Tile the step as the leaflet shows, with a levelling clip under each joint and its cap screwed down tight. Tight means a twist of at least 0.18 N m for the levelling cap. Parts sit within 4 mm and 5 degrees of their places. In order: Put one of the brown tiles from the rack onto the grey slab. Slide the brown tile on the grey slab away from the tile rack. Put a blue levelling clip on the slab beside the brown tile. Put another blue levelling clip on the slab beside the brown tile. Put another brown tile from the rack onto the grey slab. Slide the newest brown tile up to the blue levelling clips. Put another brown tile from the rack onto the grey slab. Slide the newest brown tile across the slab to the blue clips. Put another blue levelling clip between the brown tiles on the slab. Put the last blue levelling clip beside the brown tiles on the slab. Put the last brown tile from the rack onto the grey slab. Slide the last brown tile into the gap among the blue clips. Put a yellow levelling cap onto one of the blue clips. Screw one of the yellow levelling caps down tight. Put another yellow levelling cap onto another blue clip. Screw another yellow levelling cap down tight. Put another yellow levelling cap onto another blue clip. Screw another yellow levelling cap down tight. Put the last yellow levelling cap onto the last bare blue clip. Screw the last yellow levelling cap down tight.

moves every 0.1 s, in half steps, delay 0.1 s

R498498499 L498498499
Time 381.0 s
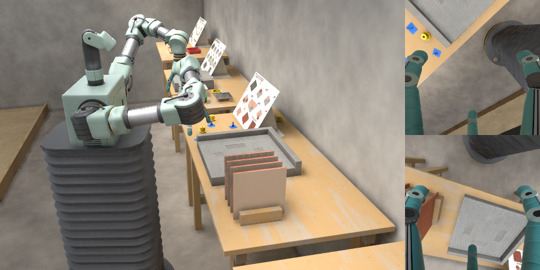C524 R483651621500600500502500600142t500418647i571541647m429541647e486608553 L471639695500600500498500400142t500582647i571459647m429459647e420569743

B501504498
B503513493
B505526486
B508539480
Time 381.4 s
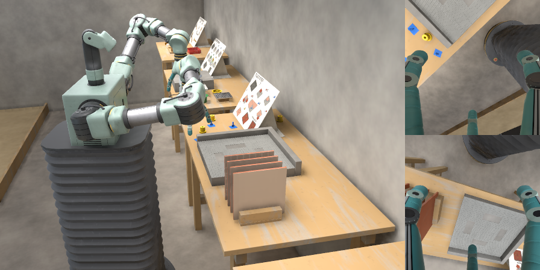C524 R484651623500600500504500600142t500418647i571541647m429541647e486608556 L474639697500600501496501400142t500582647i571459647m429459647e424569747

B511548475
B512554472
R499500502 L499500502 B512556471
B512554472
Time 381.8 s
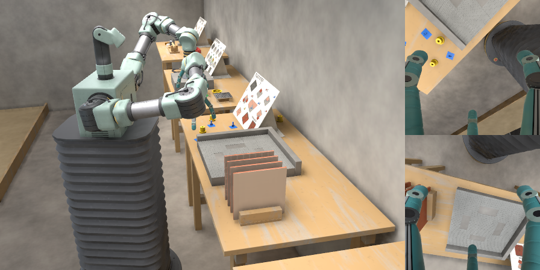C524 R490651638499600500512500599142t500418647i571541647m429541647e486608570 L485639713500600500489500401142t500582647i571459647m429459647e439569765

B511548475
B509539480
B506528486
B503515492
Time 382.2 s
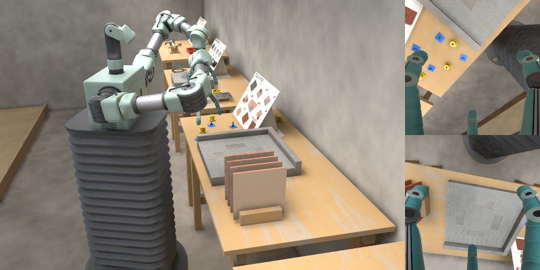C524 R495651649499600500518501598142t500418647i571541647m429541647e487608580 L495640724500600500483500402142t500582647i571459647m429459647e451569778

hold
hold
hold
hold
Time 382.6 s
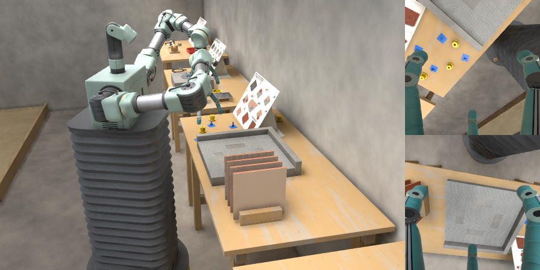C524 R495651648500600500518500598142t500418647i571541647m429541647e487608581 L495639723500600501482501402142t500582647i571459647m429459647e452569779

hold
hold
hold
hold
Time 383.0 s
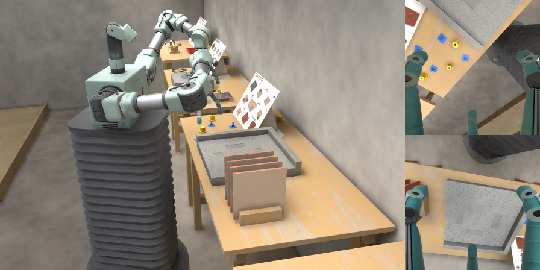C524 R495651649499600500518500598142t500418647i571541647m429541647e487608581 L495639724500600500482500402142t500582647i571459647m429459647e452569779

R504502488500498497500t500506500i495497500m505497500
R514504480499496494500t500512500i490494500m510494500
R526508465499494492500t500511500i490494500m510494500
R535510451500492487500t500509499i491495499m509495499
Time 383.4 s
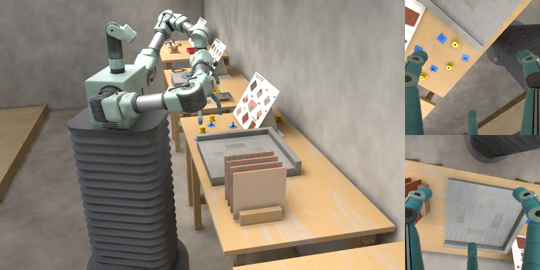C524 R497652646502600500516500599127t500429647i562535647m438535647e487608579 L495639724500600500482500402142t500582647i571459647m429459647e452569779

R546512437501488483500t500506500i491495500m509495500
R556514425501486480500t500505500i490495500m510495500
R563516417499486479500t500506500i490494500m510494500
R565516414499484479500t500507500i490494500m510494500
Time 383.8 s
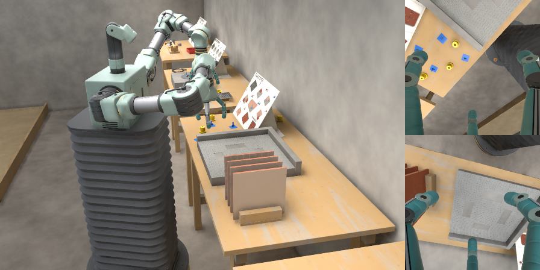C524 R506654636511599500510498600105t500436647i551530647m449530647e483609569 L495639724500600500482500402142t500582647i571459647m429459647e452569779

R565514414501484477500t500508500i490494500m510494500
R565514414501484477500t500508500i490494500m510494500
R567514415501484477500t500508500i490494500m510494500
R568514416499484476500t500508500i490494500m510494500
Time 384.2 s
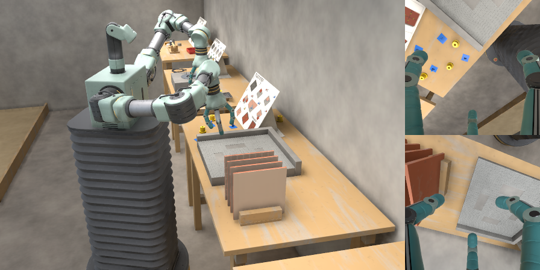C524 R517656623522597502501497600081t500446647i539523647m461523647e477611557 L495639724500600500482500402142t500582647i571459647m429459647e452569779

R570516418499484476500t500509500i489494500m511494500
R569516415499484476500t500511500i489494500m511494500
R567516415501484477500t500512500i490494500m510494500
R562514414501486477500t500512500i495497500m505497500
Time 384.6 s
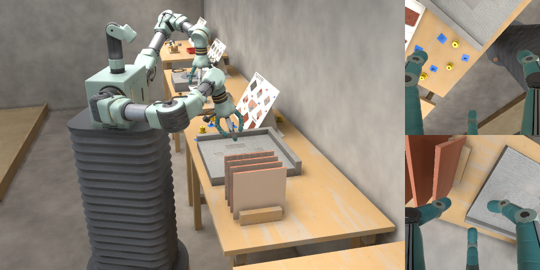C524 R529659610534594505491498600054t500458647i527516647m473516647e471616549 L495639724500600500482500402142t500582647i571459647m429459647e452569779

R556512422501486477500t500512500i496498500m504498500
R548512431501488480500t500503499i498499499m502499499
R537512445500490484500t500506498i489494496m511494496
R530510457499494489500t500504500i499500500m501500500
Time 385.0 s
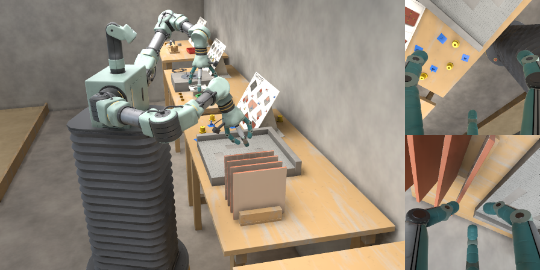C524 R538661598543590508484499599040t500467646i522513646m478513646e466620542 L495639724500600500482500402142t500582647i571459647m429459647e452569779

R517506473t500504501
Rt500503501
Rt500503499i496497499m504497499
Rt500502500i501500500m499500500
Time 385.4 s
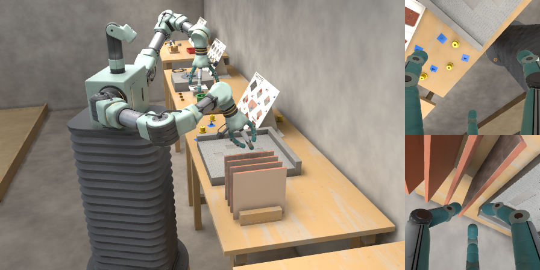C524 R540662595546589508483500598036t500472646i522513646m478513646e465622541 L495639724500600500482500402142t500582647i571459647m429459647e452569779

R498498499
hold
R498498499494488498500
R497498500485470496500
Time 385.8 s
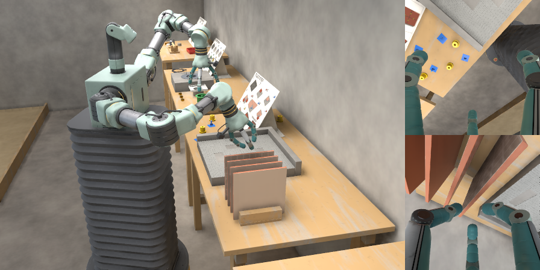C524 R540662595546589508482500598037t500473647i523513646m477513646e464622541 L495639724500600500482500402142t500582647i571459647m429459647e452569779

R497498500471444494500
R497498500458418492500
R497498500446396490500
R498498499438380488500
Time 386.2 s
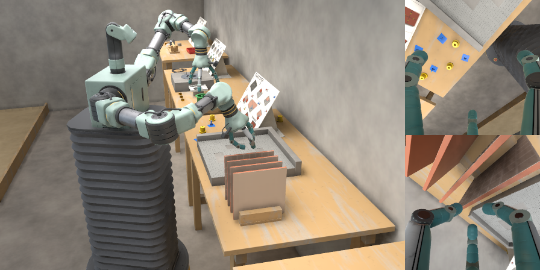C524 R540662595546588508448520583037t500473647i523513646m477513646e464619540 L495639724500600500482500402142t500582647i571459647m429459647e452569779

R497498500433372487500
R497498500430366487500
R497498500430366487500
R498498499430364487500
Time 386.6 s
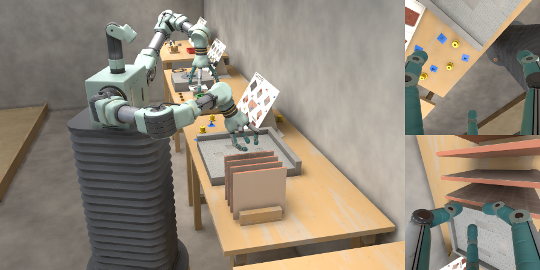C524 R540662595546588508412544519037t500473647i523513646m477513646e463614540 L495639724500600500482500402142t500582647i571459647m429459647e452569779

R498498499429364486500
R498498499429364486500
R499496502429366486500
R499496502429366486500
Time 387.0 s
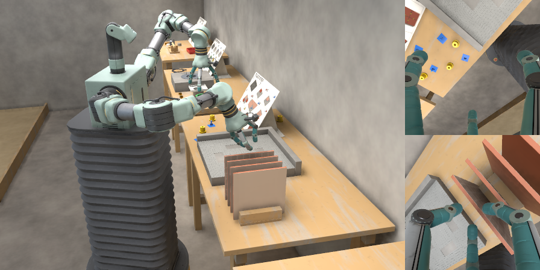C524 R540662595546588509432542440037t500473647i523513646m477513646e462608541 L495639724500600500482500402142t500582647i571459647m429459647e452569779

R499498502432370488500e498462509
R497498500436378489500
R498498499444394490500
R497498500455412492500
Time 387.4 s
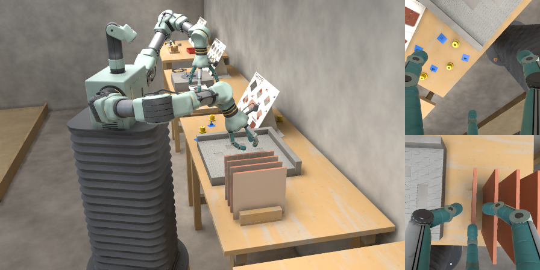C524 R540662595546588508489515402037t500473647i523513646m477513646e462603542 L495639724500600500482500402142t500582647i571459647m429459647e452569779

R498500499467436496500
R500504497481462505500
R501506496489482514500
R501510496493494525500
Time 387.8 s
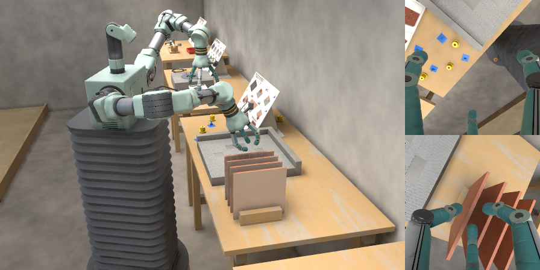C524 R540663594543590508517501402037t500473647i523513646m477513646e463601543 L495639724500600500482500402142t500582647i571459647m429459647e452569779

R504512495493498531500
R504514495494500536500
R504514495493500533500
R503512497494500529500
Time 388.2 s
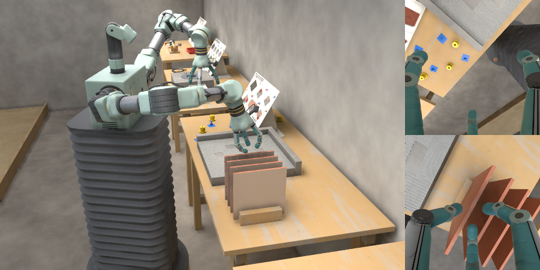C524 R541665593526596505518500402037t500473647i523513646m477513646e468599550 L495639724500600500482500402142t500582647i571459647m429459647e452569779

R500506497496500520500
R498502499
hold
hold
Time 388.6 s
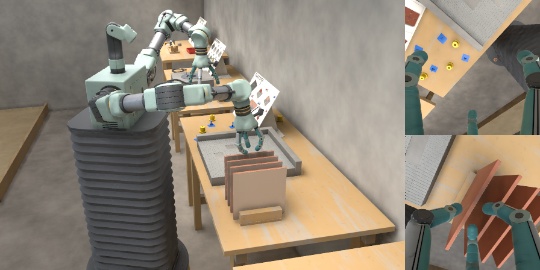C524 R541666593518598504518500402037t500473647i523513646m477513646e471599554 L495639724500600500482500402142t500582647i571459647m429459647e452569779

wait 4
R497496500
hold
hold
R496500499
R496506499
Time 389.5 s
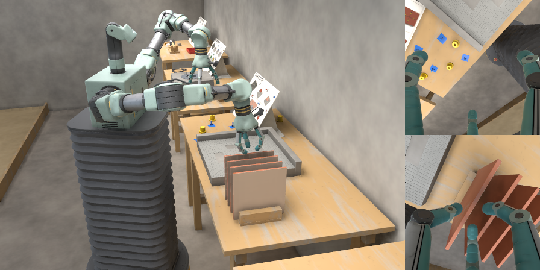C524 R541666593518598504518500402037t500473647i523513646m477513646e471599554 L495639724500600500482500402142t500582647i571459647m429459647e452569779

R496510499
R496514499500502500500
R498514499
R498514499
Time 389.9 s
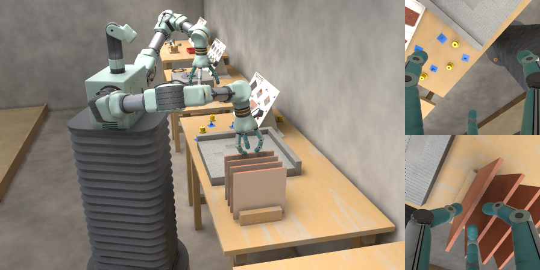C524 R540668593518598503518500402037t500473647i523513646m477513646e471600554 L495639724500600500482500402142t500582647i571459647m429459647e452569779

R498514499
R498514499
R497516500
R497516500
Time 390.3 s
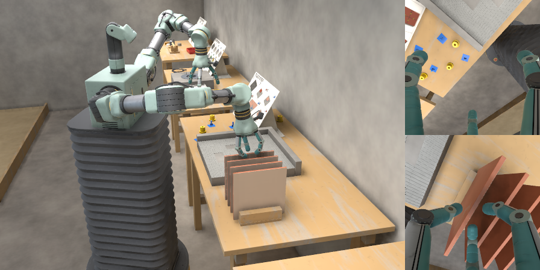C524 R541670593518598503517500402037t500473647i523513646m477513646e472601553 L495639724500600500482500402142t500582647i571459647m429459647e452569779

R497516500
R497514500
R497514500
R496512499
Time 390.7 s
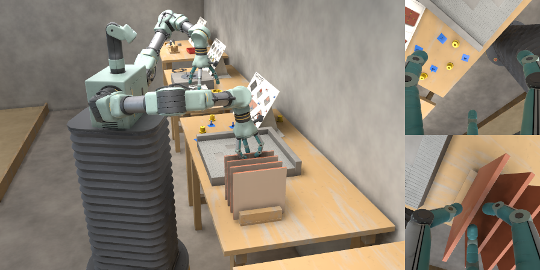C524 R541673593518598503517500402037t500473647i523513646m477513646e472603553 L495639724500600500482500402142t500582647i571459647m429459647e452569779

R496514499
R497514497
R497514500
R497514500
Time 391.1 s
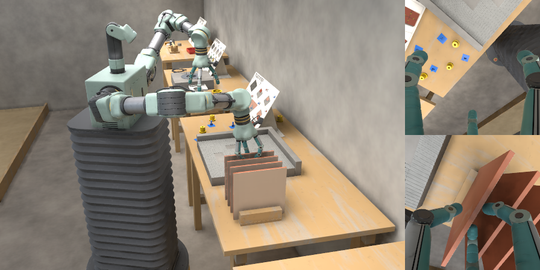C524 R540676593518598503517500402037t500473647i523513646m477513646e472604553 L495639724500600500482500402142t500582647i571459647m429459647e452569779

R497512500
R497510500
hold
hold
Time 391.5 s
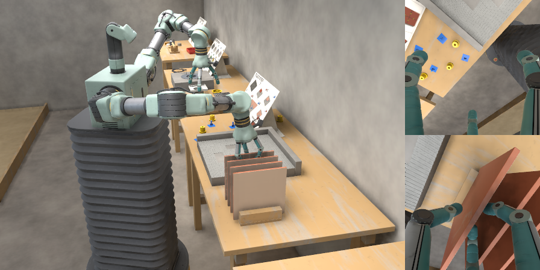C524 R540677593518598503517500402037t500473647i523513646m477513646e473605553 L495639724500600500482500402142t500582647i571459647m429459647e452569779

hold
Rt500501500
Rt500505500i496498500m504498500
Rt500505500
Rt500505500i496498500m504498500
Rt500505500i496498500m504498500
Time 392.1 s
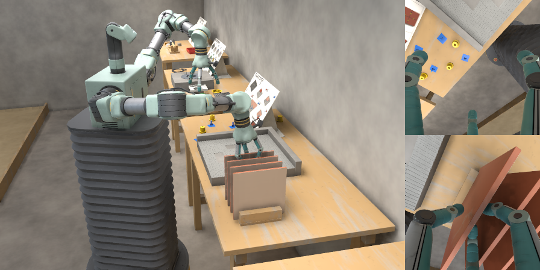C524 R540678593518598503517500402030t500478647i520512646m480512646e473605553 L495639724500600500482500402142t500582647i571459647m429459647e452569779

Rt500505500i496498500m504498500
Rt500505500i496498500m504498500
Rt500505500i496497500m504497500
Rt500505500i496497500m504497500
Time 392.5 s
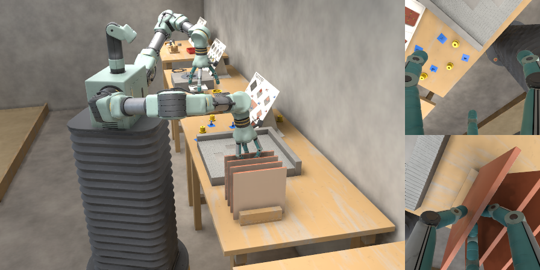C524 R540678593518598503517500402020t500484647i516510647m484510647e473605553 L495639724500600500482500402142t500582647i571459647m429459647e452569779

Rt500505500i496497500m504497500
Rt500501500i496497500m504497500
Ri500500499m505497500
Rt500500499i500500499m505497499
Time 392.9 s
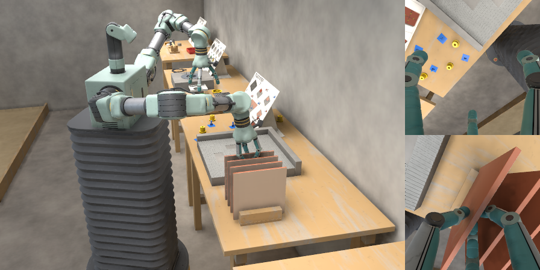C524 R540677593518598503517500402013t500486647i513507647m487508647e473605553 L495639724500600500482500402142t500582647i571459647m429459647e452569779

Rm506496499
Rm506496499
hold
Rt500502499m503498498
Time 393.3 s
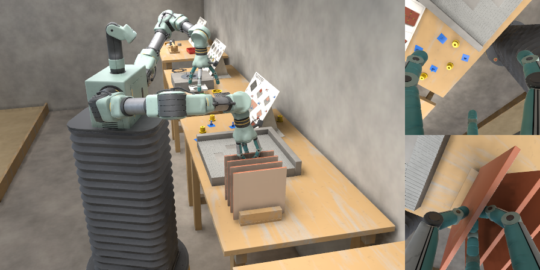C524 R540678593518598503517500402011t500485647i513508646m492506648e473605553 L495639724500600500482500402142t500582647i571459647m429459647e452569779

Rt500512494i488493493m513491490
Rt500520489i478487485m523485481
Rt500525485i473484479m527482475
Ri478486483m524482478
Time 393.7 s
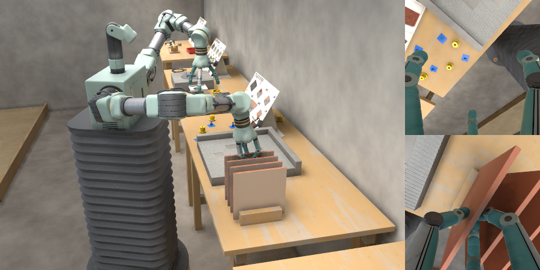C524 R540678593518598503517500402002t500487646i507505643m496505645e473606553 L495639724500600500482500402142t500582647i571459647m429459647e452569779

Ri478486482
hold
R497494500
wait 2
R497486500
R497478500
R497466500500500500500
R499458502
R499452502
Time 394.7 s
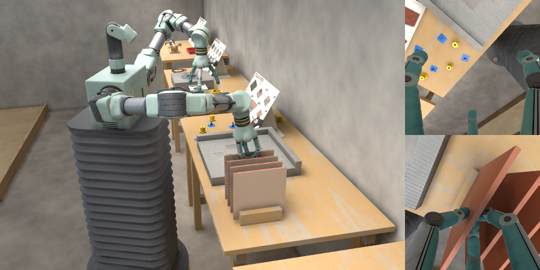C524 R540675593517598503517500402002t500487646i507505643m496505645e472604553 L495639724500600500482500402142t500582647i571459647m429459647e452569779

R497448500
R497446500m523482479
R498446499
R498454499
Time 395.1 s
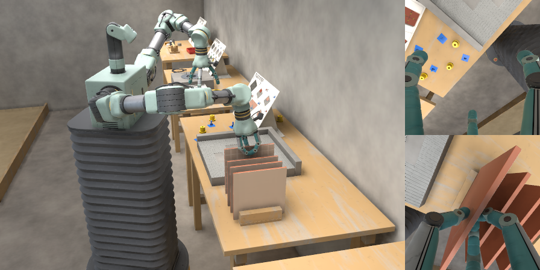C524 R540668593517598504517500402002t500487646i507505643m496505645e471600554 L495639724500600500482500402142t500582647i571459647m429459647e452569779

R498462499
hold
hold
hold
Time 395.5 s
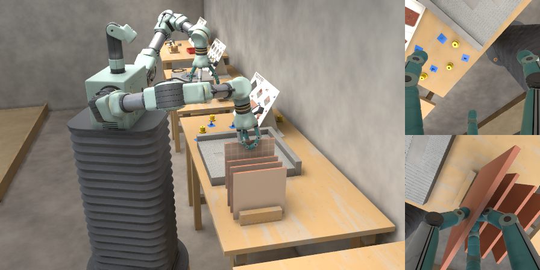C524 R541664593517598503517500402002t500487646i507505643m496505645e471598554 L495639724500600500482500402142t500582647i571459647m429459647e452569779

hold
hold
Rt500524485m522482480
hold
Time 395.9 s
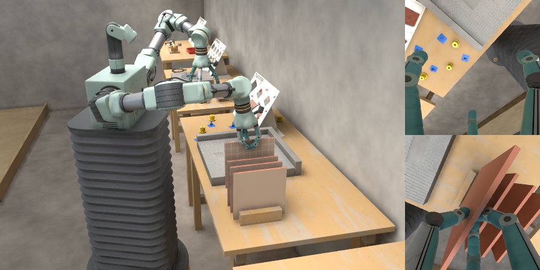C524 R541663593517598503517500402002t500487646i507505643m496505645e471597554 L495639724500600500482500402142t500582647i571459647m429459647e452569779

hold
hold
R493494505500502500500
R491494511503504500500
R485496521504508498500
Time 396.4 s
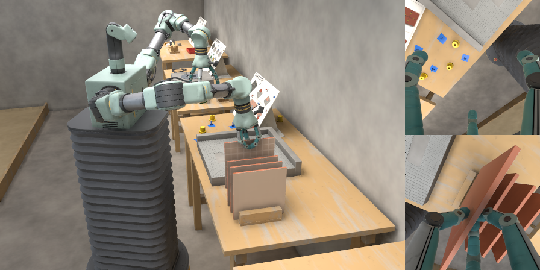C524 R540664594517598503517500401002t500487646i507505643m496505645e471597554 L495639724500600500482500402142t500582647i571459647m429459647e452569779

R483496530506512499500
R478496539507516498500
R476494548508520499500
R472494557510524498500
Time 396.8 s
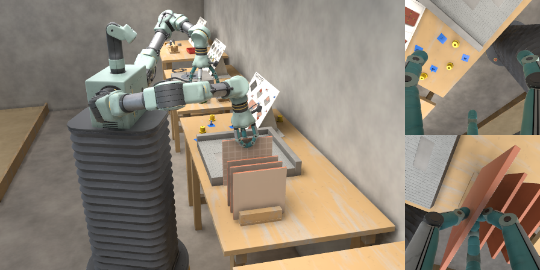C524 R538664599518598505509504400002t500487646i507505643m496505645e471598554 L495639724500600500482500402142t500582647i571459647m429459647e452569779

R468494564513526497500m521481480
R464494569513528497500
R463494571514528499500
R462494572514530499500m525483478
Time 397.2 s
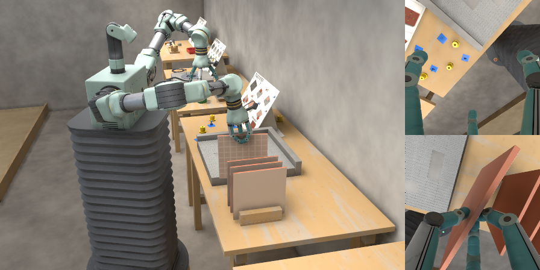C524 R533664609520598509494510401002t500487646i507505643m496505645e472598555 L495639724500600500482500402142t500582647i571459647m429459647e452569779

R463494573514530499500
R465494575514530496500
R466494573514530496500
R465496572514530496500
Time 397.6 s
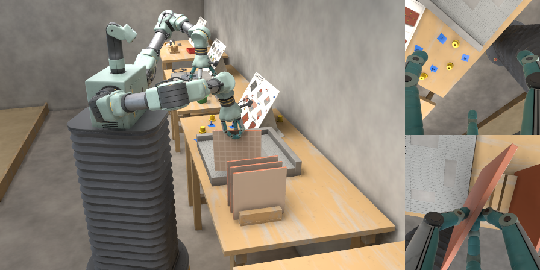C524 R528664621523596512478517404002t500487646i507505643m497505645e474598557 L495639724500600500482500402142t500582647i571459647m429459647e452569779

R463498571514530499500
R462502569514528499500
R462508569514528499500
R464512566513526497500
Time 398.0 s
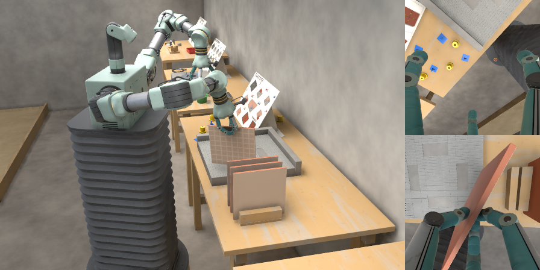C524 R523665632526595515464524410003t500487646i507505643m497506645e477600561 L495639724500600500482500402142t500582647i571459647m429459647e452569779

R469514560513524497500
R474512551510520498500
R477510541510516498500
R480506530507512498500e512504520
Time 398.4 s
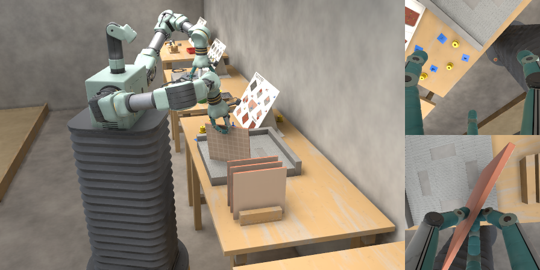C524 R519668641529594516454529416003t500487646i507505643m497506645e480602566 L495639724500600500482500402142t500582647i571459647m429459647e452569779

R484504523506510499500
hold
hold
hold
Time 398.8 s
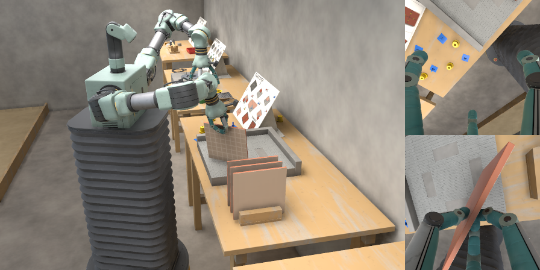C524 R517669644530594517450531419003t500487646i507505643m497506645e481602568 L495639724500600500482500402142t500582647i571459647m429459647e453569779

R496494499501500498500
hold
hold
hold
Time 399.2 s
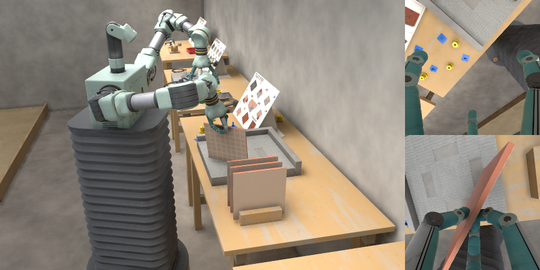C524 R517669644530594517450531419003t500487646i507505643m497506645e481602568 L495639724500600500482500402142t500582647i571459647m429459647e453569779

R497494500
R499496502
R499496504
R501498508
R502498510
R504498511
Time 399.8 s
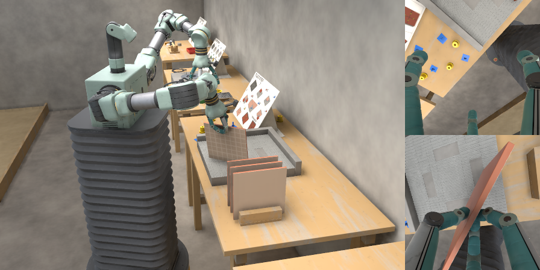C524 R518669645530594517450531419003t500487646i507505643m497506645e482603569 L495639724500600500482500402142t500582647i571459647m429459647e453569779

R502498510
R501500508
R501502506
R499506502
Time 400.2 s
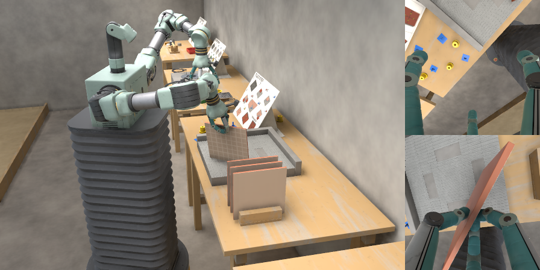C524 R519670647530594517450531419003t500487646i507505643m497506645e482603570 L495639724500600500482500402142t500582647i571459647m429459647e453569779

R497506500
R496504499
R497494497
R498494499
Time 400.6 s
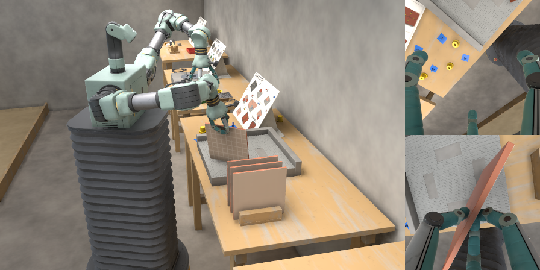C524 R519671647531594517450531419003t500487646i507505643m497506645e483604570 L495639724500600500482500402142t500582647i571459647m429459647e453569779

hold
hold
hold
hold
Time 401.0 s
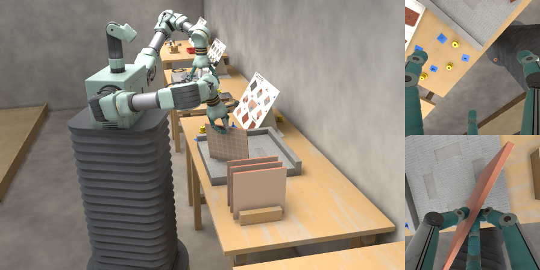C524 R519671647530594517450531419003t500487646i507505643m497506645e483604570 L495639724500600500482500402142t500582647i571459647m429459647e453569779

R495496496503500497500
R492498491504500495500
R487500484507500495500
R485502477511500493500
R481504472513500493500
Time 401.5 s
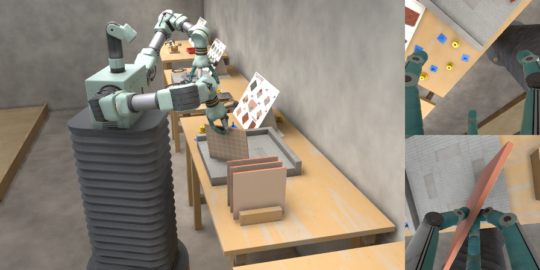C524 R518671645532593519451534420002t500487646i507505643m497506645e481605567 L495639724500600500482500402142t500582647i571459647m429459647e453569779

R479506465518500491500
R474512459522500489500
R472516452523500488500
R471522450524498486500
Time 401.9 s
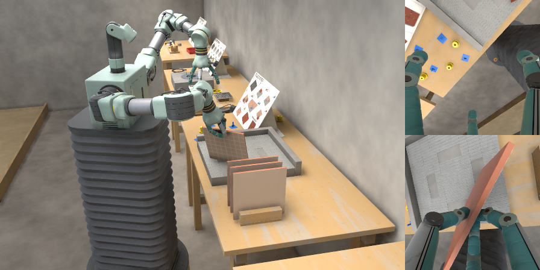C524 R515673640537588529453545424002t500487646i507505643m497506645e476611556 L495639724500600500482500402142t500582647i571459647m429459647e453569779

R471524450524498486500
R471526453526498487500
R473528454526500487500
R473532454526500487500
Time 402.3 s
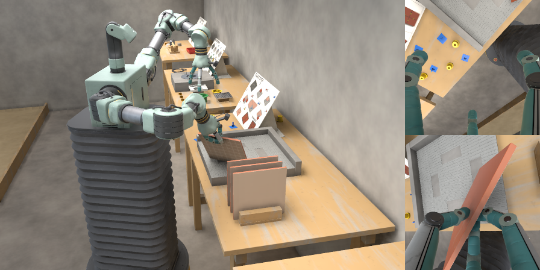C524 R511677633543581541457558431002t500488646i507505643m497506645e466621542 L495639724500600500482500402142t500582647i571459647m429459647e453569779

R471534456524500486500
R473538457524498486500
R474538459524498486500
R477542458524498486500
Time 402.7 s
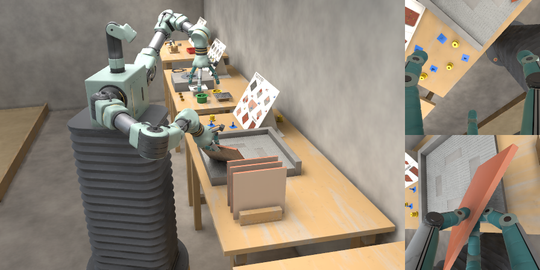C524 R508683627548571551462570439002t500488646i507506643m497506645e453633532 L495639724500600500482500402142t500582647i571459647m429459647e453569779

R478544461524500486500e416554457
R481546464524500486500
R481548466524500486500
R483550470525498485500
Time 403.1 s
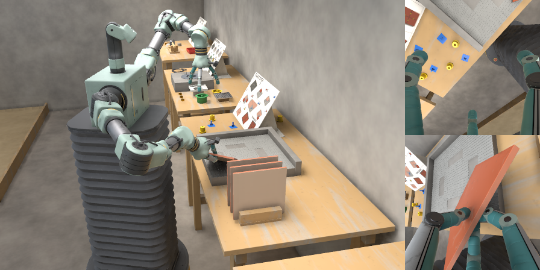C524 R505690621553560560468580449002t500488645i507506643m497506645e440641526 L495639724500600500482500402142t500582647i571459647m429459647e453569779

R483550473525498485500e425564485
R483554476524498486500
R486554479524500486500e433568500
R488556480524500486500
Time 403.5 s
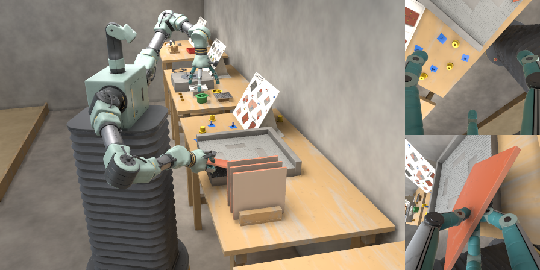C524 R503698617556547568475588460003t500489645i507507644m497506645e429651524 L495639724500600500482500402142t500582647i571459647m429459647e452569779

R488554483524500486500
R490552487521500486500
R492546488520500488500m524481477
R494540492517500488500t500521487
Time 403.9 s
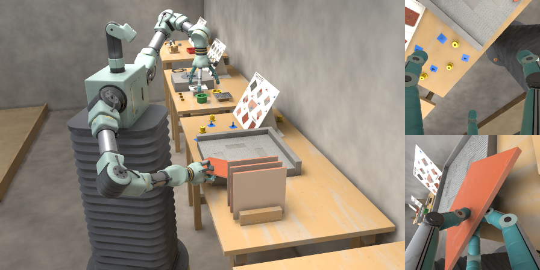C524 R502707615559534573481594472003t500489645i506507644m497507645e422660525 L495639724500600500482500402142t500582647i571459647m429459647e453569779

R495534493515500491500e495524509
R495526496511500493500
R495518496507500495500
hold
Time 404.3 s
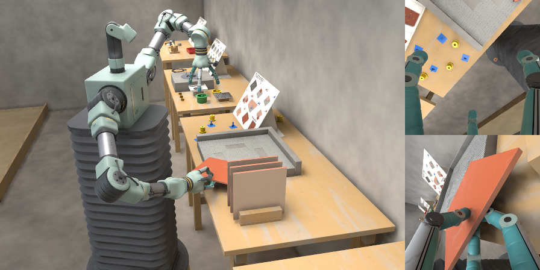C524 R502711615560525576485597479003t500489645i506507644m497507645e421664527 L495639724500600500482500402142t500582647i571459647m429459647e453569779

hold
R497500500500500500500
hold
hold
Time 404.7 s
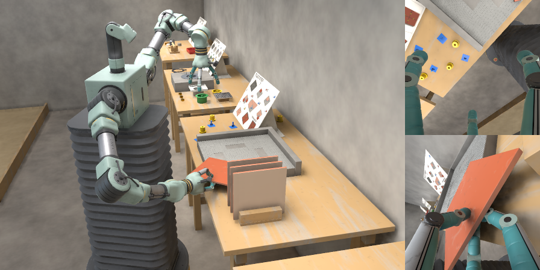C524 R502712614561524576486597480003t500489645i506507644m497507645e421664527 L495639724500600500482500402142t500582647i571459647m429459647e453569779

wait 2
R498500499
R498502499
R498504499
R498506499
R497508497
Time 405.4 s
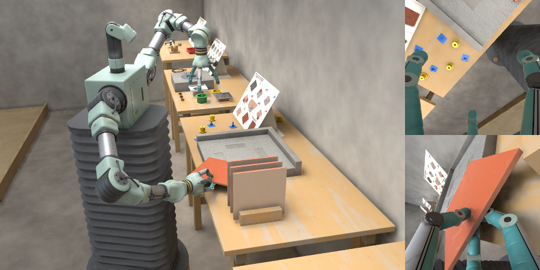C524 R502713614561524576486597480003t500489645i506507644m497507645e421665527 L495639724500600500482500402142t500582647i571459647m429459647e453569779

hold
R498508499
hold
hold
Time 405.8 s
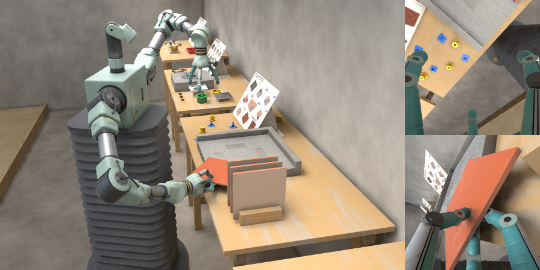C524 R502713614561524576486597480003t500488645i506507644m497506645e422665527 L495639724500600500482500402142t500582647i571459647m429459647e453569779

hold
hold
hold
hold
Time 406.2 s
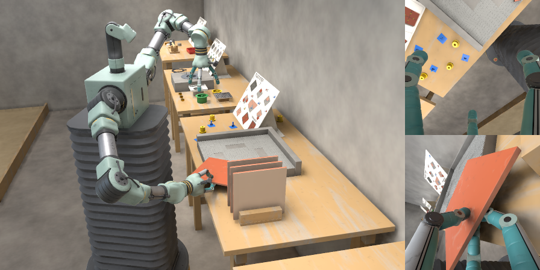C524 R501713614561524576487597480003t500488645i507507644m497506645e422665527 L495639724500600500482500402142t500582647i571459647m429459647e453569779

hold
R498498499500500500500
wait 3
R497498500
hold
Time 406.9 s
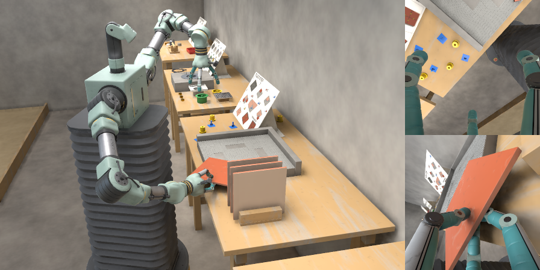C524 R501713614561523576487597481003t500488645i506507644m497506645e422665527 L495639724500600500482500402142t500582647i571459647m429459647e453569779

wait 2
R498500499500500500500i479485483m524482478
Rt500512492i488490490m513488487
Rt500496499i505500500m494500498
Rt500486501i516506503m482507501
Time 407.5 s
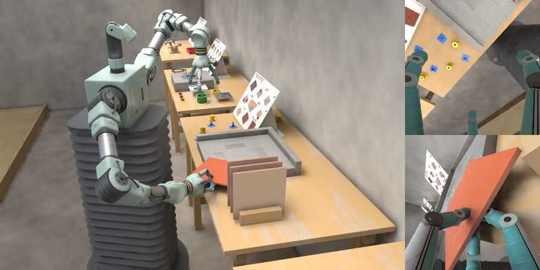C524 R502713614561523576487597481004t500486645i507507643m495506645e422665527 L495639724500600500482500402142t500582647i571459647m429459647e453569779

Rt500485502i517507503m481507502
Rt500487502i514507503m483507503
Rt500495501i506503501m492503501
Rt500499500
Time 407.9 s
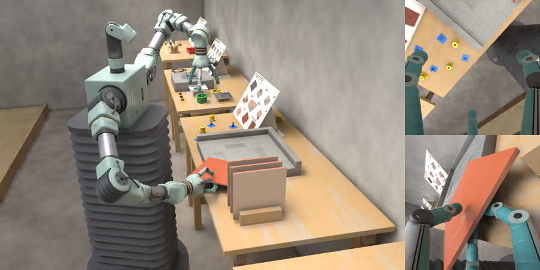C524 R501713614561523576487597481039t500471647i523513647m477513647e422665527 L495639724500600500482500402142t500582647i571459647m429459647e453569779

R499498502t500502500
hold
Rt500501500
hold
R497498500
R492502491497500500500m501500500
R485504480495498503500
R477502465492498504500
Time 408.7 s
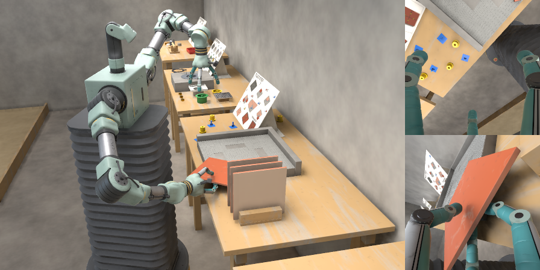C524 R501714613560524576486597480038t500473647i523513647m477513647e421664527 L495639724500600500482500402142t500582647i571459647m429459647e453569779

R471496456490496502500
R471488450483492502500
R475480454476490504500
R482472468471486504500
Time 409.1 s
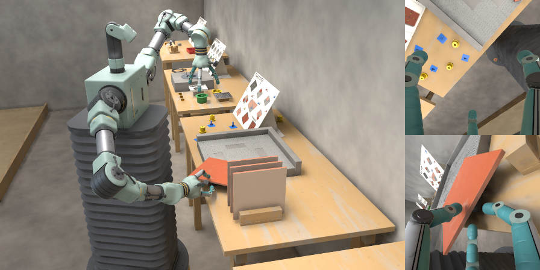C524 R497713606557531576486595472037t500473647i523513647m477513647e420655522 L495639724500600500482500402142t500582647i571459647m429459647e453569779

R491468482465484505500
R497466495462482505500
R503462500462482505500
R503458505461484507500
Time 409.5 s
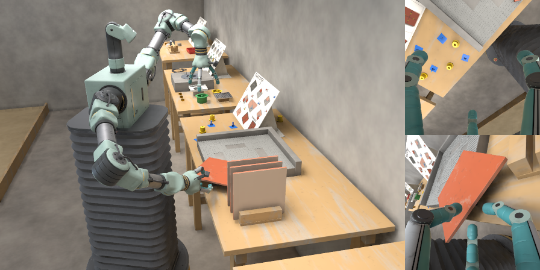C524 R496708604550547573486587453037t500473647i523513647m477513647e426640520 L495639724500600500482500402142t500582647i571459647m429459647e453569779

R508450509461484507500
R512436520461484507500e584368527
R516422528459482506500
R518412535459482506500e582354551
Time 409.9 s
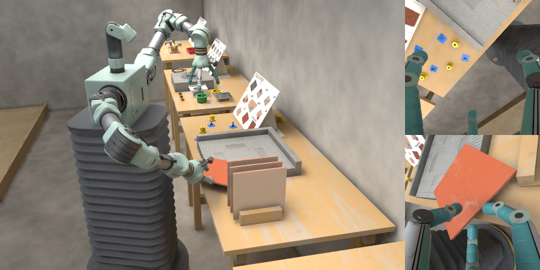C524 R497700606542563566488575435037t500473647i523513647m477513647e439620523 L495639724500600500482500402142t500582647i571459647m429459647e453568779

R519410536459482506500e578350566
R519412534461482507500e569348580
R524414527461482507500e559350589
R530418517461482507500e544366585
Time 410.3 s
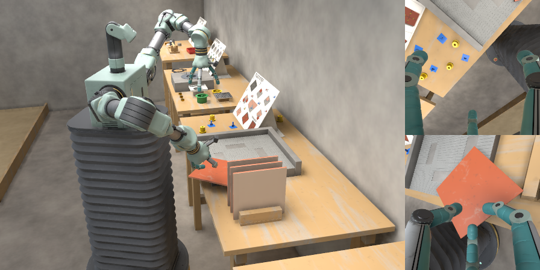C524 R501687611534577554494559420037t500473647i523513647m477513647e450597534 L495639724500600500482500402142t500582647i571459647m429459647e453569779

R540424504462484505500e530402568
R549432491462484505500e520444545
R558440480464482507500e519478528
R564444469464482507500e522496520
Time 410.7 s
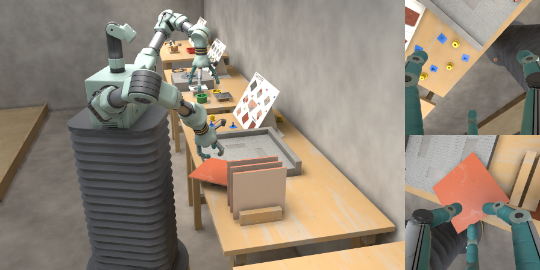C524 R508676610528588539500541409037t500473647i523513647m477513647e454585543 L495639724500600500482500402142t500582647i571459647m429459647e453569779

R567446465464482507500e526504521
R570448462464482507500e533504527
R571450460464484507500e538498536
R570450459464484507500e540496543
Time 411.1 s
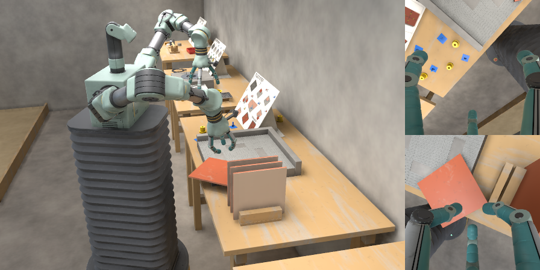C524 R519668604521595524508523403037t500473647i523513647m477513647e458585546 L495639724500600500482500402142t500582647i571459647m429459647e453569779

R571452457465484505500
R569460453466486503500
R570474449472488503500
R566492441480492502500e533512532
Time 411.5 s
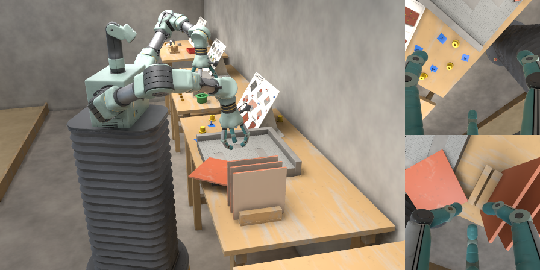C524 R530662596517598508515505401037t500473647i523513647m477513647e464583554 L495639724500600500482500402142t500582647i571459647m429459647e453569779

R560512436487494503500e529538508
R549524437
R541526443
R531522456498500499500
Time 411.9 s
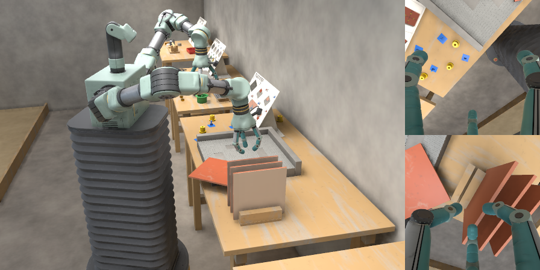C524 R539665586515599503518500402037t500473647i523513647m477513647e469589555 L495639724500600500482500402142t500582647i571459647m429459647e453569779

R522516466
R514508480
hold
R501500496
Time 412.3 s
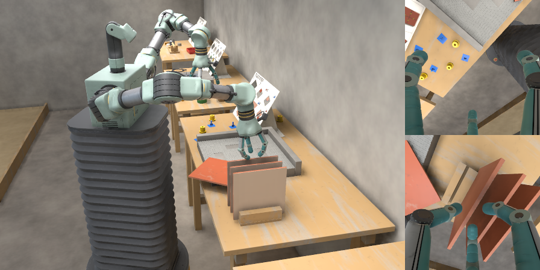C524 R543667582516599503518500402037t500473647i523513647m477513647e470592555 L495639724500600500482500402142t500582647i571459647m429459647e453569779

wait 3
L497498503500498500500
L497498507498496499500
L497498513497492497500
L496498520497488497500
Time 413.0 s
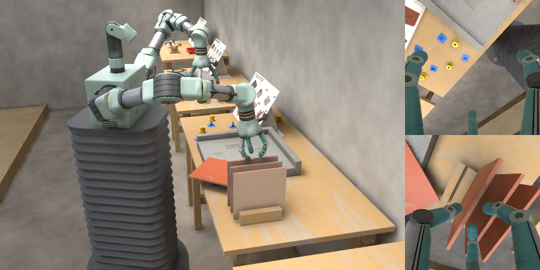C524 R543667582516599503518500402037t500473647i523513647m477513647e470592555 L495639724500600500483500401142t500582647i571459647m429459647e452570780

L497500526494486498500e475516521
L496500533494482498500
L497502536491478498500
L494504539490476497500e461532535
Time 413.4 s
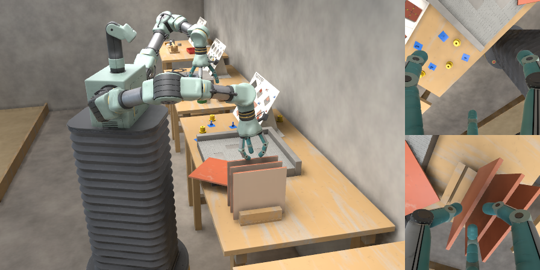C524 R543667582516599503518500402037t500473647i523513647m477513647e470592555 L495639729501600497491497400142t500582647i571459647m429459647e447573784

L493508543487474497500
L490512544486472499500e456544541
L490516544483470499500
L491520539482470500500e460558542
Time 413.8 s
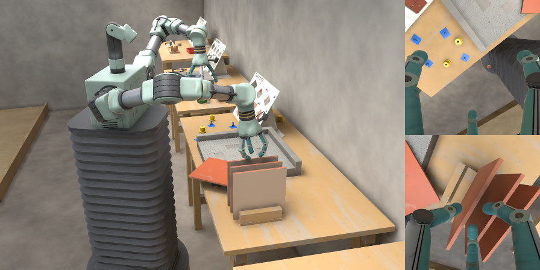C524 R543667582516599503518500402037t500473647i523513647m477513647e470592555 L494641735504599490506490401142t500582647i571459647m429459647e440580791

L491526534480470502500
L493532528479472504500
L493538518476474504500
L495544509475476505500
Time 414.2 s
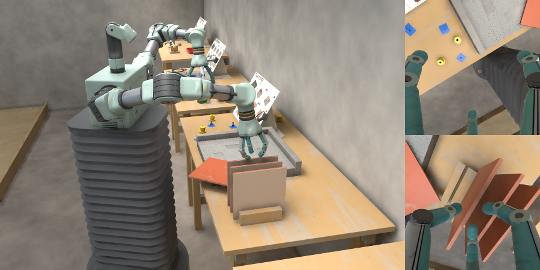C524 R543667582516599503518500402037t500473647i523513647m477513647e470592555 L493645740505598479522479405142t500582647i571459647m429459647e435592798

L498546499474480507500e497596529
L501548486475482508500e508598522
L504550473474486510500e523602516
L507550459476490511500e536602509
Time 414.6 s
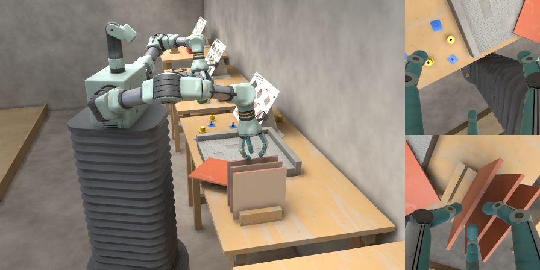C524 R543667582516599503518500402037t500473647i523513647m477513647e470592555 L494652740505594466533466412142t500582647i571459647m429459647e435608802

L512546448477496512500
L515542435480500512500
L517538426486504511500e576584482
Re500504500 L516530417488506511500e584574476
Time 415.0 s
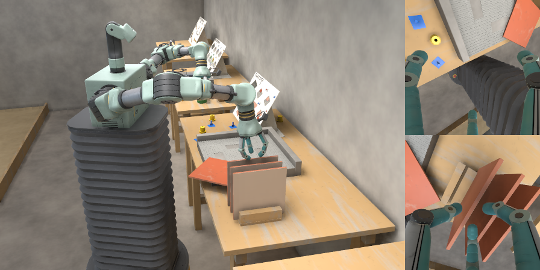C524 R543667582516599503518500402037t500473647i523513647m477513647e470592555 L496660731500589454538458418142t500582647i571459647m429459647e444622802

L517524413492510509500e591558468
L515520409495512509500e597544460
L516508402499516507500e609528452
L513506408506516505500e604508448
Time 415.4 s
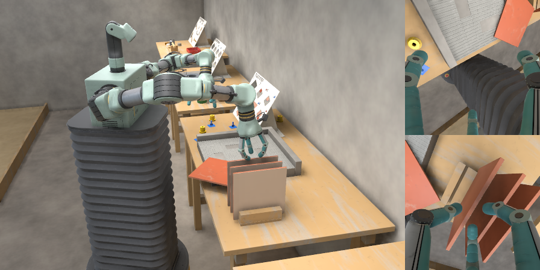C524 R543667582516599503518500402037t500473647i523513647m477513647e470592555 L498664718492587451536456418142t500582647i571459647m429459647e458630796

L511504414510516503500e602494444
L508498421514516501500e598480440
L507496428517516498500e590468440
L506494435521514496500e585456437
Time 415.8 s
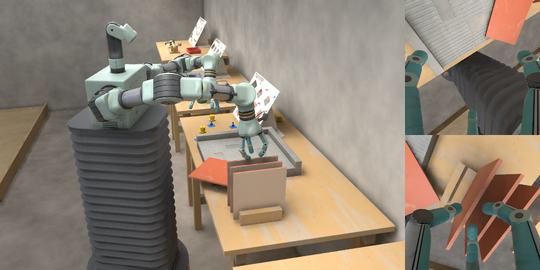C524 R543667582516599503518500402037t500473647i523513647m477513647e470593555 L500665705486589456530462413142t500582647i571459647m429459647e474629787

L505492443523514493500e577446437
L506490451526512493500e569438437
Re500502500 L506490461526510490500e559434440
L507490469526508490500e550432442
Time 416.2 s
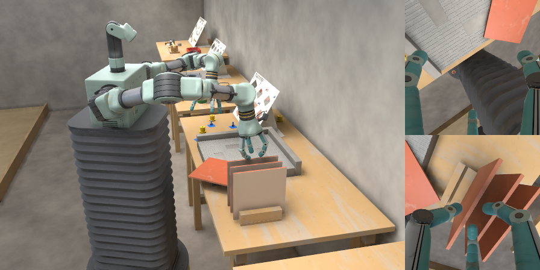C524 R543666582516599503518500402037t500473647i523513647m477513647e470591555 L502664696486594469522473406142t500582647i571459647m429459647e485620777

L509490476527506489500e540434445
L510486482527504489500e533432447
L509484489526502487500e526434452
L508484494523500488500e518438458
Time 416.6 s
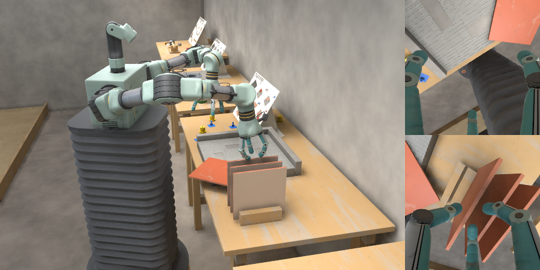C524 R543667582516599503518500402037t500473647i523513647m477513647e470593555 L503663693490598484518486403142t500582647i571459647m429459647e491609769

L510486498520500488500
L508490499519500490500e511450468
L507490501515500491500
L507490501512500492500e503460477
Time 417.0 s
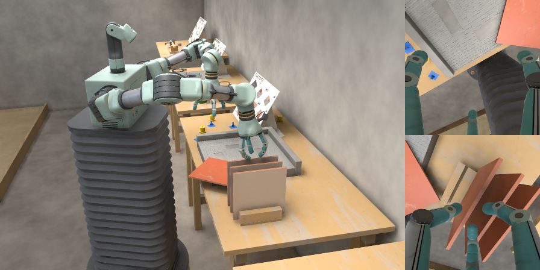C524 R543667582516599503518500402037t500473647i523513647m477513647e470592555 L505661693496600495517496402142t500582647i571459647m429459647e493601764

L504492501509498495500
L502494501
L499496502504500498500
hold
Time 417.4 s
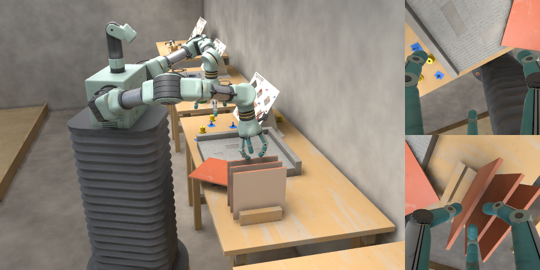C524 R543667582516599503518500402037t500473647i523513647m477513647e470592555 L506660693499600500518500402142t500582647i571459647m429459647e493598762

hold
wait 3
L496498499
hold
hold
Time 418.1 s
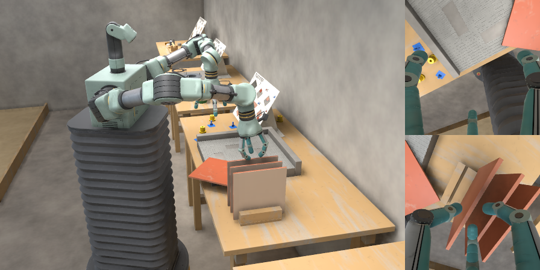C524 R543667582516599503518500402037t500473647i523513647m477513647e470592555 L506660693500600500517500401142t500582647i571459647m429459647e493597762

L497498500
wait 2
L499504492500498500500t500492500i493504500m507504500
L500510482500496500500t500488500i489506500m511506500
L502520466500494500500t500489500i490506500m510506500
L505528453500494500500t500491500i491505500m509505500
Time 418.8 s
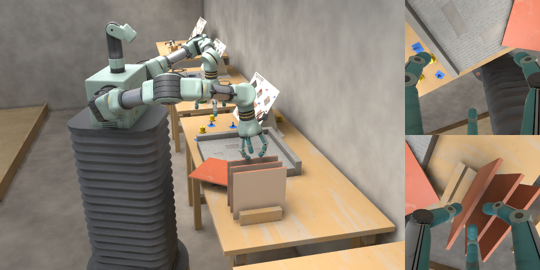C524 R543667582516599503518500402037t500473647i523513647m477513647e470592555 L506661691500600500518500402129t500573647i563464647m437464647e495598759

L506538438500492500500t500494500i490506500m510506500
L507548425498490499500t500495500i490506500m510506500
L509554417498488499500t500495500i491505500m509505500
L507554413498488499500t500493500i496502500m504502500
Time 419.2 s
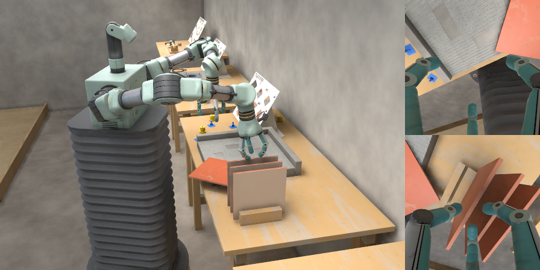C524 R543667582516599503518500402037t500473647i523513647m477513647e470592555 L508667682500600500523501403106t500565647i552470647m448470647e501602749

L508556411498488499500t500492500i496502500m504502500
L509554409500488500500i500500499m500500499
L510556408498488499500t500498500i490506499m510506499
L512554409498488499500i499501500m501501500
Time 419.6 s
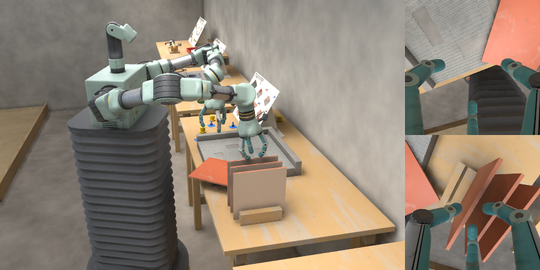C524 R543667582516599503518500402037t500473647i523513647m477513647e470592555 L509675669500600500528500404096t500557647i548472647m452472647e506606739

L511554411498488499500t500499500i496502500m504502500
L512552412498488499500t500497499i503498500m497498500
L511554414500488500500t500497500
L510556415500488497500
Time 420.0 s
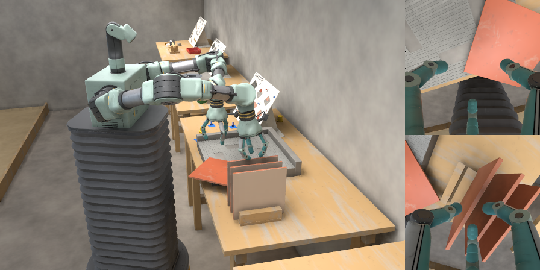C524 R543667582516599503518500402037t500473647i523513647m477513647e470592555 L512685653500600500535500407089t500555647i545474646m455474646e511614721

L509562422500490497500
L508568429498490499500
L507570444
L503566458
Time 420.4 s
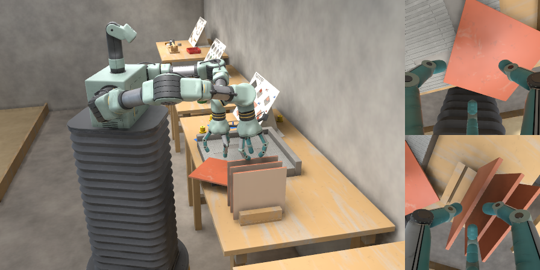C524 R543667582516599503518500402037t500473647i523513647m477513647e470592555 L513695641500600500541500409091t500554647i546473646m454473646e511622708

L501556473498498499500
L501542483
L499526492
L498512496
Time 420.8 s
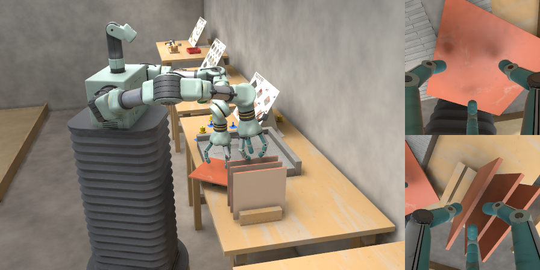C524 R543667582516599503518500402037t500473647i523513647m477513647e470592555 L514704636500600500542500409091t500554647i546473646m454473646e511628704

hold
hold
hold
L499500502
L500502503
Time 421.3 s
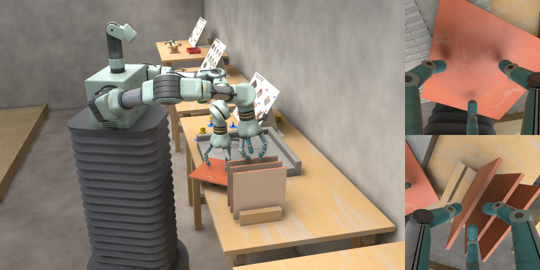C524 R543667582516599503518500402037t500473647i523513647m477513647e470592555 L514705636500600500542500409091t500554647i546473646m454473646e511628704

L500506503500498500500
L500510503
L499512502
L499512502
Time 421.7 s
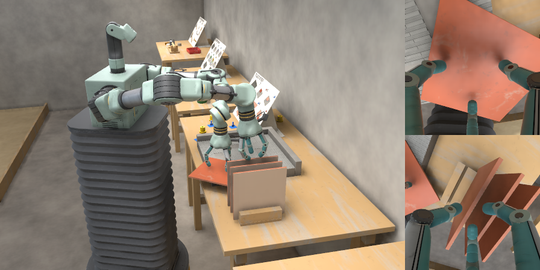C524 R543667582516599503518500402037t500473647i523513647m477513647e470592555 L514706636500600500543500410091t500554647i546473646m454473646e511629704

L496510502
L497510503
L497512503502500501500
L500512503
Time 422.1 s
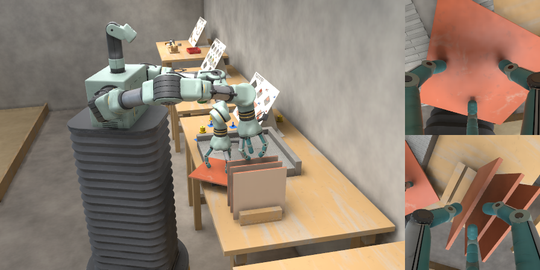C524 R543667582516599503518500402037t500473647i523513647m477513647e470592555 L514708636500600500543500410091t500554647i546473646m454473646e511630704

L499512502
L499498502
L497498503501500498500t500501500m499500501
hold
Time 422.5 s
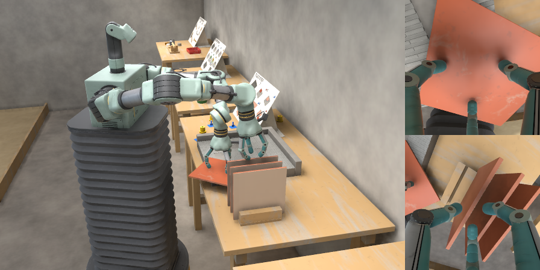C524 R543667582516599503518500402037t500473647i523513647m477513647e470592555 L514708636499600500543500410091t500554647i546473646m454473646e511631704

hold
hold
hold
L497502500
L497506500
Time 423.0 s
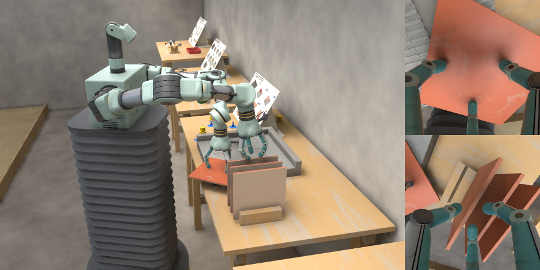C524 R543667582516599503518500402037t500473647i523513647m477513647e470592555 L514708636500600500543500410092t500554647i546473646m453473647e511630704

L497510500
L499512502
L499512502502500501500
Lm500501500
L499514502
Li501500500
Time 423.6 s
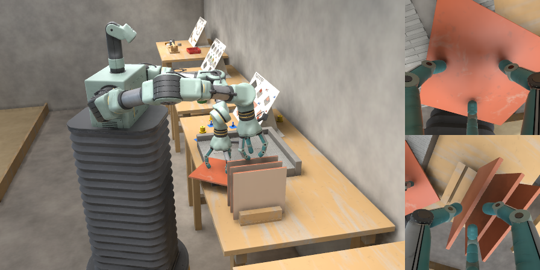C524 R543667582516599503518500402037t500473647i523513647m477513647e470592555 L514708636500600500543500410092t500554647i546473646m453472646e511631704

L497512503t500501500i501500501
L499512507503498500500
L503512513503496500500m501502501
L506514518501494498500
L511514524501490498500
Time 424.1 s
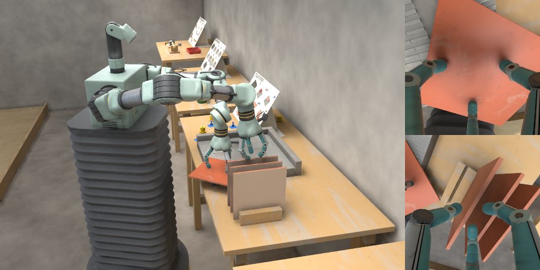C524 R543667582516599503518500402037t500473647i523513647m477513647e470592555 L515708637499600500544500410093t500555646i546474647m451474646e511631705

L514514530501488498500t500499500i502498500
L518512535501486498500m505499501
L520512539501486498500i503498500m506499501
L520514539503486497500t500498500m507499501
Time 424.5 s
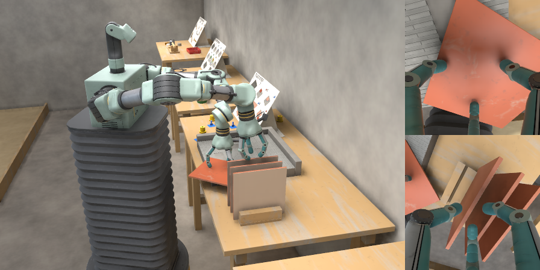C524 R543667582516599503518500402037t500473647i523513647m477513647e470592555 L517708641499600500550500413095t500555646i547473647m449474646e511631708

L520512539503486497500i502498500m508499501
L518512538503486497500t500496500i496502500m507500501
L518514538503486497500t500493500i490505499m511503500
L520514539503486497500t500491500i488507499m514504500
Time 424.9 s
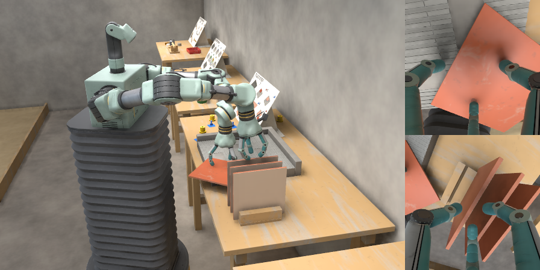C524 R543667582516599503518500402037t500473647i523513647m477513647e470592555 L520708646498600500556501417091t500553646i545474647m449474646e511631713

L520512539503486497500t500494500i493504499m513504500
L520512539503484497500t500498500i499501500m508502500
L520512539503484497500t500502501i504498501m503500501
L518514538503484497500t500503501i505497501m501498501
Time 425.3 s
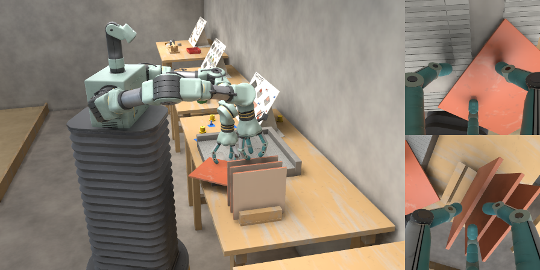C524 R543667582516599503518500402037t500473647i523513647m477513647e470592555 L523709651499600499563500422079t500548646i539478646m456477645e511631718

L518512538503486497500t500503500i505497500m500498501
L517514537503486497500t500502500
L516514534504488498500t500502500i503498500m502498501
L514512530503490497500
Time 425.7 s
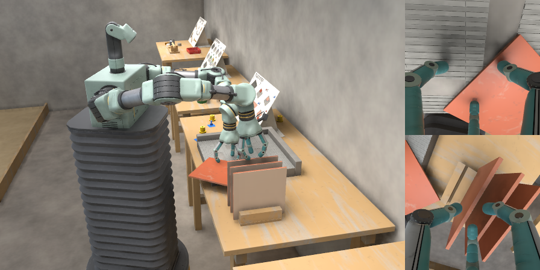C524 R543667582516599503518500402037t500473647i523513647m477513647e470592555 L525709656499600499568500427089t500552646i544475646m450476645e511631722

L511512524503492497500m504498501
L508512519
L504512514i501500500
L502512510
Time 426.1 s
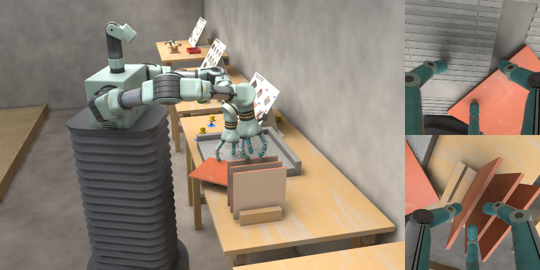C524 R543667582516599503518500402037t500473647i523513647m477513647e470592555 L527709658499600499571500429093t500553646i545474647m448474645e511631724

hold
hold
L500496503501500498500t500503501i503498501m504498502
L499490504504500498500t500513502i512493502m495493503
L494474501t500524501i519489501m486488502
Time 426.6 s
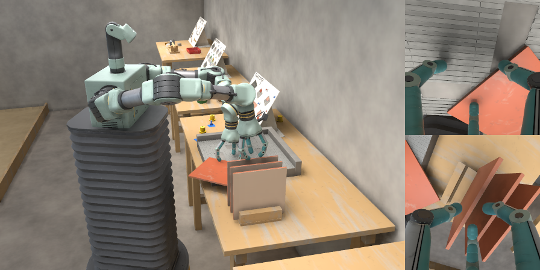C524 R543667582516599503518500402037t500473647i523513647m477513647e470592555 L527709658499600499571500430099t500557648i549472648m449472647e511631725

L482462490t500524499i520488499m482488500
L463462473t500514499i515491498m485491498
L442474458501500498500t500508499
L428486446t500504499i504498499m497498499
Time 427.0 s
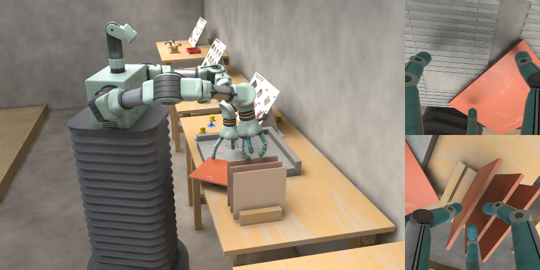C524 R543667582516599503518500402037t500473647i523513647m477513647e470592555 L523704655500600500571501430142t500580647i570460647m430459647e511628722

L419494444
L417498443t500500499
L417500443t500499500
L416500442501500498500
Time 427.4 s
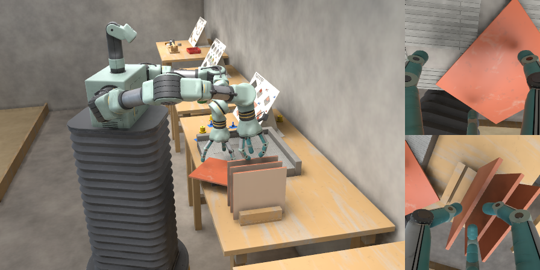C524 R543667582516599503518500402037t500473647i523513647m477513647e470592555 L510703646500600501571501430142t500582646i571459647m429459646e511628714

L416500442
L414500441
L416500442
L416502442
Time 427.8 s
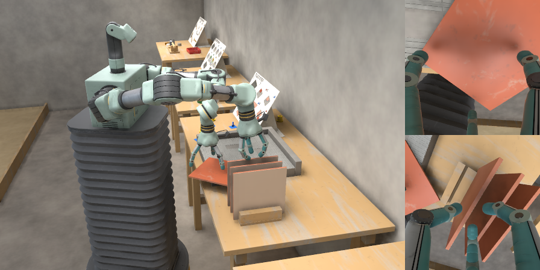C524 R543667582516599503518500402037t500473647i523513647m477513647e470592555 L497703637501600502571501430142t500582646i571459647m429459646e511630703

L416504442
L416508442
L420512446500500500500
L438526459
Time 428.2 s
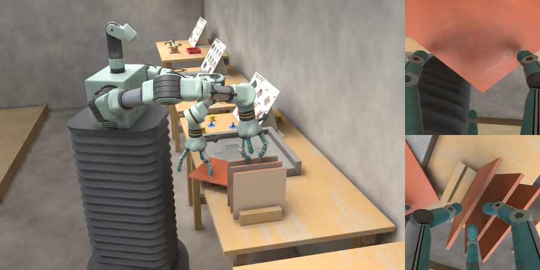C524 R543667582516599503518500402037t500473647i523513647m477513647e470592555 L485705628501600502571501430142t500582646i571459647m429459646e508632691

L457540473
L479546488
L493540497
L499526502
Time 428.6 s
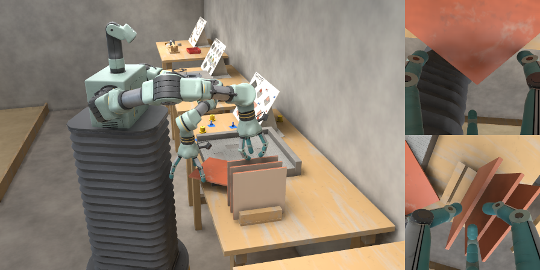C524 R543667582516599503518500402037t500473647i523513647m477513647e470592555 L479711624501600502571501430142t500582646i571459647m429459646e506638686

hold
L499504502
hold
hold
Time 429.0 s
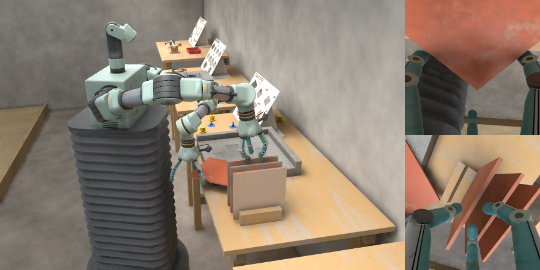C524 R543667582516599503518500402037t500473647i523513647m477513647e470592555 L480713624501600502571501430142t500582646i571459647m429459646e506639686

hold
hold
hold
hold
L499498504
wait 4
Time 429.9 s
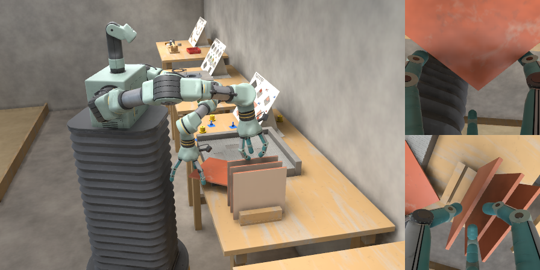C524 R543667582516599503518500402037t500473647i523513647m477513647e470592555 L480713625501600502571501430142t500582646i571459647m429459646e506639686

L500498497
L499496494500498500500
L500494490499496502500
L500490487
L500486487496496502500
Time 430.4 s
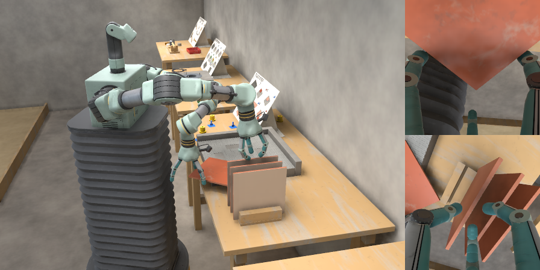C524 R543667582516599503518500402037t500473647i523513647m477513647e470592555 L480712623500600502572501431142t500582646i571459647m429459646e506639685

L500482490
L499482494
L498486499
L499490502
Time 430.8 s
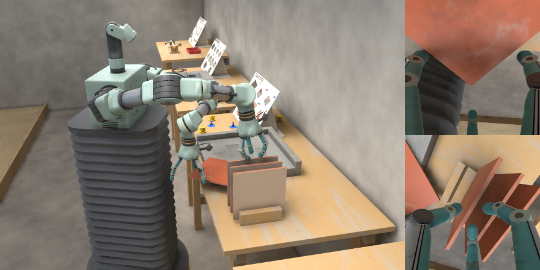C524 R543667582516599503518500402037t500473647i523513647m477513647e470592555 L480710622500600500573500431142t500582646i571459647m429459646e506638685

hold
hold
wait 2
L500500503
L503500505
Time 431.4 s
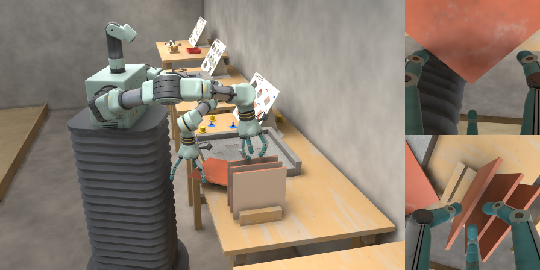C524 R543667582516599503518500402037t500473647i523513647m477513647e470592555 L480709622500600500573500431142t500582646i571459647m429459646e506637685

L506500508
L511500509500498500500
L512500507500496500500
L513500506501494498500
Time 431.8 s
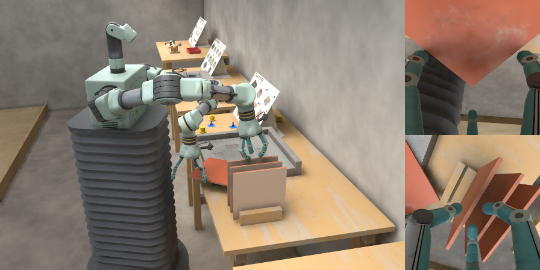C524 R543667582516599503518500402037t500473647i523513647m477513647e470592555 L482709623500600500573500432142t500582646i571459647m429459646e507637687

L513500506500494500500
L515498507500492500500
L516498508500492500500
L514498509500492500500t500501500
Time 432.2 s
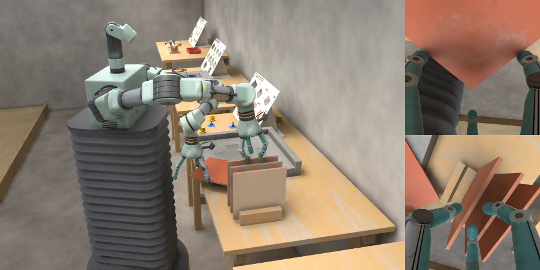C524 R543667582516599503518500402037t500473647i523513647m477513647e470592555 L484709623499600500576501435142t500582647i571459647m429459646e507637688

L512498507500492500500
L512500507501492498500
L515500507500492500500
L513500506500492500500
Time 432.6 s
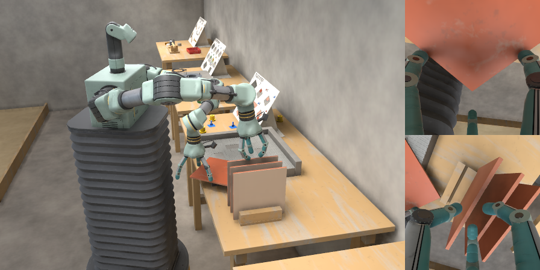C524 R543667582516599503518500402037t500473647i523513647m477513647e470592555 L486709624500600500578500437142t500583646i571459647m429459646e507637689

L513500506500492500500t500499500
L513500506500492500500
L513500506500492500500
L512500507t500499501
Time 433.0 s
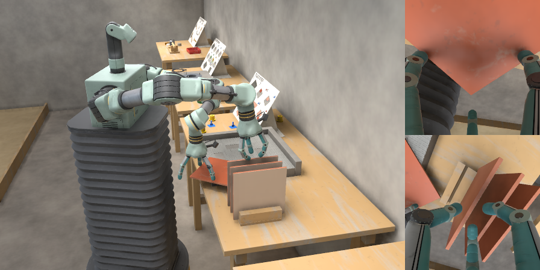C524 R543667582516599503518500402037t500473647i523513647m477513647e470592555 L489709625500600500581500441142t500582646i570458646m429459646e508637690

L512500507500494500500i501501500
L512500507500494500500
L513500506500492500500
L513500506500492500500
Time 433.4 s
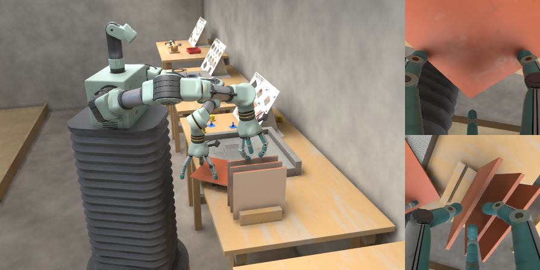C524 R543667582516599503518500402037t500473647i523513647m477513647e470592555 L491709626500600500583500444142t500582647i571459646m429459646e508637692

L512500507500492500500
L512500507
L514502509500494500500
L514502509499494502500
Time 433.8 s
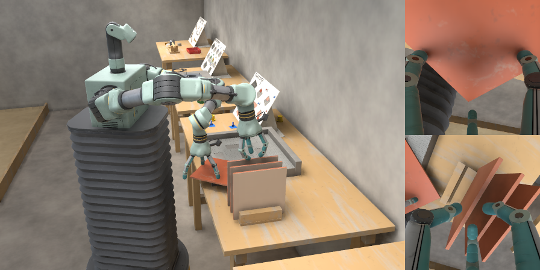C524 R543667582516599503518500402037t500473647i523513647m477513647e470592555 L493709626500600500585500447142t500582647i571459646m429459646e508637693

L514502509499492502500t500500499
L512502507502492501500
L512502507502492501500i500501501
L512500507500492500500
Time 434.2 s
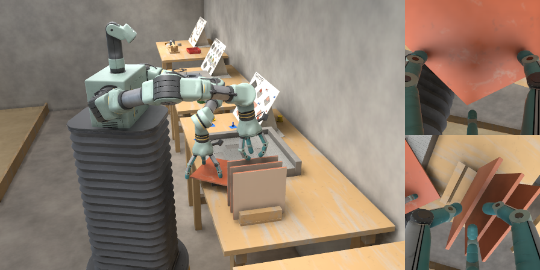C524 R543667582516599503518500402037t500473647i523513647m477513647e470592555 L495709627500600501587500450142t500582646i571459646m429459646e509637694

L512500507
hold
Lt500500501i500502500
hold
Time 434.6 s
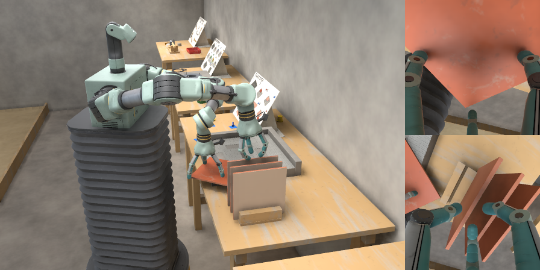C524 R543667582516599503518500402037t500473647i523513647m477513647e470592555 L497709628500600501588500453142t500582646i571458647m429459646e509637695

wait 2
L499494502
L497488500
L488486496500506500500
L476486491500510500500i499500500
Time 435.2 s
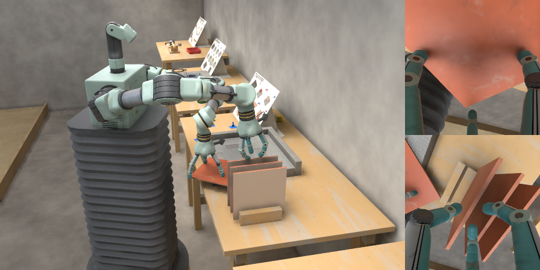C524 R543667582516599503518500402037t500473647i523513647m477513647e470592555 L497708628500600500588500453142t500582647i572460647m429459646e509636695

L465490487500514500500i499499500
L459494487500516500500
L457498486499518502500
L456500487499518502500
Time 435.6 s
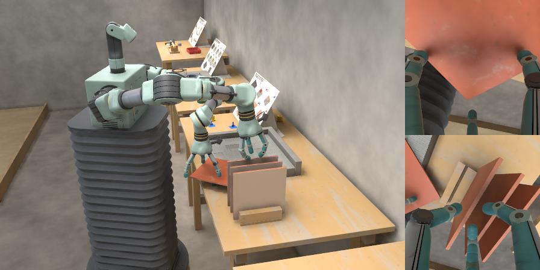C524 R543667582516599503518500402037t500473647i523513647m477513647e470592555 L492707626500600500584500446142t500582647i570459647m429459646e508635692

L457500486499518502500
L457502486500518500500
L462508487500516500500
L468514489500514500500
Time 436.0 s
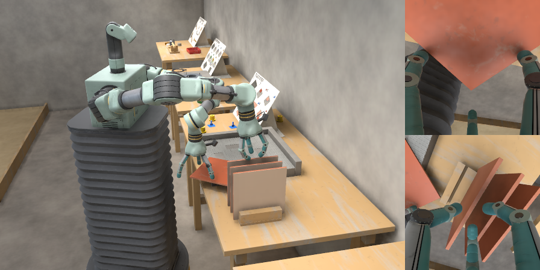C524 R543667582516599503518500402037t500473647i523513647m477513647e470592555 L485707624500600500579500438142t500582647i570459647m429459646e507636688

L479520494
L488520496
hold
L497508500
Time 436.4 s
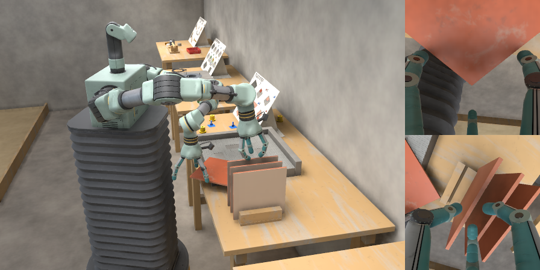C524 R543667582516599503518500402037t500473647i523513647m477513647e470592555 L482710622499600500576501434142t500582647i570459647m429459646e506637686

hold
hold
hold
hold
L502496504
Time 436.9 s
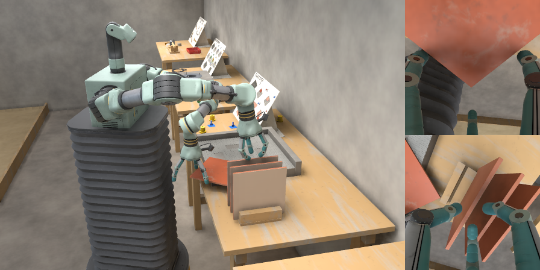C524 R543667582516599503518500402037t500473647i523513647m477513647e470592555 L482711622499600500575500434142t500582647i570459647m429459646e506638686

L506496505
L511494506
L513496506
L513496506501498498500
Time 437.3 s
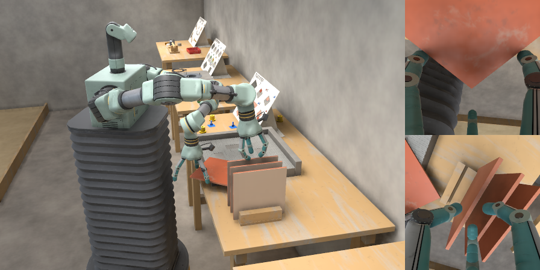C524 R543667582516599503518500402037t500473647i523513647m477513647e470592555 L484711623499600500575501434142t500582647i570459647m429459646e507638687

L513498506501494498500
L513498506i501501500
L515500507500492500500
L516498508500492500500t500500499i502501499
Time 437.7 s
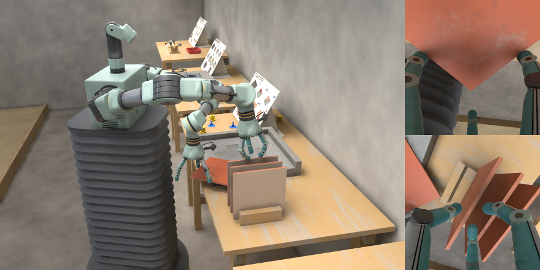C524 R543667582516599503518500402037t500473647i523513647m477513647e470592555 L485711623500600501577501436142t500582647i570458647m429459646e507638688

L515498510498492499500
L515498510498492499500
L515498510498492499500i502501500
L516498508500490500500
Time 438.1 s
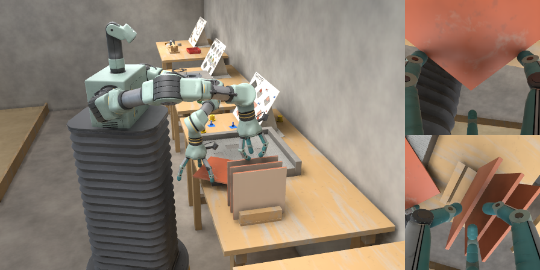C524 R543667582516599503518500402037t500473647i523513647m477513647e470592555 L488711624500600500579500439142t500582646i571458646m429459646e507638690

L516498508i501502500
L512498507501492498500
Lt500501500i500502500
hold
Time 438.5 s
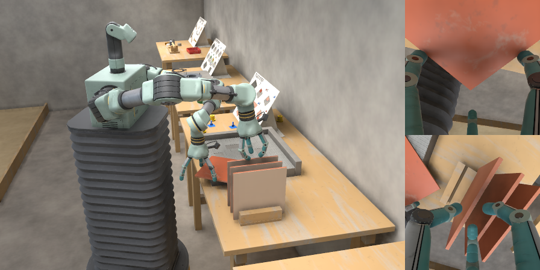C524 R543667582516599503518500402037t500473647i523513647m477513647e470592555 L490711625500600500581501442142t500582646i572459646m429459646e508638691

Lt500500501i500501501
hold
Li499501501
L500498503
L505498504500496500500i499500500
L511498506500494500500i499500500
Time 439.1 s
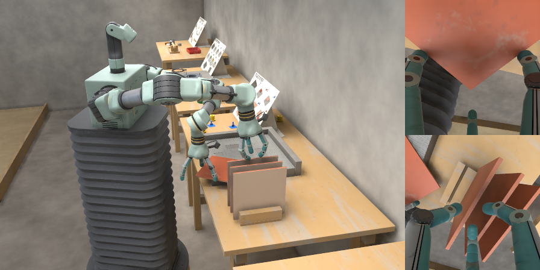C524 R543667582516599503518500402037t500473647i523513647m477513647e470592555 L490711625500600500581500442142t500582647i572459647m429459646e508637691

L520498511500490500500
L526498513500486500500
L534498515500482500500
L539500516500480500500
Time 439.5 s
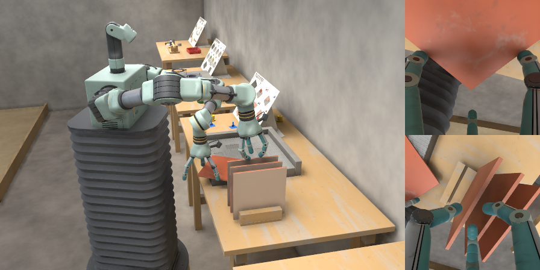C524 R543667582516599503518500402037t500473647i523513647m477513647e470592555 L493711626500600500584500446142t500582647i571459647m429459646e508637693

L540500517500478500500t500500499
L542500518500478500500
L542500521500478500500t500500499
L542500521500478500500
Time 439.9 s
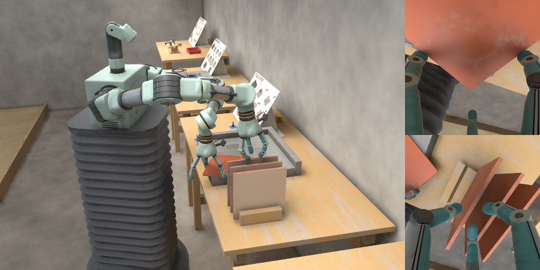C524 R543667582516599503518500402037t500473647i523513647m477513647e470592555 L500711628499600500590501456142t500582646i571458647m429459646e509638696

L540498520500478500500i500502500
L539498522500478500500
L541498523500480500500
L541498523500480500500
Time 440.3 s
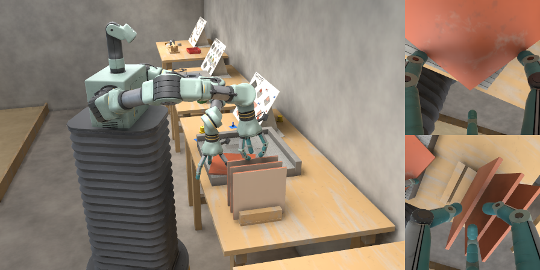C524 R543667582516599503518500402037t500473647i523513647m477513647e470592555 L506711631499600500594501465142t500582646i571459646m429459646e509638700

L541498523498480499500t500500501
L539500524500480497500
L538500526501480498500
L537502527501480498500
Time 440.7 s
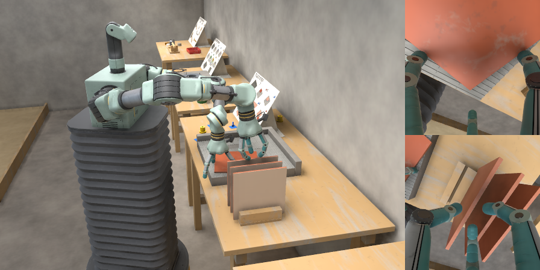C524 R543667582516599503518500402037t500473647i523513647m477513647e470592555 L512711634500600500597500474142t500582647i571458646m429459646e510638703

L538502529500480500500i500503501
L538502529500480500500
L537500530500480500500i500503501
L537500530500480500500
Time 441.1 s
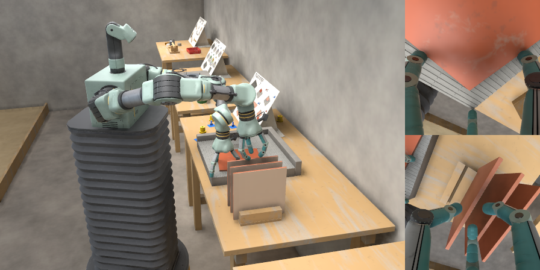C524 R543667582516599503518500402037t500473647i523513647m477513647e470592555 L518711638500600500599500484142t500582647i571458646m429459646e510638706

L537500530500480500500
L536498532500482500500e499508523
L533498532500484500500t500499500
L529500537500488500500i500504501
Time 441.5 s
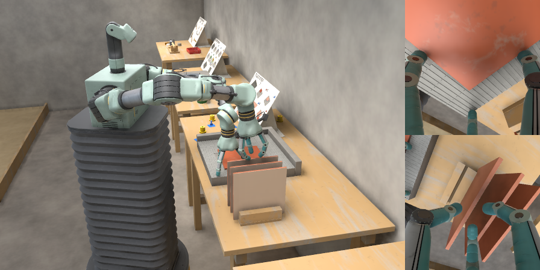C524 R543667582516599503518500402037t500473647i523513647m477513647e470592555 L523710642500600500600500493142t500582647i571458647m429459646e510638710

L524500537
L521500540
L520498542i499504501
L520498542
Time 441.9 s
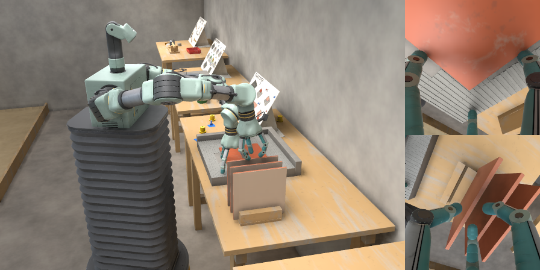C524 R543667582516599503518500402037t500473647i523513647m477513647e470592555 L527710647499600500600501496142t500582646i571458647m429459646e510638714

L520498545
L520500545t500499500
L519500544
L519500544
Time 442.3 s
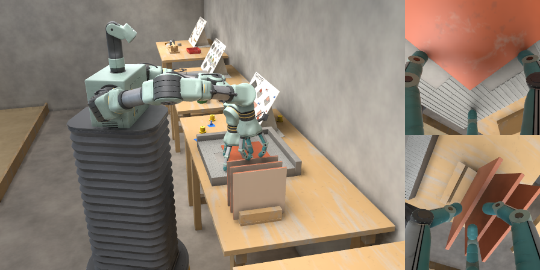C524 R543667582516599503518500402037t500473647i523513647m477513647e470592555 L530710654499600500600501496142t500582646i570459647m429459646e510638720

L519500544i501504500
L519502544i501505500
L519502544
L520502545t500498501
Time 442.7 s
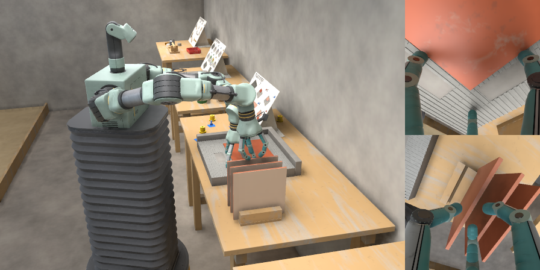C524 R543667582516599503518500402037t500473647i523513647m477513647e470592555 L533710659499600500600501496142t500583646i570459647m429459646e510637724

L520502545
L522502546i501504500
L522500546
L519500544
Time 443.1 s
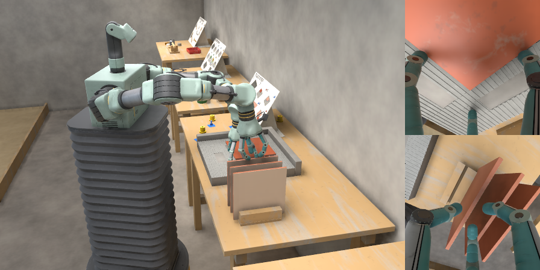C524 R543667582516599503518500402037t500473647i523513647m477513647e470592555 L536710666500600499600500496142t500582646i571459646m429459646e509637729

L517500540t500498501i501505501
L512502533
L510502529
Lt500498501
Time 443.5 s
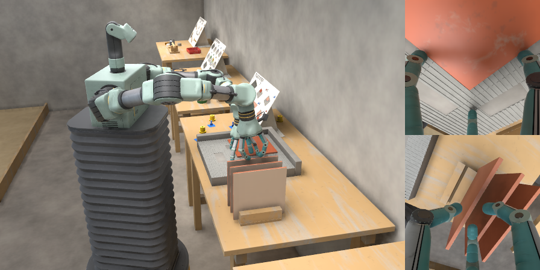C524 R543667582516599503518500402037t500473647i523513647m477513647e470592555 L538710670500600499600500496142t500582646i572459646m429459646e509636732

L504502514
hold
Lt500497501
hold
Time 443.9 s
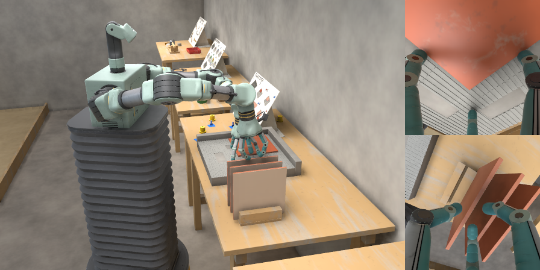C524 R543667582516599503518500402037t500473647i523513647m477513647e470592555 L539710672500600500600500496142t500582647i572459646m429459646e508636733

L499502504i499504501
hold
L499502507i498504502
L501500508
L502500510
L505500509
L505502509
L505502509i497504501
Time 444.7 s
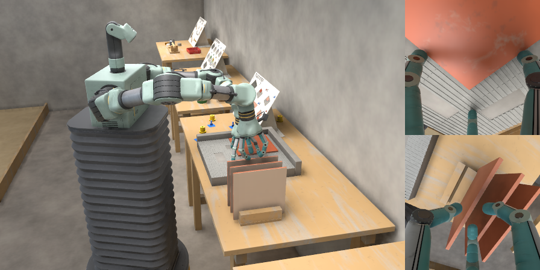C524 R543667582516599503518500402037t500473647i523513647m477513647e470592555 L540710673500600500600500496142t500582647i572459647m429459646e508636734

L504502508i497504501
L502502510
L502500510
L502500510
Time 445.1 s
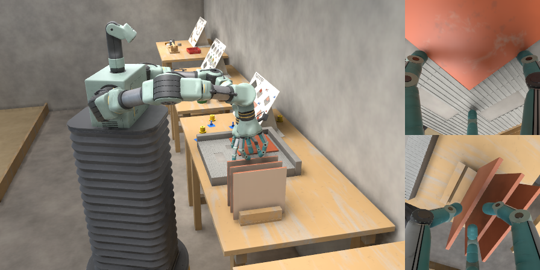C524 R543667582516599503518500402037t500473647i523513647m477513647e470592555 L540711674500600500600500496142t500582647i571459646m429459646e508636734

L502500510
L504500511t500498500
L504500511
L504500511t500499500
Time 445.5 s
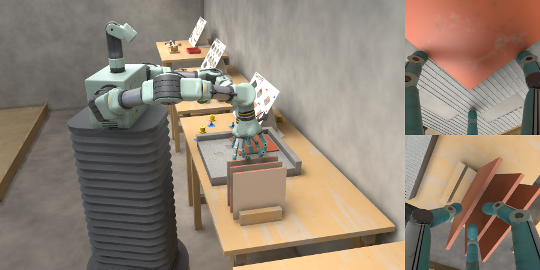C524 R543667582516599503518500402037t500473647i523513647m477513647e470592555 L541710675500600500600500496142t500582646i570459647m429459646e508636735

L505500509t500499501
L504500508i499504501
L504500508
L502502510t500498501
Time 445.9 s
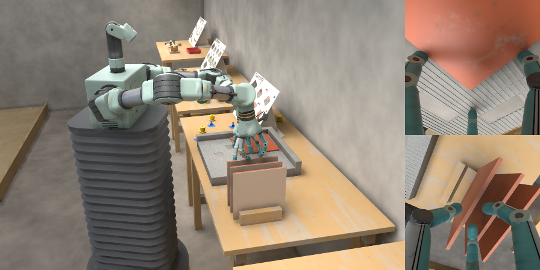C524 R543667582516599503518500402037t500473647i523513647m477513647e470592555 L542710676499600500600501496142t500582647i570459647m429459646e508636735

L504502511i500505501
L504500511
L504500511
L502500510
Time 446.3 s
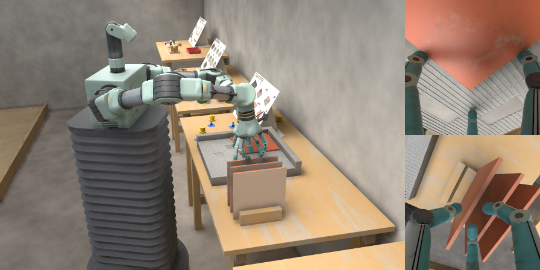C524 R543667582516599503518500402037t500473647i523513647m477513647e470592555 L542711677499600500600501496142t500582647i570459647m429459646e508636736

L504500511
L506500512i501505501
L506500512
L506500515t500499500
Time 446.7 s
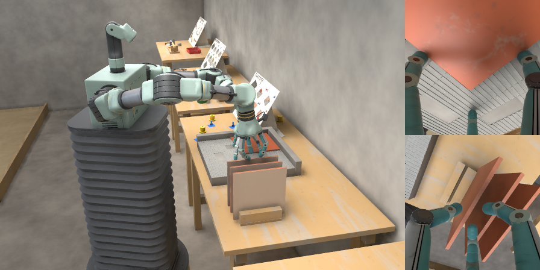C524 R543667582516599503518500402037t500473647i523513647m477513647e470592555 L543710677499600500600501496142t500582647i570458647m429459646e508636736

L506500515
L506502515
Li501506500
L506502512
L499500502i502507500
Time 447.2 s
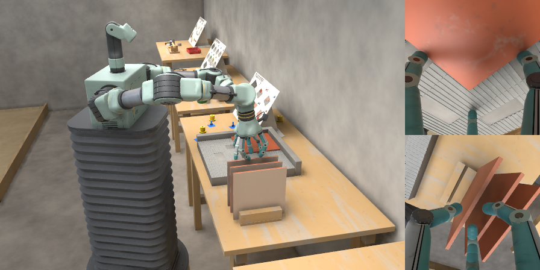C524 R543667582516599503518500402037t500473647i523513647m477513647e470592555 L543710678499600499600501495142t500581647i570458647m429459646e508635737

Li502507501
hold
Lt500499501
Lt500498501
L501500506500500500500
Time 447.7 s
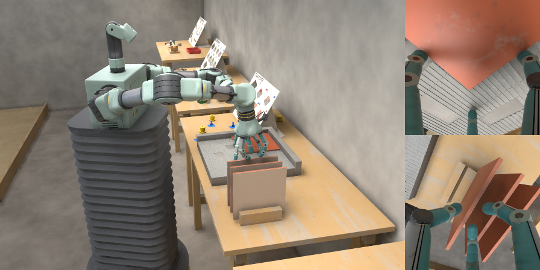C524 R543667582516599503518500402037t500473647i523513647m477513647e470592555 L543710677499600500600501496142t500582647i572459647m429459646e508636736

L501502506501498498500
hold
L503502505i500505501
hold
hold
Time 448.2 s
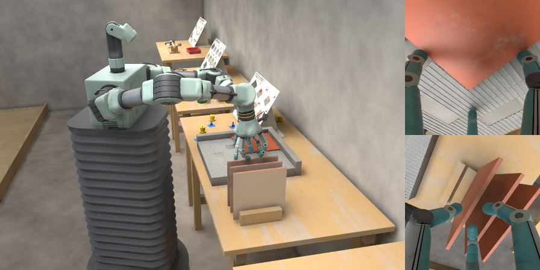C524 R543667582516599503518500402037t500473647i523513647m477513647e470592555 L543710677500600500600500496142t500581647i572459647m429459646e508636736

L505502507i499505501
L506502505
L508502506
Li499506501
Li498507501
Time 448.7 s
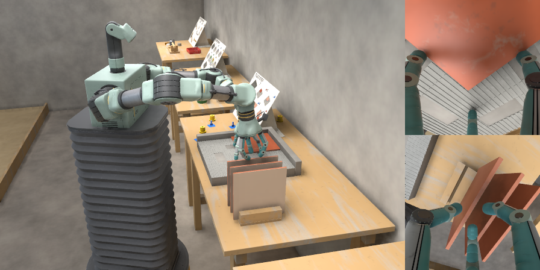C524 R543667582516599503518500402037t500473647i523513647m477513647e470592555 L543710677500600500600500496142t500580647i572458646m429459646e508636736

Lt500501500
Li498508502
hold
hold
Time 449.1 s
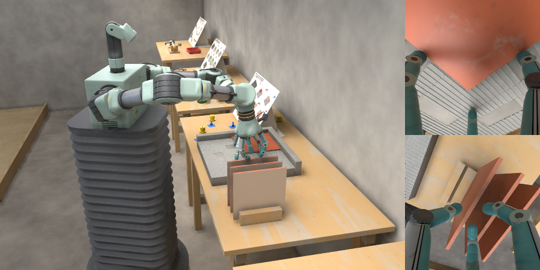C524 R543667582516599503518500402037t500473647i523513647m477513647e470592555 L544711677500600500600500496142t500582647i572459646m429459646e508636736

L498492499
L495480493
L493456489t500500499
L491434492t500501499
L481418513500506500500i499499500
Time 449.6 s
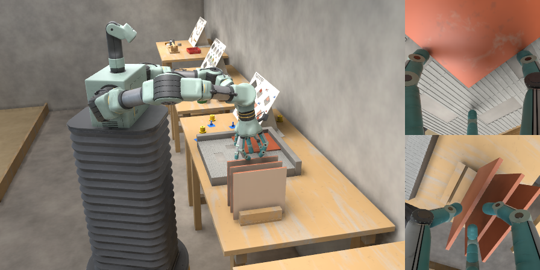C524 R543667582516599503518500402037t500473647i523513647m477513647e470592555 L543707677500600500600500497142t500581647i570465648m429459646e508633736

L473416543500510500500i500495499
L465434577499516502500i501494499
L461458602499522502500
L459480616500524503500t500499500
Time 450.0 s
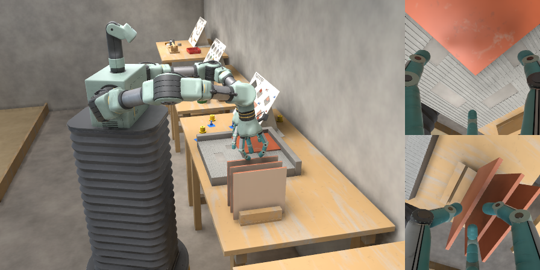C524 R543667582516599503518500402037t500473647i523513647m477513647e470592555 L540695683500600500600500491142t500583646i570460647m429459646e505625746

L457490622502526501500
L457492622502526501500
L457494622500526500500
L459494624500526500500
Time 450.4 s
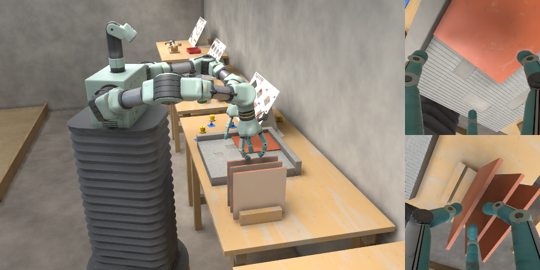C524 R543667582516599503518500402037t500473647i523513647m477513647e470592555 L533693702500600500597500477142t500582646i571459647m429459646e496623764

L459496624500524500500
L457498622500524500500
L457500622500524500500
L457500622500524500500
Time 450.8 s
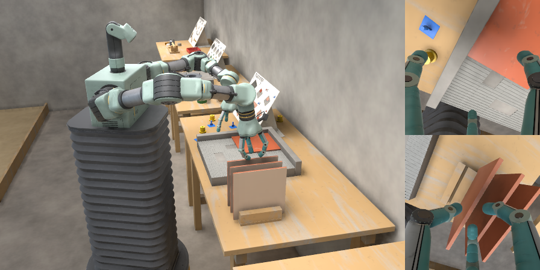C524 R543667582516599503518500402037t500473647i523513647m477513647e470592555 L528693719500600500594500466142t500582646i571459647m429459646e487622775

L457502622502522501500
L457502622502522501500
L457504622502522501500
L457504625500522500500
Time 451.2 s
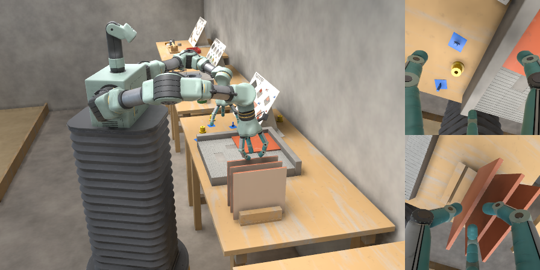C524 R543667582516599503518500402037t500473647i523513647m477513647e470592555 L521693741500600500588500453142t500582646i571459647m429459646e469622790

L457504625500520500500
L456504624500520500500
L456506624502520501500
L456508624502520501500
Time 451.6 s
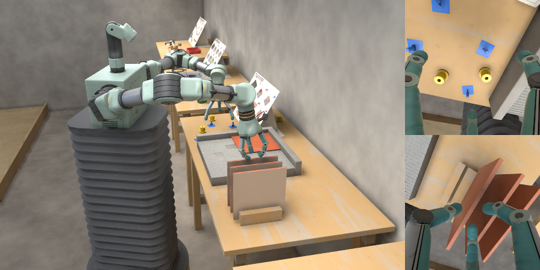C524 R543667582516599503518500402037t500473647i523513647m477513647e470592555 L515694761500600500582500443142t500582646i571459647m429459646e454623798

L457512622500520500500
L461524621500518500500
L466536614501514498500
L473548599
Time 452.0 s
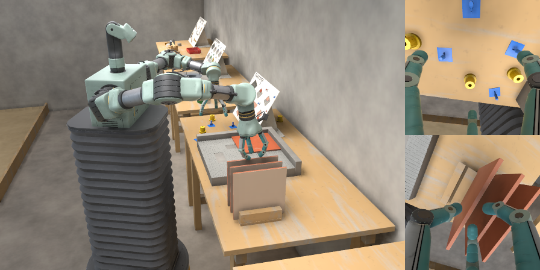C524 R543667582516599503518500402037t500473647i523513647m477513647e470592555 L508697780499600499576500435142t500582646i571459647m429459646e442625802

L480554582
L485548560
L489536542
L493520525
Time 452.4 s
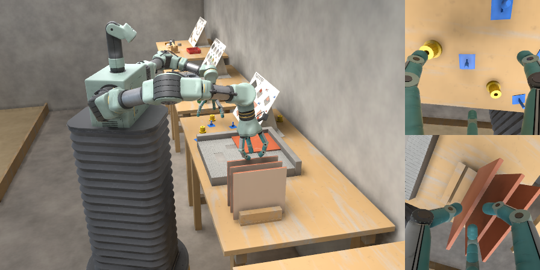C524 R543667582516599503518500402037t500473647i523513647m477513647e470592555 L505705793500600500574500433142t500582646i571459647m429459646e439626803

L496510512500500500500
hold
hold
hold
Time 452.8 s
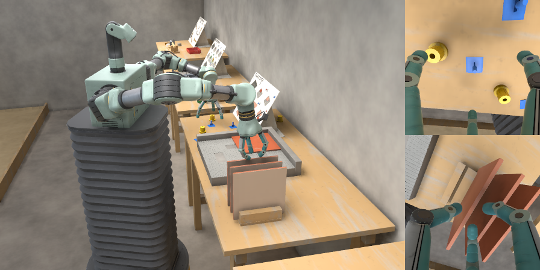C524 R543667582516599503518500402037t500473647i523513647m477513647e470592555 L505707795500600500574500433142t500582646i571459647m429459646e439626803

hold
hold
hold
L498496496
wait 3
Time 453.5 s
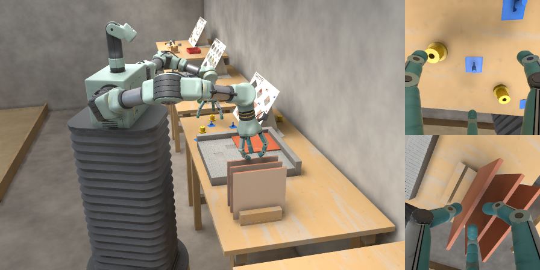C524 R543667582516599503518500402037t500473647i523513647m477513647e470592555 L505707795500600500574500433142t500582646i571459647m429459646e439626803

hold
L497502497t500491500i493504500m508505500
L497506497t500487500i490506500m511507500
L497514497t500488500i490505499m510506500
L497518497t500492500i491505499m510506500
L498522499t500494500i491505500m510506500
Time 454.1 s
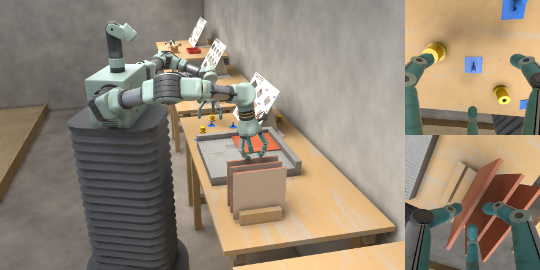C524 R543667582516599503518500402037t500473647i523513647m477513647e470592555 L505709795499600500574500433122t500569646i560465647m440466647e439626803

L498524499t500495500i490506500m510506500
L497524497t500495500i489506500m510506500
L497524497t500494500i490506500m510506500
L498524496501502498500t500493500i490506500m510506500
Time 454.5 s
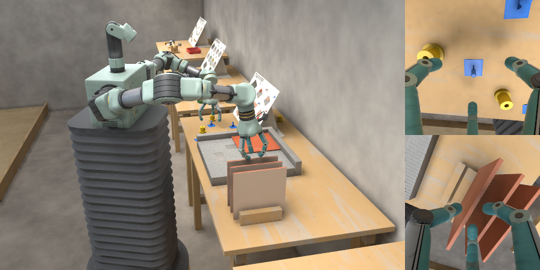C524 R543667582516599503518500402037t500473647i523513647m477513647e470592555 L505713794499600500574500433100t500562647i549472647m452473647e441626802

L498524496t500492500i490506500m510506500
L500522497t500491500i490506500m510506500
L498518499t500491500i490506500m511506500
L498510499t500491500i490506500m511506500
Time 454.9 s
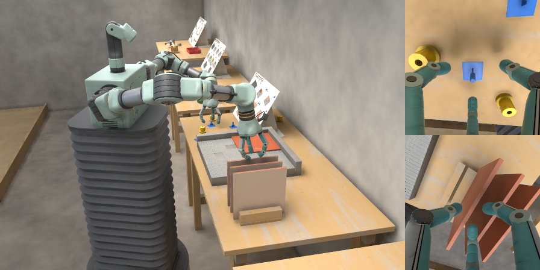C524 R543667582516599503518500402037t500473647i523513647m477513647e470592555 L505717794500600500573500432075t500552647i537478647m464479647e442627802

Lt500488500i490506500m511506500
Lt500488500i490506500m511506500
Lt500488500i490506500m511506500
Lt500488500i489506500m505503500
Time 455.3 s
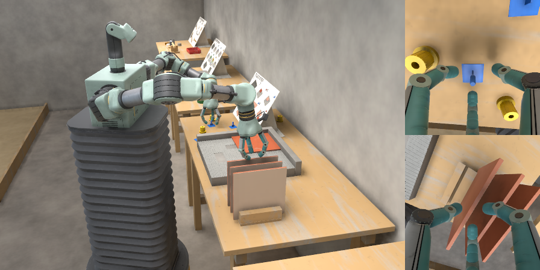C524 R543667582516599503518500402037t500473647i523513647m477513647e470592555 L505718794500600500574500432048t500538647i526485647m476486647e442627802

Lt500488500i495503500m505503500
Lt500495500i495503500m505503500
Lt500495500i495503500
Lt500495500m505503500
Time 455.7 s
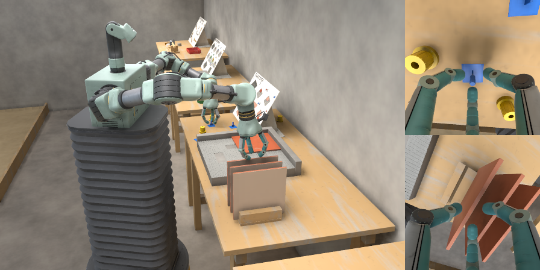C524 R543667582516599503518500402037t500473647i523513647m477513647e470592555 L505718794500600500573500432029t500527647i518489647m483490647e442627802

Li495503500m505503500
Lt500495500i495503500m505503500
Lt500495500i495503500m505503500
Lt500495500i495503500m505503500
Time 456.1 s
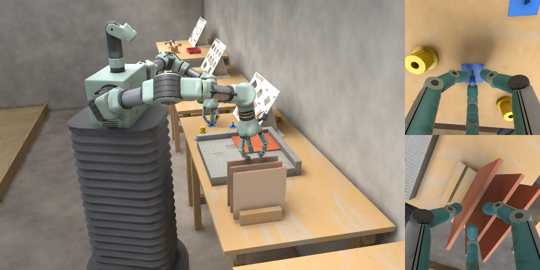C524 R543667582516599503518500402037t500473647i523513647m477513647e470592555 L505718794500600500573500432016t500521647i512493647m488493647e442627802

Lt500495500i495503500m505503500
Lt500495500i495503499m506503499
Lt500495500i494503499m505503499
Lt500499499i497502498m503502498
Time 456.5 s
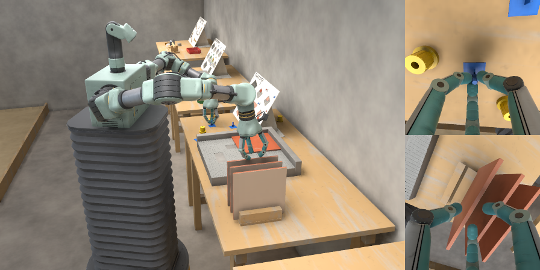C524 R543667582516599503518500402037t500473647i523513647m477513647e470592555 L505718794500600500573500432006t500516647i508495647m493496648e442627802

Lt500495497i493504495m507504495
Lt500492495i489507492m512507492
Lt500489495i487507492m513507492
Li488507493
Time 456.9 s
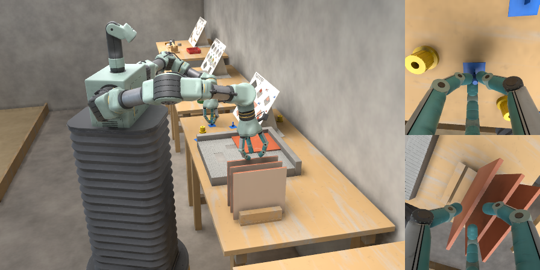C524 R543667582516599503518500402037t500473647i523513647m477513647e470592555 L505718794500600500573500432003t500515646i506496646m494497646e442627802

Lm511507493
Lt500493497i492506495m508505495
Li493506495m507505495
hold
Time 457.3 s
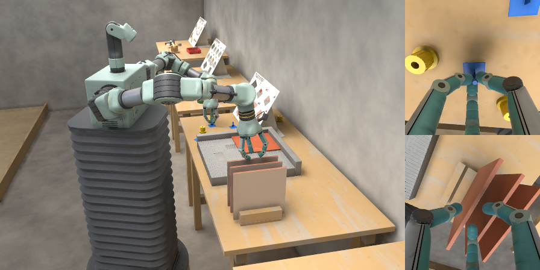C524 R543667582516599503518500402037t500473647i523513647m477513647e470592555 L505718794500600500573500432003t500515646i506496646m495497646e442627802

L498494499
L498480496
L499462494
L499440492
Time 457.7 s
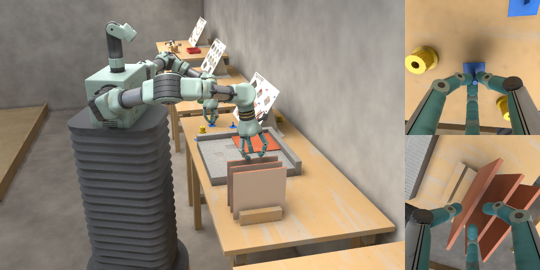C524 R543667582516599503518500402037t500473647i523513647m477513647e470592555 L505717794500600500573500432003t500515646i506496646m494497646e442626802

L503422484
L507406469
L515404450
L527418426500502500500t500492496i492507495m508506495
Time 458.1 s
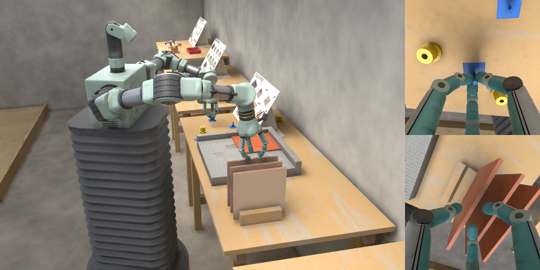C524 R543667582516599503518500402037t500473647i523513647m477513647e470592555 L506707792500600500573500432003t500515646i506496646m495497646e439626803

L537438407t500491496i490508494m510507494
L546460390500504500500t500490495i490508493
L551472384500504500500e584486473
L550480381500504500500
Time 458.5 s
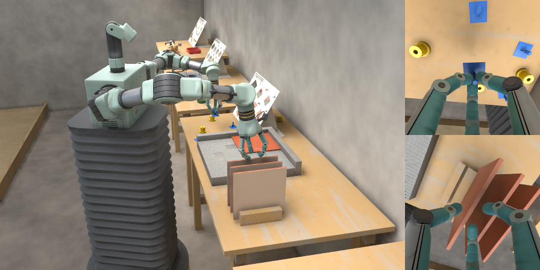C524 R543667582516599503518500402037t500473647i523513647m477513647e470592555 L512695777500600501573500431003t500515646i506496646m495497646e448624800

L552482380498504499500e596480462
Re499506502 L552486380498504499500
L554486379498506499500e599484449
Re499510502 L556486378
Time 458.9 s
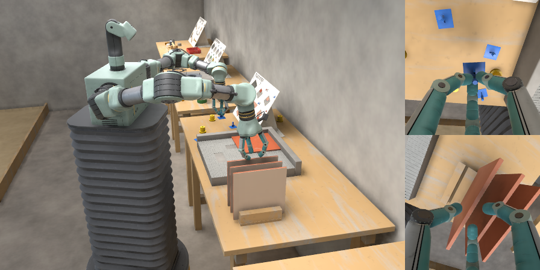C524 R543667582516599503518500402037t500473647i523513647m477513647e470592555 L521693758501600500571500430003t500515646i506496646m495497646e463623794

L556484378498504499500e603478434
Re500508503 L555488375500504497500t500493497i494507496m506506496
L555490375500504497500e598482420
L557494376500506497500t500492496
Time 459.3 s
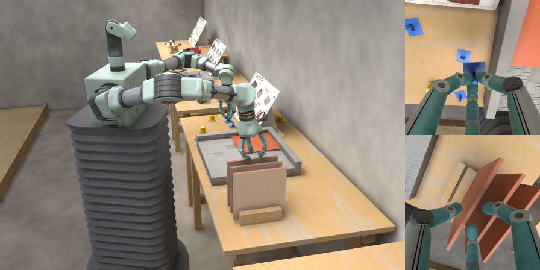C524 R543666582516599503518500402037t500473647i523513647m477513647e470592555 L530691739501600500569499428003t500515646i506496646m495497646e479621783

L559496380
L560500382498504499500
L562504383498504499500
L562504383498504499500
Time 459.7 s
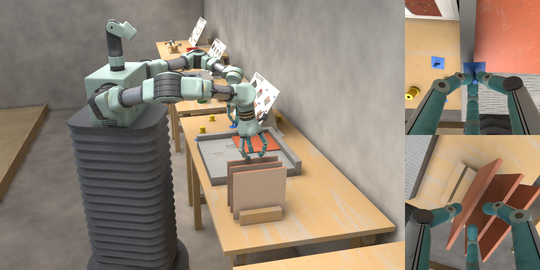C524 R543667582516599503518500402037t500473647i523513647m477513647e470591555 L539691720502600500567499426003t500515646i507497647m494497646e493620769

L562504383500504497500
L559504383500504497500
L560506382500506497500
L563506381
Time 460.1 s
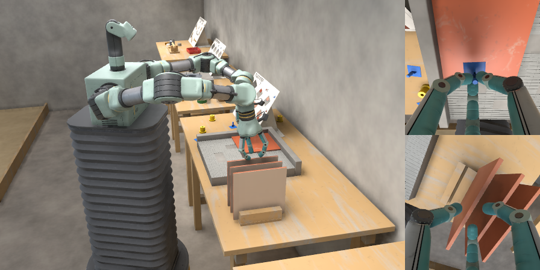C524 R543667582516599503518500402037t500473647i523513647m477513647e470591555 L549692702502600500566498425003t500515646i507497647m494497646e503621752

L563510381500504497500
L561518384500504497500
L552530395t500491495i492508494m507505495
L538548415t500490495i491508493m508506494
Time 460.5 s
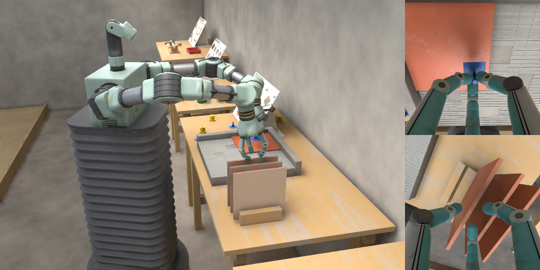C524 R543667582516599503518500402037t500473647i523513647m477513647e470591555 L558693685502600499564498423003t500515646i507497647m495497646e509623736

L524558439t500489495i490509493m510507494
L512558460m509507494
L505544478t500490496i492508495m507505496
L500526487498502499500t500492496i494507496m505504497
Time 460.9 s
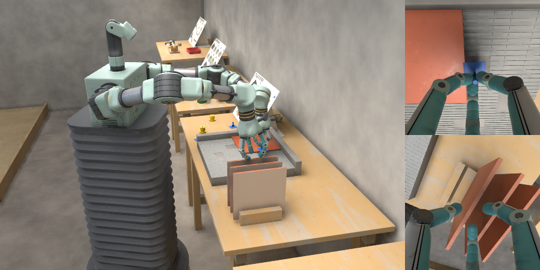C524 R543667582516599503518500402037t500473647i523513647m477513647e470591555 L564703673503600500564498423002t500515646i506497646m495498646e511630719

hold
Lt500491496
L497500500
hold
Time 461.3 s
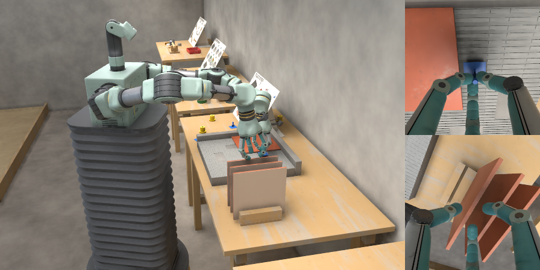C524 R543667582516599503518500402037t500473647i523513647m477513647e470591555 L564705672503600499563497422003t500515646i507497647m495497646e511631719

hold
hold
hold
L497498503
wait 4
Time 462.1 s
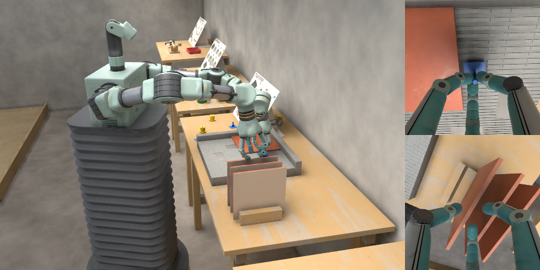C524 R543667582516599503518500402037t500473647i523513647m477513647e470591555 L564705672503600499563497422003t500515646i507497647m495497646e511631719

L497498503
L497500503
L496502505
Lt500490495m504504497
L497504503
hold
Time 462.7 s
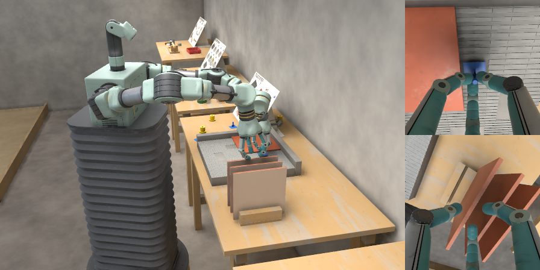C524 R543667582516599503518500402037t500473647i523513647m477513647e470591555 L564706673503600499563497422003t500515646i506497647m494497647e511631720

L499504502
L497504500
L497504500
L496504502i493508495m505505497
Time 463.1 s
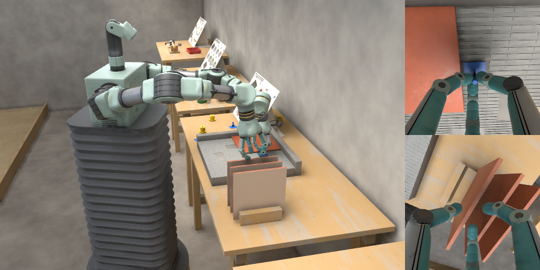C524 R543667582516599503518500402037t500473647i523513647m477513647e470591555 L564707673503600499563497422003t500515646i506497647m494497647e511632719

L497504503t500490495i493508494
L497504503m506505496
Li493509494
L499504502
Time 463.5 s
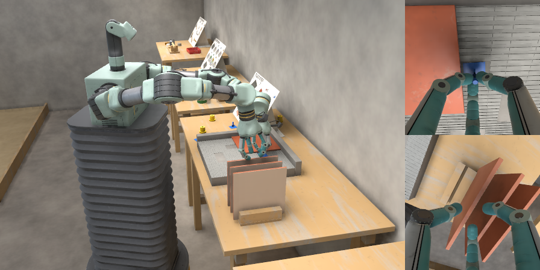C524 R543667582516599503518500402037t500473647i523513647m477513647e470591555 L564708673503600499563497422003t500515646i506497646m494498646e511632720

hold
L497498500i492509494m507505496
Lt500489495
hold
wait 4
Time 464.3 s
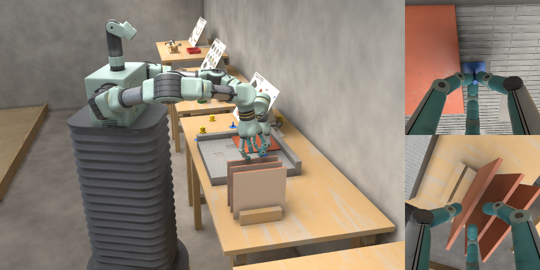C524 R543667582516599503518500402037t500473647i523513647m477513647e470591555 L564707673503600499563497422003t500515646i506497646m495498646e511632720

L500498503500502500500
L499500504500504500500
L499500507
L498500509500504500500
L498498509
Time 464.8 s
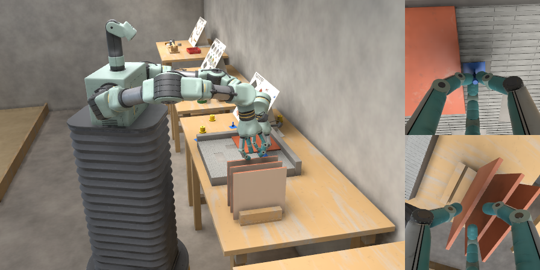C524 R543667582516599503518500402037t500473647i523513647m477513647e470591555 L564707674503600499561497421003t500515646i506497646m495498646e511632720

L498498509t500488494i491510493m508506495
L497498507
L497500507
L497500507
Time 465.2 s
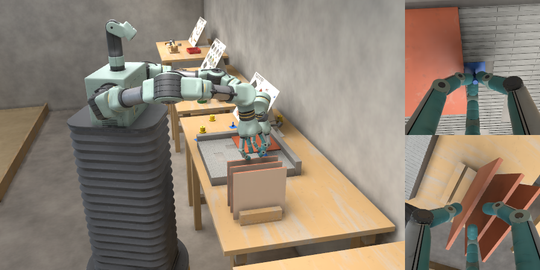C524 R543667582516599503518500402037t500473647i523513647m477513647e470591555 L564707675503600499561497421003t500515646i506497646m495498646e511632721

L497500507
L495500509
L495500509
L497500510
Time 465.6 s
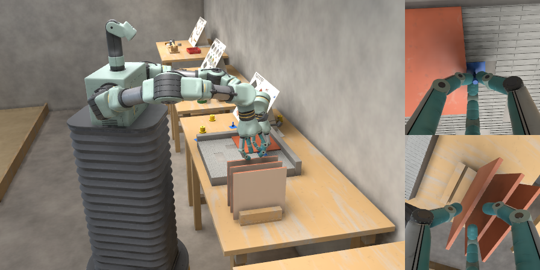C524 R543667582516599503518500402037t500473647i523513647m477513647e470591555 L564708676503600499561497421003t500515646i506497646m495498646e510632722

L497500510
L497500510
L498500509
L498500509
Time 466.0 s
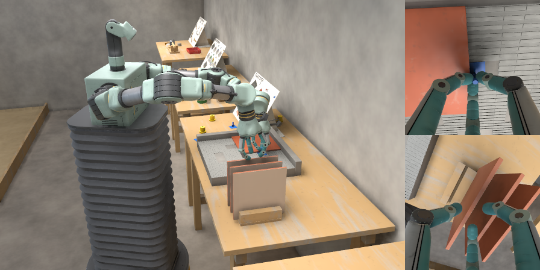C524 R543667582516599503518500402037t500473647i523513647m477513647e470591555 L564708677503600499561497421003t500515646i506497646m495498646e510632724

L498500509
L497500507
L497500507
L497500507
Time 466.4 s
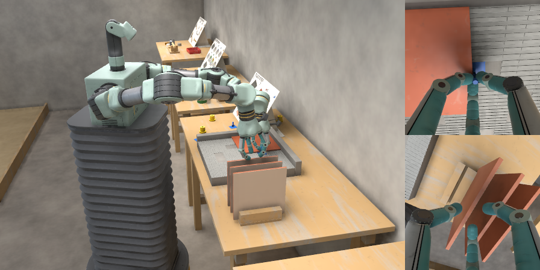C524 R543667582516599503518500402037t500473647i523513647m477513647e470591555 L563708678503600499561497421003t500515646i506497646m495498646e510632725

L497500507i492510494m507505496
hold
hold
L497500500
hold
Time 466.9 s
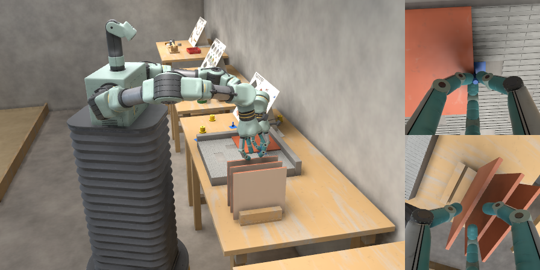C524 R543667582516599503518500402037t500473647i523513647m477513647e470591555 L563707679503600499561497421004t500516647i507497647m495497647e510632725

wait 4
Lt500493497i495506497m504503498
Lt500499500i500501500m501500500
Lt500501500i501499500m499499500
Lt500503500i502499500m498499500
Lt500503499i503498499m496498499
Lt500507500i510495500m491495500
Lt500512500i514492500m485491500
Lt500508500
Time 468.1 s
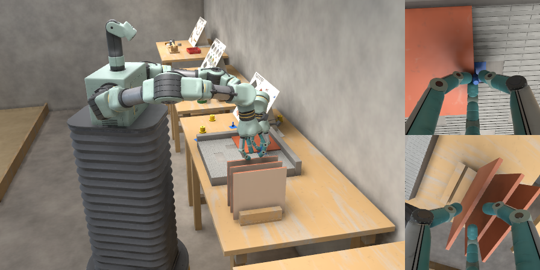C524 R543667582516599503518500402037t500473647i523513647m477513647e470591555 L563708679503600499561497421016t500522647i512494646m489494646e510632725

Lt500502500i507495500
Lt500497500
hold
hold
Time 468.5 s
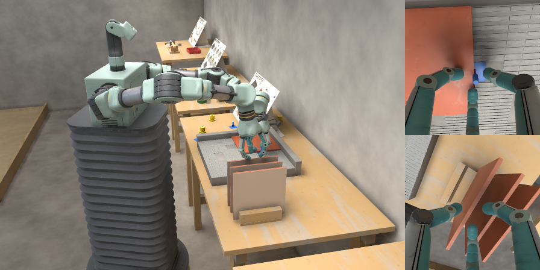C524 R543667582516599503518500402037t500473647i523513647m477513647e470591555 L563708679503600499561497421034t500526647i522488646m479488646e510632725

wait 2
L499494502
L500486500
L499474502
L497458500
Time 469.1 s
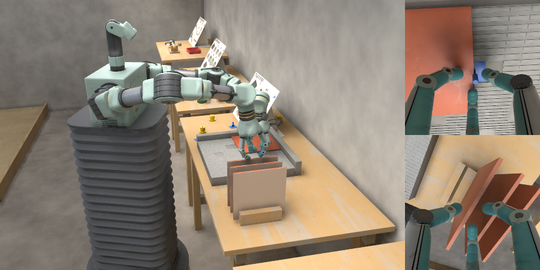C524 R543667582516599503518500402037t500473647i523513647m477513647e470591555 L563707679503600499561497421034t500525647i522487646m478488646e510631725

L495444506501498498500
L491432514500494500500
L481432533500486500500
L466446557499474502500
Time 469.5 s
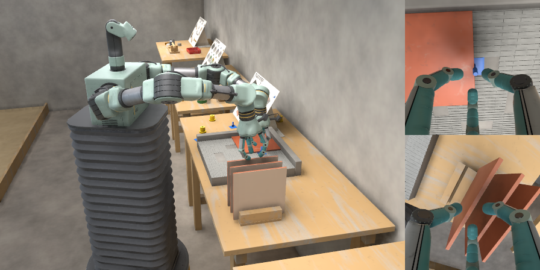C524 R543667582516599503518500402037t500473647i523513647m477513647e470591555 L563698680503600499562497422034t500525647i522487646m478488646e510625729

L452462582499464502500
L445476597499458502500
L441484601500454503500
L439490600500454503500
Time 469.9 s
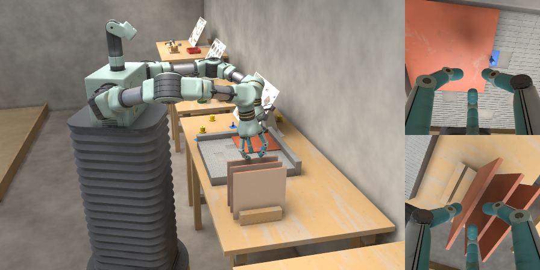C524 R543667582516599503518500402037t500473647i523513647m477513647e470591554 L556692692503600499575497434034t500525647i522487646m478488646e506622745

L440494599500452503500
L442496600500452500500
L445498599499452502500
L445500599499452502500
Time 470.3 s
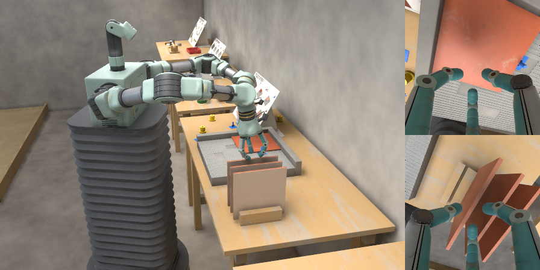C524 R543667582516599503518500402037t500473647i523513647m477513647e470591555 L547692708503600500590497456034t500525647i522487646m478488646e498622761

L445504599500452503500
L443504598500452503500
L445506597500452503500
L447506591502452501500
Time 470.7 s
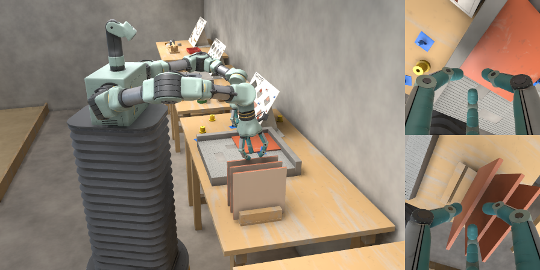C524 R543667582516599503518500402037t500473647i523513647m477513647e470591555 L539692723502600500598498481034t500525647i522487646m478488646e488623775

L452508585500452500500
L457510576500452500500
L464514566499452502500
L470518556500452503500
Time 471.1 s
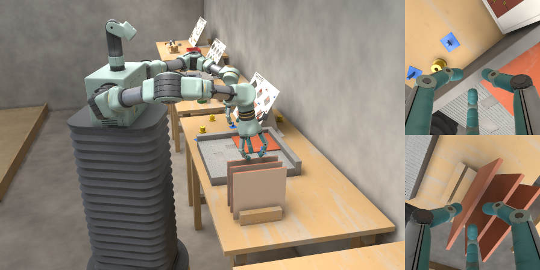C524 R543667582516599503518500402037t500473647i523513647m477513647e470591555 L531694737502600500600498507034t500525647i522487646m478488646e478624784

L474520548500452503500
L477522544499452502500
L479530542500454500500
L480542540500454500500
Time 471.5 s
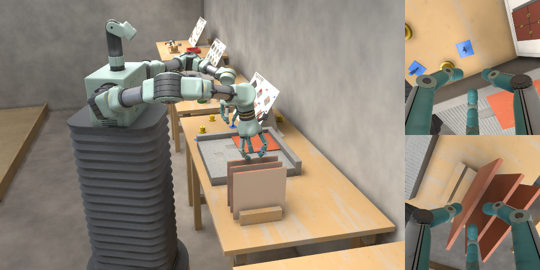C524 R543667582516599503518500402037t500473647i523513647m477513647e470591555 L527697745500600500594500533034t500525647i522487646m478488646e473626788

L481558536500460500500
L484572526500470500500
L489578514500482500500
L493574505
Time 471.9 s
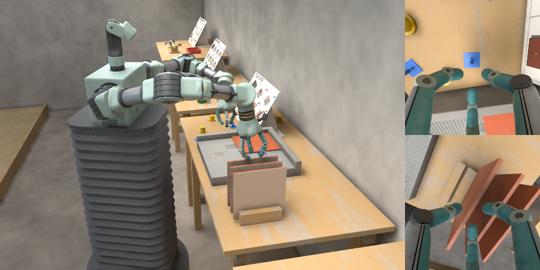C524 R543667582516599503518500402037t500473647i523513647m477513647e470591555 L525707750500600500585500552034t500525647i522487646m478488646e470630789

L497562500
L500548500
L500532500
L500518500
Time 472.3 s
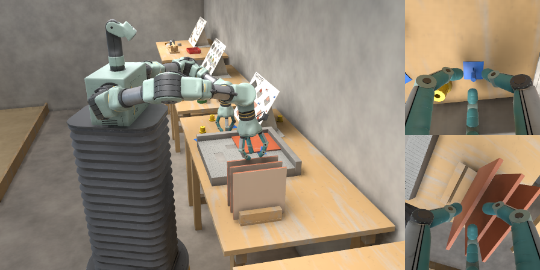C524 R543667582516599503518500402037t500473647i523513647m477513647e470591555 L525717750500600500584500554034t500525647i522487646m478488646e471633788

hold
hold
hold
hold
hold
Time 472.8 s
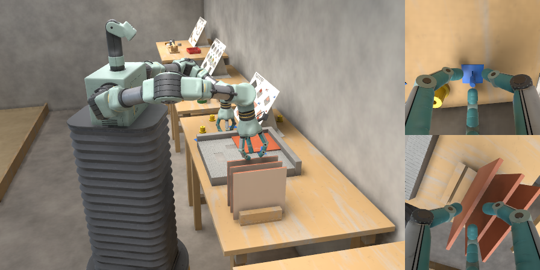C524 R543667582516599503518500402037t500473647i523513647m477513647e470591555 L525718750500600500584500554034t500525647i522487646m478488646e471634788

hold
L498498499
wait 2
L498496499t500495500i496502500m504502500
L498492499
Lt500495500i496502500m504502500
Lt500495500i496502500m504502500
Lt500495500i496502500m504502500
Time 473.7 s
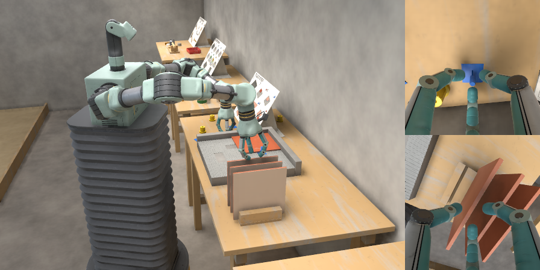C524 R543667582516599503518500402037t500473647i523513647m477513647e470591555 L525718750500600500584500554025t500520647i518489646m482490647e471634788

Lt500495500i496502500m504502500
Lt500495500i496503500m504502500
Lt500495500i496503500m504503500
Lt500495500i496503500m504503500
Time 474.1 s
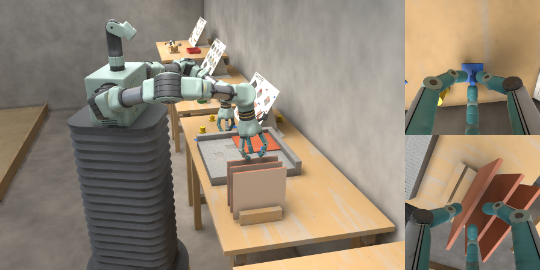C524 R543667582516599503518500402037t500473647i523513647m477513647e470591555 L525718750500600500584500554014t500514647i514492647m486492647e471634788

Lt500495500i496502500m504503500
Lt500495500i496502500m505502500
Lt500497500i495503500m505502500
Lt500497498i495503497m505502497
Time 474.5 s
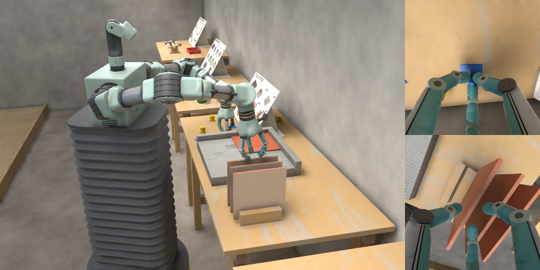C524 R543667582516599503518500402037t500473647i523513647m477513647e470591555 L525717750500600500584500554006t500509647i511494647m490494647e471634788

Lt500493496i491505494m509505494
Lt500490494i487507491m513507491
hold
Li488506493m512507493
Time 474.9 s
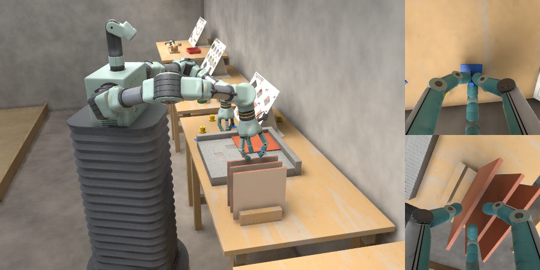C524 R543667582516599503518500402037t500473647i523513647m477513647e470591555 L525718750500600500584500554004t500508646i510495646m491495646e471634788

Lt500492495
hold
hold
Re500510503 L497486500e497506503
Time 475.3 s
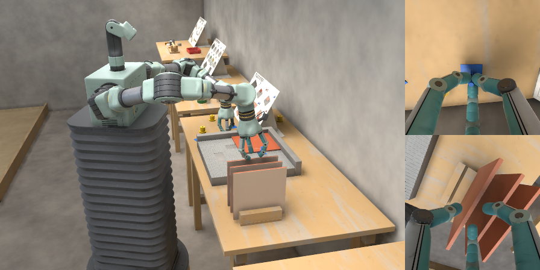C524 R543667582516599503518500402037t500473647i523513647m477513647e470591555 L525718750500600500584500554004t500508646i510495646m491495646e471634788

L497472500
L497452500
L498432499
L499412494
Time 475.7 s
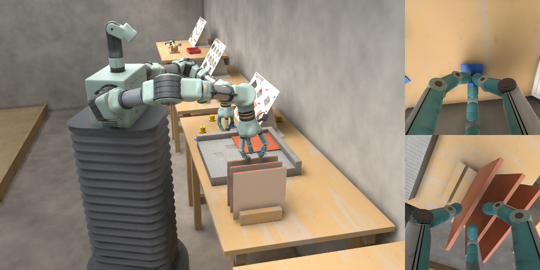C524 R543667582516599503518500402037t500473647i523513647m477513647e470593555 L525713750500600500584500554004t500508646i510495646m491495646e470633789

L499400489
L501400467500498500500
L502412440499496502500
L507436413499494502500
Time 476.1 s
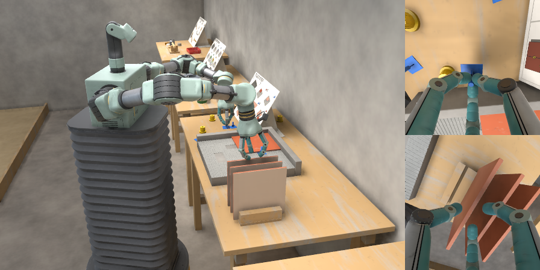C524 R543667582516599503518500402037t500473647i523513647m477513647e470592555 L525699748501600500584500554004t500508646i510495646m490495646e471628789

L508460398500492503500
L508478388502490501500
L505488383500490500500
L506494381500492500500e571502434
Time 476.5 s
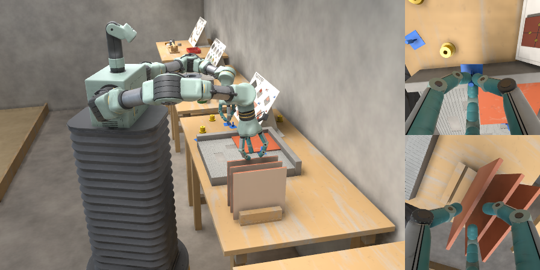C524 R543667582516599503518500402037t500473647i523513647m477513647e470593555 L527692732500600500582500558004t500508646i510495646m490495646e481628782

L506496381500492500500
L505498380500492500500
L504496382498492499500
L503508386497492500500
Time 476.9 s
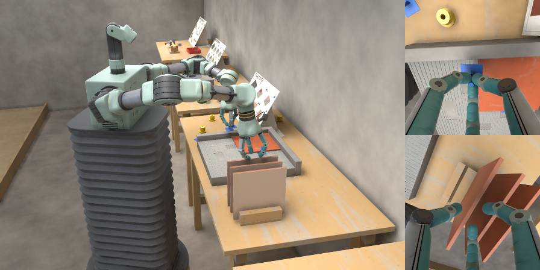C524 R543667582516599503518500402037t500473647i523513647m477513647e469593555 L528692713499600500579500561003t500508646i509495646m490495646e491628770

L504524397
L501544426500496500500
L498560458t500492496m513506492
L495560483500498500500
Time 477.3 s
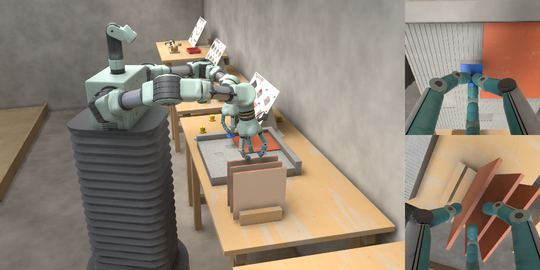C524 R543667582516599503518500402037t500473647i523513647m477513647e469593555 L529695699499600500577501564003t500508646i509495646m490495646e497631762

L497550497
L497532500
L497516500498500499500
hold
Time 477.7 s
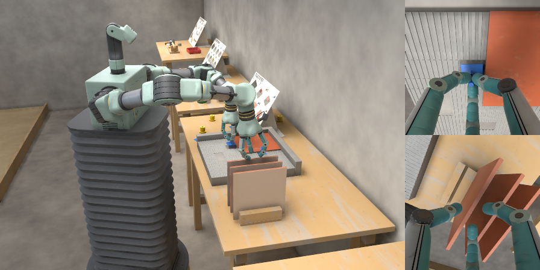C524 R543667582516599503518500402037t500473647i523513647m477513647e469593555 L528704697499600500576501564003t500508646i510495646m491495646e498637760

hold
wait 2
L499500502
L499502502
L499504502
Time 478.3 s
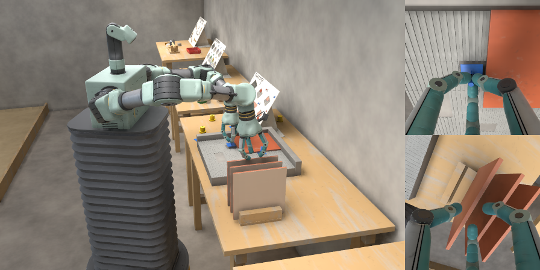C524 R543667582516599503518500402037t500473647i523513647m477513647e469593555 L528704697500600499577501564003t500508646i510495646m491495646e498637760

L497506500500502500500
hold
L497504500
L497504500
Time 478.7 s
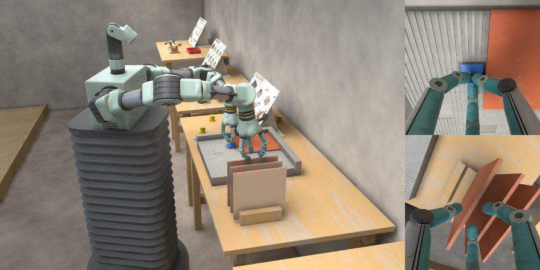C524 R543667582516599503518500402037t500473647i523513647m477513647e469593555 L528705697500600499577501564003t500508646i510495646m491495646e498637760

L497504500
L497504500
L497504500
Lt500493496i487506492m512505493
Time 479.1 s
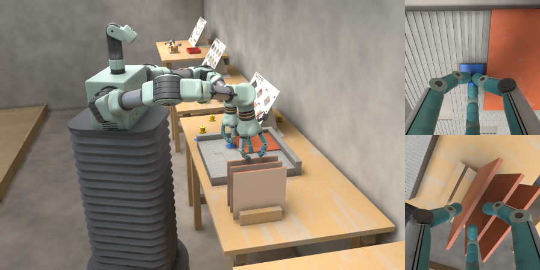C524 R543667582516599503518500402037t500473647i523513647m477513647e469593555 L528706697499600499577501564003t500508646i510495646m491495646e498638760

L500504500
L500504500
hold
L497504500
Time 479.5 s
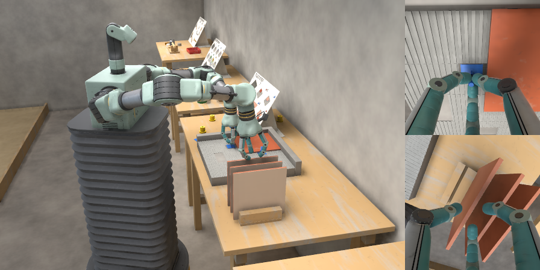C524 R543667582516599503518500402037t500473647i523513647m477513647e469593555 L528707697499600499577501564003t500508646i509495646m490495646e498638760

hold
L497504500
L497504500
L497498500
hold
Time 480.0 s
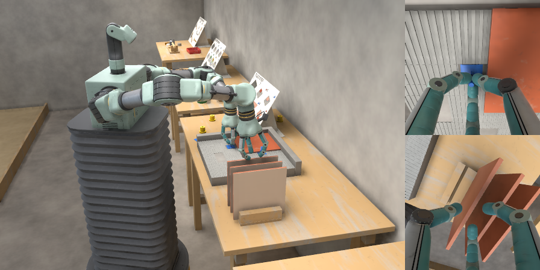C524 R543667582516599503518500402037t500473647i523513647m477513647e469593555 L528707697500600499577501564003t500508646i509495646m490495646e498639760

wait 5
L501500498
L503500500
L506500499
L504500501
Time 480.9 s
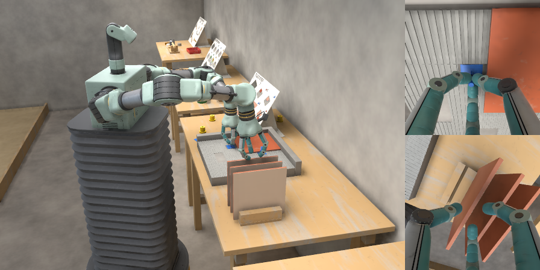C524 R543667582516599503518500402037t500473647i523513647m477513647e469593555 L529707697499600499577501564003t500508646i509495646m491495646e498639760

L506500502
L506500502
L506500502
L507500501
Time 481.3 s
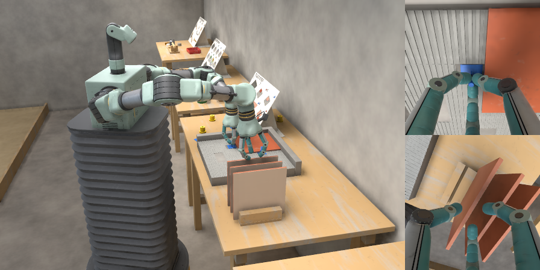C524 R543667582516599503518500402037t500473647i523513647m477513647e469593555 L530707698499600499577501564003t500508646i509495646m491495646e498639759

L506500502
L506500502
L506500502
L506500502
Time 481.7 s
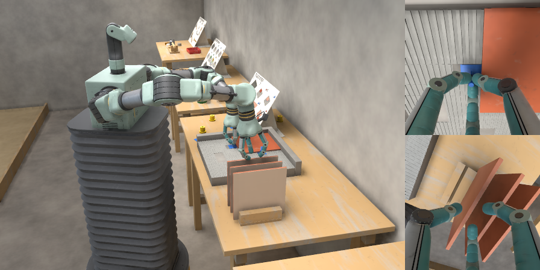C524 R543667582516599503518500402037t500473647i523513647m477513647e469593555 L531707698499600499577501564003t500508646i509495646m491495646e498638759

L504500501
L504500501
L504500501
L506500502
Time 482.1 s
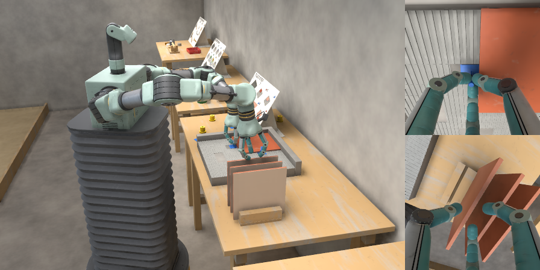C524 R543667582516599503518500402037t500473647i523513647m477513647e469593555 L532707698500600499577501564003t500508646i509495646m491495646e498638759

L506500502
L506502502
L506502502
L506502502
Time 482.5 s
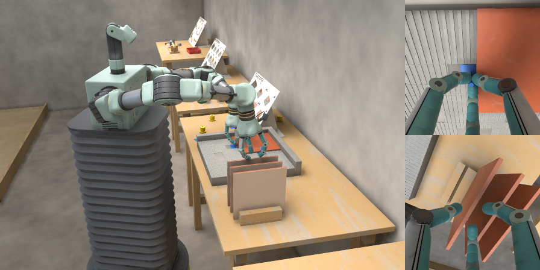C524 R543667582516599503518500402037t500473647i523513647m477513647e469593555 L533707698500600499577501564003t500508646i509495646m491495646e498638758

L497500500
hold
L493500499
hold
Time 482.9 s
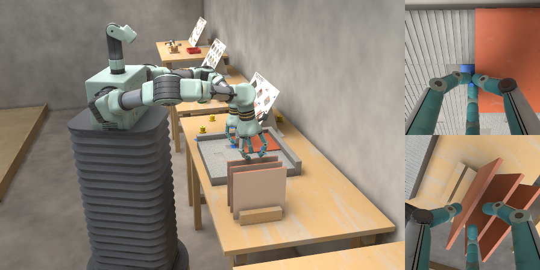C524 R543667582516599503518500402037t500473647i523513647m477513647e469593555 L533707698500600499577501564003t500508646i509495646m491495646e498638758

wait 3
L499502502
L502502501
L503502503
L506502502t500493497m513506492
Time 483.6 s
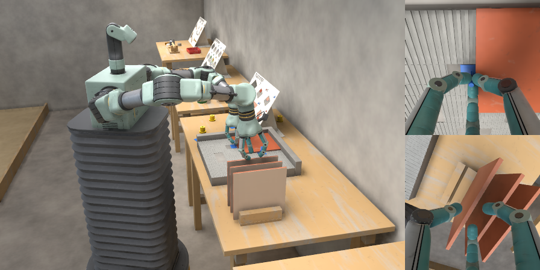C524 R543667582516599503518500402037t500473647i523513647m477513647e469593555 L533707698500600499577501564003t500508645i509495646m490495646e498638758

L507502503
L509500502
L509500502
hold
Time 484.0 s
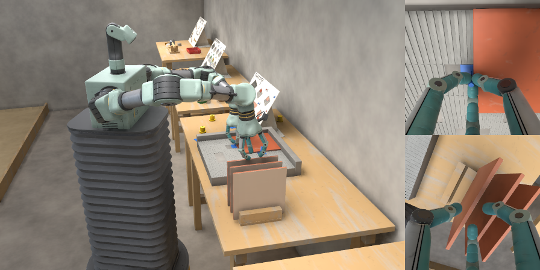C524 R543667582516599503518500402037t500473647i523513647m477513647e469593555 L535707699499600499577501564003t500508646i509495646m491495646e499638758

hold
L497500500
hold
hold
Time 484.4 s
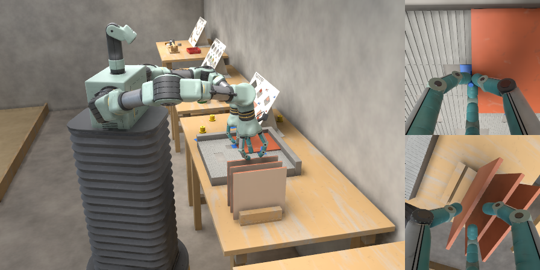C524 R543667582516599503518500402037t500473647i523513647m477513647e469593555 L535707699499600499577501564003t500508646i510495646m491495646e499638758

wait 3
R497500500 Lt500496498i492503496m508503496
R498502499 Lt500499500i499501500m501501500
R497504497501500498500 Lt500501500i501499500m499499500
R497506497 Lt500503500i502499500m498499500
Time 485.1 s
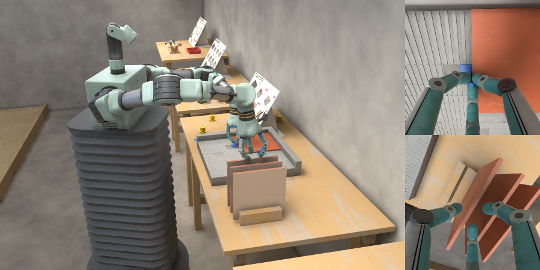C524 R543667582516599503518500402037t500473647i523513647m477513647e469593555 L535707699500600499577501564006t500509646i511494646m489495646e499638758

R494510498 Lt500504499i503498499m497498499
R493514499501500498500 Lt500508500i505497500m495497500
R494514498 L498488499t500514500i511494500m489493500
R496514499 L498476499t500512501i508495501m491495501
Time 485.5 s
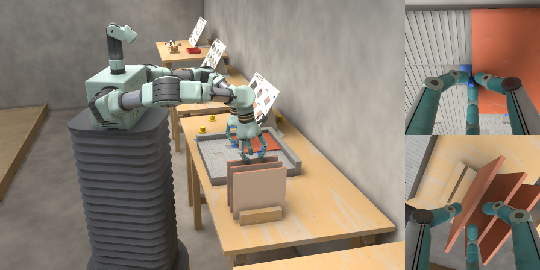C524 R542669582517599503518500402037t500473647i523513647m477513647e469595553 L535708699499600499577501564019t500517646i516491646m484492646e499638758

R497514500 L496458499i506496501
R497516503 L492444501500502500500
R499516502 L472436503501510498500m499499500
R499516502 L448436507501520498500
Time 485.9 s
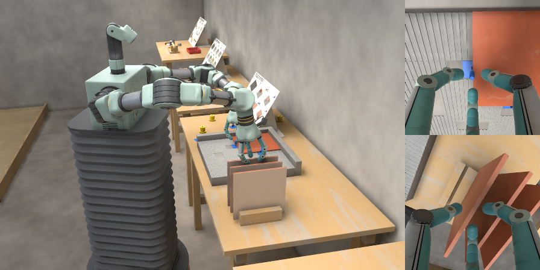C524 R542672582517599504518501402037t500473647i523513647m477513647e469596553 L534700699500600499578501563033t500525647i521488647m478488646e499634759

R497516500 L422452511500530500500
R497514500 L406470514502536501500
R497514500 L398482515502540501500
R497516500 L395488512502542501500
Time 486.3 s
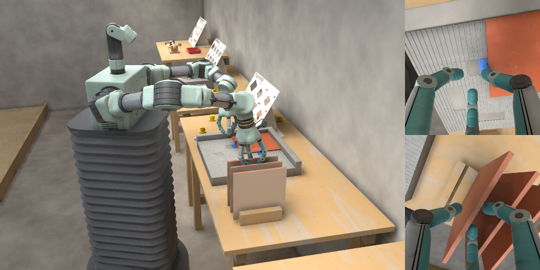C524 R542674582517599504518501402037t500473647i523513647m477513647e470597553 L521694700500600500588500548034t500525647i521488647m478488646e495630765

R497514500 L395490512500542500500
R497512500 L395490512500542500500
R497508500 L405492513500538500500
R497506500 L417492510502534501500
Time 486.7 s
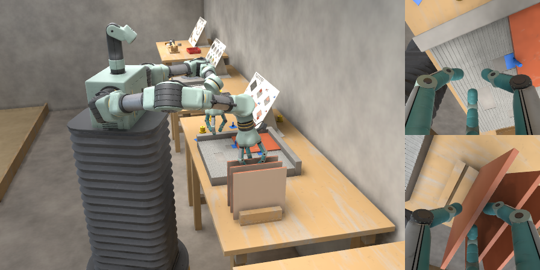C524 R542677582517599504518501402037t500473647i523513647m477513647e470599553 L505693702501600500596499527034t500525647i521488647m478488646e491629771

L436494509502526501500
L451496506500520503500
hold
L483498502
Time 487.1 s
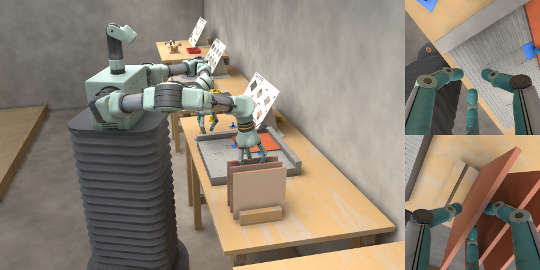C524 R542677582517599504518501402037t500473647i523513647m477513647e470599553 L496692704500600500599500515034t500525647i521488647m478488646e490629773

L492498501500502500500
hold
hold
hold
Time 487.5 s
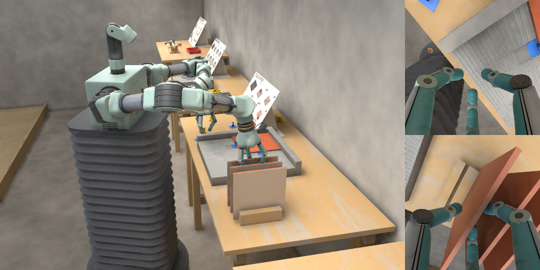C524 R542677582517599504518501402037t500473647i523513647m477513647e470599553 L496692704500600500599500514034t500525647i521488647m478488646e489629773

Rt500505500i496498500m504498500
hold
Rt500505500i496498500m504497500
Rt500505500i496498500m504497500
Rt500505500i496498500m504497500
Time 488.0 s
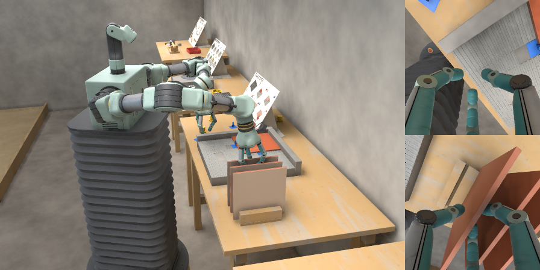C524 R542677582517599504518501402028t500478647i520511647m481511647e470599553 L496692704500600500599500514034t500525647i521488647m478488646e489629773

Rt500505500i496497500m505498500
Rt500505500i496497500m505498500
Rt500505500i495497500m505498500
Rt500505500i495498500m505497500
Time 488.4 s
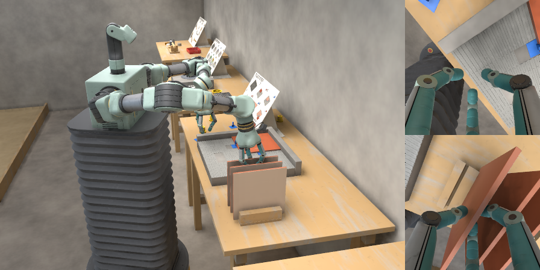C524 R542677582517599504518501402017t500484647i515508647m486508647e470599553 L496692704500600500599500514034t500525647i521488647m478488646e489629773

Rt500505500i495497500m505497500
Rt500500499i500500499m505496500
Ri501500499m506496499
Rm506495499
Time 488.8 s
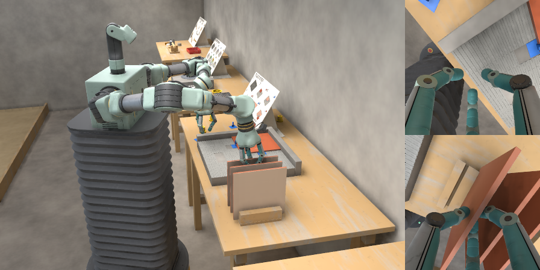C524 R542677582517599504518501402012t500486647i512508647m490507648e470599553 L496692704500600500599500514034t500525647i521488647m478488646e489629773

Rt500502499i499499499m503497498
Rt500512495i487492493m513491491
Rt500521489i477486485m523486481
Rt500525485i473484479m528482475
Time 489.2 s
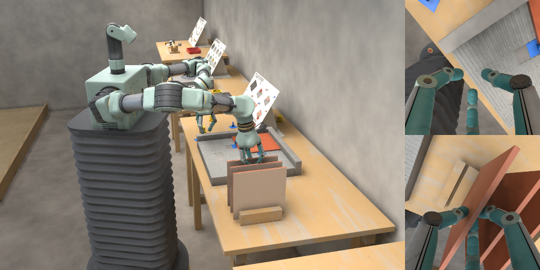C524 R542677582517599504518501402005t500486646i508506644m495506646e470599553 L496692704500600500599500514034t500525647i521488647m478488646e489629773

Rt500525485i477485482m525482477
Rt500524485i478485482
R497492500i477485481
R497484500m524482478
R497474500
R497460500
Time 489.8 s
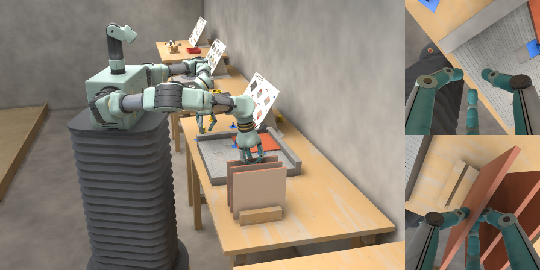C524 R542677582517599504518501402002t500487646i506505644m496505645e470599553 L496692704500600500599500514034t500525647i521488647m478488646e489629773

R497448500
R496436502
R495430506501502498500
R493430515501504498500
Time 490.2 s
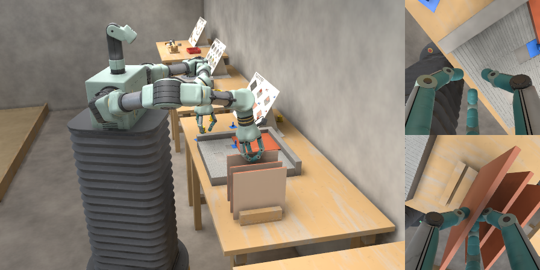C524 R542669582517598504517501402002t500487646i506505644m496505645e469594553 L496692704500600500599500514034t500525647i521488647m478488646e489629773

R486444533504510498500
R480462550506514499500
R474478564508520499500
R472488570510522498500m525483477
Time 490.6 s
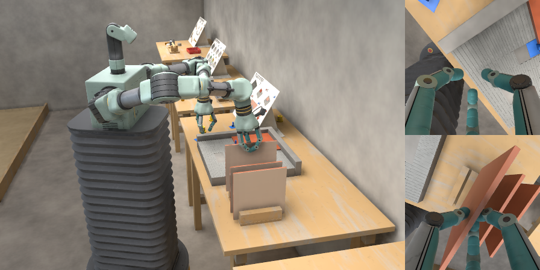C524 R540662588518598505511503401002t500487646i506505644m496505645e468590554 L496692704500600500599500514034t500525647i521488647m478488646e489629773

R470494571510522498500
R469496570510522498500
R469498570511522499500
R469496570513522497500
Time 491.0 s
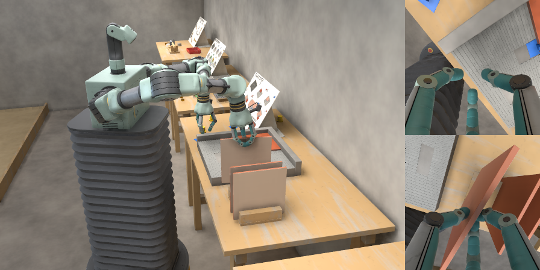C524 R536662599520598508499508400002t500487646i506505644m496505645e468589555 L496692704500600500599500514034t500525647i521488647m478488646e489629773

R467498569513522497500e504490514
R467500569510522498500
R467498569510522498500
R467498569511522499500
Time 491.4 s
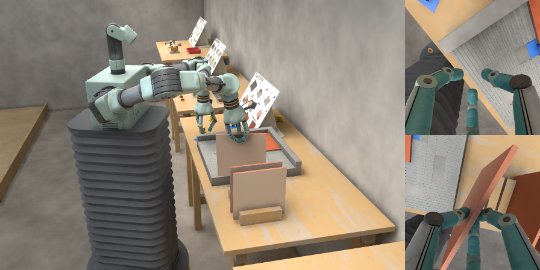C524 R531663610522597511487514402002t500487646i506505644m496505645e469587558 L496692704500600500599500514034t500525647i521488647m478488646e489629773

R469498570513522497500
R470498571513522497500
R472500570510522498500
R470498568510522498500
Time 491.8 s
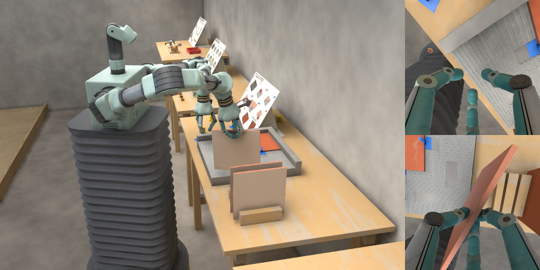C524 R527664621525596513475520405002t500487646i506505644m496505645e470587561 L496692704500600500599500514034t500525647i521488647m478488646e489629773

R469500570511520499500
R467504569511522499500
R470508568511520499500
R471512567510520498500
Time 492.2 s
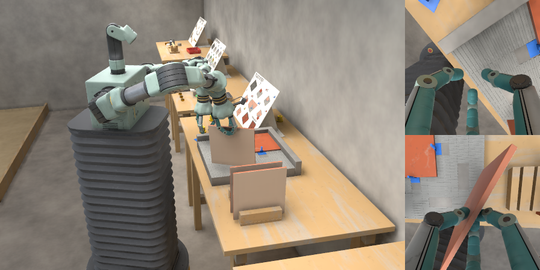C524 R523665633527595515465524410002t500487646i506505644m496506645e473586566 L496692704500600500599500514034t500525647i521488647m478488646e489629773

R474512564510520498500
R475512557510518498500
R478510546508516496500
R481508539507512498500
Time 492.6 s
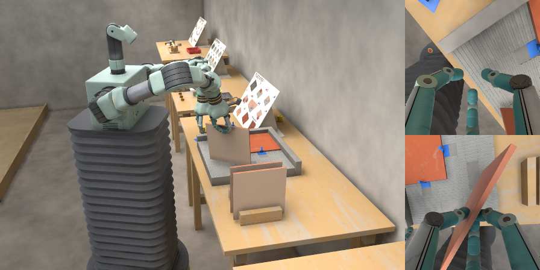C524 R519668642529594517456529415002t500487646i506505644m496506645e476587572 L496692704500600500599500514034t500525647i521488647m478488646e489629773

R485504531507510498500 L498498499
R487502523
R491498514
R493496505501502498500
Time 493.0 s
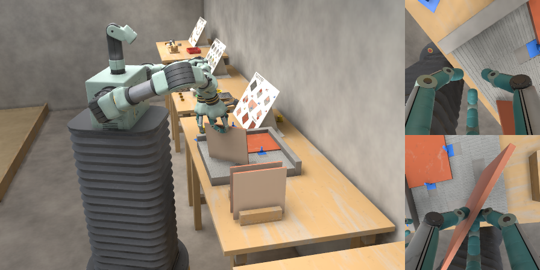C524 R518669646530594518452531418002t500487646i506505644m496506645e478588574 L496692704500600500599500514034t500525647i521488647m478488646e489629773

hold
hold
hold
hold
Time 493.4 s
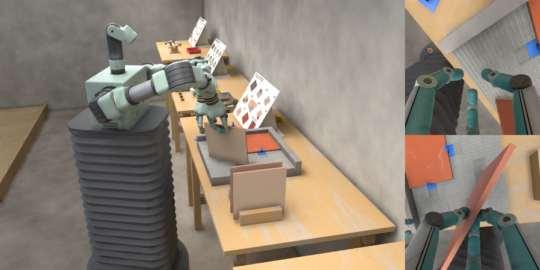C524 R518669647531594518452531418002t500487646i506505644m496506645e478588575 L496692704500600500599500514034t500525647i521488647m478488646e489629773

R497494500
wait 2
R497496500
R497500500
R494502501
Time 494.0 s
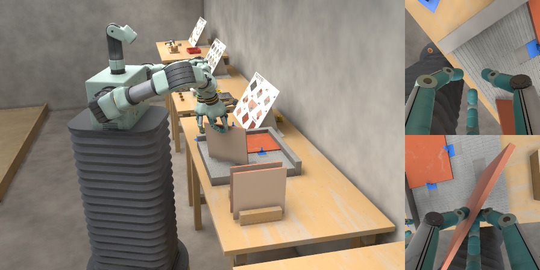C524 R518669647531593518452531418002t500487646i506505644m496506645e478588575 L496692704500600500599500514034t500525647i521488647m478488646e489629773

R494502501
R494502501
R496500502
R496500502
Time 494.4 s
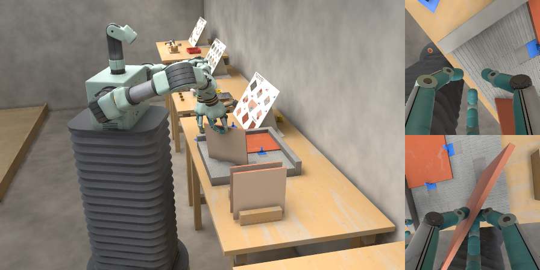C524 R517670647531593518452531418002t500487646i506505644m496506645e479588575 L496692704500600500599500514034t500525647i521488647m478488646e489629773

R496502499503500500500
R494502492504500498500
R491504485508500496500
R488506480511500493500
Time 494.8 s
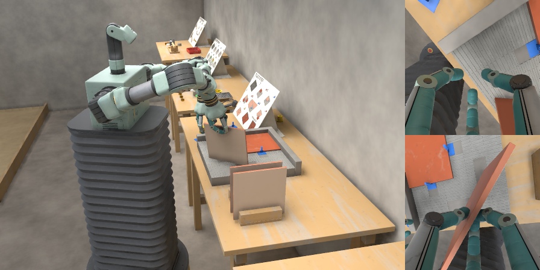C524 R517670646532593519452533418002t500487646i506505644m496506645e478589574 L496692704500600500599500514034t500525647i521488647m478488646e489629773

R485508475513500493500
R481512469516500493500e481522444
R478516464520500491500
R476520457522500489500
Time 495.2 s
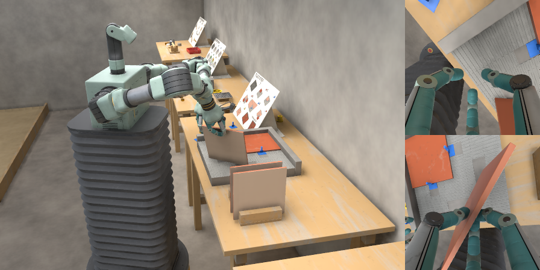C524 R515672642535590526454541421002t500487646i506505644m496506645e475592565 L496692704500600500599500514034t500525647i521488647m478488646e489629773

R474524453523500488500
R472528452526500487500
R474530453527498486500
R474534453527498486500
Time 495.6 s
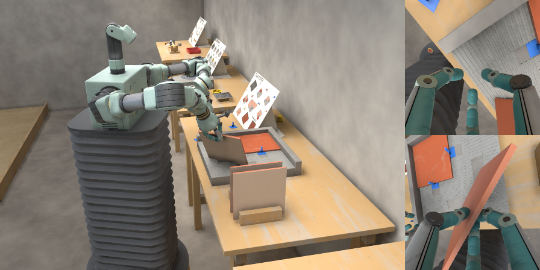C524 R511676635541583538457554428002t500488646i506505644m496506645e469601550 L496692704500600500599500514034t500525647i521488647m478488646e489629773

R474536456527498486500
R474538456526500487500
R476540457526500487500
R476542457526500487500
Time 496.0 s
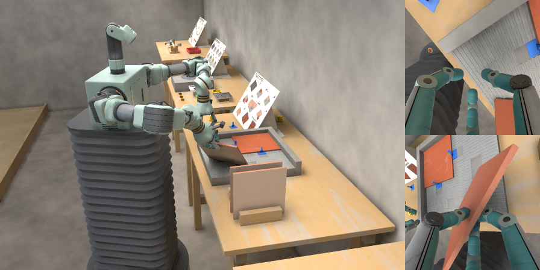C524 R508682628547573549462567436002t500488646i506506644m496506645e459616536 L496692704500600500599500514034t500525647i521488647m478488646e489629773

R478544461527500486500
R479546462527500486500
R479548465527498486500e414602456
R481550466527498486500
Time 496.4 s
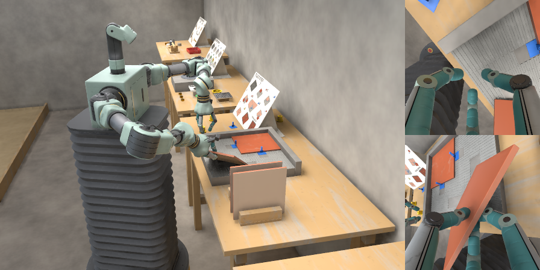C524 R505689623551562560467578447002t500488646i506506644m496506645e446631527 L496692704500600500599500514034t500525647i521488647m478488646e489629773

R481552469527498486500e413602473
R483554470525500485500
R485556475524500486500
R485558477524500486500
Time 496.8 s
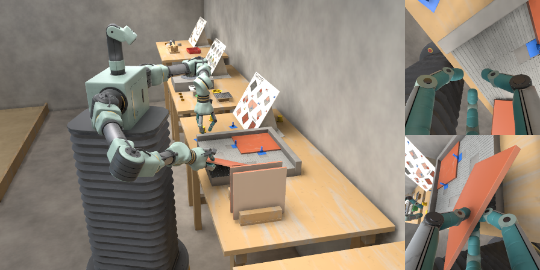C524 R503697619555548568474587459002t500488645i506506644m496506645e433646523 L496692704500600500599500514034t500525647i521488647m478488646e489629773

R487556481526500487500
R487554484523500488500
R490548487522500489500
R492544488519500490500e465554515
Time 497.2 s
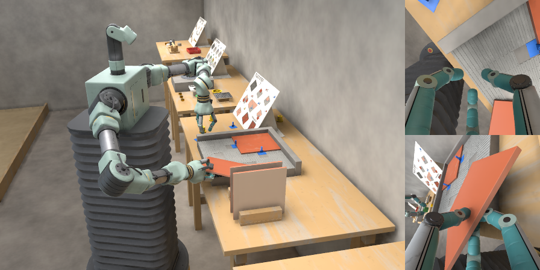C524 R501706616558535574480594471002t500489645i506507644m496506645e424659524 L496692704500600500599500514034t500525647i521488647m478488646e489629773

R494536492516500490500t500522487
R497530495515500491500
R498522496511500493500
R498516499508500496500
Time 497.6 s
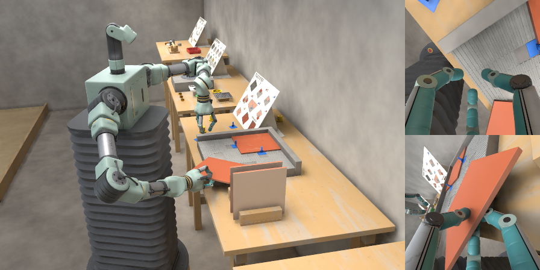C524 R501711615559526577485597479003t500489645i506507644m496507646e421665526 L496692704500600500599500514034t500525647i521488647m478488646e489629773

hold
R497504500
hold
hold
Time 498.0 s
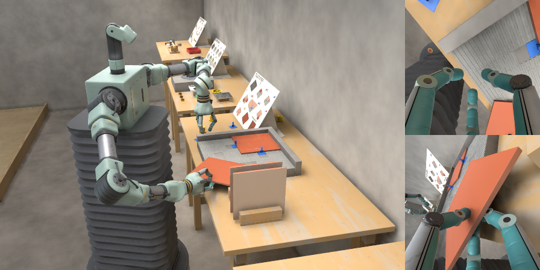C524 R501712615559524577486597481003t500489645i506507644m496507646e420666527 L496692704500600500599500514034t500525647i521488647m478488646e489629773

R497498500497500500500
hold
hold
hold
hold
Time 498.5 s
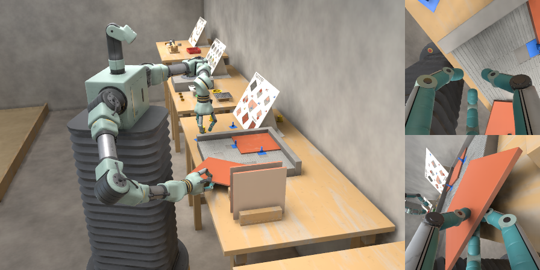C524 R501712615559524577485597480003t500489645i506507644m496507646e420666527 L496692704500600500599500514034t500525647i521488647m478488646e489629773

R497500500500500500500t500519489i481485484m522484480 Lt500508500i507496500m493496500
Rt500506496i494493494m507492492 Lt500517500i515492500m486492500
R497502500t500490500i511503501m488503499 Lt500524500i521488500m480488500
R499502502t500484501i517506502m481507501e507496501 Lt500526500i524486500m477486500
Rt500483502i518506503m481507502 Lt500527500i525486500m475486500
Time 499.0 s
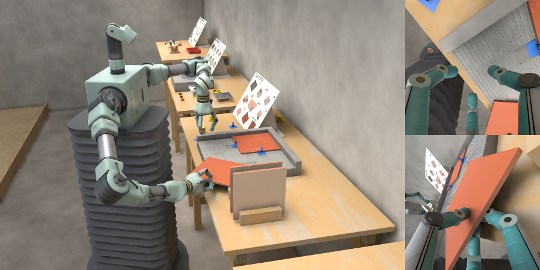C524 R501713615559524577485597481010t500485645i509509644m492509644e420666527 L496692704500600500599500514070t500544647i537479647m463479647e489629773

R498498499t500490502i516505503m483505502 Lt500524500i525486500m475486500
R493500489t500498501i510503501m492502501 Lt500524500i523487499m477487500
R488500480497500500500t500501500i502501500m499500500 Lt500514500i515491499
R479498465494498501500i498499500m502499500 Lt500508500m492495499
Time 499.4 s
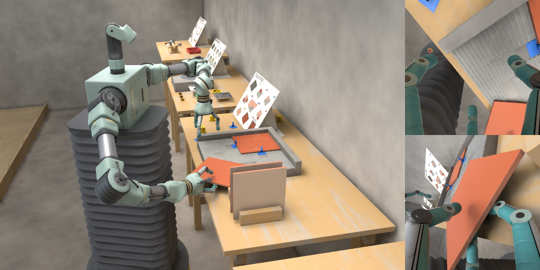C524 R500713614559524577485597481043t500472647i527515647m474515647e421665526 L496692704500600500599500514137t500576647i567462647m433462647e489629773

R473494454492496501500i496499500 Lt500506499
R471488450486492501500i497499500e500428469 Lt500504499
R475480454477490502500 Lt500501499
R484472466471486504500 Lt500499500
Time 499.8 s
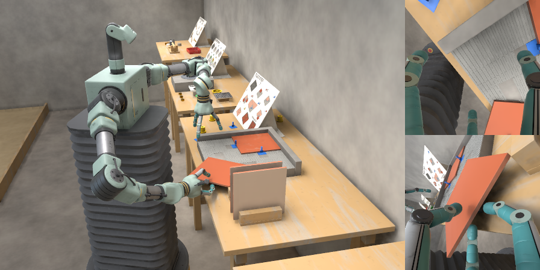C524 R497712608557529577486596475039t500473647i524514647m476514647e420655522 L496692704500600500599500514142t500583647i571459647m429459647e489629773

R491468480465484505500e541396482
R496464492462484505500
R500464500461484504500
R503458505461484504500
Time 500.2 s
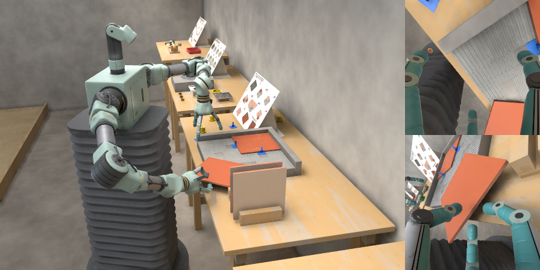C524 R495708604550544575486589457038t500473647i523514647m476514647e426640520 L496692704500600500599500514142t500582647i571459647m429459647e489629773

R505450509461484504500
R510434516459482506500
R514422521459482506500e586346544
R519414528459484506500
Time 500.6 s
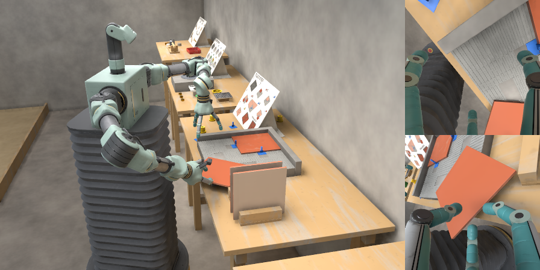C524 R496700606542560568489578439038t500473647i523514647m476514647e438619523 L496692704500600500599500514142t500582647i571459647m429459647e490629773

R518410532459484506500e569354564
R518408535459482506500e563356572
R520412529459482506500e551364577
R527420514461482507500e537380574
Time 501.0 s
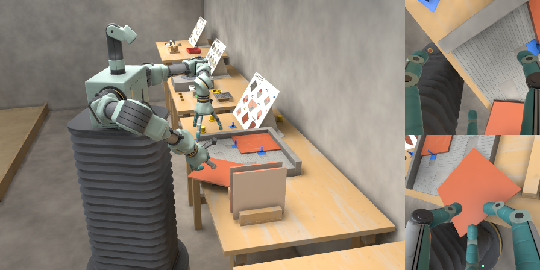C524 R499687610535574557493563422038t500473647i523514647m476514647e448597533 L496692704500600500599500514142t500582647i571459647m429459647e490629773

R537424499462484505500e523412557 L498500499
R548434482465484505500e512454533 L498500490
R555440467467484506500e508488512 L496500479
R559450456468484505500e512508504 L496502461
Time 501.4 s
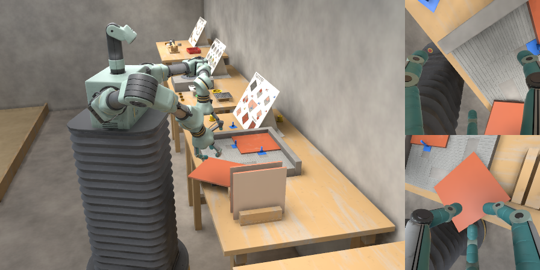C524 R505676609529586543499545411038t500473647i523514647m476514647e451587540 L496692703500600500599500514142t500582647i571459647m429459647e490629772

R562456450469486506500e516516503 L497502443500502500500
R561458447471486504500e521516506 L497504425
R561460444471486504500e524516512 L495504411
R562460442469486503500e529510518 L494504400500502500500
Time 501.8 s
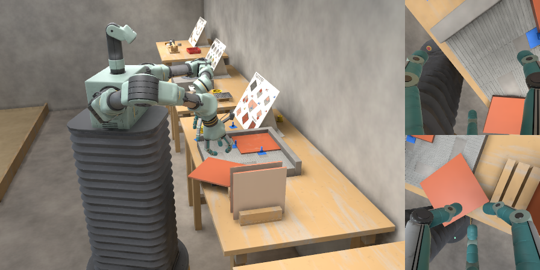C524 R515670601523593530505530405038t500473647i523514647m476514647e453589541 L496693694500600501599500513142t500582647i571459647m429459647e497630762

R565460442469486503500 L495502393500502500500
R565460442469488503500 L495504393500504500500
R565460442469488503500 L493504394
R565466439472488503500 L493506394
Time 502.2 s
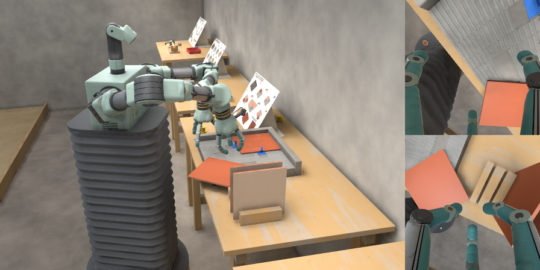C524 R526664592519597516512514402038t500473647i523514647m476514647e458588546 L495694678500600501599500512142t500582647i571459647m429459647e506632744

R565478437475490503500e536504535 L493506394498502499500
R561498434 L493506394498504499500
R558516431489496501500 L493504394
R550526435 L495504393499504502500
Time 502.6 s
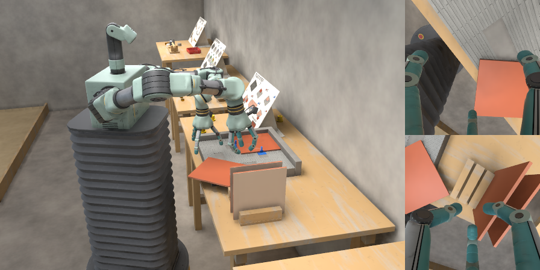C524 R536661581517598505517502401038t500473647i523514647m476514647e464589550 L494695661500600501599500510142t500582647i571459647m429459647e510634726

R544526443 L493502391
R533522457 L493502391
R524516468 L494500390498502499500
R514508480 L496502391498504499500
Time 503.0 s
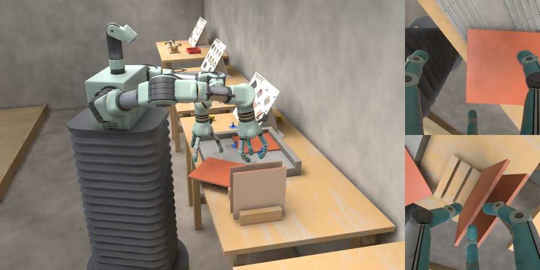C524 R543665572517599504518501402038t500473647i523514647m476514647e467594551 L494695644499600501600501509142t500582647i571459647m429459647e511635709

L496504394
R501500496 L496506394
L495506395498502499500
L496506394498502499500
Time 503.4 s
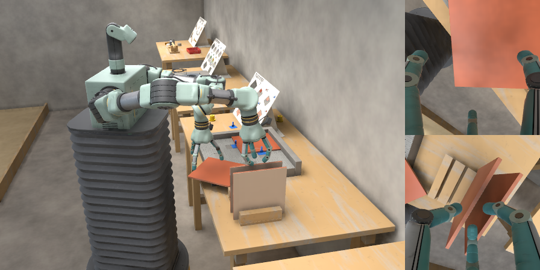C524 R545666570517598503518500402038t500473647i523514647m476514647e467595551 L494696627499600501600501507142t500582647i571459647m429459647e509635692

L496510394498504499500
L499518396
L503528402
L505534414
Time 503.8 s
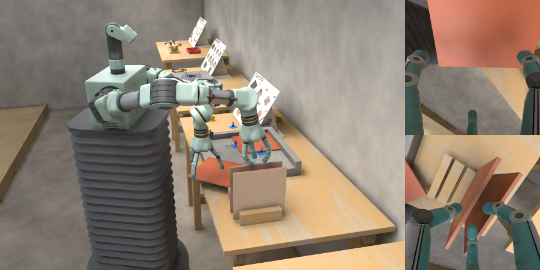C524 R545666570517598503518500402038t500473647i523514647m476514647e467595551 L493698610499600501600501506142t500582647i571459647m429459647e503636676

L506536430
L506532448
L505526463
L503516477
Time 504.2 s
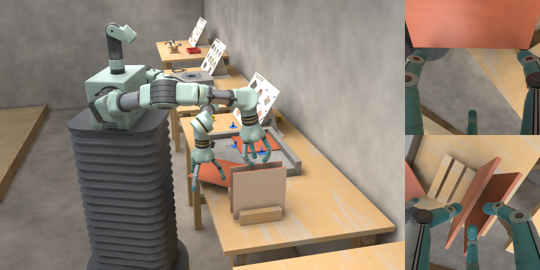C524 R545666570517598503518500402038t500473647i523514647m476514647e467595551 L495704598499600501600501505142t500582647i571459647m429459647e498639667

hold
hold
hold
hold
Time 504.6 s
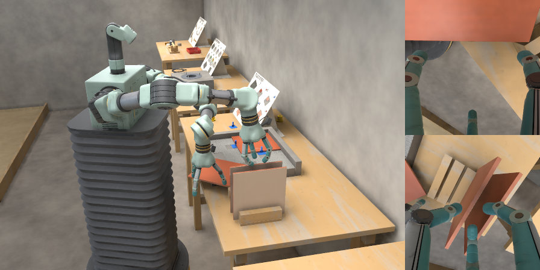C524 R545666570517598503518500402038t500473647i523514647m476514647e467595551 L495706596499600500600501505142t500582647i571459647m429459647e497640665

hold
R497498503
R499498504 L499498504
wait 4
L497500503
L497504503
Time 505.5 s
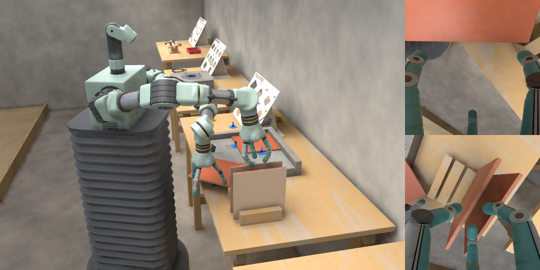C524 R545666570517598503518500402038t500473647i523514647m476514647e468595551 L495706596499600500600501505142t500582647i571459647m429459647e497640666

L496512505500502500500
L496516505
L497520507
L497520507
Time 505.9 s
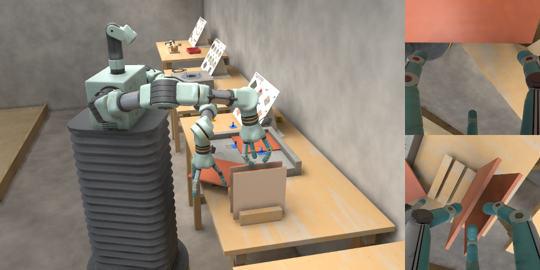C524 R545666570517598503518500402038t500473647i523514647m476514647e468595551 L495708597499600500600501505142t500582647i571459647m429459647e497640666

L498518509
L500512510500502500500
L503506513
L503502513
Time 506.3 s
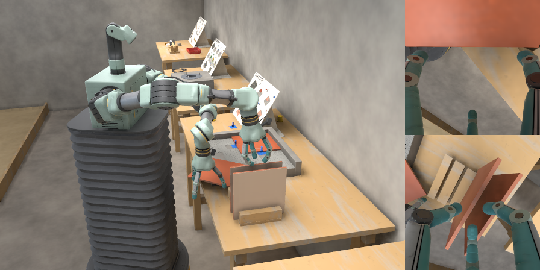C524 R545666570517598503518500402038t500473647i523514647m476514647e468595551 L495711598499600500600501504142t500582647i571459647m429459647e497643667

L507500511500498500500
L510498510500494500500
L514498509500490500500
L520498511500484500500
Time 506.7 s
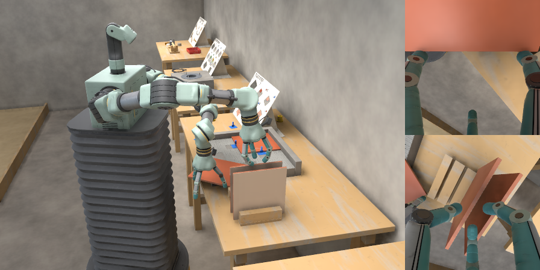C524 R545666570517598503518500402038t500473647i523514647m476514647e468595551 L496711599499600500600501506142t500581647i571459647m429459647e498643668

L526498513500482500500
L529500516500478500500
L532500518500478500500
L532500518500476500500t500502499
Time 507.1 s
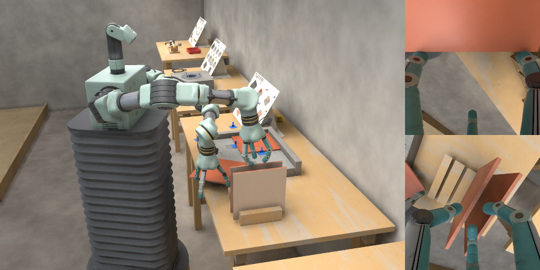C524 R545666570517598503518500402038t500473647i523514647m476514647e468595551 L500711601499600500599501516142t500581647i570459647m429459647e499643670

L533500519500476500500i502500499
L532498518498476499500
L530498520498478499500
L529498518500478500500
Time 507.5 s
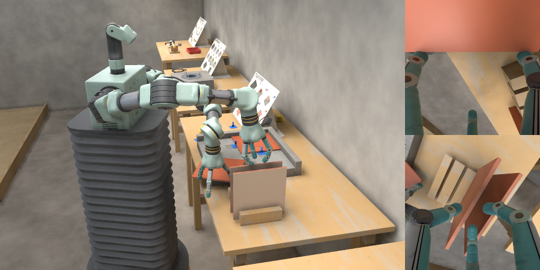C524 R545666570517598503518500402038t500473647i523514647m476514647e468595551 L506711603499600500596501528142t500581647i570459646m429459647e500643672

L529498521500478500500i502501500
L528498523500476500500t500502499
L527498524500476500500
L525498523500476500500
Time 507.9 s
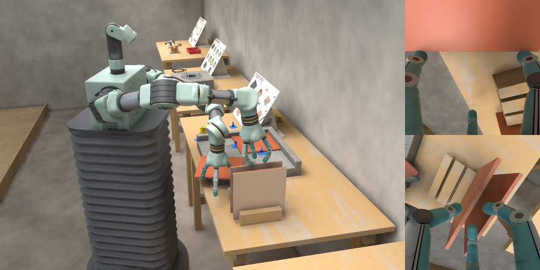C524 R545666570517598503518500402038t500473647i523514647m476514647e468595551 L510711606499600500592501539142t500582646i571459647m429459647e501644675

L525500523501478498500t500502500
L524500525501478498500
L523500526500478500500
L523498526500476500500
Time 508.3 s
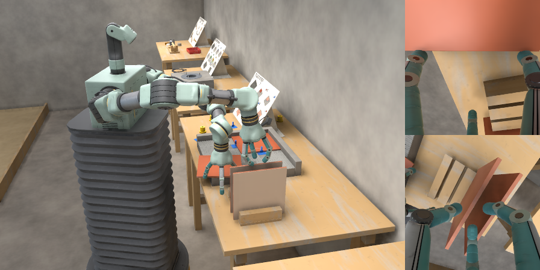C524 R545666570517598503518500402038t500473647i523514647m476514647e468595551 L514711609500600500587500549142t500582647i572459647m429459647e502644677

L521498528500476500500
L521498528500478500500i499500500
L520500529500478500500
L517500530500480500500
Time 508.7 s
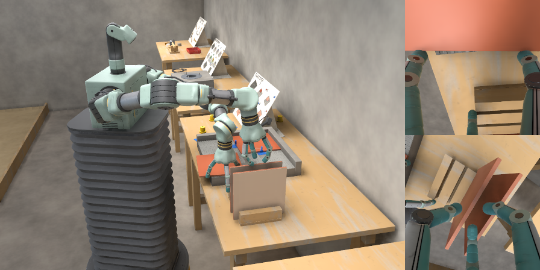C524 R545666570517598503518500402038t500473647i523514647m476514647e468595551 L518711612499600500581501559142t500582647i571460647m429456646e503644681

L512500533t500501499m500504501
L506500533m502506502
R499498504 L500502528m503507503
L497502523m504506503
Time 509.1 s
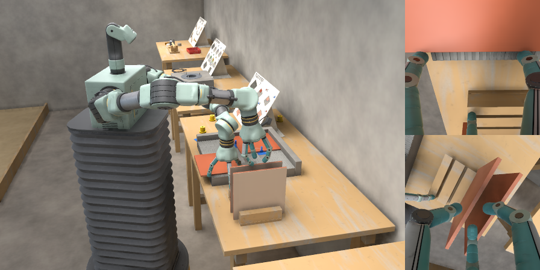C524 R545666570517598503518500402038t500473647i523514647m476514647e468595551 L519711616500600499577501564142t500582646i569458647m426456645e505644685

L495502516i503501499m505506503
Lm506506503
Li504501499
Lm507505503
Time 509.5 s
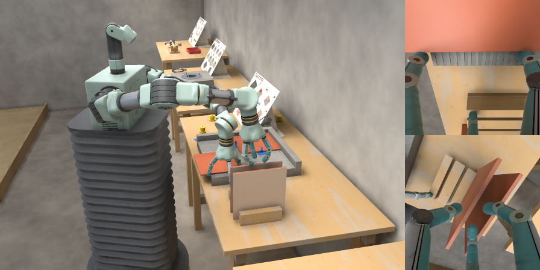C524 R545666570517598503518500402038t500473647i523514647m476514647e468595551 L519711618500600499577501564142t500583646i570459647m427459646e505645687

Lm507505503
Li504501499m508505504
L497502507
L497502510i505501499
L496502517m509504503
L495502522t500500501m509504503
L493502531
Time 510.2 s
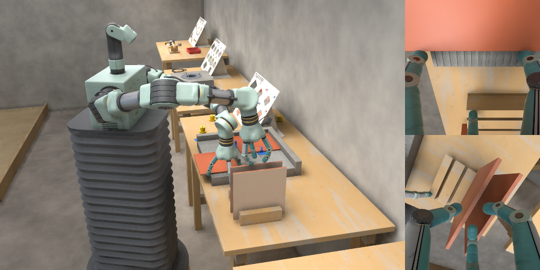C524 R545666570517598503518500402038t500473647i523514647m476514647e468595551 L519710619500600498577501564142t500582646i572459647m428460646e506645689

L494502536504502501500i503501499
L494504542t500500499
L494500542m499499500
L496498543i503501498m495497498
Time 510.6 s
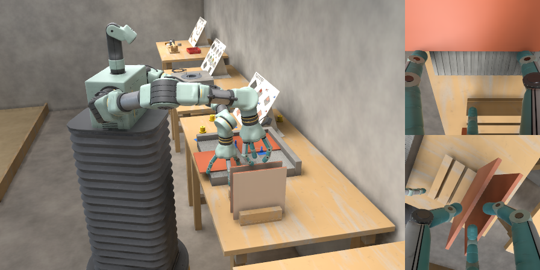C524 R545666570517598503518500402038t500473647i523514647m476514647e468595551 L518711624500600500577500564142t500581647i571458647m435463649e507645693

L497498542t500502499m494496498
L499498543i503501498e505506538
L499498543
L496498543
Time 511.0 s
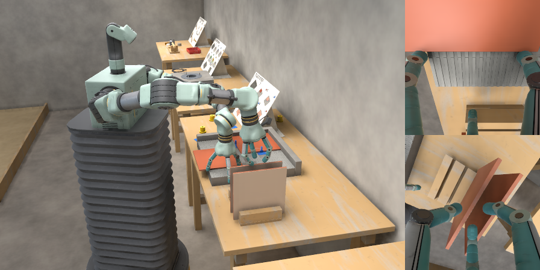C524 R545666570517598503518500402038t500473647i523514647m476514647e468595551 L518711630500600500577500564142t500581647i571459646m429459647e508645699

L497498542
L497498542i503502500
L500500541
L499500543
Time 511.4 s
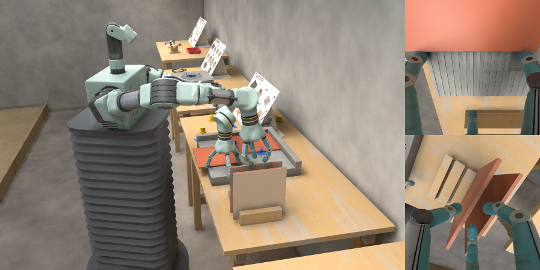C524 R545666570517598503518500402038t500473647i523514647m476514647e468595551 L518711636499600500577500564142t500582646i571458646m429459647e509646705

L499498543t500502500
L497498542
L497498542
L497498542i504502499
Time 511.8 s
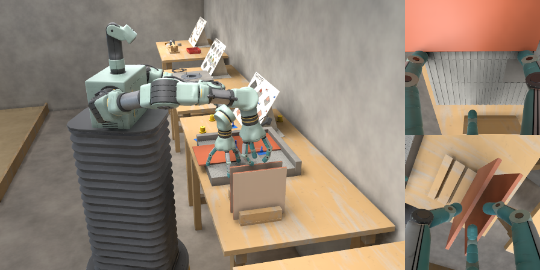C524 R545666570517598503518500402038t500473647i523514647m476514647e468595551 L518711641499600500577500564142t500583647i571459647m429459647e509645710

L499498543
L497498542t500500499
L498498537
L498498532
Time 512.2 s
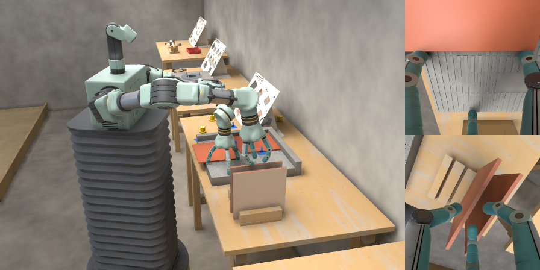C524 R545666570517598503518500402038t500473647i523514647m476514647e468595551 L518711648500600500577500564142t500582647i571459647m429459647e509645717

L497500526
L496500517
hold
Lt500500501
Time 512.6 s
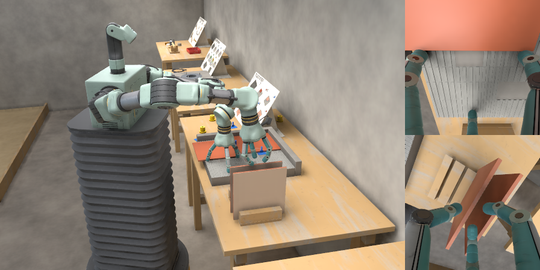C524 R545666571517598503518500402038t500473647i523514647m476514647e468595551 L518711651499600500577500564142t500582646i572460646m429459647e509645720

L497498503
hold
Li502501500
hold
L500490500
L498480499i501500499
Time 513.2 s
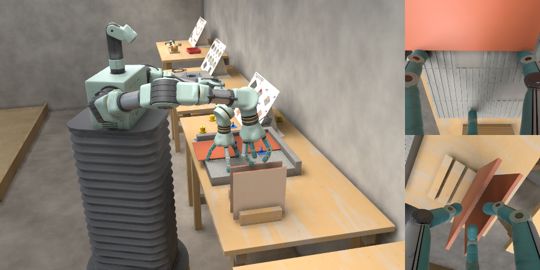C524 R545666570517598503518500402038t500473647i523514647m476514647e468595551 L518711652499600500577500564142t500582647i572460647m429459647e509645720

L493466497500506500500t500500499
L484458497500512500500
L471466504500522500500i500499500
L457478512500532500500i499499500
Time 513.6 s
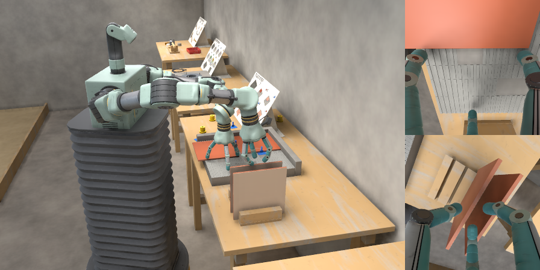C524 R545666571517598503518500402038t500473647i523514647m476514647e468595551 L517706651499600500579500561142t500582646i572460646m429459647e510642720

L449490518500538500500
L445496520500542500500
L444498521500542500500
L445498523500544500500
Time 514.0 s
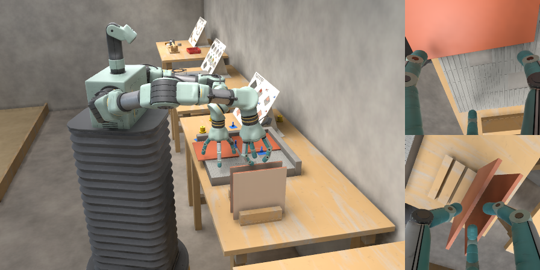C524 R545666571517598503518500402038t500473647i523514647m476514647e468595551 L510704654500600500590500544142t500582646i571459646m429459647e510640723

L444496521500544500500
L443496523500544500500
L441498522500542500500
L443500523500542500500
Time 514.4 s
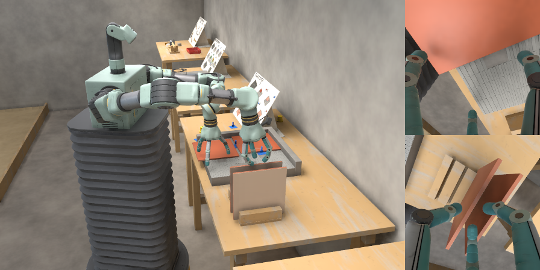C524 R545666571517598503518500402038t500473647i523514647m476514647e468595551 L501704657500600500598500522142t500582646i571459646m429459647e510638726

L444502521500542500500
L445506523502542501500
L454516519502534501500
L462528515500526500500
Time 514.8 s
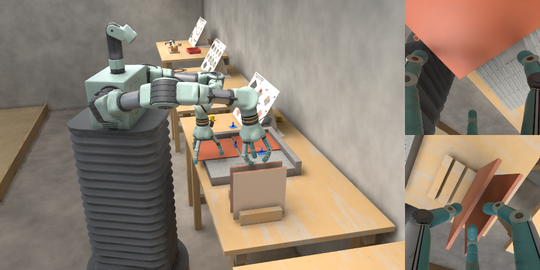C524 R545666571517598503518500402038t500473647i523514647m476514647e468595551 L493705660500600501600500499142t500582646i571459646m429459647e509638727

L477536509
L486534504499508502500
L495524503
hold
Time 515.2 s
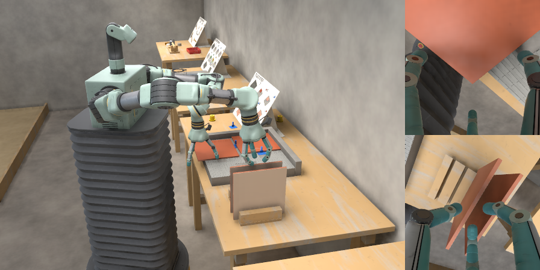C524 R545666571517598503518500402038t500473647i523514647m476514647e468595551 L489710662500600501600500490142t500582646i571459646m429459647e509641728

L499504502500500500500
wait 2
L499498502
L503496503
L507496503
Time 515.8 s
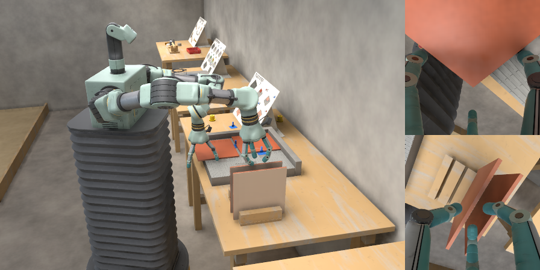C524 R545666571517598503518500402038t500473647i523514647m476514647e468595551 L489711662500600501599500490142t500582646i571459646m429459647e509642728

L509496505498498499500
L509496505
L506496505
L505498507
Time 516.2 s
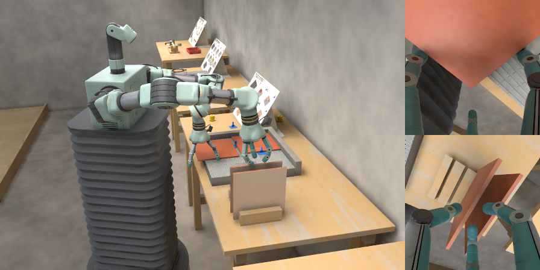C524 R545666571517598503518500402038t500473647i523514647m476514647e468595551 L491711663500600500600500491142t500582646i571458646m429459647e509641729

L504498508
L504498511i500502501
L503498513500500500500
L503498513i502503501
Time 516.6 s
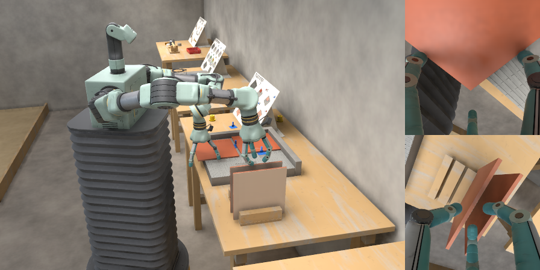C524 R545666570517598503518500402038t500473647i523514647m476514647e468595551 L491710663500600500600500491142t500582646i570457647m429459647e508641731

L501500514t500500501i502503500
L501500514i502504500
L501500514
L501500514i503504500
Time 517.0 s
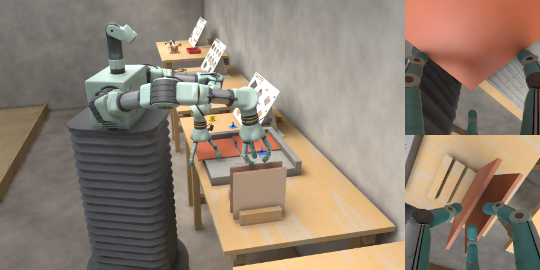C524 R545666570517598503518500402038t500473647i523514647m476514647e468595551 L492710665500600500600500491142t500583647i570458647m429459647e508641732

L501500514500498500500i503503499
L501500514
L501500514
L503500513t500498500
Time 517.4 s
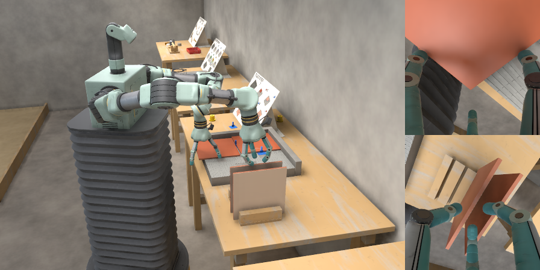C524 R545666570517598503518500402038t500473647i523514647m476514647e468595551 L492710666500600500600500491142t500583647i571459647m429459647e508641734

L503500513
L504500514
L504500514
L503500513i501503501
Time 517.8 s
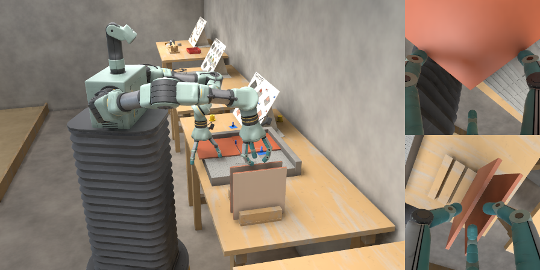C524 R545666570517598503518500402038t500473647i523514647m476514647e468595551 L493710668500600500600500491142t500582646i572458646m429459647e507640736

L502500510
Li500504501
hold
hold
L498504499
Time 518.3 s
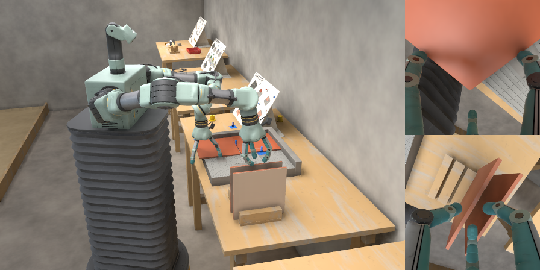C524 R545666570517598503518500402038t500473647i523514647m476514647e468595551 L493710669500600500600500491142t500582646i571458647m429459647e507640737

L495506493502498501500
L497506485502492501500i500505501
L504506480502484501500t500499501i500505501
L512504476500476500500t500499501i498504501
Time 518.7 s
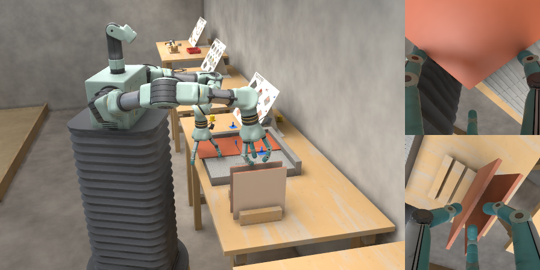C524 R545666571517598503518500402038t500473647i523514647m476514647e468595551 L493711667500600501600500495142t500581647i573460646m429459647e508641734

L519500477500470500500
L522498476498468499500t500501500
L523498478500466500500
L525500479498466499500i499500501
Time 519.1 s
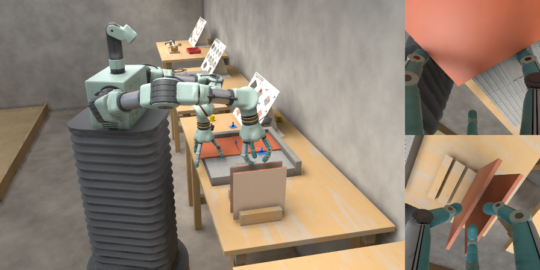C524 R545666571517598503518500402038t500473647i523514647m476514647e468595551 L496711663500600500599500512142t500582647i571462647m429459647e508643731

L524500481500466500500
L518500484500470500500i498499501
L514498489500476500500i498499500
L508498494
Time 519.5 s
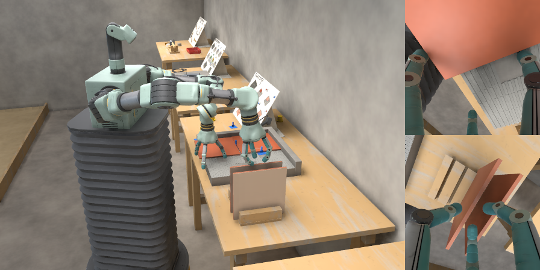C524 R545666571517598503518500402038t500473647i523514647m476514647e468595551 L500711660499600500596501528142t500581647i570461647m429459647e508644729

L504500498t500501499i500499499
Li501499499
hold
Li501499500
hold
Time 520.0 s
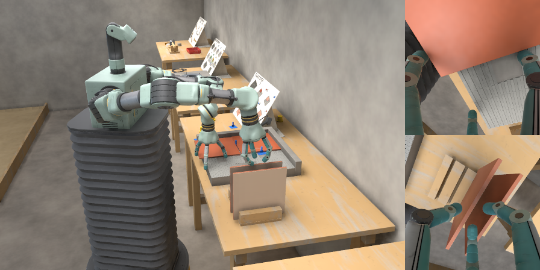C524 R545666571517598503518500402038t500473647i523514647m476514647e468595551 L500711660500600500595500531142t500582646i571459647m429459647e508645729

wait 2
L499498502
hold
L500498503498498499500
L501498506t500499500
L502498507
L502498507500498500500
L502500504500496500500
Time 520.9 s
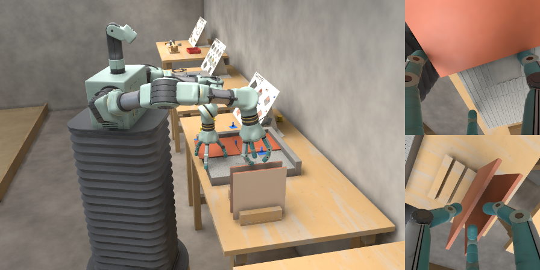C524 R545666571517598503518500402038t500473647i523514647m476514647e468595551 L501711661500600500595500532142t500581646i571459647m429459647e508645730

L502500504t500501500
L501500506500496500500
L502498507500496500500i500501500
L504498508t500502500
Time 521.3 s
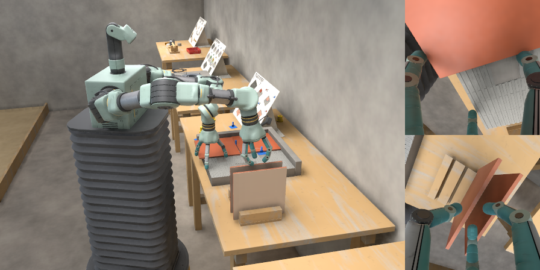C524 R545666570517598503518500402038t500473647i523514647m476514647e468595551 L501711661500600500594500533142t500581647i571458647m429459647e508645730

L504498508500496500500
hold
Lt500503499i500502500
hold
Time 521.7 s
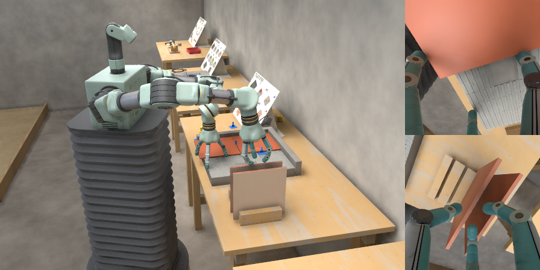C524 R545666570517598503518500402038t500473647i523514647m476514647e468595551 L502711662500600500594500534142t500581647i571458646m429459647e508645731

hold
R499500502 L496492499
R499502502 L492482494t500503498
R499504502 L491466492
R497506500 L489450494
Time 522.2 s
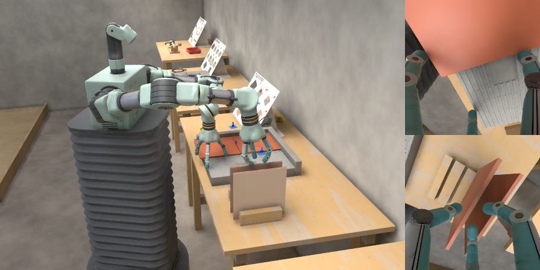C524 R545667571517598503518500402038t500473647i523514647m476514647e468595551 L501709661500600500594500535142t500583646i571460646m429459647e508643730

R498510499 L488438508500504500500t500499500i500499500
R498514499 L484432526500512500500
R498516499 L481444552500522500500t500498501
R500516500 L476460571500530500500t500499501
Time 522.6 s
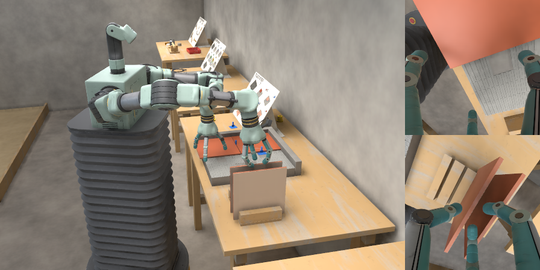C524 R545669570517598503518500402038t500473647i523514647m476514647e468596551 L499699664500600500595500530142t500583646i571459646m429459647e509637733

R497516500 L475476585500536503500
R497516503 L472482591500538503500
R496514502 L473486594502540501500
R499516502 L473486594500540500500
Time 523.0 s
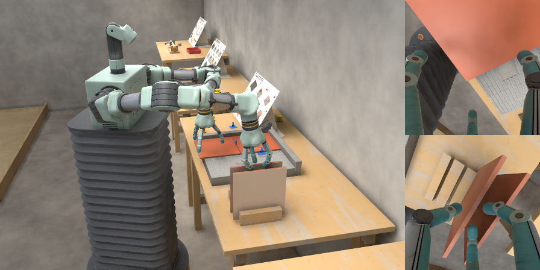C524 R545671570517598503518500402038t500473647i523514647m476514647e468597551 L496696675499600500599501514142t500582647i571459646m429459647e506634743

R500516500 L474486595500540500500
R500516500 L474488595500540500500
R499516502 L474488595502538501500
R497516500 L474488592502538501500
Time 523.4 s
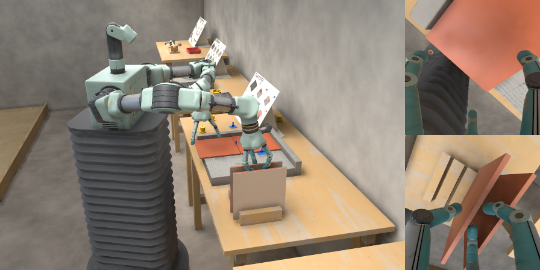C524 R545674570517598503518500402038t500473647i523514647m476514647e469599551 L492694692500600500599500489142t500582647i571459646m429459647e498629761

R497514500 L476486584500534500500
R497512500 L478486575500530500500
R497508500 L482490560500524500500
R497506500 L487494544500518500500
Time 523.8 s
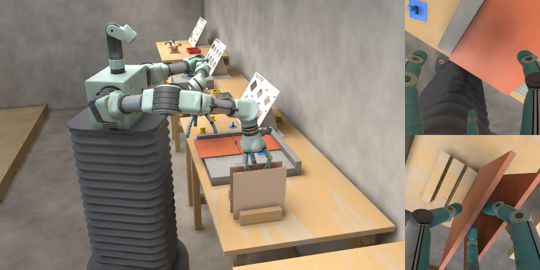C524 R545677570517598503518500402038t500473647i523514647m476514647e469601551 L489692705499600500596500472142t500582647i571459646m429459647e488626774

L491496526502512501500
hold
hold
hold
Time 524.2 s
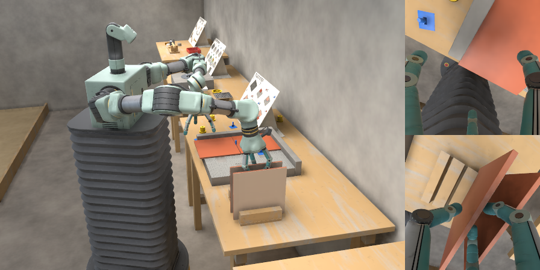C524 R545677570517598503518500402038t500473647i523514647m476514647e469601550 L488692708499600500594501467142t500582647i571459646m429459647e486625777

hold
hold
L498500499
R498498499
hold
L498500499
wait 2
Rt500505500i495497500m505498500
hold
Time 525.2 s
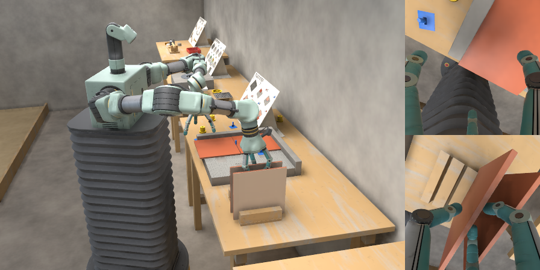C524 R545677570517598503518500402038t500473647i523514647m476514647e469601550 L488692708499600500594501467142t500582647i571459646m429459647e486625777

Rt500505500i495497500m505497500
Rt500505500i495497500m505497500
Rt500505500i495497500m504497500
Rt500505500i495497500m505497500
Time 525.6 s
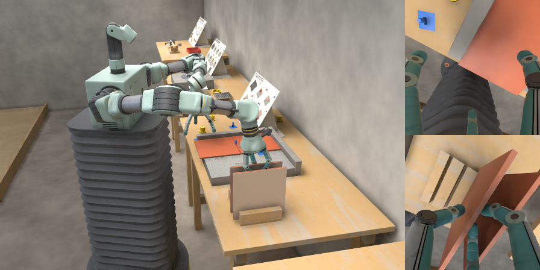C524 R545677570517598503518500402025t500480647i517510647m482510647e469601550 L488692708499600500594501467142t500582647i571459646m429459647e486625777

Rt500505500i495497500m505497500
Rt500505500i495497500m505497500
Rt500505500i495497500m505497500
Rt500501500i495497500m505497500
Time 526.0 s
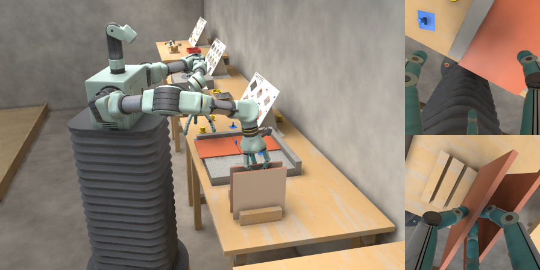C524 R545677570517598503518500402013t500485647i512507647m487507647e469601550 L488692708499600500594501467142t500582647i571459646m429459647e486625777

Ri494496499m501499499
Rt500500499i494496499
Rt500506497i494496496m506496496
Rt500515493i483489488m518489490
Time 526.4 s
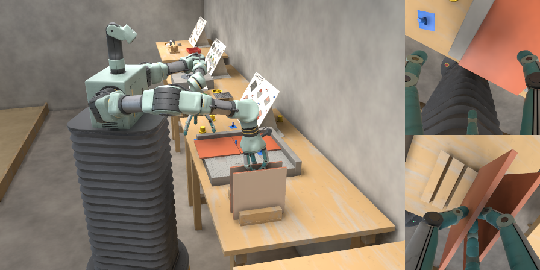C524 R545677570517598503518500402009t500484647i508506648m489506646e469601551 L488692708499600500594501467142t500582647i571459646m429459647e486625777

Rt500523487i475484478m527484480
Rt500526484i474483476m527483478
Rt500525485m525484479
Ri474483477m525484478
hold
R497492500
R497484500
R496474499
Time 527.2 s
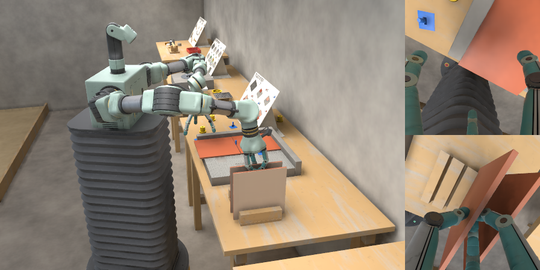C524 R545677570517599503518500402002t500487646i505505646m494505645e469601550 L488692708499600500594501467142t500582647i571459646m429459647e486625777

R497462500
R497450500
R497438500
R496430505 L497498500
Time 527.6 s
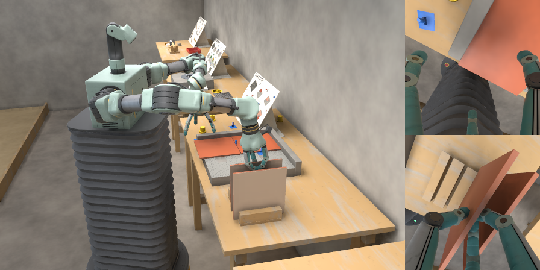C524 R545673570517598503518500402002t500487646i505505646m494505645e468598551 L488692708499600500594501467142t500582647i571459646m429459647e486625777

R494428511501502498500
R486438530504506498500
R478454546506510499500
R472472563507512501500
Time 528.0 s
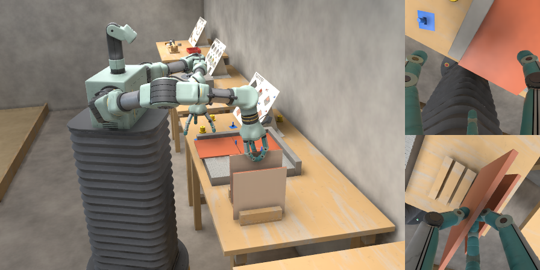C524 R544663572518598504516501401002t500487646i505505646m495505645e467593551 L488692708499600500594501467142t500582647i571459646m429459647e486625777

R470484568508512499500
R469492570508512499500
R467496569508514499500
R467498569508514499500
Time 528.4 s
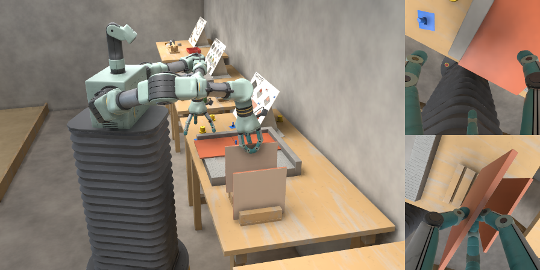C524 R541661581518598506510505401002t500487646i505505646m495505645e466591551 L488692708499600500594501467142t500582647i571459646m429459647e486625777

R469496570508514499500
R469496573511514499500
R471496574511512499500e504490514
R472498573511512499500
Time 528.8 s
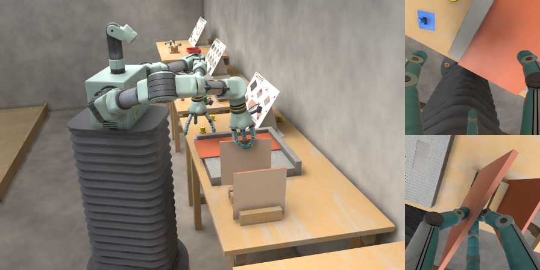C524 R536662594519598510502510400002t500487646i505505646m495505645e466589552 L488692708499600500594501467142t500582647i571459646m429459647e486625777

R473498571508512499500
R472498570508514499500
R470496571508514499500
R468496572510514500500
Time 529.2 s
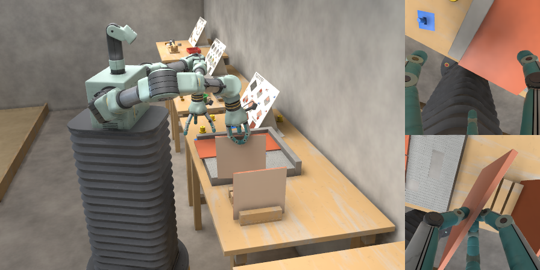C524 R532662605520597513495514401002t500487646i505505646m495505645e467588555 L488692708499600500594501467142t500582647i571459646m429459647e486625777

R466494573510514500500
R468494574511512499500
R471494574510512498500
R469496573510514498500
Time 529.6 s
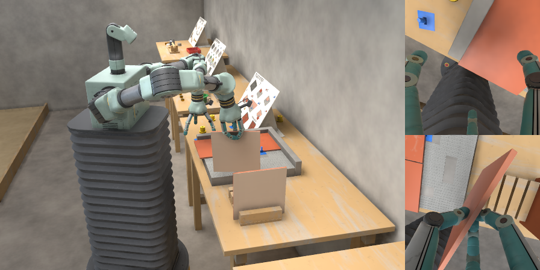C524 R527662617522596516488519403002t500487646i505505646m495505645e469587558 L488692708499600500594501467142t500582647i571459646m429459647e486625777

R468500572508514499500
R469504570508514499500
R469508570510512500500
R470510568511512499500
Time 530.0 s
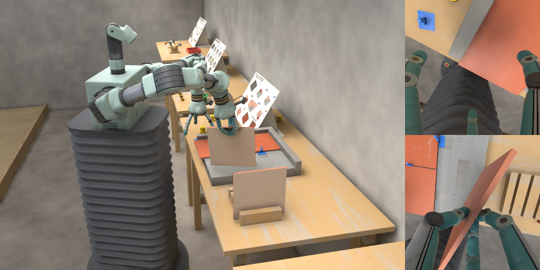C524 R523663628524595518480523405002t500487646i505505646m495505645e471586563 L488692708499600500594501467142t500582647i571459646m429459647e486625777

R470510568511512499500
R472510563510512498500
R473508555508512499500
R476506548507510498500
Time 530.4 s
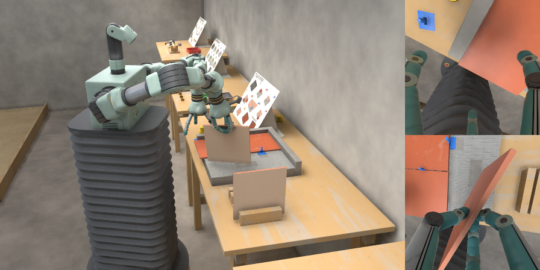C524 R519666639525594522474528408002t500487646i505505646m495505645e475587568 L488692708499600500594501467142t500582647i571459646m429459647e486625777

R481504539506508499500
R485502531506506499500e509496523
R488500521
R491496514
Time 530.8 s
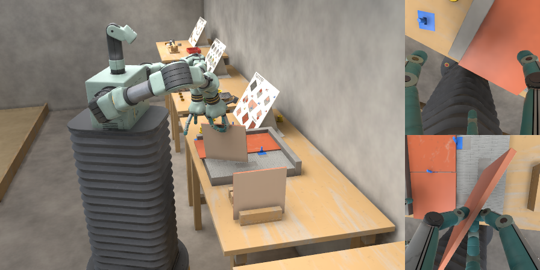C524 R517667645527594523470530410002t500487646i505505646m495505645e476587572 L488692708499600500594501467142t500582647i571459646m429459647e486625777

hold
R496494502
hold
hold
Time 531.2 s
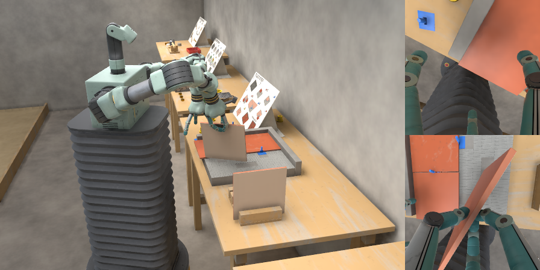C524 R516667647527594523470531410002t500487646i505505646m495505645e477586572 L488692708499600500594501467142t500582647i571459646m429459647e486625777

R497496497
R497496495
R499498492
R499500489
R498504490
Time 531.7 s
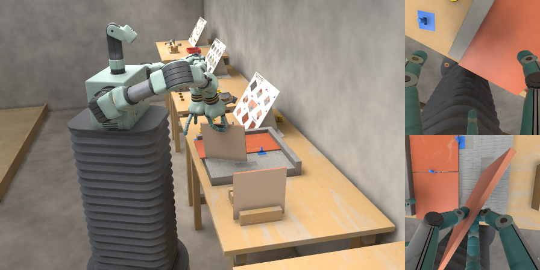C524 R516668646527594523470531410002t500487646i505505646m495505645e476587572 L488692708499600500594501467142t500582647i571459646m429459647e486625777

R497508495
R496510499
R496510499
R496508499
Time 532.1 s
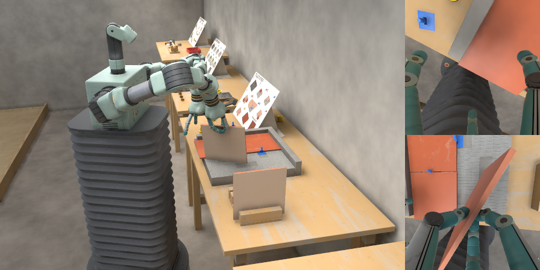C524 R516670645527594523470531410002t500487646i505505646m495505645e477588571 L488692708499600500594501467142t500582647i571459646m429459647e486625777

hold
R494502495501502498500
R492504491504502498500
R491506485508500496500
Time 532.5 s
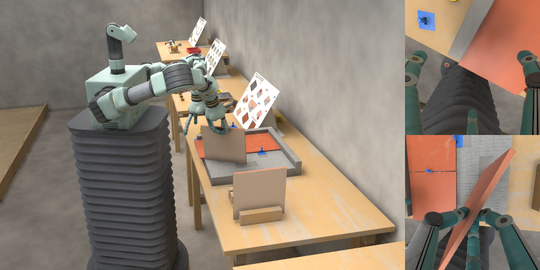C524 R516670645527593523470531410002t500487646i505505646m495505645e477588571 L488692708499600500594501467142t500582647i571459646m429459647e486625777

R489506478511500496500
R489510473514500496500
R488512467518500494500
R485514462521500494500
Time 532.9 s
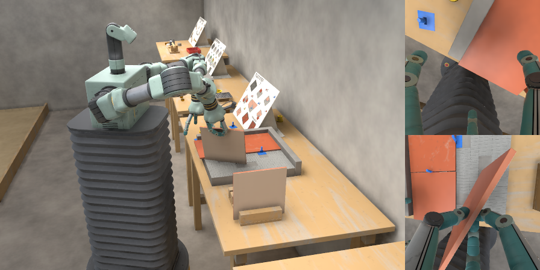C524 R515672642529591529470537412002t500487646i505505646m495505645e474592563 L488692708499600500594501467142t500582647i571459646m429459647e486625777

R483518458523500493500
R483522455526500493500
R481526451528500491500
R481530451529502490500
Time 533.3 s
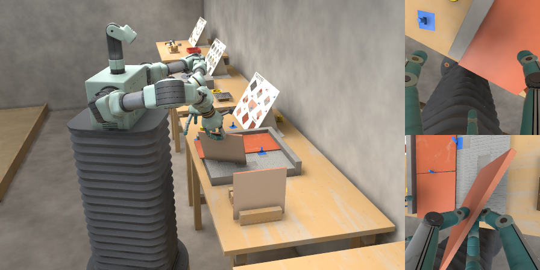C524 R513674636532586540472549418002t500487646i505505646m495505645e468600550 L488692708499600500594501467142t500582647i571459646m429459647e486625777

R481532451529502490500
R481534454529502490500
R480538455528500491500
R483542458528500491500e440570441
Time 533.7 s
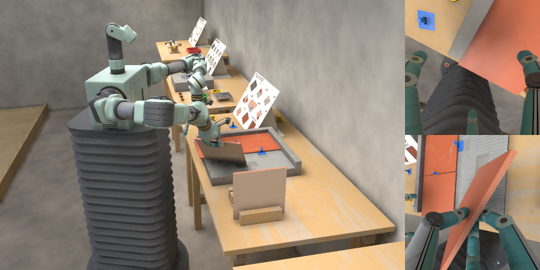C524 R511680628537577553474563427002t500487646i505505646m495505645e459613536 L488692708499600500594501467142t500582647i571459646m429459647e486625777

R483544460529500493500
R485546462529500490500
R486550463529500490500
R487552466529500490500
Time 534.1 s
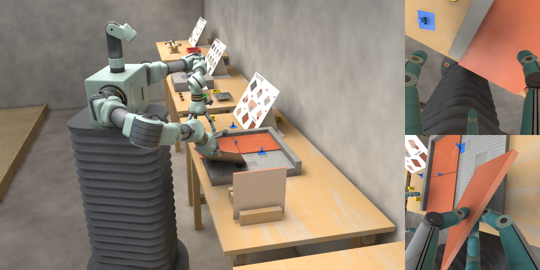C524 R508686622540566564477575438002t500487646i505505646m495505645e449623529 L488692708499600500594501467142t500582647i571459646m429459647e486624777

R487552469530500491500
R489552473529500493500
R490552474528502491500t500523486e506510502
R493554477528502491500
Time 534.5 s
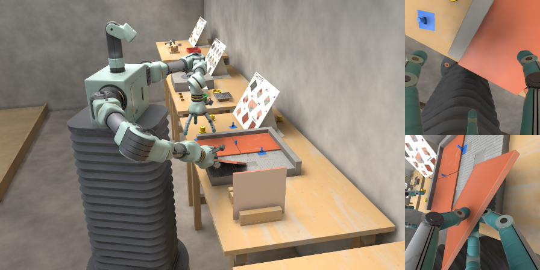C524 R507695618543552574481585451002t500488646i505506646m495506645e446627527 L488692708499600500594501467142t500582647i571459646m429459647e486624777

R495558478526502490500m525483478e508542506
R495554483528500491500e505554507
R494554488525500492500i474482476
R495550491523500493500e492570506
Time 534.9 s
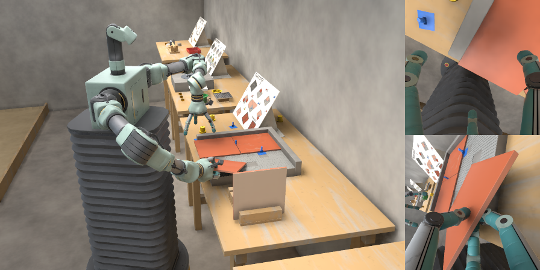C524 R506704614546539580485592464002t500488646i505506646m495506645e447634528 L488692708499600500594501467142t500582647i571459646m429459647e486625777

R495544493521500494500
R495536496518500494500
R496532499515500494500
R496524499511500496500
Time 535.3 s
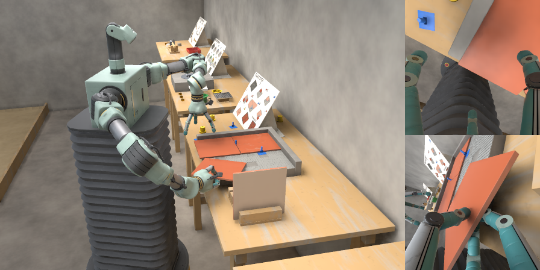C524 R506710613547527584488596475002t500488645i505506646m495506645e446644529 L488692708499600500594501467142t500582647i571459646m429459647e486625777

R496516499507500498500
R497508500504500498500
hold
hold
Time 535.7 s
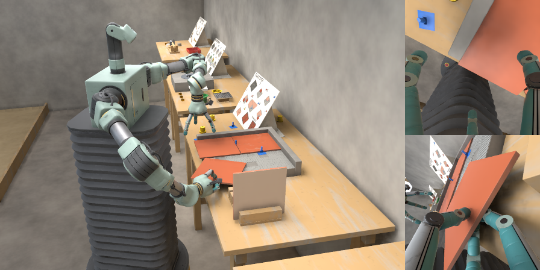C524 R506713614547523585490597480002t500488645i505506646m495506645e446647530 L488692708499600500594501467142t500582647i571459646m429459647e486625777

hold
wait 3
R498500499500500500500t500519489i478483480m522484481
Rt500506495i493492491m507492492
R498502499t500491500i511503499m489503500
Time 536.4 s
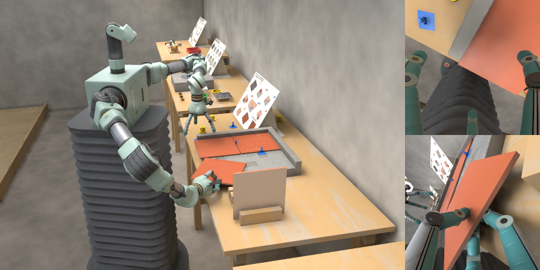C524 R506714613547522585490597480003t500488645i505507646m495507645e446647530 L488692708499600500594501467142t500582647i571459646m429459647e486625777

R498502499t500485501i518507500m482507501
Rt500484502i518507502m481507502
R497500497t500490501i515506502m485506502
R494500492t500497501i506502501m495502501
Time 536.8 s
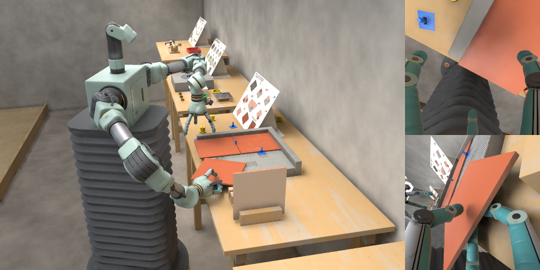C524 R506714613547522585490597480038t500472646i522513646m477513646e446647530 L488692708499600500594501467142t500582647i571459646m429459647e486625777

R492498481497500500500t500501500i501500500e486496489
R485498465494498501500
R481494451490498500500i499500500m501500500
R480480445483500499500
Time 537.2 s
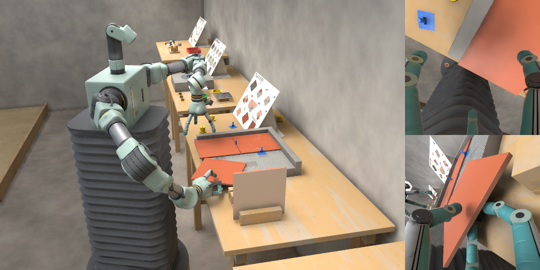C524 R504714609546524585490597478039t500473646i524513646m476514647e444646528 L488692708499600500594501467142t500582647i571459646m429459647e486625777

R480466448474504500500
R485452465467508502500
R490444481462512502500
R494438495459512503500
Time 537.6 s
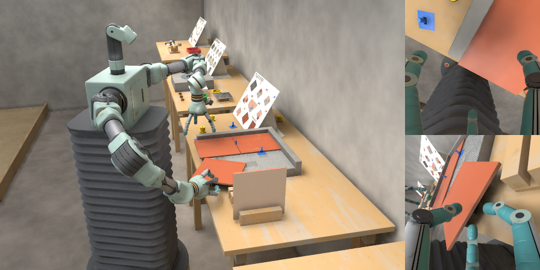C524 R502708602549537579488592464039t500473646i524514646m476514647e437636523 L488692708499600500594501467142t500582647i571459646m429459647e486625777

R495436503459512503500
R497434507458510504500
R497434513458508504500
R501428521457504506500
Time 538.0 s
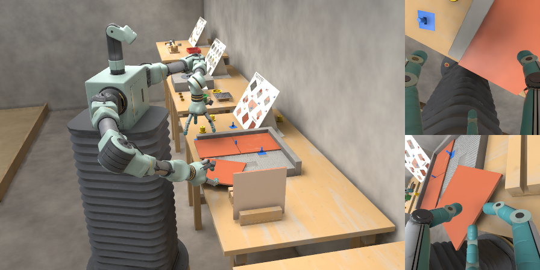C524 R502699602553554565484582445039t500473646i524514646m476514647e428633519 L488692708499600500594501467142t500582647i571459646m429459647e486625777

R506424531457500506500
R513418541457496506500
R516416544458494507500
R519414536458490507500e588404541
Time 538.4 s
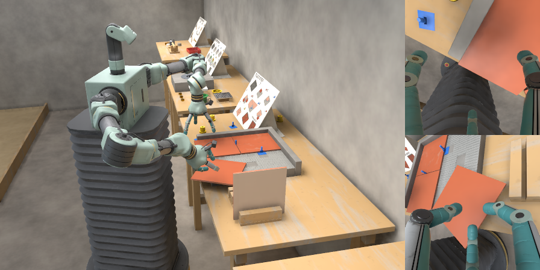C524 R504687607550569551483566427039t500473646i524514646m476514647e436626522 L488692708499600500594501467142t500582647i571459646m429459647e486625777

R525416523458488507500
R536424501459484506500
R545438477462482505500 L497500497
R552448455466480503500 L494500488498502499500
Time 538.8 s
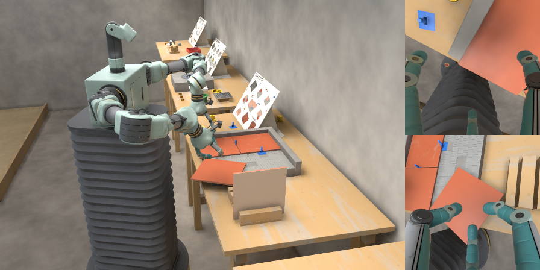C524 R509676609544581538487548413039t500473646i524514646m476514647e447610528 L488692708499600500594501467142t500582647i571459646m429459647e486624776

R556454440467480502500 L493498474498504499500
R557458433467480502500 L490500456498506499500
R558460431467480502500 L490502440500508500500
R558460431467478502500 L488504420500512500500
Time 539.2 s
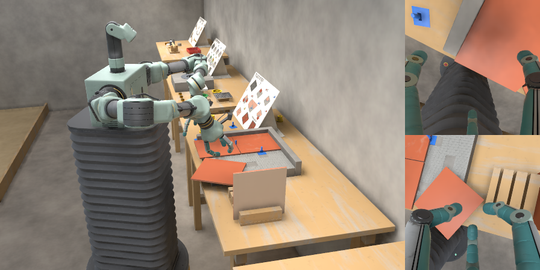C524 R518669599539588528496532405039t500473646i524514646m476514647e449601532 L487692702499600500593501464142t500582647i571459646m429459647e491625771

R557458430469478500500 L487506405500514500500
R557458430470478502500e514458530 L485506395500516500500
R555460429470480502500 L483506391500516500500e568510372
R557462430470480502500 L483504388498516499500
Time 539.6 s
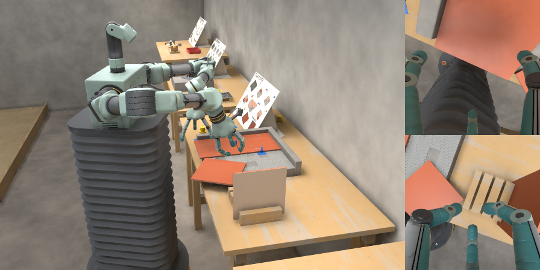C524 R527663587536592518508516402039t500473646i524514646m476514647e451595536 L485694687499600500590501457142t500582647i571459646m429459647e502628754

R558466429470482502500 L483502388498516499500
R558478426476484501500 L483502388498516499500
R555492423482488500500 L483502391500516500500
R552510421 L482506390500518500500
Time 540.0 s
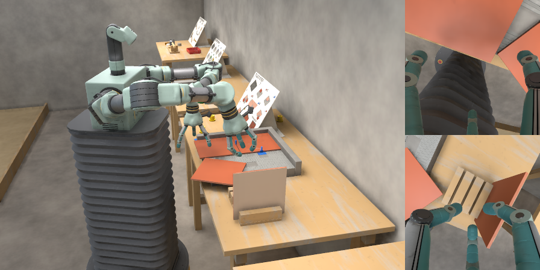C524 R536659575534594508516503401039t500473646i524514646m476514647e454593540 L483694669500600500586501449142t500582647i571459646m429459647e509629733

R547522420 L481506387500518500500
R544526427 L479508383498518499500
R535524438 L479508383498516499500
R528518453498500499500 L483510385498514499500
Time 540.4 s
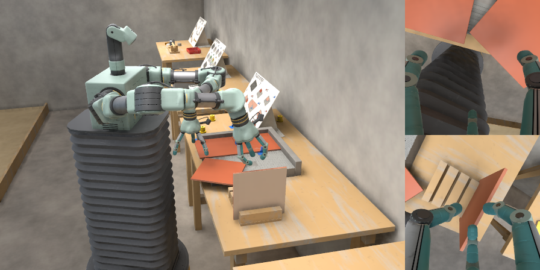C524 R544663563533594507518501402039t500473646i524514646m476514647e457597540 L480695651500600501581501441142t500582647i571459646m429459647e511630712

R521514465 L487514389498514499500
R512508479 L493522391498512499500
L499532396
L505536409
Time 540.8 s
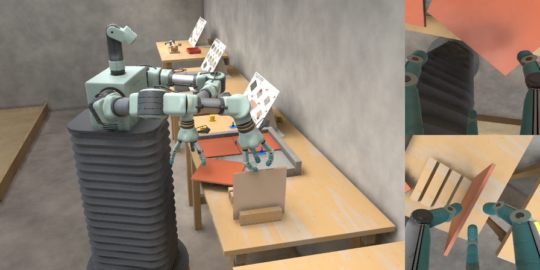C524 R547665559533594506518500402039t500473646i524514646m476514647e459599541 L479699633500600501577500436142t500582647i571459646m429459647e510632695

L506538423
L507530441
L504522457
L503512474
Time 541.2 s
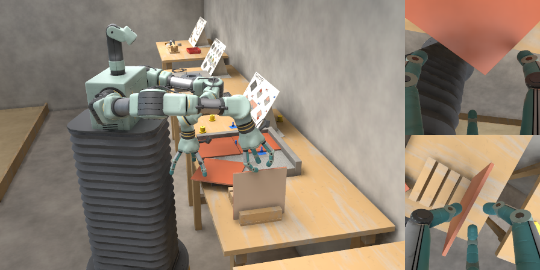C524 R547665558534594506518500402039t500473646i524514646m476514647e459599541 L480704622500600501577500436142t500582647i571459646m429459647e507635685

hold
hold
hold
hold
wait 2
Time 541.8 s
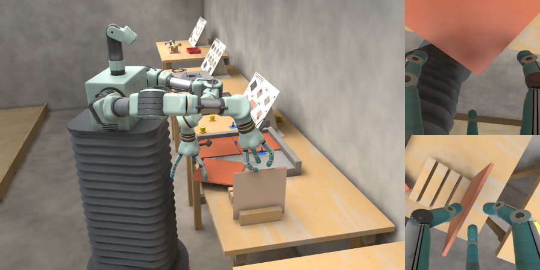C524 R547665559534594506518500402039t500473646i524514646m476514647e459599541 L481705620500600500577500436142t500582647i571459646m429459647e506636684

R499496504
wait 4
L500502503
L502506501500498500500
L504510501499496502500
L506514499499492502500
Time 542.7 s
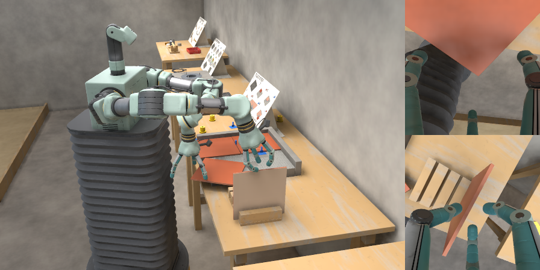C524 R547665559534594506518500402039t500473646i524514646m476514647e459599541 L481705620500600500577500436142t500582647i571459646m429459647e506636684

L506516499499490502500
L506516499500490500500
L506518499500490500500
L507518498500492500500
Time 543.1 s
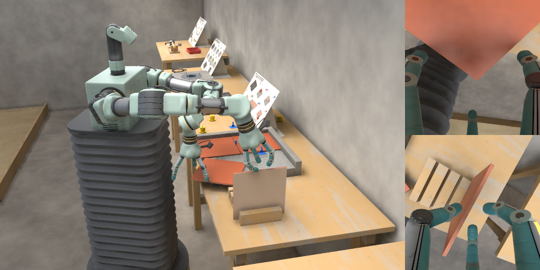C524 R547665559534594506518500402039t500473646i524514646m476514647e459599541 L482708620499600500580500440142t500582647i571459646m429459647e506639685

L508514499500492500500
L512510502
L511504506
L511502506
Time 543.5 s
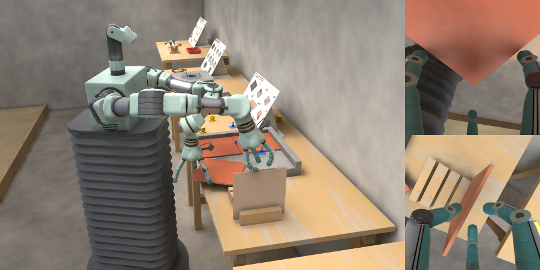C524 R547665559534594506518500402039t500473646i524514646m476514647e459599541 L484710620499600500582501443142t500582647i571459646m429459647e506640685

L511500506500498500500
L513498503500496500500
L520498504500494500500
L526498503500492500500
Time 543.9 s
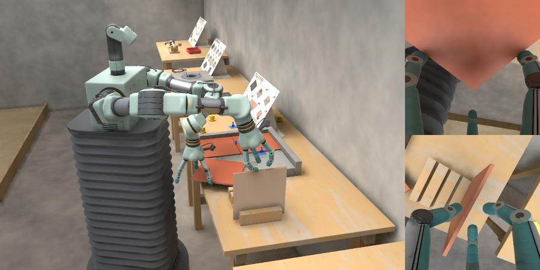C524 R547665559534594506518500402039t500473646i524514646m476514647e459599541 L485711620499600500583501444142t500582647i571458646m429459647e506640686

L533498504500490500500i500502501
L539498503500488500500
L542500503498488499500i501503501
L542500503498488499500
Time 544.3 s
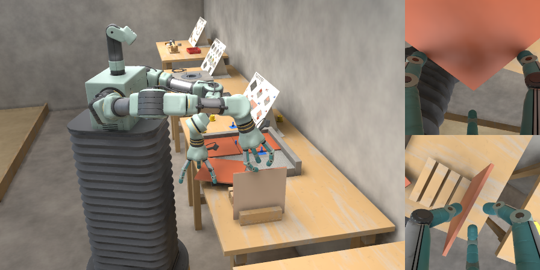C524 R547665559534594506518500402039t500473646i524514646m476514647e459599541 L490711620499600500585501448142t500582647i570457647m429459647e507640687

L542500503498490499500t500501499i501504500
L542500503500490500500
L542500503500490500500
L542500503500488500500i501504500
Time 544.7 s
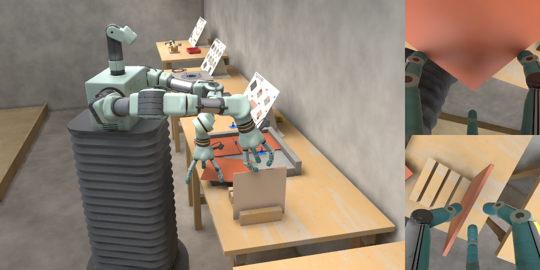C524 R547665559534594506518500402039t500473646i524514646m476514647e459599541 L497711620499600500588501453142t500582646i571458646m429459647e507640689

L540498504498490499500
L539498503498490499500
L539498503498490499500t500499501
L539500503500490500500i500504501
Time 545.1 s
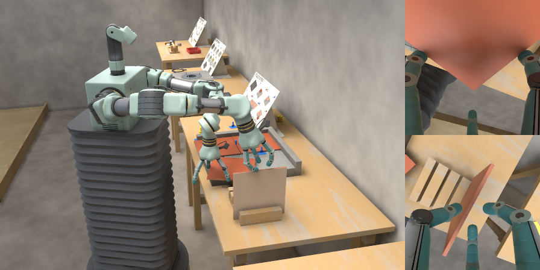C524 R547665559534594506518500402039t500473646i524514646m476514647e459599541 L503711620499600500591501459142t500583646i572459646m429459647e507640689

L540500504500490500500
L542500506500490500500
L542498506500490500500i499504501
L540498504500488500500
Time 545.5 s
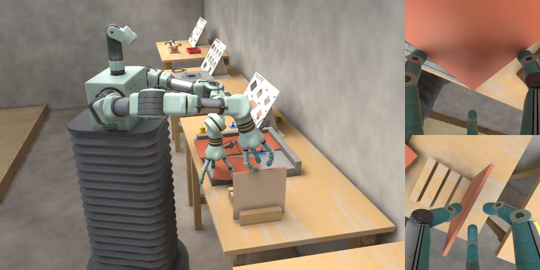C524 R547665559534594506518500402039t500473646i524514646m476514647e459599541 L509711621499600500593501464142t500582647i572459646m429459647e507639690

L540498504498488499500
L539498503498490499500i499504501
L539498503498490499500
L539498503500490500500t500499500i498503502
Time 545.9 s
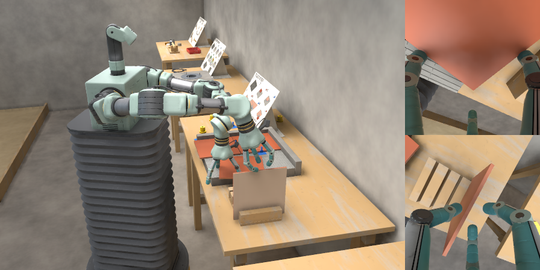C524 R547665559534594506518500402039t500473646i524514646m476514647e459599541 L516711621499600500595501470142t500582647i572459646m429459647e507639690

L536498503500490500500
L533498504500492500500
L527498504500494500500i498504501
L523498503500494497500
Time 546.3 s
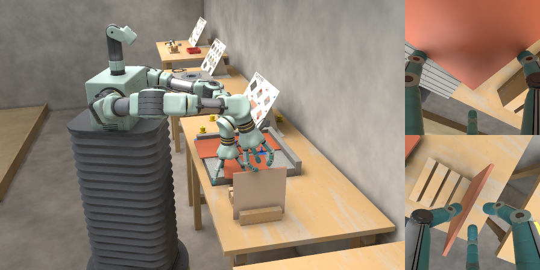C524 R547665559534594506518500402039t500473646i524514646m476514647e459599541 L522711621499600500597501475142t500582647i571458647m429459647e507639689

hold
hold
L503498503500500500500i499505501
hold
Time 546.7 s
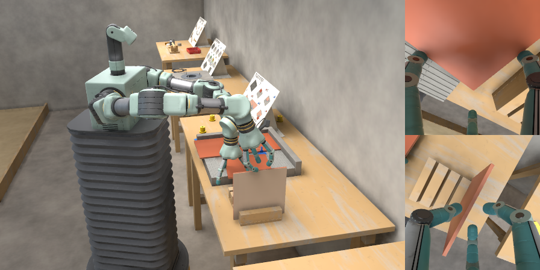C524 R547665559534594506518500402039t500473646i524514646m476514647e459599541 L524711621499600500597501477142t500582646i571459647m429459647e507639688

hold
hold
L503498503
L507498503498500499500
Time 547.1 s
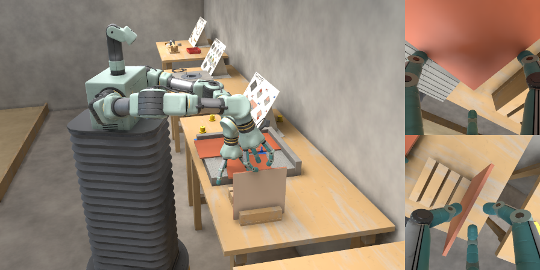C524 R547665559534594506518500402039t500473646i524514646m476514647e459599541 L524711621499600500597501477142t500582646i570459647m429459647e507639688

L515498504500498497500
L520498504500496497500
L530498504500494497500i500505501
L535498505500492500500
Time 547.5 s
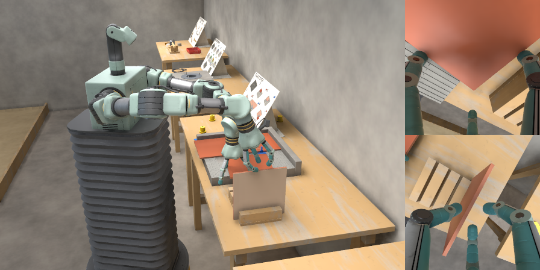C524 R547665559534594506518500402039t500473646i524514646m476514647e459599541 L526711622500600500598500479142t500582646i570459647m429459647e507639688

L540498504500490500500
L542498506500490500500
L542500506498490499500
L542500508498492499500i500505501
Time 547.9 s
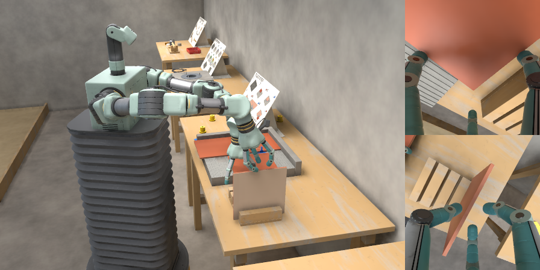C524 R547665559534594506518500402039t500473646i524514646m476514647e459599541 L533711622499600500599501485142t500582647i570459647m429459647e506639686

L541500507498494499500
L541498510501494498500
L540498512i501506501
L540498514t500501500i501507501
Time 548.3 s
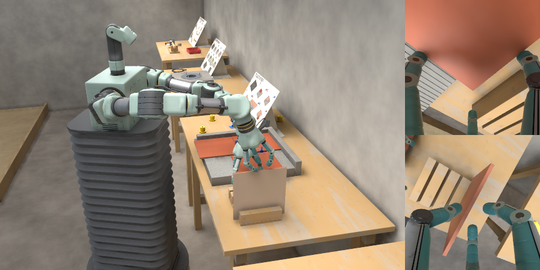C524 R547665559534594506518500402039t500473646i524514646m476514647e459599541 L539711623500600500599500489142t500581647i570458647m429459647e505639683

L539498516
L537498517498502499500
L536498516
L530498514i501506500
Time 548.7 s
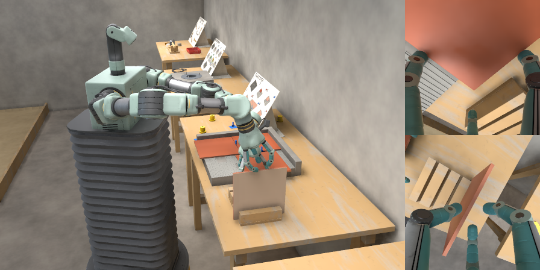C524 R547665559534594506518500402039t500473646i524514646m476514647e459599541 L545711625500600500599500490142t500583646i570459647m429459647e505639681

L524500512t500499500
L518500510i502506500
hold
L503498505
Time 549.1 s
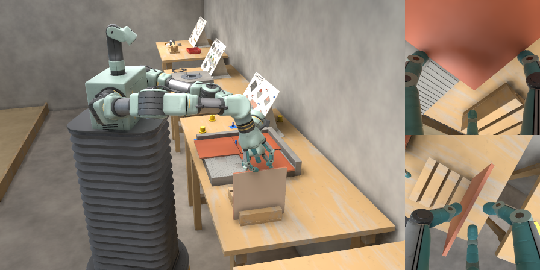C524 R547665559534594506518500402039t500473646i524514646m476514647e459599541 L549711626500600499599500490142t500582646i571460647m429459647e504639679

Lt500499501
hold
Li501503500
hold
L500498503
L502498504t500500499i501502501
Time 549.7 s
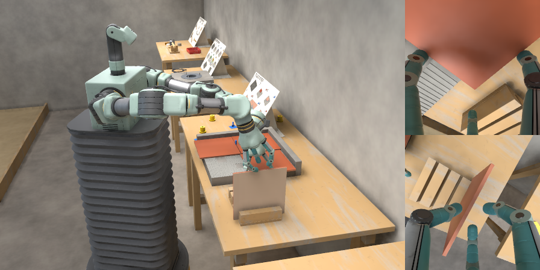C524 R547665559534594506518500402039t500473646i524514646m476514647e459599541 L549711626500600499599500490142t500582647i571461647m429459647e504639679

L503498505i501502500
L505500507
L505500507502502501500
L505500507i501502500
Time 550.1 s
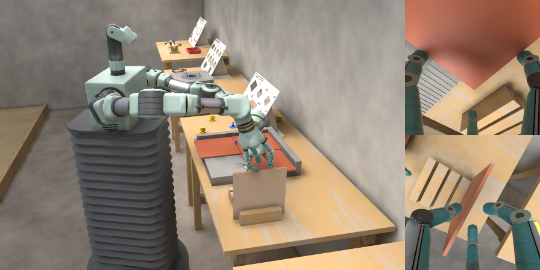C524 R547665559534594506518500402039t500473646i524514646m476514647e459599541 L550711627500600499599500489142t500582646i571460647m429459647e504639678

L505498507
L504498508501502498500
L501496508
L500496510
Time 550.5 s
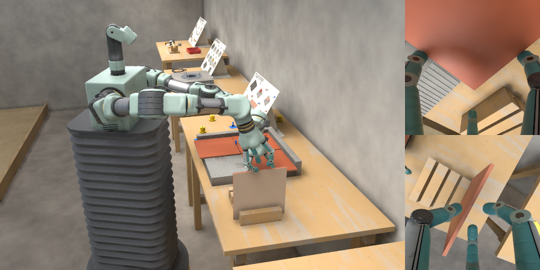C524 R547665559534594506518500402039t500473646i524514646m476514647e459599541 L551711627500600500599500489142t500582646i571459647m429459647e503639677

L498496512500502500500t500500501
L497498510
L497498510
L496498512
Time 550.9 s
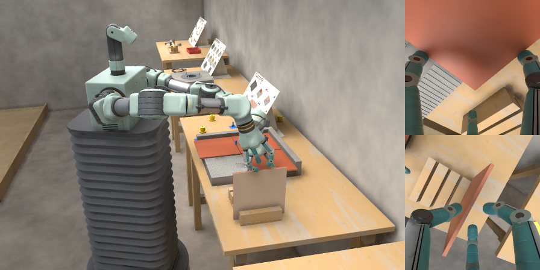C524 R547665559534594506518500402039t500473646i524514646m476514647e459599541 L551711628500600500599500488142t500583647i570460647m429459647e504639679

L497498513
L497498513i503501500
hold
L498498509i503501499
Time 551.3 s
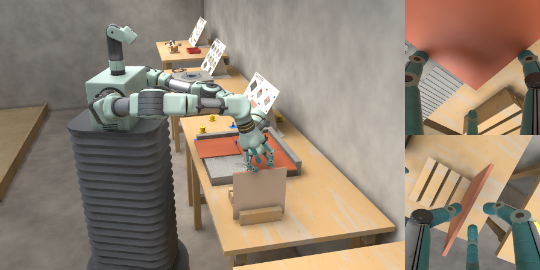C524 R547665559534594506518500402039t500473646i524514646m476514647e459599541 L550711629500600500599500487142t500583647i571459647m429459647e505639681

hold
Lt500498500
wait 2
L494490501
L491478495501502498500t500498501
L489456494506510499500
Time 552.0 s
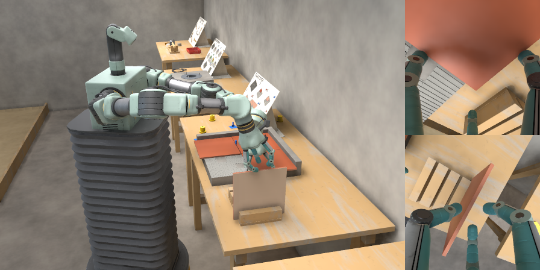C524 R547665559534594506518500402039t500473646i524514646m476514647e459599541 L550710629499600500599501487142t500583646i571459647m429459647e505638681

L489438494508520499500
L494424501512532502500t500501500i499499500
L500418513516540503500
L509428533519546502500
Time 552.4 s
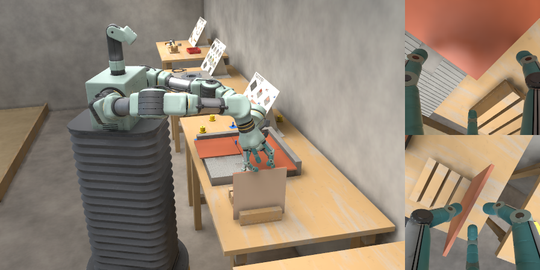C524 R547665559534594506518500402039t500473646i524514646m476514647e459599541 L550701628500600505597501476142t500581647i572460646m429459647e505631678

L518444554520548501500i499499500
L527458571520548501500
L531464579519548502500
L534468582519550502500
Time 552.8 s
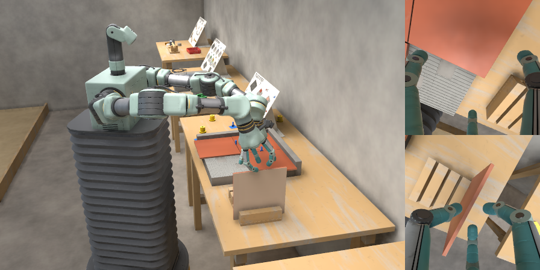C524 R547665559534594506518500402039t500473646i524514646m476514647e459599541 L553692636502599515588505453142t500582647i571459646m429459647e505624680

L534470582520550501500
L536472583520550501500
L536476583520548501500
L537478584520548501500
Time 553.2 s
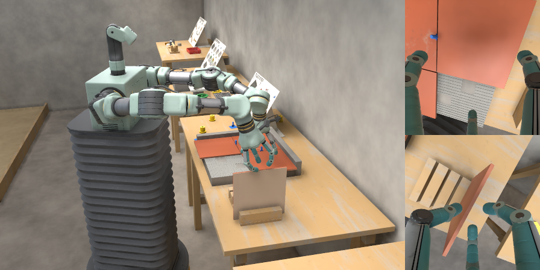C524 R547665559534594506518500402039t500473646i524514646m476514647e459599541 L559688649507597524572512431142t500582647i571459646m429459647e507620686

L540480584520548501500
L541480585520550501500
L543482584520550501500
L546482583520550501500
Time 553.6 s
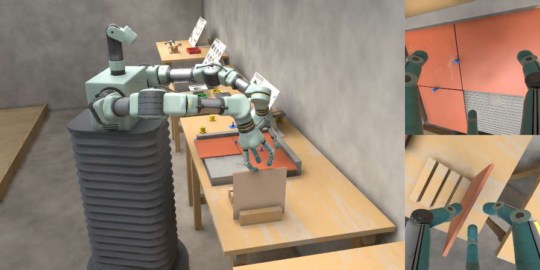C524 R547665559534594506518500402039t500473646i524514646m476514647e459599541 L566685662514594532551521417142t500582647i571459646m429459647e509616694

L547484582517548501500
L551486583517548501500
L552488581519548502500e506502546
L557490585520550501500
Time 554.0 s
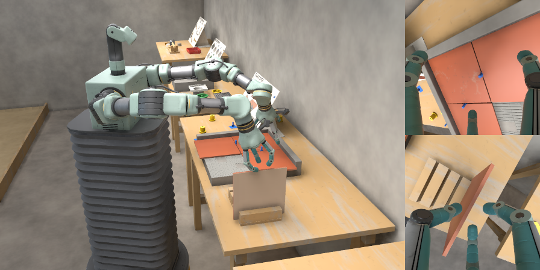C524 R547665559534594506518500402039t500473646i524514646m476514647e459599541 L574683675522591536527530409142t500582647i571459646m429459647e510614701

L560492588520550501500
L562494589520550501500
L565494589518548500500
L567492586518548500500
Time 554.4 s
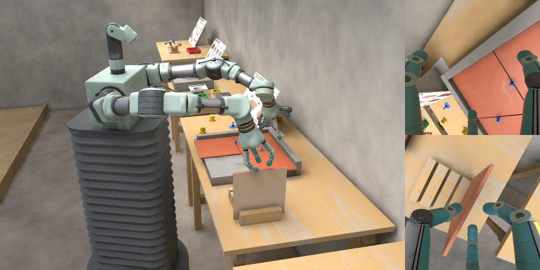C524 R547665559534594506518500402039t500473646i524514646m476514647e459599541 L584681688532587539502540408142t500582647i571459646m429459647e511615709

L570490585518548500500
L570490585520550501500
L567492586518548500500
L561494578518544500500
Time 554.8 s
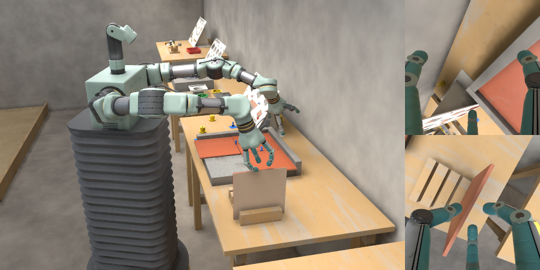C524 R547665559534594506518500402039t500473646i524514646m476514647e459599541 L596680701541583538478549416142t500582647i571459646m429459647e511617715

L551494567516538500500
L540494553513532500500
L530496540508524499500
L517498524
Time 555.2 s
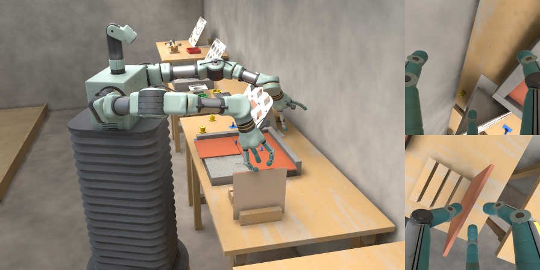C524 R547665559534594506518500402039t500473646i524514646m476514647e459599541 L604679712549580535461556426142t500582647i571459646m429459647e511620718

hold
L502498504501502498500
hold
hold
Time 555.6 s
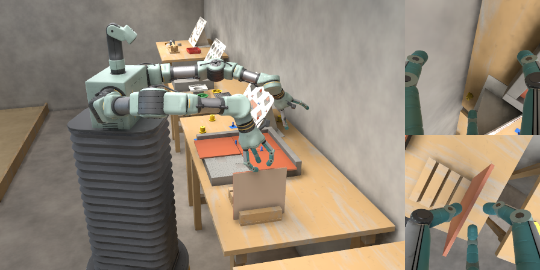C524 R547665559534594506518500402039t500473646i524514646m476514647e459599541 L606680714550579534458557429142t500582647i571459646m429459647e511621718

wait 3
L496496499
hold
hold
L494498501
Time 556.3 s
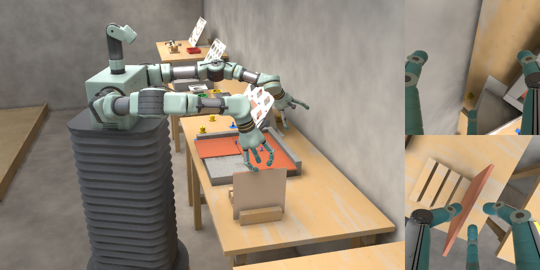C524 R547665559534594506518500402039t500473646i524514646m476514647e459599541 L606679713551579534459557429142t500582647i571459646m429459647e511620718

hold
hold
hold
L487500500499500502500t500491500i492504500m508504500
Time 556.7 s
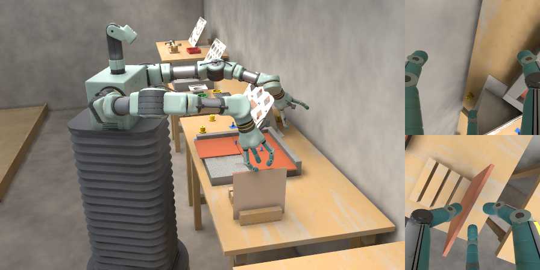C524 R547665559534594506518500402039t500473646i524514646m476514647e459599541 L606679713551579534459557429142t500582647i571459646m429459647e511620719

L477500499496502505500t500488500i489506500m511506500
L462502500495502509500t500489500i490506500
L446502500493502512500t500492499i491506499m508505499
L430502497490502515500t500494500i490506500m509505500
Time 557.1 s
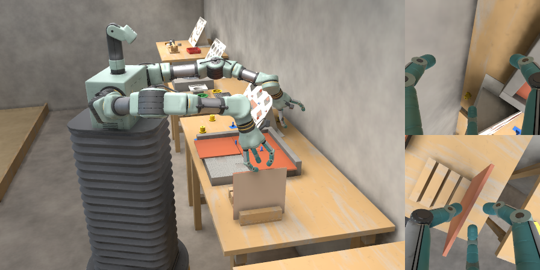C524 R547665559534594506518500402039t500473646i524514646m476514647e459599541 L602680713548582532456554428121t500569647i559466647m440465647e511617724

L416502496488502518500t500495500i490506500m510506500
L400502496487502523500t500494500i489506500m510506500
L389504500484502526500t500493500i489506500m510506500
L383506505483504527500t500492500i489506500m510506500
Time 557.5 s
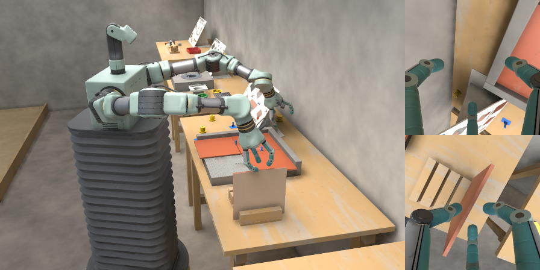C524 R547665559534594506518500402039t500473646i524514646m476514647e459599541 L588681712539588526450544426097t500561647i546473646m452472647e508611736

L381508514482504529500t500492500i489506500m510506500
L379512528482504529500t500492500i490506500m510506500
L385514543483504527500t500491500i490506500m510506500
L394516563484502526500t500491500i490506500m511506500
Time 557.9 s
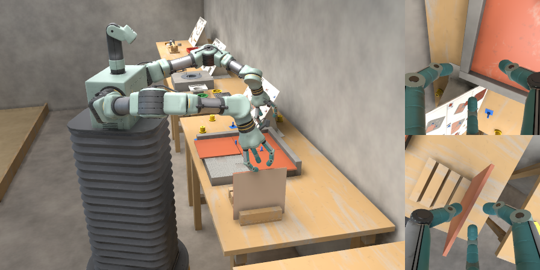C524 R547665559534594506518500402039t500473646i524514646m476514647e459599541 L569683715526595516443529423073t500551647i534480647m464479647e502608751

L407516576485502524500t500489500i490506500m511506500
L418520591487502523500t500488500i490506500m511506500
L428524598488502521500t500488500i496503500m505503500
L435524605489502520500t500487500i496502500m505503500
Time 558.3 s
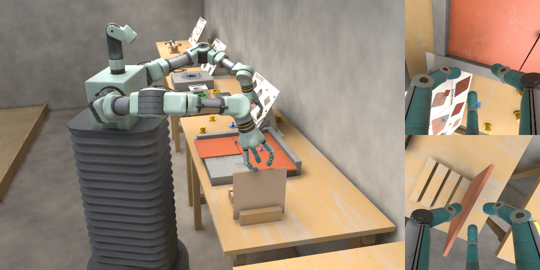C524 R547665559534594506518500402039t500473646i524514646m476514647e459599541 L556686726516598510439518423049t500539647i524486647m474485647e496609762

L440522606490502518500t500487500
L445522605492502516500t500497499i494503498m506504498
L448524605491502514500t500497500i499501500m501501500
L454526610493502512500t500498500
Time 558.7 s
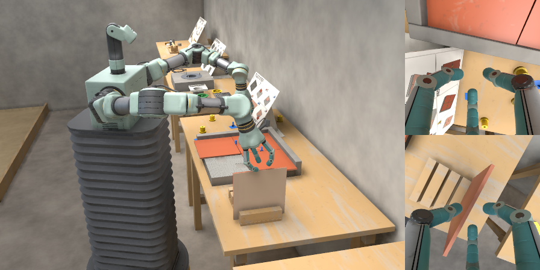C524 R547665559534594506518500402039t500473646i524514646m476514647e459599541 L546690744506600504437507423034t500529647i520488646m479488646e484613777

L459526614494502511500i502499501
L465526616495502509500
L468526616
L474526618
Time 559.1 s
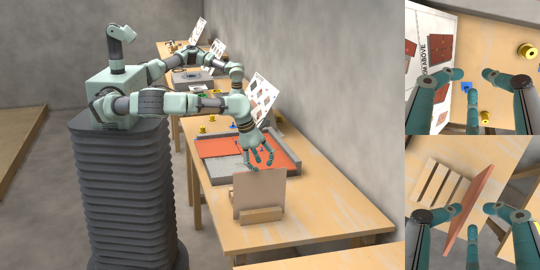C524 R547665559534594506518500402039t500473646i524514646m476514647e459599541 L541694760501600501436501423034t500525647i521488647m478488647e478615784

L478530616
L483540613
L485552601
L489566576
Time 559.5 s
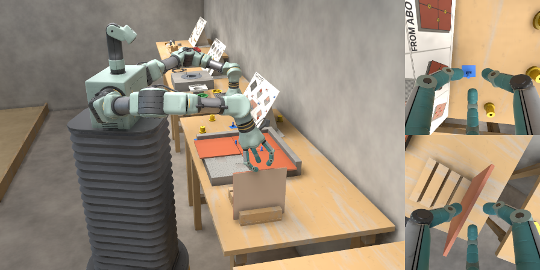C524 R547665559534594506518500402039t500473646i524514646m476514647e459599541 L538699778500600500436500423034t500525647i522488647m478488647e471619789

L492576548
L495576522500500500500
L498570509
L499556502
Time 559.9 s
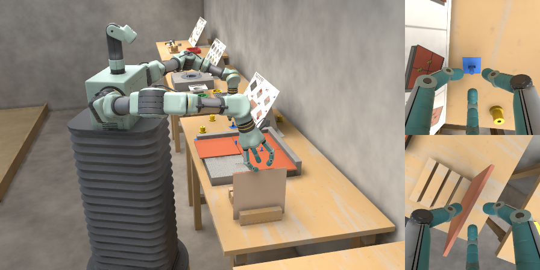C524 R547665559534594506518500402039t500473646i524514646m476514647e459599541 L537713786500600500436500423034t500525647i522488647m478488647e472625788

L497542500
L497526497
hold
hold
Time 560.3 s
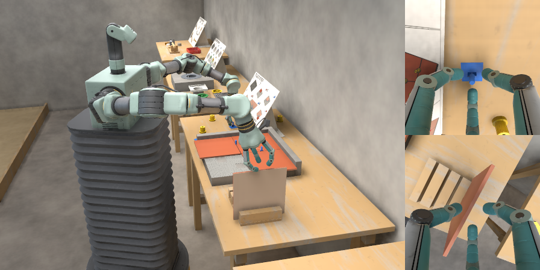C524 R547665559534594506518500402039t500473646i524514646m476514647e459599541 L537718786500600500436500423034t500525647i522488647m478488647e473628787

L498498499
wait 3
Lt500495500i496502500m504502500
L500494500t500494500m505503500
Lt500494500i495502500
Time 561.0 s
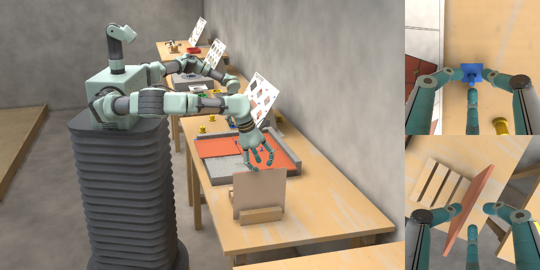C524 R547665559534594506518500402039t500473646i524514646m476514647e459599541 L537718786500600500436500423028t500522647i519489647m481489647e473628787

Lt500494500i495503500m505503500
Lt500494500i495503500m505503500
Lt500494500i495503500m505503500
Lt500494500i495503500m505503500
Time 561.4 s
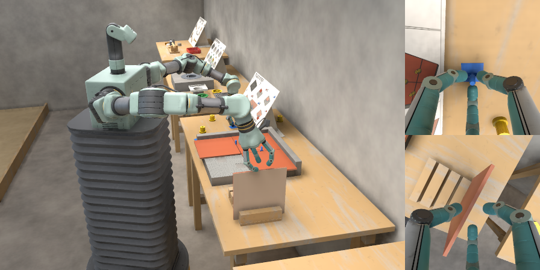C524 R547665559534594506518500402039t500473646i524514646m476514647e459599541 L537718786500600500436500423015t500515647i514492647m486492647e473628787

Lt500494500i495503500m505503500
Lt500494500i495503500m505503500
Lt500494499i495503499m506503499
Lt500497498i497502498m504502498
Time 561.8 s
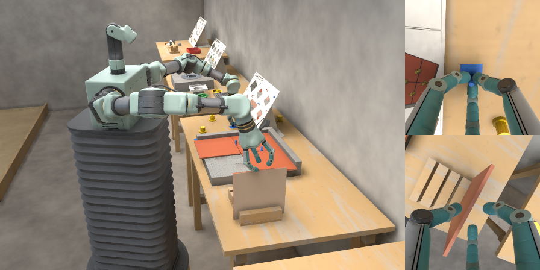C524 R547665559534594506518500402039t500473646i524514646m476514647e459599541 L537718786500600500436500423006t500509648i510494648m490494648e473628787

Lt500494496i492505495m508505495
Lt500491495i487507492m513507492
Lt500490495i486508492m513508492
Li487507492m513507492
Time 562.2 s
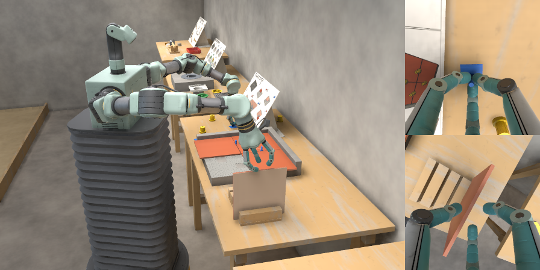C524 R547665559534594506518500402039t500473646i524514646m476514647e459599541 L537718786500600500436500423004t500508646i510494647m491495647e473628787

hold
hold
L496486499
L496470499
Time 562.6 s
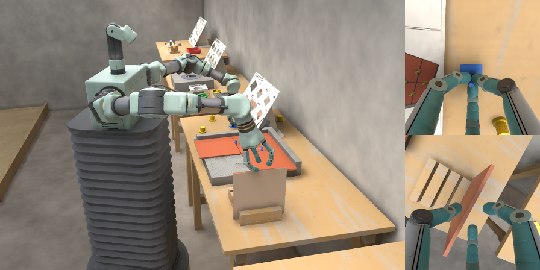C524 R547665559534594506518500402039t500473646i524514646m476514647e459599541 L537718786500600500436500423004t500508646i509495647m491495647e473628787

L498448499
L500430497
L496408492
L491394482
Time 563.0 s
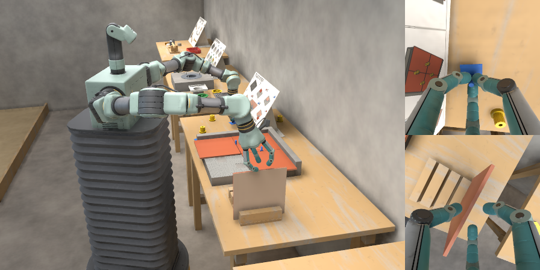C524 R547665559534594506518500402039t500473646i524514646m476514647e459599541 L537708786500600500436500423004t500508646i509495647m491495647e471624789

L486400457500502500500
L482416431500504500500
L476444406502506501500
L473466390502506501500
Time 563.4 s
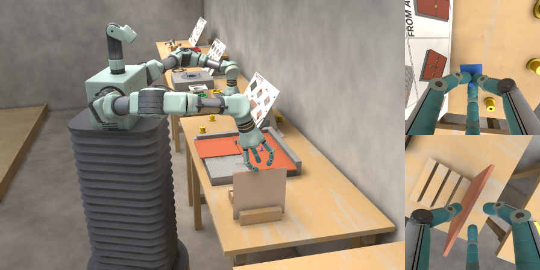C524 R547665559534594506518500402039t500473646i524514646m476514647e459599541 L535695777500600500435500424003t500508646i509495647m491495647e467619791

L469482382502506501500
L470488378500506500500
L469488377500506500500
L470488378500506500500
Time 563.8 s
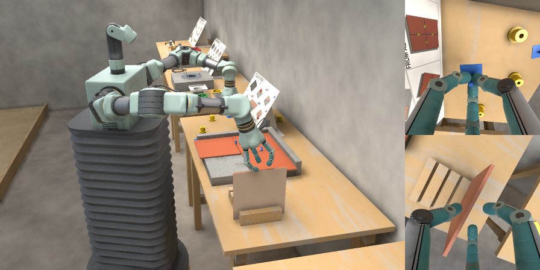C524 R547665559534594506518500402039t500473646i524514646m476514647e459599541 L530692758500600501432501427003t500508646i509495647m491495647e469617790

L472490376500506500500
L476492377498506499500m514506492
L478494379498506499500
L479494380498506499500
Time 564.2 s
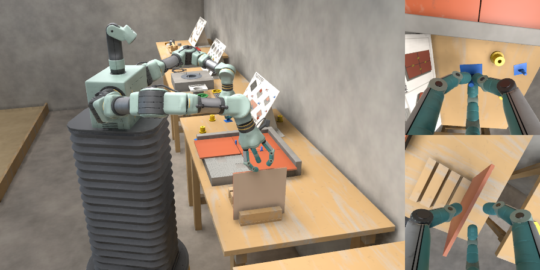C524 R547665559534594506518500402039t500473646i524514646m476514647e459599541 L527691739501600501430501429003t500508646i510495647m491495647e476616785

L479496380500508500500
L478498379
L478500379499506502500
L476502377499506502500
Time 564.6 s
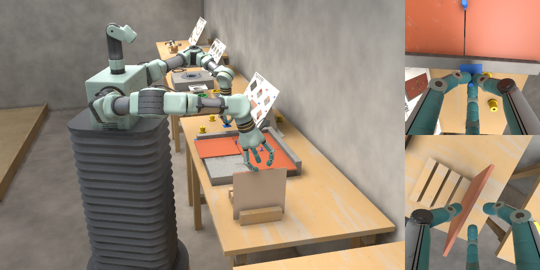C524 R547665559534594506518500402039t500473646i524514646m476514647e459599541 L524691720501600501427502431003t500508646i510495647m491495647e485615776

L479502377500506500500e566494419
L480502376500506500500
L482502377498506499500
L482500377498506499500
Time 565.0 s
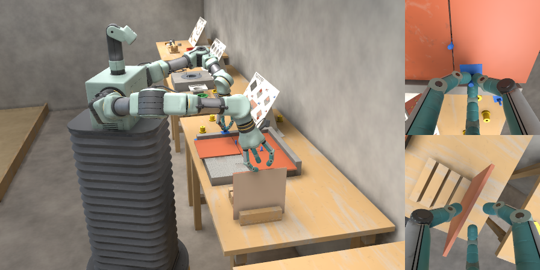C524 R547665559534594506518500402039t500473646i524514646m476514647e459600541 L521691701501600502425501434003t500508646i510495647m491495647e496614763

L482502377498506499500
L480506376500506500500
L480506376500506500500
L479506377500506500500
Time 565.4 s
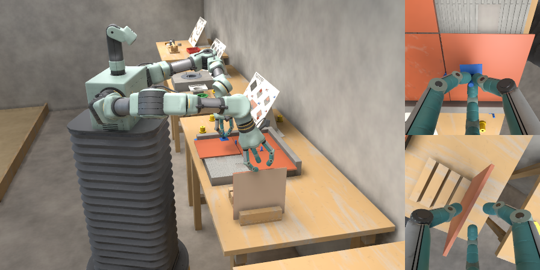C524 R547665559534594506518500402039t500473646i524514646m476514647e459599541 L518692681501600502423502436003t500508646i510495647m491495647e504615747

L479512380498506499500
L479526390
L483546419500504500500
L491560451
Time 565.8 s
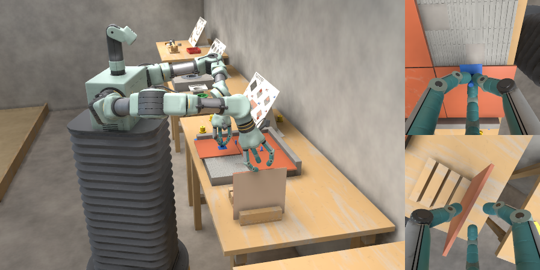C524 R547665559534594506518500402039t500473646i524514646m476514647e459599541 L515696663501600502421502438003t500508646i510495647m491495647e510618730

L495562481
L498552496
L497532500498500499500
L499516502t500492496m514505492
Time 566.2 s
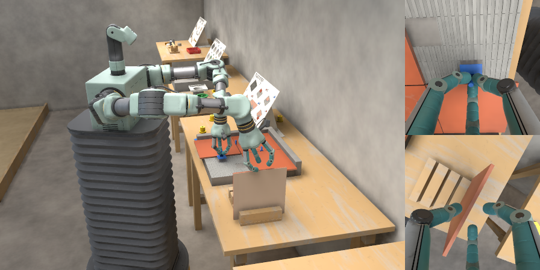C524 R547665559534594506518500402039t500473646i524514646m476514647e459599541 L515705661501600502421502439003t500508646i510495647m491495647e510624727

hold
hold
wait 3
Li486506492
L497500503
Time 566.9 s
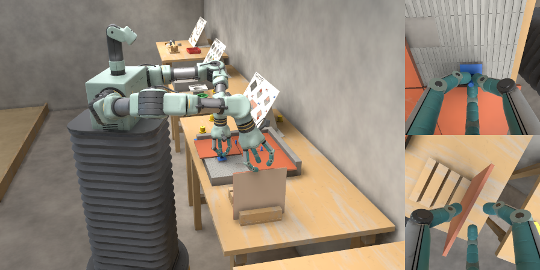C524 R547665559534594506518500402039t500473646i524514646m476514647e459599541 L515705661501600501421502439003t500508646i510495647m491495647e510624727

L496502505
L498502506500498500500
L498504506
L498504506
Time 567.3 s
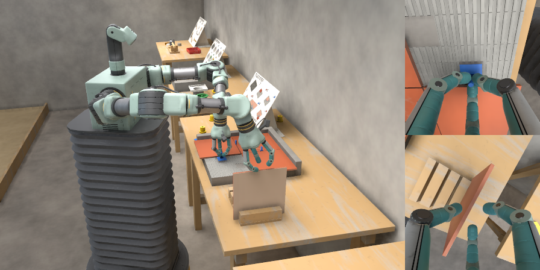C524 R547665559534594506518500402039t500473646i524514646m476514647e459599541 L515706661501600501421502438003t500508646i510494647m491495647e510625727

L496504505
L496504505
L497504503
L499504502
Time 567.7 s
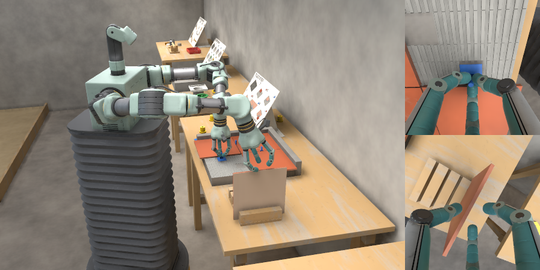C524 R547665559534594506518500402039t500473646i524514646m476514647e459599541 L515707662501600502422502438003t500508646i510494647m491495647e510625728

L499504502
L499504502
L497504500
L497506500
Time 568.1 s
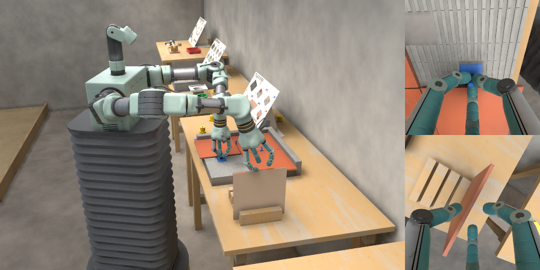C524 R547665559534594506518500402039t500473646i524514646m476514647e459599541 L515707662501600502422502438003t500508646i510494647m491495647e510626728

hold
L499498502
hold
hold
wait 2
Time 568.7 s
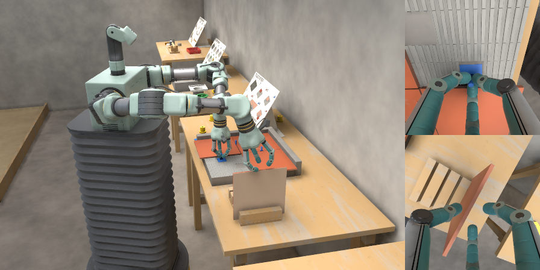C524 R547665559534594506518500402039t500473646i524514646m476514647e459599541 L515708662501600502422502438003t500508646i510494647m491495647e510626728

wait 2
L497498503
L496498505
L497498507
L497500507
L497500507
L497498507
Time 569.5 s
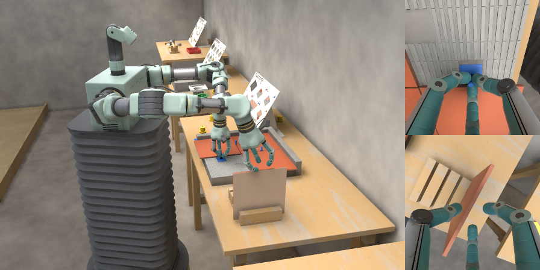C524 R547665559534594506518500402039t500473646i524514646m476514647e459599541 L515708663501600502422502438003t500508646i510494647m491495647e510626729

L498498509
L498498509
L498498509
L497500507
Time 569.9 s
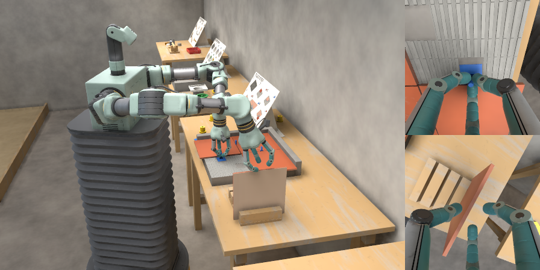C524 R547665559534594506518500402039t500473646i524514646m476514647e459599541 L514708664501600502422502438003t500508646i510494647m491495647e510626730

L497498507
L497498507
L497498507
L497498507
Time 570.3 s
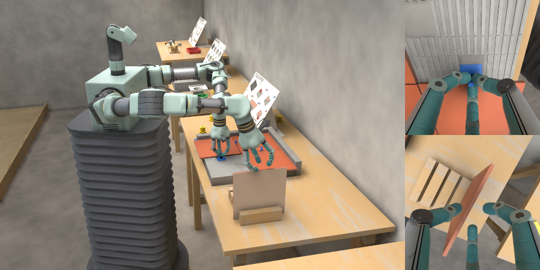C524 R547665559534594506518500402039t500473646i524514646m476514647e459599541 L514707665501600502422502438003t500508646i510494647m491495647e510626731

L497500507
L497500507
L497500510
hold
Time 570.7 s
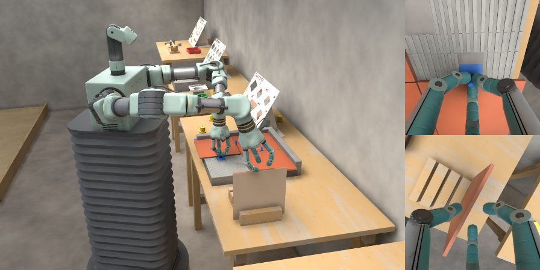C524 R547665559534594506518500402039t500473646i524514646m476514647e459599541 L514708666501600502422502438003t500508646i510494647m491495647e510626732

L497498510t501493496i486506492m514505492
L498498509
L497498510
L497498507
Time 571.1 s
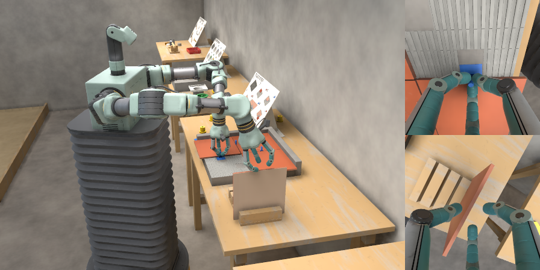C524 R547665559534594506518500402039t500473646i524514646m476514647e459599541 L514708667501600502422502438003t500508646i510494647m491495647e509625733

L495498509
L497498507
L497498510
L499498502
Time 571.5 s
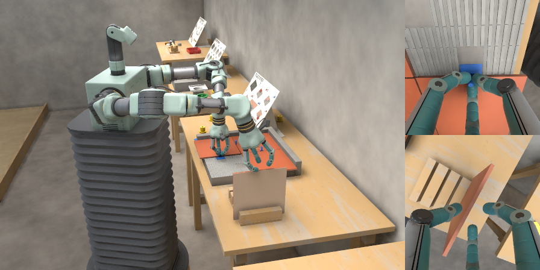C524 R547665559534594506518500402039t500473646i524514646m476514647e459599541 L514707668501600501421502438003t500508646i510494647m492495646e509625734

hold
hold
hold
hold
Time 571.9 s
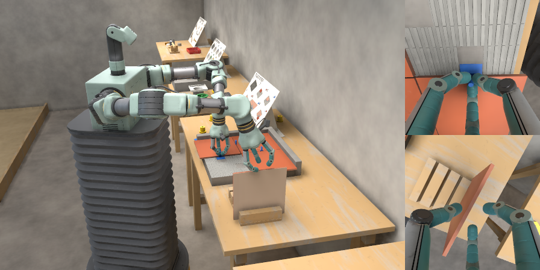C524 R547665559534594506518500402039t500473646i524514646m476514647e459599541 L514707668501600501422502438004t500508647i510494647m491495647e509625734

hold
Lt501493497i485505492m513504493
Lt500497499i493503497m506502497
Lt500501500i501500500m499500500
Lt500502500i501499500m499499500
Lt500503500i502498500m498499500
Lt500504500i503498500m497498500
L497500500t500509500i507495500m493496500
Lt500513500i511494500m489494500
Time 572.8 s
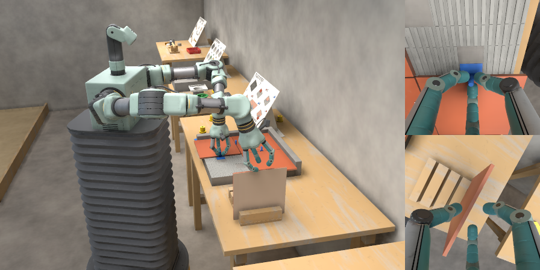C524 R547665559534594506518500402039t500473646i524514646m476514647e459599541 L514707668501600502422502438014t500514647i514492647m487493647e509625734

Li508495500
hold
hold
Lt500501500
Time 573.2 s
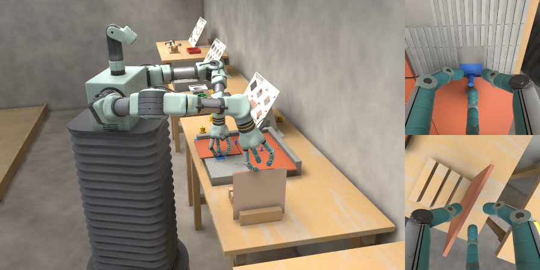C524 R547665559534594506518500402039t500473646i524514646m476514647e459599541 L514707668501600502422502438034t500525647i522487647m478488647e509625734

hold
hold
L499498502
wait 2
L499492502
L499484502
L498468499
L498454499
L499442504500496500500
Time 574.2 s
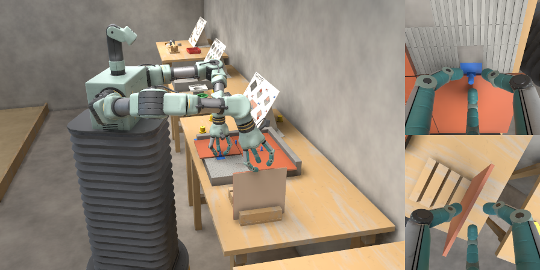C524 R547665559534594506518500402039t500473646i524514646m476514647e459599541 L514705668501600501422502438034t500525647i522487647m478488647e509623734

L496432515500490500500
L489436532500478500500
L481450552500466500500
L478468565500458500500
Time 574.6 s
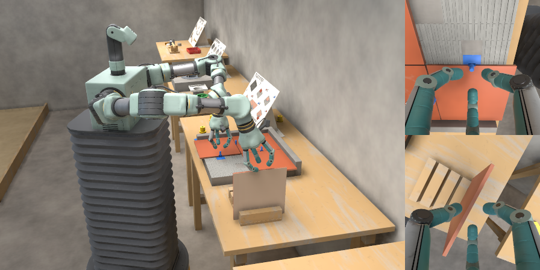C524 R547665559534594506518500402039t500473646i524514646m476514647e459599541 L513695670501600501426502433034t500525647i522487647m478488647e507617739

L475482572500454500500
L476486574500452500500
L473488574500450500500
L473488574500450500500
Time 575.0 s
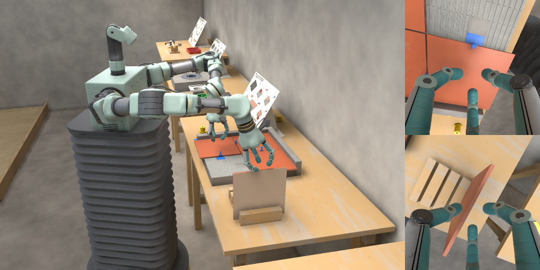C524 R547665559534594506518500402039t500473646i524514646m476514647e459599541 L510692682501600501445502417034t500525647i522487647m478488647e503617751

L473488574500450500500
L475490572500452500500
L475490572500452500500
L476492571500452500500
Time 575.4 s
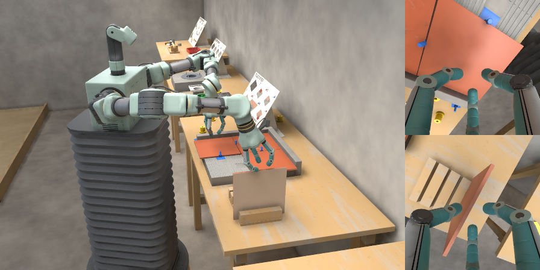C524 R547665559534594506518500402039t500473646i524514646m476514647e459599541 L506690693500600501469501405034t500525647i522487647m478488647e497617762

L474494569500450500500
L474496569500450500500
L474500567500450500500
L474502567500452500500
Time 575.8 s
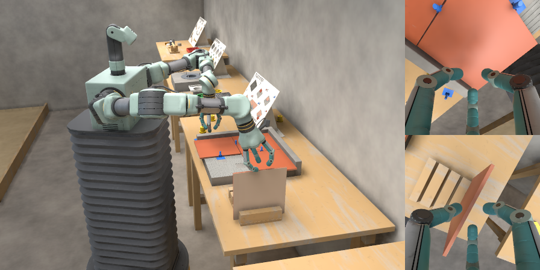C524 R547665559534594506518500402039t500473646i524514646m476514647e459599541 L502689704500600501496501400034t500525647i522487647m478488647e489619773

L473506565500452500500
L474508564500452500500
L474512564500450500500
L474514564500450500500
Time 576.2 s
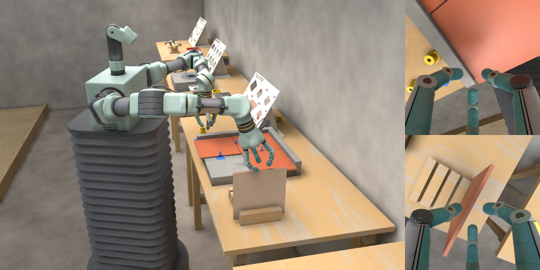C524 R547665559534594506518500402039t500473646i524514646m476514647e459599541 L498691714500600501522501402034t500525647i522487647m478488647e480621782

L474516564500450500500
L474518564500452500500
L475520562500452500500
L475520562500452500500
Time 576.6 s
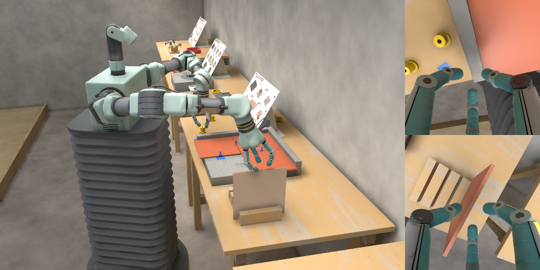C524 R547665559534594506518500402039t500473646i524514646m476514647e459599541 L495693725500600500547500412034t500525647i522487647m478488647e469624790

L474520561500450500500
L472520563500450500500
L471522561500452500500
L471530561500452500500
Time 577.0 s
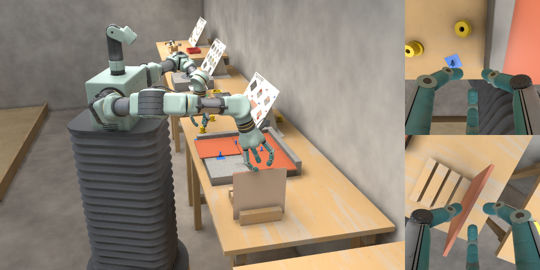C524 R547665559534594506518500402039t500473646i524514646m476514647e459600541 L491697734500600500569500428034t500525647i522487647m478488647e458627797

L474542561500452500500
L478558552500460500500
L485572537500472500500
L491576521500484500500
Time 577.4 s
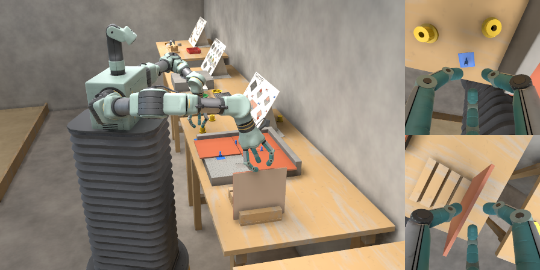C524 R547665559534594506518500402039t500473646i524514646m476514647e459600541 L487704743499600500585500447034t500525647i522487647m478488647e448629800

L492572509
L497560503
L497546500
L498530499
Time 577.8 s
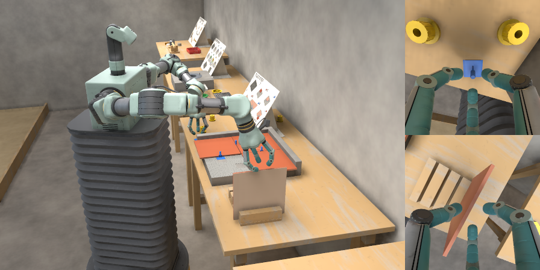C524 R547665559534594506518500402039t500473646i524514646m476514647e459600541 L486715745499600500587501451034t500525647i522487647m478488647e450631799

L498516499
hold
hold
L497500500
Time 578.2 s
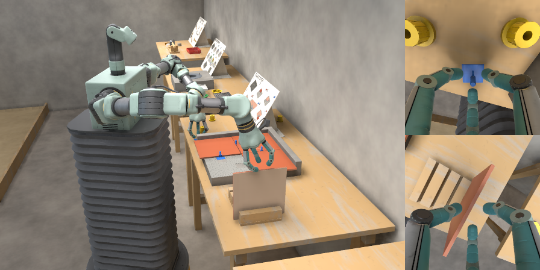C524 R547665559534594506518500402039t500473646i524514646m476514647e459600541 L486718745499600500587500451034t500525647i522487647m478488647e451631799

hold
Lt500495500i495503500m505503500
L498498499
L500500497t500495500i495503500
Lt500495500i494503500m505503500
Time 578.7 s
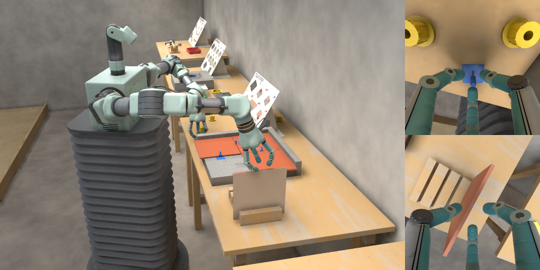C524 R547665559534594506518500402039t500473646i524514646m476514647e459600541 L486718745499600500587500451025t500520647i518490647m482490647e451631799

Lt500495500i495503500m505503500
Lt500495500i494503500m505503500
Lt500495500i494503500m505503500
Lt500495500i494503500m505503500
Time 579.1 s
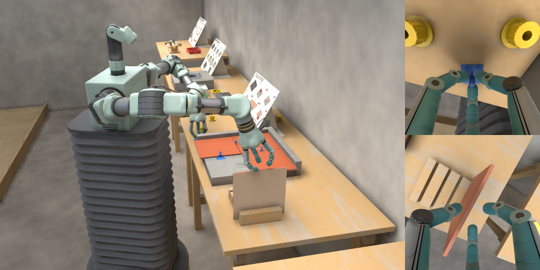C524 R547665559534594506518500402039t500473646i524514646m476514647e459600541 L486718745499600500587500451012t500514647i512493647m488493647e451632799

Lt500495500i494504499m505503499
Lt500495500i494504499m506503499
Lt500498499i496503498m504502498
Lt500494496i491505494m509505495
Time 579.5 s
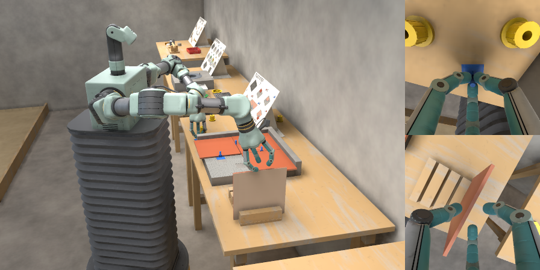C524 R547665559534594506518500402039t500473646i524514646m476514647e459600541 L486718745499600500587500451006t500511648i509495648m490495648e451632799

Lt500491494i487508491m513507492
Lt500490494i486507491m513507492
Li487507492
L498498499
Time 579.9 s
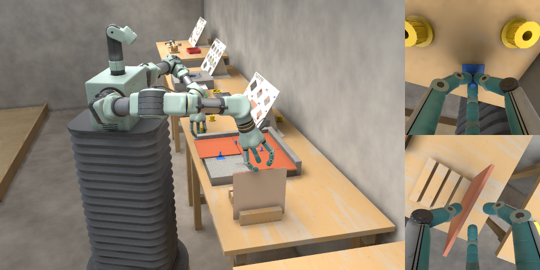C524 R547665559534594506518500402039t500473646i524514646m476514647e459600541 L486718745499600500587500451004t500511646i508495647m491495647e451632799

hold
hold
hold
hold
L500498500
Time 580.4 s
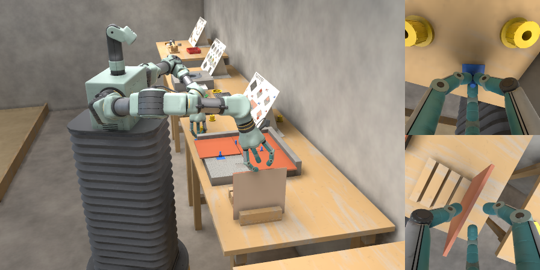C524 R547665559534594506518500402039t500473646i524514646m476514647e459600541 L486718745499600500587500451004t500511646i508495647m491495647e451632799

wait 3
L498488499e504488498
L498472499
L498452499
L498436499
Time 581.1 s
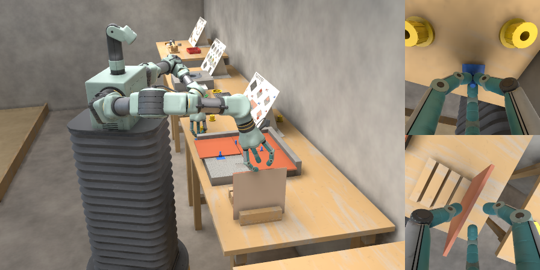C524 R547665559534594506518500402039t500473646i524514646m476514647e459599541 L487716745499600500587500451004t500511646i508495647m491495647e451630799

L498416496500498500500
L500400487500496500500
L510400469500490500500m512508492
L521412445500482500500
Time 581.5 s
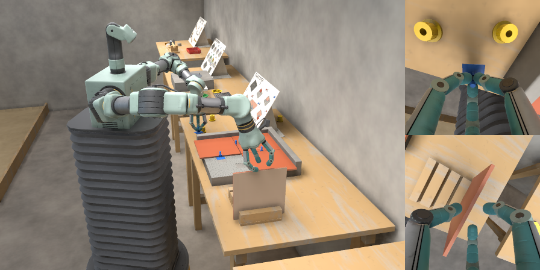C524 R547665559534594506518500402039t500473646i524514646m476514647e459599541 L487703744500600499588500452004t500511646i508495647m491495647e449627800

L533436421502474501500
L544456404500466503500
L547472394500462503500e627490433
Re502500501 L547480391499462502500
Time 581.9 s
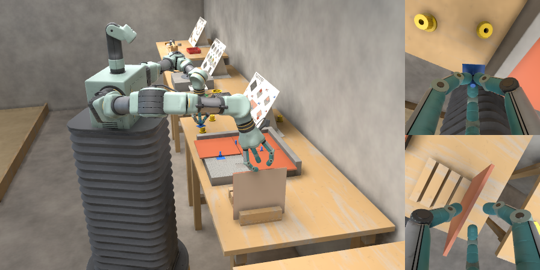C524 R547665559534594506518500402039t500473646i524514646m476514647e459599541 L492693732499600500594501465004t500511646i508495647m491495647e465626793

L547482389499462502500e618494418
Re502508501 L546488390500462500500
L549484393500462500500e602496410
Re502506501 L549488395498462499500
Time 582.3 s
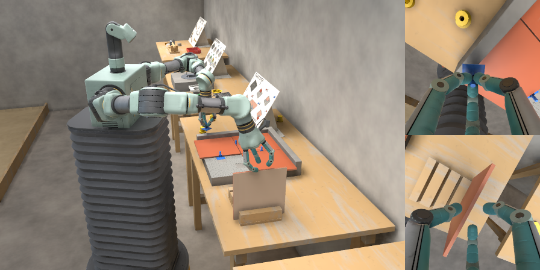C524 R547665559534594506518500402039t500473646i524514646m476514647e459598540 L500690715498600499599502485004t500511646i508495647m491495647e483626780

L549490395497462500500e583502408
L547494394497460500500
L552494392498460499500
L554494392500460500500
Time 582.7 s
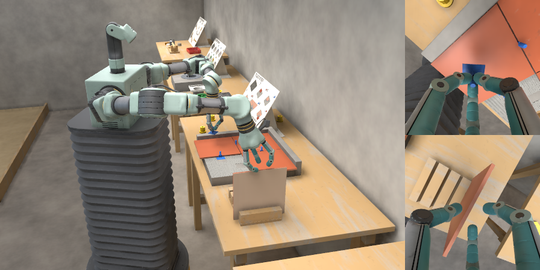C524 R547665559534594506518500402039t500473646i524514646m476514647e459599540 L508689698498600498600502506004t500511646i508495647m491495647e495626765

L556500393500460500500
L556504393499460502500
L555508395497460500500
L555508395498460499500
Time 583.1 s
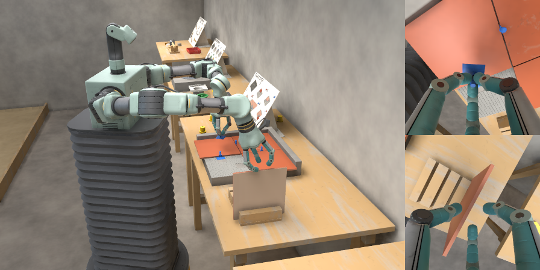C524 R547665559534594506518500402039t500473646i524514646m476514647e459599541 L517690681498600498596503528004t500511646i508495647m491495647e504628749

L553510396498460499500
L552512398500460500500
L552512401498460499500
L552512401498460499500
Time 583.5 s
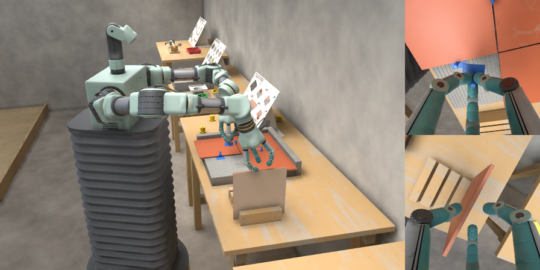C524 R547665559534594506518500402039t500473646i524514646m476514647e459599541 L526691665498600497588503548004t500511646i508495647m491495647e509631732

L551520405498462499500
L546534411497466500500
L533552437498476499500
L519562467498486499500i488508492
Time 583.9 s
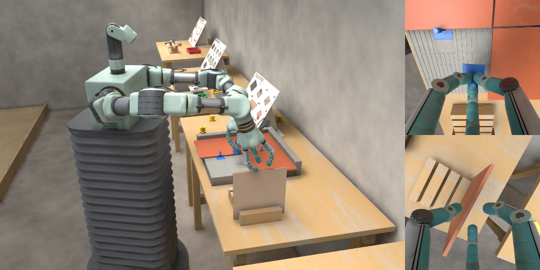C524 R547665559534594506518500402039t500473646i524514646m476514647e459599540 L534695650498600496576504565004t500511646i508495647m491495647e511635716

L509560489
L503548497
L500530500
hold
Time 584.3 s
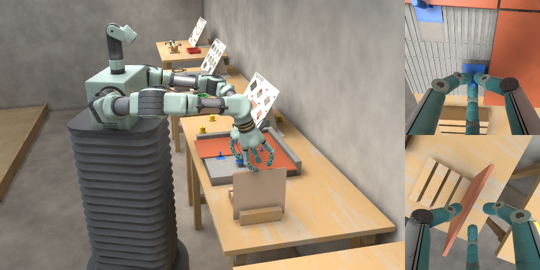C524 R547665559534594506518500402039t500473646i524514646m476514647e459599540 L536704647499600496573504568004t500511646i508496647m491496646e510640713

hold
L499500502
hold
hold
hold
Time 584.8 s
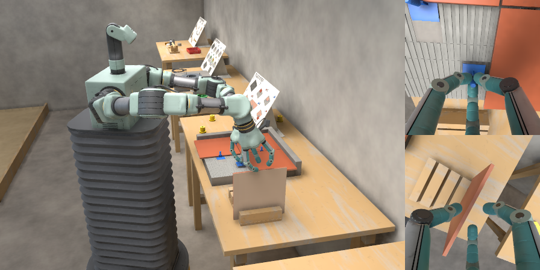C524 R547665559534594506518500402039t500473646i524514646m476514647e459599540 L536706647499600496573503568004t500511646i508496647m491496646e510641713

hold
hold
L497498503
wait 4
L499500502502498501500i489508493m511509493
L502500501
L502500501503498500500
L504500501503498500500
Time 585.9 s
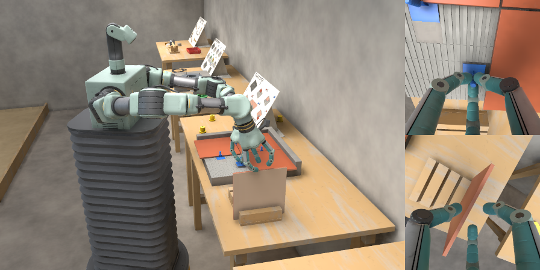C524 R547665559534594506518500402039t500473646i524514646m476514647e459599540 L537706647499600497573503569004t500511646i508496647m491496647e510641713

L503502500503498500500
L503502500
L500502500502498501500
L499504502
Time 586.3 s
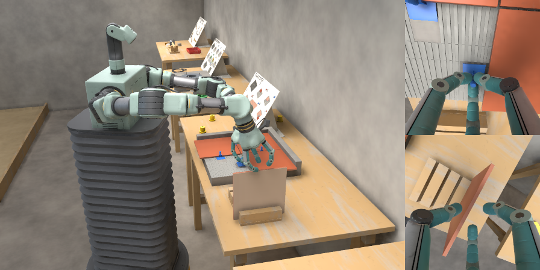C524 R547665559534594506518500402039t500473646i524514646m476514647e459599540 L537706647498600498572502569004t500511646i508496647m491496647e510641712

L499504502
L499504502
L499504502
L499504502
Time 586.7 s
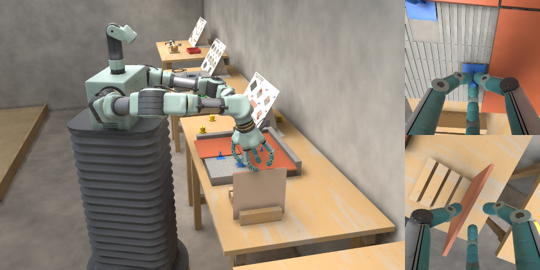C524 R547665559534594506518500402039t500473646i524514646m476514647e459599540 L537707647498600498572503570004t500511646i508496647m491496647e510641711

L499504502
hold
L499502502
L499502502
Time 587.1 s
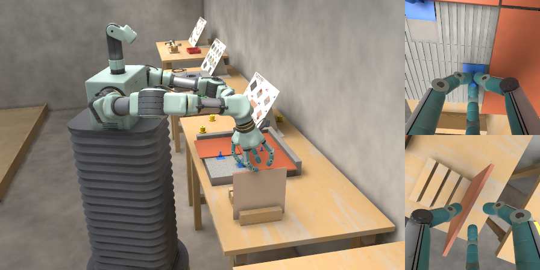C524 R547665559534594506518500402039t500473646i524514646m476514647e459599540 L537708647498600498572503570004t500511646i508496647m491496647e510642711

L497504500
L497506500
L499498502
hold
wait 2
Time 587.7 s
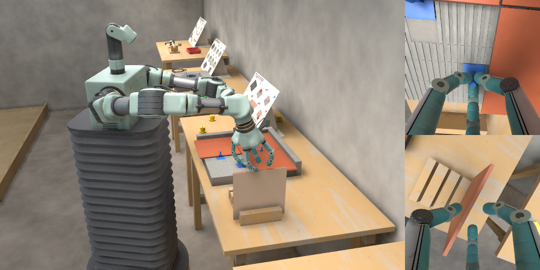C524 R547665559534594506518500402039t500473646i524514646m476514647e459599540 L537708647498600498572503570004t500511646i508496647m491496646e510642711

hold
hold
hold
hold
L497498503
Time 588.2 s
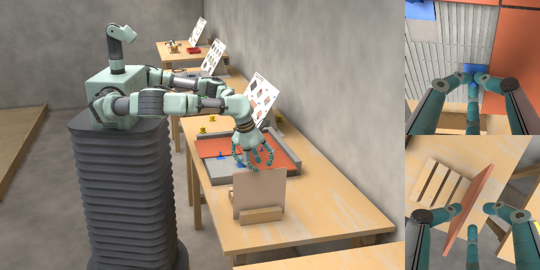C524 R547665559534594506518500402039t500473646i524514646m476514647e459599540 L537708647498600498572503570004t500511646i508496647m491496646e510642711

L497500503
L499500504
L500502503
hold
L500504503
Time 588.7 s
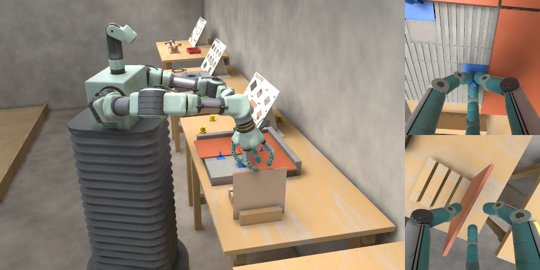C524 R547665559534594506518500402039t500473646i524514646m476514647e459599540 L537708647498600498572503570004t500511646i508496647m491496646e510642712

L499498502
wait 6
L502500501
hold
L506500502
L506500502
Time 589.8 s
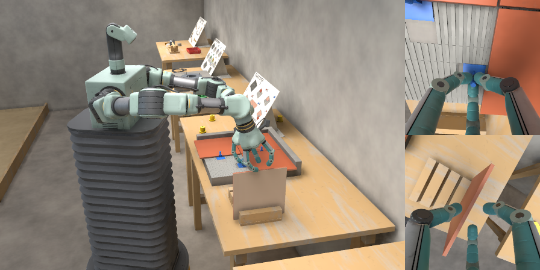C524 R547665559534594506518500402039t500473646i524514646m476514647e459599540 L538708647498600498572503570004t500511646i508496647m491496646e510642711

L506500502
L506500502
L506500502
L506500502i489506494
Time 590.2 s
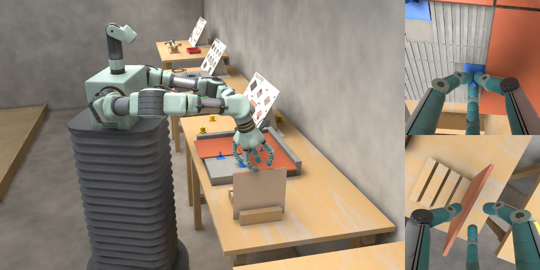C524 R547665559534594506518500402039t500473646i524514646m476514647e459599540 L539708647498600498572503570004t500511646i508496647m491496646e510641711

L506500502
L506500502
hold
L503500503
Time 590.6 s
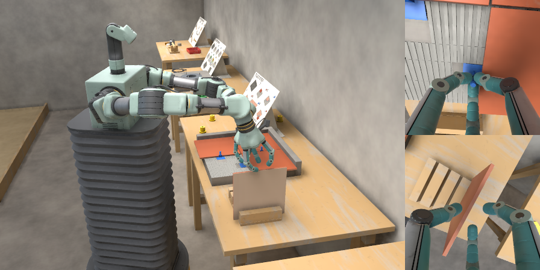C524 R547665559534594506518500402039t500473646i524514646m476514647e459599540 L540708647498600498572503570004t500511646i508496647m491496646e510641710

L505498504
L505498504
L505500504
L505500504
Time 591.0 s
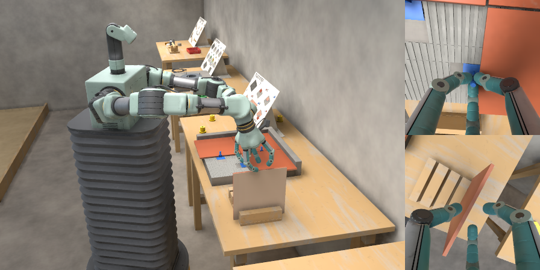C524 R547665559534594506518500402039t500473646i524514646m476514647e459599540 L541708648498600498572503570004t500511646i508496647m491496646e510641710

L506500502
L507500503
L507498503
L507498503
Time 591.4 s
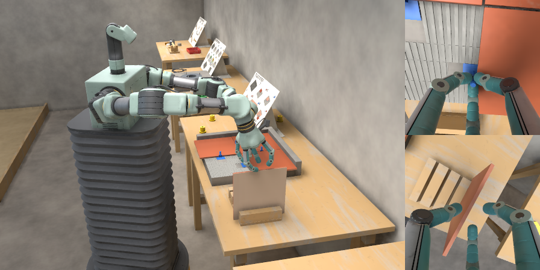C524 R547665559534594506518500402039t500473646i524514646m476514647e459599540 L543708648498600498572503570004t500511646i508496647m491496646e510641710

L506498502
L506498502
L506500502
L507500503
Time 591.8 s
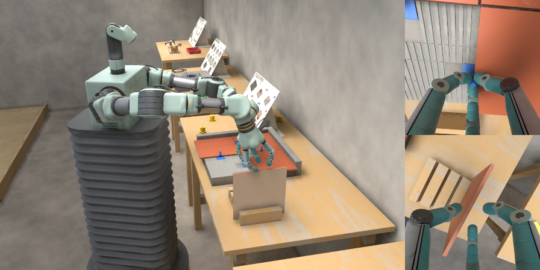C524 R547665559534594506518500402039t500473646i524514646m476514647e459599540 L543708648498600498572503570004t500511646i508495647m491496646e510641709

L499498502
Lt500490495i488508492m510509493
hold
hold
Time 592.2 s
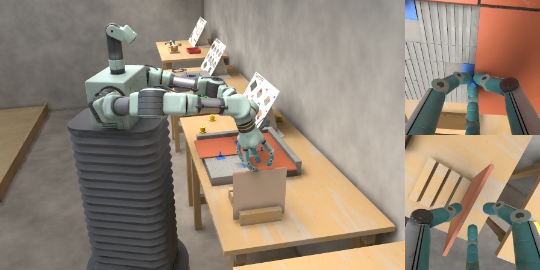C524 R547665559534594506518500402039t500473646i524514646m476514647e459599541 L543708648498600498572503570004t500511646i508495647m491496646e510641709

hold
hold
L499500502t500492496i492506495m508506495
Lt500497499i497502499m503502499
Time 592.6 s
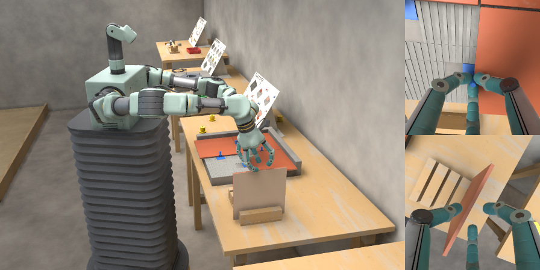C524 R547665559534594506518500402039t500473646i524514646m476514647e459599540 L543708648498600498572503570004t500511646i508496647m491496646e510641710

Lt500501500i501500500m499500500
Lt500502500i502499500m498499500
Lt500503499i503499499m497499499
Lt500504500i503498500m496498500
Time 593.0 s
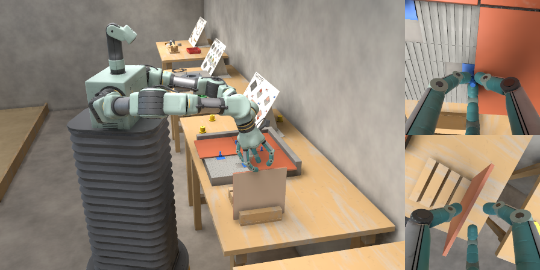C524 R547665559534594506518500402039t500473646i524514646m476514647e459599540 L544708648498600498572502570009t500513646i510494647m489495647e510641710

Lt500512500i512493499m489494500
Lm490493501
Lm492495500
Li504498500m496497500
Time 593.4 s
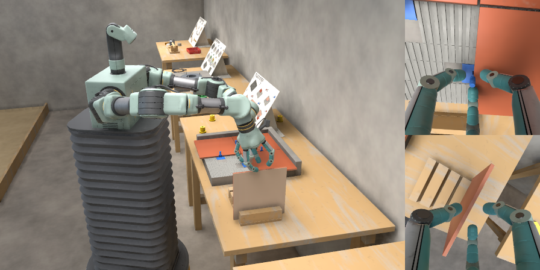C524 R547665559534594506518500402039t500473646i524514646m476514647e459599540 L543708648498600498572502570031t500524646i521488646m480489647e510641710

hold
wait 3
L499496502
L497488500
L497476500
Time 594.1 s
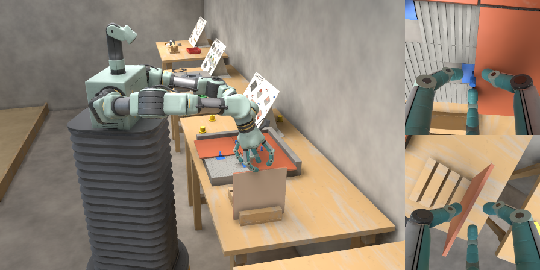C524 R547665559534594506518500402039t500473646i524514646m476514647e459599540 L543708648498600498572503570034t500525646i522488646m478488647e510641710

L497458500
L496442502
L490428512501504498500
L480424528500512500500
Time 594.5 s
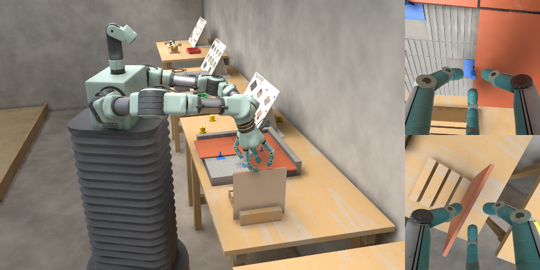C524 R547665559534594506518500402039t500473646i524514646m476514647e459599540 L543700648498600498572502569034t500525646i522488646m478488647e511636711

R499500502 L467436550500522500500
R497502503 L454456569500532500500
R497508503 L447476581501538498500
R497512503 L445486587501540498500
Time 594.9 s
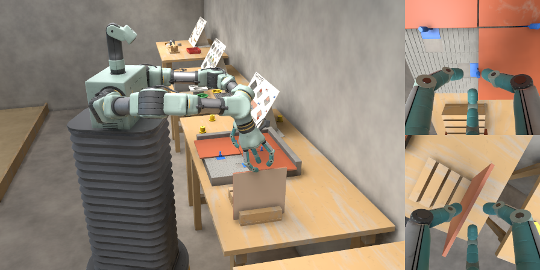C524 R547666559534594506518500402039t500473646i524514646m476514647e459599540 L537692657499600499581502558034t500525646i522488646m478488647e511630722

R497518503 L445490589500542500500
R497520503 L444490591502542501500
R497522503 L444488591502542501500
R499522502 L442488590500542500500
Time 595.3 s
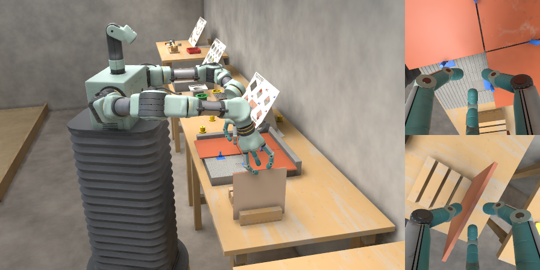C524 R547669559534594506518500402039t500473646i524514646m476514647e459601540 L529691671499600499592501538034t500525646i522488646m478488647e508628738

R499524502 L444490588500542500500
R499526502 L443490585500542500500
R499526502 L443490585501542498500
R497524500 L446488585501542498500
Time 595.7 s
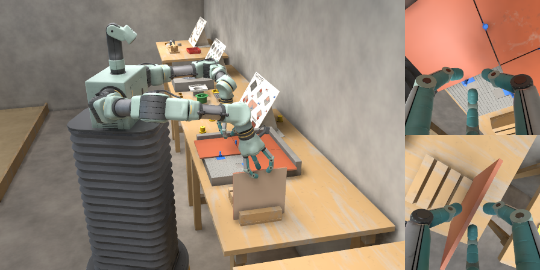C524 R547673559534594506518500402039t500473646i524514646m476514647e460603540 L521689685500600499599500516034t500525646i522488646m478488647e503625752

R497520500 L450490578503538500500
R497518500 L456492567502534501500
R499514502 L466494552502526501500
R500510500 L474494538500520500500
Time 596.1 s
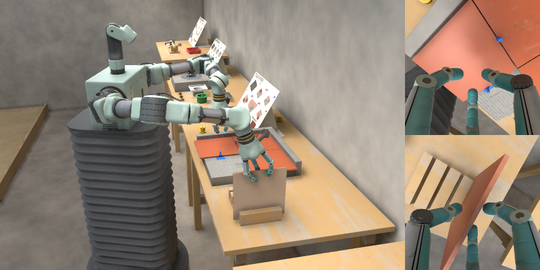C524 R547676559534594506518500402039t500473646i524514646m476514647e460605540 L514688696500600500600500497034t500525646i522488646m478488647e496623763

R500506500 L484496523
hold
hold
hold
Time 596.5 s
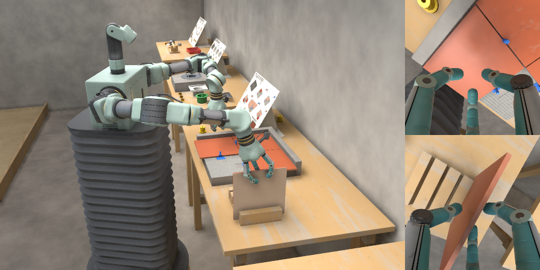C524 R547677559534594506518500402039t500473646i524514646m476514647e460606540 L512688699500600500600500492034t500525646i522488646m478488647e494623766

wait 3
R497498500
hold
hold
Rt500504500i496498500m504497500
R497498500
Rt500504500i496498500m504497500
Rt500504500i496498500m505498500
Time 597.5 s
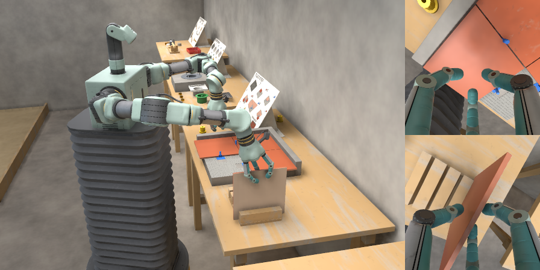C524 R547677559534594506518500402031t500477646i520512646m480511647e460606540 L512688699500600500600500492034t500525646i522488646m478488647e495623766

Rt500504500i496498500m505498500
Rt500504500i496498500m505498500
Rt500504500i496497500m504497500
Rt500504500i496497500m504497500
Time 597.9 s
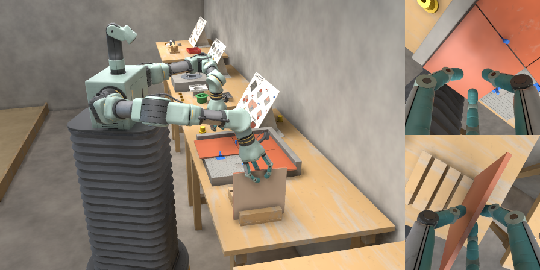C524 R547677559534594506518500402021t500481646i516510647m485509647e460606540 L512688699500600500600500492034t500525646i522488646m478488647e495623766

Rt500504500i496497500m504497500
Rt500504500i496498500m505497500
Rt500504500i496498500m505497500
Rt500499500i495497500m501500500
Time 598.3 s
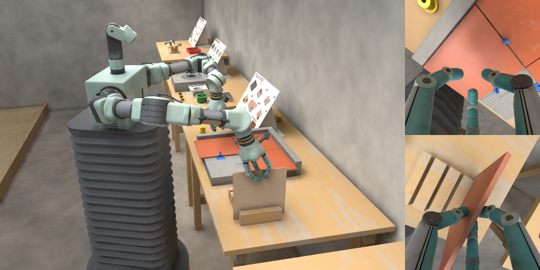C524 R547677559534594506518500402012t500485647i512507647m489507647e460606540 L512688699500600500600500492034t500525646i522488646m478488647e495623766

Rt500499500i495497500
Ri495496500m499500499
Rt500501499i498499499m502498499
Rt500511495i489493492m513492493
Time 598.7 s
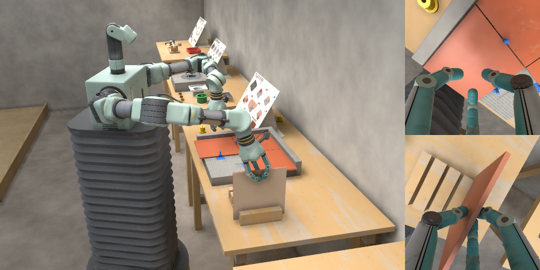C524 R547677559534594506518500402010t500484647i508505648m489507647e460605540 L512688699500600500600500492034t500525646i522488646m478488647e495623766

Rt500520490i479487483m523486484
Rt500525485i474483476m528483477
Ri476483478m524484479
Rt500523486i475484478m525484478
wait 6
R497494500
hold
hold
R497490500
R496482502
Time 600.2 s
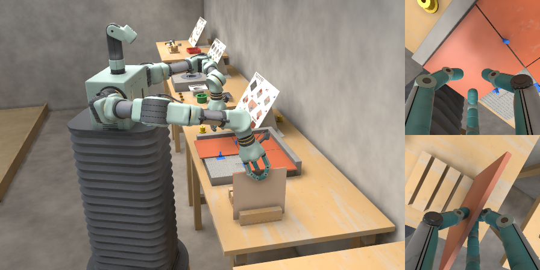C524 R547678559533594506518500402002t500487646i505505645m495505645e460606540 L512688699500600500600500492034t500525646i522488646m478488647e495623766

R496472502
R496460502
R496450502
R496438502
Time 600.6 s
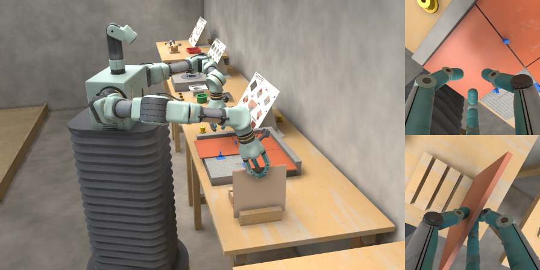C524 R547674559534594506518500402002t500487646i505505645m494505645e460603540 L512688699500600500600500492034t500525646i522488646m478488647e495623766

R496430502
R496424505
R490428515503502500500
R483436527503504500500
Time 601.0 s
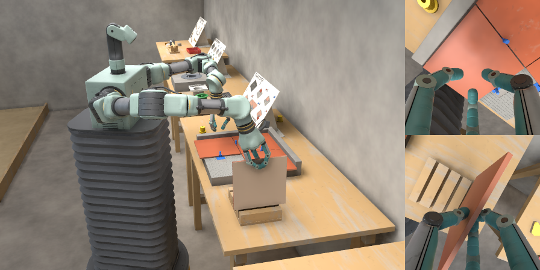C524 R547663560534594506518500402002t500487646i505505645m495505645e458598540 L512688699500600500600500492034t500525646i522488646m478488647e495623766

R475454544506506499500
R470472556507508501500
R467484563508510499500
R466492567508510499500
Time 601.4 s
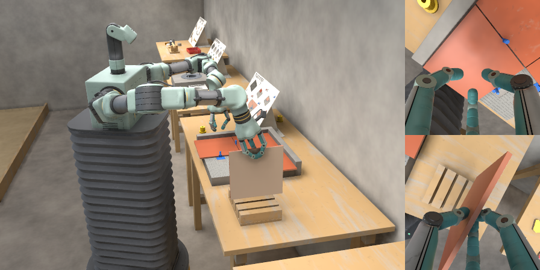C524 R543658567534594508514504401002t500487646i505505645m495505645e456595540 L512688699500600500600500492034t500525646i522488646m478488647e494623766

R464494569508510499500
R464494569510508500500e497486503
R464494569510508500500
R464494569510508500500
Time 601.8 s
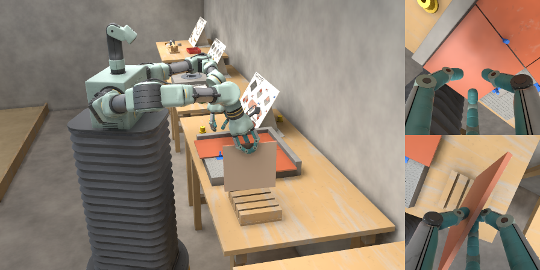C524 R538658578535593511509508401002t500487646i505505645m495505645e455593540 L512688699500600500600500492034t500525646i522488646m478488647e495623766

R464496569510510500500
R466496570510510500500
R466494570510508500500
R466494570508508499500
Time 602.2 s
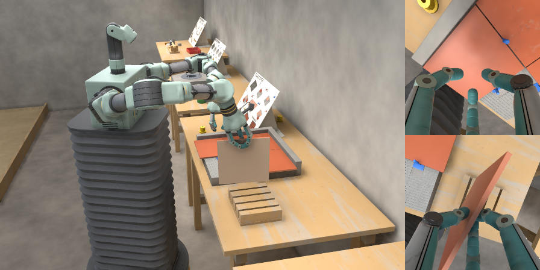C524 R533659589535593513504513401002t500487646i505505645m495505645e456592541 L512688699500600500600500492034t500525646i522488646m478488647e495623766

R464496569508508499500
R466496567510510500500
R464496566510510500500
R464496566510510500500
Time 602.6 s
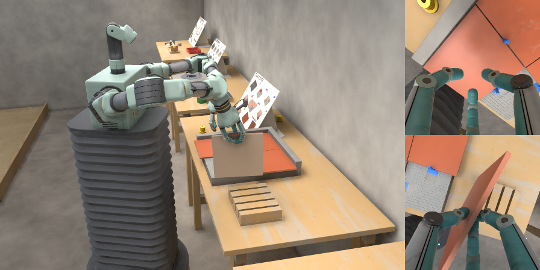C524 R528659600536592516499518402002t500487646i505505645m495505645e457590543 L512688699500600500600500492034t500525646i522488646m478488647e495623766

R463498568510508500500
R464498569510508500500
R467496569510508500500e518488525
R467494569510510500500
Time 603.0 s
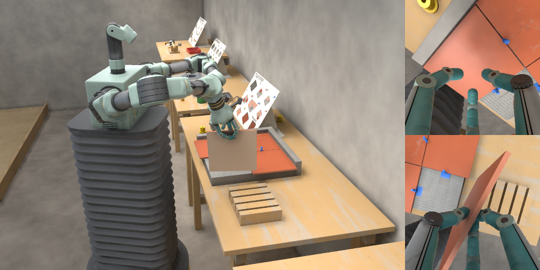C524 R523659610536591519494522403002t500487646i505505645m495505645e459590545 L512688699500600500600500492034t500525646i522488646m478488647e495623766

R467494569508510499500
R467496569508510499500
R467498569508508499500
R469498570508508499500
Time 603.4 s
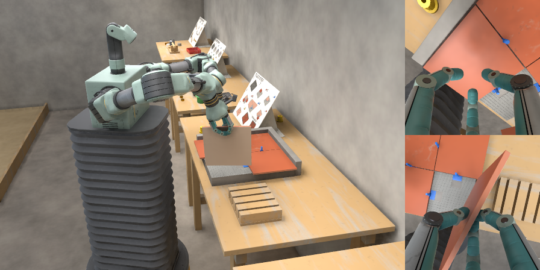C524 R519659620538590520489526404002t500487646i505505645m495505645e462588549 L512688699500600500600500492034t500525646i522488646m478488647e495623766

R473498571508506499500
R478498572508504499500
R483498571
R488498572506502499500
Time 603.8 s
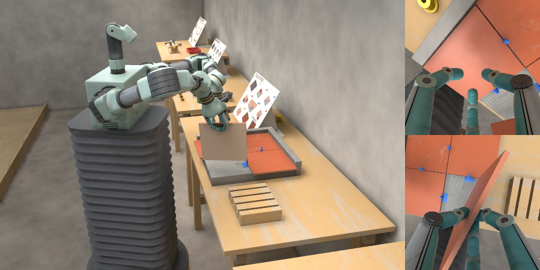C524 R515660633539589523486530406002t500487646i505505645m495505645e468587557 L512688699500600500600500492034t500525646i522488646m478488647e495623766

R491500568503502500500
R494498562
R494500552
R493498543503502500500 L497498500
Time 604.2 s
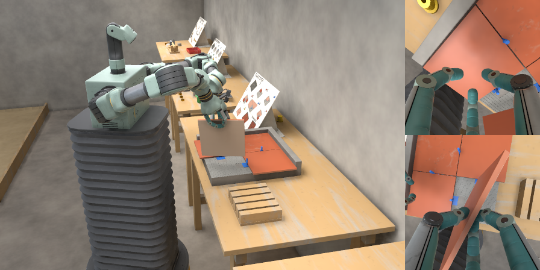C524 R515660643539589523485530406002t500487646i505505645m495505645e473587565 L512688699500600500600500492034t500525646i522488646m478488647e495623766

R493498533
R495496525
R496496515
hold
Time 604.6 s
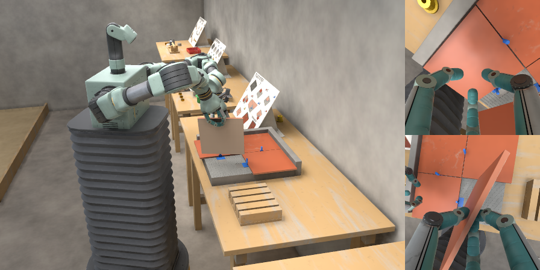C524 R514661647539589523484531406002t500487646i505505645m495505645e475587569 L512688699500600500600500492034t500525646i522488646m478488647e494623766

hold
hold
hold
hold
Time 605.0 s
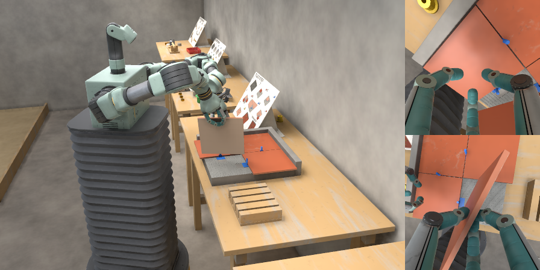C524 R514661648539589523484531406002t500487646i505505645m495505645e476587569 L512688699500600500600500492034t500525646i522488646m478488647e494623766

R497496497
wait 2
R495498496
R495502496
R494506495
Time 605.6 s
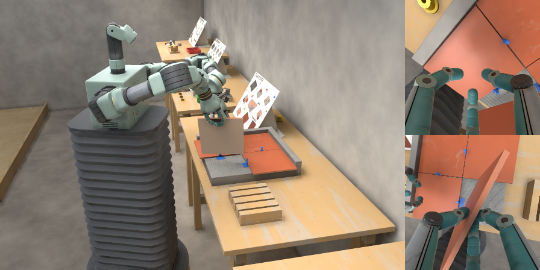C524 R514661648539589523484531406002t500487646i505505645m495505645e476587569 L512688699500600500600500492034t500525646i522488646m478488647e494623766

R495508493e500502500
R494510492
R494512495
R493514497
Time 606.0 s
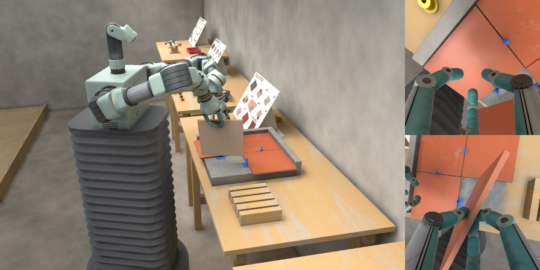C524 R514663647539589523484531406002t500487646i505505645m495505645e476588569 L512688699500600500600500492034t500525646i522488646m478488647e494623766

R494516498
R496516499
R498516499
R497516500
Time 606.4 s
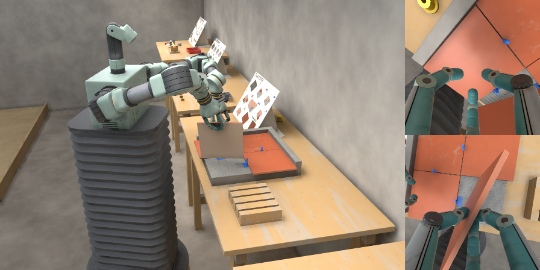C524 R514667646539589523484531406002t500487646i505505645m495505645e477590569 L512688699500600500600500492034t500525646i522488646m478488647e494623766

R496516499
R496514499
R496512499
R496508499
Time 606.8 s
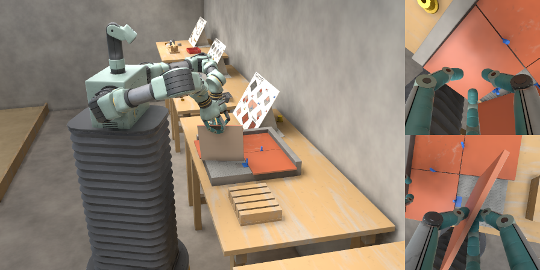C524 R514670646539589523484531406002t500487646i505505645m495505645e478592569 L512688699500600500600500492034t500525646i522488646m478488647e494623766

R497506497
R497504495503500500500
R495504491506500499500m524484479
R494508485508500499500
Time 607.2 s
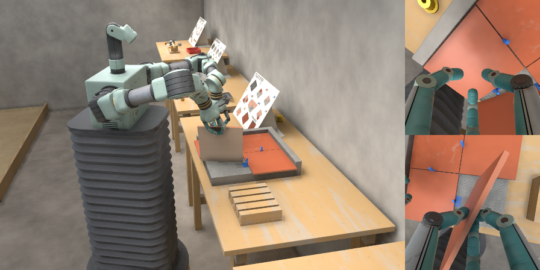C524 R514671646539589524484532406002t500487646i505505645m495505645e478593568 L512688699500600500600500492034t500525646i522488646m478488647e494623766

R494510479511500499500
R493512471514502499500
R492514465518502497500
R490516458521502496500
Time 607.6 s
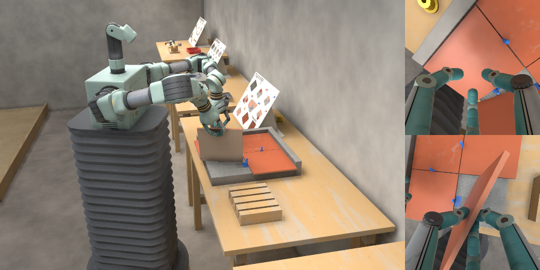C524 R513672643540587529484538409002t500487646i505505645m495505644e475597560 L512688699500600500600500492034t500525646i522488646m478488647e494623766

R489520453524500496500
R490524448527500496500
R490526448529500496500
R492530447531502497500e439570417
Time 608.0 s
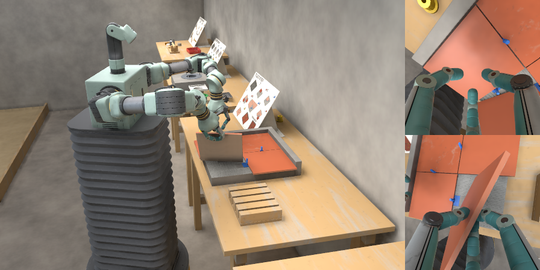C524 R512675636542582540485549414002t500487646i505505645m495505645e468607546 L512688699500600500600500492034t500525646i522488646m478488647e494623766

R490532448531502497500
R490536448531502497500
R492538450529502496500
R492540452529502496500
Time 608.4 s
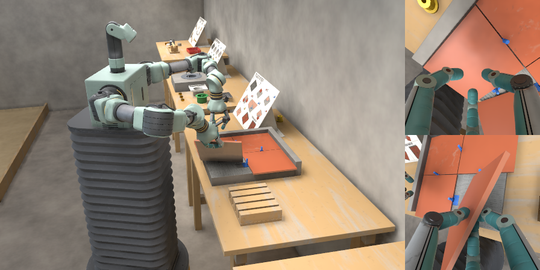C524 R511680628543573553485563424002t500487645i505505645m495505645e457618534 L512688699500600500600500492034t500525646i522488646m478488647e495622766

R493544458529500496500
R493546461530500498500
R493548464530500498500
R492550468530502498500
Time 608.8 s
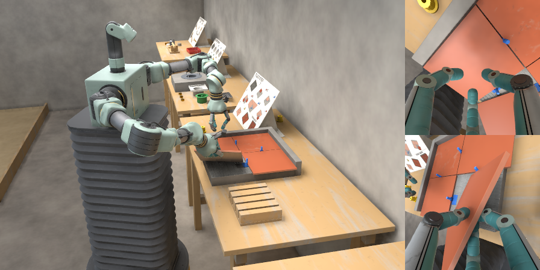C524 R510687622544563564486575436002t500487645i505505645m495505645e448627528 L512688699500600500600500492034t500525646i522488646m478488647e495622766

R491552470529502496500
R491554472529502496500
R492556475529502496500e506512502
R495556478531500497500e518510510
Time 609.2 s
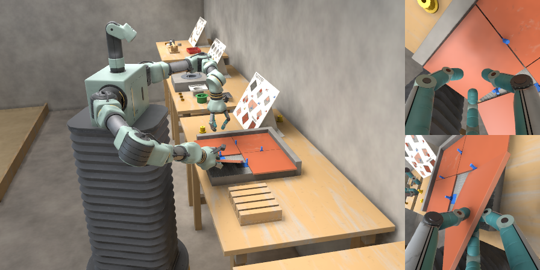C524 R509696617546551573487585449002t500488645i505506645m495506645e444632526 L512688699500600500600500492034t500525646i522488646m478488647e495622766

R496556479531500497500t500521487e523520513
R497552482529500496500
R493550487528500497500
R493548489525500497500e504556511
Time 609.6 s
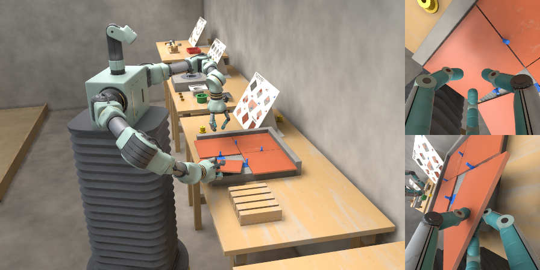C524 R509704614547537580488593464002t500488645i505506645m495506645e447637528 L512688699500600500600500492034t500525646i522488646m478488647e494623766

R494542492523500498500
R495536493517500498500
R495528496514500499500
R495522496511500499500
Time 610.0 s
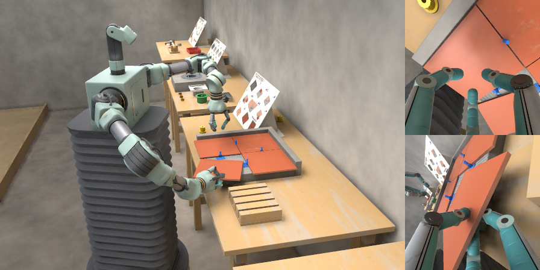C524 R508711613547527584489596475002t500488645i505506645m495506645e447644530 L512688699500600500600500492034t500525646i522488646m478488647e494623766

R497516497508500499500
R497510497506500499500
hold
R498500499
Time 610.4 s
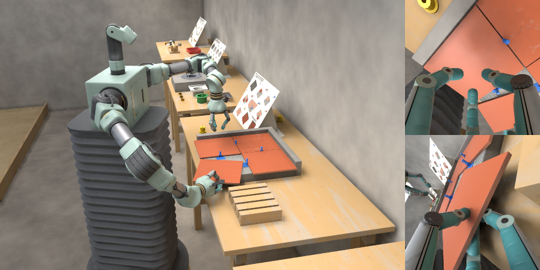C524 R508714613547522585490598480002t500488645i505506645m495506645e448647531 L512688699500600500600500492034t500525646i522488646m478488647e494623766

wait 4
R497498500500500500500
hold
hold
hold
R500500500t500519489i477483480m523484480 Lt500507500i506496500m494496500
R500502500t500508495i490491490m510491490 Lt500516500i513492500m487492500
Rt500493500i509502499m492502499e499506502 Lt500523500i520488500m480488500
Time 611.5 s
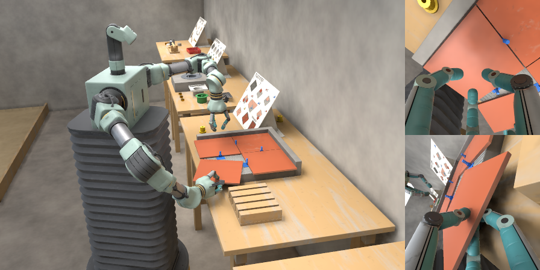C524 R508714613547521586490598481002t500488645i505506645m495506645e448648531 L512688699500600500600500492040t500528646i524486646m476486647e494623766

R500502500t500486502i518507502m482507502 Lt500526500i523486500m477486500
Rt500485502i518507502 Lt500527500i525486500m475486500
Ri514507503m486506503 Lt500525500i525486500m475486499
R499498502t500496501i506503501m494503501 Lt500524500i521488500m479488500
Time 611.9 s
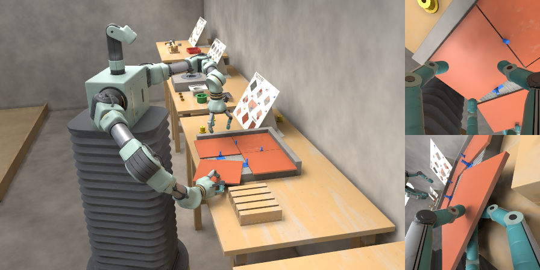C524 R509714613547522585490598481032t500474646i520512646m480511646e447648531 L512688699500600500600500492103t500560647i551471647m449471647e494623766

Rt500501500m498501500 Lt500517500i516491499m484491499
Rt500501500 Lt500509500
Lt500504500
Li501499500m499499500
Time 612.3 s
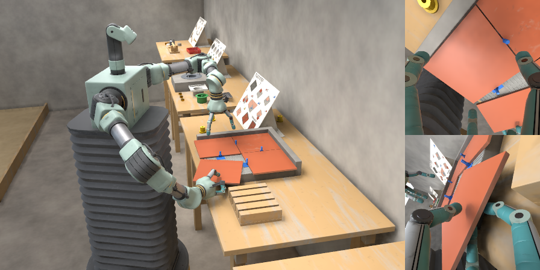C524 R509714613547522585490598481038t500473647i523514647m476513647e447648531 L512688699500600500600500492142t500581647i570460646m430460646e494623766

hold
hold
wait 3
R499500502e494506498
hold
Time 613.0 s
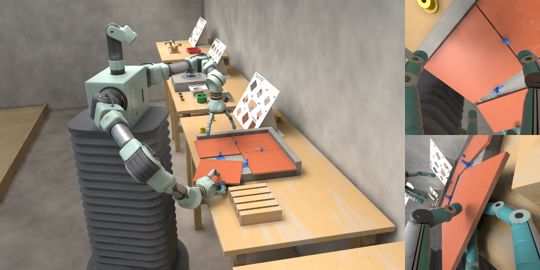C524 R509714613547522585490598481038t500473647i523514647m476513647e447648531 L512688699500600500600500492142t500582647i571459646m429459646e494623766

R498500496
R494498488497500500500
R493498474496500499500
R490498458493498499500
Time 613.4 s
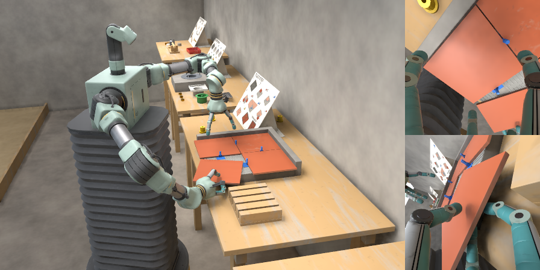C524 R508714612547522585490598480038t500473647i523514647m476513647e446648530 L512688699500600500600500492142t500582647i571459646m429459647e494623766

R489492447490500500500
R490478443482502500500e469456472
R492464450473504501500
R495452465466508501500
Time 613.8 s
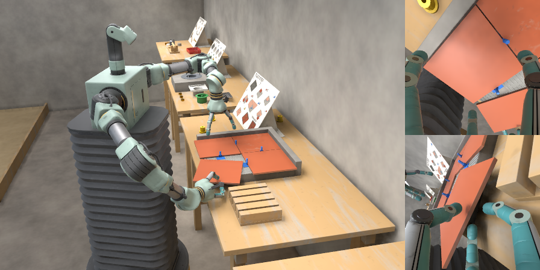C524 R507713604547528584490596474038t500473647i523513647m476513647e442642526 L512688699500600500600500492142t500582647i571459646m429459647e494623766

R495444483462510502500
R497440495462512502500
R497438497461512504500
R497438495459510503500
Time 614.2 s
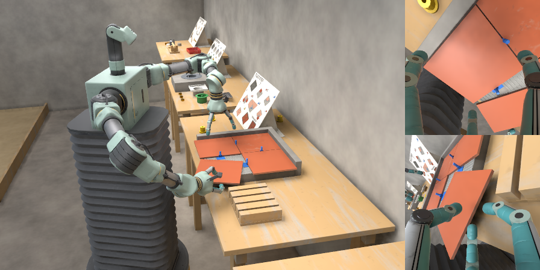C524 R507705600551544574487589456038t500473647i523513647m476513647e436632522 L512688699500600500600500492142t500582647i571459646m429459647e494623766

R496438489459508503500
R494434482458504504500e488428496
R493432477459502506500
R490432471458496507500e498406506
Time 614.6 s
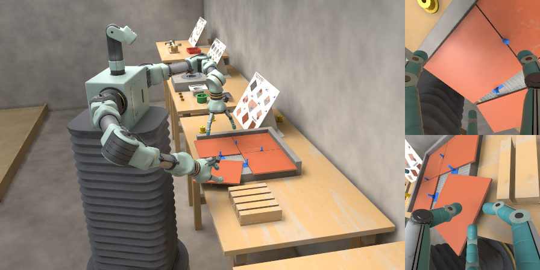C524 R507696598553560560483577438038t500473647i523513647m476513647e433622521 L512688699500600500600500492142t500582647i571459646m429459647e494623766

R489432466458492507500e495408509 L497500497
R490434461460490508500e491420508 L496498489500502500500
R494436457460488508500e485438506 L492496475500504500500
R496442448461486507500e483458502 L487496459500506500500
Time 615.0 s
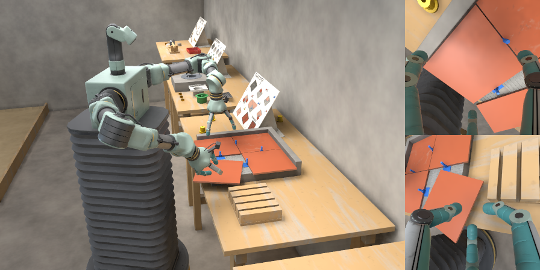C524 R506686592549574547483561422038t500473647i523513647m476513647e431609522 L512688698500600500600500491142t500582647i571459646m429459647e495623765

R501452439462484505500e481478498 L481498444500508500500
R506460430463480504500e483492496 L477496424500512500500
R512470422463478504500e487504494 L472496410500514500500
R516476417463476504500e491512495 L470498401500514500500
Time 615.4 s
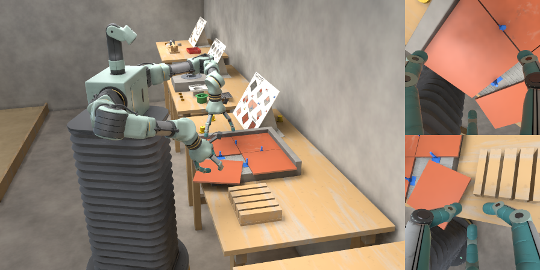C524 R506679582544583534489543410038t500473647i523513647m476513647e428607521 L509687689500600500599500487142t500582647i571459646m429459647e501623756

R515478415466476503500e494514495 L467500398500514500500
R513480415466476503500 L467502398499514502500
R513480415466476503500 L467500398499514502500
R514480416465476502500e503494503 L467502398499514502500
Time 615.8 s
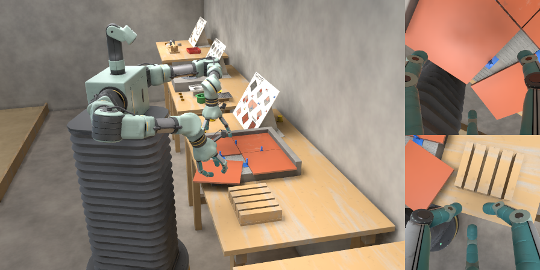C524 R508676568538589524501525403038t500473647i523513647m476513647e426608520 L505687673500600501598500479142t500582647i571459646m429459647e507624740

R514480419465478502500 L468504399500514500500
R512482428469480500500 L467506404500512500500
R509484438473482501500 L467508404500512500500
R508486452479486501500 L466510405500512500500
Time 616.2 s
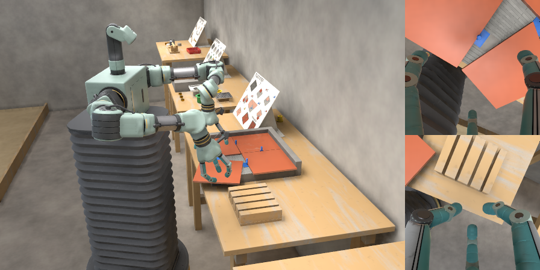C524 R511673555535593512512508401038t500473647i523513647m476513647e426607521 L500688657499600501596501472142t500582647i571459646m429459647e511625723

R505490465486490501500 L466514405498512499500
L465518407498510499500
L465520407497508500500
R498496499497500500500 L463524406499508502500
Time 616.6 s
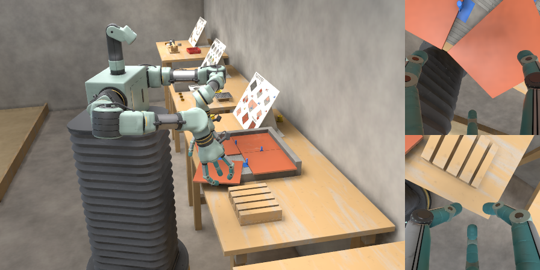C524 R512672549534594507518501402038t500473647i523513647m476513647e427606521 L495691642500600501594501466142t500582647i571459646m429459647e511627707

L465526404500508500500
L465528404500508500500
L466528408498508499500
L469526418
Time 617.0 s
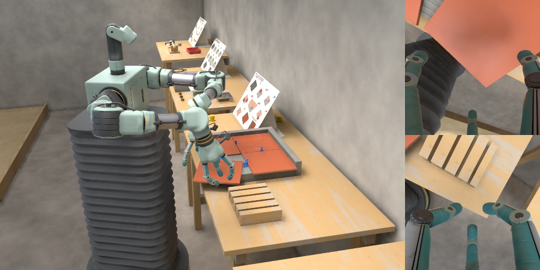C524 R512672549534594506518500402038t500473647i523513647m476513647e427605521 L490695626499600501593501462142t500582647i571459646m429459647e509630691

L475522433498506499500
L479518450
L485512465
L491506480
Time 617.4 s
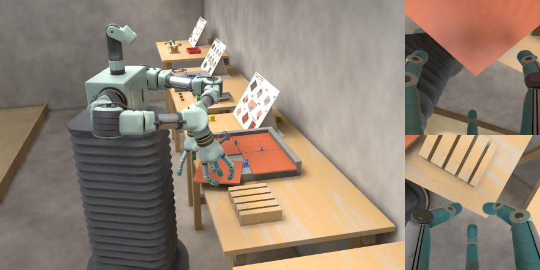C524 R512672549534594506518500402038t500473647i523513647m476513647e427605521 L486699616499600501591501459142t500582647i571459646m429459647e505633681

hold
hold
hold
hold
hold
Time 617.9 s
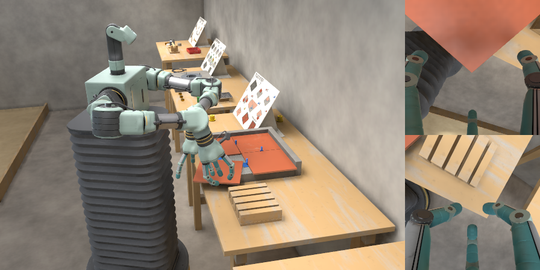C524 R512672549534594506518500402038t500473647i523513647m476513647e427605521 L485699613500600501591501459142t500582647i571459646m429459647e505633680

hold
R499498504
hold
hold
R499498504
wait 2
L499500502
L497504503
L497510503500502500500
L497514503
L499520504
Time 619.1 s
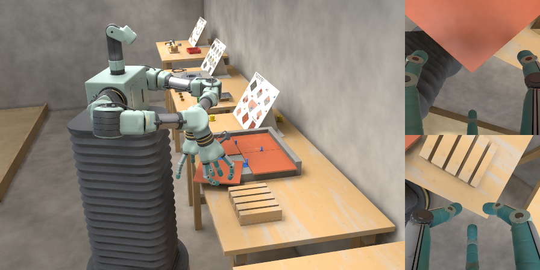C524 R512672549534594506518500402038t500473647i523513647m476513647e427605521 L485700614500600501591501459142t500582647i571459646m429459647e505634680

L499524504
L501528506
L501528506
L500528503
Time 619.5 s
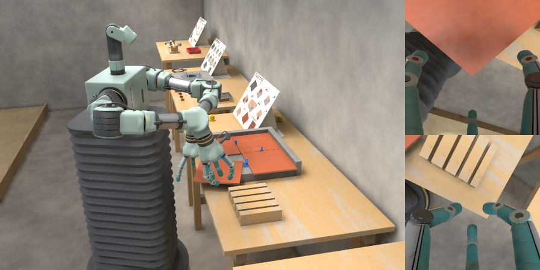C524 R512672549534594506518500402038t500473647i523513647m476513647e427605521 L485704614499600501591501458142t500582647i571459646m429459647e505637680

L500528503
L499528502
L499524502
L499520502
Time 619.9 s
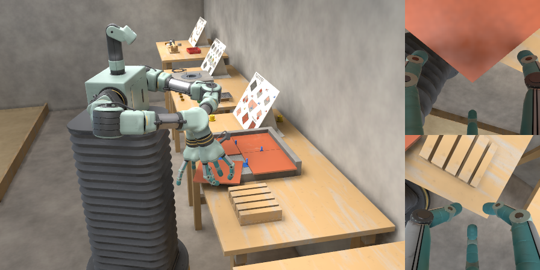C524 R512672549534594506518500402038t500473647i523513647m476513647e427605521 L485709614499600501591501458142t500582647i571459646m429459647e504640680

L497514503
L497508503
hold
hold
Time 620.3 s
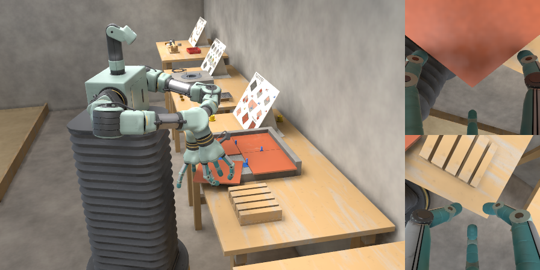C524 R512672549534594506518500402038t500473647i523513647m476513647e427605521 L485711614499600501591501459142t500582647i571459646m429459647e504641680

hold
L500498503
L502498504497500500500
L506500505
L511500506
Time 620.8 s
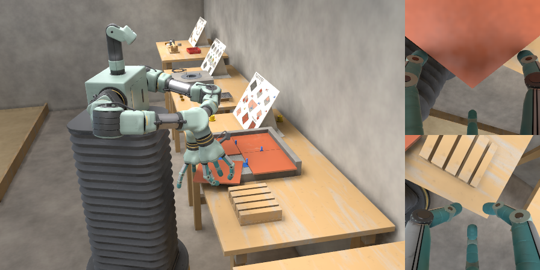C524 R512672549534594506518500402038t500473647i523513647m476513647e427605521 L486711614499600500591501459142t500582647i571459646m429459647e504641681

L512500507
L513500506498498499500
L513498506498494499500
L515498504498492499500
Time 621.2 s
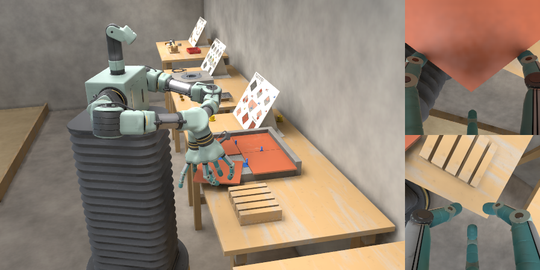C524 R512672549534594506518500402038t500473647i523513647m476513647e427605521 L488712615499600499591500459142t500582647i569457646m429459647e505641682

L515498504500490500500i502503500
L513500503500490500500
L513500503500488500500i502504500
L513500503500488500500t500500499
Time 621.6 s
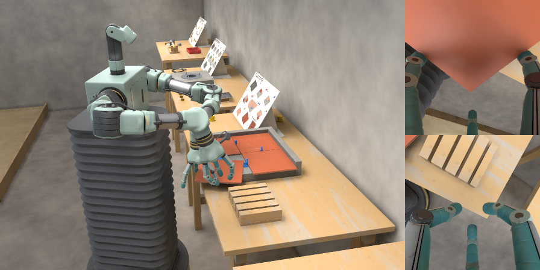C524 R512672549534594506518500402038t500473647i523513647m476513647e427605521 L490712615499600499593500464142t500582647i571458646m429459647e505641683

L513500503500488500500i501504501
L515500504500488500500
L515500504500488500500
L515500504500488500500
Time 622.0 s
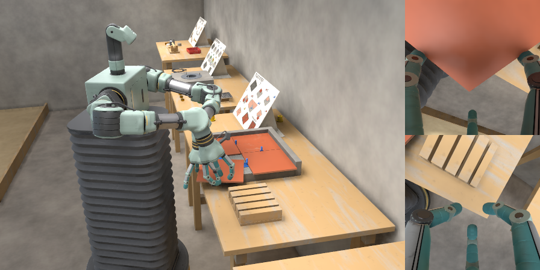C524 R512672549534594506518500402038t500473647i523513647m476513647e427605521 L492712615499600499595501470142t500582646i573459646m429459647e505642683

L515500504500488500500
L515500504498488499500i498503501
L515498504498488499500
L515498504500488500500t500500501i497502501
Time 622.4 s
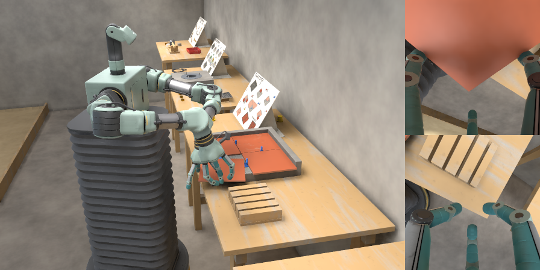C524 R512672549534594506518500402038t500473647i523513647m476513647e427605521 L494712615499600499597500475142t500582646i572460646m429459647e505642684

L515498504500488500500
L513498506501488498500
L513500506501488498500
L515500507500486500500
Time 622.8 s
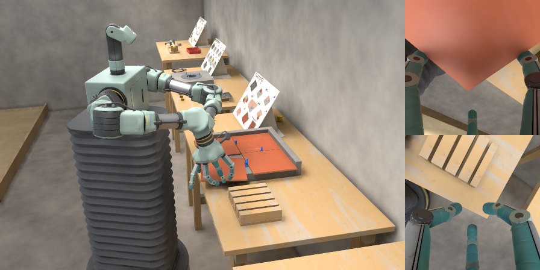C524 R512672549534594506518500402038t500473647i523513647m476513647e427605521 L496712615500600499598500481142t500582647i571460647m429459647e505642684

L515500507500486500500i499501501
L515500507500486500500i499500501
L515500507500488500500
L515500507500488500500i499500500
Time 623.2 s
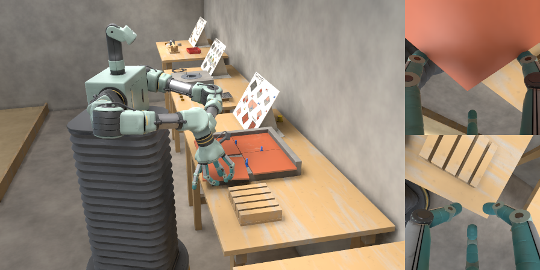C524 R512672549534594506518500402038t500473647i523513647m476513647e427605521 L498712615500600499599500487142t500581647i570460647m429459647e505642685

L514498509500490500500t500501499
L511498509500492500500
L508498509i501500500
hold
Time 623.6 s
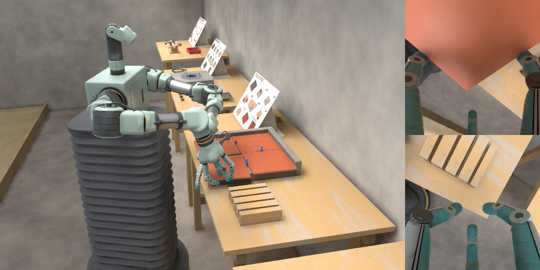C524 R512672549534594506518500402038t500473647i523513647m476513647e427605521 L500712616499600499600500491142t500581647i570459647m429459647e506643686

hold
Li501500499
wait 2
L501500506500498500500
L502500507500496500500t500501499i501501500
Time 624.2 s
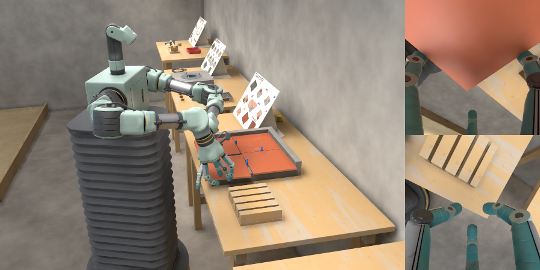C524 R512672549534594506518500402038t500473647i523513647m476513647e427605521 L500712616499600499600501491142t500582647i571459646m429459647e506643686

L504500508500494500500
L505498507500494500500t500501500
L504498508500492500500
L505498509t500501500
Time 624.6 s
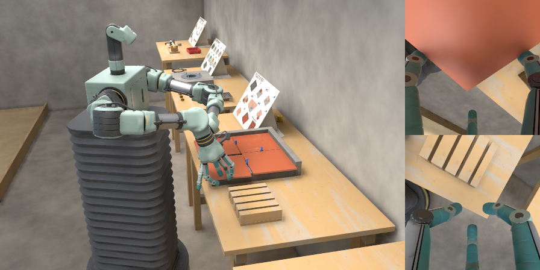C524 R512672549534594506518500402038t500473647i523513647m476513647e427605521 L501712617499600499600501494142t500582646i572459646m429459647e506643687

L505498509500492500500i499500500
L505498509
L505498509500492500500
L505498509
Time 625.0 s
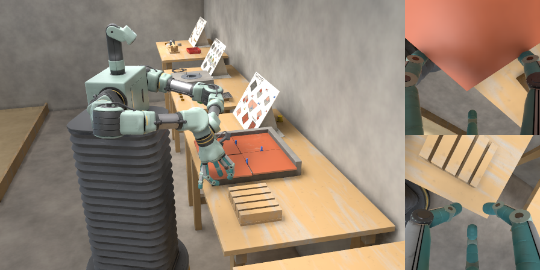C524 R512672549534594506518500402038t500473647i523513647m476513647e427605521 L502712618499600499600501497142t500582646i571459646m429459647e506643688

L504498508501494498500
hold
Lt500501500
L501498506500496500500i501500500
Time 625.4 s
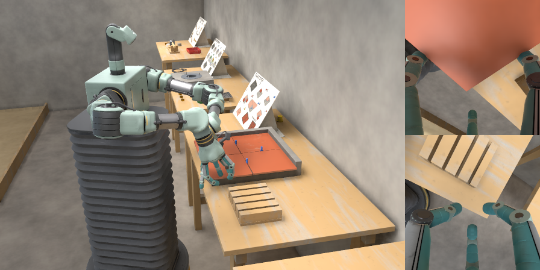C524 R512672549534594506518500402038t500473647i523513647m476513647e427605521 L503712618500600499600500498142t500582647i571459646m429459647e506643688

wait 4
L502500507
L505500507500494500500
L506498508
L506498508t500502499
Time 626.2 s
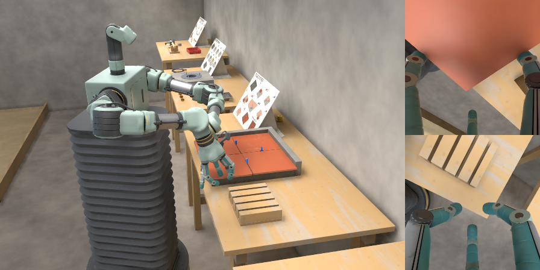C524 R512672549534594506518500402038t500473647i523513647m476513647e427605521 L503712618499600499600501498142t500581647i571458646m429459647e506643688

L506500508500494500500
L506500508i500502501
L505500507t500504498
Li499503501
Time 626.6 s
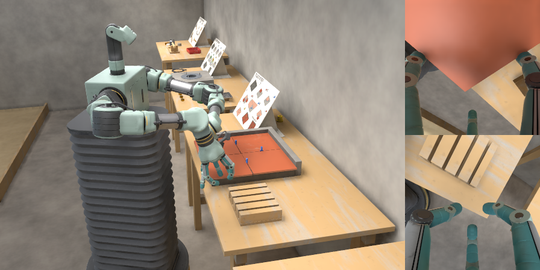C524 R512672549534594506518500402038t500473647i523513647m476513647e427605521 L504712618499600498600501499142t500580647i572457646m429459647e506643688

Lt500505498
hold
Li499504501
Lt500505498
hold
Li499504501
hold
Li498505501
L498498499
L495496493t500503499
L494484492
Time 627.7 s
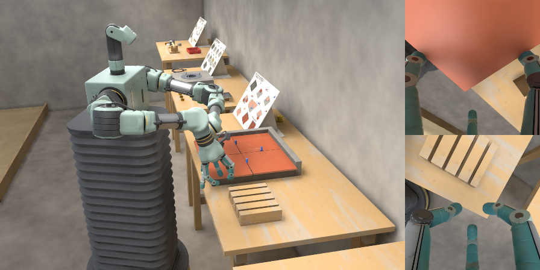C524 R512672549534594506518500402038t500473647i523513647m476513647e427605521 L503712618499600499600501500142t500584646i571459646m429459647e506643688

L494470492
L494452495i499503501e502476494
L494444498t500498501
L497454500t500497501i501498500
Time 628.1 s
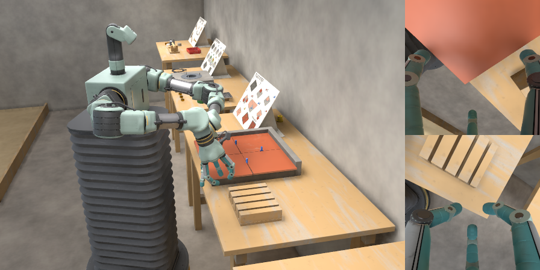C524 R512672549534594506518500402038t500473647i523513647m476513647e427605521 L503706617499600499600501501142t500585645i570463647m429459647e506640687

Li501496499
L497488503
hold
hold
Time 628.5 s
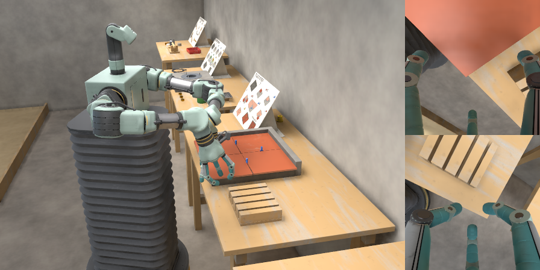C524 R512672549534594506518500402038t500473647i523513647m476513647e427605521 L503703617499600499600501501142t500582646i571459646m429459647e507638687

hold
L500496510t500491500i492505500m507504500
L502492520t500487500i489506500m511506500
L504486537500502500500t500488500i490506500m510506500
L505480548500504500500t500492500i490506500m509505500
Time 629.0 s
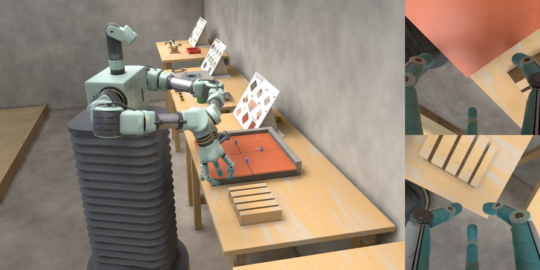C524 R512672549534594506518500402038t500473647i523513647m476513647e427605521 L503702619499600499600501501125t500570647i561465647m439465647e507637689

L505474566500506500500t500494500i490506500m510506500
L505466579500508500500t500495500i490506500m510506500
L508462594500510500500t500495500i490506500m509506500
L511458604500510500500t500493500i490506500m510506500
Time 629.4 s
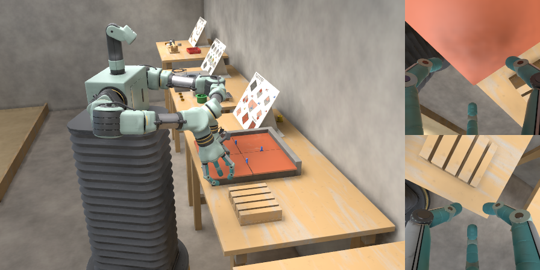C524 R512672549534594506518500402038t500473647i523513647m476513647e427605521 L504697630500600499600500497103t500563647i549471647m450471647e510633700

L514462612500512500500t500492500i490506500m510506500
L515466618502512501500t500492500i490506500m510506500
L512474621503512500500t500492500i490506500m510506500
L508480623503510500500t500491500i490506500m510506500
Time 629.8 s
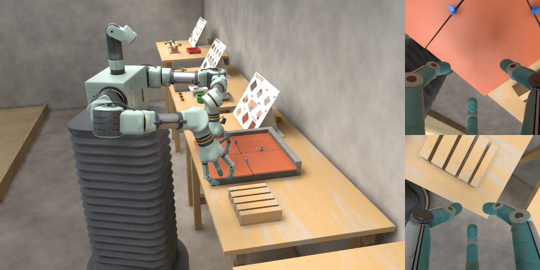C524 R512672549534594506518500402038t500473647i523513647m476513647e427605521 L507692647500600499600500491079t500554647i538478647m461478647e511629718

L506486623500510500500t500491500i489506500m511506500
L503490623500510500500t500489500i490506500m511506500
L504494625500512500500t500488500i495503500m505503500
L504496625502512501500t500488500i496502500m505502500
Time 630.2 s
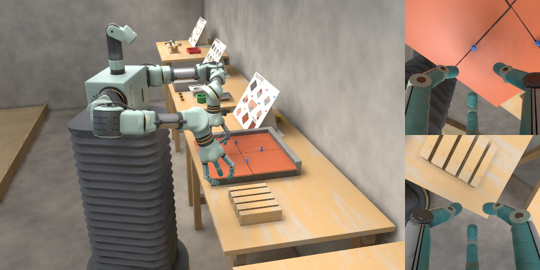C524 R512672549534594506518500402038t500473647i523513647m476513647e427605521 L508690667500600499599500485053t500541647i527485647m472484647e508626737

L503498626502512501500t500488500
L500498627502510501500t500498499i494503498m507504498
L500496627501510498500t500497500i499500500m501501500
L500496624501510498500t500497500
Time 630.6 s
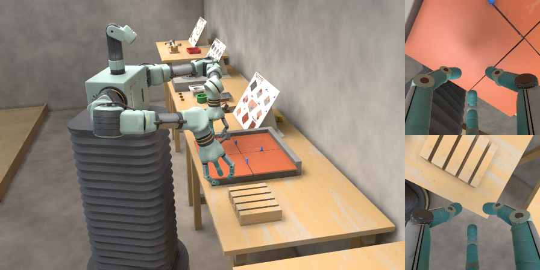C524 R512672549534594506518500402038t500473647i523513647m476513647e427605521 L508690686500600499598500479041t500533646i523487646m477487646e501624756

L501496622501512498500t500496500
L500500624502512501500
L500500627502512501500i501500500
L502498628500510500500
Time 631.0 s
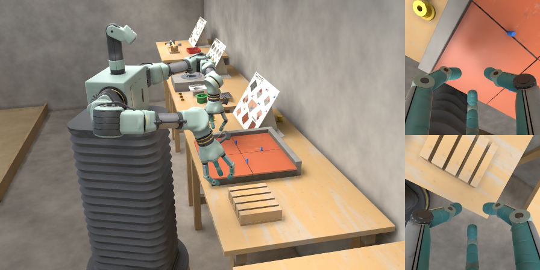C524 R512672549534594506518500402038t500473647i523513647m476513647e427605521 L509690706500600500596500473041t500529647i524485647m475486647e490623773

L502496628500510500500
L501500625500510500500
L501518619
L499540612501506498500
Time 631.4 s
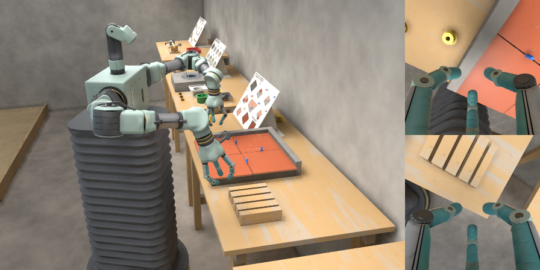C524 R512672549534594506518500402038t500473647i523513647m476513647e427605521 L510690725500600499595500468041t500529646i525486647m475486647e475623786

L497564598
L497582583
L496592556
L496594533
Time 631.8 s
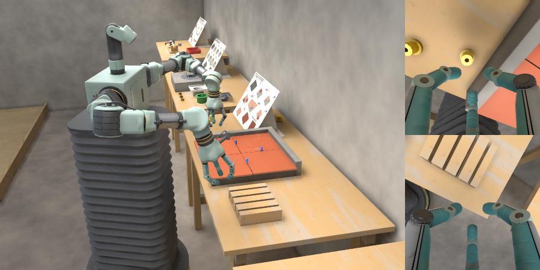C524 R512672550534594506518500402038t500473647i523513647m476513647e427605521 L509702739500600500594500466042t500529646i525486647m475486647e466627792

L497584516
L498572506
L497556503500500500500
L497542500
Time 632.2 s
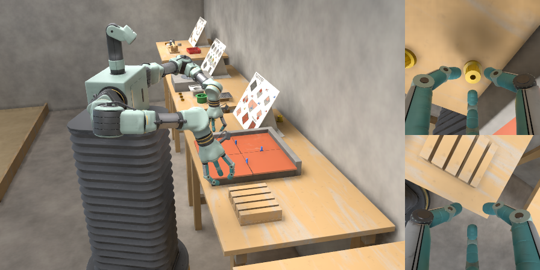C524 R512672549534594506518500402038t500473647i523513647m476513647e427605521 L509714741500600500594500466042t500529646i525486647m475486647e467631792

hold
L498512499
hold
hold
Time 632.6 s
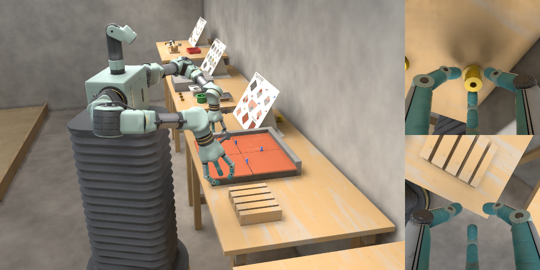C524 R512672550534594506518500402038t500473647i523513647m476513647e427605521 L509718741500600500594500466042t500529646i525486647m475486647e467633791

hold
L498500499t500496500i496502500m504502500
L500502497t500495500m505503500
Li496503500
Lt500495500i495503500m505503500
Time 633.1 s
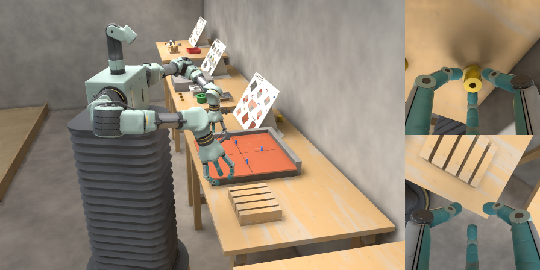C524 R512672549534594506518500402038t500473647i523513647m476513647e427605521 L509718741500600500594500466033t500525646i522487647m479488647e468633791

Lt500495500m505503500
Lt500495500i495502500m505503500
Lt500495500i495503500m505503500
Lt500499500i499501499m502501499
Lt500494497i492505496m509505495
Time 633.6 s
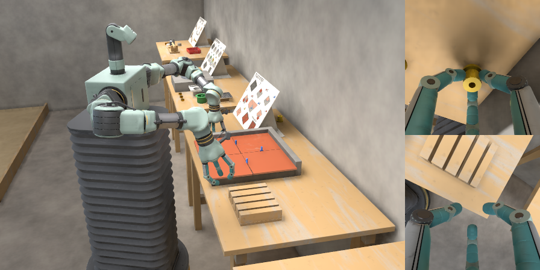C524 R512672549534594506518500402038t500473647i523513647m476513647e427605521 L509718741500600500594500466024t500520647i518490647m483490648e468633791

L499500502t500489494i485509491m516509490
Lt500485492i480511489m520511488
Lt500486493i481510489m519511489
Li481509490
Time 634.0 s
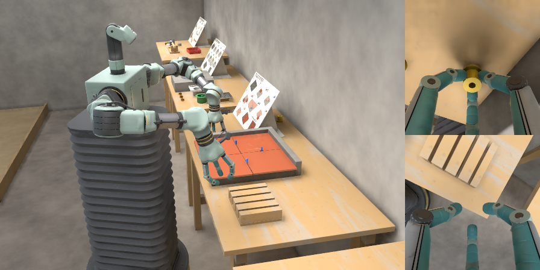C524 R512672549534594506518500402038t500473647i523513647m476513647e427605521 L510718741500600500594500466021t500518646i517491646m485491646e468633791

hold
hold
L497488500
L497474500
L497456497
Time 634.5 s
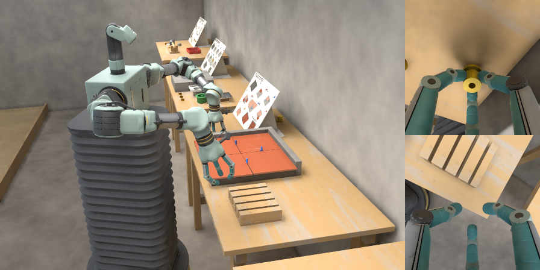C524 R512672549534594506518500402038t500473647i523513647m476513647e427605521 L509717741500600500594500466021t500518646i517491646m485491646e467632791

L497440497
L497424497500498500500
L498410496500492500500
L500410490500478500500
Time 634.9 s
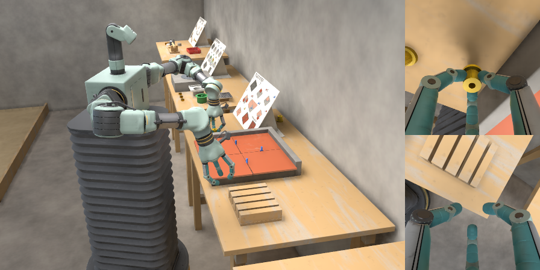C524 R512672549534594506518500402038t500473647i523513647m476513647e427605521 L509707741500600500595500468021t500518646i517491646m485491646e466629792

L503416484500466500500
L504430480502456501500i481508490m518512489
L505442475502452501500e520478488
Re498508499 L507454472500448500500
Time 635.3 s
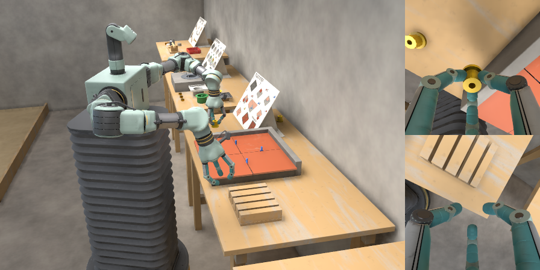C524 R512672549534594506518500402038t500473647i523513647m476513647e427605521 L510695738500600500599500487021t500518646i517491646m484491646e467626792

L511466470500448500500e527484483
Re498512499 L514478470500448500500
L518482468500450500500e533490478
L518490468500450500500
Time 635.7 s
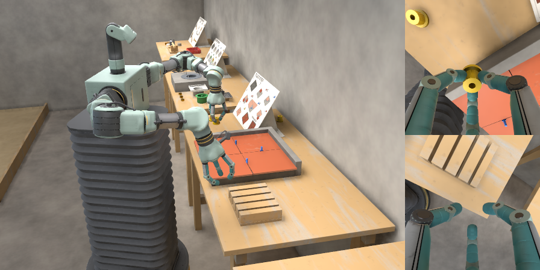C524 R512672550534594506518500402038t500473647i523513647m476513647e427606521 L512690733500600500599500516021t500518646i517491646m484491646e471625789

L518492468500450500500
L519494467500448500500
L519494467500448500500
L521494465500448500500
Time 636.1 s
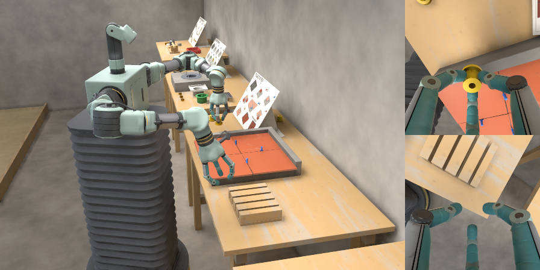C524 R512672549534594506518500402038t500473647i523513647m476513647e427606521 L515689728500600500591500543021t500518646i517491646m484491646e476624785

L521496465498450499500
L519498467500450500500
L521498468500450500500
L521498468500450500500
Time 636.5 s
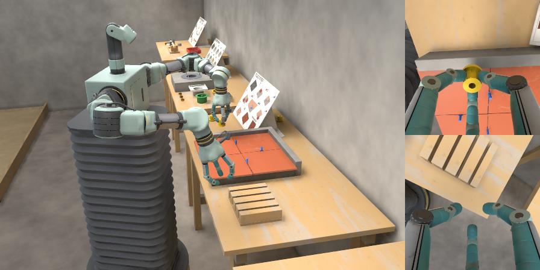C524 R512672549534594506518500402038t500473647i523513647m476513647e427606521 L519689723500600500575500566021t500518646i517491646m484491646e481626781

L521496468498450499500
L518496468498448499500
L517496467500448500500
L517496467500448500500e530502470
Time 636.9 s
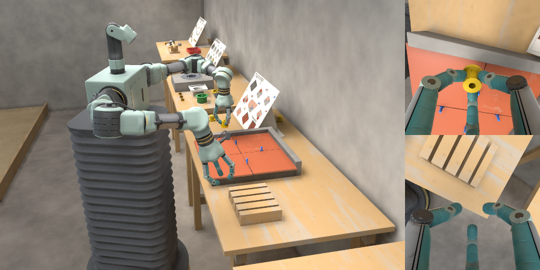C524 R512672549534594506518500402038t500473647i523513647m476513647e427606521 L522689717500600500554500584021t500518646i516491646m484491646e485627777

L517496467501450498500
L518496468501450498500
L518494468500450500500
L519494467498450499500
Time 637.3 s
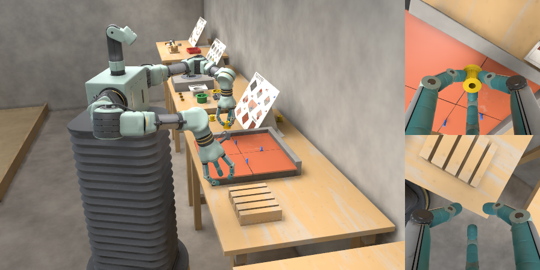C524 R512672549534594506518500402038t500473647i523513647m476513647e427607521 L525688712500600500529500596021t500518646i516491646m484491646e490627772

L518498468500448500500t500487494i481507490
L519498467500450500500
L521498468500448500500
L521498468498450499500
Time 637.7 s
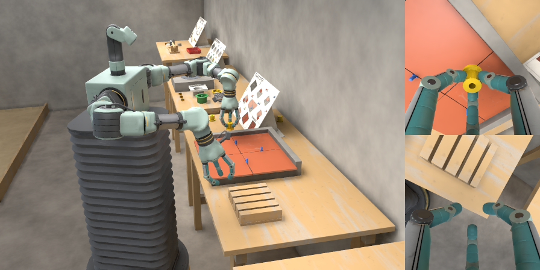C524 R512672549534594506518500402038t500473647i523513647m476513647e427607521 L529688707500600500502500600021t500518646i516490646m484491646e494629767

L520498470498450499500
L518498468500450500500
L520496470500450500500
L517496470500454500500
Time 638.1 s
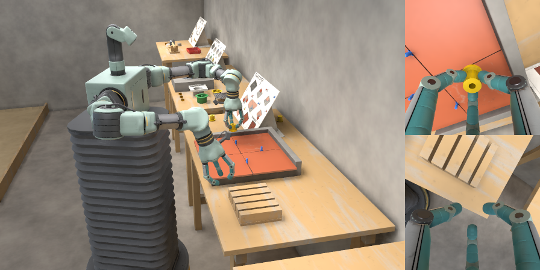C524 R512672549534594506518500402038t500473647i523513647m476513647e427607521 L532688702500600500474500597021t500518646i516490646m484491646e497631762

L515496476501460498500
L511498480501468498500
L509500486500476500500
L505500491498486499500
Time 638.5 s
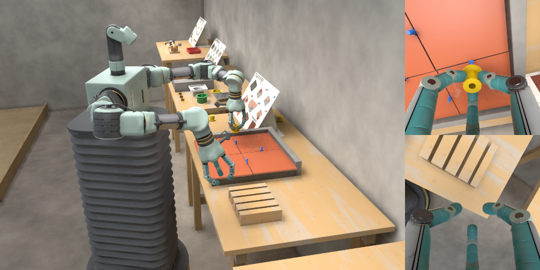C524 R512672549534594506518500402038t500473647i523513647m476513647e427607521 L534688698500600501456500590021t500518646i516490646m484491646e499632758

hold
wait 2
L497498500500500500500
hold
Li482509490m520510489
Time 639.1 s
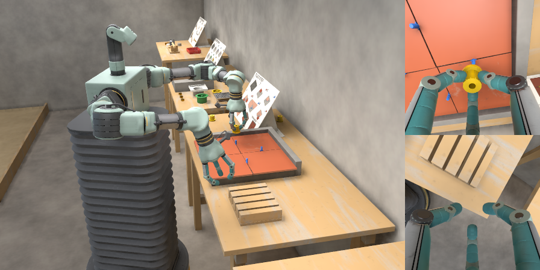C524 R512672549534594506518500402038t500473647i523513647m476513647e427607521 L535688697501600500453500588021t500518646i516490646m484491646e500632758

L497500503
L497504503
L498510506
L496516505
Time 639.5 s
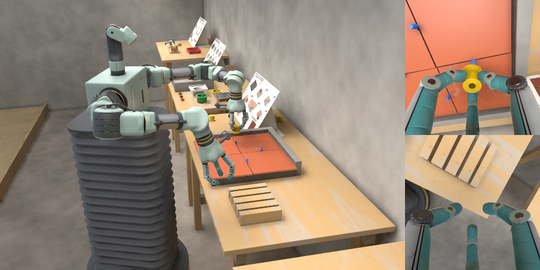C524 R512672549534594506518500402038t500473647i523513647m476513647e427607521 L535688698500600500453500588021t500518646i516491646m484491646e499633758

L496520505
L496522505
L496524505
L497524503
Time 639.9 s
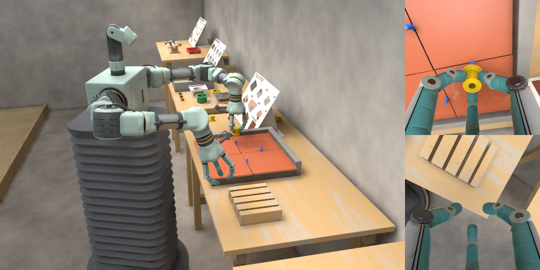C524 R512672549534594506518500402038t500473647i523513647m476513647e427607521 L534692698500600500453500588021t500518646i516491646m484491646e499635759

L497524500
L497522500
L497522500
L499518502
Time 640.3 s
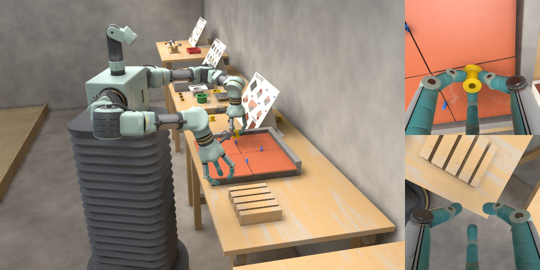C524 R512672549534594506518500402038t500473647i523513647m476513647e427607521 L534695698500600500453500588021t500518646i516491646m484491646e499636759

L499512502
hold
hold
hold
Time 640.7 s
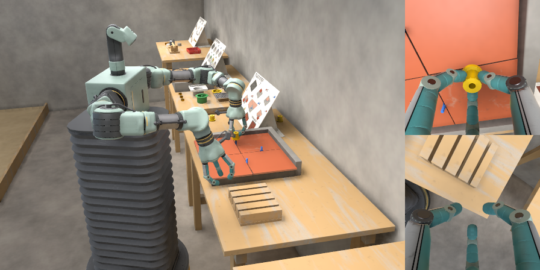C524 R512672549534594506518500402038t500473647i523513647m476513647e427607521 L534697698500600500453500588021t500518646i516491646m484491646e498638759

hold
L498500499
L498502499i481507490m519511489
L498504499
L500506500
L500506500
L500506500
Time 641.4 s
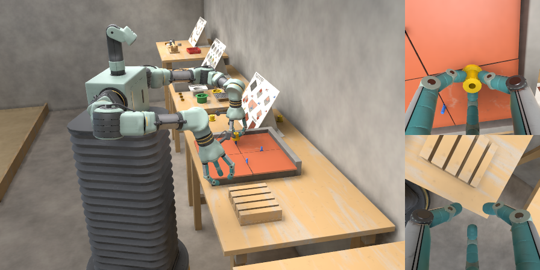C524 R512672549534594506518500402038t500473647i523513647m476513647e427607521 L534698698500600500453500588021t500518646i516490646m484491646e499639758

L500504500
L499504502
L499504502
L497504500
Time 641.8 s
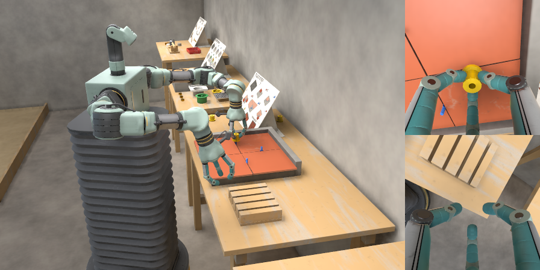C524 R512672549534594506518500402038t500473647i523513647m476513647e427607521 L535699698500600500453500588021t500518646i516490646m484491646e499639758

L497504500
L497504500
L497504500
L497504500
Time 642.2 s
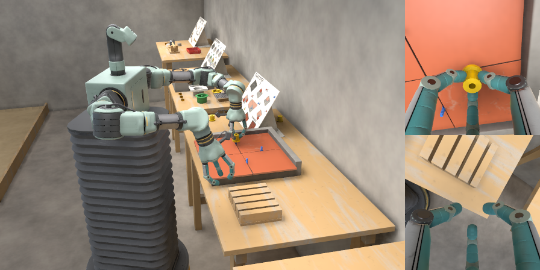C524 R512672549534594506518500402038t500473647i523513647m476513647e427607521 L534700698500600500453500588021t500518646i516490646m484491646e499640758

L497504500
L497504500
L499504502
L499504502
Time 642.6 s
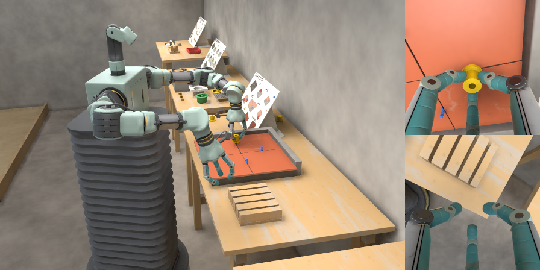C524 R512672549534594506518500402038t500473647i523513647m476513647e427607521 L534701698500600500453500588021t500518646i516490646m484491646e498640758

L499504502
L499506502
L497506500
L497506500
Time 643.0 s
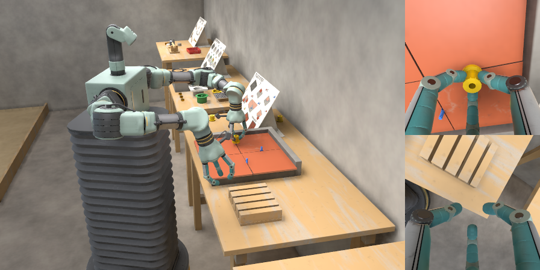C524 R512672549534594506518500402038t500473647i523513647m476513647e427607521 L534702698500600500453500588021t500518646i516490646m484491646e498641758

L499498502
L499498502t499487494i482508491m520510489
hold
hold
hold
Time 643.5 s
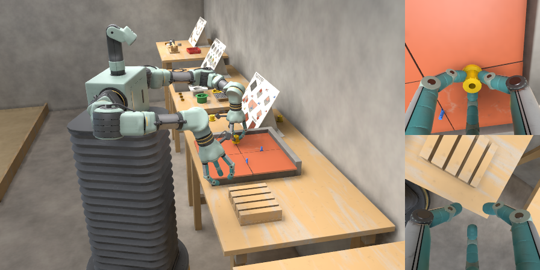C524 R512672549534594506518500402038t500473647i523513647m476513647e427607521 L534702698500600500453500588021t500518646i516490646m484491646e498641758

hold
L499500502500502500500
L497500500500514500500
L497500500500532500500
L497502500500560500500
L499502502500584500500
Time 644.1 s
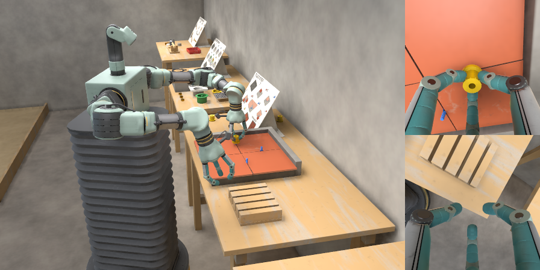C524 R512672549534594506518500402038t500473647i523513647m476513647e427607521 L534702698501600500461500592021t500518646i516490646m484491646e498640758

L499502502500600500500
L499500502500608500500
L497502500502610501500
L497500500502610501500
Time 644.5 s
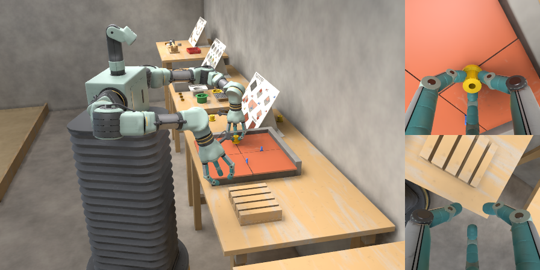C524 R512672549534594506518500402038t500473647i523513647m476513647e427607521 L534702698500600500513500599021t500518646i516490646m484491646e499637758

L497502500502610501500
L497502500500610500500
L497502500500610500500
L496500502500610500500
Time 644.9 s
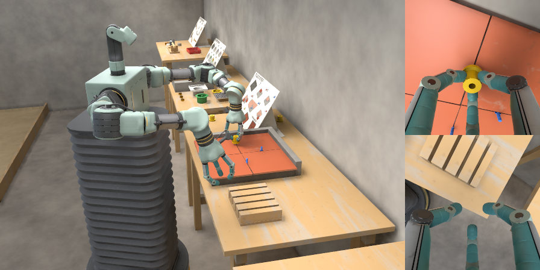C524 R512672549534594506518500402038t500473647i523513647m476513647e427607521 L534702698500600500566500575021t500518646i516490646m484491646e499633758

L496500502500612500500
L499502502502612501500
L499502502502612501500
L499500502502610501500
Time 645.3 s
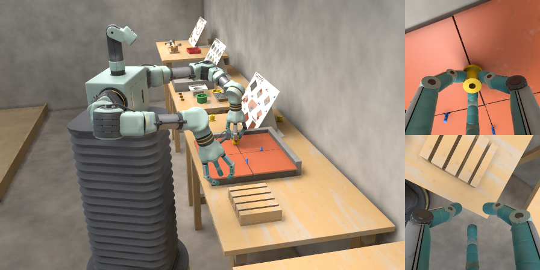C524 R512672549534594506518500402038t500473647i523513647m476513647e427607521 L535702698500600500597500524021t500518646i516490646m484491646e500630758

L496500502500610500500
L496502502500610500500
L496502502500610500500
L497502500500610500500t499487494i483509491m521509488
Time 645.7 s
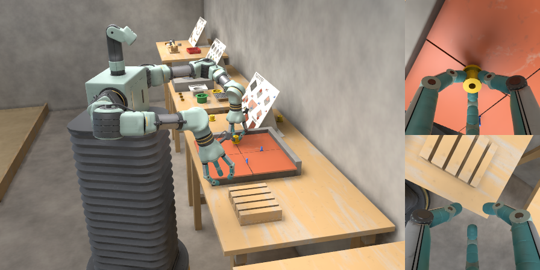C524 R512672549534594506518500402038t500473647i523513647m476513647e427607521 L535702698500600500594500465021t500518646i516490646m484491646e500627757

L497500500502610501500
L499500502502612501500
L499502502502612501500
L497502503500610500500
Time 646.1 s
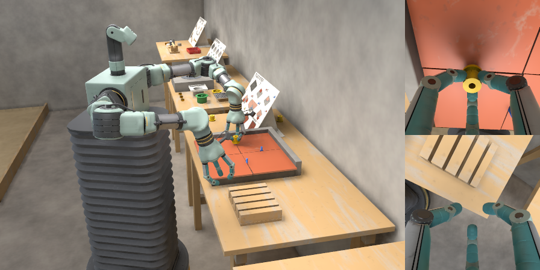C524 R512672549534594506518500402038t500473647i523513647m476513647e427607521 L535702698500600501558501418021t500518646i516491646m484491646e501624756

L497500503500610500500
L497500503500610500500
L499500502500610500500
L499502502500610500500
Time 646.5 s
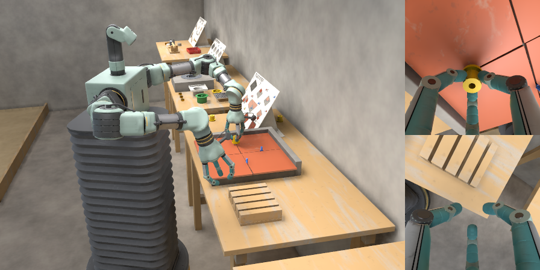C524 R512672549534594506518500402038t500473647i523513647m476513647e427607521 L535702698500600501501501400021t500518646i516491646m484491646e501622756

L499502502500610500500
L499500502500612500500
L499500502500612500500
L499500502502612501500
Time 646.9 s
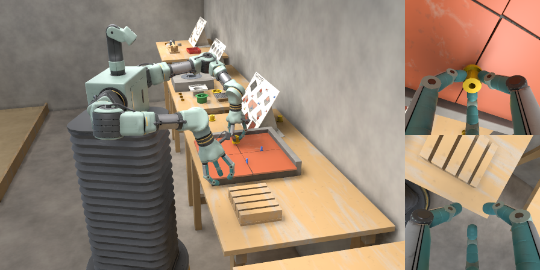C524 R512672549534594506518500402038t500473647i523513647m476513647e427607521 L535703698501600501445501417021t500518646i516491646m484491646e501619755

L499502502502610501500
L499502502500610500500t499487494i482507490m520511488
L499500502500610500500
L499500502500608500500
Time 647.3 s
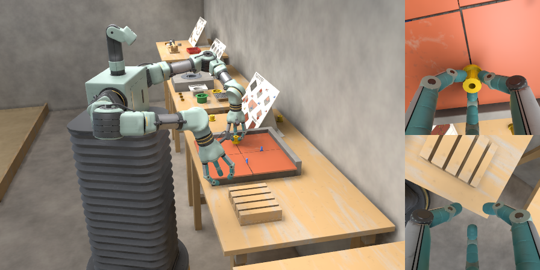C524 R512672549534594506518500402038t500473647i523513647m476513647e427607521 L535703698500600501407501462021t500518646i516491646m484491646e501617754

L499500502500596500500
L499502502500578500500
L499502502500550500500
L499502502500528500500
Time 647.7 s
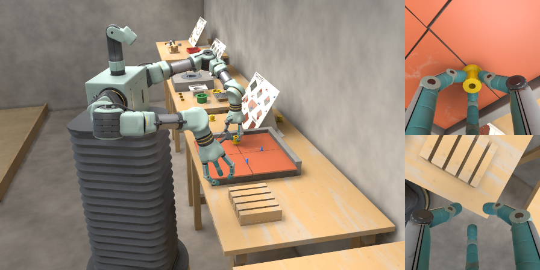C524 R512672549534594506518500402038t500473647i523513647m476513647e427607521 L535703698501600500401501512021t500518646i516491646m484491646e501616753

hold
hold
hold
hold
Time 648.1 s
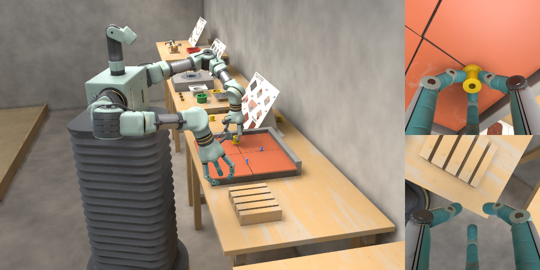C524 R512672549534594506518500402038t500473647i523513647m476513647e427607521 L535703698501600500402500520021t500518646i516491646m484491646e502615753

L499498502t499493497i490504496m512506494
Lt500499500i499500500m501501500
Lt500501500i501499500m499499500
Lt500503500i502499500m498499500
Lt500504500i503498500m497498500
Lt500507500i505497500m494496500
Li506497500
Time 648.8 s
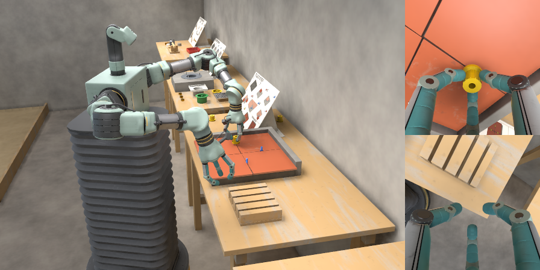C524 R512672549534594506518500402038t500473647i523513647m476513647e427607521 L535703698501600500402500520028t500522646i519489646m481489647e501615753

Li504498500
Lm498499500
hold
L497500500500490500500t500501501
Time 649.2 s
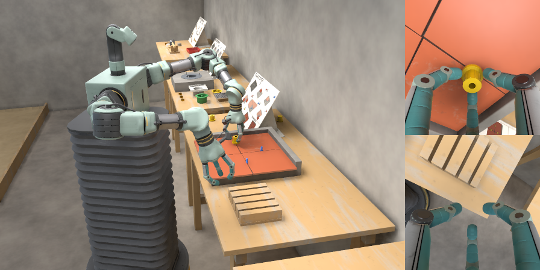C524 R512672549534594506518500402038t500473647i523513647m476513647e427607521 L535703698501600500402500520039t500527646i524486646m476486647e501615753

L497500500500468500500
L497500500500438500500
L500500500500404500500
L500498500498378499500
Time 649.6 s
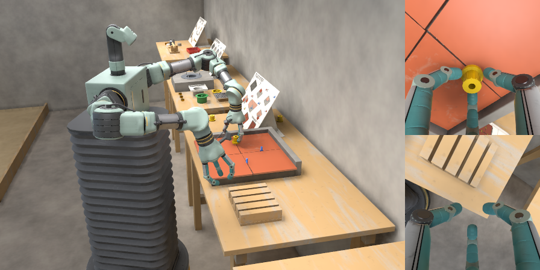C524 R512672549534594506518500402038t500473647i523513647m476513647e427607521 L535703698500600501400500494039t500528647i524486646m476486647e502617754

L500498500498364499500
L499498502500358500500
L497498500500356500500
L497498500500356500500
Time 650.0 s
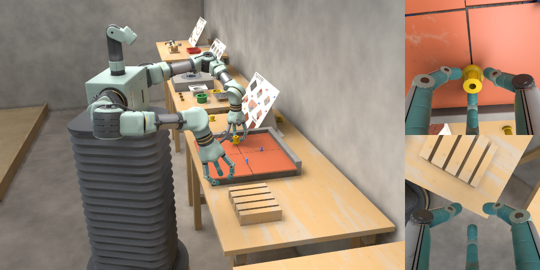C524 R512672549534594506518500402038t500473647i523513647m476513647e427607521 L535703698500600501431500428039t500528647i524486646m476486647e501620755

L497500500501356498500
L497500500501356498500
L499500502501354498500
L499500502498354499500
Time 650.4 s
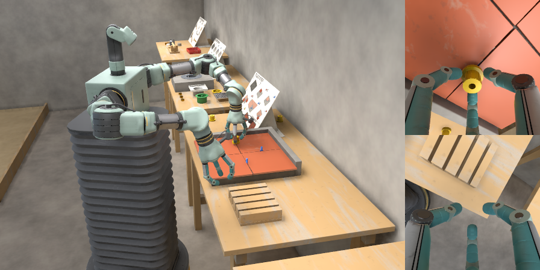C524 R512672549534594506518500402038t500473647i523513647m476513647e427607521 L535703698500600501502501400039t500528647i524486646m476486647e501623756

L499498502498354499500
L497498500498356499500
L497496500500356500500
L497498500500356500500
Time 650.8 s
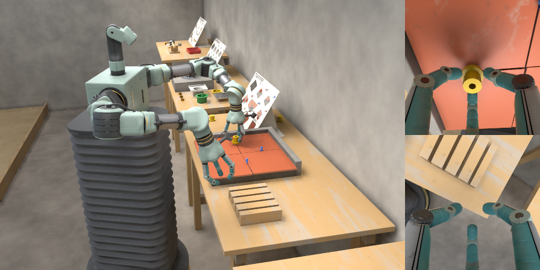C524 R512672549534594506518500402038t500473647i523513647m476513647e427607521 L535703698500600500572500431039t500528647i524486646m476486647e500627757

L499498502500356500500
L499500502501356498500
L499498502501356498500
L497500500501354498500
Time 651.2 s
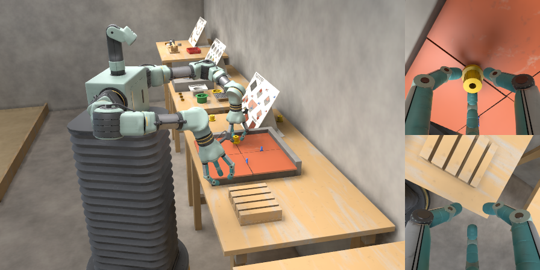C524 R512672549534594506518500402038t500473647i523513647m476513647e427607521 L535703698500600500600500502039t500528647i524486646m476486647e500631758

L497498500500354500500
L497500500500354500500
L499498502498356499500e497524500
L499498502498356499500
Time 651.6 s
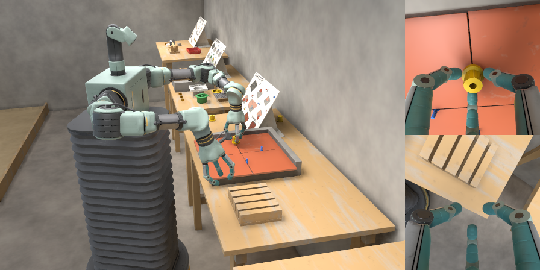C524 R512672549534594506518500402038t500473647i523513647m476513647e427607521 L534703698500600500569500572039t500528647i524486646m476486647e499636758

L499498502498356499500
L499498502500356500500
L499500502500356500500
L499498502500364500500
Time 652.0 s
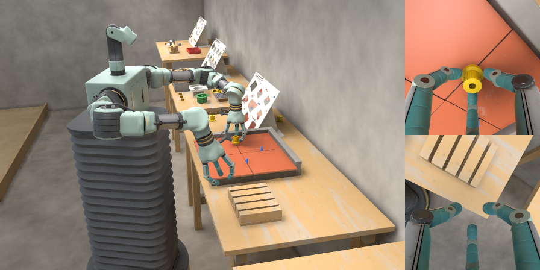C524 R512672549534594506518500402038t500473647i523513647m476513647e427607521 L534703698500600500498500600039t500528647i524486646m476486647e498640758

L497498500500384500500
L497498500500414500500
L497500500500450500500
hold
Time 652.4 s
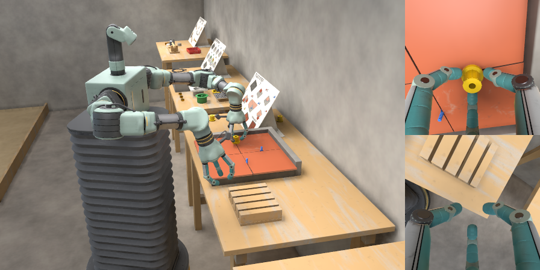C524 R512672549534594506518500402038t500473647i523513647m476513647e427607521 L534703698500600500449500586039t500528647i524486646m476486647e498643758

hold
hold
hold
Lt500496500i498501501m503502500
Lt500494500i496502501m505503500
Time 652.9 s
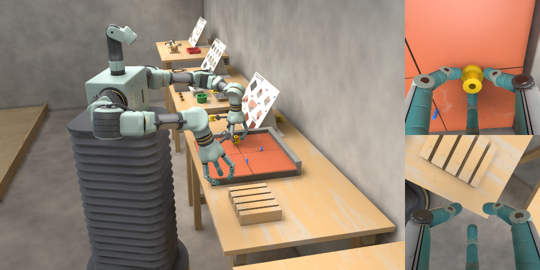C524 R512672549534594506518500402038t500473647i523513647m476513647e427607521 L534703698500600500444500583039t500527647i524487646m476486647e498644758

Lt500494500i496502500
Lt500494500i495503500m505503500
Lt500494500i495503500m505503500
Lt500494500i495503500m505503500
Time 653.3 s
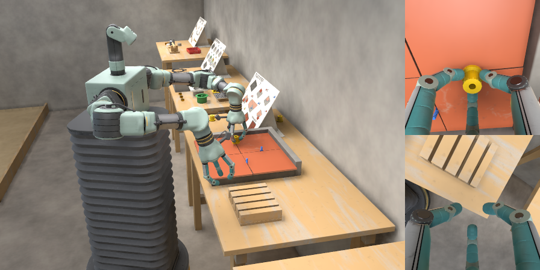C524 R512672549534594506518500402038t500473647i523513647m476513647e427607521 L534703698500600500445500583025t500520647i519489647m482490647e498644758

Lt500499500i495503500m501501500
Lt500496498i495503498m505503498
L500500500t500490495i488507493m512507493
Lt500487494i486508492m515509492
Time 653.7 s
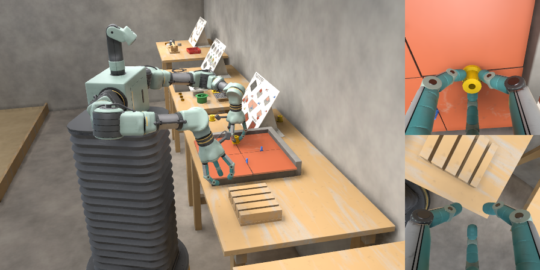C524 R512672549534594506518500402038t500473647i523513647m476513647e427607521 L534703698500600500445500583022t500519647i517491647m483490647e498644758

L499502502
hold
L499502502
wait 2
Lt500487494i485508492m516509491
Lt500486493i483509491m518511490
Lt500484492i481510489m520512488
L499502502500502500500
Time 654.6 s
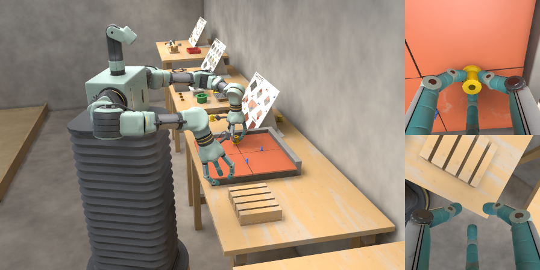C524 R512672549534594506518500402038t500473647i523513647m476513647e427607521 L534703698500600500445500583021t500517646i516491646m484490646e498644758

L500502500500514500500
L500502500500532500500
L500500500500560500500
L499500502500582500500
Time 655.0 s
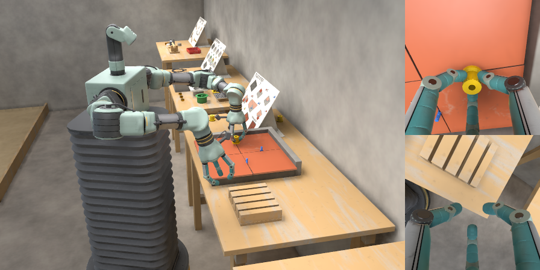C524 R512672549534594506518500402038t500473647i523513647m476513647e427607521 L534703698500600500456500590020t500517646i516491646m484491646e498643758

L499500502500598500500
L499500502500604500500
L497500500500606500500
L497500500500606500500
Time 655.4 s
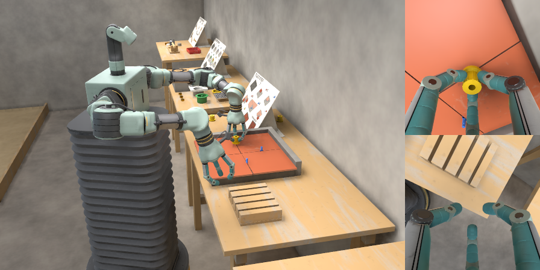C524 R512672549534594506518500402038t500473647i523513647m476513647e427607521 L534703698500600500508500600020t500517646i516491646m484491646e499640758

L497500500500606500500
L500500500500606500500
L499500502500606500500
L497500500500606500500
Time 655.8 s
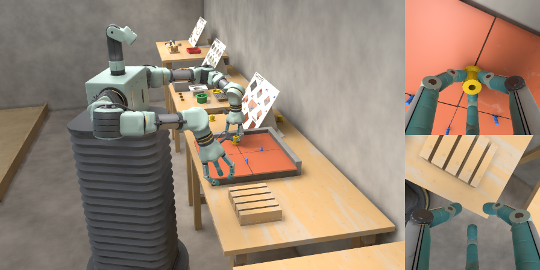C524 R512672549534594506518500402038t500473647i523513647m476513647e427607521 L535704698500600500561500579020t500517646i516491646m483491646e499636758

L497500500500606500500
L497500500500606500500t500485493i482509490m519511489
L497500500500608500500
L497500500502608501500
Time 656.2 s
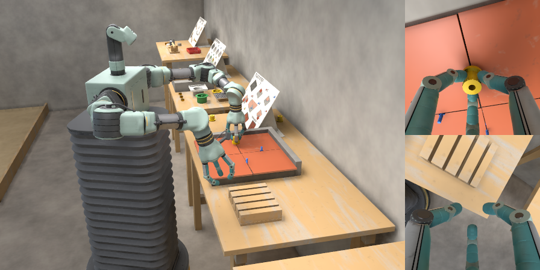C524 R512672549534594506518500402038t500473647i523513647m476513647e427607521 L535704698500600500594500533020t500517646i516491646m483491646e500633758

L497500500502608501500
L497502500502606501500
L497500500499606502500
L496500502500606500500
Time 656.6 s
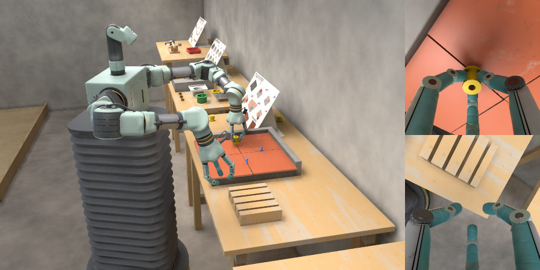C524 R512672549534594506518500402038t500473647i523513647m476513647e427607521 L535704698500600501597500476020t500518646i516491646m483491646e500630757

L496500502500606500500
L496502502500606500500
L497500503502606501500
L499500502502606501500
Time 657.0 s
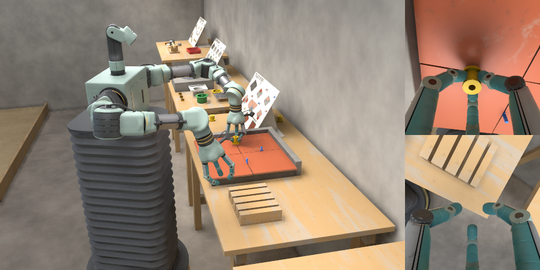C524 R512672549534594506518500402038t500473647i523513647m476513647e427607521 L535704698500600500568500427020t500518646i516491646m483491646e500627757

L497500503502606501500
L497502503500606500500
L497502503500606500500
L497500503500606500500
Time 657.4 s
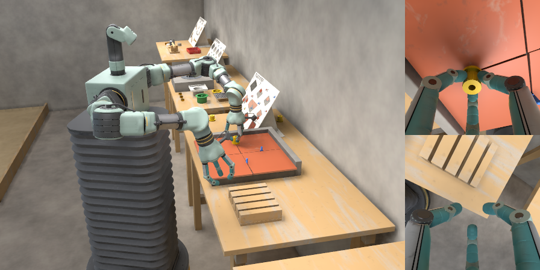C524 R512672549534594506518500402038t500473647i523513647m476513647e427607521 L535704698500600501517501401020t500518646i516491646m483491646e501624756

L499500502500606500500
L499500502500606500500
L499500502500606500500
L497500503500608500500
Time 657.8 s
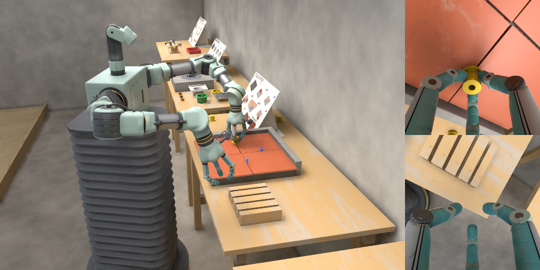C524 R512672549534594506518500402038t500473647i523513647m476513647e427607521 L535704698500600501461501408020t500517646i516491646m483491646e501622755

L499500502500608500500
L499502502500608500500
L499500502502606501500
L499500502500606500500
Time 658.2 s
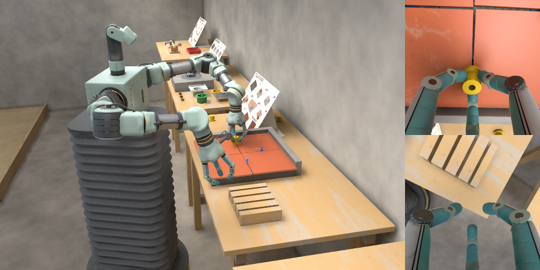C524 R512672549534594506518500402038t500473647i523513647m476513647e427607521 L535704698500600500417501445020t500517646i516491646m483491646e501620755

L499500502500606500500
L500500503500604500500
L499500502500592500500t499485493i481508490
L499500502500576500500
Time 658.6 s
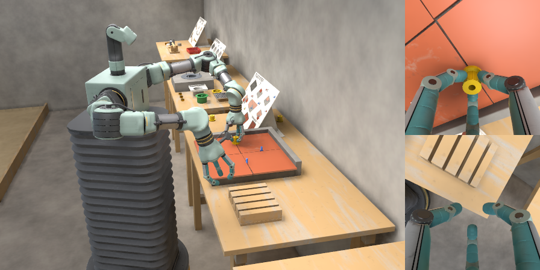C524 R512672549534594506518500402038t500473647i523513647m476513647e427607521 L535704698500600500400500498020t500517646i516491646m483491646e502618754

L499500502500550500500
hold
hold
hold
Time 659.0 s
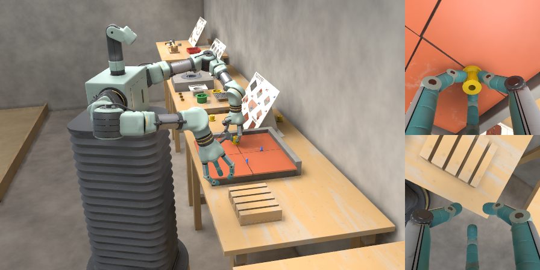C524 R512672549534594506518500402038t500473647i523513647m476513647e427607521 L534704698500600500402500519020t500517646i516491646m483491646e502617753

hold
Lt499488494i485507492m516509491
Lt500495498i494503497m506504497
Lt500501500i501500500m499500500
Lt500502500i502499500m499499500
Lt500503500i503498500m498498500
Lt500504500i503498500m497498500
Lt500508500i506496500m494496500
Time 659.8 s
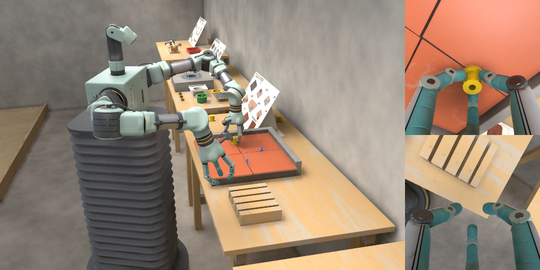C524 R512672549534594506518500402038t500473647i523513647m476513647e427607521 L535704698500600500402500519026t500520647i518490646m481490647e502617753

L497498500m495497500
hold
hold
L497498500500498500500
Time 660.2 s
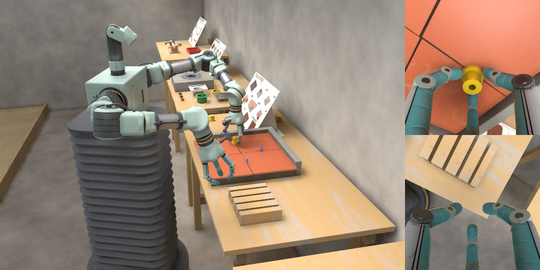C524 R512672549534594506518500402038t500473647i523513647m476513647e427607521 L535704698500600500402500519039t500528647i524486646m476486647e502617753

L499498502500480500500
L500498500500456500500
L500498500500420500500
L499498502500390500500
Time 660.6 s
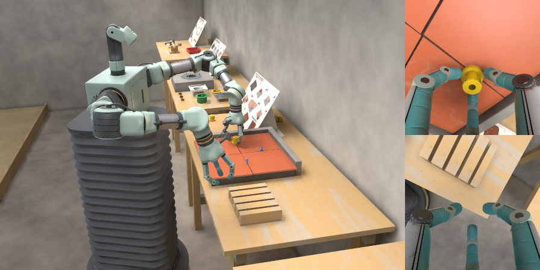C524 R512672549534594506518500402038t500473647i523513647m476513647e427607521 L535704698500600500400500507040t500528647i524486646m476486647e502618754

L497500503501370498500
L499498502501360498500
L499498502500358497500
L497498500498356499500
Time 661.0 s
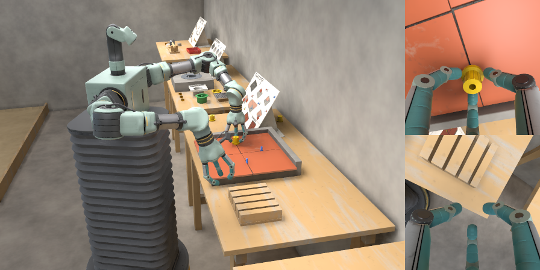C524 R512672549534594506518500402038t500473647i523513647m476513647e427607521 L535704698500600501418501442040t500528647i524486646m476486647e501620755

L497500500498356499500
L497498500500356500500
L499498502500356500500
L499498502500354500500
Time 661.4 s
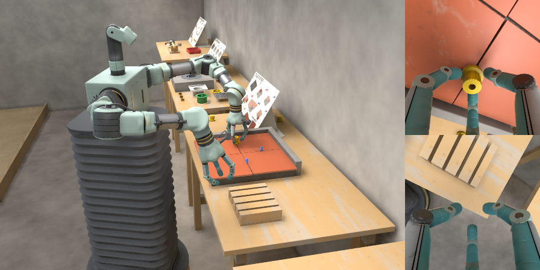C524 R512672549534594506518500402038t500473647i523513647m476513647e427607521 L535704698500600501483501402040t500528647i524486646m476486647e501624756

L499500502500354500500
L499500502501354498500
L497500500501356498500
L497498500501356498500
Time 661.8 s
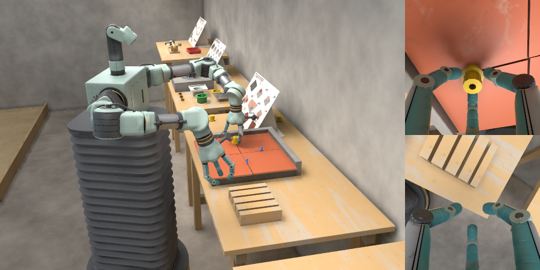C524 R512672549534594506518500402038t500473647i523513647m476513647e427607521 L535704698500600501558501418040t500528647i524486646m476486647e500628757

L497500500498356499500
L497498500498356499500
L497500500498356499500
L497498500500356500500
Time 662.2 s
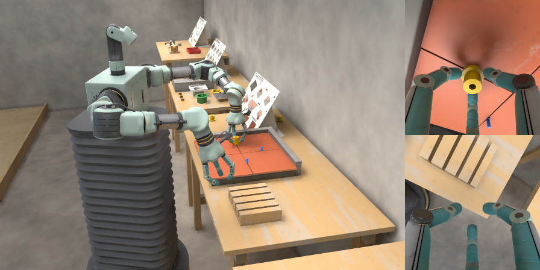C524 R512672549534594506518500402038t500473647i523513647m476513647e427607521 L535704698500600500598500483040t500528647i524486646m476486647e500632758

L499498502500354500500
L499498502500354500500
L499498502500354500500
L499500502500356500500
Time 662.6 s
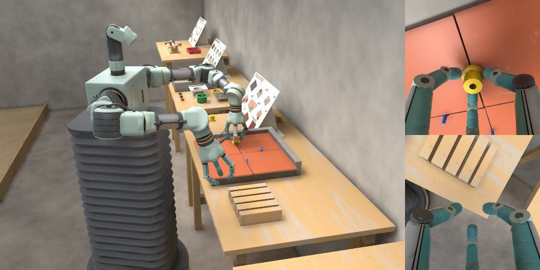C524 R512672549534594506518500402038t500473647i523513647m476513647e427607521 L534704698500600500582500558040t500528647i524486646m476486647e499637758

L499498502500356500500
L500498500501356498500
L498498499500356500500
L498498499500358500500
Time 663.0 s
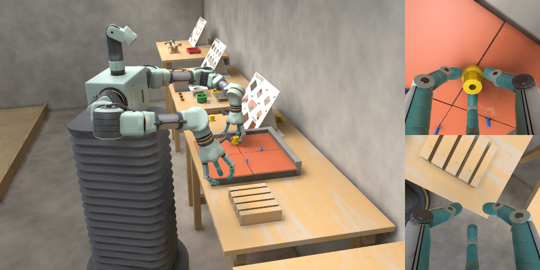C524 R512672549534594506518500402038t500473647i523513647m476513647e427607521 L534704698500600500517500598040t500528647i524486646m476486647e498642758

L497498500500374500500
L497500500500398500500e497518497
L497500500501434498500
L497498500500464500500
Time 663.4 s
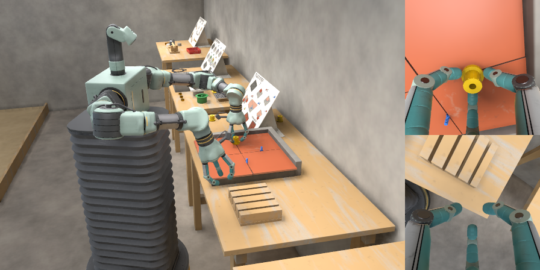C524 R512672549534594506518500402038t500473647i523513647m476513647e427606521 L534704698500600500453500588040t500528647i524486646m476486647e498645758

hold
L499498502
hold
hold
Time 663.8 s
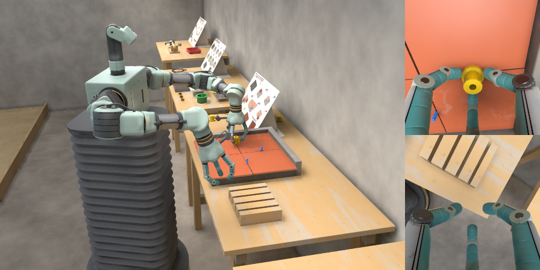C524 R512672549534594506518500402038t500473647i523513647m476513647e427606521 L534704698500600500444500583040t500528647i524486646m476486647e498645758

Lt500495500i496502500m505502500
hold
Lt500495500i496502500m505503500
Lt500495500i496503500m505503500
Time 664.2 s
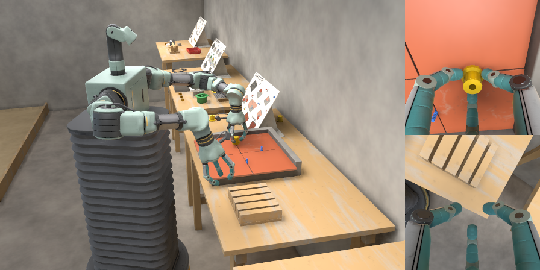C524 R512672549534594506518500402038t500473647i523513647m476513647e427606521 L534704698500600500444500583031t500524647i521488646m480488647e498646758

Lt500495500i496503500m505503500
Lt500495500i496503500m505503500
Li496502500m501501500
Lt500497499i497501499m504502498
L497500500t500491496i490505495m511507494
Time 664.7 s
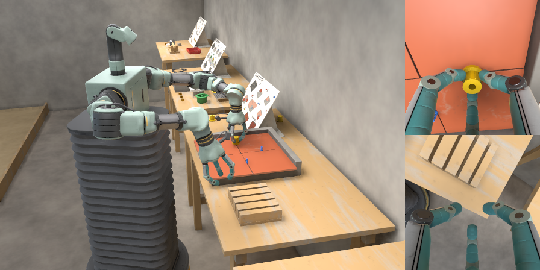C524 R512672549534594506518500402038t500473647i523513647m476513647e427606521 L534704698500600500444500583024t500520647i517490647m483490647e498645758

L497502500t500488494i486508492m516509491
Lm515509492
L499502502
L499502502i488507494
L499504502
Li487507493m515509492
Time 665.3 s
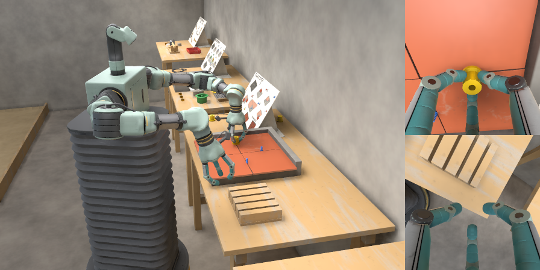C524 R512672549534594506518500402038t500473647i523513647m476513647e427606521 L534704698500600500444500583021t500518646i516491646m484490646e498646758

L499502502t500488495i485508492m517510491
Lt500486493i483509490m519511489
Li482510490m520512489
L499500502500506500500
L497500500500518500500
L497502500500534500500
L499502502500554500500
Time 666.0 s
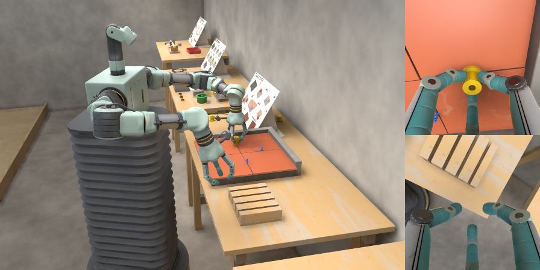C524 R512672549534594506518500402038t500473647i523513647m476513647e427606521 L534704698500600500450500587021t500518646i516491646m484490646e498645758

L499500502500568500500
L499500502500576500500
L499500502500580500500
L497500500500580500500
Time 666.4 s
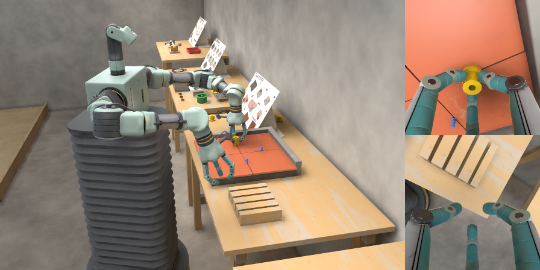C524 R512672549534594506518500402038t500473647i523513647m476513647e427606521 L534704698500600500486500599021t500518646i516491646m484490646e498643758

L497502500500582500500
L497500500500582500500t500487494i484508492m518511490
L497500500500582500500t500486493i482509490m519511489
L497500500500580500500
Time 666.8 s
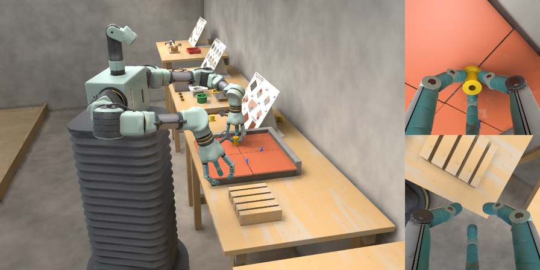C524 R512672549534594506518500402038t500473647i523513647m476513647e427606521 L534705698500600500530500595021t500518646i516491646m484491646e499640758

L497500500500580500500t500488494i485507492m517510490
L497500500500580500500t500487493i483508491m519511489
L497502500500582500500t500488494i485507492m518510490
L499500502500582500500t500486494i484508491m519511489
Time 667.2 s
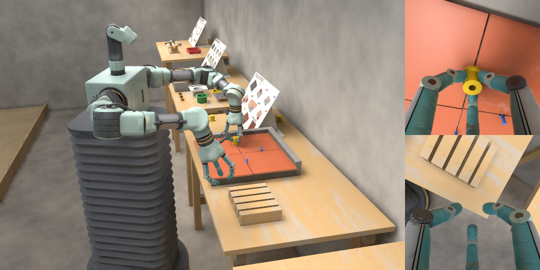C524 R512672549534594506518500402038t500473647i523513647m476513647e427606521 L534705698500600500568500574021t500518646i516491646m483491646e499637758

L499500502500580500500i483509491m520511489
L499500502502580501500
L497500500502580501500t500485493
L497500500502582501500
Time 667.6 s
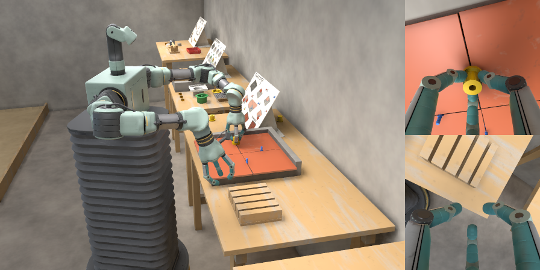C524 R512672549534594506518500402038t500473647i523513647m476513647e427606521 L535705698500600500593500538021t500518646i516491646m484491646e499635758

L497500500500580500500t500487494i485507492m518510490
L497502500499580502500t500485493i483508491m520511489
L497500500499580502500
L497500500500582500500
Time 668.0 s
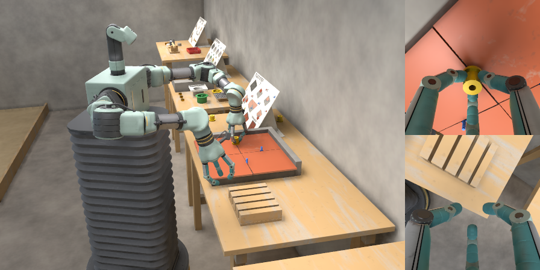C524 R512672549534594506518500402038t500473647i523513647m476513647e427606521 L535705698500600500600500495021t500518646i516491646m484491646e500632758

L497500500500582500500
L497500500500582500500
L496502502500580500500
L496500502500580500500
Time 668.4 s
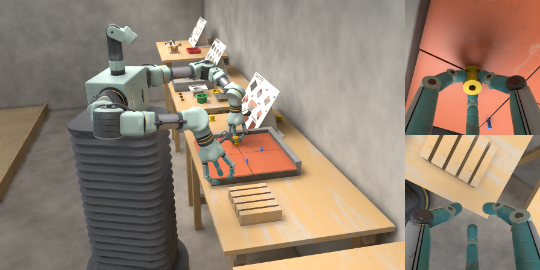C524 R512672549534594506518500402038t500473647i523513647m476513647e427606521 L535705698500600500588500453021t500518646i516491646m484491646e500630757

L496500502500580500500
L497500500502582501500
L497502500502582501500
L499500502500582500500
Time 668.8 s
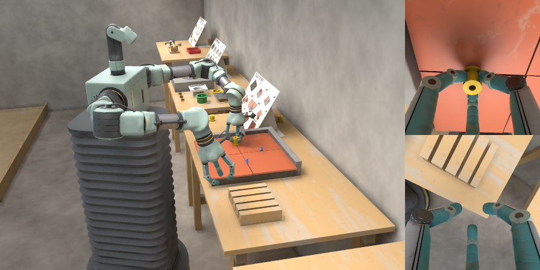C524 R512672549534594506518500402038t500473647i523513647m476513647e427606521 L535705698500600501559501420021t500518646i516491646m484491646e501628757

L497500503500580500500
L497500503500580500500
L497500503500580500500
L497502500500580500500
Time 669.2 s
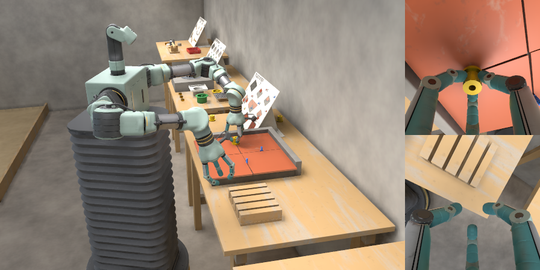C524 R512672549534594506518500402038t500473647i523513647m476513647e427606521 L535705698500600501520501402021t500518646i516491646m484491646e501626756

L497500500500580500500
L497500500500582500500
L497500503500582500500
L497500503500582500500
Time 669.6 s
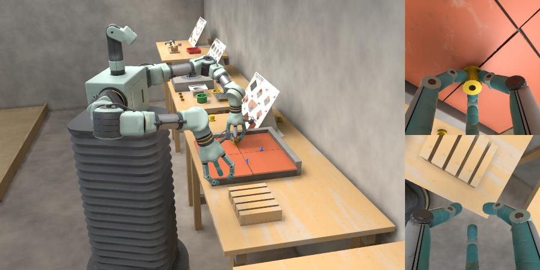C524 R512672549534594506518500402038t500473647i523513647m476513647e427606521 L535705698500600500476501403021t500518646i516491646m484491646e501624756

L497500503500580500500
L499500502500580500500
L499502502500580500500
L499502502500580500500
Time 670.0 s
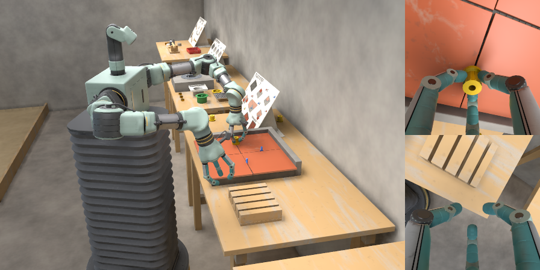C524 R512672549534594506518500402038t500473647i523513647m476513647e427606521 L535705698500600500441500419021t500518646i516491646m484491646e501622755

L499500502500580500500
L499500502500582500500
L499500502500582500500
L499500502500582500500
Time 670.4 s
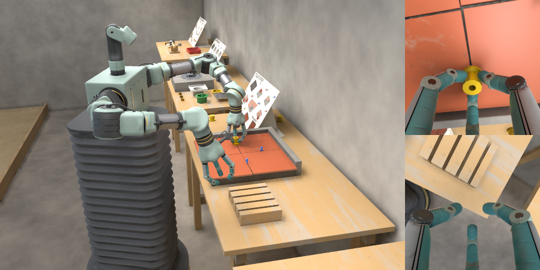C524 R512672549534594506518500402038t500473647i523513647m476513647e427606521 L535705698500600500410500457021t500518646i516491646m484491646e501620755

L499500502501580498500
L499500502501580498500
L499500502500576500500
L499500502500564500500
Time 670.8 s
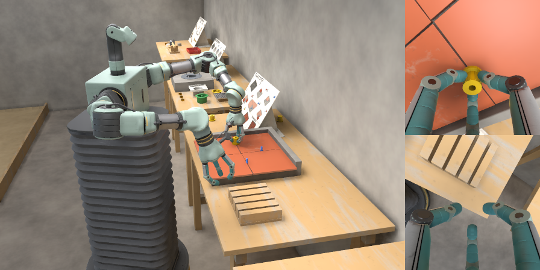C524 R512672549534594506518500402038t500473647i523513647m476513647e427606521 L535705698501600500400501499021t500518646i516491646m484491646e502619754

L499500502500546500500
L499500502500528500500
hold
hold
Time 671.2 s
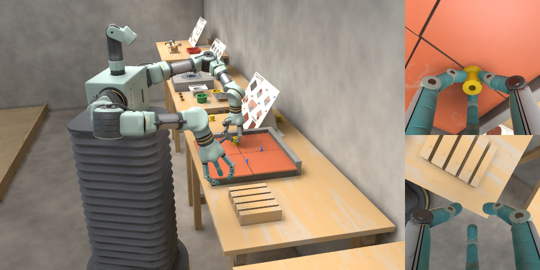C524 R512672549534594506518500402038t500473647i523513647m476513647e427606521 L534705698500600500402500519021t500518646i516491646m484491646e502618753

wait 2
Lt499488495i486506493m517509491
Lt500496498i494502498m507503497
Lt500501500i501500500m499500500
Lt500502500i502499500m498499500
Lt500503500i502499500m497499500
Lt500504500i503498500m497498500
Lt500508500i507496500m494496500
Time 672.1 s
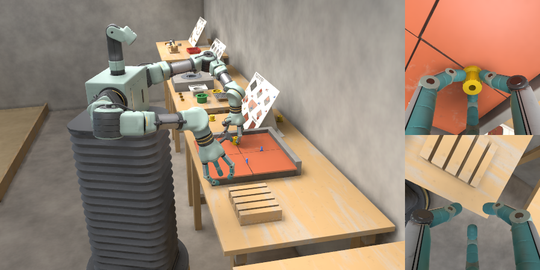C524 R512672549534594506518500402038t500473647i523513647m476513647e427606521 L535705698500600500402500520027t500521646i518490646m481489647e502618753

Lt500506500i505496500m495497500
hold
hold
L499498502500498500500
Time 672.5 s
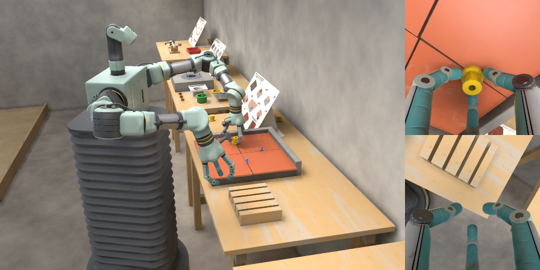C524 R512672549534594506518500402038t500473647i523513647m476513647e427606521 L535705698500600500402500520039t500528646i524486646m476486647e502618753

L499498502500480500500
L499498502500456500500
L499498502500420500500
L499498502500392500500
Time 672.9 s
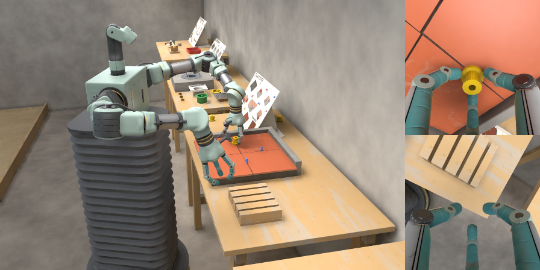C524 R512672549534594506518500402038t500473647i523513647m476513647e427606521 L535705698500600500400500501039t500528646i524486646m476486647e502619754

L497498500500374500500
L497498500501364498500
L497500500501362498500
L497498500500360497500
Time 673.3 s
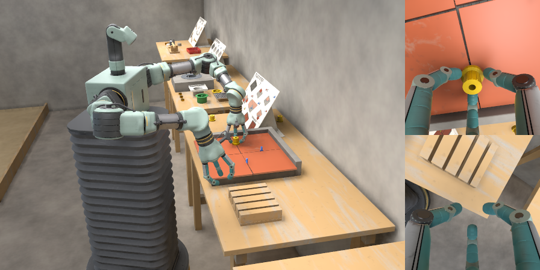C524 R512672549534594506518500402038t500473647i523513647m476513647e427606521 L535705698500600501423501436039t500528646i524486646m476486647e501621755

L497498500498360499500
L497498500498360499500
L499498502500360500500
L499498502500360500500
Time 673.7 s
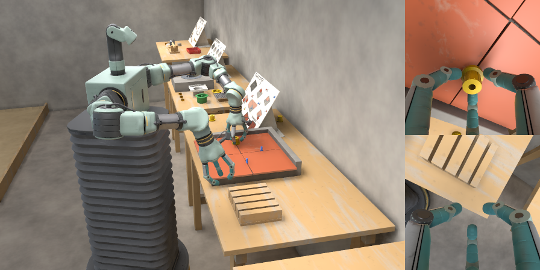C524 R512672549534594506518500402038t500473647i523513647m476513647e427606521 L535705698500600501488500401039t500528646i524486646m476486647e501625756

L499498502500360500500
L499498502501360498500
L499498502501360498500
L497498500501360498500
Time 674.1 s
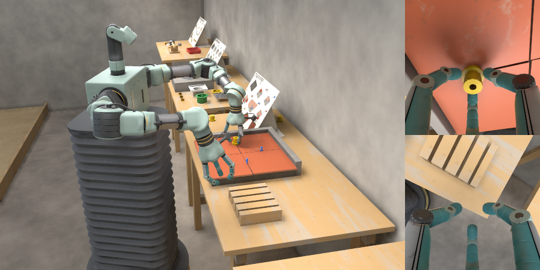C524 R512672549534594506518500402038t500473647i523513647m476513647e427606521 L535705698500600501559501420039t500528646i524486646m476486647e500629757

L498498499498360499500
L498498499498360499500
L499498502498360499500
L499498502500360500500
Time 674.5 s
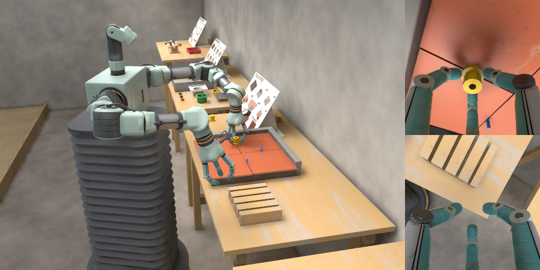C524 R512672549534594506518500402038t500473647i523513647m476513647e427606521 L535705698500600500598500483039t500528646i524486646m476486647e500633758

L499498502500360500500
L499498502500362500500
L499500502500378500500
L497500500500400500500
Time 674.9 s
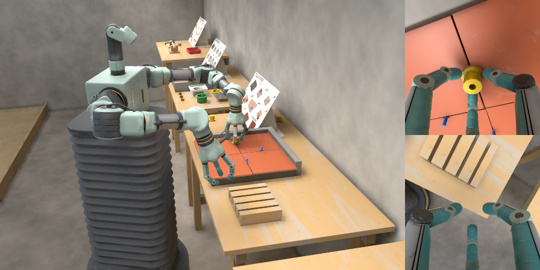C524 R512672549534594506518500402038t500473647i523513647m476513647e427606521 L535705698500600500584500554040t500528646i524486646m476486647e499637758

L496500502500434500500
hold
hold
L499498502500496500500
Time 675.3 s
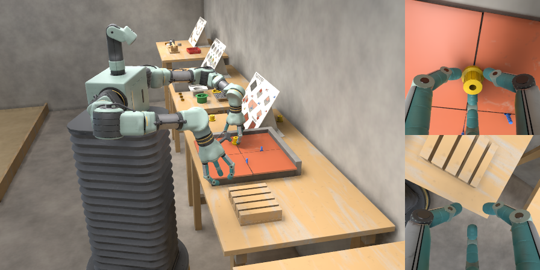C524 R512672549534594506518500402038t500473647i523513647m476513647e427606521 L534705698500600500566500575040t500528646i524486646m476486647e499639758

hold
hold
Lt500495500i497502500m505503500
hold
hold
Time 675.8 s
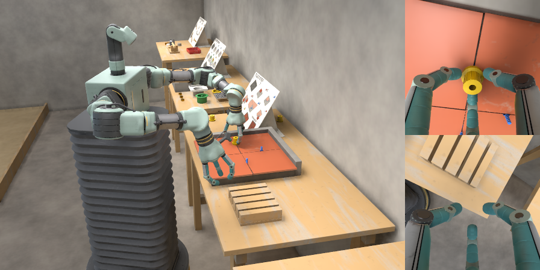C524 R512672549534594506518500402038t500473647i523513647m476513647e427606521 L534705699500600500565500576036t500526646i523486646m478487647e499639758

Lt500495500i497502500m505503500
Li497502500m505503500
Lt500496500i497502500m505503500
Lt500495500i497502500m501500499
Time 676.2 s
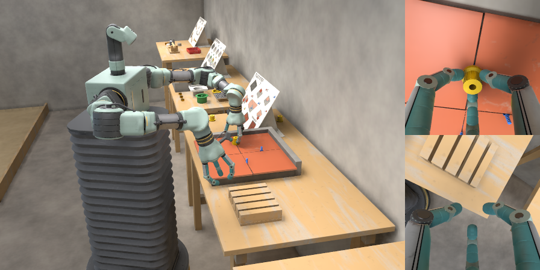C524 R512672549534594506518500402038t500473647i523513647m476513647e427606521 L534705698500600500565500576026t500520647i519489646m482490647e499639758

L497500500t500501500i497502500m500500499
Lt500499500i500501500m503502499
L497502500t500492496i491505495m513508494
Lt500484493i484510491m521512489
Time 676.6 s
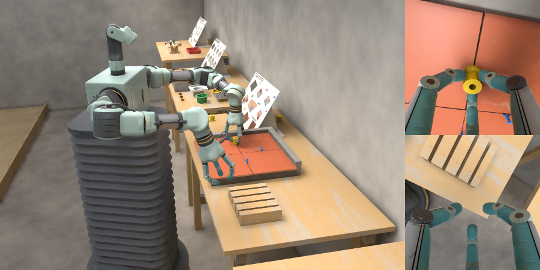C524 R512672549534594506518500402038t500473647i523513647m476513647e427606521 L534705698500600500565500576024t500520647i518490647m483490647e499639758

Lt500484492i482510490m521512488
Lt500484492
L499502502i483510490m520513488
Lt500484492i483511490
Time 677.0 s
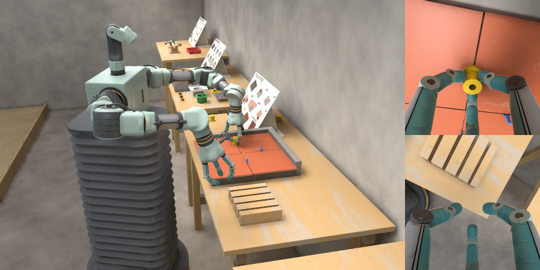C524 R512672549534594506518500402038t500473647i523513647m476513647e427606521 L534705698500600500565500576021t500518646i516490645m485490646e499639758

L499500502i482511490m521514487
Lt500482491i480513488m523515485
Lt500480489i478514486m525516483
Lt500479489i477514485m526517482
hold
L497500500500504500500
L497500500500516500500
L497500500500526500500
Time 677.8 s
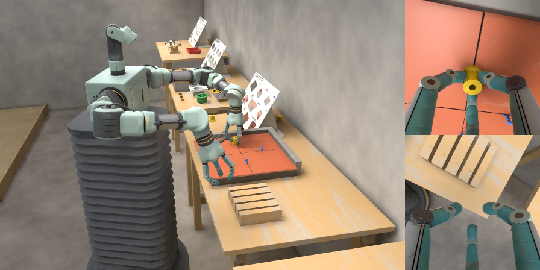C524 R512672549534594506518500402038t500473647i523513647m476513647e427606521 L534705698500600500567500574020t500518646i515490645m485491646e499639758

L499500502500534500500
L499500502500536500500
L499500502500536500500
L499500502500536500500i478515486
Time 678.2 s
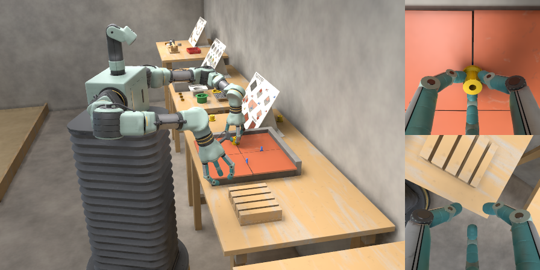C524 R512672549534594506518500402038t500473647i523513647m476513647e427606521 L534705698500600500579500561020t500518646i515490645m485491646e499638758

L499500502500536500500
L499500502500538500500
L499500502500538500500
L499500502500536500500
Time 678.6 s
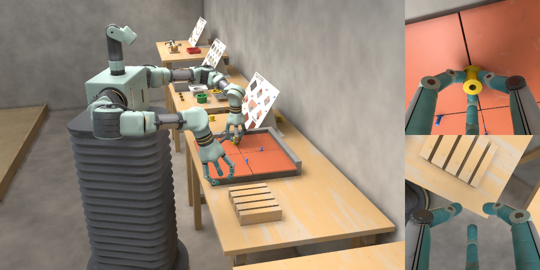C524 R512672549534594506518500402038t500473647i523513647m476513647e427606521 L535705698500600500590500544020t500518646i516490645m485491646e499637758

L497500503500536500500
L497500500500536500500
L497500500500536500500
L499500502500536500500m525517483
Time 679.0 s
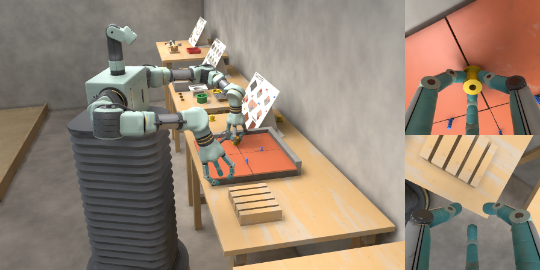C524 R512672549534594506518500402038t500473647i523513647m476513647e427606521 L535705698500600500597500525020t500518646i516490645m485491646e499636758

L499498502500538500500
L499500502500538500500
L499500502500538500500i479516486
L499500502500536500500
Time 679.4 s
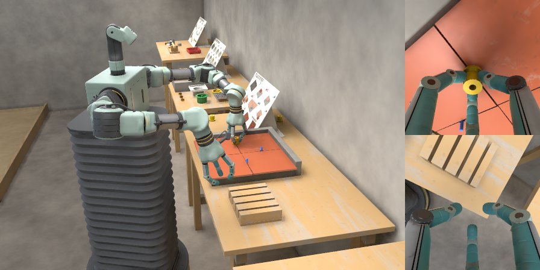C524 R512672549534594506518500402038t500473647i523513647m476513647e427606521 L535705698500600500600500505020t500518646i515490645m485491646e499635758

L499500502500536500500
L499500502500536500500
L499500502500536500500
L499500502500536500500
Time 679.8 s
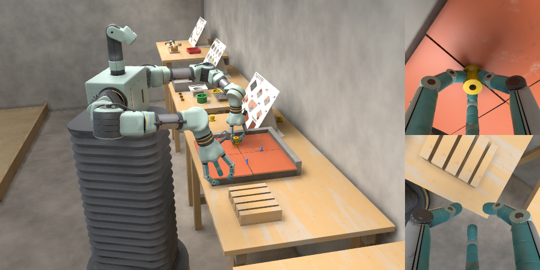C524 R512672549534594506518500402038t500473647i523513647m476513647e427606521 L535705698499600500599501485020t500518646i516490645m485491646e500633758

L499500502500536500500
L499500502500536500500
L497500500500538500500
L497500500500538500500m524518483
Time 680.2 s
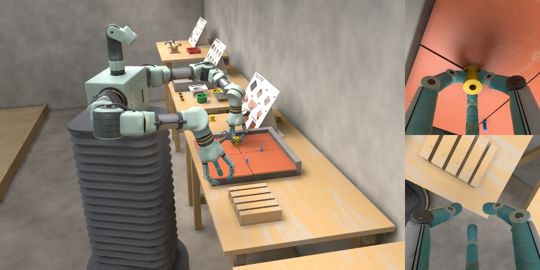C524 R512672549534594506518500402038t500473647i523513647m476513647e427606521 L535705698499600500594501466020t500518646i516490645m485491646e500632757

L499500502500538500500
L499498502500536500500
L499500502500536500500
L499500502500536500500
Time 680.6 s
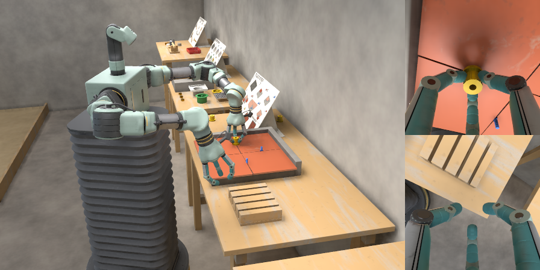C524 R512672549534594506518500402038t500473647i523513647m476513647e427606521 L535705698499600500585501448020t500518646i516490645m485491646e500631757

L497500500500536500500
L499500502500536500500
L499500502500536500500
L499500502500536500500
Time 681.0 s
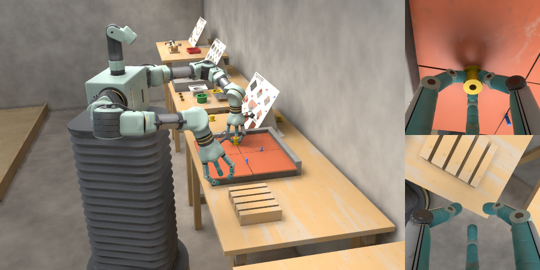C524 R512672549534594506518500402038t500473647i523513647m476513647e427606521 L535705698499600500573501432020t500518646i516491645m485491646e500630757

L499500502500538500500
L497500500500538500500
L497500500500538500500
L497500500500536500500
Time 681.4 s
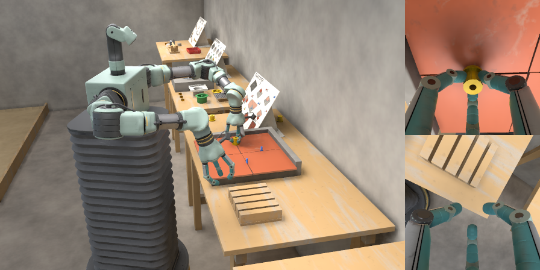C524 R512672549534594506518500402038t500473647i523513647m476513647e427606521 L535705698500600501558501419020t500518646i516491645m485491646e500629757

L499500502500536500500
L499500502500536500500
L499498502500536500500
L499500502500536500500t499478488i480516486
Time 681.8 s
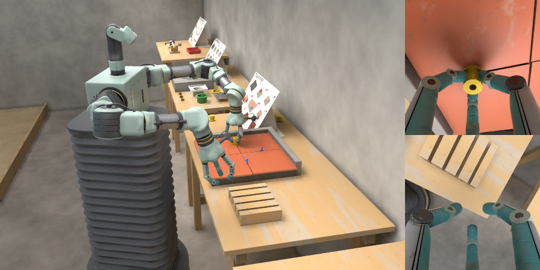C524 R512672549534594506518500402038t500473647i523513647m476513647e427606521 L535706698500600501541501409020t500518646i516491645m485491646e500628757

L499500502500536500500
L497500500500536500500
L497500500500536500500
L497500500500538500500
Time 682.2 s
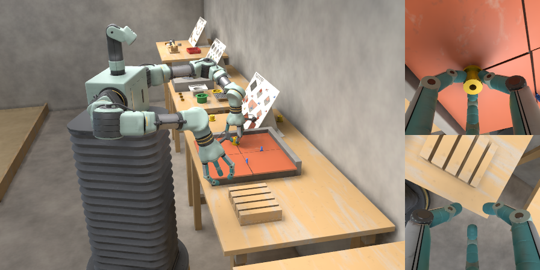C524 R512672549534594506518500402038t500473647i523513647m476513647e427606521 L535706698500600501523501403020t500518646i516491645m485491646e501627756

L499500502500538500500
L499500502500538500500
L499500502500536500500
L499498502500536500500
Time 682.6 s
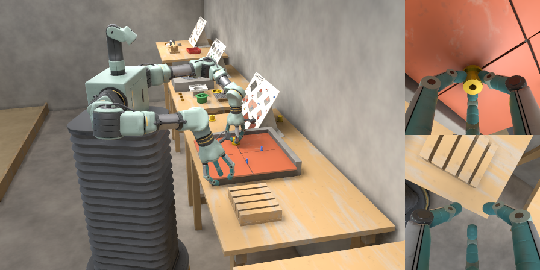C524 R512672549534594506518500402038t500473647i523513647m476513647e427606521 L535706698500600501505501400020t500518646i516491645m485491646e501627756

L497500500500536500500
L497500500500536500500
L497500500500536500500
L497500500500536500500
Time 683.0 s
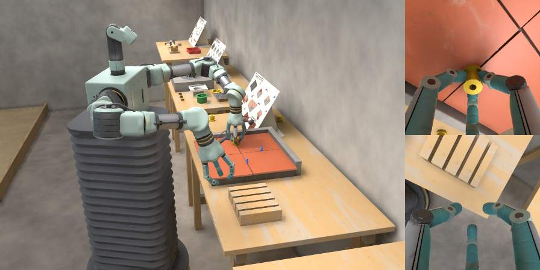C524 R512672549534594506518500402038t500473647i523513647m476513647e427606521 L535706698500600501483501402020t500518646i516491645m485491646e501625756

L499500502500536500500
L499500502500538500500
L499500502500538500500
L497500500500538500500
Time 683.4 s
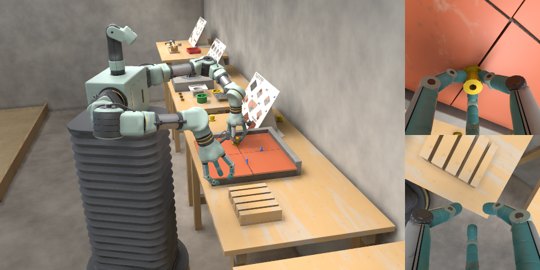C524 R512672549534594506518500402038t500473647i523513647m476513647e427606521 L535706698500600501463501407020t500518646i516491645m485491646e501625756

L497500500500536500500
L497498500500536500500
L496500502500536500500
L496500502500536500500
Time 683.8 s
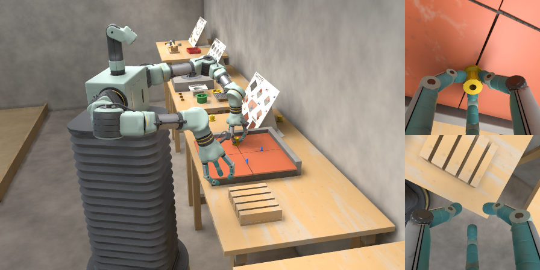C524 R512672549534594506518500402038t500473647i523513647m476513647e427606521 L535706698500600501445501416020t500518646i516491645m485491646e501624755

L496500502500536500500
L499500502500532500500
Lt499478488i481516487m523518484
hold
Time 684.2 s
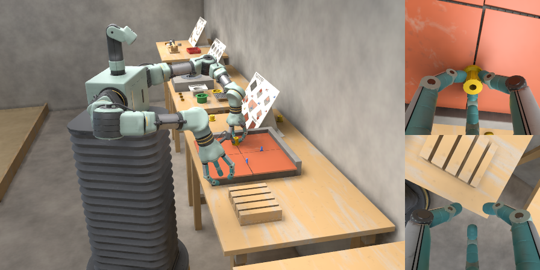C524 R512672549534594506518500402038t500473647i523513647m476513647e427606521 L535706698500600501432501427020t500518646i516491645m485491646e501623755

hold
hold
hold
L497500500500506500500
L497500500500516500500
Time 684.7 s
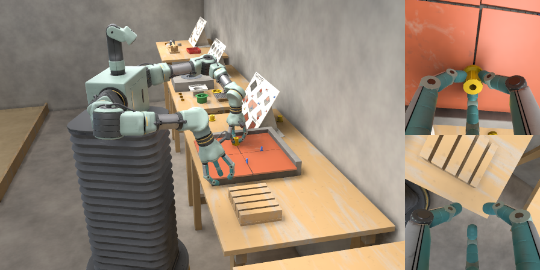C524 R512672549534594506518500402038t500473647i523513647m476513647e427606521 L535706698500600501430500428020t500518646i516491645m485491646e501623755

L497500500500526500500
L497498500500534500500
L496500502500536500500
L496500502500536500500
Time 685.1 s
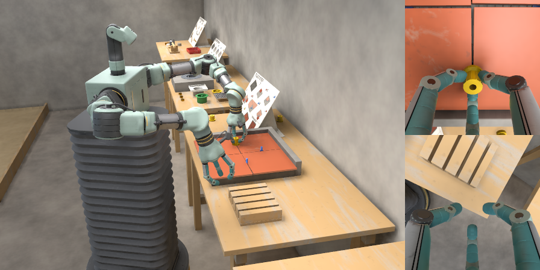C524 R512672549534594506518500402038t500473647i523513647m476513647e427606521 L535706698500600501420500440020t500518646i516491645m485491646e501622755

L496500502500536500500
L497500500500536500500
L497500500500538500500
L497500500500538500500
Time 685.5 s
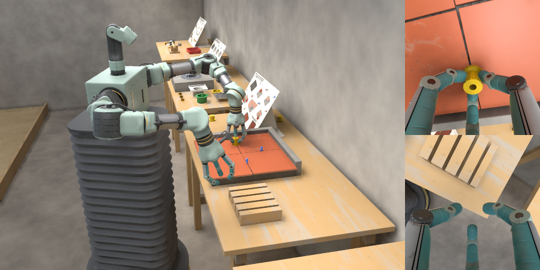C524 R512672549534594506518500402038t500473647i523513647m476513647e427606521 L535706698500600501410501457020t500518646i516491645m485491646e501621755

L497500500500538500500
L497500500500536500500
L497500503500536500500
L497500503500536500500
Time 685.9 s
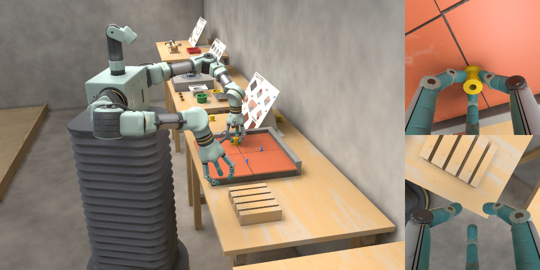C524 R512672549534594506518500402038t500473647i523513647m476513647e427606521 L535706698500600500404501473020t500518646i516491645m485491646e502621754

L496500502500536500500
L497500500500536500500t499478487m522519484
L497500500500536500500
L497500500500538500500
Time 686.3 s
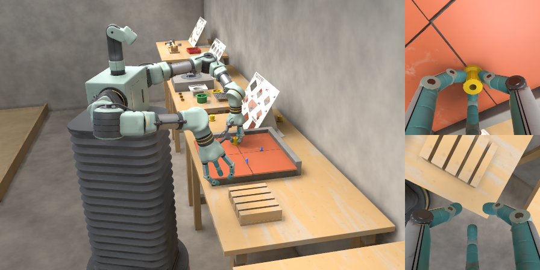C524 R512672549534594506518500402038t500473647i523513647m476513647e427606521 L535706698501600500400501495020t500518646i516491645m485492646e502620754

L496500502500538500500
L496500502500538500500
L496500502500536500500
L497500503500536500500
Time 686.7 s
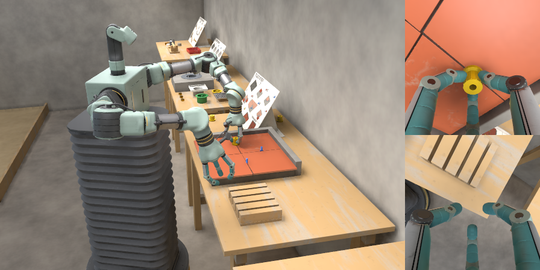C524 R512672549534594506518500402038t500473647i523513647m476513647e427606521 L535706698501600500401501513020t500518646i516491645m485492646e502619754

L497500503500536500500
L496500502500536500500
L496500502500532500500
hold
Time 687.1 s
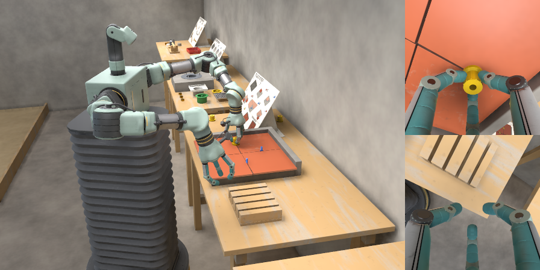C524 R512672549534594506518500402038t500473647i523513647m476513647e427606521 L535706698501600500406501534020t500518646i516491645m485492646e502618754

hold
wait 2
Lt499482491i485512491m519514488
Lt500493497i494505497m507506496
Lt500501500i501500500m499500500
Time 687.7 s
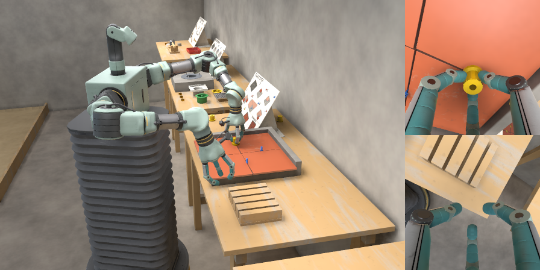C524 R512672549534594506518500402038t500473647i523513647m476513647e427606521 L535706698501600500408501539020t500518646i516491645m485491646e502618754

Lt500502500i502499500m498499500
Lt500503500i503499500m498499500
Lt500504500i503499500m497499500
L499498502t500506500i507497500m493496499
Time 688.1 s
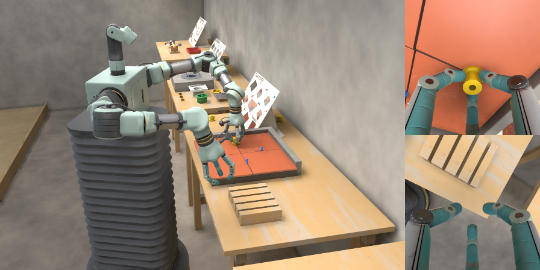C524 R512672549534594506518500402038t500473647i523513647m476513647e427606521 L534706698501600500408501539027t500521646i519489646m482489647e502618754

L500498500500500500500t500505500m492496499
Lt500504500i504498501m495497500
L500498500
L499498502500498500500m500500501
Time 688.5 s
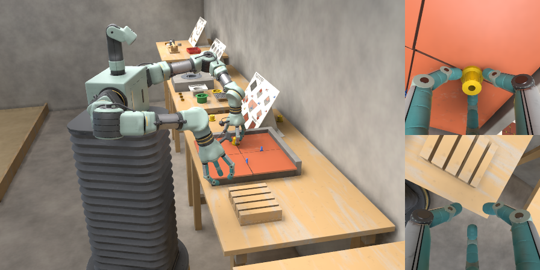C524 R512672549534594506518500402038t500473647i523513647m476513647e427606521 L534706698501600500408501539040t500527646i524486646m475486646e502618753

L499498502500480500500
L499498502500456500500
L499498502500422500500
L499498502500392500500
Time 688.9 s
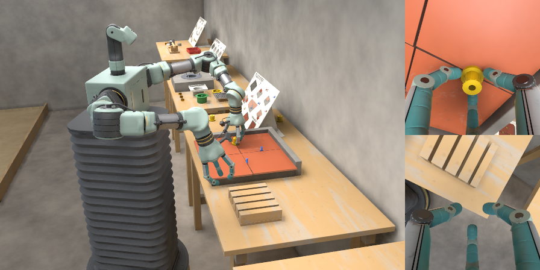C524 R512672549534594506518500402038t500473647i523513647m476513647e427606521 L535706698500600500404500527040t500528646i524486647m475486647e502619754

L497498500500372500500
L497498500500364500500
L498500499498360499500
L500498500500360497500
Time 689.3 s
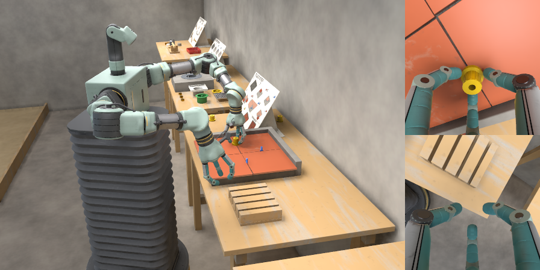C524 R512672549534594506518500402038t500473647i523513647m476513647e427606521 L535706698500600501408500461040t500528646i524486647m475486647e501622755

L500500500500358497500
L499498502500358500500
L497498500500358500500
L499498502500358500500
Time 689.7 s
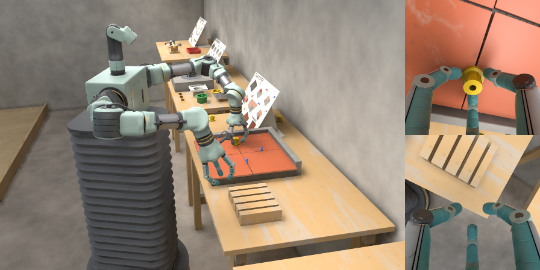C524 R512672549534594506518500402038t500473647i523513647m476513647e427606521 L535706698500600501461501408040t500528646i524486647m475486647e501625756

L499498502500358500500
L499498502500358500500
L499498502500360497500
L499498502501360498500
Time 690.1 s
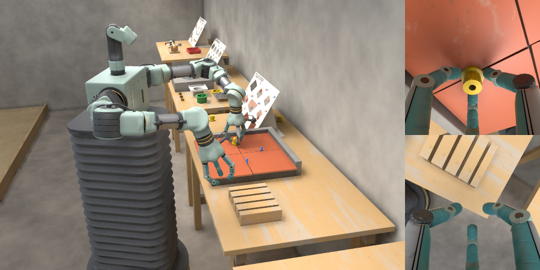C524 R512672549534594506518500402038t500473647i523513647m476513647e427606521 L535706698499600501536501407040t500528646i524486647m475486647e500629757

L499498502501360498500
L497498500500358500500
L499496502498358499500
L499496502498358499500
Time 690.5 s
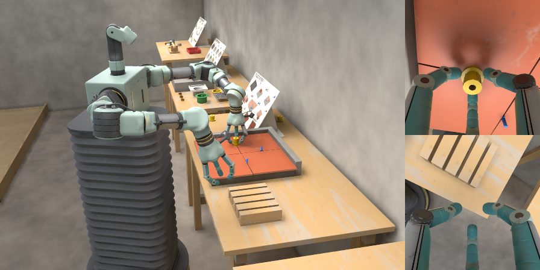C524 R512672549534594506518500402038t500473647i523513647m476513647e427606521 L535706699500600501590501457040t500528646i524486647m475486647e500633757

L499496502500358500500
L497498500500360500500
L497500500500360500500
L498500499501360498500
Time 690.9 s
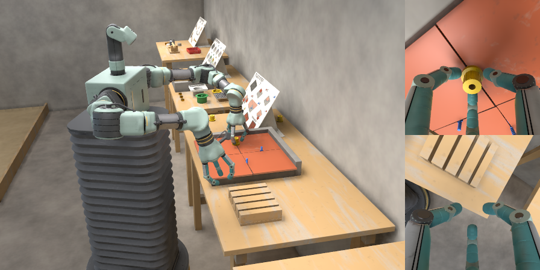C524 R512672549534594506518500402038t500473647i523513647m476513647e427606521 L535705699500600500595500532040t500528646i524486647m475486647e499638758

L499498502501358498500
L499498502500360500500
L499498502498376499500
L497500500500400500500
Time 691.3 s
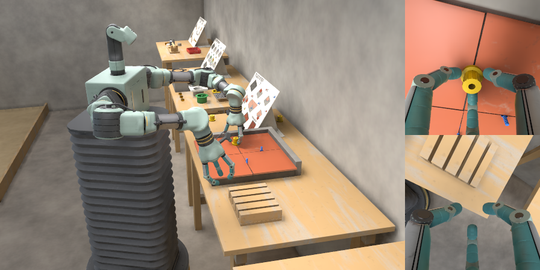C524 R512672549534594506518500402038t500473647i523513647m476513647e427606521 L535705698500600500547500588040t500528646i524486647m475486647e498642758

L499500502500434500500
hold
hold
L497498500
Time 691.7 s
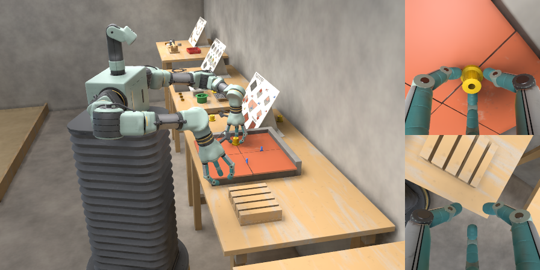C524 R512672549534594506518500402038t500473647i523513647m476513647e427606521 L535705698500600500512500599040t500528646i524486647m475486647e498644758

hold
hold
Lt500496501i496502500m505503500
hold
Lt500496500i495502500m505503499
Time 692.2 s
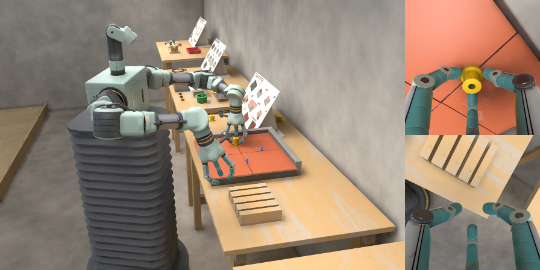C524 R512672549534594506518500402038t500473647i523513647m476513647e427606521 L534705698500600500511500599037t500526647i523487647m477487647e498644758

Lt500494500i495503500m506503500
Lt500494500i496503500m505503500
Lt500495500i496503500m505502500
Lt500494500i495503500m501500500
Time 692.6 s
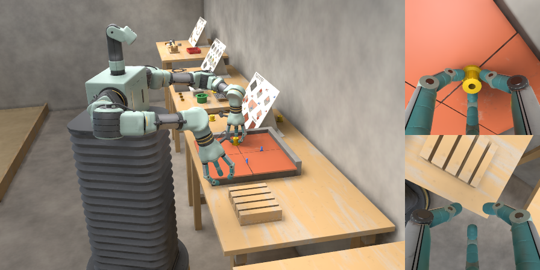C524 R512672549534594506518500402038t500473647i523513647m476513647e427606521 L535705698500600500512500599025t500520647i518490647m482490647e498644758

Lt500493497i492505496m509505496
L499500502t500487493i483509490m518510490
Lt500486492i482510489m519511488
Lt500487493m518510489
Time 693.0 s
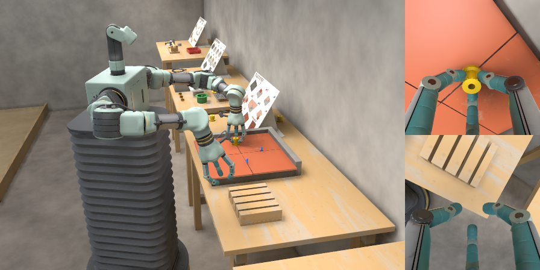C524 R512672549534594506518500402038t500473647i523513647m476513647e427606521 L535705698500600500511500599021t500517646i517490646m484491646e498644758

L497500500m518510490
Lm517509491
L497502500
hold
hold
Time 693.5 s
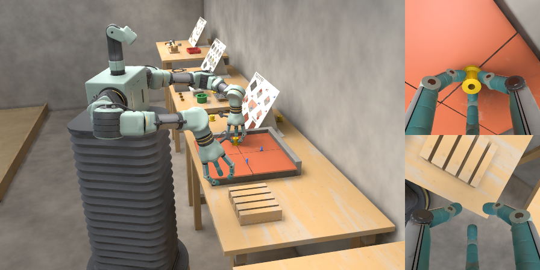C524 R512672549534594506518500402038t500473647i523513647m476513647e427606521 L535706698500600500512500599021t500517646i517490646m484491646e498645758

Lt500487494i482511490m519510490
Lt500485493i480512488m521511488
Lt500483491i478513486m523512486
Lt500482491i476514485m524512485
L499500502500506500500
L499500502500518500500
L499500502500530500500
L497500500500538500500
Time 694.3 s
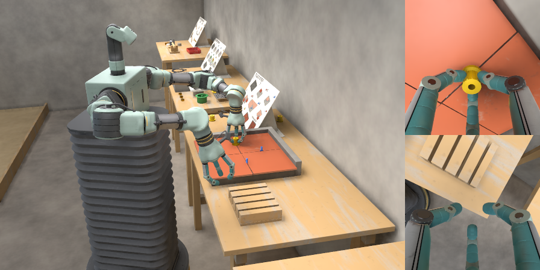C524 R512672549534594506518500402038t500473647i523513647m476513647e427606521 L535706698500600500516500599020t500517646i516490646m484491646e498644758

L497500500500542500500
L497500500500544500500
L499500502500546500500
L499500502500544500500
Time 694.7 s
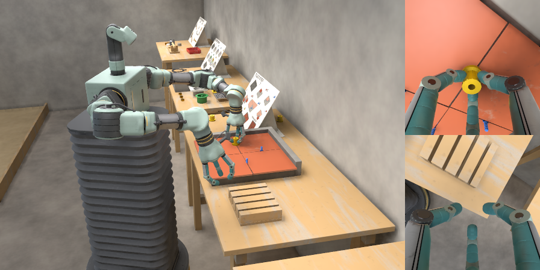C524 R512672549534594506518500402038t500473647i523513647m476513647e427606521 L535706698500600500538500593020t500517646i516490646m484492646e498642758

L499500502500544500500
L499498502500544500500
L499500502500544500500
L497500500500544500500
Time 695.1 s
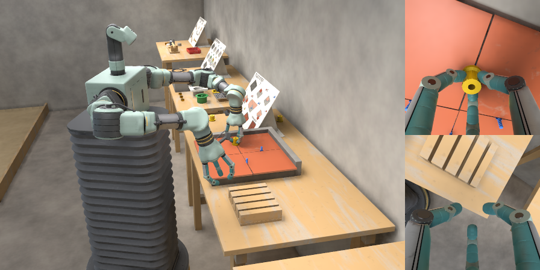C524 R512672549534594506518500402038t500473647i523513647m476513647e427606521 L535706698499600500559500581020t500517646i516490646m484492646e499641758

L497500500498544499500t500487494i482511489m519508490
L496498502500544500500t500488494i483511490m518507491
L497500503500544500500t500486493i481512488m520508489
L497500503500544500500t500484492i479513487m523509488
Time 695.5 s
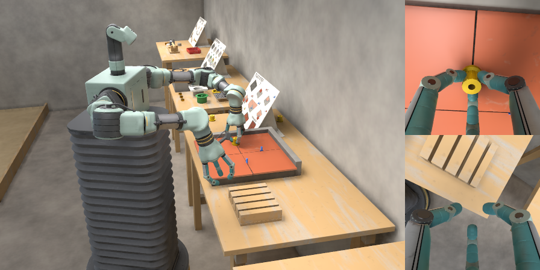C524 R512672549534594506518500402038t500473647i523513647m476513647e427606521 L535706698500600500576500564020t500517646i516490646m484491646e499639758

L499500502500544500500t500482491i477514485m525511486
L499500502500544500500
L499500502500544500500
L497500503500544500500
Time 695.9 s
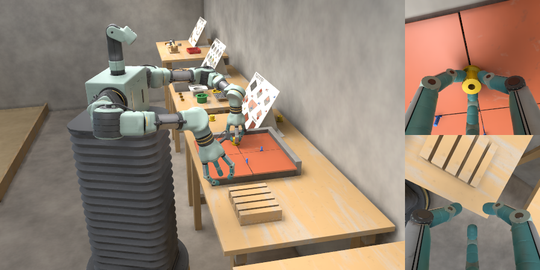C524 R512672549534594506518500402038t500473647i523513647m476513647e427606521 L535706698500600500590500544020t500517646i516490646m484491646e499638758

L497500503500544500500
L497500503500544500500
L497500503500544500500
L497500503500544500500
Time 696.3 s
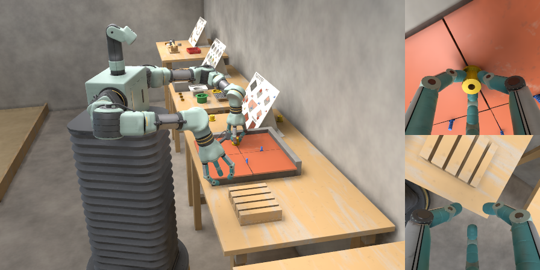C524 R512672549534594506518500402038t500473647i523513647m476513647e427606521 L535706698500600500598500522020t500517646i516490646m484491646e499637758

L497500503500544500500
L497500503500544500500
L499500502500544500500m525510486
L499500502500544500500
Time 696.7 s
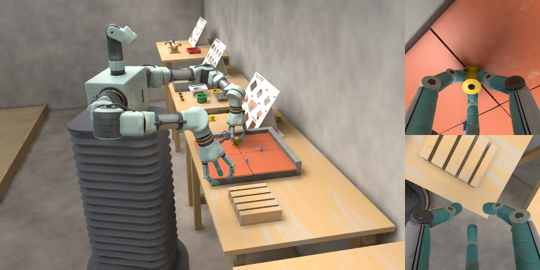C524 R512672549534594506518500402038t500473647i523513647m476513647e427606521 L535706698500600500600500498020t500517646i516490646m484491646e499635758

L499500502500544500500
L497500503500544500500
L497500503500544500500
L497500503501544498500
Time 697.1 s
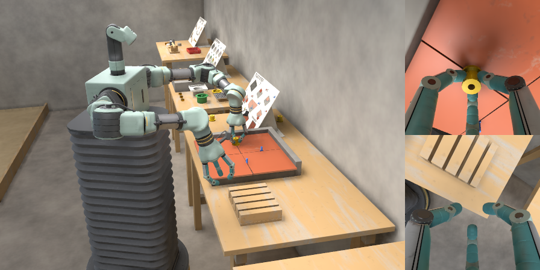C524 R512672549534594506518500402038t500473647i523513647m476513647e427606521 L535706698499600500597501474020t500517646i516490646m484491646e500634758

L497500503501544498500
L497500503500544500500
L499500502500542500500
L500500503500542500500
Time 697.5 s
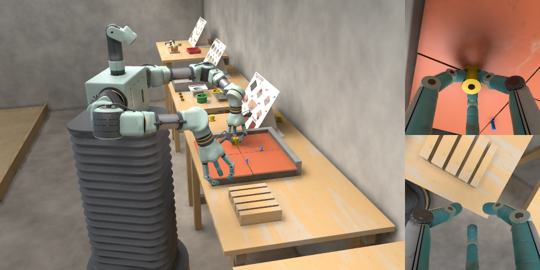C524 R512672549534594506518500402038t500473647i523513647m476513647e427606521 L535706698500600500587500452020t500517646i516490646m484491646e500633757

L500500503500544500500
L499500504500544500500
L499500504500544500500
L500500503500544500500
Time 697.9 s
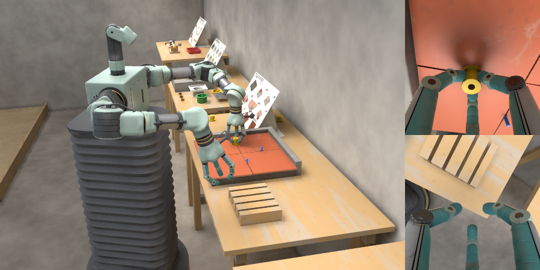C524 R512672549534594506518500402038t500473647i523513647m476513647e427606521 L535706698500600500576500435020t500517646i516490646m484491646e500632757

L500500503500544500500
L500500503500544500500i476515484m525509485
L500500503501544498500
L500500503501544498500
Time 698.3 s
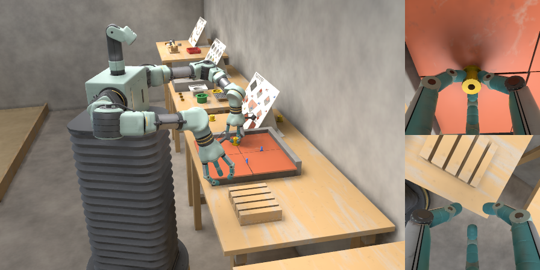C524 R512672549534594506518500402038t500473647i523513647m476513647e427606521 L535706698499600500558501419020t500517646i516490646m484491646e500630757

L500500503501544498500
L500500503500544500500
L500498503500544500500
L500500503500544500500
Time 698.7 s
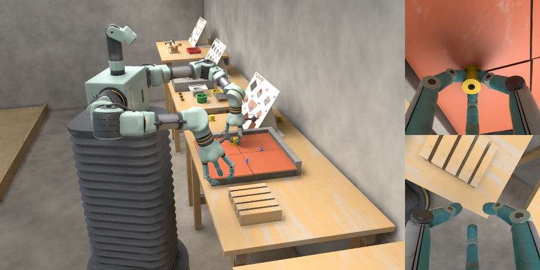C524 R512672549534594506518500402038t500473647i523513647m476513647e427606521 L535706698500600501534501406020t500517646i517491646m484491646e500629757

L500500503500544500500
L500500503500544500500
L500500503500544500500
L500498503500544500500
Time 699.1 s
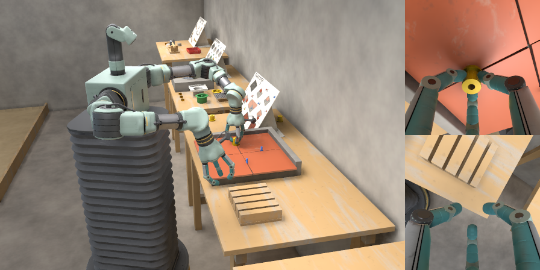C524 R512672549534594506518500402038t500473647i523513647m476513647e427606521 L535706698500600501511501401020t500517646i517491646m485491646e501628756

L500500503500544500500
L500500503500544500500
L500500503501544498500
L500500503501544498500
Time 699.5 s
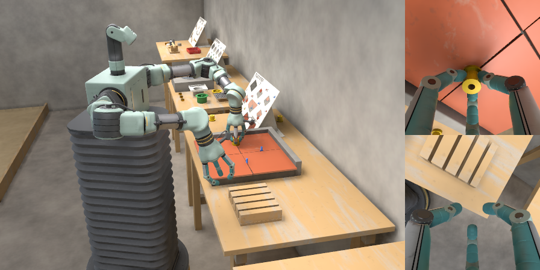C524 R512672549534594506518500402038t500473647i523513647m476513647e427606521 L535706698499600501487501401020t500517646i517491646m485491646e501627756

L500498503498544499500
L500500503500544500500
L500500503500544500500
L502500501500544500500
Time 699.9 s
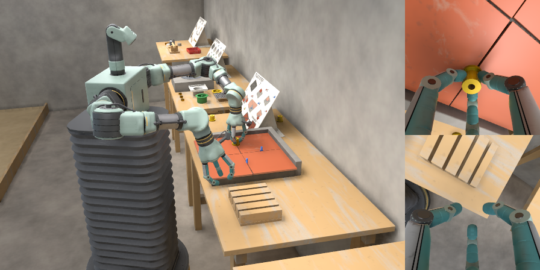C524 R512672549534594506518500402038t500473647i523513647m476513647e427606521 L535706698500600501463501407020t500517646i517491646m485491646e501625756

L502498501500544500500
L502500501500544500500
L502500501500544500500i475513484m525509486
L502500501498544499500
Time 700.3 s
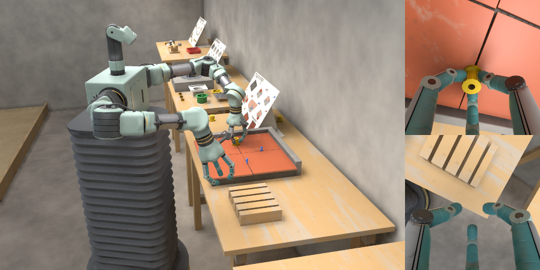C524 R512672549534594506518500402038t500473647i523513647m476513647e427606521 L535706698500600501445500417020t500517646i517491646m485491646e501625755

L502498501498544499500
L502498501500544497500
L502500501501544498500
L502500501501544498500
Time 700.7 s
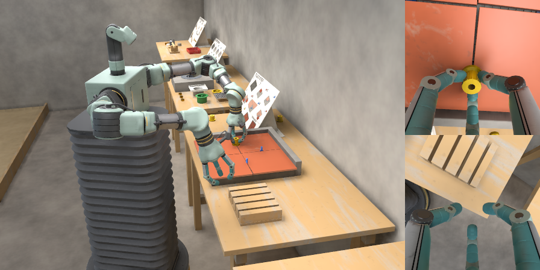C524 R512672549534594506518500402038t500473647i523513647m476513647e427606521 L535706698500600500425500434020t500517646i516490646m484491646e501623755

L502500501500538500500
L502500501500526500500
hold
hold
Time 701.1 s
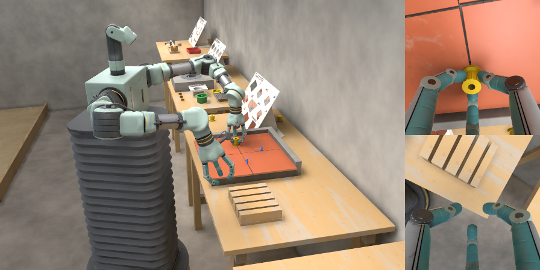C524 R512672549534594506518500402038t500473647i523513647m476513647e427606521 L535706698500600501414500450020t500517646i516490646m484491646e501623755

hold
hold
L502498501500504500500
L502498501500514500500
L502500501500522500500
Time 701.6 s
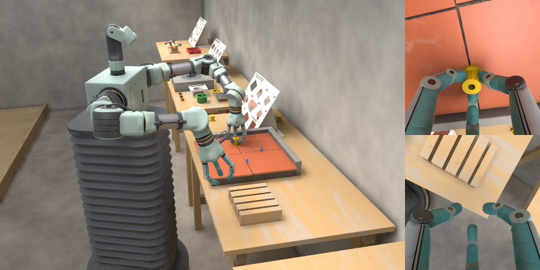C524 R512672549534594506518500402038t500473647i523513647m476513647e427606521 L535706698500600501413500452020t500517646i516490646m484491646e501622755

L502500501498530499500
L502500501500532497500
L502498501500534497500i476515484m526507486
L502498501501534498500
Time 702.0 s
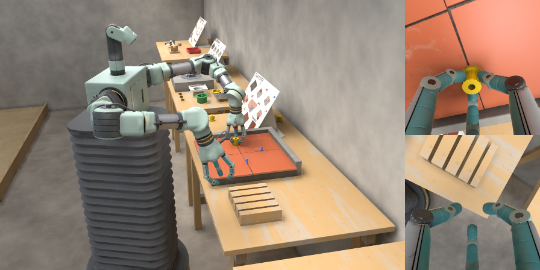C524 R512672549534594506518500402038t500473647i523513647m476513647e427606521 L535706698500600500406500465020t500517646i516490646m484492646e501622755

L502500501500534500500
L502500501500534500500
L502500501500534500500
L502500501500530500500
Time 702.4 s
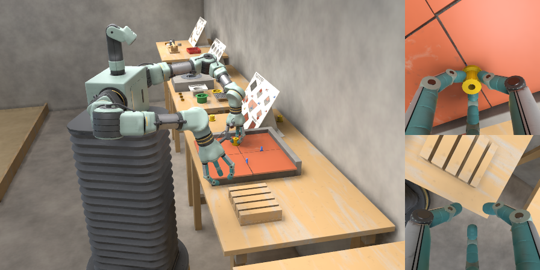C524 R512672549534594506518500402038t500473647i523513647m476513647e427606521 L535706698500600501402500480020t500517646i516490646m484492646e501621755

L502498501500524500500
L502498501500518500500t500483491i478517484m527505486
L502500501498514499500
L502500501500512497500
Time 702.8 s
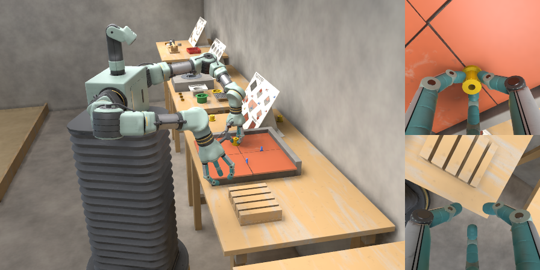C524 R512672549534594506518500402038t500473647i523513647m476513647e427606521 L535706698500600501400500495020t500517646i515489646m483493646e502621754

L500498500500512497500
L500498500501512498500
L499498502500500500500i478518484m528504486
hold
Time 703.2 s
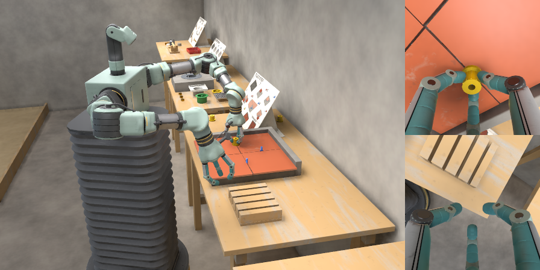C524 R512672549534594506518500402038t500473647i523513647m476513647e427606521 L535706698500600501400500501020t500517646i515489646m483493646e502620754

hold
hold
Li479519483m528503485
hold
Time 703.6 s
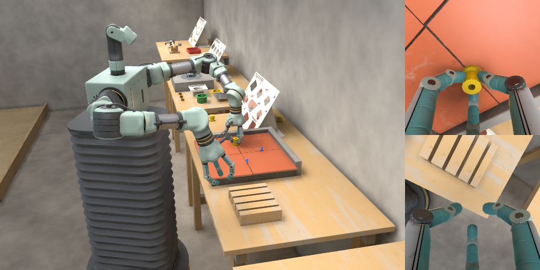C524 R512672549534594506518500402038t500473647i523513647m476513647e427606521 L535706698500600501400500498020t500517646i516489646m484492646e502620754

L499500502500504500500
L499500502500508500500
L499500502500510500500
L499498502500510500500
L499500502500510500500
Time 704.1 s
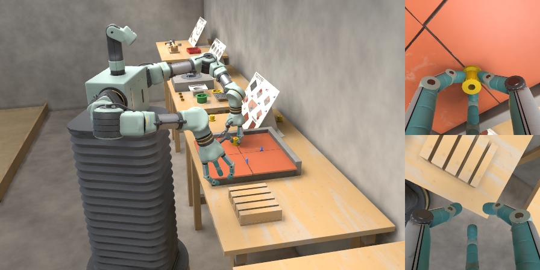C524 R512672549534594506518500402038t500473647i523513647m476513647e427606521 L535706698500600501400500501020t500517646i516489646m484492646e502620754

hold
L499500502498508499500i479520484m529502485
L499498502500498500500
hold
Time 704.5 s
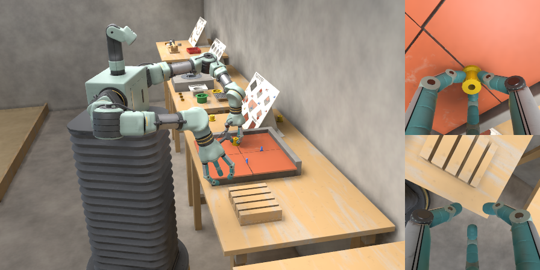C524 R512672549534594506518500402038t500473647i523513647m476513647e427606521 L535706698500600500400500504020t500517646i516489646m484492646e502620754

hold
hold
hold
Lt500490496i486512492m516506493
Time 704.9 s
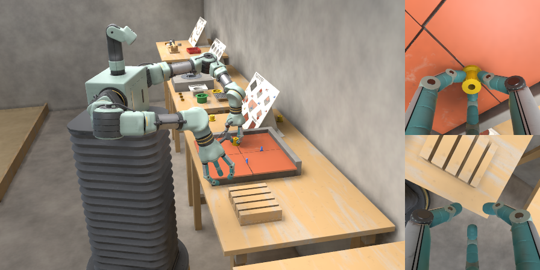C524 R512672549534594506518500402038t500473647i523513647m476513647e427606521 L535706698500600501400500502022t500518646i517489646m483492647e502620754

Lt500498499i497502499m503500499
Lt500501500i501500500m499499500
Lt500502500i502499500m499498500
Lt500503500i503499500m498497500
Lt500506500i505498500m495495500
Lt500509500i508496500m493495500
Li505498500
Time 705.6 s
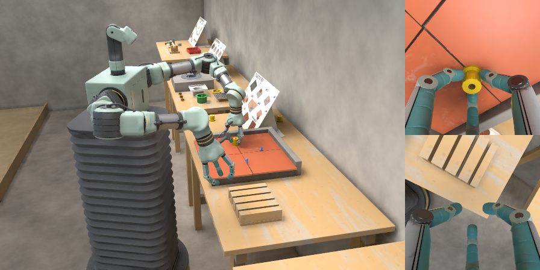C524 R512672549534594506518500402038t500473647i523513647m476513647e427606521 L535706698500600501400500502034t500525647i522487646m478487647e502620754

hold
Li501500500
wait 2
L497496500
L497486500500494500500
L497470500498488499500
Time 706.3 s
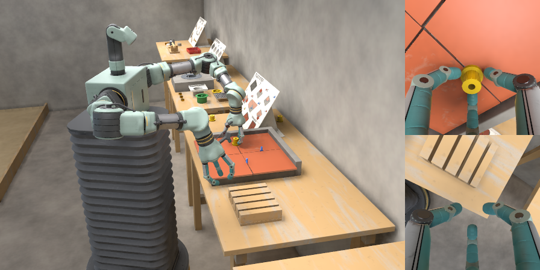C524 R512672549534594506518500402038t500473647i523513647m476513647e427606521 L535706698500600501400500502042t500529647i525485646m475485647e502620754

L500454500498480499500
L499440502498474499500
L496430505500466500500
L490430512500460500500
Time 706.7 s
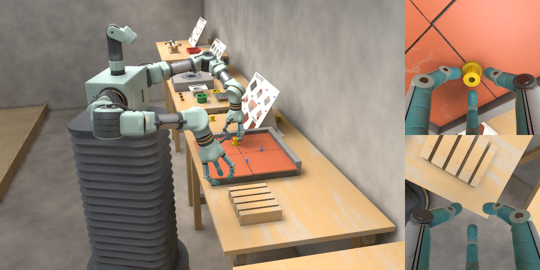C524 R512672549534594506518500402038t500473647i523513647m476513647e427606521 L535699698501600500400501492042t500529647i525485646m475485647e500616756

L481442526500454500500
L474458541500450500500
L468474552500448500500
L463486558500448500500
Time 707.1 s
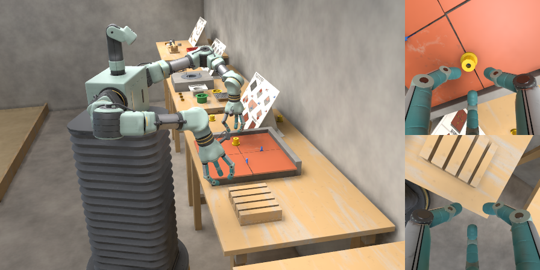C524 R512672549534594506518500402038t500473647i523513647m476513647e427606521 L532690702500600500405501468042t500529647i525485646m475485647e496612762

L462492562500448500500
L461494564500448500500
L461496564500448500500
L459496562500448500500
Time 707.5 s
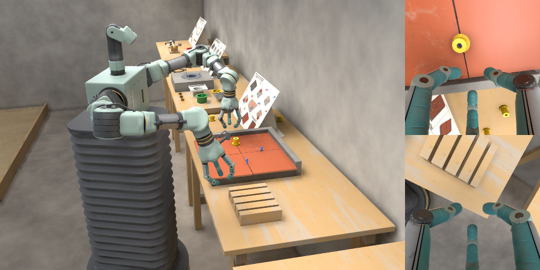C524 R512672549534594506518500402038t500473647i523513647m476513647e427606521 L527689712501600500418501442042t500529647i525485646m475485647e490613771

L461496564500448500500
L461496564500448500500
L461498567500448500500
L460498565500448500500
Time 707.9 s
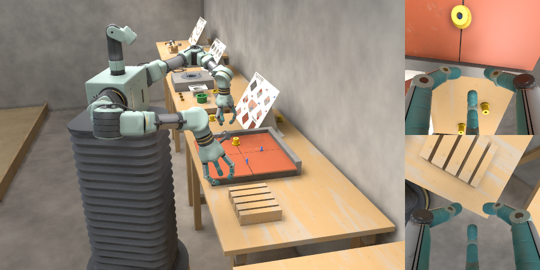C524 R512672549534594506518500402038t500473647i523513647m476513647e427606521 L521689722501600500438501422042t500529647i525485646m475485647e481615780

L460500565500448500500
L460500565500448500500
L461502567500448500500
L461502567500448500500
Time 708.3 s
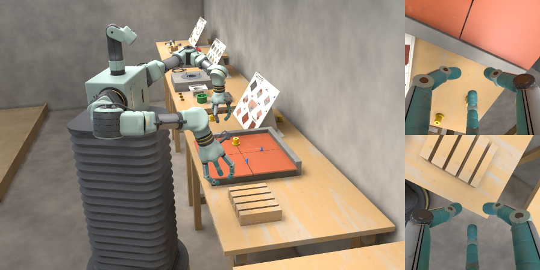C524 R512672549534594506518500402038t500473647i523513647m476513647e427606521 L515689732501600500463500407042t500529647i525485646m475485647e471618789

L460502568500448500500
L460502565500448500500
L460504565500448500500
L462506562500448500500
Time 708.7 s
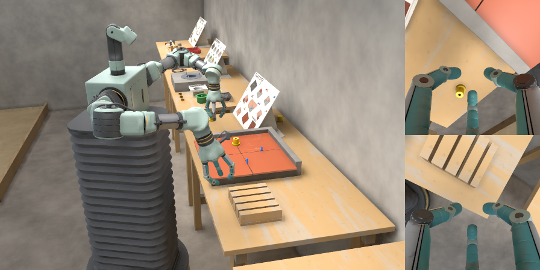C524 R512672549534594506518500402038t500473647i523513647m476513647e427606521 L509689743501600500490500400042t500529647i525485646m475485647e460621795

L464506563500448500500
L464506563500448500500
L464506563500448500500
L462506562502448501500
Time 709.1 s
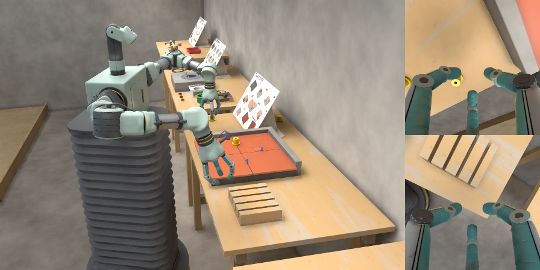C524 R512672549534594506518500402038t500473647i523513647m476513647e427606521 L504690753501600500519500402042t500529647i525485646m475485647e449625800

L464508561502448501500
L464512561500448500500
L465520559500448500500
L466534555500448500500
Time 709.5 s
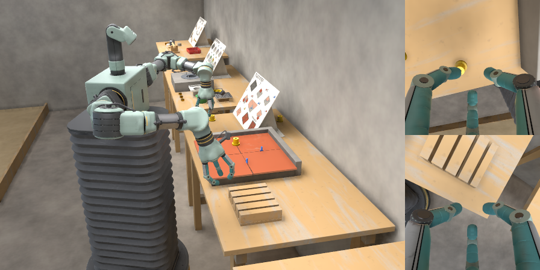C524 R512672549534594506518500402038t500473647i523513647m476513647e427606521 L498692763500600500546500411042t500529647i525486646m475485647e439628803

L471556546500448500500
L477576535500452500500e472518503
L487590523500458500500
L490594512500464500500
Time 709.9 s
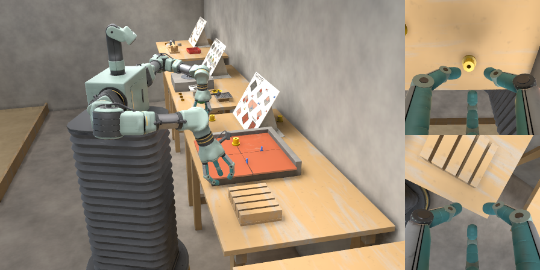C524 R512672550534594506518500402038t500473647i523513647m476513647e427607521 L494701770500600500568500427042t500529647i525485646m475485647e433631804

L493588505500472500500
L494574501500476500500
L494558501500482500500
L496540502
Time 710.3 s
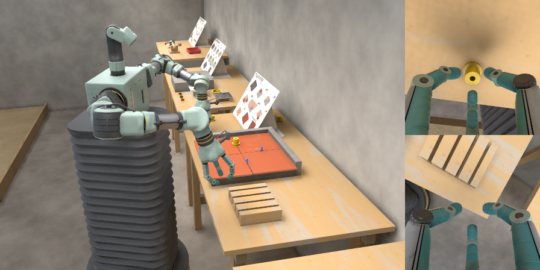C524 R512672550534594506518500402038t500473647i523513647m476513647e427607521 L493713771500600500578500438042t500529647i525485646m475485647e435631803

hold
hold
hold
L498500499500498500500
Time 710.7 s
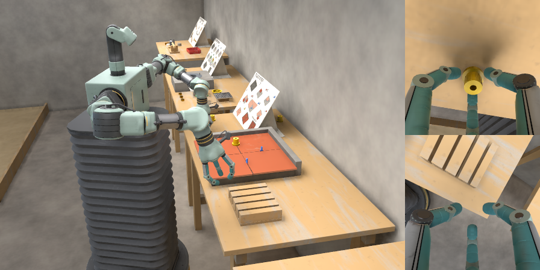C524 R512672550534594506518500402038t500473647i523513647m476513647e427607521 L493719771500600500581500442042t500529647i525486646m475485647e437631803

hold
hold
hold
L494496498t500498500i498501500m503502500
L493496497t500495500i496502500m505503500
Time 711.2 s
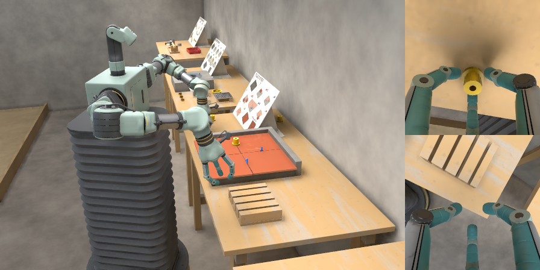C524 R512672550534594506518500402038t500473647i523513647m476513647e427607521 L493719771500600500582500442042t500529647i525486646m475485647e438631803

L493496497
Lt500495500i496502500m505503500
Lt500495500i496502500m505503500
L497498500t500495500i496502500m505503500
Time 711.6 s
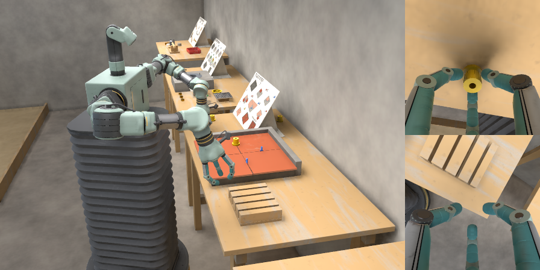C524 R512672550534594506518500402038t500473647i523513647m476513647e427607521 L492718770500600500582500442031t500523647i521488646m480488647e437631803

Lt500495500i496503500m505503500
Lt500495500i496503500m505503500
Lt500499500i499501500m502501499
Lt500494497i493504496m508505495
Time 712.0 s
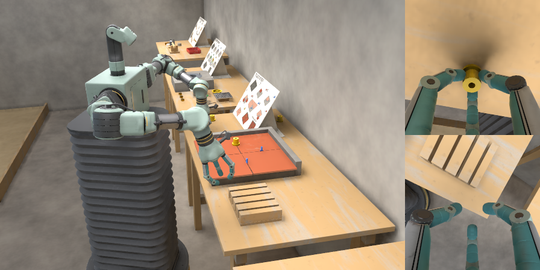C524 R512672549534594506518500402038t500473647i523513647m476513647e427607521 L492718770500600500582500442024t500520647i518490647m483490648e437631803

Lt500490495i487507493m514508492
Lt500486493i483509491m517510490
Lt500487494i484509492
hold
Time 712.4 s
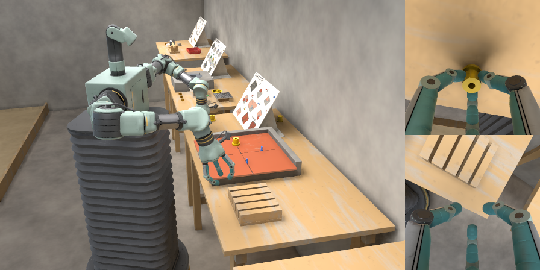C524 R512672550534594506518500402038t500473647i523513647m476513647e427607521 L492718770500600500582500442021t500518646i517490646m484491646e437631803

hold
Re503490500 L498488499500498500500e503484500
L498476499498494499500
L500458500498488499500
L499444502501482498500
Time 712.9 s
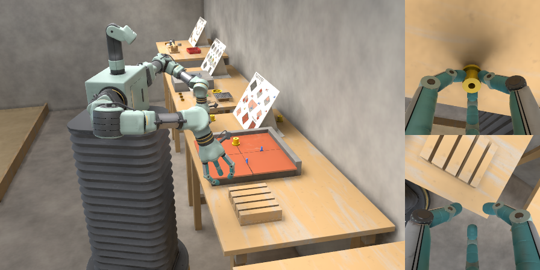C524 R512672550534594506518500402038t500473647i523513647m476513647e427605521 L492716770500600500583500444021t500518646i517490646m484491646e436629803

L497426503500478500500
L496412502500472500500
L498400496500466500500
L499396489500460500500
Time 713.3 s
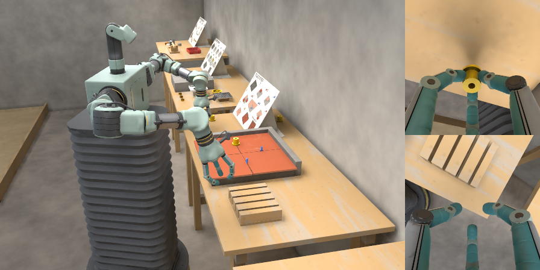C524 R512672550534594506518500402038t500473647i523513647m476513647e427606521 L492703771500600500590500457021t500518646i517490646m484491646e431629804

L503400474500456500500
L506412461500452500500
L507432444500450500500
L510450431500448500500
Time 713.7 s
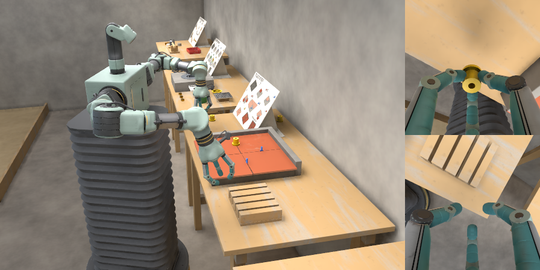C524 R512672550534594506518500402038t500473647i523513647m476513647e427606521 L493689766501600500598499480021t500518646i517490646m484491646e433628804

L513470420499448502500
L517482416499448502500
L518492411499448502500
L518496409500446500500
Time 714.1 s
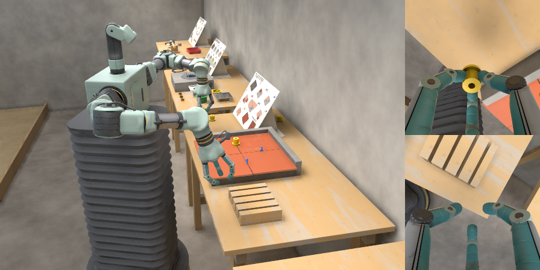C524 R512672550534594506518500402038t500473647i523513647m476513647e427606521 L495685753500600500600500509021t500518646i517490646m484491646e445625801

L518498409500446500500
L519496410500446500500
L518496409498448499500
L515498409497448500500
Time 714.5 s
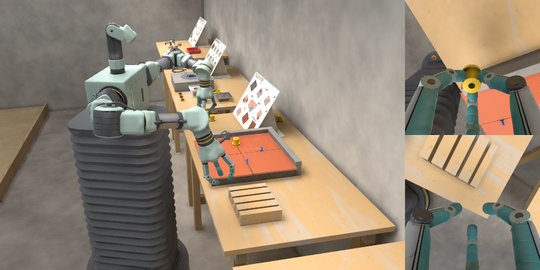C524 R512672549534594506518500402038t500473647i523513647m476513647e427606521 L499685739500600500593500537021t500518646i517490646m484491646e459622796

L516496407498448499500e589484448
L515496409499446502500
L518494411500446500500
L517494413500446500500
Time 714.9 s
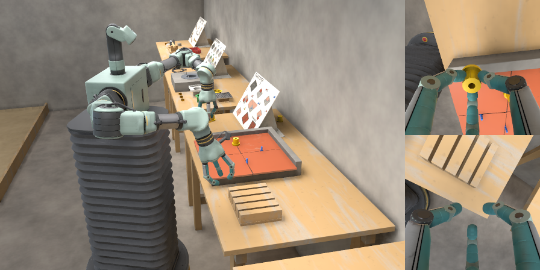C524 R512672549534594506518500402038t500473647i523513647m476513647e427606521 L501684724500600500579500562021t500518646i517490646m484491646e473620787

L518494414498448499500
L518496411498448499500
L519498410498448499500
L520500408498446499500
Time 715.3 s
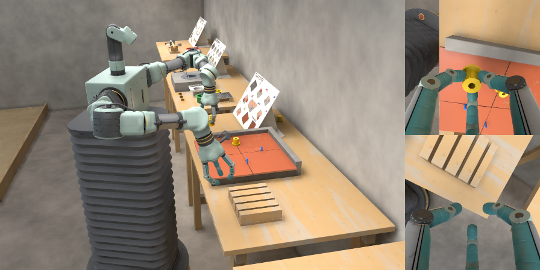C524 R512672549534594506518500402038t500473647i523513647m476513647e427606521 L505684710500600500558500581021t500518646i517490646m484491646e485619777

L520502408498446499500
L519502407499446502500
L518502409499448502500
L516504410497448500500
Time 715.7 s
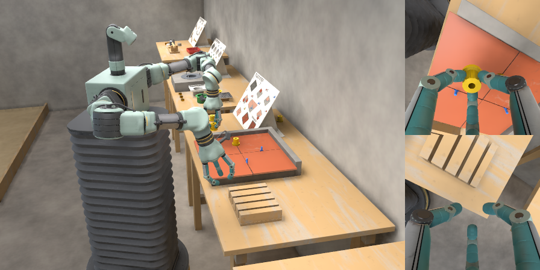C524 R512672549534594506518500402038t500473647i523513647m476513647e427606521 L508684695500600500532500595021t500518646i517490646m484491646e496621764

L516504410498448499500
L515504412498448499500
L514502413500450500500
L514502419498454499500
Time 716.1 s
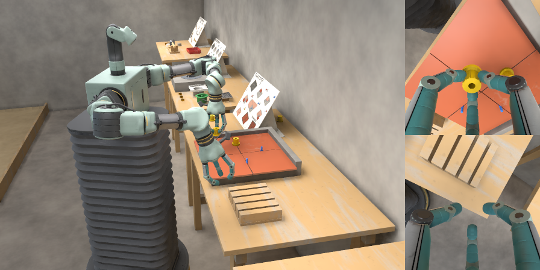C524 R512672549534594506518500402038t500473647i523513647m476513647e427606521 L511685681500600500505500600021t500518646i517490646m484491646e503624751

L511502429500458500500
L511502439498464499500
L508500452498472499500
L505500465498480499500
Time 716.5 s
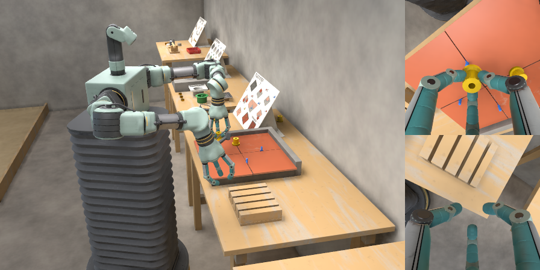C524 R512672549534594506518500402038t500473647i523513647m476513647e427606521 L513686671501600500484500599021t500518646i517490646m484491646e507627741

L504498480i484508492
L502498491500494500500
hold
hold
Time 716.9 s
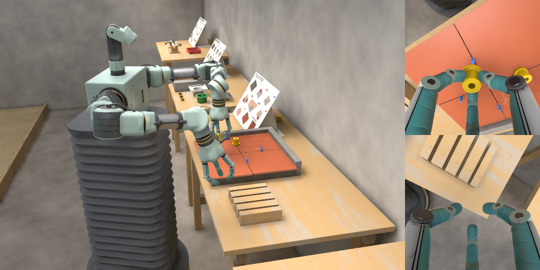C524 R512672549534594506518500402038t500473647i523513647m476513647e427606521 L514686668501600500478501598021t500518646i517490646m484491646e508627738

hold
L497502503
L497504503
L497510503
L499516504
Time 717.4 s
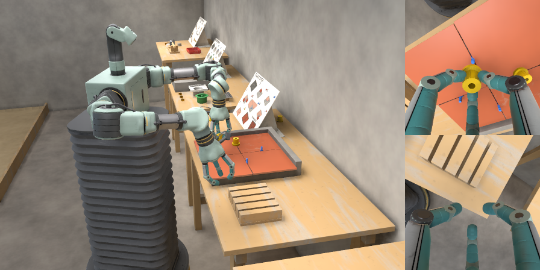C524 R512672549534594506518500402038t500473647i523513647m476513647e427606521 L514686668501600500478501598021t500518646i517490646m484491646e508628738

L499522504
L499526504
L497528503
L497530503
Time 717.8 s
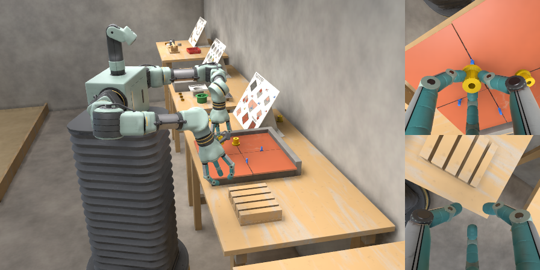C524 R512672549534594506518500402038t500473647i523513647m476513647e427606521 L514690668501600500478500598021t500518646i517490646m484491646e508630738

L497530503
L497530503
L497526503
L499522502
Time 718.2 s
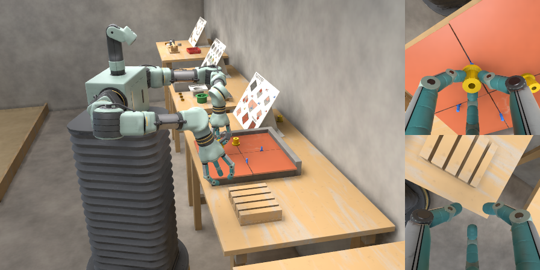C524 R512672549534594506518500402038t500473647i523513647m476513647e427606521 L514695669501600500478500598021t500518646i517490646m484491646e508633739

L499518502
L500514500
hold
hold
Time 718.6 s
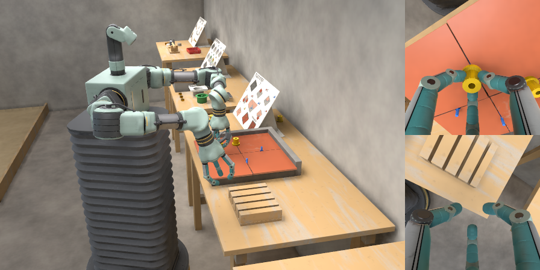C524 R512672549534594506518500402038t500473647i523513647m476513647e427606521 L514698669501600500478500598021t500518646i517490646m484491646e507635739

L497500500
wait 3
L496502502
L496504502
L499506502
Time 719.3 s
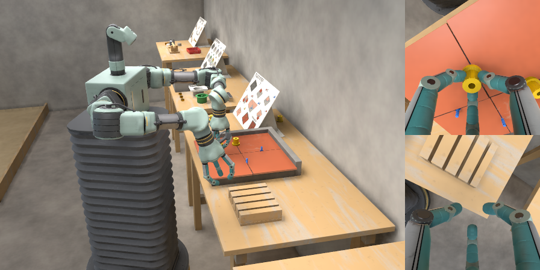C524 R512672549534594506518500402038t500473647i523513647m476513647e427606521 L513698668501600500478501598021t500518646i517490646m484491646e507635738

L499506502
L499508502
L499508502
L499508502
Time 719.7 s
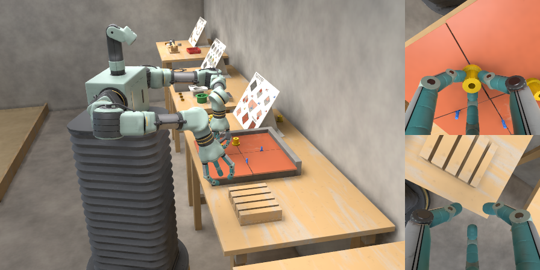C524 R512672549534594506518500402038t500473647i523513647m476513647e427606521 L513700669501600500478501598021t500518646i517490646m484491646e507636738

L499506502
hold
L499504502m516508492
L499504502
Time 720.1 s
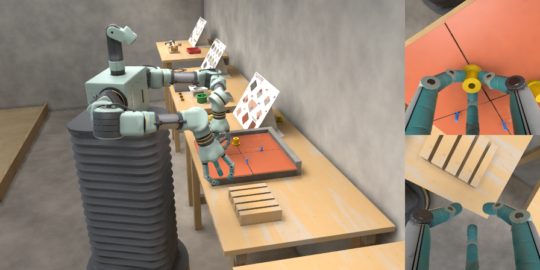C524 R512672549534594506518500402038t500473647i523513647m476513647e427606521 L514701669501600500478500598021t500518646i517490646m484491646e507637738

L499506502
L499506502
L499506502
L496506502
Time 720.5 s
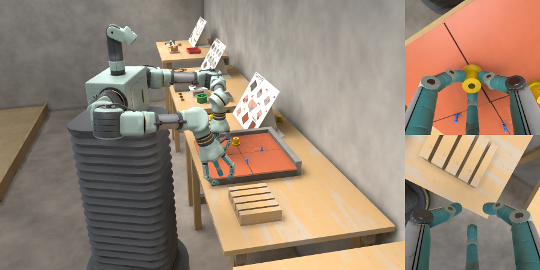C524 R512672549534594506518500402038t500473647i523513647m476513647e427606521 L514702669501600500478500598021t500518646i517490646m484491647e507638738

L496508502
L496508502
L499498502
hold
hold
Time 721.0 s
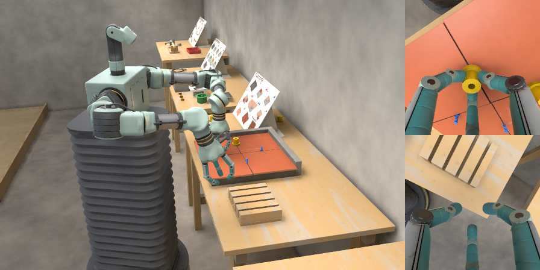C524 R512672549534594506518500402038t500473647i523513647m476513647e427606521 L513702669501600499478501598021t500518646i516490646m484491647e507638739

hold
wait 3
L496500502500512500500
L497500503500532500500
L497502503500560500500
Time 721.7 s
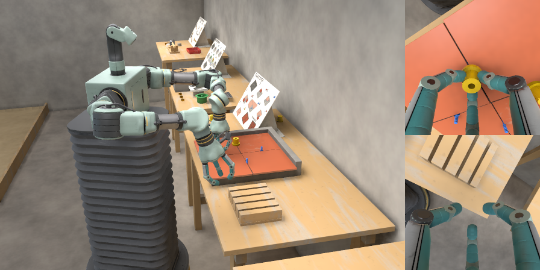C524 R512672549534594506518500402038t500473647i523513647m476513647e427606521 L513702669501600500481501598021t500518646i516490646m484491647e507638738

L499500502500586500500
L499500502500604500500i485510491m517508491
L499500502501614498500
L499500502501618498500
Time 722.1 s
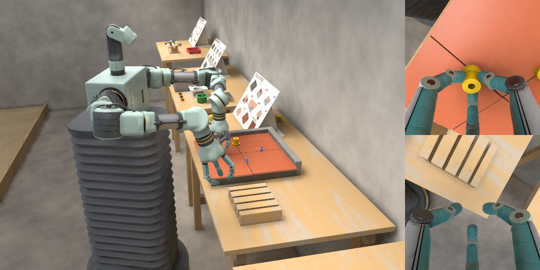C524 R512672549534594506518500402038t500473647i523513647m476513647e427606521 L514702669500600499526501597021t500518646i516489646m484491647e508634738

L499500502501620498500
L499500502502620501500
L499500502502618501500i486511492m518507491
L499500502502618501500
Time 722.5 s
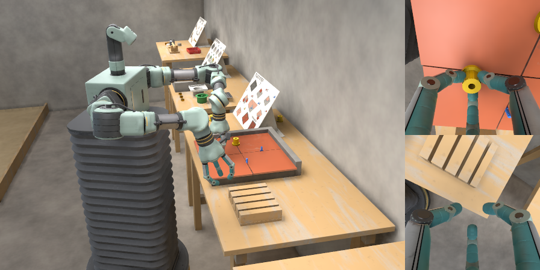C524 R512672549534594506518500402038t500473647i523513647m476513647e427606521 L514702669500600500579500562021t500518646i516489646m484491647e508629737

L499500502500618500500
L499500502500620500500
L499500502500620500500
L497500500500620500500
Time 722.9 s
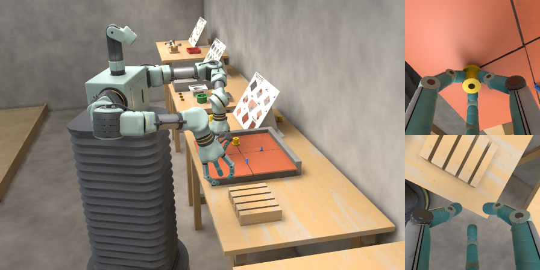C524 R512672549534594506518500402038t500473647i523513647m476513647e427606521 L514702669500600500600500502021t500518646i516490646m484491647e509624736

L497500500501620498500
L496500502501620498500
L497500503501620498500
L497500503500618500500
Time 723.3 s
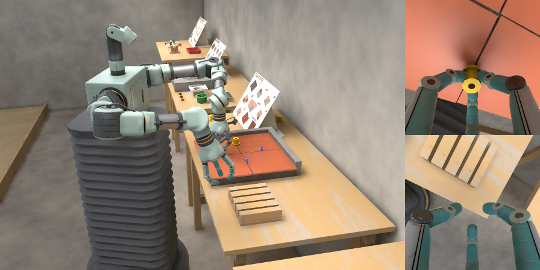C524 R512672549534594506518500402038t500473647i523513647m476513647e427606521 L514702668500600500581500441021t500518646i516490646m484491647e509620734

L497500503500618500500
L497500503500618500500
L497500503500620500500
L499500502501620498500
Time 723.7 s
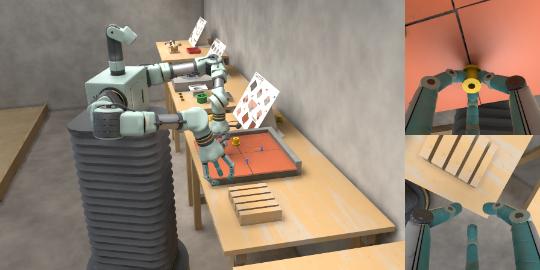C524 R512672549534594506518500402038t500473647i523513647m476513647e427606521 L514703668500600500529500404021t500518646i516490646m484491647e509616733

L497500503501620498500
L499500502501620498500
L497500503500620500500
L497500503502620501500
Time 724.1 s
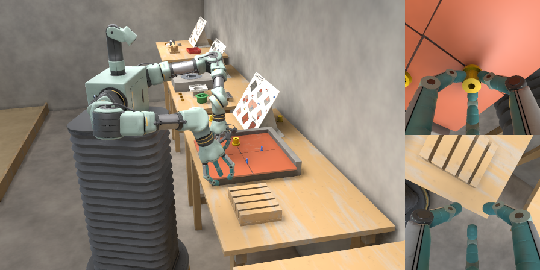C524 R512672549534594506518500402038t500473647i523513647m476513647e427606521 L514703668501600500465500406021t500518646i516490646m484491647e509613731

L497500503500618500500
L499500502501618498500
L499500502501620498500
L497500503501620498500
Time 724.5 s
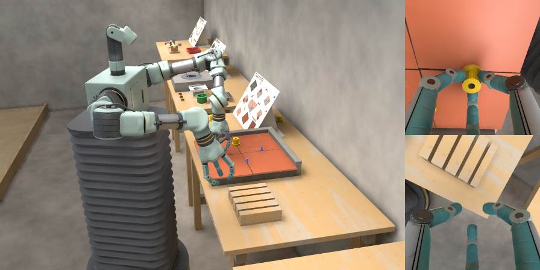C524 R512672549534594506518500402038t500473647i523513647m476513647e427606521 L514703668501600500416501446021t500518646i517490646m484491647e508610730

L497498503500620500500t499488494m518506491
L497500503500620500500
L499500502502620501500
L499500502502620501500
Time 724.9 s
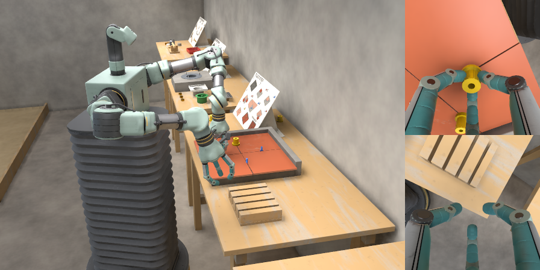C524 R512672549534594506518500402038t500473647i523513647m476513647e427606521 L513703668501600500400501508021t500517646i517490646m485490647e508607728

L499500502500616500500
L500500503500602500500
L499500502500584500500
L499500502500556500500
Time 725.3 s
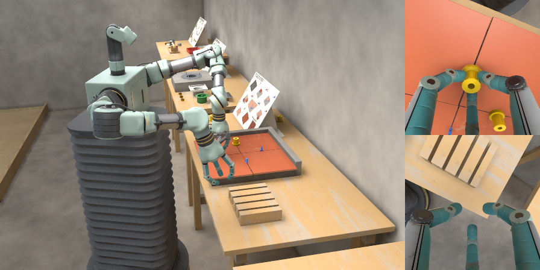C524 R512672549534594506518500402038t500473647i523513647m476513647e427606521 L513703668501600500422501563021t500517646i517490646m485490647e508605727

hold
hold
hold
hold
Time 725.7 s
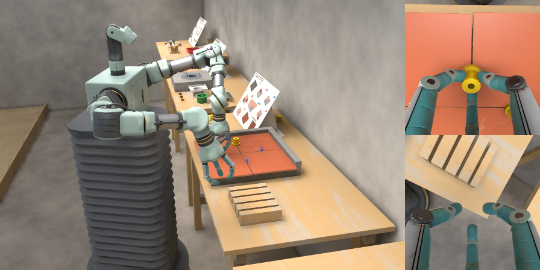C524 R512672549534594506518500402038t500473647i523513647m476513647e427606521 L513703669501600500435501576021t500517646i517490646m485490647e508604727

hold
Lt500494497i492505496m509504496
Lt500499500i499500500m501500500
Lt500501500i501499500m499499500
Lt500503500i502499500m498499500
Lt500504500i503499500m497498500
Lt500508500i506497500m493496500
hold
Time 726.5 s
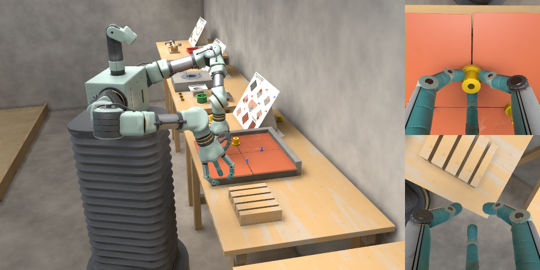C524 R512672549534594506518500402038t500473647i523513647m476513647e427606521 L513703668500600500435501576028t500522646i520488646m481488647e508604727

hold
Lm498500499
hold
L499498502500488500500
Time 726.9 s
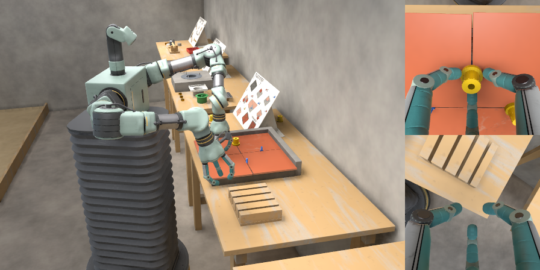C524 R512672549534594506518500402038t500473647i523513647m476513647e427606521 L513703668500600500435501576039t500527646i524486646m476486646e508604727

L499498502500468500500
L499498502500436500500
L499500502500402500500
L497500503500378500500
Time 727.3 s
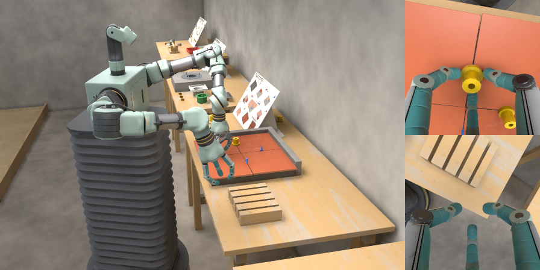C524 R512672549534594506518500402038t500473647i523513647m476513647e427606521 L513703668500600500417500556039t500527646i524486646m476486646e508605727

L499500502498364499500
L499498502498360499500
L499498502498358499500
L497498500500358500500
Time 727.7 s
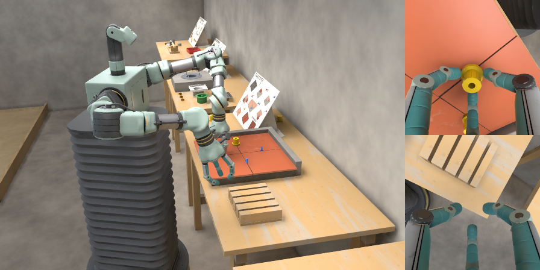C524 R512672549534594506518500402038t500473647i523513647m476513647e427606521 L514703668501600500401501485039t500527646i524486646m476486646e508609729

L496498502500358500500
L499498502500358500500
L499498502498358499500
L499498502498358499500
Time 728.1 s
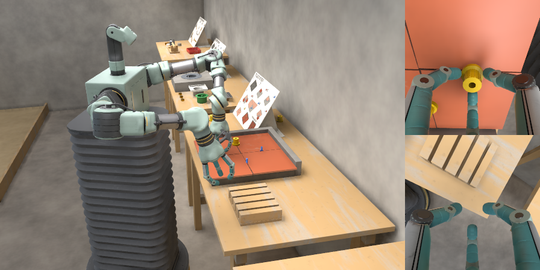C524 R512672549534594506518500402038t500473647i523513647m476513647e427606521 L514703669501600501439501421039t500527646i524486646m476486646e509613731

L499498502498358499500e501524511
L497498503499358502500
L499498502499358502500
L497498500500358500500
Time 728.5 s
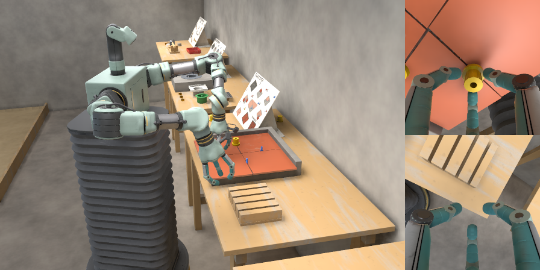C524 R512672549534594506518500402038t500473647i523513647m476513647e427606521 L514703669500600500512500401039t500527646i524486646m476486646e509617734

L499500502500358500500
L499500502500358500500
L499498502498358499500
L499498502498358499500
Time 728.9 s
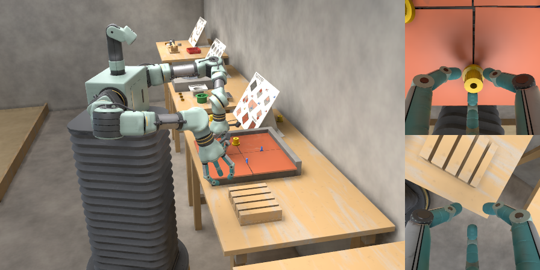C524 R512672549534594506518500402038t500473647i523513647m476513647e427606521 L514703669500600500577500437039t500527646i524486646m476486646e509622735

L496498502498358499500
L496500502500358500500
L496500502500358500500
L499498502500358500500e498532506
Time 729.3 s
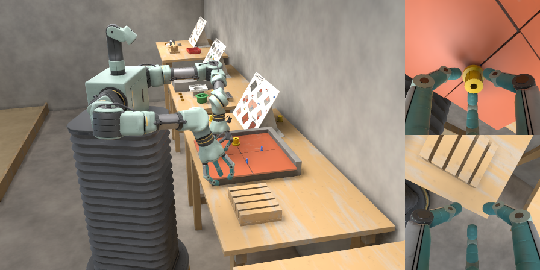C524 R512672549534594506518500402038t500473647i523513647m476513647e427606521 L513703669500600500600500509039t500527646i524486646m476486646e508628737

L499498502500356500500
L499498502498356499500
L499498502498358499500
L499498502498358499500
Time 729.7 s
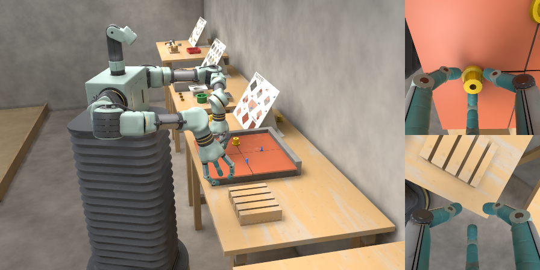C524 R512672549534594506518500402038t500473647i523513647m476513647e427607521 L513703669501600500565500576039t500527646i524486646m476486646e508634738

L499498502499358502500
L497500500499368502500
L497500500499388502500
L499500502500420500500
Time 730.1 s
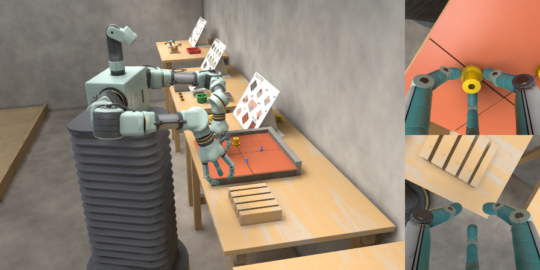C524 R512672549534594506518500402038t500473647i523513647m476513647e427606521 L513703669500600500498500600039t500527646i524486646m476486646e507640739

L499498502500454500500
hold
hold
hold
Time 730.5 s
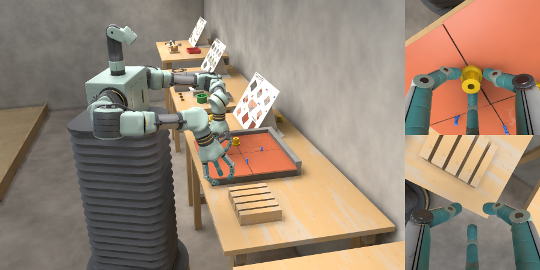C524 R512672549534594506518500402038t500473647i523513647m476513647e427606521 L513703669500600500478500598039t500527646i524486646m476486646e506642739

hold
Lt500497500i497502500m503501500
L498500499t500496500i496503500
Lm503502500
Lt500496500i496502500m503502500
L500500500500502500500t500496500i496502500m503502500
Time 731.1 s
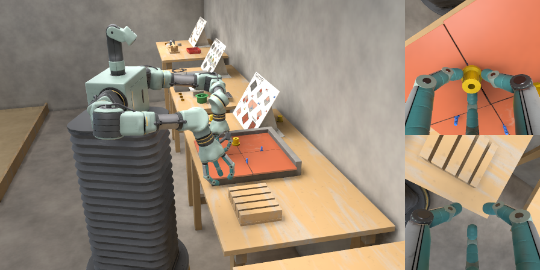C524 R512672549534594506518500402038t500473647i523513647m476513647e427606521 L513703669500600500478500598033t500524646i521488646m478487646e506642739

L500498500500520500500t500496500i496502500m503502500
L500498500501542498500t500496500i496502500m503502500
L499498502500572497500t500496500i496503500m503502500
L499500502500594500500t500501500i501500500m501500500
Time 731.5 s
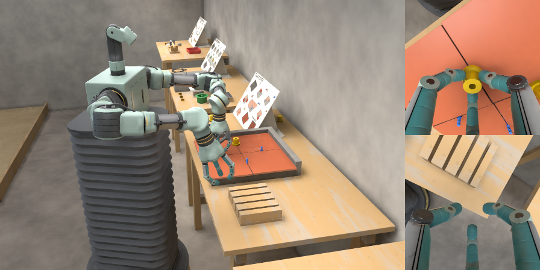C524 R512672549534594506518500402038t500473647i523513647m476513647e427606521 L513703668500600500491500600025t500519646i517489647m481490646e507640738

L500500503500610500500t500497498i495503497m505502498
L502500501500616500500t500493497i491506495m510504495
L500500500500618500500
L500500500500618500500
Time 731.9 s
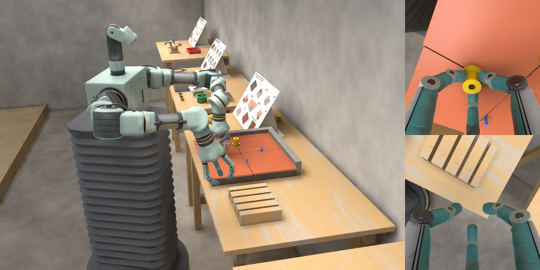C524 R512672549534594506518500402038t500473647i523513647m476513647e427606521 L514703669500600500546500589022t500518646i516490646m482491646e508636738

L500500500500620500500
L500502500500620500500
L500502500500620500500m509503497
L500502500500618500500
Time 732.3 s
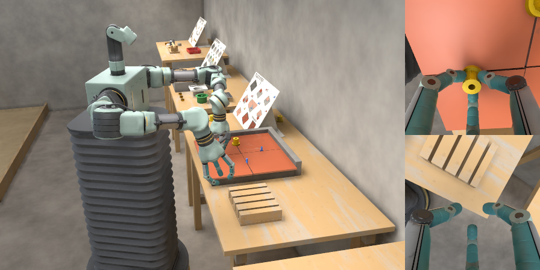C524 R512672549534594506518500402038t500473647i523513647m476513647e427606521 L514703669500600500590500543022t500518646i516490646m482491645e508631737

L498500499500618500500
L497500500500620500500t500492497i490507495m511504496
L497500500501620498500t500491496i488508494m513505494
L497500500501620498500t500493496i490507494m511504495
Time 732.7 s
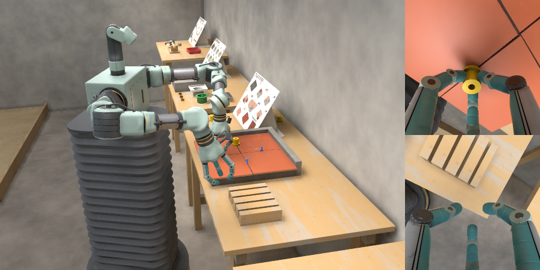C524 R512672549534594506518500402038t500473647i523513647m476513647e427606521 L514703669500600500598500480022t500518646i516490646m483491646e509626736

L497500500500620500500t500494497i491507496m509503496
L497500500500620500500i492506496
L498500499500618500500m508502497
L497500500500618500500
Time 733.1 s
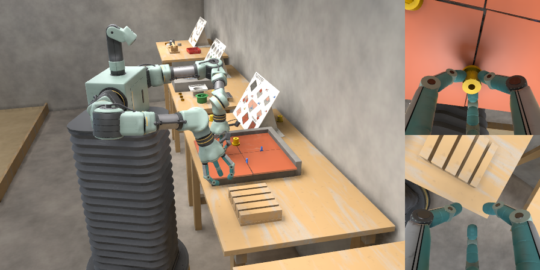C524 R512672549534594506518500402038t500473647i523513647m476513647e427606521 L514703668500600500566500424022t500518646i517490646m483491646e509622734

L497500500500618500500
L497500500500620500500
L497500500500620500500
L497500500500620500500
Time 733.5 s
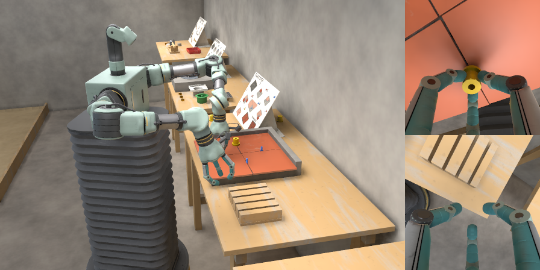C524 R512672549534594506518500402038t500473647i523513647m476513647e427606521 L514704668500600500507500400022t500518646i517490646m483491646e509618733

L497500500500620500500
L497498500500620500500i491507496m509503496
L497500500500620500500i491506496
L499500502500620500500
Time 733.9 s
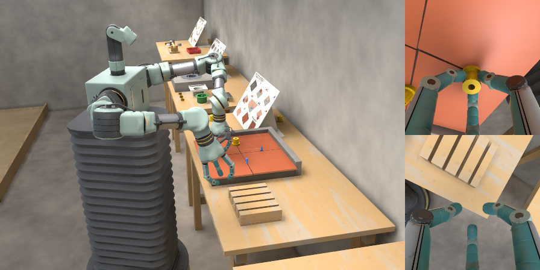C524 R512672549534594506518500402038t500473647i523513647m476513647e427606521 L514704668500600500445501416022t500518646i516490646m483491646e509614731

L497500503500618500500
L497500503500618500500
L497500503500618500500i491507495m510503496
L499500502500620500500i492507496
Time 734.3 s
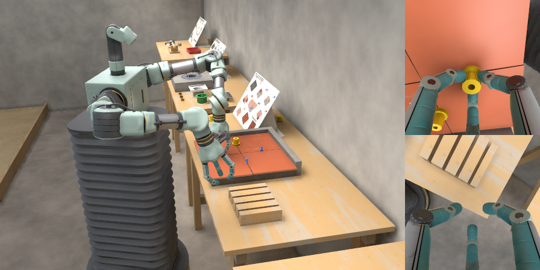C524 R512672549534594506518500402038t500473647i523513647m476513647e427606521 L514704668501600500406501466022t500518646i516490646m483491646e509611729

L499500502500620500500m509502497
L499500502500620500500
L499500502500620500500t500493497i490507495m511503496
L499500502500612500500
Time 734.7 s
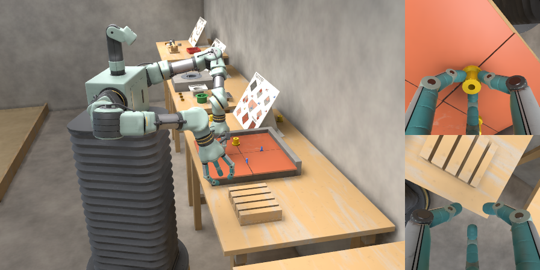C524 R512672549534594506518500402038t500473647i523513647m476513647e427606521 L513704668501600500405501530022t500518646i516490646m483491646e508608728

L499500502500598500500t500492497i489508495m512504495
L499500502500574500500t500491496i488508493m513505494
hold
Lm513504494
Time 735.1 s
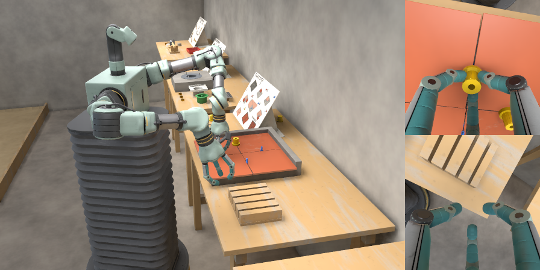C524 R512672549534594506518500402038t500473647i523513647m476513647e427606521 L513704668500600500431500573021t500518646i516491646m483491646e508606727

Lt500494498i492506497m509502497
Li492506496m510502496
Lt500493497i490507495m511503495
Lt500493497i491506495m510503496
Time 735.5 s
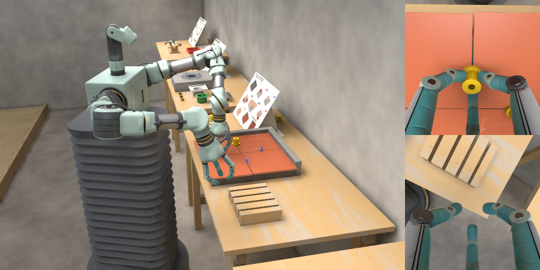C524 R512672549534594506518500402038t500473647i523513647m476513647e427606521 L513704668500600500435500576022t500518646i517490646m483491646e508606727

Lt500497499i496502499m504501499
Lt500501500i501500500m499500500
Lt500502500i502499500m498499500
Lt500503500i503498500m497498500
Lt500504500i504498500m497497500
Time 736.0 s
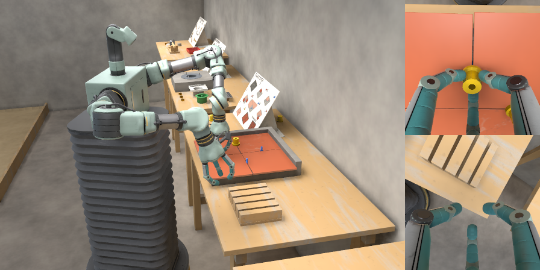C524 R512672549534594506518500402038t500473647i523513647m476513647e427606521 L513704668500600500435500576026t500521646i518489646m480490646e508606727

Lt500507500i506497500m495496500
Lm497497500
Li503498500
hold
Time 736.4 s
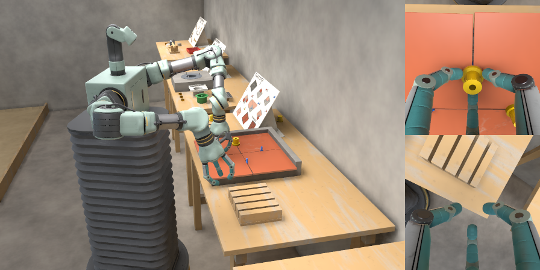C524 R512672549534594506518500402038t500473647i523513647m476513647e427606521 L513704668500600500435500576038t500527646i524486646m477486646e508606727

Lm499499500
L499498502500482500500
L499498502498456499500
L499498502498420499500
L496498502498392499500
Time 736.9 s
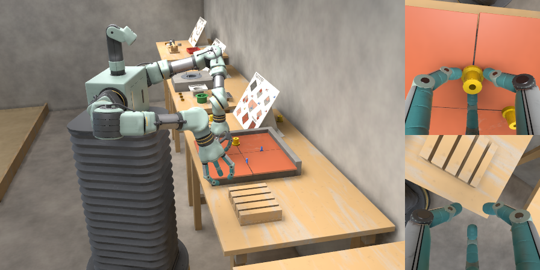C524 R512672549534594506518500402038t500473647i523513647m476513647e427606521 L513704668501600499422501563039t500527646i524486646m476486646e508607727

L497498503500372500500
L499498502500362500500
L497500500500358500500
L497500500500358500500
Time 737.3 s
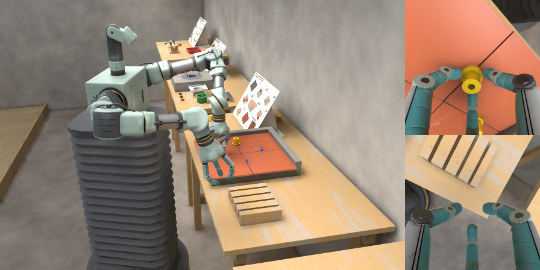C524 R512672549534594506518500402038t500473647i523513647m476513647e427606521 L514704668501600500400501497039t500527646i524486646m476486646e509610729

L497498500500358500500
L499498502498358499500
L499498502498358499500
L499498502498358499500
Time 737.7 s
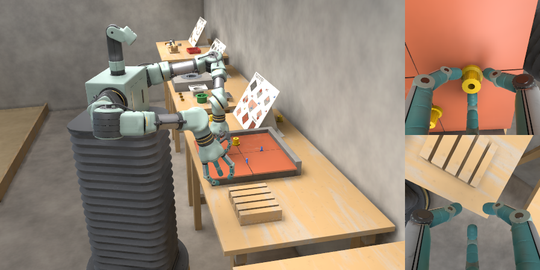C524 R512672549534594506518500402038t500473647i523513647m476513647e427606521 L514704668501600500430501428039t500527646i524486646m476486646e509615731

L499498502500358500500
L499498502500358500500
L499498502498358499500
L497500503498358499500
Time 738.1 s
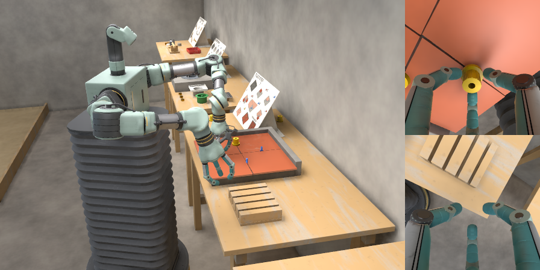C524 R512672549534594506518500402038t500473647i523513647m476513647e427606521 L514704668500600501500501400039t500527646i524486646m476486646e509620733

L497498503498358499500e498528512
L499498502499358502500
L499498502500358500500
L499498502500358500500
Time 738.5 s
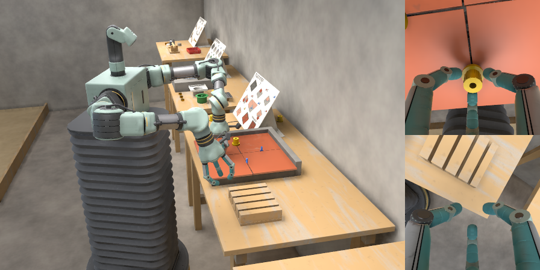C524 R512672549534594506518500402038t500473647i523513647m476513647e427607521 L514704669500600500570500428039t500527646i524486646m476486646e509624735

L499498502498358499500
L499498502498358499500
L499500502498358499500
L497500500500358500500
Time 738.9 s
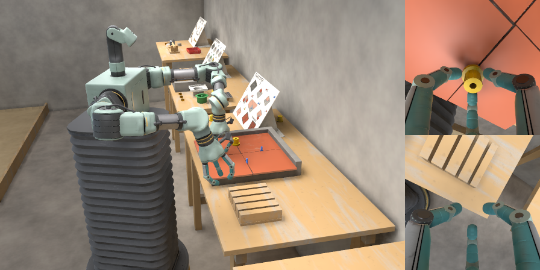C524 R512672549534594506518500402038t500473647i523513647m476513647e427607521 L514704669500600500600500497039t500527646i524486646m476486646e508630737

L497500500500358500500
L497498500500358500500
L499498502498356499500
L499498502498356499500
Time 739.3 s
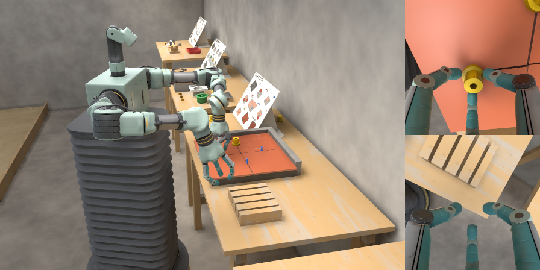C524 R512672549534594506518500402038t500473647i523513647m476513647e427607521 L513704668501600500574500568039t500527646i524486646m476486646e508636738

L499500502497358500500
L499500502499360502500
L499500502499378502500
L499498502500400500500
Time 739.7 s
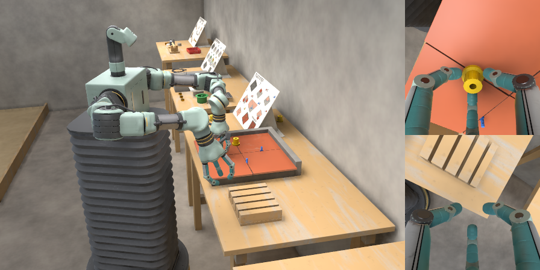C524 R512672549534594506518500402038t500473647i523513647m476513647e427607521 L513704668500600499507500600039t500527646i524486646m476486646e507643738

L499498502500434500500
hold
hold
hold
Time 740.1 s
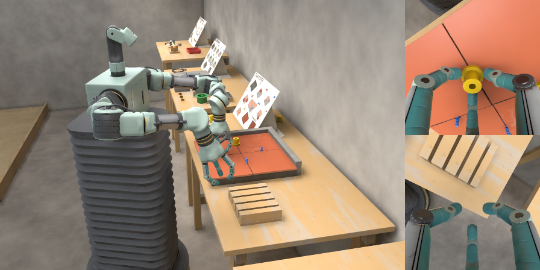C524 R512672549534594506518500402038t500473647i523513647m476513647e427607521 L513704668500600500479500598039t500527646i524486646m476486646e506646738

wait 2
Lt500496500i496502500m503502500
hold
Li496502500
Lt500496500i496503500m503502500
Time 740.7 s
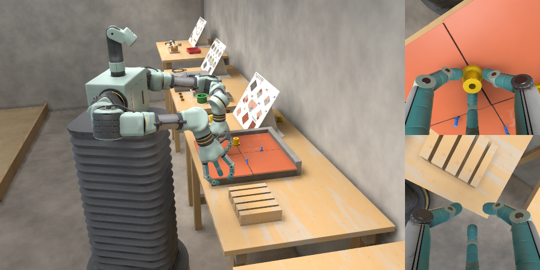C524 R512672549534594506518500402038t500473647i523513647m476513647e427607521 L513704668500600500478500598033t500524646i521488646m478487646e506646738

Li496503500m503502500
Lt500496500i496502500
Lt500496501i496502500m503502501
Lt500496501i496502500m503502501
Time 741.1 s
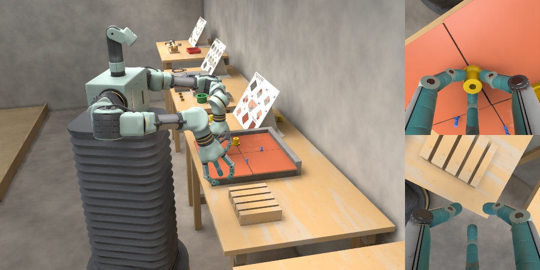C524 R512672549534594506518500402038t500473647i523513647m476513647e427607521 L513704668500600500479500598025t500520646i517490647m481489646e506646738

Lt500501500i500501500m501501500
Lt500497498i495503497m505503497
L499502502t500492496i490506495m510505495
Li490505495
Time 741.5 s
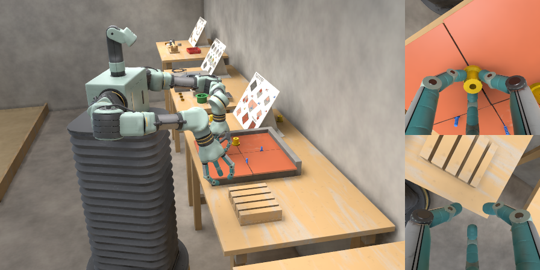C524 R512672549534594506518500402038t500473647i523513647m476513647e427607521 L513704668500600500479500598023t500519646i516491647m482490646e506646738

Lt500493497m508505496
hold
L499502502
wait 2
Lt500493497i490505495m510506495
L499500502t500492496i488506494m511507494
Lt500490496i487507494m512507494
L497500500500508500500
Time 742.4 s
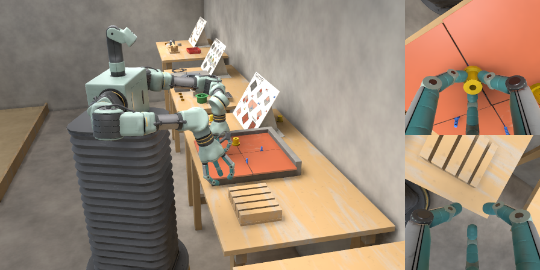C524 R512672549534594506518500402038t500473647i523513647m476513647e427607521 L513704668500600500479500598021t500518646i515492646m482490646e506646738

L497500500500526500500t500491496
L497500500500554500500
L499500502500582500500
L499500502500602500500
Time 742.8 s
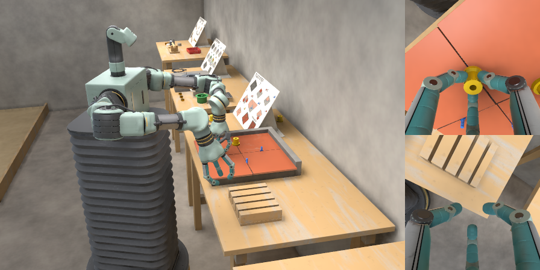C524 R512672549534594506518500402038t500473647i523513647m476513647e427607521 L513704668500600500501500600021t500518646i514491646m482491646e506644738

L499500502500612500500t500493497i492505496m510504496
L499500502500618500500
L499500502500618500500
L499500502500620500500t500491496i490506494m512505494
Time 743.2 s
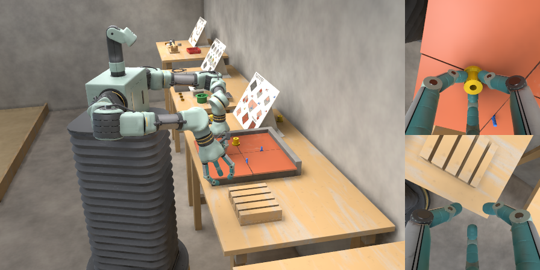C524 R512672549534594506518500402038t500473647i523513647m476513647e427607521 L513704669500600500559500581021t500518646i515492646m482490646e507639738

L497500500500620500500t500492496i491505495m511504495
L497500500500620500500m511505495
L497500500500620500500t500491496i489506494m512506494
L497500500500618500500t500490496i488507494m513506494
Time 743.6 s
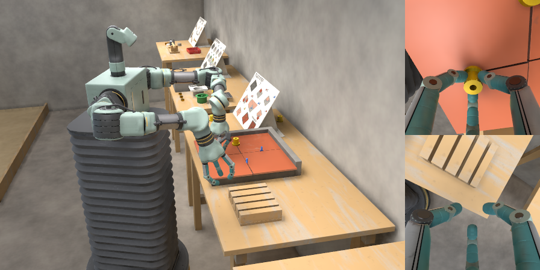C524 R512672549534594506518500402038t500473647i523513647m476513647e427607521 L514704669500600500596500529021t500518646i515492646m482490646e508633737

L497498500500618500500
L497498500500618500500i488506494
L499500502500620500500
L499500502500620500500
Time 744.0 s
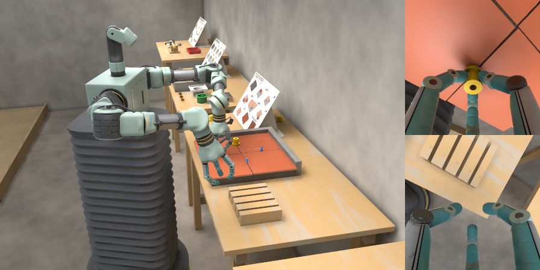C524 R512672549534594506518500402038t500473647i523513647m476513647e427607521 L514704669500600500594500466021t500518646i515492646m482490646e508629737

L497500500500620500500
L497500500500620500500
L497500500500620500500
L497500500500620500500
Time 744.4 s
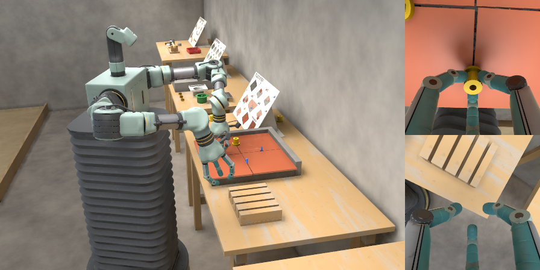C524 R512672549534594506518500402038t500473647i523513647m476513647e427607521 L514704669500600500554500416021t500518646i515492646m482490646e509624735

L496500502500618500500
L496500502500618500500
L496500502500618500500
L497500503500620500500
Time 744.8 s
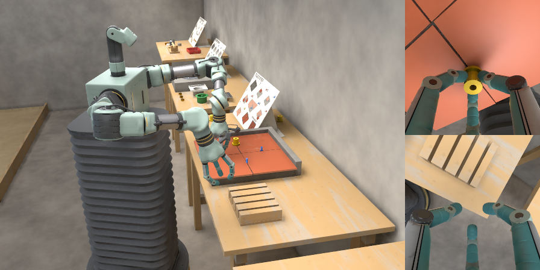C524 R512672549534594506518500402038t500473647i523513647m476513647e427607521 L514704668501600500493500400021t500518646i515492646m482490646e509620734

L497502503500620500500
L497500503503620500500
L497500503503620500500
L497500503503620500500
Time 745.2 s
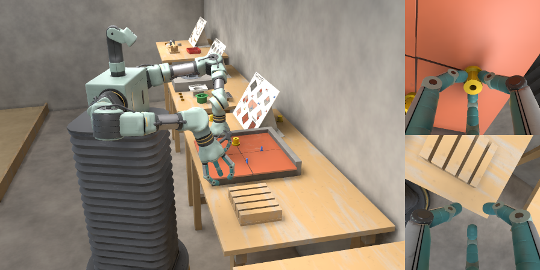C524 R512672549534594506518500402038t500473647i523513647m476513647e427607521 L514704668501600500434501425021t500518646i515492646m482490646e509616732

L497502503500618500500
L499500504500618500500
L499500504500618500500
L499500504500620500500
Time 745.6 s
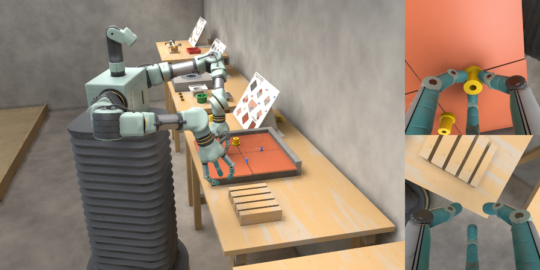C524 R512672549534594506518500402038t500473647i523513647m476513647e427607521 L514705668501600500402501480021t500518646i515492646m482490646e509613730

L499500504501620498500
L499502504501620498500
L499500504501618498500
L499500504501606498500
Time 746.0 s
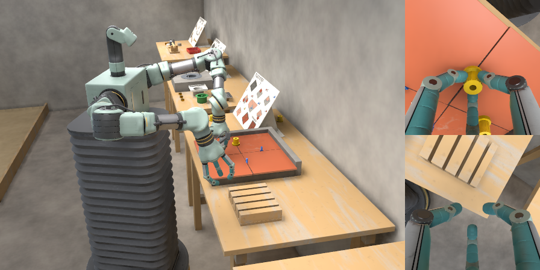C524 R512672549534594506518500402038t500473647i523513647m476513647e427607521 L513705668501600500410501543021t500518646i515492646m482490646e508610729

L499500504500590500500
L500500503502560501500
L500500503500534500500
hold
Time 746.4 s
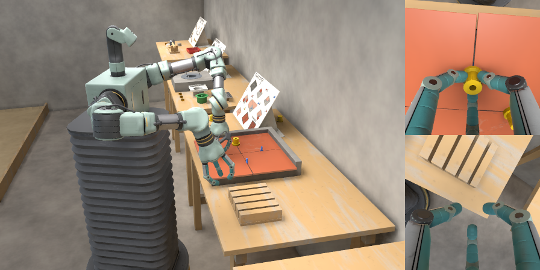C524 R512672549534594506518500402038t500473647i523513647m476513647e427607521 L513705668501600500434501575021t500518646i515491646m482490646e508608727

hold
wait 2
Lt500494498i493504497m508504497
Lt500499500i499501500m501501500
Lt500501500i501499500m499499500
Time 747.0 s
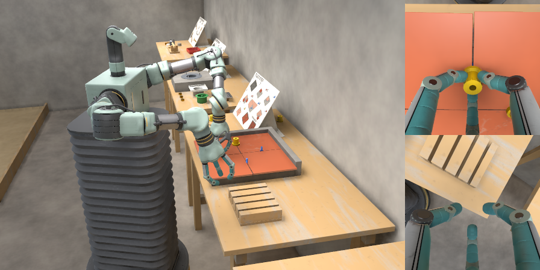C524 R512672549534594506518500402038t500473647i523513647m476513647e427607521 L513705668501600499435501576022t500518646i515491646m482489646e508608728

Lt500503500i502499500m498499500
Lt500504499i503498499m497498499
Lt500507500i507496500m494497500
Lt500506500i507496500m495497500
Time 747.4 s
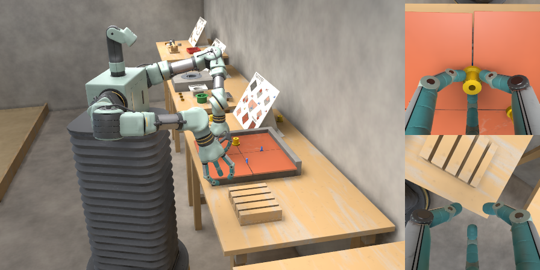C524 R512672549534594506518500402038t500473647i523513647m476513647e427607521 L513705668501600499435501576030t500523646i519489646m479488646e508608728

Lt500505501m497499501
hold
hold
L499498502500492500500t500501500
L499498502500472500500
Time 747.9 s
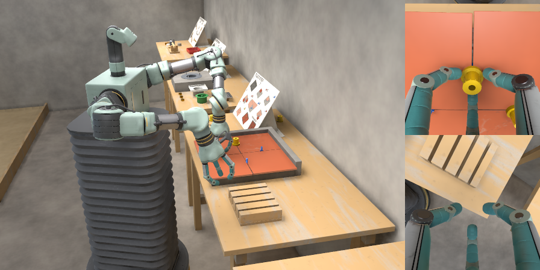C524 R512672549534594506518500402038t500473647i523513647m476513647e427607521 L513705668501600499435501576039t500527647i524486646m476486647e508608728

L499498502500442500500
L499498502500408500500
L499500502500382500500
L497500500500368500500
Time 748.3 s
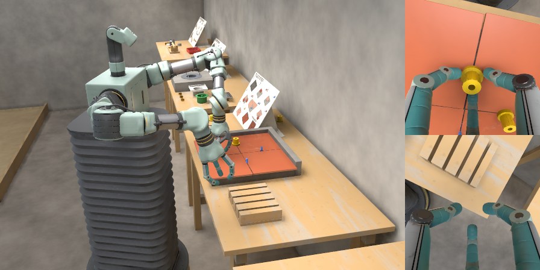C524 R512672549534594506518500402038t500473647i523513647m476513647e427607521 L514705668501600500414501552040t500528646i524486646m476486647e508610729

L497500500500360500500
L497498500498358499500
L499498502498358499500
L499498502498358499500
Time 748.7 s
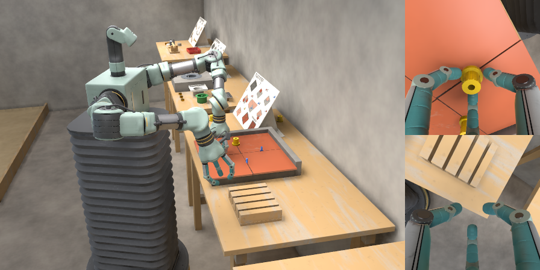C524 R512672549534594506518500402038t500473647i523513647m476513647e427607521 L514705668501600500402501480040t500528646i524486646m476486647e509614731

L497498503498358499500
L499500502498358499500
L499500502497358500500
L499500502499358502500
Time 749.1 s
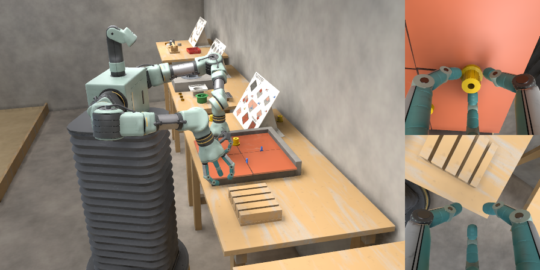C524 R512672549534594506518500402038t500473647i523513647m476513647e427607521 L514705668501600500444501417040t500528646i524486646m476486647e509618733

L499498502499358502500
L497498500500358500500
L497498500500358500500
L497498500500358500500
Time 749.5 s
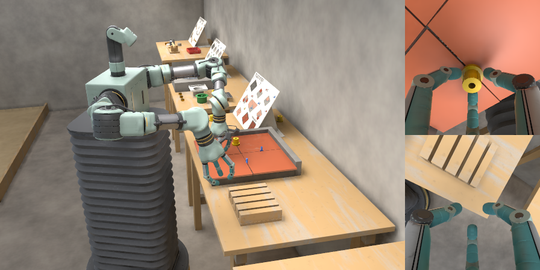C524 R512672549534594506518500402038t500473647i523513647m476513647e427607521 L514705668500600500517500402040t500528646i524486646m476486647e509624735

L499498502498358499500
L499498502498358499500
L499498502500358500500
L499498502500358500500
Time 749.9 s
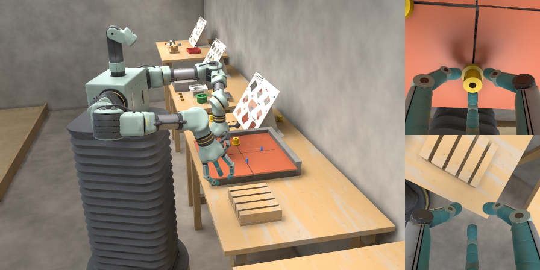C524 R512672549534594506518500402038t500473647i523513647m476513647e427607521 L514705669500600500581500441040t500528646i524486646m476486647e508629737

L497500503500358500500
L497500503500358500500e496534505
L497500503500358500500
L499498502500358500500
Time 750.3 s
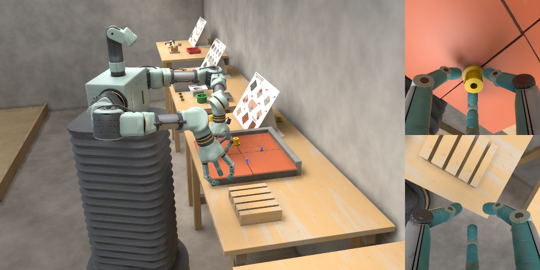C524 R512672549534594506518500402038t500473647i523513647m476513647e427607521 L513705669500600500599500514040t500528646i524486646m476486647e508635738

L497498500498356499500
L497498500498356499500
L497498500498358499500
L499498502500358500500
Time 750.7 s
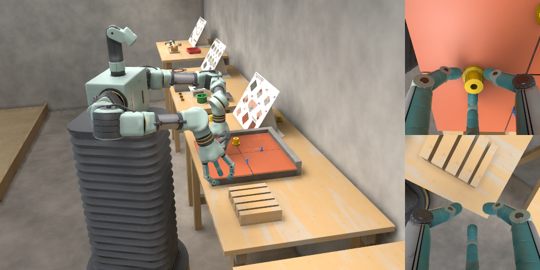C524 R512672549534594506518500402038t500473647i523513647m476513647e427607521 L513705669501600500560500580040t500528646i524486646m476486647e507642738

L499498502500366500500
L499498502500384500500
L500498500498412499500
L500498500498448499500
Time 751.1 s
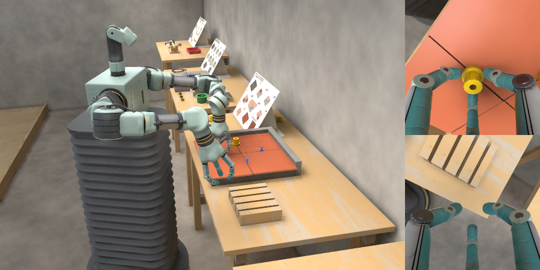C524 R512672549534594506518500402038t500473647i523513647m476513647e427607521 L513704669500600500501500600040t500528646i524486646m476486647e506646738

hold
L499500502500492500500
hold
hold
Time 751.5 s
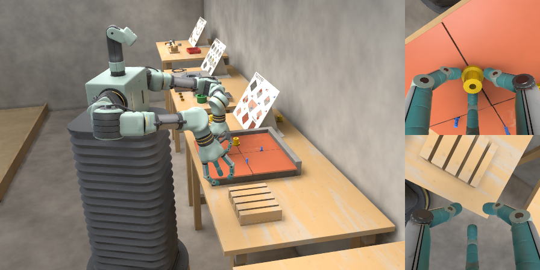C524 R512672549534594506518500402038t500473647i523513647m476513647e427607521 L513704668501600500478501598040t500528646i524486646m476486647e505648738

Lt500498500i499501500m502501500
Lt500495500i496502500m505502500
L499498502
Lt500495500i496502500m505502500
Lt500495500i496502500m504503500
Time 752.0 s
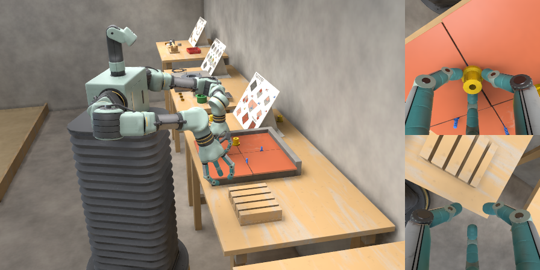C524 R512672549534594506518500402038t500473647i523513647m476513647e427607521 L513705668501600500478500598032t500524646i521488646m480488647e505648738

Lt500495500i496502500m504503500
Lt500495500i496502500m505503500
Lt500500501i496502500m501500500
Lt500497499i497502499m504503498
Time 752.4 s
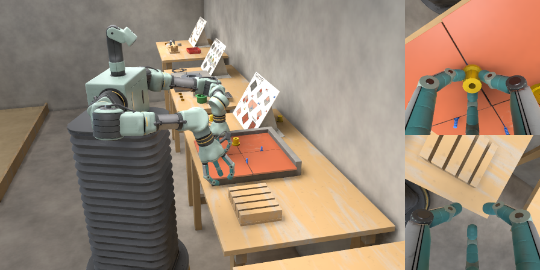C524 R512672549534594506518500402038t500473647i523513647m476513647e427607521 L514704668501600500478500598024t500519647i518489647m483490648e505648738

Lt500493497i492505496m509506495
L499500502t500491496i491506495m511507494
L499502502t500492496m510506495
Li492505496
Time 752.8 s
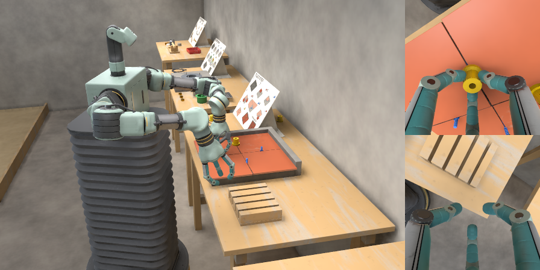C524 R512672549534594506518500402038t500473647i523513647m476513647e427607521 L514705668501600500478500598022t500518647i517490646m484490646e505648738

hold
L499502502t500493497
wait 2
Lt500492496i491506495m510507494
Lt500491496i489507495m512508494
Lt500490495i488508493m513509493
Li488508494
L497500500500516500500
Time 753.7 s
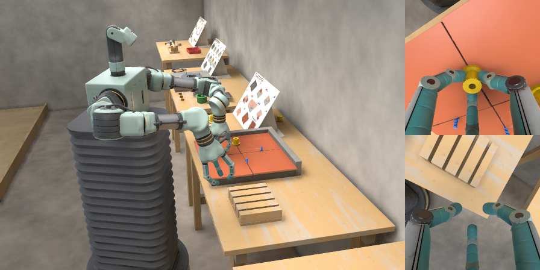C524 R512672549534594506518500402038t500473647i523513647m476513647e427607521 L514705668501600500478500598021t500518646i517490646m484490646e505649738

L497500500500536500500
L499500502500566500500
L499500502500590500500
L499500504500608500500
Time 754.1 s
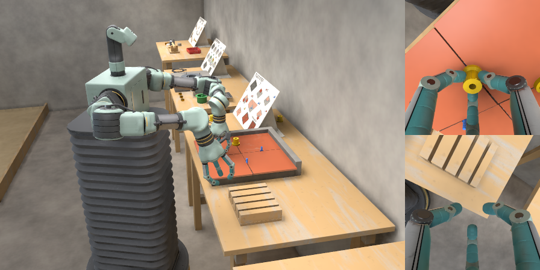C524 R512672549534594506518500402038t500473647i523513647m476513647e427607521 L514705668501600500506500600021t500518646i516490646m484491646e506646738

L499500504500616500500t500491496i491507495m511507494
L499500504500618500500t500490496i489508495m513508494
L500500503500620500500i490509494
L500500503500620500500
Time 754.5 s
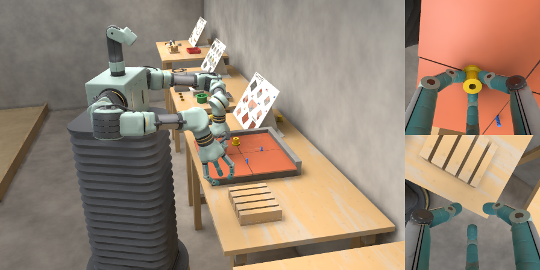C524 R512672549534594506518500402038t500473647i523513647m476513647e427607521 L514705669500600500564500577021t500518646i516490646m483491646e507641738

L500500503500620500500
L500500503501618498500
L500498503501618498500
L499500502501618498500
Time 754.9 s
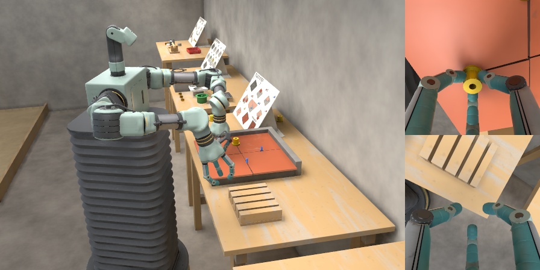C524 R512672549534594506518500402038t500473647i523513647m476513647e427607521 L514705669500600500597500523021t500518646i516490646m483491646e508635738

L500500503500620500500
L499500502500620500500
L500500503500620500500
L500500503501620498500
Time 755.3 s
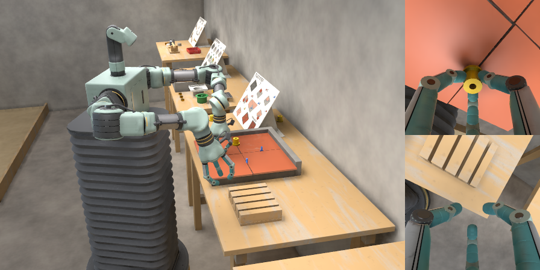C524 R512672549534594506518500402038t500473647i523513647m476513647e427607521 L514705669500600500591500460021t500519646i516490646m483491646e508630737

L500500503501620498500
L499500502501618498500
L499500502500618500500
L499498502500618500500
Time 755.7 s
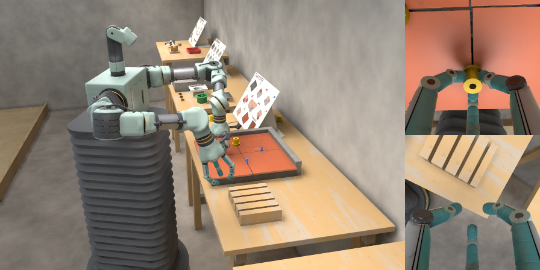C524 R512672549534594506518500402038t500473647i523513647m476513647e427607521 L514705669501600500549500413021t500519646i516490646m483491646e509625736

L500500500500620500500
L500500500501620498500
L498500499501620498500t500492497i495507497m509505496
L497500500501620498500t500491496i494508496m510505495
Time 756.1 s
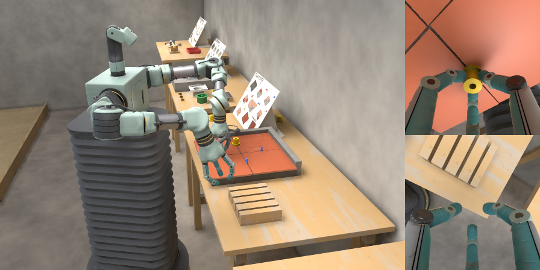C524 R512672549534594506518500402038t500473647i523513647m476513647e427607521 L515705668501600500486500401022t500519646i516490646m484491646e509621734

L497500500500620500500i493508496m511506495
L497500500500620500500
L498500499500620500500i493507496m509506496
L498498499501620498500
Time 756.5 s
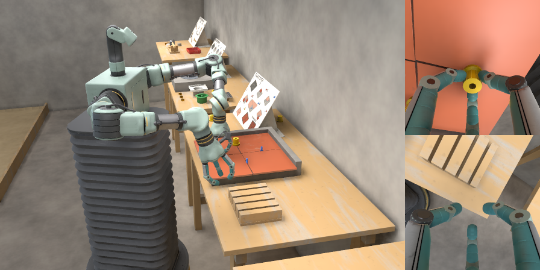C524 R512672549534594506518500402038t500473647i523513647m476513647e427607521 L514705668501600500429500430022t500519646i517490646m484491646e509617732

L497500500501620498500t500490495i491508495m511507494
L497500500500618500500t500489495i490509494m512508493
L497500500502618501500
L497500500502618501500
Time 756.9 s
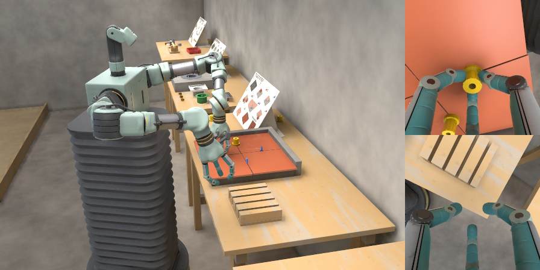C524 R512672549534594506518500402038t500473647i523513647m476513647e427607521 L514705668501600500401501486021t500518646i517490646m484491646e509614730

L497500500500620500500m512508494
L497500500500620500500
L497500500500616500500
L497500500500600500500
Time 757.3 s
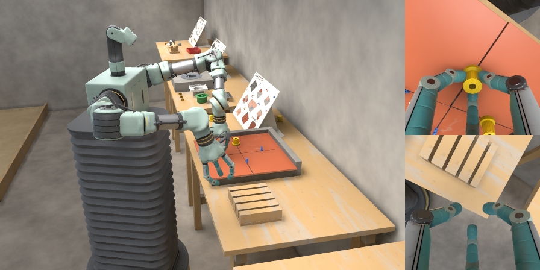C524 R512672549534594506518500402038t500473647i523513647m476513647e427607521 L514706668501600500413501549021t500518646i517490646m484491646e509610728

L497500500500580500500
L497500500500550500500
hold
hold
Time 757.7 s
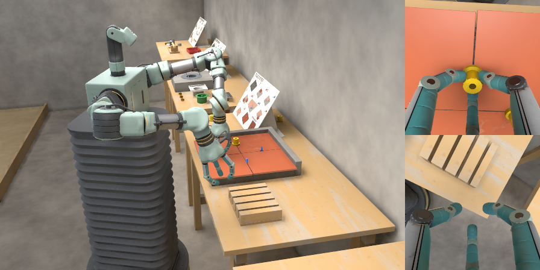C524 R512672549534594506518500402038t500473647i523513647m476513647e427607521 L514706668501600500435501576021t500518646i517490646m484491646e509609727

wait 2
Lt500490495i491508495m511508494
Lt500496498i496504498m505503498
Lt500501500i501500500m499500500
Lt500501500i502499500m499499500
Lt500502500i503498500m498498500
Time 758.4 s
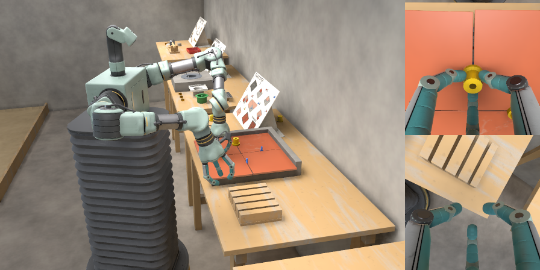C524 R512672549534594506518500402038t500473647i523513647m476513647e427607521 L514706668501600500435501576025t500520646i518490646m482490646e509609727

Lt500503500i503498500m497498500
Lt500507500i505497500m494496500
hold
Li503498501
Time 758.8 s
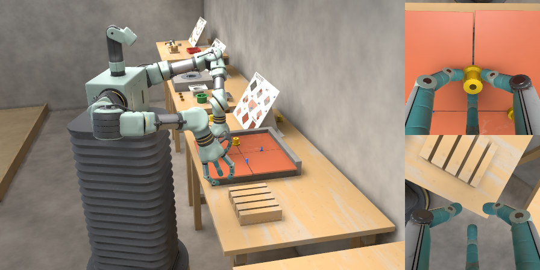C524 R512672549534594506518500402038t500473647i523513647m476513647e427607521 L514706668501600500435501576036t500526646i522487646m478487646e509609727

Li502499501
hold
L497498503500484500500
L497498503500462500500
L497498503500428500500
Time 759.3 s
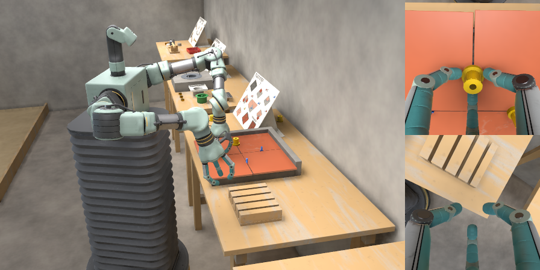C524 R512672549534594506518500402038t500473647i523513647m476513647e427607521 L514706668501600500433501574039t500528646i524486647m476486646e509609728

L499496502498398499500
L499496502498376499500
L500498500498366499500
L497500500500362500500
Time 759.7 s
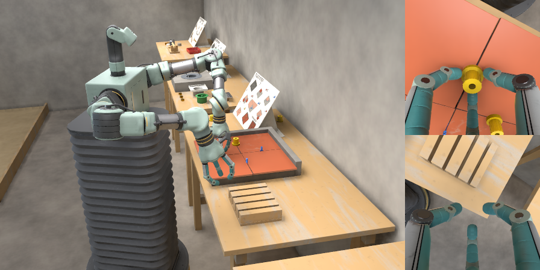C524 R512672549534594506518500402038t500473647i523513647m476513647e427607521 L514705668501600500404501529039t500528646i524486647m476486646e509612730

L497500500500360500500
L499498502500360500500
L499498502498360499500
L499498502498360499500
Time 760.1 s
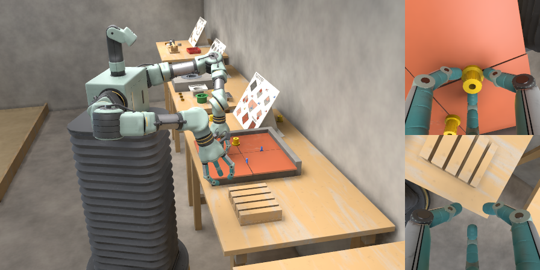C524 R512672549534594506518500402038t500473647i523513647m476513647e427607521 L514705668501600501410501456039t500528646i524486647m476486646e509616731

L499498502498360499500
L499498502499360502500
L499498502498360499500
L497500500498360499500
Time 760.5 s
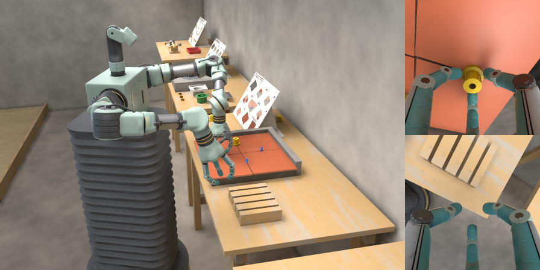C524 R512672549534594506518500402038t500473647i523513647m476513647e427607521 L514705668500600500465500406039t500528646i524486647m476486646e509621734

L497500500498360499500
L497500500500360500500
L499498502499360502500
L499498502500360500500
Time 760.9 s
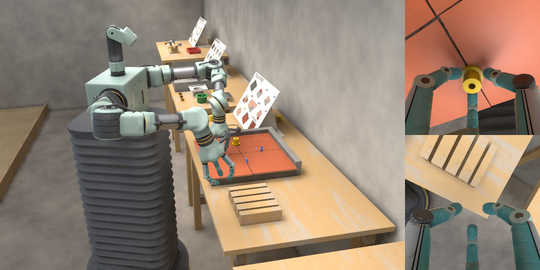C524 R512672549534594506518500402038t500473647i523513647m476513647e427607521 L514705668500600500539500408039t500528646i524486647m476486646e509627735

L497498503500360500500
L499498502500360500500
L499500502498360499500
L499500502498374499500
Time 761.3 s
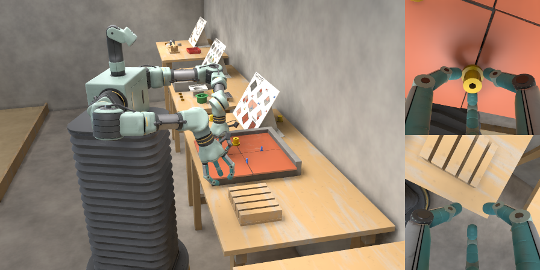C524 R512672549534594506518500402038t500473647i523513647m476513647e427607521 L514705669500600500592500460039t500528646i524486647m476486646e508633737

L499498502498394499500
L499498502500428500500
L497498500500458500500
hold
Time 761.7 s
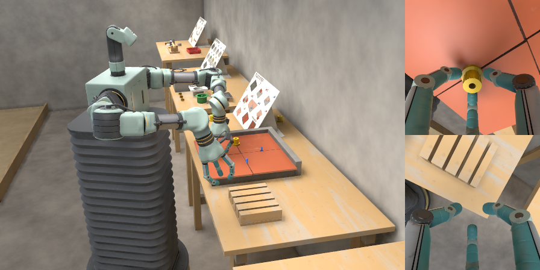C524 R512672549534594506518500402038t500473647i523513647m476513647e427607521 L514705669500600500599500515039t500528646i524486647m476486646e508636738

hold
hold
hold
Lt500496500i496503500m504502500
hold
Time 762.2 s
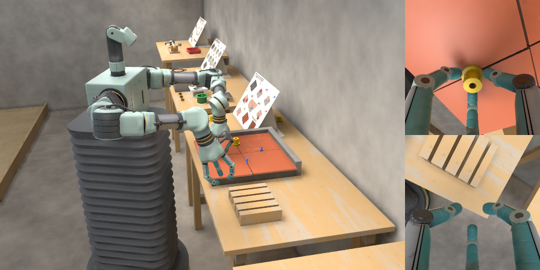C524 R512672549534594506518500402038t500473647i523513647m476513647e427607521 L514705669500600500598500519039t500528646i524486647m476486646e508637737

L499500502t500496500i496503500m504502500
Lt500496500i495502500m504503500
Lt500496500i495502500m504503500
Lt500496500i495502500m504503500
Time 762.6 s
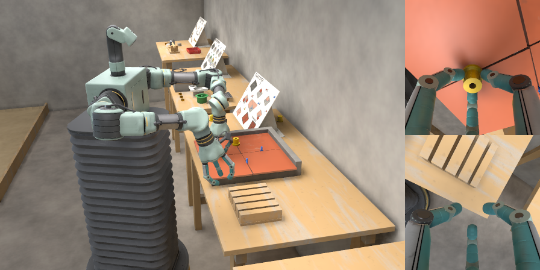C524 R512672549534594506518500402038t500473647i523513647m476513647e427607521 L514705669500600500598500519028t500522646i519489647m481489647e508637737

Lt500496500i495503500m504502500
Lt500499500i497502499m502501499
L499500502t500492496i488507493m512506494
Lt500485492i480512487m520511488
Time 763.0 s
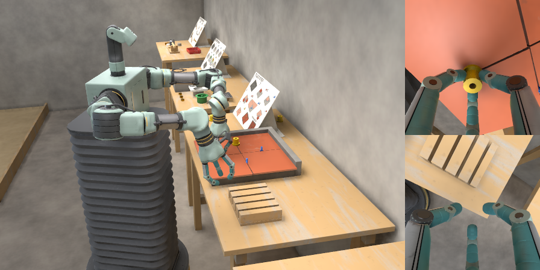C524 R512672549534594506518500402038t500473647i523513647m476513647e427607521 L514705669500600500598500519023t500520647i516490647m483491647e508637737

Lt500481490i476514484m524513485
hold
L499500502t500483491m522512486
hold
hold
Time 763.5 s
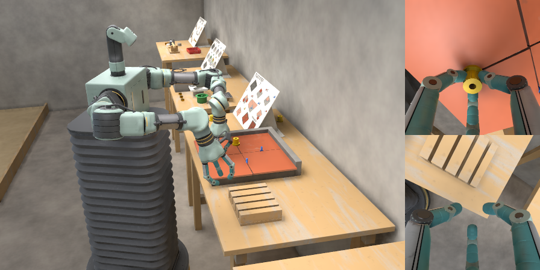C524 R512672549534594506518500402038t500473647i523513647m476513647e427607521 L514706669500600500598500519020t500519645i516491646m484492646e508637737

L499502502
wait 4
Lm523511487
hold
L499500502500504500500
L499500502500514500500
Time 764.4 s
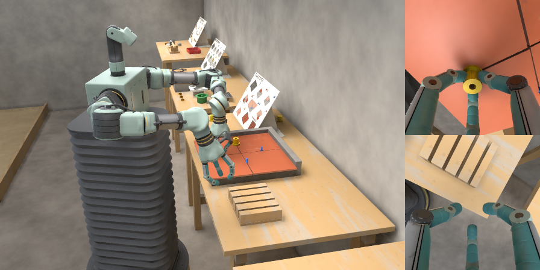C524 R512672549534594506518500402038t500473647i523513647m476513647e427607521 L514706669500600500598500519020t500518645i515491646m484492646e508637737

L499500502500528500500
L499500502500546500500
L499500502500560500500
L499500502500568500500
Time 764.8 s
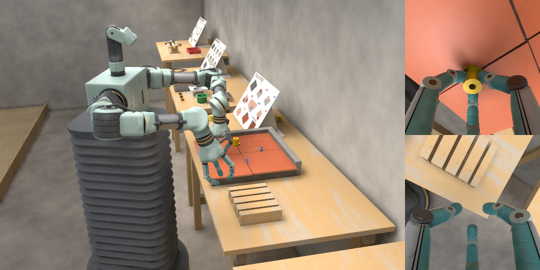C524 R512672549534594506518500402038t500473647i523513647m476513647e427607521 L514706669500600500600500499020t500518645i515490646m484492646e508635737

L499500502500572500500
L499500502500572500500t500484492i477515484m523510486
L499500502500574500500
L499500502500574500500
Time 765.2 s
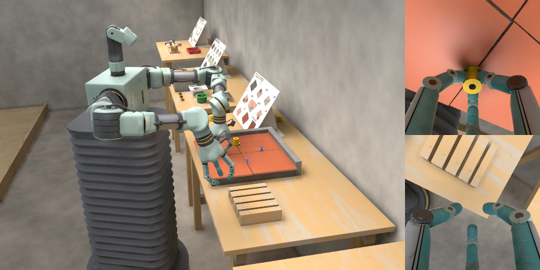C524 R512672549534594506518500402038t500473647i523513647m476513647e427607521 L514706669500600500592500461020t500518645i515491646m484492646e508632737

L499498502500574500500
L499500502500572500500
L499500502500572500500
L499500502500574500500
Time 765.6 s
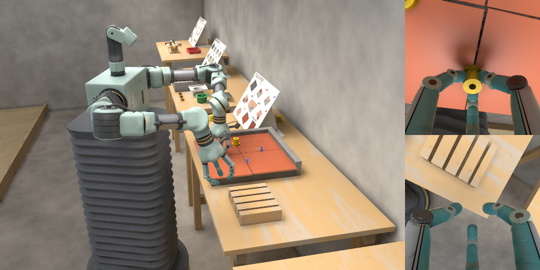C524 R512672549534594506518500402038t500473647i523513647m476513647e427607521 L514706669500600500570500428020t500518645i515491646m484492646e509629736

L499500502498570499500
L499498502500558500500
L499500502500546500500
L497500500500536500500
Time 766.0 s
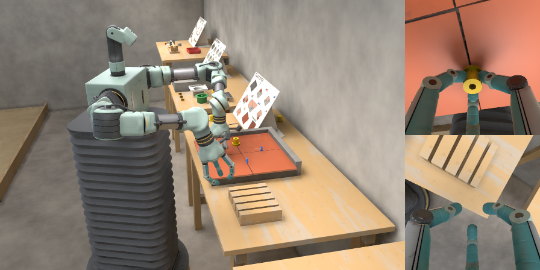C524 R512672549534594506518500402038t500473647i523513647m476513647e427607521 L514706669500600500542500409020t500518645i515491646m484492646e509627735

L497500500500532500500i478515485m524509487
L497500500500532500500
L499500502500532500500
L499500502500532500500
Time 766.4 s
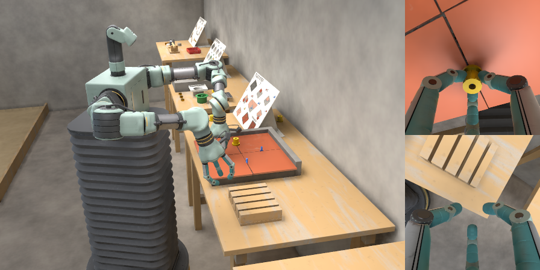C524 R512672549534594506518500402038t500473647i523513647m476513647e427607521 L514706668500600501525500403020t500518645i516491646m485491646e509625735

L499500502500530500500
L499500502500530500500
L499500502500530500500
L499500502498532499500
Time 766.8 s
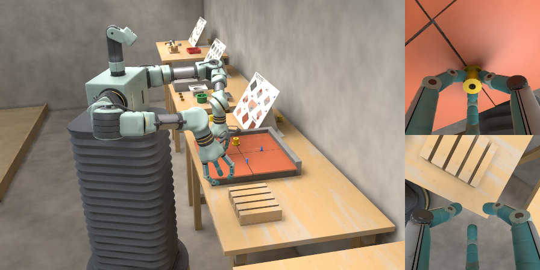C524 R512672549534594506518500402038t500473647i523513647m476513647e427607521 L514706668500600501508501400020t500518645i516491646m485491646e509624734

L499500502500532500500
L499500502500532500500
L497500500500532500500
L497500500500530500500
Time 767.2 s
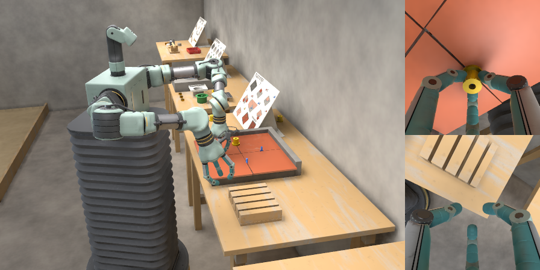C524 R512672549534594506518500402038t500473647i523513647m476513647e427607521 L514706668500600501491501400020t500518645i516491646m485491646e509623734

L497500500500530500500
L499500502500532500500
L499498502500532500500
L499500502500532500500
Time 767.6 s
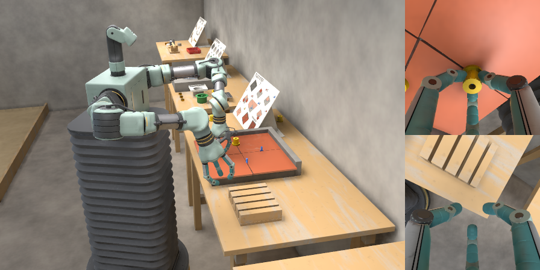C524 R512672549534594506518500402038t500473647i523513647m476513647e427607521 L514706668501600501474501403020t500518645i516491646m485491646e509622734

L497500500500530500500
L497500500500532500500
L497500500500532500500
L497500500500532500500
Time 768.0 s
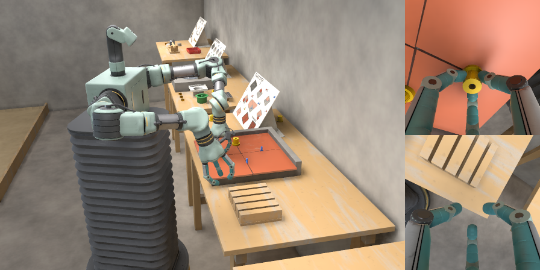C524 R512672549534594506518500402038t500473647i523513647m476513647e427607521 L514706668501600501461501408020t500518645i516491646m485491646e509621733

L497500500500530500500
L497500500500530500500
L499500502500532500500
L499500502500532500500i477515484
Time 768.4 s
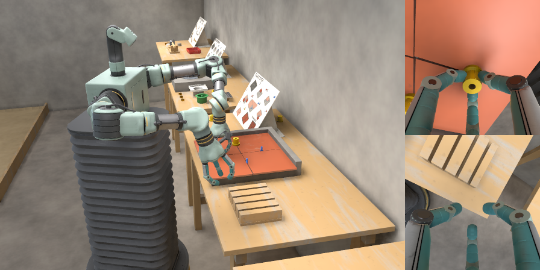C524 R512672549534594506518500402038t500473647i523513647m476513647e427607521 L514706668501600501444501417020t500518645i516490646m484491646e509620733

L497500500500532500500
L497500500500532500500
L497500500500530500500
L497500500500524500500
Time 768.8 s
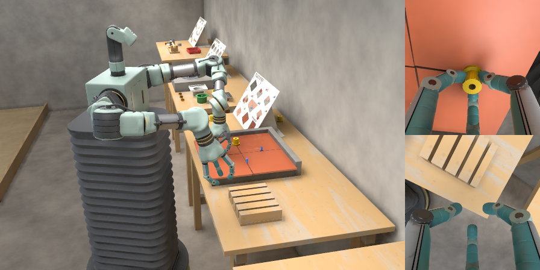C524 R512672549534594506518500402038t500473647i523513647m476513647e427607521 L514706668501600501431501428020t500518645i515490646m484492646e509619732

L497498500500518500500i478517484m525507486
L497500500500514500500
L497500500500512500500
L497500500500512500500
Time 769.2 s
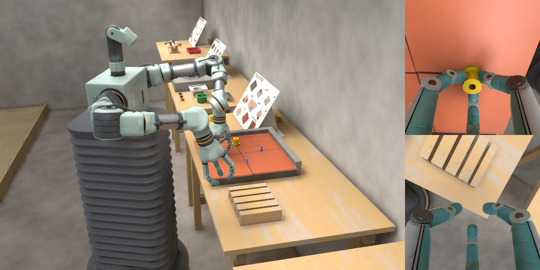C524 R512672549534594506518500402038t500473647i523513647m476513647e427607521 L514706668501600501425501434020t500518645i515489646m483492646e509618732

L497500500500510500500
L499500502500512500500
L499498502498510499500i479519484m526506486
L499500502498512499500
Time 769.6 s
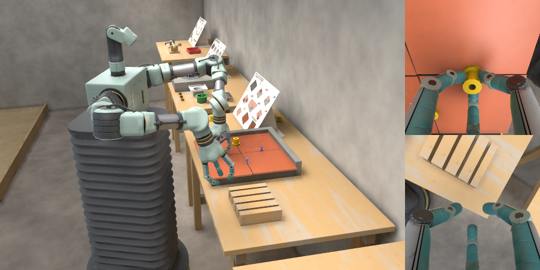C524 R512672549534594506518500402038t500473647i523513647m476513647e427607521 L514706668501600501421501439020t500518645i514489646m483492646e509618732

L497500500500512500500
L497500500500512500500
L497500500500512500500
L497500500499512502500
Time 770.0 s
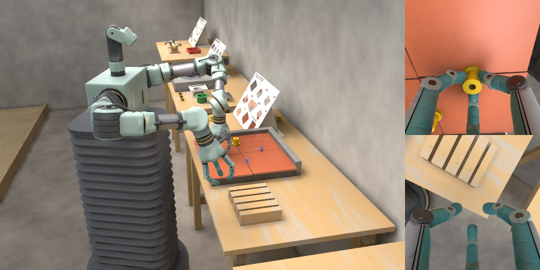C524 R512672549534594506518500402038t500473647i523513647m476513647e427607521 L514706668501600501418501443020t500518645i514489646m483492646e509617732

L497498500499512502500i479520484m527505486
L499498502500496500500
hold
hold
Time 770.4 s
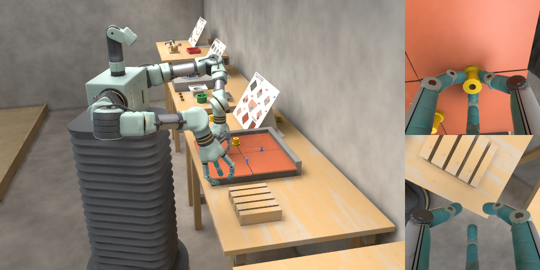C524 R512672549534594506518500402038t500473647i523513647m476513647e427607521 L514706668501600501417501444020t500518645i515490646m483492646e509617732

hold
hold
L497498500500506500500i480520484m527505485
L497498500500510500500
L497498500500512500500
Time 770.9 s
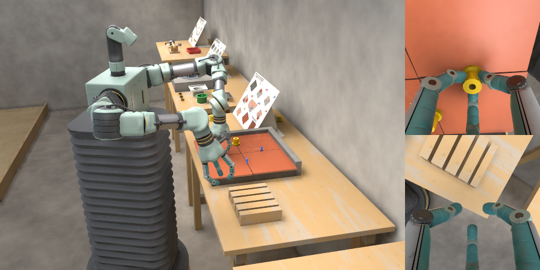C524 R512672549534594506518500402038t500473647i523513647m476513647e427607521 L514706668501600501418501443020t500518645i515490646m484491646e509617732

L497498500500514500500
L497498500500514500500
L497498500500514500500
L497498500498512499500
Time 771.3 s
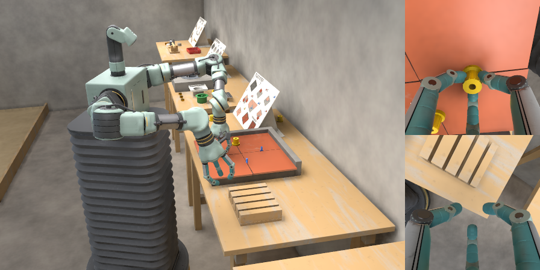C524 R512672549534594506518500402038t500473647i523513647m476513647e427607521 L514706668501600501414501448020t500518645i515490646m484491646e509617731

L497498500498510499500
L499498502500500500500
Lt500485493i481521484m527504485
hold
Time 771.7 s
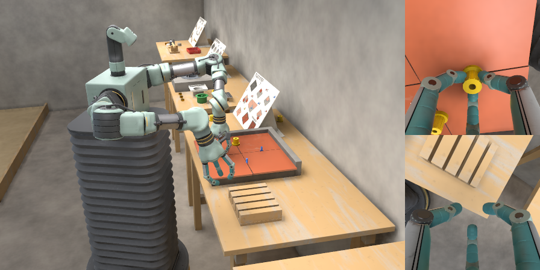C524 R512672549534594506518500402038t500473647i523513647m476513647e427607521 L514706668501600501413501451020t500518645i515490646m484491646e509617731

hold
hold
Lt500487494i482515488m521506489
Lt500495498i493507496m509501497
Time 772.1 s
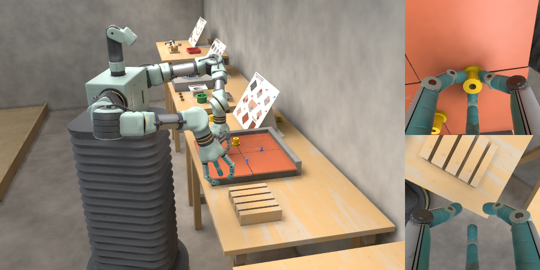C524 R512672549534594506518500402038t500473647i523513647m476513647e427607521 L514706668501600501414501450020t500518646i515490646m484491646e509617731

Lt500501500i501500500m497502501
Lt500502500i502499500m496501501
Lt500503500i503499500m495501500
Lt500503500i504498500m494501500
Lt500507500i509496500m490498500
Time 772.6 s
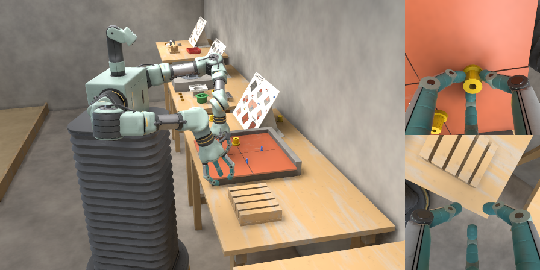C524 R512672549534594506518500402038t500473647i523513647m476513647e427607521 L514706668501600501413501450026t500522646i517488646m483488646e509617731

Li507497500m493497500
hold
hold
hold
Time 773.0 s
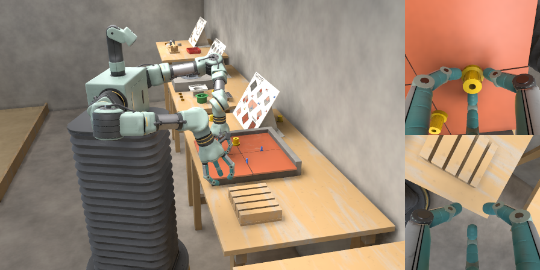C524 R512672549534594506518500402038t500473647i523513647m476513647e427607521 L514706668501600501413501450041t500528646i524485646m475485646e509617731

hold
L499498502500498500500
L499488502500494500500
L497476503500490500500
L499458502500484500500
L497442503500476500500
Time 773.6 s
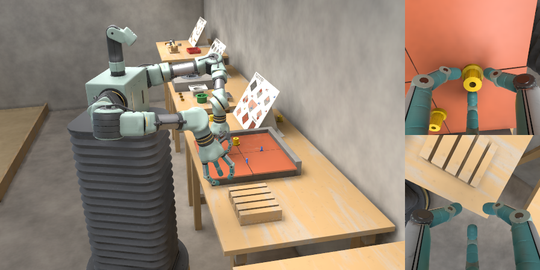C524 R512672549534594506518500402038t500473647i523513647m476513647e427607521 L514704668501600501415501448041t500528646i525485646m475485646e509616732

L498430509498468499500
L496426520497460500500
L495436547497454500500
L491456578499452502500
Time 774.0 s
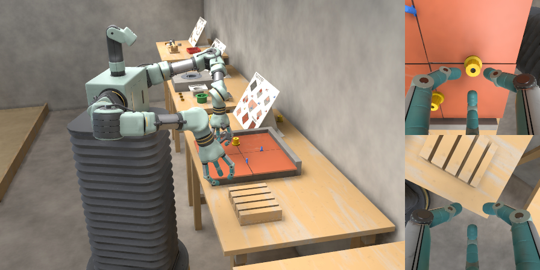C524 R512672549534594506518500402038t500473647i523513647m476513647e427607521 L514693671501600500427500431041t500528646i525485646m475485646e507609737

L494474603500450500500
L492486617500450500500
L494492624500450500500
L495496627500452500500
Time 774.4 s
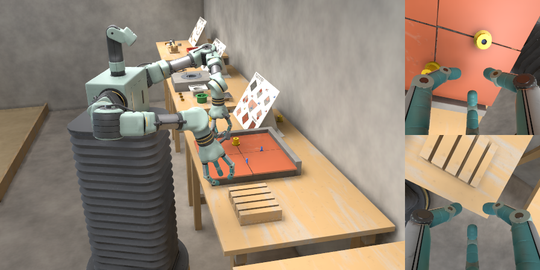C524 R512672549534594506518500402038t500473647i523513647m476513647e427607521 L514689688501600500449500414041t500528646i525485646m475485646e500608754

L493496629502452501500
L492496627502452501500
L490498626502452501500
L490498626500450500500
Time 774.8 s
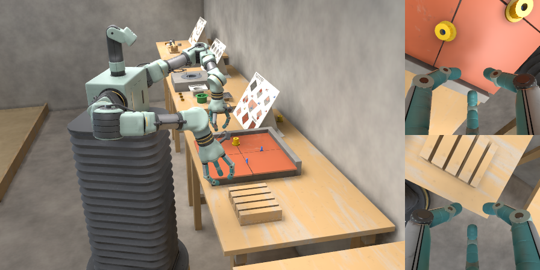C524 R512672549534594506518500402038t500473647i523513647m476513647e427607521 L513689708500600500473500404041t500528646i525485646m475485646e489610771

L490498626500450500500
L489500628500450500500
L489500628502452501500
L490500629502452501500
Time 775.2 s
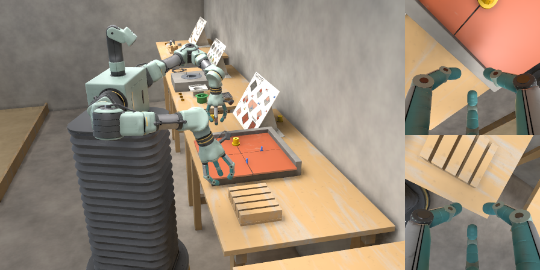C524 R512672549534594506518500402038t500473647i523513647m476513647e427607521 L511689728500600500500500400041t500528646i525485646m475485646e474614786

L492500627502452501500
L492500627501452498500
L492500627501452498500
L490502629501452498500
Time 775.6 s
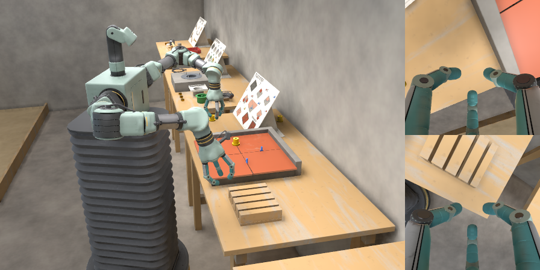C524 R512672549534594506518500402038t500473647i523513647m476513647e427607521 L511689748500600500526500403041t500528646i525485646m475485646e459620796

L490502629502450501500
L492502627502450501500
L493502626502450501500
L493502626500452500500
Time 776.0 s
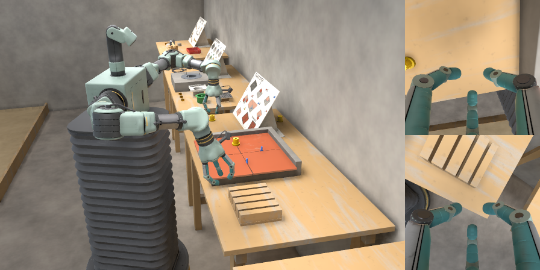C524 R512672550534594506518500402038t500473647i523513647m476513647e427607521 L510689768500600500551500414041t500528646i525485646m475485646e447626801

L493502626500452500500
L492504627501452498500
L492506627503452500500
L493508629503452500500
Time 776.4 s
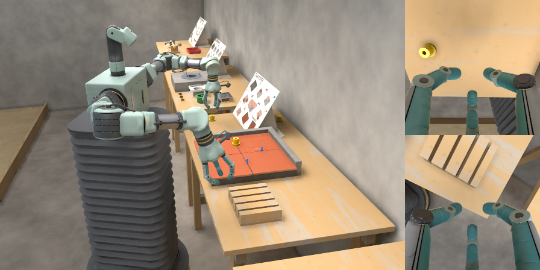C524 R512672550534594506518500402038t500473647i523513647m476513647e427607521 L509690788500600499571500430041t500528646i525485646m475485646e439629803

L493512626502450501500
L491520622500450500500
L488544606500448500500
L491568588501450498500
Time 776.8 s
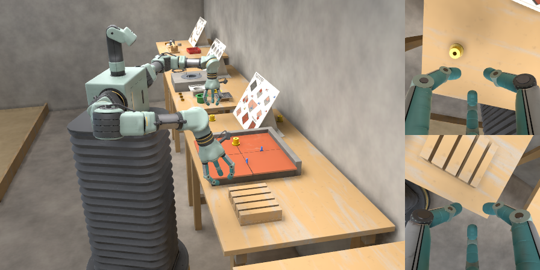C524 R512672550534594506518500402038t500473647i523513647m476513647e427607521 L508693807500600499588500452041t500528646i525485646m475485646e438630803

L492588558503454500500
L496598530503462500500
L497594513503470500500
L496584505501476498500
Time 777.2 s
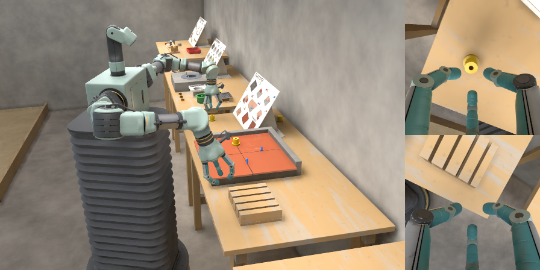C524 R512672550534594506518500402038t500473647i523513647m476513647e427607521 L507708815499600500596501473041t500528646i525485646m475485646e441630802

L497566500501480498500
L497550500500484497500
L498530499
hold
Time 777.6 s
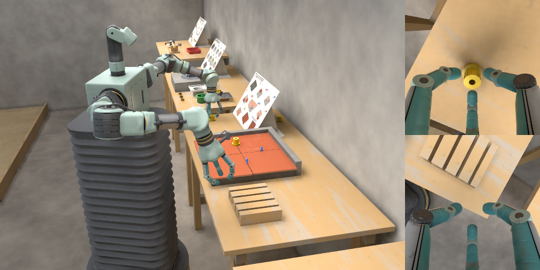C524 R512672550534594506518500402038t500473647i523513647m476513647e427607521 L507718815500600500598500482041t500528646i525485646m475485646e444630802

hold
L498500499500500500500
hold
hold
L497498500t500497500i497503500m503502500
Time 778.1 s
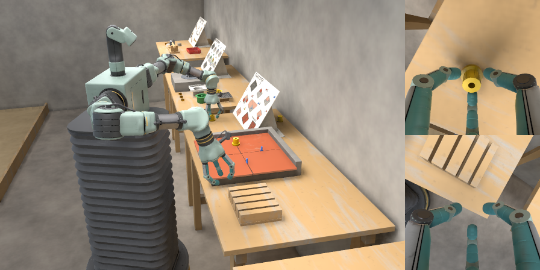C524 R512672550534594506518500402038t500473647i523513647m476513647e427607521 L507718815500600500598500483041t500528646i525485646m475485646e444630801

L496500499
Lt500497500i496502500
Lt500497500i496502500m503502500
L497498500t500497500i496502500m503502500
Lt500497500i496502500
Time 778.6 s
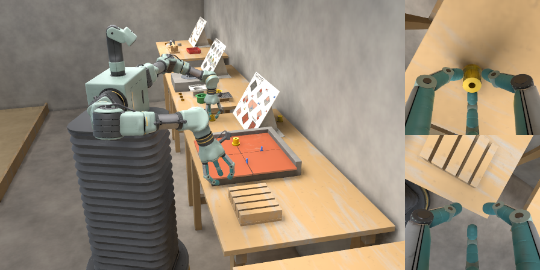C524 R512672550534594506518500402038t500473647i523513647m476513647e427607521 L507719815500600500598500482032t500524646i520488646m479488646e444630801

Lt500497500i496502500m503502500
Lt500497500i496502500m503502500
Lt500497500i496503500m503502500
Lt500496500i498501500m503502500
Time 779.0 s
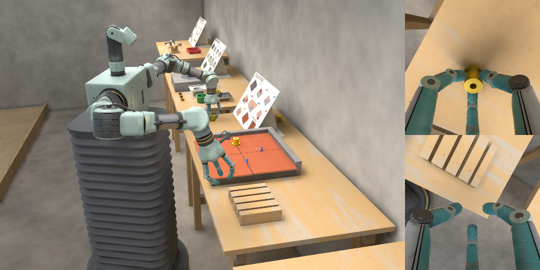C524 R512672550534594506518500402038t500473647i523513647m476513647e427607521 L507718815500600500598500483024t500521646i516490647m482490646e444630802

Lt500498499i496503498m503502498
Lt500494497i490506494m510505495
Lt500489495i484509491m515509492
Lt500488495
Lm515508492
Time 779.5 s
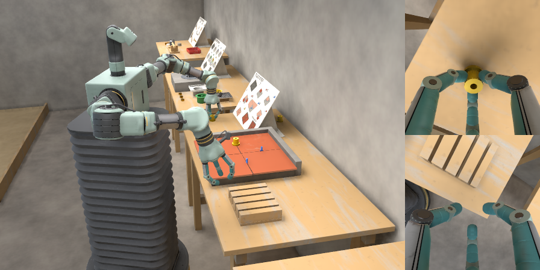C524 R512672550534594506518500402038t500473647i523513647m476513647e427607521 L507718815500600500598500483021t500519646i515492646m483491646e444630802

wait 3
L498498499
hold
hold
Re503490500 L497488497500496500500e504484498
L497476497500492500500
L498458499500488500500
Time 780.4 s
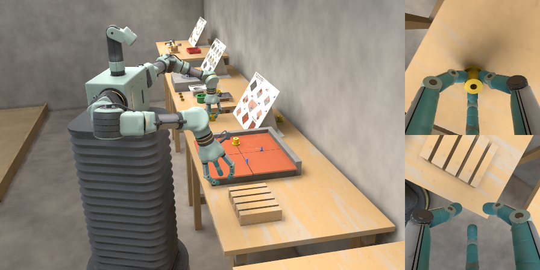C524 R512672550534594506518500402038t500473647i523513647m476513647e427606521 L506717815500600500599500484021t500519646i515492646m483490646e444629802

L498444499500484500500
L499426502500478500500
L497410500500472500500
L498396496500466500500
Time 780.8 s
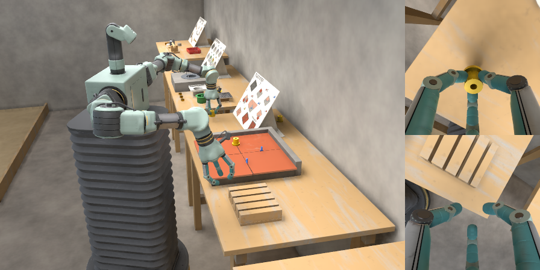C524 R512672550533594506518500402038t500473647i523513647m476513647e427606521 L506707815500600500600500495021t500519646i515492646m483490646e440628802

L500392487500462500500
L505396468500458500500
L509410445502454501500
L515432422500454503500
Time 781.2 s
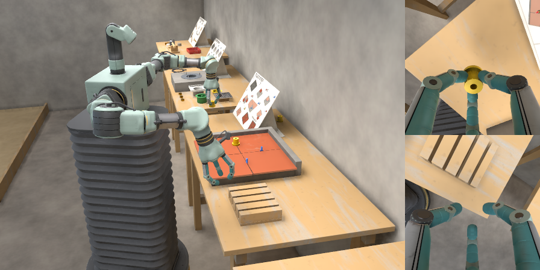C524 R512672550534594506518500402038t500473647i523513647m476513647e427606521 L507691811500600500599500516021t500519646i515492646m483490646e437628803

L519454404499454502500i485506492m514509492
L523472392499456502500
L525486387500458500500
L524492385500460500500t500491496i488506494m513507494
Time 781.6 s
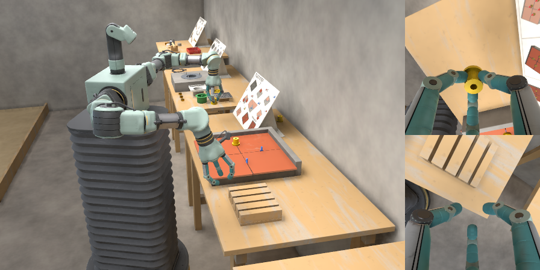C524 R512672550534594506518500402038t500473647i523513647m476513647e427606521 L511685795500600500592500540021t500519646i514491646m482491646e441626802

L524496385500462500500t500493497i491504496m510506495
L523496387498462499500
L524496385498462499500
L524496385497460500500m511506495
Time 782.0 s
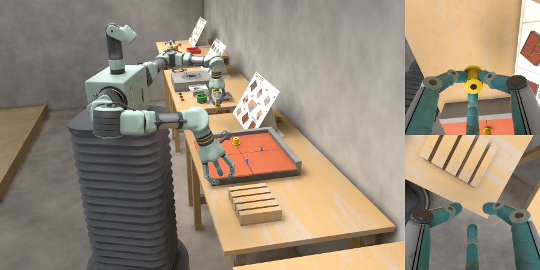C524 R512672550534594506518500402038t500473647i523513647m476513647e427606521 L515685777500600500581500558021t500519646i514491646m482490646e449624800

L522496384499460502500
L523496387500460500500
L521498386500460500500e572480466
L523498387498460499500
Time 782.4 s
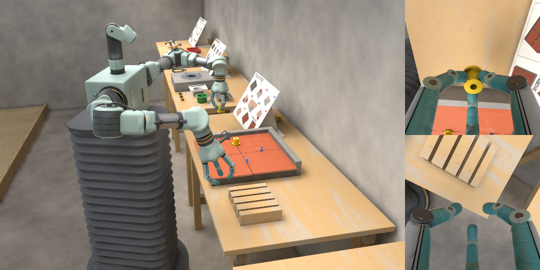C524 R512672550534594506518500402038t500473647i523513647m476513647e427606521 L519685759500600500567500574021t500519646i514491646m482490646e459621796

L524498385498460499500
L524496385500460500500
L523496382500460500500
L523496382500460500500
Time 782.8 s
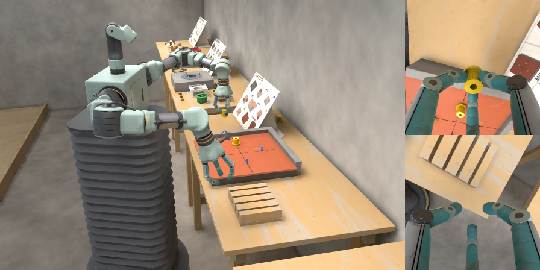C524 R512672550534594506518500402038t500473647i523513647m476513647e427606521 L523684741500600500550500587021t500519646i514491646m482490646e472619788

L523496382498460499500
L525496384498460499500
L527498385498460499500e576496425
L525498387500460500500
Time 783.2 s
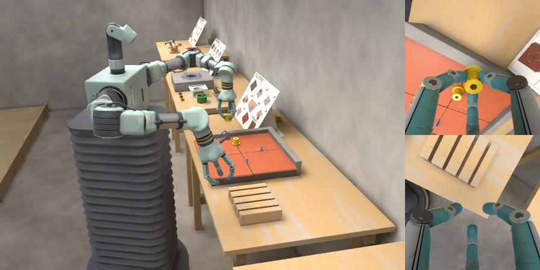C524 R512672549534594506518500402038t500473647i523513647m476513647e427606521 L527684723500600500530500595021t500519646i514491646m482490646e485619778

L523500390500460500500
L521500388500460500500
L521502388498460499500
L523504387498460499500
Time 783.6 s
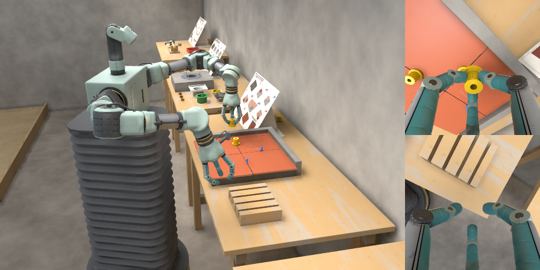C524 R512672549534594506518500402038t500473647i523513647m476513647e427606521 L531684705500600500508500600021t500519646i514491646m482490646e495619765

L523502387498460499500
L522502384498460499500
L522502384498462499500
L522502381498462499500
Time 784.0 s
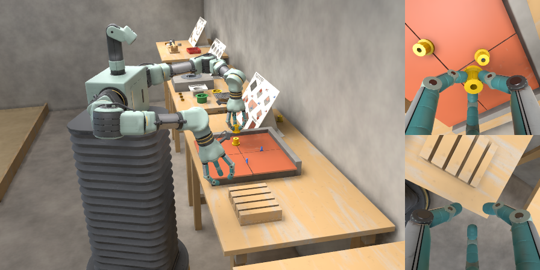C524 R512672549534594506518500402038t500473647i523513647m476513647e427606521 L535685687500600500486500599021t500519646i514491646m482490646e504621749

L522502381500460500500
L522502381500460500500
L522502384500460500500
L522500391498462499500
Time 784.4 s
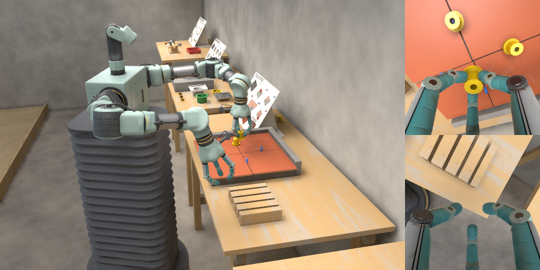C524 R512672549534594506518500402038t500473647i523513647m476513647e427606521 L539686668500600500465500594021t500519646i514491646m482490646e510623731

L520500400498464499500
L519498413498468499500
L517500426498474499500
L512500440498480499500
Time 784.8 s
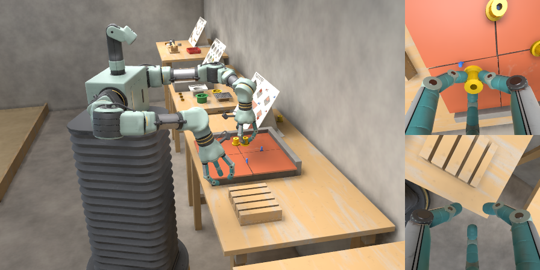C524 R512672549534594506518500402038t500473647i523513647m476513647e427606521 L542686653500600500449500586021t500519646i514491646m482490646e511624716

L507500457498484499500
L503498474
hold
hold
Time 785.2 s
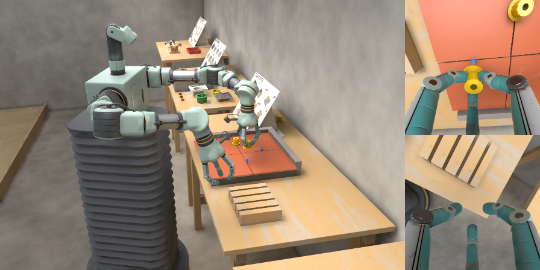C524 R512672549534594506518500402038t500473647i523513647m476513647e427606521 L543686647500600499443500582021t500519646i514491646m482490646e511625710

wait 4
L499500504
hold
Li492504496m512506494
hold
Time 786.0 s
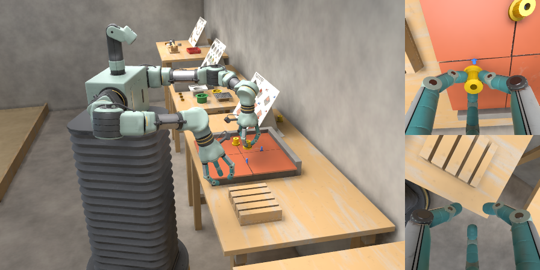C524 R512672549534594506518500402038t500473647i523513647m476513647e427606521 L544686647500600499443501582021t500519646i514491646m482490646e511625710

hold
L497500503
L497504503
L496510505503500500500
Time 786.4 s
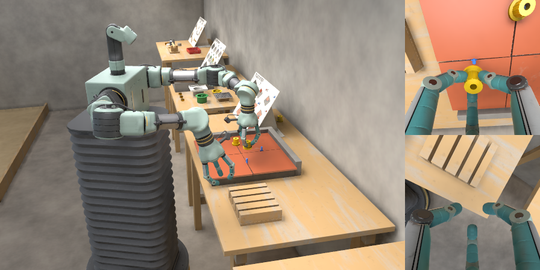C524 R512672549534594506518500402038t500473647i523513647m476513647e427606521 L544686647500600499443501582021t500519646i515491646m483490646e511625710

L496514505
L496520505
L497524503
L496528502
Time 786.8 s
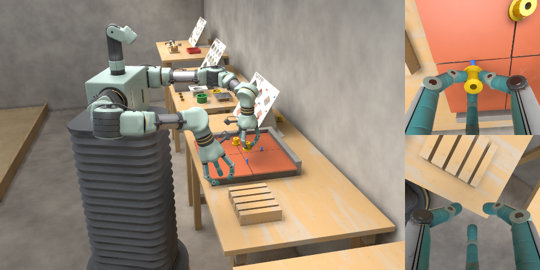C524 R512672549534594506518500402038t500473647i523513647m476513647e427606521 L543689648500600501443500582021t500519646i515491646m483490646e511627710

L496530502
L496530502
L496528502
L499526502500500500500
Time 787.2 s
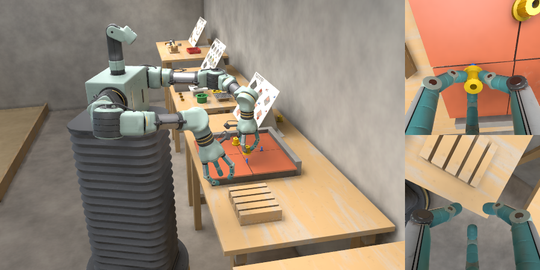C524 R512672549534594506518500402038t500473647i523513647m476513647e427606521 L543694648500600501443499582021t500519646i515491646m483490646e511630710

L499522502
L497518503
L497512503
hold
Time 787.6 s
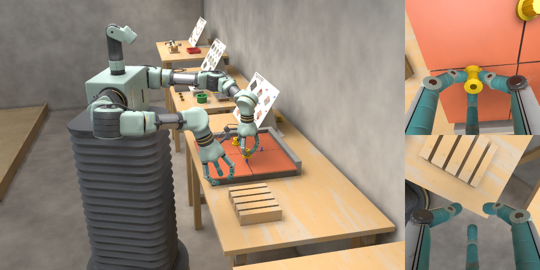C524 R512672549534594506518500402038t500473647i523513647m476513647e427606521 L543698648500600501443499582021t500519646i515491646m483490646e511632710

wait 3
L499500502
hold
L500504500
L500504500i492503497m511508495
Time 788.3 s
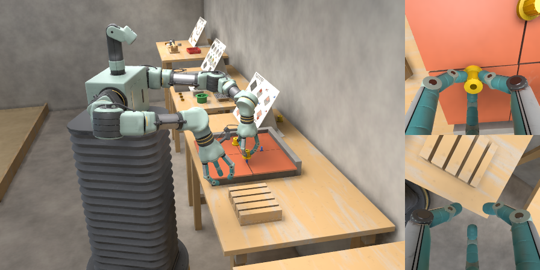C524 R512672549534594506518500402038t500473647i523513647m476513647e427606521 L543698648500600501443499582021t500519646i515491646m483490646e511633710

L499506502
L499504502
L497506503
hold
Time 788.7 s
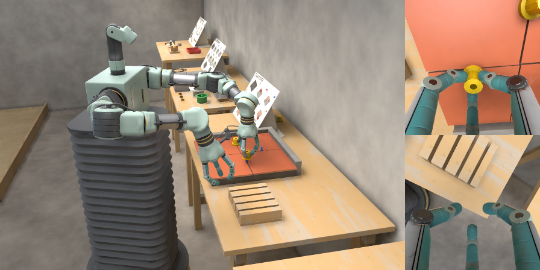C524 R512672549534594506518500402038t500473647i523513647m476513647e427606521 L543699648500600501443499582021t500519646i515491646m483490646e511633709

L497506503
L499506502
L497508500
L496506502
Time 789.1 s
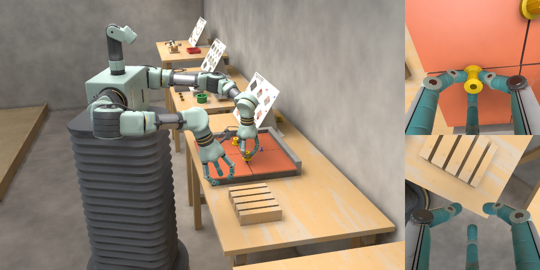C524 R512672549534594506518500402038t500473647i523513647m476513647e427606521 L543700648500600501443499582021t500519646i515491646m483490646e511634709

L496506502
L497506503
L500506503
L500506503
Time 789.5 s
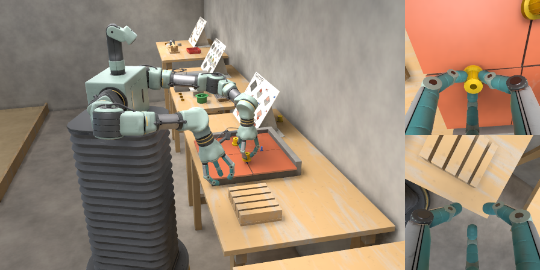C524 R512672549534594506518500402038t500473647i523513647m476513647e427606521 L543702648500600501443499582021t500519646i515491646m483490646e511635709

L499506502
L497506503
L499498502t499492496i490504495m513508493
Lt499491496i489504495m514509493
Lm514509492
hold
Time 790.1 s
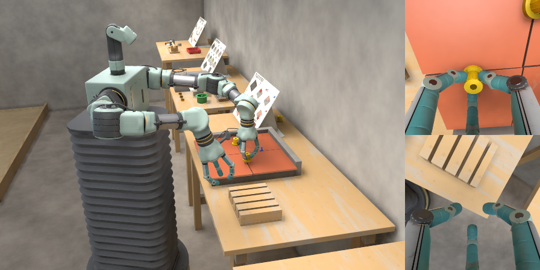C524 R512672549534594506518500402038t500473647i523513647m476513647e427606521 L543702648500600501443499582021t500519645i515491646m483490646e511635709

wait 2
L497498503500504500500t499493497i492503497m512507494
L497500503500522500500t499493497
L497500503500544500500t499493497
L497500503500574500500t499493497
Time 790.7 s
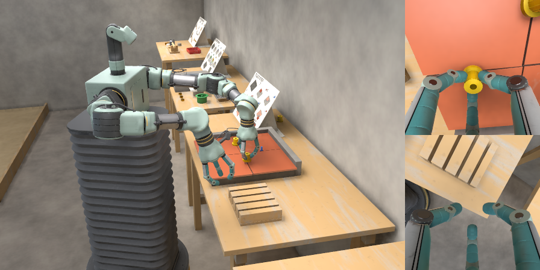C524 R512672549534594506518500402038t500473647i523513647m476513647e427606521 L543702648500600501450499587021t500519645i515491646m483490646e511635709

L497500503500596500500
L497500503500610503500
L497500503500616503500
L497500503500618503500
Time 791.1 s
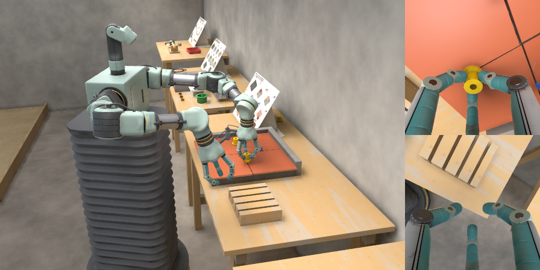C524 R512672549534594506518500402038t500473647i523513647m476513647e427606521 L543702648499600501503499600021t500519646i515491646m483490646e511632709

L497500503499620502500
L497500503499620502500
L499500504499620502500
L499500504500620500500t499493497
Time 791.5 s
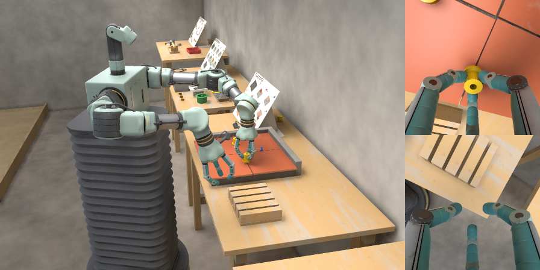C524 R512672549534594506518500402038t500473647i523513647m476513647e427606521 L543702649499600501562500578021t500519646i515491646m483490646e511629709

L499500504500620500500t499493497
L497500503499620502500t499493497
L499500504499618502500t499493497
L500500503499618502500t499491496i489505495m514508493
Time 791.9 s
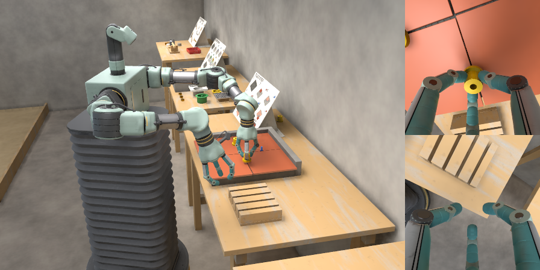C524 R512672549534594506518500402038t500473647i523513647m476513647e427606521 L543702649499600501597501524021t500519646i515491646m483490646e511627708

L500498503500620500500t499493497i492503496m512507494
L499500502500620500500t499491496i490504495m514508493
L499500502500620500500t499491496i489504495
L499500502499620502500t499493497i492503497m512506494
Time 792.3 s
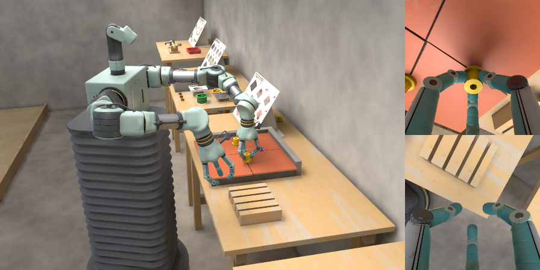C524 R512672549534594506518500402038t500473647i523513647m476513647e427606521 L544702649500600501592501461021t500519646i514491646m483491646e511625708

L499498502500620503500t499492496i491504496m513507493
L499500502500620503500t499493497i492503497m513506494
L499500502499618502500t499491496i489505495m514507493
L499500502499618502500t499490496i487506494m516508492
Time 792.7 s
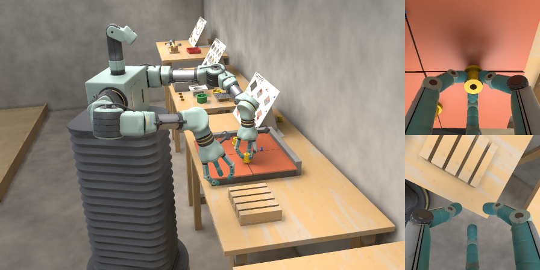C524 R512672549534594506518500402038t500473647i523513647m476513647e427606521 L544703649499600502550502413021t500519645i515491646m483490646e511623707

L499500502499620502500t499489495i486506493m516509491
L499500502500620500500t499489495
L497500500500620500500t499489495i487506493
L497498500499620502500
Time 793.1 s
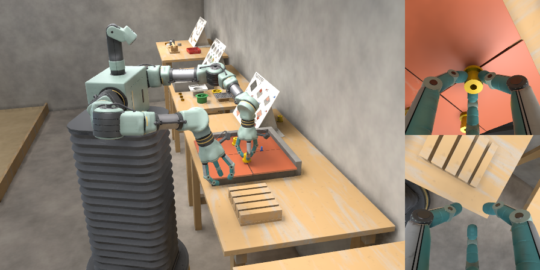C524 R512672549534594506518500402038t500473647i523513647m476513647e427606521 L544703648500600501488501401021t500519645i514491646m483491646e511622706

L497500500500620503500
L497500500500618503500
L496500502499618502500
L496500502499618502500
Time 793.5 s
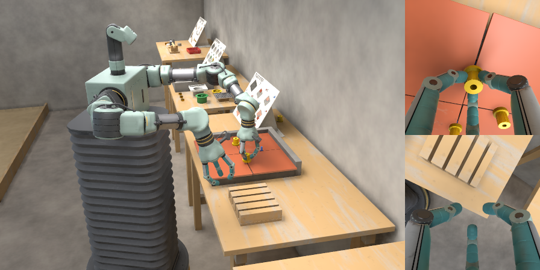C524 R512672549534594506518500402038t500473647i523513647m476513647e427606521 L544703648500600502431501428021t500519645i514491646m483490646e511621705

L496500502499620502500
L496500502500620500500
L496500502500620500500
L496498502500616500500
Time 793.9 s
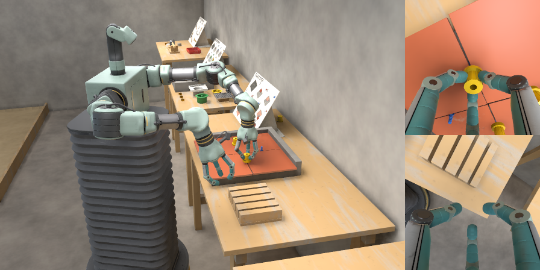C524 R512672549534594506518500402038t500473647i523513647m476513647e427606521 L544703648500600501401501485021t500519645i514491646m483490646e511620705

L496500502500602503500
L497500503500582503500
L497500503502552501500t499494497i492503497m511505495
L497500503500528500500t499493497i492504496m512506494
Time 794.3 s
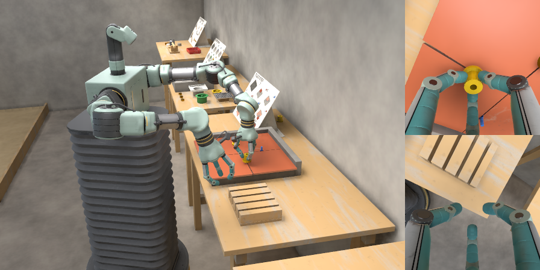C524 R512672549534594506518500402038t500473647i523513647m476513647e427606521 L543703648500600501406499533021t500519645i514491646m483490646e511619704

Lt499492496i490505495m515508492
Lt499490496i487506494m516509492
Lt499490495i486507493m517509491
Lt499490496i487506494m516509492
Lt500496498i494503497m508504496
Lt500501500i501500500m500501500
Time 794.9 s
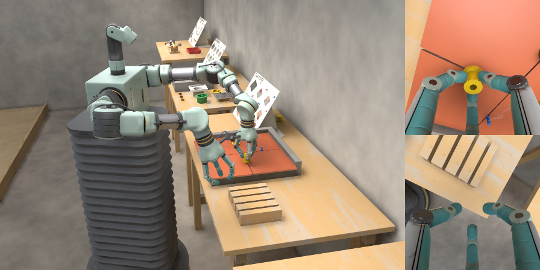C524 R512672549534594506518500402038t500473647i523513647m476513647e427606521 L543703648500600501407500537023t500520645i516490646m482489646e511619705

Lt500502500i501499500m499499500
Lt500503500i502499500m498499500
Lt500504500i503498500m497498500
L499498502t500506500i508496500m495497500
Lt500505501
hold
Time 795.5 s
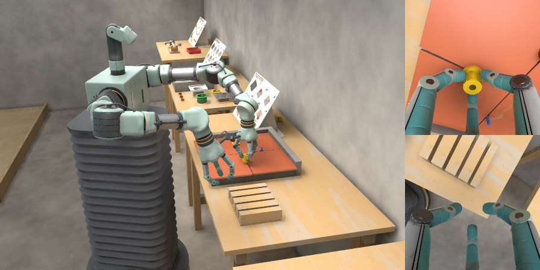C524 R512672549534594506518500402038t500473647i523513647m476513647e427606521 L543703648500600501407499537033t500525645i520488646m478487646e511619705

Lt500502501
hold
L499498502500486500500
L499498502500464500500
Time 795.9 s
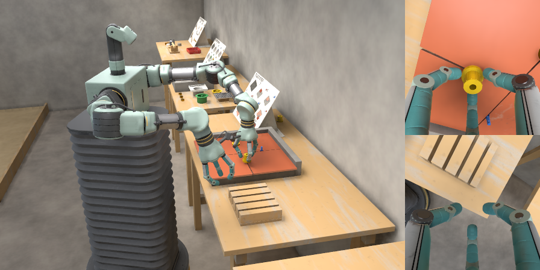C524 R512672549534594506518500402038t500473647i523513647m476513647e427606521 L543703648500600501407499536039t500527646i524486646m476486646e511619704

L499498502500430500500
L499498502500396497500
L499498502500370497500
L497498503500356497500
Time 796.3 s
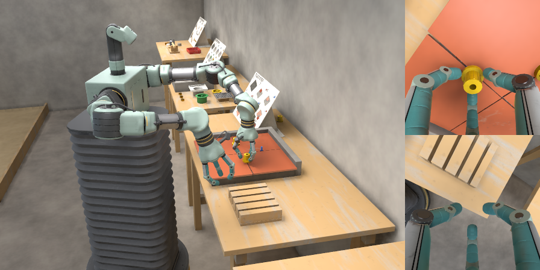C524 R512672549534594506518500402038t500473647i523513647m476513647e427606521 L544703648500600501400500490039t500527646i524486646m476486646e511620705

L496500502500352497500
L497500500501350498500
L497500500501350498500
L499498502501350498500
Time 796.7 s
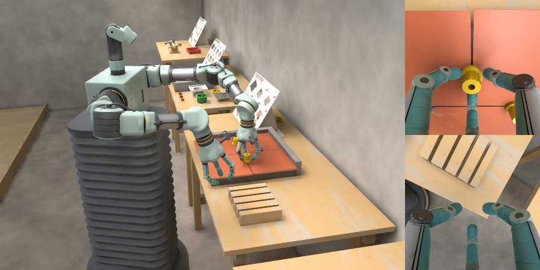C524 R512672549534594506518500402038t500473647i523513647m476513647e427606521 L544703648500600502430501428039t500527646i524486646m476486646e511621705

L499498502500350497500
L500498503500350497500
L497498503500348497500
L497498503500348497500
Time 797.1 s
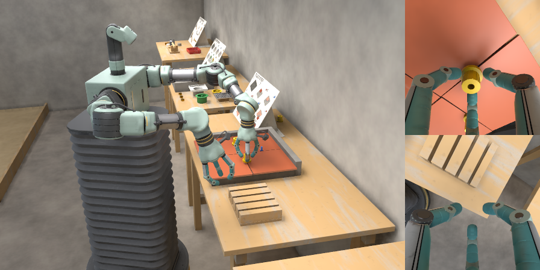C524 R512672549534594506518500402038t500473647i523513647m476513647e427606521 L544703648500600502514502401039t500527646i524486646m476486646e511622706

L497498503500348497500
L499498502500350497500
L499498502501350498500
L499498502501350498500
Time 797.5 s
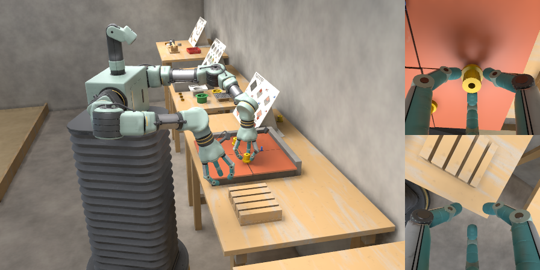C524 R512672549534594506518500402038t500473647i523513647m476513647e427606521 L544703648500600501582501443039t500527646i524486646m476486646e511624706

L499498502501350498500
L497498503500350497500
L497496503500350497500
L497496503500350497500
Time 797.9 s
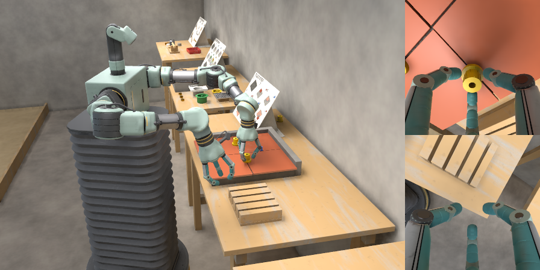C524 R512672549534594506518500402038t500473647i523513647m476513647e427606521 L543703648500600501598500521039t500527646i524486646m476486646e511626707

L499496502500350497500
L499498502501350498500
L499500502500350500500
L499500502500348500500e499528504
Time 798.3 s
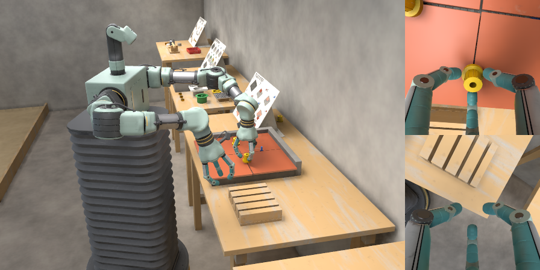C524 R512672549534594506518500402038t500473647i523513647m476513647e427606521 L543703648499600501552499585039t500527646i524486646m476486646e511628708

Re503500500 L499498502500348497500
L497498503500348497500e499528504
L499496502500364497500
L499500502500386497500
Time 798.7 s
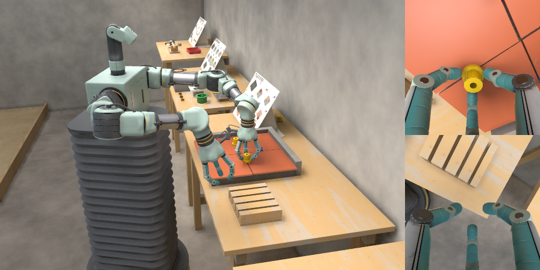C524 R512672549534594506518500402038t500473647i523513647m476513647e427606521 L543702648500600501474499597039t500527646i524486646m476486646e511632709

L497502503500422500500
L499498502500456500500
hold
hold
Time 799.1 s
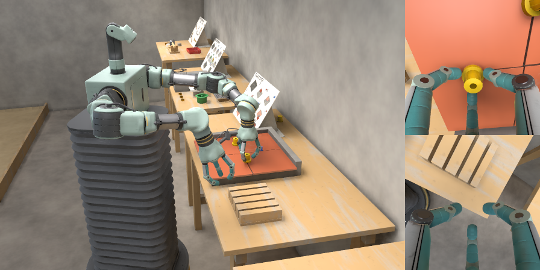C524 R512672549533594506518500402038t500473647i523513647m476513647e427606521 L543703648500600501443499582039t500527646i524486646m476486646e511634709

hold
hold
Lt500495500i496502500m503502500
L499500502
Lt500495500i496502500
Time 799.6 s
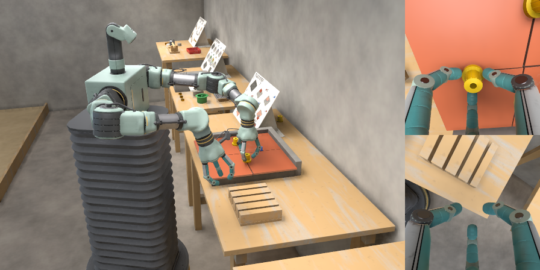C524 R512672549534594506518500402038t500473647i523513647m476513647e427606521 L543703648500600501443499582036t500525647i523486646m477486646e511634709

Lt500495500i496502500m503502500
Lt500495500i496502500
Lt500495500i496503500m503502500
Lt500495500i496503500m503502500
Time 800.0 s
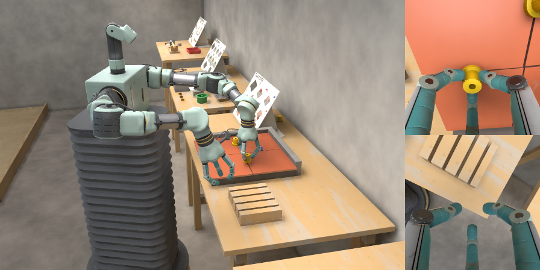C524 R512672549534594506518500402038t500473647i523513647m476513647e427606521 L543703648500600501443499582025t500519647i518489647m481489646e511634709

Lt500501500i501500500m503502501
L497500503t500498499i498501499m500501500
Lt500494497i493504496m505503497
L497502503t500489495i488507494m509506494
Lt500491497i490506496m509505496
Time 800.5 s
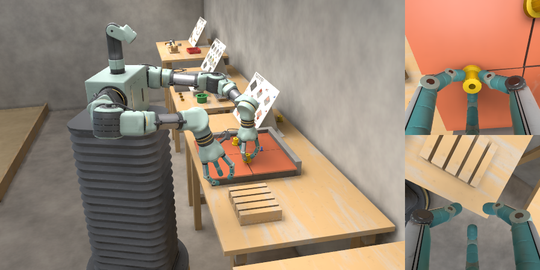C524 R512672549534594506518500402038t500473647i523513647m476513647e427606521 L543703648500600501443499582023t500518646i517490646m482489646e511634709

hold
L499502502t500493497
Lt500492496i490506495m509506496
Lt500493497i491506496m508505496
L499500502t500492496i489507495m509506495
Lt500491496i488507494m511507495
L499500502500504500500t500489495i487508493m512507494
L499500502500522500500
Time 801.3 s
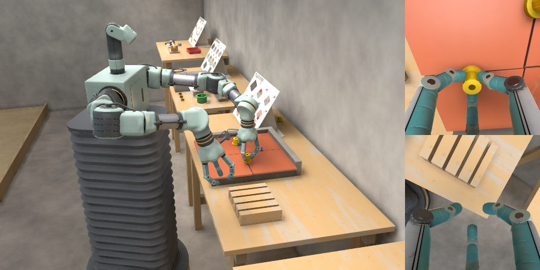C524 R512672549534594506518500402038t500473647i523513647m476513647e427606521 L543703648500600501443499582022t500517646i517490646m483490646e511634709

L499500502500544500500
L499500502500574500500
L499500502500596500500
L499500502499610502500
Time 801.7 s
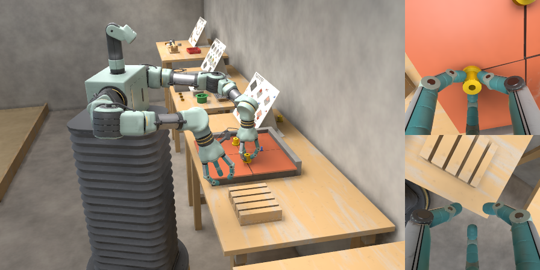C524 R512672549534594506518500402038t500473647i523513647m476513647e427606521 L543703648500600501472499596021t500517646i516490646m482490646e511633709

L500500503499616502500
L497500503499618502500
L497500503499620502500t500492497i491507496m510505496
L497500503500620500500i492506496m510504496
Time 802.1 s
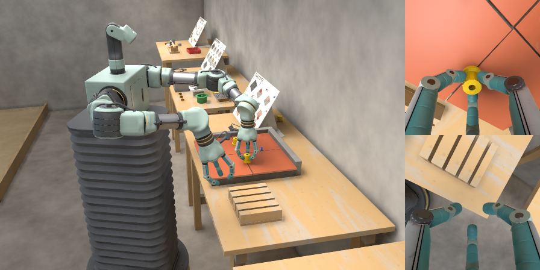C524 R512672549534594506518500402038t500473647i523513647m476513647e427606521 L543703648500600501534499594021t500517646i516490646m482490646e511630708

L499500502499620502500t500493497m509504496
L499500502500618500500t500491496i490507495m511505495
L497500503500618503500t500492496i491507495
L497500503500620503500t500491496
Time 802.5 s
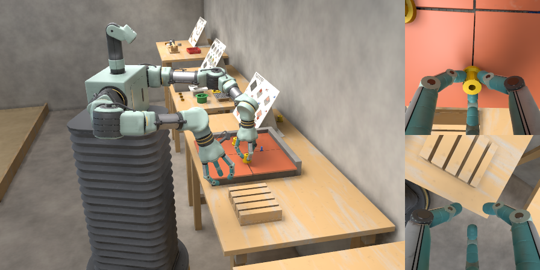C524 R512672549534594506518500402038t500473647i523513647m476513647e427606521 L544703648500600501579500561022t500517646i516490646m482490646e511628708

L497500503500620503500t500490495i489508494m513506494
L499498502499620502500t500489495m514506493
L496500502499620502500
L496500502499620502500
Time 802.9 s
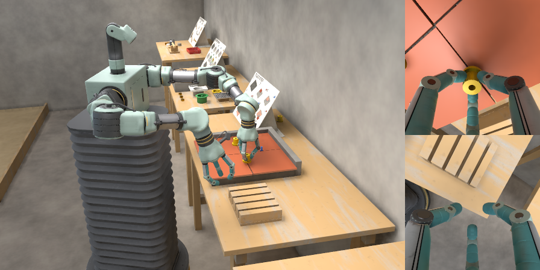C524 R512672549534594506518500402038t500473647i523513647m476513647e427606521 L544703649499600501600501492021t500517646i516490646m482490646e511626707

L496500502499620502500
L496500502500618500500
L496500502500618500500
L497500503500620500500
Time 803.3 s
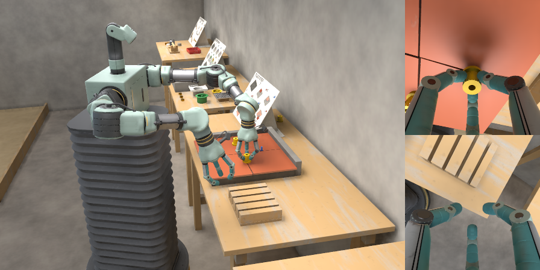C524 R512672549534594506518500402038t500473647i523513647m476513647e427606521 L544704648500600501575501434021t500517646i516491646m482490646e511624707

L497500503500620503500
L497500503500620503500
L497500503500620503500
L497500503499618502500
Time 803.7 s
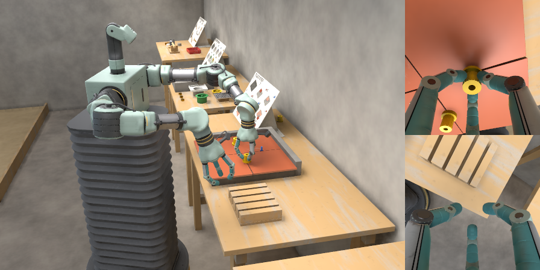C524 R512672549534594506518500402038t500473647i523513647m476513647e427606521 L544704648500600501520502402021t500517646i516491646m482490646e511622706

L497500503499618502500
L497500503499618502500
L497500503500620500500
L497500503500620500500
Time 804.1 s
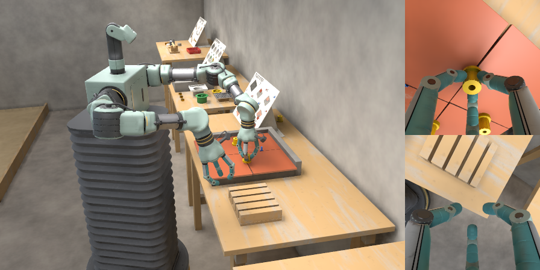C524 R512672549534594506518500402038t500473647i523513647m476513647e427606521 L544704648500600501457501410021t500517646i516491646m482490646e511621705

L497500503500620500500
L499500502502620501500
L500500503502620501500
L500500503502620501500
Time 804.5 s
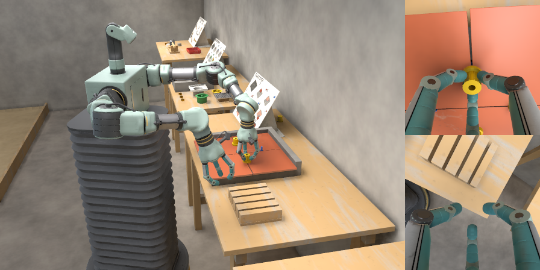C524 R512672549534594506518500402038t500473647i523513647m476513647e427606521 L544704648500600501411501454021t500517646i516491646m482490646e511620704

L500498503499620502500
L500498503499616502500
L500500503499602502500
L500500503500582500500
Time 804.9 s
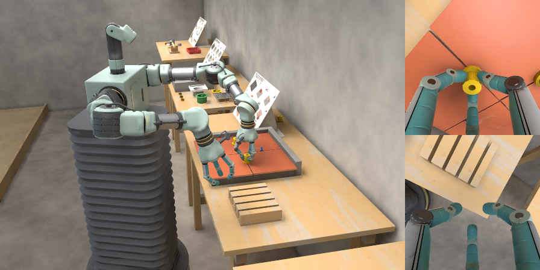C524 R512672549534594506518500402038t500473647i523513647m476513647e427606521 L544704648500600501401500515021t500517646i516491646m482490646e511620704

L499500502500552500500
hold
hold
hold
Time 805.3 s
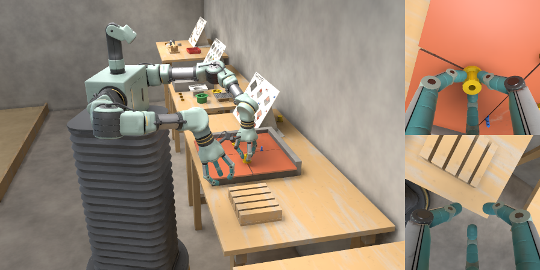C524 R512672549534594506518500402038t500473647i523513647m476513647e427606521 L543704648500600501407499537021t500517646i516491646m482490646e511619704

Li488506495
Lt500490496i489506495m513506494
Lt500495498i494503498m506503497
Lt500501500i500501500m500500501
Lt500502500i501499500m499499500
Lt500503500i503499500m498498500
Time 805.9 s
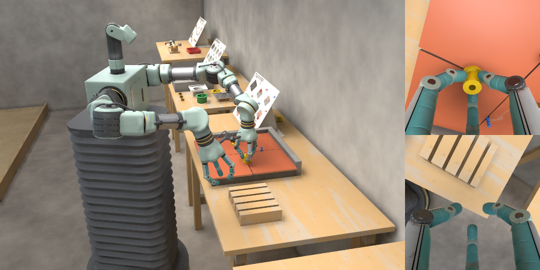C524 R512672549534594506518500402038t500473647i523513647m476513647e427606521 L543704648500600501407499537024t500519647i517491646m481490646e511619704

Lt500503500i503498500m497498500
Lt500508500i506496500m494496500
Lt500508500m496498500
Lt500505500
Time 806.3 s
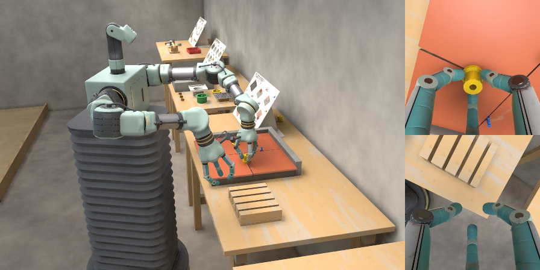C524 R512672549534594506518500402038t500473647i523513647m476513647e427606521 L544704648500600501407499537036t500526647i522487646m477487646e511619704

Lt500502500
Lm500500501
L499498502500486500500
L499498502500464500500
L499498502500430500500
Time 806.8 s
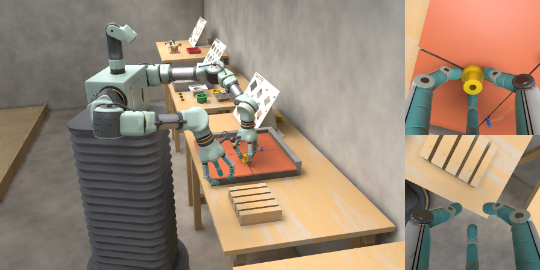C524 R512672549534594506518500402038t500473647i523513647m476513647e427606521 L544704648500600501406499534039t500528647i524486646m476486647e511619704

L499500502500396497500
L499500502500372497500
L497498503500358497500
L497496503501352498500
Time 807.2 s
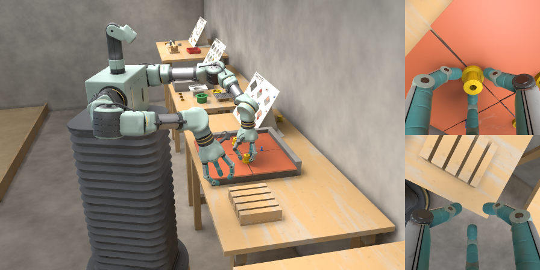C524 R512672549534594506518500402038t500473647i523513647m476513647e427606521 L544704648500600501402500481039t500528647i524486646m476486647e511620704

L497496503501350498500
L499498502501350498500
L499498502500350497500
L499498502500350497500
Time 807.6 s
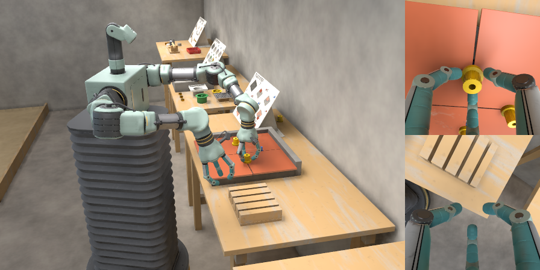C524 R512672549534594506518500402038t500473647i523513647m476513647e427606521 L544704648500600502446501416039t500528647i524486646m476486647e511621705

L497498503500348497500
L497498503501348498500
L499498502501348498500
L499498502500350497500
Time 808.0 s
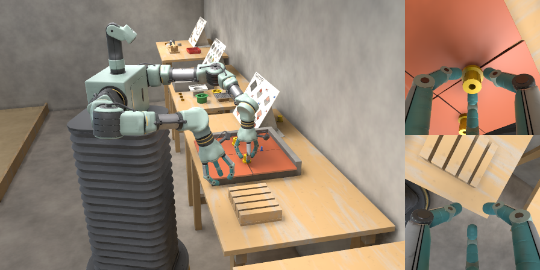C524 R512672549534594506518500402038t500473647i523513647m476513647e427606521 L544704648499600502525502403039t500528647i524486646m476486647e511622705

L499498502500350497500
L497498503500350497500
L497498503501350498500
L499498502501350498500
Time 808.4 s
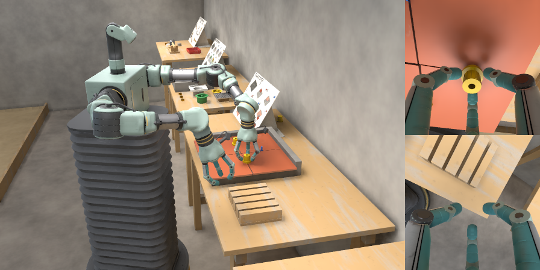C524 R512672549534594506518500402038t500473647i523513647m476513647e427606521 L544704648499600501587501452039t500528647i524486646m476486647e511624706

L497498500501350498500
L497498500500350497500
L499498502500350497500
L499498502500348497500
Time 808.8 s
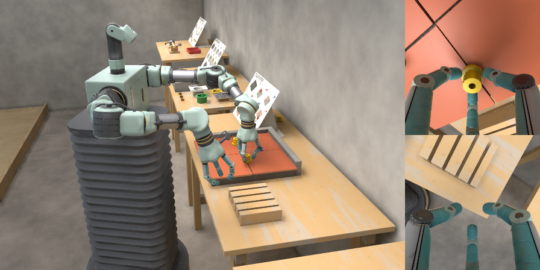C524 R512672549534594506518500402038t500473647i523513647m476513647e427606521 L544704648499600501595500530039t500528647i524486646m476486647e511626707

L499498502501348498500
L499498502501348498500
L496498502501350498500
L496498502500350497500
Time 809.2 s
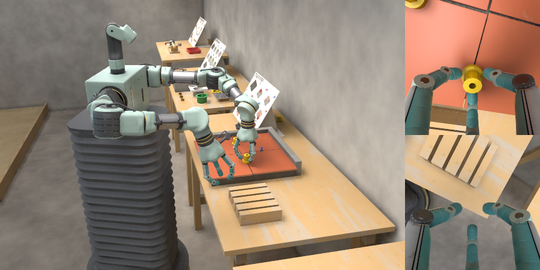C524 R512672549534594506518500402038t500473647i523513647m476513647e427606521 L544704648500600501543499590039t500528647i524486646m476486647e511628707

L497500503500350497500
L497500503500364497500
L499498502498386499500
L499498502500422500500
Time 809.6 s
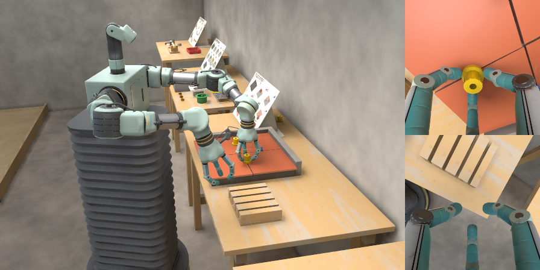C524 R512672549534594506518500402038t500473647i523513647m476513647e427606521 L543704648500600501467499594039t500528647i524486646m476486647e511631708

L499498502500456500500
hold
hold
hold
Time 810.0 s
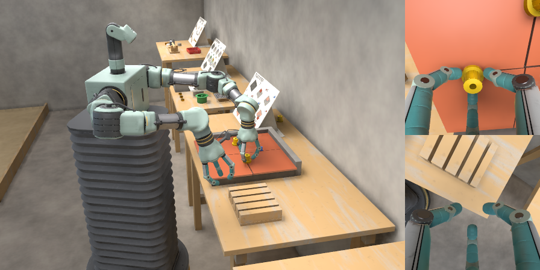C524 R512672549534594506518500402038t500473647i523513647m476513647e427606521 L543704648500600501443499582039t500528647i524486646m476486647e511632708

hold
Lt500495500i496502501m505503500
hold
L497496503t500495500i496502500m505503500
Lt500495500i495503500m505503500
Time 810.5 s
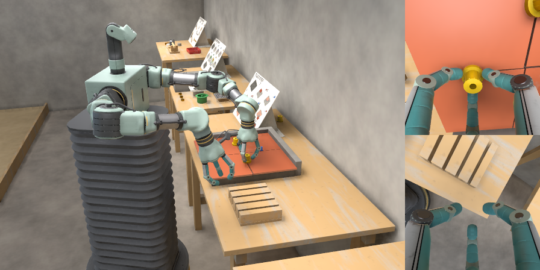C524 R512672549534594506518500402038t500473647i523513647m476513647e427606521 L543704648500600501443499582031t500524647i521488647m480489647e511632708

L497496503500504500500t500495500i495503500m505503500
L497498503500520500500t500495500i495503500m505503500
L499498502500544500500t500499500i495503499m501500499
L497500500499574502500t500496498i495503497m506504497
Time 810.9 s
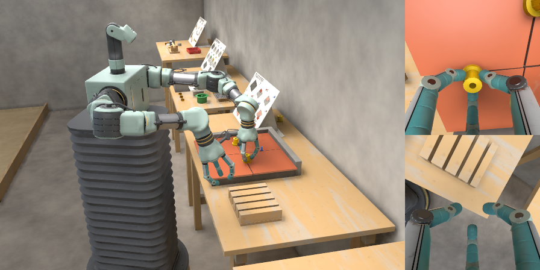C524 R512672549534594506518500402038t500473647i523513647m476513647e427606521 L543704648500600501447499585024t500520647i517490648m483490648e511632708

L497500500499596502500t500492496i490507494m512506493
L497502503499610502500
L497502503499616502500i492507496
L497502503499618502500m511506495
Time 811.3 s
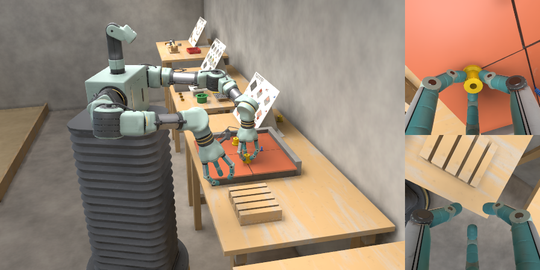C524 R512672549534594506518500402038t500473647i523513647m476513647e427606521 L543704648499600501495499600022t500519646i515490646m484491646e511630708

L497502503500620500500
L497500503500620500500
L497500503500620500500t500492496i492508495
L497500503499620502500t500490496i490509494m513508494
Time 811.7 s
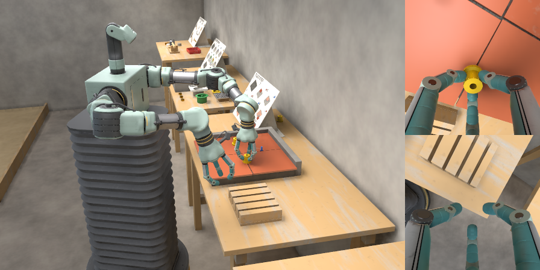C524 R512672549534594506518500402038t500473647i523513647m476513647e427606521 L543704648500600501556499583022t500519646i516490646m484491646e511627708

L499500502499620502500t500489495i488510493m515508493
L499500502500620503500
L499500502499620502500m514508493
L497500503499618502500
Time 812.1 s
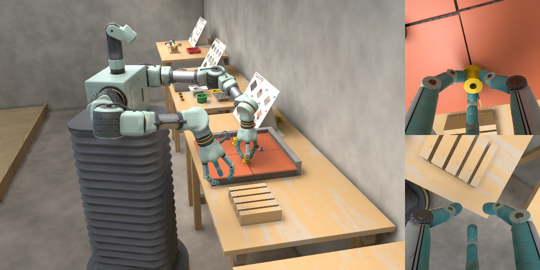C524 R512672549534594506518500402038t500473647i523513647m476513647e427606521 L543704648499600501595500532021t500519646i516490646m484491647e511626707

L497500503499618502500t500491496i490508494m511507494
L497500503500618500500t500492497i492507496m510506495
L499500502500620500500i491508495m511507495
L499500502500620500500i493507496m509506496
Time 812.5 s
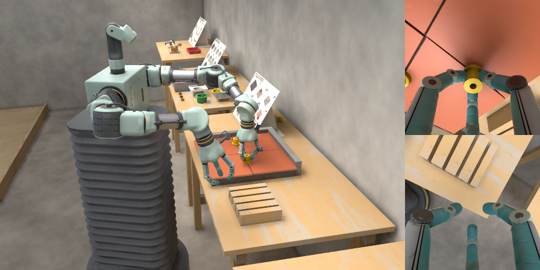C524 R512672549534594506518500402038t500473647i523513647m476513647e427606521 L544704649499600501595501469021t500519646i516491646m484491647e511624707

L499500502499620502500
L499500502500620503500
L499500502500620503500t500491496i492508495m510507495
L499500502499620502500t500490496i491509495m512507494
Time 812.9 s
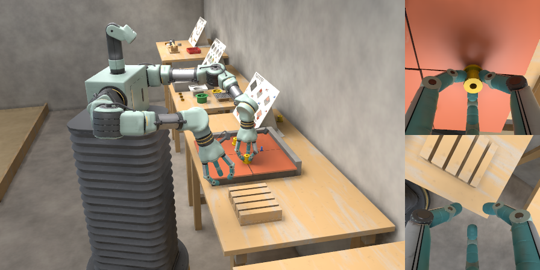C524 R512672549534594506518500402038t500473647i523513647m476513647e427606521 L544704648499600501557502418022t500520646i516491646m484491647e511623706

L499498502499620502500t500489495i489509494m513508493
L499498502499620502500t500488495i488510493m513509493
L499500502500618500500t500492497i492507496m509507496
L499500502500618500500
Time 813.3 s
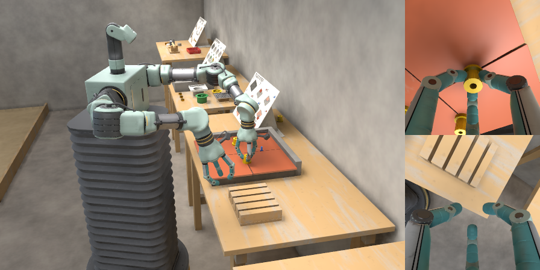C524 R512672549534594506518500402038t500473647i523513647m476513647e427606521 L544704648499600501496501400021t500519646i516491646m484491647e511621705

L497500500500620500500i493507496
L499502502499620502500
L497500500499620502500
L497500503499620502500t500490496i491508495m510508494
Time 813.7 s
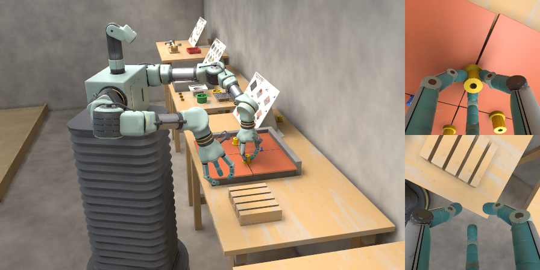C524 R512672549534594506518500402038t500473647i523513647m476513647e427606521 L544704648500600501436501423022t500520646i516491646m484491647e511621705

L496500502500620503500t500489495i490509494m512508493
L496500502502620501500t500488494i489510493m513509492
L497500500500618500500t500488495m512509493
L496500502499616502500
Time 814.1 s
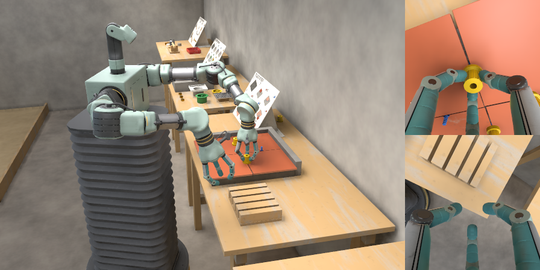C524 R512672549534594506518500402038t500473647i523513647m476513647e427606521 L544705648500600502403500477021t500519646i516491646m485491647e511620704

L496500502499602502500
L497500503500582503500
L497500503500552500500
hold
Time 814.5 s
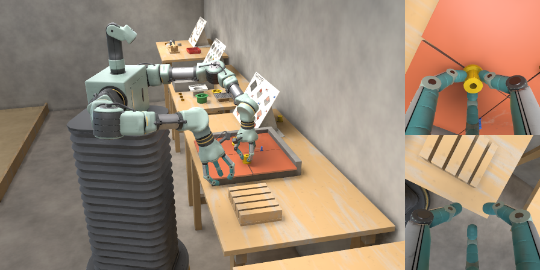C524 R512672549534594506518500402038t500473647i523513647m476513647e427606521 L544705648500600501405500530021t500519646i516491646m485491647e511619704

L497500503500510500500
hold
hold
hold
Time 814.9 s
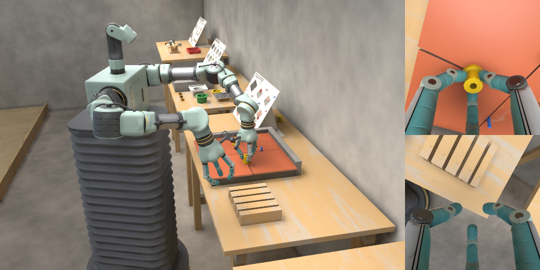C524 R512672549534594506518500402038t500473647i523513647m476513647e427606521 L544705648500600501407500537021t500519646i516491646m485491647e511619704

Lt500489495i489509494m511510493
Lt500495498i495505497m505505497
Lt500501500i501500500m500499500
Lt500502500i501499500m499499500
Lt500503500i502499500m498499500
Lt500504500i503499500m497499500
Lt500506500i507497500m492496500
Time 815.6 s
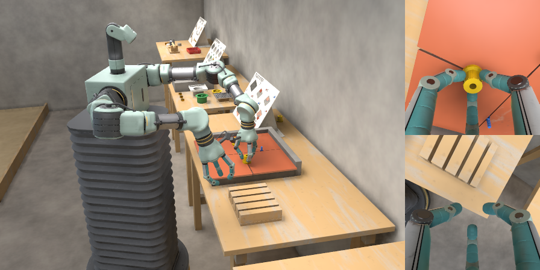C524 R512672549534594506518500402038t500473647i523513647m476513647e427606521 L544705648500600501407499537026t500522646i518489646m483489647e511619704

Li507497500
L499496502i504498500m495497500
Lm498499500
Lt500501500
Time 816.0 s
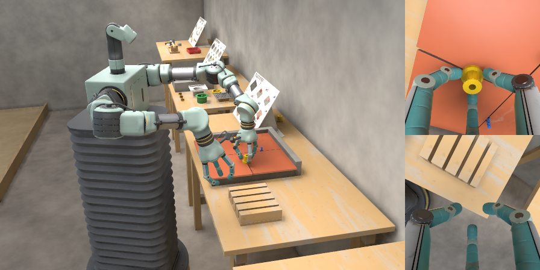C524 R512672549534594506518500402038t500473647i523513647m476513647e427606521 L544705648500600501407499537039t500527646i524486646m476486647e511619704

L497498500500486500500
L497498500500464500500
L497498500500430500500
L497498503500396497500
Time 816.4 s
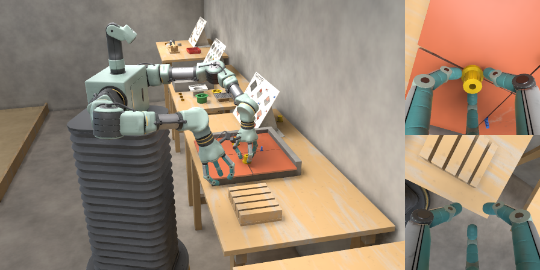C524 R512672549534594506518500402038t500473647i523513647m476513647e427606521 L544705648500600501404499528040t500528646i524486646m476486647e511619704

L497498503500370497500
L497498503500358497500
L499498502500352497500
L499498502501350498500
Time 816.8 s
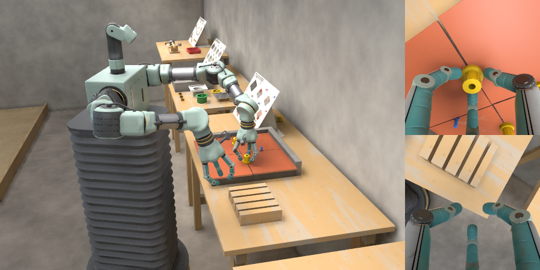C524 R512672549534594506518500402038t500473647i523513647m476513647e427606521 L544705648500600501404500471040t500528646i524486646m476486647e511620704

L499498502501350498500
L499498502501350498500
L499498502500350497500
L500498503500350497500
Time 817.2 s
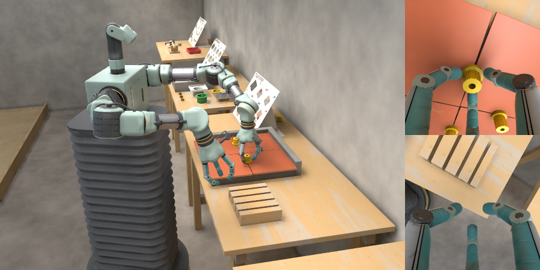C524 R512672549534594506518500402038t500473647i523513647m476513647e427606521 L544705648499600502464502407040t500528646i524486646m476486647e511621705

L499498502500350497500
L497498503500348497500
L496498502501348498500
L496498502501348498500
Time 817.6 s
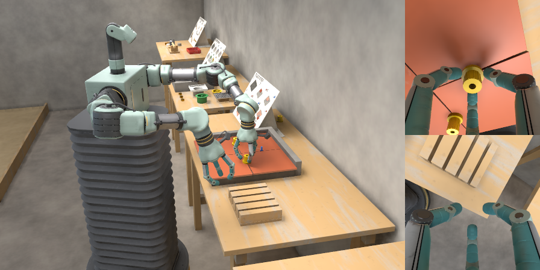C524 R512672549534594506518500402038t500473647i523513647m476513647e427606521 L544705648500600501544502410040t500528646i524486646m476486647e511622706

L497498500501350498500
L499498502500350497500
L499498502500350497500
L497498503500350497500
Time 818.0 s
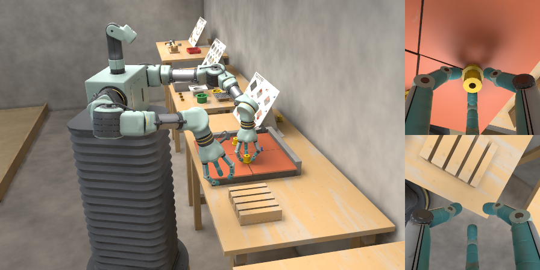C524 R512672549534594506518500402038t500473647i523513647m476513647e427606521 L544704648499600501595501470040t500528646i524486646m476486647e511624706

L497498503501350498500
L499498502501350498500
L499498502501350498500
L499498502500350497500
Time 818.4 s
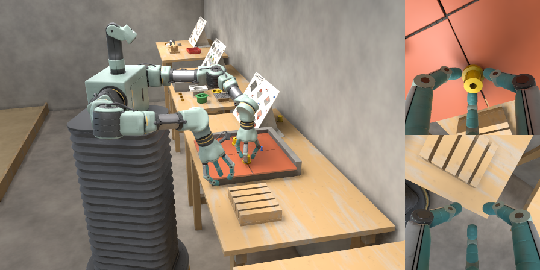C524 R512672549534594506518500402038t500473647i523513647m476513647e427606521 L543704648499600501587500549040t500528646i524486646m476486647e511626707

L499498502500348497500
L499500502500348497500
L499498502500348497500
L499498502501350498500
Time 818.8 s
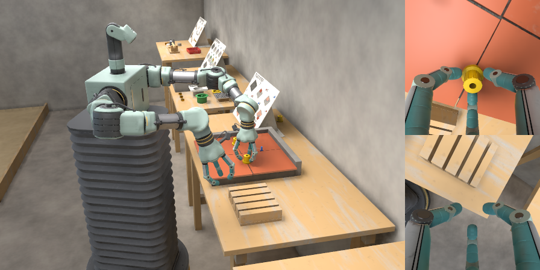C524 R512672549534594506518500402038t500473647i523513647m476513647e427606521 L543704648500600501524499597040t500528646i524486646m476486647e511629708

L499498502500364500500
L499498502500388500500
L499498502498422499500
L497498503500456497500
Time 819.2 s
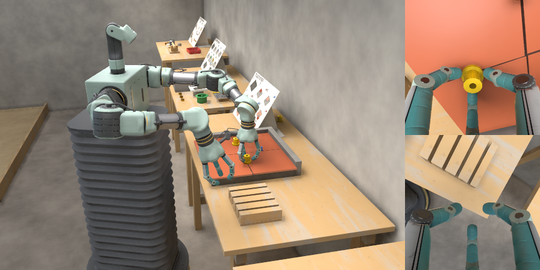C524 R512672549534594506518500402038t500473647i523513647m476513647e427606521 L543704648499600501455499589040t500528646i524486646m476486647e511631708

hold
L499500502500494500500
hold
hold
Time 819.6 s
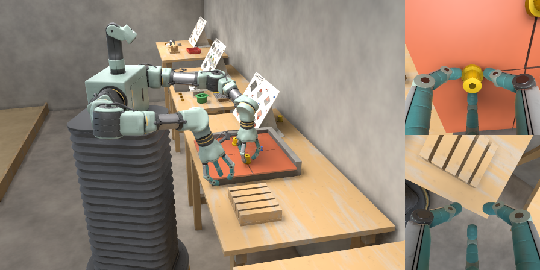C524 R512672549534594506518500402038t500473647i523513647m476513647e427606521 L543704648500600501443499582040t500528646i524486646m476486647e511631708

L499498502500500500500
Lt500495500i496502500m505503500
hold
Lt500495500i496502500m505503500
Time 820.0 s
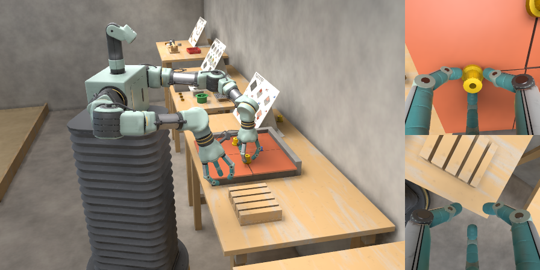C524 R512672549534594506518500402038t500473647i523513647m476513647e427606521 L544704648500600501443499582034t500525646i522488647m479487647e511631708

Lt500495500i496502500m505503500
Lt500495500i496502500m505503500
Lt500495500i496502500m505503500
Lt500499500i496502500m501501499
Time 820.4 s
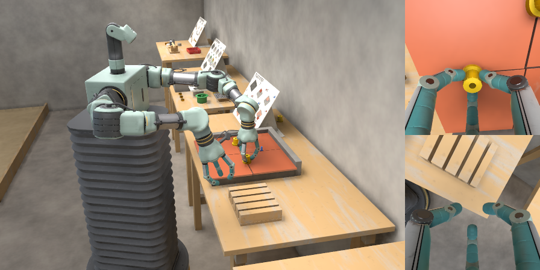C524 R512672549534594506518500402038t500473647i523513647m476513647e427606521 L544704648500600501443499582024t500520647i518490647m483490648e511631708

Lt500499499i499501499m503502498
Lt500494498i494504497m508505496
L497500503t500490496i489506495m513508494
Lt500491497i491505496m511507495
L497502503
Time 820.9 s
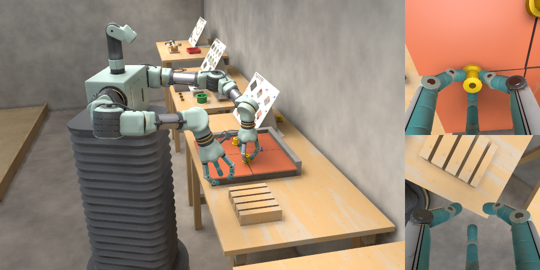C524 R512672549534594506518500402038t500473647i523513647m476513647e427606521 L544704648500600501443499582022t500519647i517490646m484491647e511631708

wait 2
L497502500t500492496i490506495m511507495
Lt500491496i489507494m513507494
Lt500490495i488508493m514508493
Li487508493
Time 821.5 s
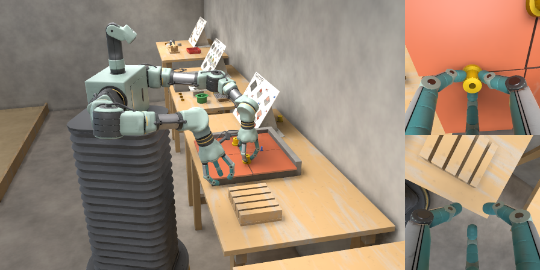C524 R512672549534594506518500402038t500473647i523513647m476513647e427606521 L544705648500600501443499582021t500518646i516490646m484491647e511632708

L499500502500504500500
L499500502500522500500
L499500502500546500500
L496500502500574500500
L496500502499596502500
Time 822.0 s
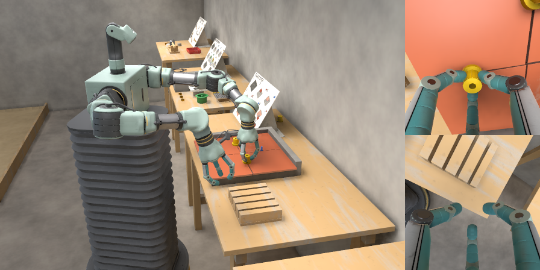C524 R512672549534594506518500402038t500473647i523513647m476513647e427606521 L544705648500600501460499591021t500518646i516490646m484491647e511631708

L496500502499610502500
L497500503499616502500
L497500503499618502500
L497500503502620501500
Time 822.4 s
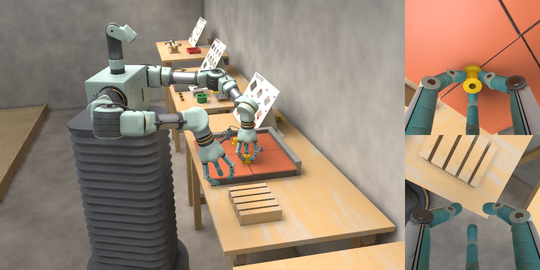C524 R512672549534594506518500402038t500473647i523513647m476513647e427606521 L543705648500600500519500598021t500518646i516490646m483491647e511629708

L497500503502620501500i489509494m515508493
L499500502500620500500
L497498503499620502500
L497500503499620502500
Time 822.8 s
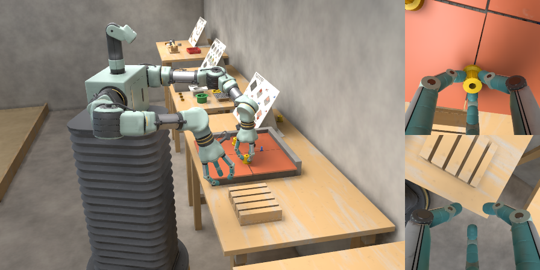C524 R512672549534594506518500402038t500473647i523513647m476513647e427606521 L544705648500600501574500567021t500519646i516490646m484491647e511627707

L497500503500618503500
L499500502502618501500i490508495m514506494
L499500502500618500500i489509494m515507493
L499498504499620502500
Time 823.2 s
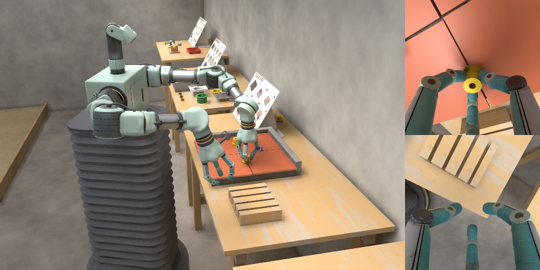C524 R512672549534594506518500402038t500473647i523513647m476513647e427606521 L544705648499600501600500509021t500519646i517490646m484491647e511625706

L499500504499620502500i488509493
L499500504499620502500t500489495
L500500503500620500500
L500500503500620500500
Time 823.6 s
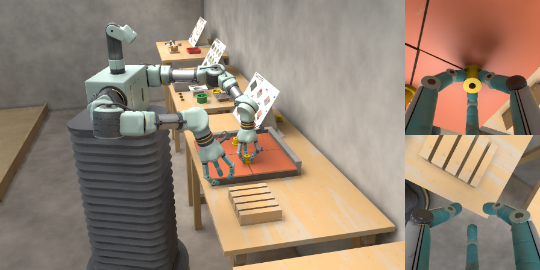C524 R512672549534594506518500402038t500473647i523513647m476513647e427606521 L544705648499600501585501447021t500519646i516491646m484491647e511624706

L500500503500620500500
L500498503499620502500
L500500503499620502500
L500500503499618502500
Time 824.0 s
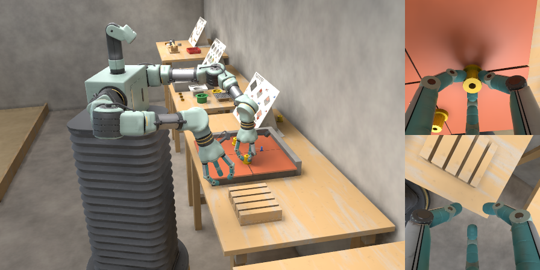C524 R512672549534594506518500402038t500473647i523513647m476513647e427606521 L544705648499600501535501406021t500519646i516491646m484491647e511622705

L499500502500618500500
L499498502500620500500
L499500502500620500500
L499500502500620500500
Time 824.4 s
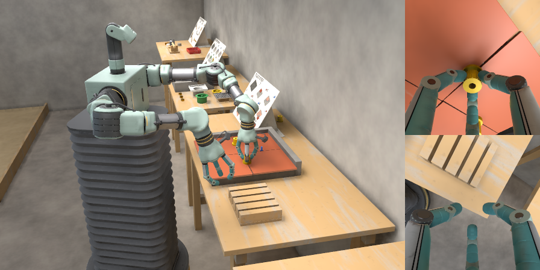C524 R512672549534594506518500402038t500473647i523513647m476513647e427606521 L544705648500600501472501404021t500519646i516491646m484491647e511621705

L499500502499620502500
L499500502499620502500
L499500502499620502500
L499500502500620500500t500493497i492506496m510506495
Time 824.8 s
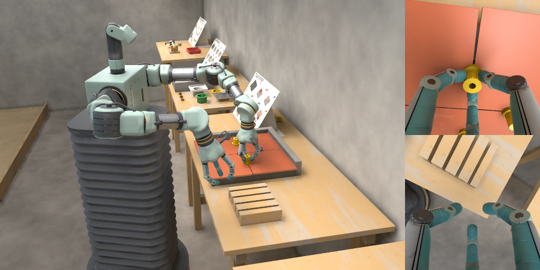C524 R512672549534594506518500402038t500473647i523513647m476513647e427606521 L544705648500600501420500441021t500519646i516491646m484491647e511621705

L499500502500620500500t500492496i491507495m512506494
L499500502500618500500t500490496i490508495m513507494
L497500500500616503500t500492497i492506496m510505495
L497498500500602503500
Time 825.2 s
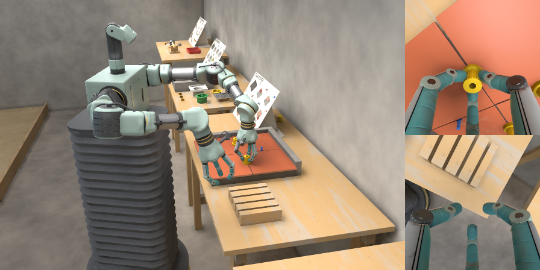C524 R512672549534594506518500402038t500473647i523513647m476513647e427606521 L544705648500600501400500501022t500519646i517491646m484491647e511620704

L497500500499582502500
L499500502500552500500
hold
hold
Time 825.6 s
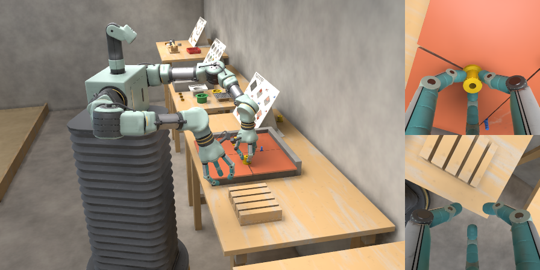C524 R512672549534594506518500402038t500473647i523513647m476513647e427606521 L544705648500600501407500536022t500519646i516490646m484491647e511620704

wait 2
Li493506496m510505496
Lt500496498i497503498m505502498
Lt500501500i500500501m499500500
Lt500502500i501499500m499499500
Lt500503500i502499500m498499500
Lt500504500i503498500m497498500
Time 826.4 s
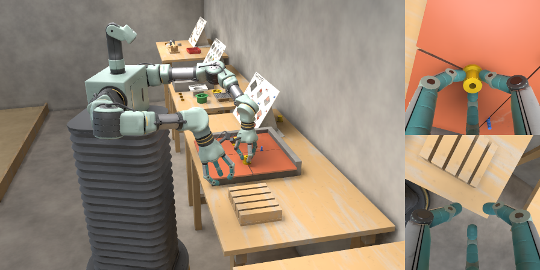C524 R512672549534594506518500402038t500473647i523513647m476513647e427606521 L544706648500600501407500537026t500521646i518489646m482490647e511620703

Lt500506500i507496500m493496500
Lt500505500i505497500
Lm496498500
Lt500502500
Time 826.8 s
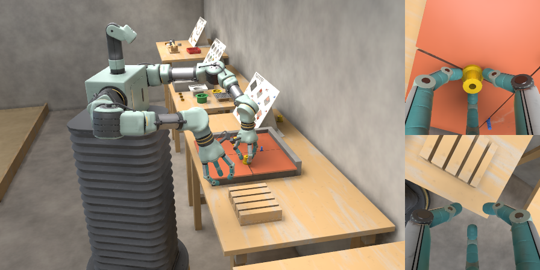C524 R512672549534594506518500402038t500473647i523513647m476513647e427606521 L544706648500600501407500537039t500527646i524486646m476486647e511620703

Li501500500
L499498502500486500500
L499498502500466500500
L499498502500432500500
L496498502498402499500
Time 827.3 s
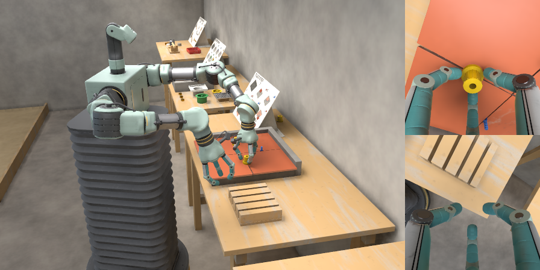C524 R512672549534594506518500402038t500473647i523513647m476513647e427606521 L544706648500600501403499523040t500528646i524486646m476486647e511620703

L497498503500378497500
L497498503500366497500
L499498502501362498500
L499498502501360498500
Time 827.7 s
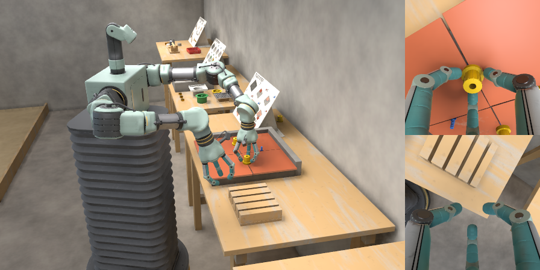C524 R512672549534594506518500402038t500473647i523513647m476513647e427606521 L544706648500600501410501457040t500528646i524486646m476486647e511620704

L499498502501360498500
L497498500500360497500
L497498500500360497500
L496498502500360497500
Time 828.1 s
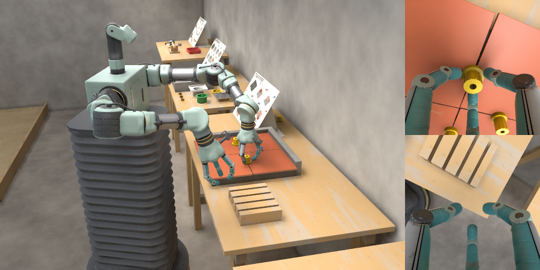C524 R512672549534594506518500402038t500473647i523513647m476513647e427606521 L544705648500600502464501407040t500528646i524486646m476486647e511621704

L496498502500360497500
L499498502500360497500
L499498502500360500500
L499498502500360500500
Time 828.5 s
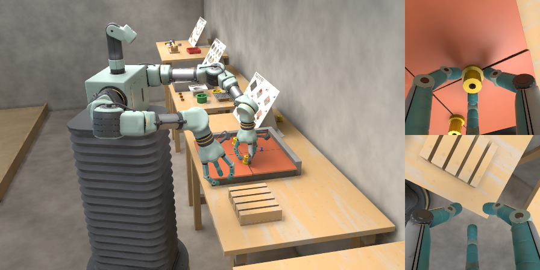C524 R512672549534594506518500402038t500473647i523513647m476513647e427606521 L544705648500600502538502408040t500528646i524486646m476486647e511622705

L499498502501360498500
L499498502501360498500
L499498502500360497500
L499498502500360497500
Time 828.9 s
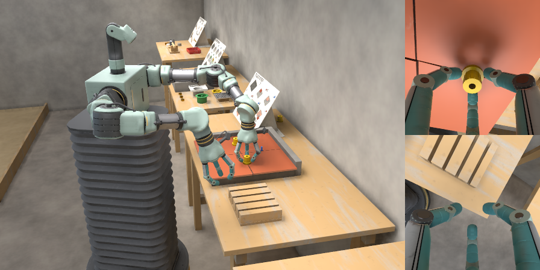C524 R512672549534594506518500402038t500473647i523513647m476513647e427606521 L544705648499600501591501460040t500528646i524486646m476486647e511624705

L497498503500360497500
L497498503501360498500
L497498503501372498500
L499498502501390498500
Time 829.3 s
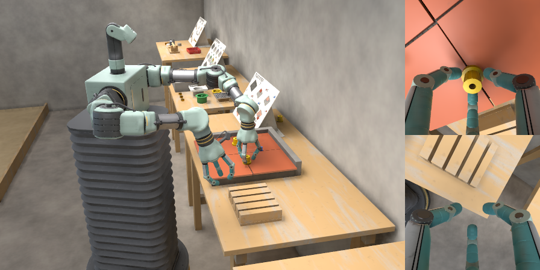C524 R512672549534594506518500402038t500473647i523513647m476513647e427606521 L544705648499600501595500533040t500528646i524486646m476486647e511625706

L499498502500422500500
hold
hold
hold
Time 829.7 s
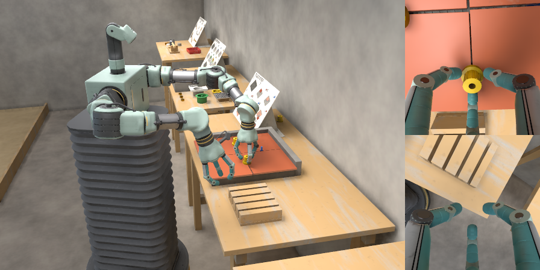C524 R512672549534594506518500402038t500473647i523513647m476513647e427606521 L544705648499600501578500562040t500528646i524486646m476486647e511626706

hold
hold
Lt500495500i496502500m505503499
hold
Li496502500m505502500
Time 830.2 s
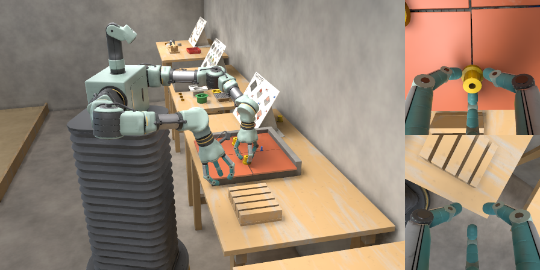C524 R512672549534594506518500402038t500473647i523513647m476513647e427606521 L544705648499600501578500562034t500525646i522487646m479488646e511626706

Lt500495500i496502500m504502500
Li496502500m504502500
Lt500495500i496502500m504503500
Lt500498500i496502500m504502500
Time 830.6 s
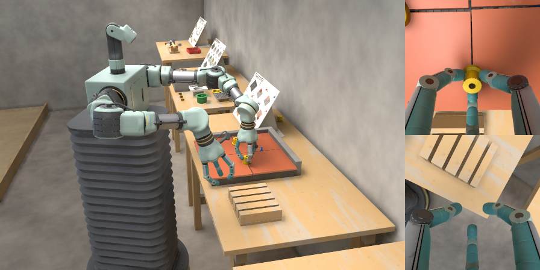C524 R512672549534594506518500402038t500473647i523513647m476513647e427606521 L544705648499600501578500562024t500520647i518490647m483490647e511626706

L497500500t500501500i498501500m500500499
Lt500492497i491505496m510505495
Lt500485493i482510490m518510489
L499502502i483509490
Li484509491m516509491
hold
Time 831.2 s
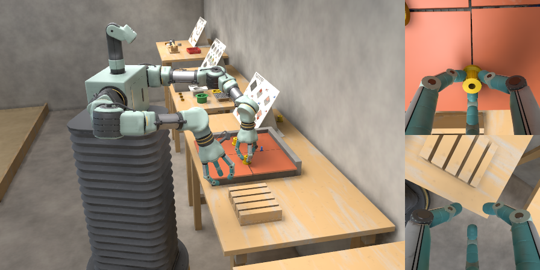C524 R512672549534594506518500402038t500473647i523513647m476513647e427606521 L544706648499600501578500562021t500519646i516490646m484491646e511626706

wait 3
Lt500486493i483510490m517509491
Lt500484492i481512488m519511489
L497500503500502500500t500483491i479513486m522512487
L497500503500512500500t500485492i481512488m519511489
L497500503500524500500t500487494i484509491m516508492
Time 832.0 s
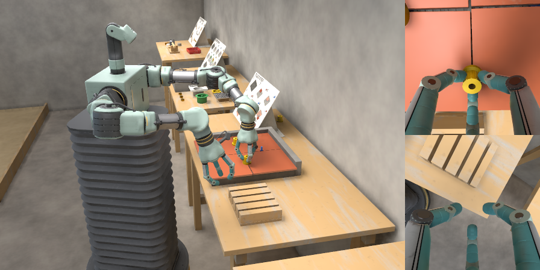C524 R512672549534594506518500402038t500473647i523513647m476513647e427606521 L544706648499600501579500561020t500518646i516491646m484492646e511626706

L497500503500542500500t500486493i482511489m518509490
L499500502500558500500t500484492i480513488m521510488
L499500502500568500500t500482491i479514486m524511486
L499500502500572500500
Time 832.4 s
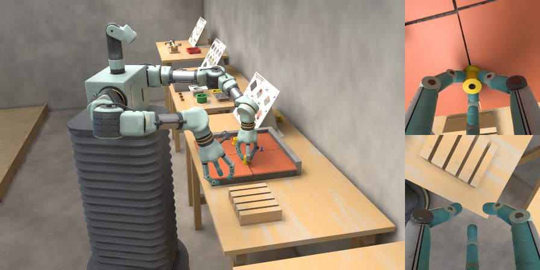C524 R512672549534594506518500402038t500473647i523513647m476513647e427606521 L544706648499600501592500538020t500518646i516490646m484492646e511626706

L499498502500574500500
L497498503499574502500
L497500503499574502500
L499500502499572502500t500488494i485511491m517506492
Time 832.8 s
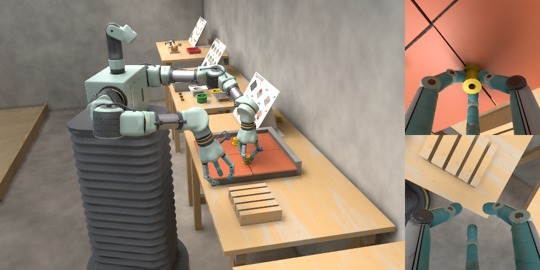C524 R512672549534594506518500402038t500473647i523513647m476513647e427606521 L544706648499600501600501499020t500518646i516490646m484492646e511625706

L499500502500572500500
L499498502500572500500t500487494i484512490m518507491
L497498503500574500500i485511491m517507491
L497500503499574502500
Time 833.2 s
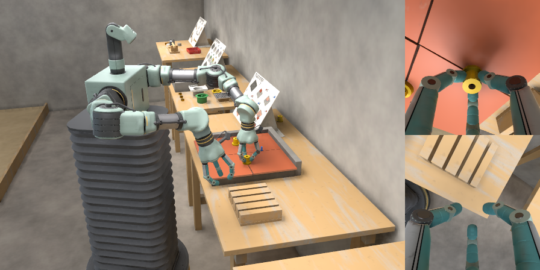C524 R512672549534594506518500402038t500473647i523513647m476513647e427606521 L544706648499600502592501461021t500518646i516490646m484492646e511624705

L499500502499574502500m517506492
L499500502499574502500
L499500502500574500500i484512490m518507491
L499500502500570500500i485511491m517507492
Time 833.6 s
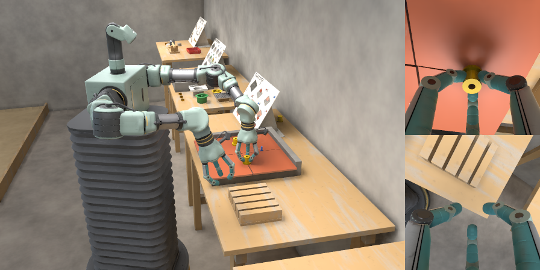C524 R512672549534594506518500402038t500473647i523513647m476513647e427606521 L544706648499600501569502428021t500518646i516490646m484491646e511623705

L499500502500558500500i484512490m518507491
L499500502500546500500t500485493i482513488m521508489
L499500502500536500500t500483491i479515486m523510487
L499500502500532500500t500482491m524510486
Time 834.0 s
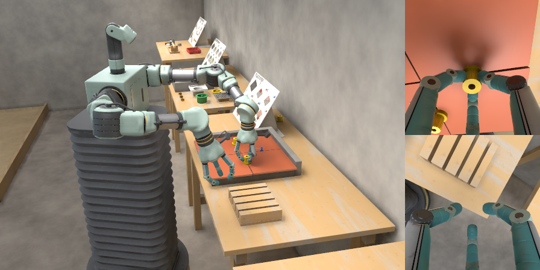C524 R512672549534594506518500402038t500473647i523513647m476513647e427606521 L544706648499600502546502411020t500518646i516490646m484492646e511623704

L499498502500530500500
L499498502500530500500
L499500502500528500500
L500500503499528502500t500488495i485512491m517506492
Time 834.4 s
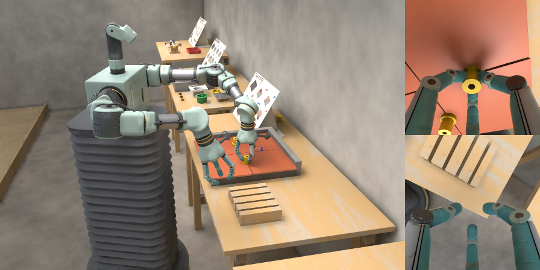C524 R512672549534594506518500402038t500473647i523513647m476513647e427606521 L544706648500600502531502405020t500518646i516490646m484491646e511622704

L500500503499530502500
L500500503499530502500t500486494i483513489m520507490
L499500502498530499500t500484492i481514487m522509488
L499500502498528499500t500482491i478515486m524510486
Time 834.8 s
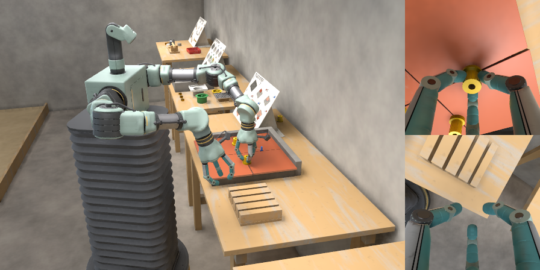C524 R512672549534594506518500402038t500473647i523513647m476513647e427606521 L544706648499600502515502401020t500518646i516490646m484491646e511622704

L499500502500530500500
L499500502500530500500i479516485
L499500502500530500500t500483491
L500500503500528500500
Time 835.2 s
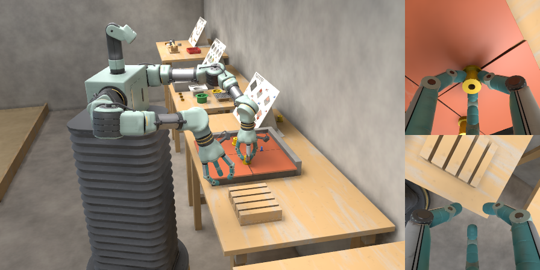C524 R512672549534594506518500402038t500473647i523513647m476513647e427606521 L544706648500600502499502400020t500518646i516490646m484491646e511622704

L500498503500528500500
L500500503500530500500
L499500502500530500500
L499500502500530500500
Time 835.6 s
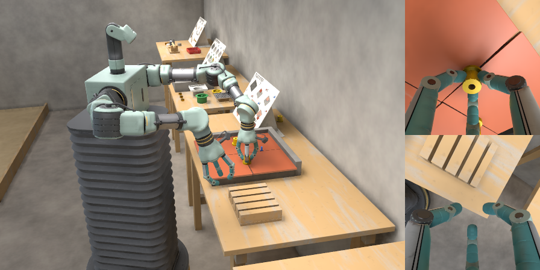C524 R512672549534594506518500402038t500473647i523513647m476513647e427606521 L544706648500600502484502401020t500518646i516490646m484492646e511622704

L499500502500530500500
L499498502500530500500i479516486m525509486
L499500502500530500500
L499500502500530500500
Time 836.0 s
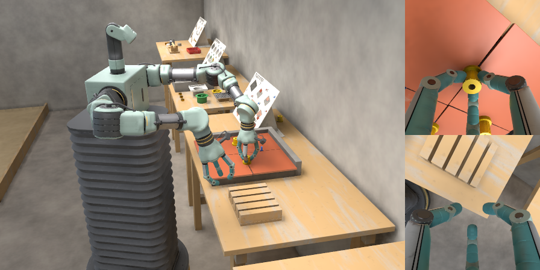C524 R512672549534594506518500402038t500473647i523513647m476513647e427606521 L544706648500600502468502405020t500518646i515490646m484492646e511622704

L500500503500530500500
L500500503500528500500m526507485
L499500502500522500500
L499500502500518500500i481518486
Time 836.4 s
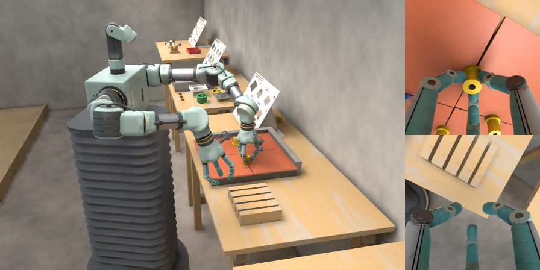C524 R512672549534594506518500402038t500473647i523513647m476513647e427606521 L544706648500600502454502411020t500518646i515489646m483493646e511621704

L499500502500514500500
L499500502499512502500
L499500502500510500500m527506486
L499500502500510500500
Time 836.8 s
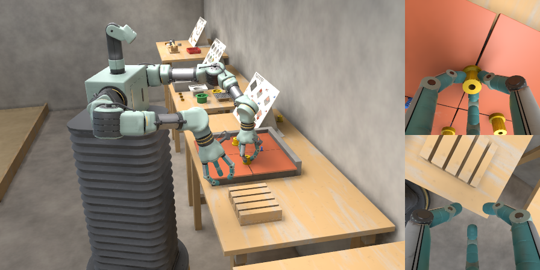C524 R512672549534594506518500402038t500473647i523513647m476513647e427606521 L544706648499600502449501414020t500517646i515489645m483493646e511621704

L499500502498510499500
L500500503498512499500m527505485
L500500503500512500500
L500498503500512500500i482519485m528504485
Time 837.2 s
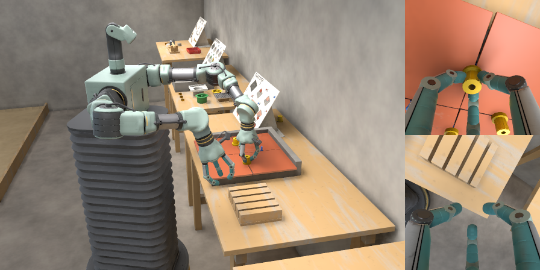C524 R512672549534594506518500402038t500473647i523513647m476513647e427606521 L544706648500600502444501417020t500517646i515489645m483493646e511621704

L499500502500510500500
L499500502500512500500
L499500502500512500500
L499498502500512500500
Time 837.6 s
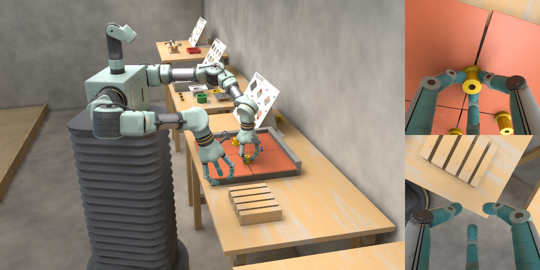C524 R512672549534594506518500402038t500473647i523513647m476513647e427606521 L544706648500600502440501420020t500517646i515489645m483492646e511621704

L499500502500512500500t499483491i482520486m528503485
L499500502500510500500
L499498502500498500500
hold
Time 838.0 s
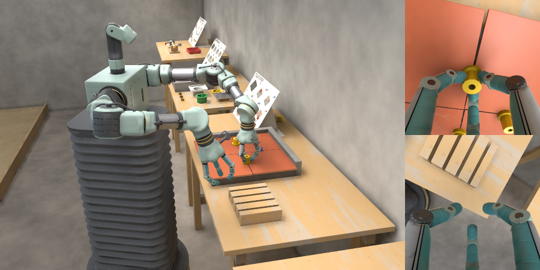C524 R512672549534594506518500402038t500473647i523513647m476513647e427606521 L544706648500600502437501422020t500517646i515489645m483492646e511621704

hold
hold
hold
L499498502500506500500t499483492i482520486m529503485
L499498502500510500500
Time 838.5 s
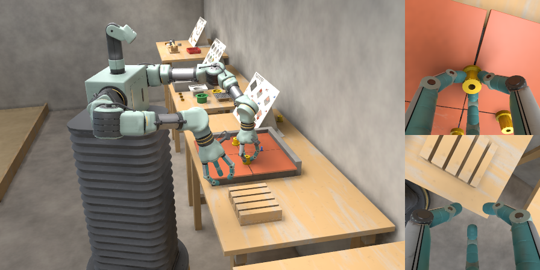C524 R512672549534594506518500402038t500473647i523513647m476513647e427606521 L544706648500600502439501421020t500517646i515490645m484492646e511621704

L499500502500512500500
L499500502500514500500
L499500502500514500500
L499500502500514500500
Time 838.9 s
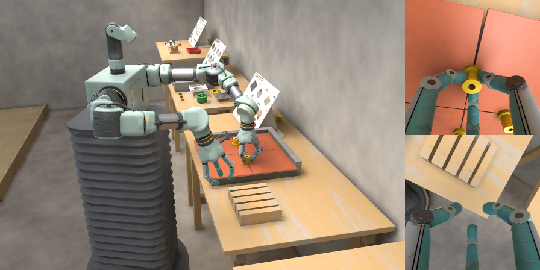C524 R512672549534594506518500402038t500473647i523513647m476513647e427606521 L544706648500600502435501424020t500517646i516490646m484492646e511621704

L499498502500500500500
Lt499483491i482521485m529502484
hold
hold
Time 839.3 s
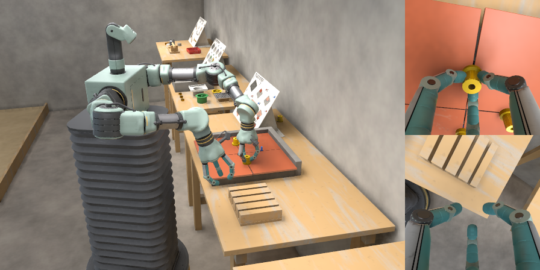C524 R512672549534594506518500402038t500473647i523513647m476513647e427606521 L544706648499600502434501425020t500517646i516490646m484492646e511621703

hold
Lt499486493i484518488m526502488
Lt500494497i493508496m510502496
Lt500501500i501500500m499500500
Lt500502500i502499500m499499500
Lt500503500i503499500m498498500
Lt500503500i503499500m498497500
Lt500508500i507497500m494494500
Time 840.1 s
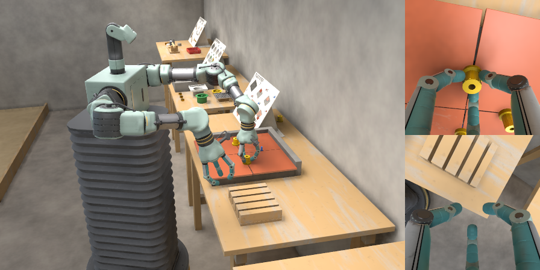C524 R512672549534594506518500402038t500473647i523513647m476513647e427606521 L544706648499600502434501425027t500521646i519488646m481490646e511621703

Lm494495500
Lt500506500
hold
hold
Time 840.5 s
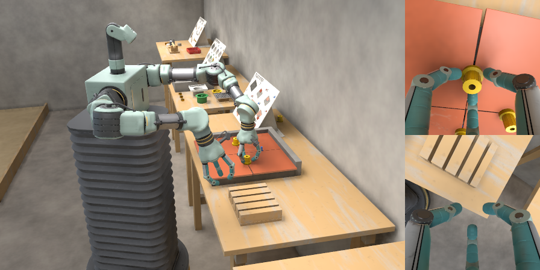C524 R512672549534594506518500402038t500473647i523513647m476513647e427606521 L544706648499600502434501425042t500529646i525485646m475486647e511621703

hold
Li501500501
L497490503500496500500
L497478503498490499500
L499460502498484499500
L500444500498476499500
L497428503498470499500
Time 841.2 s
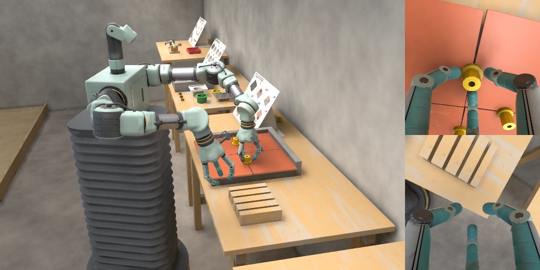C524 R512672549534594506518500402038t500473647i523513647m476513647e427606521 L544702648500600502438501421042t500529646i526485647m475486647e511618705

L494416508497462500500
L488412521497456500500
L481420539497450500500
L471438564498448499500
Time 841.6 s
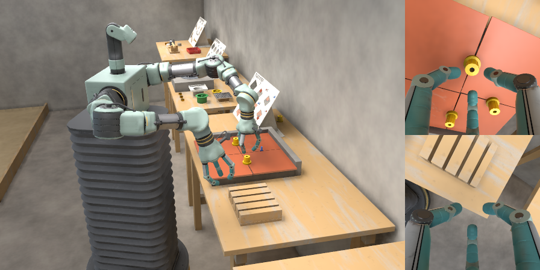C524 R512672549534594506518500402038t500473647i523513647m476513647e427606521 L543690649500600500456500410042t500529646i526485647m475486647e510609709

L462458585500448500500
L455474600500448500500
L449484610500446500500
L446488614500446500500
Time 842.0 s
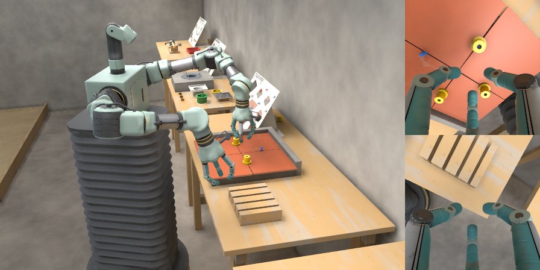C524 R512672549534594506518500402038t500473647i523513647m476513647e427606521 L538683662500600500483500402042t500529646i526485647m475486647e508604726

L443490614499446502500
L443492614500446503500
L445494615500446503500
L447494616502446501500
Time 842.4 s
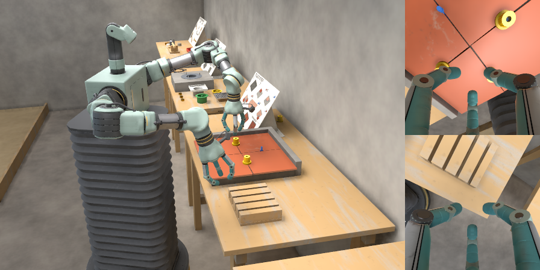C524 R512672549534594506518500402038t500473647i523513647m476513647e427606521 L529682680500600500512500401042t500529646i526485647m475486647e503602745

L447494616502446501500
L445494615500448500500
L446496614500448500500
L448496612500448500500
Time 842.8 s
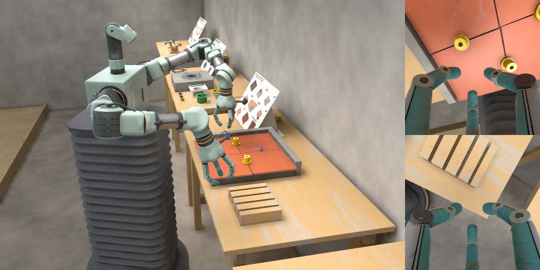C524 R512672549534594506518500402038t500473647i523513647m476513647e427606521 L521681698500600500540500409042t500529646i526485647m475486647e494603763

L450496612502446501500
L452496613502446501500
L451496615502446501500
L449496613500446500500
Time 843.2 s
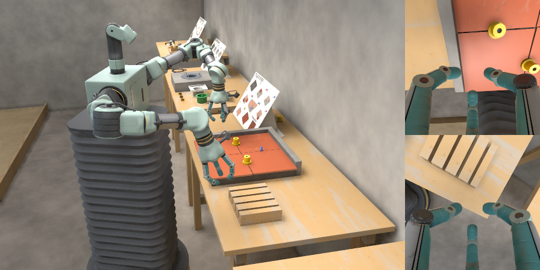C524 R512672549534594506518500402038t500473647i523513647m476513647e427606521 L514681716500600500565500424042t500529646i526485647m475486647e481606779

L448498612500446500500
L446500611499448502500
L448502612500448503500
L448502608502450501500
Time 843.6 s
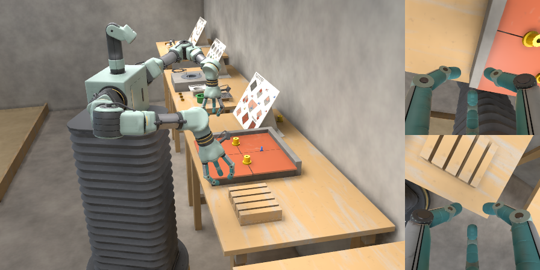C524 R512672549534594506518500402038t500473647i523513647m476513647e427606521 L506680734500600499584499446042t500529646i526485647m475486647e464612793

L452502603502450501500
L456500588502456501500
L462500578502462501500
L469498560502470501500
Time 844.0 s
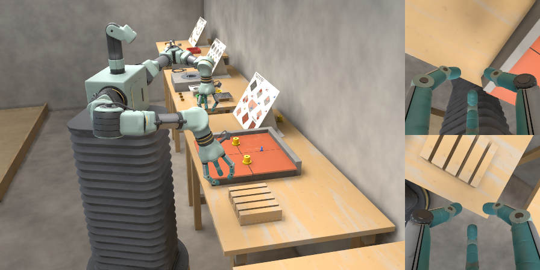C524 R512672550534594506518500402038t500473647i523513647m476513647e427606521 L498681749500600499595500470042t500529646i526485647m475486647e448621800

L476498548502478501500
L484498529502486501500
L492498516
hold
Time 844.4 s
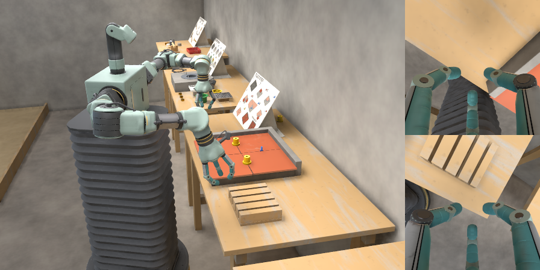C524 R512672550534594506518500402038t500473647i523513647m476513647e427606521 L495681757499600499598501482042t500529646i526485647m475486647e442626802

hold
hold
hold
R497492500 L497494500
R497480500e500482500 L497482500e500484500
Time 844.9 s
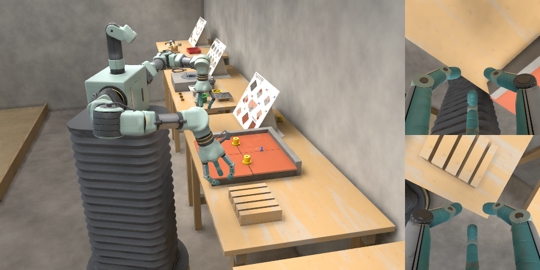C524 R512672550534594506518500402038t500473647i523513647m476513647e427606521 L495681757499600500598501482042t500529646i526485647m475486647e442626802

R497464500e500466500 L498464499e500466500
R497446500e502450501 L498446499e500450500
R497434500e502442501 L497434500e500442500
R498436499e502440501 L497436500e500442500
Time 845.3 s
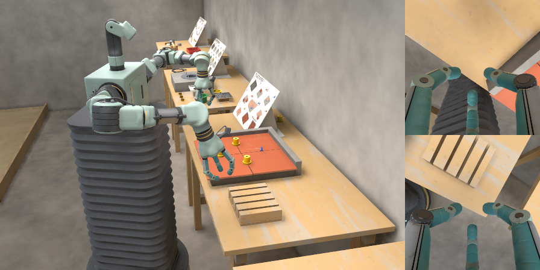C524 R512665550534594506518500402038t500473647i523513647m476513647e427600521 L495674757499600500598501482042t500529646i526485647m475486647e442620802

R498438499e502442501 L497440500e500442500
R497444500e502444501 L497444500e500444500
R497444500e502446501 L497444500e500444500
R497444500e502446501 L497444500e500446500
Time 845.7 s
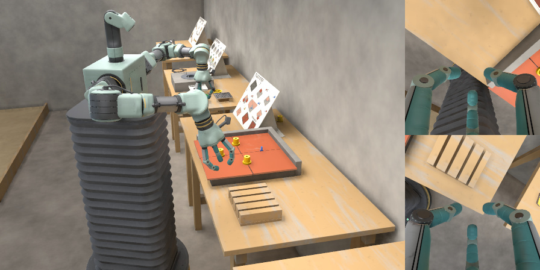C524 R512655549534594506518500402038t500473647i523513647m476513647e427591521 L495664757499600500598501482042t500529646i526485647m475486647e442611802

R497448500e503448500 L497448500e500448500
R497448500e503448500 L498448499e500448500
R497448500e503448500 L500448500e500446500
R499446502e503446500 L500446500e500444500
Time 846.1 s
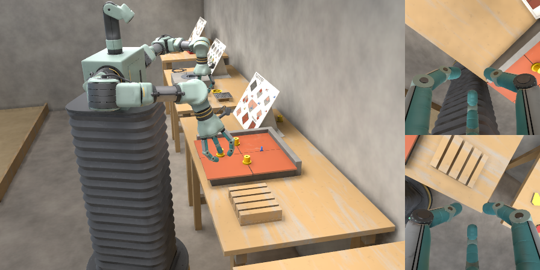C524 R512647549534594506518500402038t500473647i523513647m476513647e427582521 L495656757499600500598501482042t500529646i526485647m475486647e442603802

R497450500e503446500 L499450502e500444500
R497460500e503452500 L497458500e497448500
R497474500 L497474500
hold
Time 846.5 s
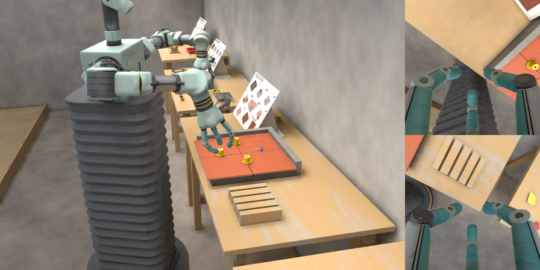C524 R512640550533594506518500402038t500473647i523513647m476513647e427574521 L495649757499600500598501482042t500529646i526485647m475486647e442594802

R498496499
hold
hold
hold
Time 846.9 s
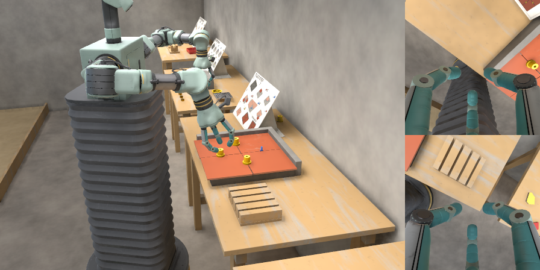C524 R512640549533594506518500402038t500473647i523513647m476513647e427574521 L495649757499600500598501482042t500529646i526485647m475486647e442594802

hold
B500501499
B498503494
B496506486
B493509476
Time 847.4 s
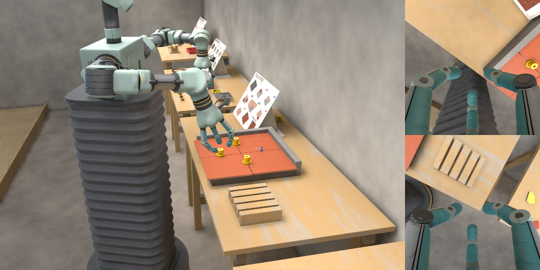C524 R510640548533594505516500401038t500473647i523513647m476513647e424574522 L496649756499600500598501481042t500529646i526485647m475486647e444594803

B490513467
B487518459
B486521451
B484524444
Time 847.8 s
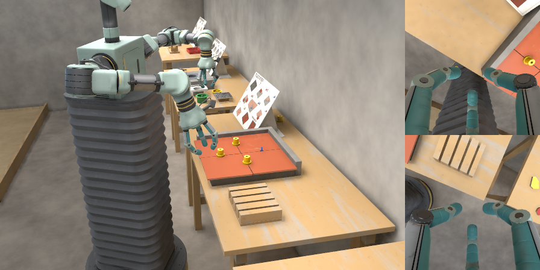C524 R493640545534594501505500400038t500473647i523513647m476513647e405574527 L503649753499600500595501470042t500529646i526485647m475486647e455594804

B482527437
B481530431
B480532425
B478534421
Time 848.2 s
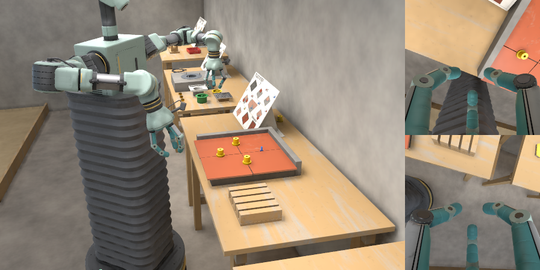C524 R464640542534594495486500401038t500473647i523513647m476513647e374574542 L513649745499600500588501452042t500529646i526485647m475486647e477594804

B477536417
B477537415
B476538413
B476538412
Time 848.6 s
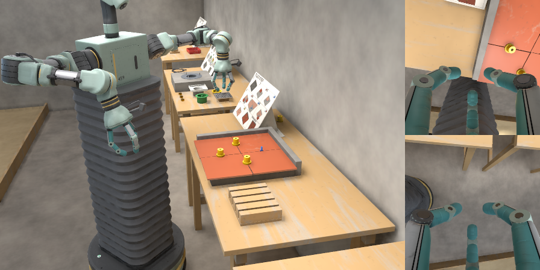C524 R427640547532594487462500407038t500473647i523513647m476513647e341574568 L524649732499600500574501432042t500529646i526485647m475486647e503594799

B476538412
B477537413
B477536416
B478535419
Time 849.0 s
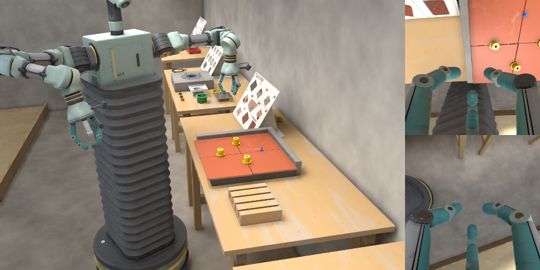C524 R392640561527594480441500419038t500473647i523513647m476513647e314574603 L531649717499600501555501416042t500529646i526485647m475486647e527594786

B478534423
B479532427
B481529432
B483526439
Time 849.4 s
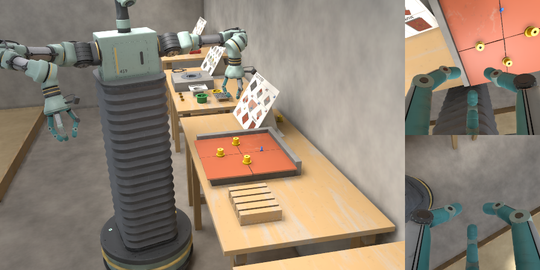C524 R366640580522594474425500434038t500473647i523513647m476513647e298574637 L535649703499600501536501407042t500529646i526485647m475486647e545594771

B485523446
B487519454
B489516461
B491512470
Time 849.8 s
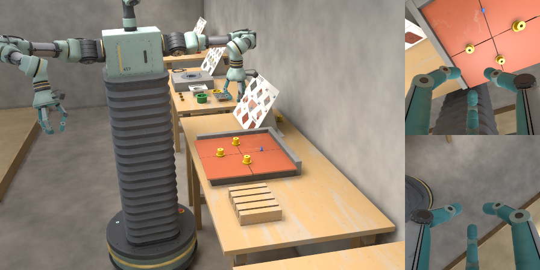C524 R352640595519594471417500444038t500473647i523513647m476513647e292574661 L535649693499600501523501403042t500529646i526485647m475486647e555594760

B494509479
B497505489
hold
hold
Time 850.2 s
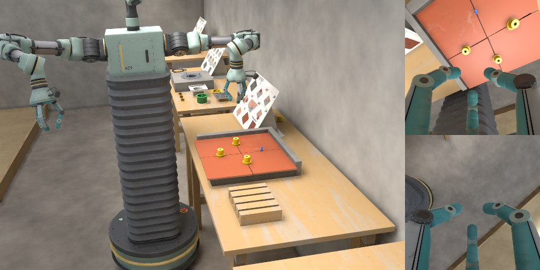C524 R348640599517594471415500448038t500473647i523513647m476513647e290574668 L535649690499600501519501402042t500529646i526485647m475486647e558594756

hold
hold
hold
hold
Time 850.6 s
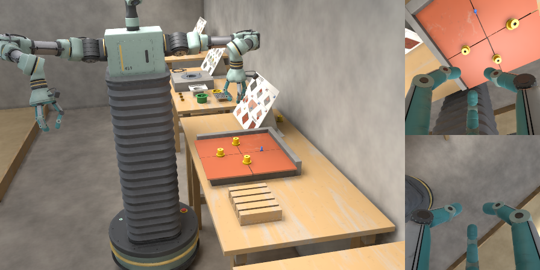C524 R348640599517594471415500448038t500473647i523513647m476513647e290574668 L535649690499600501519501402042t500529646i526485647m475486647e558594756

hold
hold
B500503499
B500513497
B501525494
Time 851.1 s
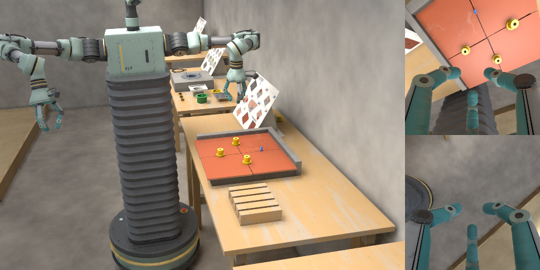C524 R348640599518594471415500448038t500473647i523513647m476513647e292574668 L536648690500600501519501402042t500529646i526485647m475486647e560594756

B501531493
B501525495
hold
hold
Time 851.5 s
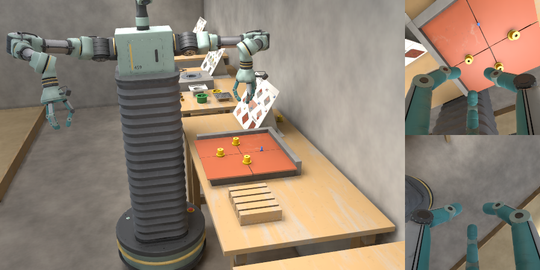C524 R359639602516594470414499449038t500473647i523513647m476513647e301574671 L548650690498600501518501402042t500529646i526485647m475486647e569594756

hold
hold
hold
hold
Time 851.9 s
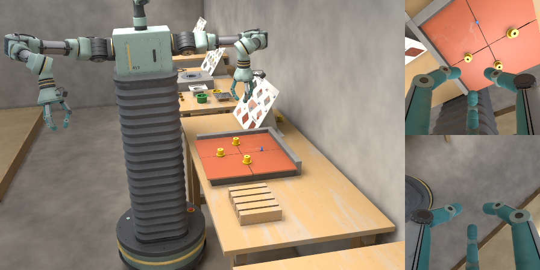C524 R355640602517594471414500449038t500473647i523513647m476513647e300574671 L544648690500600501517501402042t500529646i526485647m475486647e569594755

hold
hold
hold
hold
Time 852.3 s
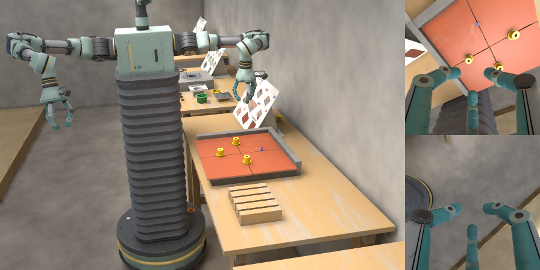C524 R356640602517594471414500449038t500473647i523513647m476513647e300574671 L545649690499600501518501402042t500529646i526485647m475486647e569594755

hold
hold
L504500508500496500500
L505498517500490500500
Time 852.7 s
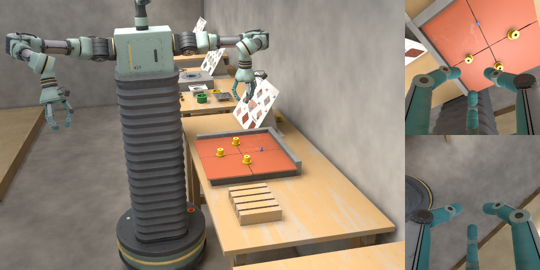C524 R356640602517594471414500449038t500473647i523513647m476513647e300574671 L545649690499600501518501402042t500529646i526485647m475486647e569594756

L509498528500482500500
L514496537500476500500
L519498549500468500500
L524500559500462500500
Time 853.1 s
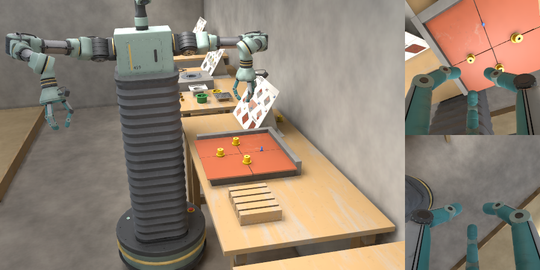C524 R356640602517594471414500449038t500473647i523513647m476513647e300574671 L547649695499600501529501404042t500529646i526485647m475486647e568598761

L528500567500456500500
L532498572500452500500
L535496575500450500500
L533496576501448498500
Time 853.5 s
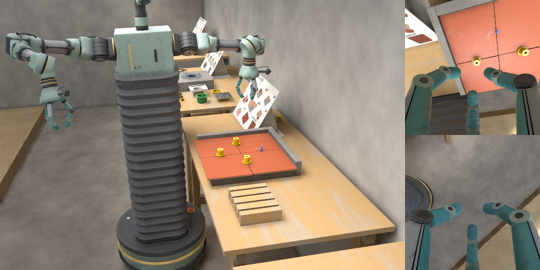C524 R356640602517594471414500449038t500473647i523513647m476513647e300574671 L552649705499600500552501414042t500529646i526485647m475486647e564606772

L533496576501448498500e469516576
L532498578501448498500e468502577
L534498579501450498500
L537498579500450500500e462490578
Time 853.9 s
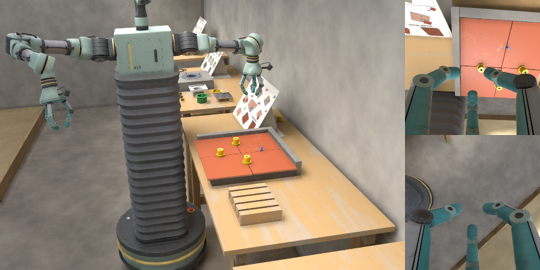C524 R356640602517594471414500449038t500473647i523513647m476513647e300574671 L557648717499600500574501432042t500529646i526485647m475486647e559608785

L537496579500448500500
L536496576500448500500
L535496577501448498500e459492562
L535498577501448498500e458486561
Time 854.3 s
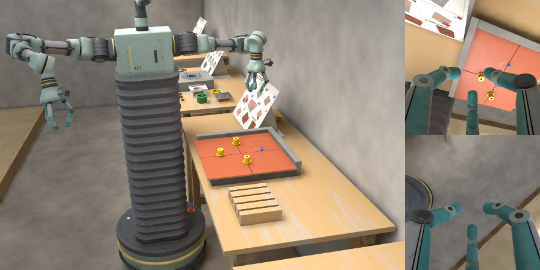C524 R356640602517594470414500449038t500473647i523513647m476513647e300574671 L563648729499600499589501455042t500529646i526485647m475486647e553607796

L534498579501448498500
L534498579500448500500
L534498579500448500500
L534498579500448500500
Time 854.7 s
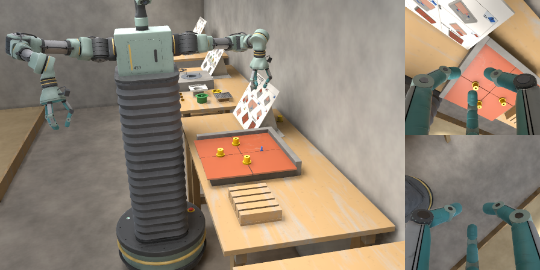C524 R356640602517594471414500449038t500473647i523513647m476513647e300574671 L568648741499600499598501482042t500529646i526485647m475486647e546606805

L534498579500450500500e459486544
L534498579500450500500
L536498576500448500500
L536498573501448498500
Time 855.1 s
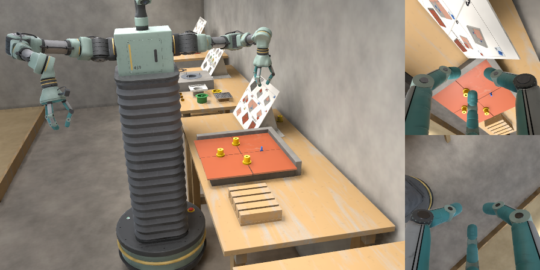C524 R356640602517594471414500449038t500473647i523513647m476513647e300574671 L574648753499600499599501510042t500529646i526485647m475486647e539605812

L537500572501448498500
L536500573501448498500
L536500573500448500500
L537500572500448500500e480488518
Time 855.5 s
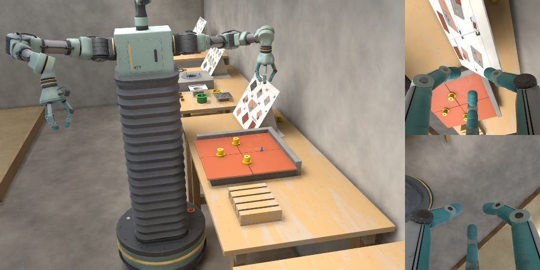C524 R356640602517594471414500449038t500473647i523513647m476513647e300574671 L580648764500600499593500538042t500529646i526485647m475486647e535604816

L537500572502450501500
L537502572502450501500
L537502572500450500500
L537502574500448500500
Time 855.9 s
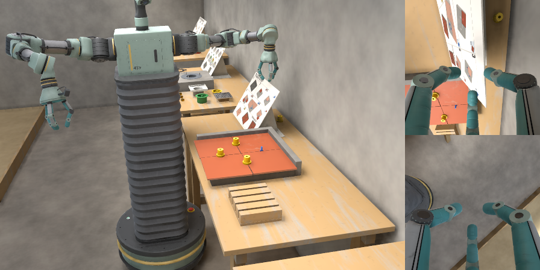C524 R356640602517594471414500449038t500473647i523513647m476513647e300574671 L586648775499600499579501562042t500529646i526485647m475486647e533603818

L537500574501448498500
L539500573501448498500
L545500575501450498500
L551504577500450500500
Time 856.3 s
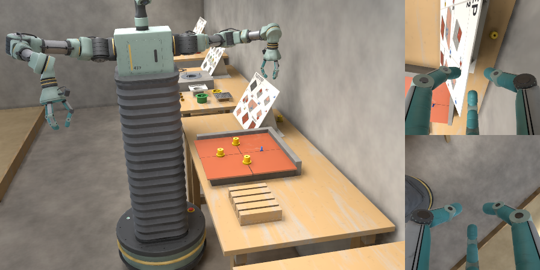C524 R356640602517594470414500449038t500473647i523513647m476513647e300574671 L592648786499600499558501581042t500529646i526485647m475486647e532602819

L559508576500458500500
L564512567500466500500
L561514558501476498500
L555514547501482498500
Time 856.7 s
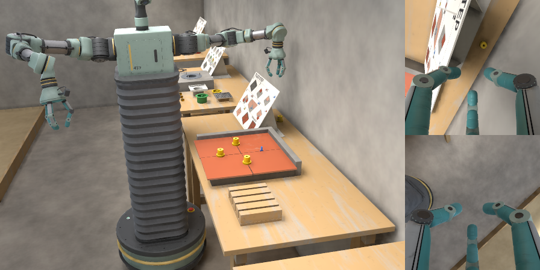C524 R356640602517594470414500449038t500473647i523513647m476513647e300574671 L601650797499600499540502592042t500529646i526485647m475486647e535602816

L544512538501488498500
L533508529501492498500
L519504521
hold
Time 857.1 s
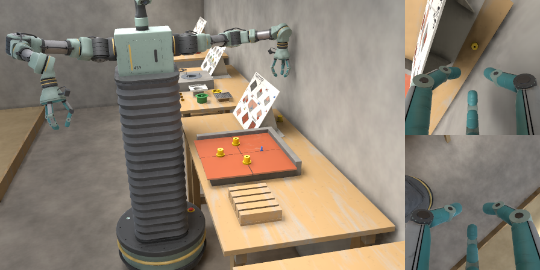C524 R356640602517594470414500449038t500473647i523513647m476513647e300574671 L608652802500600499535501594042t500529646i526485647m475486647e539601812

hold
hold
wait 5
L498500499
hold
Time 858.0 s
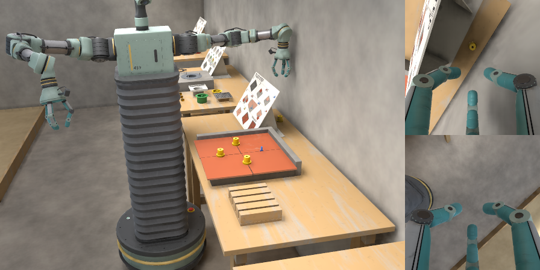C524 R356640602517594470414500449038t500473647i523513647m476513647e300574671 L608652803500600499535501594042t500529646i526485647m475486647e539601812

hold
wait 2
L499504502
L499510502
L500518503
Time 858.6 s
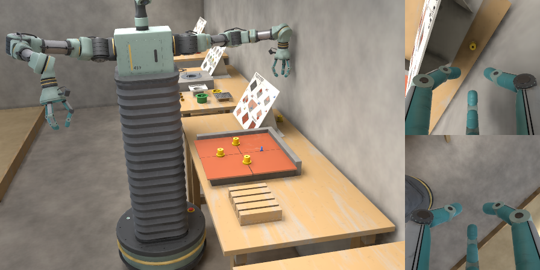C524 R356640602517594470414500449038t500473647i523513647m476513647e300574671 L608652803500600499535501594042t500529646i526485647m475486647e539601812

L502524501
L499532502e500506500
L500540500
L499546502
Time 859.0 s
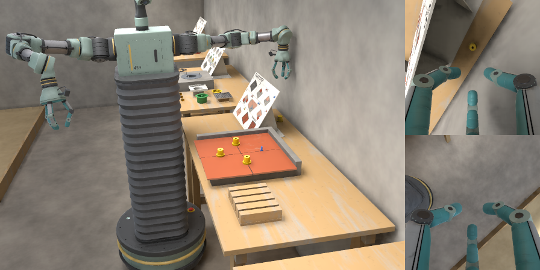C524 R356640602517594470414500449038t500473647i523513647m476513647e300574671 L608656803500600500535500594042t500529646i526485647m475486647e539603812

L500552500
L500554500
L501554498
L500554500
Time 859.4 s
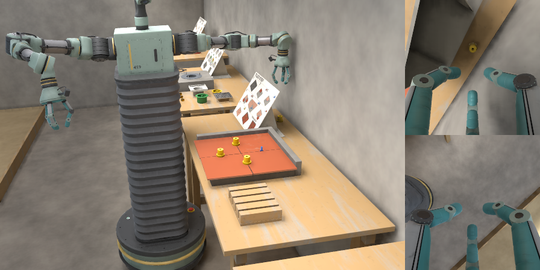C524 R356640602517594470414500449038t500473647i523513647m476513647e300574671 L608664803500600499535501594042t500529646i526485647m475486647e539607811

L500552500
L497552500
L497552500
L497552500e501522493
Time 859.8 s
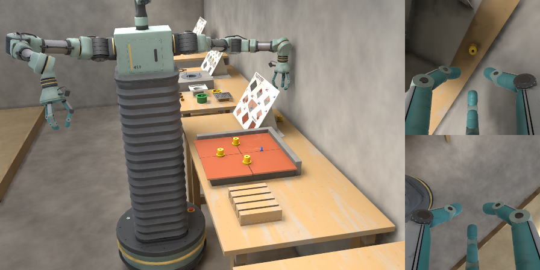C524 R356640602517594470414500449038t500473647i523513647m476513647e300574671 L608673802500600499535501594042t500529646i526485647m475486647e539612810

L500548500
L500542500
L500536500
L499528502500498500500
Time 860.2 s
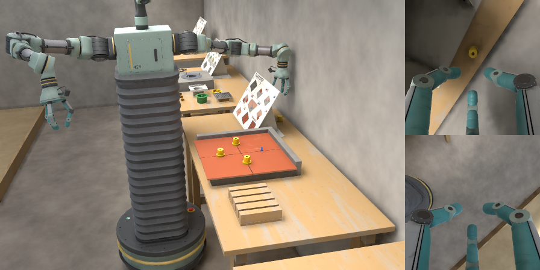C524 R356640602517594470414500449038t500473647i523513647m476513647e300574671 L608680802500600499535501594042t500529646i526485647m475486647e539615809

L499520502
L499512502
hold
hold
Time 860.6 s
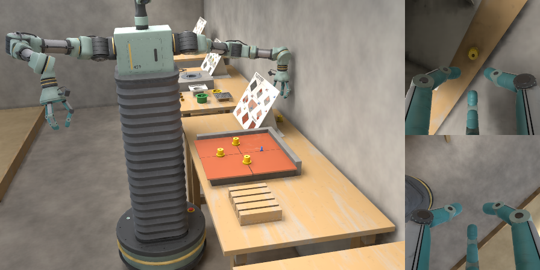C524 R356640602517594470414500449038t500473647i523513647m476513647e300574671 L608684802500600499534501594042t500529646i526485647m475486647e539617808

hold
hold
Le505482504
Le508464506
Le512446507
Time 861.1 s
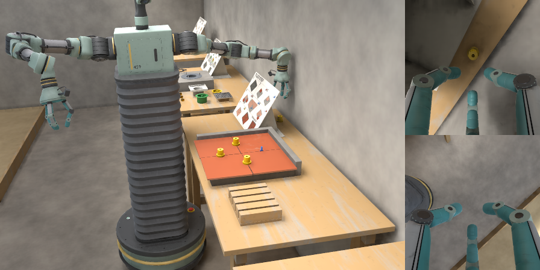C524 R356640602517594470414500449038t500473647i523513647m476513647e300574671 L608684802500600500534501594042t500529646i526485647m475486647e540615808

L500498500500500500500e513440506
Le516438503
Le518438497
L499498502e519438492
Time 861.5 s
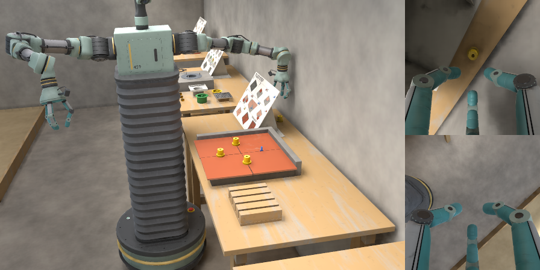C524 R356640602517594471414500449038t500473647i523513647m476513647e300574671 L608684802500600500534500594042t500529646i526485647m475486647e542606809

Le520436488
Le522438482
Re500504500 Le523442478
Le526444475
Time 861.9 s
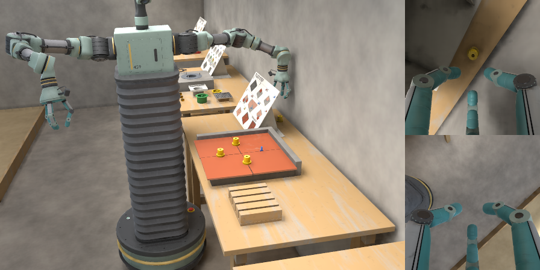C524 R356640602517594471414500449038t500473647i523513647m476513647e300573671 L608684802500600500534500594042t500529646i526485647m475486647e545596807

Le527448470
Le528452466
Le527454463
Le527462460
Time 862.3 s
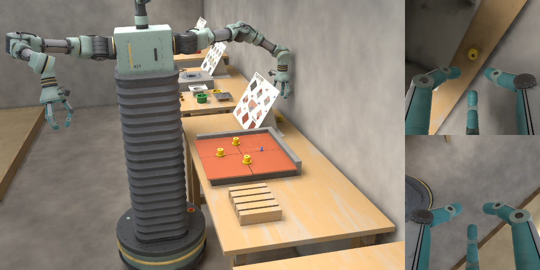C524 R356640602517594470414500449038t500473647i523513647m476513647e300574671 L608684802500600500534500594042t500529646i526485647m475486647e550588802

Le527462457
hold
Le515484476
hold
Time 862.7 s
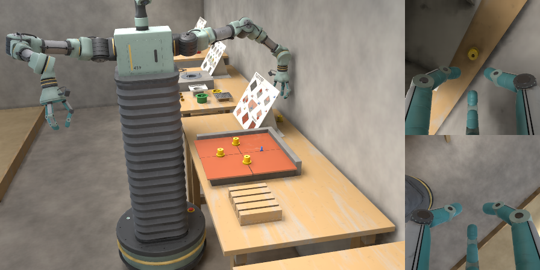C524 R356640602517594470414500449038t500473647i523513647m476513647e300574671 L608684802500600500534500594042t500529646i526485647m475486647e553583796

hold
hold
hold
hold
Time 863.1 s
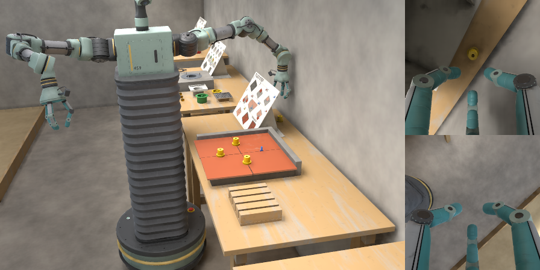C524 R356640602517594470414500449038t500473647i523513647m476513647e300575671 L608684802500600500534500594042t500529646i526485647m475486647e553583795

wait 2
R499500502 L499500502
hold
R499502502
L499502502
R499502502
R499502502 L499502502
R499502502 L499502502
R499504502 L499504502
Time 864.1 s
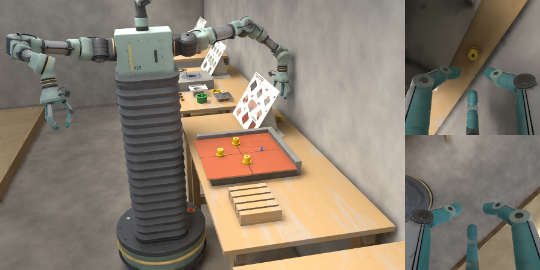C524 R356640602517594470414500449038t500473647i523513647m476513647e300575671 L608684802500600500534500594042t500529646i526485647m475486647e554583795

R499504502 L499504502
R499504502e500504500 L499504502e499508502
R499504502 L499504502
R499506502 L499506502
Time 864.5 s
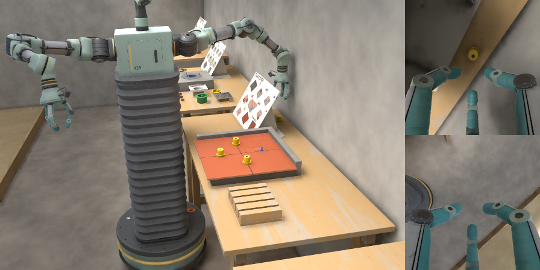C524 R356641602517594470414500449038t500473647i523513647m476513647e300575671 L608685802500600500534500594042t500529646i526485647m475486647e554584796

R499504502 L499506502
R499506502e500508500 L499506502e500508500
R499506502 L499506502
R499508502 L499508502
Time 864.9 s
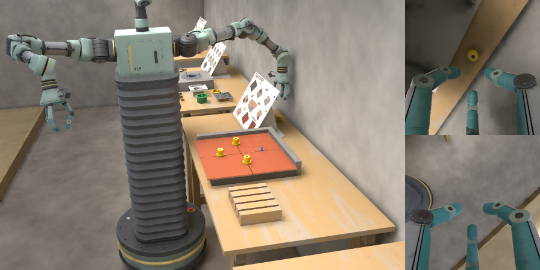C524 R356642602517594470414500449038t500473647i523513647m476513647e300576671 L608686802500600500534500594042t500529646i526485647m475486647e554585796

R499506502e500510500 L499506502e500508500
R499506502 L499506502
R499510502e500512500 L499508502e500512500
R499510502 L499508502
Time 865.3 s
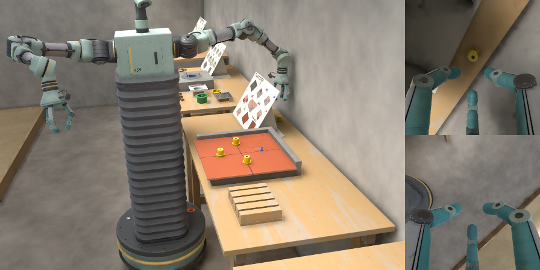C524 R356644602517594471414500449038t500473647i523513647m476513647e300578671 L608688802500600500534500594042t500529646i526485647m475486647e554586796

R499510502 L499510502
R499508502e500512500 L499510502e500512500
R499508502 L499510502
R497512503 L499510502
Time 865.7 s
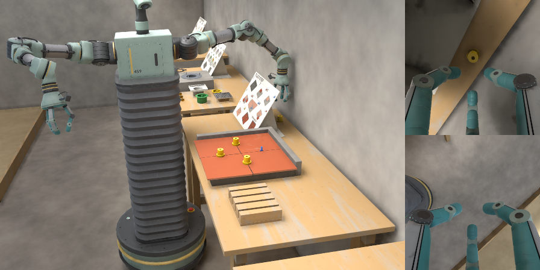C524 R356645602517594470414500449038t500473647i523513647m476513647e300579671 L608689802500600500534500594042t500529646i526485647m475486647e554588796

R499510502e499514502 L500510500e500512500
R499510502 L499510502
R499512502e500516500 L499512502e500516500
R499512502 L499512502
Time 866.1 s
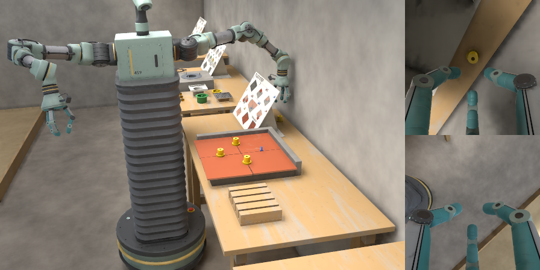C524 R356647602517594471414500449038t500473647i523513647m476513647e300581671 L608691802500600500534500594042t500529646i526485647m475486647e554590796

R499512502e500514500 L499512502e500514500
R499512502 L499512502
R499512502e500514500 L499512502e500514500
R499514502 L499512502
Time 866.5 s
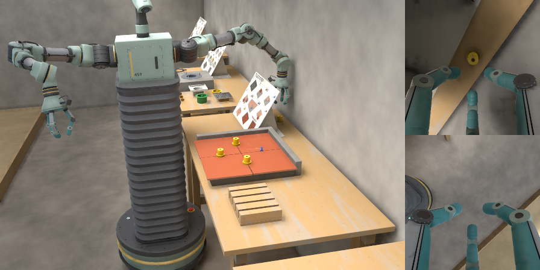C524 R356649602517594471414500449038t500473647i523513647m476513647e300583671 L608693802500600500534500594042t500529646i526485647m475486647e554592796

R499514502e500516500 L499514502e500516500
R499514502 L500514500
R499514502e500516500 L499514502e500516500
R499514502 L499514502
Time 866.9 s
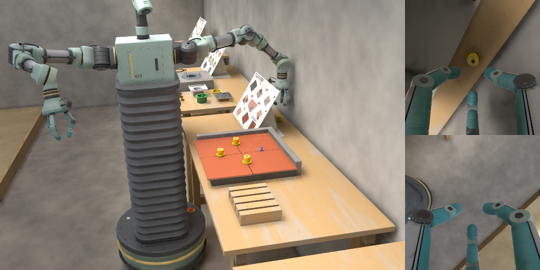C524 R356652602517594471414500449038t500473647i523513647m476513647e300586671 L608696802500600500534500594042t500529646i526485647m475486647e554594795

R499514502e500516500 L499514502e500516500
R499514502 L499514502
R499514502e500518500 L499514502e500518500
R499514502 L499514502
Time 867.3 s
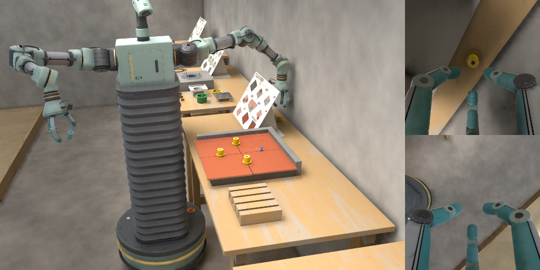C524 R356654602517594471414500449038t500473647i523513647m476513647e300588671 L608698802500600500534500594042t500529646i526485647m475486647e554597796

R499514502e500518500 L499514502e500518500
R499514502 L499514502
R499514502e500516500 L499514502e500516500
R499514502 L500514500
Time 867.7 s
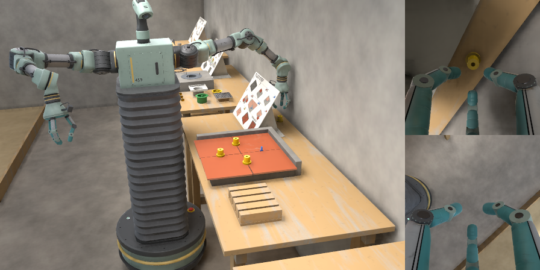C524 R356656602517594471414500449038t500473647i523513647m476513647e300591671 L608700802500600500534500594042t500529646i526485647m475486647e554599796

R499514502e500518500 L500514500e500518500
R499514502 L500514500
R499514502e500518500 L499514502e500518500
R499514502 L499514502
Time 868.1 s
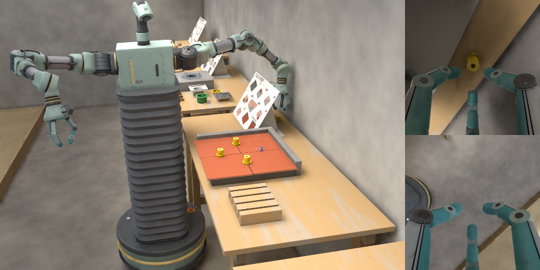C524 R356659602517594471414500449038t500473647i523513647m476513647e300593671 L608703802500600500534500594042t500529646i526485647m475486647e554602795

R499514502e500516500 L499514502e500516500
R499514502 L499514502
R499514502e500516500 L499514502e500516500
R499514502 L499514502
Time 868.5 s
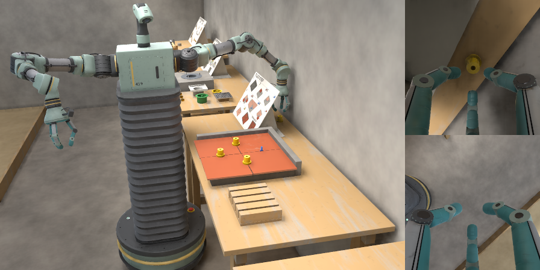C524 R356661602517594471414500449038t500473647i523513647m476513647e300595671 L608705802500600500534500594042t500529646i526485647m475486647e554604796

R499514502e500516500 L499514502e500516500
R499514502 L499514502
R499514502e500516500 L499514502e500516500
R499514502 L499514502
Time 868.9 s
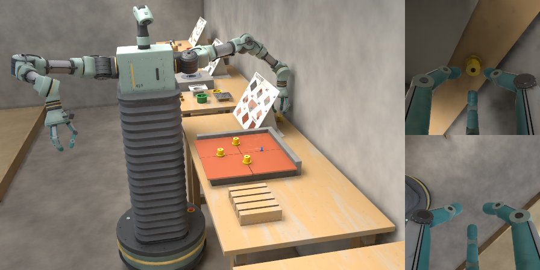C524 R356664602517594471414500449038t500473647i523513647m476513647e300598671 L608708802500600500534500594042t500529646i526485647m475486647e554606796

R499514502e500516500 L499514502e500516500
R499512502 L499512502
R499512502e500514500 L499512502e500514500
R499510502 L499510502
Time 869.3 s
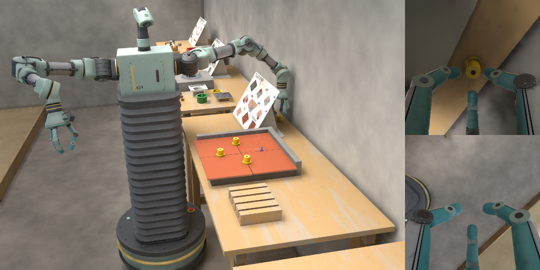C524 R356666602517594470414500449038t500473647i523513647m476513647e300600671 L608710802500600500534500594042t500529646i526485647m475486647e554609795

R499512502e500514500 L499512502e500514500
R499512502 L500510500
R499512502e500514500 L499512502e500514500
R499510502 L500510500
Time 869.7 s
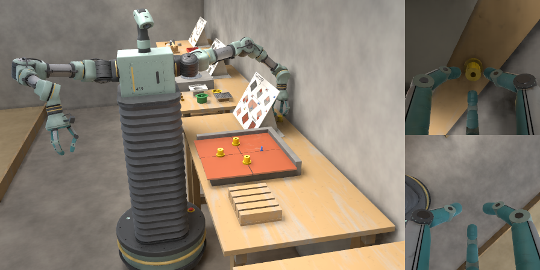C524 R356668602517594470414500449038t500473647i523513647m476513647e300602671 L608712802500600500534500594042t500529646i526485647m475486647e554611795

R499510502 L499510502
R499510502e500512500 L499510502e500512500
R499510502 L499510502
R499510502 L499510502
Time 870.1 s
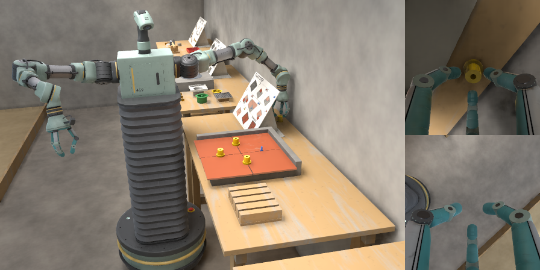C524 R356669602517594470414500449038t500473647i523513647m476513647e300604671 L608714802500600500534500594042t500529646i526485647m475486647e554612795

R499508502e500510500 L499508502e499510502
R499506502 L499508502
R499508502 L499508502
R499506502e500510500 L500506500e500510500
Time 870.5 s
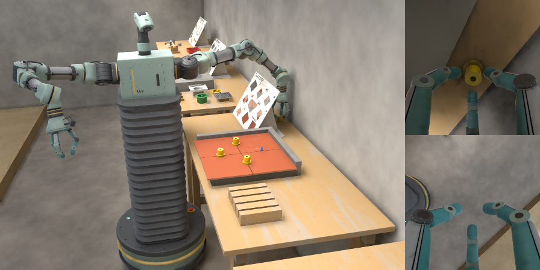C524 R356671602517594471414500449038t500473647i523513647m476513647e300605671 L608715802500600500534500594042t500529646i526485647m475486647e554614796

R500506500 L499506502
R499508502 L500506500
L499504502
R499504502e500508500 L499504502e500506500
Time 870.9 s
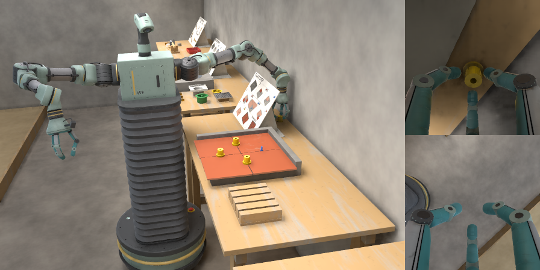C524 R356672602517594471414500449038t500473647i523513647m476513647e300606671 L608716802500600500534500594042t500529646i526485647m475486647e553615796

R499506502 L499506502
hold
R499504502 L499504502
hold
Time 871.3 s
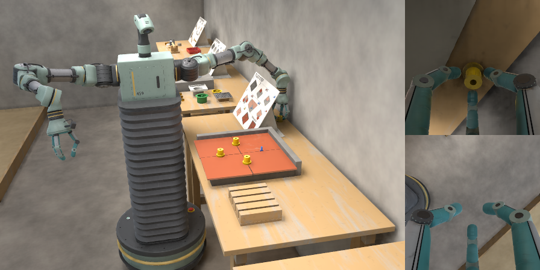C524 R356673602517594471414500449038t500473647i523513647m476513647e300607671 L608717802500600500534500594042t500529646i526485647m475486647e553616796

R499504502
L500502500
hold
L500502500
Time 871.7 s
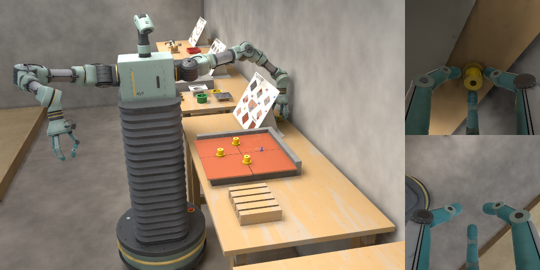C524 R356674602517594470414500449038t500473647i523513647m476513647e300607671 L608718802500600500534500594042t500529646i526485647m475486647e554616795

hold
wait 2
L499502504t500497501i496502500m504502500
L498502506t500496501i495503500
L498502506t500496500i495503500m504502500
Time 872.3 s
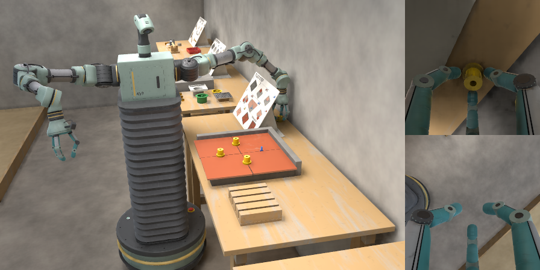C524 R356674602517594470414500449038t500473647i523513647m476513647e300607671 L608718802500600500534500594039t500528647i524486647m476486647e554617795

Lt500494500i495503500m504502500
Lt500494500i495503500m504502500
Lt500495500i495503500m504502500
Lt500494500i495503500m504503500
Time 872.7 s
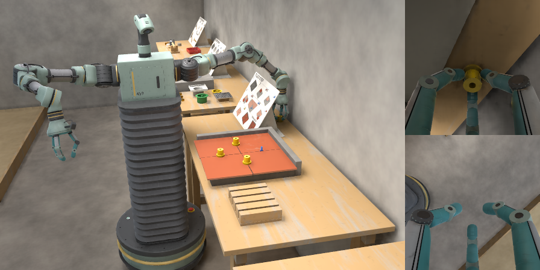C524 R356674602517594470414500449038t500473647i523513647m476513647e300607671 L608718803500600500534500594027t500521647i518489647m481489647e554617796

Lt500494500i497502500m504503500
Lt500497499i496503498m503502499
Lt500493496i489506494m509505495
Lt500491494i486508492m512507493
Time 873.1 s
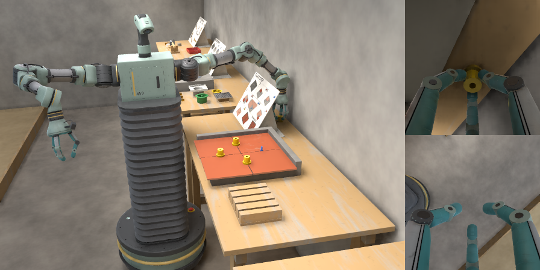C524 R356674602517594470414500449038t500473647i523513647m476513647e300607671 L608718803500600500534500594023t500519647i516490647m482490647e554617796

Li488507493
Lt500491496
Li489507494
hold
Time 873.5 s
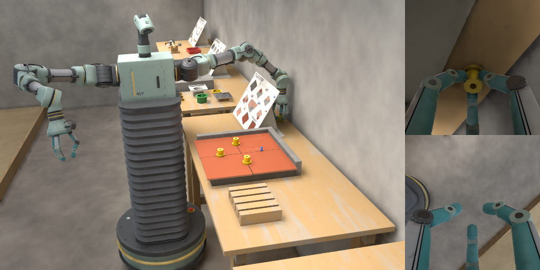C524 R356674602517594470414500449038t500473647i523513647m476513647e300607671 L608718803500600500534500594022t500519646i516491646m483490646e554617796

hold
R499496502 L499496502
R499486502e500490500 L499486502e500490500
R499470502e500474500 L499470502e500474500
R499452502e500456500 L499452502e500456500
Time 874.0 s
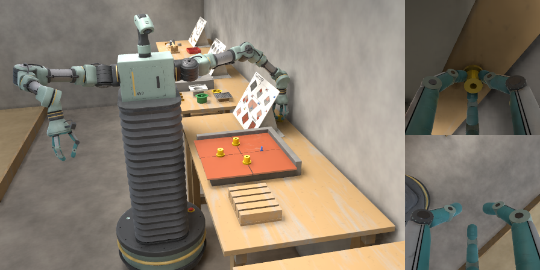C524 R356673602517594471414500449038t500473647i523513647m476513647e300606671 L608717803500600500534500594022t500519646i516491646m483490646e553615796

R499434502e500442500 L500434503e499440502
R499428502e500436500 L500428503e499432502
R499428502e500434500 L499428502e499432502
R497434500e500436500 L499432502e500434500
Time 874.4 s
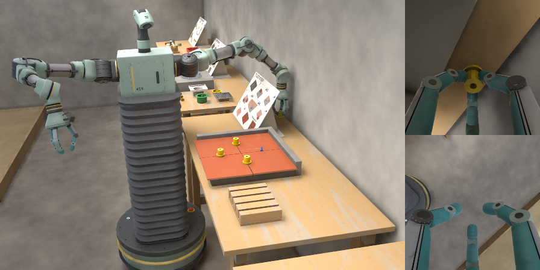C524 R356663602517594470414500449038t500473647i523513647m476513647e300597671 L608708803500600500534500594022t500519646i516491646m483490646e553605796

R497438500e500438500 L497438500e500438500
R499442502e501442498 L499442502e501442498
R499444502e501442498 L500444500e500444500
R499444502e501442498 L499444502e501444498
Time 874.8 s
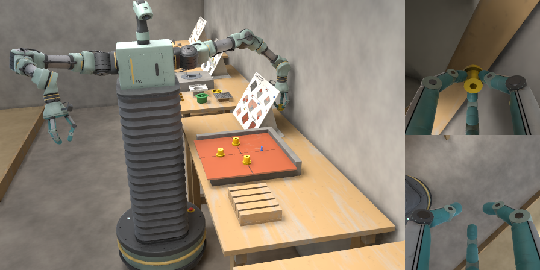C524 R356653602517594470414500449038t500473647i523513647m476513647e300587672 L608698803500600500534500594022t500519646i516491646m483490646e553596796

R499444502e500442500 L500444500e500444500
R499448502e501444498 L499448502e501448498
R499458502e500452497 L499458502e503458500
L499474502
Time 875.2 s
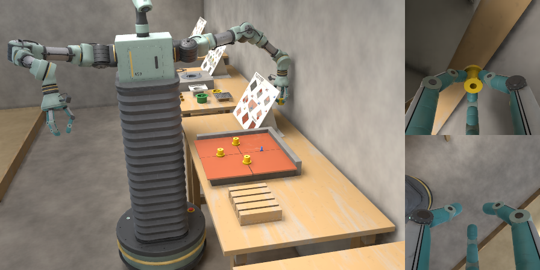C524 R356644602517594470414500449038t500473647i523513647m476513647e300578671 L608689803500600500534500594022t500519646i516491646m483490646e553587796

hold
hold
hold
hold
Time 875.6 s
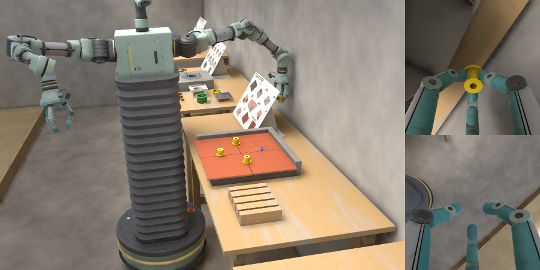C524 R356643602517594471414500449038t500473647i523513647m476513647e300577671 L608687803500600500534500594022t500519646i516491646m483490646e554586796

hold
hold
L499488502
L499476502
L499460502t500490496i490507495m510507495
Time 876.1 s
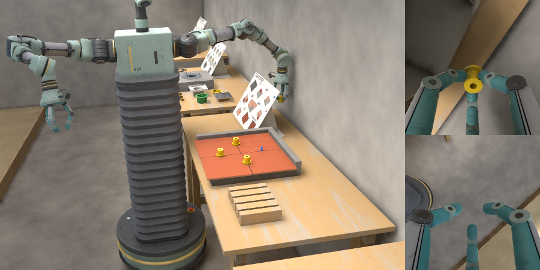C524 R356642602517594470414500449038t500473647i523513647m476513647e300577671 L608687803500600500534500594022t500519646i516491646m483490646e553585796

R499498502 L499446502
L497432500
L497418497
L496406499
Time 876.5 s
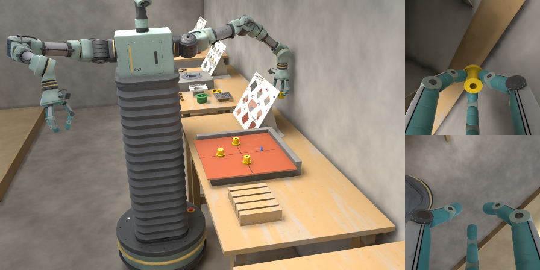C524 R356642602517594470414500449038t500473647i523513647m476513647e300577671 L608678803500600500534500594022t500519646i516491646m483490646e552578796

L497398500
L497392500
L500390500
L498388496e473436499
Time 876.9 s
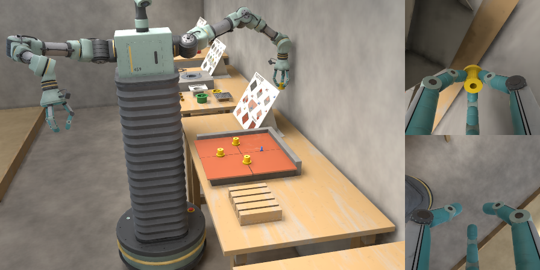C524 R356642602517594470414500449038t500473647i523513647m476513647e300577671 L608663803500600500534500594022t500519646i516491646m483490646e548566796

L493390489
L483400473
L474414456
L466436434
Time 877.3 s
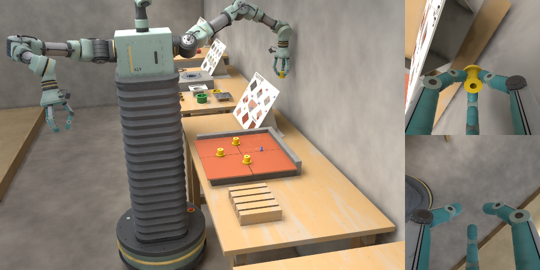C524 R356642602517594470414500449038t500473647i523513647m476513647e300577671 L607646800500600500534500594022t500519646i516491646m483490646e544556795

L462458420
L458478409
L458492406
L457498403
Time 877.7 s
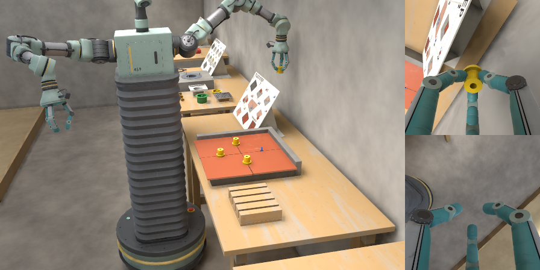C524 R356642602517594470414500449038t500473647i523513647m476513647e300577671 L601639788500600500534500594022t500519646i516491646m483490646e540546791

L457500401
L457500401
L456502399e497472466
L456504399
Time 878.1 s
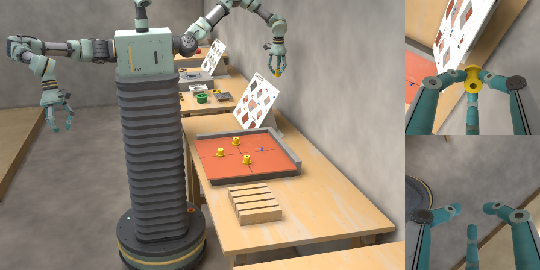C524 R356642602517594470414500449038t500473647i523513647m476513647e300577671 L595640772500600500534500594021t500519646i516491646m483490646e539540785

L457504398497502500500
L458506399
L458508399
L460512400
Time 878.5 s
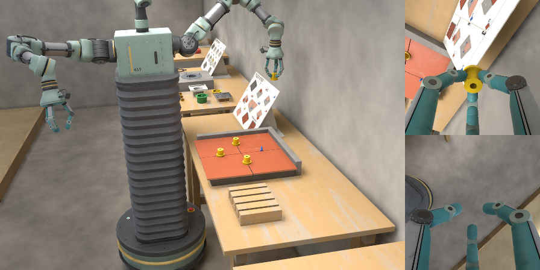C524 R356642602517594470414500449038t500473647i523513647m476513647e300577671 L588640756500600500535500594021t500519646i516491646m483490646e540537778

L460518400500500500500
L461522402
L464528401
L467532404
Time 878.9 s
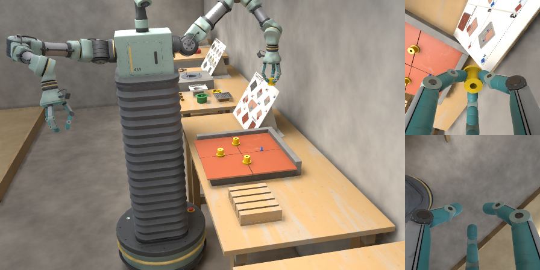C524 R356642602517594470414500449038t500473647i523513647m476513647e300577671 L582643740500600500535500594021t500519646i516491646m483490646e543535767

L470534406
L469536405e530516432
L469538405
L466540403
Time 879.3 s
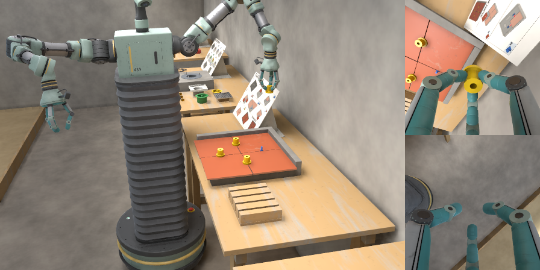C524 R356642602517594471414500449038t500473647i523513647m476513647e300577671 L578648726500600500535500594021t500519646i516491646m483490646e546536758

L466540405
L466538405
L466536405
L466534405i491508495
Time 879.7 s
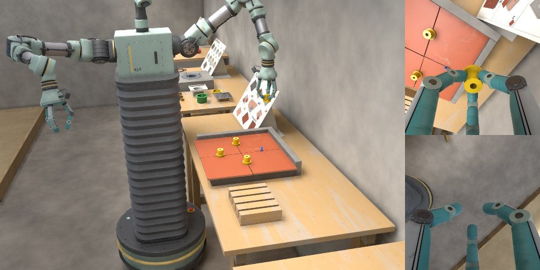C524 R356642602517594470414500449038t500473647i523513647m476513647e300577671 L572655709500600500535500594021t500519646i516491646m483490646e551540742

L466536405
L468542407
L471548409
L475560420
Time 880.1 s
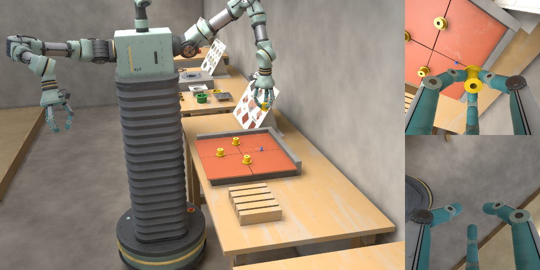C524 R356642602517594470414500449038t500473647i523513647m476513647e300577671 L567661694500600500535500594021t500519647i516492646m483490646e552545727

L477572433t500488495i488508494m511508494
L483580448t500487494i487509493m513509493
L489584460t500486493i485510492m514510492
L494576469
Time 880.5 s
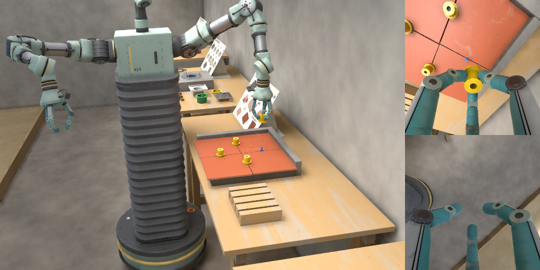C524 R356642602517594471414500449038t500473647i523513647m476513647e300577671 L564673683500600500535500594021t500519646i516492646m483490646e553554713

L496566476
L497550482
L496536486t500488495i488508494m512508494
L496522492t500490496i491507495m509507495
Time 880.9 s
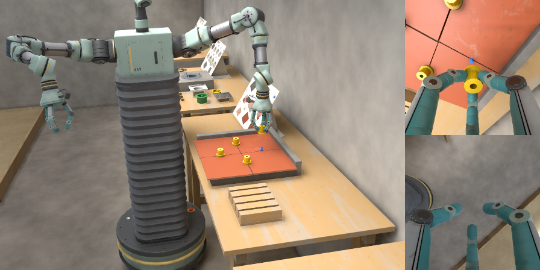C524 R356642602517594471414500449038t500473647i523513647m476513647e300577671 L564682679500600500535500594021t500518646i516492646m483490646e554560708

hold
hold
hold
hold
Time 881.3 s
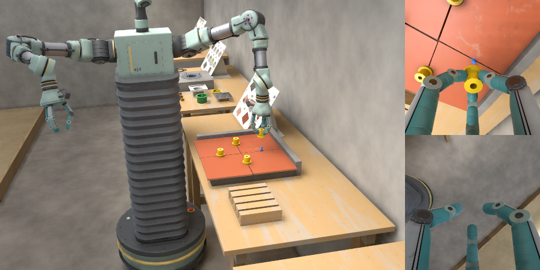C524 R356642602517594470414500449038t500473647i523513647m476513647e300577671 L563685677500600500535500594021t500519647i516492647m483490646e554563706

hold
R500504503 Le504502508
R500510503e501510498 L500496503e503504513
R500518503e501518498 Le500506516
R499526502e501526498 Le497506516
R499532502e501534498 Le495508516
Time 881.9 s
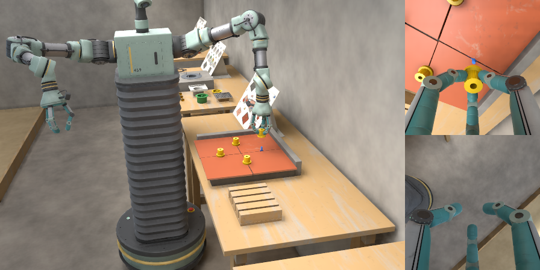C524 R356644602517594471414500449038t500473647i523513647m476513647e300579671 L563685677500600499535501594021t500519647i516492647m483490646e554564708

R499538502e501540498 L499496502e495510519
R500544503e501546498 Le492512522
R500548503e501552498 Le491514526
R500552503e501556498 Le489516527
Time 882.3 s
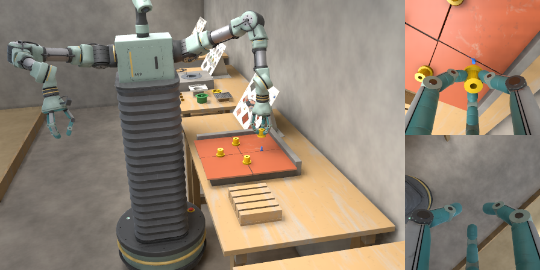C524 R356651602517594471414500449038t500473647i523513647m476513647e300586671 L563685677500600499535501594021t500519647i516492647m483490646e553565711

R499554502e501560498 Le489518530
R499556502e501560498 Le487520528
R499556502e501560498 Le487522528
R499556502e501558498 Le489522527
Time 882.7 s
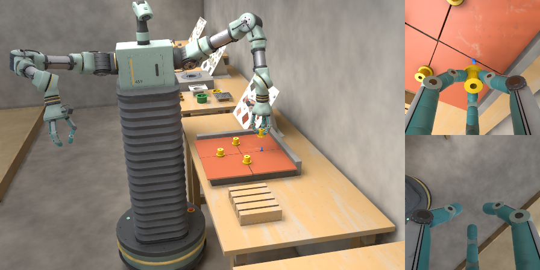C524 R356660602517594471414500449038t500473647i523513647m476513647e300595671 L563685677500600499535501594021t500519647i516492647m483490646e551568716

R500554503e501556498 Le487522526
R500550503e501552498 Le488522524
R500546503e501548498 Le489520520
R499540502e501542498 L499500502e490518518
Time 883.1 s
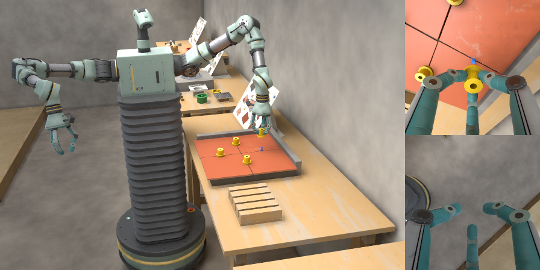C524 R356669602517594471414500449038t500473647i523513647m476513647e300604671 L563685678500600499535500594021t500519647i516492647m483490646e550572720

R499532502e501534498 Le491516514
R499526502
R500518503e501518498 Le495510506
hold
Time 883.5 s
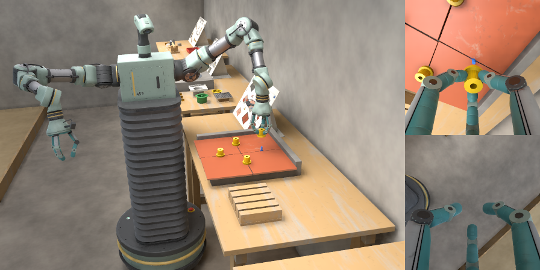C524 R356674602517594471414500449038t500473647i523513647m476513647e300608671 L563685677500600500535500594021t500519647i516492647m483490646e548574722

hold
hold
Lt500489495i490506495m508508495
R499500502
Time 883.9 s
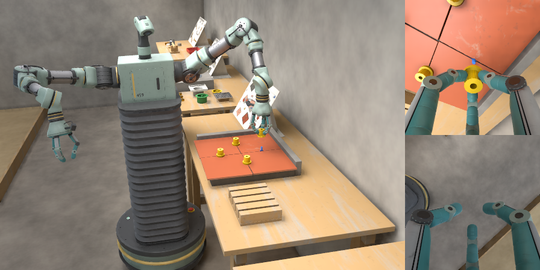C524 R356675602517594471414500449038t500473647i523513647m476513647e300609671 L563685677500600500535501594021t500519647i516492647m483490646e548574722

hold
hold
L499504502
L500506503
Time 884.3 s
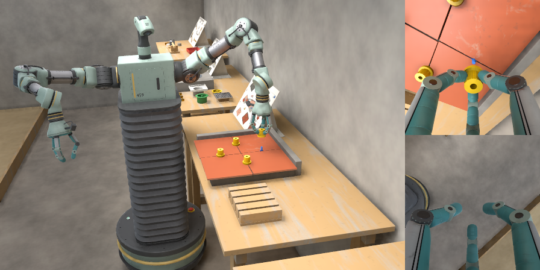C524 R356675602517594471414500449038t500473647i523513647m476513647e300609671 L563685677500600500535500594021t500519646i515491646m482491646e548574722

L500512503
L500518503502500501500
L500524503i491507495m510507495
L502528501502500501500
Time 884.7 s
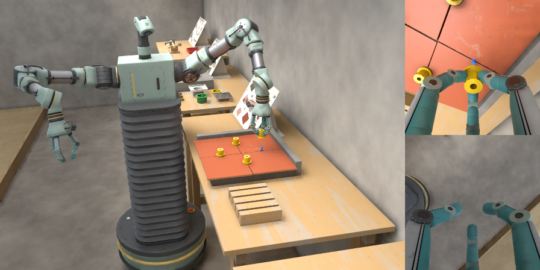C524 R356675602517594470414500449038t500473647i523513647m476513647e300609671 L563687678500600500535500594021t500519646i515491646m482491646e549576721

L502530501
L502530501
L500530503
L500530503
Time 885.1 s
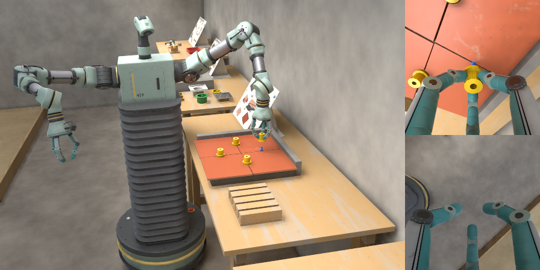C524 R356675602517594471414500449038t500473647i523513647m476513647e300609671 L563692678499600501535500594021t500519646i515491646m482491646e550579718

L500528503
L500524503
L500518500
L499514502
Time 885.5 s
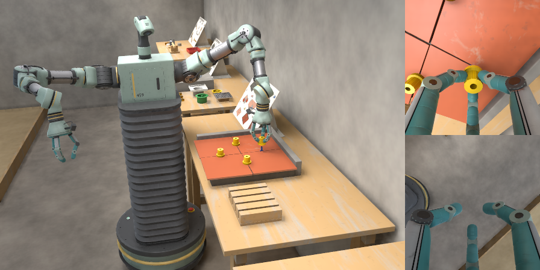C524 R356675602517594471414500449038t500473647i523513647m476513647e300609671 L564697678499600501535500594021t500519646i515491646m482491646e551581716

Li492508495m510506495
hold
hold
hold
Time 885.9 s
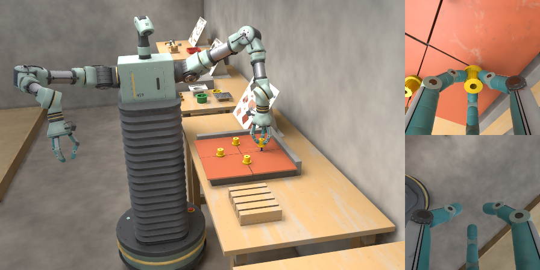C524 R356675602517594471414500449038t500473647i523513647m476513647e300609671 L564698678499600501535500594021t500519646i516492646m483490646e551582716

L500500503
L500502503
L499504504
L497506503
L497506503
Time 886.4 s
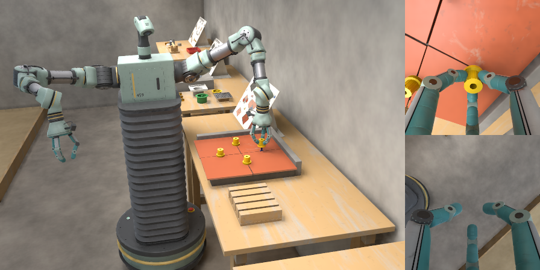C524 R356675602517594471414500449038t500473647i523513647m476513647e300609671 L564698678499600501535500594021t500519646i516492646m483490646e552582716

L499506502
L499506502
L499506502
L500506503
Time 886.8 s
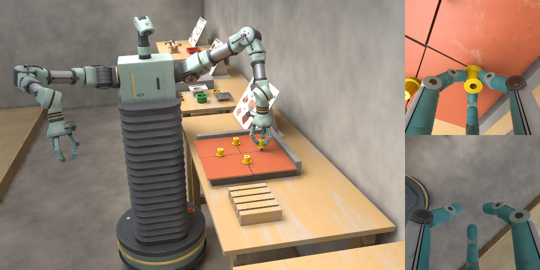C524 R356675602517594471414500449038t500473647i523513647m476513647e300609671 L563700678499600501535500594021t500519646i516492646m483490646e552583715

L499506502i491506496m509507496
L500506503
L499506502
L500506503
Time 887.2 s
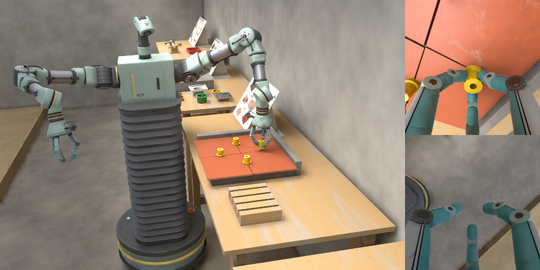C524 R356675602517594471414500449038t500473647i523513647m476513647e300609671 L563701678499600501535500594021t500518646i516491647m483490646e552584715

L500506503
L500508503
L497508503
L497508503
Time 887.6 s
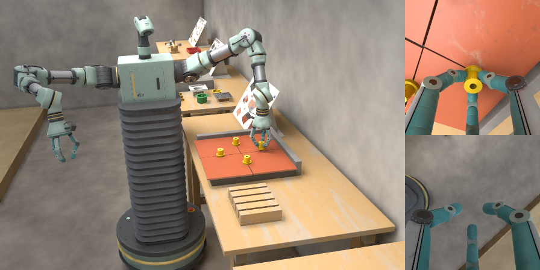C524 R356675602517594471414500449038t500473647i523513647m476513647e300609671 L563702678499600500535500594021t500518646i516491647m483490646e552584714

L499498502t500488495i489509494m512509494
Lt500488494
L500498503i489508494
hold
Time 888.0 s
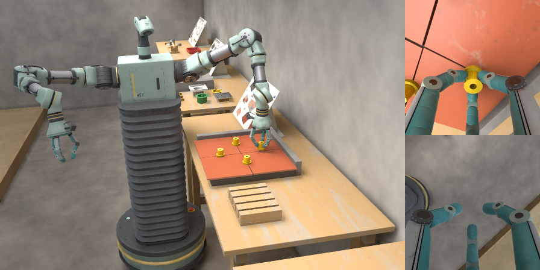C524 R356675602517594471414500449038t500473647i523513647m476513647e300609671 L563702678499600501535500594021t500518646i515491647m483490646e552584714

hold
hold
L499498504500506500500t500490495i491507495m510508495
L499500504500524500500
L499500504500548500500
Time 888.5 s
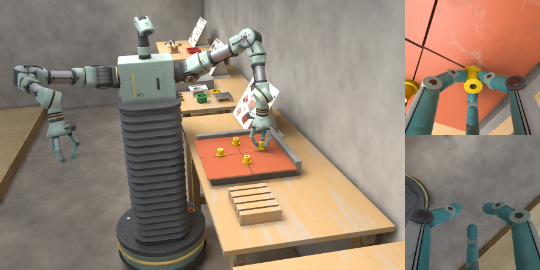C524 R356675602517594471414500449038t500473647i523513647m476513647e300609671 L563702678499600500538500593021t500518646i515491647m483490646e552584714

L499500504500576500500m510507495
L499500504499596502500t500488495i490508495m512508494
L502500504499610502500t500487494i488509494m514508493
L502500504500616503500t500488494i489509494m513508493
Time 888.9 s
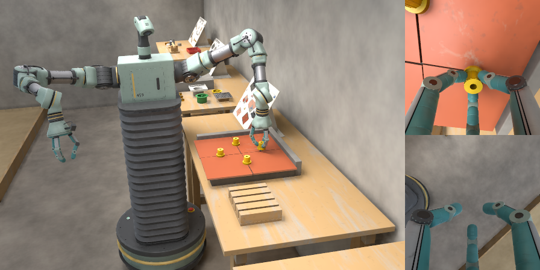C524 R356675602517594471414500449038t500473647i523513647m476513647e300609671 L563702678499600500575501566021t500518646i515491647m482491646e555586718

L502500504500618500500t500487494i488510493m515509492
L502500504500618500500t500486493i487511492m516509491
L500500503499618502500
L502500504499618502500t500490496i492508496m511506495
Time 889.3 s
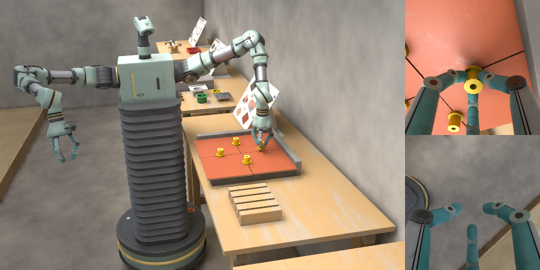C524 R356675602517594471414500449038t500473647i523513647m476513647e300609671 L564702679499600501600501509021t500518646i515491647m482491646e557589722

L502500501499618502500t500489495i491509494m513507494
L502500501499618502500t500487494i489509493m514508493
L502500501500618500500t500486493i487510492m516509492
L502500501499618502500
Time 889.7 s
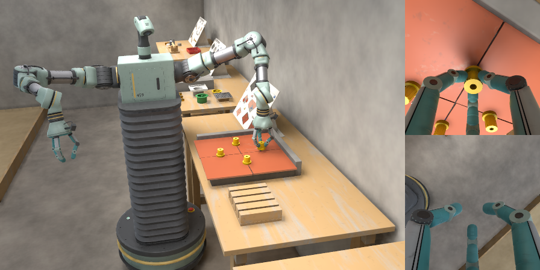C524 R356675602517594471414500449038t500473647i523513647m476513647e300609671 L564702678499600501585502447021t500518646i515491646m482491646e559592725

L502500501499618502500
L502500501499618502500t500490496i492507496m511506495
L502500501499618502500t500489495i491508495m513507494
L500500500499618502500t500488495i489509494m515508493
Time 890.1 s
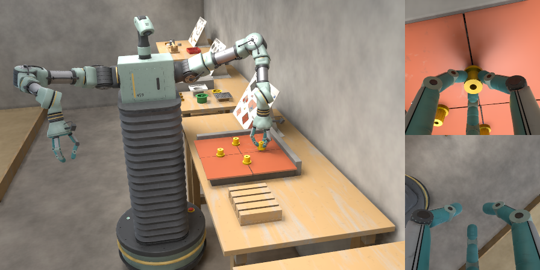C524 R356675602517594471414500449038t500473647i523513647m476513647e300609671 L565702678499600502537502407021t500518646i515491647m482491646e561594727

L500500500499618502500t500486493i487510492m517508491
L500500500499620502500
L500500500499620502500t499487494i489509493m515507492
L499500502499618502500t499488495i490509494m514507493
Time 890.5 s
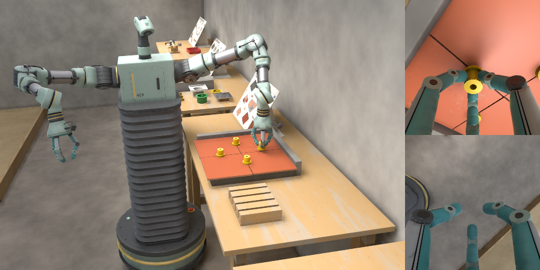C524 R356675602517594471414500449038t500473647i523513647m476513647e300609671 L565702677499600502474501404021t500518646i515491646m483490646e562595728

L499500502499618502500
L499500502499618502500i488509494m514508493
L497500500499618502500t499486494i487509493m515509492
L497500500499618502500m516509492
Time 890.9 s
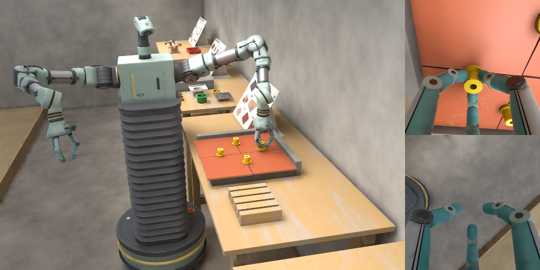C524 R356675602517594471414500449038t500473647i523513647m476513647e300609671 L565703677499600501421500438021t500518646i516492646m483490646e562596729

L497500500499618502500t499486493i486509492
L497500503499618502500
L497500503499620502500
L497500503499620502500
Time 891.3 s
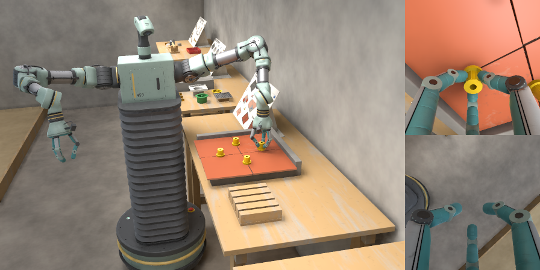C524 R356675602517594471414500449038t500473647i523513647m476513647e300609671 L564703677499600501400499498021t500518646i515491646m483490646e563597730

L497500503499618502500
L497500503499618502500
L497500503499610502500
L497500503500596500500
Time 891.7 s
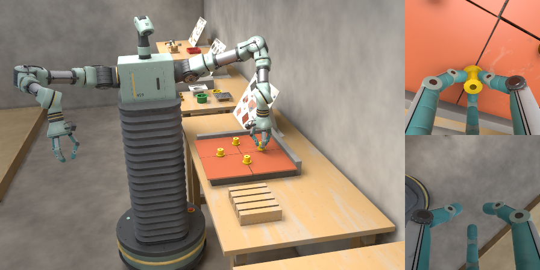C524 R356675602517594471414500449038t500473647i523513647m476513647e300609671 L564703677499600501418499558021t500518646i515491646m483490646e563598730

L497500503500574500500
hold
L499500502500522500500t499489495i489508494m514508493
Lt499491496i491507495m511507494
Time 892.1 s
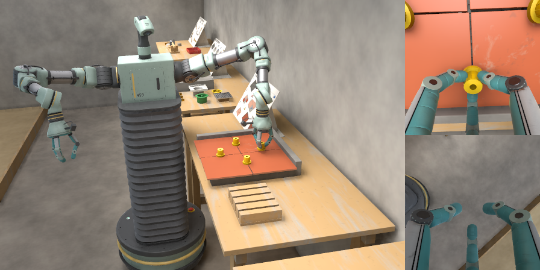C524 R356675602517594471414500449038t500473647i523513647m476513647e300609671 L563703677500600501441499580021t500518646i515491646m483490646e563598730

Lt499490496i490507495m512507494
Lt499489495i488508494m514508493
Lt499490496i490507495m512507494
Lt500496498i496503498m505503498
Lt500501500i501500500m499500500
Lt500502500i502499500m498499500
L500500503t500503500i503498500m497498500
Lt500504500i504498500m497498500
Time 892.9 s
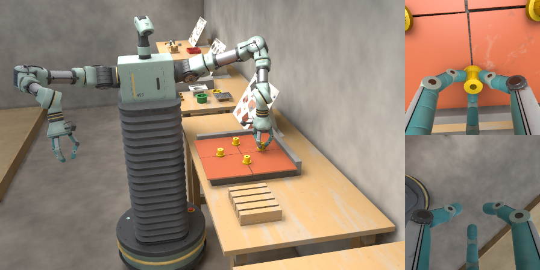C524 R356675602517594471414500449038t500473647i523513647m476513647e300609671 L563703677500600501441499581025t500520646i517490647m481489646e563598730

Lt500507500i507496500m494496500
Lm496498500
Lt500504500
hold
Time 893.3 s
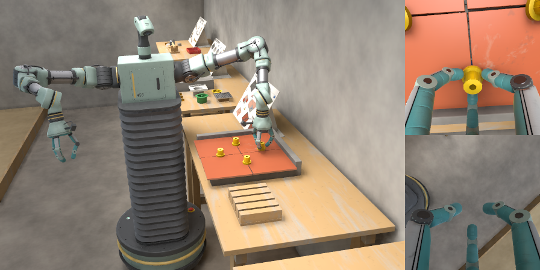C524 R356675602517594471414500449038t500473647i523513647m476513647e300609671 L564703677500600501441499581038t500527646i523487647m476486646e563598730

L499498502500498500500
L499498502500480500500
L499498502500456500500
L500498503500418500500
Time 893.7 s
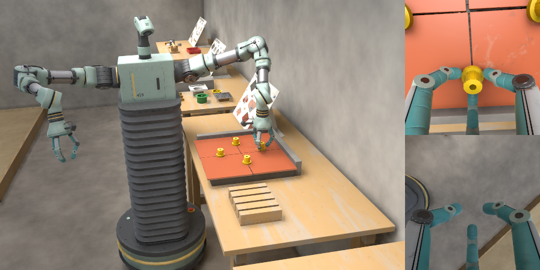C524 R356675602517594471414500449038t500473647i523513647m476513647e300609671 L563703677500600501435499576040t500528646i524486647m476486646e563598730

L502498501501386498500
L502498501501364498500
L499498502501356498500
L499498502501352498500
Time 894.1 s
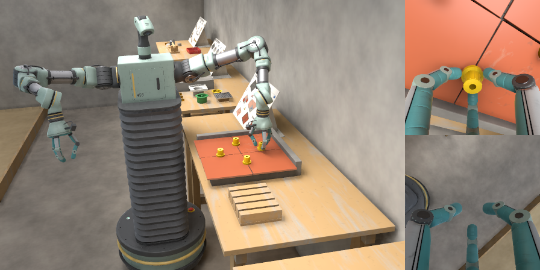C524 R356675602517594471414500449038t500473647i523513647m476513647e300609671 L564703677499600501402499520040t500528646i524486647m476486646e563598729

L499498502501350498500
L500498503501350498500
L500498503501350498500
L499498504501350498500
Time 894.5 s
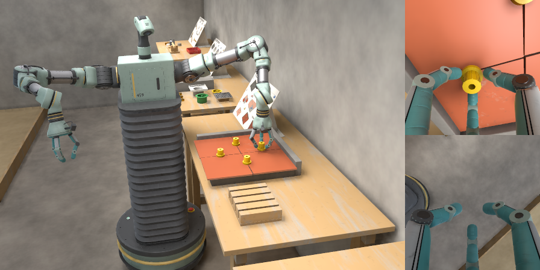C524 R356675602517594471414500449038t500473647i523513647m476513647e300609671 L564703677499600502418500443040t500528646i524486647m476486646e562597729

L499498502503350497500
L497498503503350497500
L499498502503350497500
L499498502500348497500
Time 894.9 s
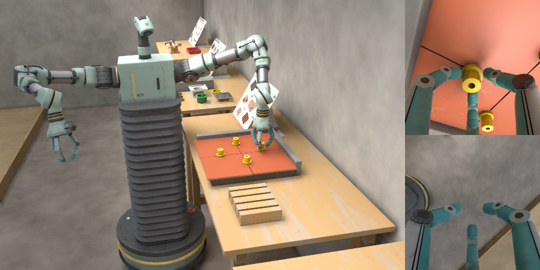C524 R356675602517594471414500449038t500473647i523513647m476513647e300609671 L564703677499600502485502401040t500528646i524486647m476486646e562595727

L499498502500348497500
L499498502500348497500
L499498502501350498500
L499498502501350498500
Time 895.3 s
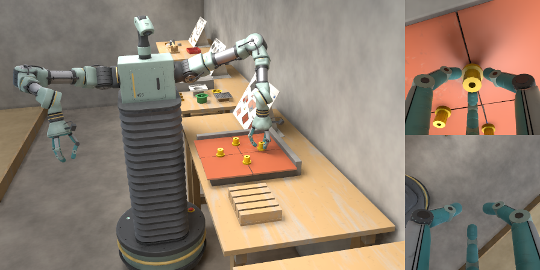C524 R356675602517594470414500449038t500473647i523513647m476513647e300609671 L564703678499600501554502416040t500528646i524486647m476486646e561594726

L499498502501350498500
L500498503501350498500
L502498501501350498500
L499500502501350498500
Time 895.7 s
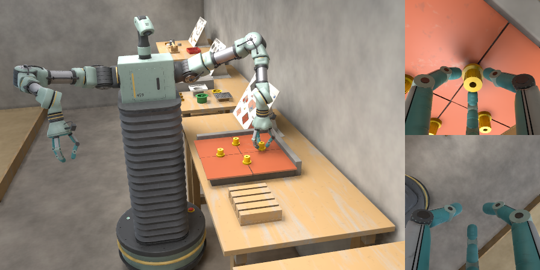C524 R356675602517594471414500449038t500473647i523513647m476513647e300609671 L564703678499600501600501491040t500528646i524486647m476486646e559591723

L499500502501350498500
L499498502501350498500
L499498502501348498500
L500496503501348498500
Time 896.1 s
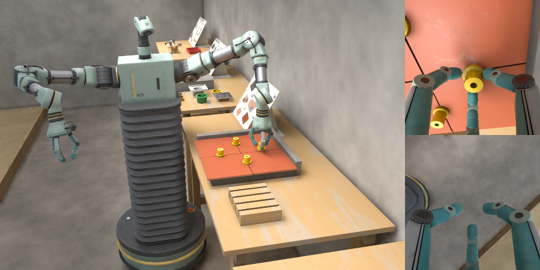C524 R356675602517594471414500449038t500473647i523513647m476513647e300609671 L563703678499600501575500566040t500528646i524486647m476486646e556588719

L500498503501352498500e478482467
L502498501501370498500
L502498501501396498500
L500498500501432498500
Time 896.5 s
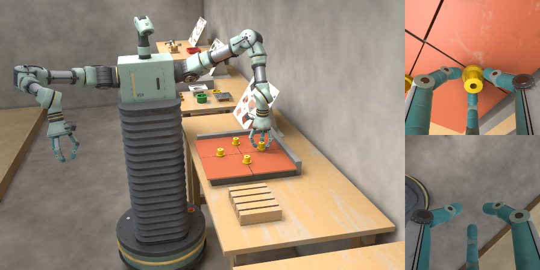C524 R356675602517594470414500449038t500473647i523513647m476513647e300609671 L564703677499600501511499599040t500528646i524486647m476486646e552585714

hold
hold
hold
hold
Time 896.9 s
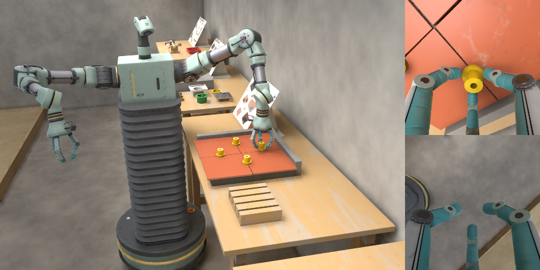C524 R356675602517594471414500449038t500473647i523513647m476513647e300609671 L564703677499600501495499600040t500528646i524486647m476486646e551584712

hold
L500498503t500495500i496503500m504502500
L500500503
L502500504i495502500
Lt500495500i495502500m504502500
L500500503500508500500i495502500m504502500
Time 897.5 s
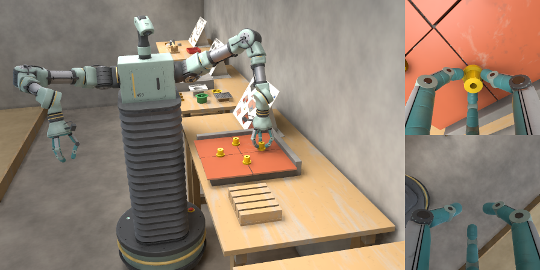C524 R356675602517594471414500449038t500473647i523513647m476513647e300609671 L564703677499600501496499600031t500523646i520488647m479488646e551585712

L499498502499528502500t500496500i496503500m504502500
L499498502499554502500t500495500i495503500m504502500
L499498502499582502500t500498499i497502498m502501499
L499500504499602502500t500494497i493505496m507504496
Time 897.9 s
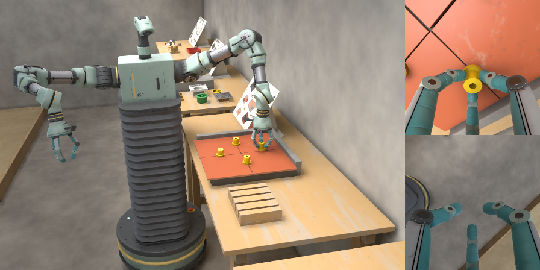C524 R356675602517594471414500449038t500473647i523513647m476513647e300609671 L564703677499600501512499599024t500519647i516490647m482490647e553585714

L500502503497612500500t500490495i489509493m512507493
L500502503499616502500t500489495i488509493m514507493
L500500503499618502500m513507494
L500500503499620502500m512507494
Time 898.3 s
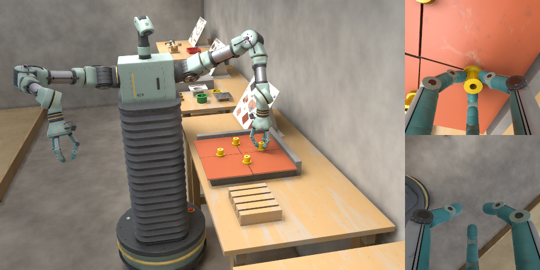C524 R356675602517594471414500449038t500473647i523513647m476513647e300609671 L564703678499600501566500575021t500519646i515490646m483490646e556588718

L500502503499620502500
L500502503499620502500
L500502503499618502500
L500502503499618502500
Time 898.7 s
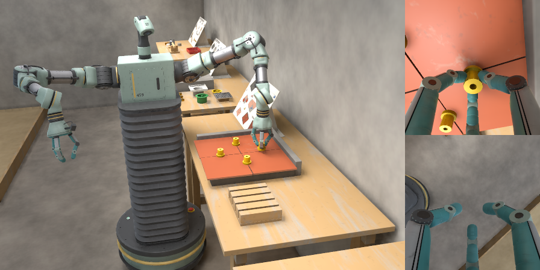C524 R356675602517594470414500449038t500473647i523513647m476513647e300609671 L564703678499600501598501520021t500519646i515490646m483491646e558591722

L500500503499618502500i490510493
L500500503499620502500
L500500503499620502500
L500500503499620502500
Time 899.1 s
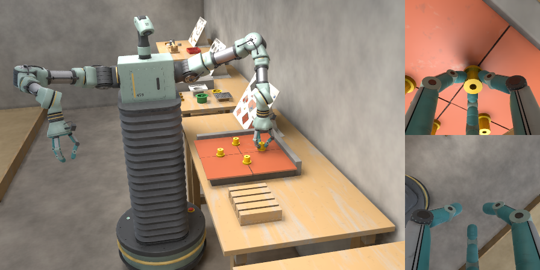C524 R356675602517594471414500449038t500473647i523513647m476513647e300609671 L564703678499600502590502457021t500519646i515490646m483491646e560593725

L500500503499620502500
L500500503499620502500
L500500503499620502500
L499500502499618502500
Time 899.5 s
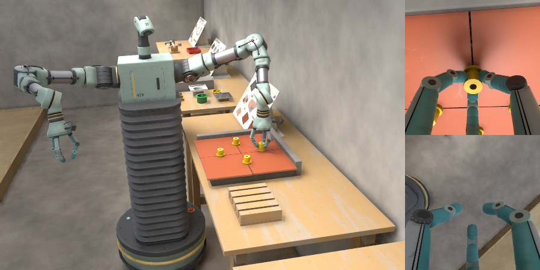C524 R356675602517594471414500449038t500473647i523513647m476513647e300609671 L565703678499600501546502411021t500519646i515490646m483491646e561595727

L499500502499618502500
L499500502499618502500
L500500503499620502500i490510494
L500500503499620502500
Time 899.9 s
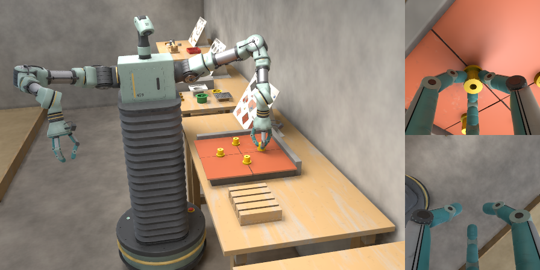C524 R356675602517594471414500449038t500473647i523513647m476513647e300609671 L565704678499600501484501401021t500519646i515491646m483491646e562596728

L500500503499620502500
L499500502499620502500
L499500502500620500500
L499500502500620500500
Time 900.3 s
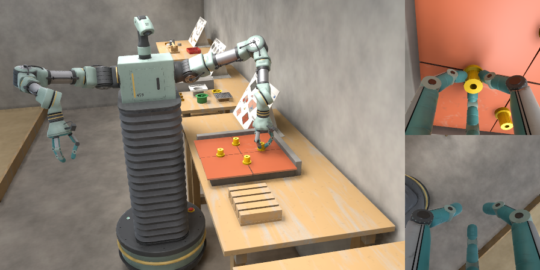C524 R356675602517594471414500449038t500473647i523513647m476513647e300609671 L565704677499600501427500431021t500519646i515491646m484491646e563597729

L499500502500620500500
L499500502499620502500
L499500502499618502500t500489495m510508495
L499500502499618502500
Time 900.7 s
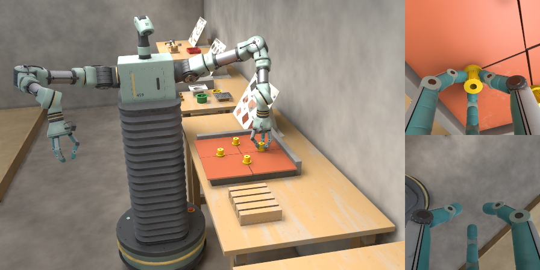C524 R356675602517594471414500449038t500473647i523513647m476513647e300609671 L564704677500600501401500489021t500519646i516491646m484490646e563598729

L499500502499620502500
L499500502499620502500
L499500502500612500500
L500500503500598500500
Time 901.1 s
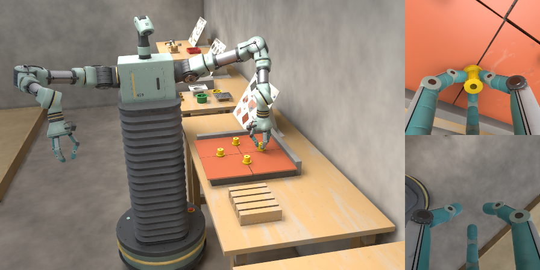C524 R356675602517594471414500449038t500473647i523513647m476513647e300609671 L564704677499600501414499551021t500519646i515491646m483491646e563598730

L500500503500574500500i491510495
hold
L500500503500520500500
hold
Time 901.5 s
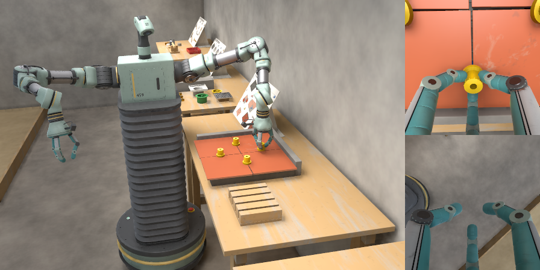C524 R356675602517594471414500449038t500473647i523513647m476513647e300609671 L564704677500600501440499580021t500519646i516491646m484491646e563599730

L499500502500502500500
hold
Lt500491496i492508496m508506496
Lt500497499i497503499m503502499
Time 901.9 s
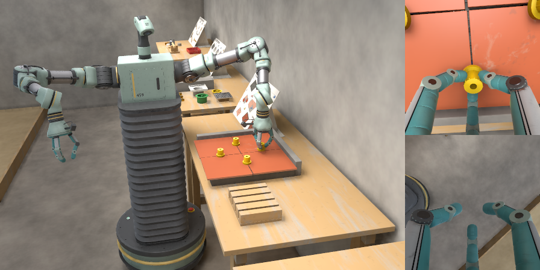C524 R356675602517594471414500449038t500473647i523513647m476513647e300609671 L564704677500600501441499581023t500520646i516491646m483490646e563599730

Lt500501500i501500500m499500500
Lt500502500i502499500m498499500
Lt500503500i503499500m497499500
Lt500504500i504498500m497498500
L500500503t500506500i507496500m494497500
Li505497500m496497500
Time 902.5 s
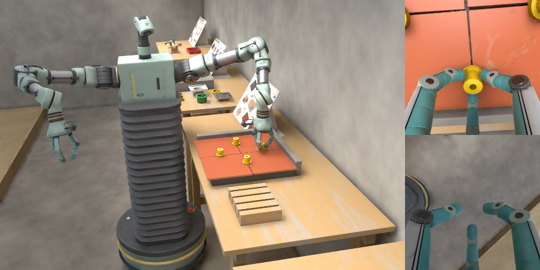C524 R356675602517594471414500449038t500473647i523513647m476513647e300609671 L564704677500600501441499581032t500525646i520488646m479488646e563599729

hold
hold
L499498502500498500500m499499500
L499498502500480500500
L499498502500456500500
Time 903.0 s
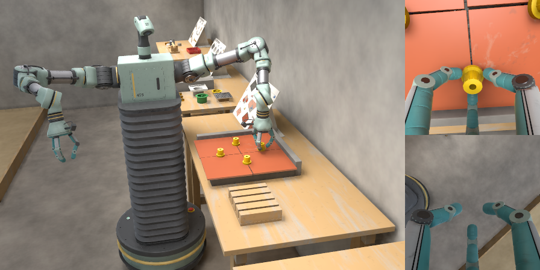C524 R356675602517594471414500449038t500473647i523513647m476513647e300609671 L564704677500600501441499581039t500527646i524487646m476486646e563599729

L499498502500418500500
L499498502501388498500
L499498502501366498500
L499498502501356498500
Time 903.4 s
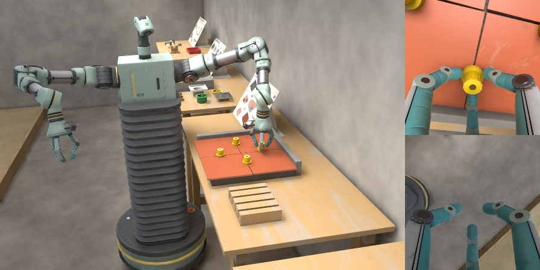C524 R356675602517594471414500449038t500473647i523513647m476513647e300609671 L564704677499600501412499548039t500527646i524487646m476486646e563598729

L500498503501350498500
L502498501500350497500
L502498501501350498500
L499498502501350498500
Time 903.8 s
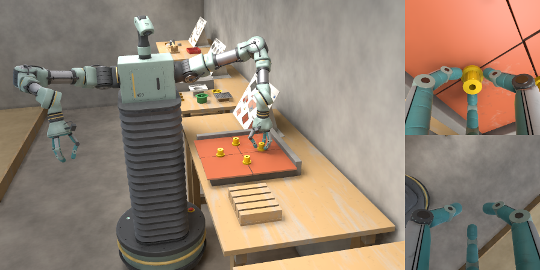C524 R356675602517594471414500449038t500473647i523513647m476513647e300609671 L564704677499600501404500471039t500527646i524487646m476486646e563598729

L499498502501350498500
L499498502503350497500
L500498503503348497500
L500498503501348498500
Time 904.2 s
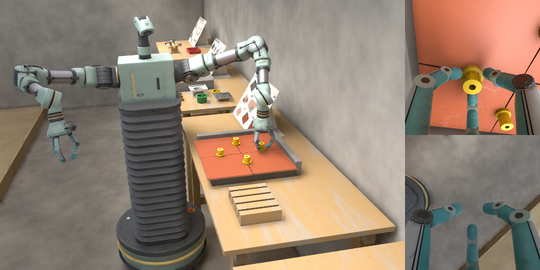C524 R356675602517594471414500449038t500473647i523513647m476513647e300609671 L564704677499600502456501410039t500527646i524487646m476486646e562596727

L502498501500348497500
L500498500500350497500
L499498502501350498500
L499498502501350498500
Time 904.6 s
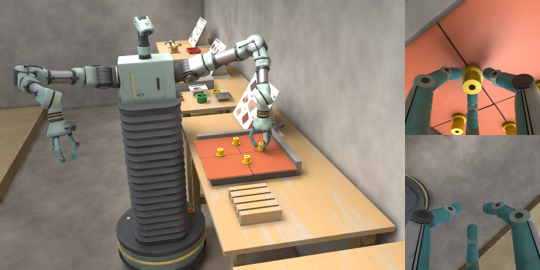C524 R356675602517594470414500449038t500473647i523513647m476513647e300609671 L565704677499600501535502406039t500527646i524487646m476486646e561595726

L499498502501350498500
L499498502501350498500
L497498503501350498500
L497498503501350498500
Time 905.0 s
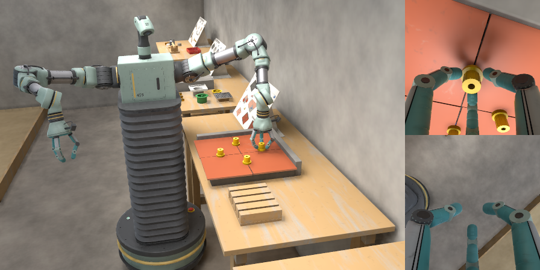C524 R356675602517594471414500449038t500473647i523513647m476513647e300609671 L564704678499600501592502461039t500527646i524487646m476486646e559592723

L499498502501350498500
L499498502501348498500
L499498502501348498500
L500498503501350498500e481482472
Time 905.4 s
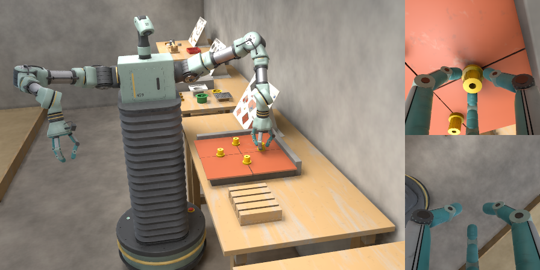C524 R356675602517594471414500449038t500473647i523513647m476513647e300609671 L564704678499600501591501541039t500527646i524487646m476486646e557589719

L500498503501350498500
L500498503501352498500
L500498503501370498500
L499498502501396498500
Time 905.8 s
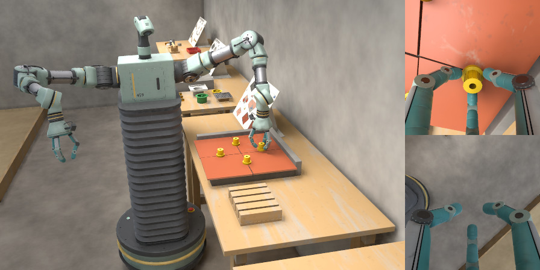C524 R356675602517594471414500449038t500473647i523513647m476513647e300609671 L564704678499600501542500591039t500527646i524487646m476486646e554587715

L499498502500432500500
hold
hold
hold
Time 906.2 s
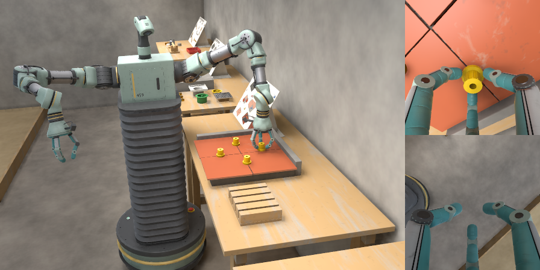C524 R356675602517594471414500449038t500473647i523513647m476513647e300609671 L564704677499600501496499600039t500527646i524487646m476486646e552585712

hold
hold
Lt500495500i496502500m503502500
L500498503
Li496502500
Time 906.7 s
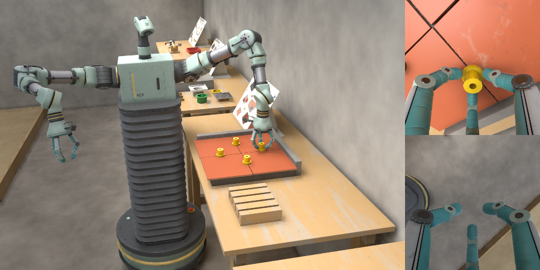C524 R356675602517594471414500449038t500473647i523513647m476513647e300609671 L564704677499600501495499600034t500524646i521488647m478487646e552585712

Lt500495500i496502500m503502500
L500498503500510500500i496502500m503502500
L499498502500528500500t500495500i496502500m503502500
L500498500500554500500t500495500i496502500m503502500
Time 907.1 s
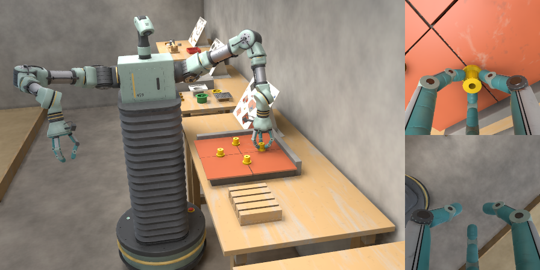C524 R356675602517594471414500449038t500473647i523513647m476513647e300609671 L564704678499600501500499600025t500520647i518490647m481489646e552585712

L500498500500580500500t500501500i500501500m503502501
L502500501499600502500t500498499i498502499m502501499
L500500503499612502500t500493497i493506496m507503497
L500500503499618502500t500488495i488509493m510505494
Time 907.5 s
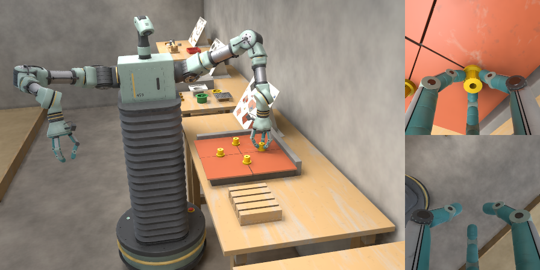C524 R356675602517594471414500449038t500473647i523513647m476513647e300609671 L564704678499600501546500589023t500519647i516489647m482490646e554587715

L500500503497620500500t500491496i491507495m508504496
L500500500497620500500
L500502500499620502500i492507496
L499502502499618502500
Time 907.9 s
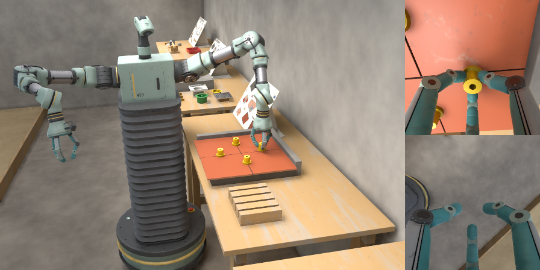C524 R356675602517594470414500449038t500473647i523513647m476513647e300609671 L564704678499600501590501543022t500518646i516490646m483490646e557590720

L499502502499618502500
L499502502499618502500t500491496i490509495m509505496
L499502502499620502500t500489496i488510494m511506495
L500500500499620502500t500489495i488510493m511506494
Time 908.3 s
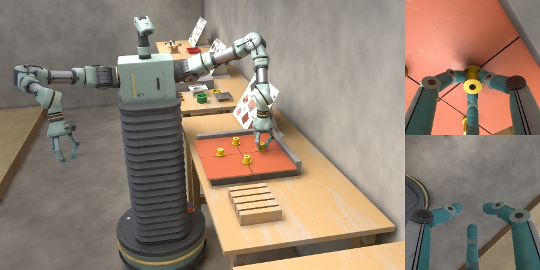C524 R356675602517594470414500449038t500473647i523513647m476513647e300609671 L564704678499600501598501480022t500518646i516490646m483490646e559592723

L499500502499620502500
L499500502499620502500i488510493
L499500502499620502500
L499500502499618502500
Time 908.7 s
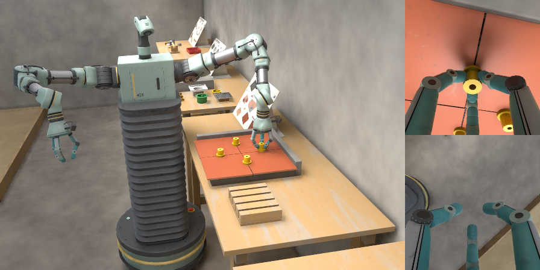C524 R356675602517594471414500449038t500473647i523513647m476513647e300609671 L565704678499600502566502425021t500518646i516490646m483490645e561594725

L499500502499618502500
L499500502499618502500
L499500502499620502500t500492497i492508495m507505497
L499500502499620502500t500493497m507504497
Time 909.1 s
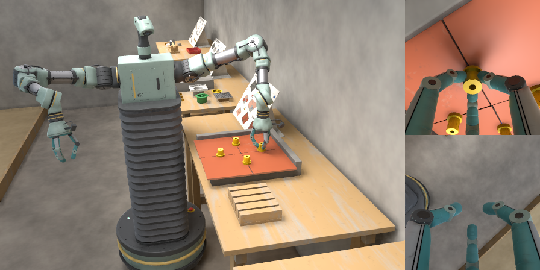C524 R356675602517594471414500449038t500473647i523513647m476513647e300609671 L565704677499600501508501400021t500518646i516490646m483490646e562596726

L499500502499620502500
L500500503499620502500t500491496i491509495m509505496
L500500503499620502500t500492497i493508496m507504497
L500500503499620502500
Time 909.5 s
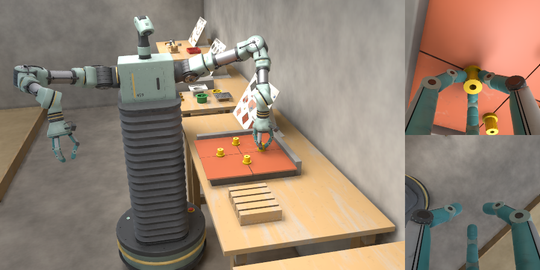C524 R356675602517594471414500449038t500473647i523513647m476513647e300609671 L565704677499600501446501416022t500518646i516490646m482490646e562597728

L500500503499618502500
L500500503499618502500
L500500503500620500500
L499502502500620500500t500490496i491509495m509505496
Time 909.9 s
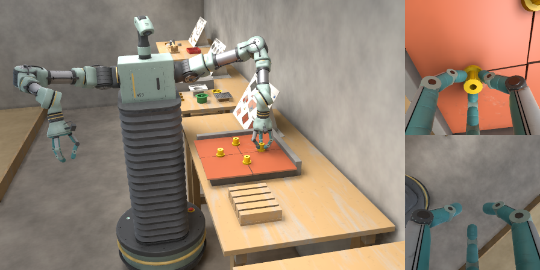C524 R356675602517594471414500449038t500473647i523513647m476513647e300609671 L565704677499600501406500465022t500519647i516491646m482491646e563598729

L499500502500620500500t500489495i489509494m511506495
L500500503499620502500t500488495i489510494
L500500503499620502500
L500500503499620502500
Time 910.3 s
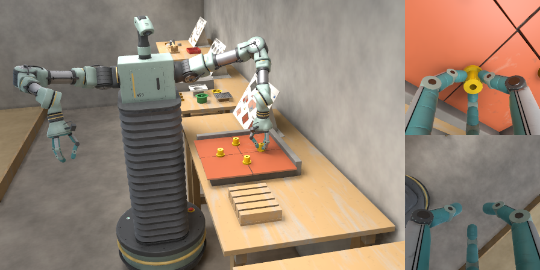C524 R356675602517594471414500449038t500473647i523513647m476513647e300609671 L564705677499600501404499529021t500518647i516491646m483491646e563599729

L500500503499612502500
L500500503500596500500
L500500503500572500500t500490496i490508495m508505496
L500500503500544500500t500489495i489509494m510506495
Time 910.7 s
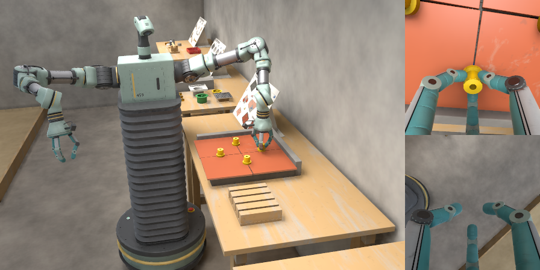C524 R356675602517594471414500449038t500473647i523513647m476513647e300609671 L564705677500600501434499575021t500518647i516491646m483490646e563599729

Lm510507495
hold
Lt500488495
hold
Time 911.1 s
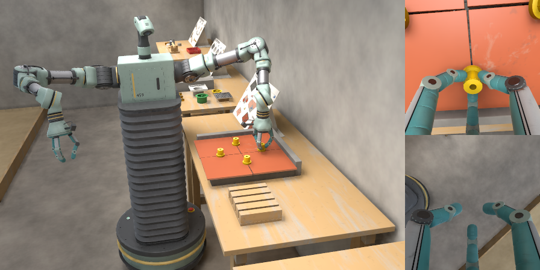C524 R356675602517594471414500449038t500473647i523513647m476513647e300609671 L564705677499600501441499581022t500519647i516491646m483490646e563599730

Lt500491496i491507495m508506496
Lt500497499i496503499m503502499
Lt500501500i501500500m499500500
Lt500502500i502499500m498499500
Lt500503500i503499500m497498500
Lt500504500i503498500m496498500
Lt500507500i507496500m495497501
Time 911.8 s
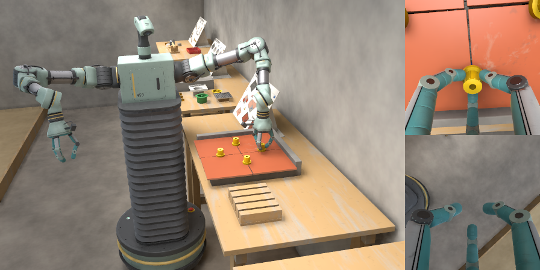C524 R356675602517594471414500449038t500473647i523513647m476513647e300609671 L564705677499600501441499581029t500522647i519489647m480489646e563599729

Li505497500
hold
Lm499499500
L499498502500498500500
L499498502500480500500
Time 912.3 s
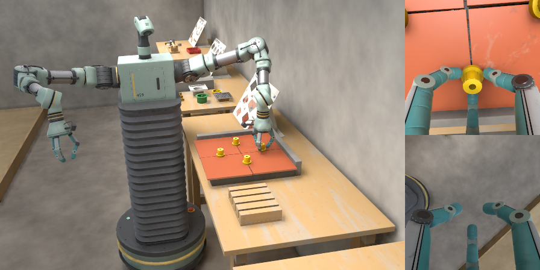C524 R356675602517594471414500449038t500473647i523513647m476513647e300609671 L564705677499600501441499581039t500528647i524486647m476487647e563599729

L499498502500456500500
L499498502501420498500
L500498503501388498500
L500498503501366498500
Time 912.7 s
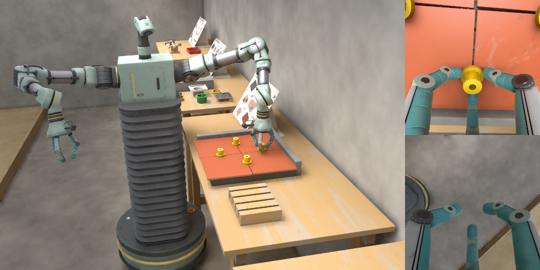C524 R356675602517594471414500449038t500473647i523513647m476513647e300609671 L564705677499600501422499563039t500528647i524486647m476486647e563599729

L499498502501354498500
L499498502500350497500
L499498502501350498500
L499498502501350498500
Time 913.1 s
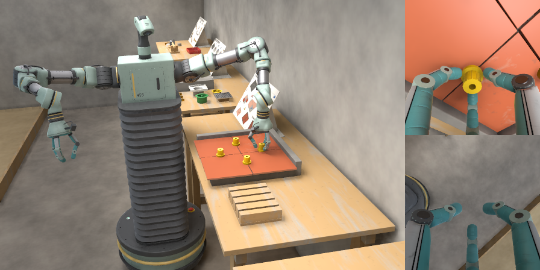C524 R356675602517594471414500449038t500473647i523513647m476513647e300609671 L564705677499600501400500490039t500528647i524486647m476486647e563598728

L499498502501350498500
L499498502501350498500
L500498503501350498500
L500498503501350498500
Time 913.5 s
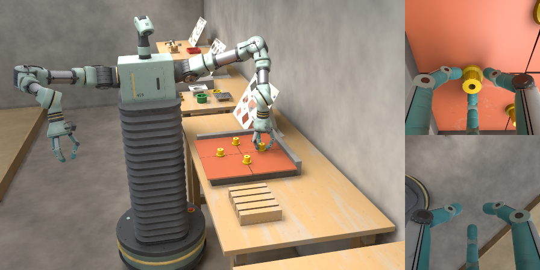C524 R356675602517594471414500449038t500473647i523513647m476513647e300609671 L564705677499600501438501421039t500528647i524486647m476486647e562597728

L499498502503348497500
L500498500503348497500
L499498502503350497500
L499498502501350498500
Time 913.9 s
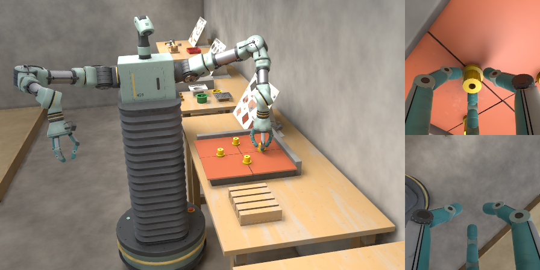C524 R356675602517594470414500449038t500473647i523513647m476513647e300609671 L565705677499600502516502401039t500528647i524486647m476486647e561595726

L499498502500350497500
L499498502500350497500
L500498503501350498500
L500500503501350498500
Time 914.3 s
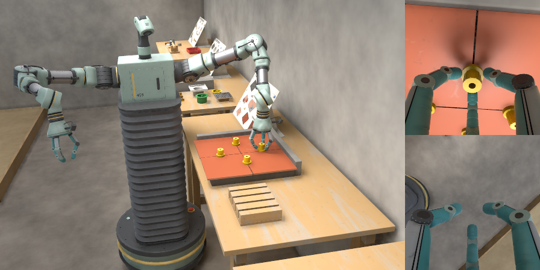C524 R356675602517594470414500449038t500473647i523513647m476513647e300609671 L564704678499600501582501443039t500528647i524486647m476486647e560593723

L502500501501350498500
L502498501501348498500
L499498502501348498500e488486477
L499498502501348498500
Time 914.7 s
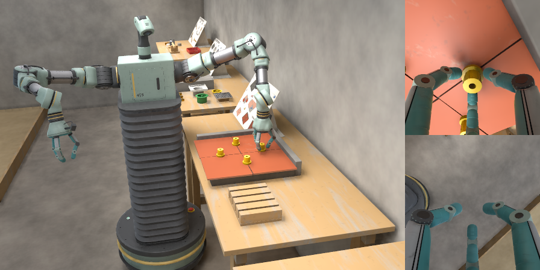C524 R356675602517594471414500449038t500473647i523513647m476513647e300609671 L564705678499600501598501521039t500528647i524486647m476486647e558591720

L499498502501350498500
L500498503501350498500
L499498502501352498500
L500498503501370498500
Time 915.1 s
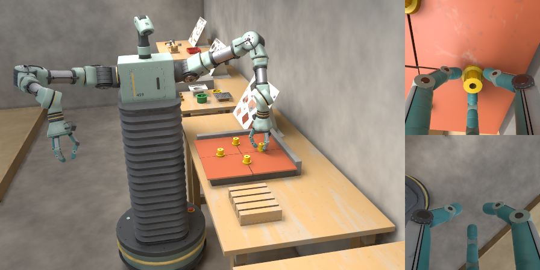C524 R356675602517594470414500449038t500473647i523513647m476513647e300609671 L564704678499600501551500586039t500528647i524486647m476486647e555588715

L499498502501396498500
L500498503501432498500
hold
L500500503500486500500
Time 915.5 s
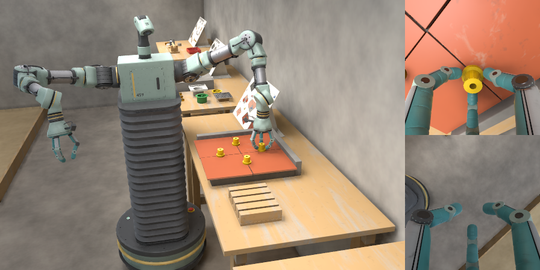C524 R356675602517594471414500449038t500473647i523513647m476513647e300609671 L564704677499600501499499600039t500528647i524486647m476486647e552586711

hold
hold
Lt500496500i497502500m503502500
L499498502t500494500i495502500m504502500
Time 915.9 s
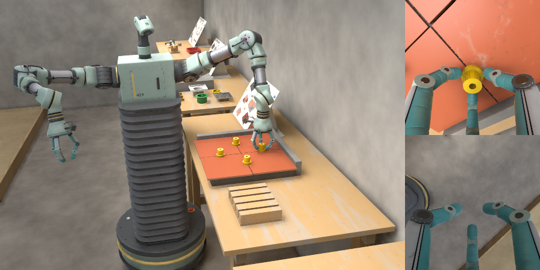C524 R356675602517594471414500449038t500473647i523513647m476513647e300609671 L564705677499600501495499600038t500527647i524487647m477487647e552586711

L499496502i495502500m504502500
Lt500494500i495502500m504502500
L500496503500502500500t500495500i495503500m504502500
L500498503500518500500t500495500m504503500
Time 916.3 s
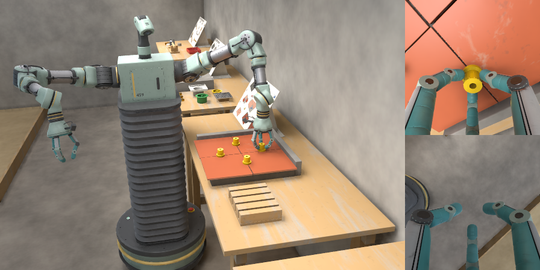C524 R356675602517594471414500449038t500473647i523513647m476513647e300609671 L564704677499600501496499600026t500520647i518489647m481489647e552586711

L500498503500540500500t500499500i495503500m504503500
L499500502499568502500t500496498i496503498m503502498
L500500503499592502500t500492496i491506495m509504495
L500502503499608502500t500488494i487509492m514506492
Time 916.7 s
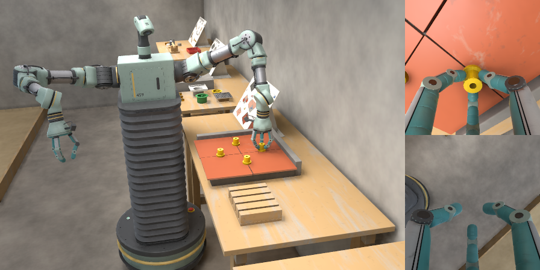C524 R356675602517594471414500449038t500473647i523513647m476513647e300609671 L564704678499600501525499597023t500519647i516490647m482491647e553587714

L502500501499616502500t500488495
L500500500499618502500i488510493
L500500500499620502500m513507494
L499502502497620500500
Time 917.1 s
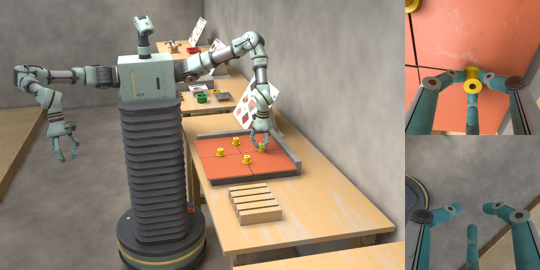C524 R356675602517594471414500449038t500473647i523513647m476513647e300609671 L564705678499600501577500564021t500518647i516490646m483490646e556589718

L499502502497620500500
L499502502499620502500
L500502503499618502500
L502500501499618502500
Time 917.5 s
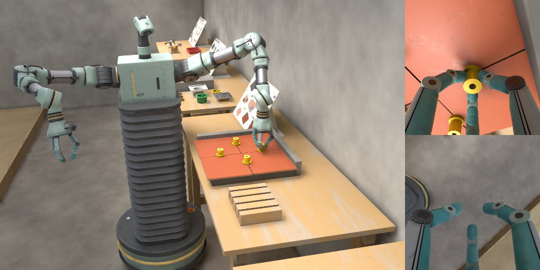C524 R356675602517594470414500449038t500473647i523513647m476513647e300609671 L564705678499600501600501504021t500518647i516490646m483490646e559592721

L502500501499618502500
L499500502499620502500
L499500502499620502500
L499500502499620502500
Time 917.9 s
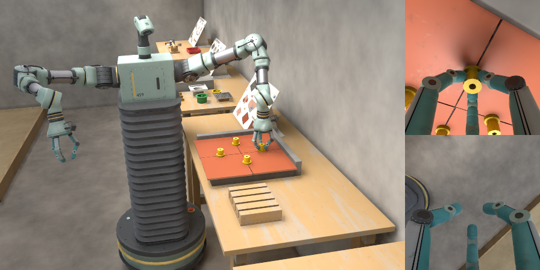C524 R356675602517594471414500449038t500473647i523513647m476513647e300609671 L565705678499600501582501443021t500518646i516490646m483490646e560594724

L500500503499620502500
L500502503499620502500
L499500502499620502500i489511493
L499500502499618502500
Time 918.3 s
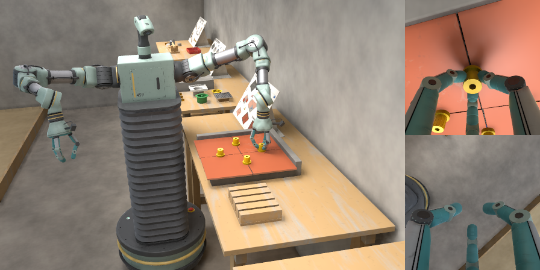C524 R356675602517594471414500449038t500473647i523513647m476513647e300609671 L565705678499600501531501405021t500518646i516490646m483490646e561596726

L499500502499618502500
L500500503499618502500
L500500503499620502500
L500500503499620502500
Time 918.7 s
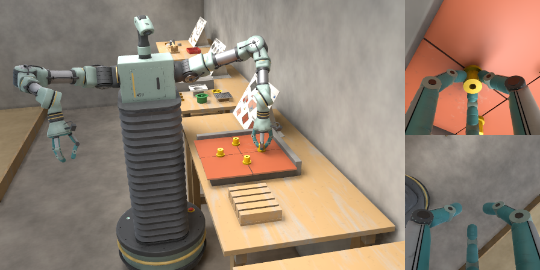C524 R356675602517594471414500449038t500473647i523513647m476513647e300609671 L565705677499600501468501405021t500518647i516490646m483490646e562597727

L499500502499620502500
L499500502500620500500
L500500503500620500500
L500500503500620500500
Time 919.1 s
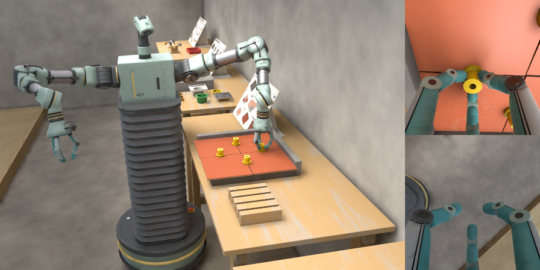C524 R356675602517594470414500449038t500473647i523513647m476513647e300609671 L565705677500600501417500444021t500518647i516490646m483490646e563598728

L500500503499620502500
L500500503499618502500
L500500503499618502500
L499500502499620502500
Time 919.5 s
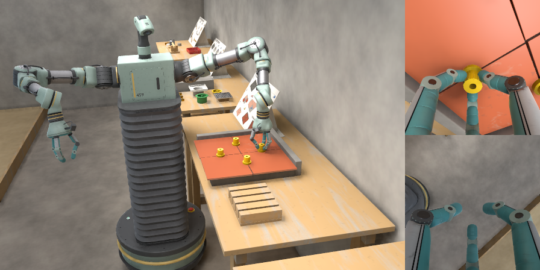C524 R356675602517594471414500449038t500473647i523513647m476513647e300609671 L564705677500600501400499505021t500518647i516491646m484490646e563599729

L499500502499620502500
L500500500499618502500
L500500503500604500500
L500500503500588500500
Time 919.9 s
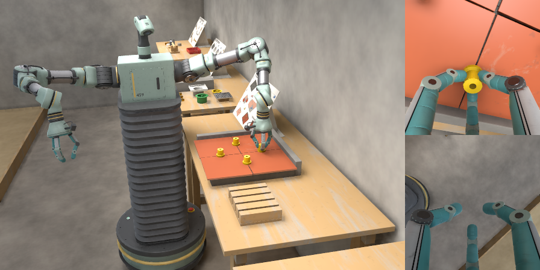C524 R356675602517594470414500449038t500473647i523513647m476513647e300609671 L564705677499600501423499563021t500518647i516491646m484490646e563599729

L500500503500558500500m511507495
L500500503500532500500
hold
hold
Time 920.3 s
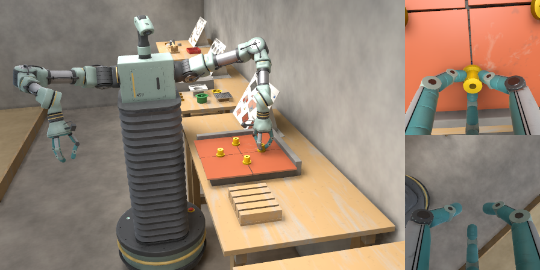C524 R356675602517594471414500449038t500473647i523513647m476513647e300609671 L564705677499600501441499581021t500518647i516491646m484490646e563599729

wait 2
Lt500493497i493506496m506504497
Lt500499500i499501500m501500500
Lt500501500i501499500m499499500
Lt500503500i502499500m498499500
Lt500504500i503499500m497498500
Lt500508500i506497500m493497500
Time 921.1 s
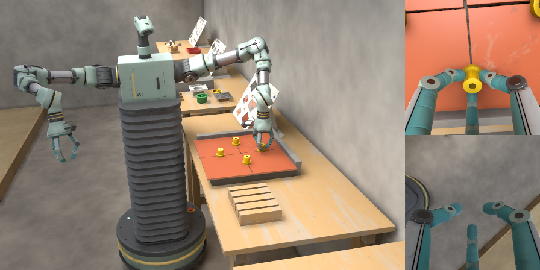C524 R356675602517594471414500449038t500473647i523513647m476513647e300609671 L564705677500600501441499581027t500521647i519489647m482489646e563599729

Li507496500m494497500
Li504497500
hold
hold
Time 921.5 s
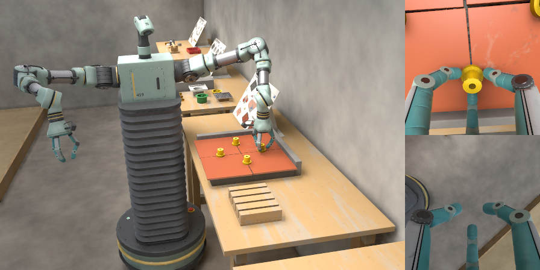C524 R356675602517594471414500449038t500473647i523513647m476513647e300609671 L564706677500600501441499581040t500528647i524486647m476486646e563599729

L499498502500490500500
L500498500500470500500
L500498500500438500500
L499498502501404498500
L499498502501376498500
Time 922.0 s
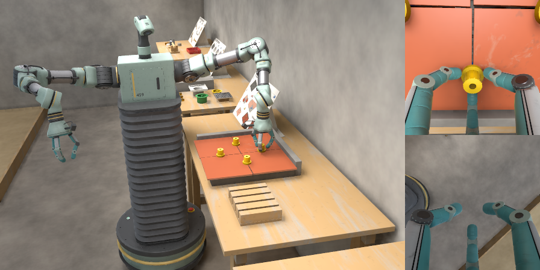C524 R356675602517594471414500449038t500473647i523513647m476513647e300609671 L564705677499600501427499568040t500528647i524486647m476486646e563599729

L500498503501362498500
L500498503501356498500
L500498503501354498500
L499498502500352497500
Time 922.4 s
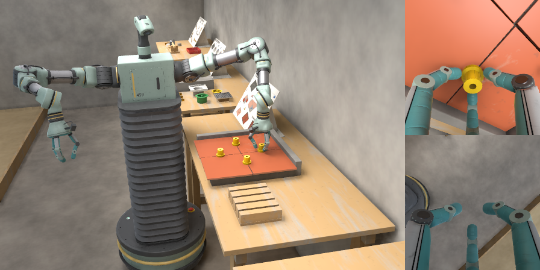C524 R356675602517594471414500449038t500473647i523513647m476513647e300609671 L565705677499600502400499502040t500528647i524486647m476486646e563598728

L499498502500352497500
L499498502501352498500
L500498503501352498500
L500500503501352498500
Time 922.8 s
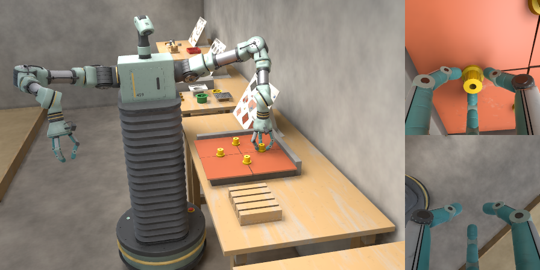C524 R356675602517594471414500449038t500473647i523513647m476513647e300609671 L565705677499600501429500430040t500528647i524486647m476486646e563597727

L499500502501352498500
L497498500501352498500
L499498502501352498500
L499498502501352498500
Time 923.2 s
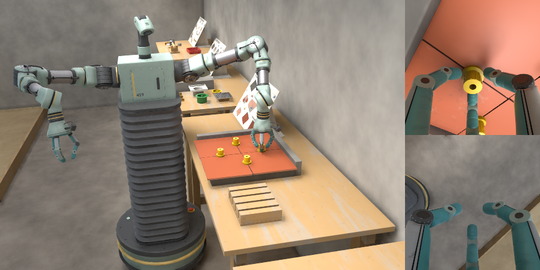C524 R356675602517594471414500449038t500473647i523513647m476513647e300609671 L565705678499600501501501400040t500528647i524486647m476486646e562596726

L499498502501352498500
L500498503501354498500
L499498502501354498500
L500498500503354497500
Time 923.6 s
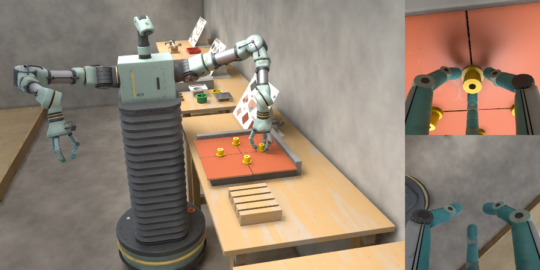C524 R356675602517594471414500449038t500473647i523513647m476513647e300609671 L565705678499600501565502424040t500528647i524486647m476486646e561595725

L499498502501352498500
L502498501501362498500
L500498503501382498500
L500498503501414498500
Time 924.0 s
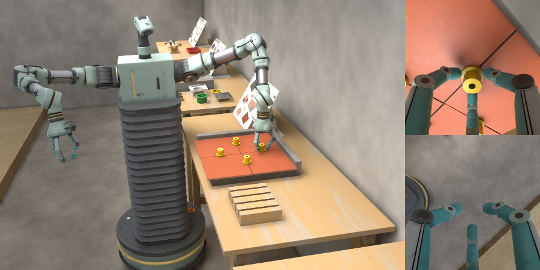C524 R356675602517594471414500449038t500473647i523513647m476513647e300609671 L564705678499600501600501501040t500528647i524486647m476486646e559592721

L499498502500448500500
L499498502500476500500
hold
hold
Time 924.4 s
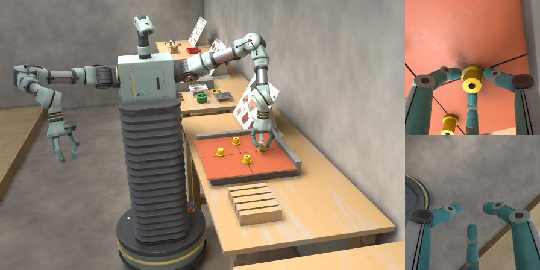C524 R356675602517594471414500449038t500473647i523513647m476513647e300609671 L564705678499600501595501531040t500528647i524486647m476486646e558591720

hold
Lt500495499i497502499m502502500
Lt500494499i495503499m504502500
Lt500494500i495503500m504502500
Lt500495500m504502500
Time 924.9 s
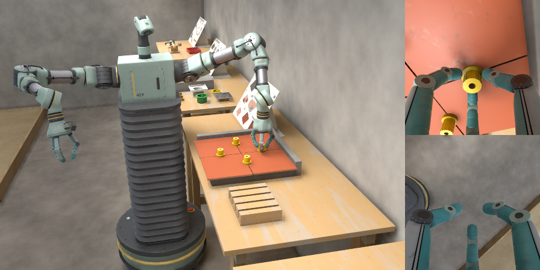C524 R356675602517594471414500449038t500473647i523513647m476513647e300609671 L564705678499600501595501531033t500524646i521487646m478487646e558591719

Lt500496500i497502500m504502500
Lt500495500i496503500m504502500
Lt500495500i496503500m504503500
Lt500501500i500501500m504503500
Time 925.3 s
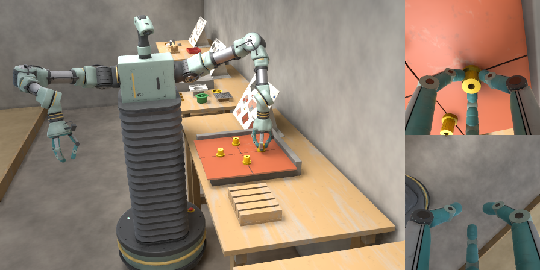C524 R356675602517594471414500449038t500473647i523513647m476513647e300609671 L564705678499600501595501531024t500519647i518489647m482489647e558591719

Lt500496498i495503497m504503498
L500500500t500489494i486508492m513508492
Lt500484493i482510490m517509490
Lt500486493
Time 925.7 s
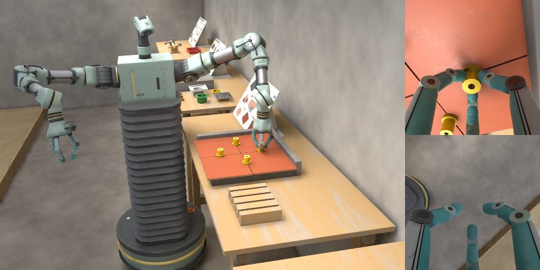C524 R356675602517594471414500449038t500473647i523513647m476513647e300609671 L564705678499600501595501531021t500518646i517490646m484491646e558591719

L500500503
Lt500487494
hold
L499502502
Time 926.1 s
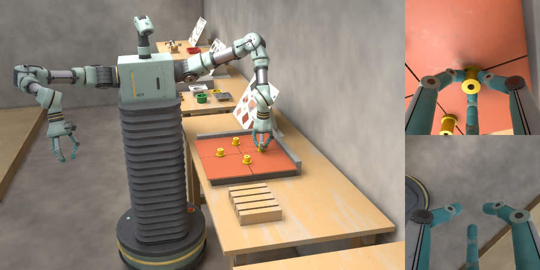C524 R356675602517594470414500449038t500473647i523513647m476513647e300609671 L564706678499600501595501531021t500517646i517490646m484490646e558591719

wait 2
Lt500486493i481511489m518511490
Lt500484492i478512488m520512488
L499500502500502500500t500482491i476513486m522513486
L499500502500510500500
L500500500500522500500i477513486
L500500500500540500500
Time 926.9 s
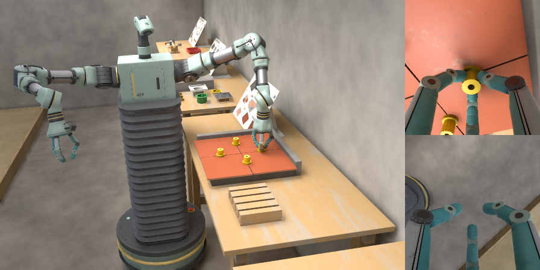C524 R356675602517594471414500449038t500473647i523513647m476513647e300609671 L564706678499600501596501527020t500517646i516490646m484491646e558591719

L502500501499556502500
L500500503499566502500
L500500503499572502500
L499500502500572500500
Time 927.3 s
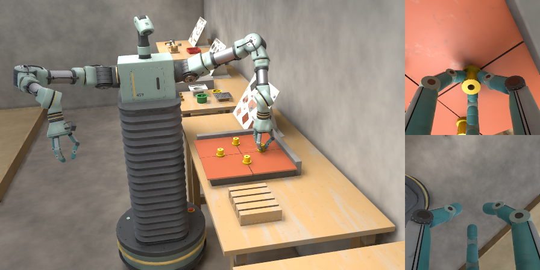C524 R356675602517594471414500449038t500473647i523513647m476513647e300609671 L565706678499600501600502495020t500517646i516490646m484491646e559593721

L499500502500574500500t500487494i483511491m517509491
L499500502499574502500t500488494i484510491m517508491
L500500503499574502500
L500500503499572502500t500485493i482512490m519509490
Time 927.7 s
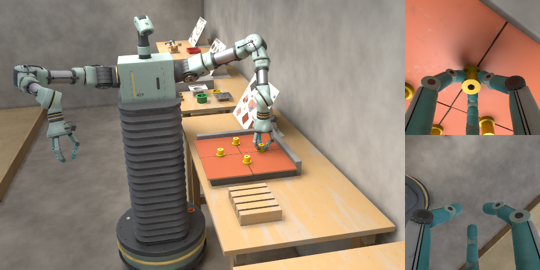C524 R356675602517594471414500449038t500473647i523513647m476513647e300609671 L565706678499600501590502456021t500517646i516490646m483491646e560594723

L500500503499572502500t500484492i480513488m521510488
L500500503499574502500t500482491i478514486m524512486
L500500503499574502500
L500498503500574500500
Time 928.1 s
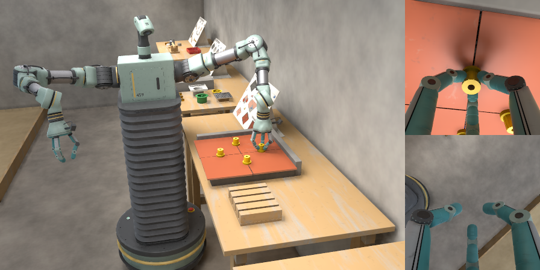C524 R356675602517594471414500449038t500473647i523513647m476513647e300609671 L565706677498600501566502425020t500517646i516490646m483491646e561595724

L500500503500574500500
L500500503500574500500
L499500504499572502500
L499500504499572502500
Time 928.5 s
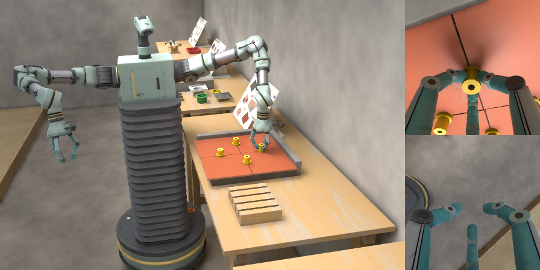C524 R356675602517594471414500449038t500473647i523513647m476513647e300609671 L565706677499600502531502405020t500517646i516491646m483491646e561596725

L500500503499572502500
L500500503500574500500
L500500503500572500500
L500500503500562500500
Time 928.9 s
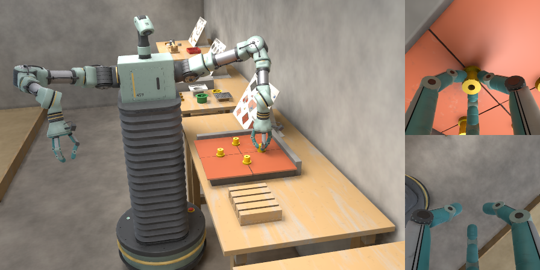C524 R356675602517594471414500449038t500473647i523513647m476513647e300609671 L565706677499600502493502400020t500517646i516491646m483491646e562597726

L500500503500548500500
L502500504500538500500
L502500504500532500500
L502500504499530502500
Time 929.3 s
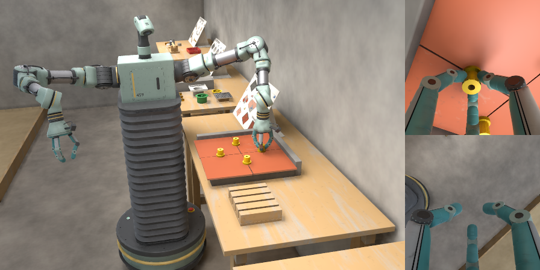C524 R356675602517594471414500449038t500473647i523513647m476513647e300609671 L565706677499600502468501405020t500517646i516491646m483491646e562597726

L500500503499528502500m524511485
L500500503500528500500
L500500503500528500500
L502500504500530500500
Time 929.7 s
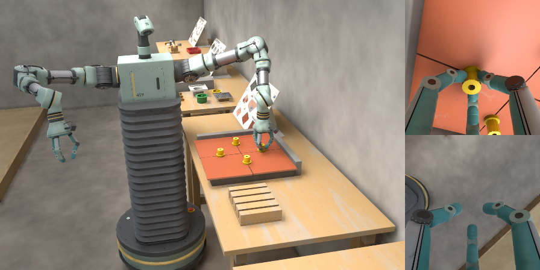C524 R356675602517594471414500449038t500473647i523513647m476513647e300609671 L565706677499600501454501411020t500517646i516491646m483491646e562598727

L502502504500530500500
L502500504500530500500
L502500504500528500500
L502500504500528500500
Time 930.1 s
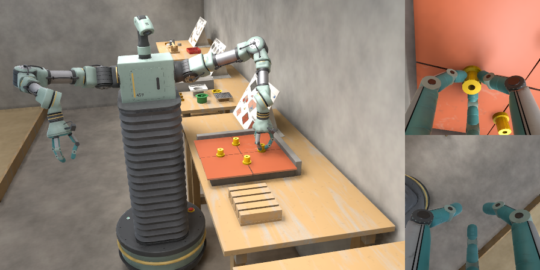C524 R356675602517594471414500449038t500473647i523513647m476513647e300609671 L565706677499600501440501420020t500517646i516491646m483491646e563598727

L502502504500528500500
L502500504500530500500
L502500504500530500500
L502500504500530500500i479513487m525510485
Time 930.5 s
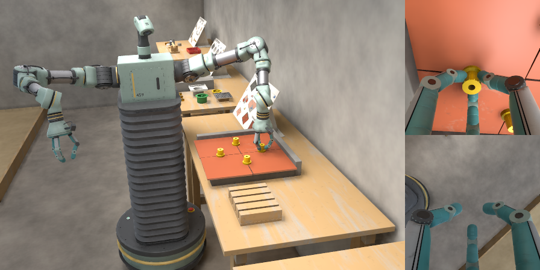C524 R356675602517594471414500449038t500473647i523513647m476513647e300609671 L565706677499600501428501430020t500517646i516491646m483491646e563598727

L503502503500528500500
L503502503500528500500
L503500503500528500500
L503500503500530500500
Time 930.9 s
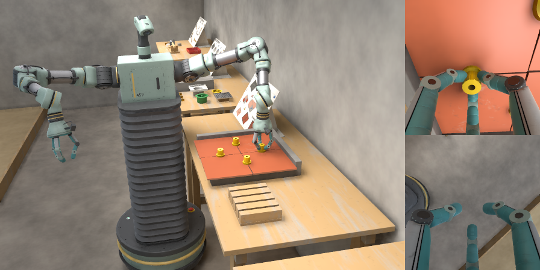C524 R356675602517594471414500449038t500473647i523513647m476513647e300609671 L564706677499600501418500443020t500517646i516491646m484491646e563598727

L503500503500530500500
L503500503500530500500
L503500503500528500500
L503502503500528500500
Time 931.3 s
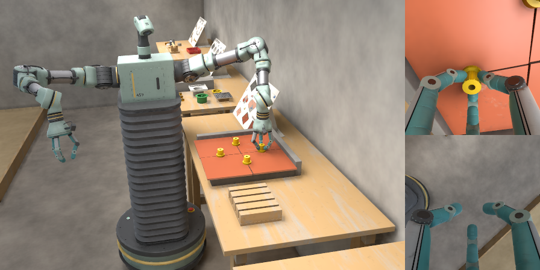C524 R356675602517594471414500449038t500473647i523513647m476513647e300609671 L564706677499600501410500457020t500517646i516491646m484491646e563598728

L503500503500528500500
L503500503500530500500
L503500503500530500500
L503500503500530500500
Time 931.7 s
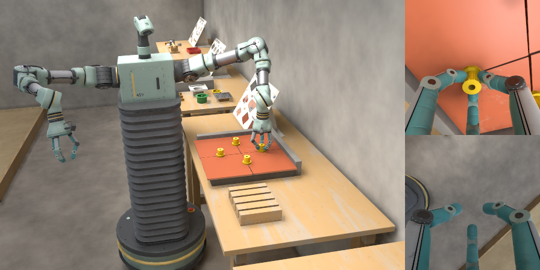C524 R356675602517594471414500449038t500473647i523513647m476513647e300609671 L564706677499600501404500471020t500517646i516490646m483492646e563599728

L503500503500528500500
L503500503500528500500t500481490i480515487m526508485
L503500503500530500500
L503500503500530500500
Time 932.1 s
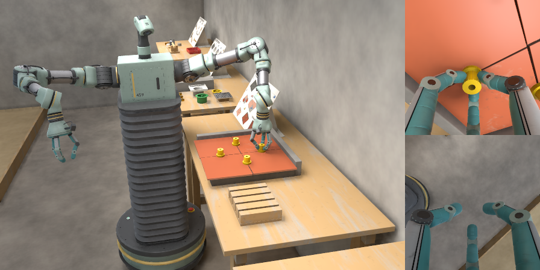C524 R356675602517594471414500449038t500473647i523513647m476513647e300609671 L564706677499600502401500487020t500517646i515490646m483493646e563599728

L503500503500530500500i481516487m526506485
L503500503500530500500
L503500503500528500500
L503500500500524500500
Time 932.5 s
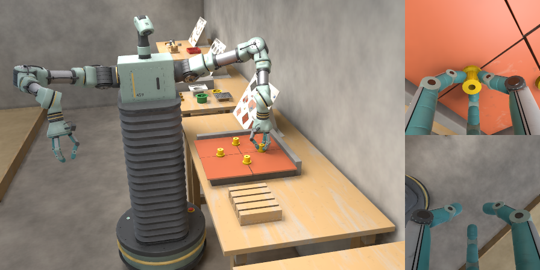C524 R356675602517594471414500449038t500473647i523513647m476513647e300609671 L564706677499600502400499503020t500517646i515489646m483493645e563599728

L503500500500518500500i481518487m527505486
L503500500498514499500
L503500503498512499500
L503500503498512499500i482519487m528503485
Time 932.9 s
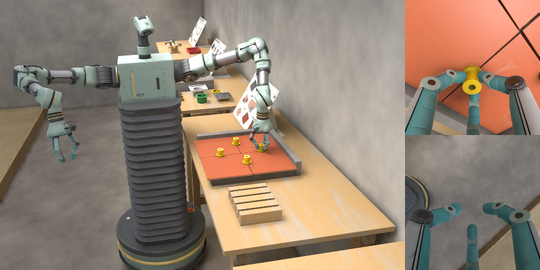C524 R356675602517594470414500449038t500473647i523513647m476513647e300609671 L564706677500600501401499511020t500517646i515489646m483493645e563599728

L504500501500510500500
L503500500500510500500
L503500500500510500500
L503500500500512500500i483520487m528502486
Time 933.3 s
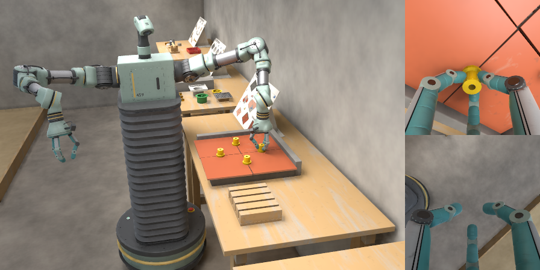C524 R356675602517594470414500449038t500473647i523513647m476513647e300609671 L564706677499600501401499516020t500517646i515489646m483493645e563599728

L503500500500512500500
L503500500500512500500
L503500500498510499500t499481490m529501485
L503500500498510499500
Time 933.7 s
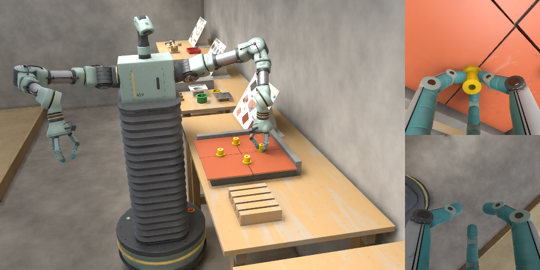C524 R356675602517594471414500449038t500473647i523513647m476513647e300609671 L564706677499600502402499522020t500517646i515489646m483493645e563599728

L503500500498510499500
L503500500500512500500t499481490i483521487m529500486
L503500500500512500500
L503500500500512500500
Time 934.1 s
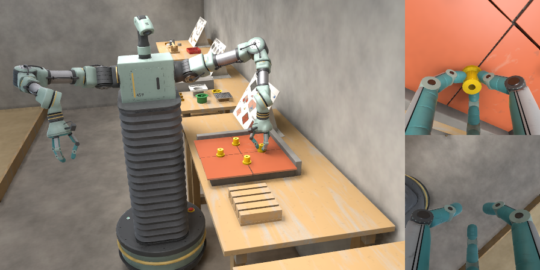C524 R356675602517594470414500449038t500473647i523513647m476513647e300609671 L564706677499600501404499527020t500517646i515490646m483493645e563599728

L500500503500498500500t499481490i484522486m529499485
hold
hold
L500500500
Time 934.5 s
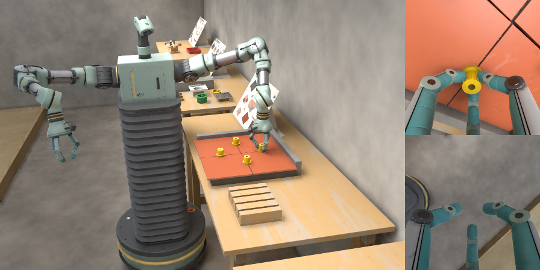C524 R356675602517594471414500449038t500473647i523513647m476513647e300609671 L564706678499600502403499526020t500517646i516490646m484492645e563599728

hold
Lt499487493i487516491m520504490
Lt500496498i496505498m506500498
Lt500501500i501500500m499499500
Lt500502500i502499500m499498500
Lt500503500i503499500m498497500
Lt500505500i504498500m497497500
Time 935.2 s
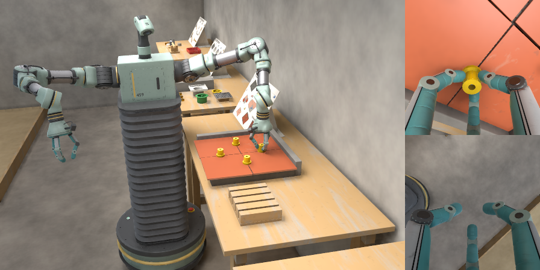C524 R356675602517594471414500449038t500473647i523513647m476513647e300609671 L564706677499600502403499526025t500519646i518489646m481492646e563599728

Lt500515500i512494500m489491500
Lt500517500i514493500m486490500
Lt500513500m489492500
hold
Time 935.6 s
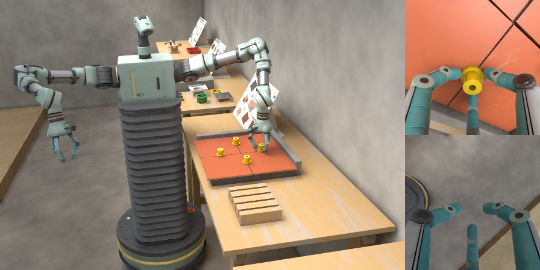C524 R356675602517594471414500449038t500473647i523513647m476513647e300609671 L564706677499600502403499526052t500535646i529483646m471484646e563599728

Lm498499500
hold
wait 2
L500496503
L499488502
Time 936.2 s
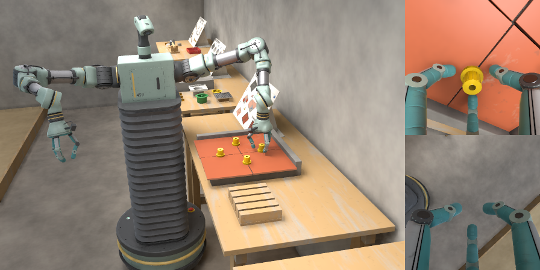C524 R356675602517594471414500449038t500473647i523513647m476513647e300609671 L564706677499600502403499526059t500538646i533481646m467481646e563599728

L499478502
L499464502
L499448502
L500430503
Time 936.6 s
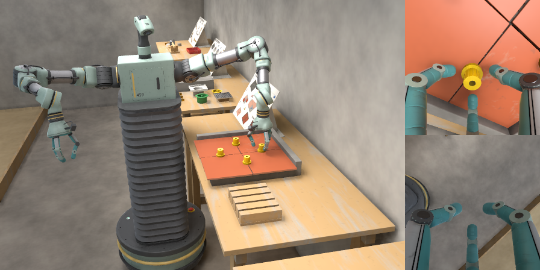C524 R356675602517594471414500449038t500473647i523513647m476513647e300609671 L564703677499600501403499526059t500538646i533481646m467482646e563598729

L497416503
L496406499
L492402491
L485406475
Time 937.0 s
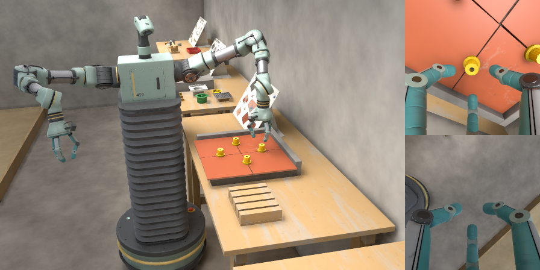C524 R356675602517594470414500449038t500473647i523513647m476513647e300609671 L564690677499600501403499526060t500538646i533481646m467482646e561591733

L476414460500500500500
L467428442
L457440432
L451452424
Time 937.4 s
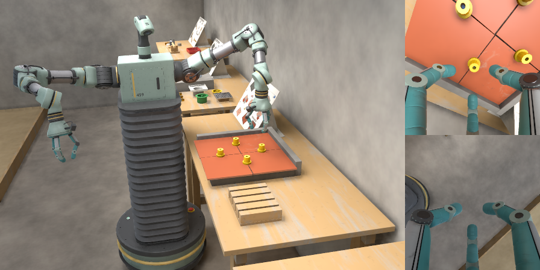C524 R356675602517594470414500449038t500473647i523513647m476513647e300609671 L560676669499600501403499526060t500538646i533481646m467482646e556582729

L448458419498500499500
L446460417
L449462417
L449460417
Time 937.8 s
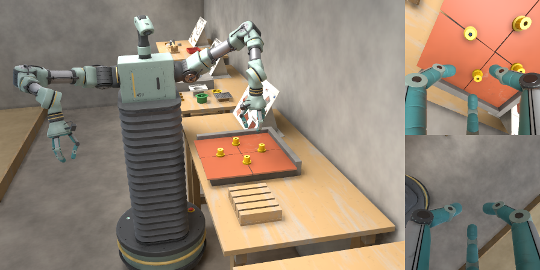C524 R356675602517594471414500449038t500473647i523513647m476513647e300609671 L552669656500600501403500526060t500538646i533481646m467482646e550578718

L449462417e473502434
L447462416497500500500e481514438
L449464417e481520441
L452464422e478520441
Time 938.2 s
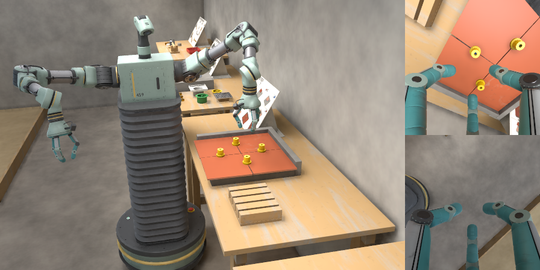C524 R356675602517594470414500449038t500473647i523513647m476513647e300609671 L544664642500600501403500526060t500538646i533481646m467482646e546579708

L454466427
L459470436e477516445
L466474444e481516454
L476480457
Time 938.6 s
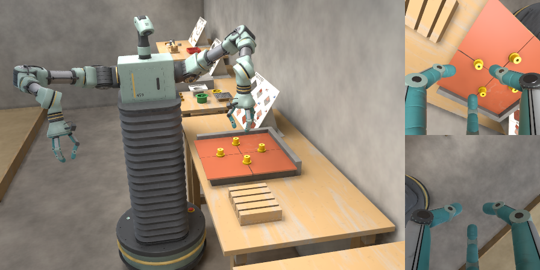C524 R356675602517594470414500449038t500473647i523513647m476513647e300609671 L537659631500600500403500526060t500538646i533481646m467482646e542581699

L484484469
L491490482
hold
hold
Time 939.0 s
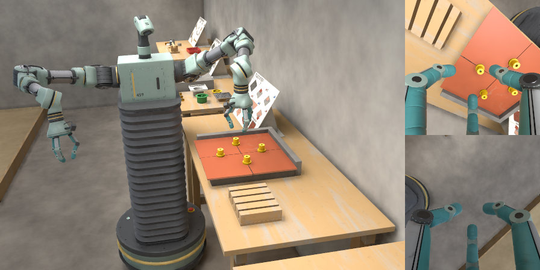C524 R356675602517594471414500449038t500473647i523513647m476513647e300609671 L535657627500600500403500526060t500538646i533481646m467482646e540582696

hold
hold
hold
hold
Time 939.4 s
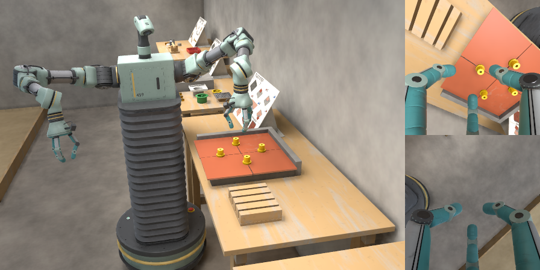C524 R356675602517594471414500449038t500473647i523513647m476513647e300609671 L535657627500600500403500526060t500538646i533481646m467482646e540582696

hold
hold
hold
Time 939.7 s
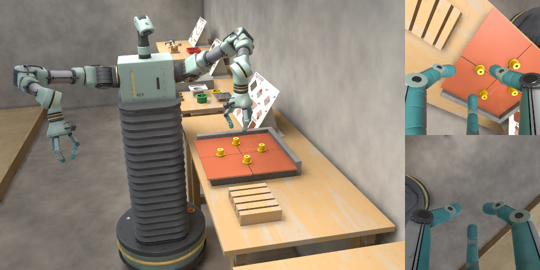C524 R356675602517594471414500449038t500473647i523513647m476513647e300609671 L535657627500600500403500526060t500538646i533481646m467482646e540582696

hold
L500498503
done
